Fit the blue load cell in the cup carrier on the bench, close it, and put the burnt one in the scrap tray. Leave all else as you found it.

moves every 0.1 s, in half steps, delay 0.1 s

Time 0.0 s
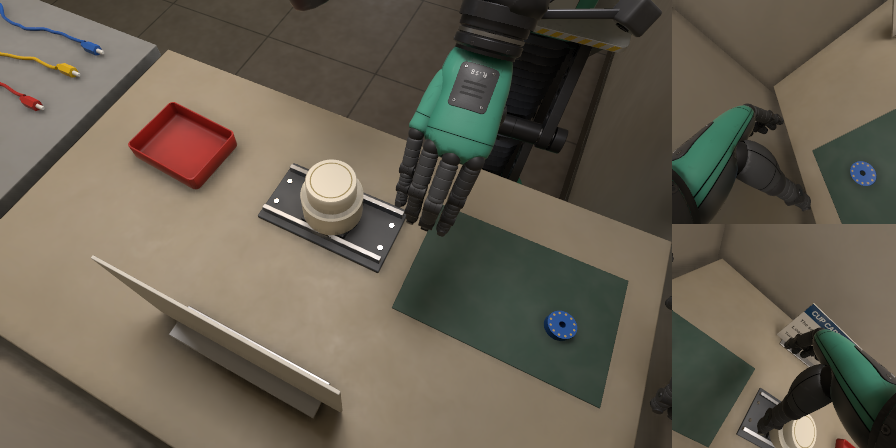C563 R531600316500600500459500409096t515488623i521606624m504606625r487607622l472604602e489588397 L585619272500600499542501591096t515512623i521394624m504394625r487393622l472396602e634623349

hold
B500497499
B501488498
B502477496
R490500504 B502466494
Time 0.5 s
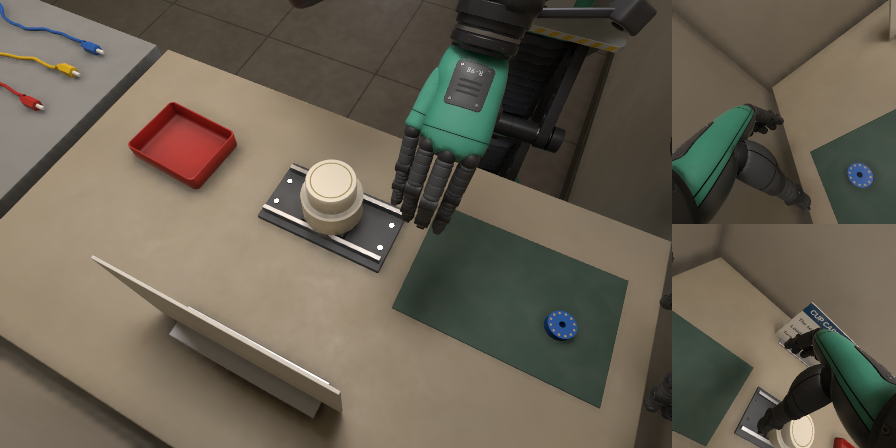C563 R529600317500600500459500409096t515488623i521606624m504606625r487607622l472604602e487588398 L583619273499600500542501591096t515512623i521394624m504394625r487393622l472396602e632623349

B502457492
B503449491
B503443490
B503440489
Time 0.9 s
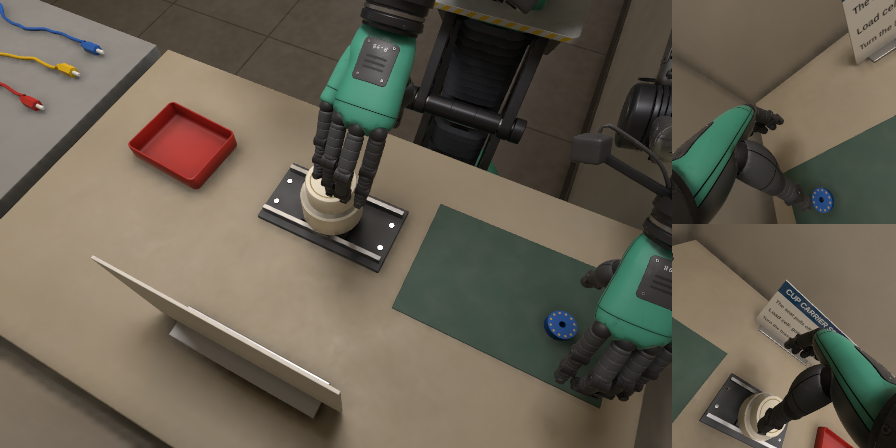C563 R506600326500600500457500410096t515488623i521606624m504606625r487607622l472604602e470588407 L560619281499600499544501590096t515512623i521394624m504394625r487393622l472396602e614623355

L499498501 B504439489
B504441490
B503445490
B503451491
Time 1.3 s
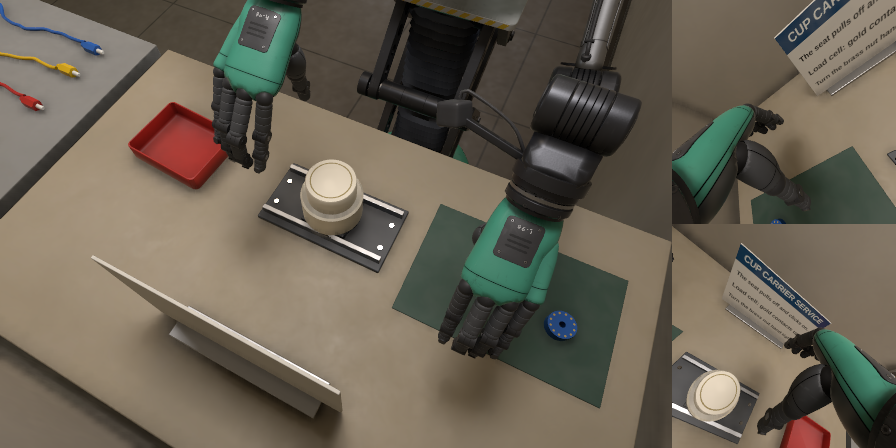C563 R479600338500600500454500411096t515488623i521606624m504606625r487607622l472604602e446588420 L531619292500600499547501588096t515512623i521394624m504394625r487393622l472396602e587623364

B502460493
B502470495
B501481496
hold
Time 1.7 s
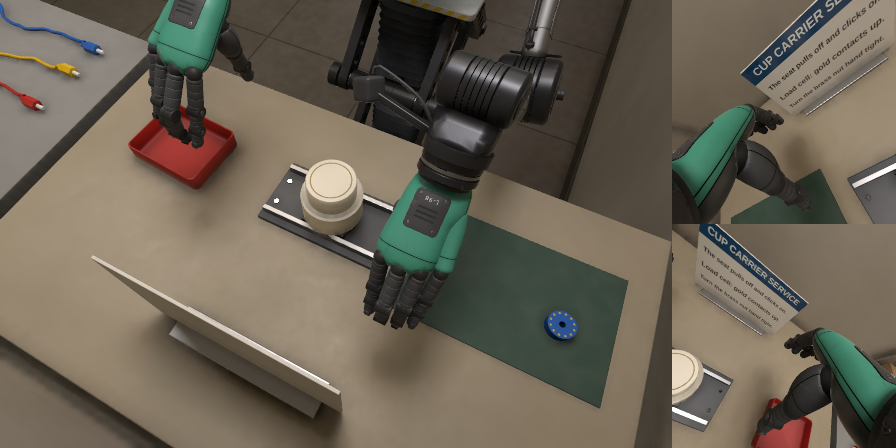C563 R462600347501600500452500412096t515488623i521606624m504606625r487607622l472604602e429588430 L513619299500600499549501587096t515512623i521394624m504394625r487393622l472396602e570623370

hold
hold
hold
hold
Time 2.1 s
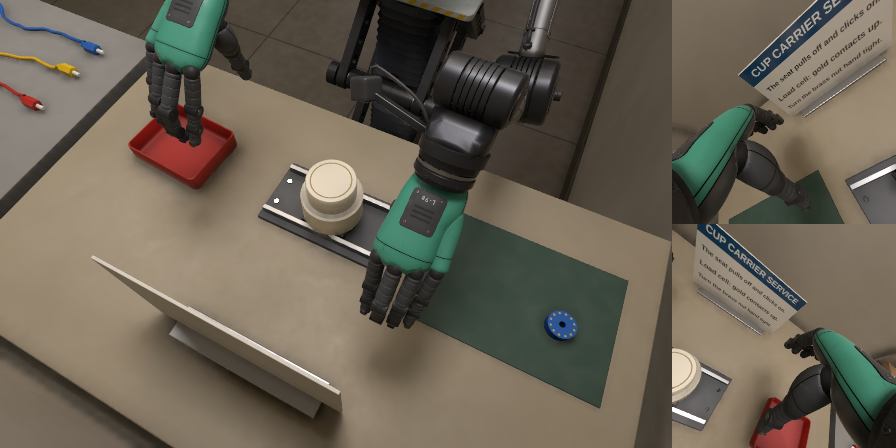C563 R463600347500600500452500412096t515488623i521606624m504606625r487607622l472604602e427588431 L513619299499600499549501587096t515512623i521394624m504394625r487393622l472396602e568623371

hold
hold
hold
hold
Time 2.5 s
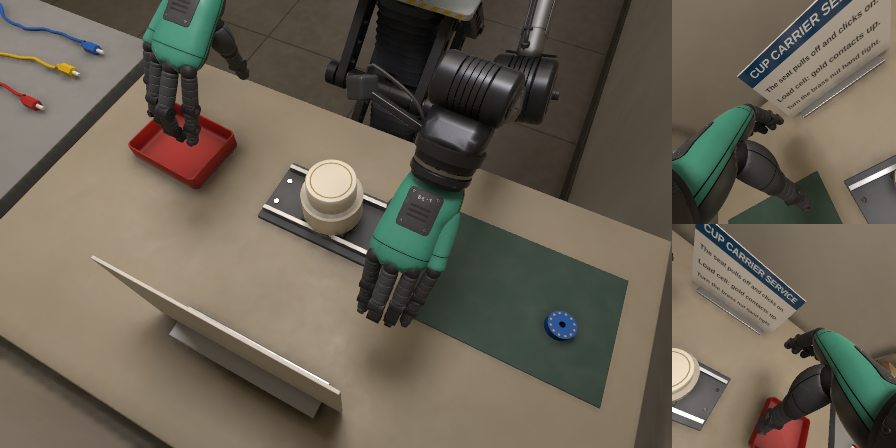C563 R462600347500600500452500412096t515488623i521606624m504606625r487607622l472604602e427588431 L513619299500600499549501587096t515512623i521394624m504394625r487393622l472396602e568623371

hold
E503500
E521497
E551493
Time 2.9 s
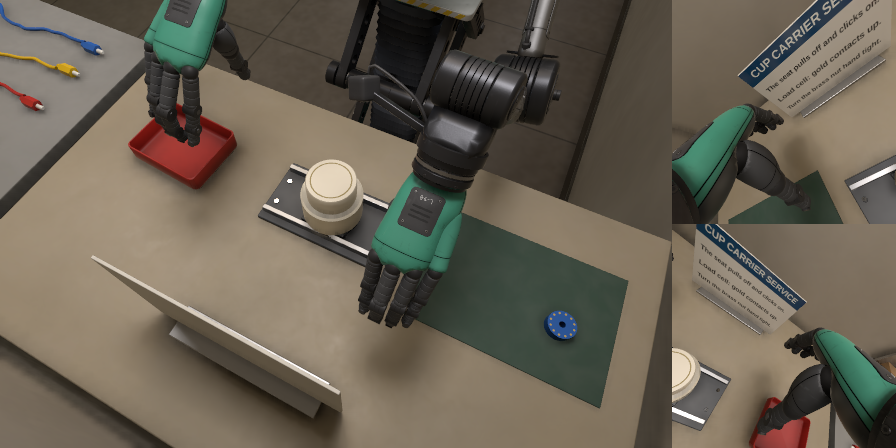C563 R462600347500600500452500412096t515488623i521606624m504606625r487607622l472604602e427588431 L513619299500600499549501587096t515512623i521394624m504394625r487393622l472396602e568623371

E580490
E595488
E589489
E562492
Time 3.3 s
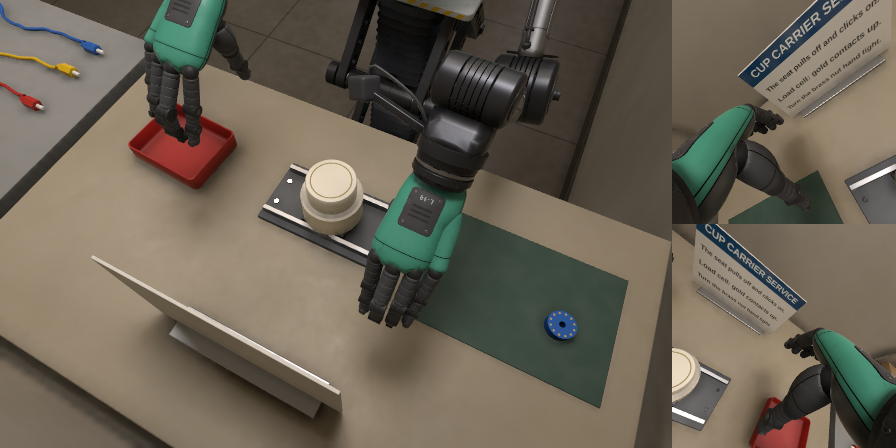C563 R462600347500600500452500412096t515488623i521606624m504606625r487607622l472604602e427588431 L513619299500600499549501587096t515512623i521394624m504394625r487393622l472396602e568623371

hold
hold
hold
hold
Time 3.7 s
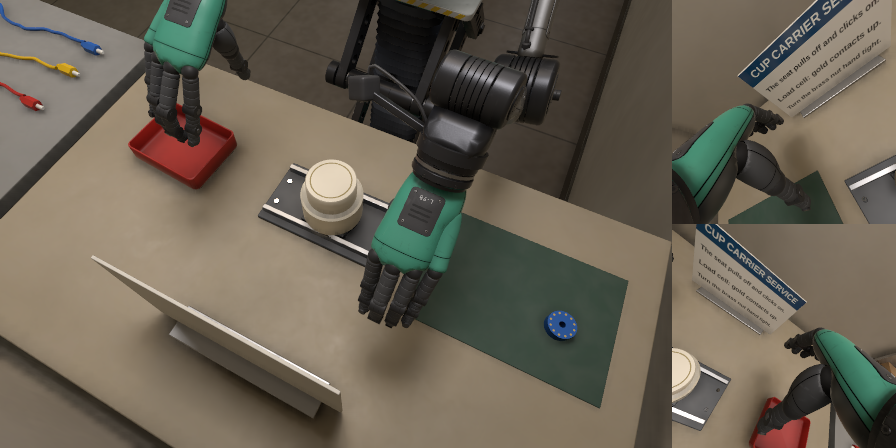C563 R462600347500600500452500412096t515488623i521606624m504606625r487607622l472604602e427588431 L513619299500600499549501587096t515512623i521394624m504394625r487393622l472396602e568623371

hold
hold
hold
hold
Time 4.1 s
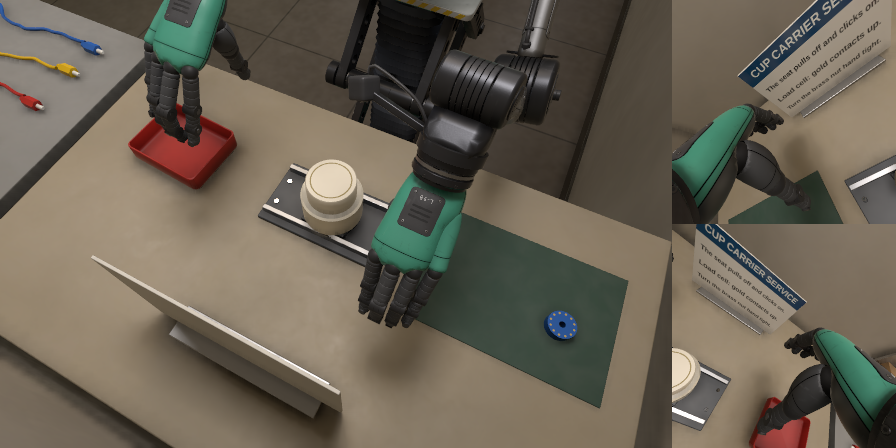C563 R462600347500600500452500412096t515488623i521606624m504606625r487607622l472604602e427588431 L513619299500600499549501587096t515512623i521394624m504394625r487393622l472396602e568623371

Li501500500m501500500r500516501l500505502
Li502500500r500543492l502529507
Lm502500500r502563465l506558492
Li502500500r503549448l507559464
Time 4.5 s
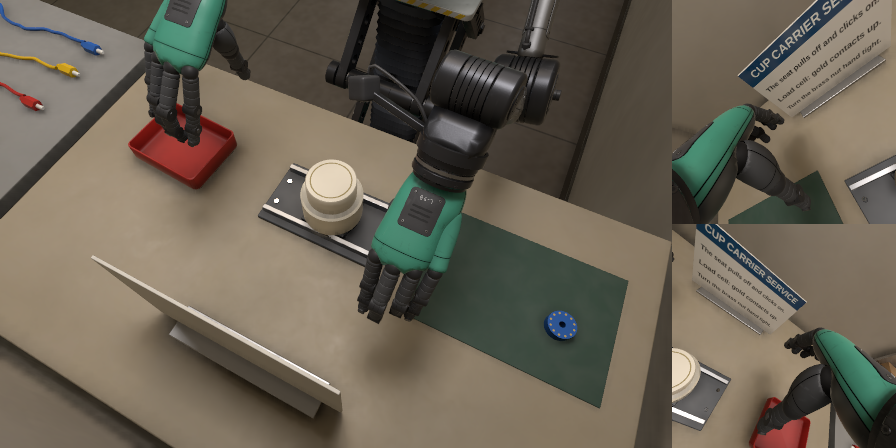C563 R462600347500600500452500412096t515488623i521606624m504606625r487607622l472604602e427588431 L513619299500600499549501587096t515512623i522395624m505394625r487423619l473413608e568623371

Lr502524457l505535455
Lr501504479l501509468
Ll500500488
Lt500499501i500501501m500502500r500499495l501499494
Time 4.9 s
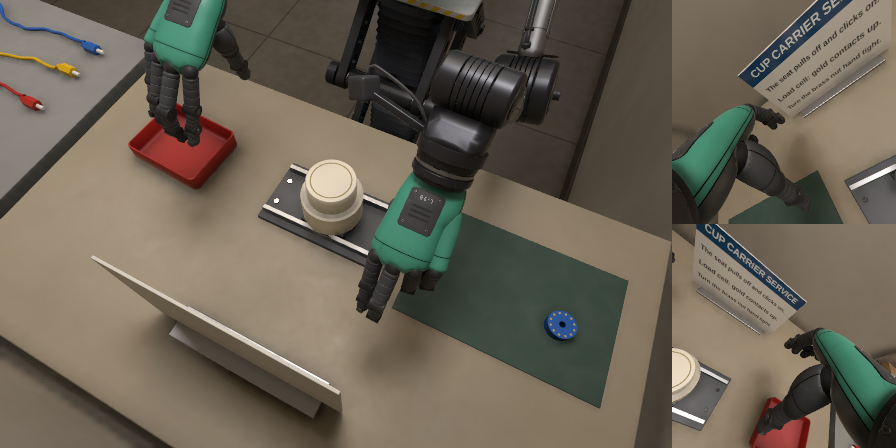C563 R462600347500600500452500412096t515488623i521606624m504606625r487607622l472604602e427588431 L513619299500600499549501587096t515512623i524395624m506394625r490460570l478461565e568623371

R504506501498500494500 L495500510t500496501i500503501e508502499
R508514499494500489500 L489502525500498500500t500499500i500501500m500501500e516502499
R513526500490500482500 L481504542500496500500l500500499e511510507
R517536501486500477500 L472504556500494500500t500501500i500497499e506512513
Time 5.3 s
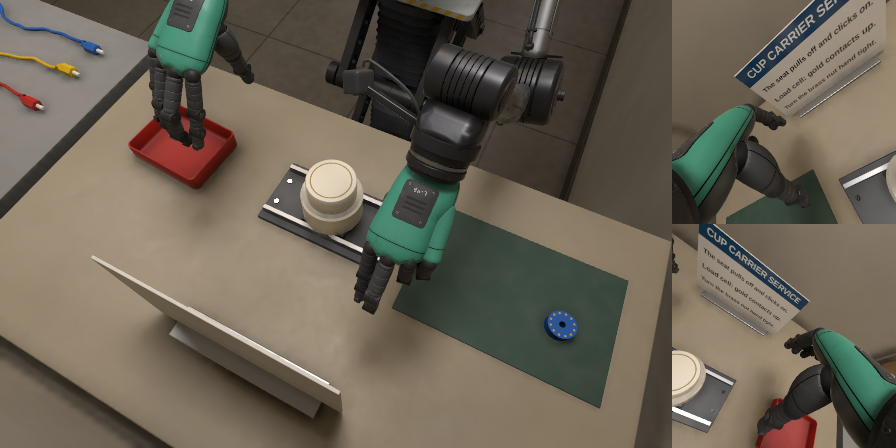C563 R463602346506600497452500412096t515488623i521606624m504606625r487607622l472604602e427589433 L511619302500600499548501588096t515510624i524399626m506395625r490460566l479461560e569623371

R522544501484500472500 L463506572500492500500e508512512
R523546499483500468500 L459504579500492500500e501512515
R525550498482500466500 L457508584502492499500e499508511
R525550498482500466500 L457506584502492499500e494506508
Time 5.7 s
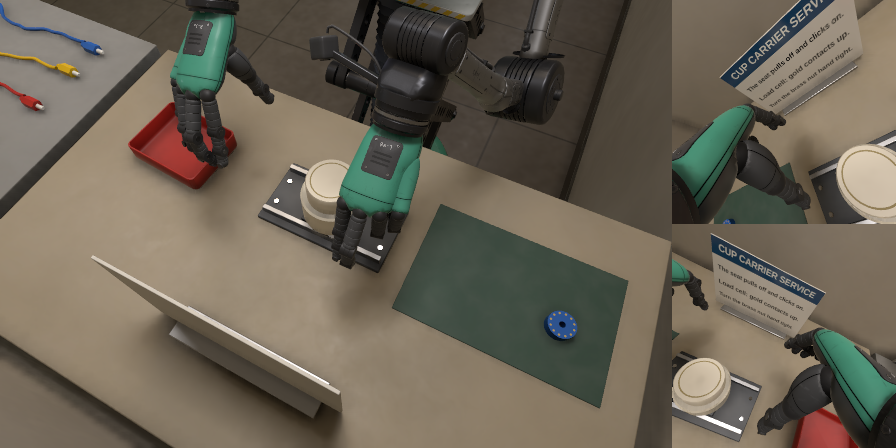C563 R469611346526595485452500412096t515488623i521606624m504606625r487607622l472604602e426599440 L504620318499600499543501590096t515511624i524398625m506395625r490460566l479461560e571626374

R525550500482500466500 L462506576502492499500e498500501
R525550500482500466500 L467506566502494499500e495498497
R525550498482500466500 L476504548502496499500e492498501
R525552498482500466500 L484502533502496499500
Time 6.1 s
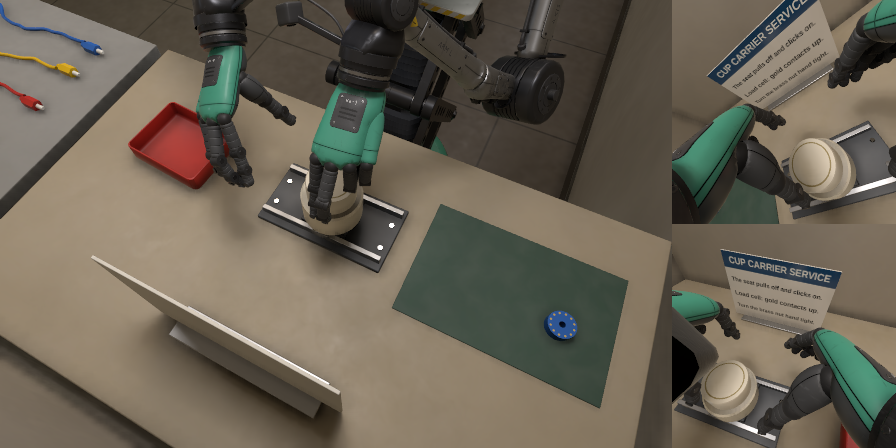C563 R475621345549583473452500412096t515488623i521606624m504606625r487607622l472604602e426609451 L496622334500600499538501592096t515511624i524398625m506395625r490460566l479461560e570627375

R523550499483500468500 L491500518
R521546499484500472500
R516534499488502477500
R513522500492502484500
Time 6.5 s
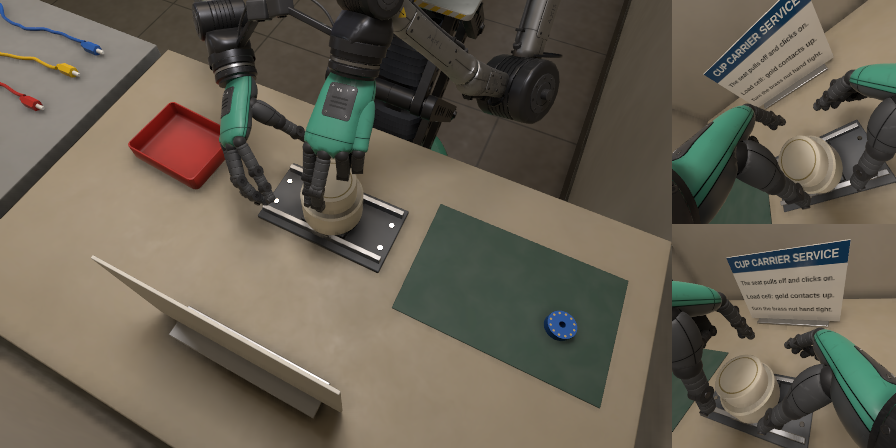C563 R480631344566566464452500412096t515488623i521606624m504606625r487607622l472604602e430618460 L495622337500600500537500593096t515511624i524398625m506395625r490460566l479461560e569627375

R508512499495500491500
hold
hold
hold
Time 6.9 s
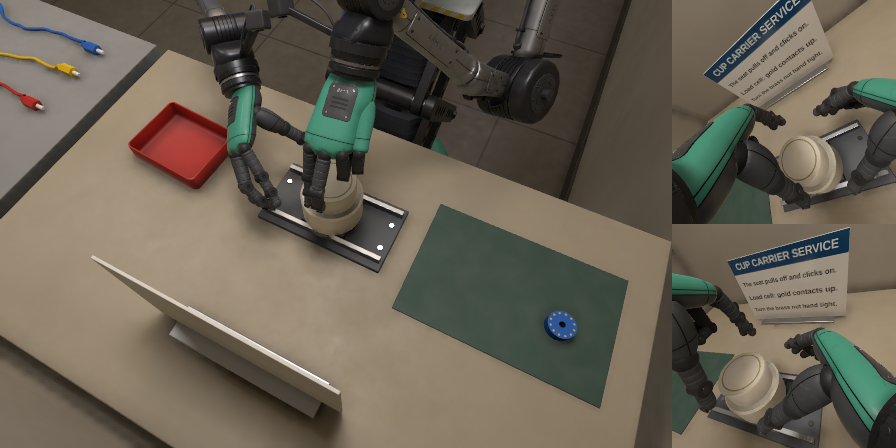C563 R482633344569561462452500412096t515488623i521606624m504606625r487607622l472604602e431620463 L495622337500600500537500593096t515511624i524398625m506395625r490460566l479461560e569627375

Le509494489
Le530474464
Le545456445
Le550442441
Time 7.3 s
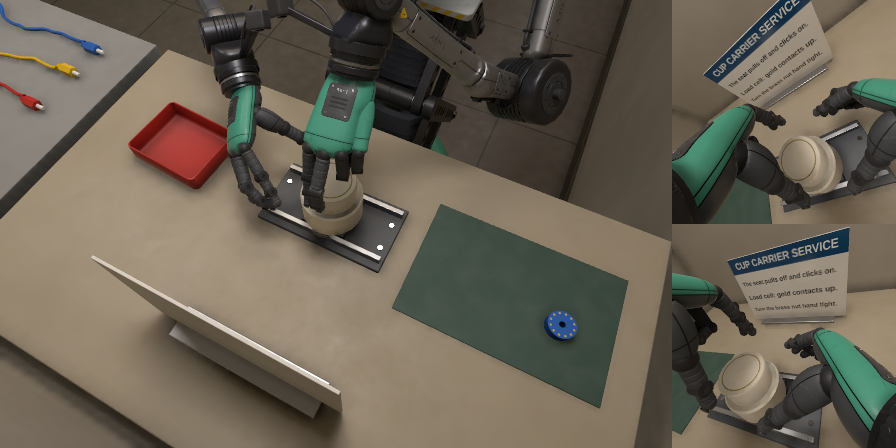C563 R482633344569561462452500412096t515488623i521606624m504606625r487607622l472604602e431620463 L494622337500600500537500593096t515511624i524398625m506395625r490460566l479461560e571625372

L500500500500500500500e547436444
L500498500e543430447
Le539428453
Le535426459
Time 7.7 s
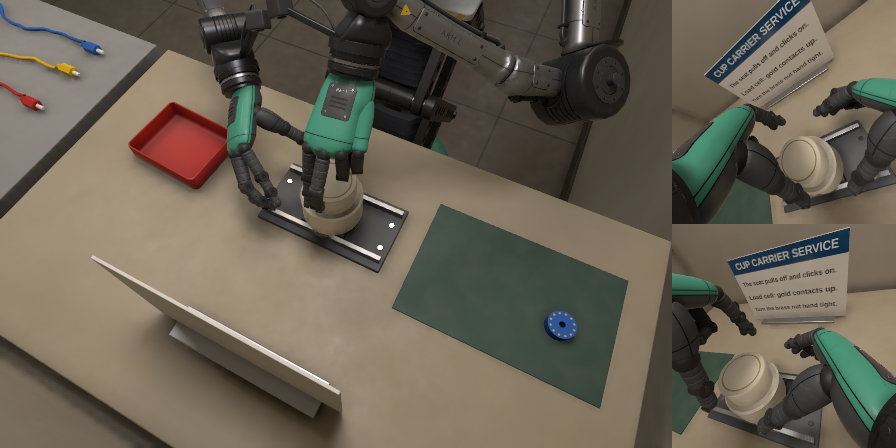C563 R482633344569561462452500412096t515488623i521606624m504606625r487607622l472604602e431620463 L495622337501600499537500593096t515511624i524398625m506395625r490460566l479461560e581611360

Le530422464
L502498499e526422470
Le521420474
Le516420480
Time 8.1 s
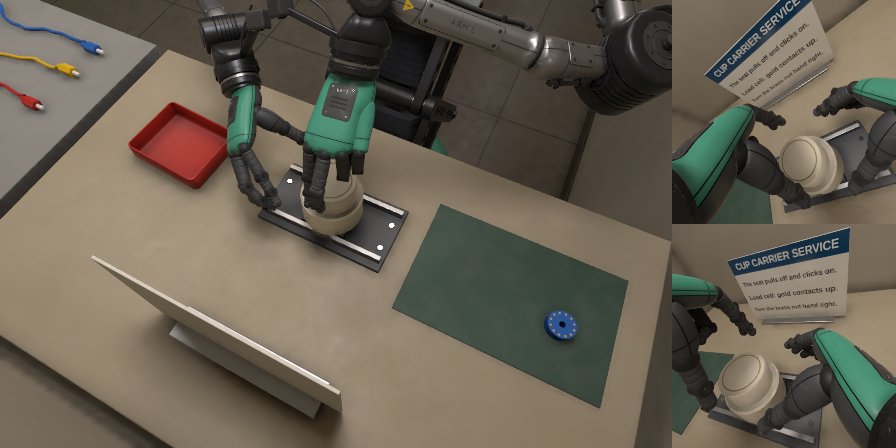C563 R482633344569561462452500412096t515488623i521606624m504606625r487607622l472604602e431620463 L495622337500600500537500593096t515511624i524398625m506395625r490460566l479461560e587595352

Le512420485
Le507418489
R501500502 Le504420492
Le503422497
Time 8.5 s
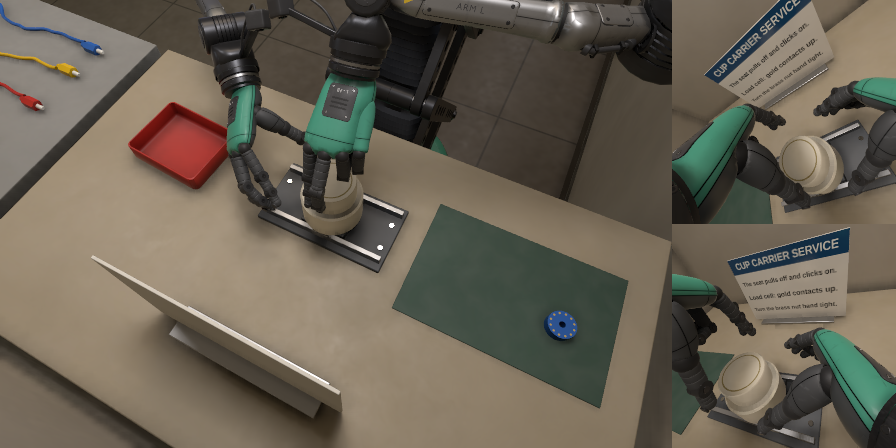C563 R482633344569561462452500412096t515488623i521606624m504606625r487607622l472604602e431620463 L495622337500600500537500593096t515511624i524398625m506395625r490460566l479461560e589578348

L499498498e500444500
hold
hold
hold
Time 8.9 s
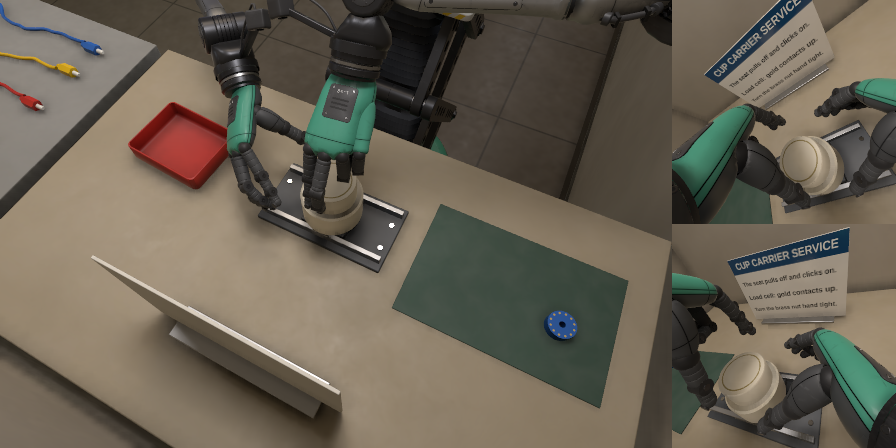C563 R482633344569561462452500412096t515488623i521606624m504606625r487607622l472604602e431620463 L495622337500600500537500593096t515511624i524398625m506395625r490460566l479461560e589566348

R513506496 L501512504
R525514492 L503526508
R532520489 L503536508501500502500
R534520488 L503536503
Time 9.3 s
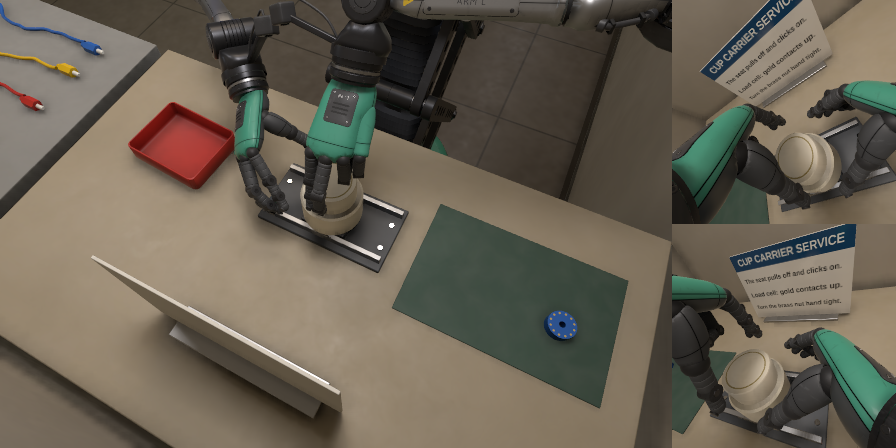C563 R485635342569561462452500412096t515488623i521606624m504606625r487607622l472604602e433622462 L495626338500600500537500593096t515511624i524398625m506395625r490460566l479461560e589568348

R533522487 L502534499
R527522487 L500528500
R521518489 L498516501
R518516492
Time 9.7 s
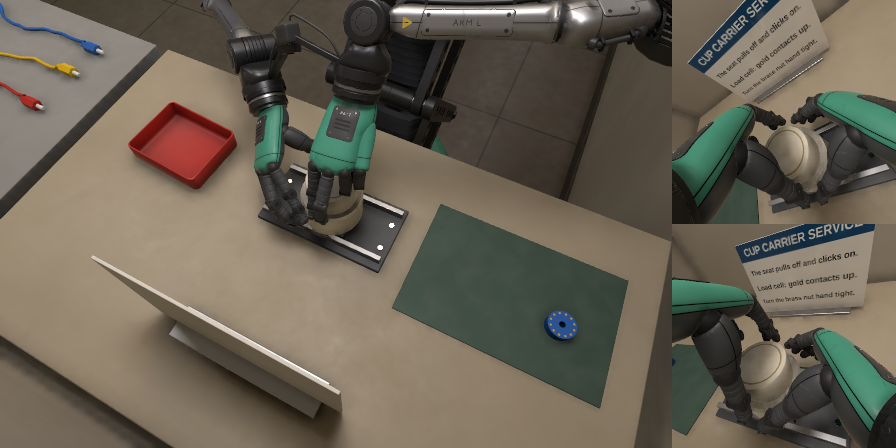C563 R491639339569561462452500412096t515488623i521606624m504606625r487607622l472604602e438625458 L495633338500600500537500593096t515511624i524398625m506395625r490460566l479461560e589571348

R513508496
hold
R500500500
hold
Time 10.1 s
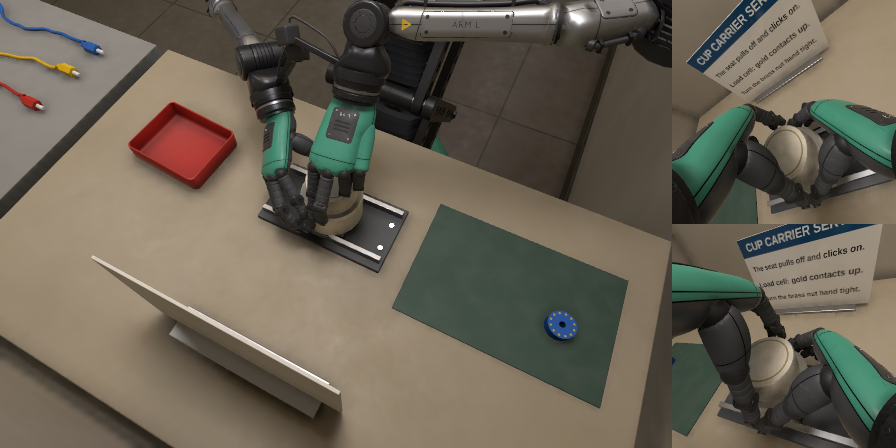C563 R493641338569562462452500412096t515488623i521606624m504606625r487607622l472604602e440626457 L495633338500600500537500593096t515511624i524398625m506395625r490460566l479461560e589572348

Rt500502501i500498501m500497500r500497500l500498501 Lt500497501i500501500m500503500
Rt500508501i500492501m500492500r500492500l500494503 Lt500492501i500506500m500508500
Rt500511501i500489501m500488500r500488500l500492504 Lt500488501i500509500m500512500
Rt500510501i500488500m500488500r500488500 Lt500489500m500512500
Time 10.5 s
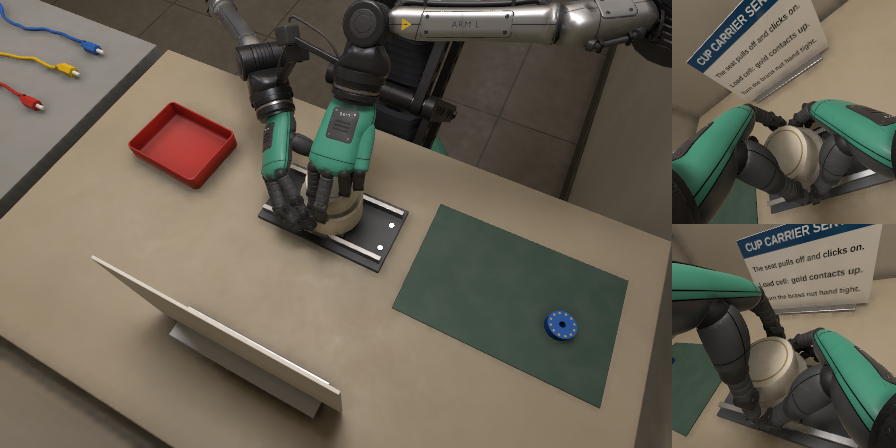C563 R493641338569562462452500412093t515492624i521600625m504601625r488601622l472600604e440626457 L495633338500600500537500593089t515505625i523403627m506400625r490460566l479461560e589572348

Rt500507502i500498501m500501500r500497500l500498501 Lt500491499i500508499m500512500
Rt500520504i500493503m500500501 Lt500490500i500510500m500510500
Rt501533503i499487504m500497501 Lt500498500i500499500m501500500
Rt501534502i499483503m500493501 Lt500487501i500503501m500505500r500500498l500500498
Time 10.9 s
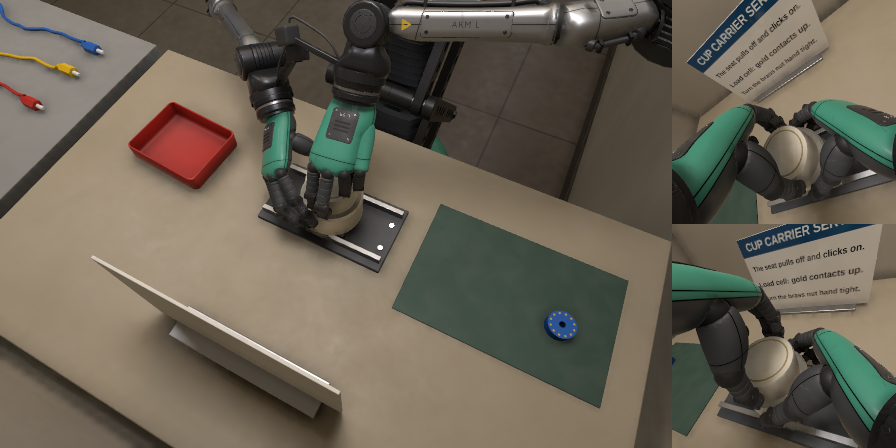C563 R493641339569561462452500412090t515495625i521600626m504600626r487595622l472597606e440626457 L495633338500600500537500593071t515496624i524411626m506411625r490460566l479461560e589572348

Rt502531501i499482502m500492500 L501500502500500500500t501475499i499509501m500511499r500500497
Ri500481502m500491500 Lt501471498i499514500m500515498l501500497
L500500500t502471496i499516499m500518497r500500497
Lr500500497l501499497
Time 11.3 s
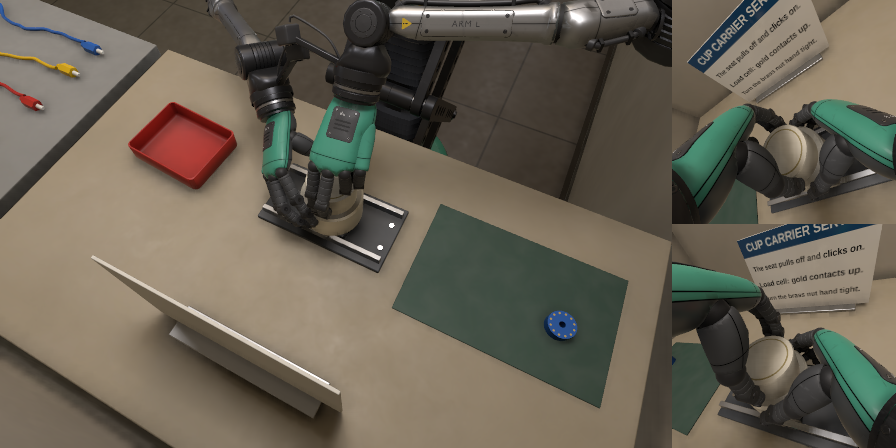C563 R494641339569561462452500412088t515496625i521599626m504599626r487596622l472597606e440626457 L495633338500600500537500593069t515493625i524410626m506410625r490460563l479461557e589572348

hold
Lr500500497l500500498
Ll500500498
L500498500r500499497l500500498
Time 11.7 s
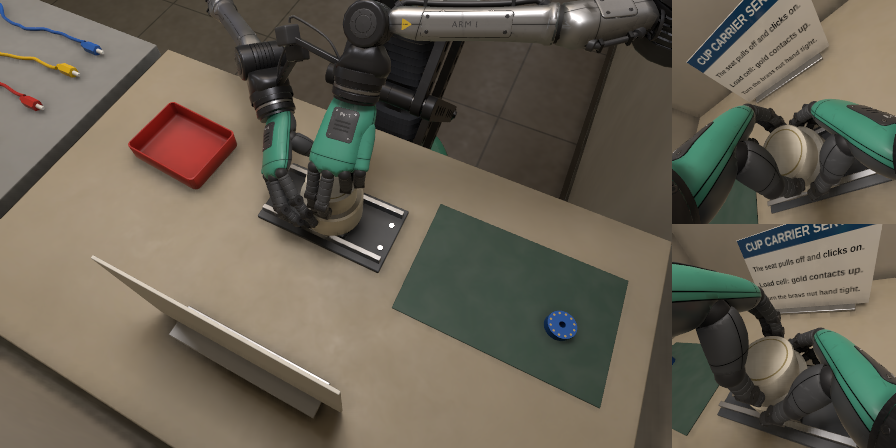C563 R493641339569561462452500412088t515496625i521600626m504599626r487596622l472597606e440626457 L495633338500600500537500593068t515494625i524410626m506410625r490460560l479460555e589572348

R497502499 L500494500
R497506499 L500488500r500499498l500499498
R498508501 L500484500
R498510501 L501482502e500486500
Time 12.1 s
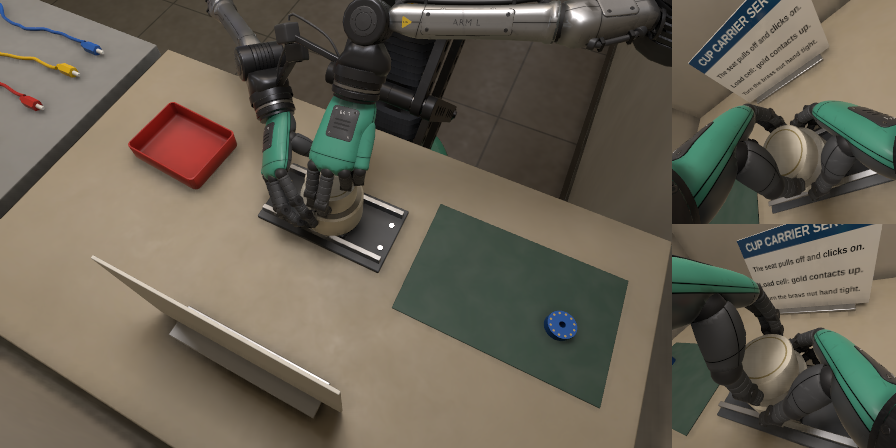C563 R493641339569561462452500412088t516496625i522600626m504599626r487596622l472597606e440626457 L495631338499600500537500593068t516494625i524411625m506411625r490459557l478459552e589571348

L500476500r500499499l500499499e498482501
R497510499 L501466496
L504458482
L511456463m500516498r499499499
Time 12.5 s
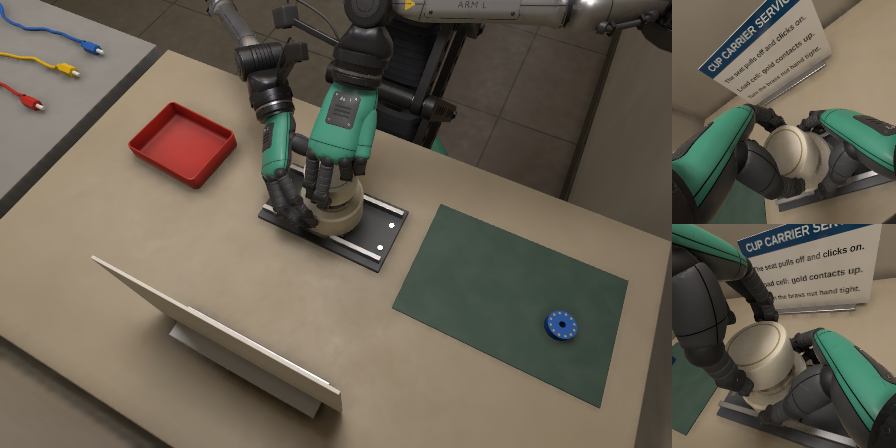C563 R493641339570561462452499412088t517496625i522600626m504599626r487596622l472597606e440626457 L495625338500600500537500593068t516494625i524411625m506411625r490458556l478458551e589568348

Rt498530501i498482503m500493500 L519470432
L526494409
L529506399
L531506399e518500504
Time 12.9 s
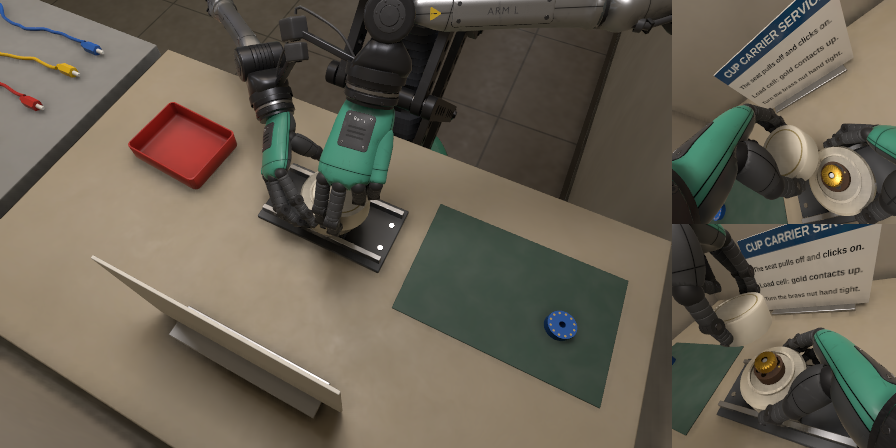C563 R493641339569561462452499412088t517496625i522600626m505599626r487596622l472597606e440626457 L499621322500600500537500593068t516494625i524411625m506411625r490457556l478458551e594567349

L531504397
L529508399
L527530406
L523550418
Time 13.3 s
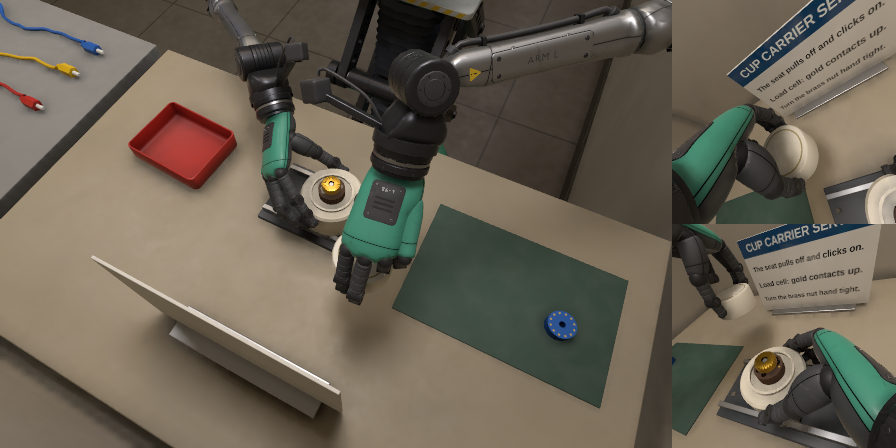C563 R493641339569561462452499412088t517496625i522600626m505599625r487596622l472597606e440626457 L505623301500600500537500593068t516494625i524411625m506411625r490457556l478458551e597568349

L514576447
Rt497530501 L506592475e489530498
L501590491
L499576498
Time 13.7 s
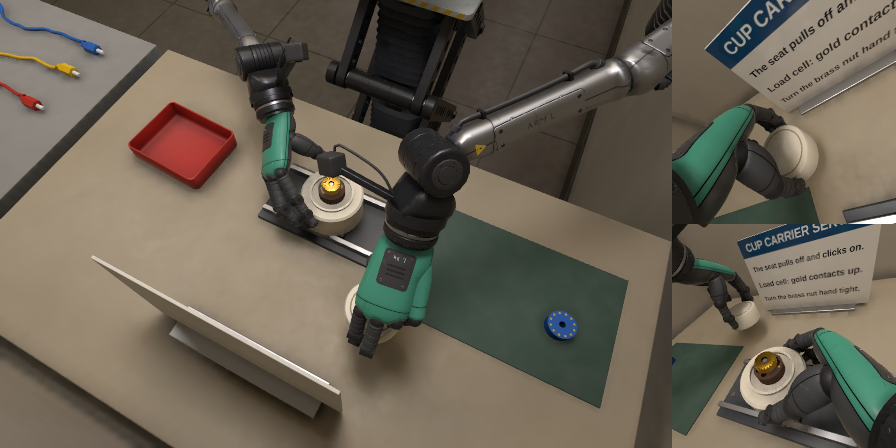C563 R493641339569561462452499412088t517496625i522600626m505599625r487596622l472597606e440626457 L508639291500600500537500593068t516494625i524411625m506411625r490457556l478458551e594573349

L498554501
L500536500
L500524500
Rt496530501 L500520500
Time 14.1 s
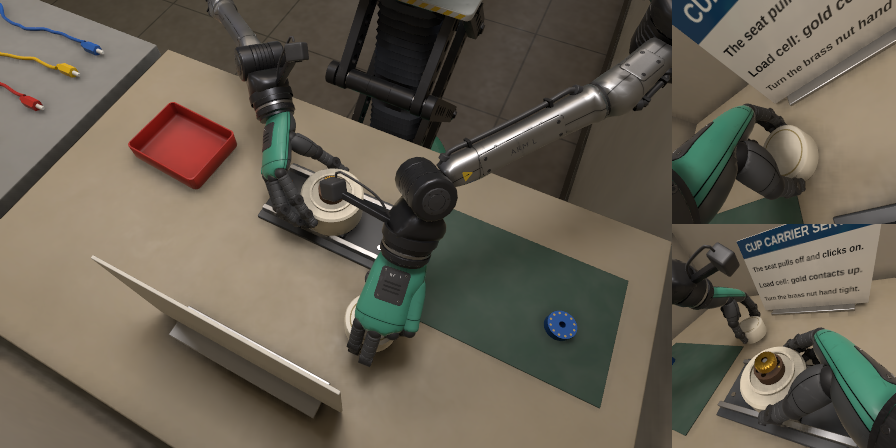C563 R493641339569561462452499412088t517496625i521600626m505599625r487596622l472597606e440626457 L508649291499600500537500593068t516494625i524411625m506411625r490457556l478458551e593578349

hold
hold
L499502498
R499510498503500501500
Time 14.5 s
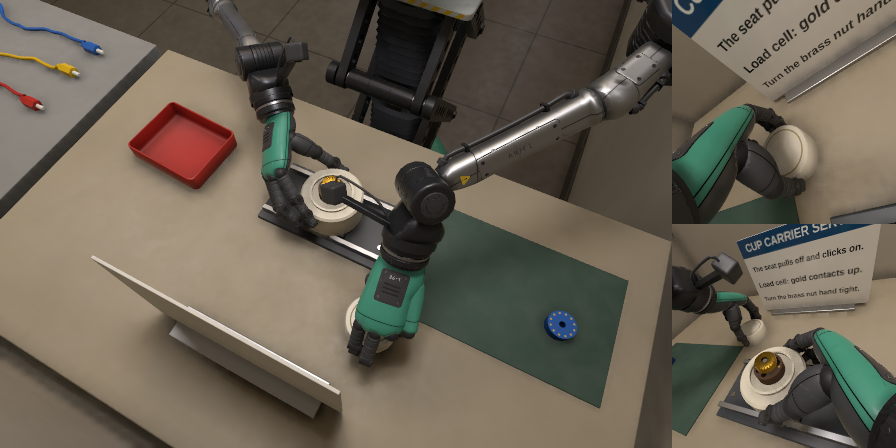C563 R493641339569561462452499412088t517496625i521600626m505599625r487596622l472597606e440626457 L508651291499600500537500593068t516494625i524411625m506411625r490457556l478458551e592579349

hold
hold
Rt495530501 Lt501477498i499511500m500512498
Lt500492500i500504500m500504500
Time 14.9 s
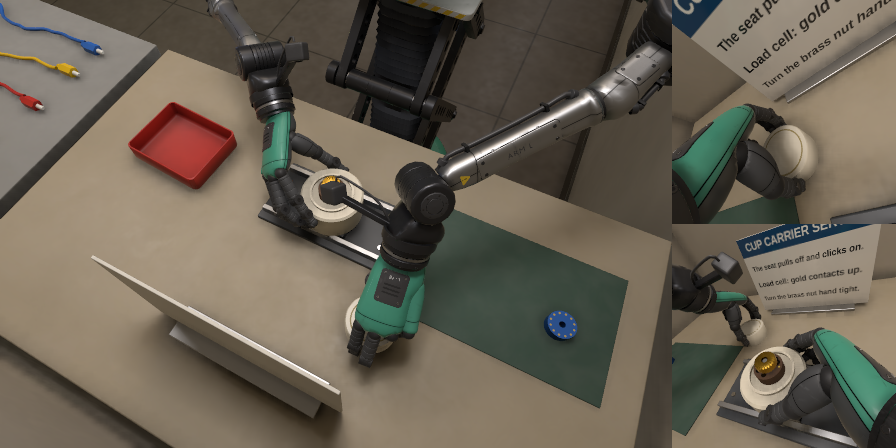C563 R493641339569561462452500412088t517496625i521600626m505599625r487596622l472597606e440626457 L508651291499600500537500593068t516494625i524411625m506411625r490457556l478458551e592579349

L499492498t500501500i500499500m500499500
L499478498t500501500i500499500m500499500
L499454498500506500500t500501500i500498500m500498500
L499434498500516500500t500502500i500498500m500498500e517468501
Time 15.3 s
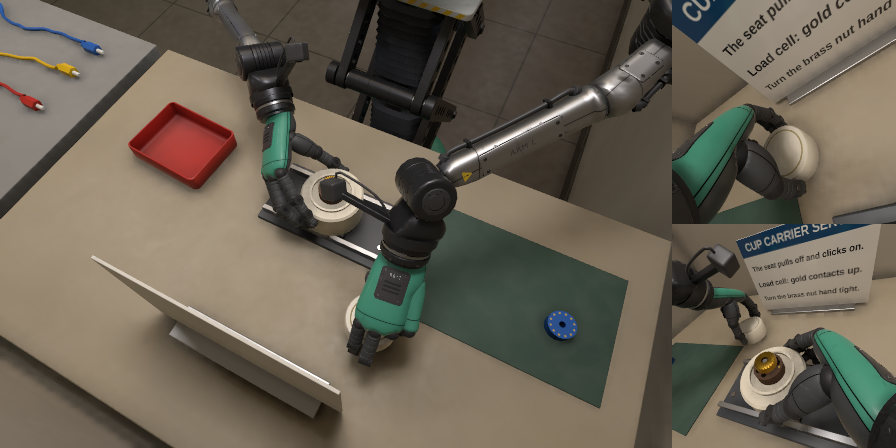C563 R493641339569561462452500412088t516496625i521600626m505599625r487596622l472597606e440626457 L508648291500600500537500593073t516497624i524409625m506409625r490457556l478458551e593579349

L500418500500538500500t500506500i500494500m500494500r500501501l500501501
L497410503502560499500t500509500i500492500m500492500r501503503l500500503
L493420517502572499500t500506500i500495500m500494500r500502506l500501504
L489438535503576501500r500501504l501503504
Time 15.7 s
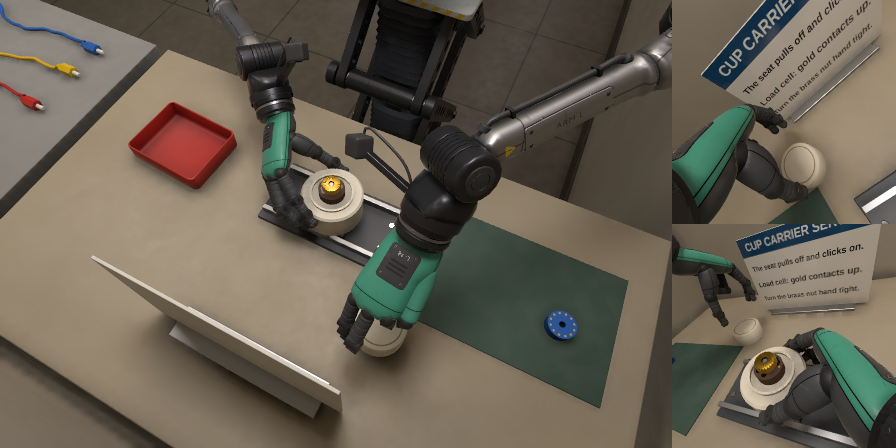C563 R493641339569561462452500412088t516496625i521600626m505599625r487596622l472597606e440626457 L508630292500600500565500576087t515504624i524402625m506402625r490460558l478459553e598572350

L482464559503576501500r500500503l501502505
Rt494530501i500481503 L476484578503576501500r500499504l500500503e510502503
L472498592502576499500l500499503
L469502597502576499500r500499503l500500502
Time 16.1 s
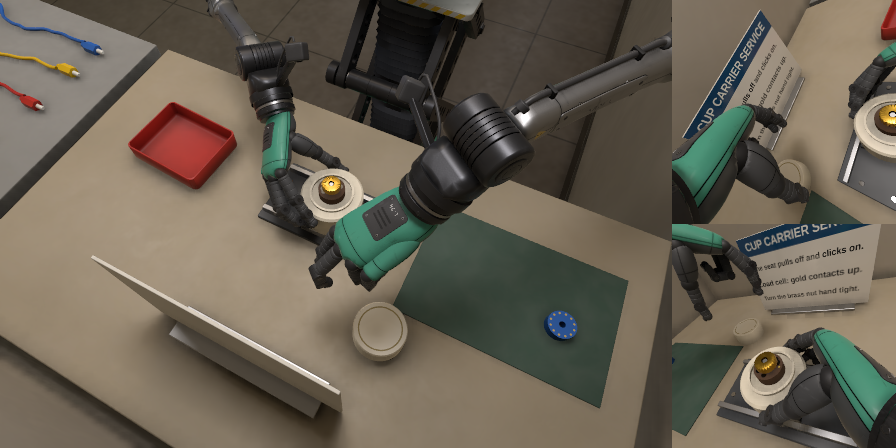C563 R493641339569561462452500412088t516496625i521600626m505599625r487596622l472597606e440626457 L504623306500600500595500530089t515505624i524402625m506401625r490460563l478460558e602571351

L470506599503576501500r500500502
L471506596503574501500
L473506589502566499500r500501501l501500500
L475504576502558499500e470506493
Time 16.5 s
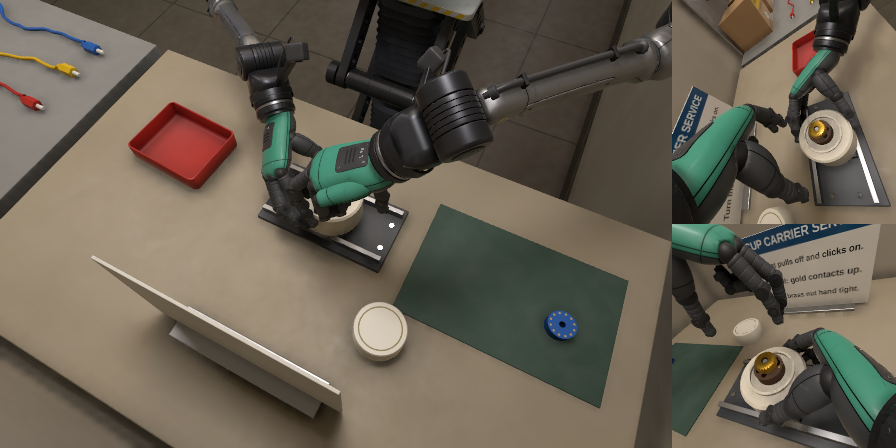C563 R493641339569561462452500412088t516496625i522600626m505599625r487596622l472597606e440626457 L498623327500600499597500477089t516505624i524402625m506401625r490459565l478461559e599575350

L481504557502544499500
L489502535502528499500
L495502516502514499500
L497502505
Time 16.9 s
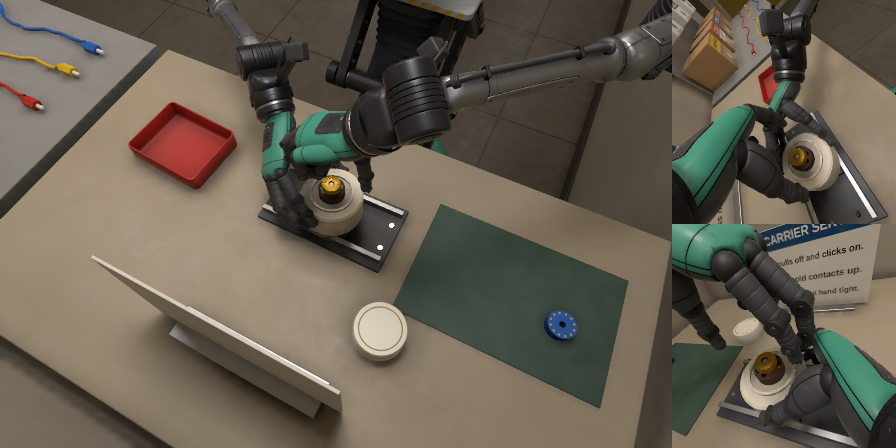C563 R493641339569561462452500412088t516496625i522600626m505599625r487596622l472597606e440626457 L495624338500600499587500451089t516505624i524402625m506401625r490460566l479460559e594576349

hold
L499502498502500499500
L499500498
hold
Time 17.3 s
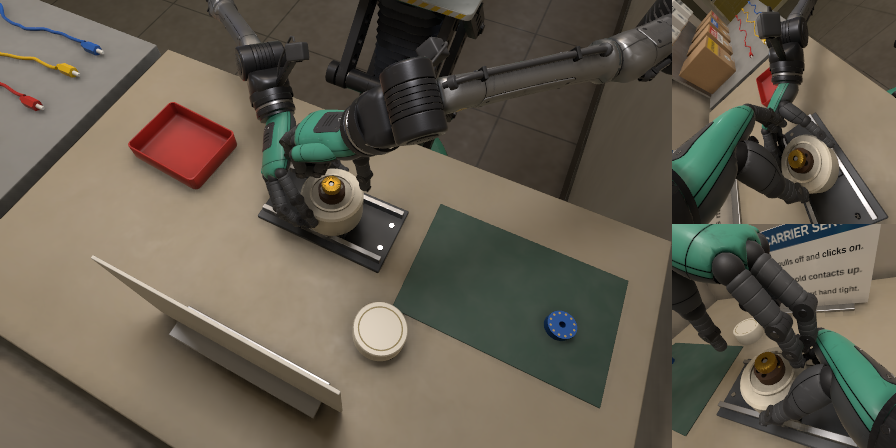C563 R493641339569561462452500412088t516496625i522600626m505599625r487596622l472597606e440626457 L495624338500600500586500450089t516505624i524402625m506401625r490460566l479460559e594576349

hold
hold
hold
L499502496
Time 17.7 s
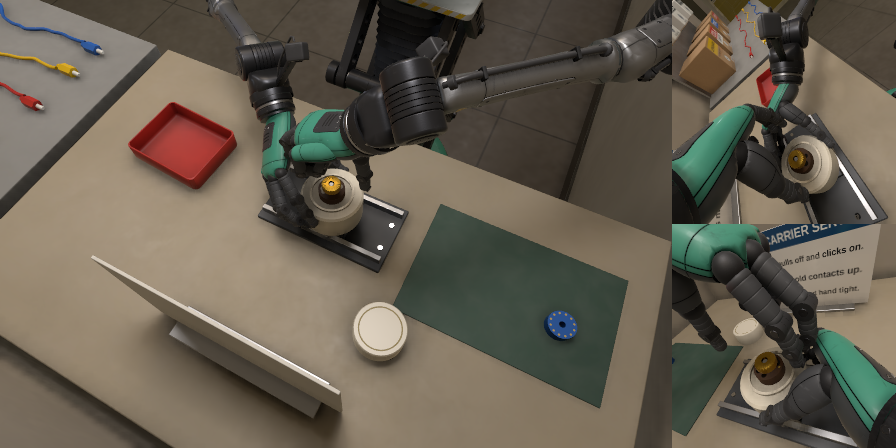C563 R493641339569561462452500412088t516496625i522600626m505599625r487596622l472597606e440626457 L495624338500600500586500450089t516505624i524402625m506401625r490460566l479460559e593576349

hold
Rt496529501i498481502m501493501
hold
hold
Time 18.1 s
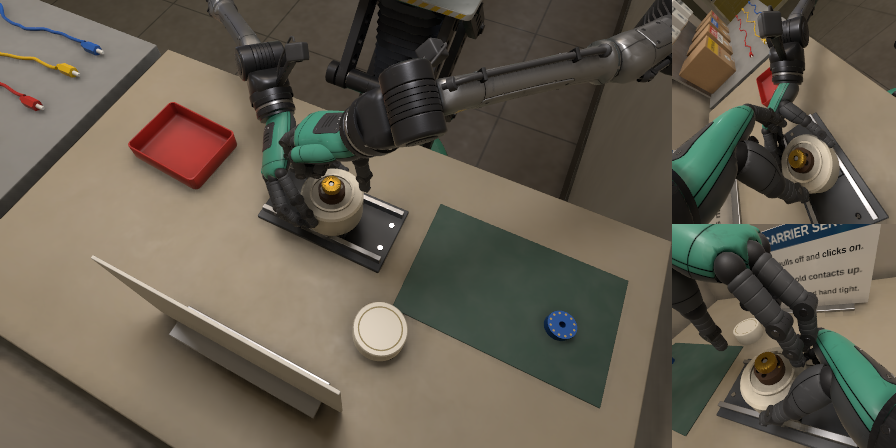C563 R493641339569561462452500412088t516496625i522599626m505599626r487596622l472597606e440626457 L495624338500600500586500450089t516505624i524402625m506401625r490460566l479460559e593576349

L499502498500510500500t499495500i499505500m500506500
L499504498500520500500t499489500i499511500m500511500
L499506498500532500500t500489500i500511500m500512500
L499508498500544500500t500489500i500511500m500512500
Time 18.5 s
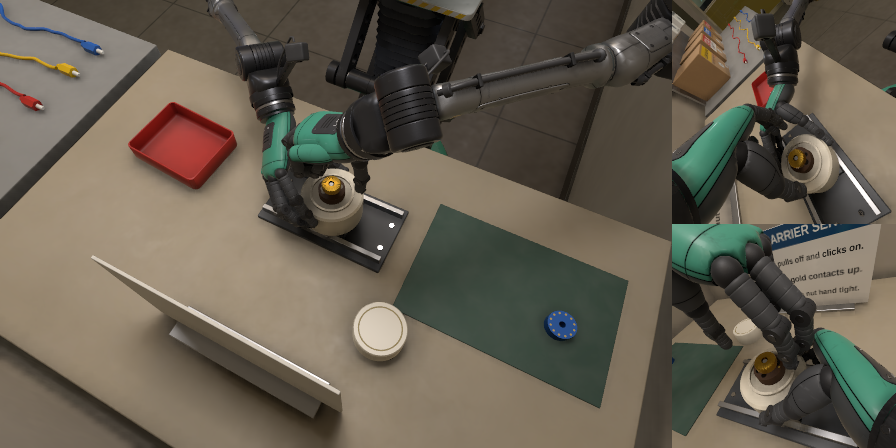C563 R493641339569561462452500412088t516496625i522600626m505599626r487596622l472597606e440626457 L495625338500600500581500441074t515498625i523410626m506409625r490460566l479460559e592577349

L499508496502554499500t500489500i500511500m500512500
L499510496502558499500t500490500i500511500m500512500e442502496
L501512496500560500500t500490500i500510500m500507500e441498499
L501510497500560500500t500492500i500505500m500505500e439498502
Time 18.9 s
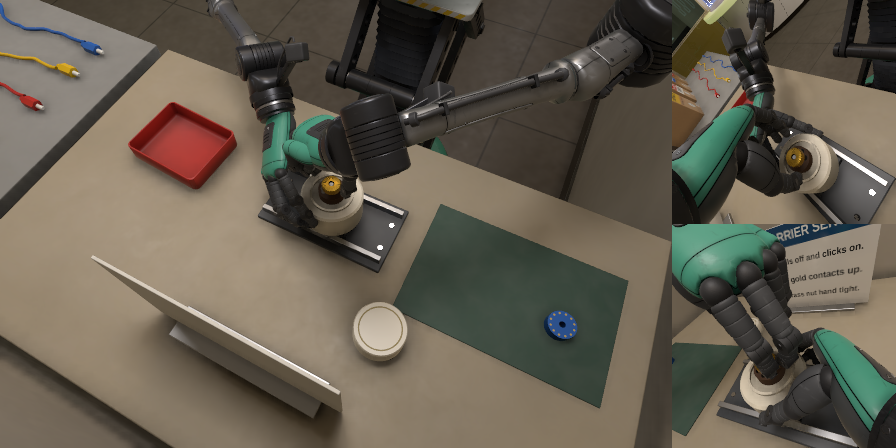C563 R493641339569561462452500412088t516496625i522600626m505599626r487596622l472597606e440626457 L495627337500600500552500414047t515485625i524423626m506423625r490460566l479460559e582578348

L499508498500560500500t500497500i500503500m500503500e434498503
L497510499500562500500t500501500m500501500e433498508
L497512499500562500500t501493498i500506499m500505499r500500499l500500499
L499512498499560498500t500498500i500501500m500501500r500500501l500501500
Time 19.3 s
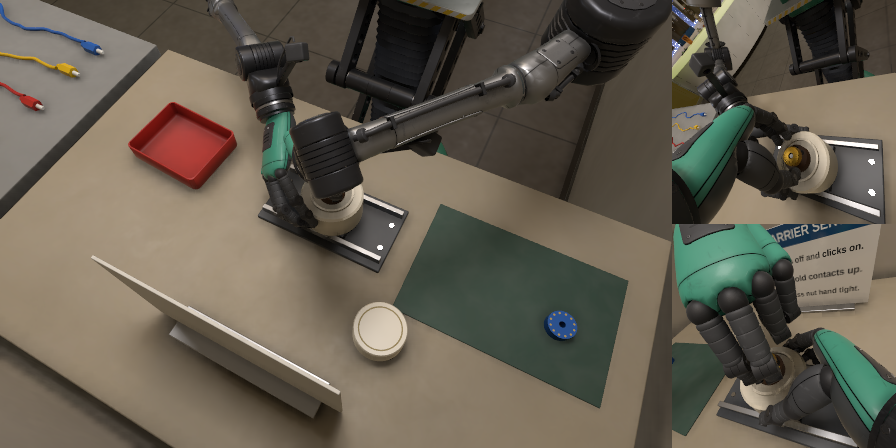C563 R493641339569561462452500412088t516496625i522600626m505599626r487596622l472597606e440626457 L495629337499600501509501400039t515481625i524427626m506427625r490460566l479460559e568578349

L499510498499552498500t500492499i500504499m500504499r500500499
L499506498500544500500t499502500i500497500m500498500r500500501l500500501
L499506498500534500500t500502500i500498500
L499504498499524498500
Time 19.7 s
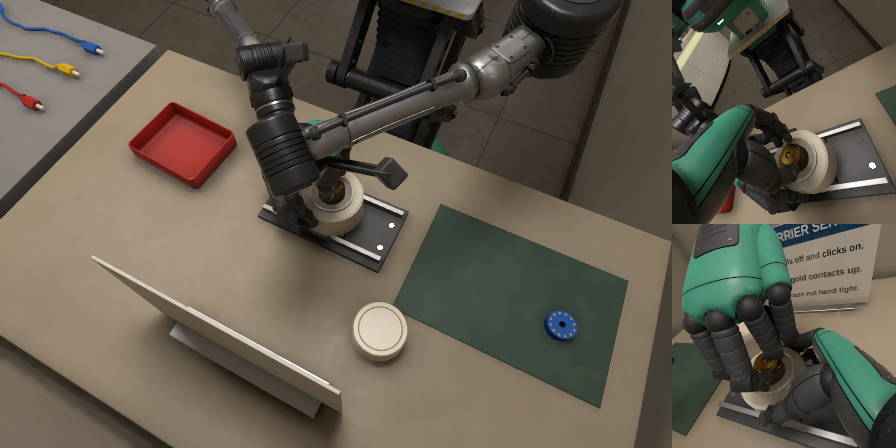C563 R493641339569561462452500412088t516496625i522600626m505599626r487596622l472597606e440626457 L495630337499600501472501404032t515476624i524429625m506429625r490460566l479461560e558578352

L499502498499512498500
hold
hold
L499502498500498500500t500498500i500502500m500502500
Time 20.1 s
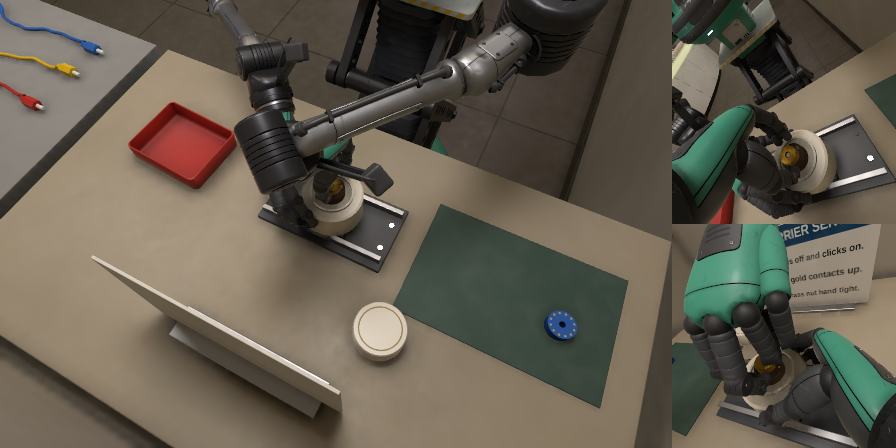C563 R493641339569561462452500412088t516496625i522600626m505599626r487596622l472597606e440626457 L495631337500600500465500406036t515478624i524428625m506427625r490460566l479461560e555578353

L500502500498494501500t500496500i500504500m500508500
L500500500498490501500t500496500i500504500m500509500
L499500498500484500500t500496500i500504500m500504500
Rt497529501m499493500 L499502498500466500500t500497500i500504500m500503500e527498491
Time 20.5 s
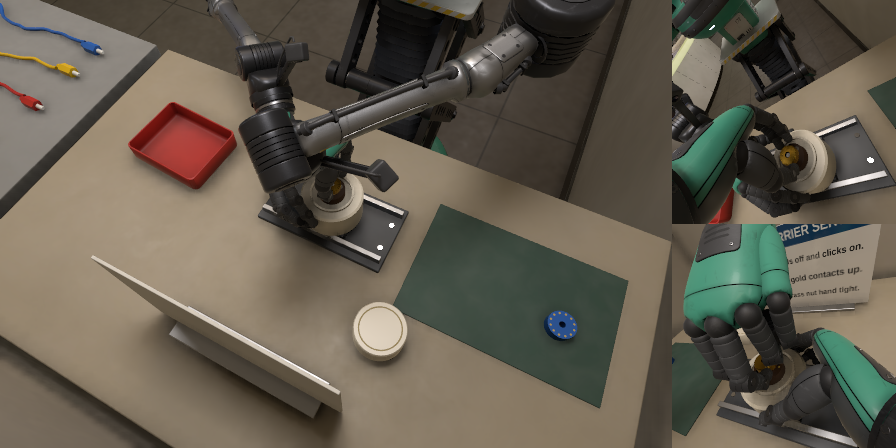C563 R493641339569561462452500412088t516496625i522600626m505599626r487596622l472597606e440626457 L495631337500600499470499405027t515475624i524432625m506435625r490460566l479461560e556578352

L501502497500446500500t500497500i500504500
L502500499500424500500t500496499i500502499m500502499r500500499
L500502500500406500500t501482495i499507498m500509497r500500497l500500498
L499502498501396502500t503470488i498513495m499515493l501500497e608506489
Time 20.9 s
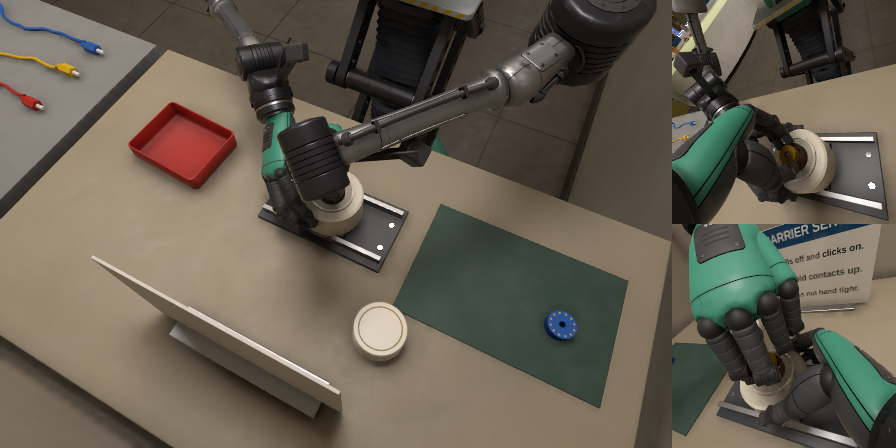C563 R493641339569561462452500412088t516495625i522599626m505598626r487596622l472597606e440626457 L495631337501600499514499401023t515473624i524436625m506435625r490460566l478461560e565579350

L502500499501394502500t505467486i498514495m499516493r500500497
L500500500498394501500i498516495m499517493r500500497l501499497
L500500500498396501500r500500497e594488510
R498510501 L500502500499398503500r500500497l500500498
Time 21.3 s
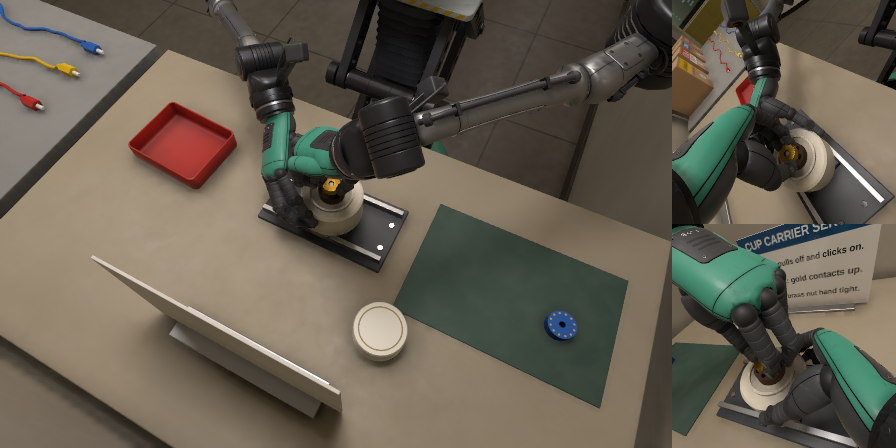C563 R493641339569561462452500412088t516495625i522599626m505598626r487596622l472597606e440627457 L495631337501600499579498439018t515470623i524437624m505437625r490460562l479460556e587580348

L500502500501402502500t504472489i497514495m501515493r500500497l500500498
L500502500501408502500t503475491i497512496m501513494l500500498e546472510
L499502498498414501500t503478492i497511496m501512495r500499497l500499498
L500502500498414501500t502481494i498509497m500510496l500499498
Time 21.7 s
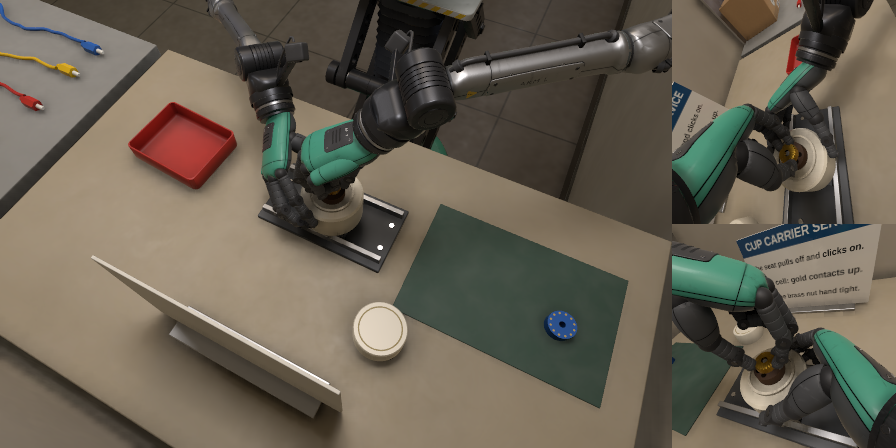C563 R493641339569561462452500412088t516496625i522600626m505599626r487596622l472597606e440626457 L495631337500600500600500504019t515470623i524437625m506436625r490460559l479460554e601575350

L500502500500412500500t502482494l500499498e496502499
L499502498500408500500t502483495i498509497r500499499
L499502498497402499500t502481494i498510497l500499499
L499502498497398499500m500511496r499499499
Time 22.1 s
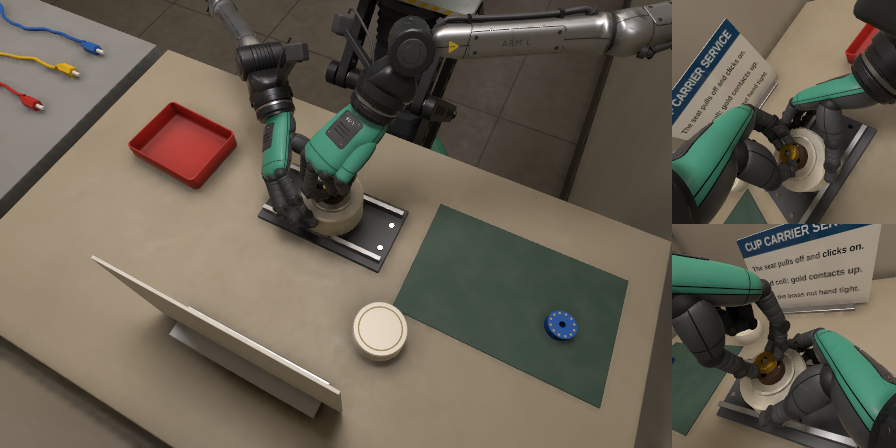C563 R493641339569561462452500412088t516496625i522600626m505599626r487596622l472597606e440626457 L495631338500600501577500564019t515470624i524436625m506436625r490459557l478459551e601574350

L501502497499396498500t502479492i498511496m500512495r499499499e419506485
L501502497499394498500t502477492i498512496r499499499
L502502499499394496500m500512495r500499499
L500502500499396498500t502474491i498513496m499513495e401510502
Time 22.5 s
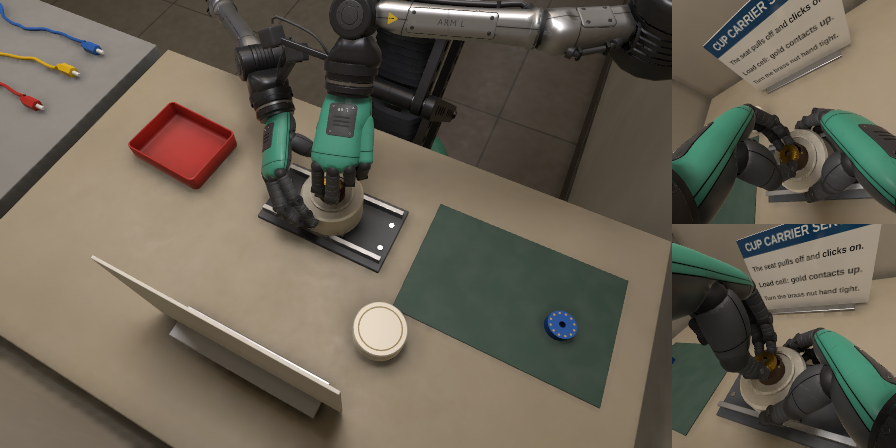C563 R493641339569561462452500412088t516496625i522600626m505599626r487596622l472597606e440626457 L495631338499600501511500599019t516470624i524437625m506437625r490458556l478458551e585576348

L500504500499396498500t502475491r500499500e403480506
L502504499499402498500t502476491i498512496m500512495e412458509
L502502499499438498500t502478492i498511496m500511495
L502502499501478497500t501479493i498510497m500510496e480486505
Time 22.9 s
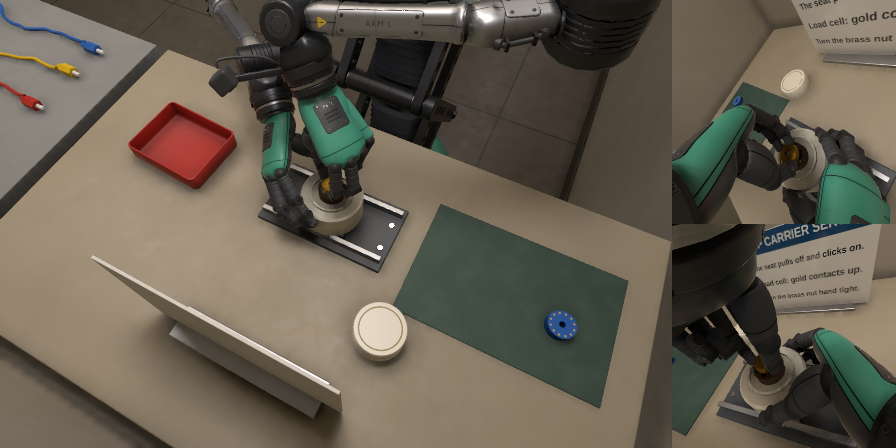C563 R493642339569561462452500412088t516496625i522600626m505599626r487596622l472597606e440626457 L495631338499600499443500582019t516470624i524437625m506437625r490457556l478458551e566573349

Lt501481494m500509496
Li498509497
L500500500500500500500t501482494
hold
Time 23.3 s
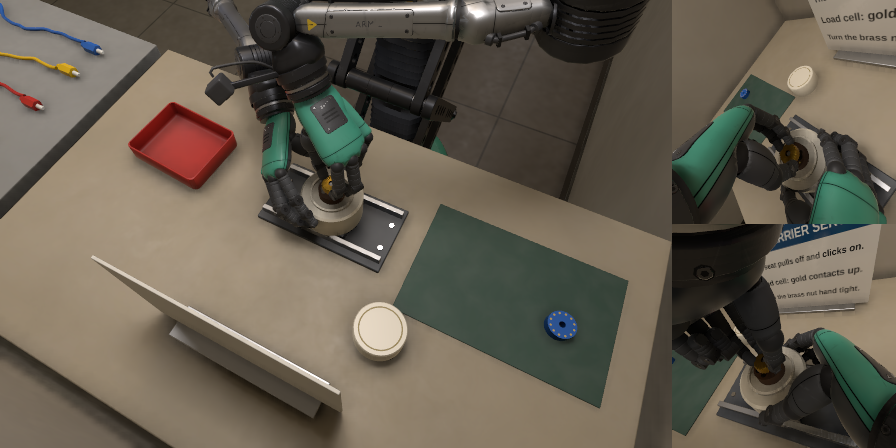C563 R493642339569561462452500412088t516496625i522600626m505599626r487596622l472597606e440626457 L495631338500600500439500579019t516471624i524437625m506437625r490457556l478458551e563571350

hold
hold
L500500500500500500500
hold
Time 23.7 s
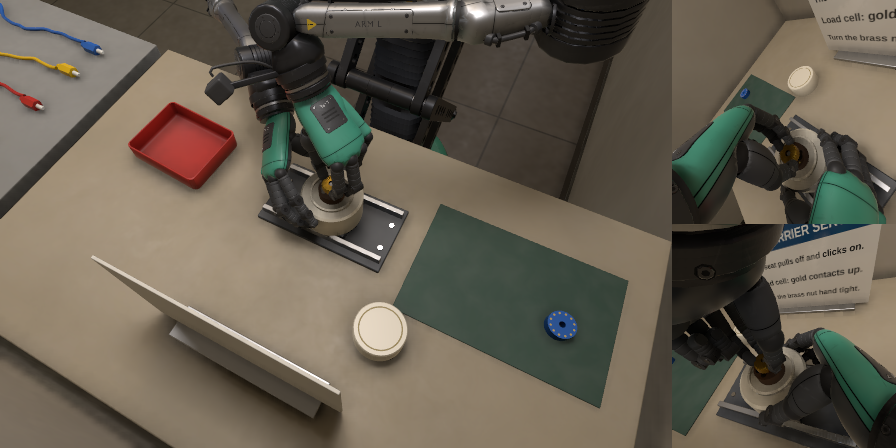C563 R493642339569561462452500412088t516496625i522600626m505599626r487596622l472597606e440626457 L495631338500600500439500579019t516471624i524436625m506437625r490457556l478458551e563571350

hold
hold
Lt500483495m500508497
L502502499500504500500t500492498i499504499m500504499
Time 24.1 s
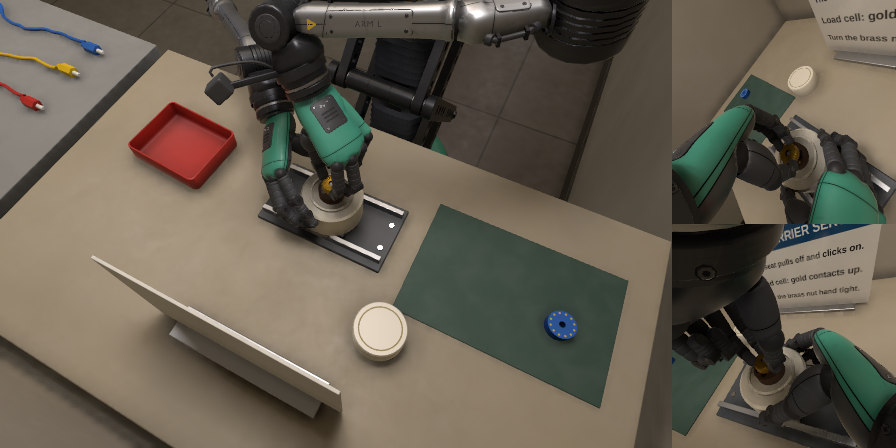C563 R493642339569561462452500412088t516496625i522600626m505599626r487596622l472597606e440626457 L495631338500600499439500579019t516470624i524436625m506437625r490457556l478458551e563571350

L502502499502514499500t500501500i500499500m500501500e512480498
L501502497502550499500m500499500e536462494
L501504497502588499500t499501500i500498500m500498500
Rt496528501i498480502m500493500 L499502498502608499500t499501500i500498500m500497500
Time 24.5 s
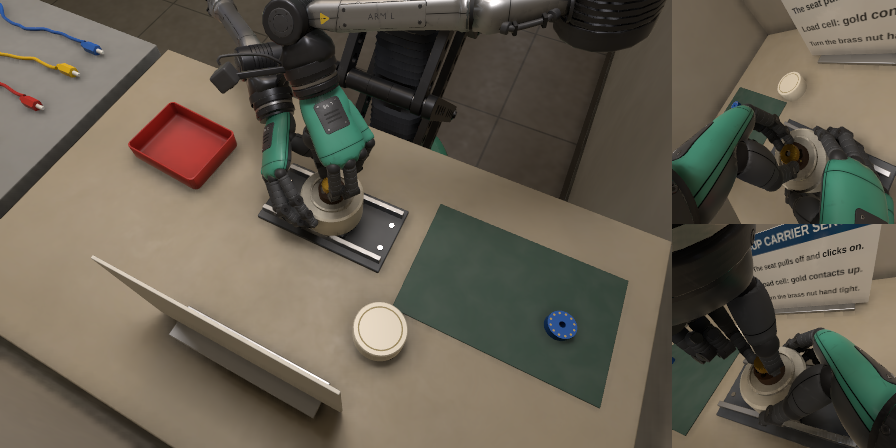C563 R493642339569561462452500412088t516496625i522600626m505599626r487596622l472597606e440626457 L495631338500600500461500592023t517473624i524435625m506436625r490457556l478458551e566567349

L499500498501612502500t499502500i500497500m500497500
L499500498501612502500t499504500i500495500m500495500r500500503l500500502
L499500498501612502500i500496500r500501504l501502505
L499498498501608502500i499498500m500497500r500504505l501503505e583496514
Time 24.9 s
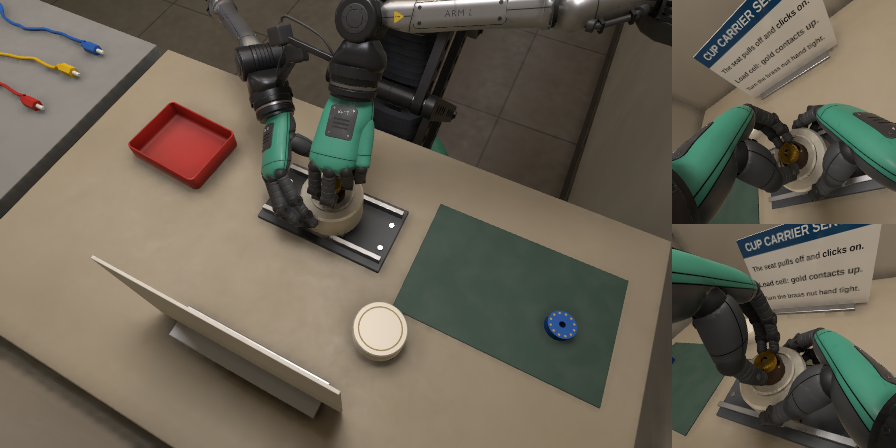C563 R493642339569561462452500412088t516495625i522599626m505598626r487596622l472597606e440626457 L495632338501600500541499591030t516476624i524431625m506431625r490457557l478458552e586565348

L500500500503604501500r500502505l501502505
L499500498503594501500r500500504l500500503
L499500496503584501500r500499503l500500502
L499498496503578501500r500500502l500500502
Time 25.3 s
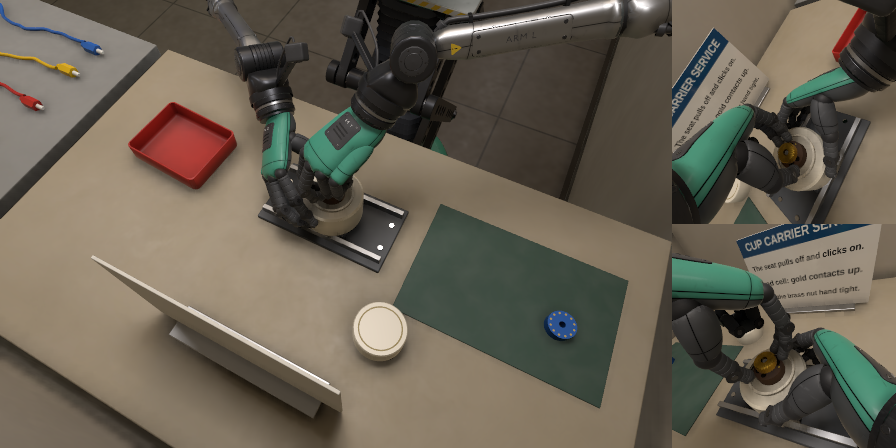C563 R493642339569561462452500412088t516495625i522599626m505598626r487596622l472597606e440626457 L495632338502600500591498541033t515477624i523430625m506429625r490459563l478460558e599565350

L499498496501578504500r500500502
L499498496501578504500
L499500498503578501500r500500501e474520492
L497500499502588499500
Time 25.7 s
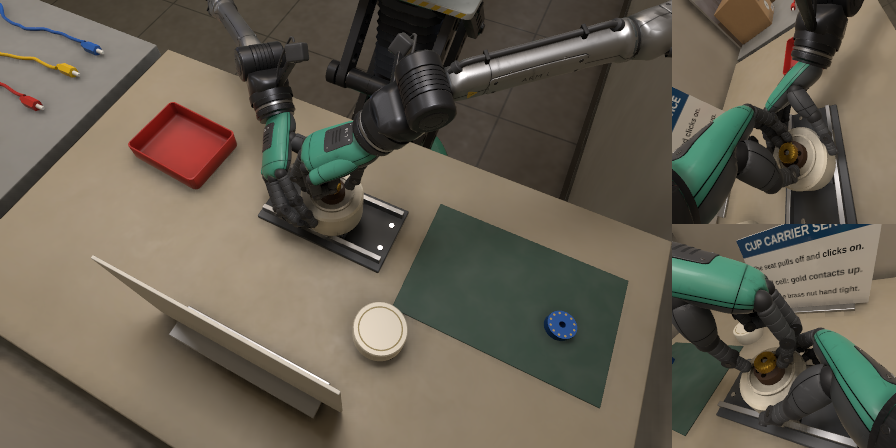C563 R493642339569561462452500412088t516495625i522599626m505598626r487596622l472597606e440626457 L495631337501600499599499485033t515477624i523430625m506429625r490459565l478461559e600568350

L497498499503602501500
L497498499503608501500e411524488
L497500499502610499500
L497500499502612499500
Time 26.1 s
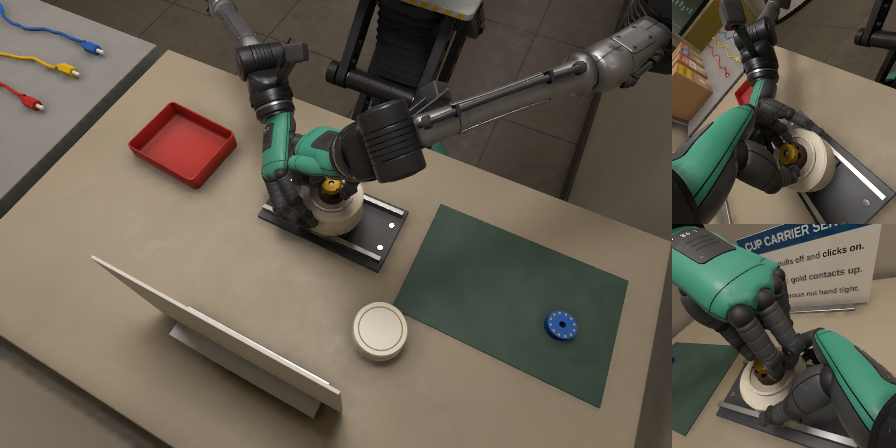C563 R493642339569561462452500412088t516495625i522599626m505598626r487596622l472597606e440626457 L495631337500600499563500423033t515477624i523430625m506429625r490459566l478461559e586573348

L499500498502614499500e381500511
L499500498499612498500
L499498498499606498500
L499498498499570498500
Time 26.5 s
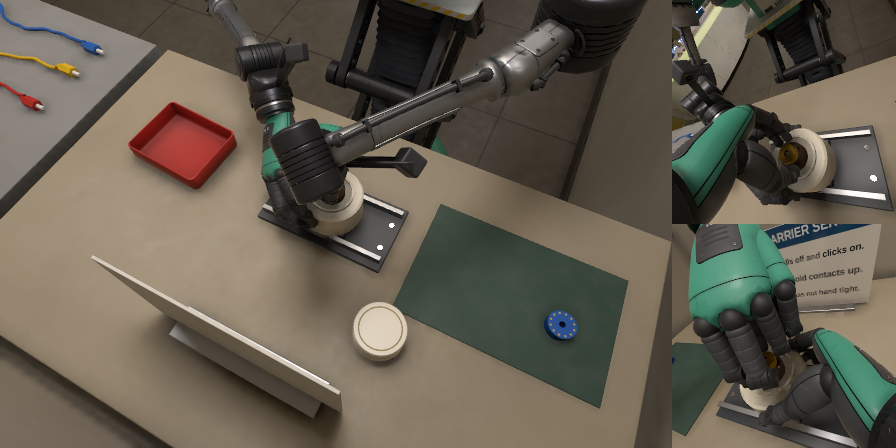C563 R493642339569561462452500412088t516495625i522599626m505598626r487596622l472597606e440626457 L495631337499600500486500401033t515477624i523430625m506429625r490459566l478461559e563574350

L499498498499528496500
hold
hold
Lt500498500m500502500
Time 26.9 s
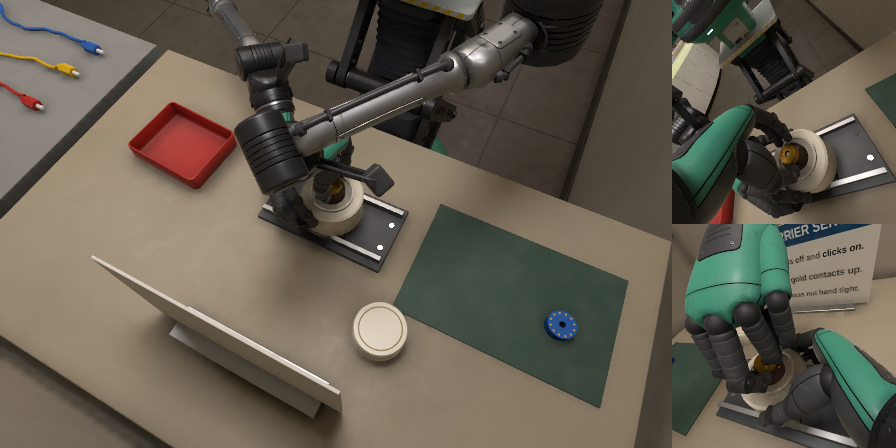C563 R493642339569561462452500412088t516495625i522599626m505598626r487596622l472597606e440626457 L495631337500600500465500406033t515477624i523430625m506429625r490459566l478461559e555574353

L499502498497496499500t500496500i500503500m500505500
L500502500497488499500
L500500500500476500500t500496500i500503500m500505500e519496494
L500500500500442500500t500497501i500503501m500504500
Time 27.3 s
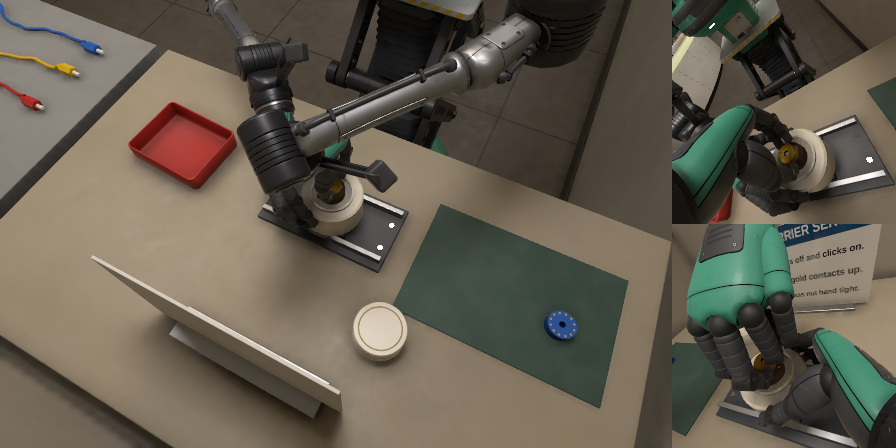C563 R493642339569561462452500412088t516495625i522599626m505598626r487596622l472597606e440626457 L495631337501600499471499404026t515474624i523432625m506433625r490459566l478461559e555574352

L499500498500410500500t500497501i500503501m500501500
L501502497500394500500t500502500i500504500e606502481
L501500497501390502500t501487496i499505498m500507497r500500499l501500499
L500498500499388503500t502476491i499510496m500513494r500500497l501500497e614490495
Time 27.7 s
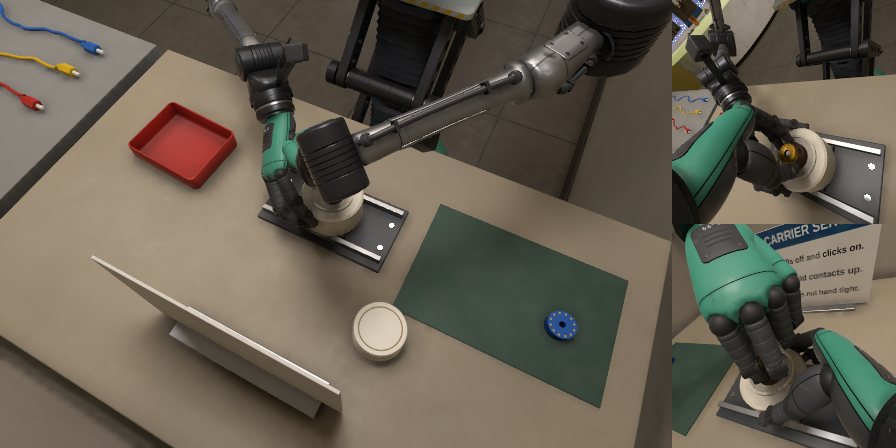C563 R493642339569561462452500412088t516495625i522599626m505598626r487596622l472597606e440626457 L495631337502600499535499406024t515473625i524435626m506434626r490459566l478461559e570575349

L499498498499388503500t503472490i498512496m499515494
L499498498499390503500t504469487i498514495m499517493r500500497e594474510
L497498499499394503500t504468486i497515494m499517492r500500497l500500498
L497498499499406503500t503470487i498515495m500516493l500500498e551452512
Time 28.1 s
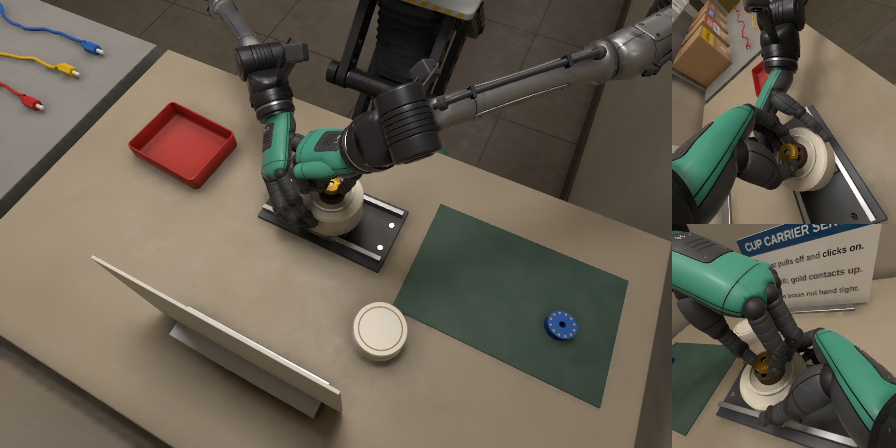C563 R493642339569561462452500412088t516496625i522599626m505598626r487596622l472597606e440626457 L495631337502600500592498461018t516469624i524436625m505436625r490459562l479460557e592571349

Rt495527501 L497498499501420502500t502472488i498513495m500514494r500500497l500500498
L497498499500426500500t502474490i498512496m500513495r500500497l501499498
L497498499500426500500t502478492i498510497m500511496l501499498e497452505
L497498499500426500500t501480493i498508497m500510496r500499497l500499498
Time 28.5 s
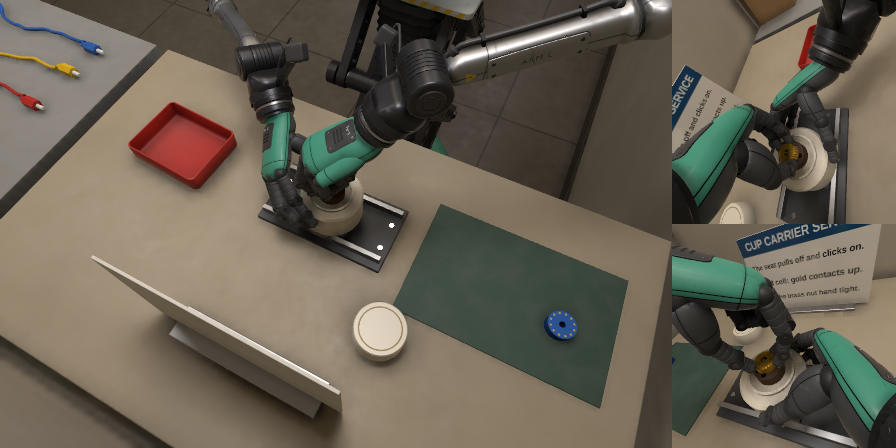C563 R493642339569561462452500412088t516495625i522599626m505598626r487596622l472597606e440626457 L495631337501600500598499519019t516470624i524436625m506437625r490460559l479460554e600562351

L497498499500424500500t501483494i498507498m500509496l500500498
L497498497498414501500t501485495i498506498m500508497l500499498
L497498497497402499500r500499499l500499499e446490489
L499496496497394499500t502480494i499508498m500509496
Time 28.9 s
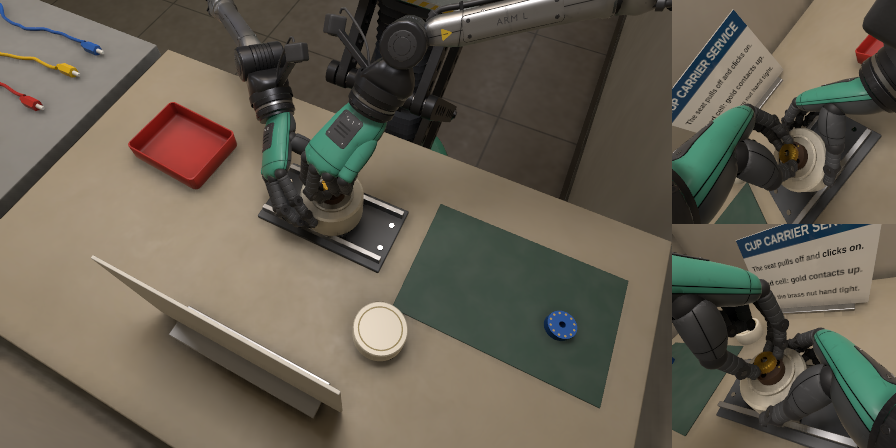C563 R493642339569561462452500412088t516495625i522599626m505598626r487596622l472597606e440626457 L495631338500600501571499570020t515470624i523436625m506436625r490459557l479459551e596557350

L499496496499390498500t502477492i499510497m500511495r499498499e406496492
L498496494499388498500t502474491i498512497m500513495
L499496496499388498500i498511497e395508502
L499496496499388498500t503475491i498510497m500512495
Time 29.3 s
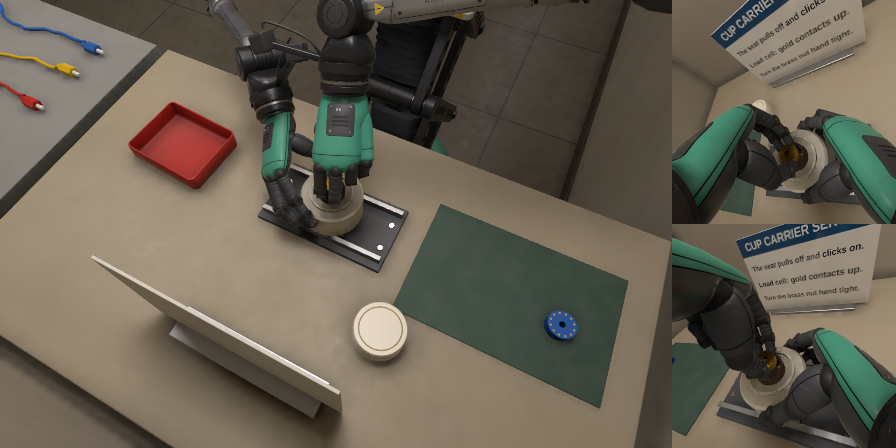C563 R493642339569561462452500412088t516495625i522599626m505598626r487596622l472597606e440626457 L495631338498600501499499600019t514471624i524437625m506437625r490457556l478458551e579557349

L499496498499392496500t503477493i499508498m500510496e411518511
L499496498499424496500t504481494i499505498m500508496
Lt503484496i499504499m500507498
Lt504488497i499503499m500506498
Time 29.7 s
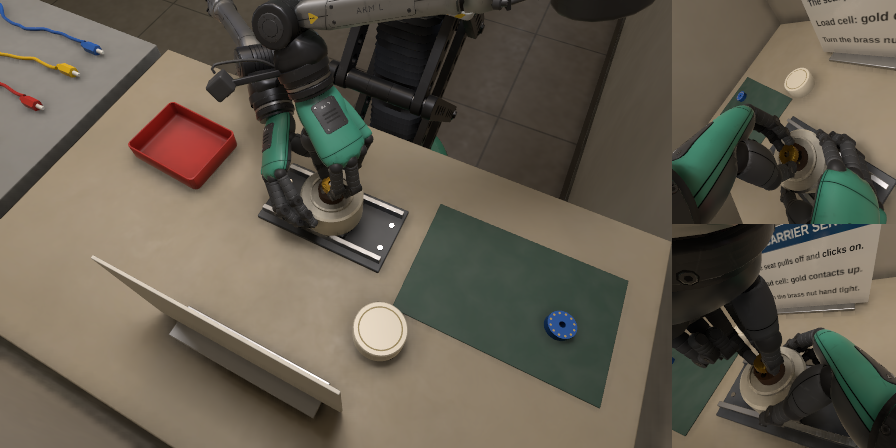C563 R493642339569561462452500412088t516495625i522599626m505598626r487596622l472597606e440626457 L495631337499600499441500580019t513471624i524437625m506436625r490457556l478458551e562560351

L501496497502498499500t504489497i499502499m500506498
L499500498500500500500t504490498m500505498
hold
hold
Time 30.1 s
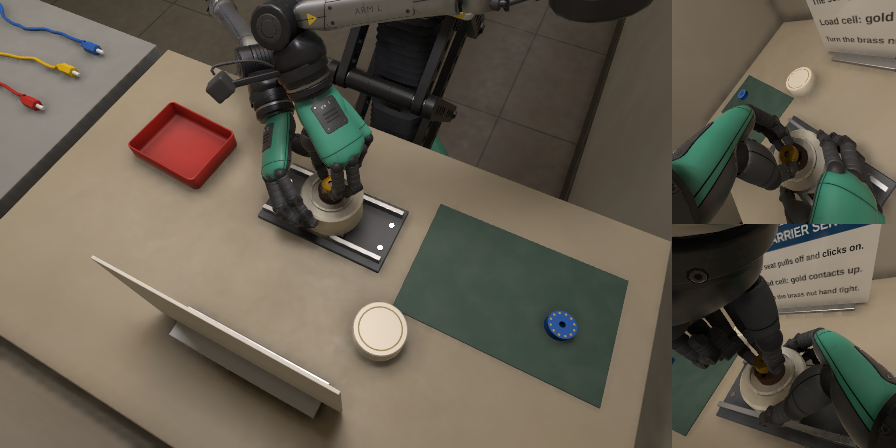C563 R493641339569561462452500412088t515495625i522599626m505598626r487596622l472597606e440626457 L495631337498600499440500580021t514472624i523436625m506436626r490457556l478458551e561560351

Li500502500
Lt504490498
Lt502495499i500501500m500502499
L499498498503504497500t500501500i500500499m500499500
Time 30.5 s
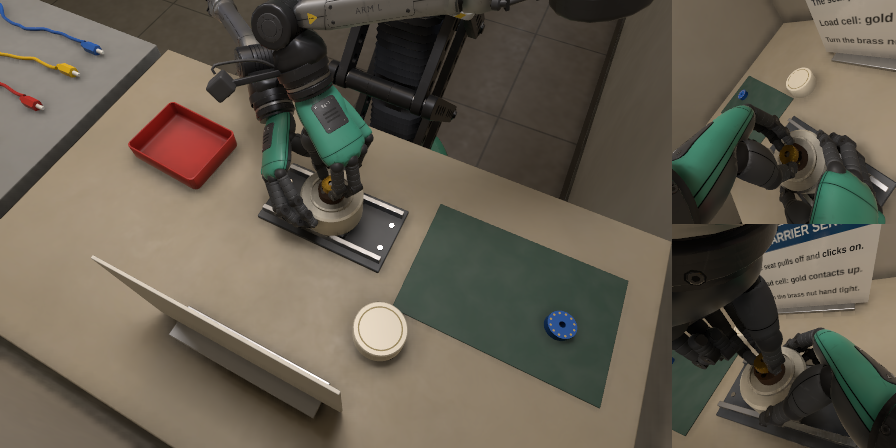C563 R493642339569561462452500412088t515495625i522599626m505598626r487596622l472597606e440626457 L495631337498600499440500580021t514472625i524436625m506436626r490457556l478458551e562560351

L499498498503532497500i500499500
L499500498502574499500t500502500i500498500m500498500e554480492
Rt497527502m500493501 L502500499502602499500t500502500i500497500m500498500
L504500499502612499500t500503500i500496500m500497500
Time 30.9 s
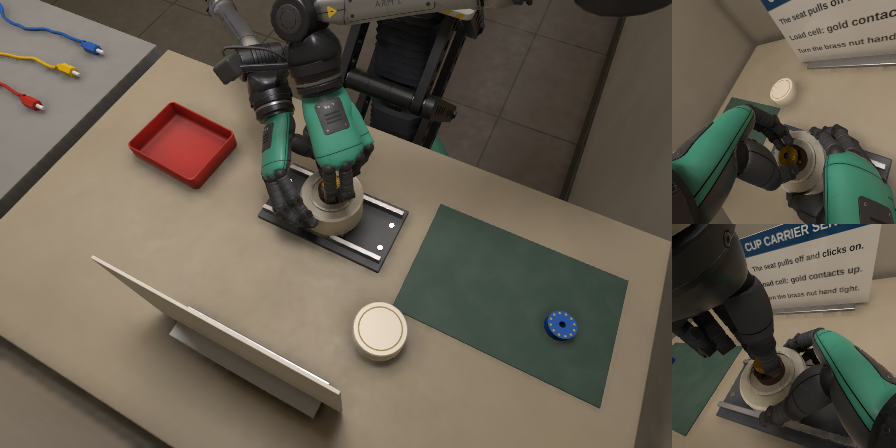C563 R493642339569561462452500412088t515495625i522599626m505598626r487596622l472597606e440626457 L494631337499600500473500596025t514475625i524435625m506434626r490457556l478458551e567558350

L502502499502612499500t500504499i500495500m500494499r500501502l500500502e599492498
L500502500502612499500t501503499m500496499r500502506l500501503
L500502500502612499500t501501500r500502504l501503504e589502508
L502500499502610499500r501503504l501502505
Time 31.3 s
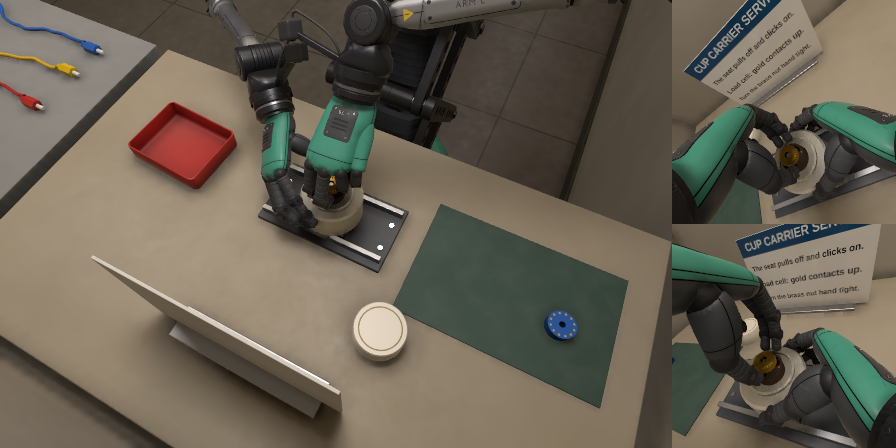C563 R493642339569561462452500412088t516495625i522599626m505598626r487596622l472597606e439627457 L494631337501600501552499585034t514478624i524430625m506429625r490459559l478459553e587556349

Re501498502 L503500501503600501500t500499500r500501505l500500503e548492511
L502504499503584501500l500500503
L499500496501572502500
L499502496503570501500r500500502e508520497
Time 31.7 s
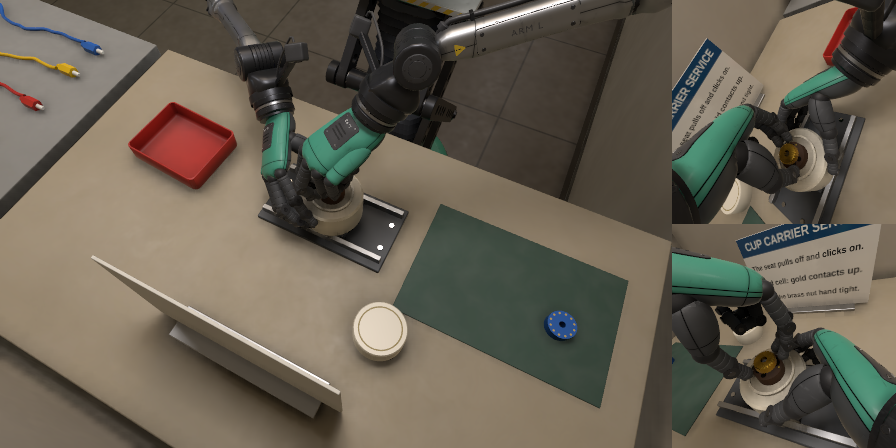C563 R493642339569561462452500412088t516495625i522599626m505598626r487596622l472597606e439626457 L495631338501600500594499533034t515478624i524430625m506429625r490460565l478460558e597555351

L501500497503570501500r500500501l501500501
L499500498503570501500e491536492
L500502500503574501500
L497500499503590501500l500500501
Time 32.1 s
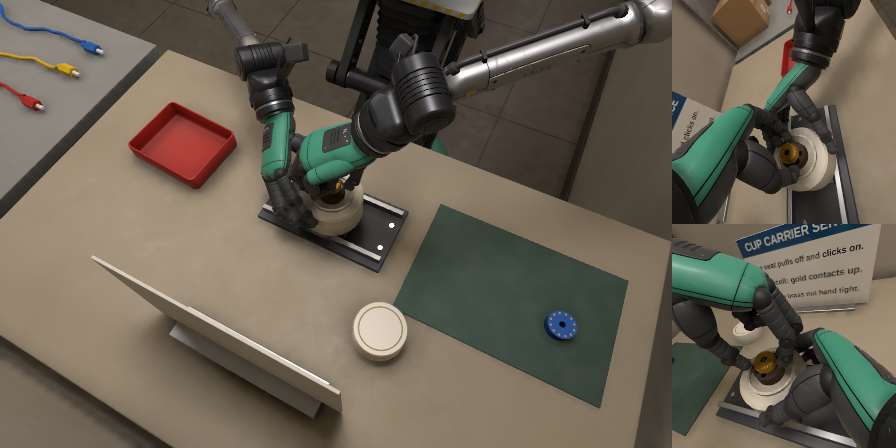C563 R493641339569561462452500412088t515495625i522599626m505598626r487596622l472597606e440626457 L495631337501600500598499483033t515478624i524430625m506429625r490460566l479461559e597561350

L499500498503604501500e430538486
L499500498503610501500
L497500499500612500500
L500502500500614500500e385514503
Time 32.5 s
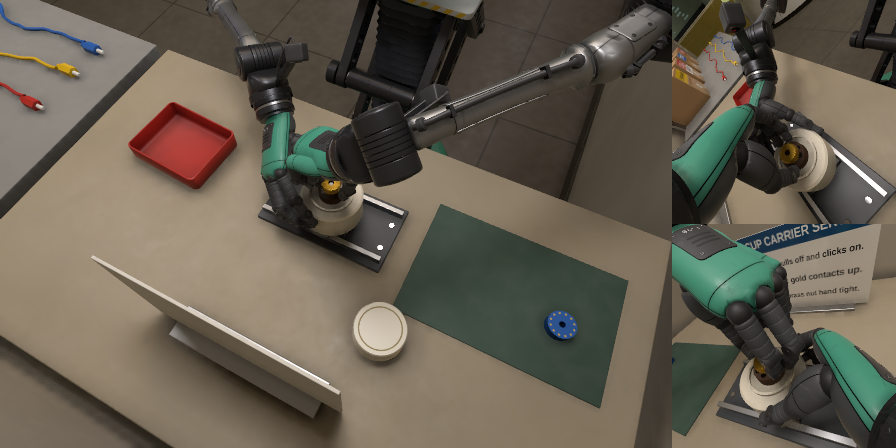C563 R493642339569561462452500412088t516495625i522599626m505598626r487596622l472597606e439626457 L495631337500600500560500420034t515478624i524430625m506429625r490460566l479461560e584569348

L500500500499614498500
L499498498499612498500
L499500498499602498500e403496524
L500500500499562496500
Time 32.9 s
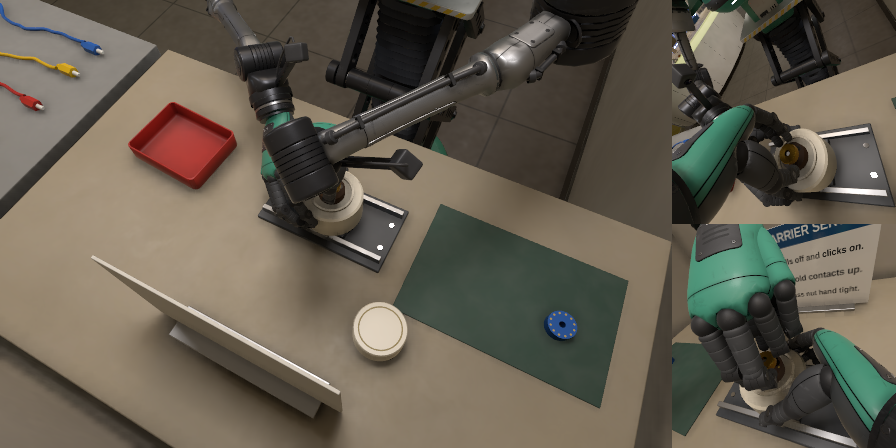C563 R493642339569561462452500412088t516495625i522599626m505598626r487596622l472597606e440626457 L495631337499600500482500402034t515478624i524430625m506429625r490460566l479461560e561572350

hold
Rt497527501i499480502
hold
hold
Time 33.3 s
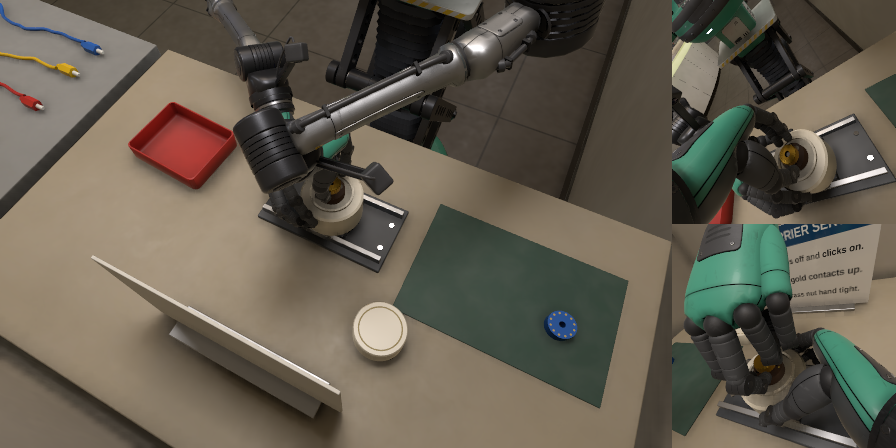C563 R493642339569561462452500412088t516495625i522599626m505598626r487596622l472597606e439626457 L495631337500600500465500406034t515478624i524430625m506429625r490460566l479461560e554571353

L499500498i500499500
L499500498500498500500t500496500i500503500m500505500
L499500498501496502500
L499500498501488502500t500496500
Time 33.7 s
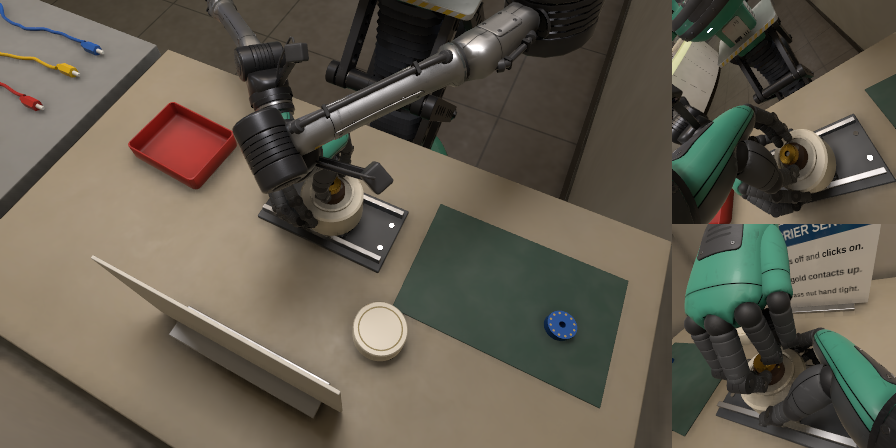C563 R493642339569561462452500412088t516495625i522599626m505598626r487596622l472597606e440626457 L495631337500600499466500406030t515476624i524430625m506431625r490460566l479461560e554571353

L500500500500476500500t500496500i500503500m500504500
L500502500500444500500i500503500
L501502497500410500500t500496500i500503500m501500500e586500479
L501500497500394500500t501495499i500501500m500503499
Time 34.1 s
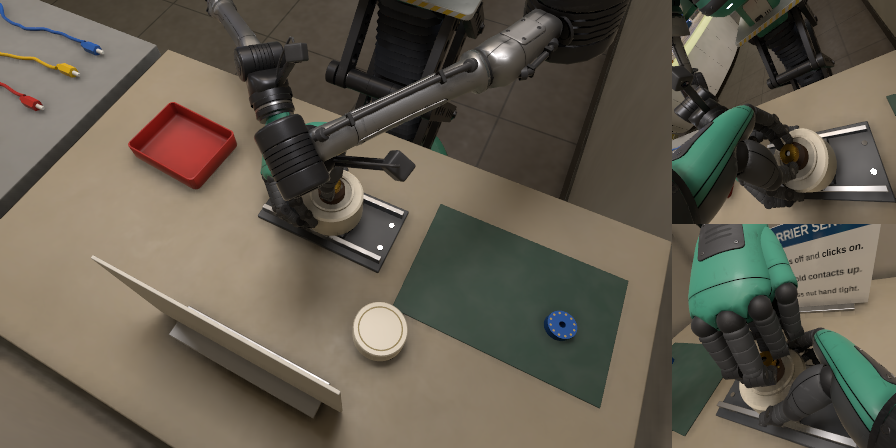C563 R493642339569561462452500412088t516495625i522599626m505598626r487596622l472597606e440626457 L495631337500600499496499400023t515473624i524434625m506435625r490460566l479461560e560572351

L502498499500390500500t502482494i499508498m500509496r500499498l500500498e612490487
L500498500501388502500t504470488i498515495m499517493r500500497l501500497
L500498500501388502500t505467486i497517494m499518492e609480505
Rt498528501 L500498500499390503500t505467486i497518494m499518492r500500497l501499497
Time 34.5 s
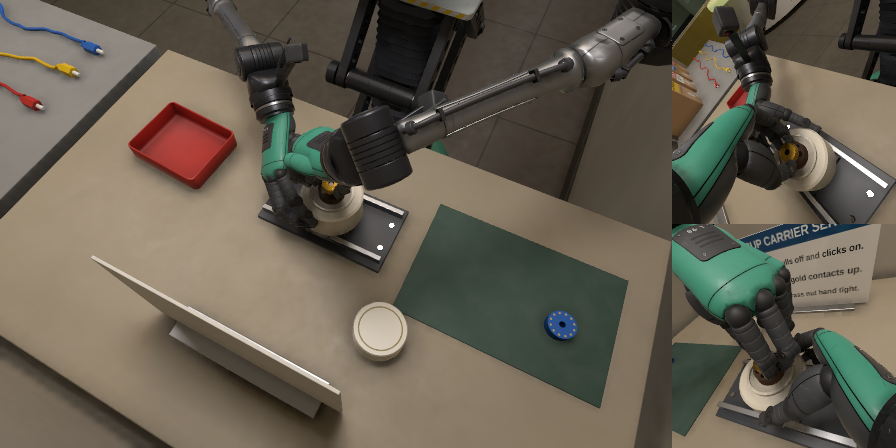C563 R493642339569561462452500412088t516495625i522599626m505598626r487596622l472597606e440626457 L495631337501600500569499428019t514470624i524435625m506436625r490460564l479461558e582570348

L498498501498392501500i497517494r500500497e568446515
L498498501499406503500t505469487i498516495m499516493l500500498
Re501500502 L498498501499424503500t504471488i498514495m499514494r500500497l500500498e520438514
L498498501501432502500t504476491i498511497m500511496l500500498
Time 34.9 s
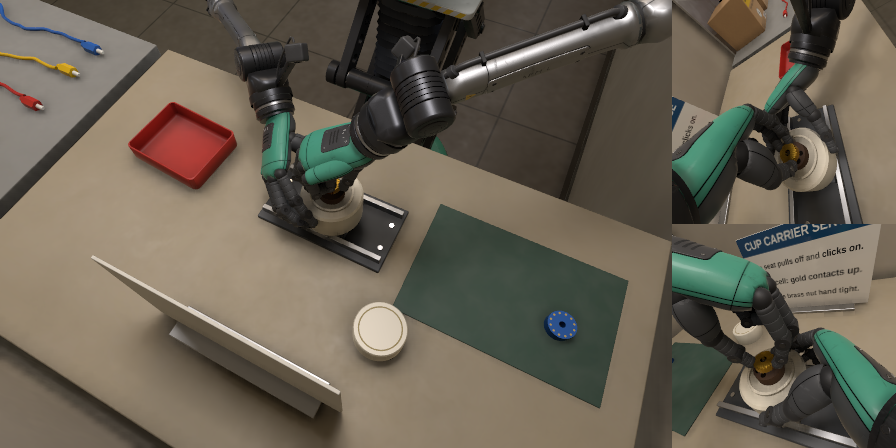C563 R493642339569561462452500412088t516495625i522599626m505598626r487596622l472597606e440626457 L495631337501600500600499492019t515470624i524436625m505437625r490460561l479460555e597561350

L498498501500434500500t503479493i499509498m501509497r500499497l500499498e492454509
L498498501500434500500t503482494i499508498m501508497l500499498e497484503
L497498499500434500500t502484495i499507498m500508497r500499498l500499498e497508497
L497498499498428501500t503487496i499505498m500506497r500499498
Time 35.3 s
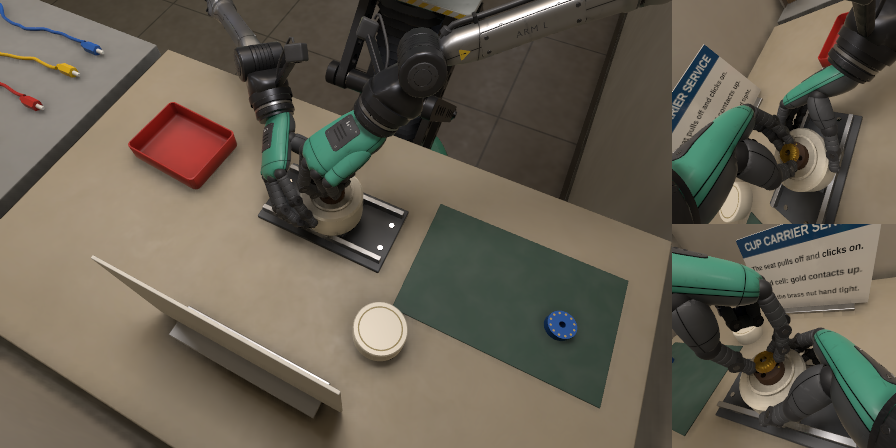C563 R493642339569561462452500412088t516495625i522599626m505598626r487596622l472597606e439626457 L495631337500600501592500539020t514471624i524435625m506437625r490459558l478459552e597552352

L497498499497414499500t503488497l500499499
L495498497497400499500t503486496i499506498r500499499
L495498497497392499500t503481494i499509498m499509497r499498499e415492491
Rt499527502i498479503 L497496497497390499500t504475491i498511497m499511496
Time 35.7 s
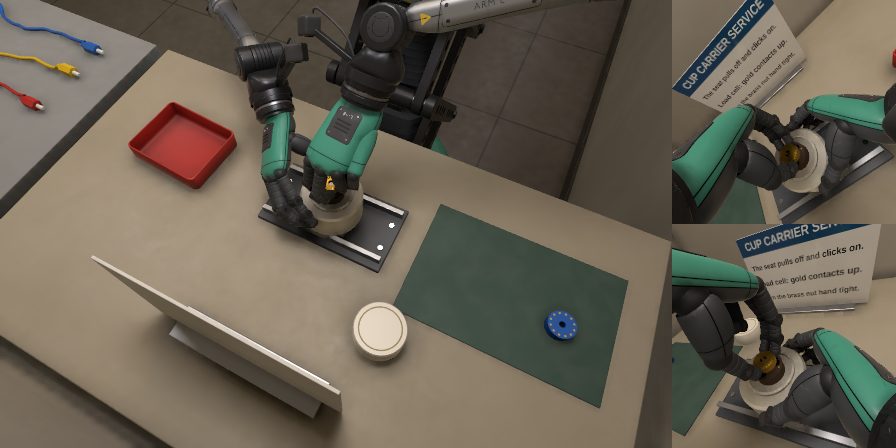C563 R493642339569561462452500412088t516495625i522599626m505598626r487596622l472597606e439626457 L495631337500600501549499587021t515472624i524436625m507437625r490458556l478458551e590554350

L497496497497390499500t504473491e399500500
L497496497499388498500t504475492i498509497
L497496497499388498500t504478492i499508497m500509496
L497496497499402498500t505480494i499507498m500508497e417524511
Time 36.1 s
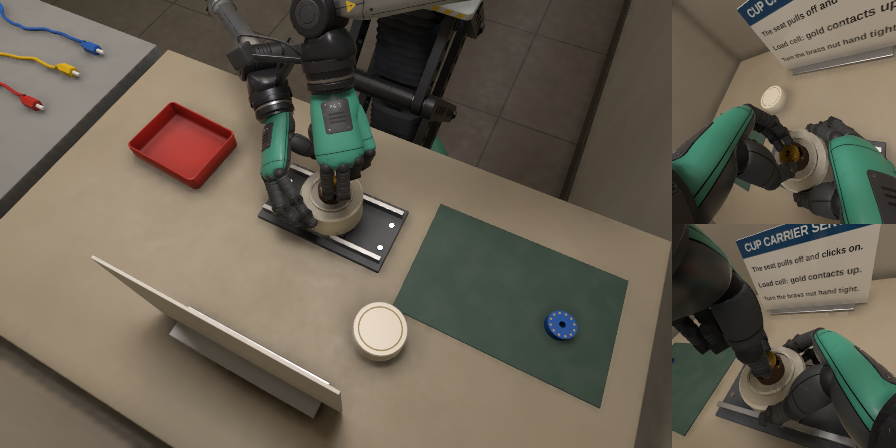C563 R493642339569561462452500412088t516495625i522599626m505598626r487596622l472597606e439626457 L495631337499600500471499596020t514471624i523436625m506437625r489457556l478458551e571554350

L497496499499442498500t505482495i500506498m500507497
Lt505483495m500507497
Lt505484495i499506498m500507497
hold
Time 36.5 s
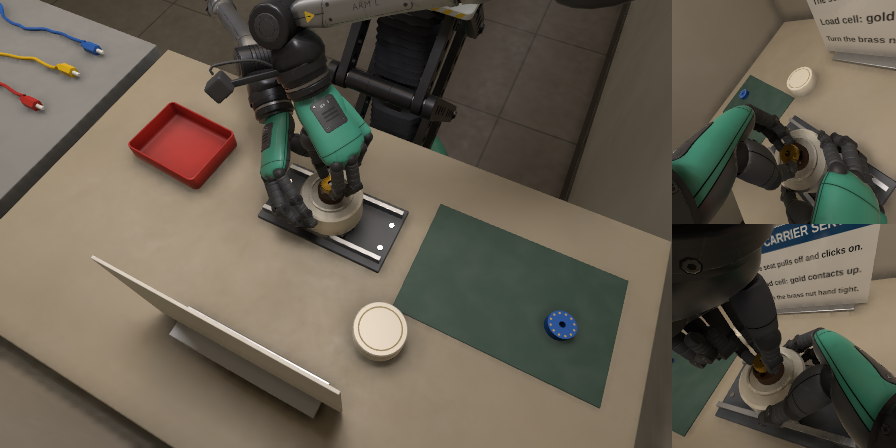C563 R493642339569561462452500412088t517495625i521598626m505598626r487596622l472597606e439626457 L495631338499600500440500580020t514471624i524436625m506437625r489457556l478458551e561557352

L499500498500500500500
hold
hold
hold
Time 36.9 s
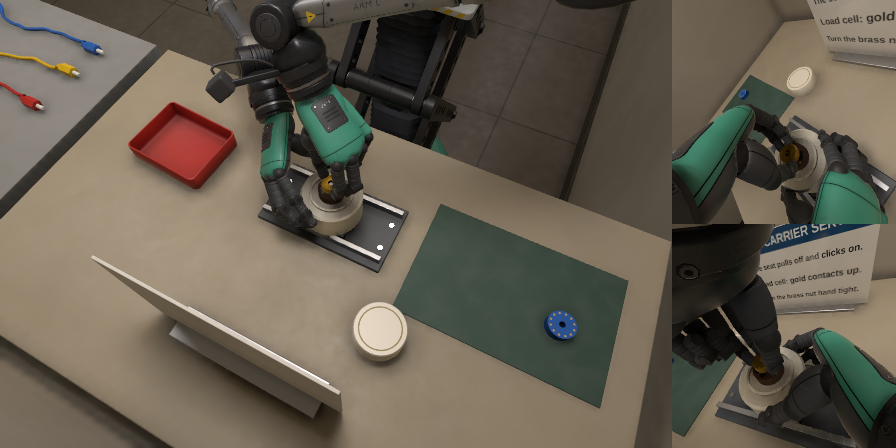C563 R493642339569561462452499412088t516495625i521598626m505598626r487596622l472597606e439626457 L495631338499600499440500580020t514471624i523436625m506437625r489457556l478458551e561557352

L497498497501502497500t503488497i500505499m500505498
L497496497501514497500t501496499i500502499m500502499
L496496495502550499500t500501500i500499500m500499500
L498498494502588499500t500501500i500499500m500499500e563478491
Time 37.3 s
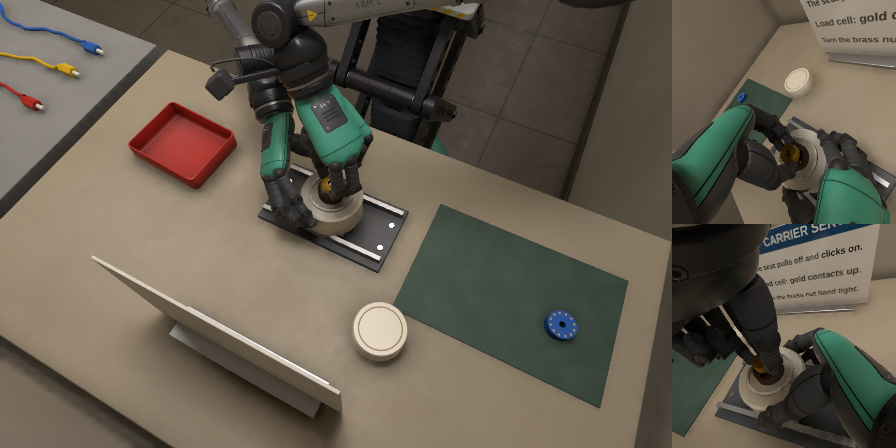C563 R493642339569561462452499412088t516495625i521598626m505598626r487596622l472597606e439626457 L495631338500600500447500585022t514472624i524435625m506436625r489457556l478458551e561557352

L501498497502608499500t500501500i500497501m500498500
L502500499502612499500t500501499i500497500e597488494
Rt497528502i499480502m499495500 L502502499500612500500t499503500i500495500m500494500r500501501l500501501
L502502499500612500500t500503500i500497500r500501502l500500503e595498506
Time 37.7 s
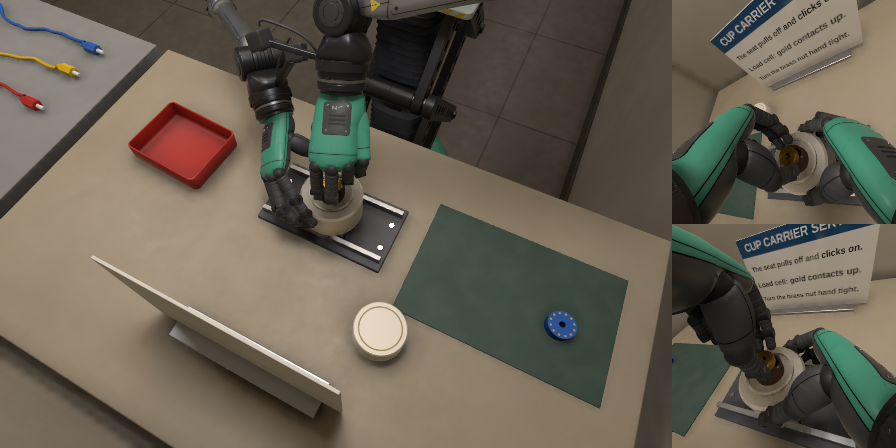C563 R493642339569561462452499412088t516495625i521598626m505597626r487596622l472597606e439626457 L494630337500600500522500598028t515476624i523433625m506434626r489457556l478458551e577553350

L504502499502610499500i500497500r500502506l500501504
L503502501503606501500t500501500r500501504l501502506e565498512
L502500499503592501500i500499500r501503504l501502503
L501500497501578502500r500501505l501501502
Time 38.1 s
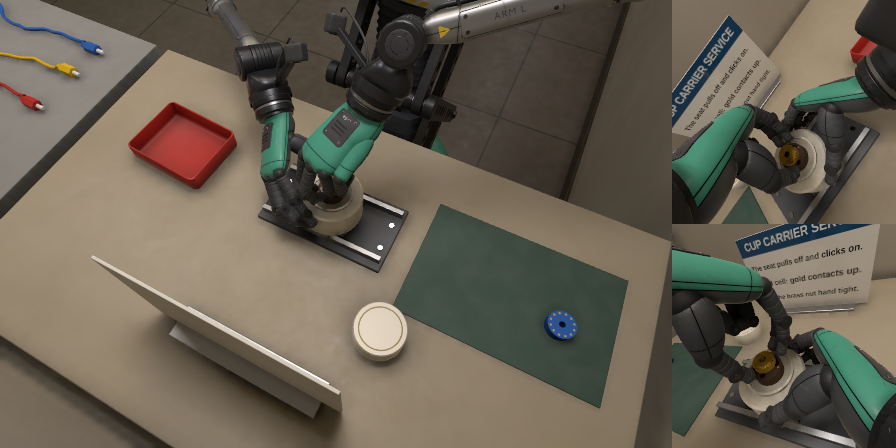C563 R493642339569561462452500412088t516495625i521598626m505598626r487596622l472597606e439626457 L495631338501600500585499553034t515478624i523429625m506429625r490459561l478460556e594553351

L501500496503570501500l500500502
L501500496503570501500e511544494
L501502497503572501500
L502502499503574501500r500500501l501500501
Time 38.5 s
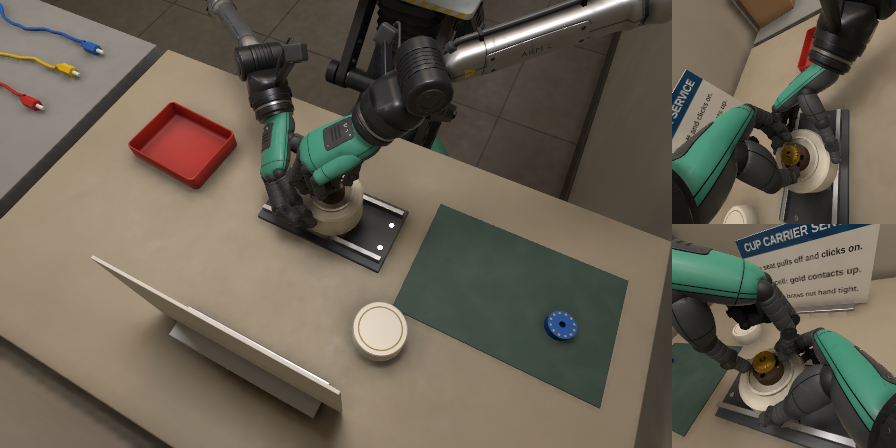C563 R493642339569561462452500412088t516495625i521598626m505598626r487596622l472597606e439626457 L495630337501600499600499503034t515478624i524429625m506429625r490460565l478460558e598557351

L499500498503582501500
L500500500502596499500
L500500500502606499500l500501501e424534488
L500500500503610501500
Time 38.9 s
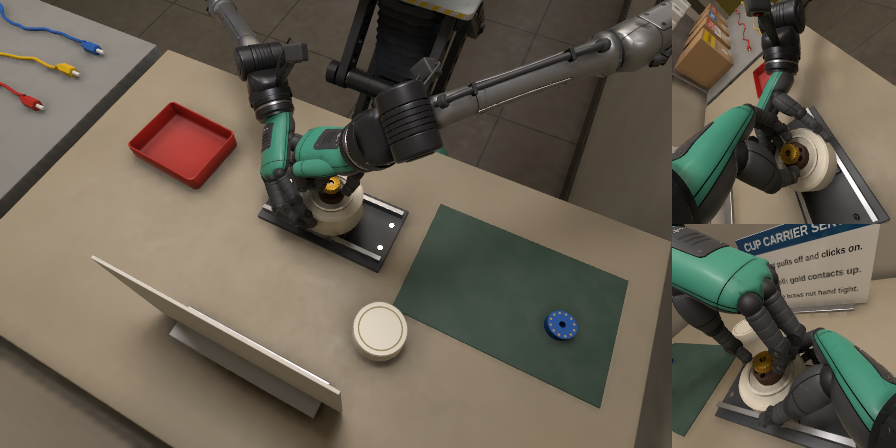C563 R493642339569561462452500412088t516495625i521598626m505598626r487596622l472597606e439626457 L495630337500600499582499443034t515478624i524429625m506429625r490460566l479460559e592568349

L497500499502612499500e386514499
L499502498502612499500
L500500500499612498500
L500502500499612498500e388498525
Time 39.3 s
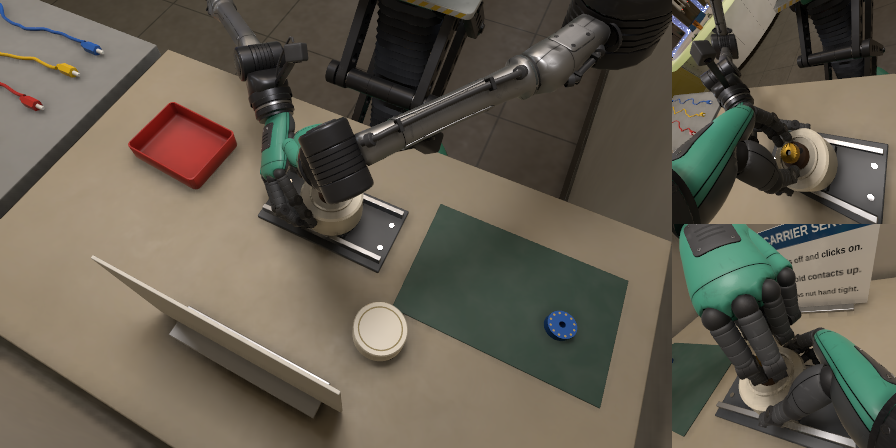C563 R493642339569561462452500412088t516495625i521598626m505598626r487596622l472597606e439626457 L495631337499600501515501401034t515478624i524429625m506429625r490460566l478461560e570572348

L499498498499588498500
L499498498499544496500
hold
L503500497499502498500
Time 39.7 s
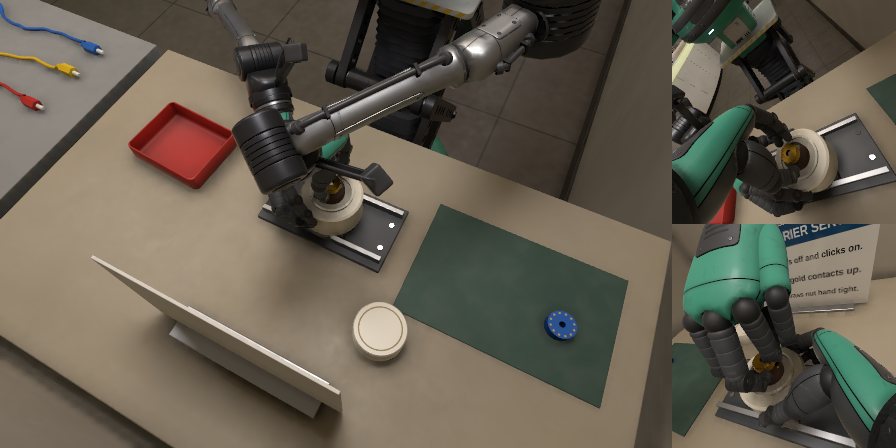C563 R493642339569561462452500412088t516495625i522598626m505598626r487596622l472597606e440626457 L494631337500600500465500406034t515478624i524429625m506429625r490460566l478461560e554572353

hold
hold
L500500500497498499500t500495500i500504500m500505500
L500500500497494499500
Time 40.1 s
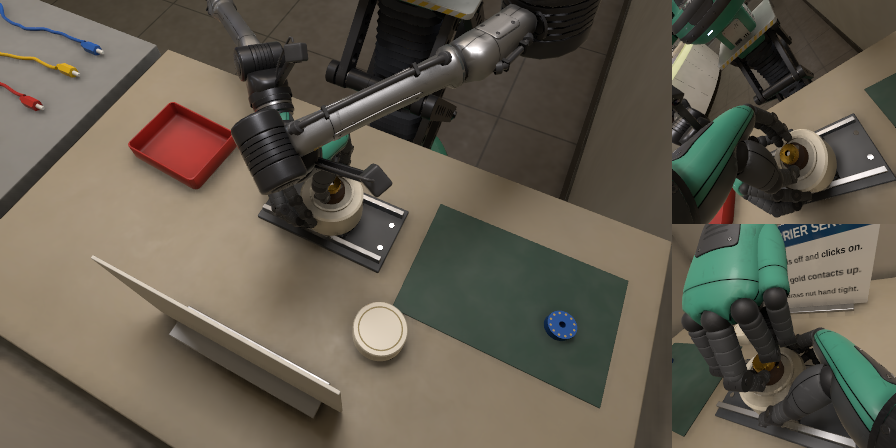C563 R493642339569561462452500412088t516495625i521598626m505598626r487596622l472597606e440626457 L495630337500600500465500406034t515478624i524429625m506429625r490460566l478461560e554572353

L500500500500488500500t500495500i500504500m500505500
L499502498500476500500t500496500i500504500m500504500
L501502497498442501500i500501500m500502499
L502502499498410501500t501486496i499506498m500508497r500499498l501499498e587496477
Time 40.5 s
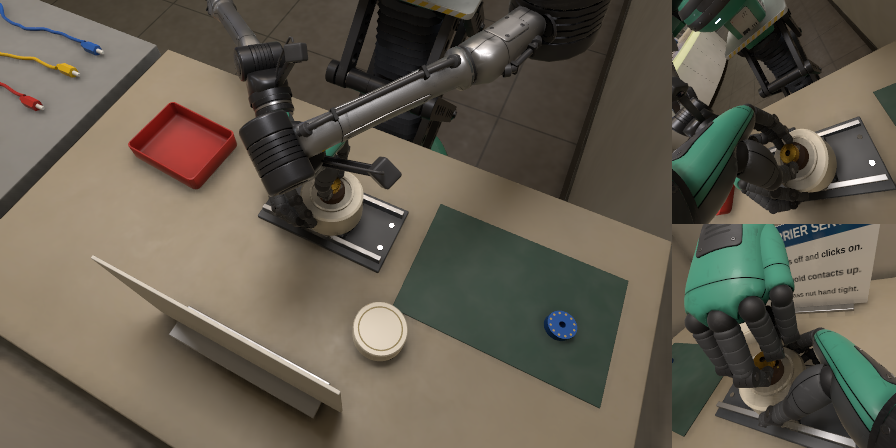C563 R493642339569561462452500412088t516495625i522598626m505598626r487596622l472597606e439626457 L494631337501600499479499402023t515472624i524434625m506434626r490460566l478461560e556572352

L502500499500394500500t503475491i498512496m499512495r500500497
L501498497501390502500t505466485i498517494m499517492l501499497e614494487
L500498500501388502500m499516493r500500497l501500497
L500498500501388502500t505467485i498518494m500517492r500500497e609478505
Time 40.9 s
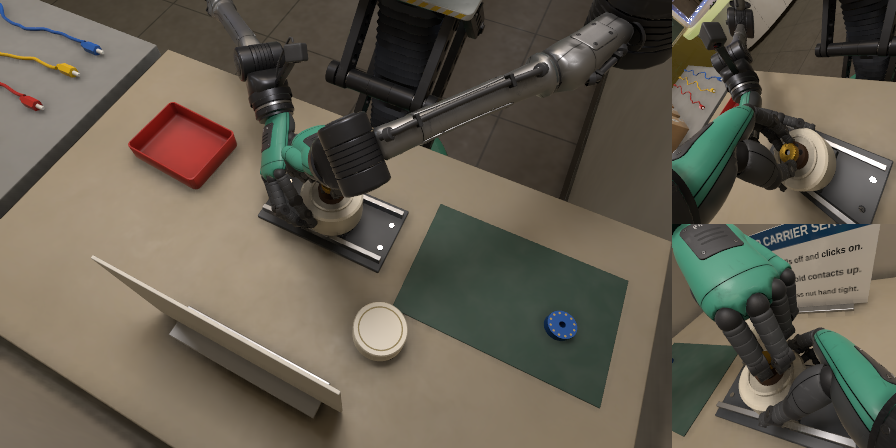C563 R493642339569561462452500412088t516495625i522598626m505598626r487596622l472597606e439626457 L495631337501600499553499415019t514469624i524435625m506436625r490460564l479460557e576571348

L500498500499390503500t505468486m500516493r500500497l500500498
L498498501498392501500t505470487i497516495m500515494r500500497l500500498e573448515
L499498503501406502500t505473489i497514496m499513495l500500498
L498498501499422503500t504477492i498511497m499511496r500499497l500499498e523440511
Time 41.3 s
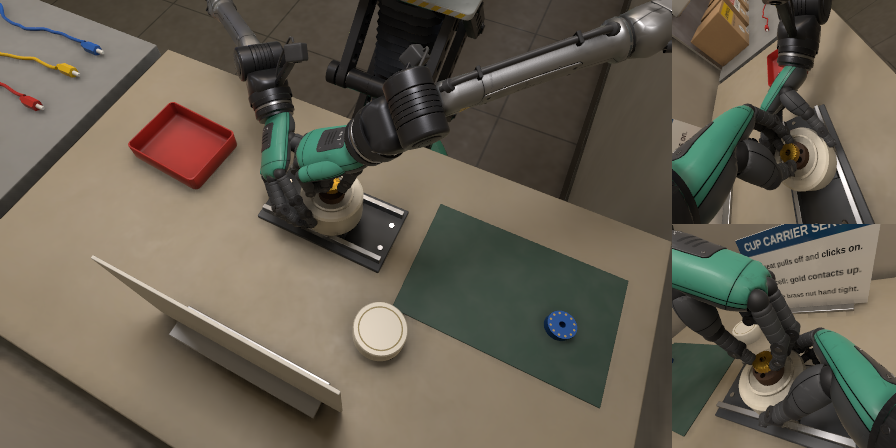C563 R493642339569561462452500412088t516495625i521598626m504598626r487596622l472597606e439626457 L495631337502600500598498478019t514470624i524436625m507437625r490460560l479460554e595565349

L498500501498430501500t504482494i499508498m499508497l500499498
L498500501500430500500t503486496i499506498m500506498r500499498l500499498e498462507
L498500501500430500500t503488497i499505499m500504499r500499498l500499498
L498500501498430501500
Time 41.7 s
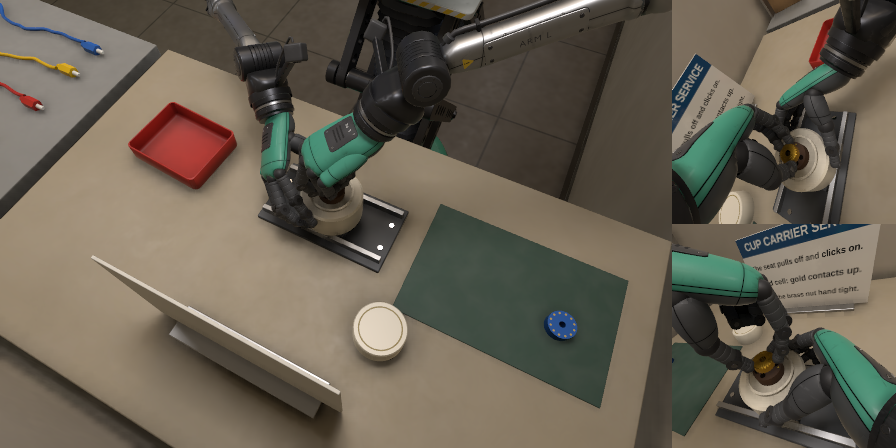C563 R493642339569561462452500412088t515495625i522598626m504598626r487596622l472597606e439626457 L495631337501600501595499530020t514471624i524436625m506437625r490459557l478459552e597554351

L497498499497422499500t504485496i499506499m500506498r500499499
L497498499497408499500t504483495i499507498m500507497r500498499
L496498499497398499500
L496498499497392499500t504484495e411494492
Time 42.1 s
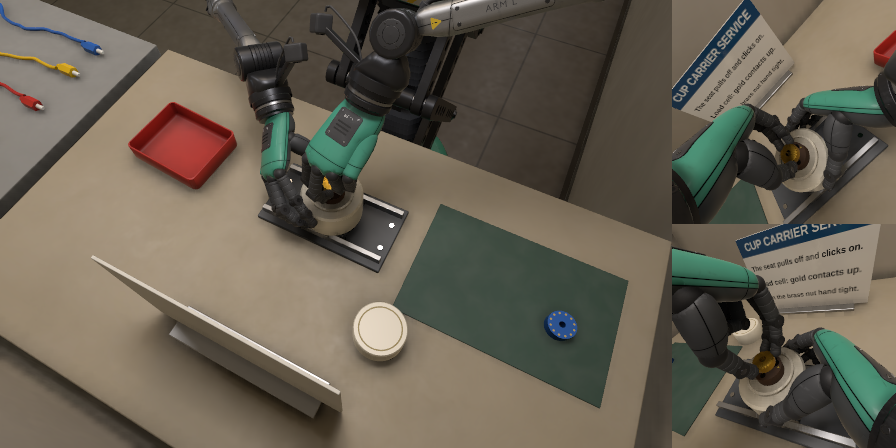C563 R493642339569561462452500412088t515495625i522598626m504598626r487596622l472597606e439626457 L495630337500600502561499580020t514471624i524436625m507437625r490458556l478458551e592553351

L495498497497390499500m499506498
L495498497497390499500e395506502
L496498499497388499500t505482495
L497496499497388499500t506480494i499507498m500506498e405518511
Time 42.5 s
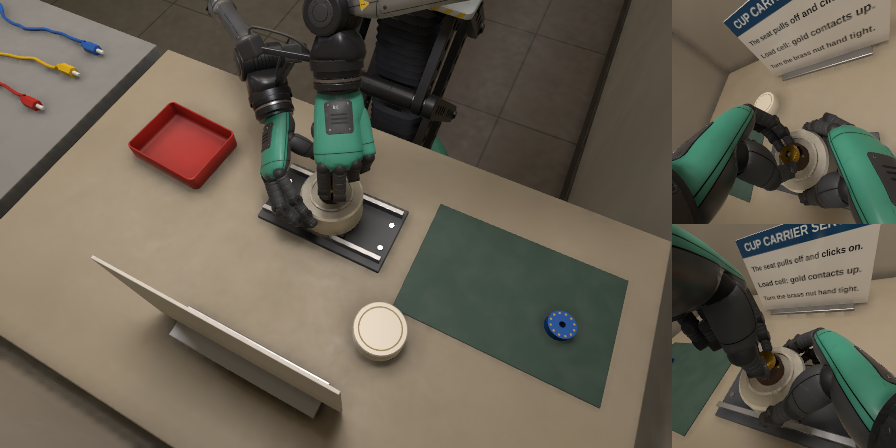C563 R493642339569561462452500412088t515495625i521599626m504598626r487596622l472597606e439626457 L495631338499600501485499599020t514472624i524436625m506437625r490457556l478458551e574553350

L497496499499414498500m500507497
L495498497499458498500
L497498497499488498500t505482494
hold
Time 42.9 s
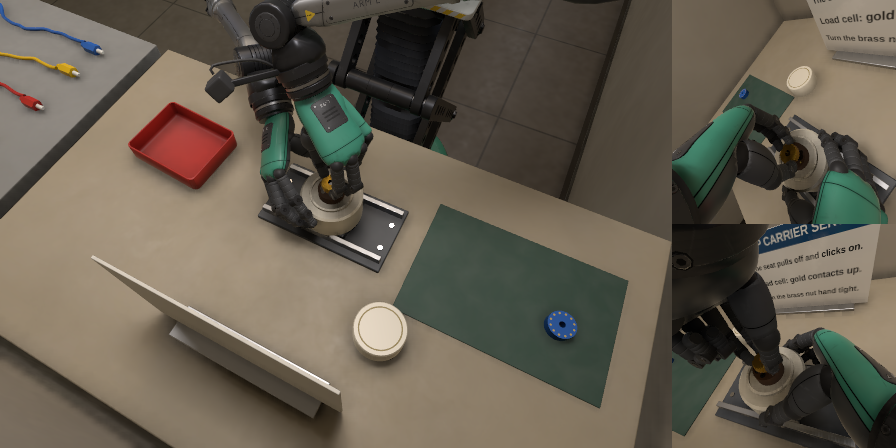C563 R493642339569561462452500412088t515495625i522599626m504598626r487596622l472597606e439626457 L495631338499600500440499580020t514471624i524436625m506437625r490457556l478458551e561556352

hold
L499500498
hold
hold
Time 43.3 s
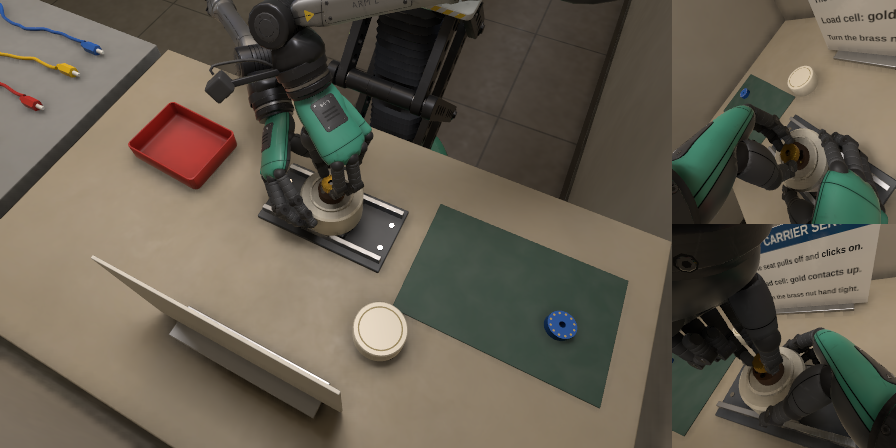C563 R493642339569561462452500412088t515495625i522598626m504598626r487596622l472597606e439626457 L495631338499600500439500580020t515470624i524435625m506437625r490457556l478458551e560556352

hold
L499500498
hold
L499500498
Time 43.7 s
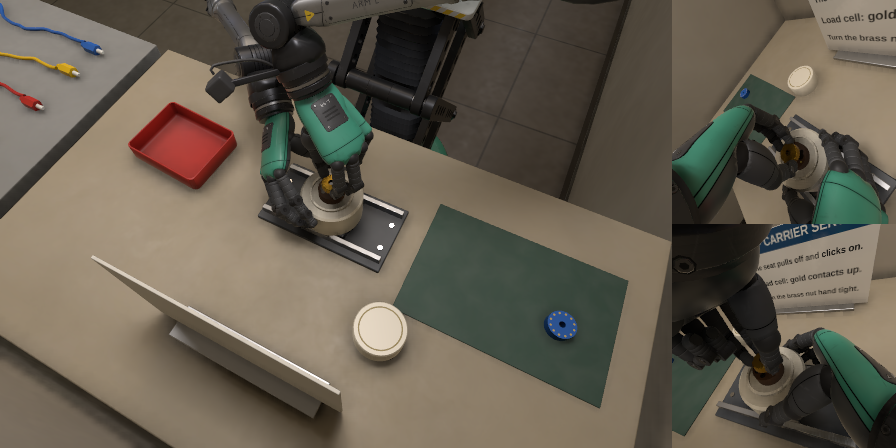C563 R493642339569561462452500412088t515495625i522598626m504598626r487596622l472597606e439626457 L495631338499600500439500580020t515470624i524435625m506437625r490457556l478458551e560556352

hold
Lt503488497i499506498m500505498
L497498497500504500500t501497499i500502499m500501499
L496498495500516500500t500501500i500499500m500499500
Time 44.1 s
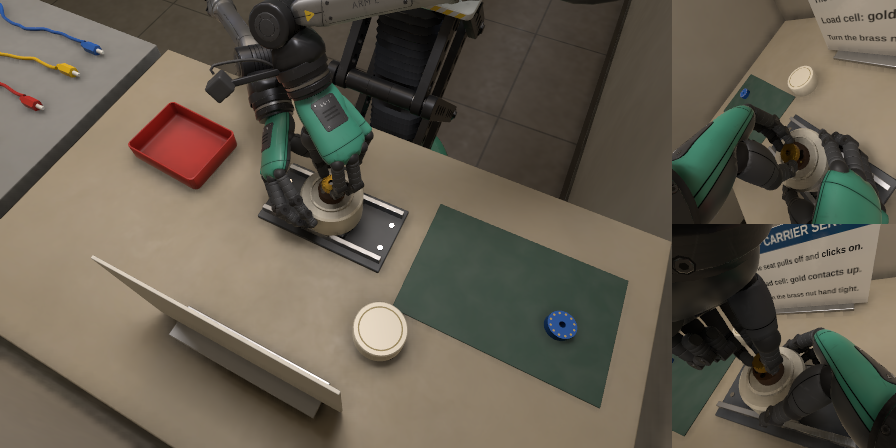C563 R493642339569561462452500412088t515495625i522598626m504598626r487596622l472597606e439626457 L495631338499600500440500580020t515471624i524435625m506437625r490457556l478458551e560556352

L496498495500554500500t500501500i500499500m500499500
L499498496502592499500t501501500i500498500m500498500e567478492
L501500497502608499500t501502500i500497500m500498500
L502500499501612502500t500504500i500495500m500495500r500501502l500501501e598484496
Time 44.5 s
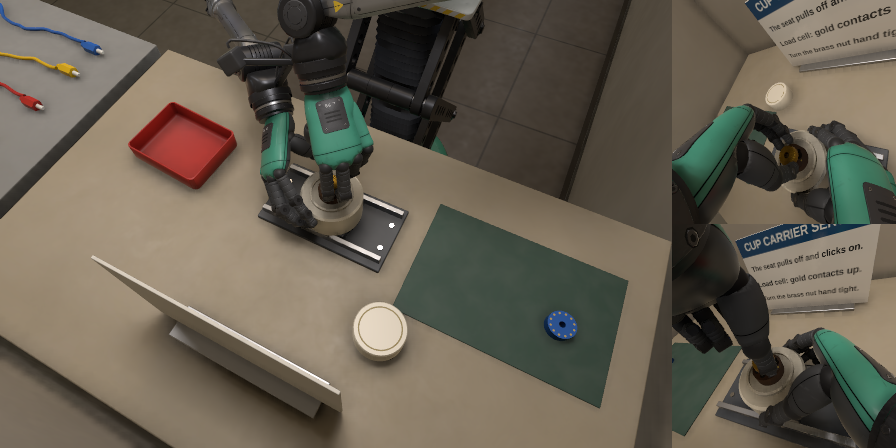C563 R493642339569561462452500412088t515495625i522598626m504598626r487596622l472597606e439626457 L494630337500600501483499598025t516474624i524433625m506434625r490457556l478458551e568554351

L502502499501612502500t499504500r500502504l500501504
L502500499503612501500t499504500l500501503
L502500499502610499500t499501500r500501506l501501505e587506508
L502502499503606501500r500501505e559494512
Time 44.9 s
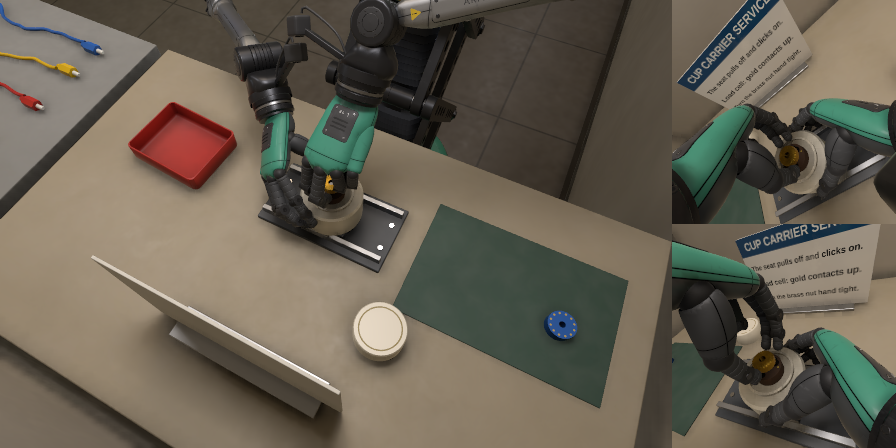C563 R493642339569561462452500412088t515495625i522598626m504598626r487596622l472597606e439626457 L494630337501600501560499580034t515478624i524429625m506429626r490459559l478460554e588553350

L500500500503590501500t500499500m501500500r500500504l500500503
L499500498501576502500l500500502e518500504
L499500498501568502500r500500502l500500502
Re503502501 L501500497503568501500e515550493
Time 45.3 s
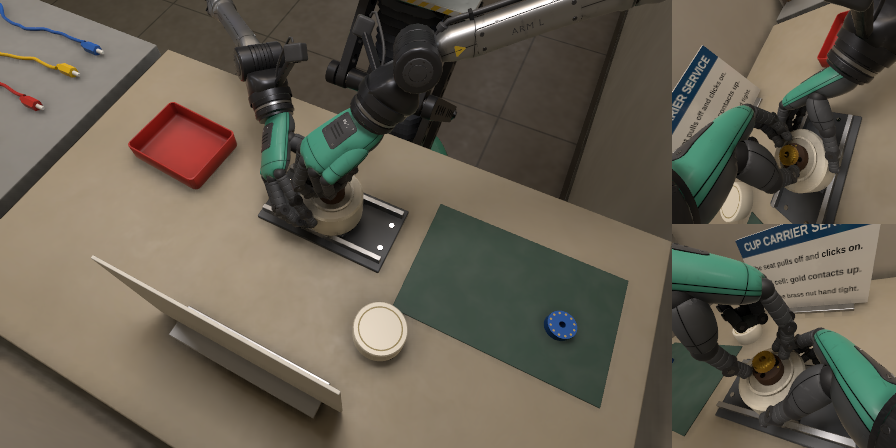C563 R493642339569561462452500412088t515495625i522598626m504598626r487596622l472597606e439626457 L494630338502600500596499528034t515477624i524429625m507429625r490459564l478460558e596552352

L501502497503572501500
L503502497503576501500r500500501l501501501
L499500498503586501500
L500500500503602501500
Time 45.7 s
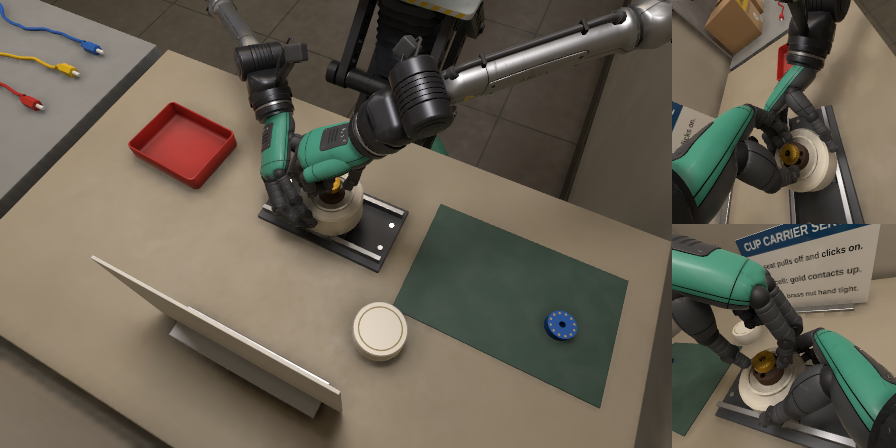C563 R493642339569561462452500412088t515495625i522598626m504598626r487596622l472597606e439626457 L495630337501600500597499475033t515477624i524429625m507429625r490460566l479461559e597563350

L500500500503610501500e415532486
L500500500500612500500
L497500499500612500500
L499500498502612499500e381508509
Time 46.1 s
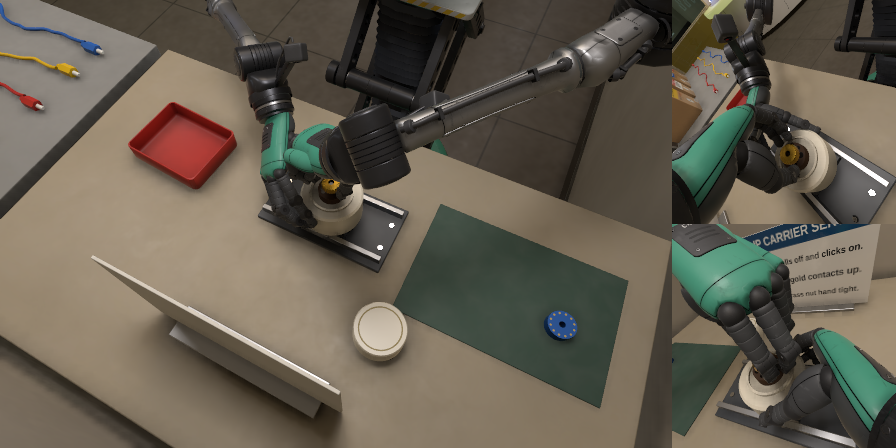C563 R493642339569561462452500412088t515495625i522598626m504598626r487596622l472597606e439626457 L495630337500600499550499413033t515477624i524429625m507429625r490460566l479461560e581571348

L499500498499614498500
L500500500497612499500
L500500500499580496500
L501498497499536496500e466494512
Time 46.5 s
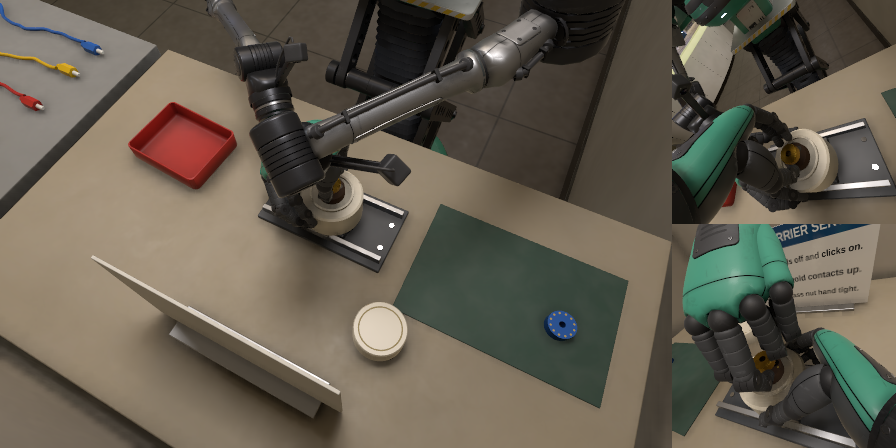C563 R493642339569561462452500412088t515495625i522598626m504598626r487596622l472597606e439626457 L494630338498600500472500404033t515477624i524429625m507429625r490460566l479461560e559572351

hold
hold
hold
hold
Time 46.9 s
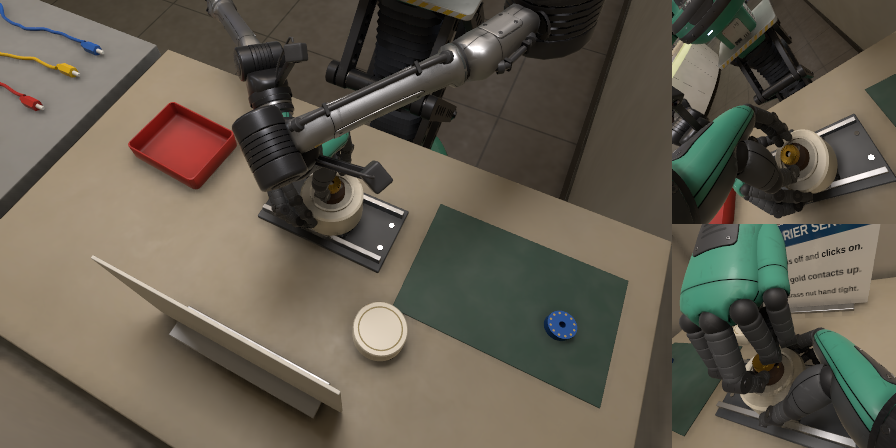C563 R493642339569561462452500412088t515495625i522598626m504598626r487596622l472597606e439626457 L495630337500600500465500406033t515477624i524429625m507429625r490460566l479461560e554572353

L499502498499498498500t500496500i500503500m500504500
L499502498499494498500t500495500i500504500m500506500
L500500500500488500500i500504500
L502500499500476500500t500496500i500504500m500504500
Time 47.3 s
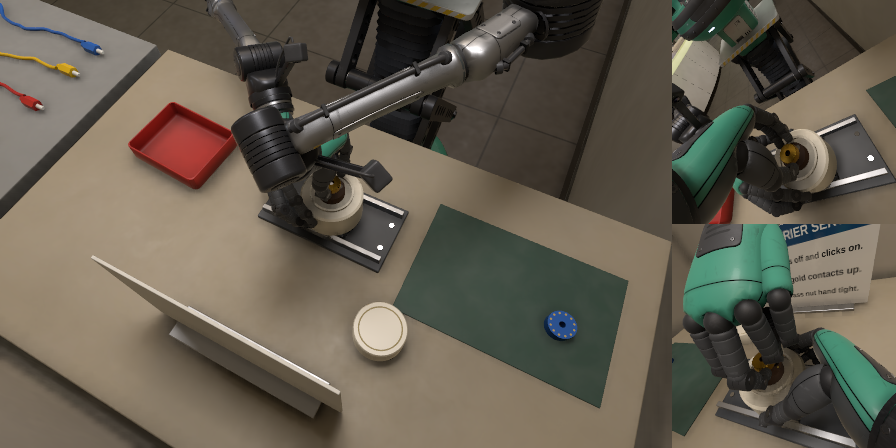C563 R493642339569561462452500412088t515495625i522598626m504598626r487596622l472597606e439626457 L494630337501600499468500405026t515474624i524432625m507433626r490460566l479461560e554572353

L502500499500442500500t500496500i500504500m500501499e552498485
L500502500500410500500t501495499i499502500m499504499
L502500499500394500500t502485496i499506499m499508497r500500497l500500498e607496481
L502500499501390502500t504475491i498511496m499513495l500500497
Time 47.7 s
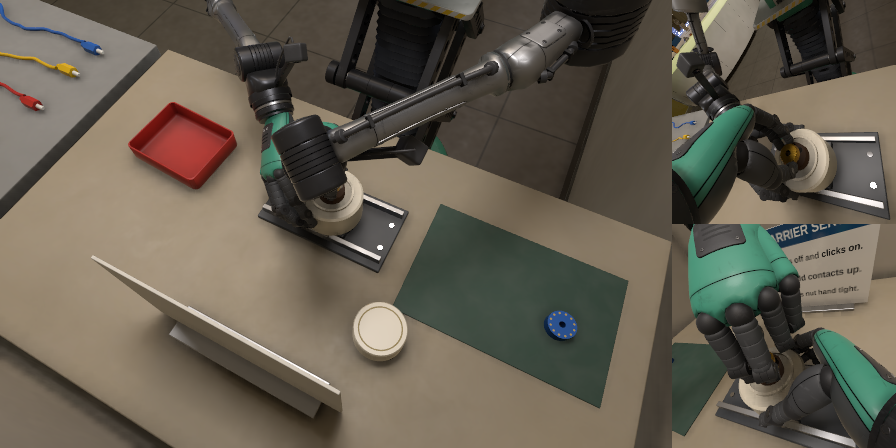C563 R493642339569561462452500412088t515495625i522598626m504598626r487596622l472597606e439626457 L494631337501600499515499401022t514472624i524434625m506436625r490460566l479461560e564572350

L502500499501388502500t505469487i498514495m499515493l501500497e617488496
L502498499501388502500r500500497l501500497
Rt499528502i499479502 L501498502498388501500t505470488i498515495m500515494e592468511
L501498502498392501500m500514494r499500497l500500498e573448515
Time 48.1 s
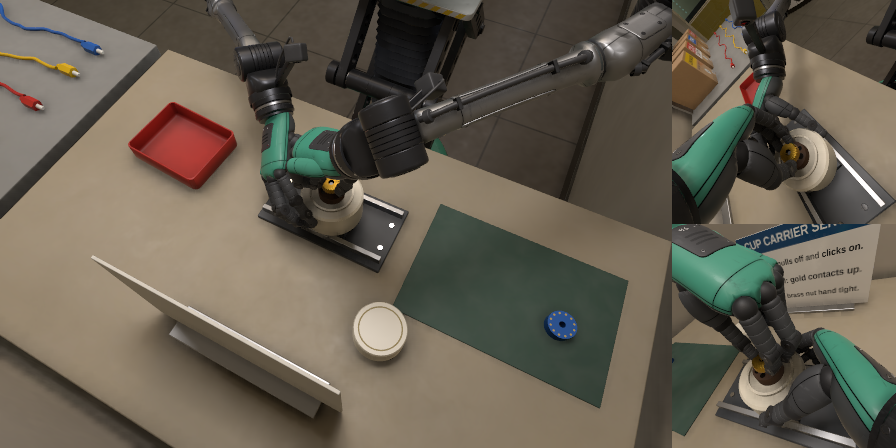C563 R493642339569561462452500412088t515495625i522598626m504598626r487596622l472597606e439626457 L495631337502600500583499444018t514469624i524435625m505438624r491460562l479461556e587569348

L499498504499406503500t505473490i497514496m501512496r499500497l500500498
L499498504501422502500t504477492i497511497m500510496l500500498e523442511
L499498503501430502500t504483495i498508498m501507498r500499497l500499498
L499500503500432500500t504488497i499506498m500505498l500499498e496458508
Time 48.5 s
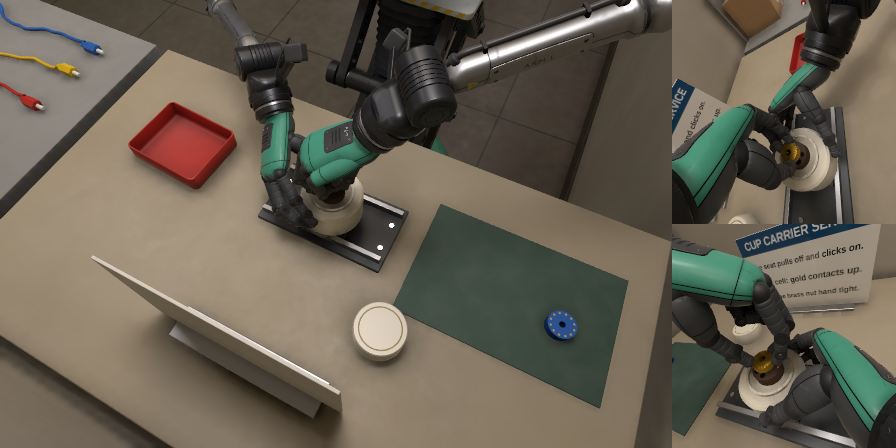C563 R493642339569561462452500412088t515495625i522598626m504598626r487596622l472597606e439626457 L495630337501600501600499506018t513470624i524435625m506438625r490460559l479461554e598559351

L497500503498432501500t504491498i499504499m500503499r500499498
L497500503498434501500t504493498i499503499m500502499r500499499l500499499
L499500503498426501500r500498499
L496500501499410498500t504490498i499504499m500503499l500499499
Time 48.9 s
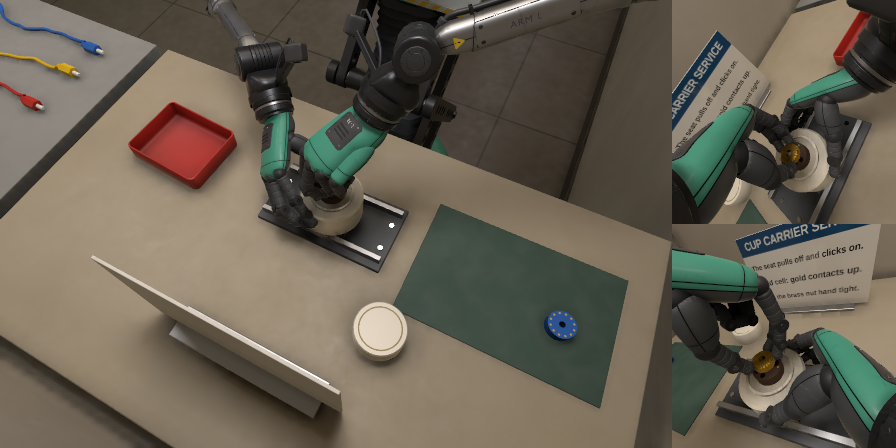C563 R493642339569561462452500412088t515495625i522598626m504598626r487596622l472597606e439625457 L495630337500600501585499552020t513472624i524435625m506437625r490459557l478459552e596552352

L496498499497396499500t505485496i499507498m500506498l500499500
L496498499498392501500t505477493i498510497m500509496e411496492
L496498499498390501500
L496496499497390499500m500508497e393502502
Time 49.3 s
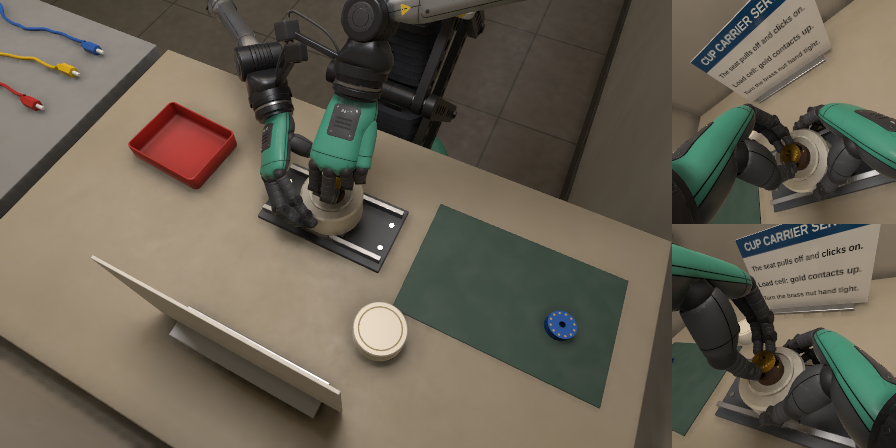C563 R493642339569562462452500412088t515495625i522598626m504598626r487596622l472597606e439625457 L495630337499600502527499596019t513471624i523436625m506439625r490457556l478458551e585552350

L496498499497390497500t506479493l500500499
L495498497497390499500t506480494i499508498m500507498e406516511
L495496497499410498500t506482495
L495496497499452498500t506483495i499507498m500506498r500500499
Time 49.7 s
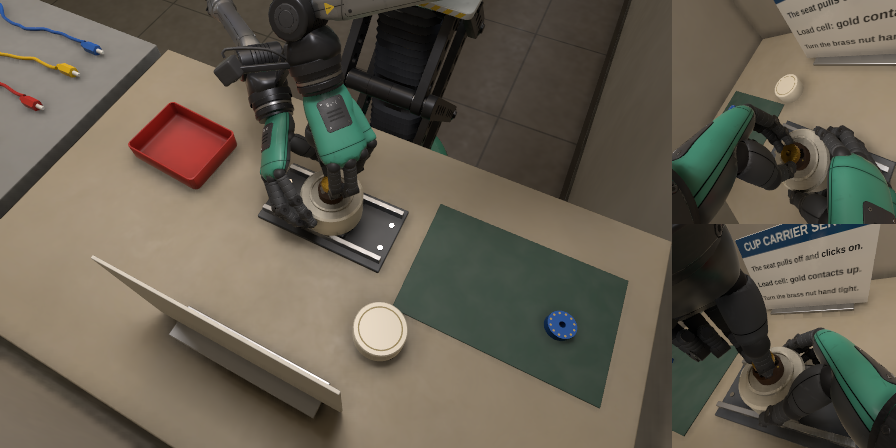C563 R493642339569561462452500412088t516495625i522598626m504598626r487596622l472597606e439626457 L495630338499600500450499587019t513471624i523436625m506438625r490457556l478458551e565554351

L497498497t506485496i499507498m500506498
Lt506488497i499506498m500505498
Lt506489497i499505498m500504498
L499500498500500500500t506490498i499505499
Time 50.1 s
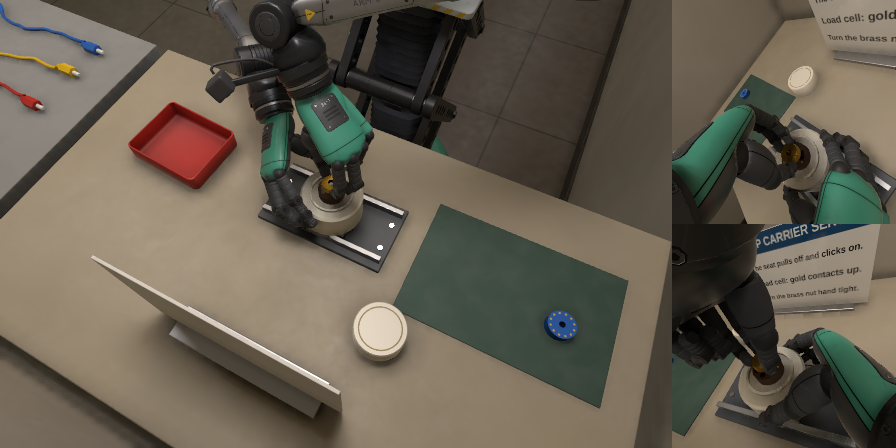C563 R493642339569561462452500412088t516495625i522598626m504598626r487596622l472597606e439626457 L495630338499600500440499580020t513471624i523435625m506438626r490457556l478458550e560556352

hold
hold
Lt503490497i499506498m501503499
L499500498
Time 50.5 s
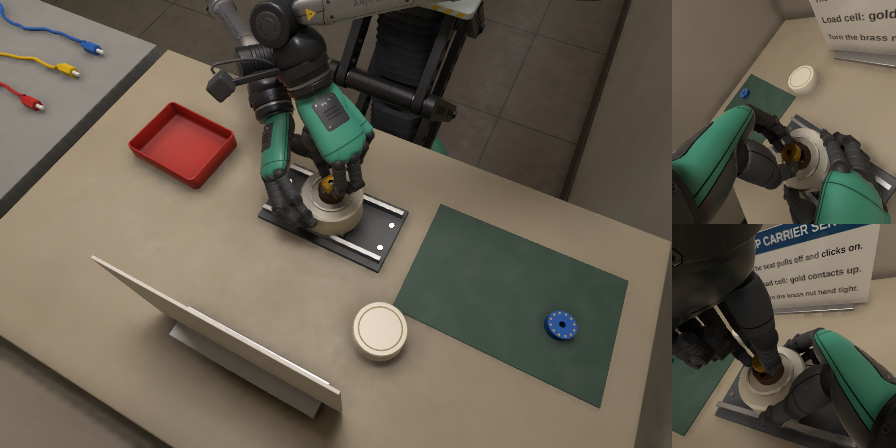C563 R493642339569561462452500412088t516495625i522598626m504598626r487596622l472597606e440626457 L495630338499600500439499580020t515471624i523435626m506438625r490457556l478458550e560556352

hold
hold
hold
L499500498
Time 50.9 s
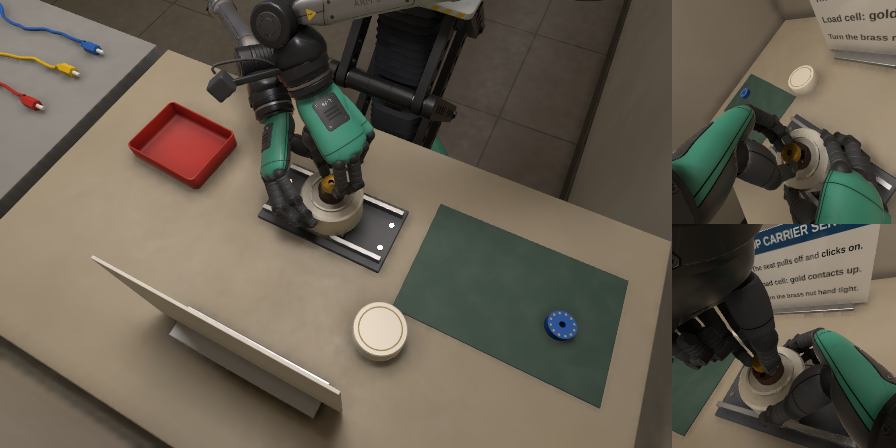C563 R493642339569561462452500412088t516495625i522598626m504598626r487596622l472597606e440626457 L495630338499600500439499580020t515471624i523435625m506438625r490457556l478458550e561556352

hold
hold
hold
L497498497500502500500t502491498i500505499
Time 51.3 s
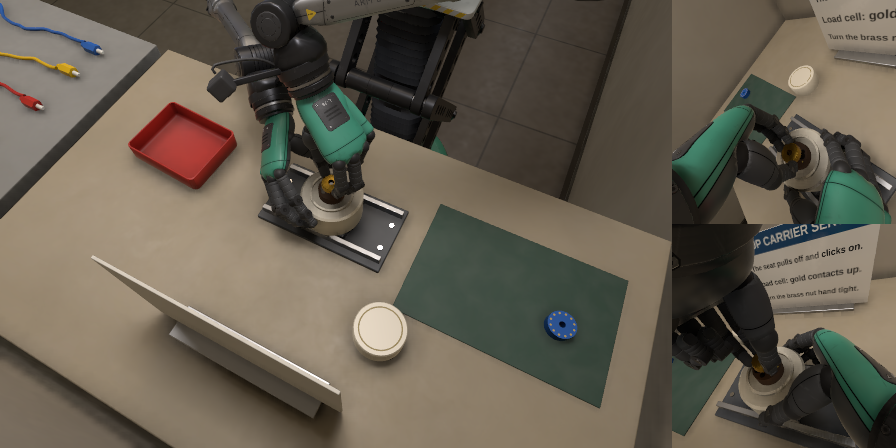C563 R493642339569561462452500412088t516495625i522598626m504598626r487596622l472597606e440626457 L495630338499600500439499580020t515471624i523435625m506438625r490457556l478458550e561556352

L494498494500512500500t501496500i500502500m500501500
L496498493500550500500t500501500i500499500m500499500
L496498493500590500500e564480491
L499500496501608502500t501501500i500498500m500499500e584478493
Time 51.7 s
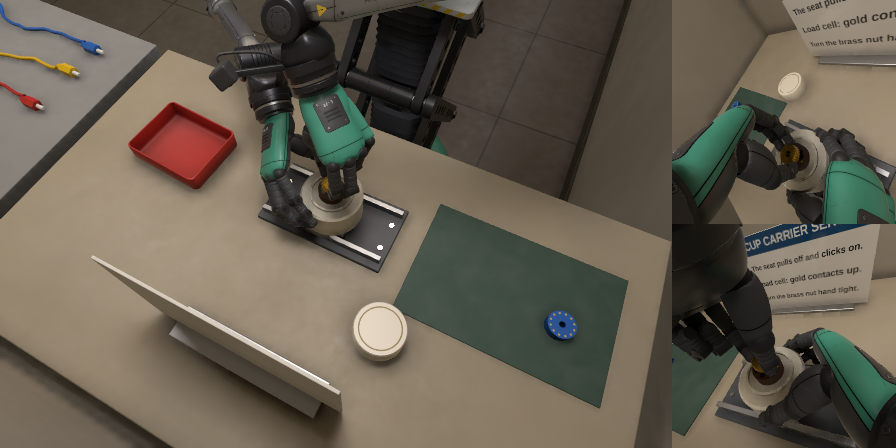C563 R493642339569561462452500412088t516495625i522598626m504598626r487596622l472597606e440626457 L495630337500600500461500592023t514473625i524435625m506436626r490457556l478458550e563555351

Ri498479502m501495499 L500500500501612502500t500501499i500497500m500498499
L503502501500612500500t500503499i500495500m500495499r500500501e603496499
L502500499501610502500t499504499m500493499r500503503l500501501
L502502499503608501500t500503500i500498500m500495500r500502506l501502505e585502509
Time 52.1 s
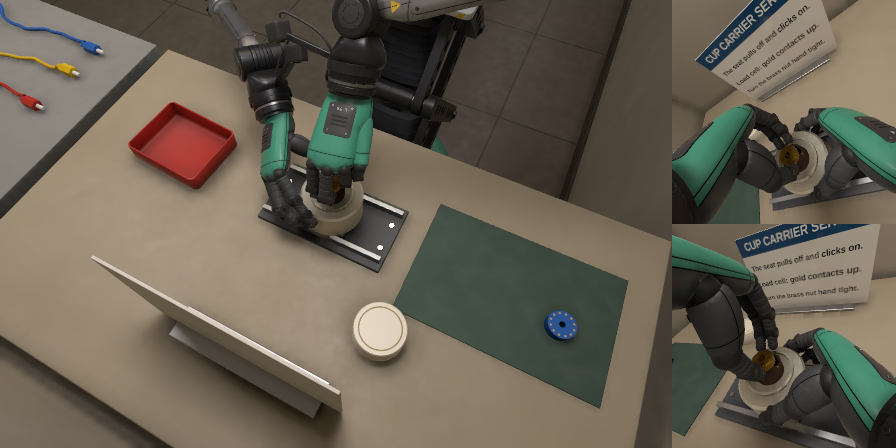C563 R493642339569561462452500412088t516495625i522598626m505598625r487596622l472597606e440626457 L495630337500600500541500591030t515476624i524431625m506432625r490457556l478458550e582552350

L502502499503604501500t500501500r500501504l501501504e559494512
L502500499503590501500r500500503l501501506
L501500497503576501500r500500502
L499498496501570502500l500501504
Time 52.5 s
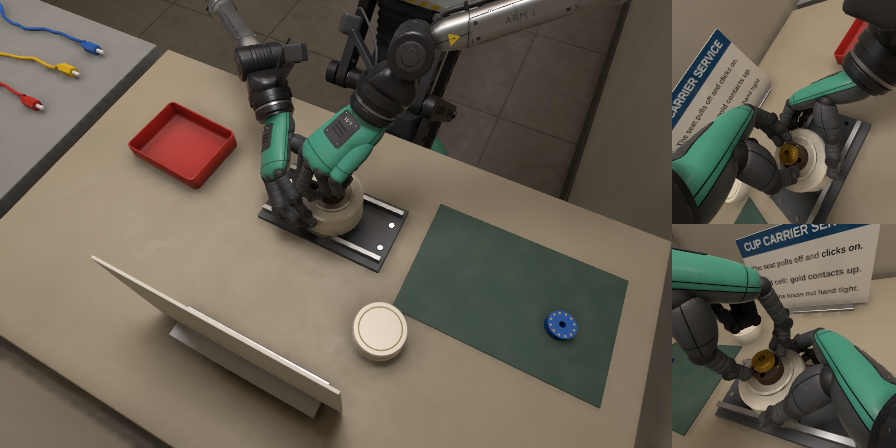C563 R493642339569561462452500412088t516495625i522598626m505598625r487596622l472597606e439626457 L495630338501600501590499543034t515478624i524430625m506429625r490459561l479460556e595551352

L499500496501568502500r500500502l500500502e512544492
L501502497503570501500r500500502
L502502499503572501500r500500502l501500501
L500500500503580501500r500500502
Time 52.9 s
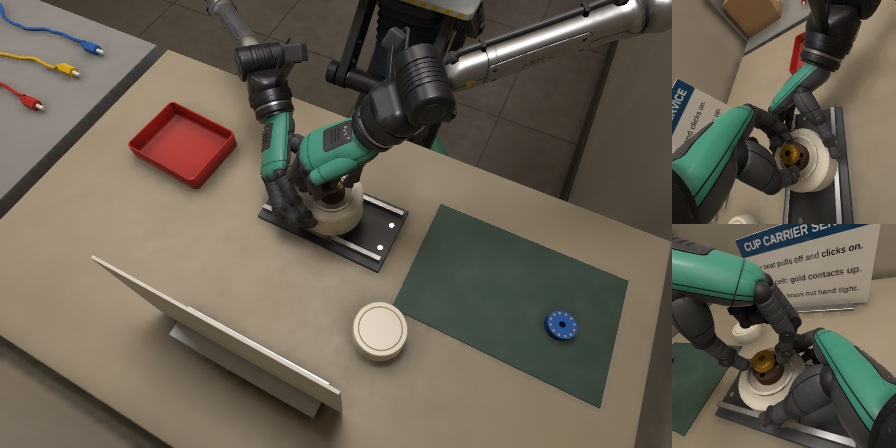C563 R493642339569561462452500412088t516495625i522598626m505598625r487596622l472597606e439626457 L495630337501600500600499493034t515478624i524430625m506429625r490460564l478461559e598559351

L500500500502596499500r500500502
L499500498502608499500e424534488
L499500498501612502500
L498500501501614502500e389514497
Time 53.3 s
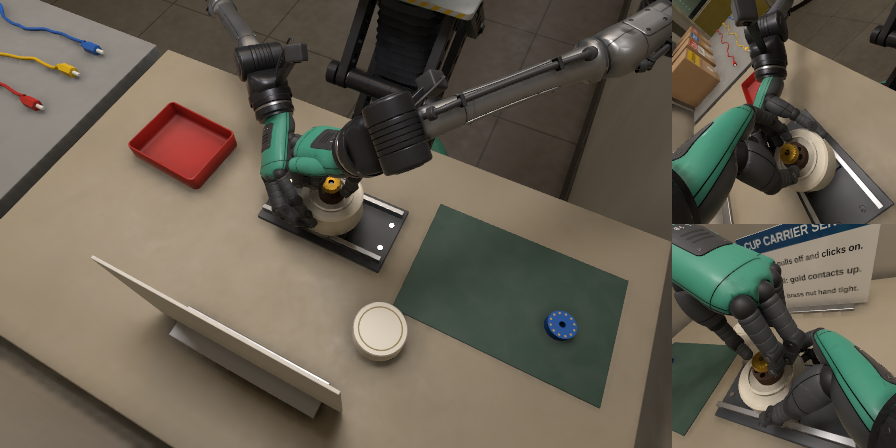C563 R493642339569561462452500412088t516495625i522598626m505598625r487596622l472597606e439626457 L495630337501600500571499430034t515478624i524430625m506429625r490460566l479461560e588569348

L500502500502614499500
L499500498499612498500
L499502498499612498500e388500525
L499500498499592496500
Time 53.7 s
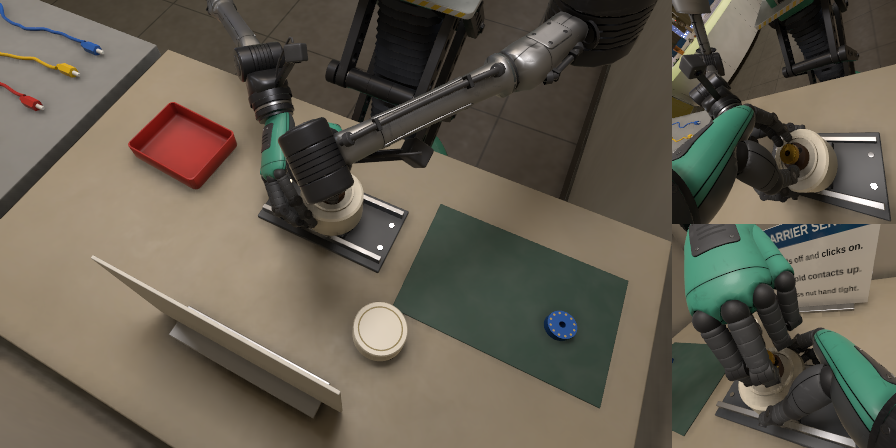C563 R493642339569561462452500412088t516495625i522598626m505598625r487596622l472597606e440625457 L495630337499600500496500400034t515478624i524430625m506429625r490460566l479461560e565572349

L501498497499548496500
L503498497497514497500
hold
hold
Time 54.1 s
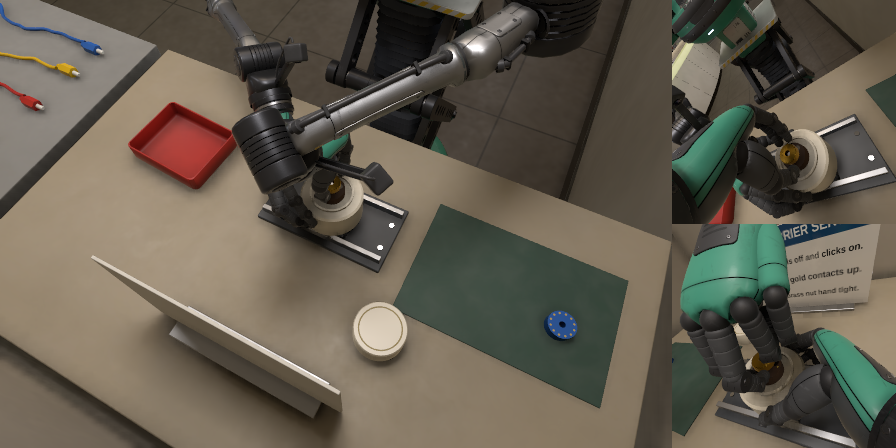C563 R493642339569561462452500412088t516495625i522598626m505598625r487596622l472597606e440626457 L495630337500600500465500406034t515478624i524430625m506429625r490460566l479461560e554571353

hold
L499500498500498500500t500499500i500502500m500502500
L500500500500494500500t500496500i500504500m500505500
L500500500500488500500i500504500
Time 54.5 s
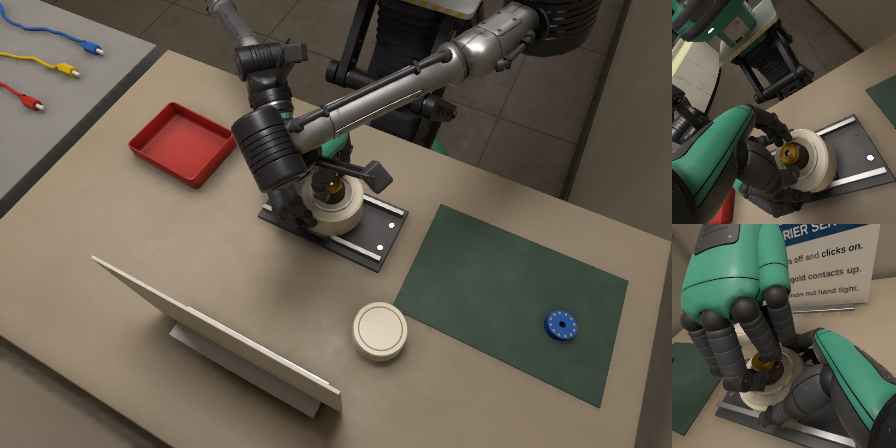C563 R493642339569561462452500412088t516495625i522598626m505598625r487596622l472597606e440626457 L495630337500600500466500406032t515477624i524430625m506430625r490460566l479461560e554571353

L502500499500476500500i500504500m500505500
L501502497500444500500t500497500i500504500m500504500
L499502498500410500500t500498501e584498480
L502500499500394500500t500497501i500499500m499500500
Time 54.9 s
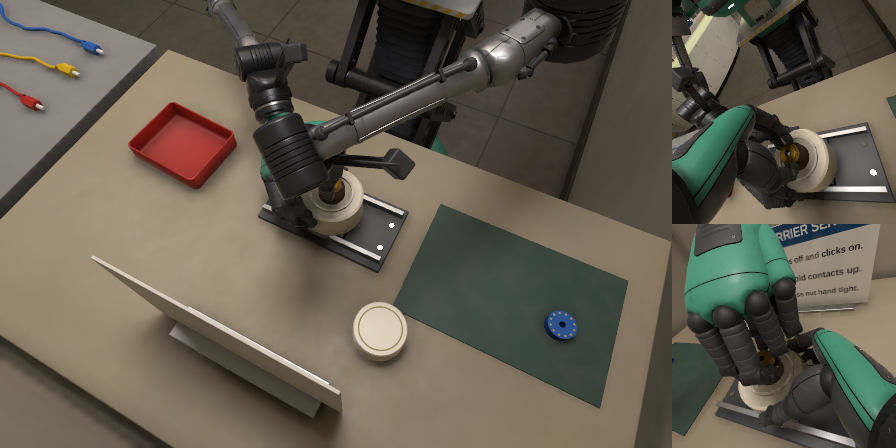C563 R493642339569561462452500412088t516495625i522598626m505598625r487596622l472597606e440626457 L495631337501600500496500400024t515473624i524434626m506435625r490460566l479461560e559572351

L502498499501390502500t500496499i499503499m500503499e616490486
L500500500499388503500t502482494i499510497m500510496r500500498l500500498
L500500500498388501500t504471488i498517494m500516493r500500497e609478505
L500498500501390502500t505468486i498518494m499516493l501500497
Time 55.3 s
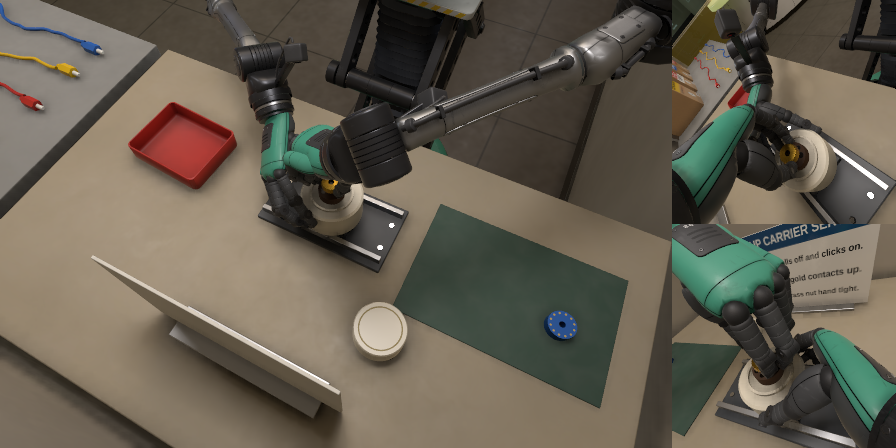C563 R493642339569561462452500412088t516495625i522598626m505598625r487596622l472597606e440626457 L495631337501600499570499428020t514471624i524436625m506437625r490460565l479461559e582570348

L500498500501392502500t506467486i497518494m499517493r500500497e573452515
L500498500499406503500m499516493r500500497l501500497
Rm500495501 L500498500498424501500t506470488i497516495m499514494e521438512
L498498501498432501500t505475491i497513496m499511495r500500497l500500498
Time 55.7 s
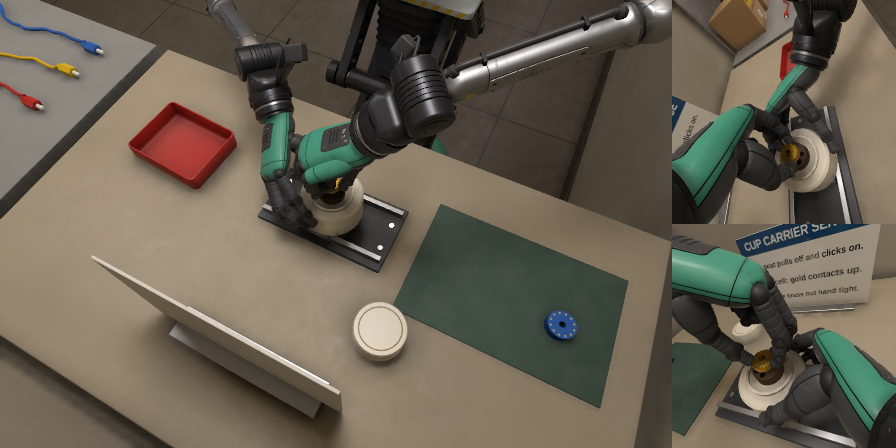C563 R493642339569561462452500412088t516495625i522598626m505598625r487596622l472597606e439626457 L495630337501600500600499493019t514471624i524437625m507438625r491460561l480461556e597561350

L499500503498434501500t504482494i498510497m499508497l500500498e499454509
L499500503498434501500t504487496i498507498m500505498r499500497l500500498
L498500501500432500500t504491498i499505499m500504499l500499498
L498498501500426500500t504493499i499504499m500503499r500499498
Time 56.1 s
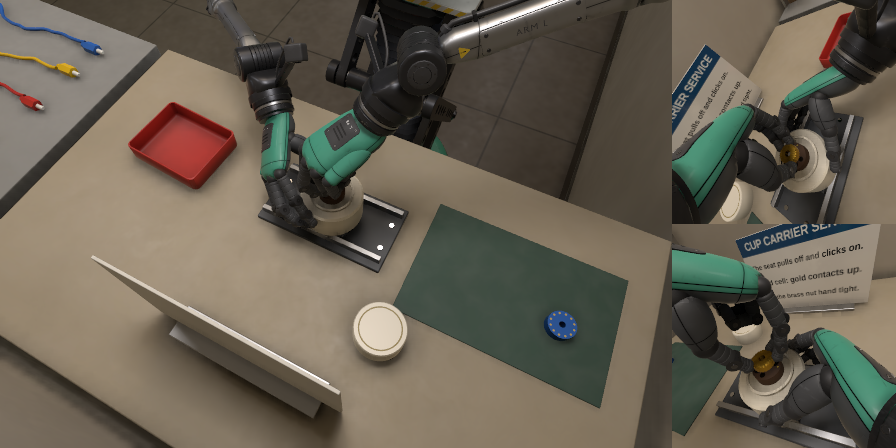C563 R493642339569561462452500412088t516495625i521598626m505598626r487596622l472597606e440625457 L495630337500600501592500540020t514472624i524437625m506437625r490460558l479461553e597552352

L498498501497412499500t504491498i499505499l500499499
L498498501497398499500t504488497i499506498m499504498l500499499
L498498501497392499500m499505498r499499499e417494492
L496498499497390499500t504486496i499507498m500506498l500499499
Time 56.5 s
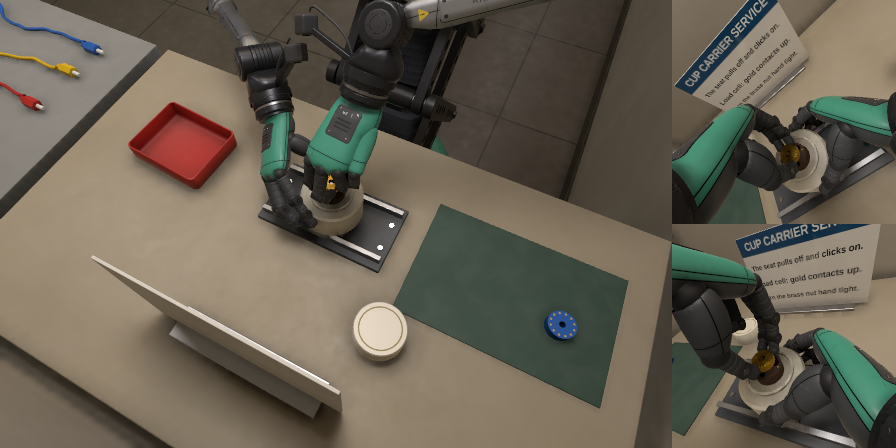C563 R493642339569561462452500412088t516495625i521598626m505598626r487596622l472597606e440625457 L495630337500600501547499588021t514472624i524436626m506437625r491459557l479459552e589551351

L496498499497390499500t504483495i499509498m500507498r499499499e393502502
L496496499497390499500t505480494i499510497m500508497r500498499
L496496499497390499500e405518511
L496498499499406498500t505483495i498508497m500507497
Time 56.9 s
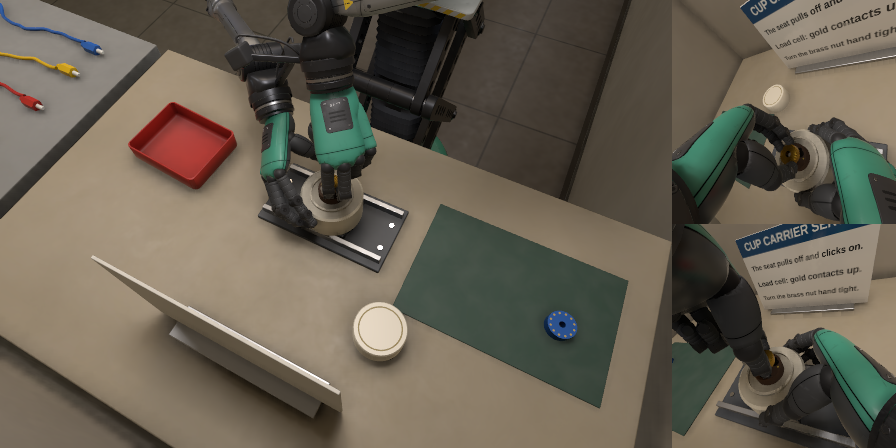C563 R493642339569561462452500412088t516495625i521598626m505598626r487596622l472597606e439626457 L495630338499600500469499595020t514472624i524437626m506438625r490458556l478458551e570552351

L496498499499448498500t505485496i498507498m500506498
L497498499t505486496m500505498
Lt505485496m500506498
Lm500506497
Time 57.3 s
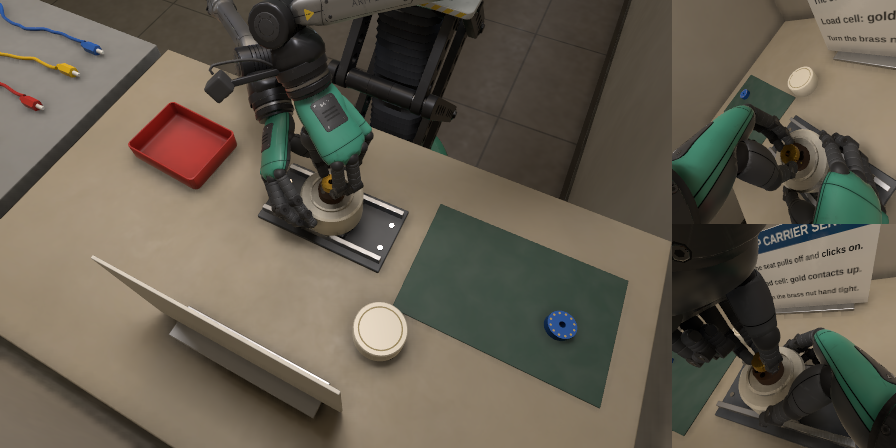C563 R493642339569561462452500412088t516495625i521598626m505598626r487596622l472597606e440625457 L495630338499600500440500580020t515472624i523436626m506437625r490457556l478458551e560555352

L499500498i499509497
hold
hold
hold
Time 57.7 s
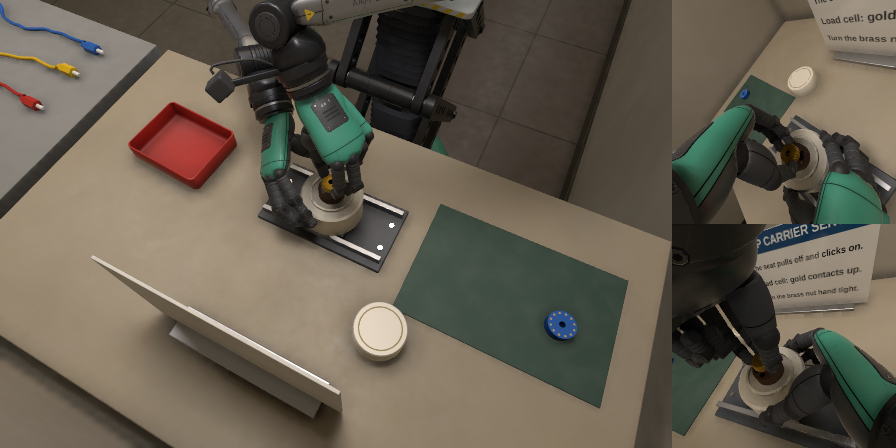C563 R493642339569561462452500412088t516495625i521598626m505598626r487596622l472597606e440626457 L495630338500600500440500580020t515472624i524436625m506437625r490457556l478458551e560555352

L499500498
hold
hold
hold
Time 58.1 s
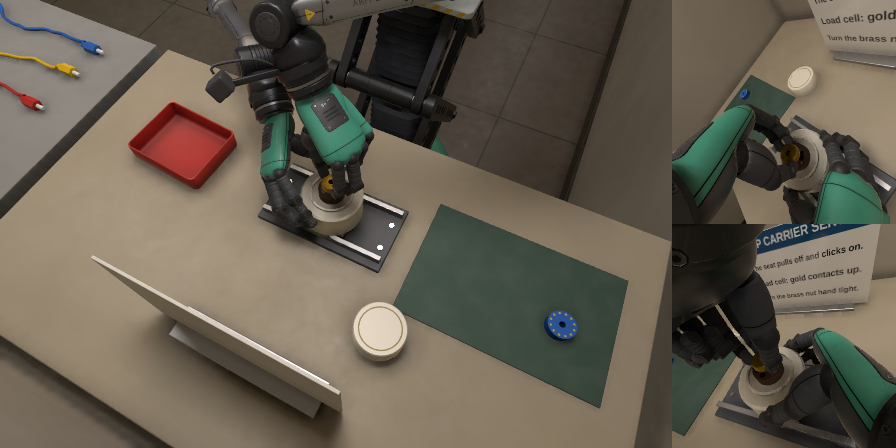C563 R493642339569561462452500412088t516495625i521598626m505598626r487596622l472597606e440626457 L495630338500600500440500580020t515472624i524436625m506437625r490457556l478458551e560555352

L497498497500502500500t503488497i499507498m500504499
L495496497500512500500t501495499i500503499m500502499
L497498497500550500500t500501500i500499500m500499500
L497498497500590500500i500499500e563478491
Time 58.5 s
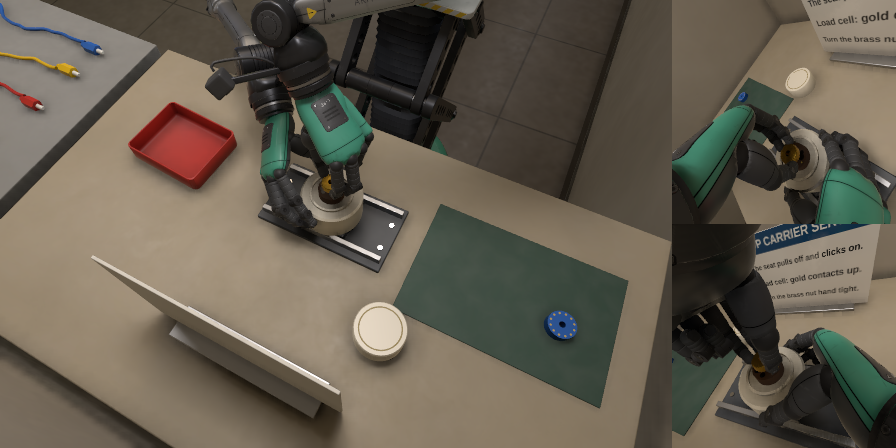C563 R493642339569561462452500412088t516495625i521598626m505598626r487596622l472597606e440626457 L495630338500600500446500584021t515472624i524435625m506437625r490457556l478458551e561555352

L499498498500608500500t500502500i500498500m500499500
L500500500501612502500t500502500i500497500m500499500e595486495
L502504499503612501500t500504500i500494500m500494500r500501501l500500501
L502502499502612499500t500504500i500495500m500493500r500502504l500501504e599500505
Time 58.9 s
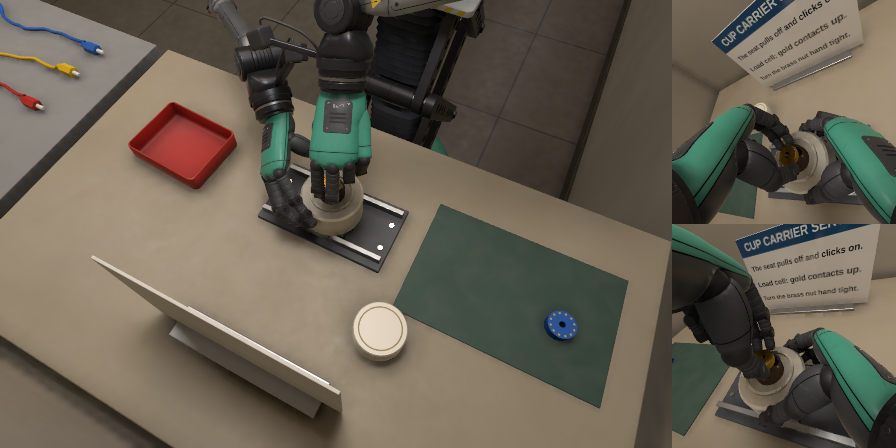C563 R493642339569561462452500412088t516495625i521598626m505598626r487596622l472597606e440625457 L494630338500600500522500598026t515475624i524433625m506434625r490457556l478458551e577551350

L502500499501608502500t500502500l500501503
L500500500503602501500m500498500r500502506l501502505e565500510
L502500499503590501500r500500504l500500503e537488511
L501500497501576502500m500501500r500500503l500500503
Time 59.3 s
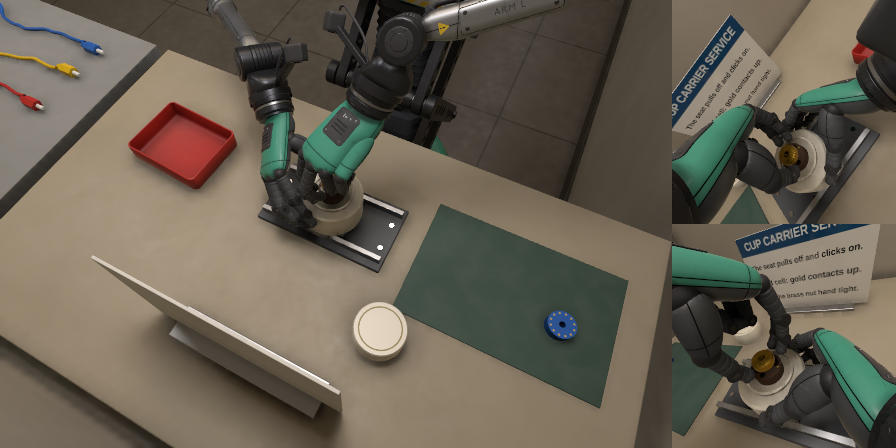C563 R493642339569562462452500412088t516495625i521598626m505598626r487596622l472597606e440626457 L495630338501600500584499555034t515478624i524429625m506428625r490460561l478460555e594551351

L499502498501568502500r500500502l500500502e518524498
Rt500527501i499479502m499494500 L499500496503566501500r500501503
L501500497503568501500r500500502
L501502497503572501500r500500502l501500501
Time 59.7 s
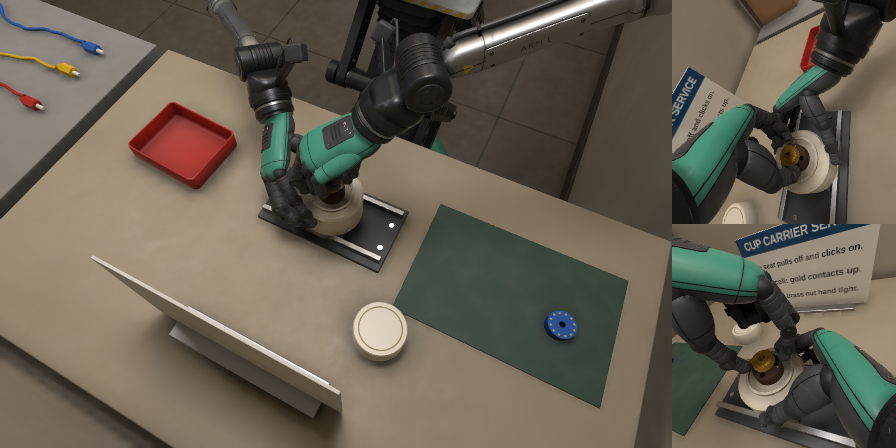C563 R493642339569561462452500412088t516495625i521598626m504598626r487596622l472597606e440626457 L494630337501600500600499507034t515478624i524429625m506429625r490460565l478460558e597555351

L502502499503578501500
L500500500502592499500
L499500498500602500500l500501501
L497500499501610502500e408528489
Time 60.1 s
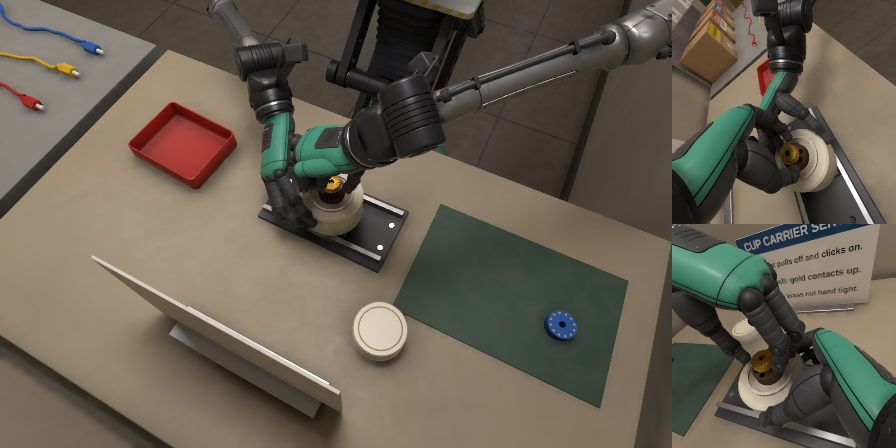C563 R493642339569562462452499412088t516495625i522598626m504597626r487596622l472597606e440626457 L495630337501600500585499448034t515478624i524429625m506429625r490460566l479460559e593566349

L500502500503612501500
L500500500502612499500e386512505
L499500498499612498500
L499500498497612499500e385498522
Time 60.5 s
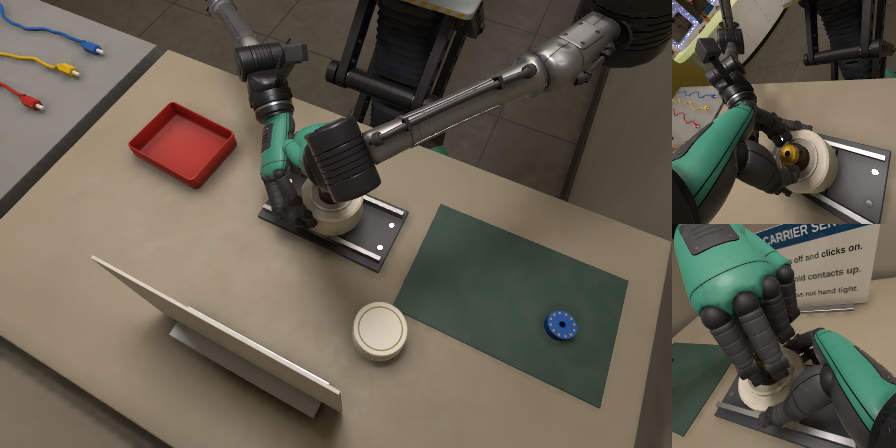C563 R493642339569561462452499412088t516495624i522598626m504597626r487596622l472597606e440626457 L495630337499600501521501402034t515478624i524429625m506429625r490460566l479461560e572571348

L500500500499598498500
L499498498499558496500
hold
L503500497
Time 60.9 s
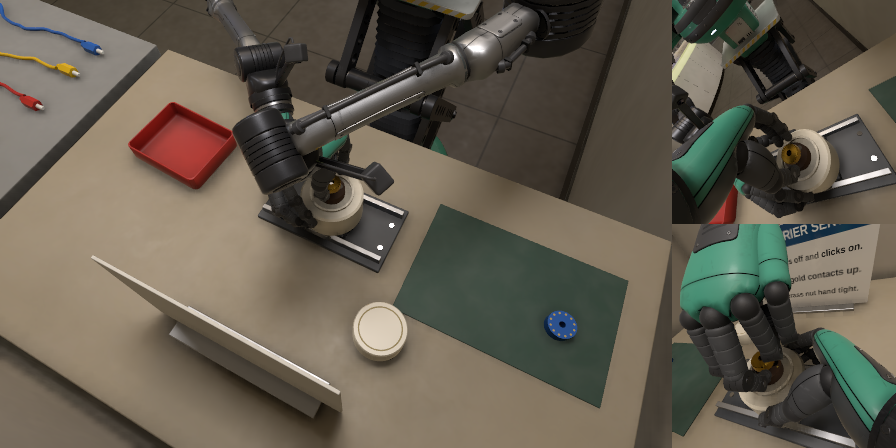C563 R493642339569561462452499412088t516495625i522598626m504597626r487596622l472597606e440626457 L494630338500600501465501406034t515478624i524429625m506429625r490460566l479461560e554571353

Rt499528502
hold
Lt500496500i500504500m500504500
L499500498498498501500t500495500i500505500m500505500
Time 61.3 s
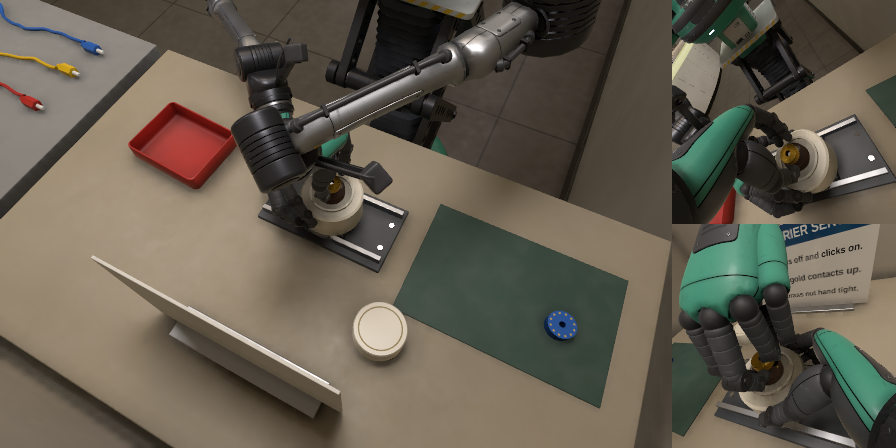C563 R493642339569561462452500412088t516495625i522598626m504597626r487596622l472597606e440626457 L495630337500600500465500406034t515477624i524429625m506429625r490460566l479461560e554571353

L500500500498494501500i500505500m500505500
L502500499498488501500t499496500i500505500m500505500
L501500497500470500500t500499500i500501500m500501500
L499500498500436500500t501486496i499507498m500507497r500500498l500499499e552498485
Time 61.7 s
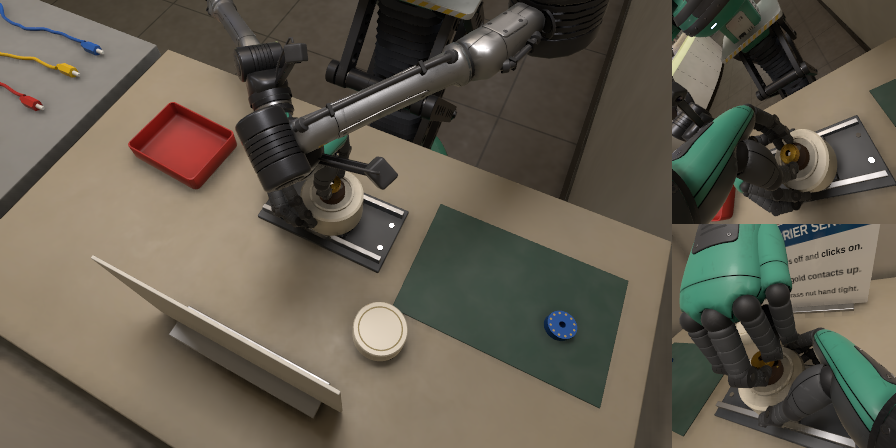C563 R493642339569561462452500412088t516495625i522598626m504597626r487596622l472597606e440626457 L495630337500600499472499404023t515473624i524435626m506435626r490460566l479461560e555571352

L502500499500406500500t503474491i498513496m499512495r500500497l501500497
L502500499500392500500t504467486i497518494m499516493e607492481
L502500499500390500500i497518493r500500497l501499497
L500498500500390500500t505468486i497518493m500515493r500500497l501499497
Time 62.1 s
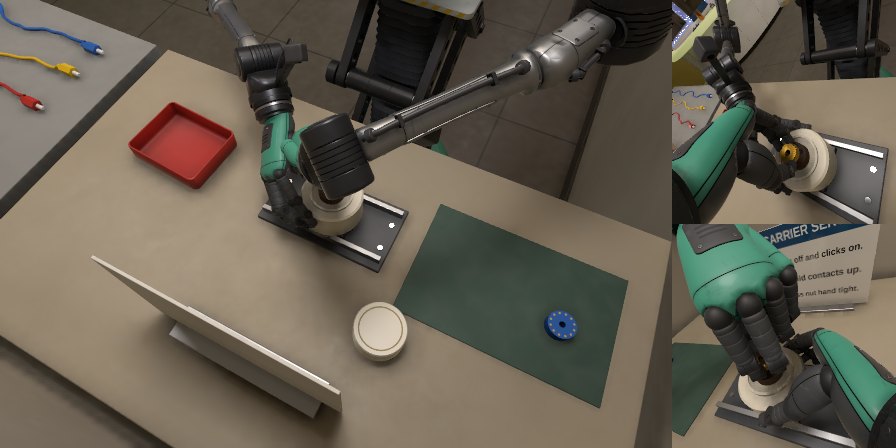C563 R493642339569561462452500412088t516495625i522598626m504597626r487596622l472597606e440626457 L495630337501600499539499408019t514470624i524436625m505437624r490460563l479461557e571570348

L500500500499390503500t505470488i497517494m500514494e606478506
Rt498528502i498480502m501495501 L500500500499390503500t505472489i497515495m500512495r500500497l500500498
L501498502499396503500t504476491i497512496m500510496l500500498e568454515
L500500500501412502500t504480493i498510497m500508497r500499497l500500498e539438514
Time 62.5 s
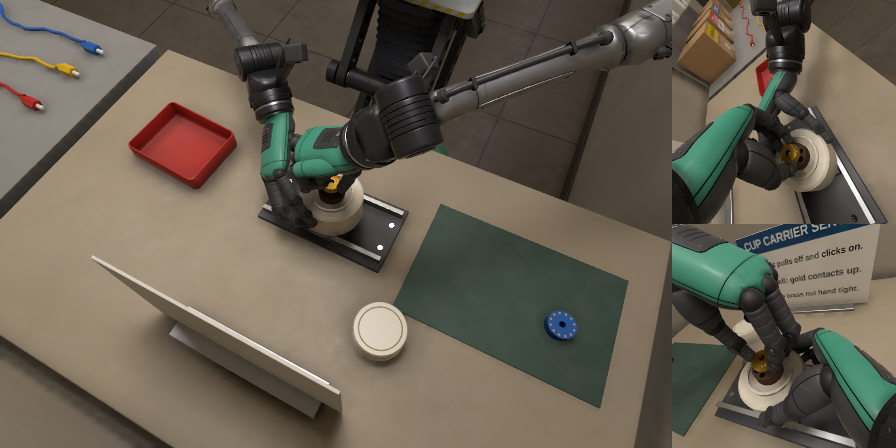C563 R493642339569561462452500412088t516495625i521598626m504597626r487596622l472597606e440625457 L495630337502600500593499464019t514470624i524436625m506438624r490460560l479460554e592566349

L498500501500426500500t504484495i499509498m500506498l500499498
L498500501500430500500t504486496i499507498m500505498r500499498e506450511
L499500503498432501500r499499498l500499499e506476506
L500500500497434499500t504486496l500499499e498496501
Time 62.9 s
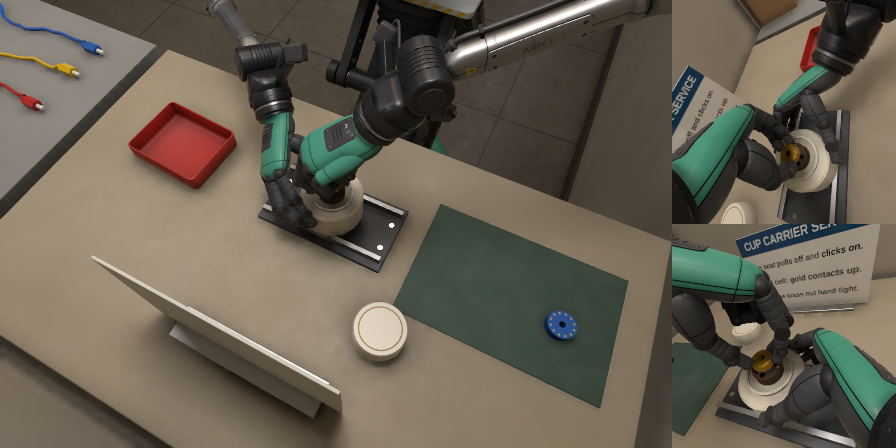C563 R493642339569561462452500412088t515495625i521598626m505597626r487596622l472597606e440625457 L495630337500600501598499519020t514471624i524436625m506437625r490459557l479459552e597554351

L499500498499434498500t505483495i499509498m500506498r499499499
L497500499498422501500t505480494i498510497m500508497r500498499
L497498499497408499500t505477493i498512497m499509497
L497498499497398499500i498512496
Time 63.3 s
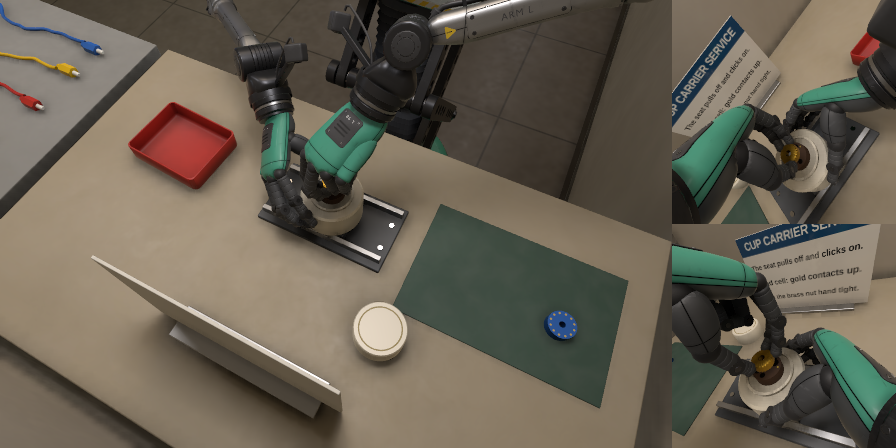C563 R493642339569562462452500412088t515495625i521598626m505597626r487596622l472597606e440625457 L495630337500600502575499567020t514471624i524436625m506437625r490457556l478458551e596553351

L497498499497392499500t504479493i498511496m499508497e413492492
L497498499497390499500t504481494i498510497m500506498
L497498499497388497500t504483495i498509497m501505498e394504500
L497498499499388496500
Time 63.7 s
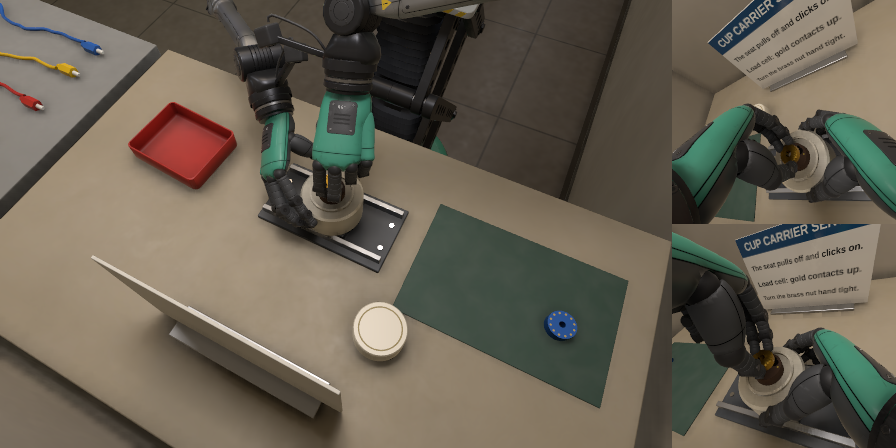C563 R493642339569561462452500412088t515495625i521598626m505597626r487596622l472597606e440625457 L495630338498600501505499600020t514471624i523436625m505438625r490457556l478458551e580553350

L497498497499390498500t504484495i499508497m500505498e406516511
L497496499499414498500i499508498
L497492499499456496500
Lt506482495i499509498m500506498
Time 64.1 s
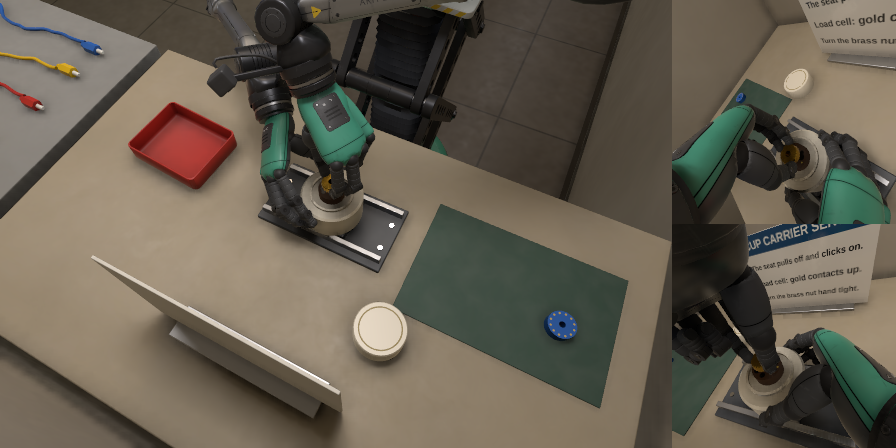C563 R493642339569561462452500412088t515495625i521598626m505597626r487596622l472597606e440625457 L495630338498600500441499581020t514471624i524435625m506437625r490457556l478458551e562556351

L499492496i499510497m500507497
hold
Lt505484495i498509497m500506497
Lt504486496i498508497m500505498
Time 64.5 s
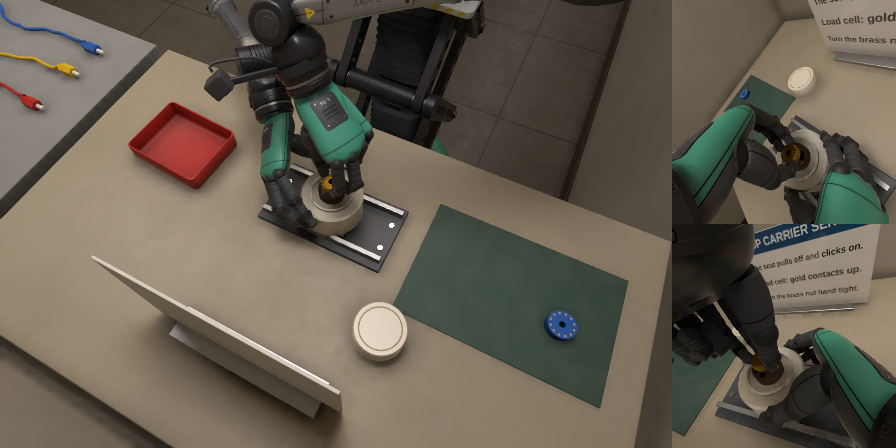C563 R493642339569561462452500412088t515495625i521598626m505597626r487596622l472597606e440625457 L495630338499600500440499580020t515471624i524436626m506437625r490457556l478458551e561557352

L500500500500500500500
hold
hold
hold
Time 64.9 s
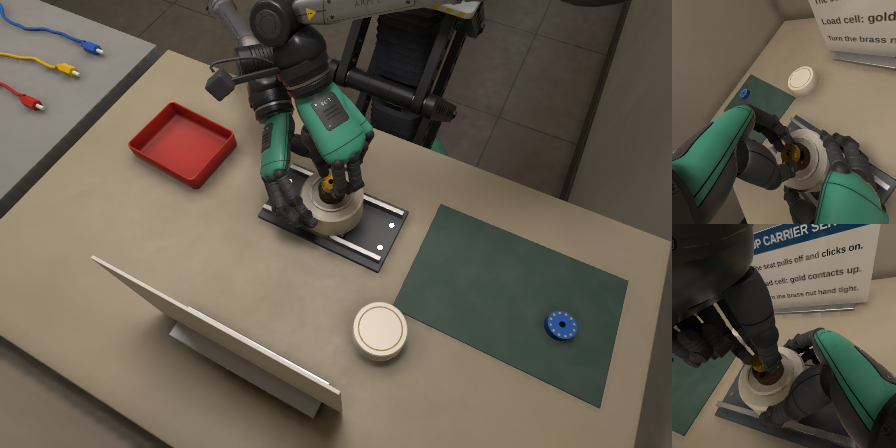C563 R493642339569561462452500412088t515495625i521598626m505597626r487596622l472597606e440625457 L495630338499600500440499580020t515471624i523435625m506437625r490457556l478458551e561557352

L500500500500500500500
hold
hold
hold
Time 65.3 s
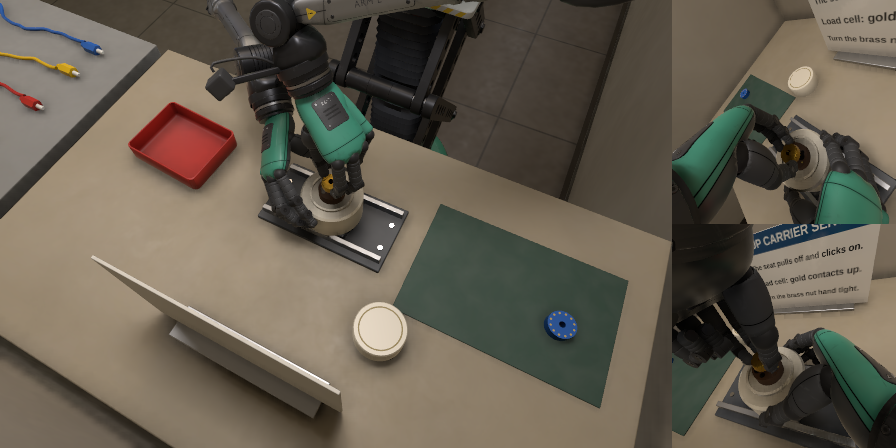C563 R493642339569561462452500412088t515495625i521598626m505597626r487596622l472597606e440625457 L495630338499600500440499580020t515471624i523435625m506437625r490457556l478458551e561557352

L499496496500504500500t502490498i499506499m500503499
L498492494500512500500t501497500i500502500m500501500
L498494494500542500500t500501500i500499500m500499500
L499496496500572500500t500501500i500498500m500499500
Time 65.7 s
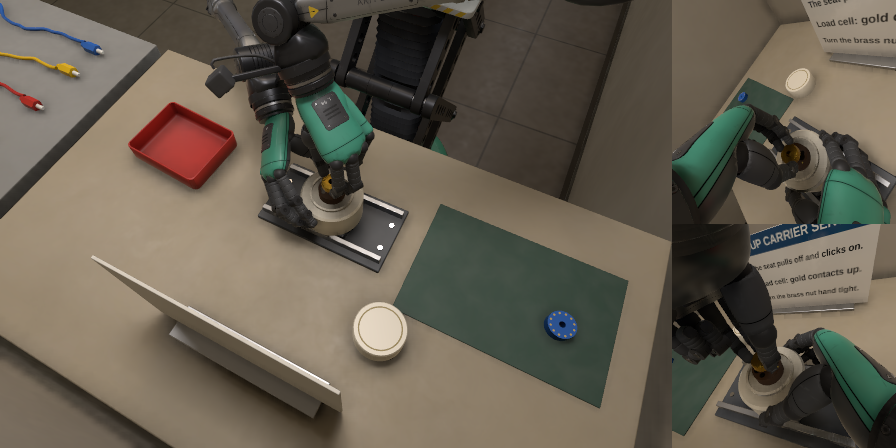C563 R493642339569561462452500412088t515495625i521598626m505597626r487596622l472597606e440625457 L495629338499600500446499584022t515472625i523435626m506436626r490457556l478458551e562556352

L501502497500588500500t500501500i500497500m500498500e567482492
L502504499500590500500t500502500i500496500m500498500
L503504501500590500500t499504500i500495500m500494500r500501502l500501501e580488498
L502504499501590502500t499504499i500497500r500502504l501502503
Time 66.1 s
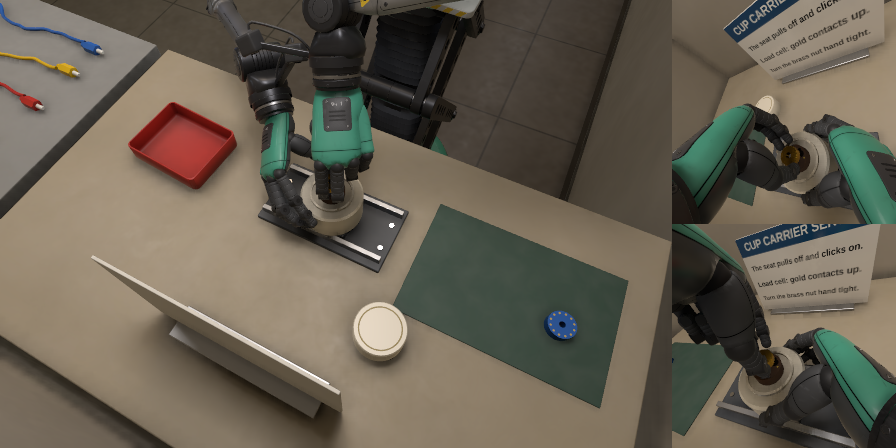C563 R493642339569561462452500412088t515495625i521598626m505597626r487596622l472597606e440625457 L495629337500600500506500600027t516475625i523432625m506434626r490457556l478458551e575553350

L502502499503590501500t499502500r500503505l501502505
Rt500528502i499479502 L502502499502590499500r500502506l500501503e574508507
L502504499501592502500r500500504l500501502e563502510
L502504499501586502500m501500500r500500504l500500502
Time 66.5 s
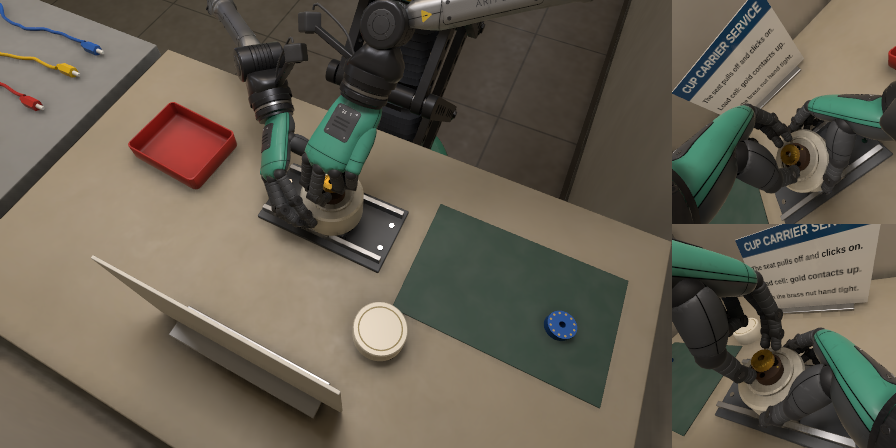C563 R493642339569561462452500412088t515495625i522598626m505597626r487596622l472597606e440625457 L495630338501600501567499574034t515478625i523429625m506429626r490460562l478460555e591554350

L502502499501552502500r500500502
L501498497501518502500r500500502
Lr500500502l500500502
hold
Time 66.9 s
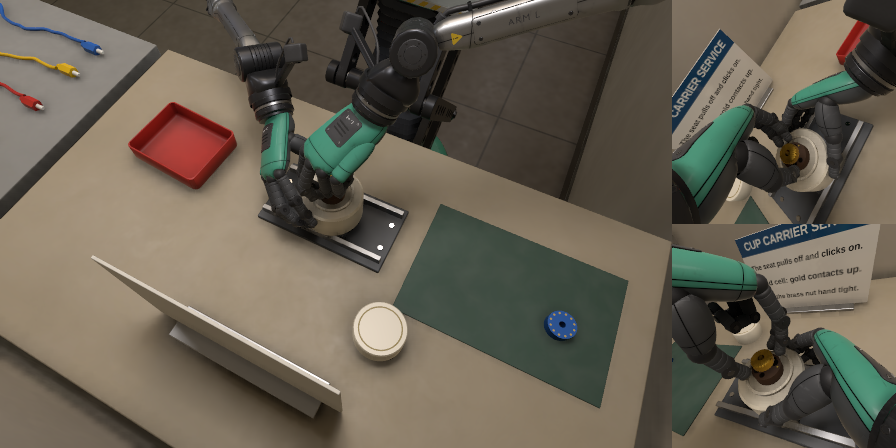C563 R493642339569561462452500412088t516495625i522598626m505597626r487596622l472597606e440626457 L495630337500600500587500549033t515477625i523429625m507429626r490460565l478460557e597554351

Lt500496500i500503500m500504500l501500502
L500502500502498499500t500493500i500505500m500506500
L500500500502494499500i500505500
L499500498501488502500t500495500i500505500m500504500
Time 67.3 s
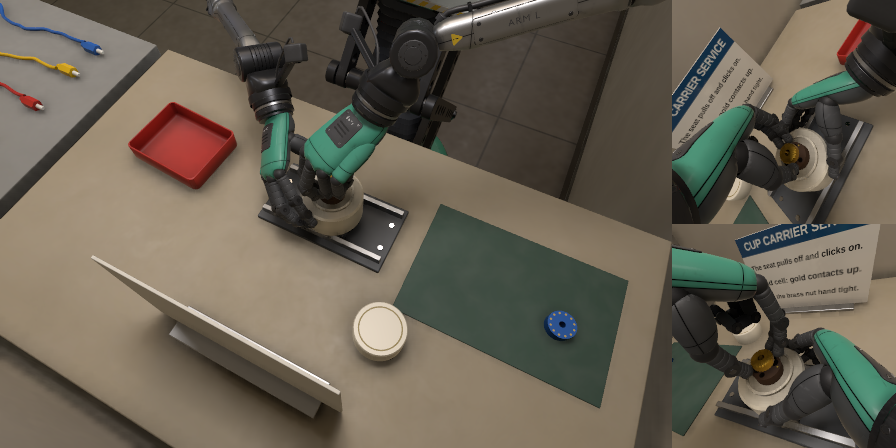C563 R493642339569561462452500412088t516495625i522598626m505597626r487596622l472597606e440626457 L495630338500600501586499550025t515473625i523433626m507434626r490460566l479461559e597554351

L499500498500476500500t501490497i500504499m499505498r500500499
L500500500500444500500t503476492i499510497m499511495r500500497l500500498e480516490
L500500500500410500500t504471488i498512495m499513493
L497498499498394501500t504475491i498511496m500511495r500500497l500500497
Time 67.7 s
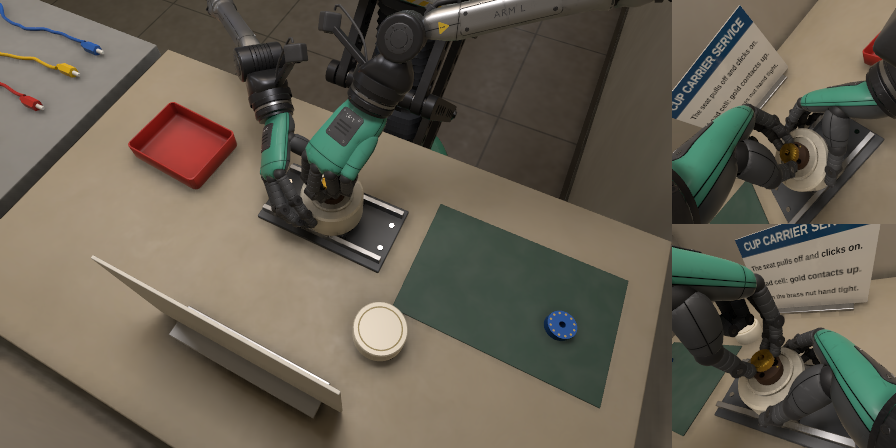C563 R493642339569562462452500412088t516495625i522598626m505597626r487596622l472597606e440625457 L495630338500600502567499574020t514470624i524435625m506436625r490460565l479460558e595555351

L495496497497392499500t504475491i498512496m500512496r500500497e406494492
L497496497497390499500t504472490i498514496m500513496r500500497l501500498
L497496497497390499500t504472489m500513495r500500497l501499498e394500504
L497498499499390498500t504474491i498511497m500511496r500500497l501499498e402502510
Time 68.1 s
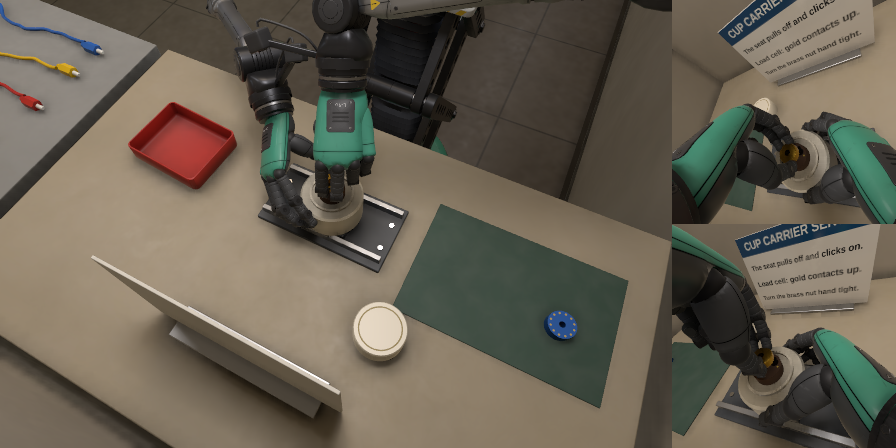C563 R493642339569562462452500412088t516495625i522598626m505598626r487596622l472597606e440625457 L495630338498600501494499600019t514470624i524436625m506437625r490460561l479460556e578556349

L497496499499398498500t504479493i498508497m500508496l500500498
L497494499499436498500t504484495i498506498m499506497r500499497l500500498
L499494498499476498500t504488497i498504499m500505498l500500498
Lt504490498m500505499
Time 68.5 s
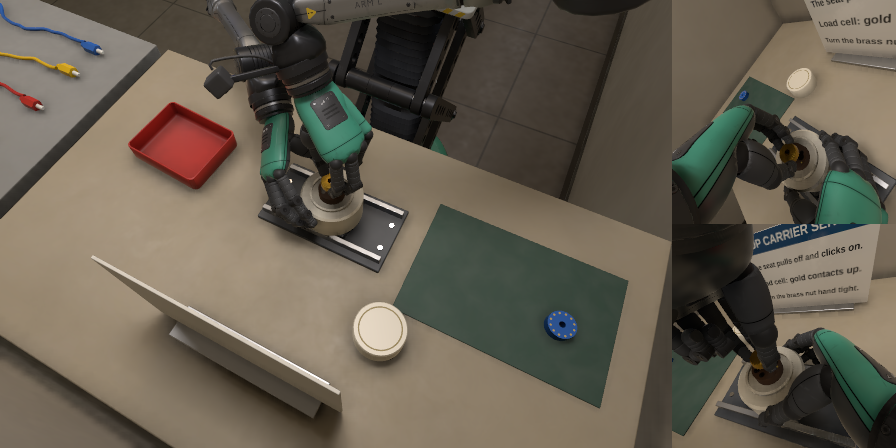C563 R493642339569561462452500412088t516495625i522598626m505597626r487596622l472597606e440625457 L495629338499600500440500580020t514470624i524435625m506436625r491459558l479460553e562559351

Lt504486496i499507498m500507498r499499499l500499499
Lt502484495i499509497r499499499
Lt501485496i499508498m500506498l500499499
Lt501486496r500499499l500499499
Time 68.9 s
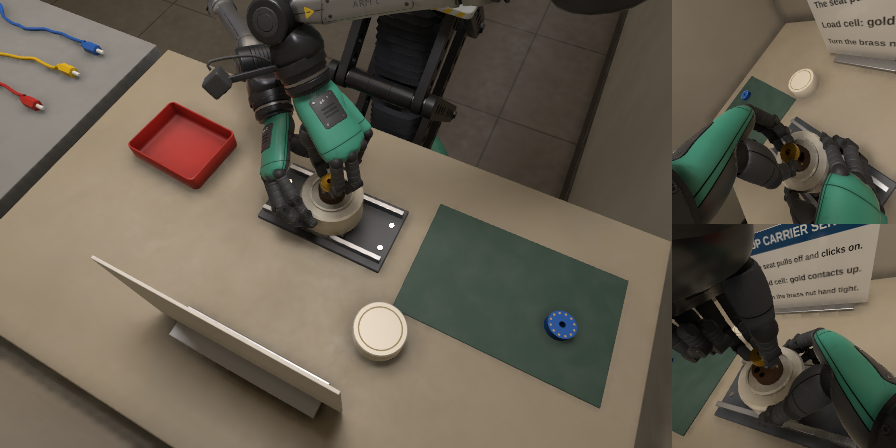C563 R493642339569561462452500412088t516495625i522598626m505597626r487596622l472597606e440625457 L495629338499600500440500580020t516470624i524435625m506436625r490458557l479459552e561558351

Lt501490497i498506498m500504498r500499499
hold
L502500499
Lt501488497
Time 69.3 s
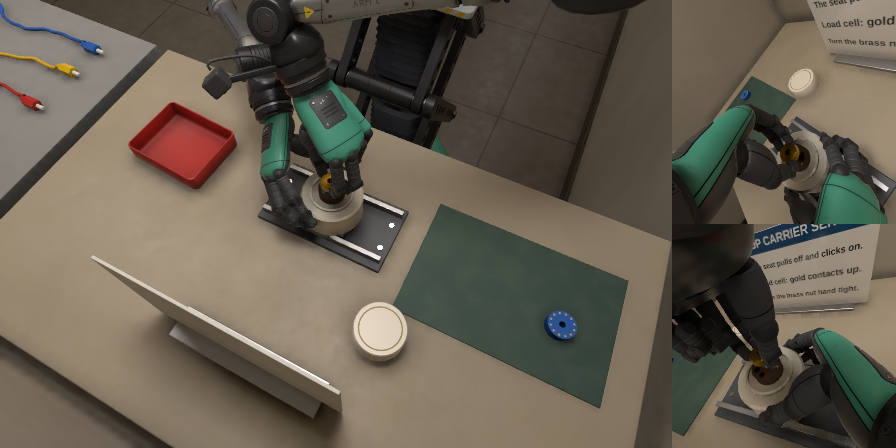C563 R493642339569561462452500412088t516495625i522598626m505597626r487596622l472597606e440625457 L495629338499600500440500580021t516471624i524435625m506436625r490457556l478458551e561558351

Lt501482495i499509498m500507498
Lt501480494i499510497m500508497
L500500500
Rt500514502i499490502m500497500 L500492500t501486496i498508498m500507497
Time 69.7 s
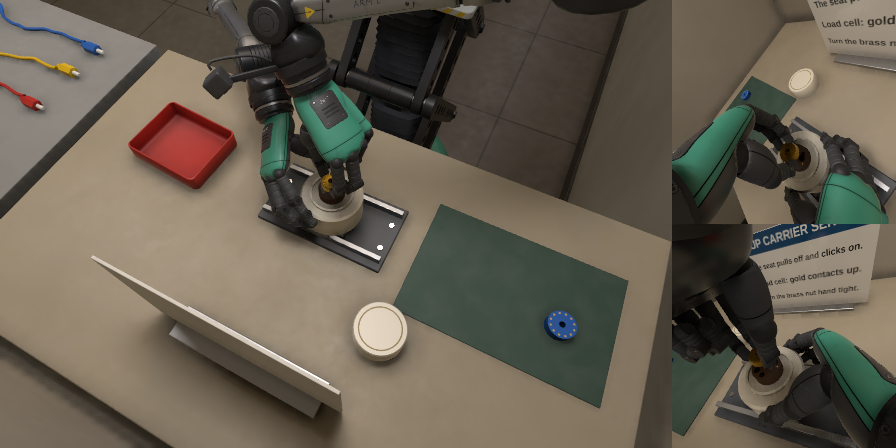C563 R493642339569561462452500412088t516495625i522598626m505597626r487596622l472597606e440625457 L495629338499600500440500580020t515470624i524435625m506436625r490457556l478458551e561558351

R503506501t499500500i500499500m500499500 L500480500t501488497i498507499m500506498
R495498504t500499500i500501500m500501500r500501500l500501500 L505472496500502500500t501490497i498506498m500505498
R482488510t500498500i500501500m500502500r500502500l500502499 L513472494500506500500t501491498
R470472517t500499500i500501500m500503500r500503500l500502499 L527480487500514500500t501492498i499506498m500504498
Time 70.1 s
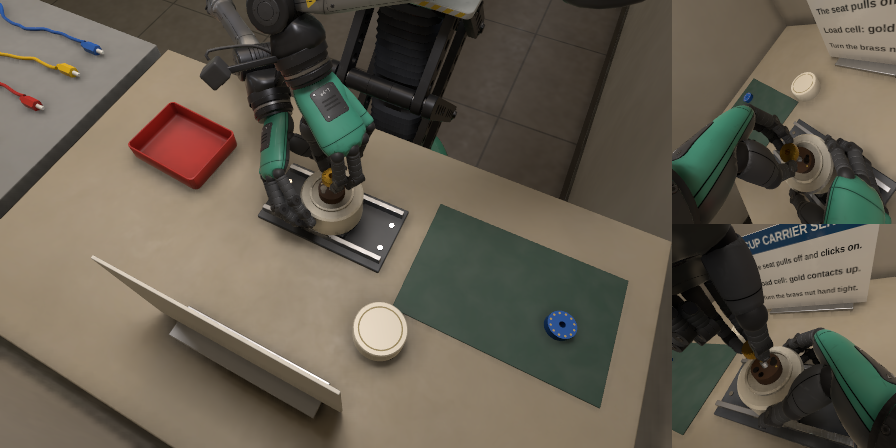C563 R492642339569562462452500412091t516493624i522600626m505598626r487596622l472598606e439625458 L495625337499600500440500580020t515470624i524435625m506436625r490457556l478458551e562557351

R465460520t500496499i500504499m500506500r500507500l500504498 L547490476500526500500i499505499m501503499e567482492
R470460517503494509500i499504499m499506500r500509500l500505497e482486510 L570500464502540499500t501492498i499504499e601484493
R484468508509488527500t499496499i499504499m499505499l500506497e472464480 L588502455502550499500l500500501e629490501
R496474501511484539500i499502499 L598506452502554499500t501491498i499505499m500504499e647500511
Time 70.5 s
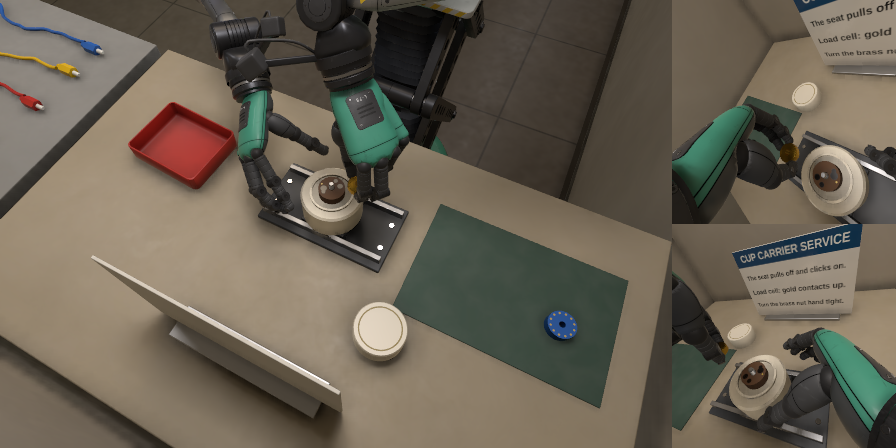C563 R485634343567566465454499411096t516490624i522604625m504605626r487605622l472602604e434622461 L507623331500600500460500592021t515471624i524435625m507436625r490457556l478458551e576554350

R497474499513482544500l500503498 L599504450501556502500t502490498i499506499e651510527
R500476500513480546500 L596516453501560502500e647526541
R500474500514480548500i500503499 L591534457500566500500l501500499e636538553
R503474501514480548500 L571558466500568500500
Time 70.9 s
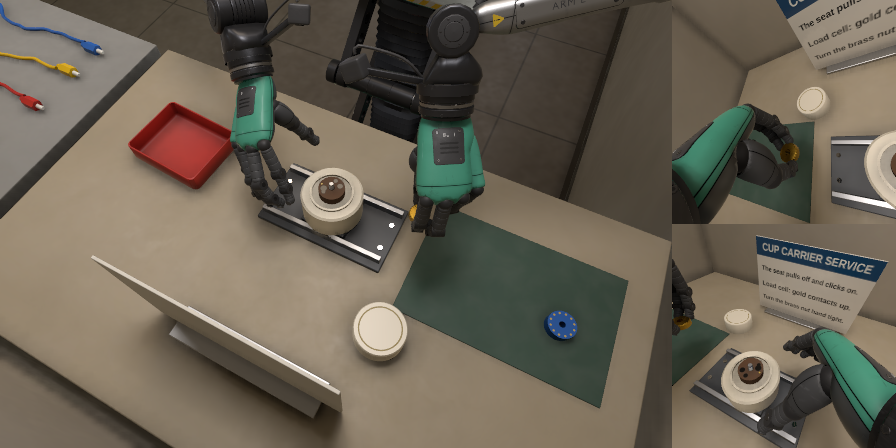C563 R484630344545587480468495406096t515488623i521601626m504606625r487607622l472602603e430612451 L527626320499600501503499600021t515471625i524435626m506436626r490457556l478458552e608556354

R503474501516480547500 L542584480500566500500
R502476499515480544500 L518592492500556500500t501491497
R501480497512482540500 L505582496500544500500
R502484499509486533500 L500562500501530502500t500492498
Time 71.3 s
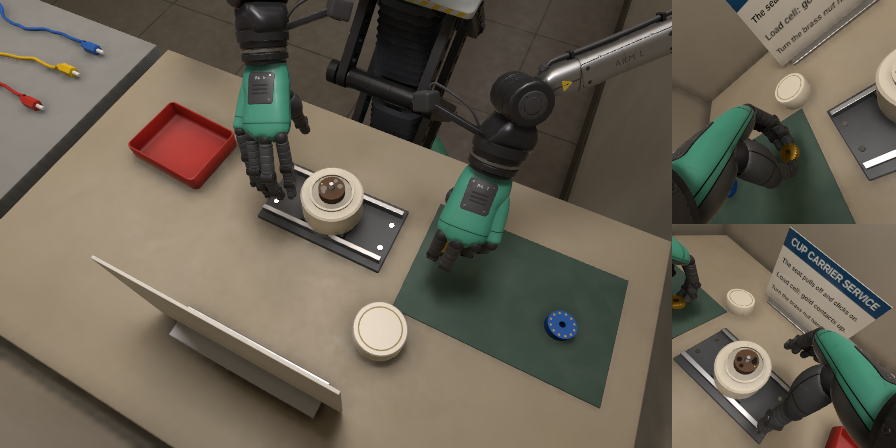C563 R483626344515599495483498401096t515488623i521604625m504606625r487607622l473602604e430603439 L535643316500600501546499589021t515471624i524435626m506436626r490457556l478458551e623564362

R501486502508490523500 L500542500499518503500
R501490502504494513500 L500528500498508501500
L498520501500502500500i499504499m500503499
R500500500501500502500 L498514501t501493499m500502499r500500501l500501501
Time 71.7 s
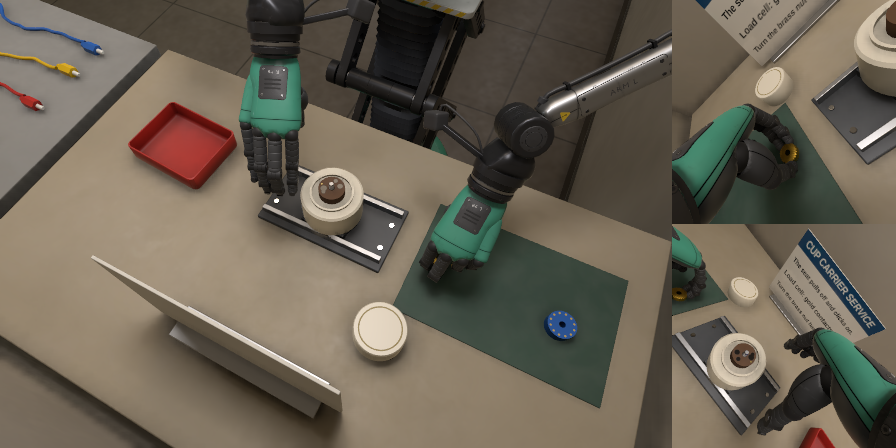C563 R483623345500600500490500401096t515488623i521604625m504606625r487607622l473602604e431598432 L535651316500600501557500582021t514471624i524435626m506436625r490457556l478458551e623567361

Lr500500502l500501502
Lt502492498
Lt502491498m500503499
Lt502490497l501500500
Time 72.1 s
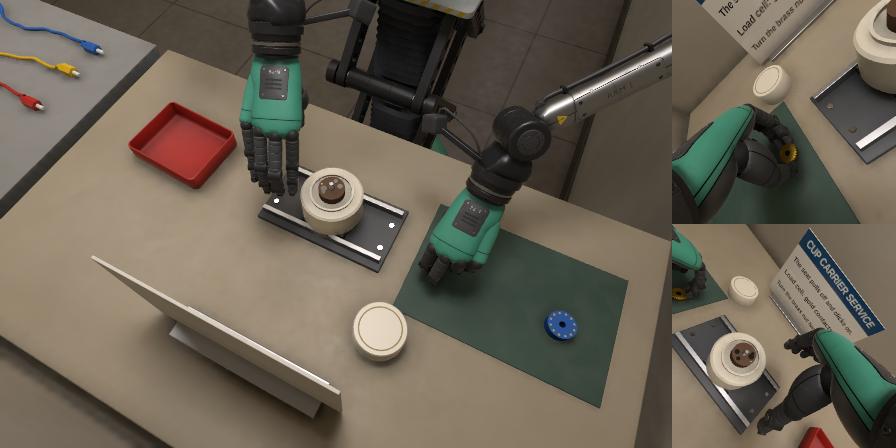C563 R483623345500600500490500401096t515488623i521604625m504606625r487607622l473602604e431597432 L535652316500600501556500583021t514471625i524435626m506436625r490458558l478459552e623568361

Rt500510502i500494501m500494500r500495500l500494503 Lt501495499i500502499m500502499
R500498500t500515502i500489501m500489500r500489500l500490505 L500500500t500501500i500501500m501500500l500500499
Rt500515501i500490500m500488500r500489500l500489505 L500490500500498500500i500499500m500499500l499500500
R500496500t500510500i500494499m500488500r500489500l500489503 L500474500500494500500t500502500i500498500m500498500
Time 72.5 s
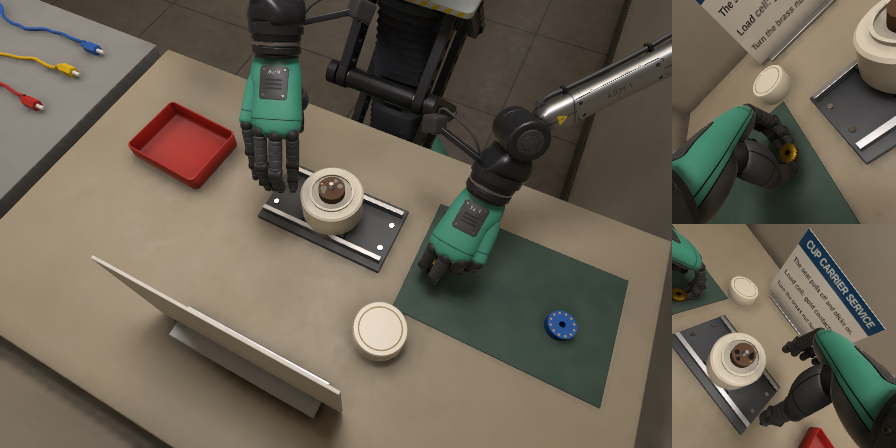C563 R483623345500600500490500401083t515499625i521595627m504599625r487599622l473594607e431597432 L535652316500600501556499583023t514472625i524434626m507436625r490458558l478459552e623568361

R507498496500502500500t500508499i500494499m500488500r500489500l500495501 L503450497500486500500t500502500i500498500m500497500
R521504489498508501500t500504500i500489500m500488500r500489500l500496500 L510430492500478500500t500503500i500497500m500497500
R538508481498516501500t500505500m500495500r500496500l500498500 L532436481500474500500t500508500i500492500m500492500r500501502l501500501
R552510474500522500500t500504500i500496500m500496500r500495500 L561460461500470500500t501512500i500488500m500487500r500502504l502502503
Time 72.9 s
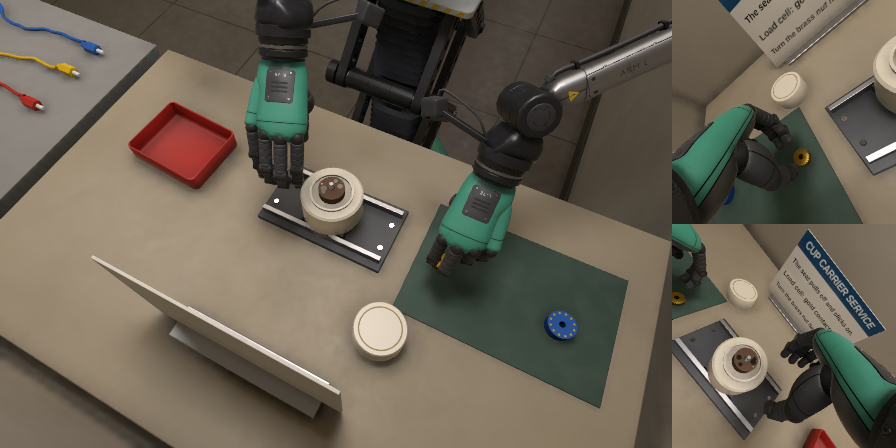C563 R486624343500600500486500401061t515508624i521585626m504584625r488586622l473586609e433597430 L536641315499600501546500589028t514475625i524432626m507432625r490458558l477459552e625566363

R554508471500522500500i500498500e554506454 L583484445500470500500t501511500i500489500r500501503l501502504
R543506477500518500500t500500499m500499500e543500464 L591496438500470500500i500494500l500501502
R525504487500510500500t500504500i500496500m500498500e522490478 L591500439499470498500r500500502l500500502
R509500495498504501500t500501500i500499500m500499500 L590500440499472498500
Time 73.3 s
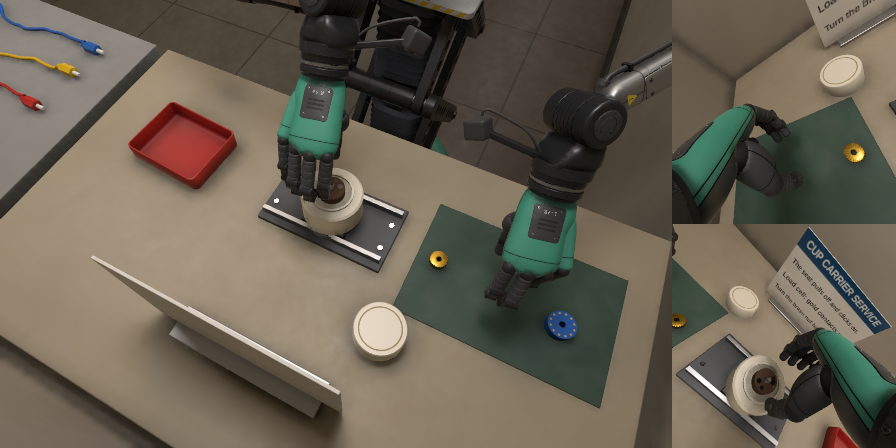C563 R496626337500600500472500404056t515511624i521581626m504582625r488582622l473584610e443598421 L554638302499600501525500597052t515487625i524420626m507420625r490459561l478461556e631567368

L583500445499474498500r500500502
Ri500502500 L576502449500476500500r500500502l500500502
L559508461500480500500r500500502
L533518478499484498500r500500502
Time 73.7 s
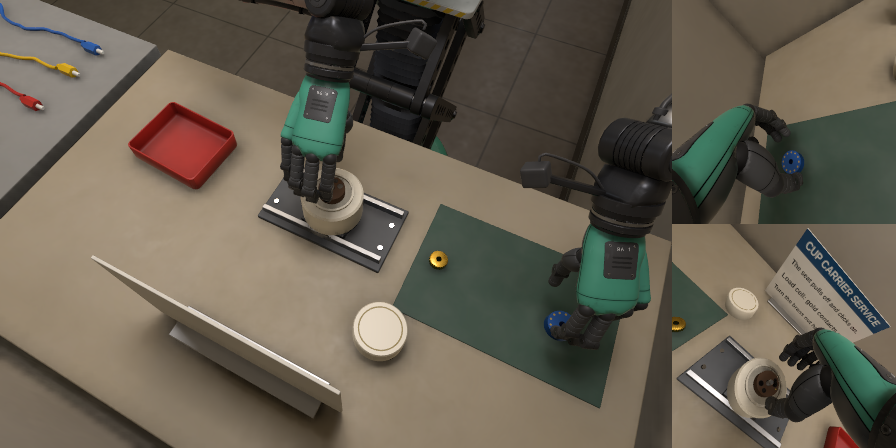C563 R496626337500600500471500404053t515513624i521581626m504581625r488582622l473584610e443597420 L571638291499600501507499600053t515487625i524420626m507420625r490459564l478461558e634569371

L512518492499490498500t500499500l501500501
L504510499r500501501l501500501
L500502500
hold
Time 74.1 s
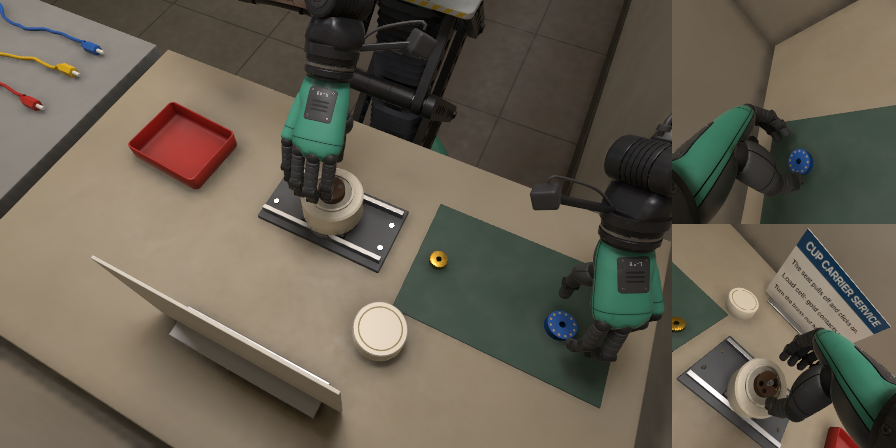C563 R496626337500600500471500404054t515512624i521581626m504581625r488582622l473584610e443597420 L573641289499600501501499600052t515487625i524420626m507420625r490459566l479461559e634569370

hold
hold
hold
hold
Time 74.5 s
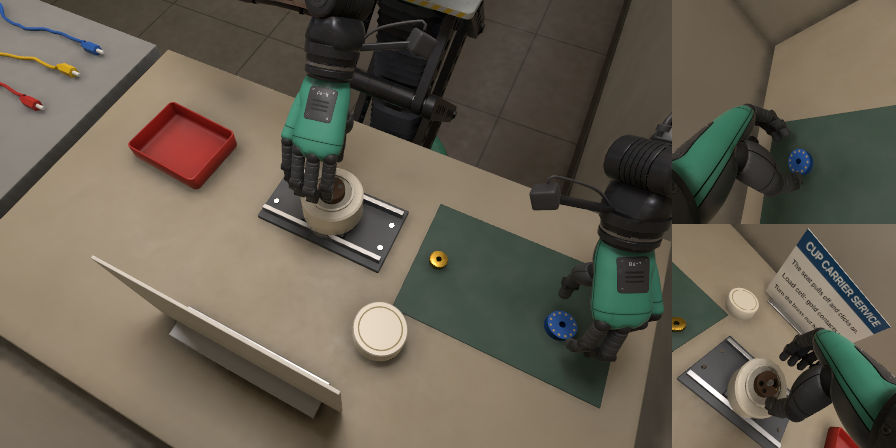C563 R496626337500600500471500404054t515512624i521581626m504581625r488582622l473584610e443597420 L573641289500600501501499600052t515487625i524420626m507420625r490460566l479461559e634569370

hold
R503512501t500505500i500495500m500495500r500495500l500497500 L503512503
R503526503i500498500m500499500l500495500 L506528506498500501500
R503530501t500502500m500498500r500498500l500500499 L506534504
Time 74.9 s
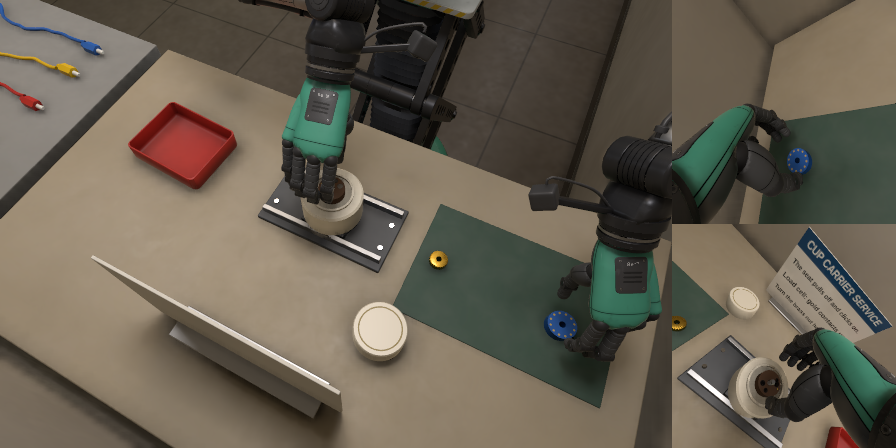C563 R496627337500600500471500404050t515514624i521579626m504579625r488580622l473582610e444597420 L574643289499600501501499600052t515487625i524420626m507420625r490460566l479461559e634569370

R501526502t500501500i500499500m500499500r500498500l500498500 L503532503
R500524500t500505499i500496499m500497499 L503528501499500498500
R500522500t500501500i500499500m500499500 L501526502
R501514502t500506500i500497500m500498500l500499500 L498514501
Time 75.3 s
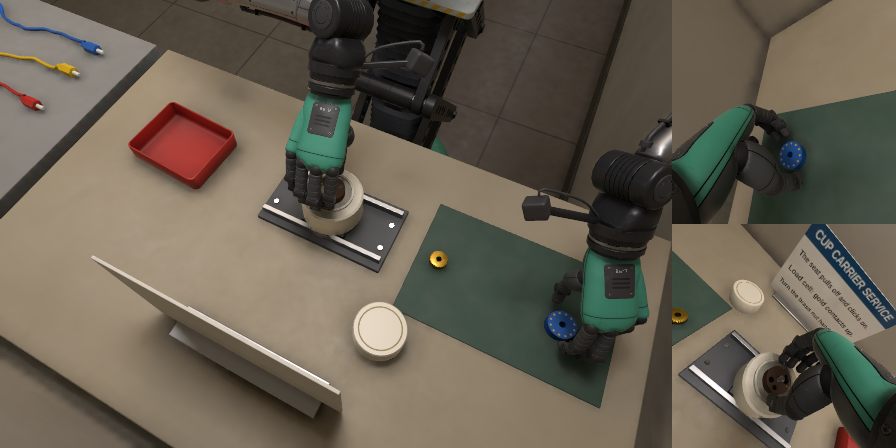C563 R497633337500600500471500404043t515518624i521577625m504577625r488577622l473580610e444599421 L574650289500600500501500600052t515487625i524420626m507420625r490460566l479461559e633570370

Rt500498500i501500500m500500501
Ri500499500 L500500500
hold
Rt500502500i500497500m500497499r500497500l500499500 Lt500497500i500503500m500503500
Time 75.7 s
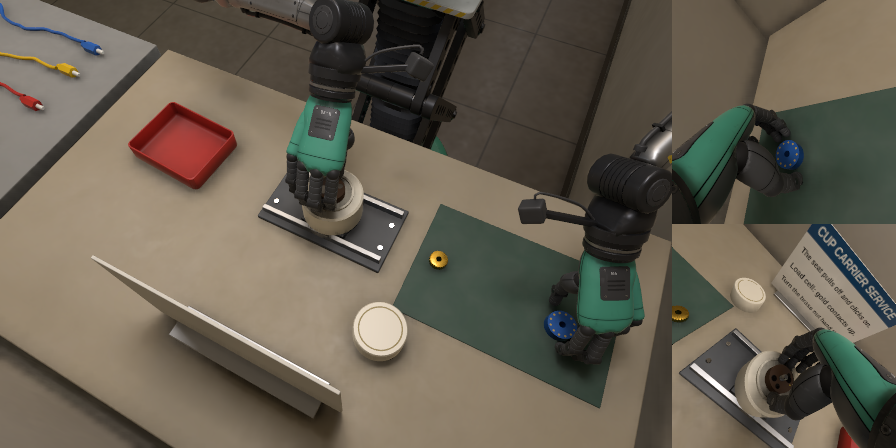C563 R497634337500600500471500404043t515518624i521576625m504577626r488577622l473579609e444600422 L574651289500600500501500600052t515487625i524420626m507420625r490460566l479461559e633571369

Rt500504501i500495500m500494500r500495500l500496500 Lt500492500i500509500m500508500
Ri500495500r500495500 Lt500488500i500512500m500512500
R500500500t500504500i500495500m500495500r500494500l500497500 Lt500496500i500504500m500505500
Rt500505500i500496500r500496500l500496500 Lt500495499i499502499m500502499
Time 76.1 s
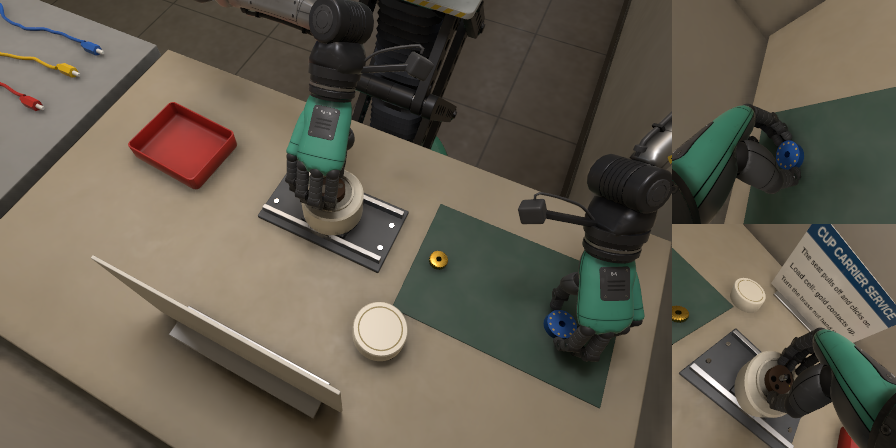C563 R497634337500600500471500404037t515520625i521572625m504572626r488572622l473576609e444600422 L574651289500600500501500600036t515479625i524429626m507428626r490460566l479461559e633571369

Rt500507498i500497499m500498499r500495500l500493500 Lt501490497i499503498m500503498r500500497l500500498
Rt501513497i500494498m500497498 Lt501484496i499507498m499506498
Rm500497499 Lt501486497r500500497l501500497
Rm500496499 Lt501486497i499509499m500509498r500500497l501499497
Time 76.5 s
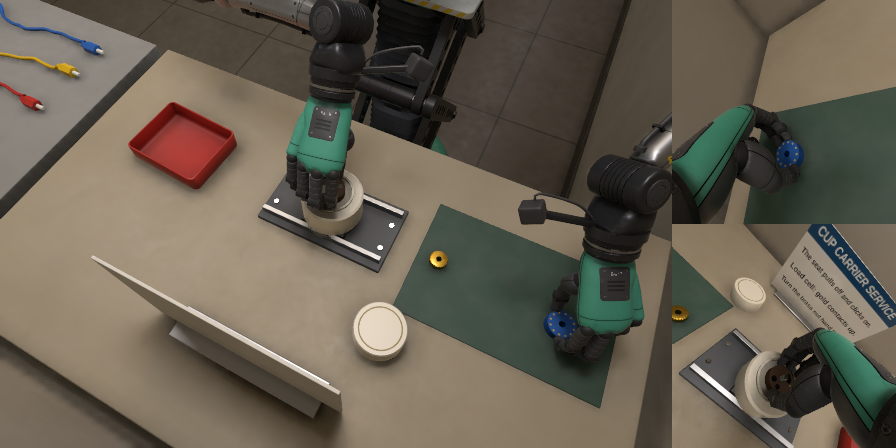C563 R497634337500600500471500404032t516523624i521570625m504571625r488567622l473569610e444600422 L574651289500600500501500600033t515477624i524429625m506428625r490460563l479461558e633571369

Rt500511498i499493499m500495499r500499500l500498500 Lt501486497r500500497
Lt501485497r500500497l500500498
Li499509498r500500497l500500498
hold
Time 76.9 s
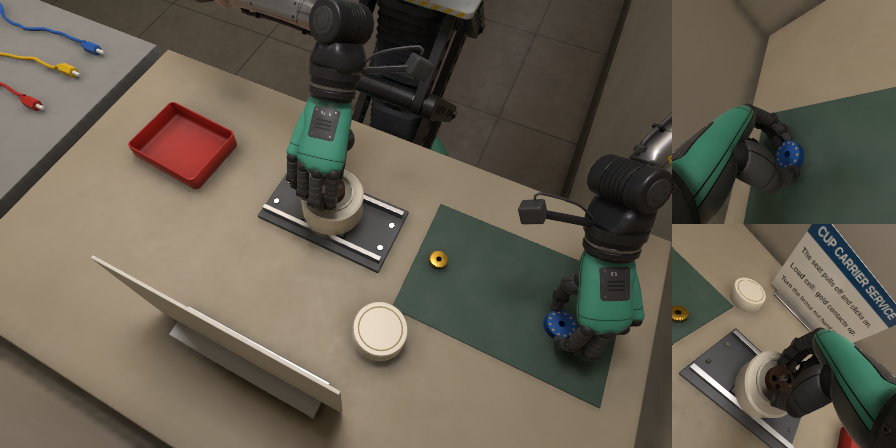C563 R497634337500600500471500404032t515523624i521570625m504571625r488566622l473567610e444600422 L574651289500600500501500600033t515477624i524430625m506429625r490460560l479460555e633571369

R500496500 L500496500t501483496r500499497l500499498
R500486500 L500482500500502500500l500499498
R500476500 L501462502500506500500t501482496
R501468502 L499440503500512500500r499499499l500499499
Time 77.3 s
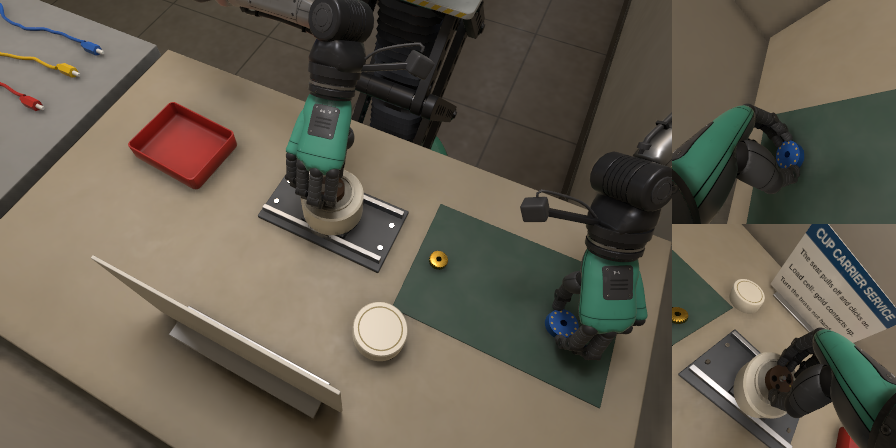C563 R497633337500600500471500404032t515523624i521570625m504570625r488566622l473567610e444599421 L574649289500600500502500600033t515477624i524430625m507429625r490459557l479459552e633571369

R499466503 L497420503500516500500
R484468508500498500500 L486410509500520500500
R466474518e475498519 L470408517501522502500r500498499
R439484531500498500500e455504541 L444426529502524499500
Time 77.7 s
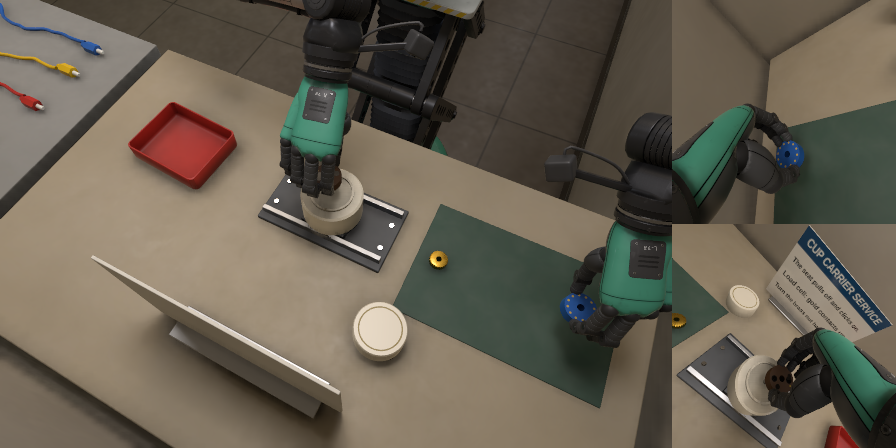C563 R495626338500600500471500404032t515523624i521570625m504570625r488566622l473567610e442597421 L573632291500600499514501599033t515477624i524430625m507429625r490459556l478458551e637570374

R417496543500496500500e438504561 L426448542502524499500
R405504551t500512497e432502574 L414474550500524500500
R403504552502498499500e437498581 L408488552500522500500
R405504551502496499500e442496585 L408498552500520500500
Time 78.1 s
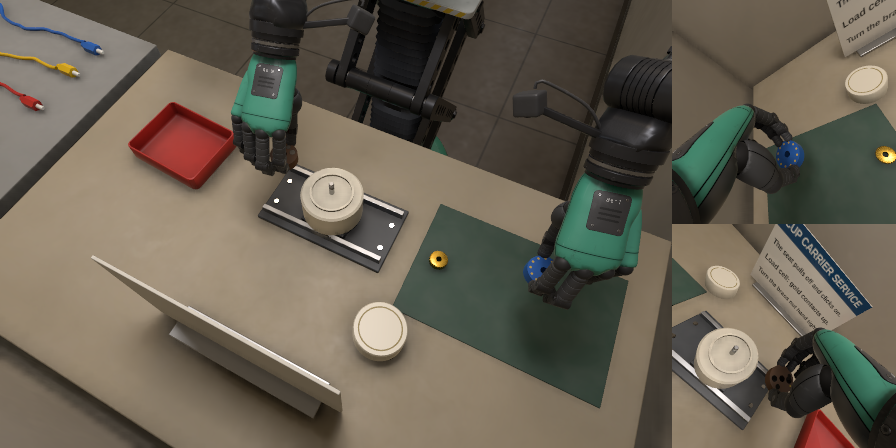C563 R477626348500600499473499404032t515523624i521570625m504571625r488566622l473567610e430597433 L557623300500600499532501595033t515477624i524430625m507429625r490457556l478458551e636568373

R405502551t500511498 L410500552501518502500e469480466
R404504554 L410502554501518502500e463480466
R403502552500498500500 L409496554500520500500e458480464
R403502552502496499500 L409498554502520499500e451484462
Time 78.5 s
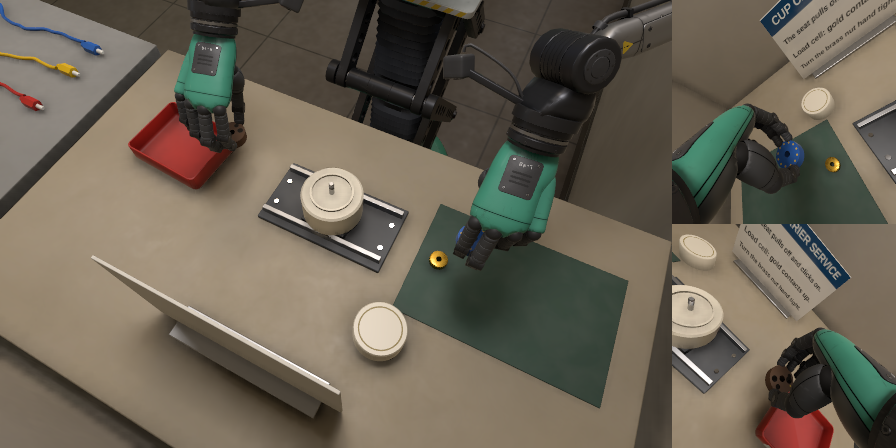C563 R457626359500600500475500403032t515523624i521570625m504571625r488566622l473567610e419595453 L537622312500600499544501590033t515477624i524430625m507429625r490457556l478458551e629564366

R403504552502496499500 L408498552500520500500e447484461
R409516548500496500500 L408500552501520502500e441484463
R416532545500496500500t501513497i500493498 L408500552501520502500e437484464
R439554533t501515497i500492498m500494499 L410500554500518500500e432484466
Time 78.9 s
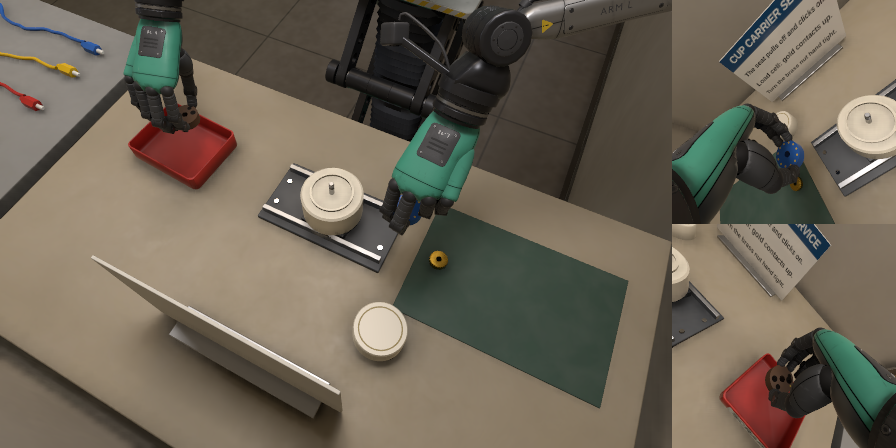C563 R437629370500600500478500402032t515523624i521570625m504571625r488566622l473567610e414590472 L518622324500600500557500582033t515477624i524430625m507429625r490457556l478458551e618560358

R467568520503498501500t502517496i500491498 L412498551500518500500e428486469
R485560507m501494498 L419498547501518502500e430490475
R496540501500498500500t501511498i500494499m501495499 L429502541501516502500
R502520499m501495498 L456512525501512502500
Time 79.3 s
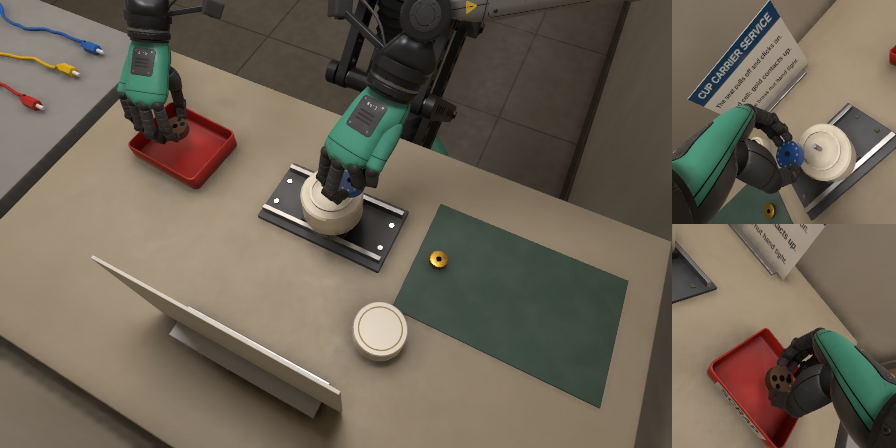C563 R430641374500600501480501402031t515524624i521570625m504571626r488566622l473567610e414590480 L500622335500600500568500574033t515477624i524430625m507429625r490457556l478458551e603557352

R503506501 L479518513501508502500
L494514506
L498504501498502501500
hold
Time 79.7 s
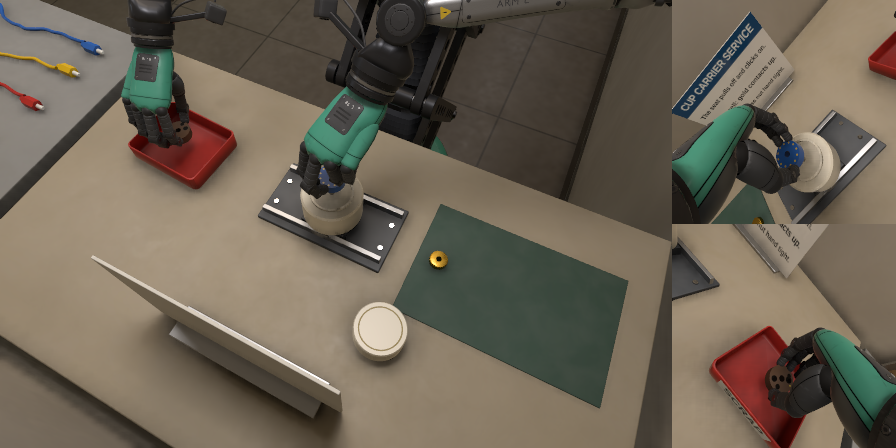C563 R431643374500600500480500402032t515523624i522570625m504571625r488566622l473567610e414590481 L495625338500600500571500570033t515477624i524430625m507429625r490457556l478458551e597558350

hold
R500500500 L501500502
R500504500 L501502504
R500508500 L500506506
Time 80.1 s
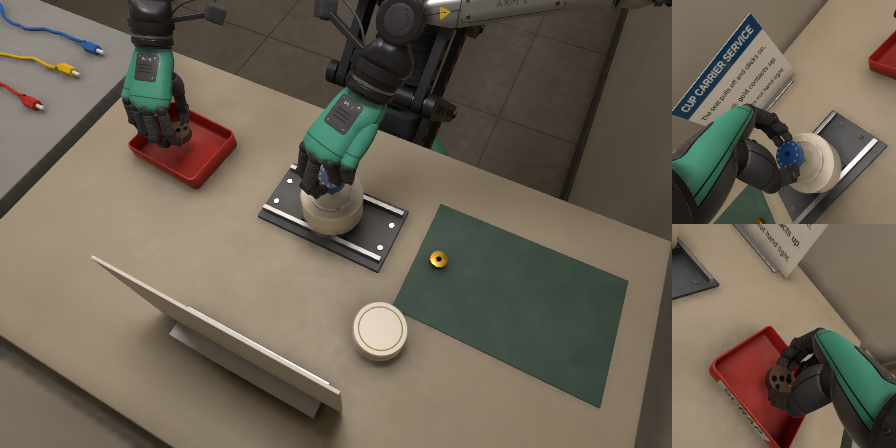C563 R431643374500600500480500402032t515523624i522570625m504571625r488566622l473567610e414590481 L495626338500600500572501570033t515477624i524430625m507429625r490457556l478458551e597558350

R500512500 L500508506
R500512500 L499508504
R500510500 L501508502
R500510500 L500510500
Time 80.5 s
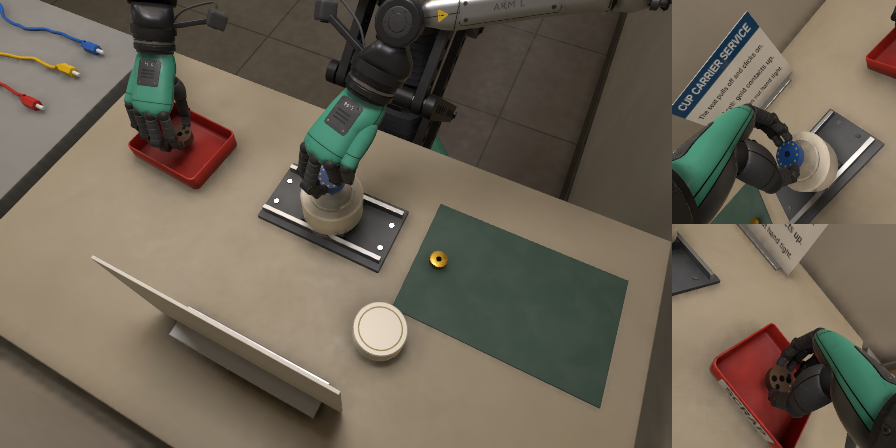C563 R431646374500600500480500402032t515523624i522570625m504571625r488566622l473567610e414591480 L495627338500600500572501570033t515477624i524430625m507429625r490457556l478458551e596559350

R500510500 L500510500
R500510500 L500510500
R500510500 L500508500
R501512502 L501508502
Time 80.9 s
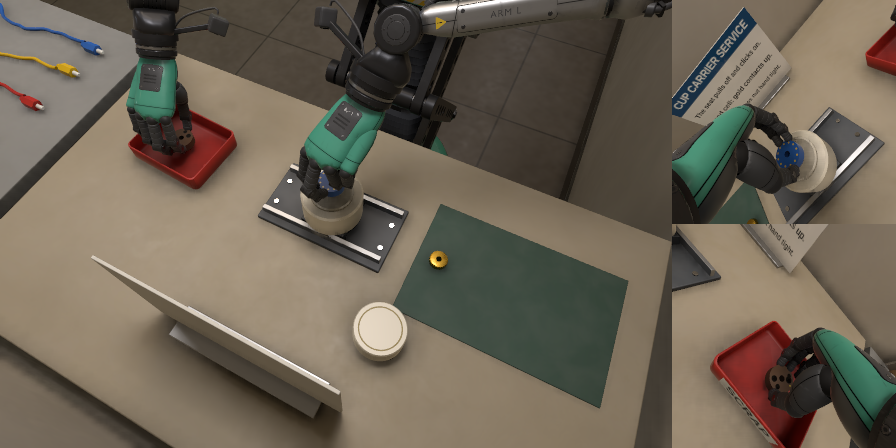C563 R430648374500600500480500402032t515523624i522570625m504571625r488566622l473567610e415592480 L495629338500600500572500570033t515477624i524430625m507429625r490457556l478458551e596560350

R501512502 L501508502
R500512500 L500510500
R500510500 L502510499
R500508500 L502510499
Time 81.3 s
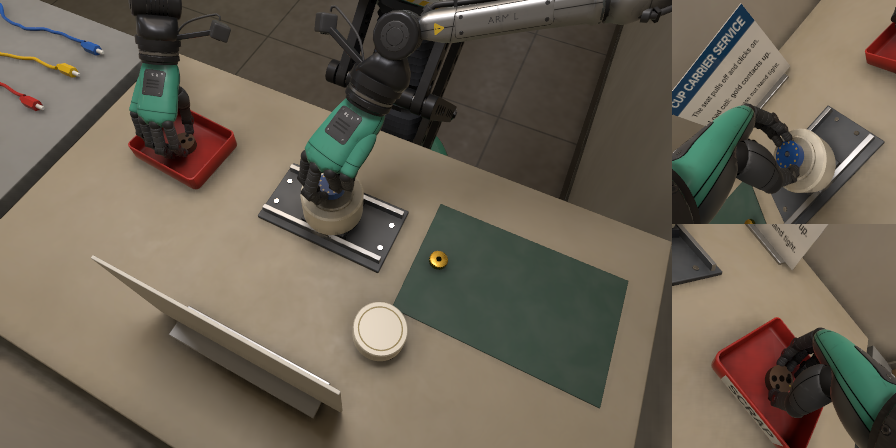C563 R430651374500600500480500402032t515523624i522570625m504571625r488566622l473567610e415593480 L495632338500600500572500570033t515477624i524430625m507429625r490457556l478458551e596561350

R500504500 L501508502
L501508502
hold
L500502500
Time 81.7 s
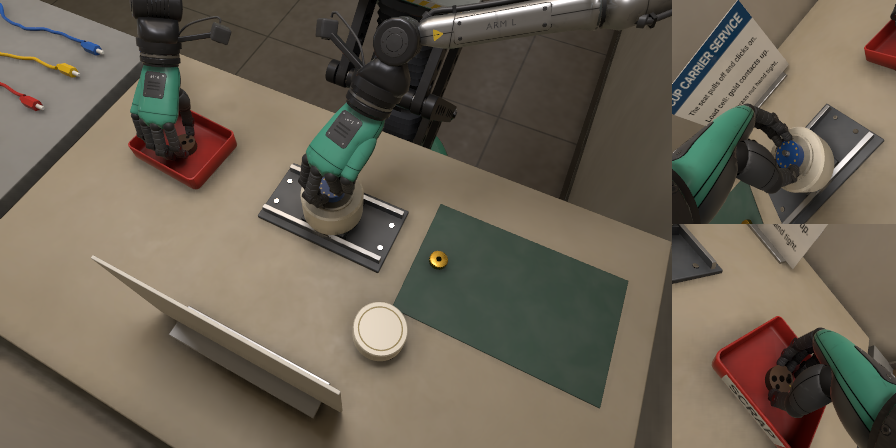C563 R430651374500600500480500402032t515523624i522569625m504570625r488566622l473567610e415593480 L495633338500600500572501570033t515477624i524430625m507429625r490457556l478458551e596562350

Rt501513497m500496499
Rt501515496i499493498
Rt501510498i499495499m500497499 Lt501489498i499506499m500506499
Rt500502500i500499500m500499500 L500498500t500497500i500501500m500501500
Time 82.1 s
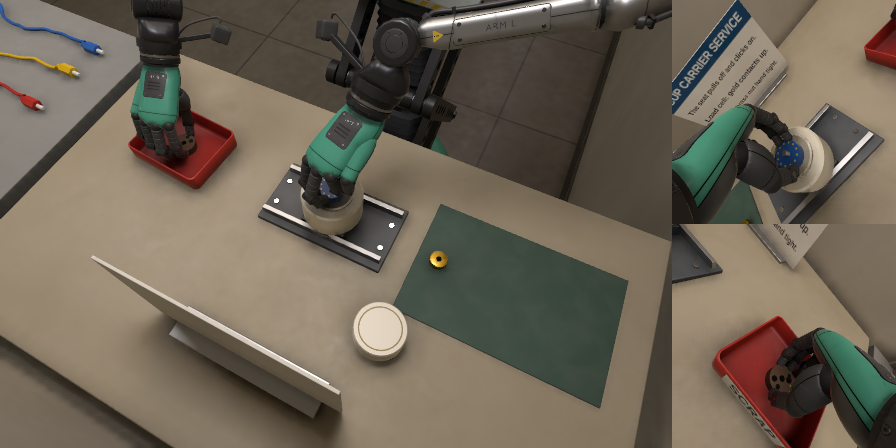C563 R430651374500600500480500402032t515523624i521570625m504571625r488566622l473567610e415593480 L495634338500600500572501570033t515477624i524430625m507429625r490457556l478458551e595562350

R500494500t500499500i500501500m500501500r500501500l500501500 L500492500t500501500i500499500m500499500
R500476500t500498500i500501500r500502500l500502500 L500480500500498500500t500501500i500499500m500499500
R500456500499502498500t500498500i500502500m500502500r500503500l500503500 L504464499500496500500t500502500i500498500m500498500
R500432500496504489500t500497500i500503500m500503500r500503500l500503500 L516450492500496500500t500502500i500497500m500498500
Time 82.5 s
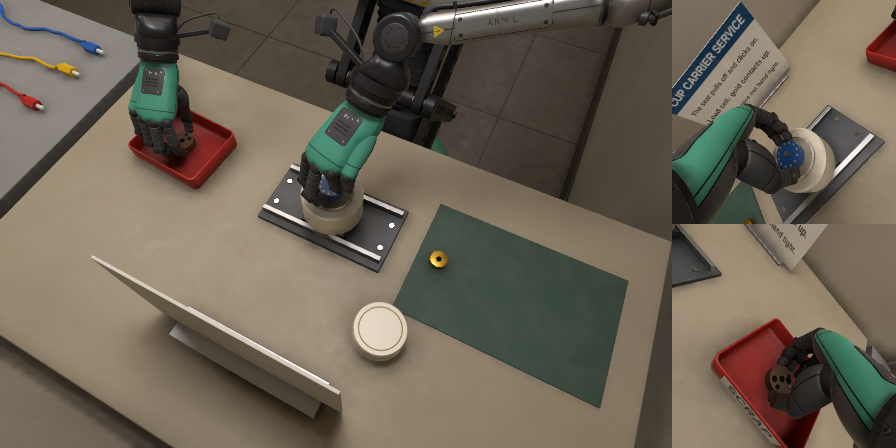C563 R430648374500600500480500402035t515521624i521571625m504572625r488567622l473568610e415593480 L495631338500600500571500571037t515479625i524428625m507427626r490457556l478458551e596562350

R502420499493506479500t500494500i500506500m500506500r500510500l500510500 L535452484500494500500t500505500i500495500m500495500r500501502l500501501
R515422493490508472500t500495500r500510500l500511500 L559472469500492500500r500503503l500500503e557492519
R533438480489510468500t500497500m500503500 L579494459502492499500i500497500r500502506l500501504e570502525
R558460466488512466500 L588504453502492499500r500501504e576510531
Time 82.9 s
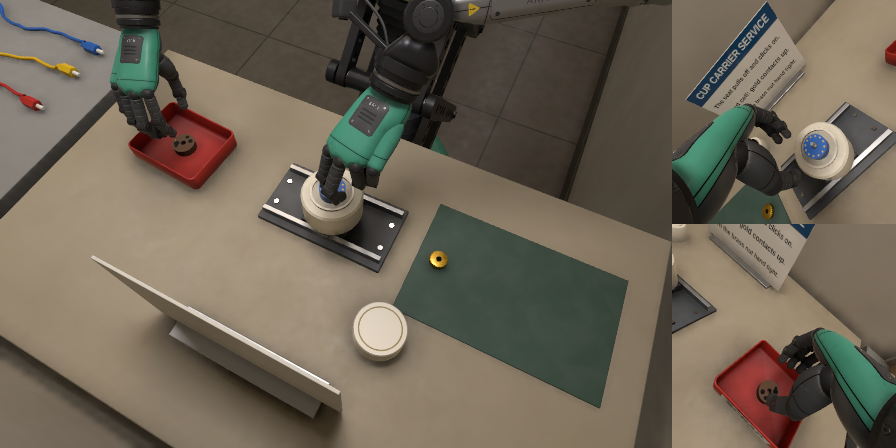C563 R433633372516598494475498403046t515516624i521577625m504577625r488577622l472578610e414588483 L504623333500600499567501574045t515483625i524423626m507423626r490459558l478459553e604559352

R576480457488512466500 L589506451500492500500l501502504e573516534
R584488455487512467500 L589504451500492500500r500500502e570514538
R586492454487512467500 L586510454500492500500r500500502l501501503
R586490454488510466500 L579528459499492498500r500500502
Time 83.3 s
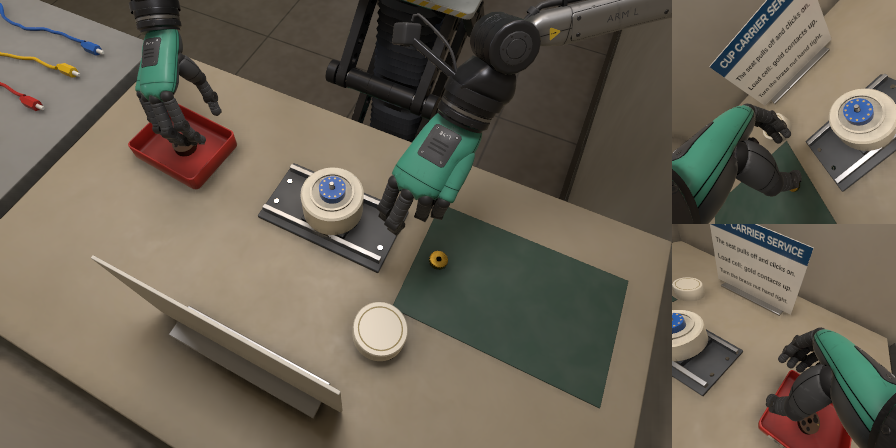C563 R450628363539590483466497406047t515516624i521577625m504578625r488578622l472580610e414592477 L523624322499600500563501578047t515484625i524423626m507422626r490460562l479461557e620562359

R584490455488510466500 L566546465501490497500r500500502l500500502
R584494455488512466500 L543560477502492499500r500500502
R580500456487512467500 L520562489500494500500r500500502
R572512463487510468500 L506550498
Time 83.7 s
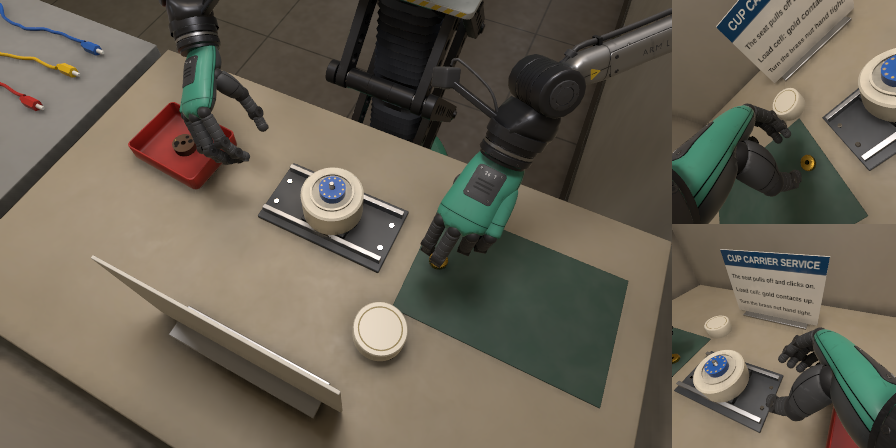C563 R469626352558576471458498409047t515516624i521577625m504578625r488578622l472580610e418601468 L535635316500600501558500581047t515484625i524423626m507422626r490460565l478461560e627566365

R560522471491508473500 L500532500497496499500
R542526480494508481500 L500514500
R525520487494506487500 L501504502
R511510496
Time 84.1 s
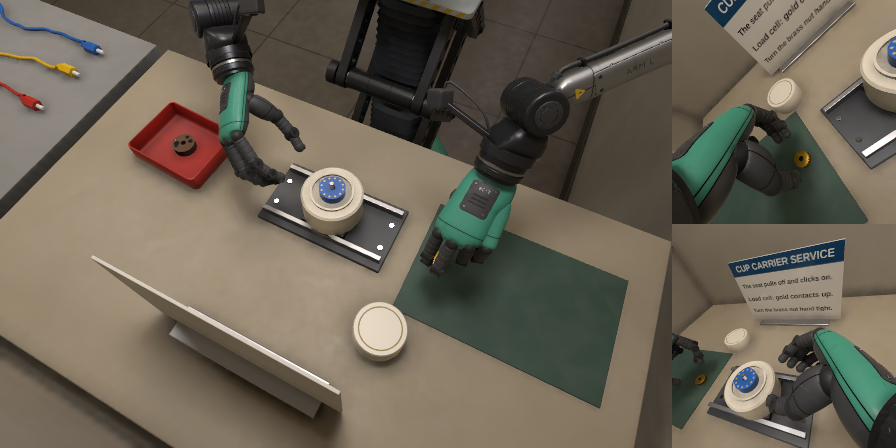C563 R480630346568563463452500412047t515516624i521577625m504578625r488578622l472580610e424611463 L535641316500600500556500583047t515484625i524423626m507422626r490460566l478461560e626568364

hold
R500500500
hold
R502500499t500497500i500504500m500504500r500504500l500504500 L500504500
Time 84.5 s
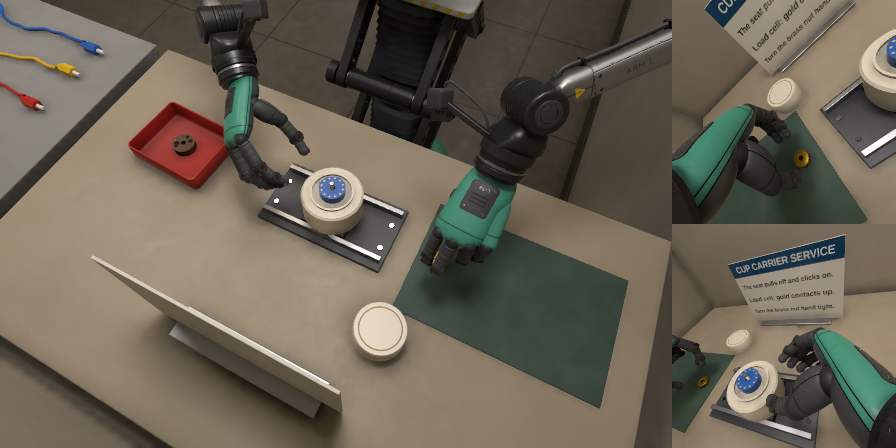C563 R481630345569562462452500412047t515516624i521577625m504578625r488578622l472580610e426613463 L535641316500600500556500583047t515484625i524423626m507422626r490460566l478461560e626568364

R506504498t500491500i500510500m500509500r500509500l500509500 L500520500503500501500
R509508497t500486500i500515500m500514500r500514500l500512498 L500532500
R509510495t500483500i500517500m500517500r500517500l500513496 L500534500
R509508495t500482499i500516500m500518500r500515499l501510496 L499532498e489500491
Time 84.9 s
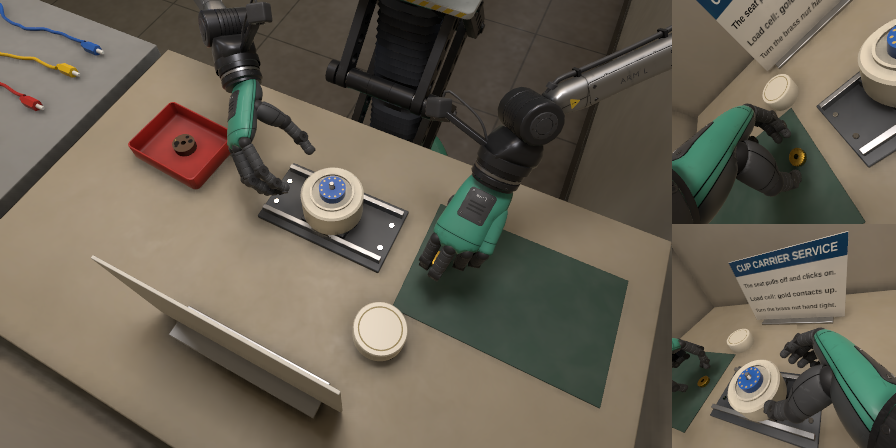C563 R482632345569562462452500412068t515506625i521589626m504589625r488589622l472590609e427614463 L535646316500600501556499583047t515484625i524423626m507422626r490460566l478461560e626569363

R511508496t500485499i500511500m500515500r500514499l499513494 L500528500
R511508496i500508499r500509500 L498520501
R511510494 L501512502
R513510494r500502500
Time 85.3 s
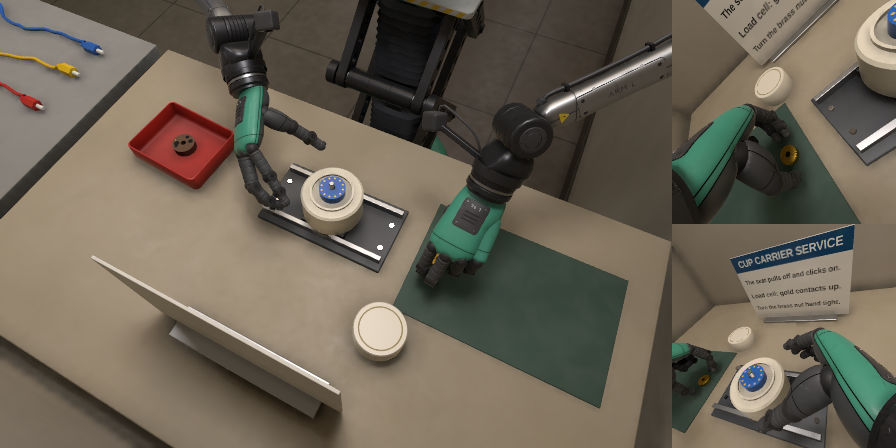C563 R484634344569562462452500412096t515488623i522604625m504606626r487606622l472603603e428615461 L535651316500600501556499583047t515484625i524423626m507422626r490460566l478461560e624570362

R518514492
R521520489
R525522487
R525522487500498500500
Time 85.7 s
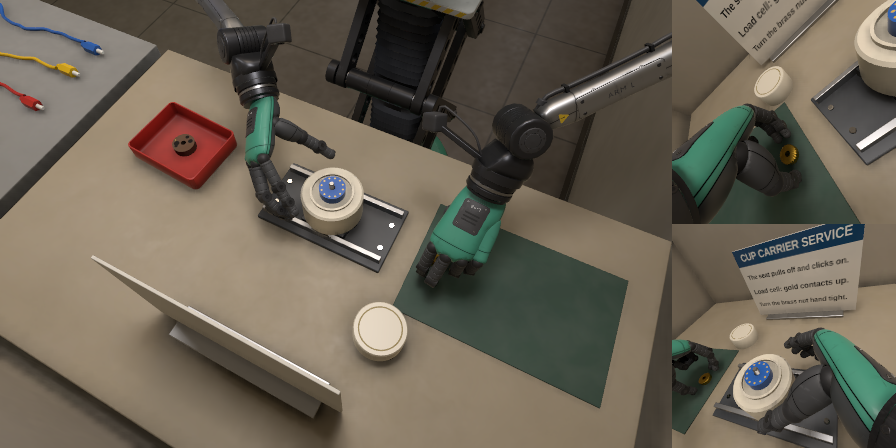C563 R488637341569562462452500412096t515488623i522606624m504606626r487607622l472604602e431618459 L535651316500600501556500583047t515484625i524423626m507422626r490460566l478461560e624570362

R523520488
R518516490
R511508496
hold
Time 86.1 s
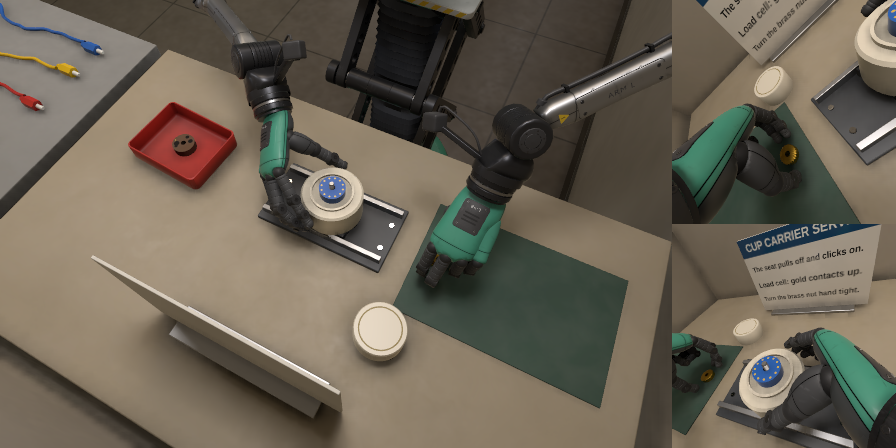C563 R493641339569562463453500412096t515488623i522606624m504606626r487607621l472604602e434620456 L535651316500600501556500583047t515484625i524423626m507422626r490460566l478461560e624570362

hold
hold
R500500500
hold
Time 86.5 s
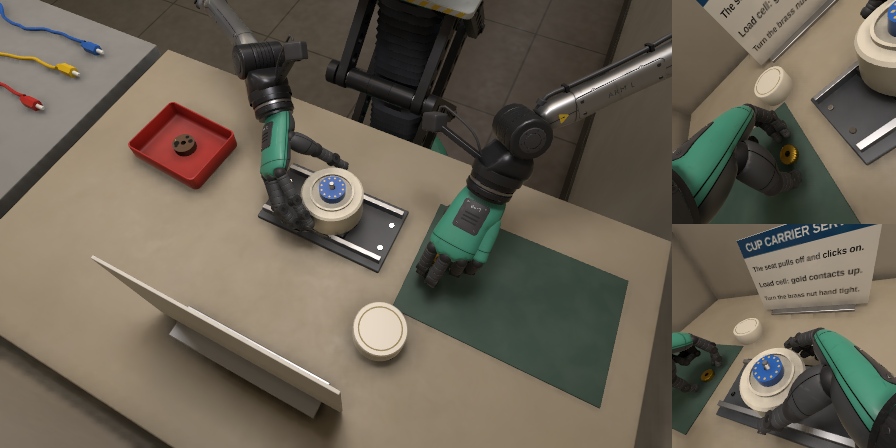C563 R493641339569562463453500412096t515488623i522606624m504606626r487607621l472604602e435621456 L535651316500600501556500583047t515484625i524423626m507422626r490460566l478461560e624570362

hold
hold
hold
hold
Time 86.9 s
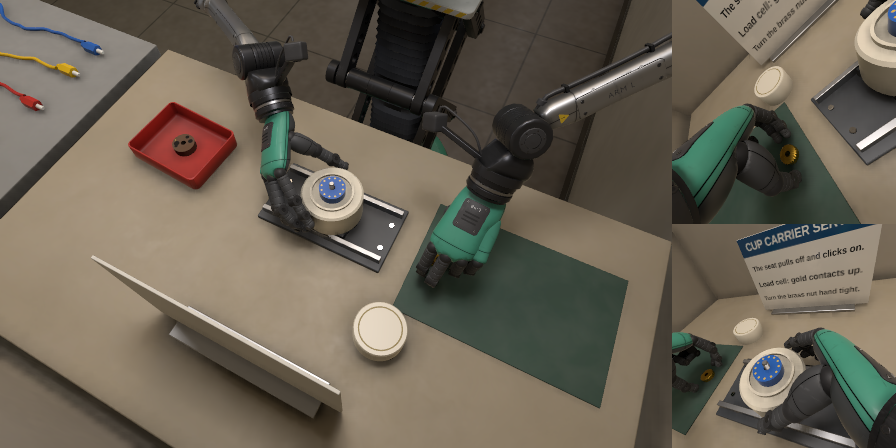C563 R493641339569562463453500412096t515488623i522606624m504606626r487607621l472604602e435621456 L535651316500600501556500583047t515484625i524423626m507422626r490460566l478461560e624570362

hold
hold
hold
hold
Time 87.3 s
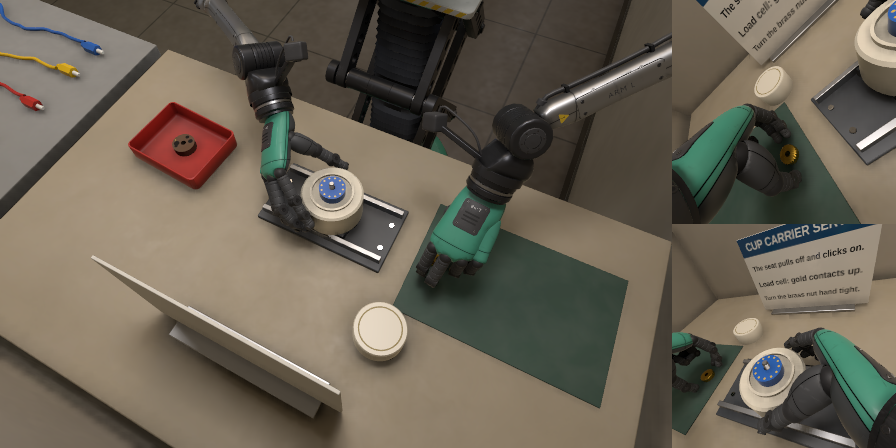C563 R493641339569562463453500412096t515488623i522606624m504606626r487607621l472604602e435621456 L535651316500600501556500583047t515484625i524423626m507422626r490460566l478461560e624570362

hold
hold
hold
hold
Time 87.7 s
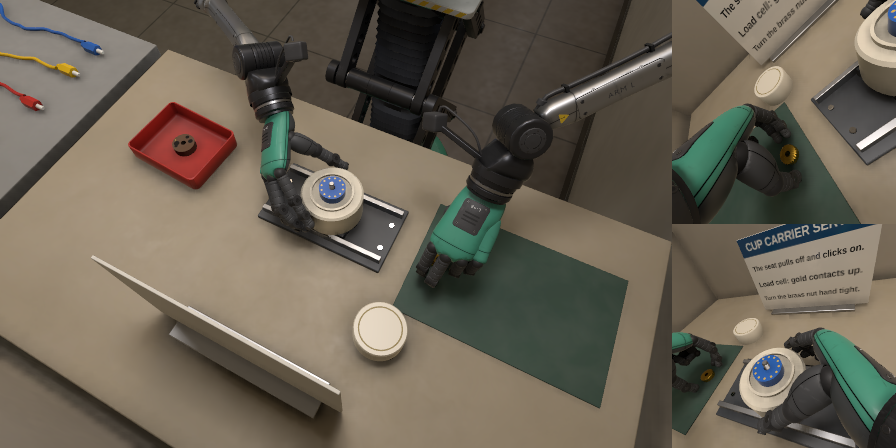C563 R493641339569562463453500412096t515488623i522606624m504606626r487607621l472604602e435621456 L535651316500600501556500583047t515484625i524423626m507422626r490460566l478461560e624570362

hold
hold
hold
hold
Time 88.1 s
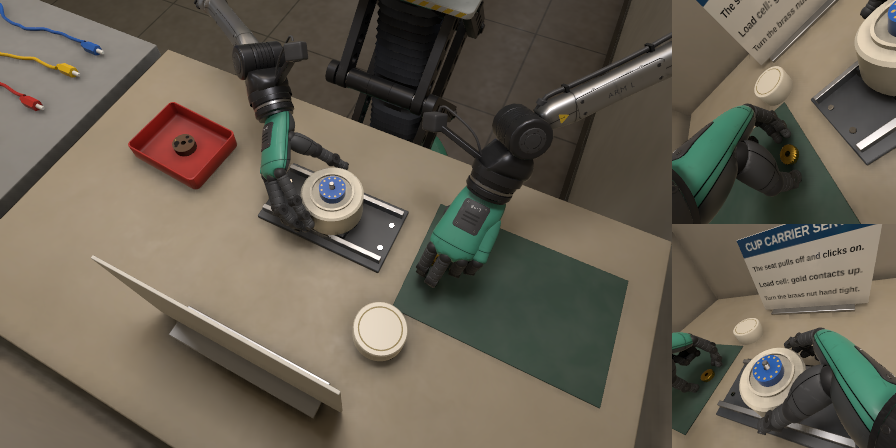C563 R493641339569562463453500412096t515488623i522606624m504606626r487607621l472604602e435621456 L535651316500600501556500583047t515484625i524423626m507422626r490460566l478461560e624570362

hold
hold
hold
hold
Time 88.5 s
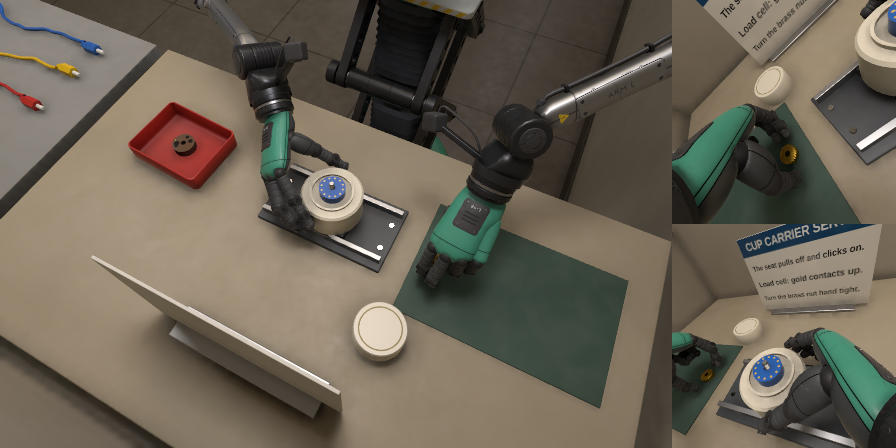C563 R493641339569562463453500412096t515488623i522606624m504606626r487607621l472604602e435621456 L535651316500600501556500583047t515484625i524423626m507422626r490460566l478461560e624570362

hold
hold
hold
Rt500510502i499491502m500496500r500495500l501497502 Lt500495500i500505500m500505500
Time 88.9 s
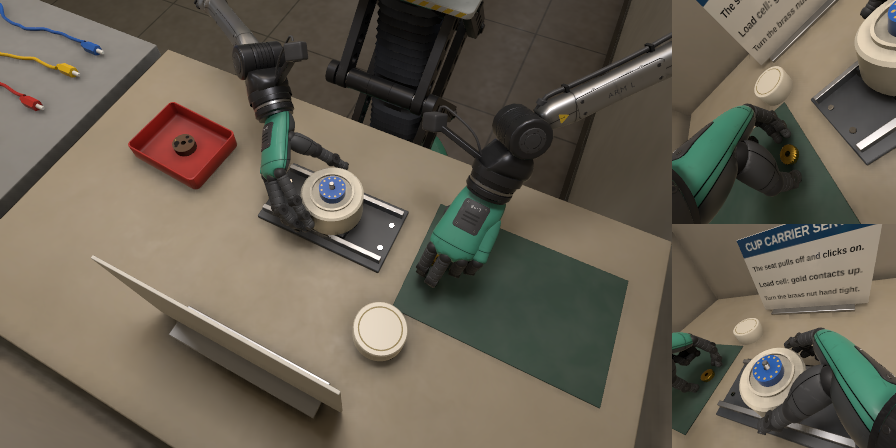C563 R493641339569562463453500412096t515488623i522606624m504606626r487607621l472604602e435621456 L535651316500600501556500583047t515484625i524423626m507422626r490460566l478461560e624570362

Ri499486502m500490500r500490500l501493504 Lt500490500i500510500m500511500
Rt500509501i500487501m500489500r500488500l501491504 Lt500488500i500513500m500513500
Rt500501501i500501500m500489500r500489500l500492504 Lt500497500i499503500m500502500
Rt500512502i500496501m500502500r500498500l500498501 Lt501490498i499506499m500505498r500500499l501500499
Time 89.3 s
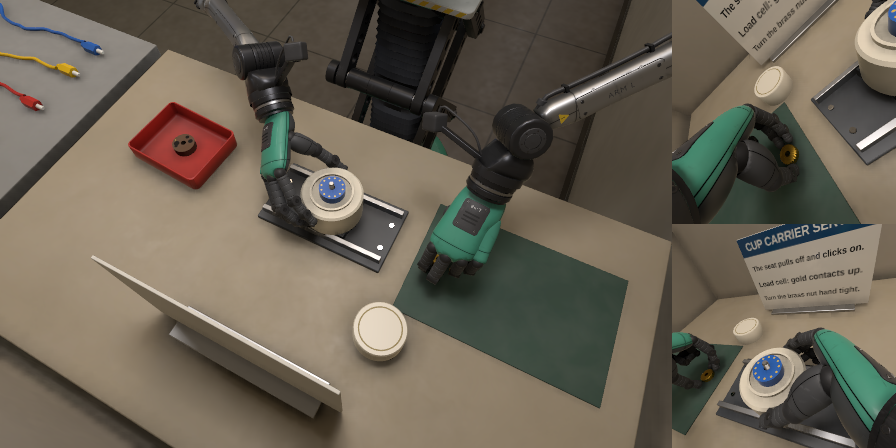C563 R493641339569562463452500412090t515493624i521598625m504597625r487596622l473596606e435621456 L535651316500600501556500583026t515474625i524433626m507433626r490460566l478461560e624570362

Rt500525502i500490502m500501500r500501500 Lt502479494i498510497m499510496r500500497l501500497
Rt501536500i500483502m500497500 Lt503470489i498516495m499516494
Rt501532500i499481502m500492500 Lr500500497
Rt502531500i499479502m500491500r500499500 Li499513496m500514495r500500497l501500497
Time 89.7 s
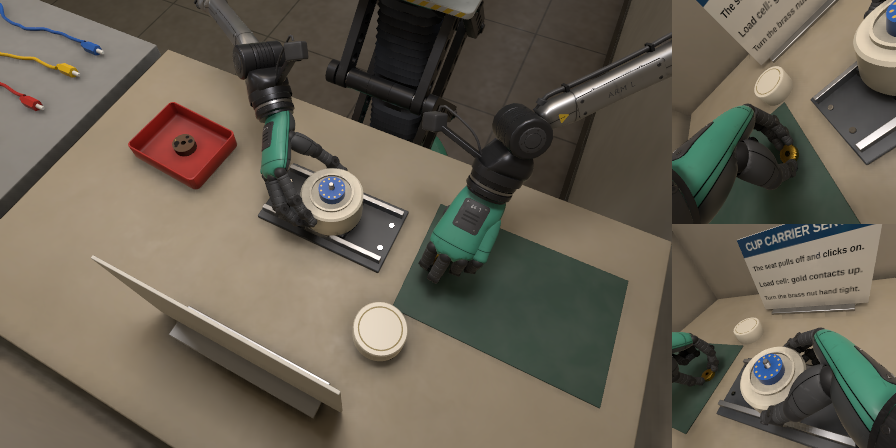C563 R493641339569562463453500412087t515498625i521600625m504600625r487595622l472596607e435621456 L535651316500600501556500583018t516469624i523437625m506435625r490460563l479461557e624570362

Li499510497
Lr500500497
Lt502481492i498508497m499510496r500499497l500500498
Lt502486495i499506498m499508497l500500498
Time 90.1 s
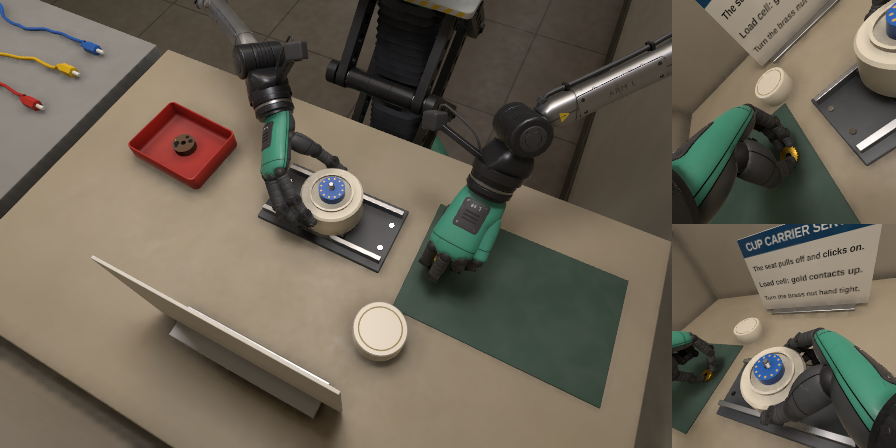C563 R493641339569562463453500412087t515497625i521600625m504599625r487595622l472596607e435621456 L535651316499600501556500583012t515465623i524440624m507437624r490460560l479461555e624570362

R499500498 L500498500t501493498i499502500m499504499r500499497l500500498
R499504498 L500482500500496500500t501496499i500501500m500503499l500499498
R497506499 L499458498500488500500t500497500i499500500m500502500r499499498
R498508501 L499432498500474500500t500499500m500501500
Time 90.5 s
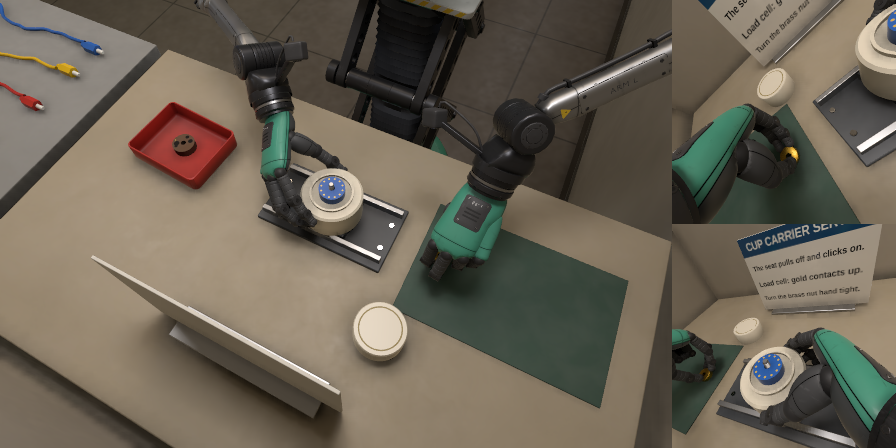C563 R493641339569562462453500412087t515497625i521599625m504599625r487594622l472596607e435621456 L535648316500600501554500584013t515466623i523439625m506437624r490459557l479460552e624570362

R498510501 L496416501500460500500r499498500l500499500
L487404504499448498500t500500499i500499500
L470408512499442498500m501500500r500500501l500499501e454462469
Rt499532500i499480502 L444430527499438498500t500496499i501502500m500503499
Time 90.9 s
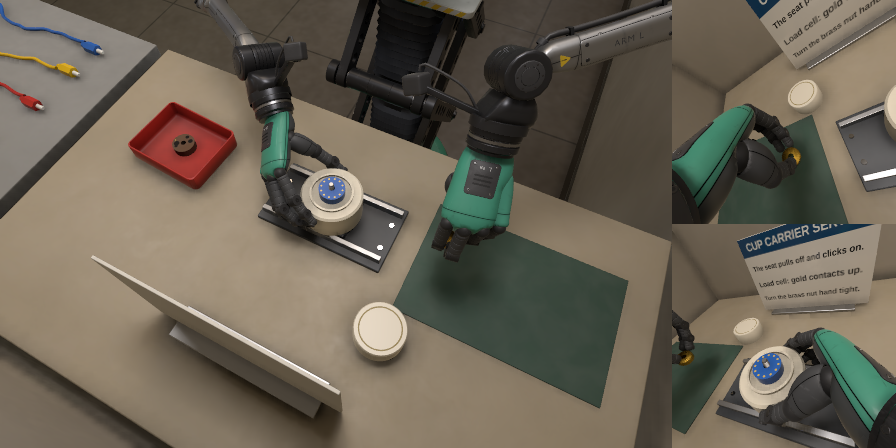C563 R493642339569561462453499412087t516497625i521600625m504599625r487594622l472596607e435621456 L533630317499600500526500597014t515466623i523438625m506438624r490457557l478459552e623566361

L420458540499438498500t501492498i500505499m500505499
L406482547501442497500t500504502i501498501m500499501r500501505l501502504
R499500498500500500500 L532512481500524500500t500501500i500499500m500500501r500502508l501502507e548510522
Lt500494498i500503499m500502499r500501505l501501504
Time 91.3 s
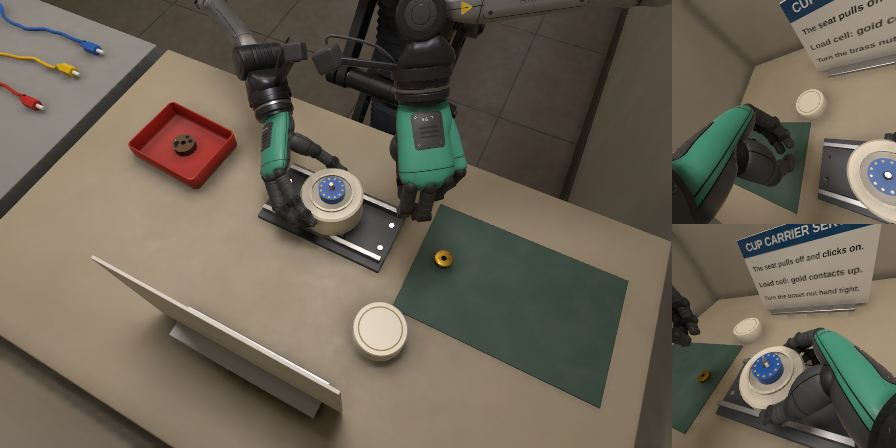C563 R493642339570561462453499412087t517497625i522599625m504599625r487594622l472596607e435621456 L518622325499600500489499599010t516464623i523439625m506440624r490459560l479460554e601559351

L556508479t501483494i499509497m500507496r500499499l500499499
Lr500500497l501500497
Li499504499m500504498r500500497l501500498
L497510499t499520505i501488503m500487504r500502504l500501504
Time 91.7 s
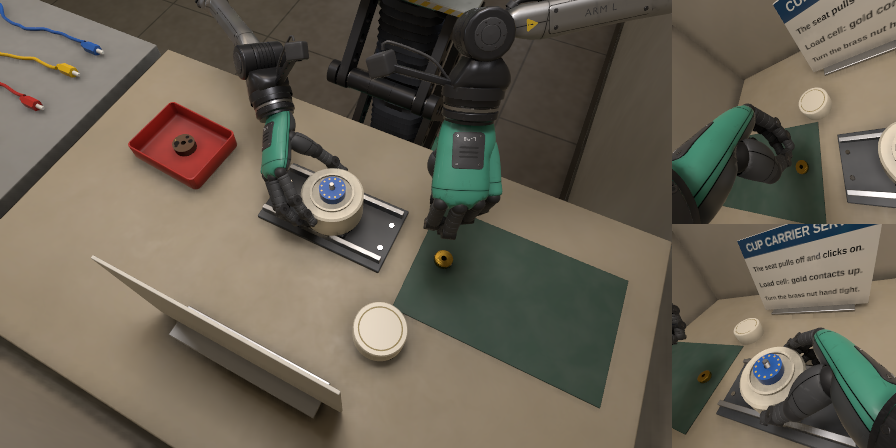C563 R493641339569561462453499412087t515497625i521599625m503598625r487594622l472596607e435621456 L529624319499600500508500600000t516454619i523445623m506445621r490459561l479460555e615561357

Rt499532500m502493501 L509524497500504500500t499526505i501482502m500482504r500501504
L521544495502508499500t499525504m500483503r500501503
L527564491499512498500r500500502
L526572489499512498500r500499501
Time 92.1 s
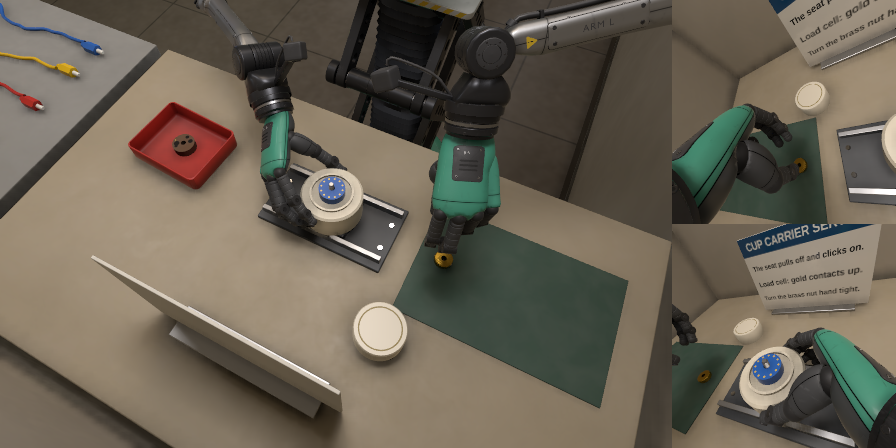C563 R493641339569561462453500412087t515497625i521599625m504598626r487594622l472596607e435621456 L531631318500600500512500599035t515477624i524428625m506428625r490461565l478461559e617563357

L524566490500512500500r500499501
L519552494500508500500
L511540496500504500500
L504530499e492502496
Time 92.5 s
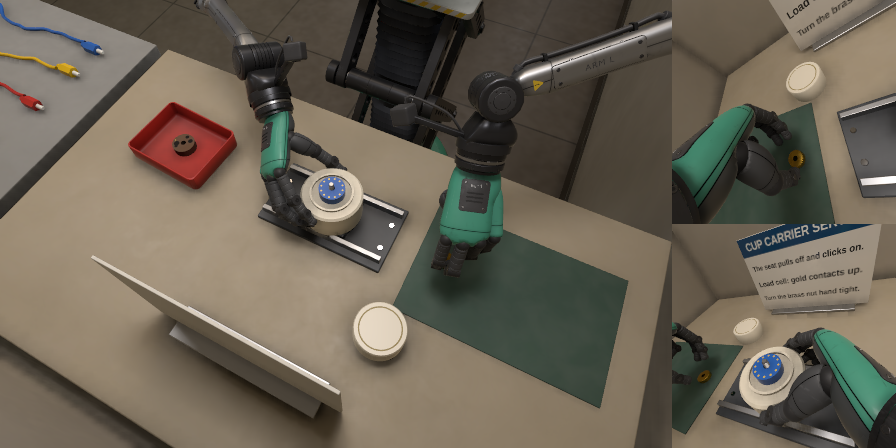C563 R493641339569561462453500412087t515497625i522599625m504598626r487594622l472596607e435621456 L536644317501600500519500598039t515480624i524426625m506426625r490460566l478461559e620568359

L500526500
L500524500
L502526499
L502520499
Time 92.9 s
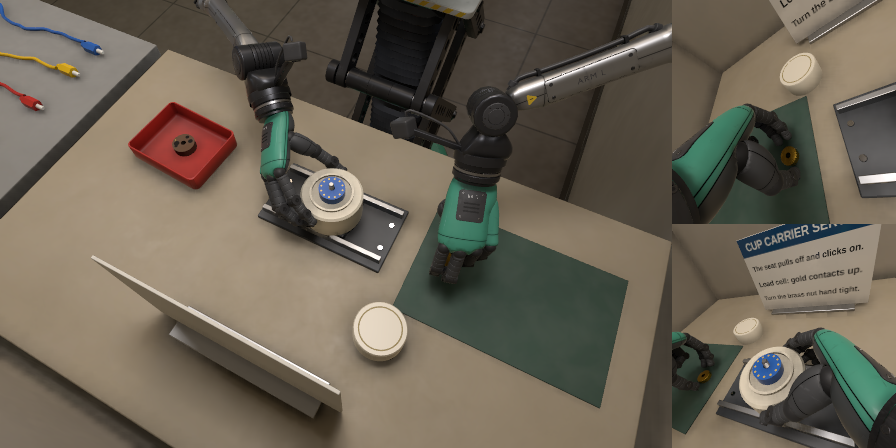C563 R493641339570561462453500412087t515497625i522599625m504598626r487594622l472596607e435621456 L536650317500600500520500598039t515480624i524426625m506426625r490460566l478461559e619569358

hold
hold
hold
L499502498
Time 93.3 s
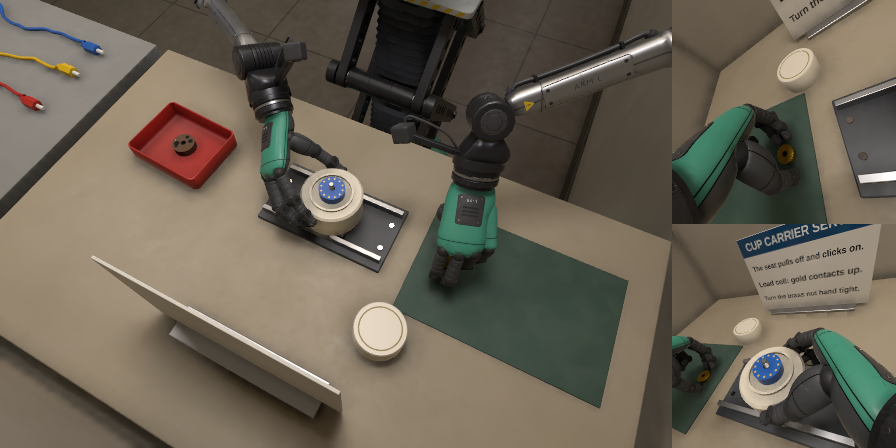C563 R493641339569561462453500412087t515497625i522599625m504598626r487594622l472596607e435621456 L536652316500600500520500598039t515480624i524426625m506426625r490460566l478461559e618570358

L501504497
L501504497
L503504497
hold
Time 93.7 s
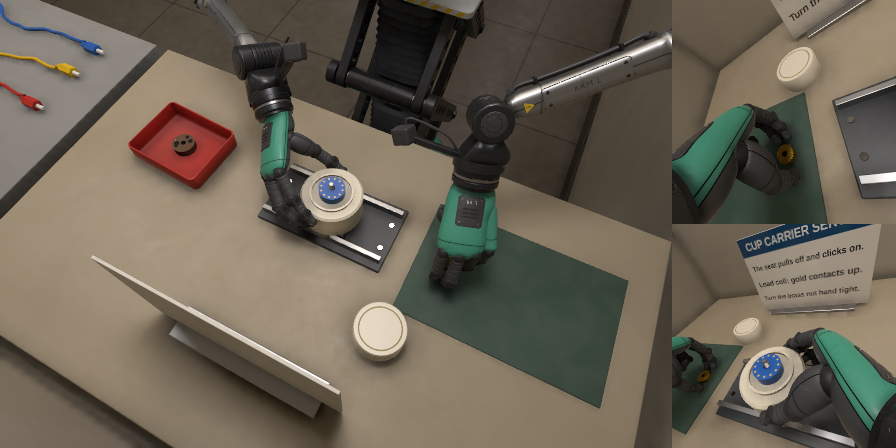C563 R493641339570561462453500412087t515497625i522599625m504598626r487594622l472596607e435621456 L536652316500600500520500598039t515480624i524426625m506426625r490460566l478461559e618570358

L501502497
hold
hold
L500498500t500498500i500502500m500502500
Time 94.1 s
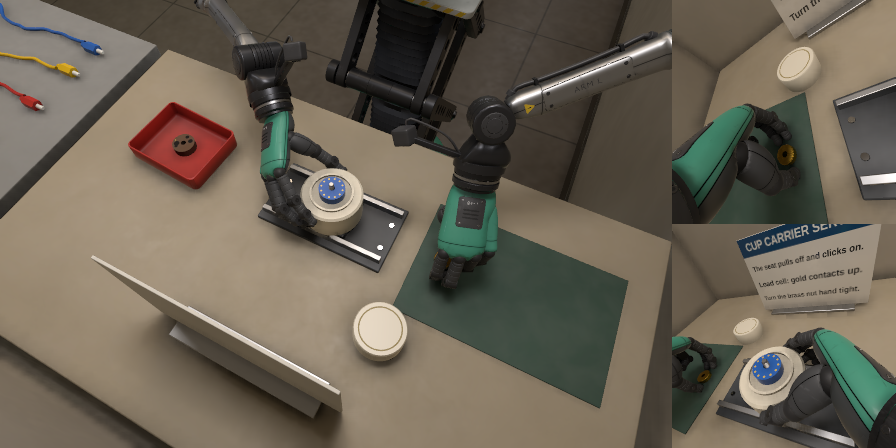C563 R493641339569561462453500412087t515497625i522599625m504598626r487594622l472596607e435621456 L536653316500600500520500598039t515480624i524427625m506427625r490460566l478461559e618571358

Lt500492500i500507500m500508500
L499498498t500498500i499500500m500501500
L499498498t501491499i499504500m500504499r500500499l501500499
Lt500500501i500501500m500502500r500500501l501500500
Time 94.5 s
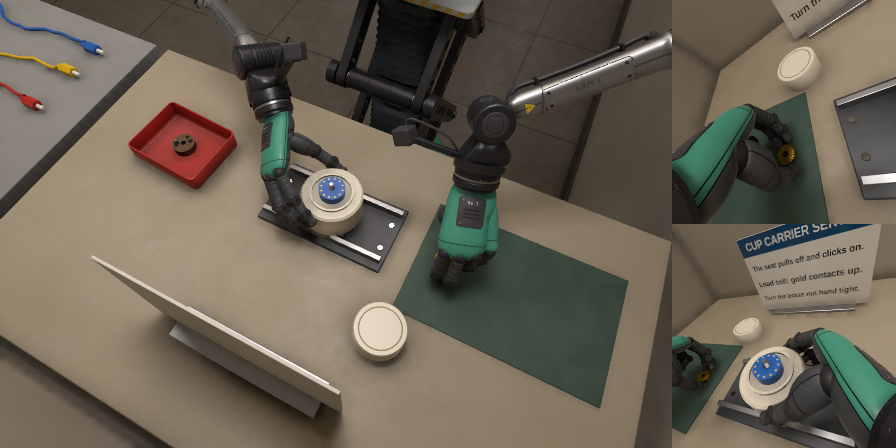C563 R493641339569561462453500412087t515497625i522599625m504598626r487594622l472596607e435621456 L536652316500600500519500598031t515476624i524430625m506431625r490460566l478461559e618570358

Lt500497500i500504500m500504500
Lt500498500i500504500m500504500r500500501
Lt500496500i500504500m500499500
Lt500498500i500499500m500501500
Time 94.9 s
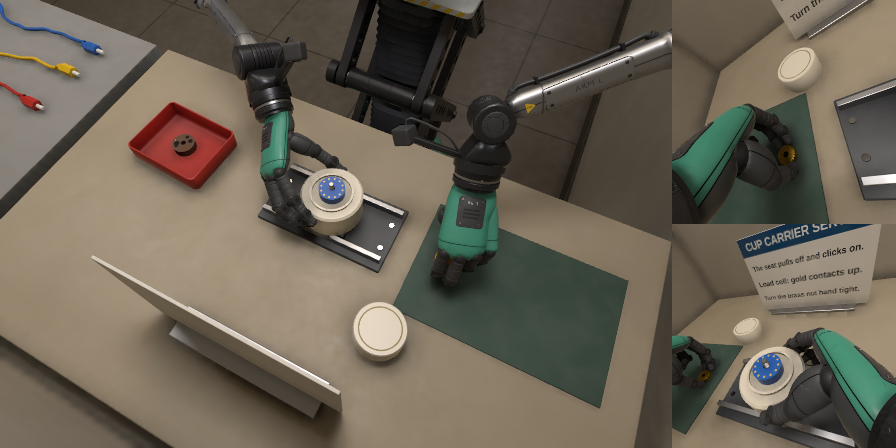C563 R493641339569561462453500412087t515497625i522599625m504598626r487594622l472596607e435621456 L536652316500600500520500598024t515473624i523434625m506434625r490460566l479461559e618570358

Lt500494499i500500499m500503499r500500498l500500499
Rt498531500i498480502 Lt500492498i500501499m500505498r500500497l500500497
hold
Lt500492498i500503500m500506498r500500497
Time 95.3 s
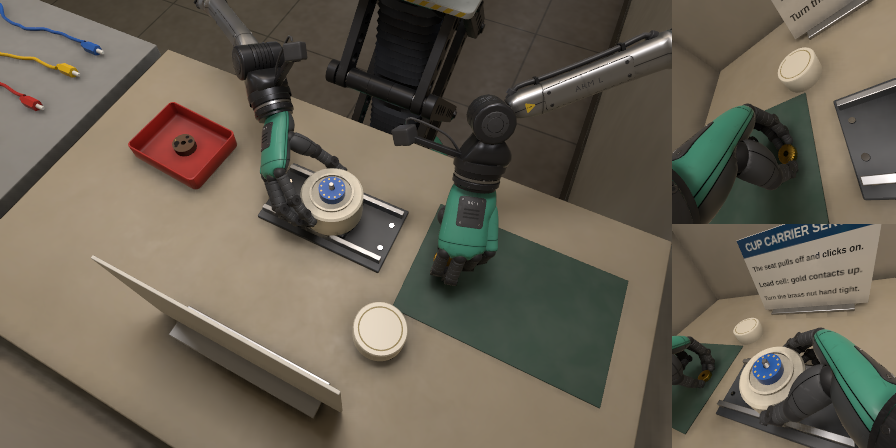C563 R493641339569561462453500412087t515497625i521599625m504598626r487594622l472596607e435621456 L536652316500600500520500598022t515471624i524435624m506434625r490460564l479461558e618570358

Lt500491498i499504500r500500497l501500498
Lt500489497i499505499m500507498l501499498
L500498500t501488497m500508498r500500497l501499498
R498504501 L500492500t501487497i499505499r500500497l500500498
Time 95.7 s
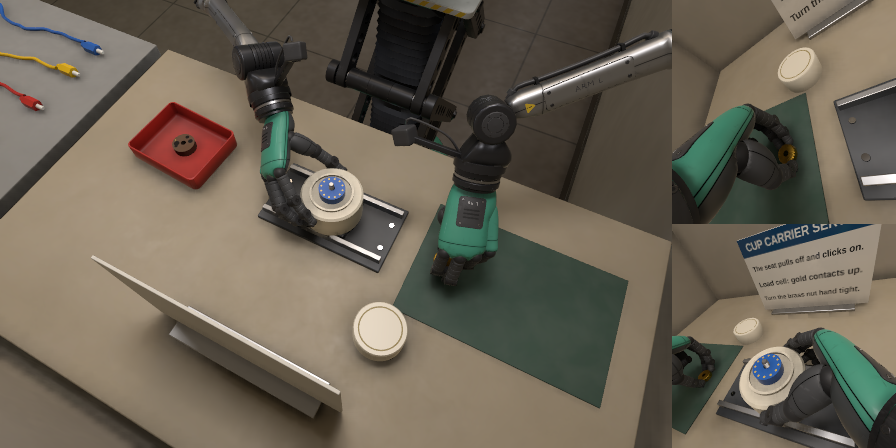C563 R493641339569561462453500412087t515497625i521599625m504598626r487594622l472596607e435621456 L536652316500600500520500598021t515471624i523436625m506434625r490460561l479460555e618570358

R498506501 L500482500l500500498
R497508499 L500472500500496500500r500499497l500500498
L500460500500490500500
R498508501 L499440498500482500500
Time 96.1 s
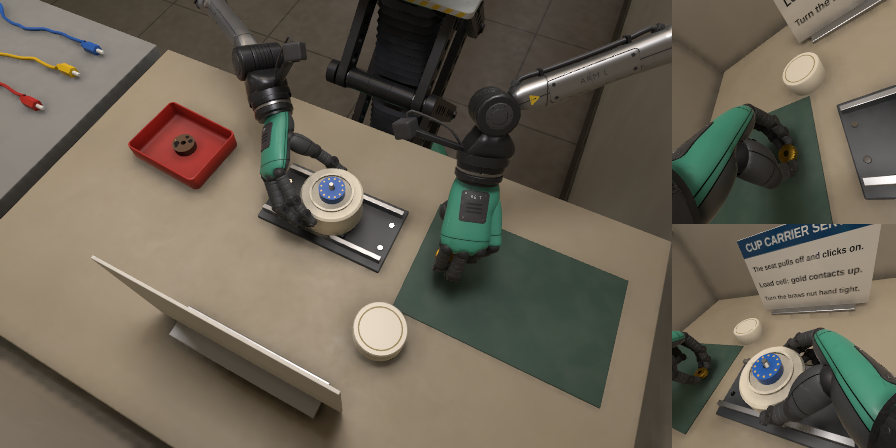C563 R493642339570561462453499412087t516497625i521599625m504598626r487594622l472596607e435621456 L536648316500600500517500598021t516470624i523436625m506434625r490460558l479460553e619570359

L497424499499474498500t500488496m499509497r499499499l500499499e490474495
L485410505499468498500t500487496i500506498e479466488
L467410513500462500500t500485495i499507498m500510496r499499499e452464476
L441432526502458499500t501483495i499507498m500510496r500499499l500499499
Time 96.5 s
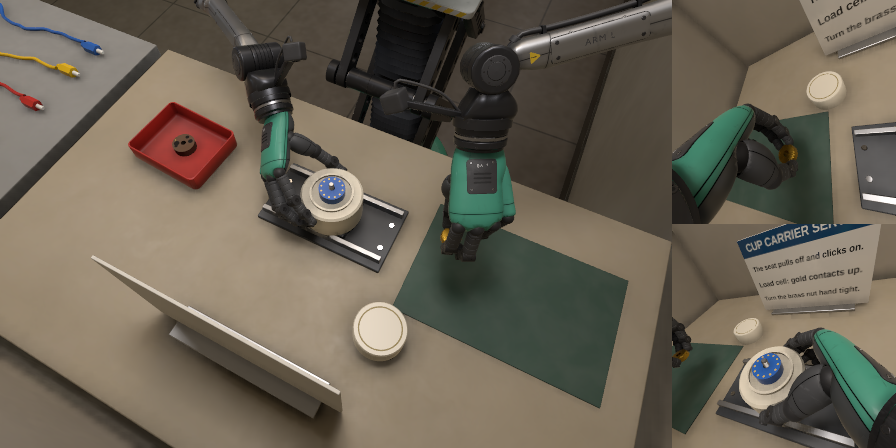C563 R493642339570561462453499412087t516497625i521599625m504598626r487594622l472596607e435621456 L535631317500600500497500600020t516470624i524436625m506435625r490459557l479459552e618565358

L420460538501458497500t501482494i499507498m500511496r500498499
L405482545499462498500
L400496547500466500500e368488471
L402500546500466500500
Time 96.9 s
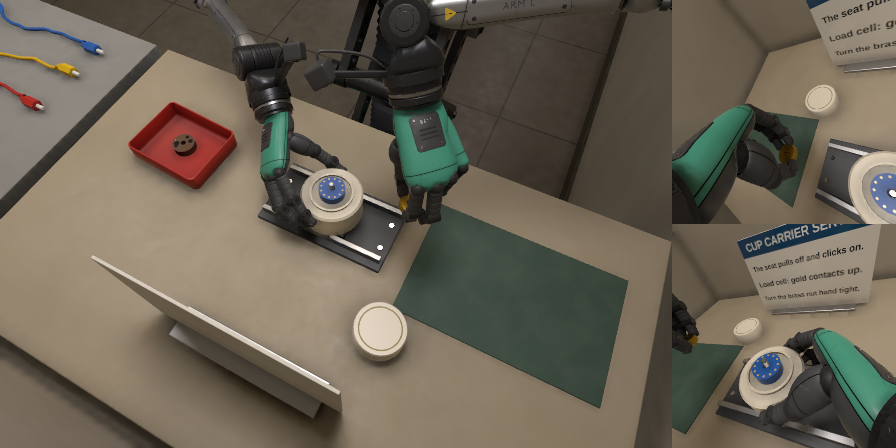C563 R493642339570561462453499412087t516497625i521599625m504598626r487594622l472596607e435621456 L518623325500600500468500595020t516470624i524436625m506435625r490457556l478458551e598560350

L405500545500466500500
L413500542502470499500e382494506
L426502536500474500500e398472518
L451510523500480500500e428474518
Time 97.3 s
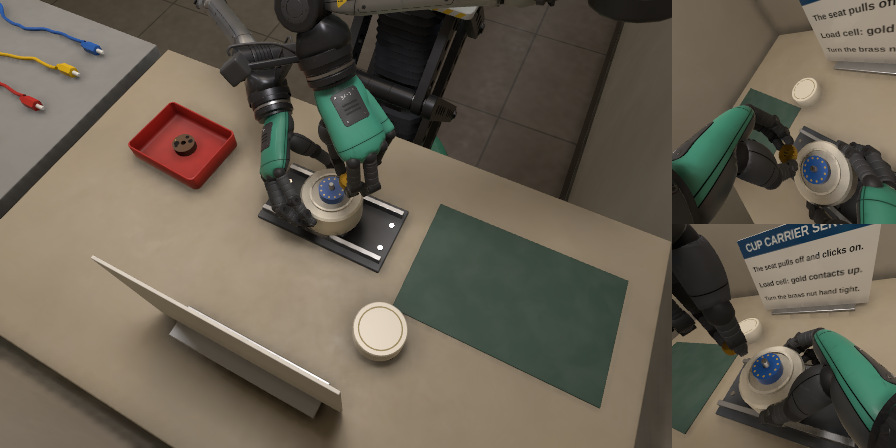C563 R493642339570561462453499412087t516497625i521599625m504598626r487594622l472596607e435621456 L499624335501600501447500585019t516470624i524436625m506435625r490457556l478458551e571559349

L476518510500486500500e457496510
L492516503500492500500e482504504
Lt500489497i499505499m500508497e496500501
Rt496530500i499479502
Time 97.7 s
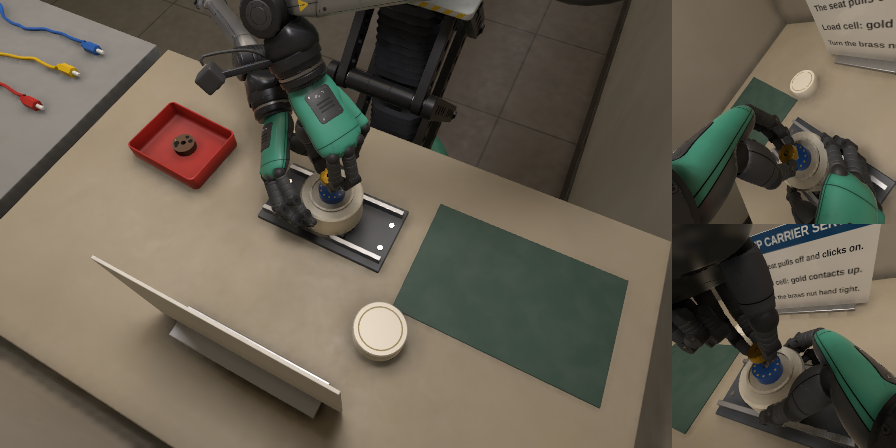C563 R493642339570561462453499412087t516497625i522599625m505598626r487594622l472596607e435621456 L494626338501600500439500579019t516470624i524436625m506435625r490457556l478458551e560557352

L502502499
Li499505498
hold
L499500498
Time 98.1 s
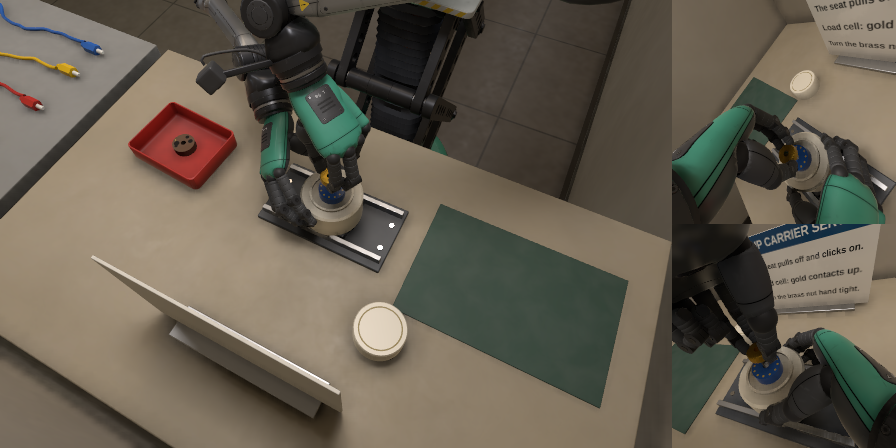C563 R493642339570561462453499412087t516497625i522599625m505598626r487594622l472596607e435621456 L494627338500600500439500579020t515471624i524437625m506435625r490457556l478458551e560557352

hold
L499502498
hold
hold
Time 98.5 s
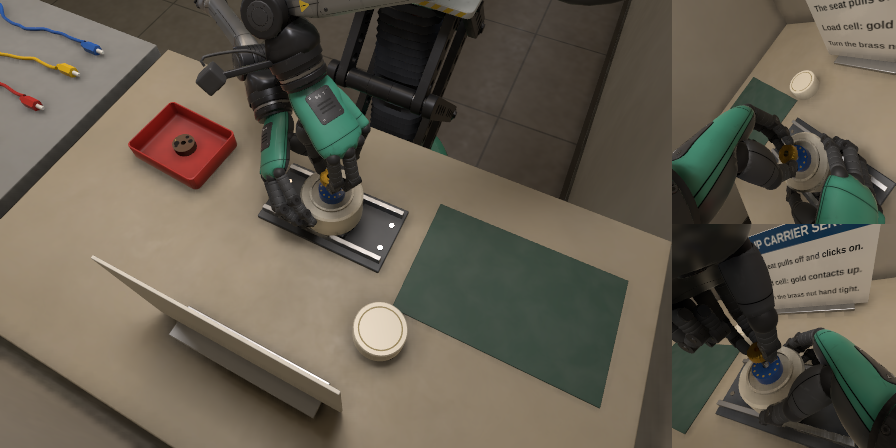C563 R493642339570561462453499412087t516497625i522599625m505598626r487594622l472596607e435621456 L494627337500600500439500579020t515471624i524437625m506435625r490457556l478458551e560557352

hold
hold
L499502498
L499504498
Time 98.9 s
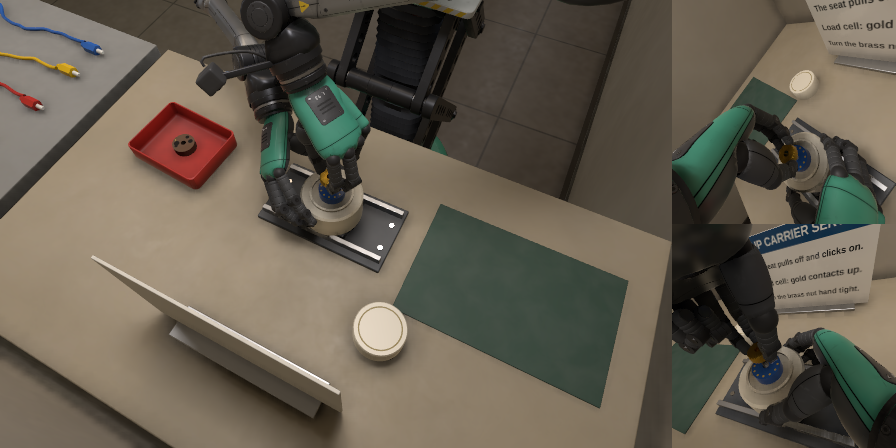C563 R493642339570561462453499412087t516497625i522599625m505598626r487594622l472596607e435621456 L494627337500600500439500579020t515471624i524437625m506435625r490457556l478458551e560557352

L502506499
L500508500
L500508500
L499508498
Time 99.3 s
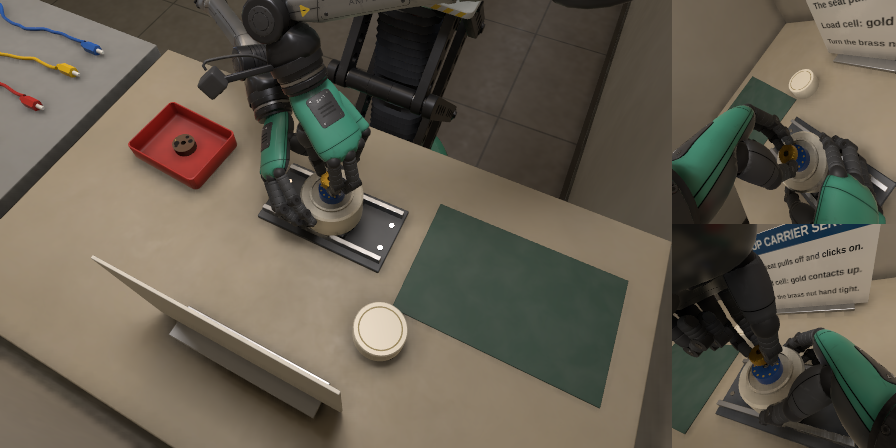C563 R493642339570561462453499412087t516497625i522599625m505598626r487594622l472596607e435621456 L494628338500600500439500580020t515471624i524437625m506435625r490457556l478458551e560557352

L499506498
L499506498
L499508498
hold
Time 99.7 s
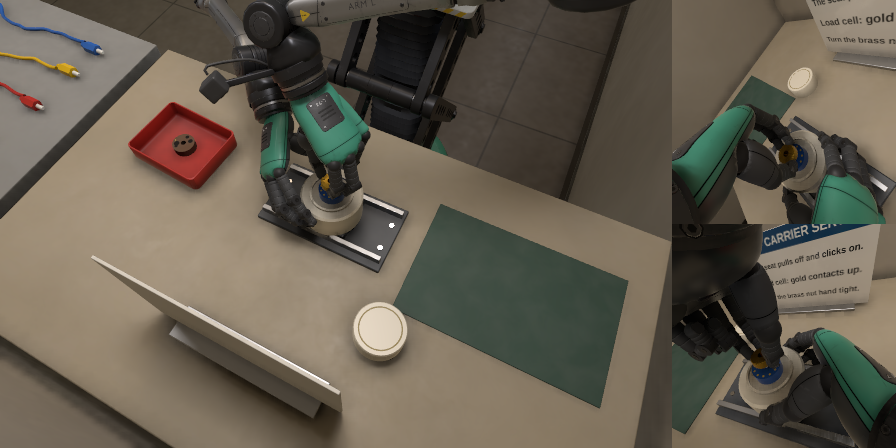C563 R493642339570561462453499412087t516497625i522599625m505598626r487594622l472596607e435621456 L494630337500600500439500579020t515471624i524437625m506435625r490457556l478458551e560558352

hold
Lt501485496i499505499m500509497
Lt501483495i499506498m500510496
Lt501482494i499507498m500511495
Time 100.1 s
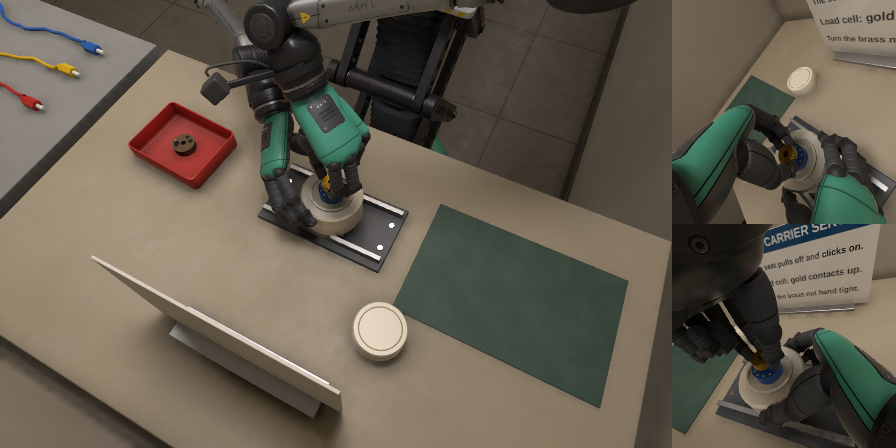C563 R493642339570561462453499412087t516497625i522599625m505598626r487594622l472596607e435621456 L494630337500600500439500579020t515471624i524437625m506435625r490457556l478458551e560559352

L499502498500508500500t502477492i498509497m500513494
L497502499500520500500t502476491i498509497
L497500499501546502500t502474490i498510496m500514494
L499500498501580502500e558480491
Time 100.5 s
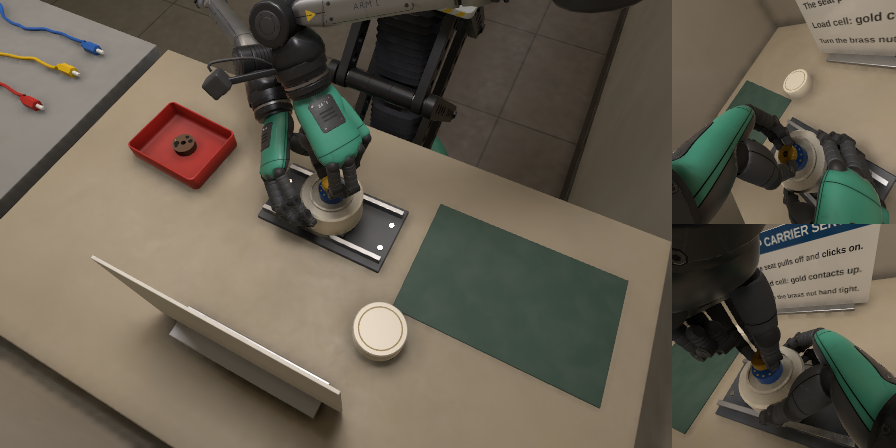C563 R493642339570561462453499412087t516497625i522599625m505598626r487594622l472596607e435621456 L494630338500600500448500585019t515470624i523437624m506435625r490457556l478458551e561558351

L500502500500602500500t503473490i499511497m499515494
L500502500500608500500e593484494
R499508498 L500502500502610499500
L502502499503612501500t503474491i498509497m500513495e597500505
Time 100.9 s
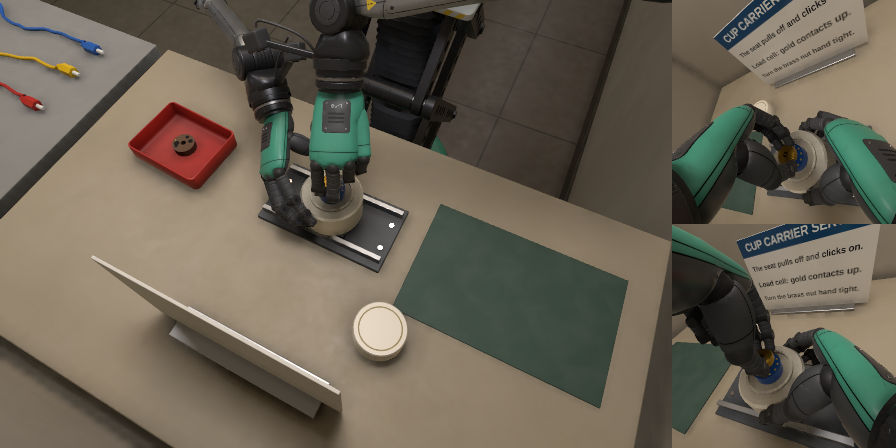C563 R493642339570561462453499412087t516497625i522599625m505598626r487594622l472596607e434621456 L494630338501600500518500598019t515471624i524438624m505436625r490457556l478458551e576555349

L502502499501608502500t502478492i498507497m501511495
L502504499501600502500t502480494i498506498m501509497e567500511
L502504499502592499500t500482495i499505498m500508497
L500504500503580501500t500482494i499506498m500509496e526492508
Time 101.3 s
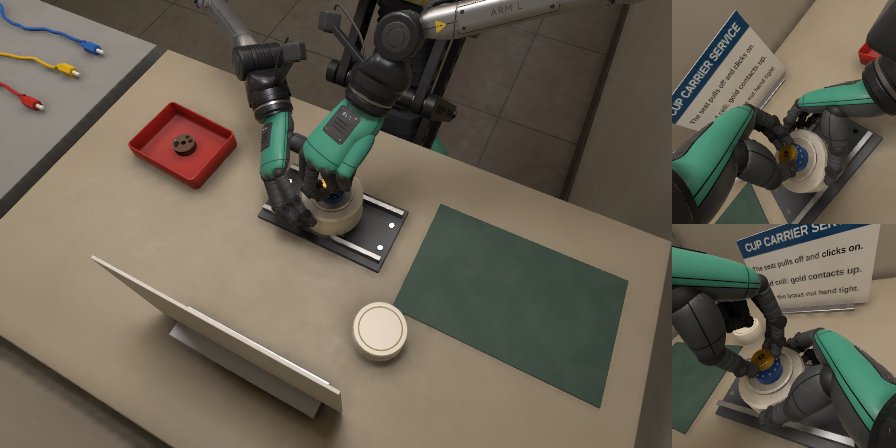C563 R493642339570561462453499412087t516497625i522599625m505598626r487594622l472596607e435621457 L495630338501600500581499559019t516471624i523437624m506436625r490457556l478458551e594554351

L500504500503572501500t500481494i499507498m500510496
L501504497503568501500
L501504497503570501500t501477492i499509497m500512495e504530494
L499504498501572502500t501475491i498510497m499513495
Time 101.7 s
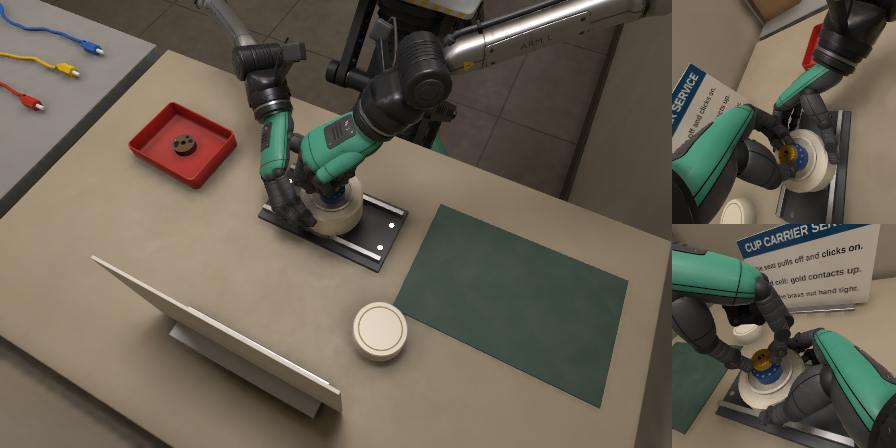C563 R493642339570561462453499412087t516497625i522599625m505598626r487594622l472596607e435621456 L495630338501600500599499510019t516470624i524437624m506436625r490457556l478458551e598555351

L499504498500574500500
L499504498502586499500
Rt496529500i498478502m501492501 L499504498504600499500t501476491e436542486
L499504498504608501500
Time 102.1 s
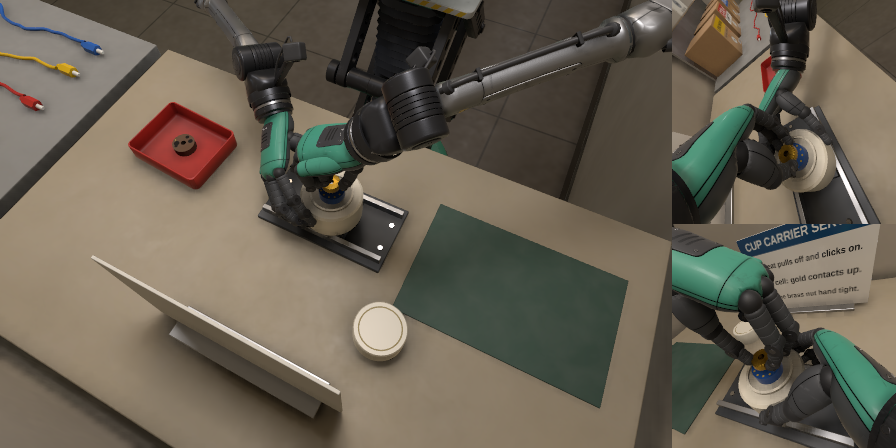C563 R493642339570561462453499412087t516497625i522599625m505598626r487594622l472596607e435621456 L495630338501600499588499453019t516470624i523437625m505436625r490457556l478458551e594564349

L499502498503610501500
L499502498502612499500e386516501
L497504499502612499500t499477492m501512495
L497502499502610499500
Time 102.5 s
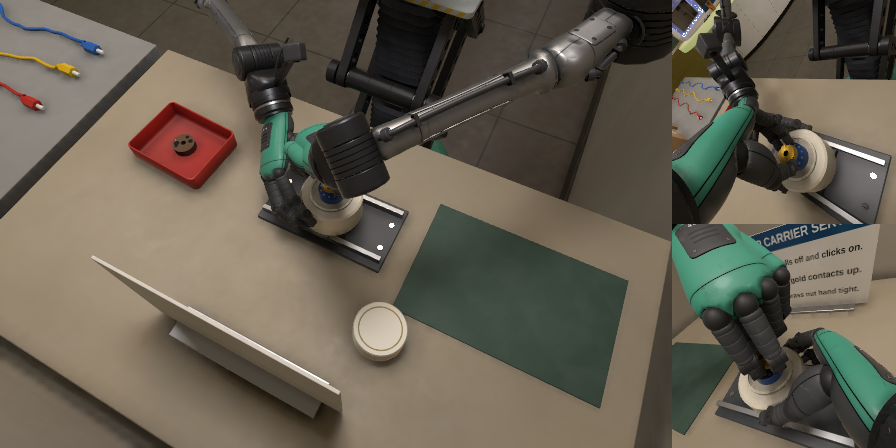C563 R493642339569561462452499412087t516496625i522599625m505598626r487594622l472596607e435621456 L495630337499600499527500404019t516470624i523437625m505436625r490457556l478458551e575570348

L497502499499608498500e397500526
L498502501499574498500t499479493i499510497m500511496
L498502501501532497500t499480493i499509497
L500502500m500510496
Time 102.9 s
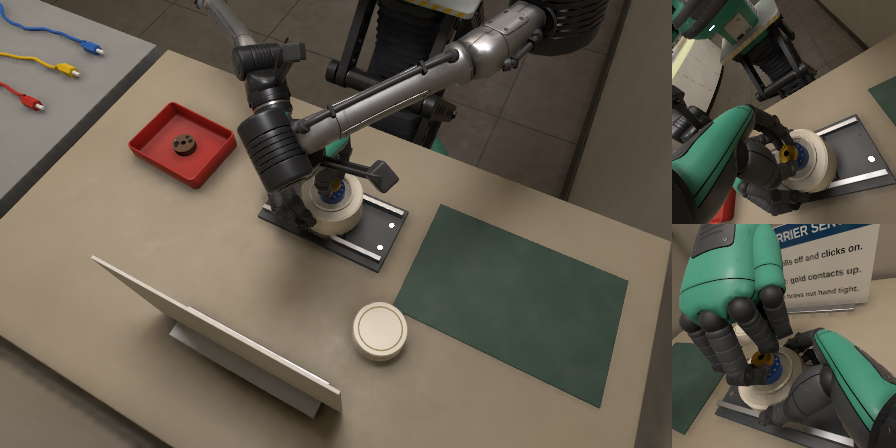C563 R493642339570561462453499412087t516496625i522599625m505598626r487594622l472596607e435621456 L495630337499600500466500406019t516470624i524437625m506436625r490457556l478458551e555571352

Lt499481494i498508497
Lt499484495i499507498m500508497
L500502500499498498500t500493498i500503499m500504499
L500502500500492500500t501500500i500499500m500499500
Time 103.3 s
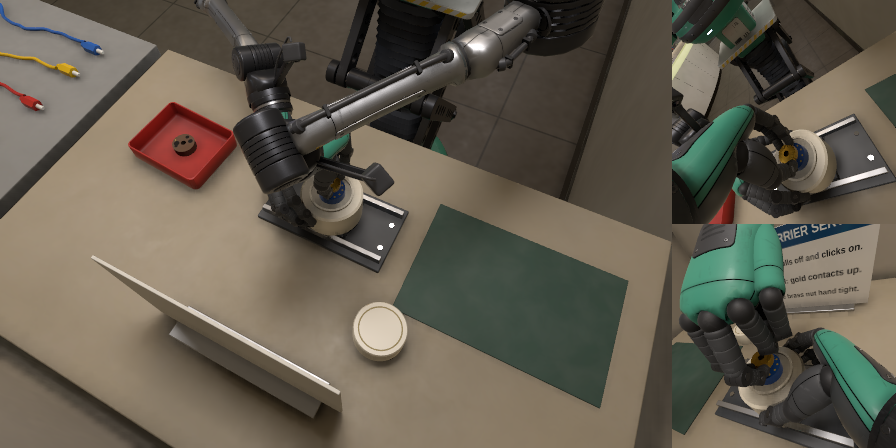C563 R493642339570561462453499412087t516496625i522599625m505598626r487594622l472596607e435621456 L495631337500600500465500406019t515471624i524437624m506436625r490457556l478458551e554571353

L500502500500458500500t500501500
L500502500498416501500t500501500i500498500m500498500e575498477
L500502500498394501500t500501500i500498500m500498500
L502498499500388500500t501504500i500496500m500495500e613490483
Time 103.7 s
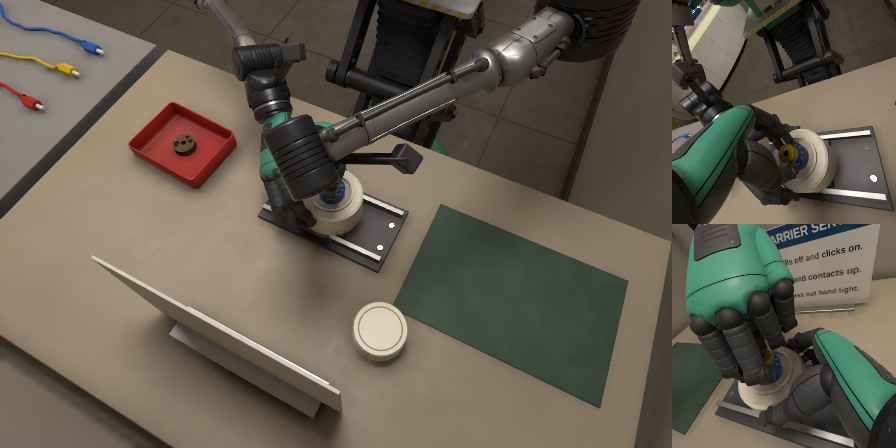C563 R493642339570561462453499412087t516496625i522598625m505598626r487594622l472596607e435621456 L495631337500600499506499400024t515473624i524435625m506434625r490457556l478458551e562571350

L500498500501388502500t500504500i500494501r500501502l500501501
L499498498501388502500i500496501r500502506l501502505e610480501
L499500498501390502500r500502504l500502504
L500498500499392503500r500502507l501502506e583460514
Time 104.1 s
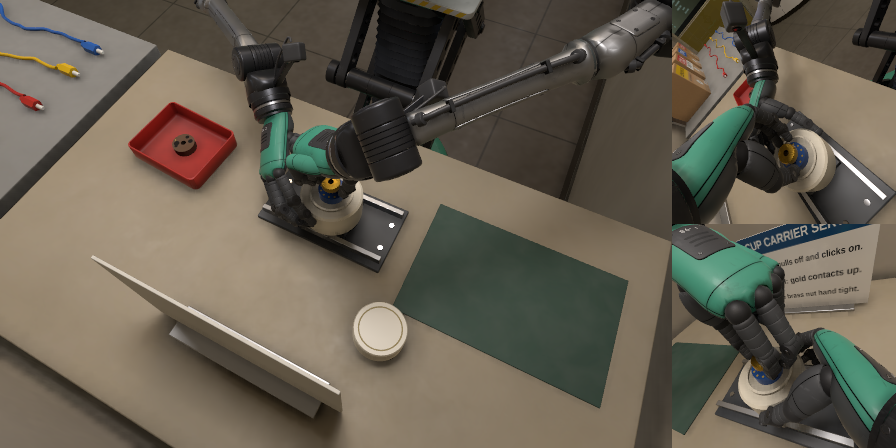C563 R493642339570561462453499412087t516496625i522598625m505598626r487594622l472596607e435621456 L495631337501600500577499436033t515477624i524429625m506429625r490458559l478460554e585568348

L500498500499404503500r500501505e554442516
L498498501499420503500l501500504
L497498499498430501500r500500502l500500502
L499500498500434500500
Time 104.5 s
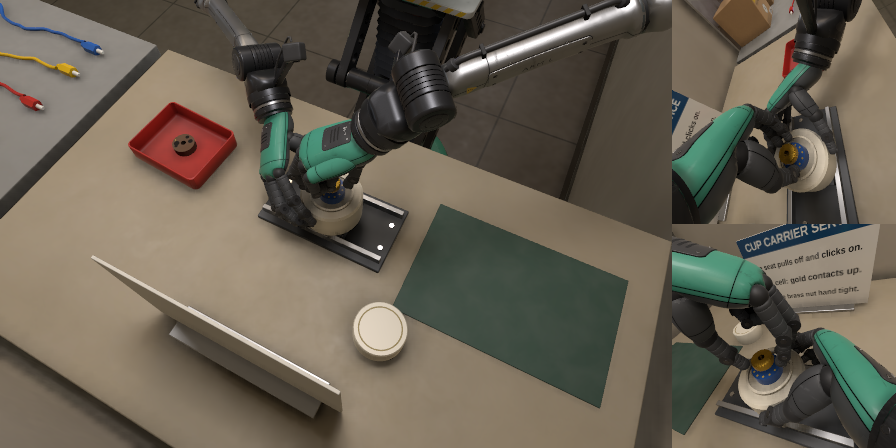C563 R493642339570561462453499412087t516496625i522598625m505598626r487594622l472596607e435621456 L495631337501600500600499497033t515477624i524430626m506429625r490460565l479461559e596558350

L500498500500436500500r500500501e496466508
L500500500500438500500e503496501
L499498498498436501500
L499498496498426501500
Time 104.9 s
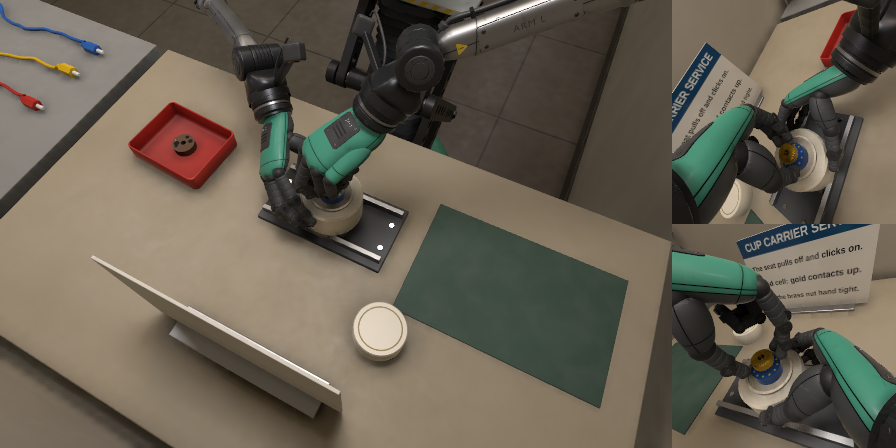C563 R493642339570561462453499412087t516496625i522598625m505598626r487594622l472596607e435621456 L495630338501600500591499542033t515477624i524430626m506429625r490460566l478461559e596551352

L497498497498410501500
L497498499500398500500
L497498499500392500500e413492493
L499498498497388499500
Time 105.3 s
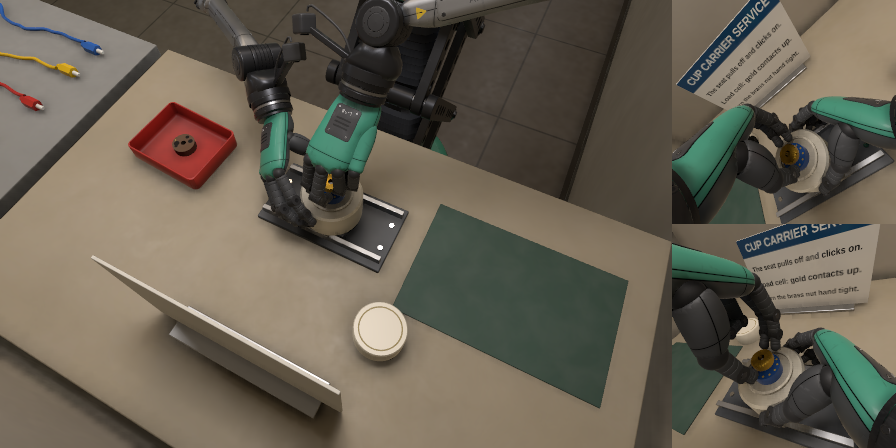C563 R493642339570561462453499412087t516496625i522598625m505598626r487594622l472596607e435621456 L495630338499600501546499589033t515477624i524430626m506429625r490460566l478461559e589551351

L499500498499388496500
L498500501499388498500e399514507
L499500503499388498500
L499500503501412497500
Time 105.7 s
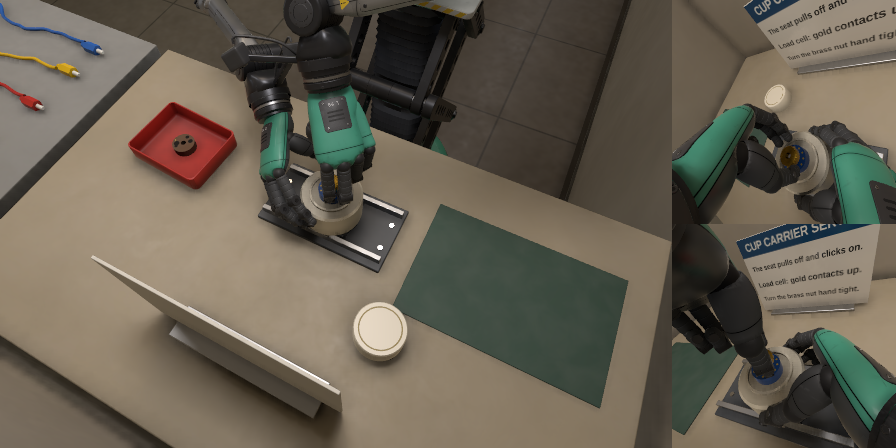C563 R493642339570561462453499412087t516496625i522598625m505598626r487594622l472596607e435621456 L494630337498600499466500594033t515477624i524430626m506429625r490460566l478461559e569552351

L501500502503456497500
L502500499501488497500
hold
L500502500
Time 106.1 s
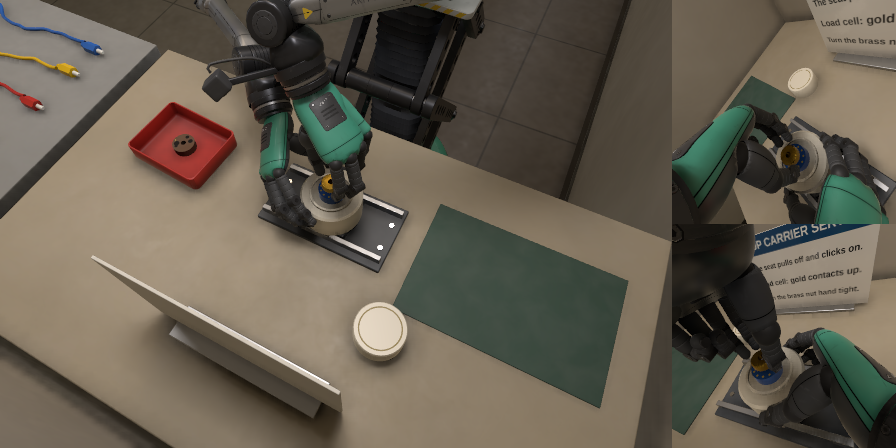C563 R493642339570561462453499412087t516496625i522598625m505598626r487594622l472596607e435621456 L495630337500600500440500580033t515477624i524430626m506429625r490460566l478461559e560555352

Lt500495500i500506500m500505500
L500500500502502499500
L500500500502508499500t500495500i500506500
L499500498500516500500t500495500m500504500
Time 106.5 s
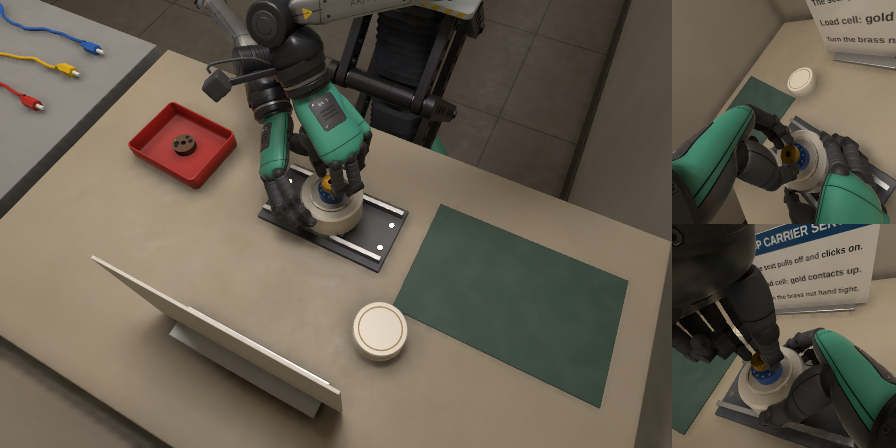C563 R493642339570561462453499412087t516496625i522598625m505598626r487594622l472596607e435621456 L495630338500600500441500581025t515474624i524435626m506434625r490460566l478461559e560555352

L499502498500540500500t500492498i499505499m500503499r500500499e528482497
L501502497500576500500t501483495i498509497m500507497r500500497l501499498
L501500497500600500500t502476491i498512495m500510495
L502500499502608499500t501475491i498511496r500500497l501499497e593482494
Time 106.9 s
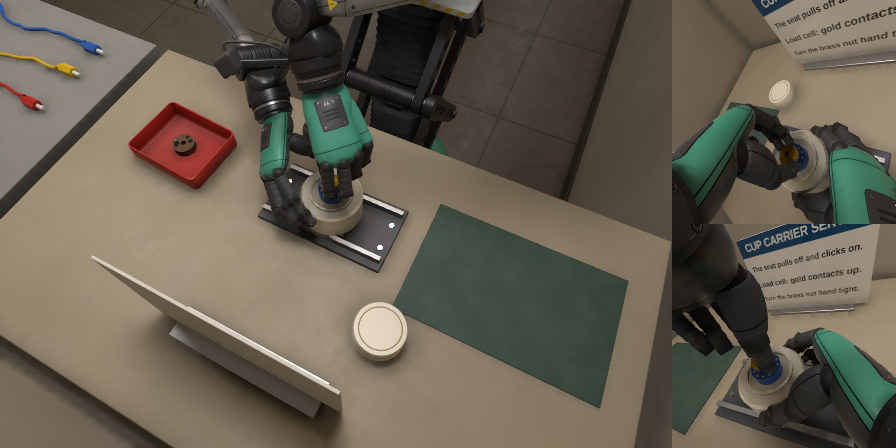C563 R493642339570561462453499412087t516496625i522598625m505598626r487594622l472596607e435621456 L494630338501600500477500597020t516471624i523437625m506436625r490460564l479461558e566553351

L501500497503610501500t501472489i498513495m500511495r500500497
Rt497530500m500493500 L501500497501610502500t501468486i498515494m500514494l500500498e596498503
L501502497501606502500r500500497l500500498
L501502497501600502500t500470487i498514495m499513494l500500498e566504509
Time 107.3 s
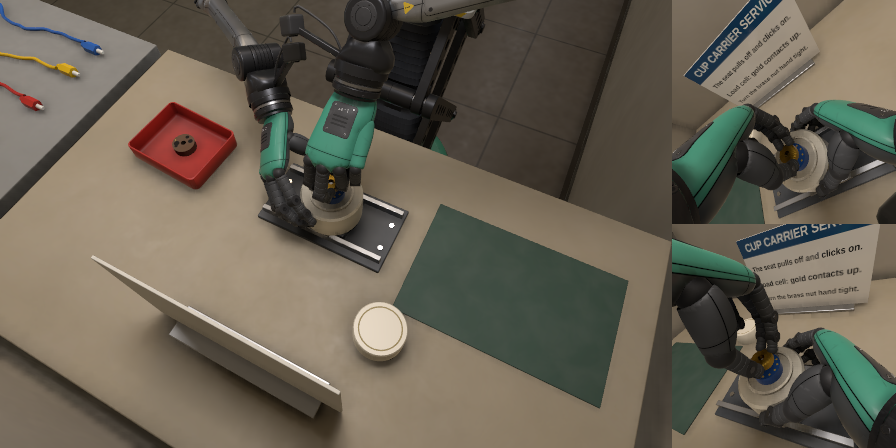C563 R493642339570561462453499412087t516496625i522598625m505598626r487594622l472596607e435621456 L495630338501600500554499584019t517470624i524438625m506436624r490460561l479460556e585551350

L501502497503592501500t500472489i497513496m499512495r500499497l500499498e544492511
L499502498502580499500t500474490i497512496r500499497l500499498
L499502496501572502500t499477492i498511497m500511496l500499498
L499504496501568502500t499480493i498510497m500509497r500499498l500499498e517538494
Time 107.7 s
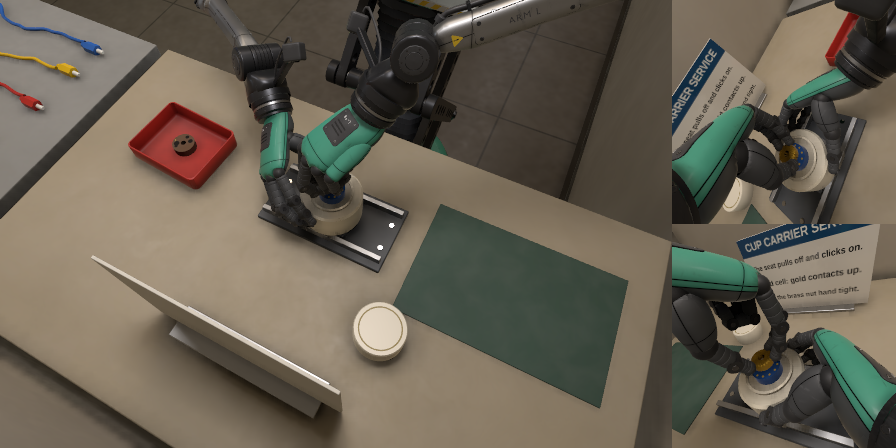C563 R493642339570561462453499412087t516496624i522598625m505598626r487594622l472596607e435621456 L495630338502600499594499535019t517470624i524437625m505436624r490459558l478459553e595550352

L499504496503568501500t498481493i499509497
L499504496502572499500t498482494i498507498m501507498r500499499
L499504498503574501500r499499499
L499504498503586501500t499480493i498509497m500508497
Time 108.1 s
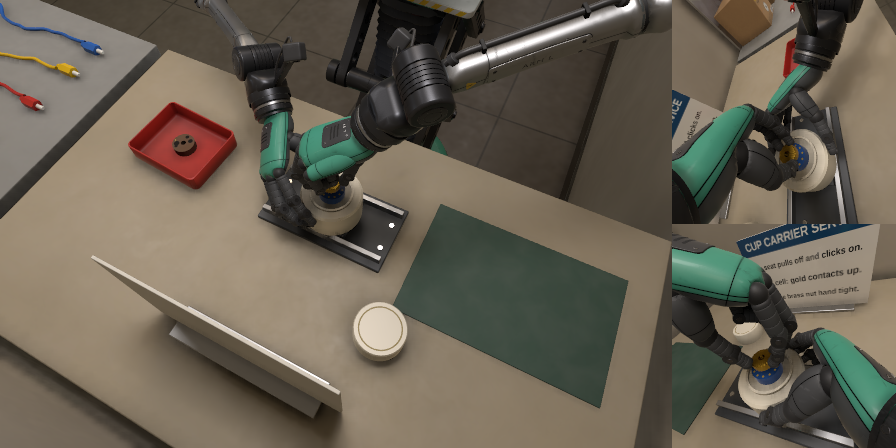C563 R493642339569561462453499412087t516496624i522599625m505598626r487594622l472596607e435621457 L495630338501600499599499485019t516471624i524437625m506436624r490458556l478458551e597559350

L499504498503600501500
L499504498503610501500r500499500e415536486
L497504499502612499500t499477492i498511497m500510496
L497502499502612499500t499475491i498511496m501511496
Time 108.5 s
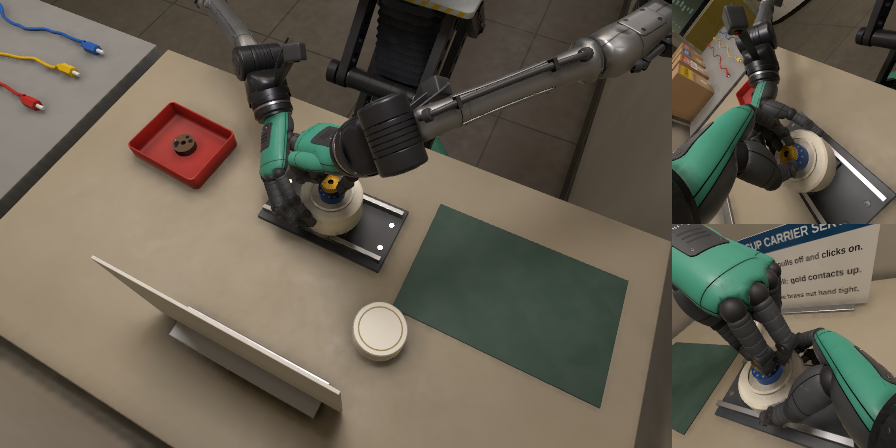C563 R493642339569561462453499412087t516496624i522598625m505598626r487594622l472596607e435621456 L495630338499600499563500423019t516470624i524437625m505436624r490457556l478458551e586569348

L497502499502610499500i498512496e381506509
L497502499501610497500t499476491
L496502501501608497500i498511496
L496502501501574497500t500478492i498510497m499510496
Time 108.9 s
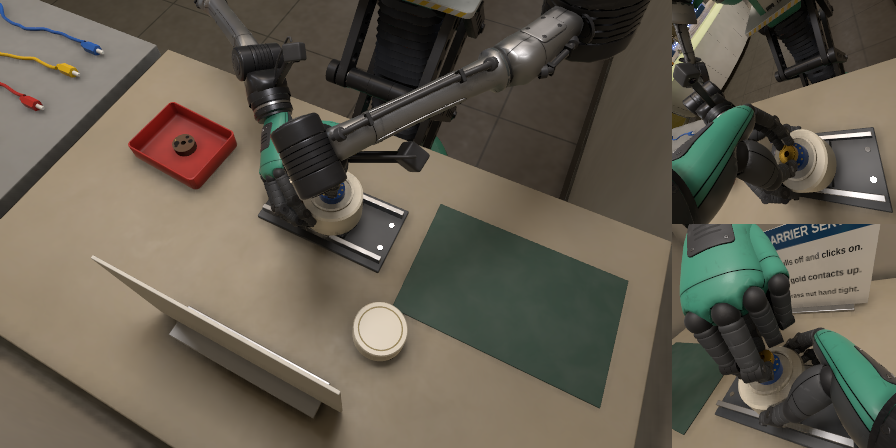C563 R493642339570561462453499412087t516496624i522598625m505598626r487594622l472596607e435621456 L495630337499600499488499401019t515470624i524438625m506435625r490457556l478458551e563571350

L496502501501532497500
Lt500479493i499509497
L499502503t500480493m500509496
hold
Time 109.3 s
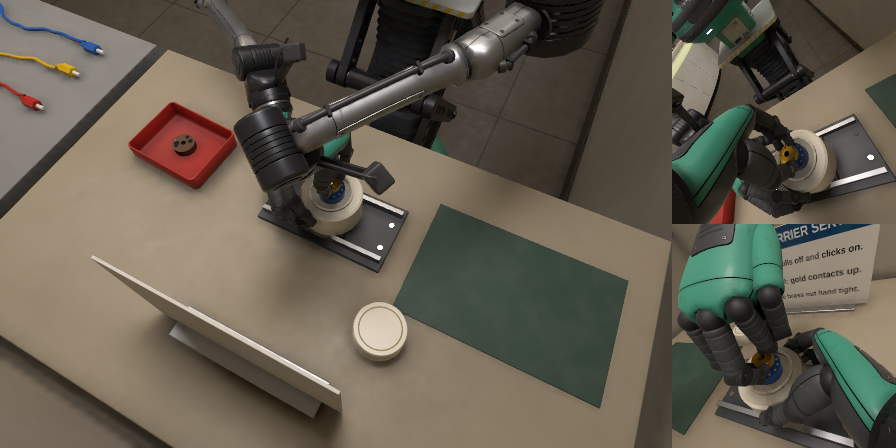C563 R493642339570561462453499412087t516496624i522598625m505598626r487594622l472596607e435621457 L495630337499600500465500406019t515470624i524438625m505436624r490457556l478458551e554571353

L499500498i498508497
hold
hold
L498500501
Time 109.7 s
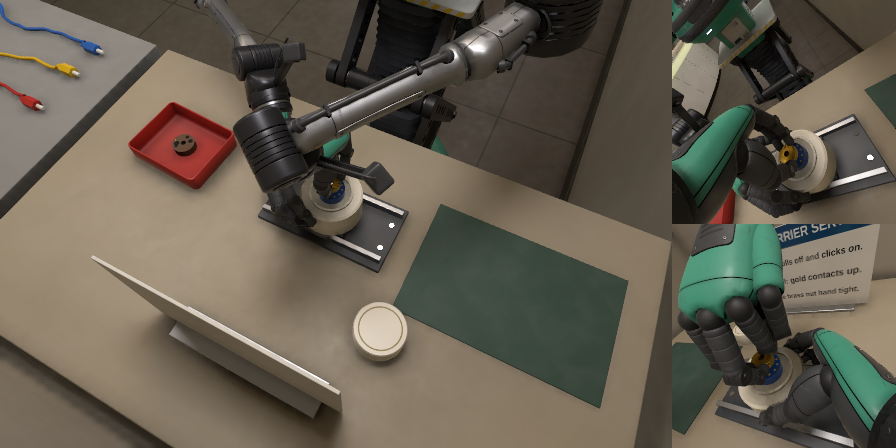C563 R493642339570561462453499412087t516496624i522598625m505598626r487594622l472596607e435621457 L495630337500600500465500406019t515470624i524437625m505435624r490457556l478458551e554571353

Lt500482494m500509497
L498500501500498500500t500491498i499504499m500504499
L499502503500494500500t500501500i500499500m500499500
L499502503500466500500
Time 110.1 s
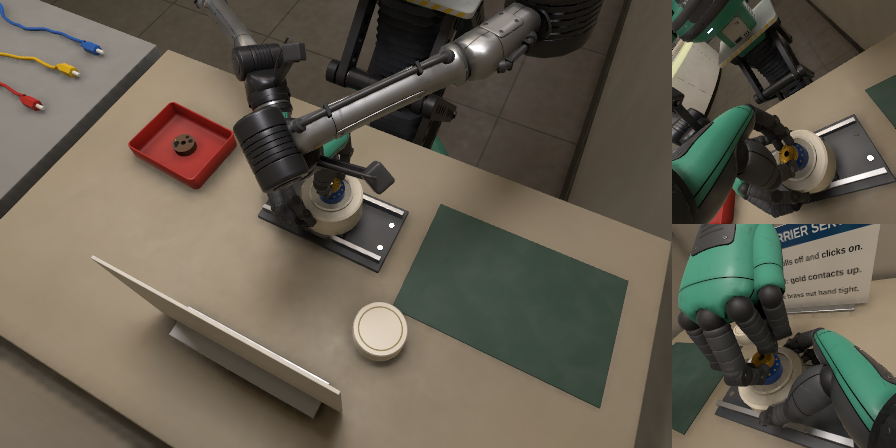C563 R493642339570561462453499412087t516496624i522598625m505598626r487594622l472596607e435621457 L495630337500600500466500406020t515471624i524437625m505435625r490457556l478458551e554571353

L498504501500424500500t500501500i500498500m500498500
L500502500500398500500t500501500i500498500m500497500e598500477
L502500499500390500500t500502500i500497500m500496500
L502498499499388503500t500503499i500496500e619488489
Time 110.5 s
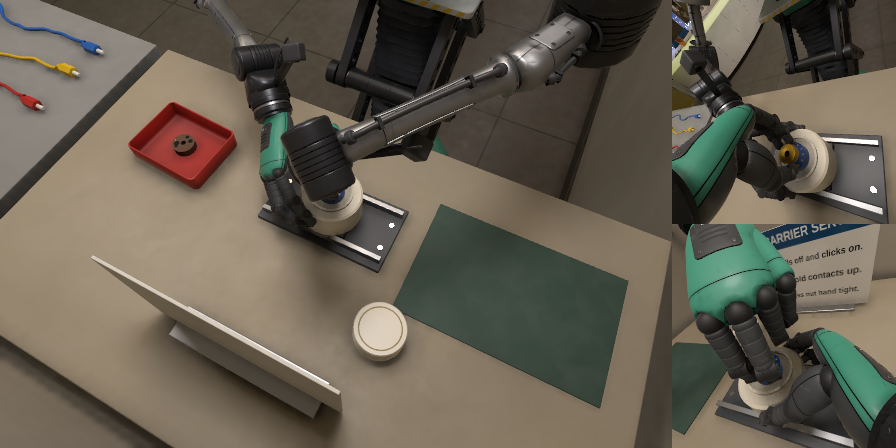C563 R492642339570561462453499412087t516496624i522598625m505598626r487594622l472596607e435621457 L494631338501600499521499402025t514474624i524434625m505433625r490457556l478458551e566572349

L500500500499386503500i500498500m500499500
L500500500501388502500t500502500i500498500r500501502l500501501e602474508
L500500500501390502500m500499500r500503503l501502503
L500498500499400503500t501501501i500498501m501499501r500503504l501503504e560452514
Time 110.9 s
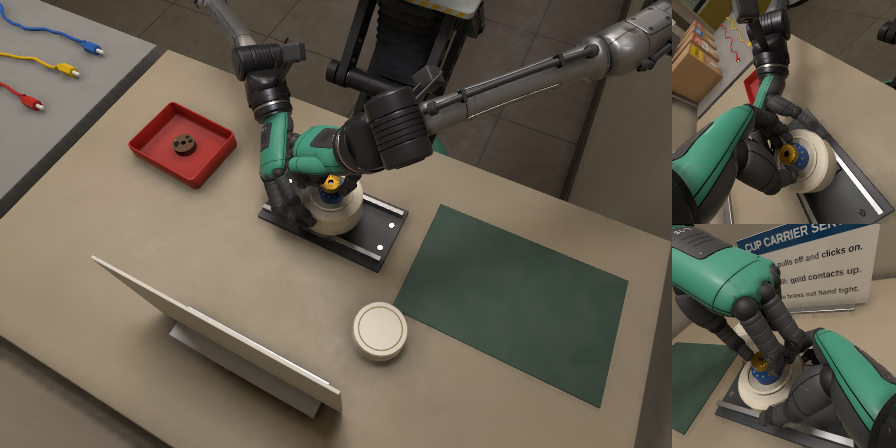C563 R492642339570561462453499412087t516496624i522598625m505598626r487594622l472596607e435621457 L495631337501600499586499449031t514477623i524431625m505431624r490458557l478459552e589569348

L500500500499416503500r500501506l501501505
L499498498498426501500r500500505
L499500498500430500500m500499500r500501503l500500503
L500500500500432500500r500500502e497468505
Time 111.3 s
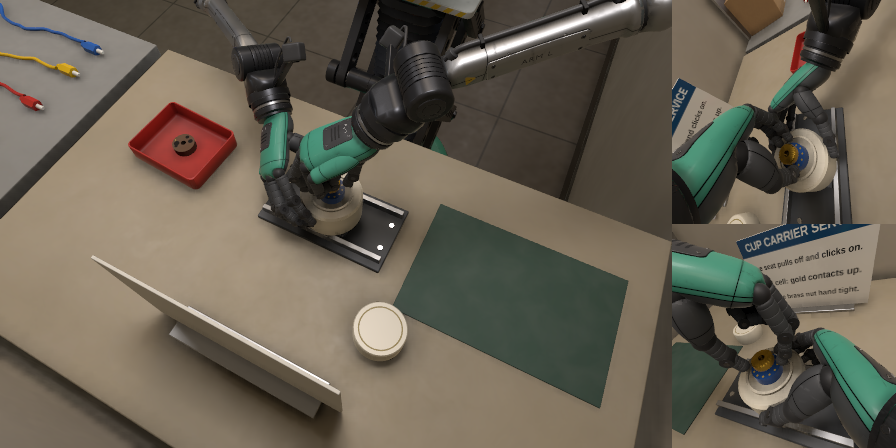C563 R493642339570561462453499412087t516496624i522598625m505598626r487594622l472596607e435621457 L495630338501600499600499508033t515477624i524429626m506430625r490460563l479461557e598559351

L500500500500432500500r500500502l500500502
L499500498498428501500
L499498496498416501500
L499498496498404501500
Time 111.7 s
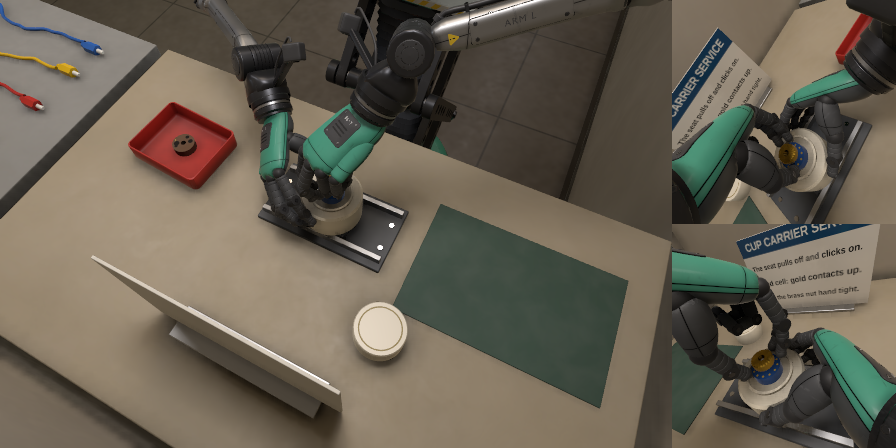C563 R493642339570561462453499412087t516496624i522598625m505598626r487594622l472596607e435621457 L495631338501600500583499556034t515477624i524429626m506429625r490460565l478461559e596554351

L499498498498396501500e425500490
L499500498499390498500
L497500499499388498500e399500496
L500502500499388498500
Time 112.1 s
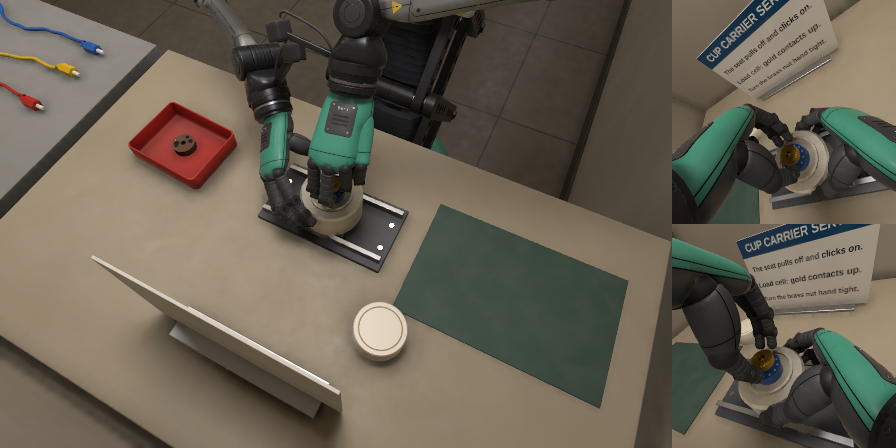C563 R493642339570561462453499412087t516496624i522598625m505598626r487594622l472596607e435620457 L495630338500600501520500598034t515477624i524429626m506429625r490460566l478461559e583554349

L500500500499386498500e401514508
L500500500501390497500
L501500502501424496500
L501500502501468497500
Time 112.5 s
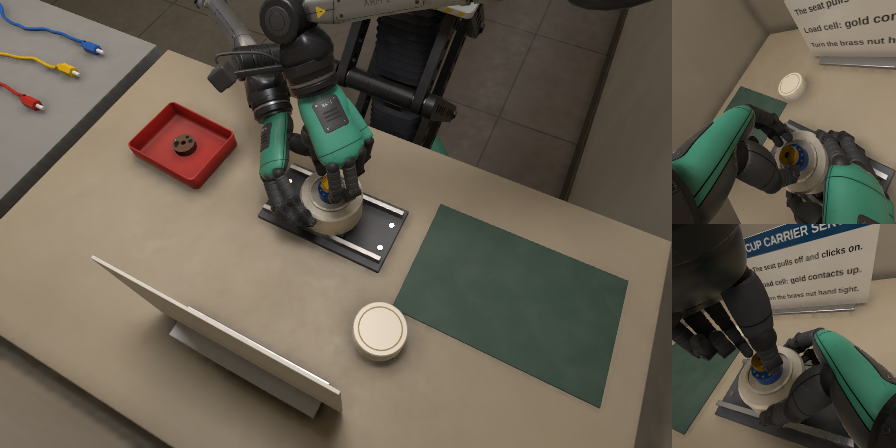C563 R492642339570561462453499412087t516496624i522598625m505598626r487594622l472596607e435621457 L494630337499600500445500583034t515477624i524429626m506429625r490460566l478461559e564557351

hold
hold
hold
Rt498530501i499478502m499494500 L500502500
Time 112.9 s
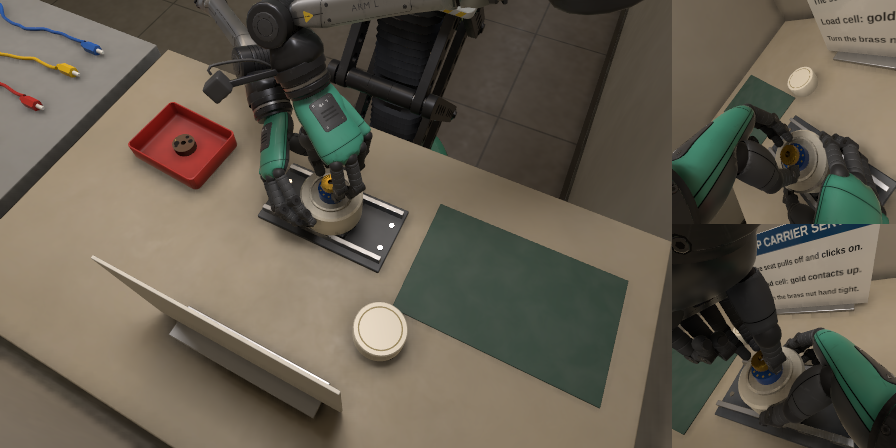C563 R493642339570561462453499412087t516496624i522598625m505598626r487594622l472596607e435621457 L495630338500600500439500580034t515477624i524429626m506429625r490460566l478461559e561559352

hold
L500502500
hold
hold
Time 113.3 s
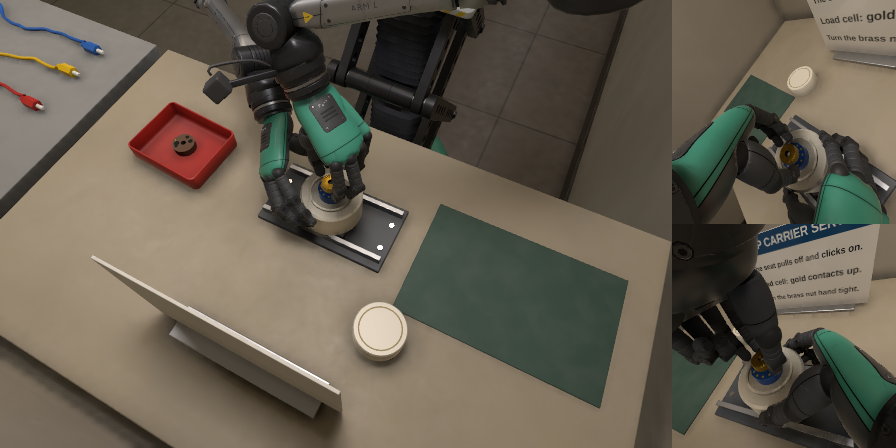C563 R492642339570561462453499412087t516496625i522598626m504597626r487594622l472596607e435621457 L495631338500600500440500580034t515477624i524429626m506429625r490460566l478461559e560559352

L500500500500502500500t500498500i499504499m500502500
L500500500500506500500t500495500i499507499m500505500
L502500499500512500500
L501500497500524500500t500496500i500504500m500505500
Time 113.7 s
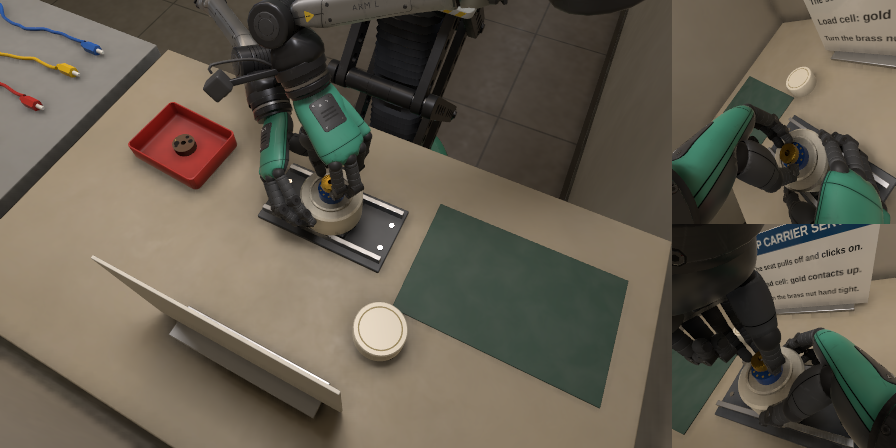C563 R492642339570561462453499412087t516496625i522598626m504597626r487594622l472596607e435621457 L495631338500600500442500581027t515475624i523434625m506432625r490460566l478461559e561559351

L499500498500556500500t500496500i500499500m500504500e540478495
L499500498500590500500t500494499i500502500m500502499
L502500499500606500500t501484496i499507498m500506497r500499498l501500498
L502500499500608500500t502475491i498513496m500511495r500500497e598488496
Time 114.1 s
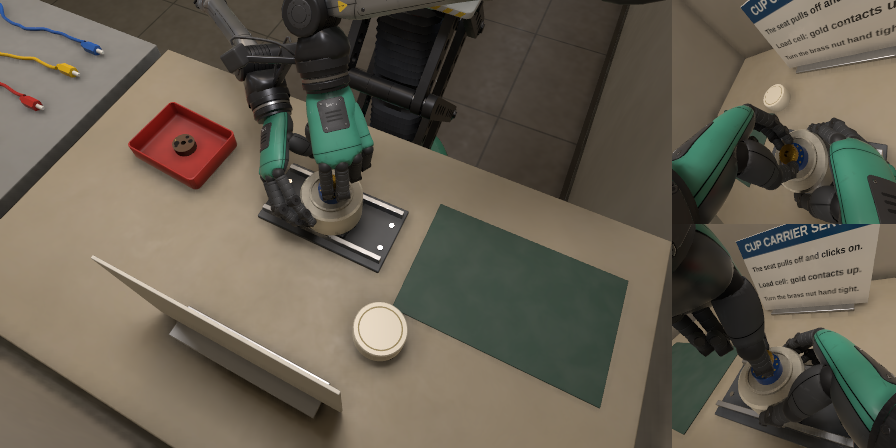C563 R492642339570561462453499412087t516496625i522598626m504597626r487594622l472596607e435621456 L494631338501600500487500599022t516472624i524435625m506435625r490460566l478461559e569555350

L501500497502610499500t503468486i498516494m499515493l501500497
L501500497503608501500r500500497e596498508
L501500497501602502500t502468486i498517494m499516493r500500497l500500498
L499500498501596502500t502469487l500500498e559494512
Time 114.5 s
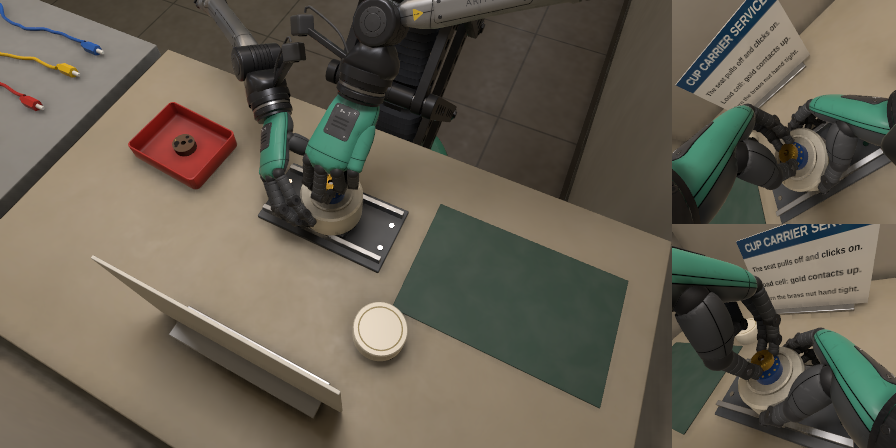C563 R492642339570561462453499412087t516496625i522598626m504597626r487594622l472596607e435621457 L495631338501600500562499579018t516469624i524436625m505436624r490460562l479461556e589554350

L499500498503586501500t501471488i497516495m501515494r500500497l500500498
L499500498503576501500t501474490i497514496m501513495l501499498
L499500498503568501500t501478492i497512496m501510496r500499497l500499498
L499500498501568502500t500484495i498509498m500508498l500499498e511536496
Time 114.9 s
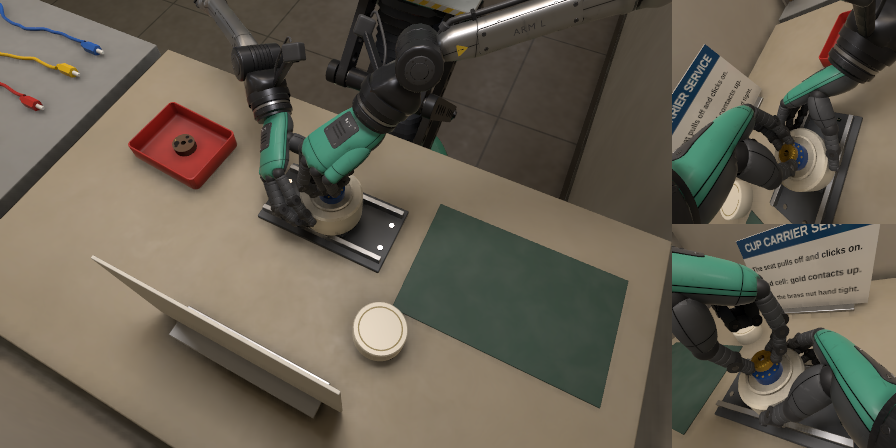C563 R492642339570561462453499412087t516496625i522598626m504597626r487594622l472596607e435620457 L495631338501600500596499529018t515469624i524437625m506436625r490460559l479460554e597554351

L499500498500572500500t500488496i499507498m501506498r500499498l500499498
L499500498500576500500t500490497i499505499m501504499
L499500498503584501500t499492498i499504499r500499499l500499499
L499500498503596501500t500490497i499505498
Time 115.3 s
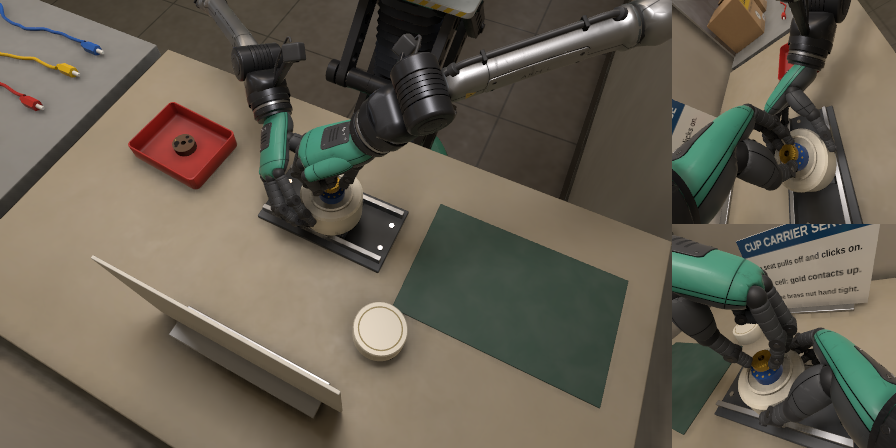C563 R492642339570561462453499412087t516496625i522598626m504597626r487594622l472596607e435621457 L495630338500600499597499477020t515471624i524437625m506436625r490459557l479459552e597562350

L499500498501606502500t500486496i499507498m500506498r499499499
L500500500500610500500t500485496m500507498r499499499e404522490
L500500500500612500500t501481494i498509497m500509496
L499500498500612500500t501480494i498509497m500510496
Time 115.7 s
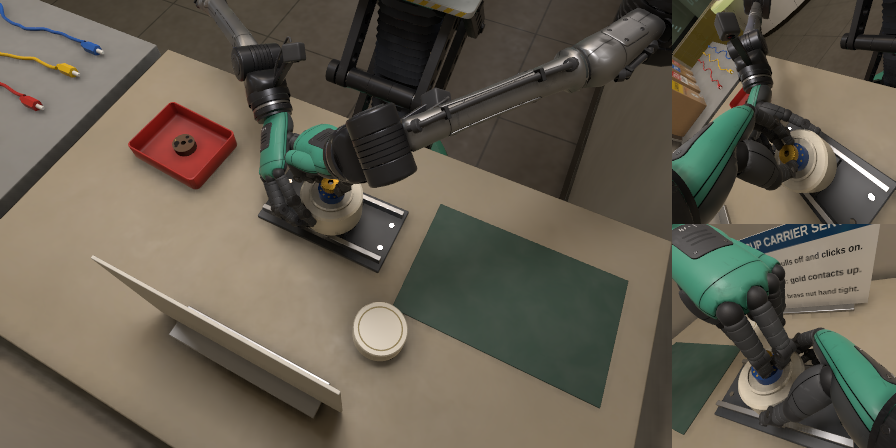C563 R492642339570561462453499412087t516496625i522598626m504597626r487594622l472596607e435621457 L495630337499600500554500416020t515471624i524437625m506436625r490458556l478458551e583571348

L499500498501610497500t501481494m500509496r500499500e381502517
L499498498499610496500
L500498500499590498500
L500498500499548498500
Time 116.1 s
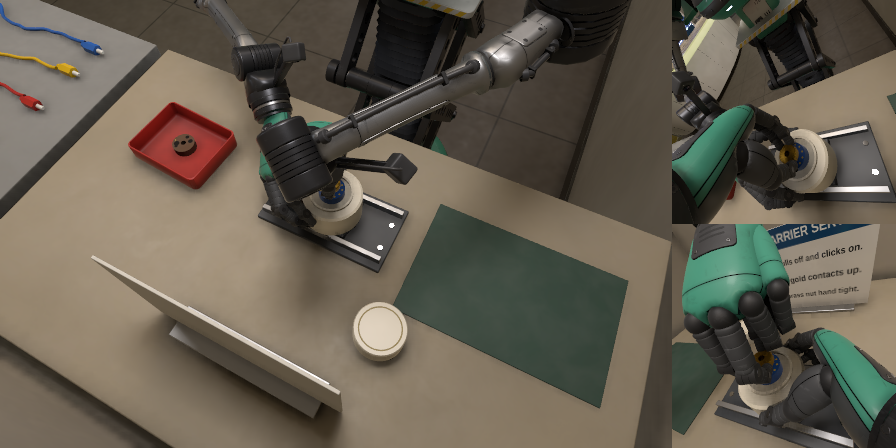C563 R492642339570561462453499412087t516496625i522598626m504597626r487594622l472596607e435620457 L495631338499600501477501403020t515471624i524437625m507436625r490457556l478458551e560572351

hold
hold
Rt498530500i498478501m501494500 L502498499497498497500t501485496i499507498m499506498
L502498499497488497500t500494498i499502499m500502499
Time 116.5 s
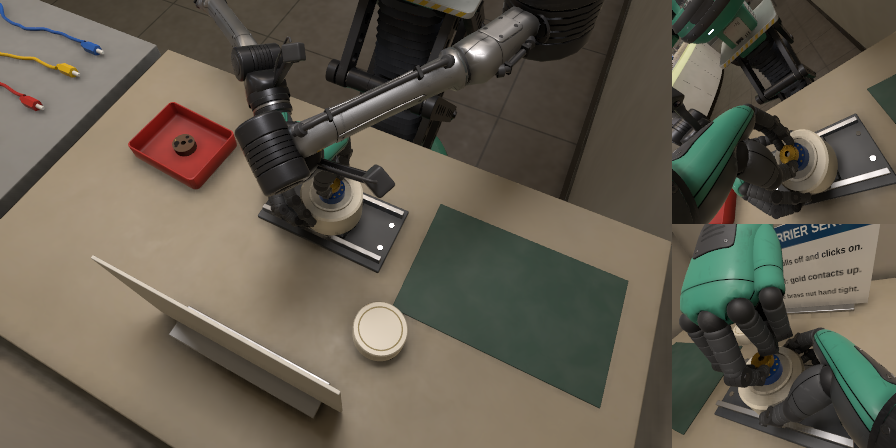C563 R492642339570561462453499412087t516496625i522598626m504597626r487594622l472596607e435620457 L495631338499600502466501406020t515471624i524437625m507436625r490457556l478458551e554572353

L500498500497450499500t500501500i500499500m500499500e542494486
L500498500497410499500
L501500497498392501500t500501500i500498500m500498500e606496477
L503500497498388501500t501501500i500498500m500497500
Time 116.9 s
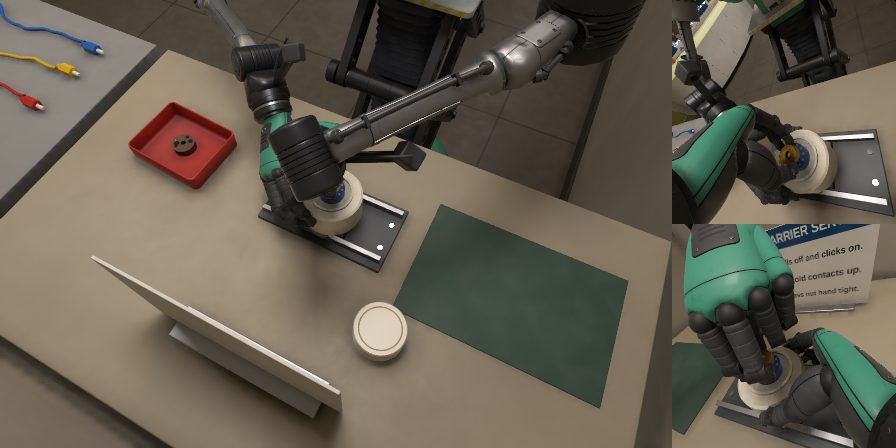C563 R492642339570561462453499412087t516496624i522598625m505597626r487594622l472596607e435621457 L494631338500600500510500400024t515474624i524436625m507435625r490457556l478458551e563572350

L502500499500388500500t501504500i500494500m500495500r500501501l500500501e621488495
L502500499500388500500m500495500r500502503l501502503
L501500497498388501500t500503500m500497500r500501503l500501503e596472510
L499500498498392501500r500501506l501502505
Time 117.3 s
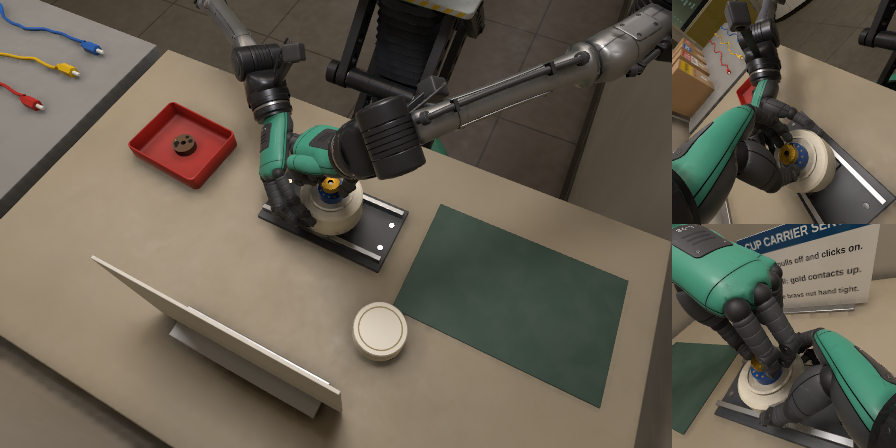C563 R492642339570561462453499412087t516496624i522598625m505597626r487594622l472596607e435621457 L495631337501600500579499439032t515477624i524430625m507430625r490458558l478459553e586570348

L500500500499406503500r500501505l500501503e551448514
L500500500499422503500r500500504
Re501502502 L500498500498430501500r500500502l500500502e508440512
L500500500498434501500r500500502e501454508
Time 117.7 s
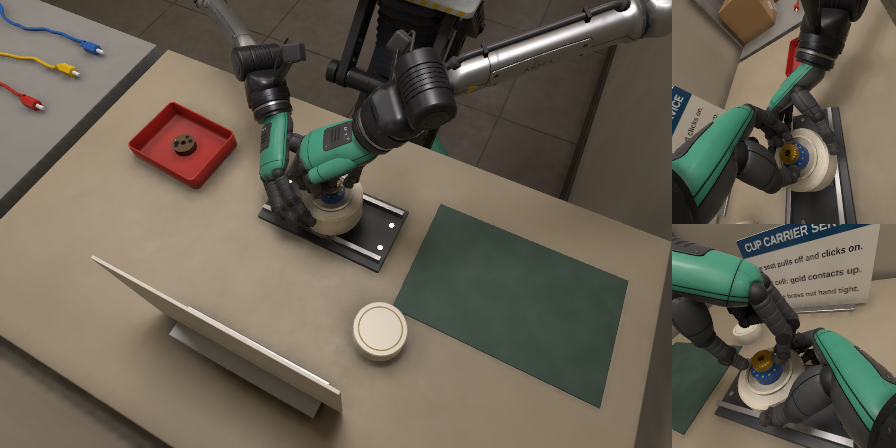C563 R492642339570561462453499412087t516496624i522598625m505597626r487594622l472596607e435620457 L495630337500600500600500500033t515477624i524429625m507429625r490459563l478461557e598560350

L500500500498434501500e499476504
L500500500500432500500r500500502l501500502
L499500498500426500500r500500501
L499498496498412501500
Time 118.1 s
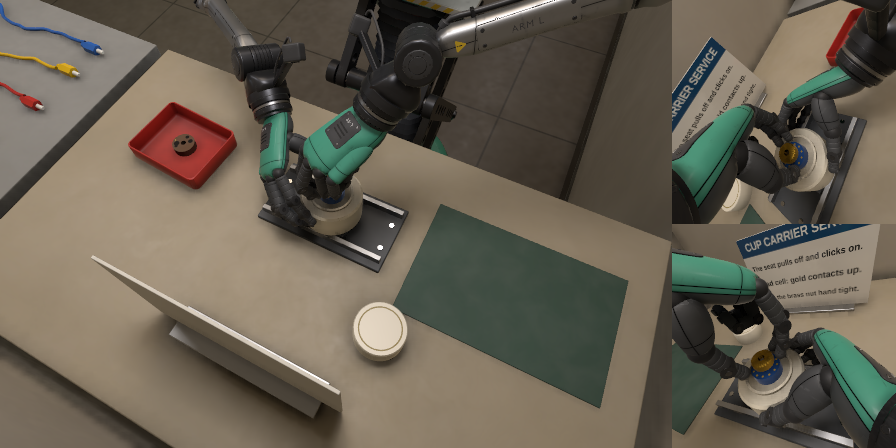C563 R492642339570561462453499412087t516496624i522598625m505597626r487594622l472596607e435621456 L495631338500600500588500547033t515477624i524429625m507429625r490459566l479461559e597554351

L497498499497402499500
L497498499497394499500e418496490
L499500498499388498500e401496494
L499500498499386498500
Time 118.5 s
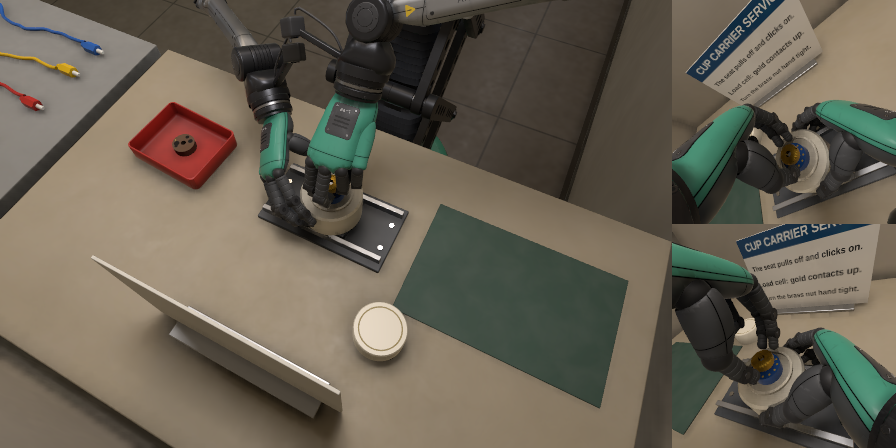C563 R492642339570561462453499412087t516496624i522598625m505597626r487594622l472596607e435621456 L495630338500600500534500594033t515477624i524429625m507429625r490459566l479461560e586553350

L500500500499388498500e400508504
L501500502499388498500
L499500503499398498500
L501502502501438497500
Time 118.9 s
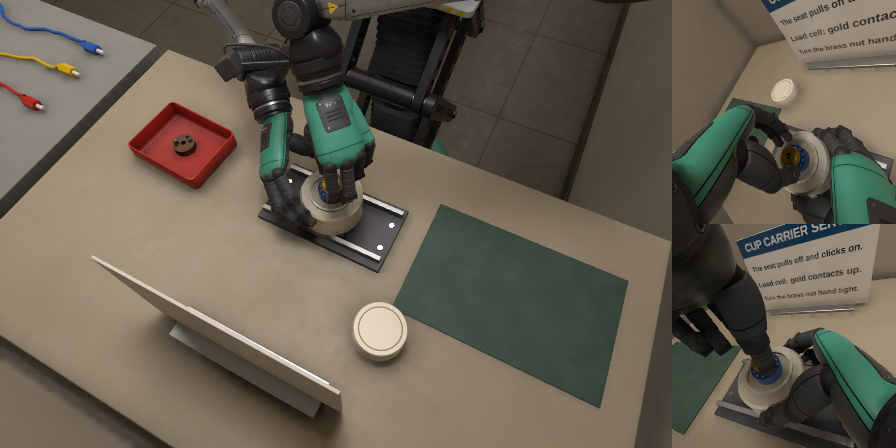C563 R492642339570561462453499412087t516496624i522598625m505597626r487594622l472596607e435620457 L495630337499600499455500589033t515477624i524429625m507429625r490459566l479461560e566555351

L501502502501478497500
hold
L501500502
hold
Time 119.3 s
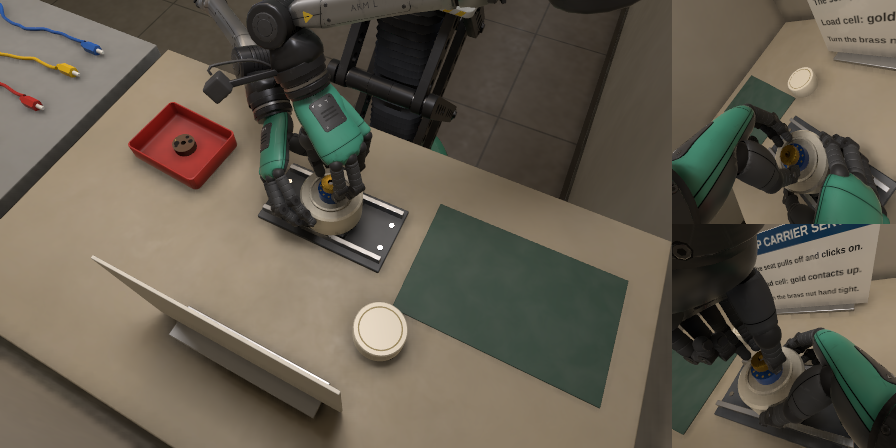C563 R492642339570561462453499412087t515496624i522598625m505597626r487594622l472596607e435620457 L495630338500600499439500580033t515477624i524429625m507429625r490459566l479461560e560558352

hold
hold
L499498498
hold
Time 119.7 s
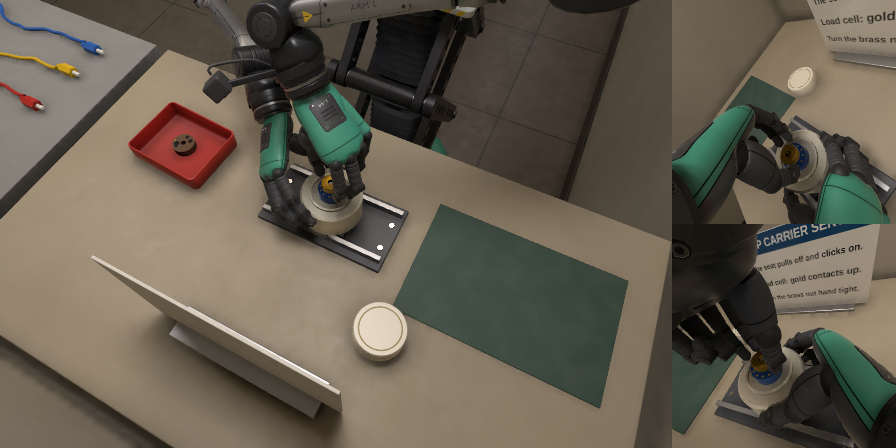C563 R492642339570561462453499412087t516496624i522598625m505597626r487594622l472596607e435620457 L495630338500600500440500580033t515477624i524429625m507429625r490459566l479461560e560558352

hold
L502500499
Lt500495500i500505500m500504500
L500500500502504499500e504490501
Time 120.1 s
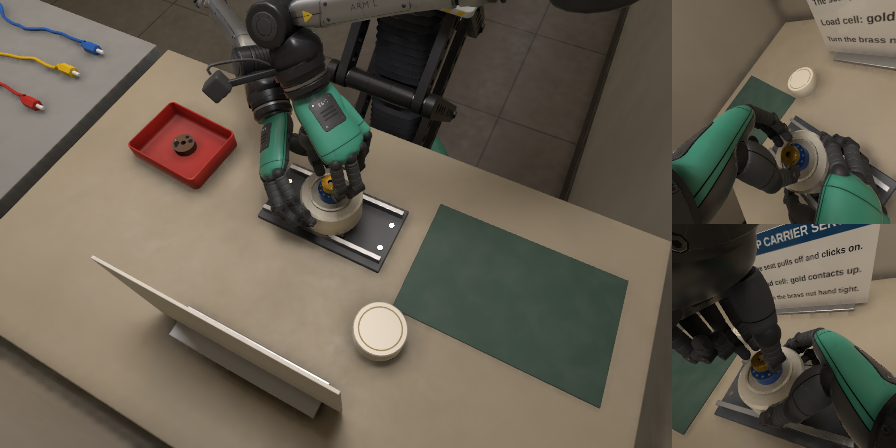C563 R492642339570561462453499412087t516496624i522598625m505597626r487594622l472596607e435620457 L495630338500600500440500580033t515477624i524429625m507429625r490459566l479461560e560558352

L500500500502512499500i500505500m500504500
L499500498500524500500t500496500i500504500m500504500
L501500497500558500500t500495499i499503500m500502500
Rt499530501 L501500497501590502500t501481494i498509497m499508497r500500498l500500498e571480491
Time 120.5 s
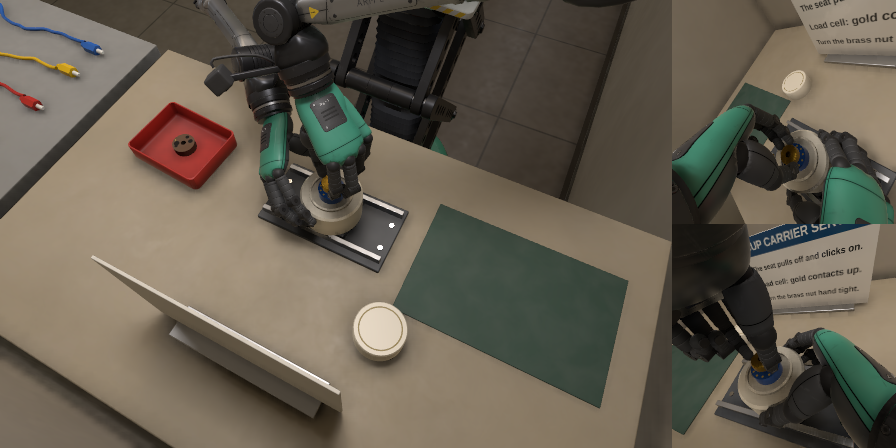C563 R492642339570561462453499412087t516496624i522598625m505597626r487594622l472596607e435621456 L494630338501600500452500588023t516473625i524435625m506434625r490459566l479461560e562557351

L502500499501606502500t503469488i498514495m499513494r500500497
L502500499500610500500t502466485i498515494m499515493l501500497e598486496
L501500497500610500500t502466485i498516494m500516493r500500497
L501500497503608501500r500500497l501500498e593502507
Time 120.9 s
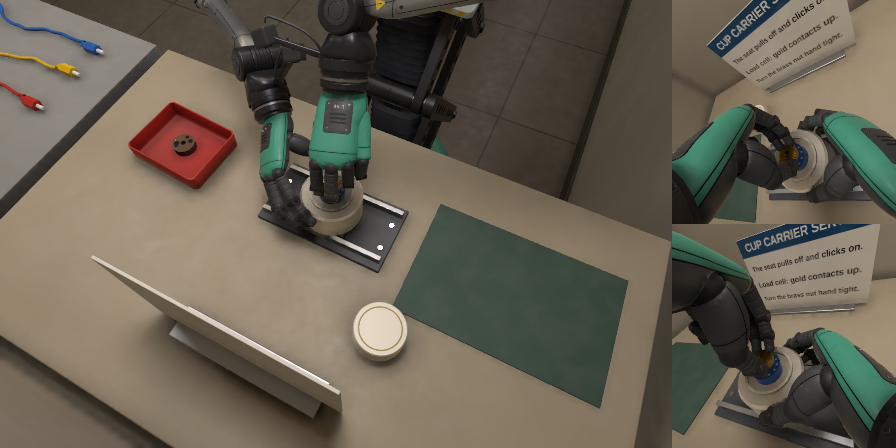C563 R492642339570561462453499412087t516496624i522598625m505597626r487594622l472596607e435620457 L494630338501600500527500596018t517470624i524437625m506436624r490459563l479461557e579553350

L503502497503604501500t501468486l500500498
L501502497501598502500t500471488i497514495m499514494r500500497l500500498e559496512
L501502497501586502500t499474490i498512496m499512495l500500498
L501502497501574502500t499477492i498511497m499510496r500499497l500499498
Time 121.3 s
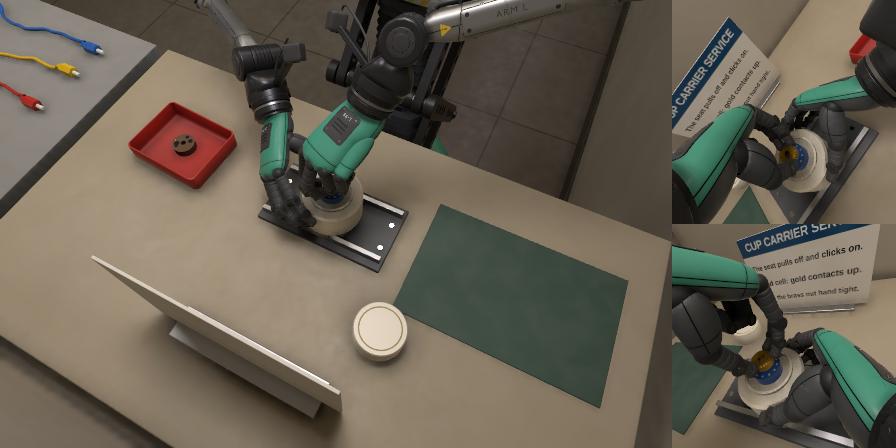C563 R492642339570561462453499412087t516496624i522598625m505597626r487594622l472596607e435621456 L495630338501600500585499553019t517470624i524437625m507436624r490459560l479461555e595553351

L501502497503568501500t499480493i499510497l500499498
L501504496502568499500t499482494i498508497m499509497r500499498l500499498
L501504496502572499500t499484495i498508498m499508497r500499498e501552491
L501504497503576501500t499483494l500499499
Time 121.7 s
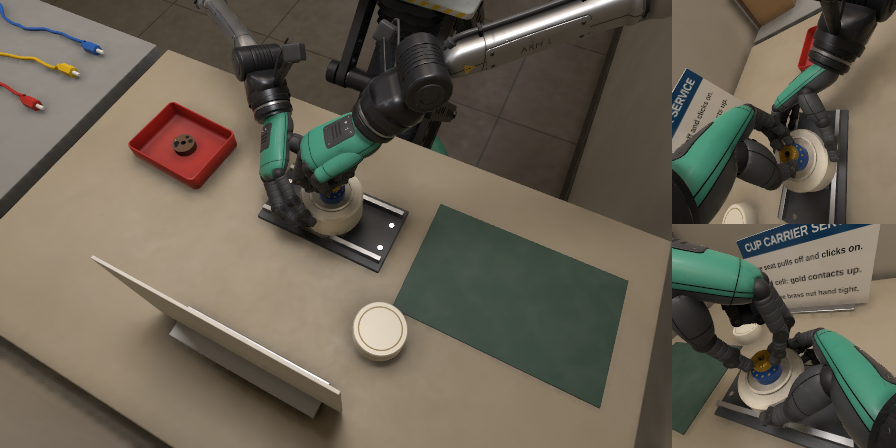C563 R492642339569561462453499412087t516496624i522598625m505597626r487594622l472596607e435621456 L495630338501600499600499505019t516470624i524437625m506435624r490459558l479459552e598556351

L501504497503584501500t499478492i499510497m500510496r499499499l500499499
L499504498503596501500t499477492i499512496m500511496r499499499
L499504496503606501500t499476492m500512496e422538486
L499504498503610501500t499476491
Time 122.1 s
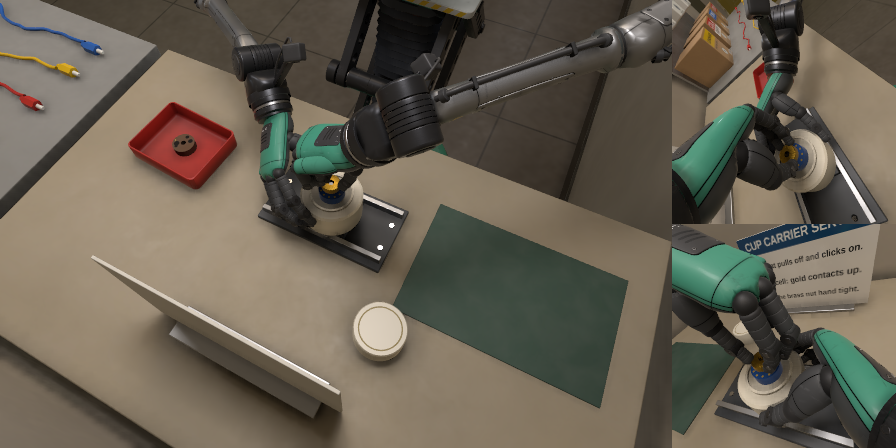C563 R492642339569561462453499412087t516496624i522598625m505597626r487594622l472596607e435621456 L495630338501600499583499444019t516470624i524437625m506435624r490457556l478458551e592567349

L499502498503610501500
L497504499502610499500t499478492i498510496m500511495e386510505
L497504499502612499500t499480493i498510497
L497502499501612497500t499481494i498509497m500510496
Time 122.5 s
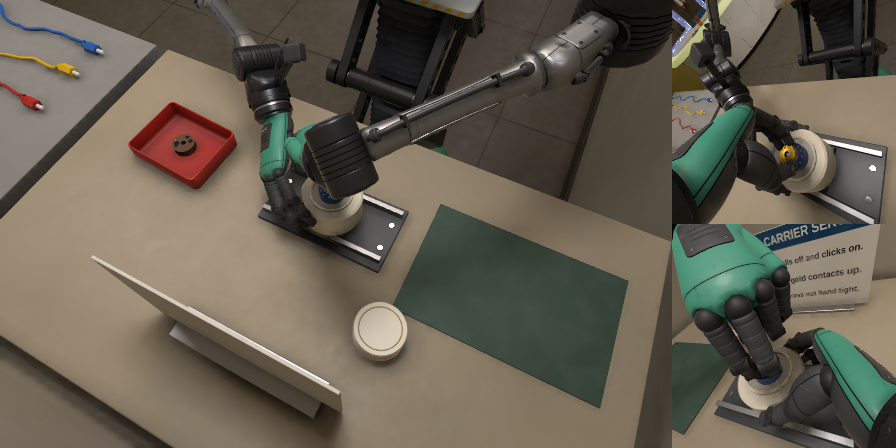C563 R492642339569561462453499412087t516496624i522598625m505597626r487594622l472596607e435621456 L495630337499600499516499401019t516470624i524437625m506435625r490457556l478458551e572571348

L496502501501590497500t499480493m499511496e411498524
L496502501501548497500t499479493i498510497
hold
hold
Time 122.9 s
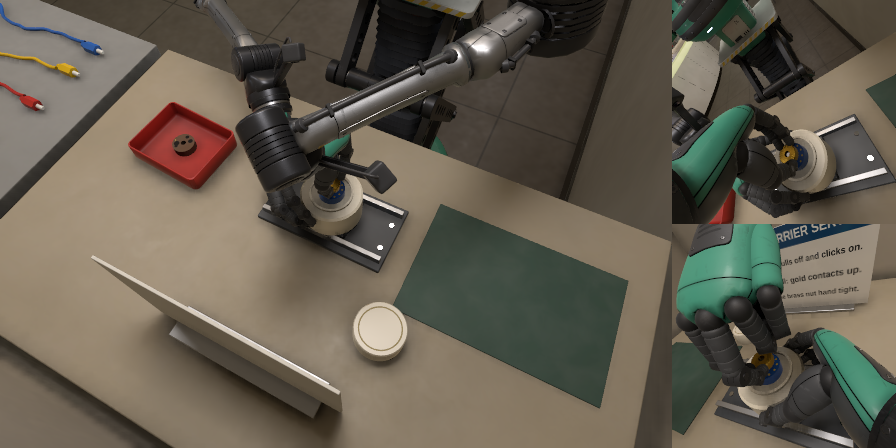C563 R492642339570561462453499412087t516496624i522598625m505597626r487594622l472596607e435621456 L495630337499600500466499406019t516470624i524437625m506435625r490457556l478458551e555571352

L499500498500500500500
hold
hold
hold
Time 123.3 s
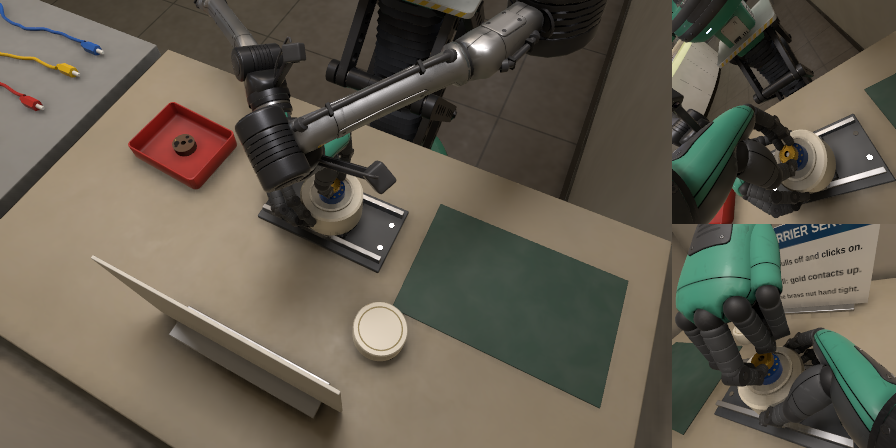C563 R492642339570561462453499412087t516496624i522598625m505597626r487594622l472596607e435621457 L495630337499600499465499406019t515469624i524437625m506435625r490457556l478458551e555571353

L499500498
hold
hold
hold
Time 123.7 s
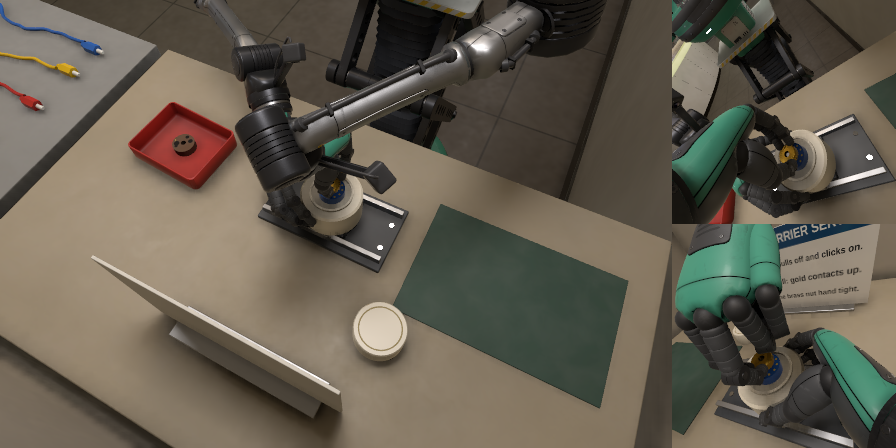C563 R492642339570561462453499412087t516496624i522598625m505597626r487594622l472596607e435621456 L495630337499600499465499406019t515469624i524437625m506434625r490457556l478458551e555571353

hold
L498502501500496500500t500490497i499505498m500506497
L497504503502486499500t501500500i500501500m500501500
L497504503502450499500t500501500i500499500m500499500
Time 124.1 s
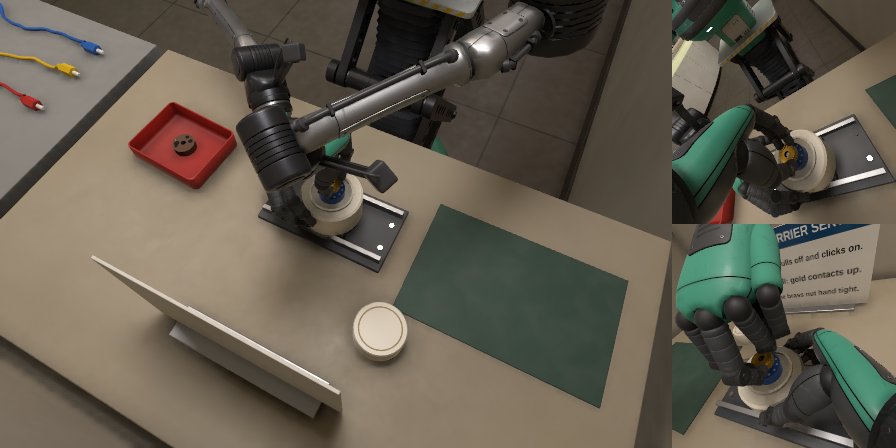C563 R492642339570561462453499412087t516496624i522598625m505597626r487594622l472596607e435621456 L495630337499600499468499405020t515470624i524437625m506434625r490457556l478458551e555571352

L499504503500412500500t500501500i500498500m500498500e577502478
L502502499500392500500t499501500i500498500m500497500
L502500499500388500500t500501500i500498500m500497500
L501500502500388500500t501504500i500494500m500496500r500500503l500501503e616488494
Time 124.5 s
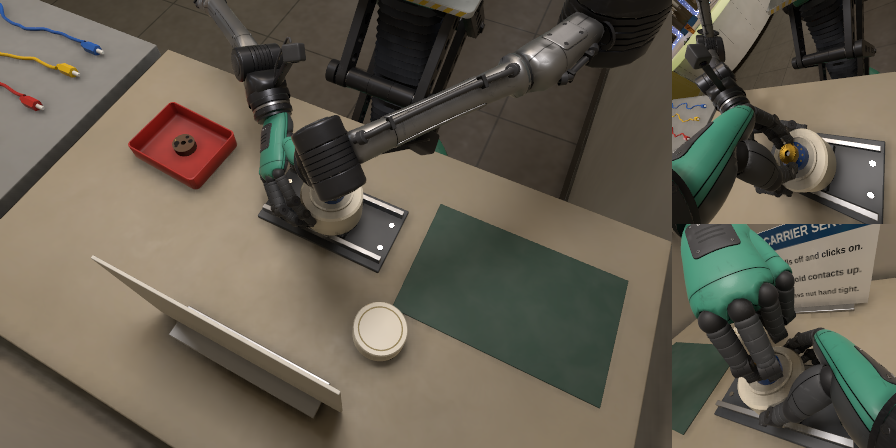C563 R492642339570561462453499412087t516496624i522598625m505597626r487594622l472596607e435620457 L495631337500600499530499405025t514473624i524434625m506432625r490457556l478458551e569572349

L500498500499388503500i500495500m500498500r500501504
L500498500499390503500r500502507l501502506e596470510
L500500500499394503500l500501503
L500500500499406503500r500500503l500500503e551446514
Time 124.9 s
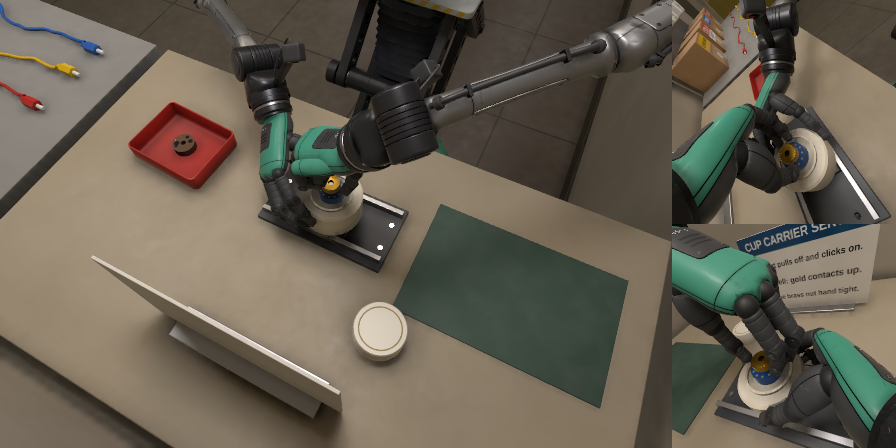C563 R492642339570561462453499412087t516496624i522598625m505597626r487594622l472596607e435621457 L495631337501600499590498456033t515477624i524429625m506429625r490459561l478460556e591568348

L500500500501420502500r500500502l500500502
L499498498500428500500r500500502
L500500500500430500500e504464507
L500500500498432501500r500500502l501500501
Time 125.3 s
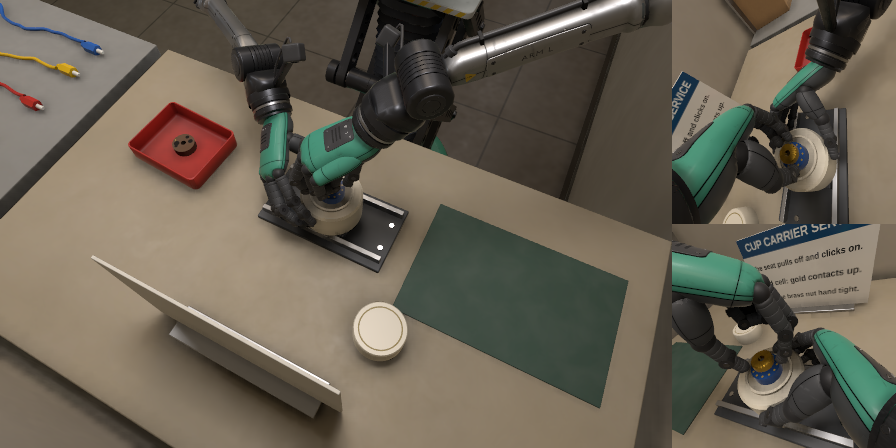C563 R492642339570561462453499412087t516496624i522598625m505597626r487594622l472596607e435621456 L495631337501600500599499513033t515477624i524429625m506429625r490459564l478460558e598557351

L500500500498432501500
L499498498500426500500
L499498498500412500500l500501501
L497498499498400501500r500501500
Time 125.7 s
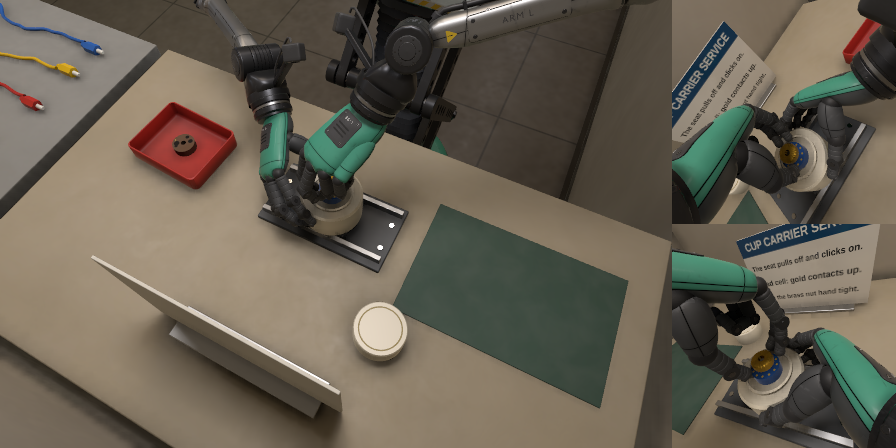C563 R492642339570561462453499412087t516496624i522598625m505597626r487594622l472596607e435621456 L495631338501600501579499562033t515477624i524429625m506429625r490459566l479460559e596554351

L497500499497392499500e418496490
L499500498499388498500
L499498498499388498500e396502499
L500502500499388498500
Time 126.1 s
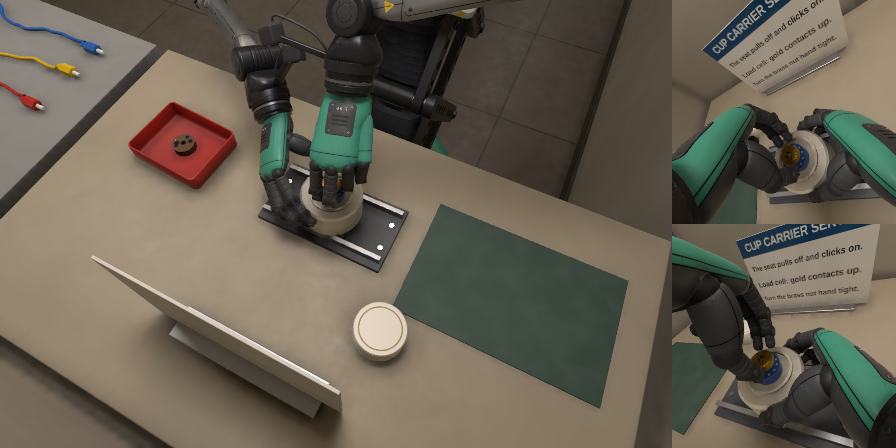C563 R492642339570561462453499412087t516496624i522598625m505597626r487594622l472596607e435620457 L495630338499600501512499599033t515477624i524429625m506429625r490460566l478461560e581554350

L500500500499388496500e402518510
L501500502501400496500
L501500504501442497500
hold
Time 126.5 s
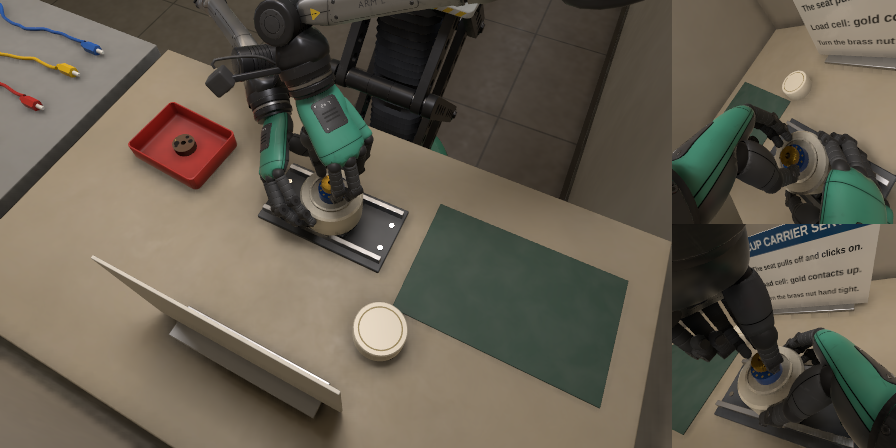C563 R492642339570561462453499412087t516496624i522598625m505597626r487594622l472596607e435620457 L495630337500600500442500581033t515477624i524429625m506429625r490460566l478461560e562557351

hold
L500500500
Lt500497500i500504500m500504500
Lt500496500i500505500m500505500
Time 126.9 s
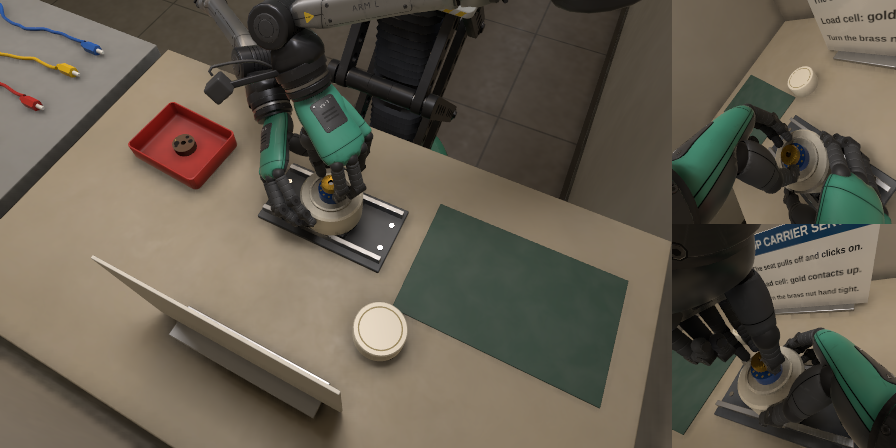C563 R492642339570561462453499412087t516496624i522598625m505597626r487594622l472596607e435620457 L495631338500600500440500580033t515477624i524429625m506429625r490460566l478461560e561558352

L499500498500506500500t500496500i500505500
L499500498500514500500t500496500i500505500m500504500
L500500500500530500500t500501500i500501500m500501500
L501500497500564500500t501491498i499504499m500504499r500500499l501499499e542480494
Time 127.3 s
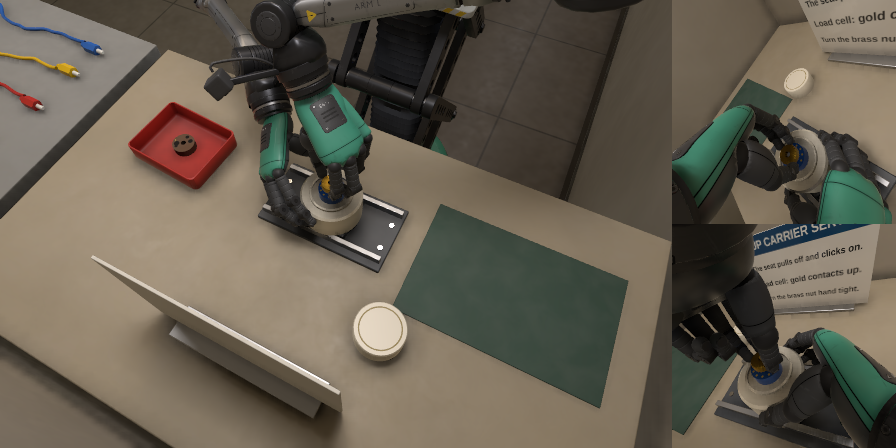C563 R492642339570561462453499412087t516496624i522598625m505597626r487594622l472596607e435620457 L495631338500600500446500584024t515473624i524435626m506435625r490460566l478461560e561558351

L501500497502594499500t502477492i498510496m500510495r500500497l501499497
L502500499502606499500t503466486i497516494m500516493
L502500499500610500500r500500497e596492497
L502500499501610502500t501467486i498516495m499516493r500500497l501500498
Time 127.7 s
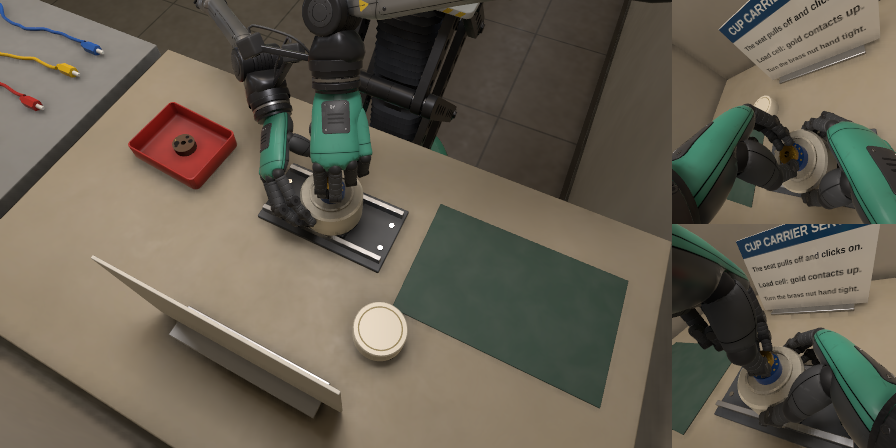C563 R492642339570561462453499412087t516496624i522598625m505597626r487594622l472596607e435621456 L494631338501600500510500599019t517470624i523437624m506436624r490460563l479460557e574555350

L501500497501608502500l501500498e596498508
L501500497503606501500t500469487i498515495r500500497l500500498
L502502499502600499500t499473489i498512495m500513494r500499497l500500498e553492512
L501502497503586501500t499477492i498510497m500511496l500500498
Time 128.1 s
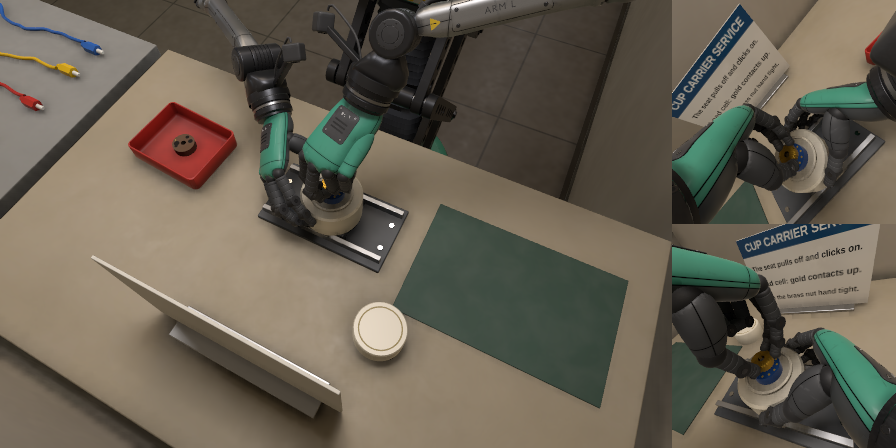C563 R492642339569561462453499412087t516496624i522598625m505597626r487594622l472596607e435620457 L495631338501600500578499562018t517470624i524438625m505436624r490460560l479460555e593554350

L501502497503574501500t498480493i499509497m500509496r500499497l500499498
L501502497501568502500t498482494i499507498m500509497l500499498
L501502496501568502500t498483495m500508497r500499498e511546494
L501502496503572501500m500509497l500499499
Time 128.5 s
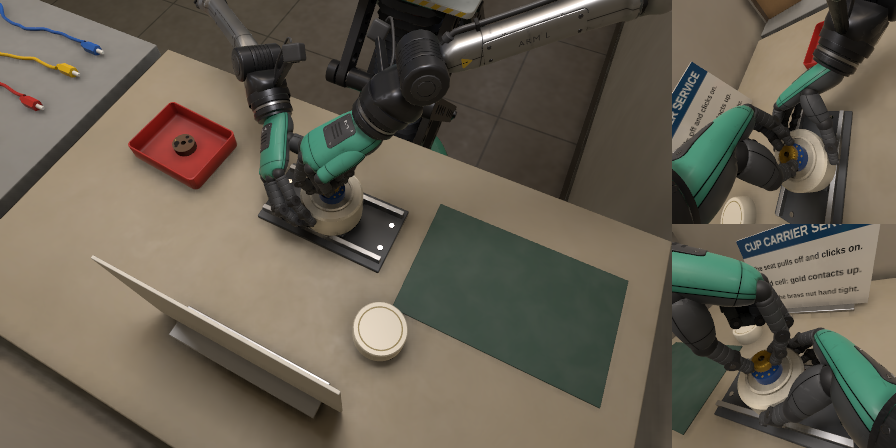C563 R492642339569561462453499412087t516496624i522598625m505597626r487594622l472596607e435621456 L495630338501600498599499513019t516471624i524438625m506436625r490459557l478459552e597555351

L501502496503576501500r500499499l500499499
L499502496503588501500t498482494r500499499
L499502496502602499500r500498499
L499502496504610499500e411532488
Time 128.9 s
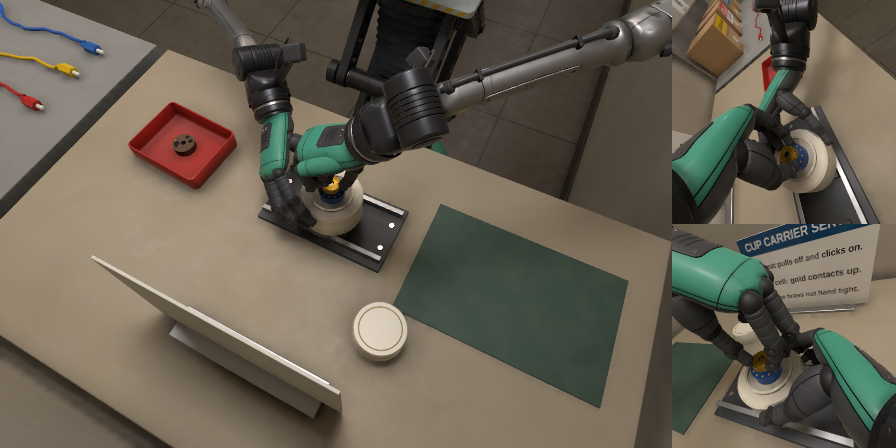C563 R493642339569561462453499412087t516496625i522598625m505597626r487594622l472596607e435621456 L495631338500600498589499454019t516471624i524438625m506436625r490458556l478458551e595566349

L497502497504610499500t498480493i499509497m500510496
L497502497503610501500t498479493m500511496e388514500
L497500497503610501500
L496500499502610499500i498509497
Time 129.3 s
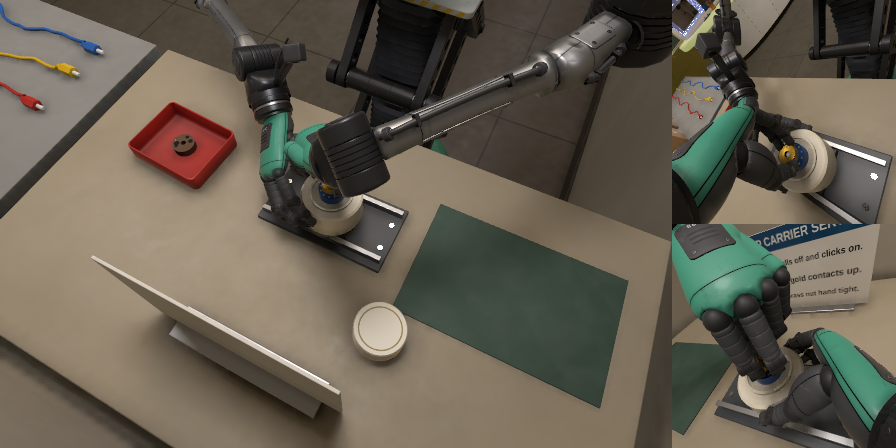C563 R492642339569561462453499412087t516496625i522598625m505597626r487594622l472596607e435621456 L495631337499600499528500404019t516470624i524438625m506436625r490457556l478458551e575571348

L496500499501608497500e389498527
L496500499501574497500
L496500501501532497500t498481493
hold
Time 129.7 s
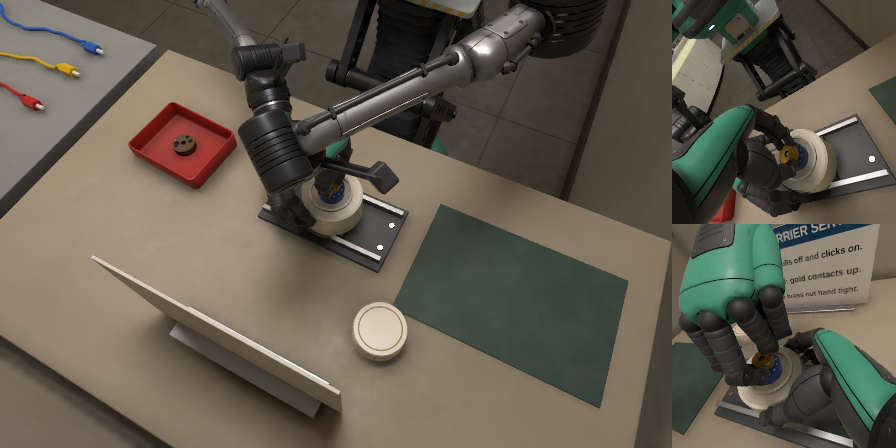C563 R492642339570561462453499412087t516496625i522598625m505597626r487594622l472596607e435620457 L495631337499600500466500406019t516470624i524437625m506435625r490457556l478458551e555571352

hold
L496500501499496498500t498484495i499507498m499509496
L496500501500486500500t499493498i499503499m500504498
L496500501500450500500t500501500i500499500m501500500
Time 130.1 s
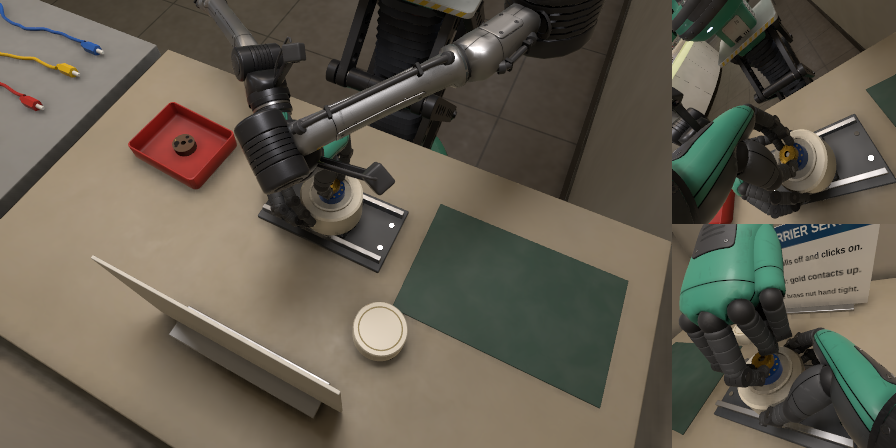C563 R492642339569561462453499412087t516496624i522598625m505597626r487594622l472596607e435620457 L495631337500600500467500406019t516471624i524437625m506435625r490457556l478458551e554572353

L498502501500410500500t500501500i500499500m500499500e579500478
L498502501500390500500t500502500i500498500m500499500
L500500500500388500500t500502500i500499500m500497500e618494486
L500498500501388502500t501504500i500496500m500495500
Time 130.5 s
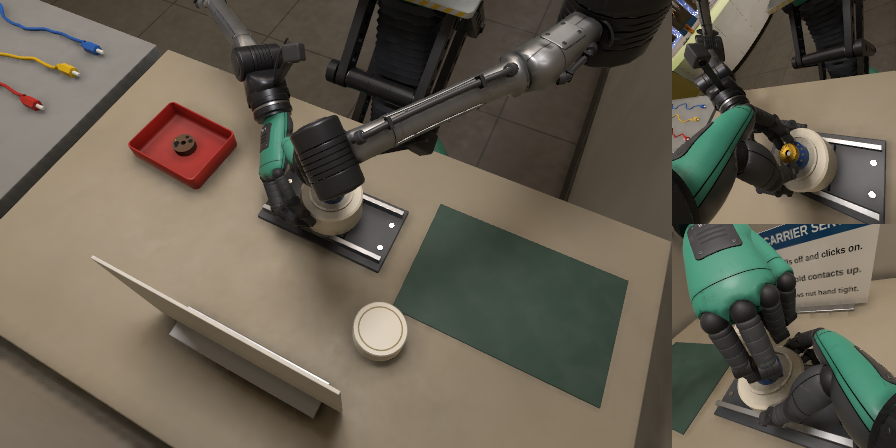C563 R492642339570561462453499412087t516496624i522598625m505597626r487594622l472596607e435620457 L494631337500600499530499405025t515474624i524435625m506434625r490457556l478458551e568572349

L500498500501388502500t500504500i500495500r500501502l500500503e611482503
L502498499501390502500t500503500r500502506l500501504
L500500500501394502500i499498500r500502504l501502506e574462513
L500500500501408502500t499500500r500502506l501501503e551446514
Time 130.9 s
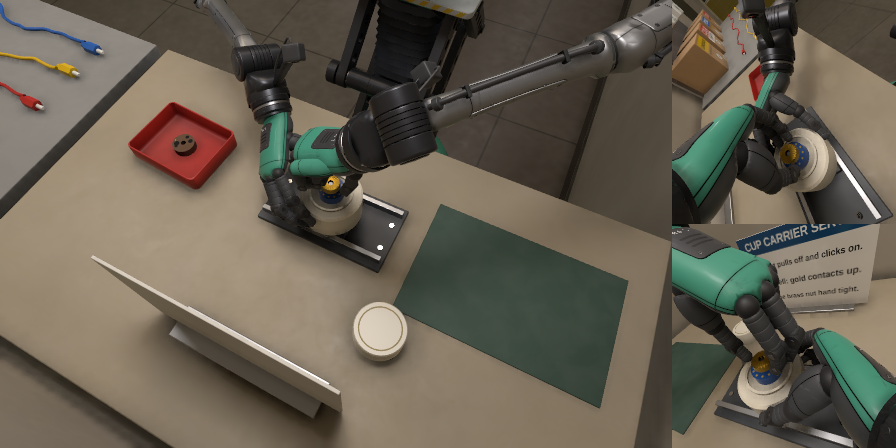C563 R492642339570561462453499412087t516496624i522598625m505597626r487594622l472596607e435621457 L494631337501600499589499455033t516477624i524430625m506429625r490458559l478459554e591568348

L500498500501422502500r500501505
L500500500500430500500l500500502
L500500500498432501500
L500500500498434501500r500500501e499476504
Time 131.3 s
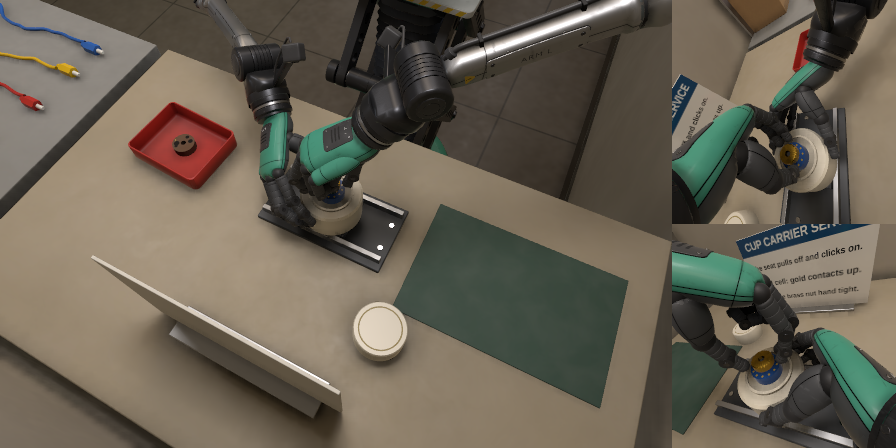C563 R492642339570561462453499412087t516496624i522598625m505597626r487594622l472596607e435620457 L495631337501600500599499511033t515477624i523429625m506429625r490460565l478460557e597557351

L500500500500434500500r500500501l500500501
L499500498500430500500
L499498496498416501500
L497498499498404501500l501501501e444492491
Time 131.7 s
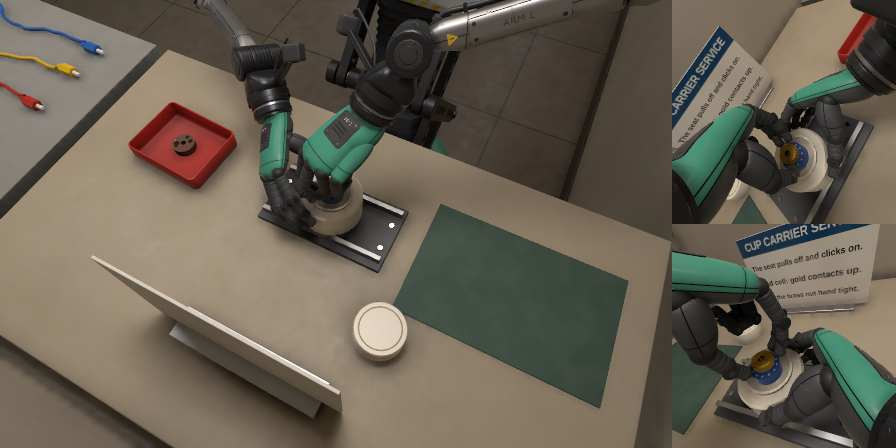C563 R492642339569561462453499412087t516496624i522598625m505597626r487594622l472596607e434621456 L495631338501600500582499558033t515477624i523429625m506429625r490460566l478460559e596554351

L497498499498394501500
L497498499497390499500e407494493
L499500498499388498500
L499500498499386498500e396512504
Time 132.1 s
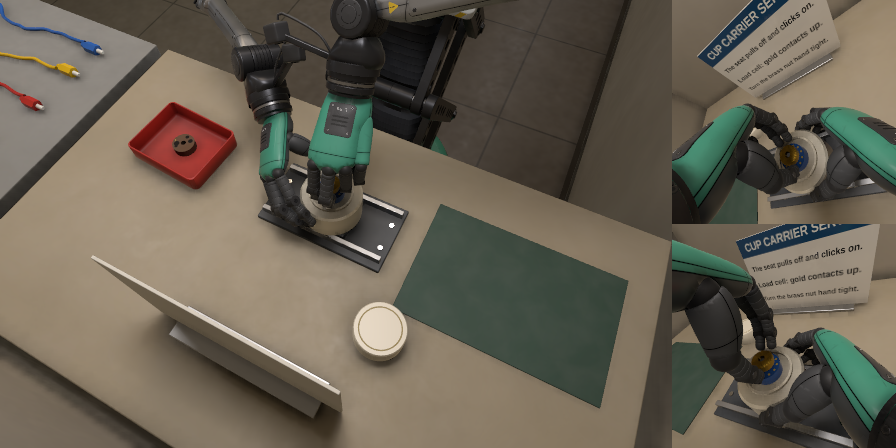C563 R492642339570561462453499412087t516496624i522598625m505597626r487594622l472596607e435621456 L494631338499600500518500598033t515477624i523429625m506429625r490460566l479461560e582553350

L500500500501386497500
L501500502501392497500e415522512
L501502504501430497500
L501500502501472497500
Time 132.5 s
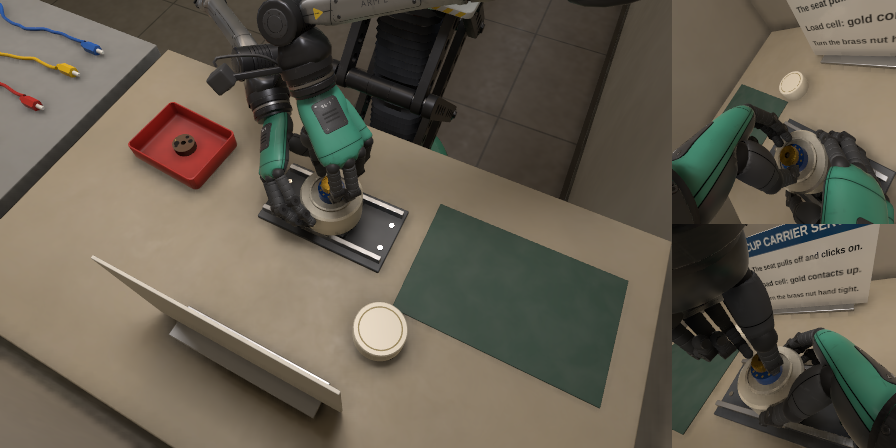C563 R492642339570561462453499412087t516496624i522598625m505597626r487594622l472596607e435621457 L494631337499600500444500583033t515477624i523429625m506429625r490460566l479461560e563557351

L500500500501494497500
hold
L500502500
hold
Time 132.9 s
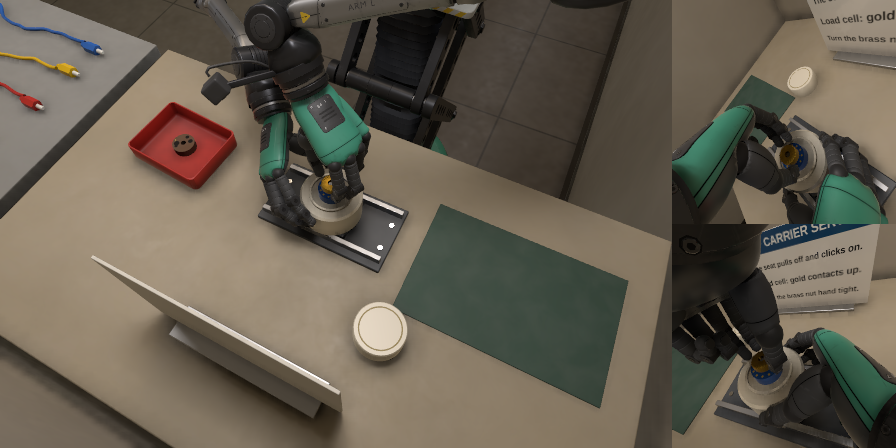C563 R492642339569561462453499412087t516496624i522598625m505597626r487594622l472596607e435621457 L494631338500600500439500579033t515477624i523429625m506429625r490460566l479461560e559557352

hold
L502500499500502500500t500496500i500504500m500505500
L502500499501506502500
L501500497501512502500i500504500m500505500
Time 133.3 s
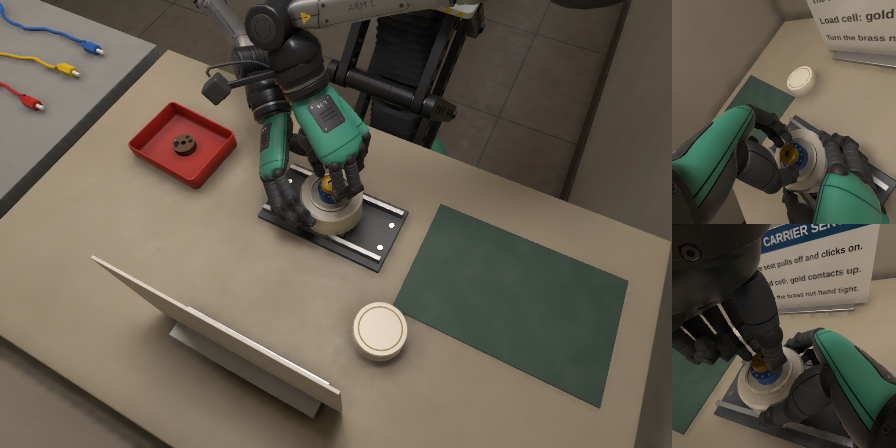C563 R492642339570561462453499412087t516496624i522598625m505597626r487594622l472596607e435621457 L494631338500600500440500580029t515476624i523431625m506431625r490460566l479461560e560557352

L499500498500524500500t500497500i500504500m500504500
L499500498500558500500t500497500i500504500
L499500498500590500500i500501500m500503499e571476491
L502500499501606502500t501487496i499505498m500507496r500500497l500500498
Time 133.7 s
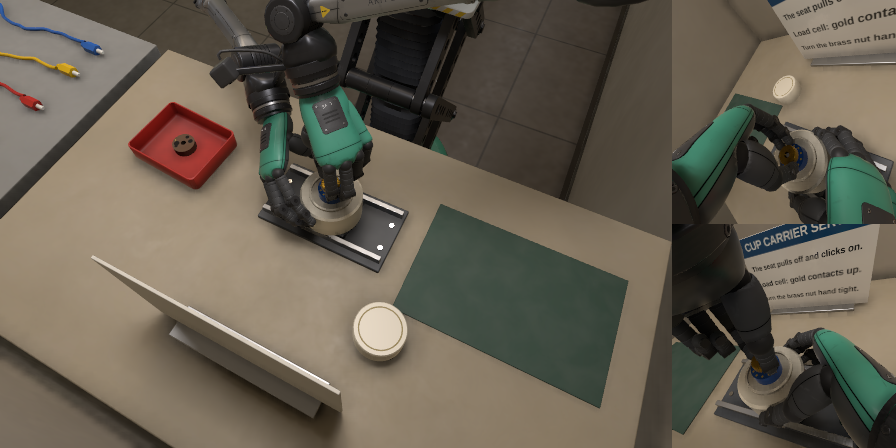C563 R492642339570561462453499412087t516496624i522598625m505597626r487594622l472596607e435621457 L494631337500600500468500595023t515473624i523436625m506435626r490460566l479461560e565556351

L502502499500610500500t501475492i499510497m499511495e598484496
L502502499500610500500t502468487i498514495m499515494l501500497
L502500499502608499500t501468486m499515493r500500497l501500497e597502505
L503500497503602501500t501467486i498514495m500517493
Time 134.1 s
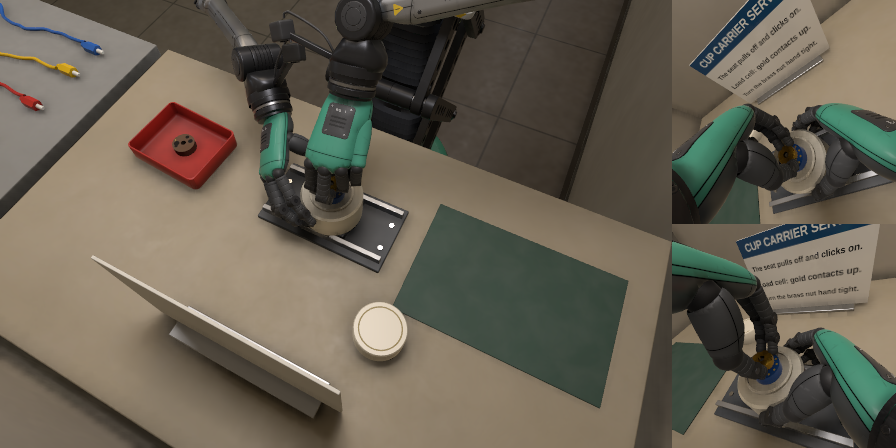C563 R492642339570561462453499412087t516496625i522598625m505597626r487594622l472596607e435621456 L494631338501600500546499589018t518470624i523438624m506436625r491460563l479461557e583553350

L503502497503596501500t500468486r500500497l500500498e554494511
L503502495501586502500t499470487r500500497l500500498
L501502496501576502500t499473489i498511496m499515494l500500498e521496506
L501502496503568501500t498477492i498508498m499513496r499499497l500499498
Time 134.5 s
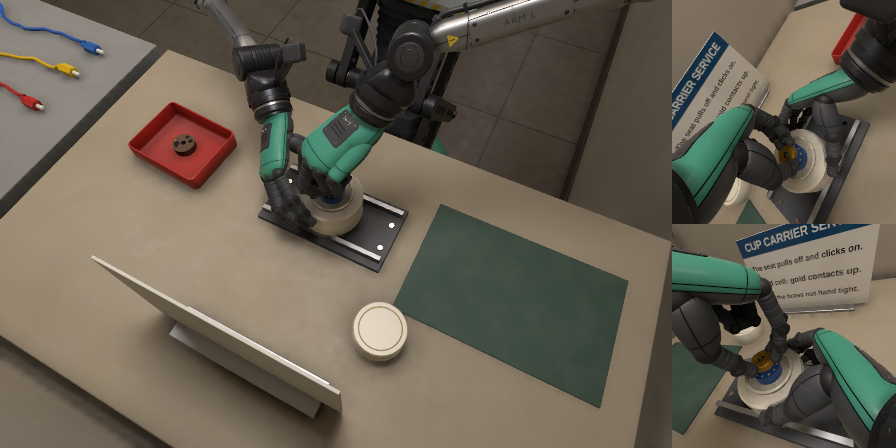C563 R492642339569561462453499412087t516496625i522598625m505597626r487594622l472596607e435621456 L495631338501600500591499541018t518470624i524439624m507436625r491460560l479461554e596553351

Re501500502 L500502494503566501500t497482494i498505498m499510496l500499498e511544494
L500502494503570501500t496485495i498504499m499509497
L500502494503572501500t496488496i499503499m500507498r500499499l500499499
L498502494503580501500r500499499l500499499
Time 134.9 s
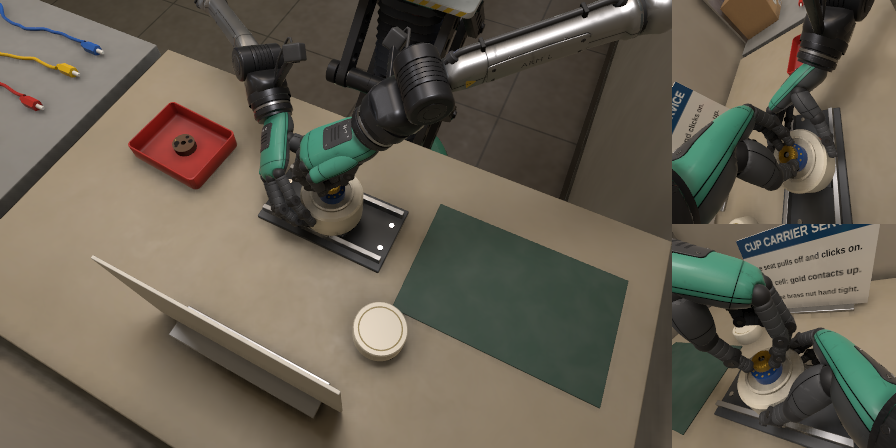C563 R492642339569561462453499412087t516496625i522598625m505597626r487594622l472596607e435621456 L495631338501600500600499491019t518471624i524438625m506436625r490459557l479460552e598559350

L498502494502594499500t495485495i499505498m500508497
L498502494502606499500t496482494i499507498m499510496r500499499l500499499e424536488
L498502494503610501500t496477492i498509497m499512495r500498499
L496502495503610501500t497473490i498511496m499514494e394518498
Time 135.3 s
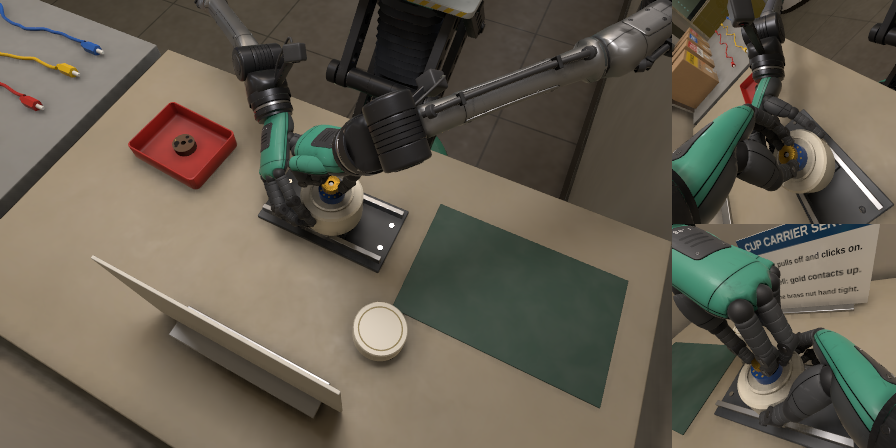C563 R492642339569561462452499412087t516496625i521598625m505597626r487594622l472596607e435621456 L495631338501600499571499429019t517471624i524438625m506436625r490458556l478458551e588569348

L497502497502610499500t497473490i498512496m500515494
L495500497502610499500e381504515
L493500498502610499500t496476491i498510497m500514494
L493500498501594497500t496479492i498508497m500512495
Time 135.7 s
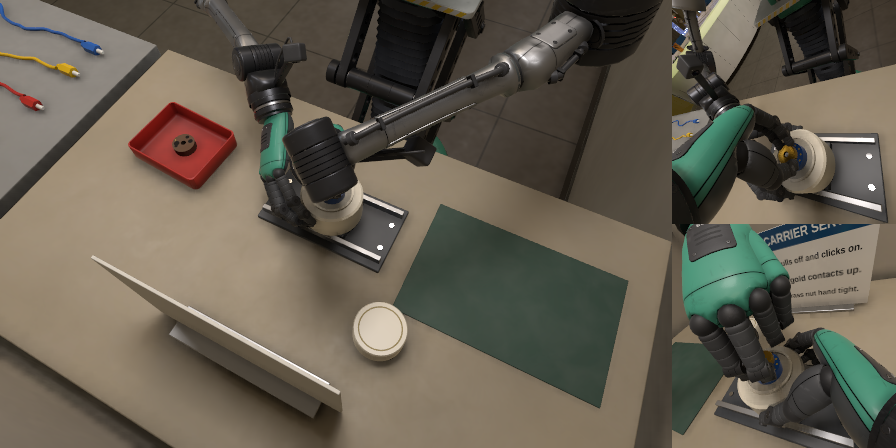C563 R492642339569561462452499412087t516496625i521598625m505597626r487594622l472596607e435621456 L495631337499600500498500400018t517470624i524439625m507436626r490457556l478458551e566572349

L496500499501554497500t496482494i498507498m499511496
Lt496484495i499506498m500511496
Lt496485495
Lt496486495i499506498
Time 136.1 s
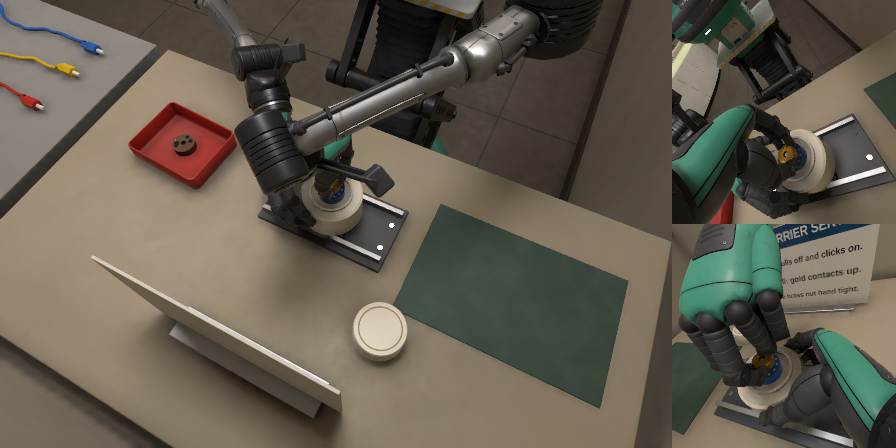C563 R492642339569561462453499412087t516496625i521598625m505597626r487594622l472596607e435621457 L495631337500600500465500406019t516470624i524438625m506435626r490457556l478458551e554572353

L499500498500500500500
Li499505499m499511496
Lm499510496
hold
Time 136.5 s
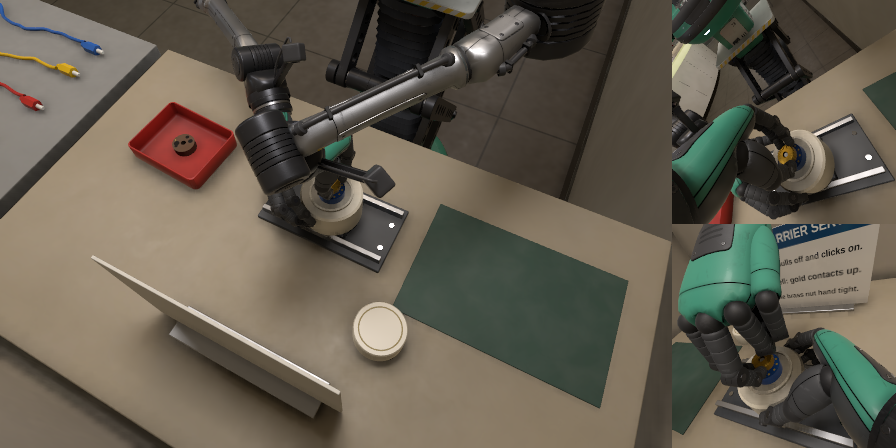C563 R492642339569561462453499412087t516496625i521598625m505597626r487594622l472596607e435621457 L495631337500600500464500407019t514470623i524438625m507435626r490457556l478458551e555572353

L499500498500500500500t499486496m500512496
hold
hold
hold
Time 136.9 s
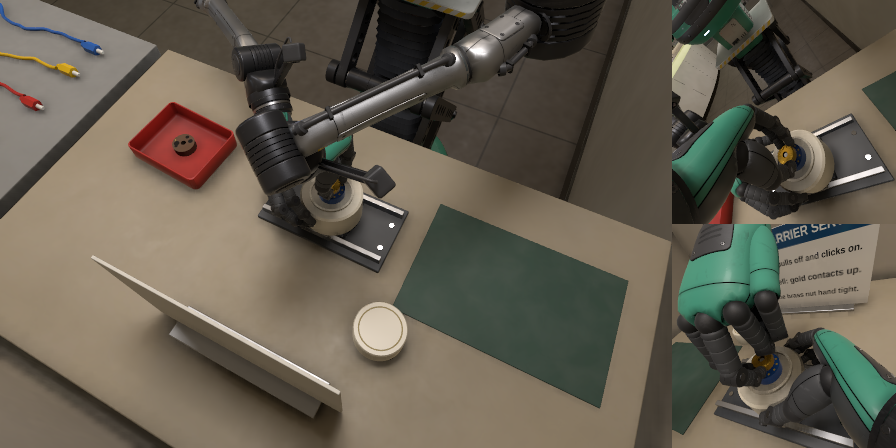C563 R492642339569561462453499412087t516496625i521598625m505597626r487594622l472596607e435621457 L496631337500600500464500407019t513470624i524439625m507434626r490457556l478458551e555572353

L496500501500496500500t500488497i499504499m499510497
L492500503499484498500t500496499i499501500m500504499
L492502503499448498500t500501500i500499500m500499500
L494502502500410500500t500501500i500499500m500499500e577504478
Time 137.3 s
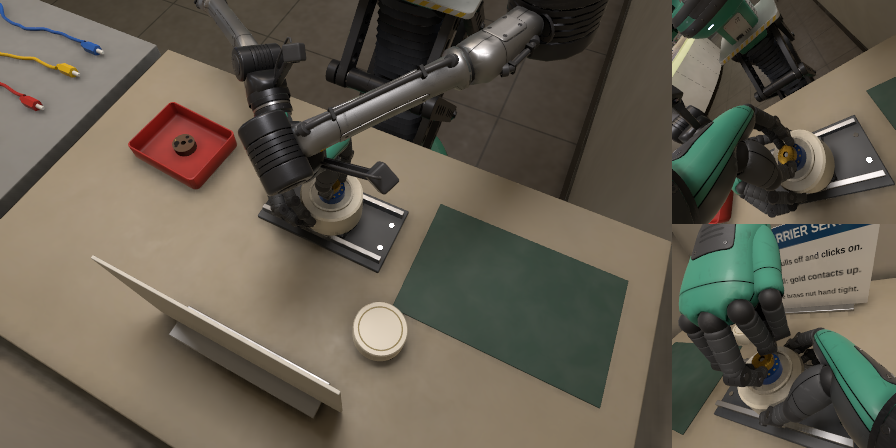C563 R492642339569561462453499412087t516496625i521598625m505597626r487594622l472596607e435621457 L495631337500600499472500404020t514471624i524437625m507434626r490457556l478458551e555572352

L498502501501390502500t499501500i500499500m500498500
L500500500501388502500t500502500i500499500m500498500e615494484
L500498500500386500500t500505500i499495500m500494500r500501501l500500501
L500498500500386500500t501506500i499494499m499495499r500502504l500502504
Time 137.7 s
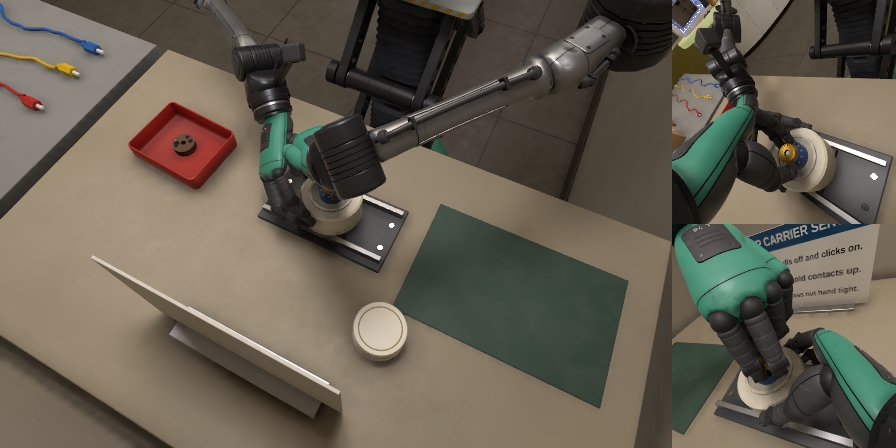C563 R492642339569561462453499412087t516496625i521598625m505597626r487594622l472596607e435621457 L495631337501600499548499412026t513474624i525435626m507432626r490457556l478458551e574572348

L500500500501388502500t501503500i499494499m499498499r500501503l500501503e598474509
L500500500499392503500i500497500r500502506l501502505
L500500500499406503500i500499501r500500504l501500503e551450512
L500500500501420502500r500500504l500500503
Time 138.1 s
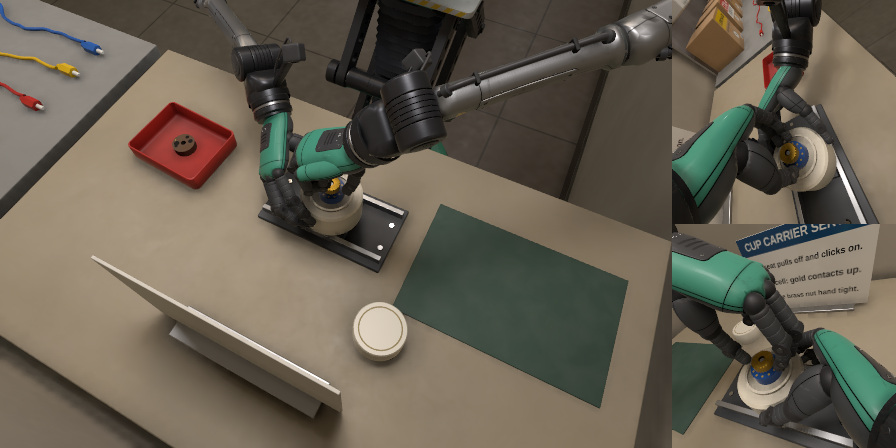C563 R492642339570561462453499412087t516496625i521598625m505597626r487594622l472596607e435621457 L495631337501600499596498473034t514477624i524428625m506428625r490459561l478460555e594567349

L500498500501428502500t501500500i500501500r500500503l500500502
L500500500500430500500e497442510
L500500500500432500500l500500501
L500498500498432501500r500501502l500500501
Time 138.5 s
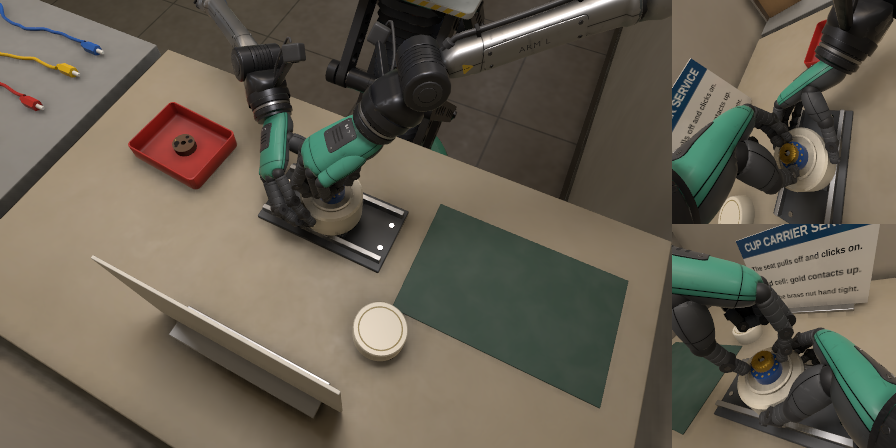C563 R492642339569561462453499412087t516496625i521598625m505597626r487594622l472596607e435621457 L495631337501600500597499525034t515477624i524429625m506429625r490459565l478460558e598556351

L499500498498426501500
L499500498498412501500l501501501e462492494
L499500498500400500500l501501501
L497496497498392501500e415492493
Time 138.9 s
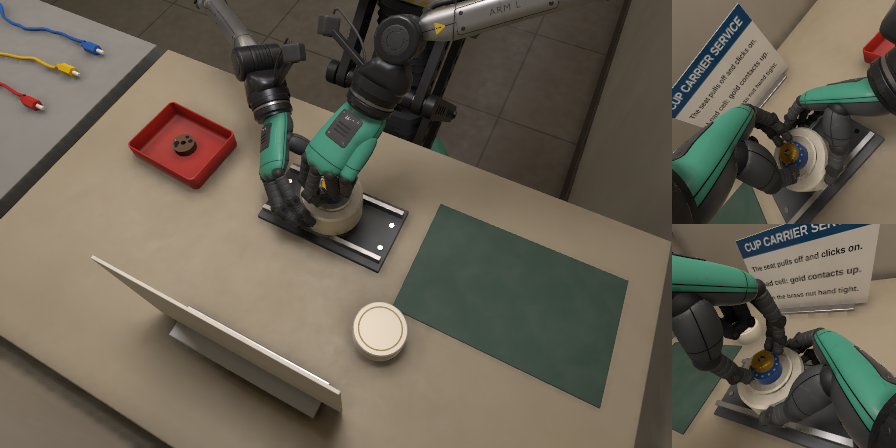C563 R492642339569561462453499412087t516496625i521598625m505597626r487594622l472596607e435621457 L495631338500600501567500574034t515477624i524429625m506429625r490460566l478461559e593552351

L499498498499388498500
L500500500499388498500e394506500
L500502500499388498500
L500500500499386498500e402518510
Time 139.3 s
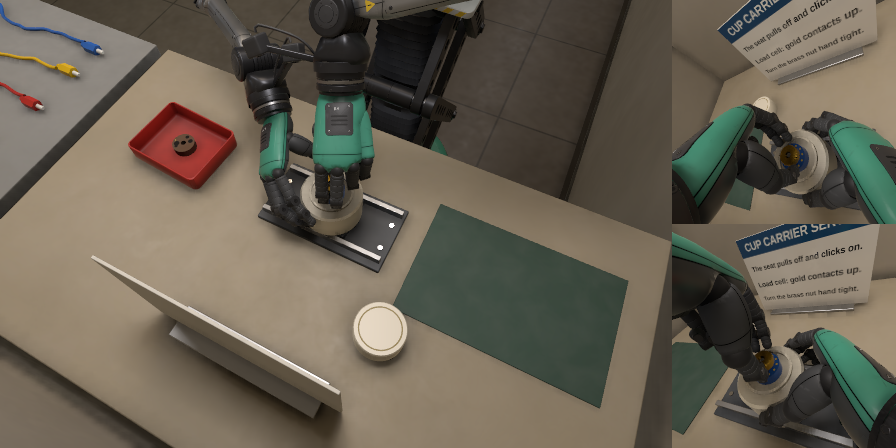C563 R492642339569561462453499412087t516496625i521598625m505597626r487594622l472596607e435621457 L495631337499600500492500600034t515477624i524429625m506429625r490460566l479461559e575552350

L501502504501400497500
L499500503501442497500
L501500502
hold
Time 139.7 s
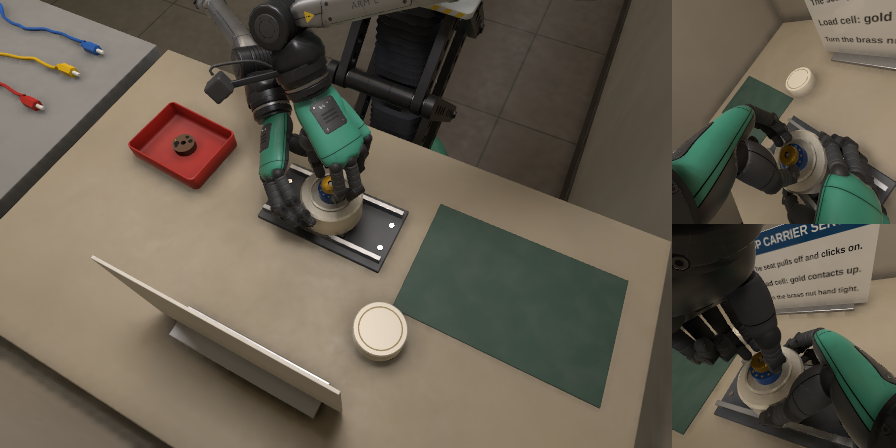C563 R492642339570561462453499412087t516496625i521598625m505597625r487594622l472596607e435621456 L494631337499600499440500580034t515477624i524429625m506429625r490460566l479461559e560555352

hold
hold
L499500498501502497500i500501500m500501500
L499500498501504497500t500496500i500505500m500505500
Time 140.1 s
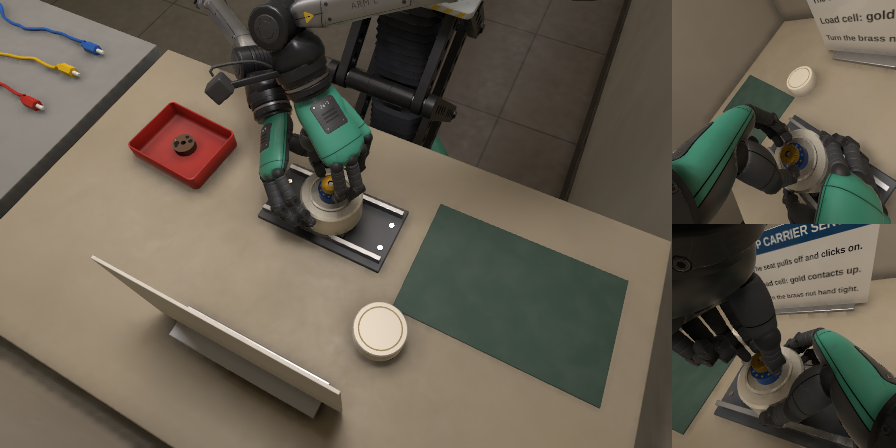C563 R492642339570561462453499412087t516496625i521598625m505597625r487594622l472596607e435621457 L495631338500600500440500580034t515477624i524429625m506429625r490460566l479461559e560556352

L499500498502512499500
L500500500500524500500i500505500m500505500
L502500499500554500500t500497501i500504500m500505500
L501500497500584500500t500497500e561480492
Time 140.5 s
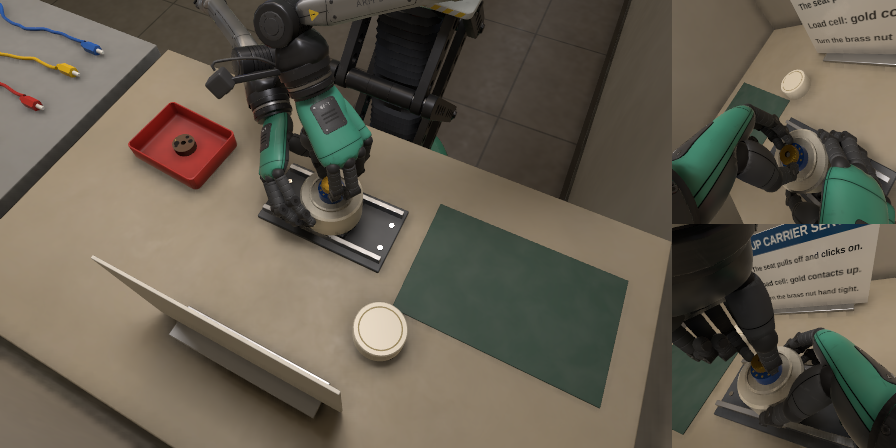C563 R492642339570561462453499412087t516496625i521598625m505597625r487594622l472596607e435621457 L495631338501600500452500588025t515474624i524435625m506434625r490460566l479461559e561555352

L501500497500598500500t500501500i500501500m500501500
L502500499502602499500t500487496i499506498m500505497r500499498l500500499e587484496
L502502499503602501500t501474491i498512496m499510495r500500497l500500497
L502500499501602502500t503466486i497516494m499515493l501500497e590500503
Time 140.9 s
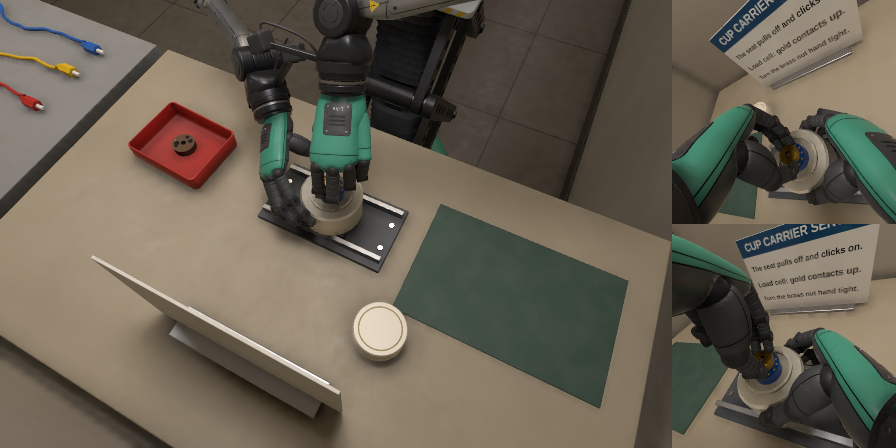C563 R492642339569561462453499412087t516496625i521598625m505597625r487594622l472596607e435621457 L495631338502600500522500598021t516473624i524437625m506437625r490460566l479461559e576551350

L501500497501602502500t503467486i497516494r500500497
L501500497503600501500t503467486i497518493m500515493r500500497l501499497e569498510
L501500497503588501500t502468486e542488511
L501500497503572501500t501471488i498516494m500514494r500500497
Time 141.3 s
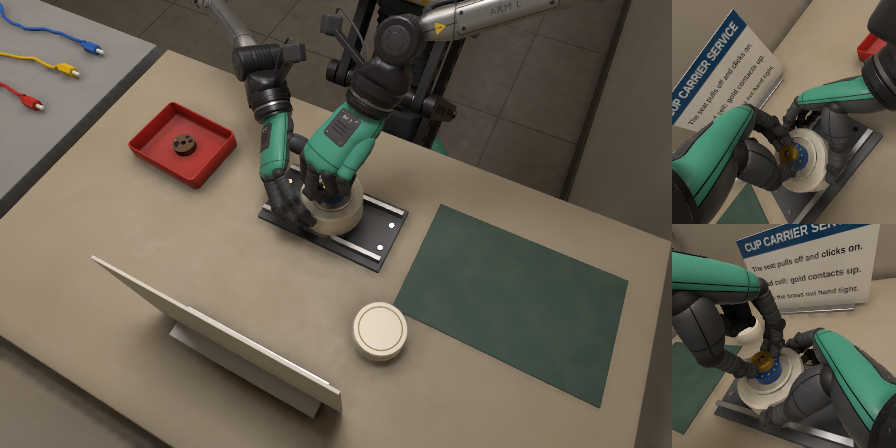C563 R492642339569561462453499412087t516496625i521598625m505597625r487594622l472596607e435620457 L495631338501600499581499558019t516470624i523437625m505437624r491460562l479461555e593551351

L501500497503564501500t500475491i499514495m500512495r500500497l500500498
L499500498501564502500t500478492i499512496m500510496l500500498e518530496
Re502500499 L499500498501564502500t500480494i499511497m500509497r499499497l500500498e518564490
L499500498503564501500t500482494i498509497m500508497l500499498e513584489
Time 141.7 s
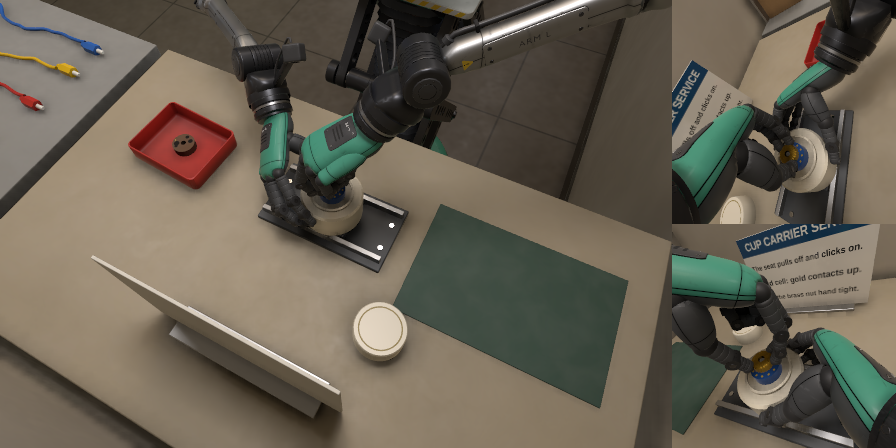C563 R492642339569561462453499412087t516496625i521598625m505597625r487594622l472596607e435621456 L495631338500600499599500513019t516471624i524437625m506437625r491460559l479460553e597553352

L501500497502572499500t500484495e494582489
L501500497502586499500t499485496i499508498m500506498r500499499
L501500497503586501500t499486496l500499499
L499500498503572501500t500484495i499510497m500508497r500498499
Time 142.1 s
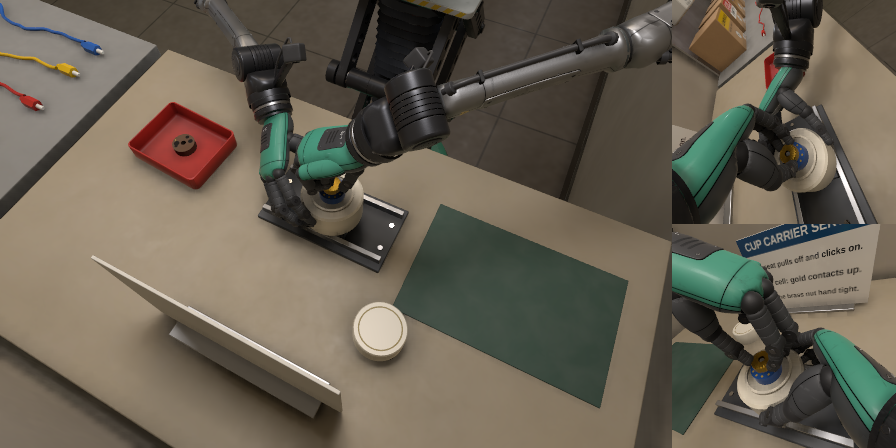C563 R492642339569561462453499412087t516496625i521598625m505597625r487594622l472596607e435621457 L495631337500600499591500458020t515471624i524437625m506437625r490459557l479459551e596568349

Ri499478502m499494501 L499500498500560500500
L499500498500554500500t500485496i498509497
L499500498502554499500e446502497
L499500498502554499500
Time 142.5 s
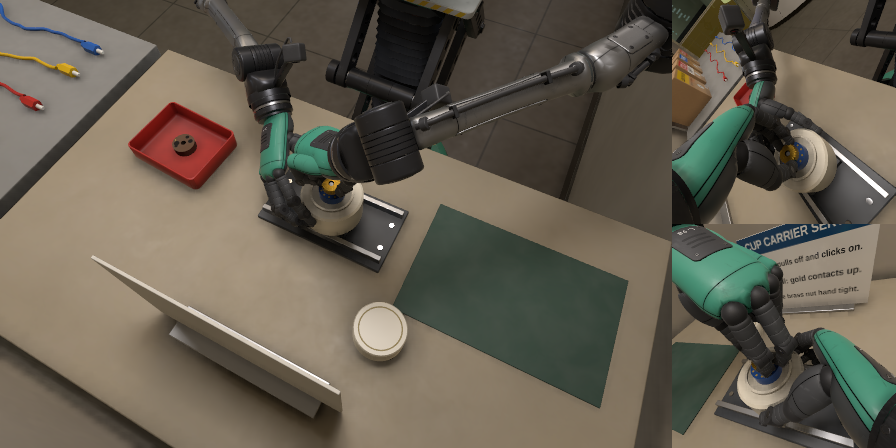C563 R492642339569561462453499412087t516496625i522598626m504597626r487594622l472596607e435621457 L495631337499600500564501423019t515471624i524437625m506437625r490457556l478458550e586573348

L499500498499542498500t500487497i498508498m500506498
L499500498499520498500t500485495i498509497m500507497
hold
Lt499490497i499506498m501504498
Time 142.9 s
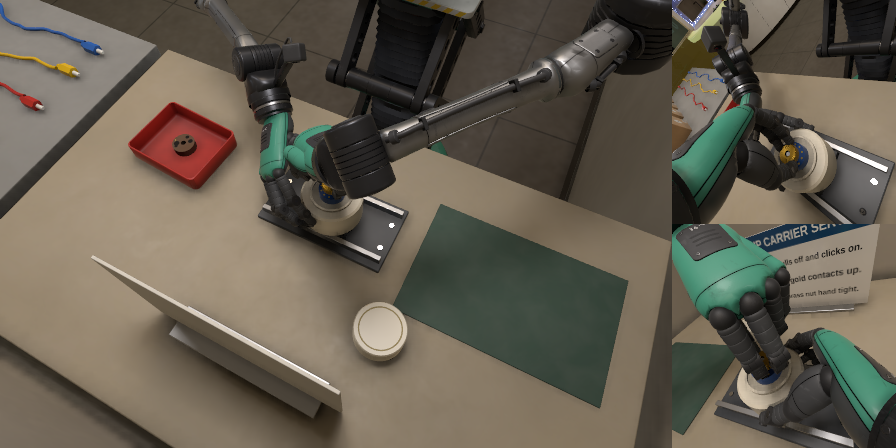C563 R492642339569561462452499412087t516496625i522598626m504597626r487594622l472596607e435621457 L495631337499600500544500410020t515471624i524437625m506437625r490457556l478458550e577574348

hold
Lt500488497i499508498m500506498
Lt500484495i498510497m500508497
Lt500481494i498511496m499510497
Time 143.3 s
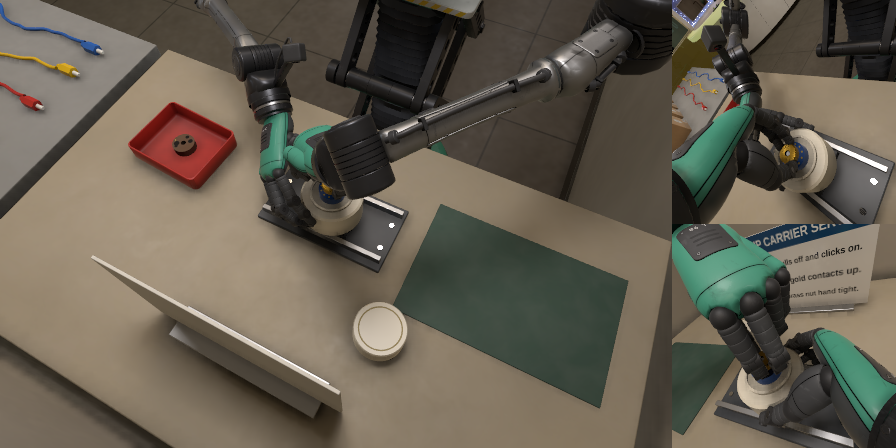C563 R492642339569561462452499412086t516496625i521598626m504597626r487594622l472596607e435621457 L495631337500600500544500410020t515471624i524437625m506436625r490457556l478458550e577574348

L501500497t500485496i498509497m500508498
Lt500486496m500507498
Lt500484495i498510497m500508497
Lt500483495
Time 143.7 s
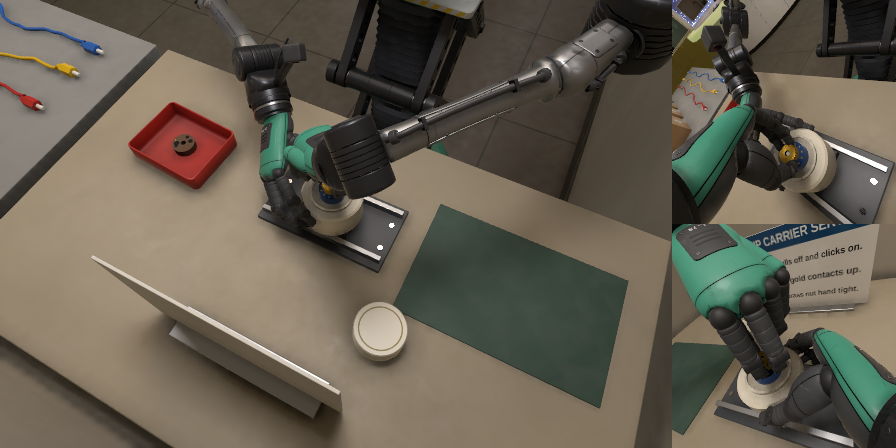C563 R492642339569561462452499412086t516496625i521598626m504597626r487594622l472596607e435621457 L495631337500600500544500410020t515471624i524437625m506436625r490457556l478458550e577574348

Rt497529500 L499500498500504500500t501482494i498511496m500509496
L499500498500514500500
L499500498500528500500t500483495i498511497
L499500498500544500500
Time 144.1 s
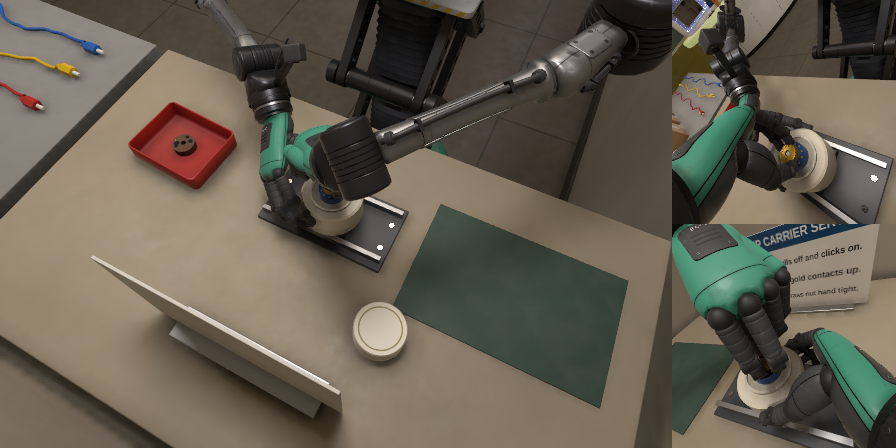C563 R492642339569561462452499412086t516496624i521598626m504597626r487594622l472596607e435621457 L495631337499600500538500407019t515470624i524437625m506436625r490457556l478458550e576574348

L499500498500558500500t500482494i498512496
L499500498500564500500t500485495i498510496m500508497e432494510
L499500498500562500500
L499498498500540500500i498510497
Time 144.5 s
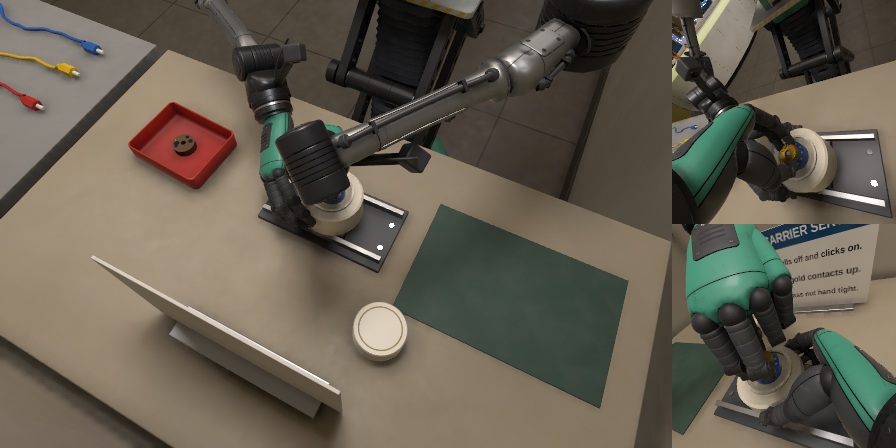C563 R492642339569561462452499412086t516496624i521598626m504597626r487594622l472596607e435621457 L495631337499600500497500400019t516470624i524436625m506436625r490457556l478458550e564574350

Lt499483494i498512496m500509496
R502504499 Lt499479493i497514496m500511496
hold
Lt499484495i498511497m500508497
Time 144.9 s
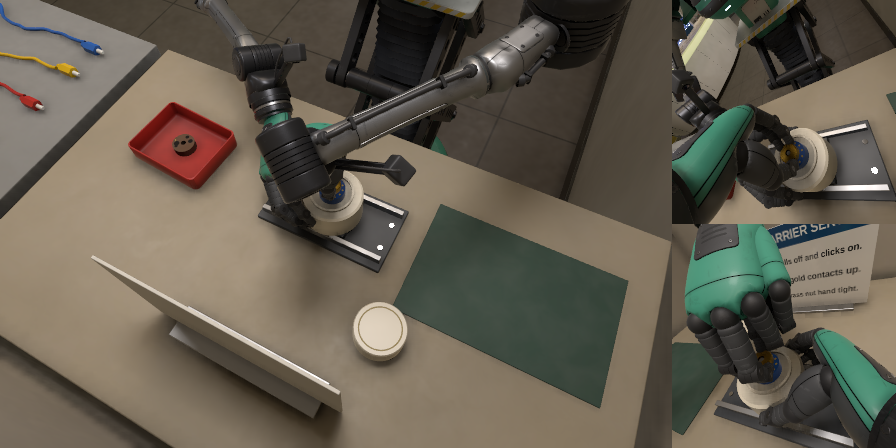C563 R492642339569561462452499412086t516496624i521598626m504597626r487594622l472596607e435621457 L494631337499600501486500401019t517470624i524436625m506437625r490457556l478458550e559574351

L499500498499496498500t499494499i500504499m500503499
L499500498499486498500t500501500i501500500m500499500
L501500497498452501500t500501500i500499500m500499500
Rt496529500m501494500 L502500499498414501500t500502500i500498500m500498500e591498482
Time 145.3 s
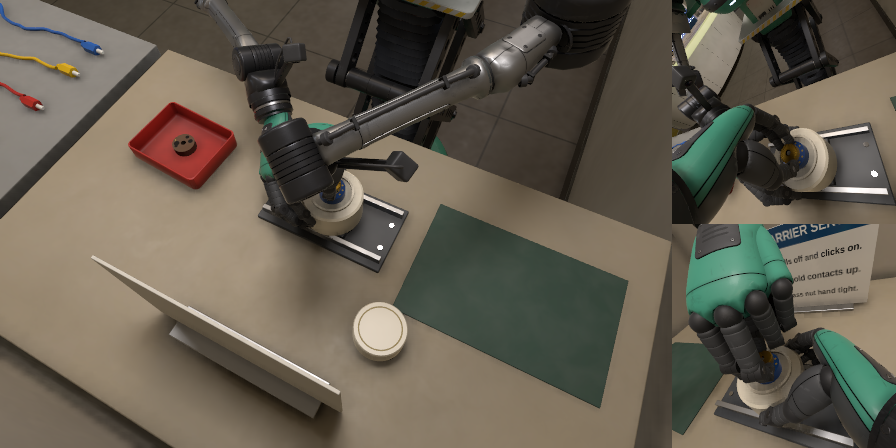C563 R492642339569561462452499412086t516496624i521598626m504597626r487594622l472596607e435621457 L494631337500600500494500400022t517472624i525435626m506435626r490457556l478458550e560574351

L502500499500394500500t500502500i500498500m500498500
L502500499500388500500t500505500i500495499m500495499r500501501l500501501e616490494
L500500500501388502500t499504500i499496499m500495499r500503503l501503503
L501498502501390502500r500502506l500501504e598476509
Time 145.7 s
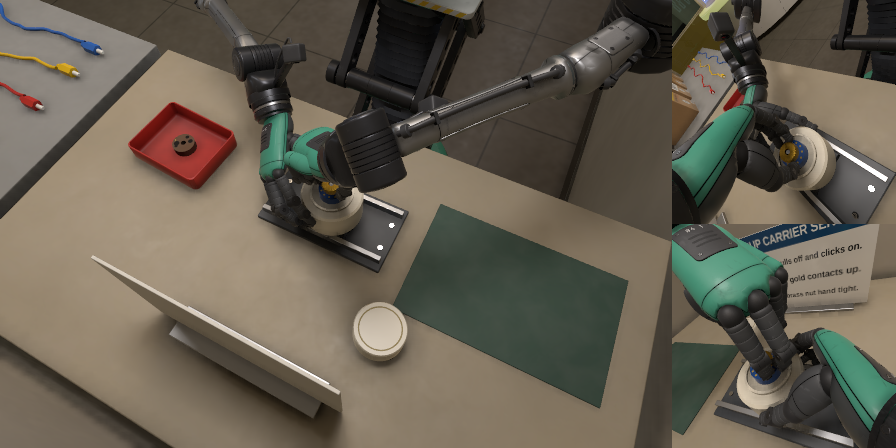C563 R492642339569561462452499412086t516496624i521598626m504597626r487594622l472596607e435621457 L495631337501600499565498424029t517475624i525431625m506431625r490458557l478459551e580573348

L501498502499398503500i499499500m500499500r500501504l500501503
L501498502499404503500t499501500r500500503l500500506e560454514
L499500503501428504500r500500502
L498498501501466504500r500500502
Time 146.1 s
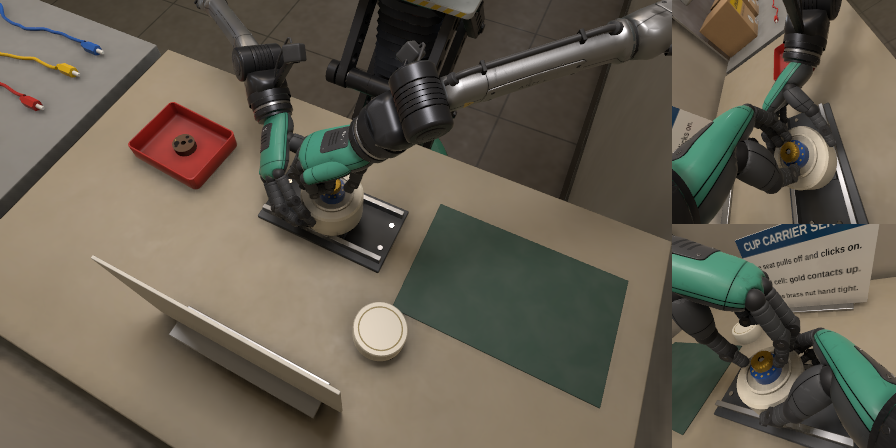C563 R492642339569561462452499412086t515496624i521598626m505597626r487594622l472596607e435621457 L495631337501600499599499485033t516477624i524429625m506429625r490460562l478461557e597566350

Lr500500502
L500500500r500500502
L500500500500500500500r500500502
L500500500r500500502
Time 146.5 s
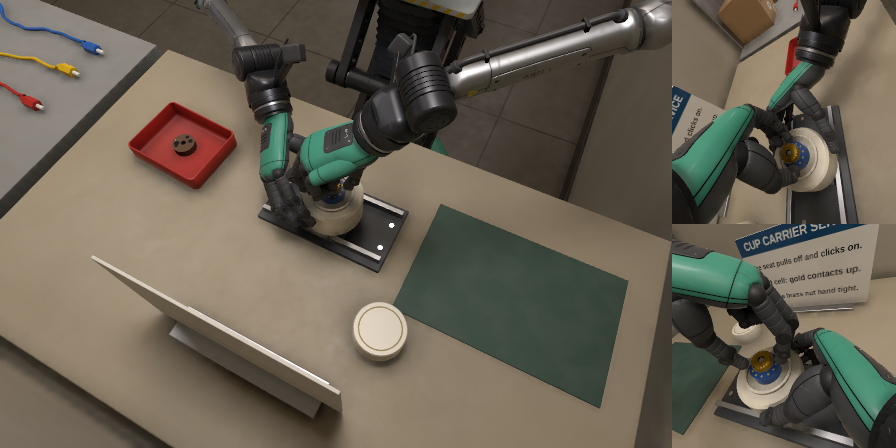C563 R492642339569561462452499412086t515496624i521598626m505597626r487594622l472596607e435621457 L495631337500600499600500493034t515477624i524429625m506429625r490460564l478461559e599564350

hold
L500500500500502500500t500496500i500504500m500504500
L500500500500504500500
L500500500502508499500i500504500m500504500
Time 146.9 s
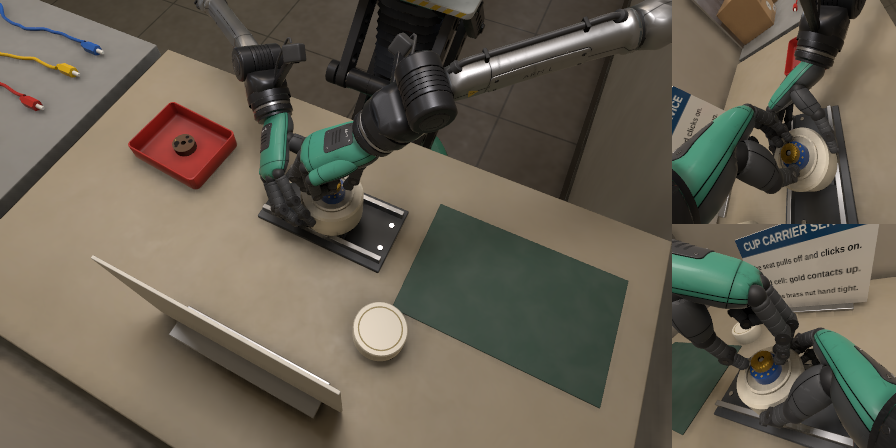C563 R492642339569561462452500412086t516496624i521598626m505597626r487594622l472596607e435621457 L495631337500600499600500492030t515476624i524431625m506431625r490460566l478461559e599564350

L500500500502514499500t499497500i500504500m500504500
L500500500500532500500t499497500i500504500m500504500
Rt495530500i501478501 L500500500500556500500i500501500e472520493
L500500500500572500500t501495499i500502499m500502499
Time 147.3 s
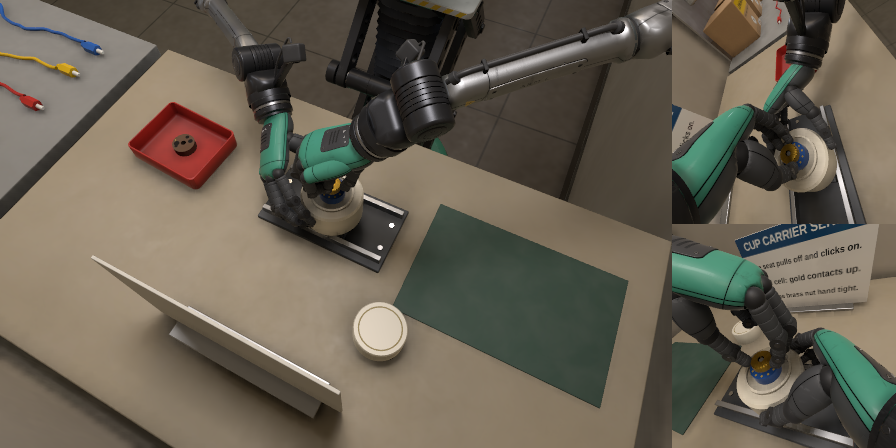C563 R492642339569561462452500412086t516496624i521598626m505597626r487594622l472596607e435621457 L495631337500600499597500475023t515473624i524434625m506435625r490460566l478461559e598566350

L500500500502578499500t502482494i499509497m500508496r500499498l501500498
L501500502502578499500t503469488i498516495m499514494r500500497
L501498502501578502500t502467486i498517495m499516493l501500497e432512493
L501498502501562502500t501467486i497518494r500500497
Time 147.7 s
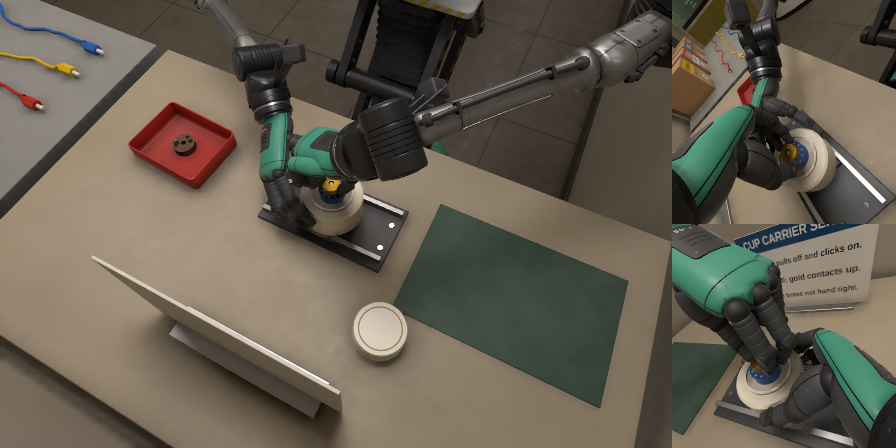C563 R492642339569561462452500412086t515496624i522597625m505597626r487594622l472596607e435621457 L495631337500600500568500427019t517470624i524435625m505437624r490460564l479461557e587572348

L501498502500530500500m501515494r500500497l500500498
L501498502499508498500t498470487m501513494l500500498
Lt497473489i498515495m501511495r500500497l500500498
Lt495476491i498513496m501509496l500499498
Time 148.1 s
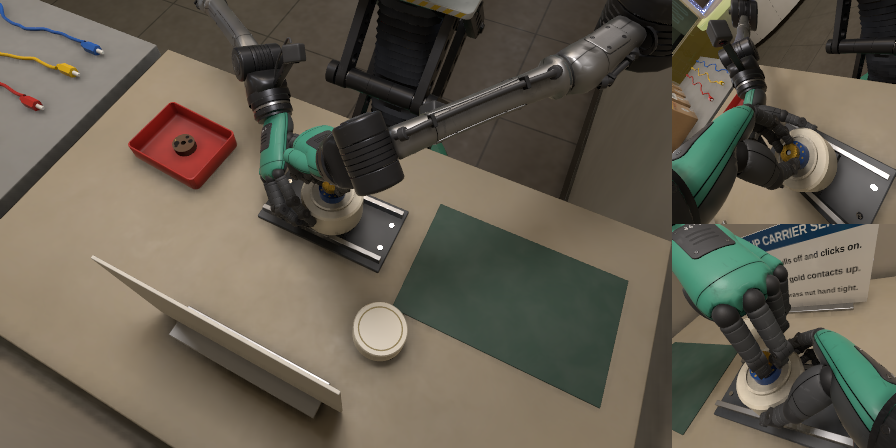C563 R492642339569561462452500412086t515495624i522597625m505596626r487594622l472596607e435621457 L495631337499600500552500414018t519470624i524435625m505439624r490460561l479460555e580572348

L501500502500508500500t494481493i499510497m501507497r500499497l500499498
Rt497530501i500479502m499495501 L501500502500520500500t493484494i498509497m501506497l500499498
L503500501499536498500t493486495i499508498m501504498l500499498
L501500502499552498500t494487496r499499498
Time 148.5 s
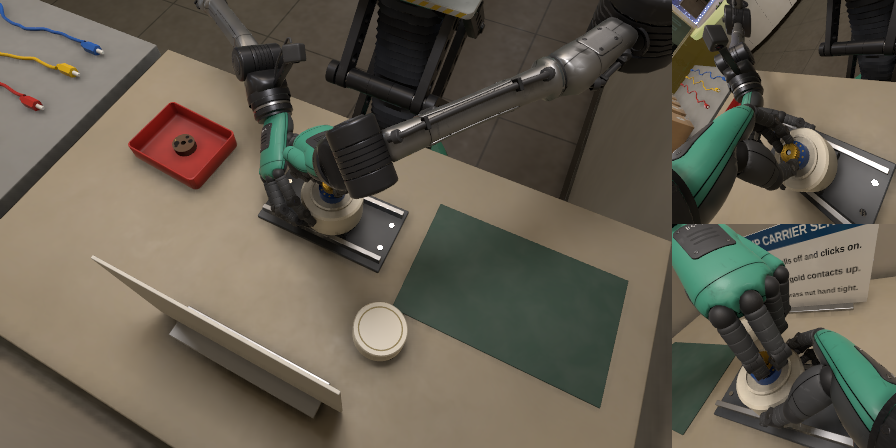C563 R492642339569561462452500412086t515495624i522597626m505597626r487594622l472596607e435621457 L495631337499600500543500410019t517470624i524435625m505438624r490459558l479459552e578573348

L501500502499562498500t495483494i499510497m501506497l500499499e435496507
L501500502499566498500t496480494i498511497m501507497r499499499
L502500499499552498500t496478493m501508497r500498499
L502500499499526498500t496475491i498513496m501509497
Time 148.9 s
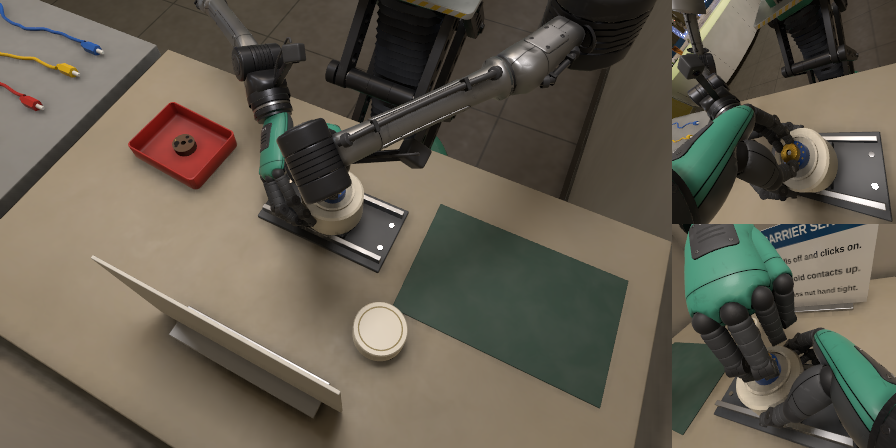C563 R492642339569561462452500412086t515495624i522597626m504596627r487594622l472596607e435621457 L494631338499600500501500400018t514470624i524435625m505439624r490458556l478458551e565573349

Lt502478492m500507497
Lt502481494i498512496m500505498
Lt502484495i498510497m500503498
L506500498497502499500t504473490i497516495m500508496r500500501
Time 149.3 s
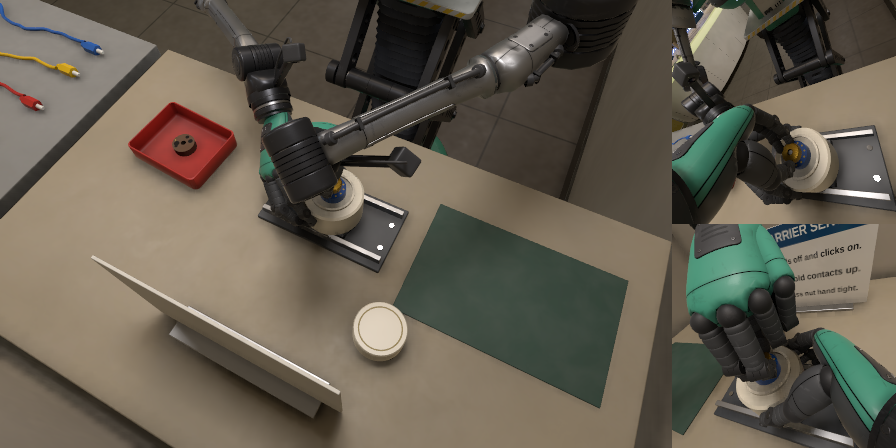C563 R492642339569561462452499412086t515495624i522597626m504596627r487594622l472596607e435621457 L494631338499600501495501400017t512470624i524435625m506440624r490457556l478458551e561573350

L506500498497504499500t507461480i497522491m500515492
L506500498499510498500t507460479i497523490
L506500498499520498500t507458479i497525490m500517492
Rt498531500i498480501 L506500498497528499500r500500499
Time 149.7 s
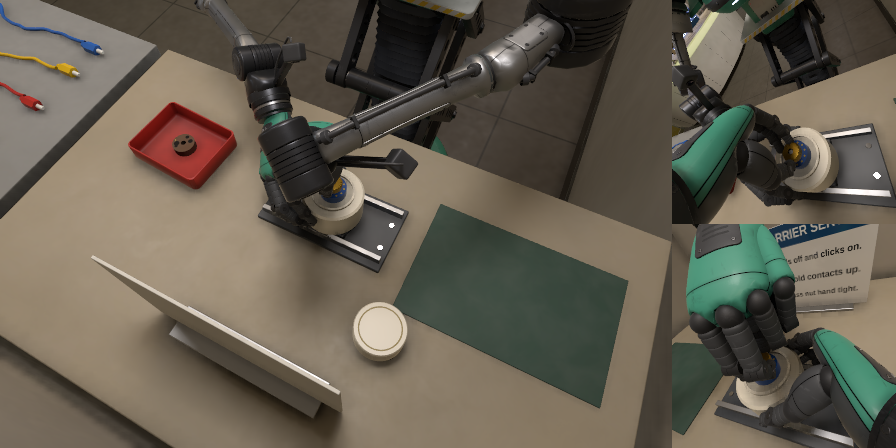C563 R492642339569561462452499412086t515495624i523597626m504596627r487594622l472596607e435621457 L494631338499600501489501401016t512468623i524435625m506440624r490457556l478458551e560573351

L508502497497530499500t512465483i495527489m499510496
Rt497529500i498477501 L505502490498528501500t509482492i495515495m497513495
L504502488497530499500t507493497i498509497m497513495e475490508
Rt495527500i499474502m501493500 L502500489497522499500t506501501i502505499m499511496l500500499
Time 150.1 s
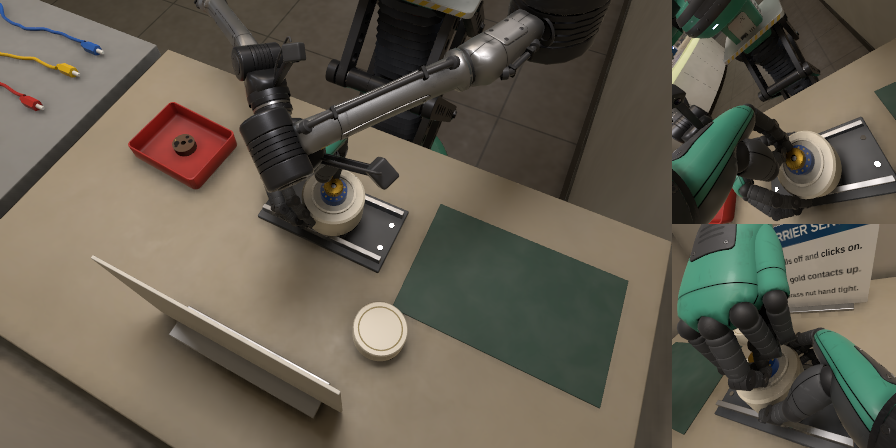C563 R492642339570561462452500412085t518498625i522600625m503597627r487594622l472596607e435621456 L495631339499600501467501405000t511446617i521445623m506441625r490457556l478458551e556573352

L502502489497510499500t505506503i501503499m501508497
Lt504508504i500502500m500506498
L504502486t504511505i500501500m499505498
Rt493527500m502493500 Lt504512506i500500501m499504499r500500501l501500501
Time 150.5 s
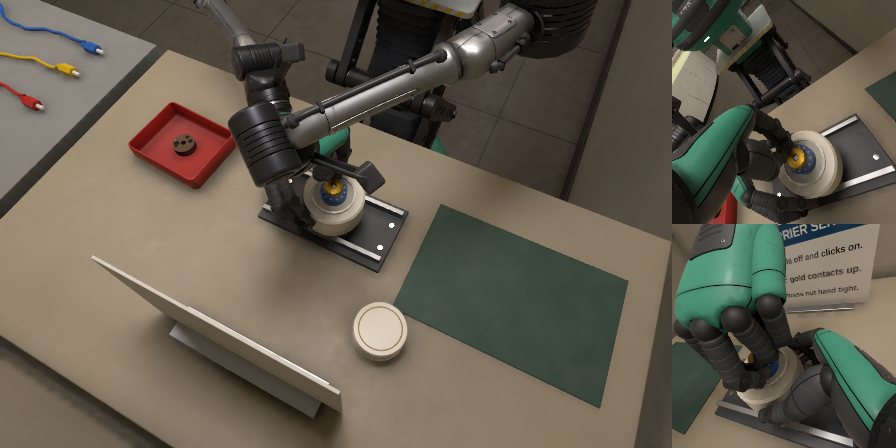C563 R492642339570561462453500412085t518498625i522599625m503597626r487594622l472596607e435621456 L494631339500600502460501408000t512448617i523445624m507441625r490457556l478458550e554572353

Lt504513506r500501502l501501502
L501502491t504514506m500503499r500501503l501501503
L501500502m500504499r500501504l501501504
L498496507t503516506i500498500m500502499
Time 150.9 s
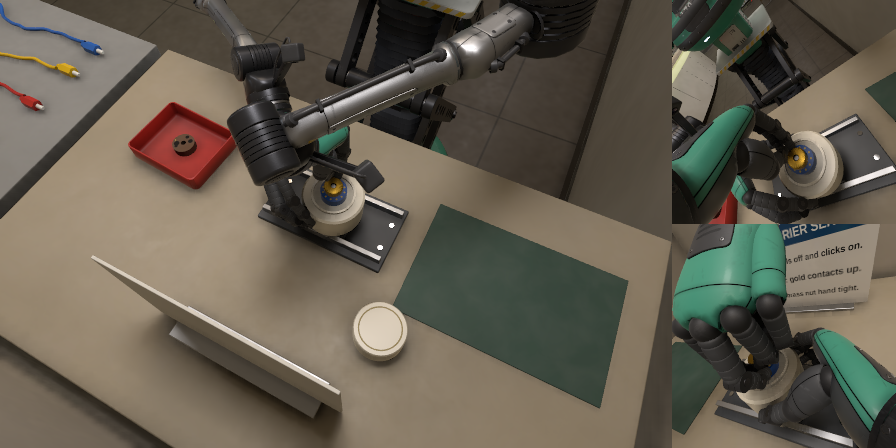C563 R492642339570561463453500412085t517498625i522599625m504597626r487594622l472596607e435621456 L494630340500600501460501409000t512449619i523444625m506441626r490458558l479459552e553572353

R502508499t493528500 L498492507t503517505i500496500m500499499r500503505l501502504
L497486503t502519505i500495500m500497500l501502503
R499500498500500500500i499477502m501495500 L501504496500500500500t503517504r500502504l500502503
Lt503512502l500500502
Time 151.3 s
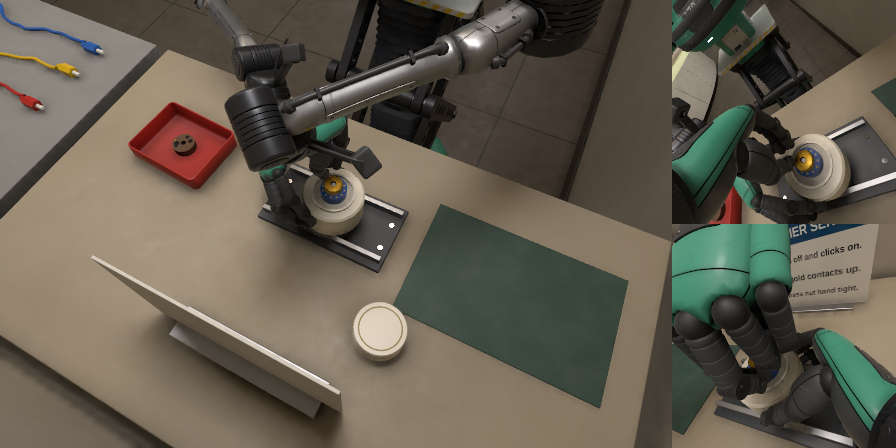C563 R492642339569561462452500412085t514497625i522598626m504596626r487594622l472596607e435621456 L494628342500600501460501409010t513465624i523440625m506441625r490461563l479461557e555571353

Lt504508501
R501498497 Lr500499501
Rt499529500i498478501 Lt506507502l500500501
R501500497 L504504492t507512502i500495500m500495500r500499501
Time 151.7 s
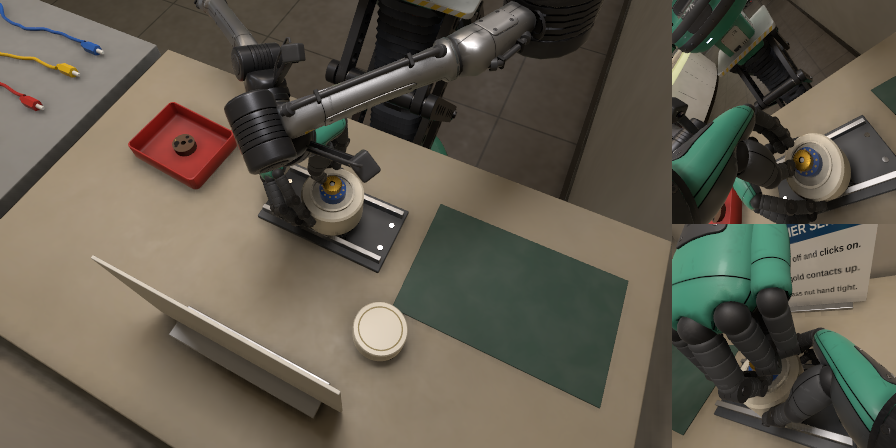C563 R492642339570561462452500412085t512497624i522598626m505596626r487594622l472596607e435621456 L494629342499600502459501409014t512469624i523439625m506440625r490461565l479461558e554572353

R501502497t501529500 L504498492t507518501i500490500m500489500l500500501
R499506498 L506494492499496498500t508521500i500489500m500489499
R500508500 L504494494499488498500t504515499m500492500
R500508500 L503496495498478501500t498500499
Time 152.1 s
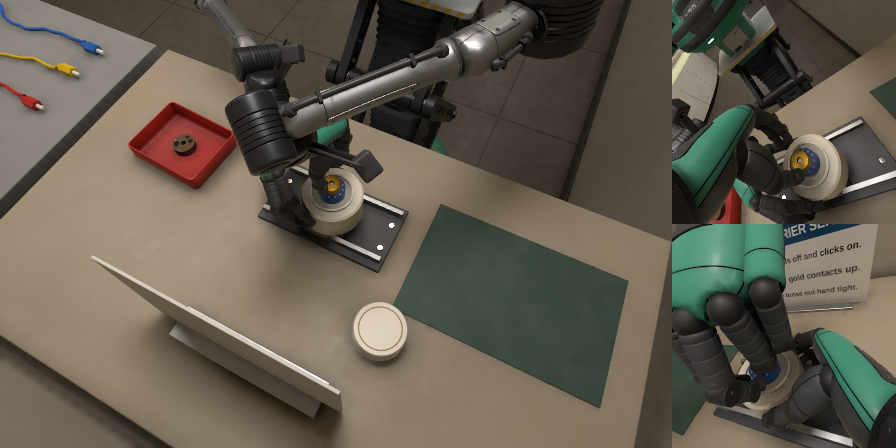C563 R492642339570561462452500412086t512496624i521597626m505596626r487594622l472596607e435621457 L494628341500600502461502408042t520486625i523430625m506430625r490460566l479461559e555572353

Rt502530500m500496500 L502500493498466501500t495492500
L503500490499454498500t496490500
L502500489499446498500t498494500e543498490
L504500488498442501500t499497500e552494486
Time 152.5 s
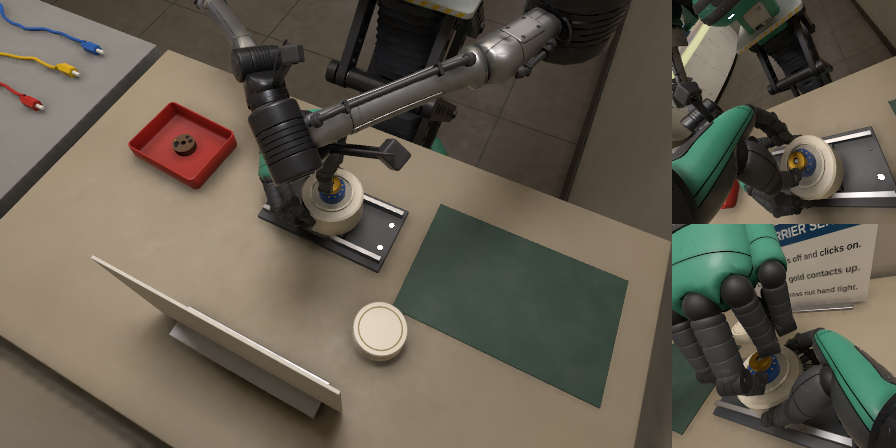C563 R492643339570561462452500412085t513496624i522597626m505596626r487594622l472596607e435621457 L495628340501600501488501401038t516481624i523428625m506427625r490460566l479461560e560572351

Rt502530501 L504500488498440501500e559496488
L504502488500440500500e558500491
L503504490500442500500
Rt503530501 L504508492500448500500
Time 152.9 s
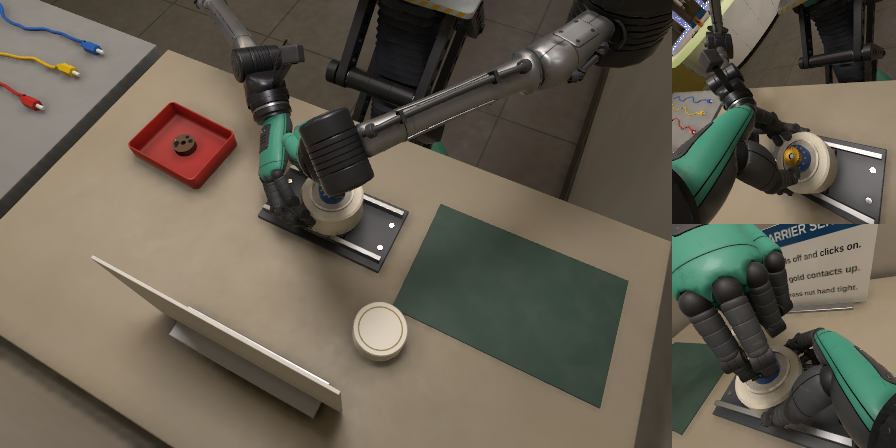C563 R492643339570561462452499412086t514496624i522597626m504596626r487594622l472596607e435621457 L495628337501600500531500405037t515479624i523428625m506427625r490460566l479461560e571571348

L503514495500454500500
L501516497500462500500
L502516499499472503500
L500512500499482503500
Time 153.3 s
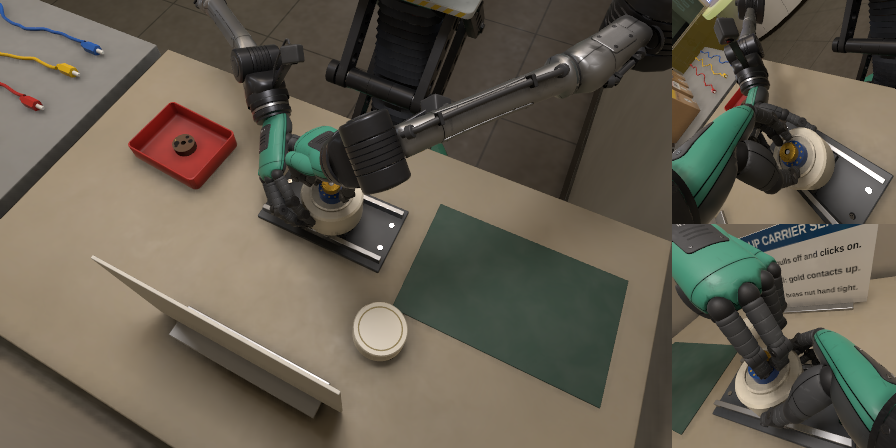C563 R492643339570561462453499412086t514496624i522597626m504596626r487594622l472596607e435621457 L495631337501600500560500420037t515479624i523428625m506427625r490460566l479461560e581573348

L500506500500490500500
Rt504531501i498479501
L501500497
Le497492499
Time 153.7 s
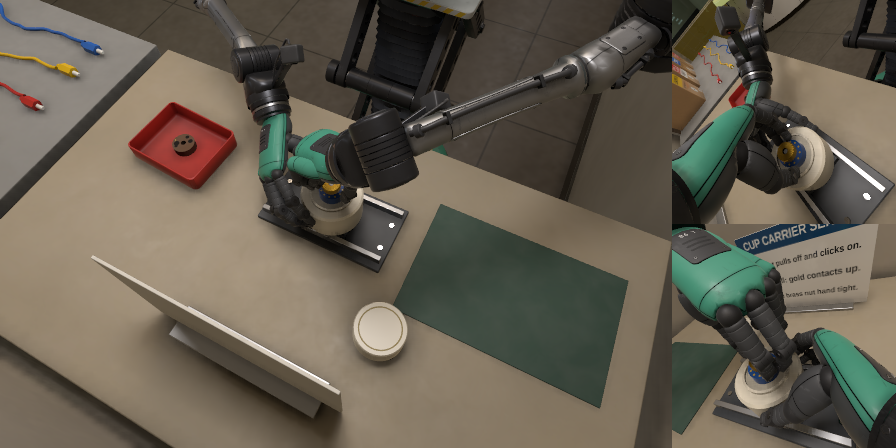C563 R492643339570561462453499412086t514496624i522597626m505596626r487594622l472596607e435621457 L495632337501600500565500424037t515479624i523428625m506427625r490460566l479461560e584573348

hold
hold
hold
L498498501501502502500t500496500i500503500m500504500
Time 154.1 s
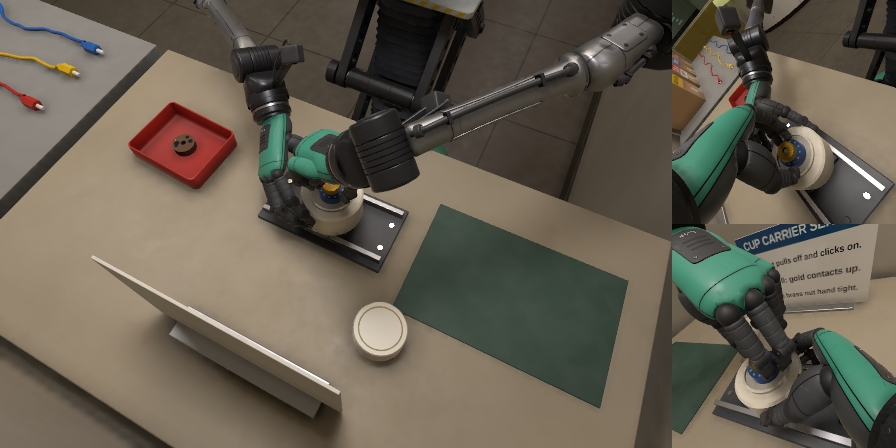C563 R492643339570561462453499412085t515496624i522597626m505596626r487594622l472596607e434621457 L496632337501600500565500424037t515479624i523428625m506427625r490460566l479461560e584572348

L495496504t500491500i500509500m500510500
L497498503500502500500t500489500i500511500m500511500
Rt505531500 L498498501500504500500t500495499i500502500m500503499
L500500500500506500500t502482494i499506498m500507496r500500498l500499498
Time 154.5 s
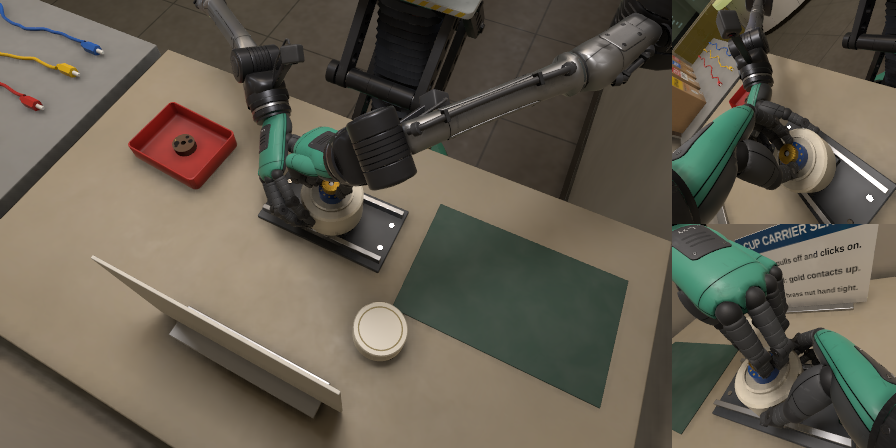C563 R492643339570561462453499412085t515496624i522597626m505596626r487594622l472596607e434621457 L495631337500600500563500423023t515473625i524435626m506435626r490460566l479461560e583572348

L502500499500508500500t504467485i498514494m499514492r500500497l501500497
L500500500500520500500t505460481i497519493m499519491
L498498501500530500500t504462482r500500497l501500497
L498498501500534500500t503462481i497520492m500519491r500500497
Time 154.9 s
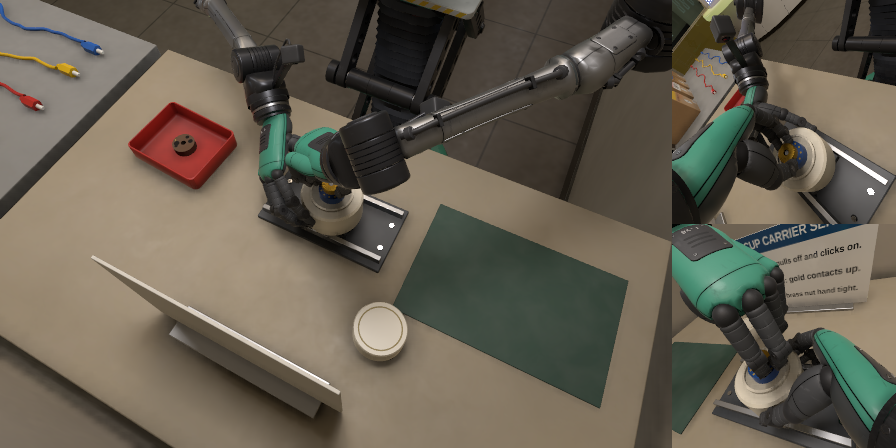C563 R492643339569561462453499412085t515496624i522597626m505596626r487594622l472596607e434621457 L495632337500600500555500416019t517470624i523435625m506436624r490460563l479461557e581573348

L500498500500536500500m500518492l500500498
L501498502500536500500r500500497l500500498
L503498501502536499500l500500498
L503498501502534499500e463494504
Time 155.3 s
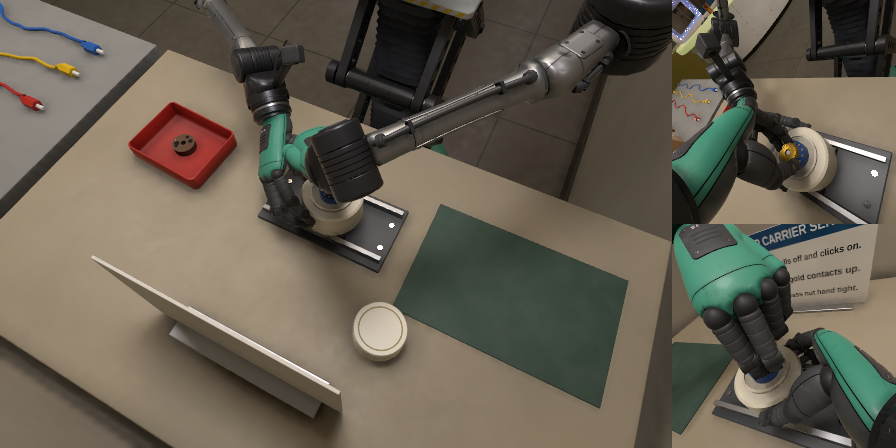C563 R492643339569561461452499412085t516495624i522597626m505595626r487594622l472596607e435621457 L494632337500600500532500405018t519470624i522435625m506438624r491460560l479461554e574574348

L503498501500530500500t499461481i499521492m499515493r499499498l500499498
L503498501500518500500
Lt496462481m500514493
Lt495462481m500514493r500499499l500499499
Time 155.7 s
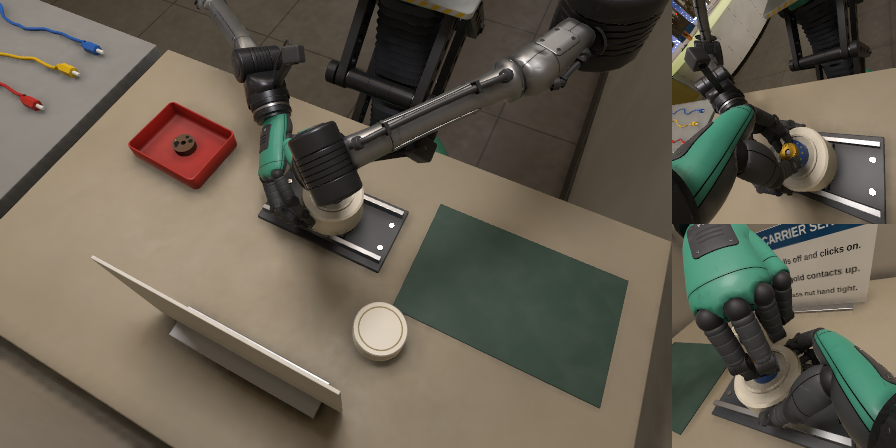C563 R492643339569561461452498412086t517495624i522597626m505595626r487594622l472596607e435621457 L494632337500600500516500401017t521469624i524435625m505439624r490459558l479460552e568573349

L503498501500502500500
hold
Lt496471488i497515495m500511495r500499499
Rt502531500 Lt498490497i499505499m501504499r499500500
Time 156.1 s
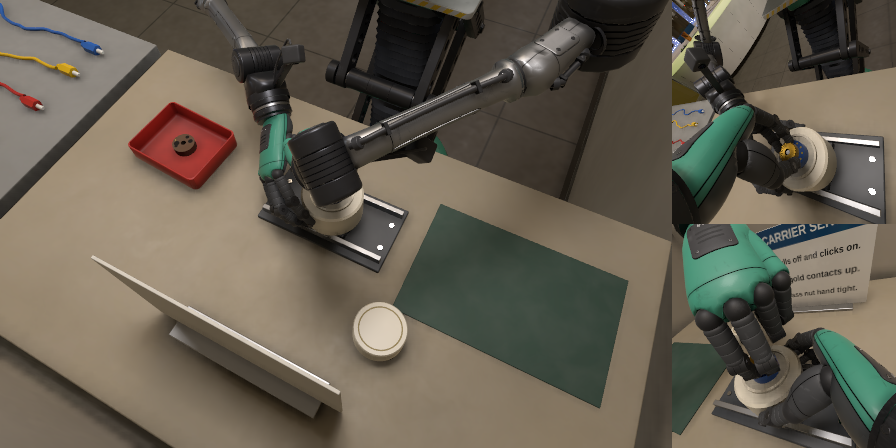C563 R492643339569561461452498412085t517495624i521597626m505595626r487594622l472596607e435621457 L495632337500600500516500401017t521469624i524436625m505439624r490459557l478459551e568573349

L503494501500500500500t500501500i500499500m501500500r500501500
L503484501500490500500t500501500m501499500
L504474499500476500500t500501500i500498500m500498500
L504466494500458500500t500501499i500497500m500498499
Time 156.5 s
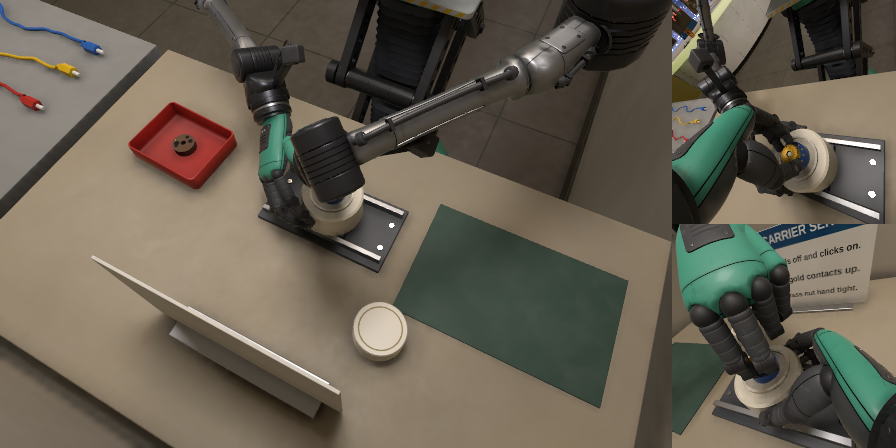C563 R492643339569561461452499412085t516496624i521597626m505595626r487594622l472596607e435621457 L495630337500600500521500402021t521472624i524435625m505437625r490459557l478459551e569573349

L508464485500444500500t498506500i500494500m500494500r500500502l500501501
L511476465500434500500t496511500i500488500m501488500r500500504l501503503e563484498
L517492444500428500500t496516501i500484501m501483501r500501504l500501505e559488501
L519500432500424500500t496518501i500482501m501481501r500500506l500501504e558492504
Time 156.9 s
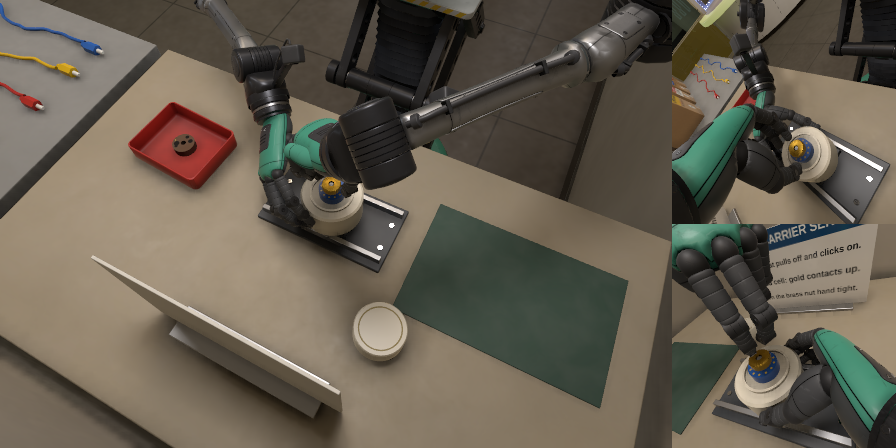C563 R492643339569561462452499412085t516496624i521597626m505596626r487594622l472596607e435621457 L496624332500600499560499420037t519478624i524426625m505429624r490460559l479461553e580570348

L521502432501424502500t497519500i500482500m501481500l500500503e557492506
L522504433501424502500t498518500i500482500m500482500e553490507
L521502430498424501500t499516499i499488500m500484500r500500502l501500502
L521504432498424501500i499493499m500490500r500500502
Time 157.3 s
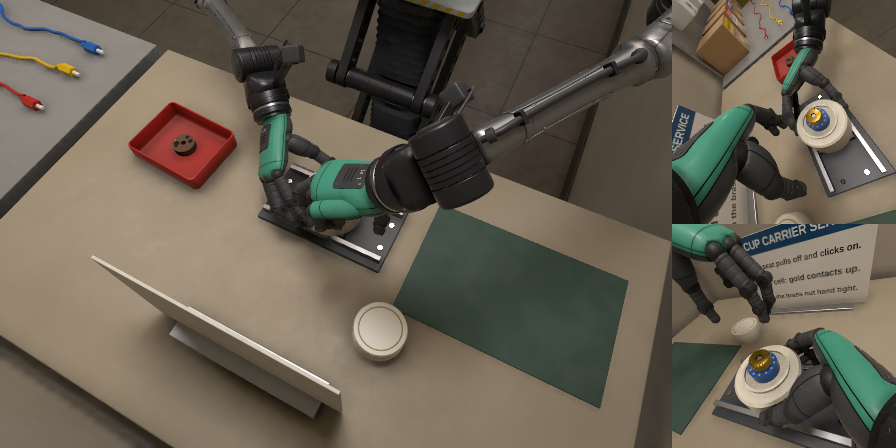C563 R492643339569561462452499412085t516496624i521597626m504596626r487594622l472596607e435621457 L500624318500600500593500464084t515501625i524401626m506405625r490460564l478461557e591568349

L521504432500424500500l500500502
L521504432499424498500
L519506432497424499500l500500501e512474504
Rt502531501 L517510439497424499500e504464505
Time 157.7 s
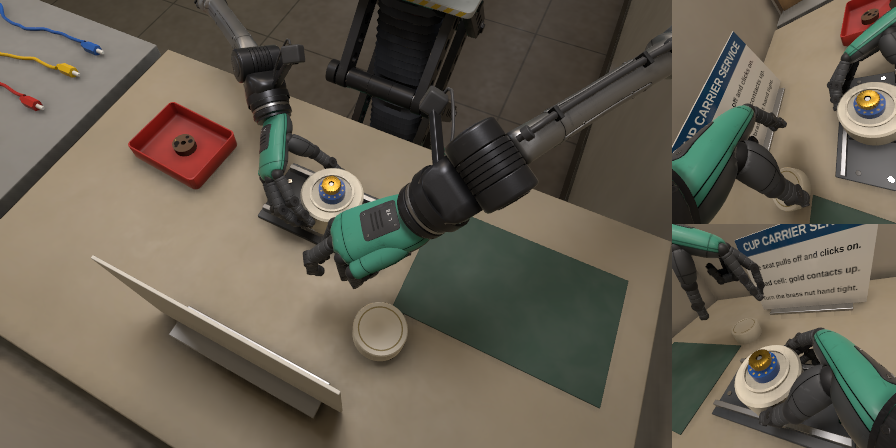C563 R492643339569561462452499412085t516496624i521597626m504596626r487594622l472596607e435621457 L505625303500600501598500520094t515509624i523402627m506398625r490460566l478461559e598565350

L516518446497424499500i501496499
L512526456497424499500
L511542469497426499500
L504546480497432499500
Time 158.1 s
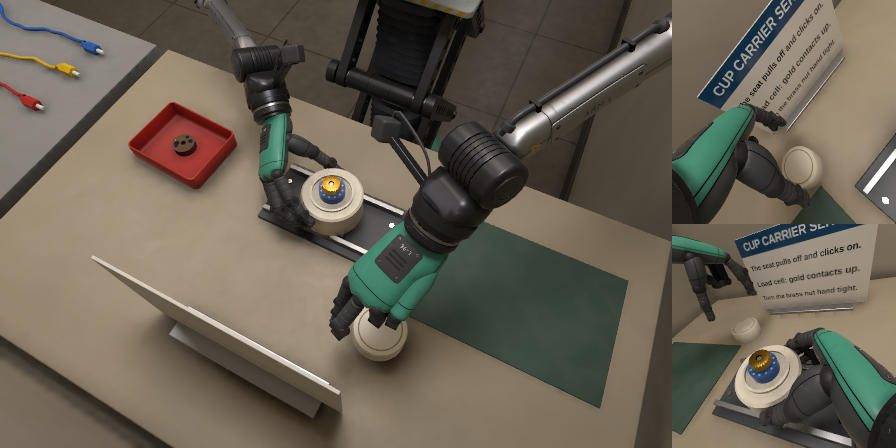C563 R492643339569561462452499412085t516496624i521597626m504596626r487594622l472596607e435621457 L508629293500600501573500569096t515509624i524399626m506398625r490460566l479461559e597559350

L502546489497440499500e472514493
L503538495497456499500e477516493
L501528497497470499500e479512494
L499512498499484498500
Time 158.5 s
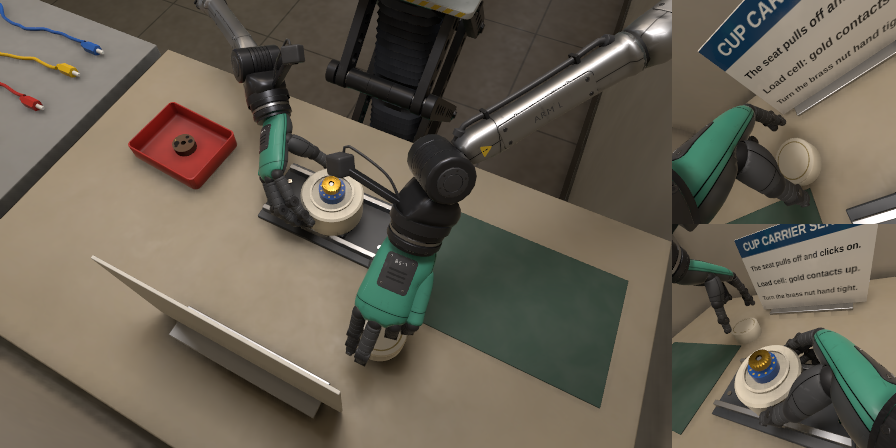C563 R492643339569561462452499412085t516496624i521597626m504596626r487594622l472596607e435621457 L508638291499600500541500591096t515509624i524398626m506398625r490460566l479461559e591560349

hold
hold
hold
L509506490
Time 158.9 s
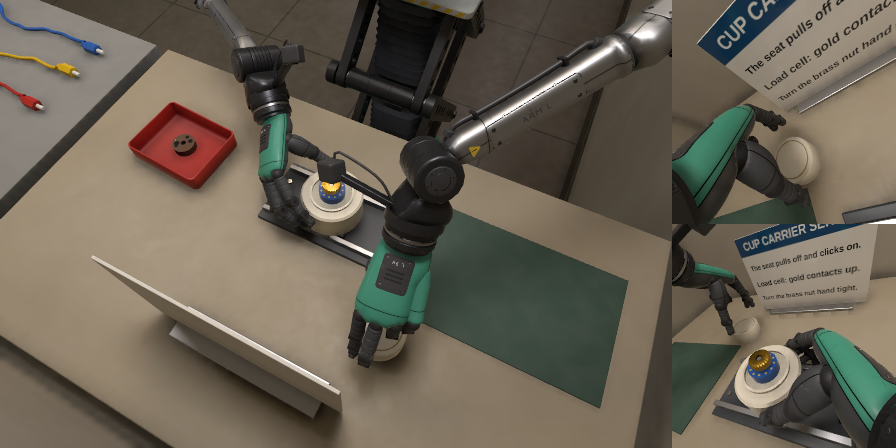C563 R492643339569561462452499412085t516496625i521597626m504596626r487594622l472596607e435621457 L508639291500600500537500593096t515509624i524398626m506398625r490460566l479461559e590561349

L518512483
L516524486
L508534493
L503538497
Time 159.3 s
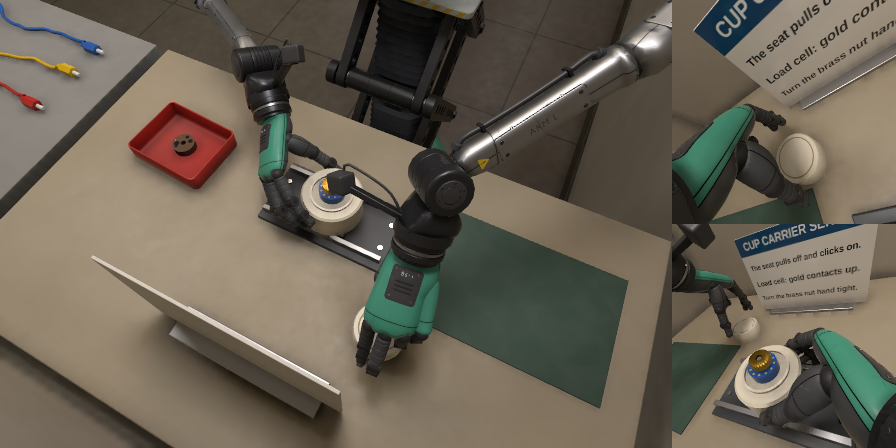C563 R492643339569561462452499412085t516496625i521597626m504596626r487594622l472596607e435621457 L511642289500600500537500593096t515509624i524398626m506398625r490460566l479461559e590562349

L501536497
L499532498
Rt501530500 L500528500
L500518500
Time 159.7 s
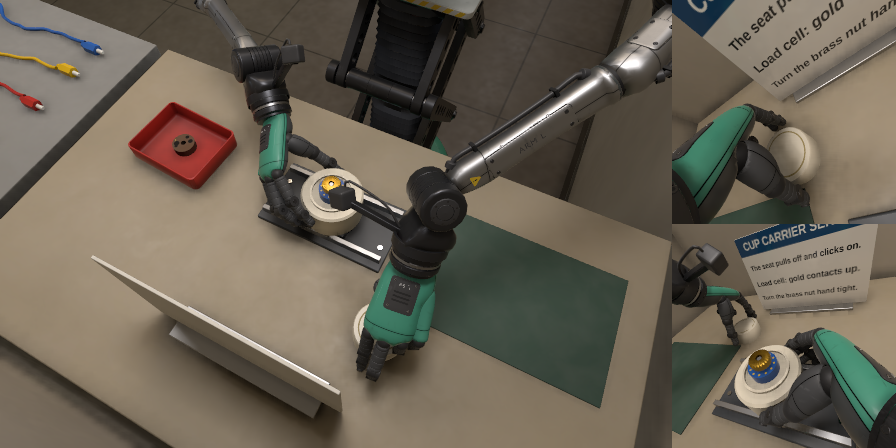C563 R492643339569561462452499412085t516496625i521597626m504596626r487594622l472596607e435621457 L511650288500600500537500593096t515509624i524398626m506398625r490460566l479461559e589566348

hold
hold
hold
Lt500492501i500503500m500506500
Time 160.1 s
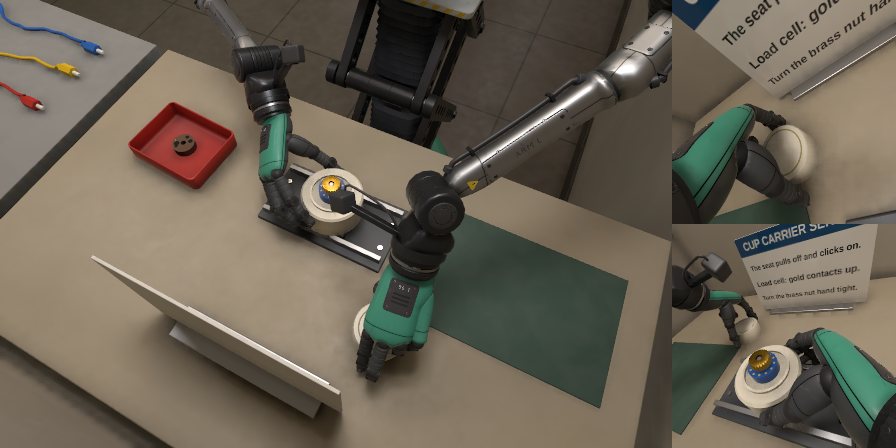C563 R492643339569561462452499412085t515496624i521597626m504596626r487594622l472596607e435621457 L511651288500600500537500593096t515509624i524398626m506398625r490460566l479461559e588567348

L501500497t500487501i500509500m500512500
Lt500487500i500510499m500512500
Lt500490499i500510499m500512500
Lt500496500i500511500m500505500
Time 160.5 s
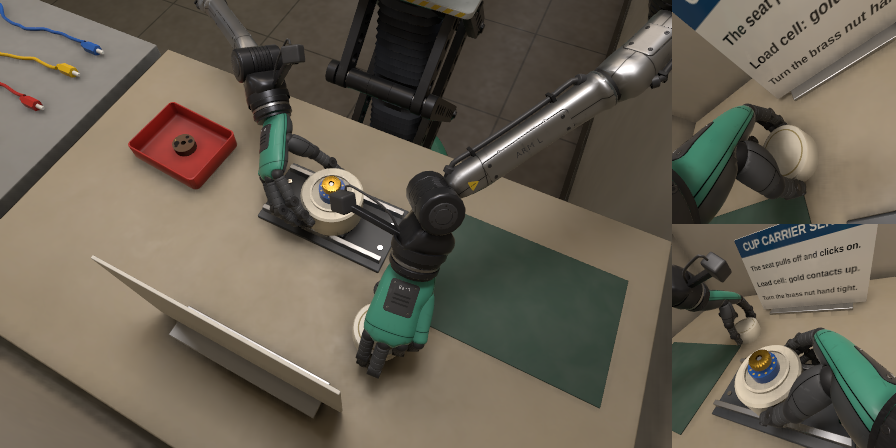C563 R492643339569561462452499412085t515496624i521597626m504596626r487594622l472596607e435621457 L511651288500600500537500593073t515496625i524408625m506409625r490460566l479461559e588567348

Lt500493501i500502501
Lt501475499i499508501m500509499r500500497l500499498
Lt503459494i499514500m500516497l501500497
Lt503457492i498519499m500520497r500500497l501499497
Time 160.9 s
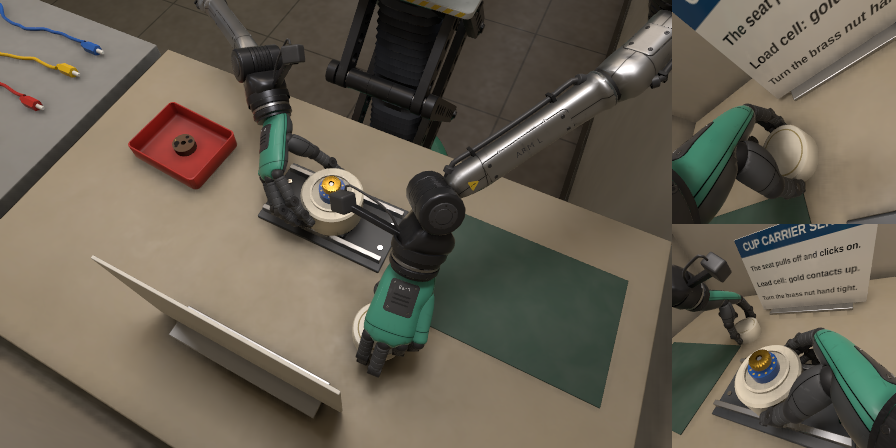C563 R492643339569561462452499412085t515496624i521597626m504596626r487594622l472596607e435621457 L511651288500600500537500593069t515494625i524410626m506411625r490460565l478461558e588567348

Li498521498m500521496r500500497l501499498
Lt503459491r500500497l501500498
Lr500500497l500500498
Lr500500497l500500498
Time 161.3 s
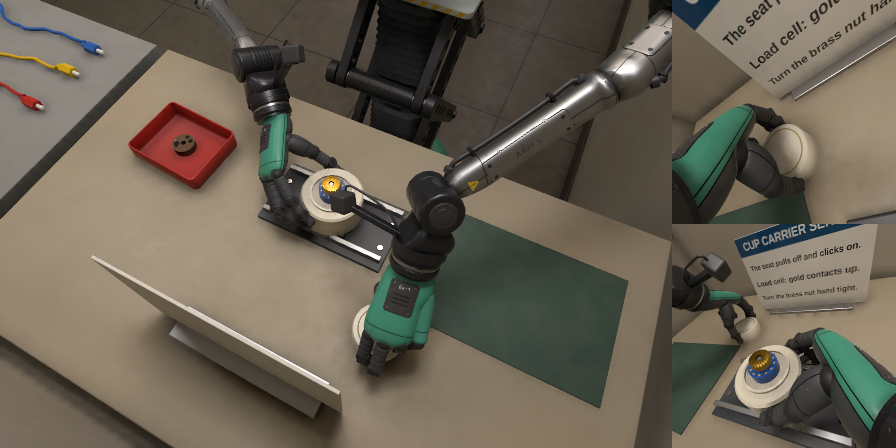C563 R492643339569561462452499412085t515496624i521597626m504596626r487594622l472596607e435621457 L511651288500600500537500593068t515493625i524410625m506411625r490460561l479460555e588567348

L500490500e498486501
L500476500r500499497l500499498e503482501
L499454498e510476503
L499436498
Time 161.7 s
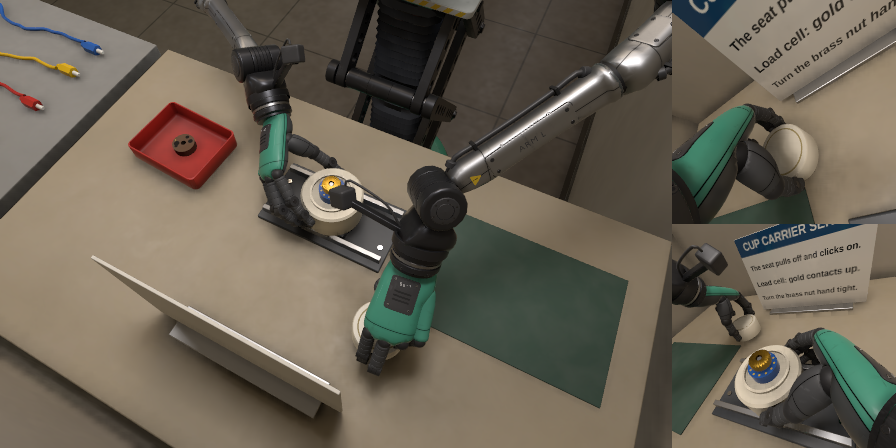C563 R492643339569561462452499412085t515496624i521597626m504596626r487594622l472596607e435621457 L511648288500600500537500593068t515493625i524410625m506411625r490459558l479460553e589565348

L499418503r499499499l500499499
L497408510
L489414529t502460492i498521499r499499499l500499499
L481432555e514464510
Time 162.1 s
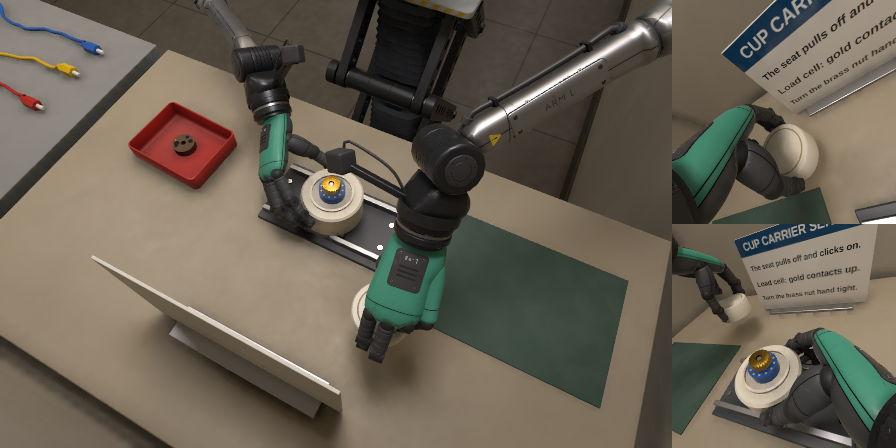C563 R492643339569561462452499412085t515496624i521597626m504596626r487594622l472596607e435621457 L510630290500600500537500593068t515493625i524410625m506411625r490458557l478458552e593559350

L474458579e507468508
L469482591499500498500e497476505
L466498594e492484503
L467502596e485486501
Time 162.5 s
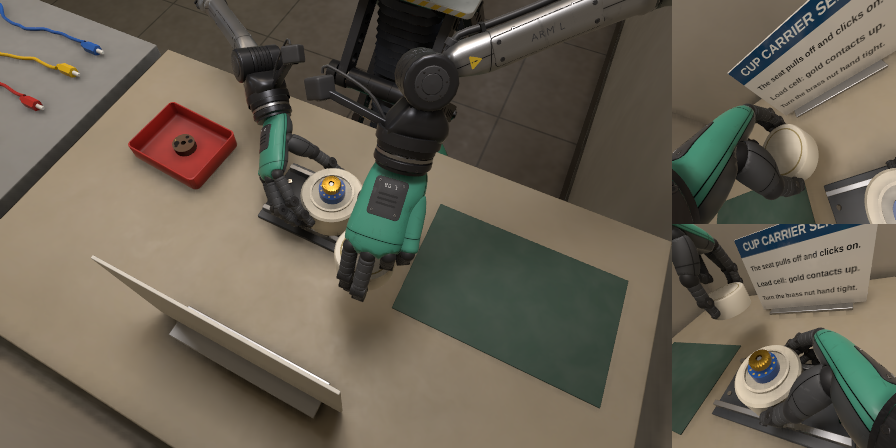C563 R492643339569561462452499412085t515496624i521597626m504596626r487594622l472596607e435621457 L505622307500600499537501593068t515493625i524410625m506411625r490458556l478458551e595552351

L467502596e483488499
L466500594e474490498
L470504586e468490498
L474506574e472488499
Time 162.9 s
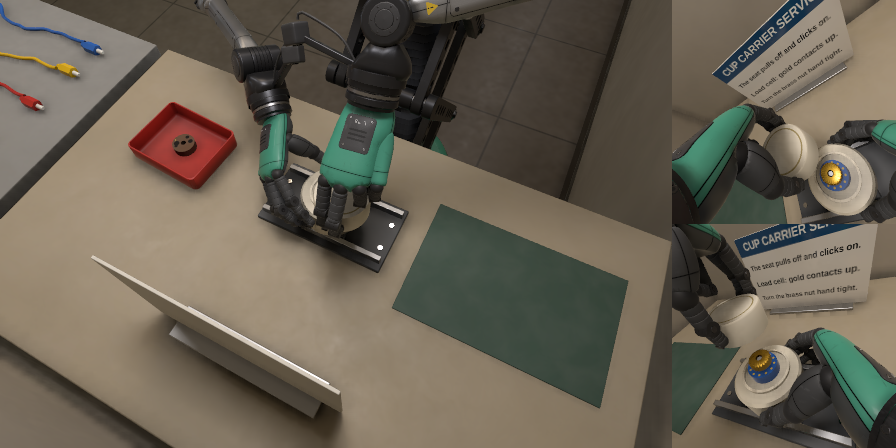C563 R492643339569561462452499412085t515496624i521597626m504596626r487594622l472596607e435621457 L498623328500600499537501593068t515493625i524410625m506411625r490458556l478458551e591550351

L482512553
L491526529
L495536510
L498536501
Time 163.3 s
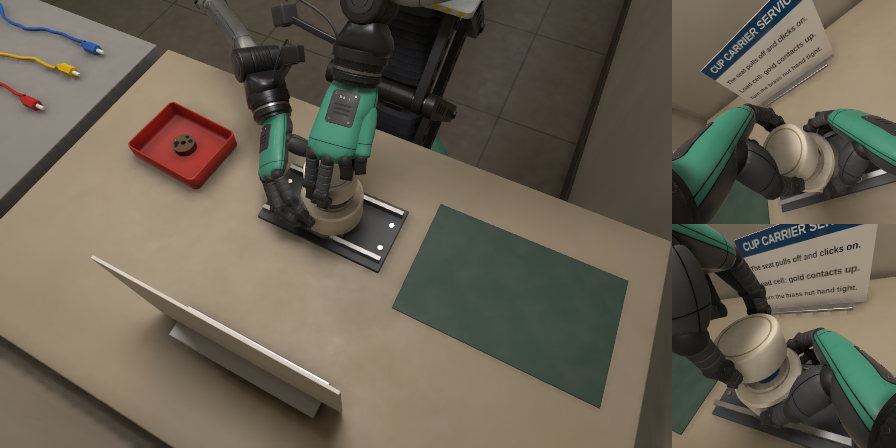C563 R492643339569561462452499412085t515496624i521597626m504596626r487594622l472596607e435621457 L495626338501600499537500593068t515493625i524410625m506411625r490458556l478458551e585549351

L500526500
hold
hold
hold
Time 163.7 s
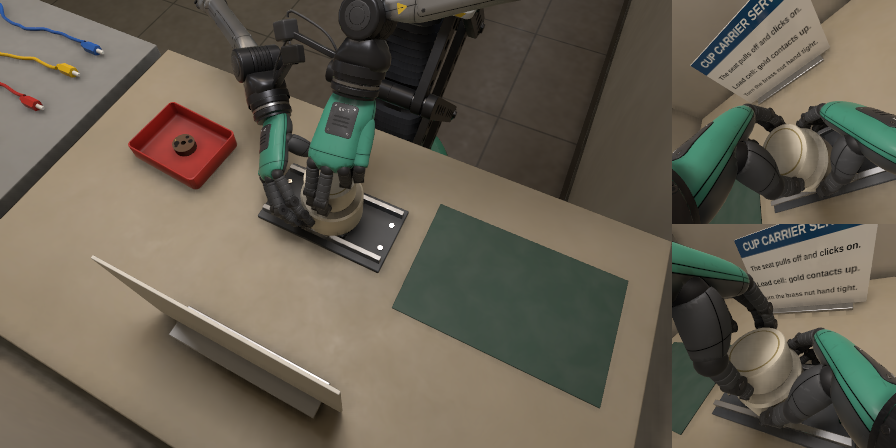C563 R492643339569561462452499412085t515496624i521597626m504596626r487594622l472596607e435621457 L495631338501600500537500593068t515493625i524410625m506411625r490458556l478458551e584552350

L501500497
L503502497
L503506497t503461492i499520499r500499499
L502506499
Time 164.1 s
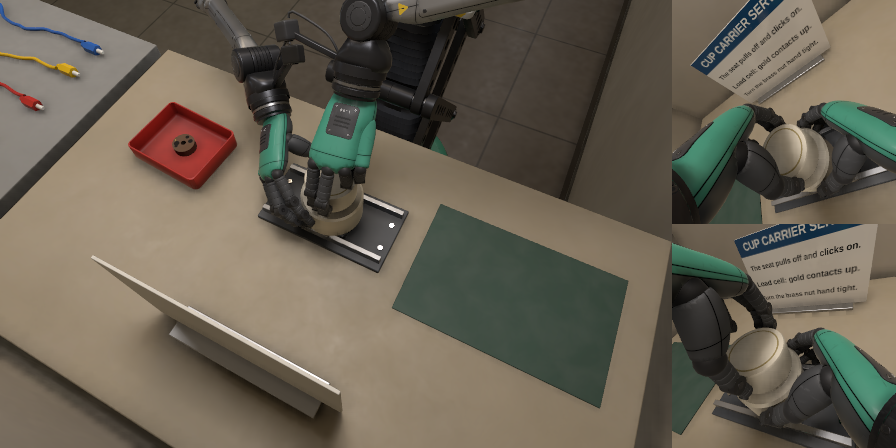C563 R492643339569561462452499412085t515496624i521597626m504596626r487594622l472596607e435621457 L495631338501600500537500593068t515493625i524410625m506411625r490458556l478458551e584552350

L500506500
L500508500
L499510498
L499510498
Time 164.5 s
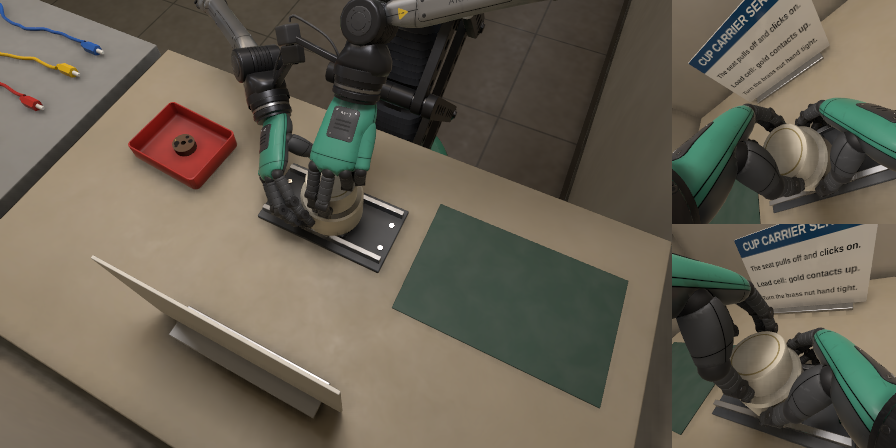C563 R492643339569561462452499412085t515496624i521597626m504596626r487594622l472596607e435621457 L495633338501600500537500593068t515493625i525410625m506411625r490457556l478458551e584553350

L502508499
L502512499
L502514499t503462493i498519499m499519497
L502516499
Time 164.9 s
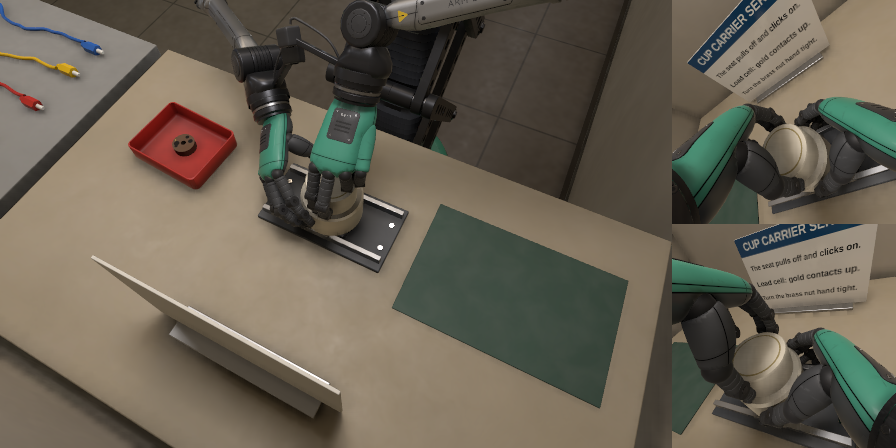C563 R492643339569561462452499412085t515496624i521597626m504596626r487594622l472596607e435621457 L495633338500600499537501593068t515493625i525410625m506411625r490457556l478458551e584553350

L502520499
Lt503463493
L501514497
L501510497t503462493
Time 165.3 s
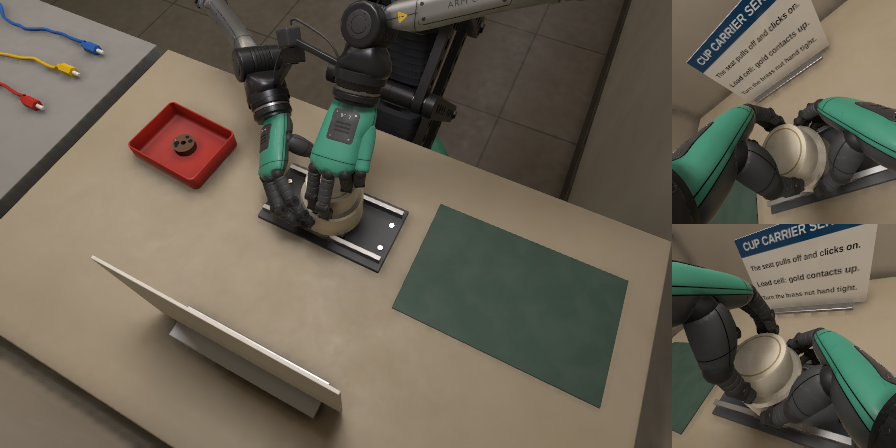C563 R492643339569561462452499412085t515496624i521598625m504596626r487594622l472596607e435621457 L495634338500600499538501593068t515493624i524411625m506411625r490457556l478458551e584554350

L502506499t503460492i498519499m500520497e498498501
Ri500478502m499496500 L502502499500500500500t503459492e501492502
Li498520499
hold
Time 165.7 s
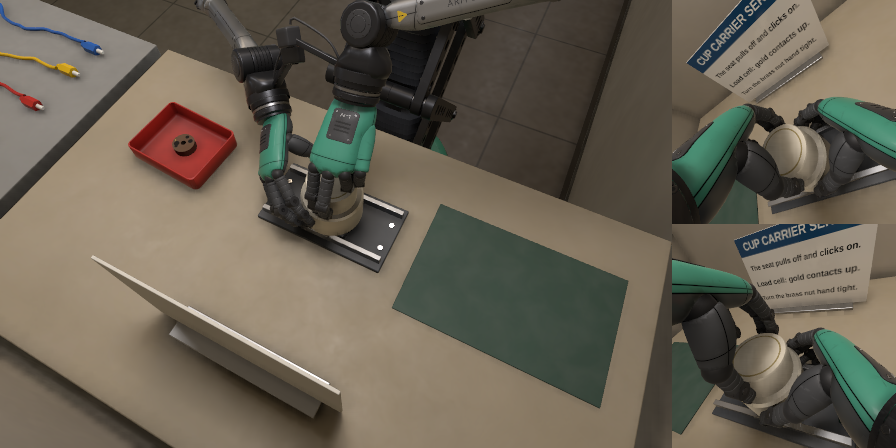C563 R492643339569561462452499412085t516496624i522598626m504596626r487594622l472596607e435621457 L495633338500600499538501593068t514493624i524411625m506411625r490457556l478458551e584553350

hold
L501500497
L501496497
hold
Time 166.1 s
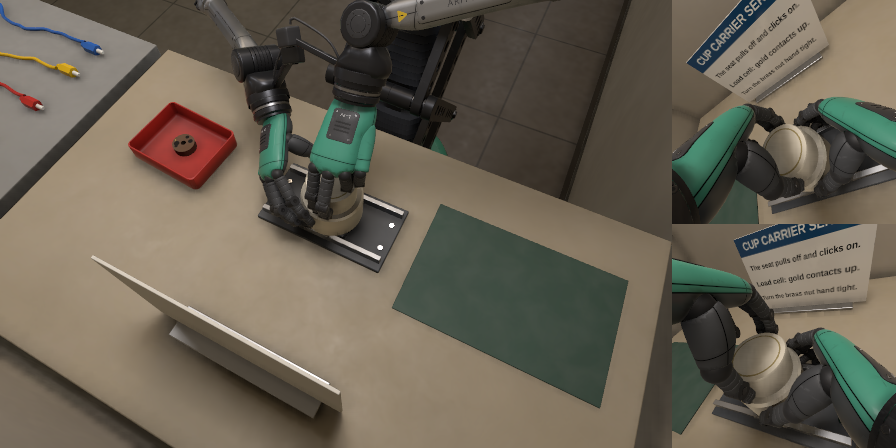C563 R492643339569561462452499412085t516496624i522598626m503596626r487594622l472596607e434622457 L495633338501600500538500593068t515493624i524411625m506411625r490457556l478458551e584553350

hold
Rt500523501i499483502m500497500 Lt502469496i499515500m500515498
R498502501t500508501i500494501m500499500 L502496499t500489500i500505501m500505500
R489492504t500499500i500501500m500501500r500501500 L502482499t500501500i500499500m500499500
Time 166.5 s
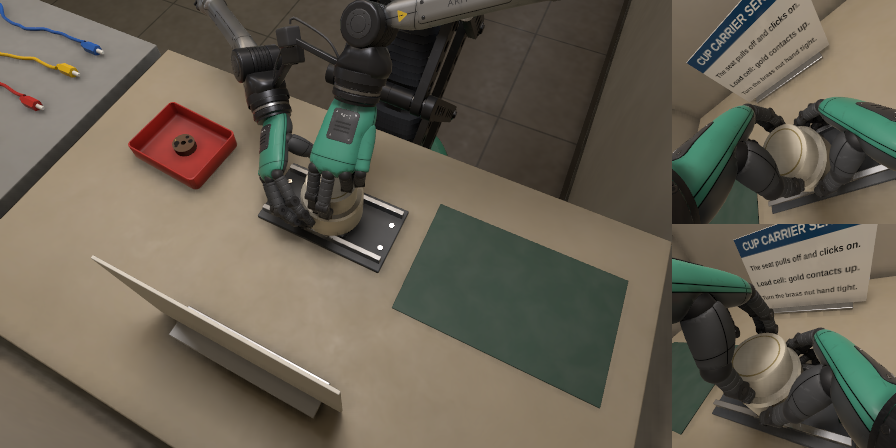C563 R492643339570561462452499412086t516496624i522598626m503596626r487594622l472596607e434622457 L495633338501600500538500593068t515494624i524410625m506411625r490457556l478458551e584552350

R476480510t500498500i500501500m500501500r500502500l500501499 L501462497i500499500m500499500
R462466519t499498500i499502500m500503500r500503500l500502499 L504436499t499501500i500498500m500498500
R456458525t500497500i500503500m500504500r500504500l500504498 L515424499t500501500i500498500m500497500e530466513
R456450525t500493499i499506499m500509500r500511500l500508496 L544432493t500506500i500495500m500494500r500501502l500501501
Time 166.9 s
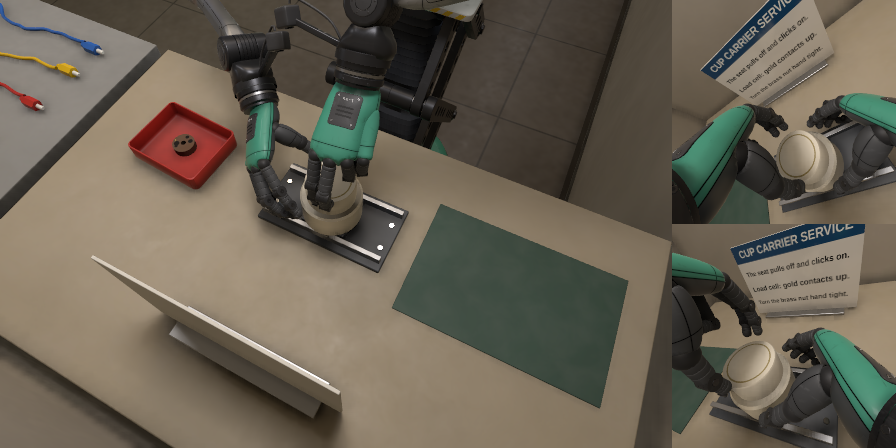C563 R486638342569561462452500412090t515494624i522600626m503598626r487597622l473595607e431619459 L496624337500600499537501593072t515496624i524408626m506409625r490457556l478458551e586550351

R459442522r500509500l499508496 L573446486t500511500i500490500m500490500r501503503l501502505
R463436521i499503499r500507500l499507496 L587466483t500514499i499490500m500486500r500502506l500501503
R466432518 L579476484i499491499m501490500r500501504l501502506
R473446513 L559486488t500504499i500497499m501496500r500500503e563508523
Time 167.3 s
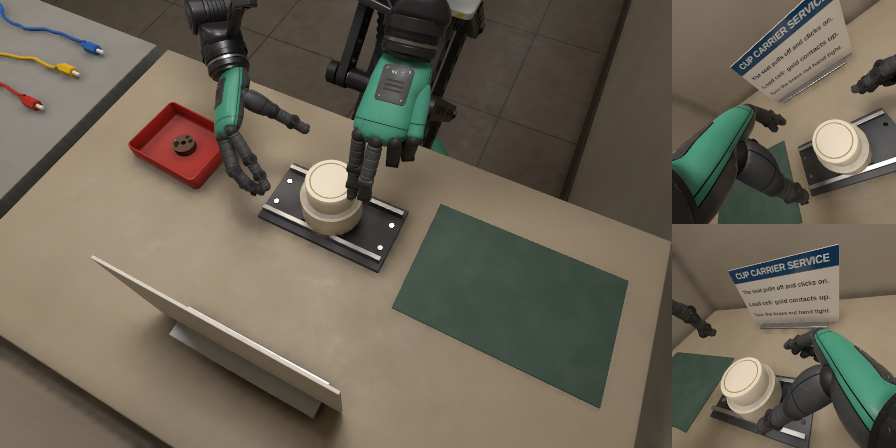C563 R477625347569561462452500412096t516488623i521604625m503606626r487607622l472602603e423610465 L511613334500600499537501593096t515509624i524397625m506397626r490460560l478460555e603547355

R480462509m501501499 L537492492i500499500r500500502
R489482506 L518496496r500500502l500500502
R496494501 Lr500500502
Lr500500502
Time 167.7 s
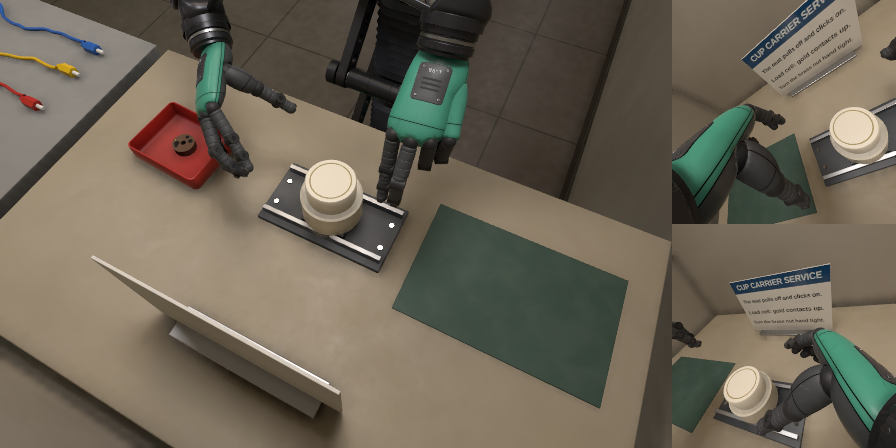C563 R474619349569561462452500412096t516487623i521605624m504607625r487607622l473602604e420605467 L518612332500600499538501593096t515510623i524396625m507395626r490460563l479461559e612549358

Lr500500502
Lr500500502
hold
L501498502
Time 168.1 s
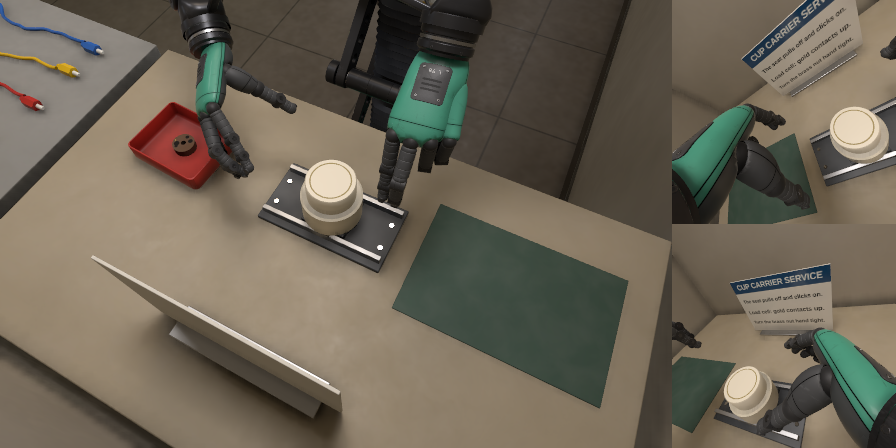C563 R474619349570561462452500412096t516487623i521605624m504607625r487607622l473602604e420605467 L518612332500600499538501593096t515510623i523397625m507395626r490460566l478461559e612549358

hold
hold
hold
hold
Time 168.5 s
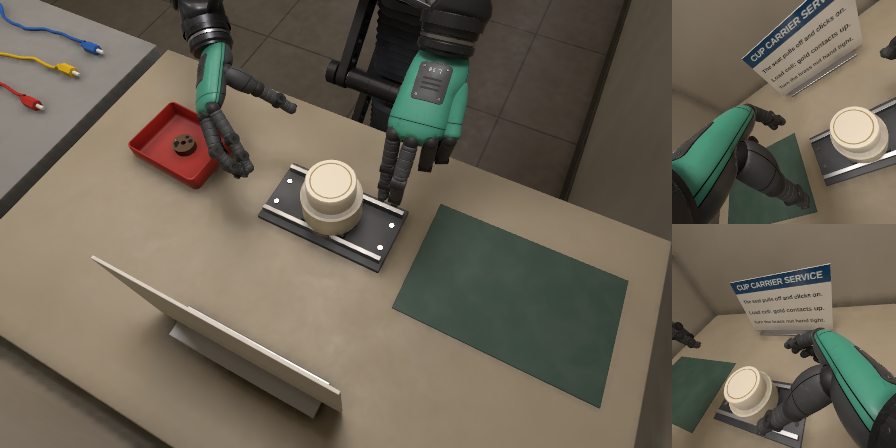C563 R474619349570561462452500412096t516487623i521605624m504607625r487607622l473602604e420605467 L518611332500600499538501593096t515510623i523397625m507395626r490460566l478461559e613549358

hold
hold
hold
hold
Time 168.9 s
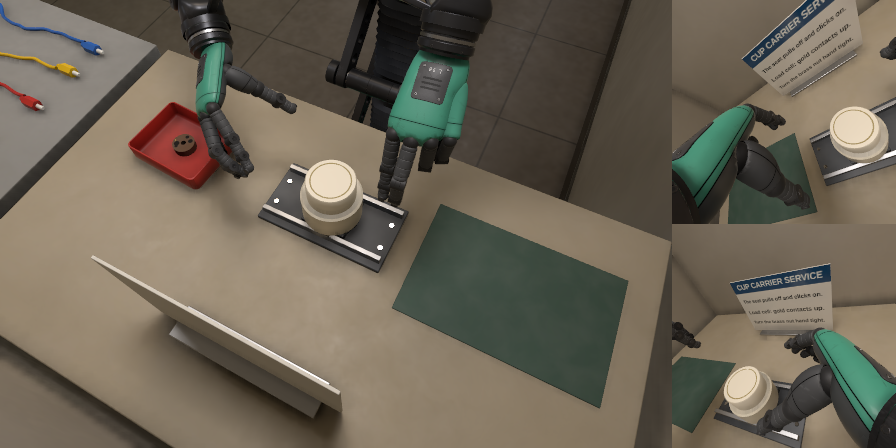C563 R474619349570561462452500412096t516487623i521605624m504607625r487607622l473602604e420605467 L518611332500600499538501593096t515510623i523397625m507395626r490460566l478461559e613549358

hold
hold
hold
hold
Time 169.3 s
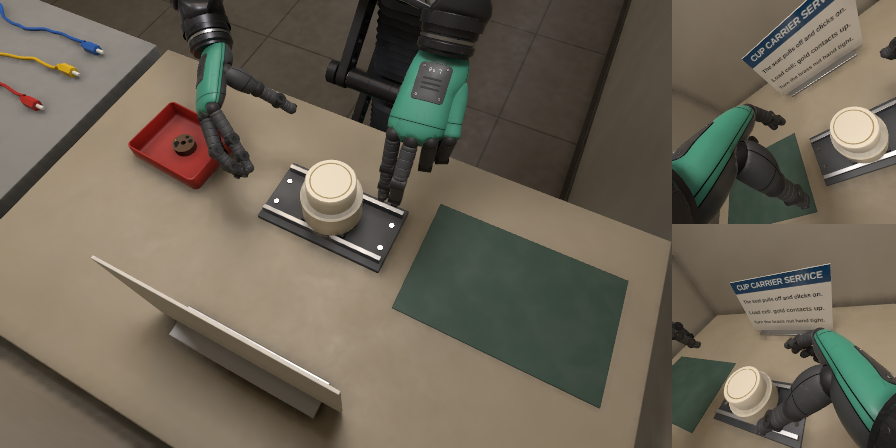C563 R474619349570561462452500412096t516487623i521605624m504607625r487607622l473602604e420605467 L518612332500600499538501593096t515510623i523397625m507395626r490460566l478461559e613549358

hold
hold
hold
hold
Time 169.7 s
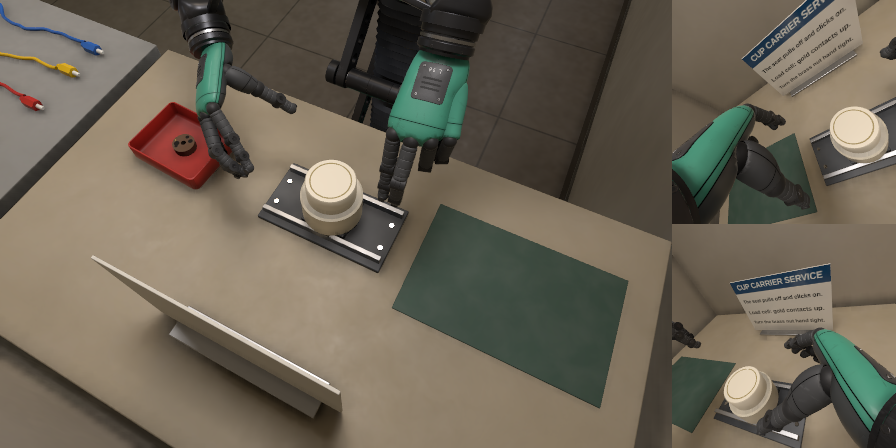C563 R474619349570561462452500412096t516487623i521605624m504607625r487607622l473602604e420605467 L518612332500600499538501593096t515510623i523397625m507395626r490460566l478461559e613549358

done
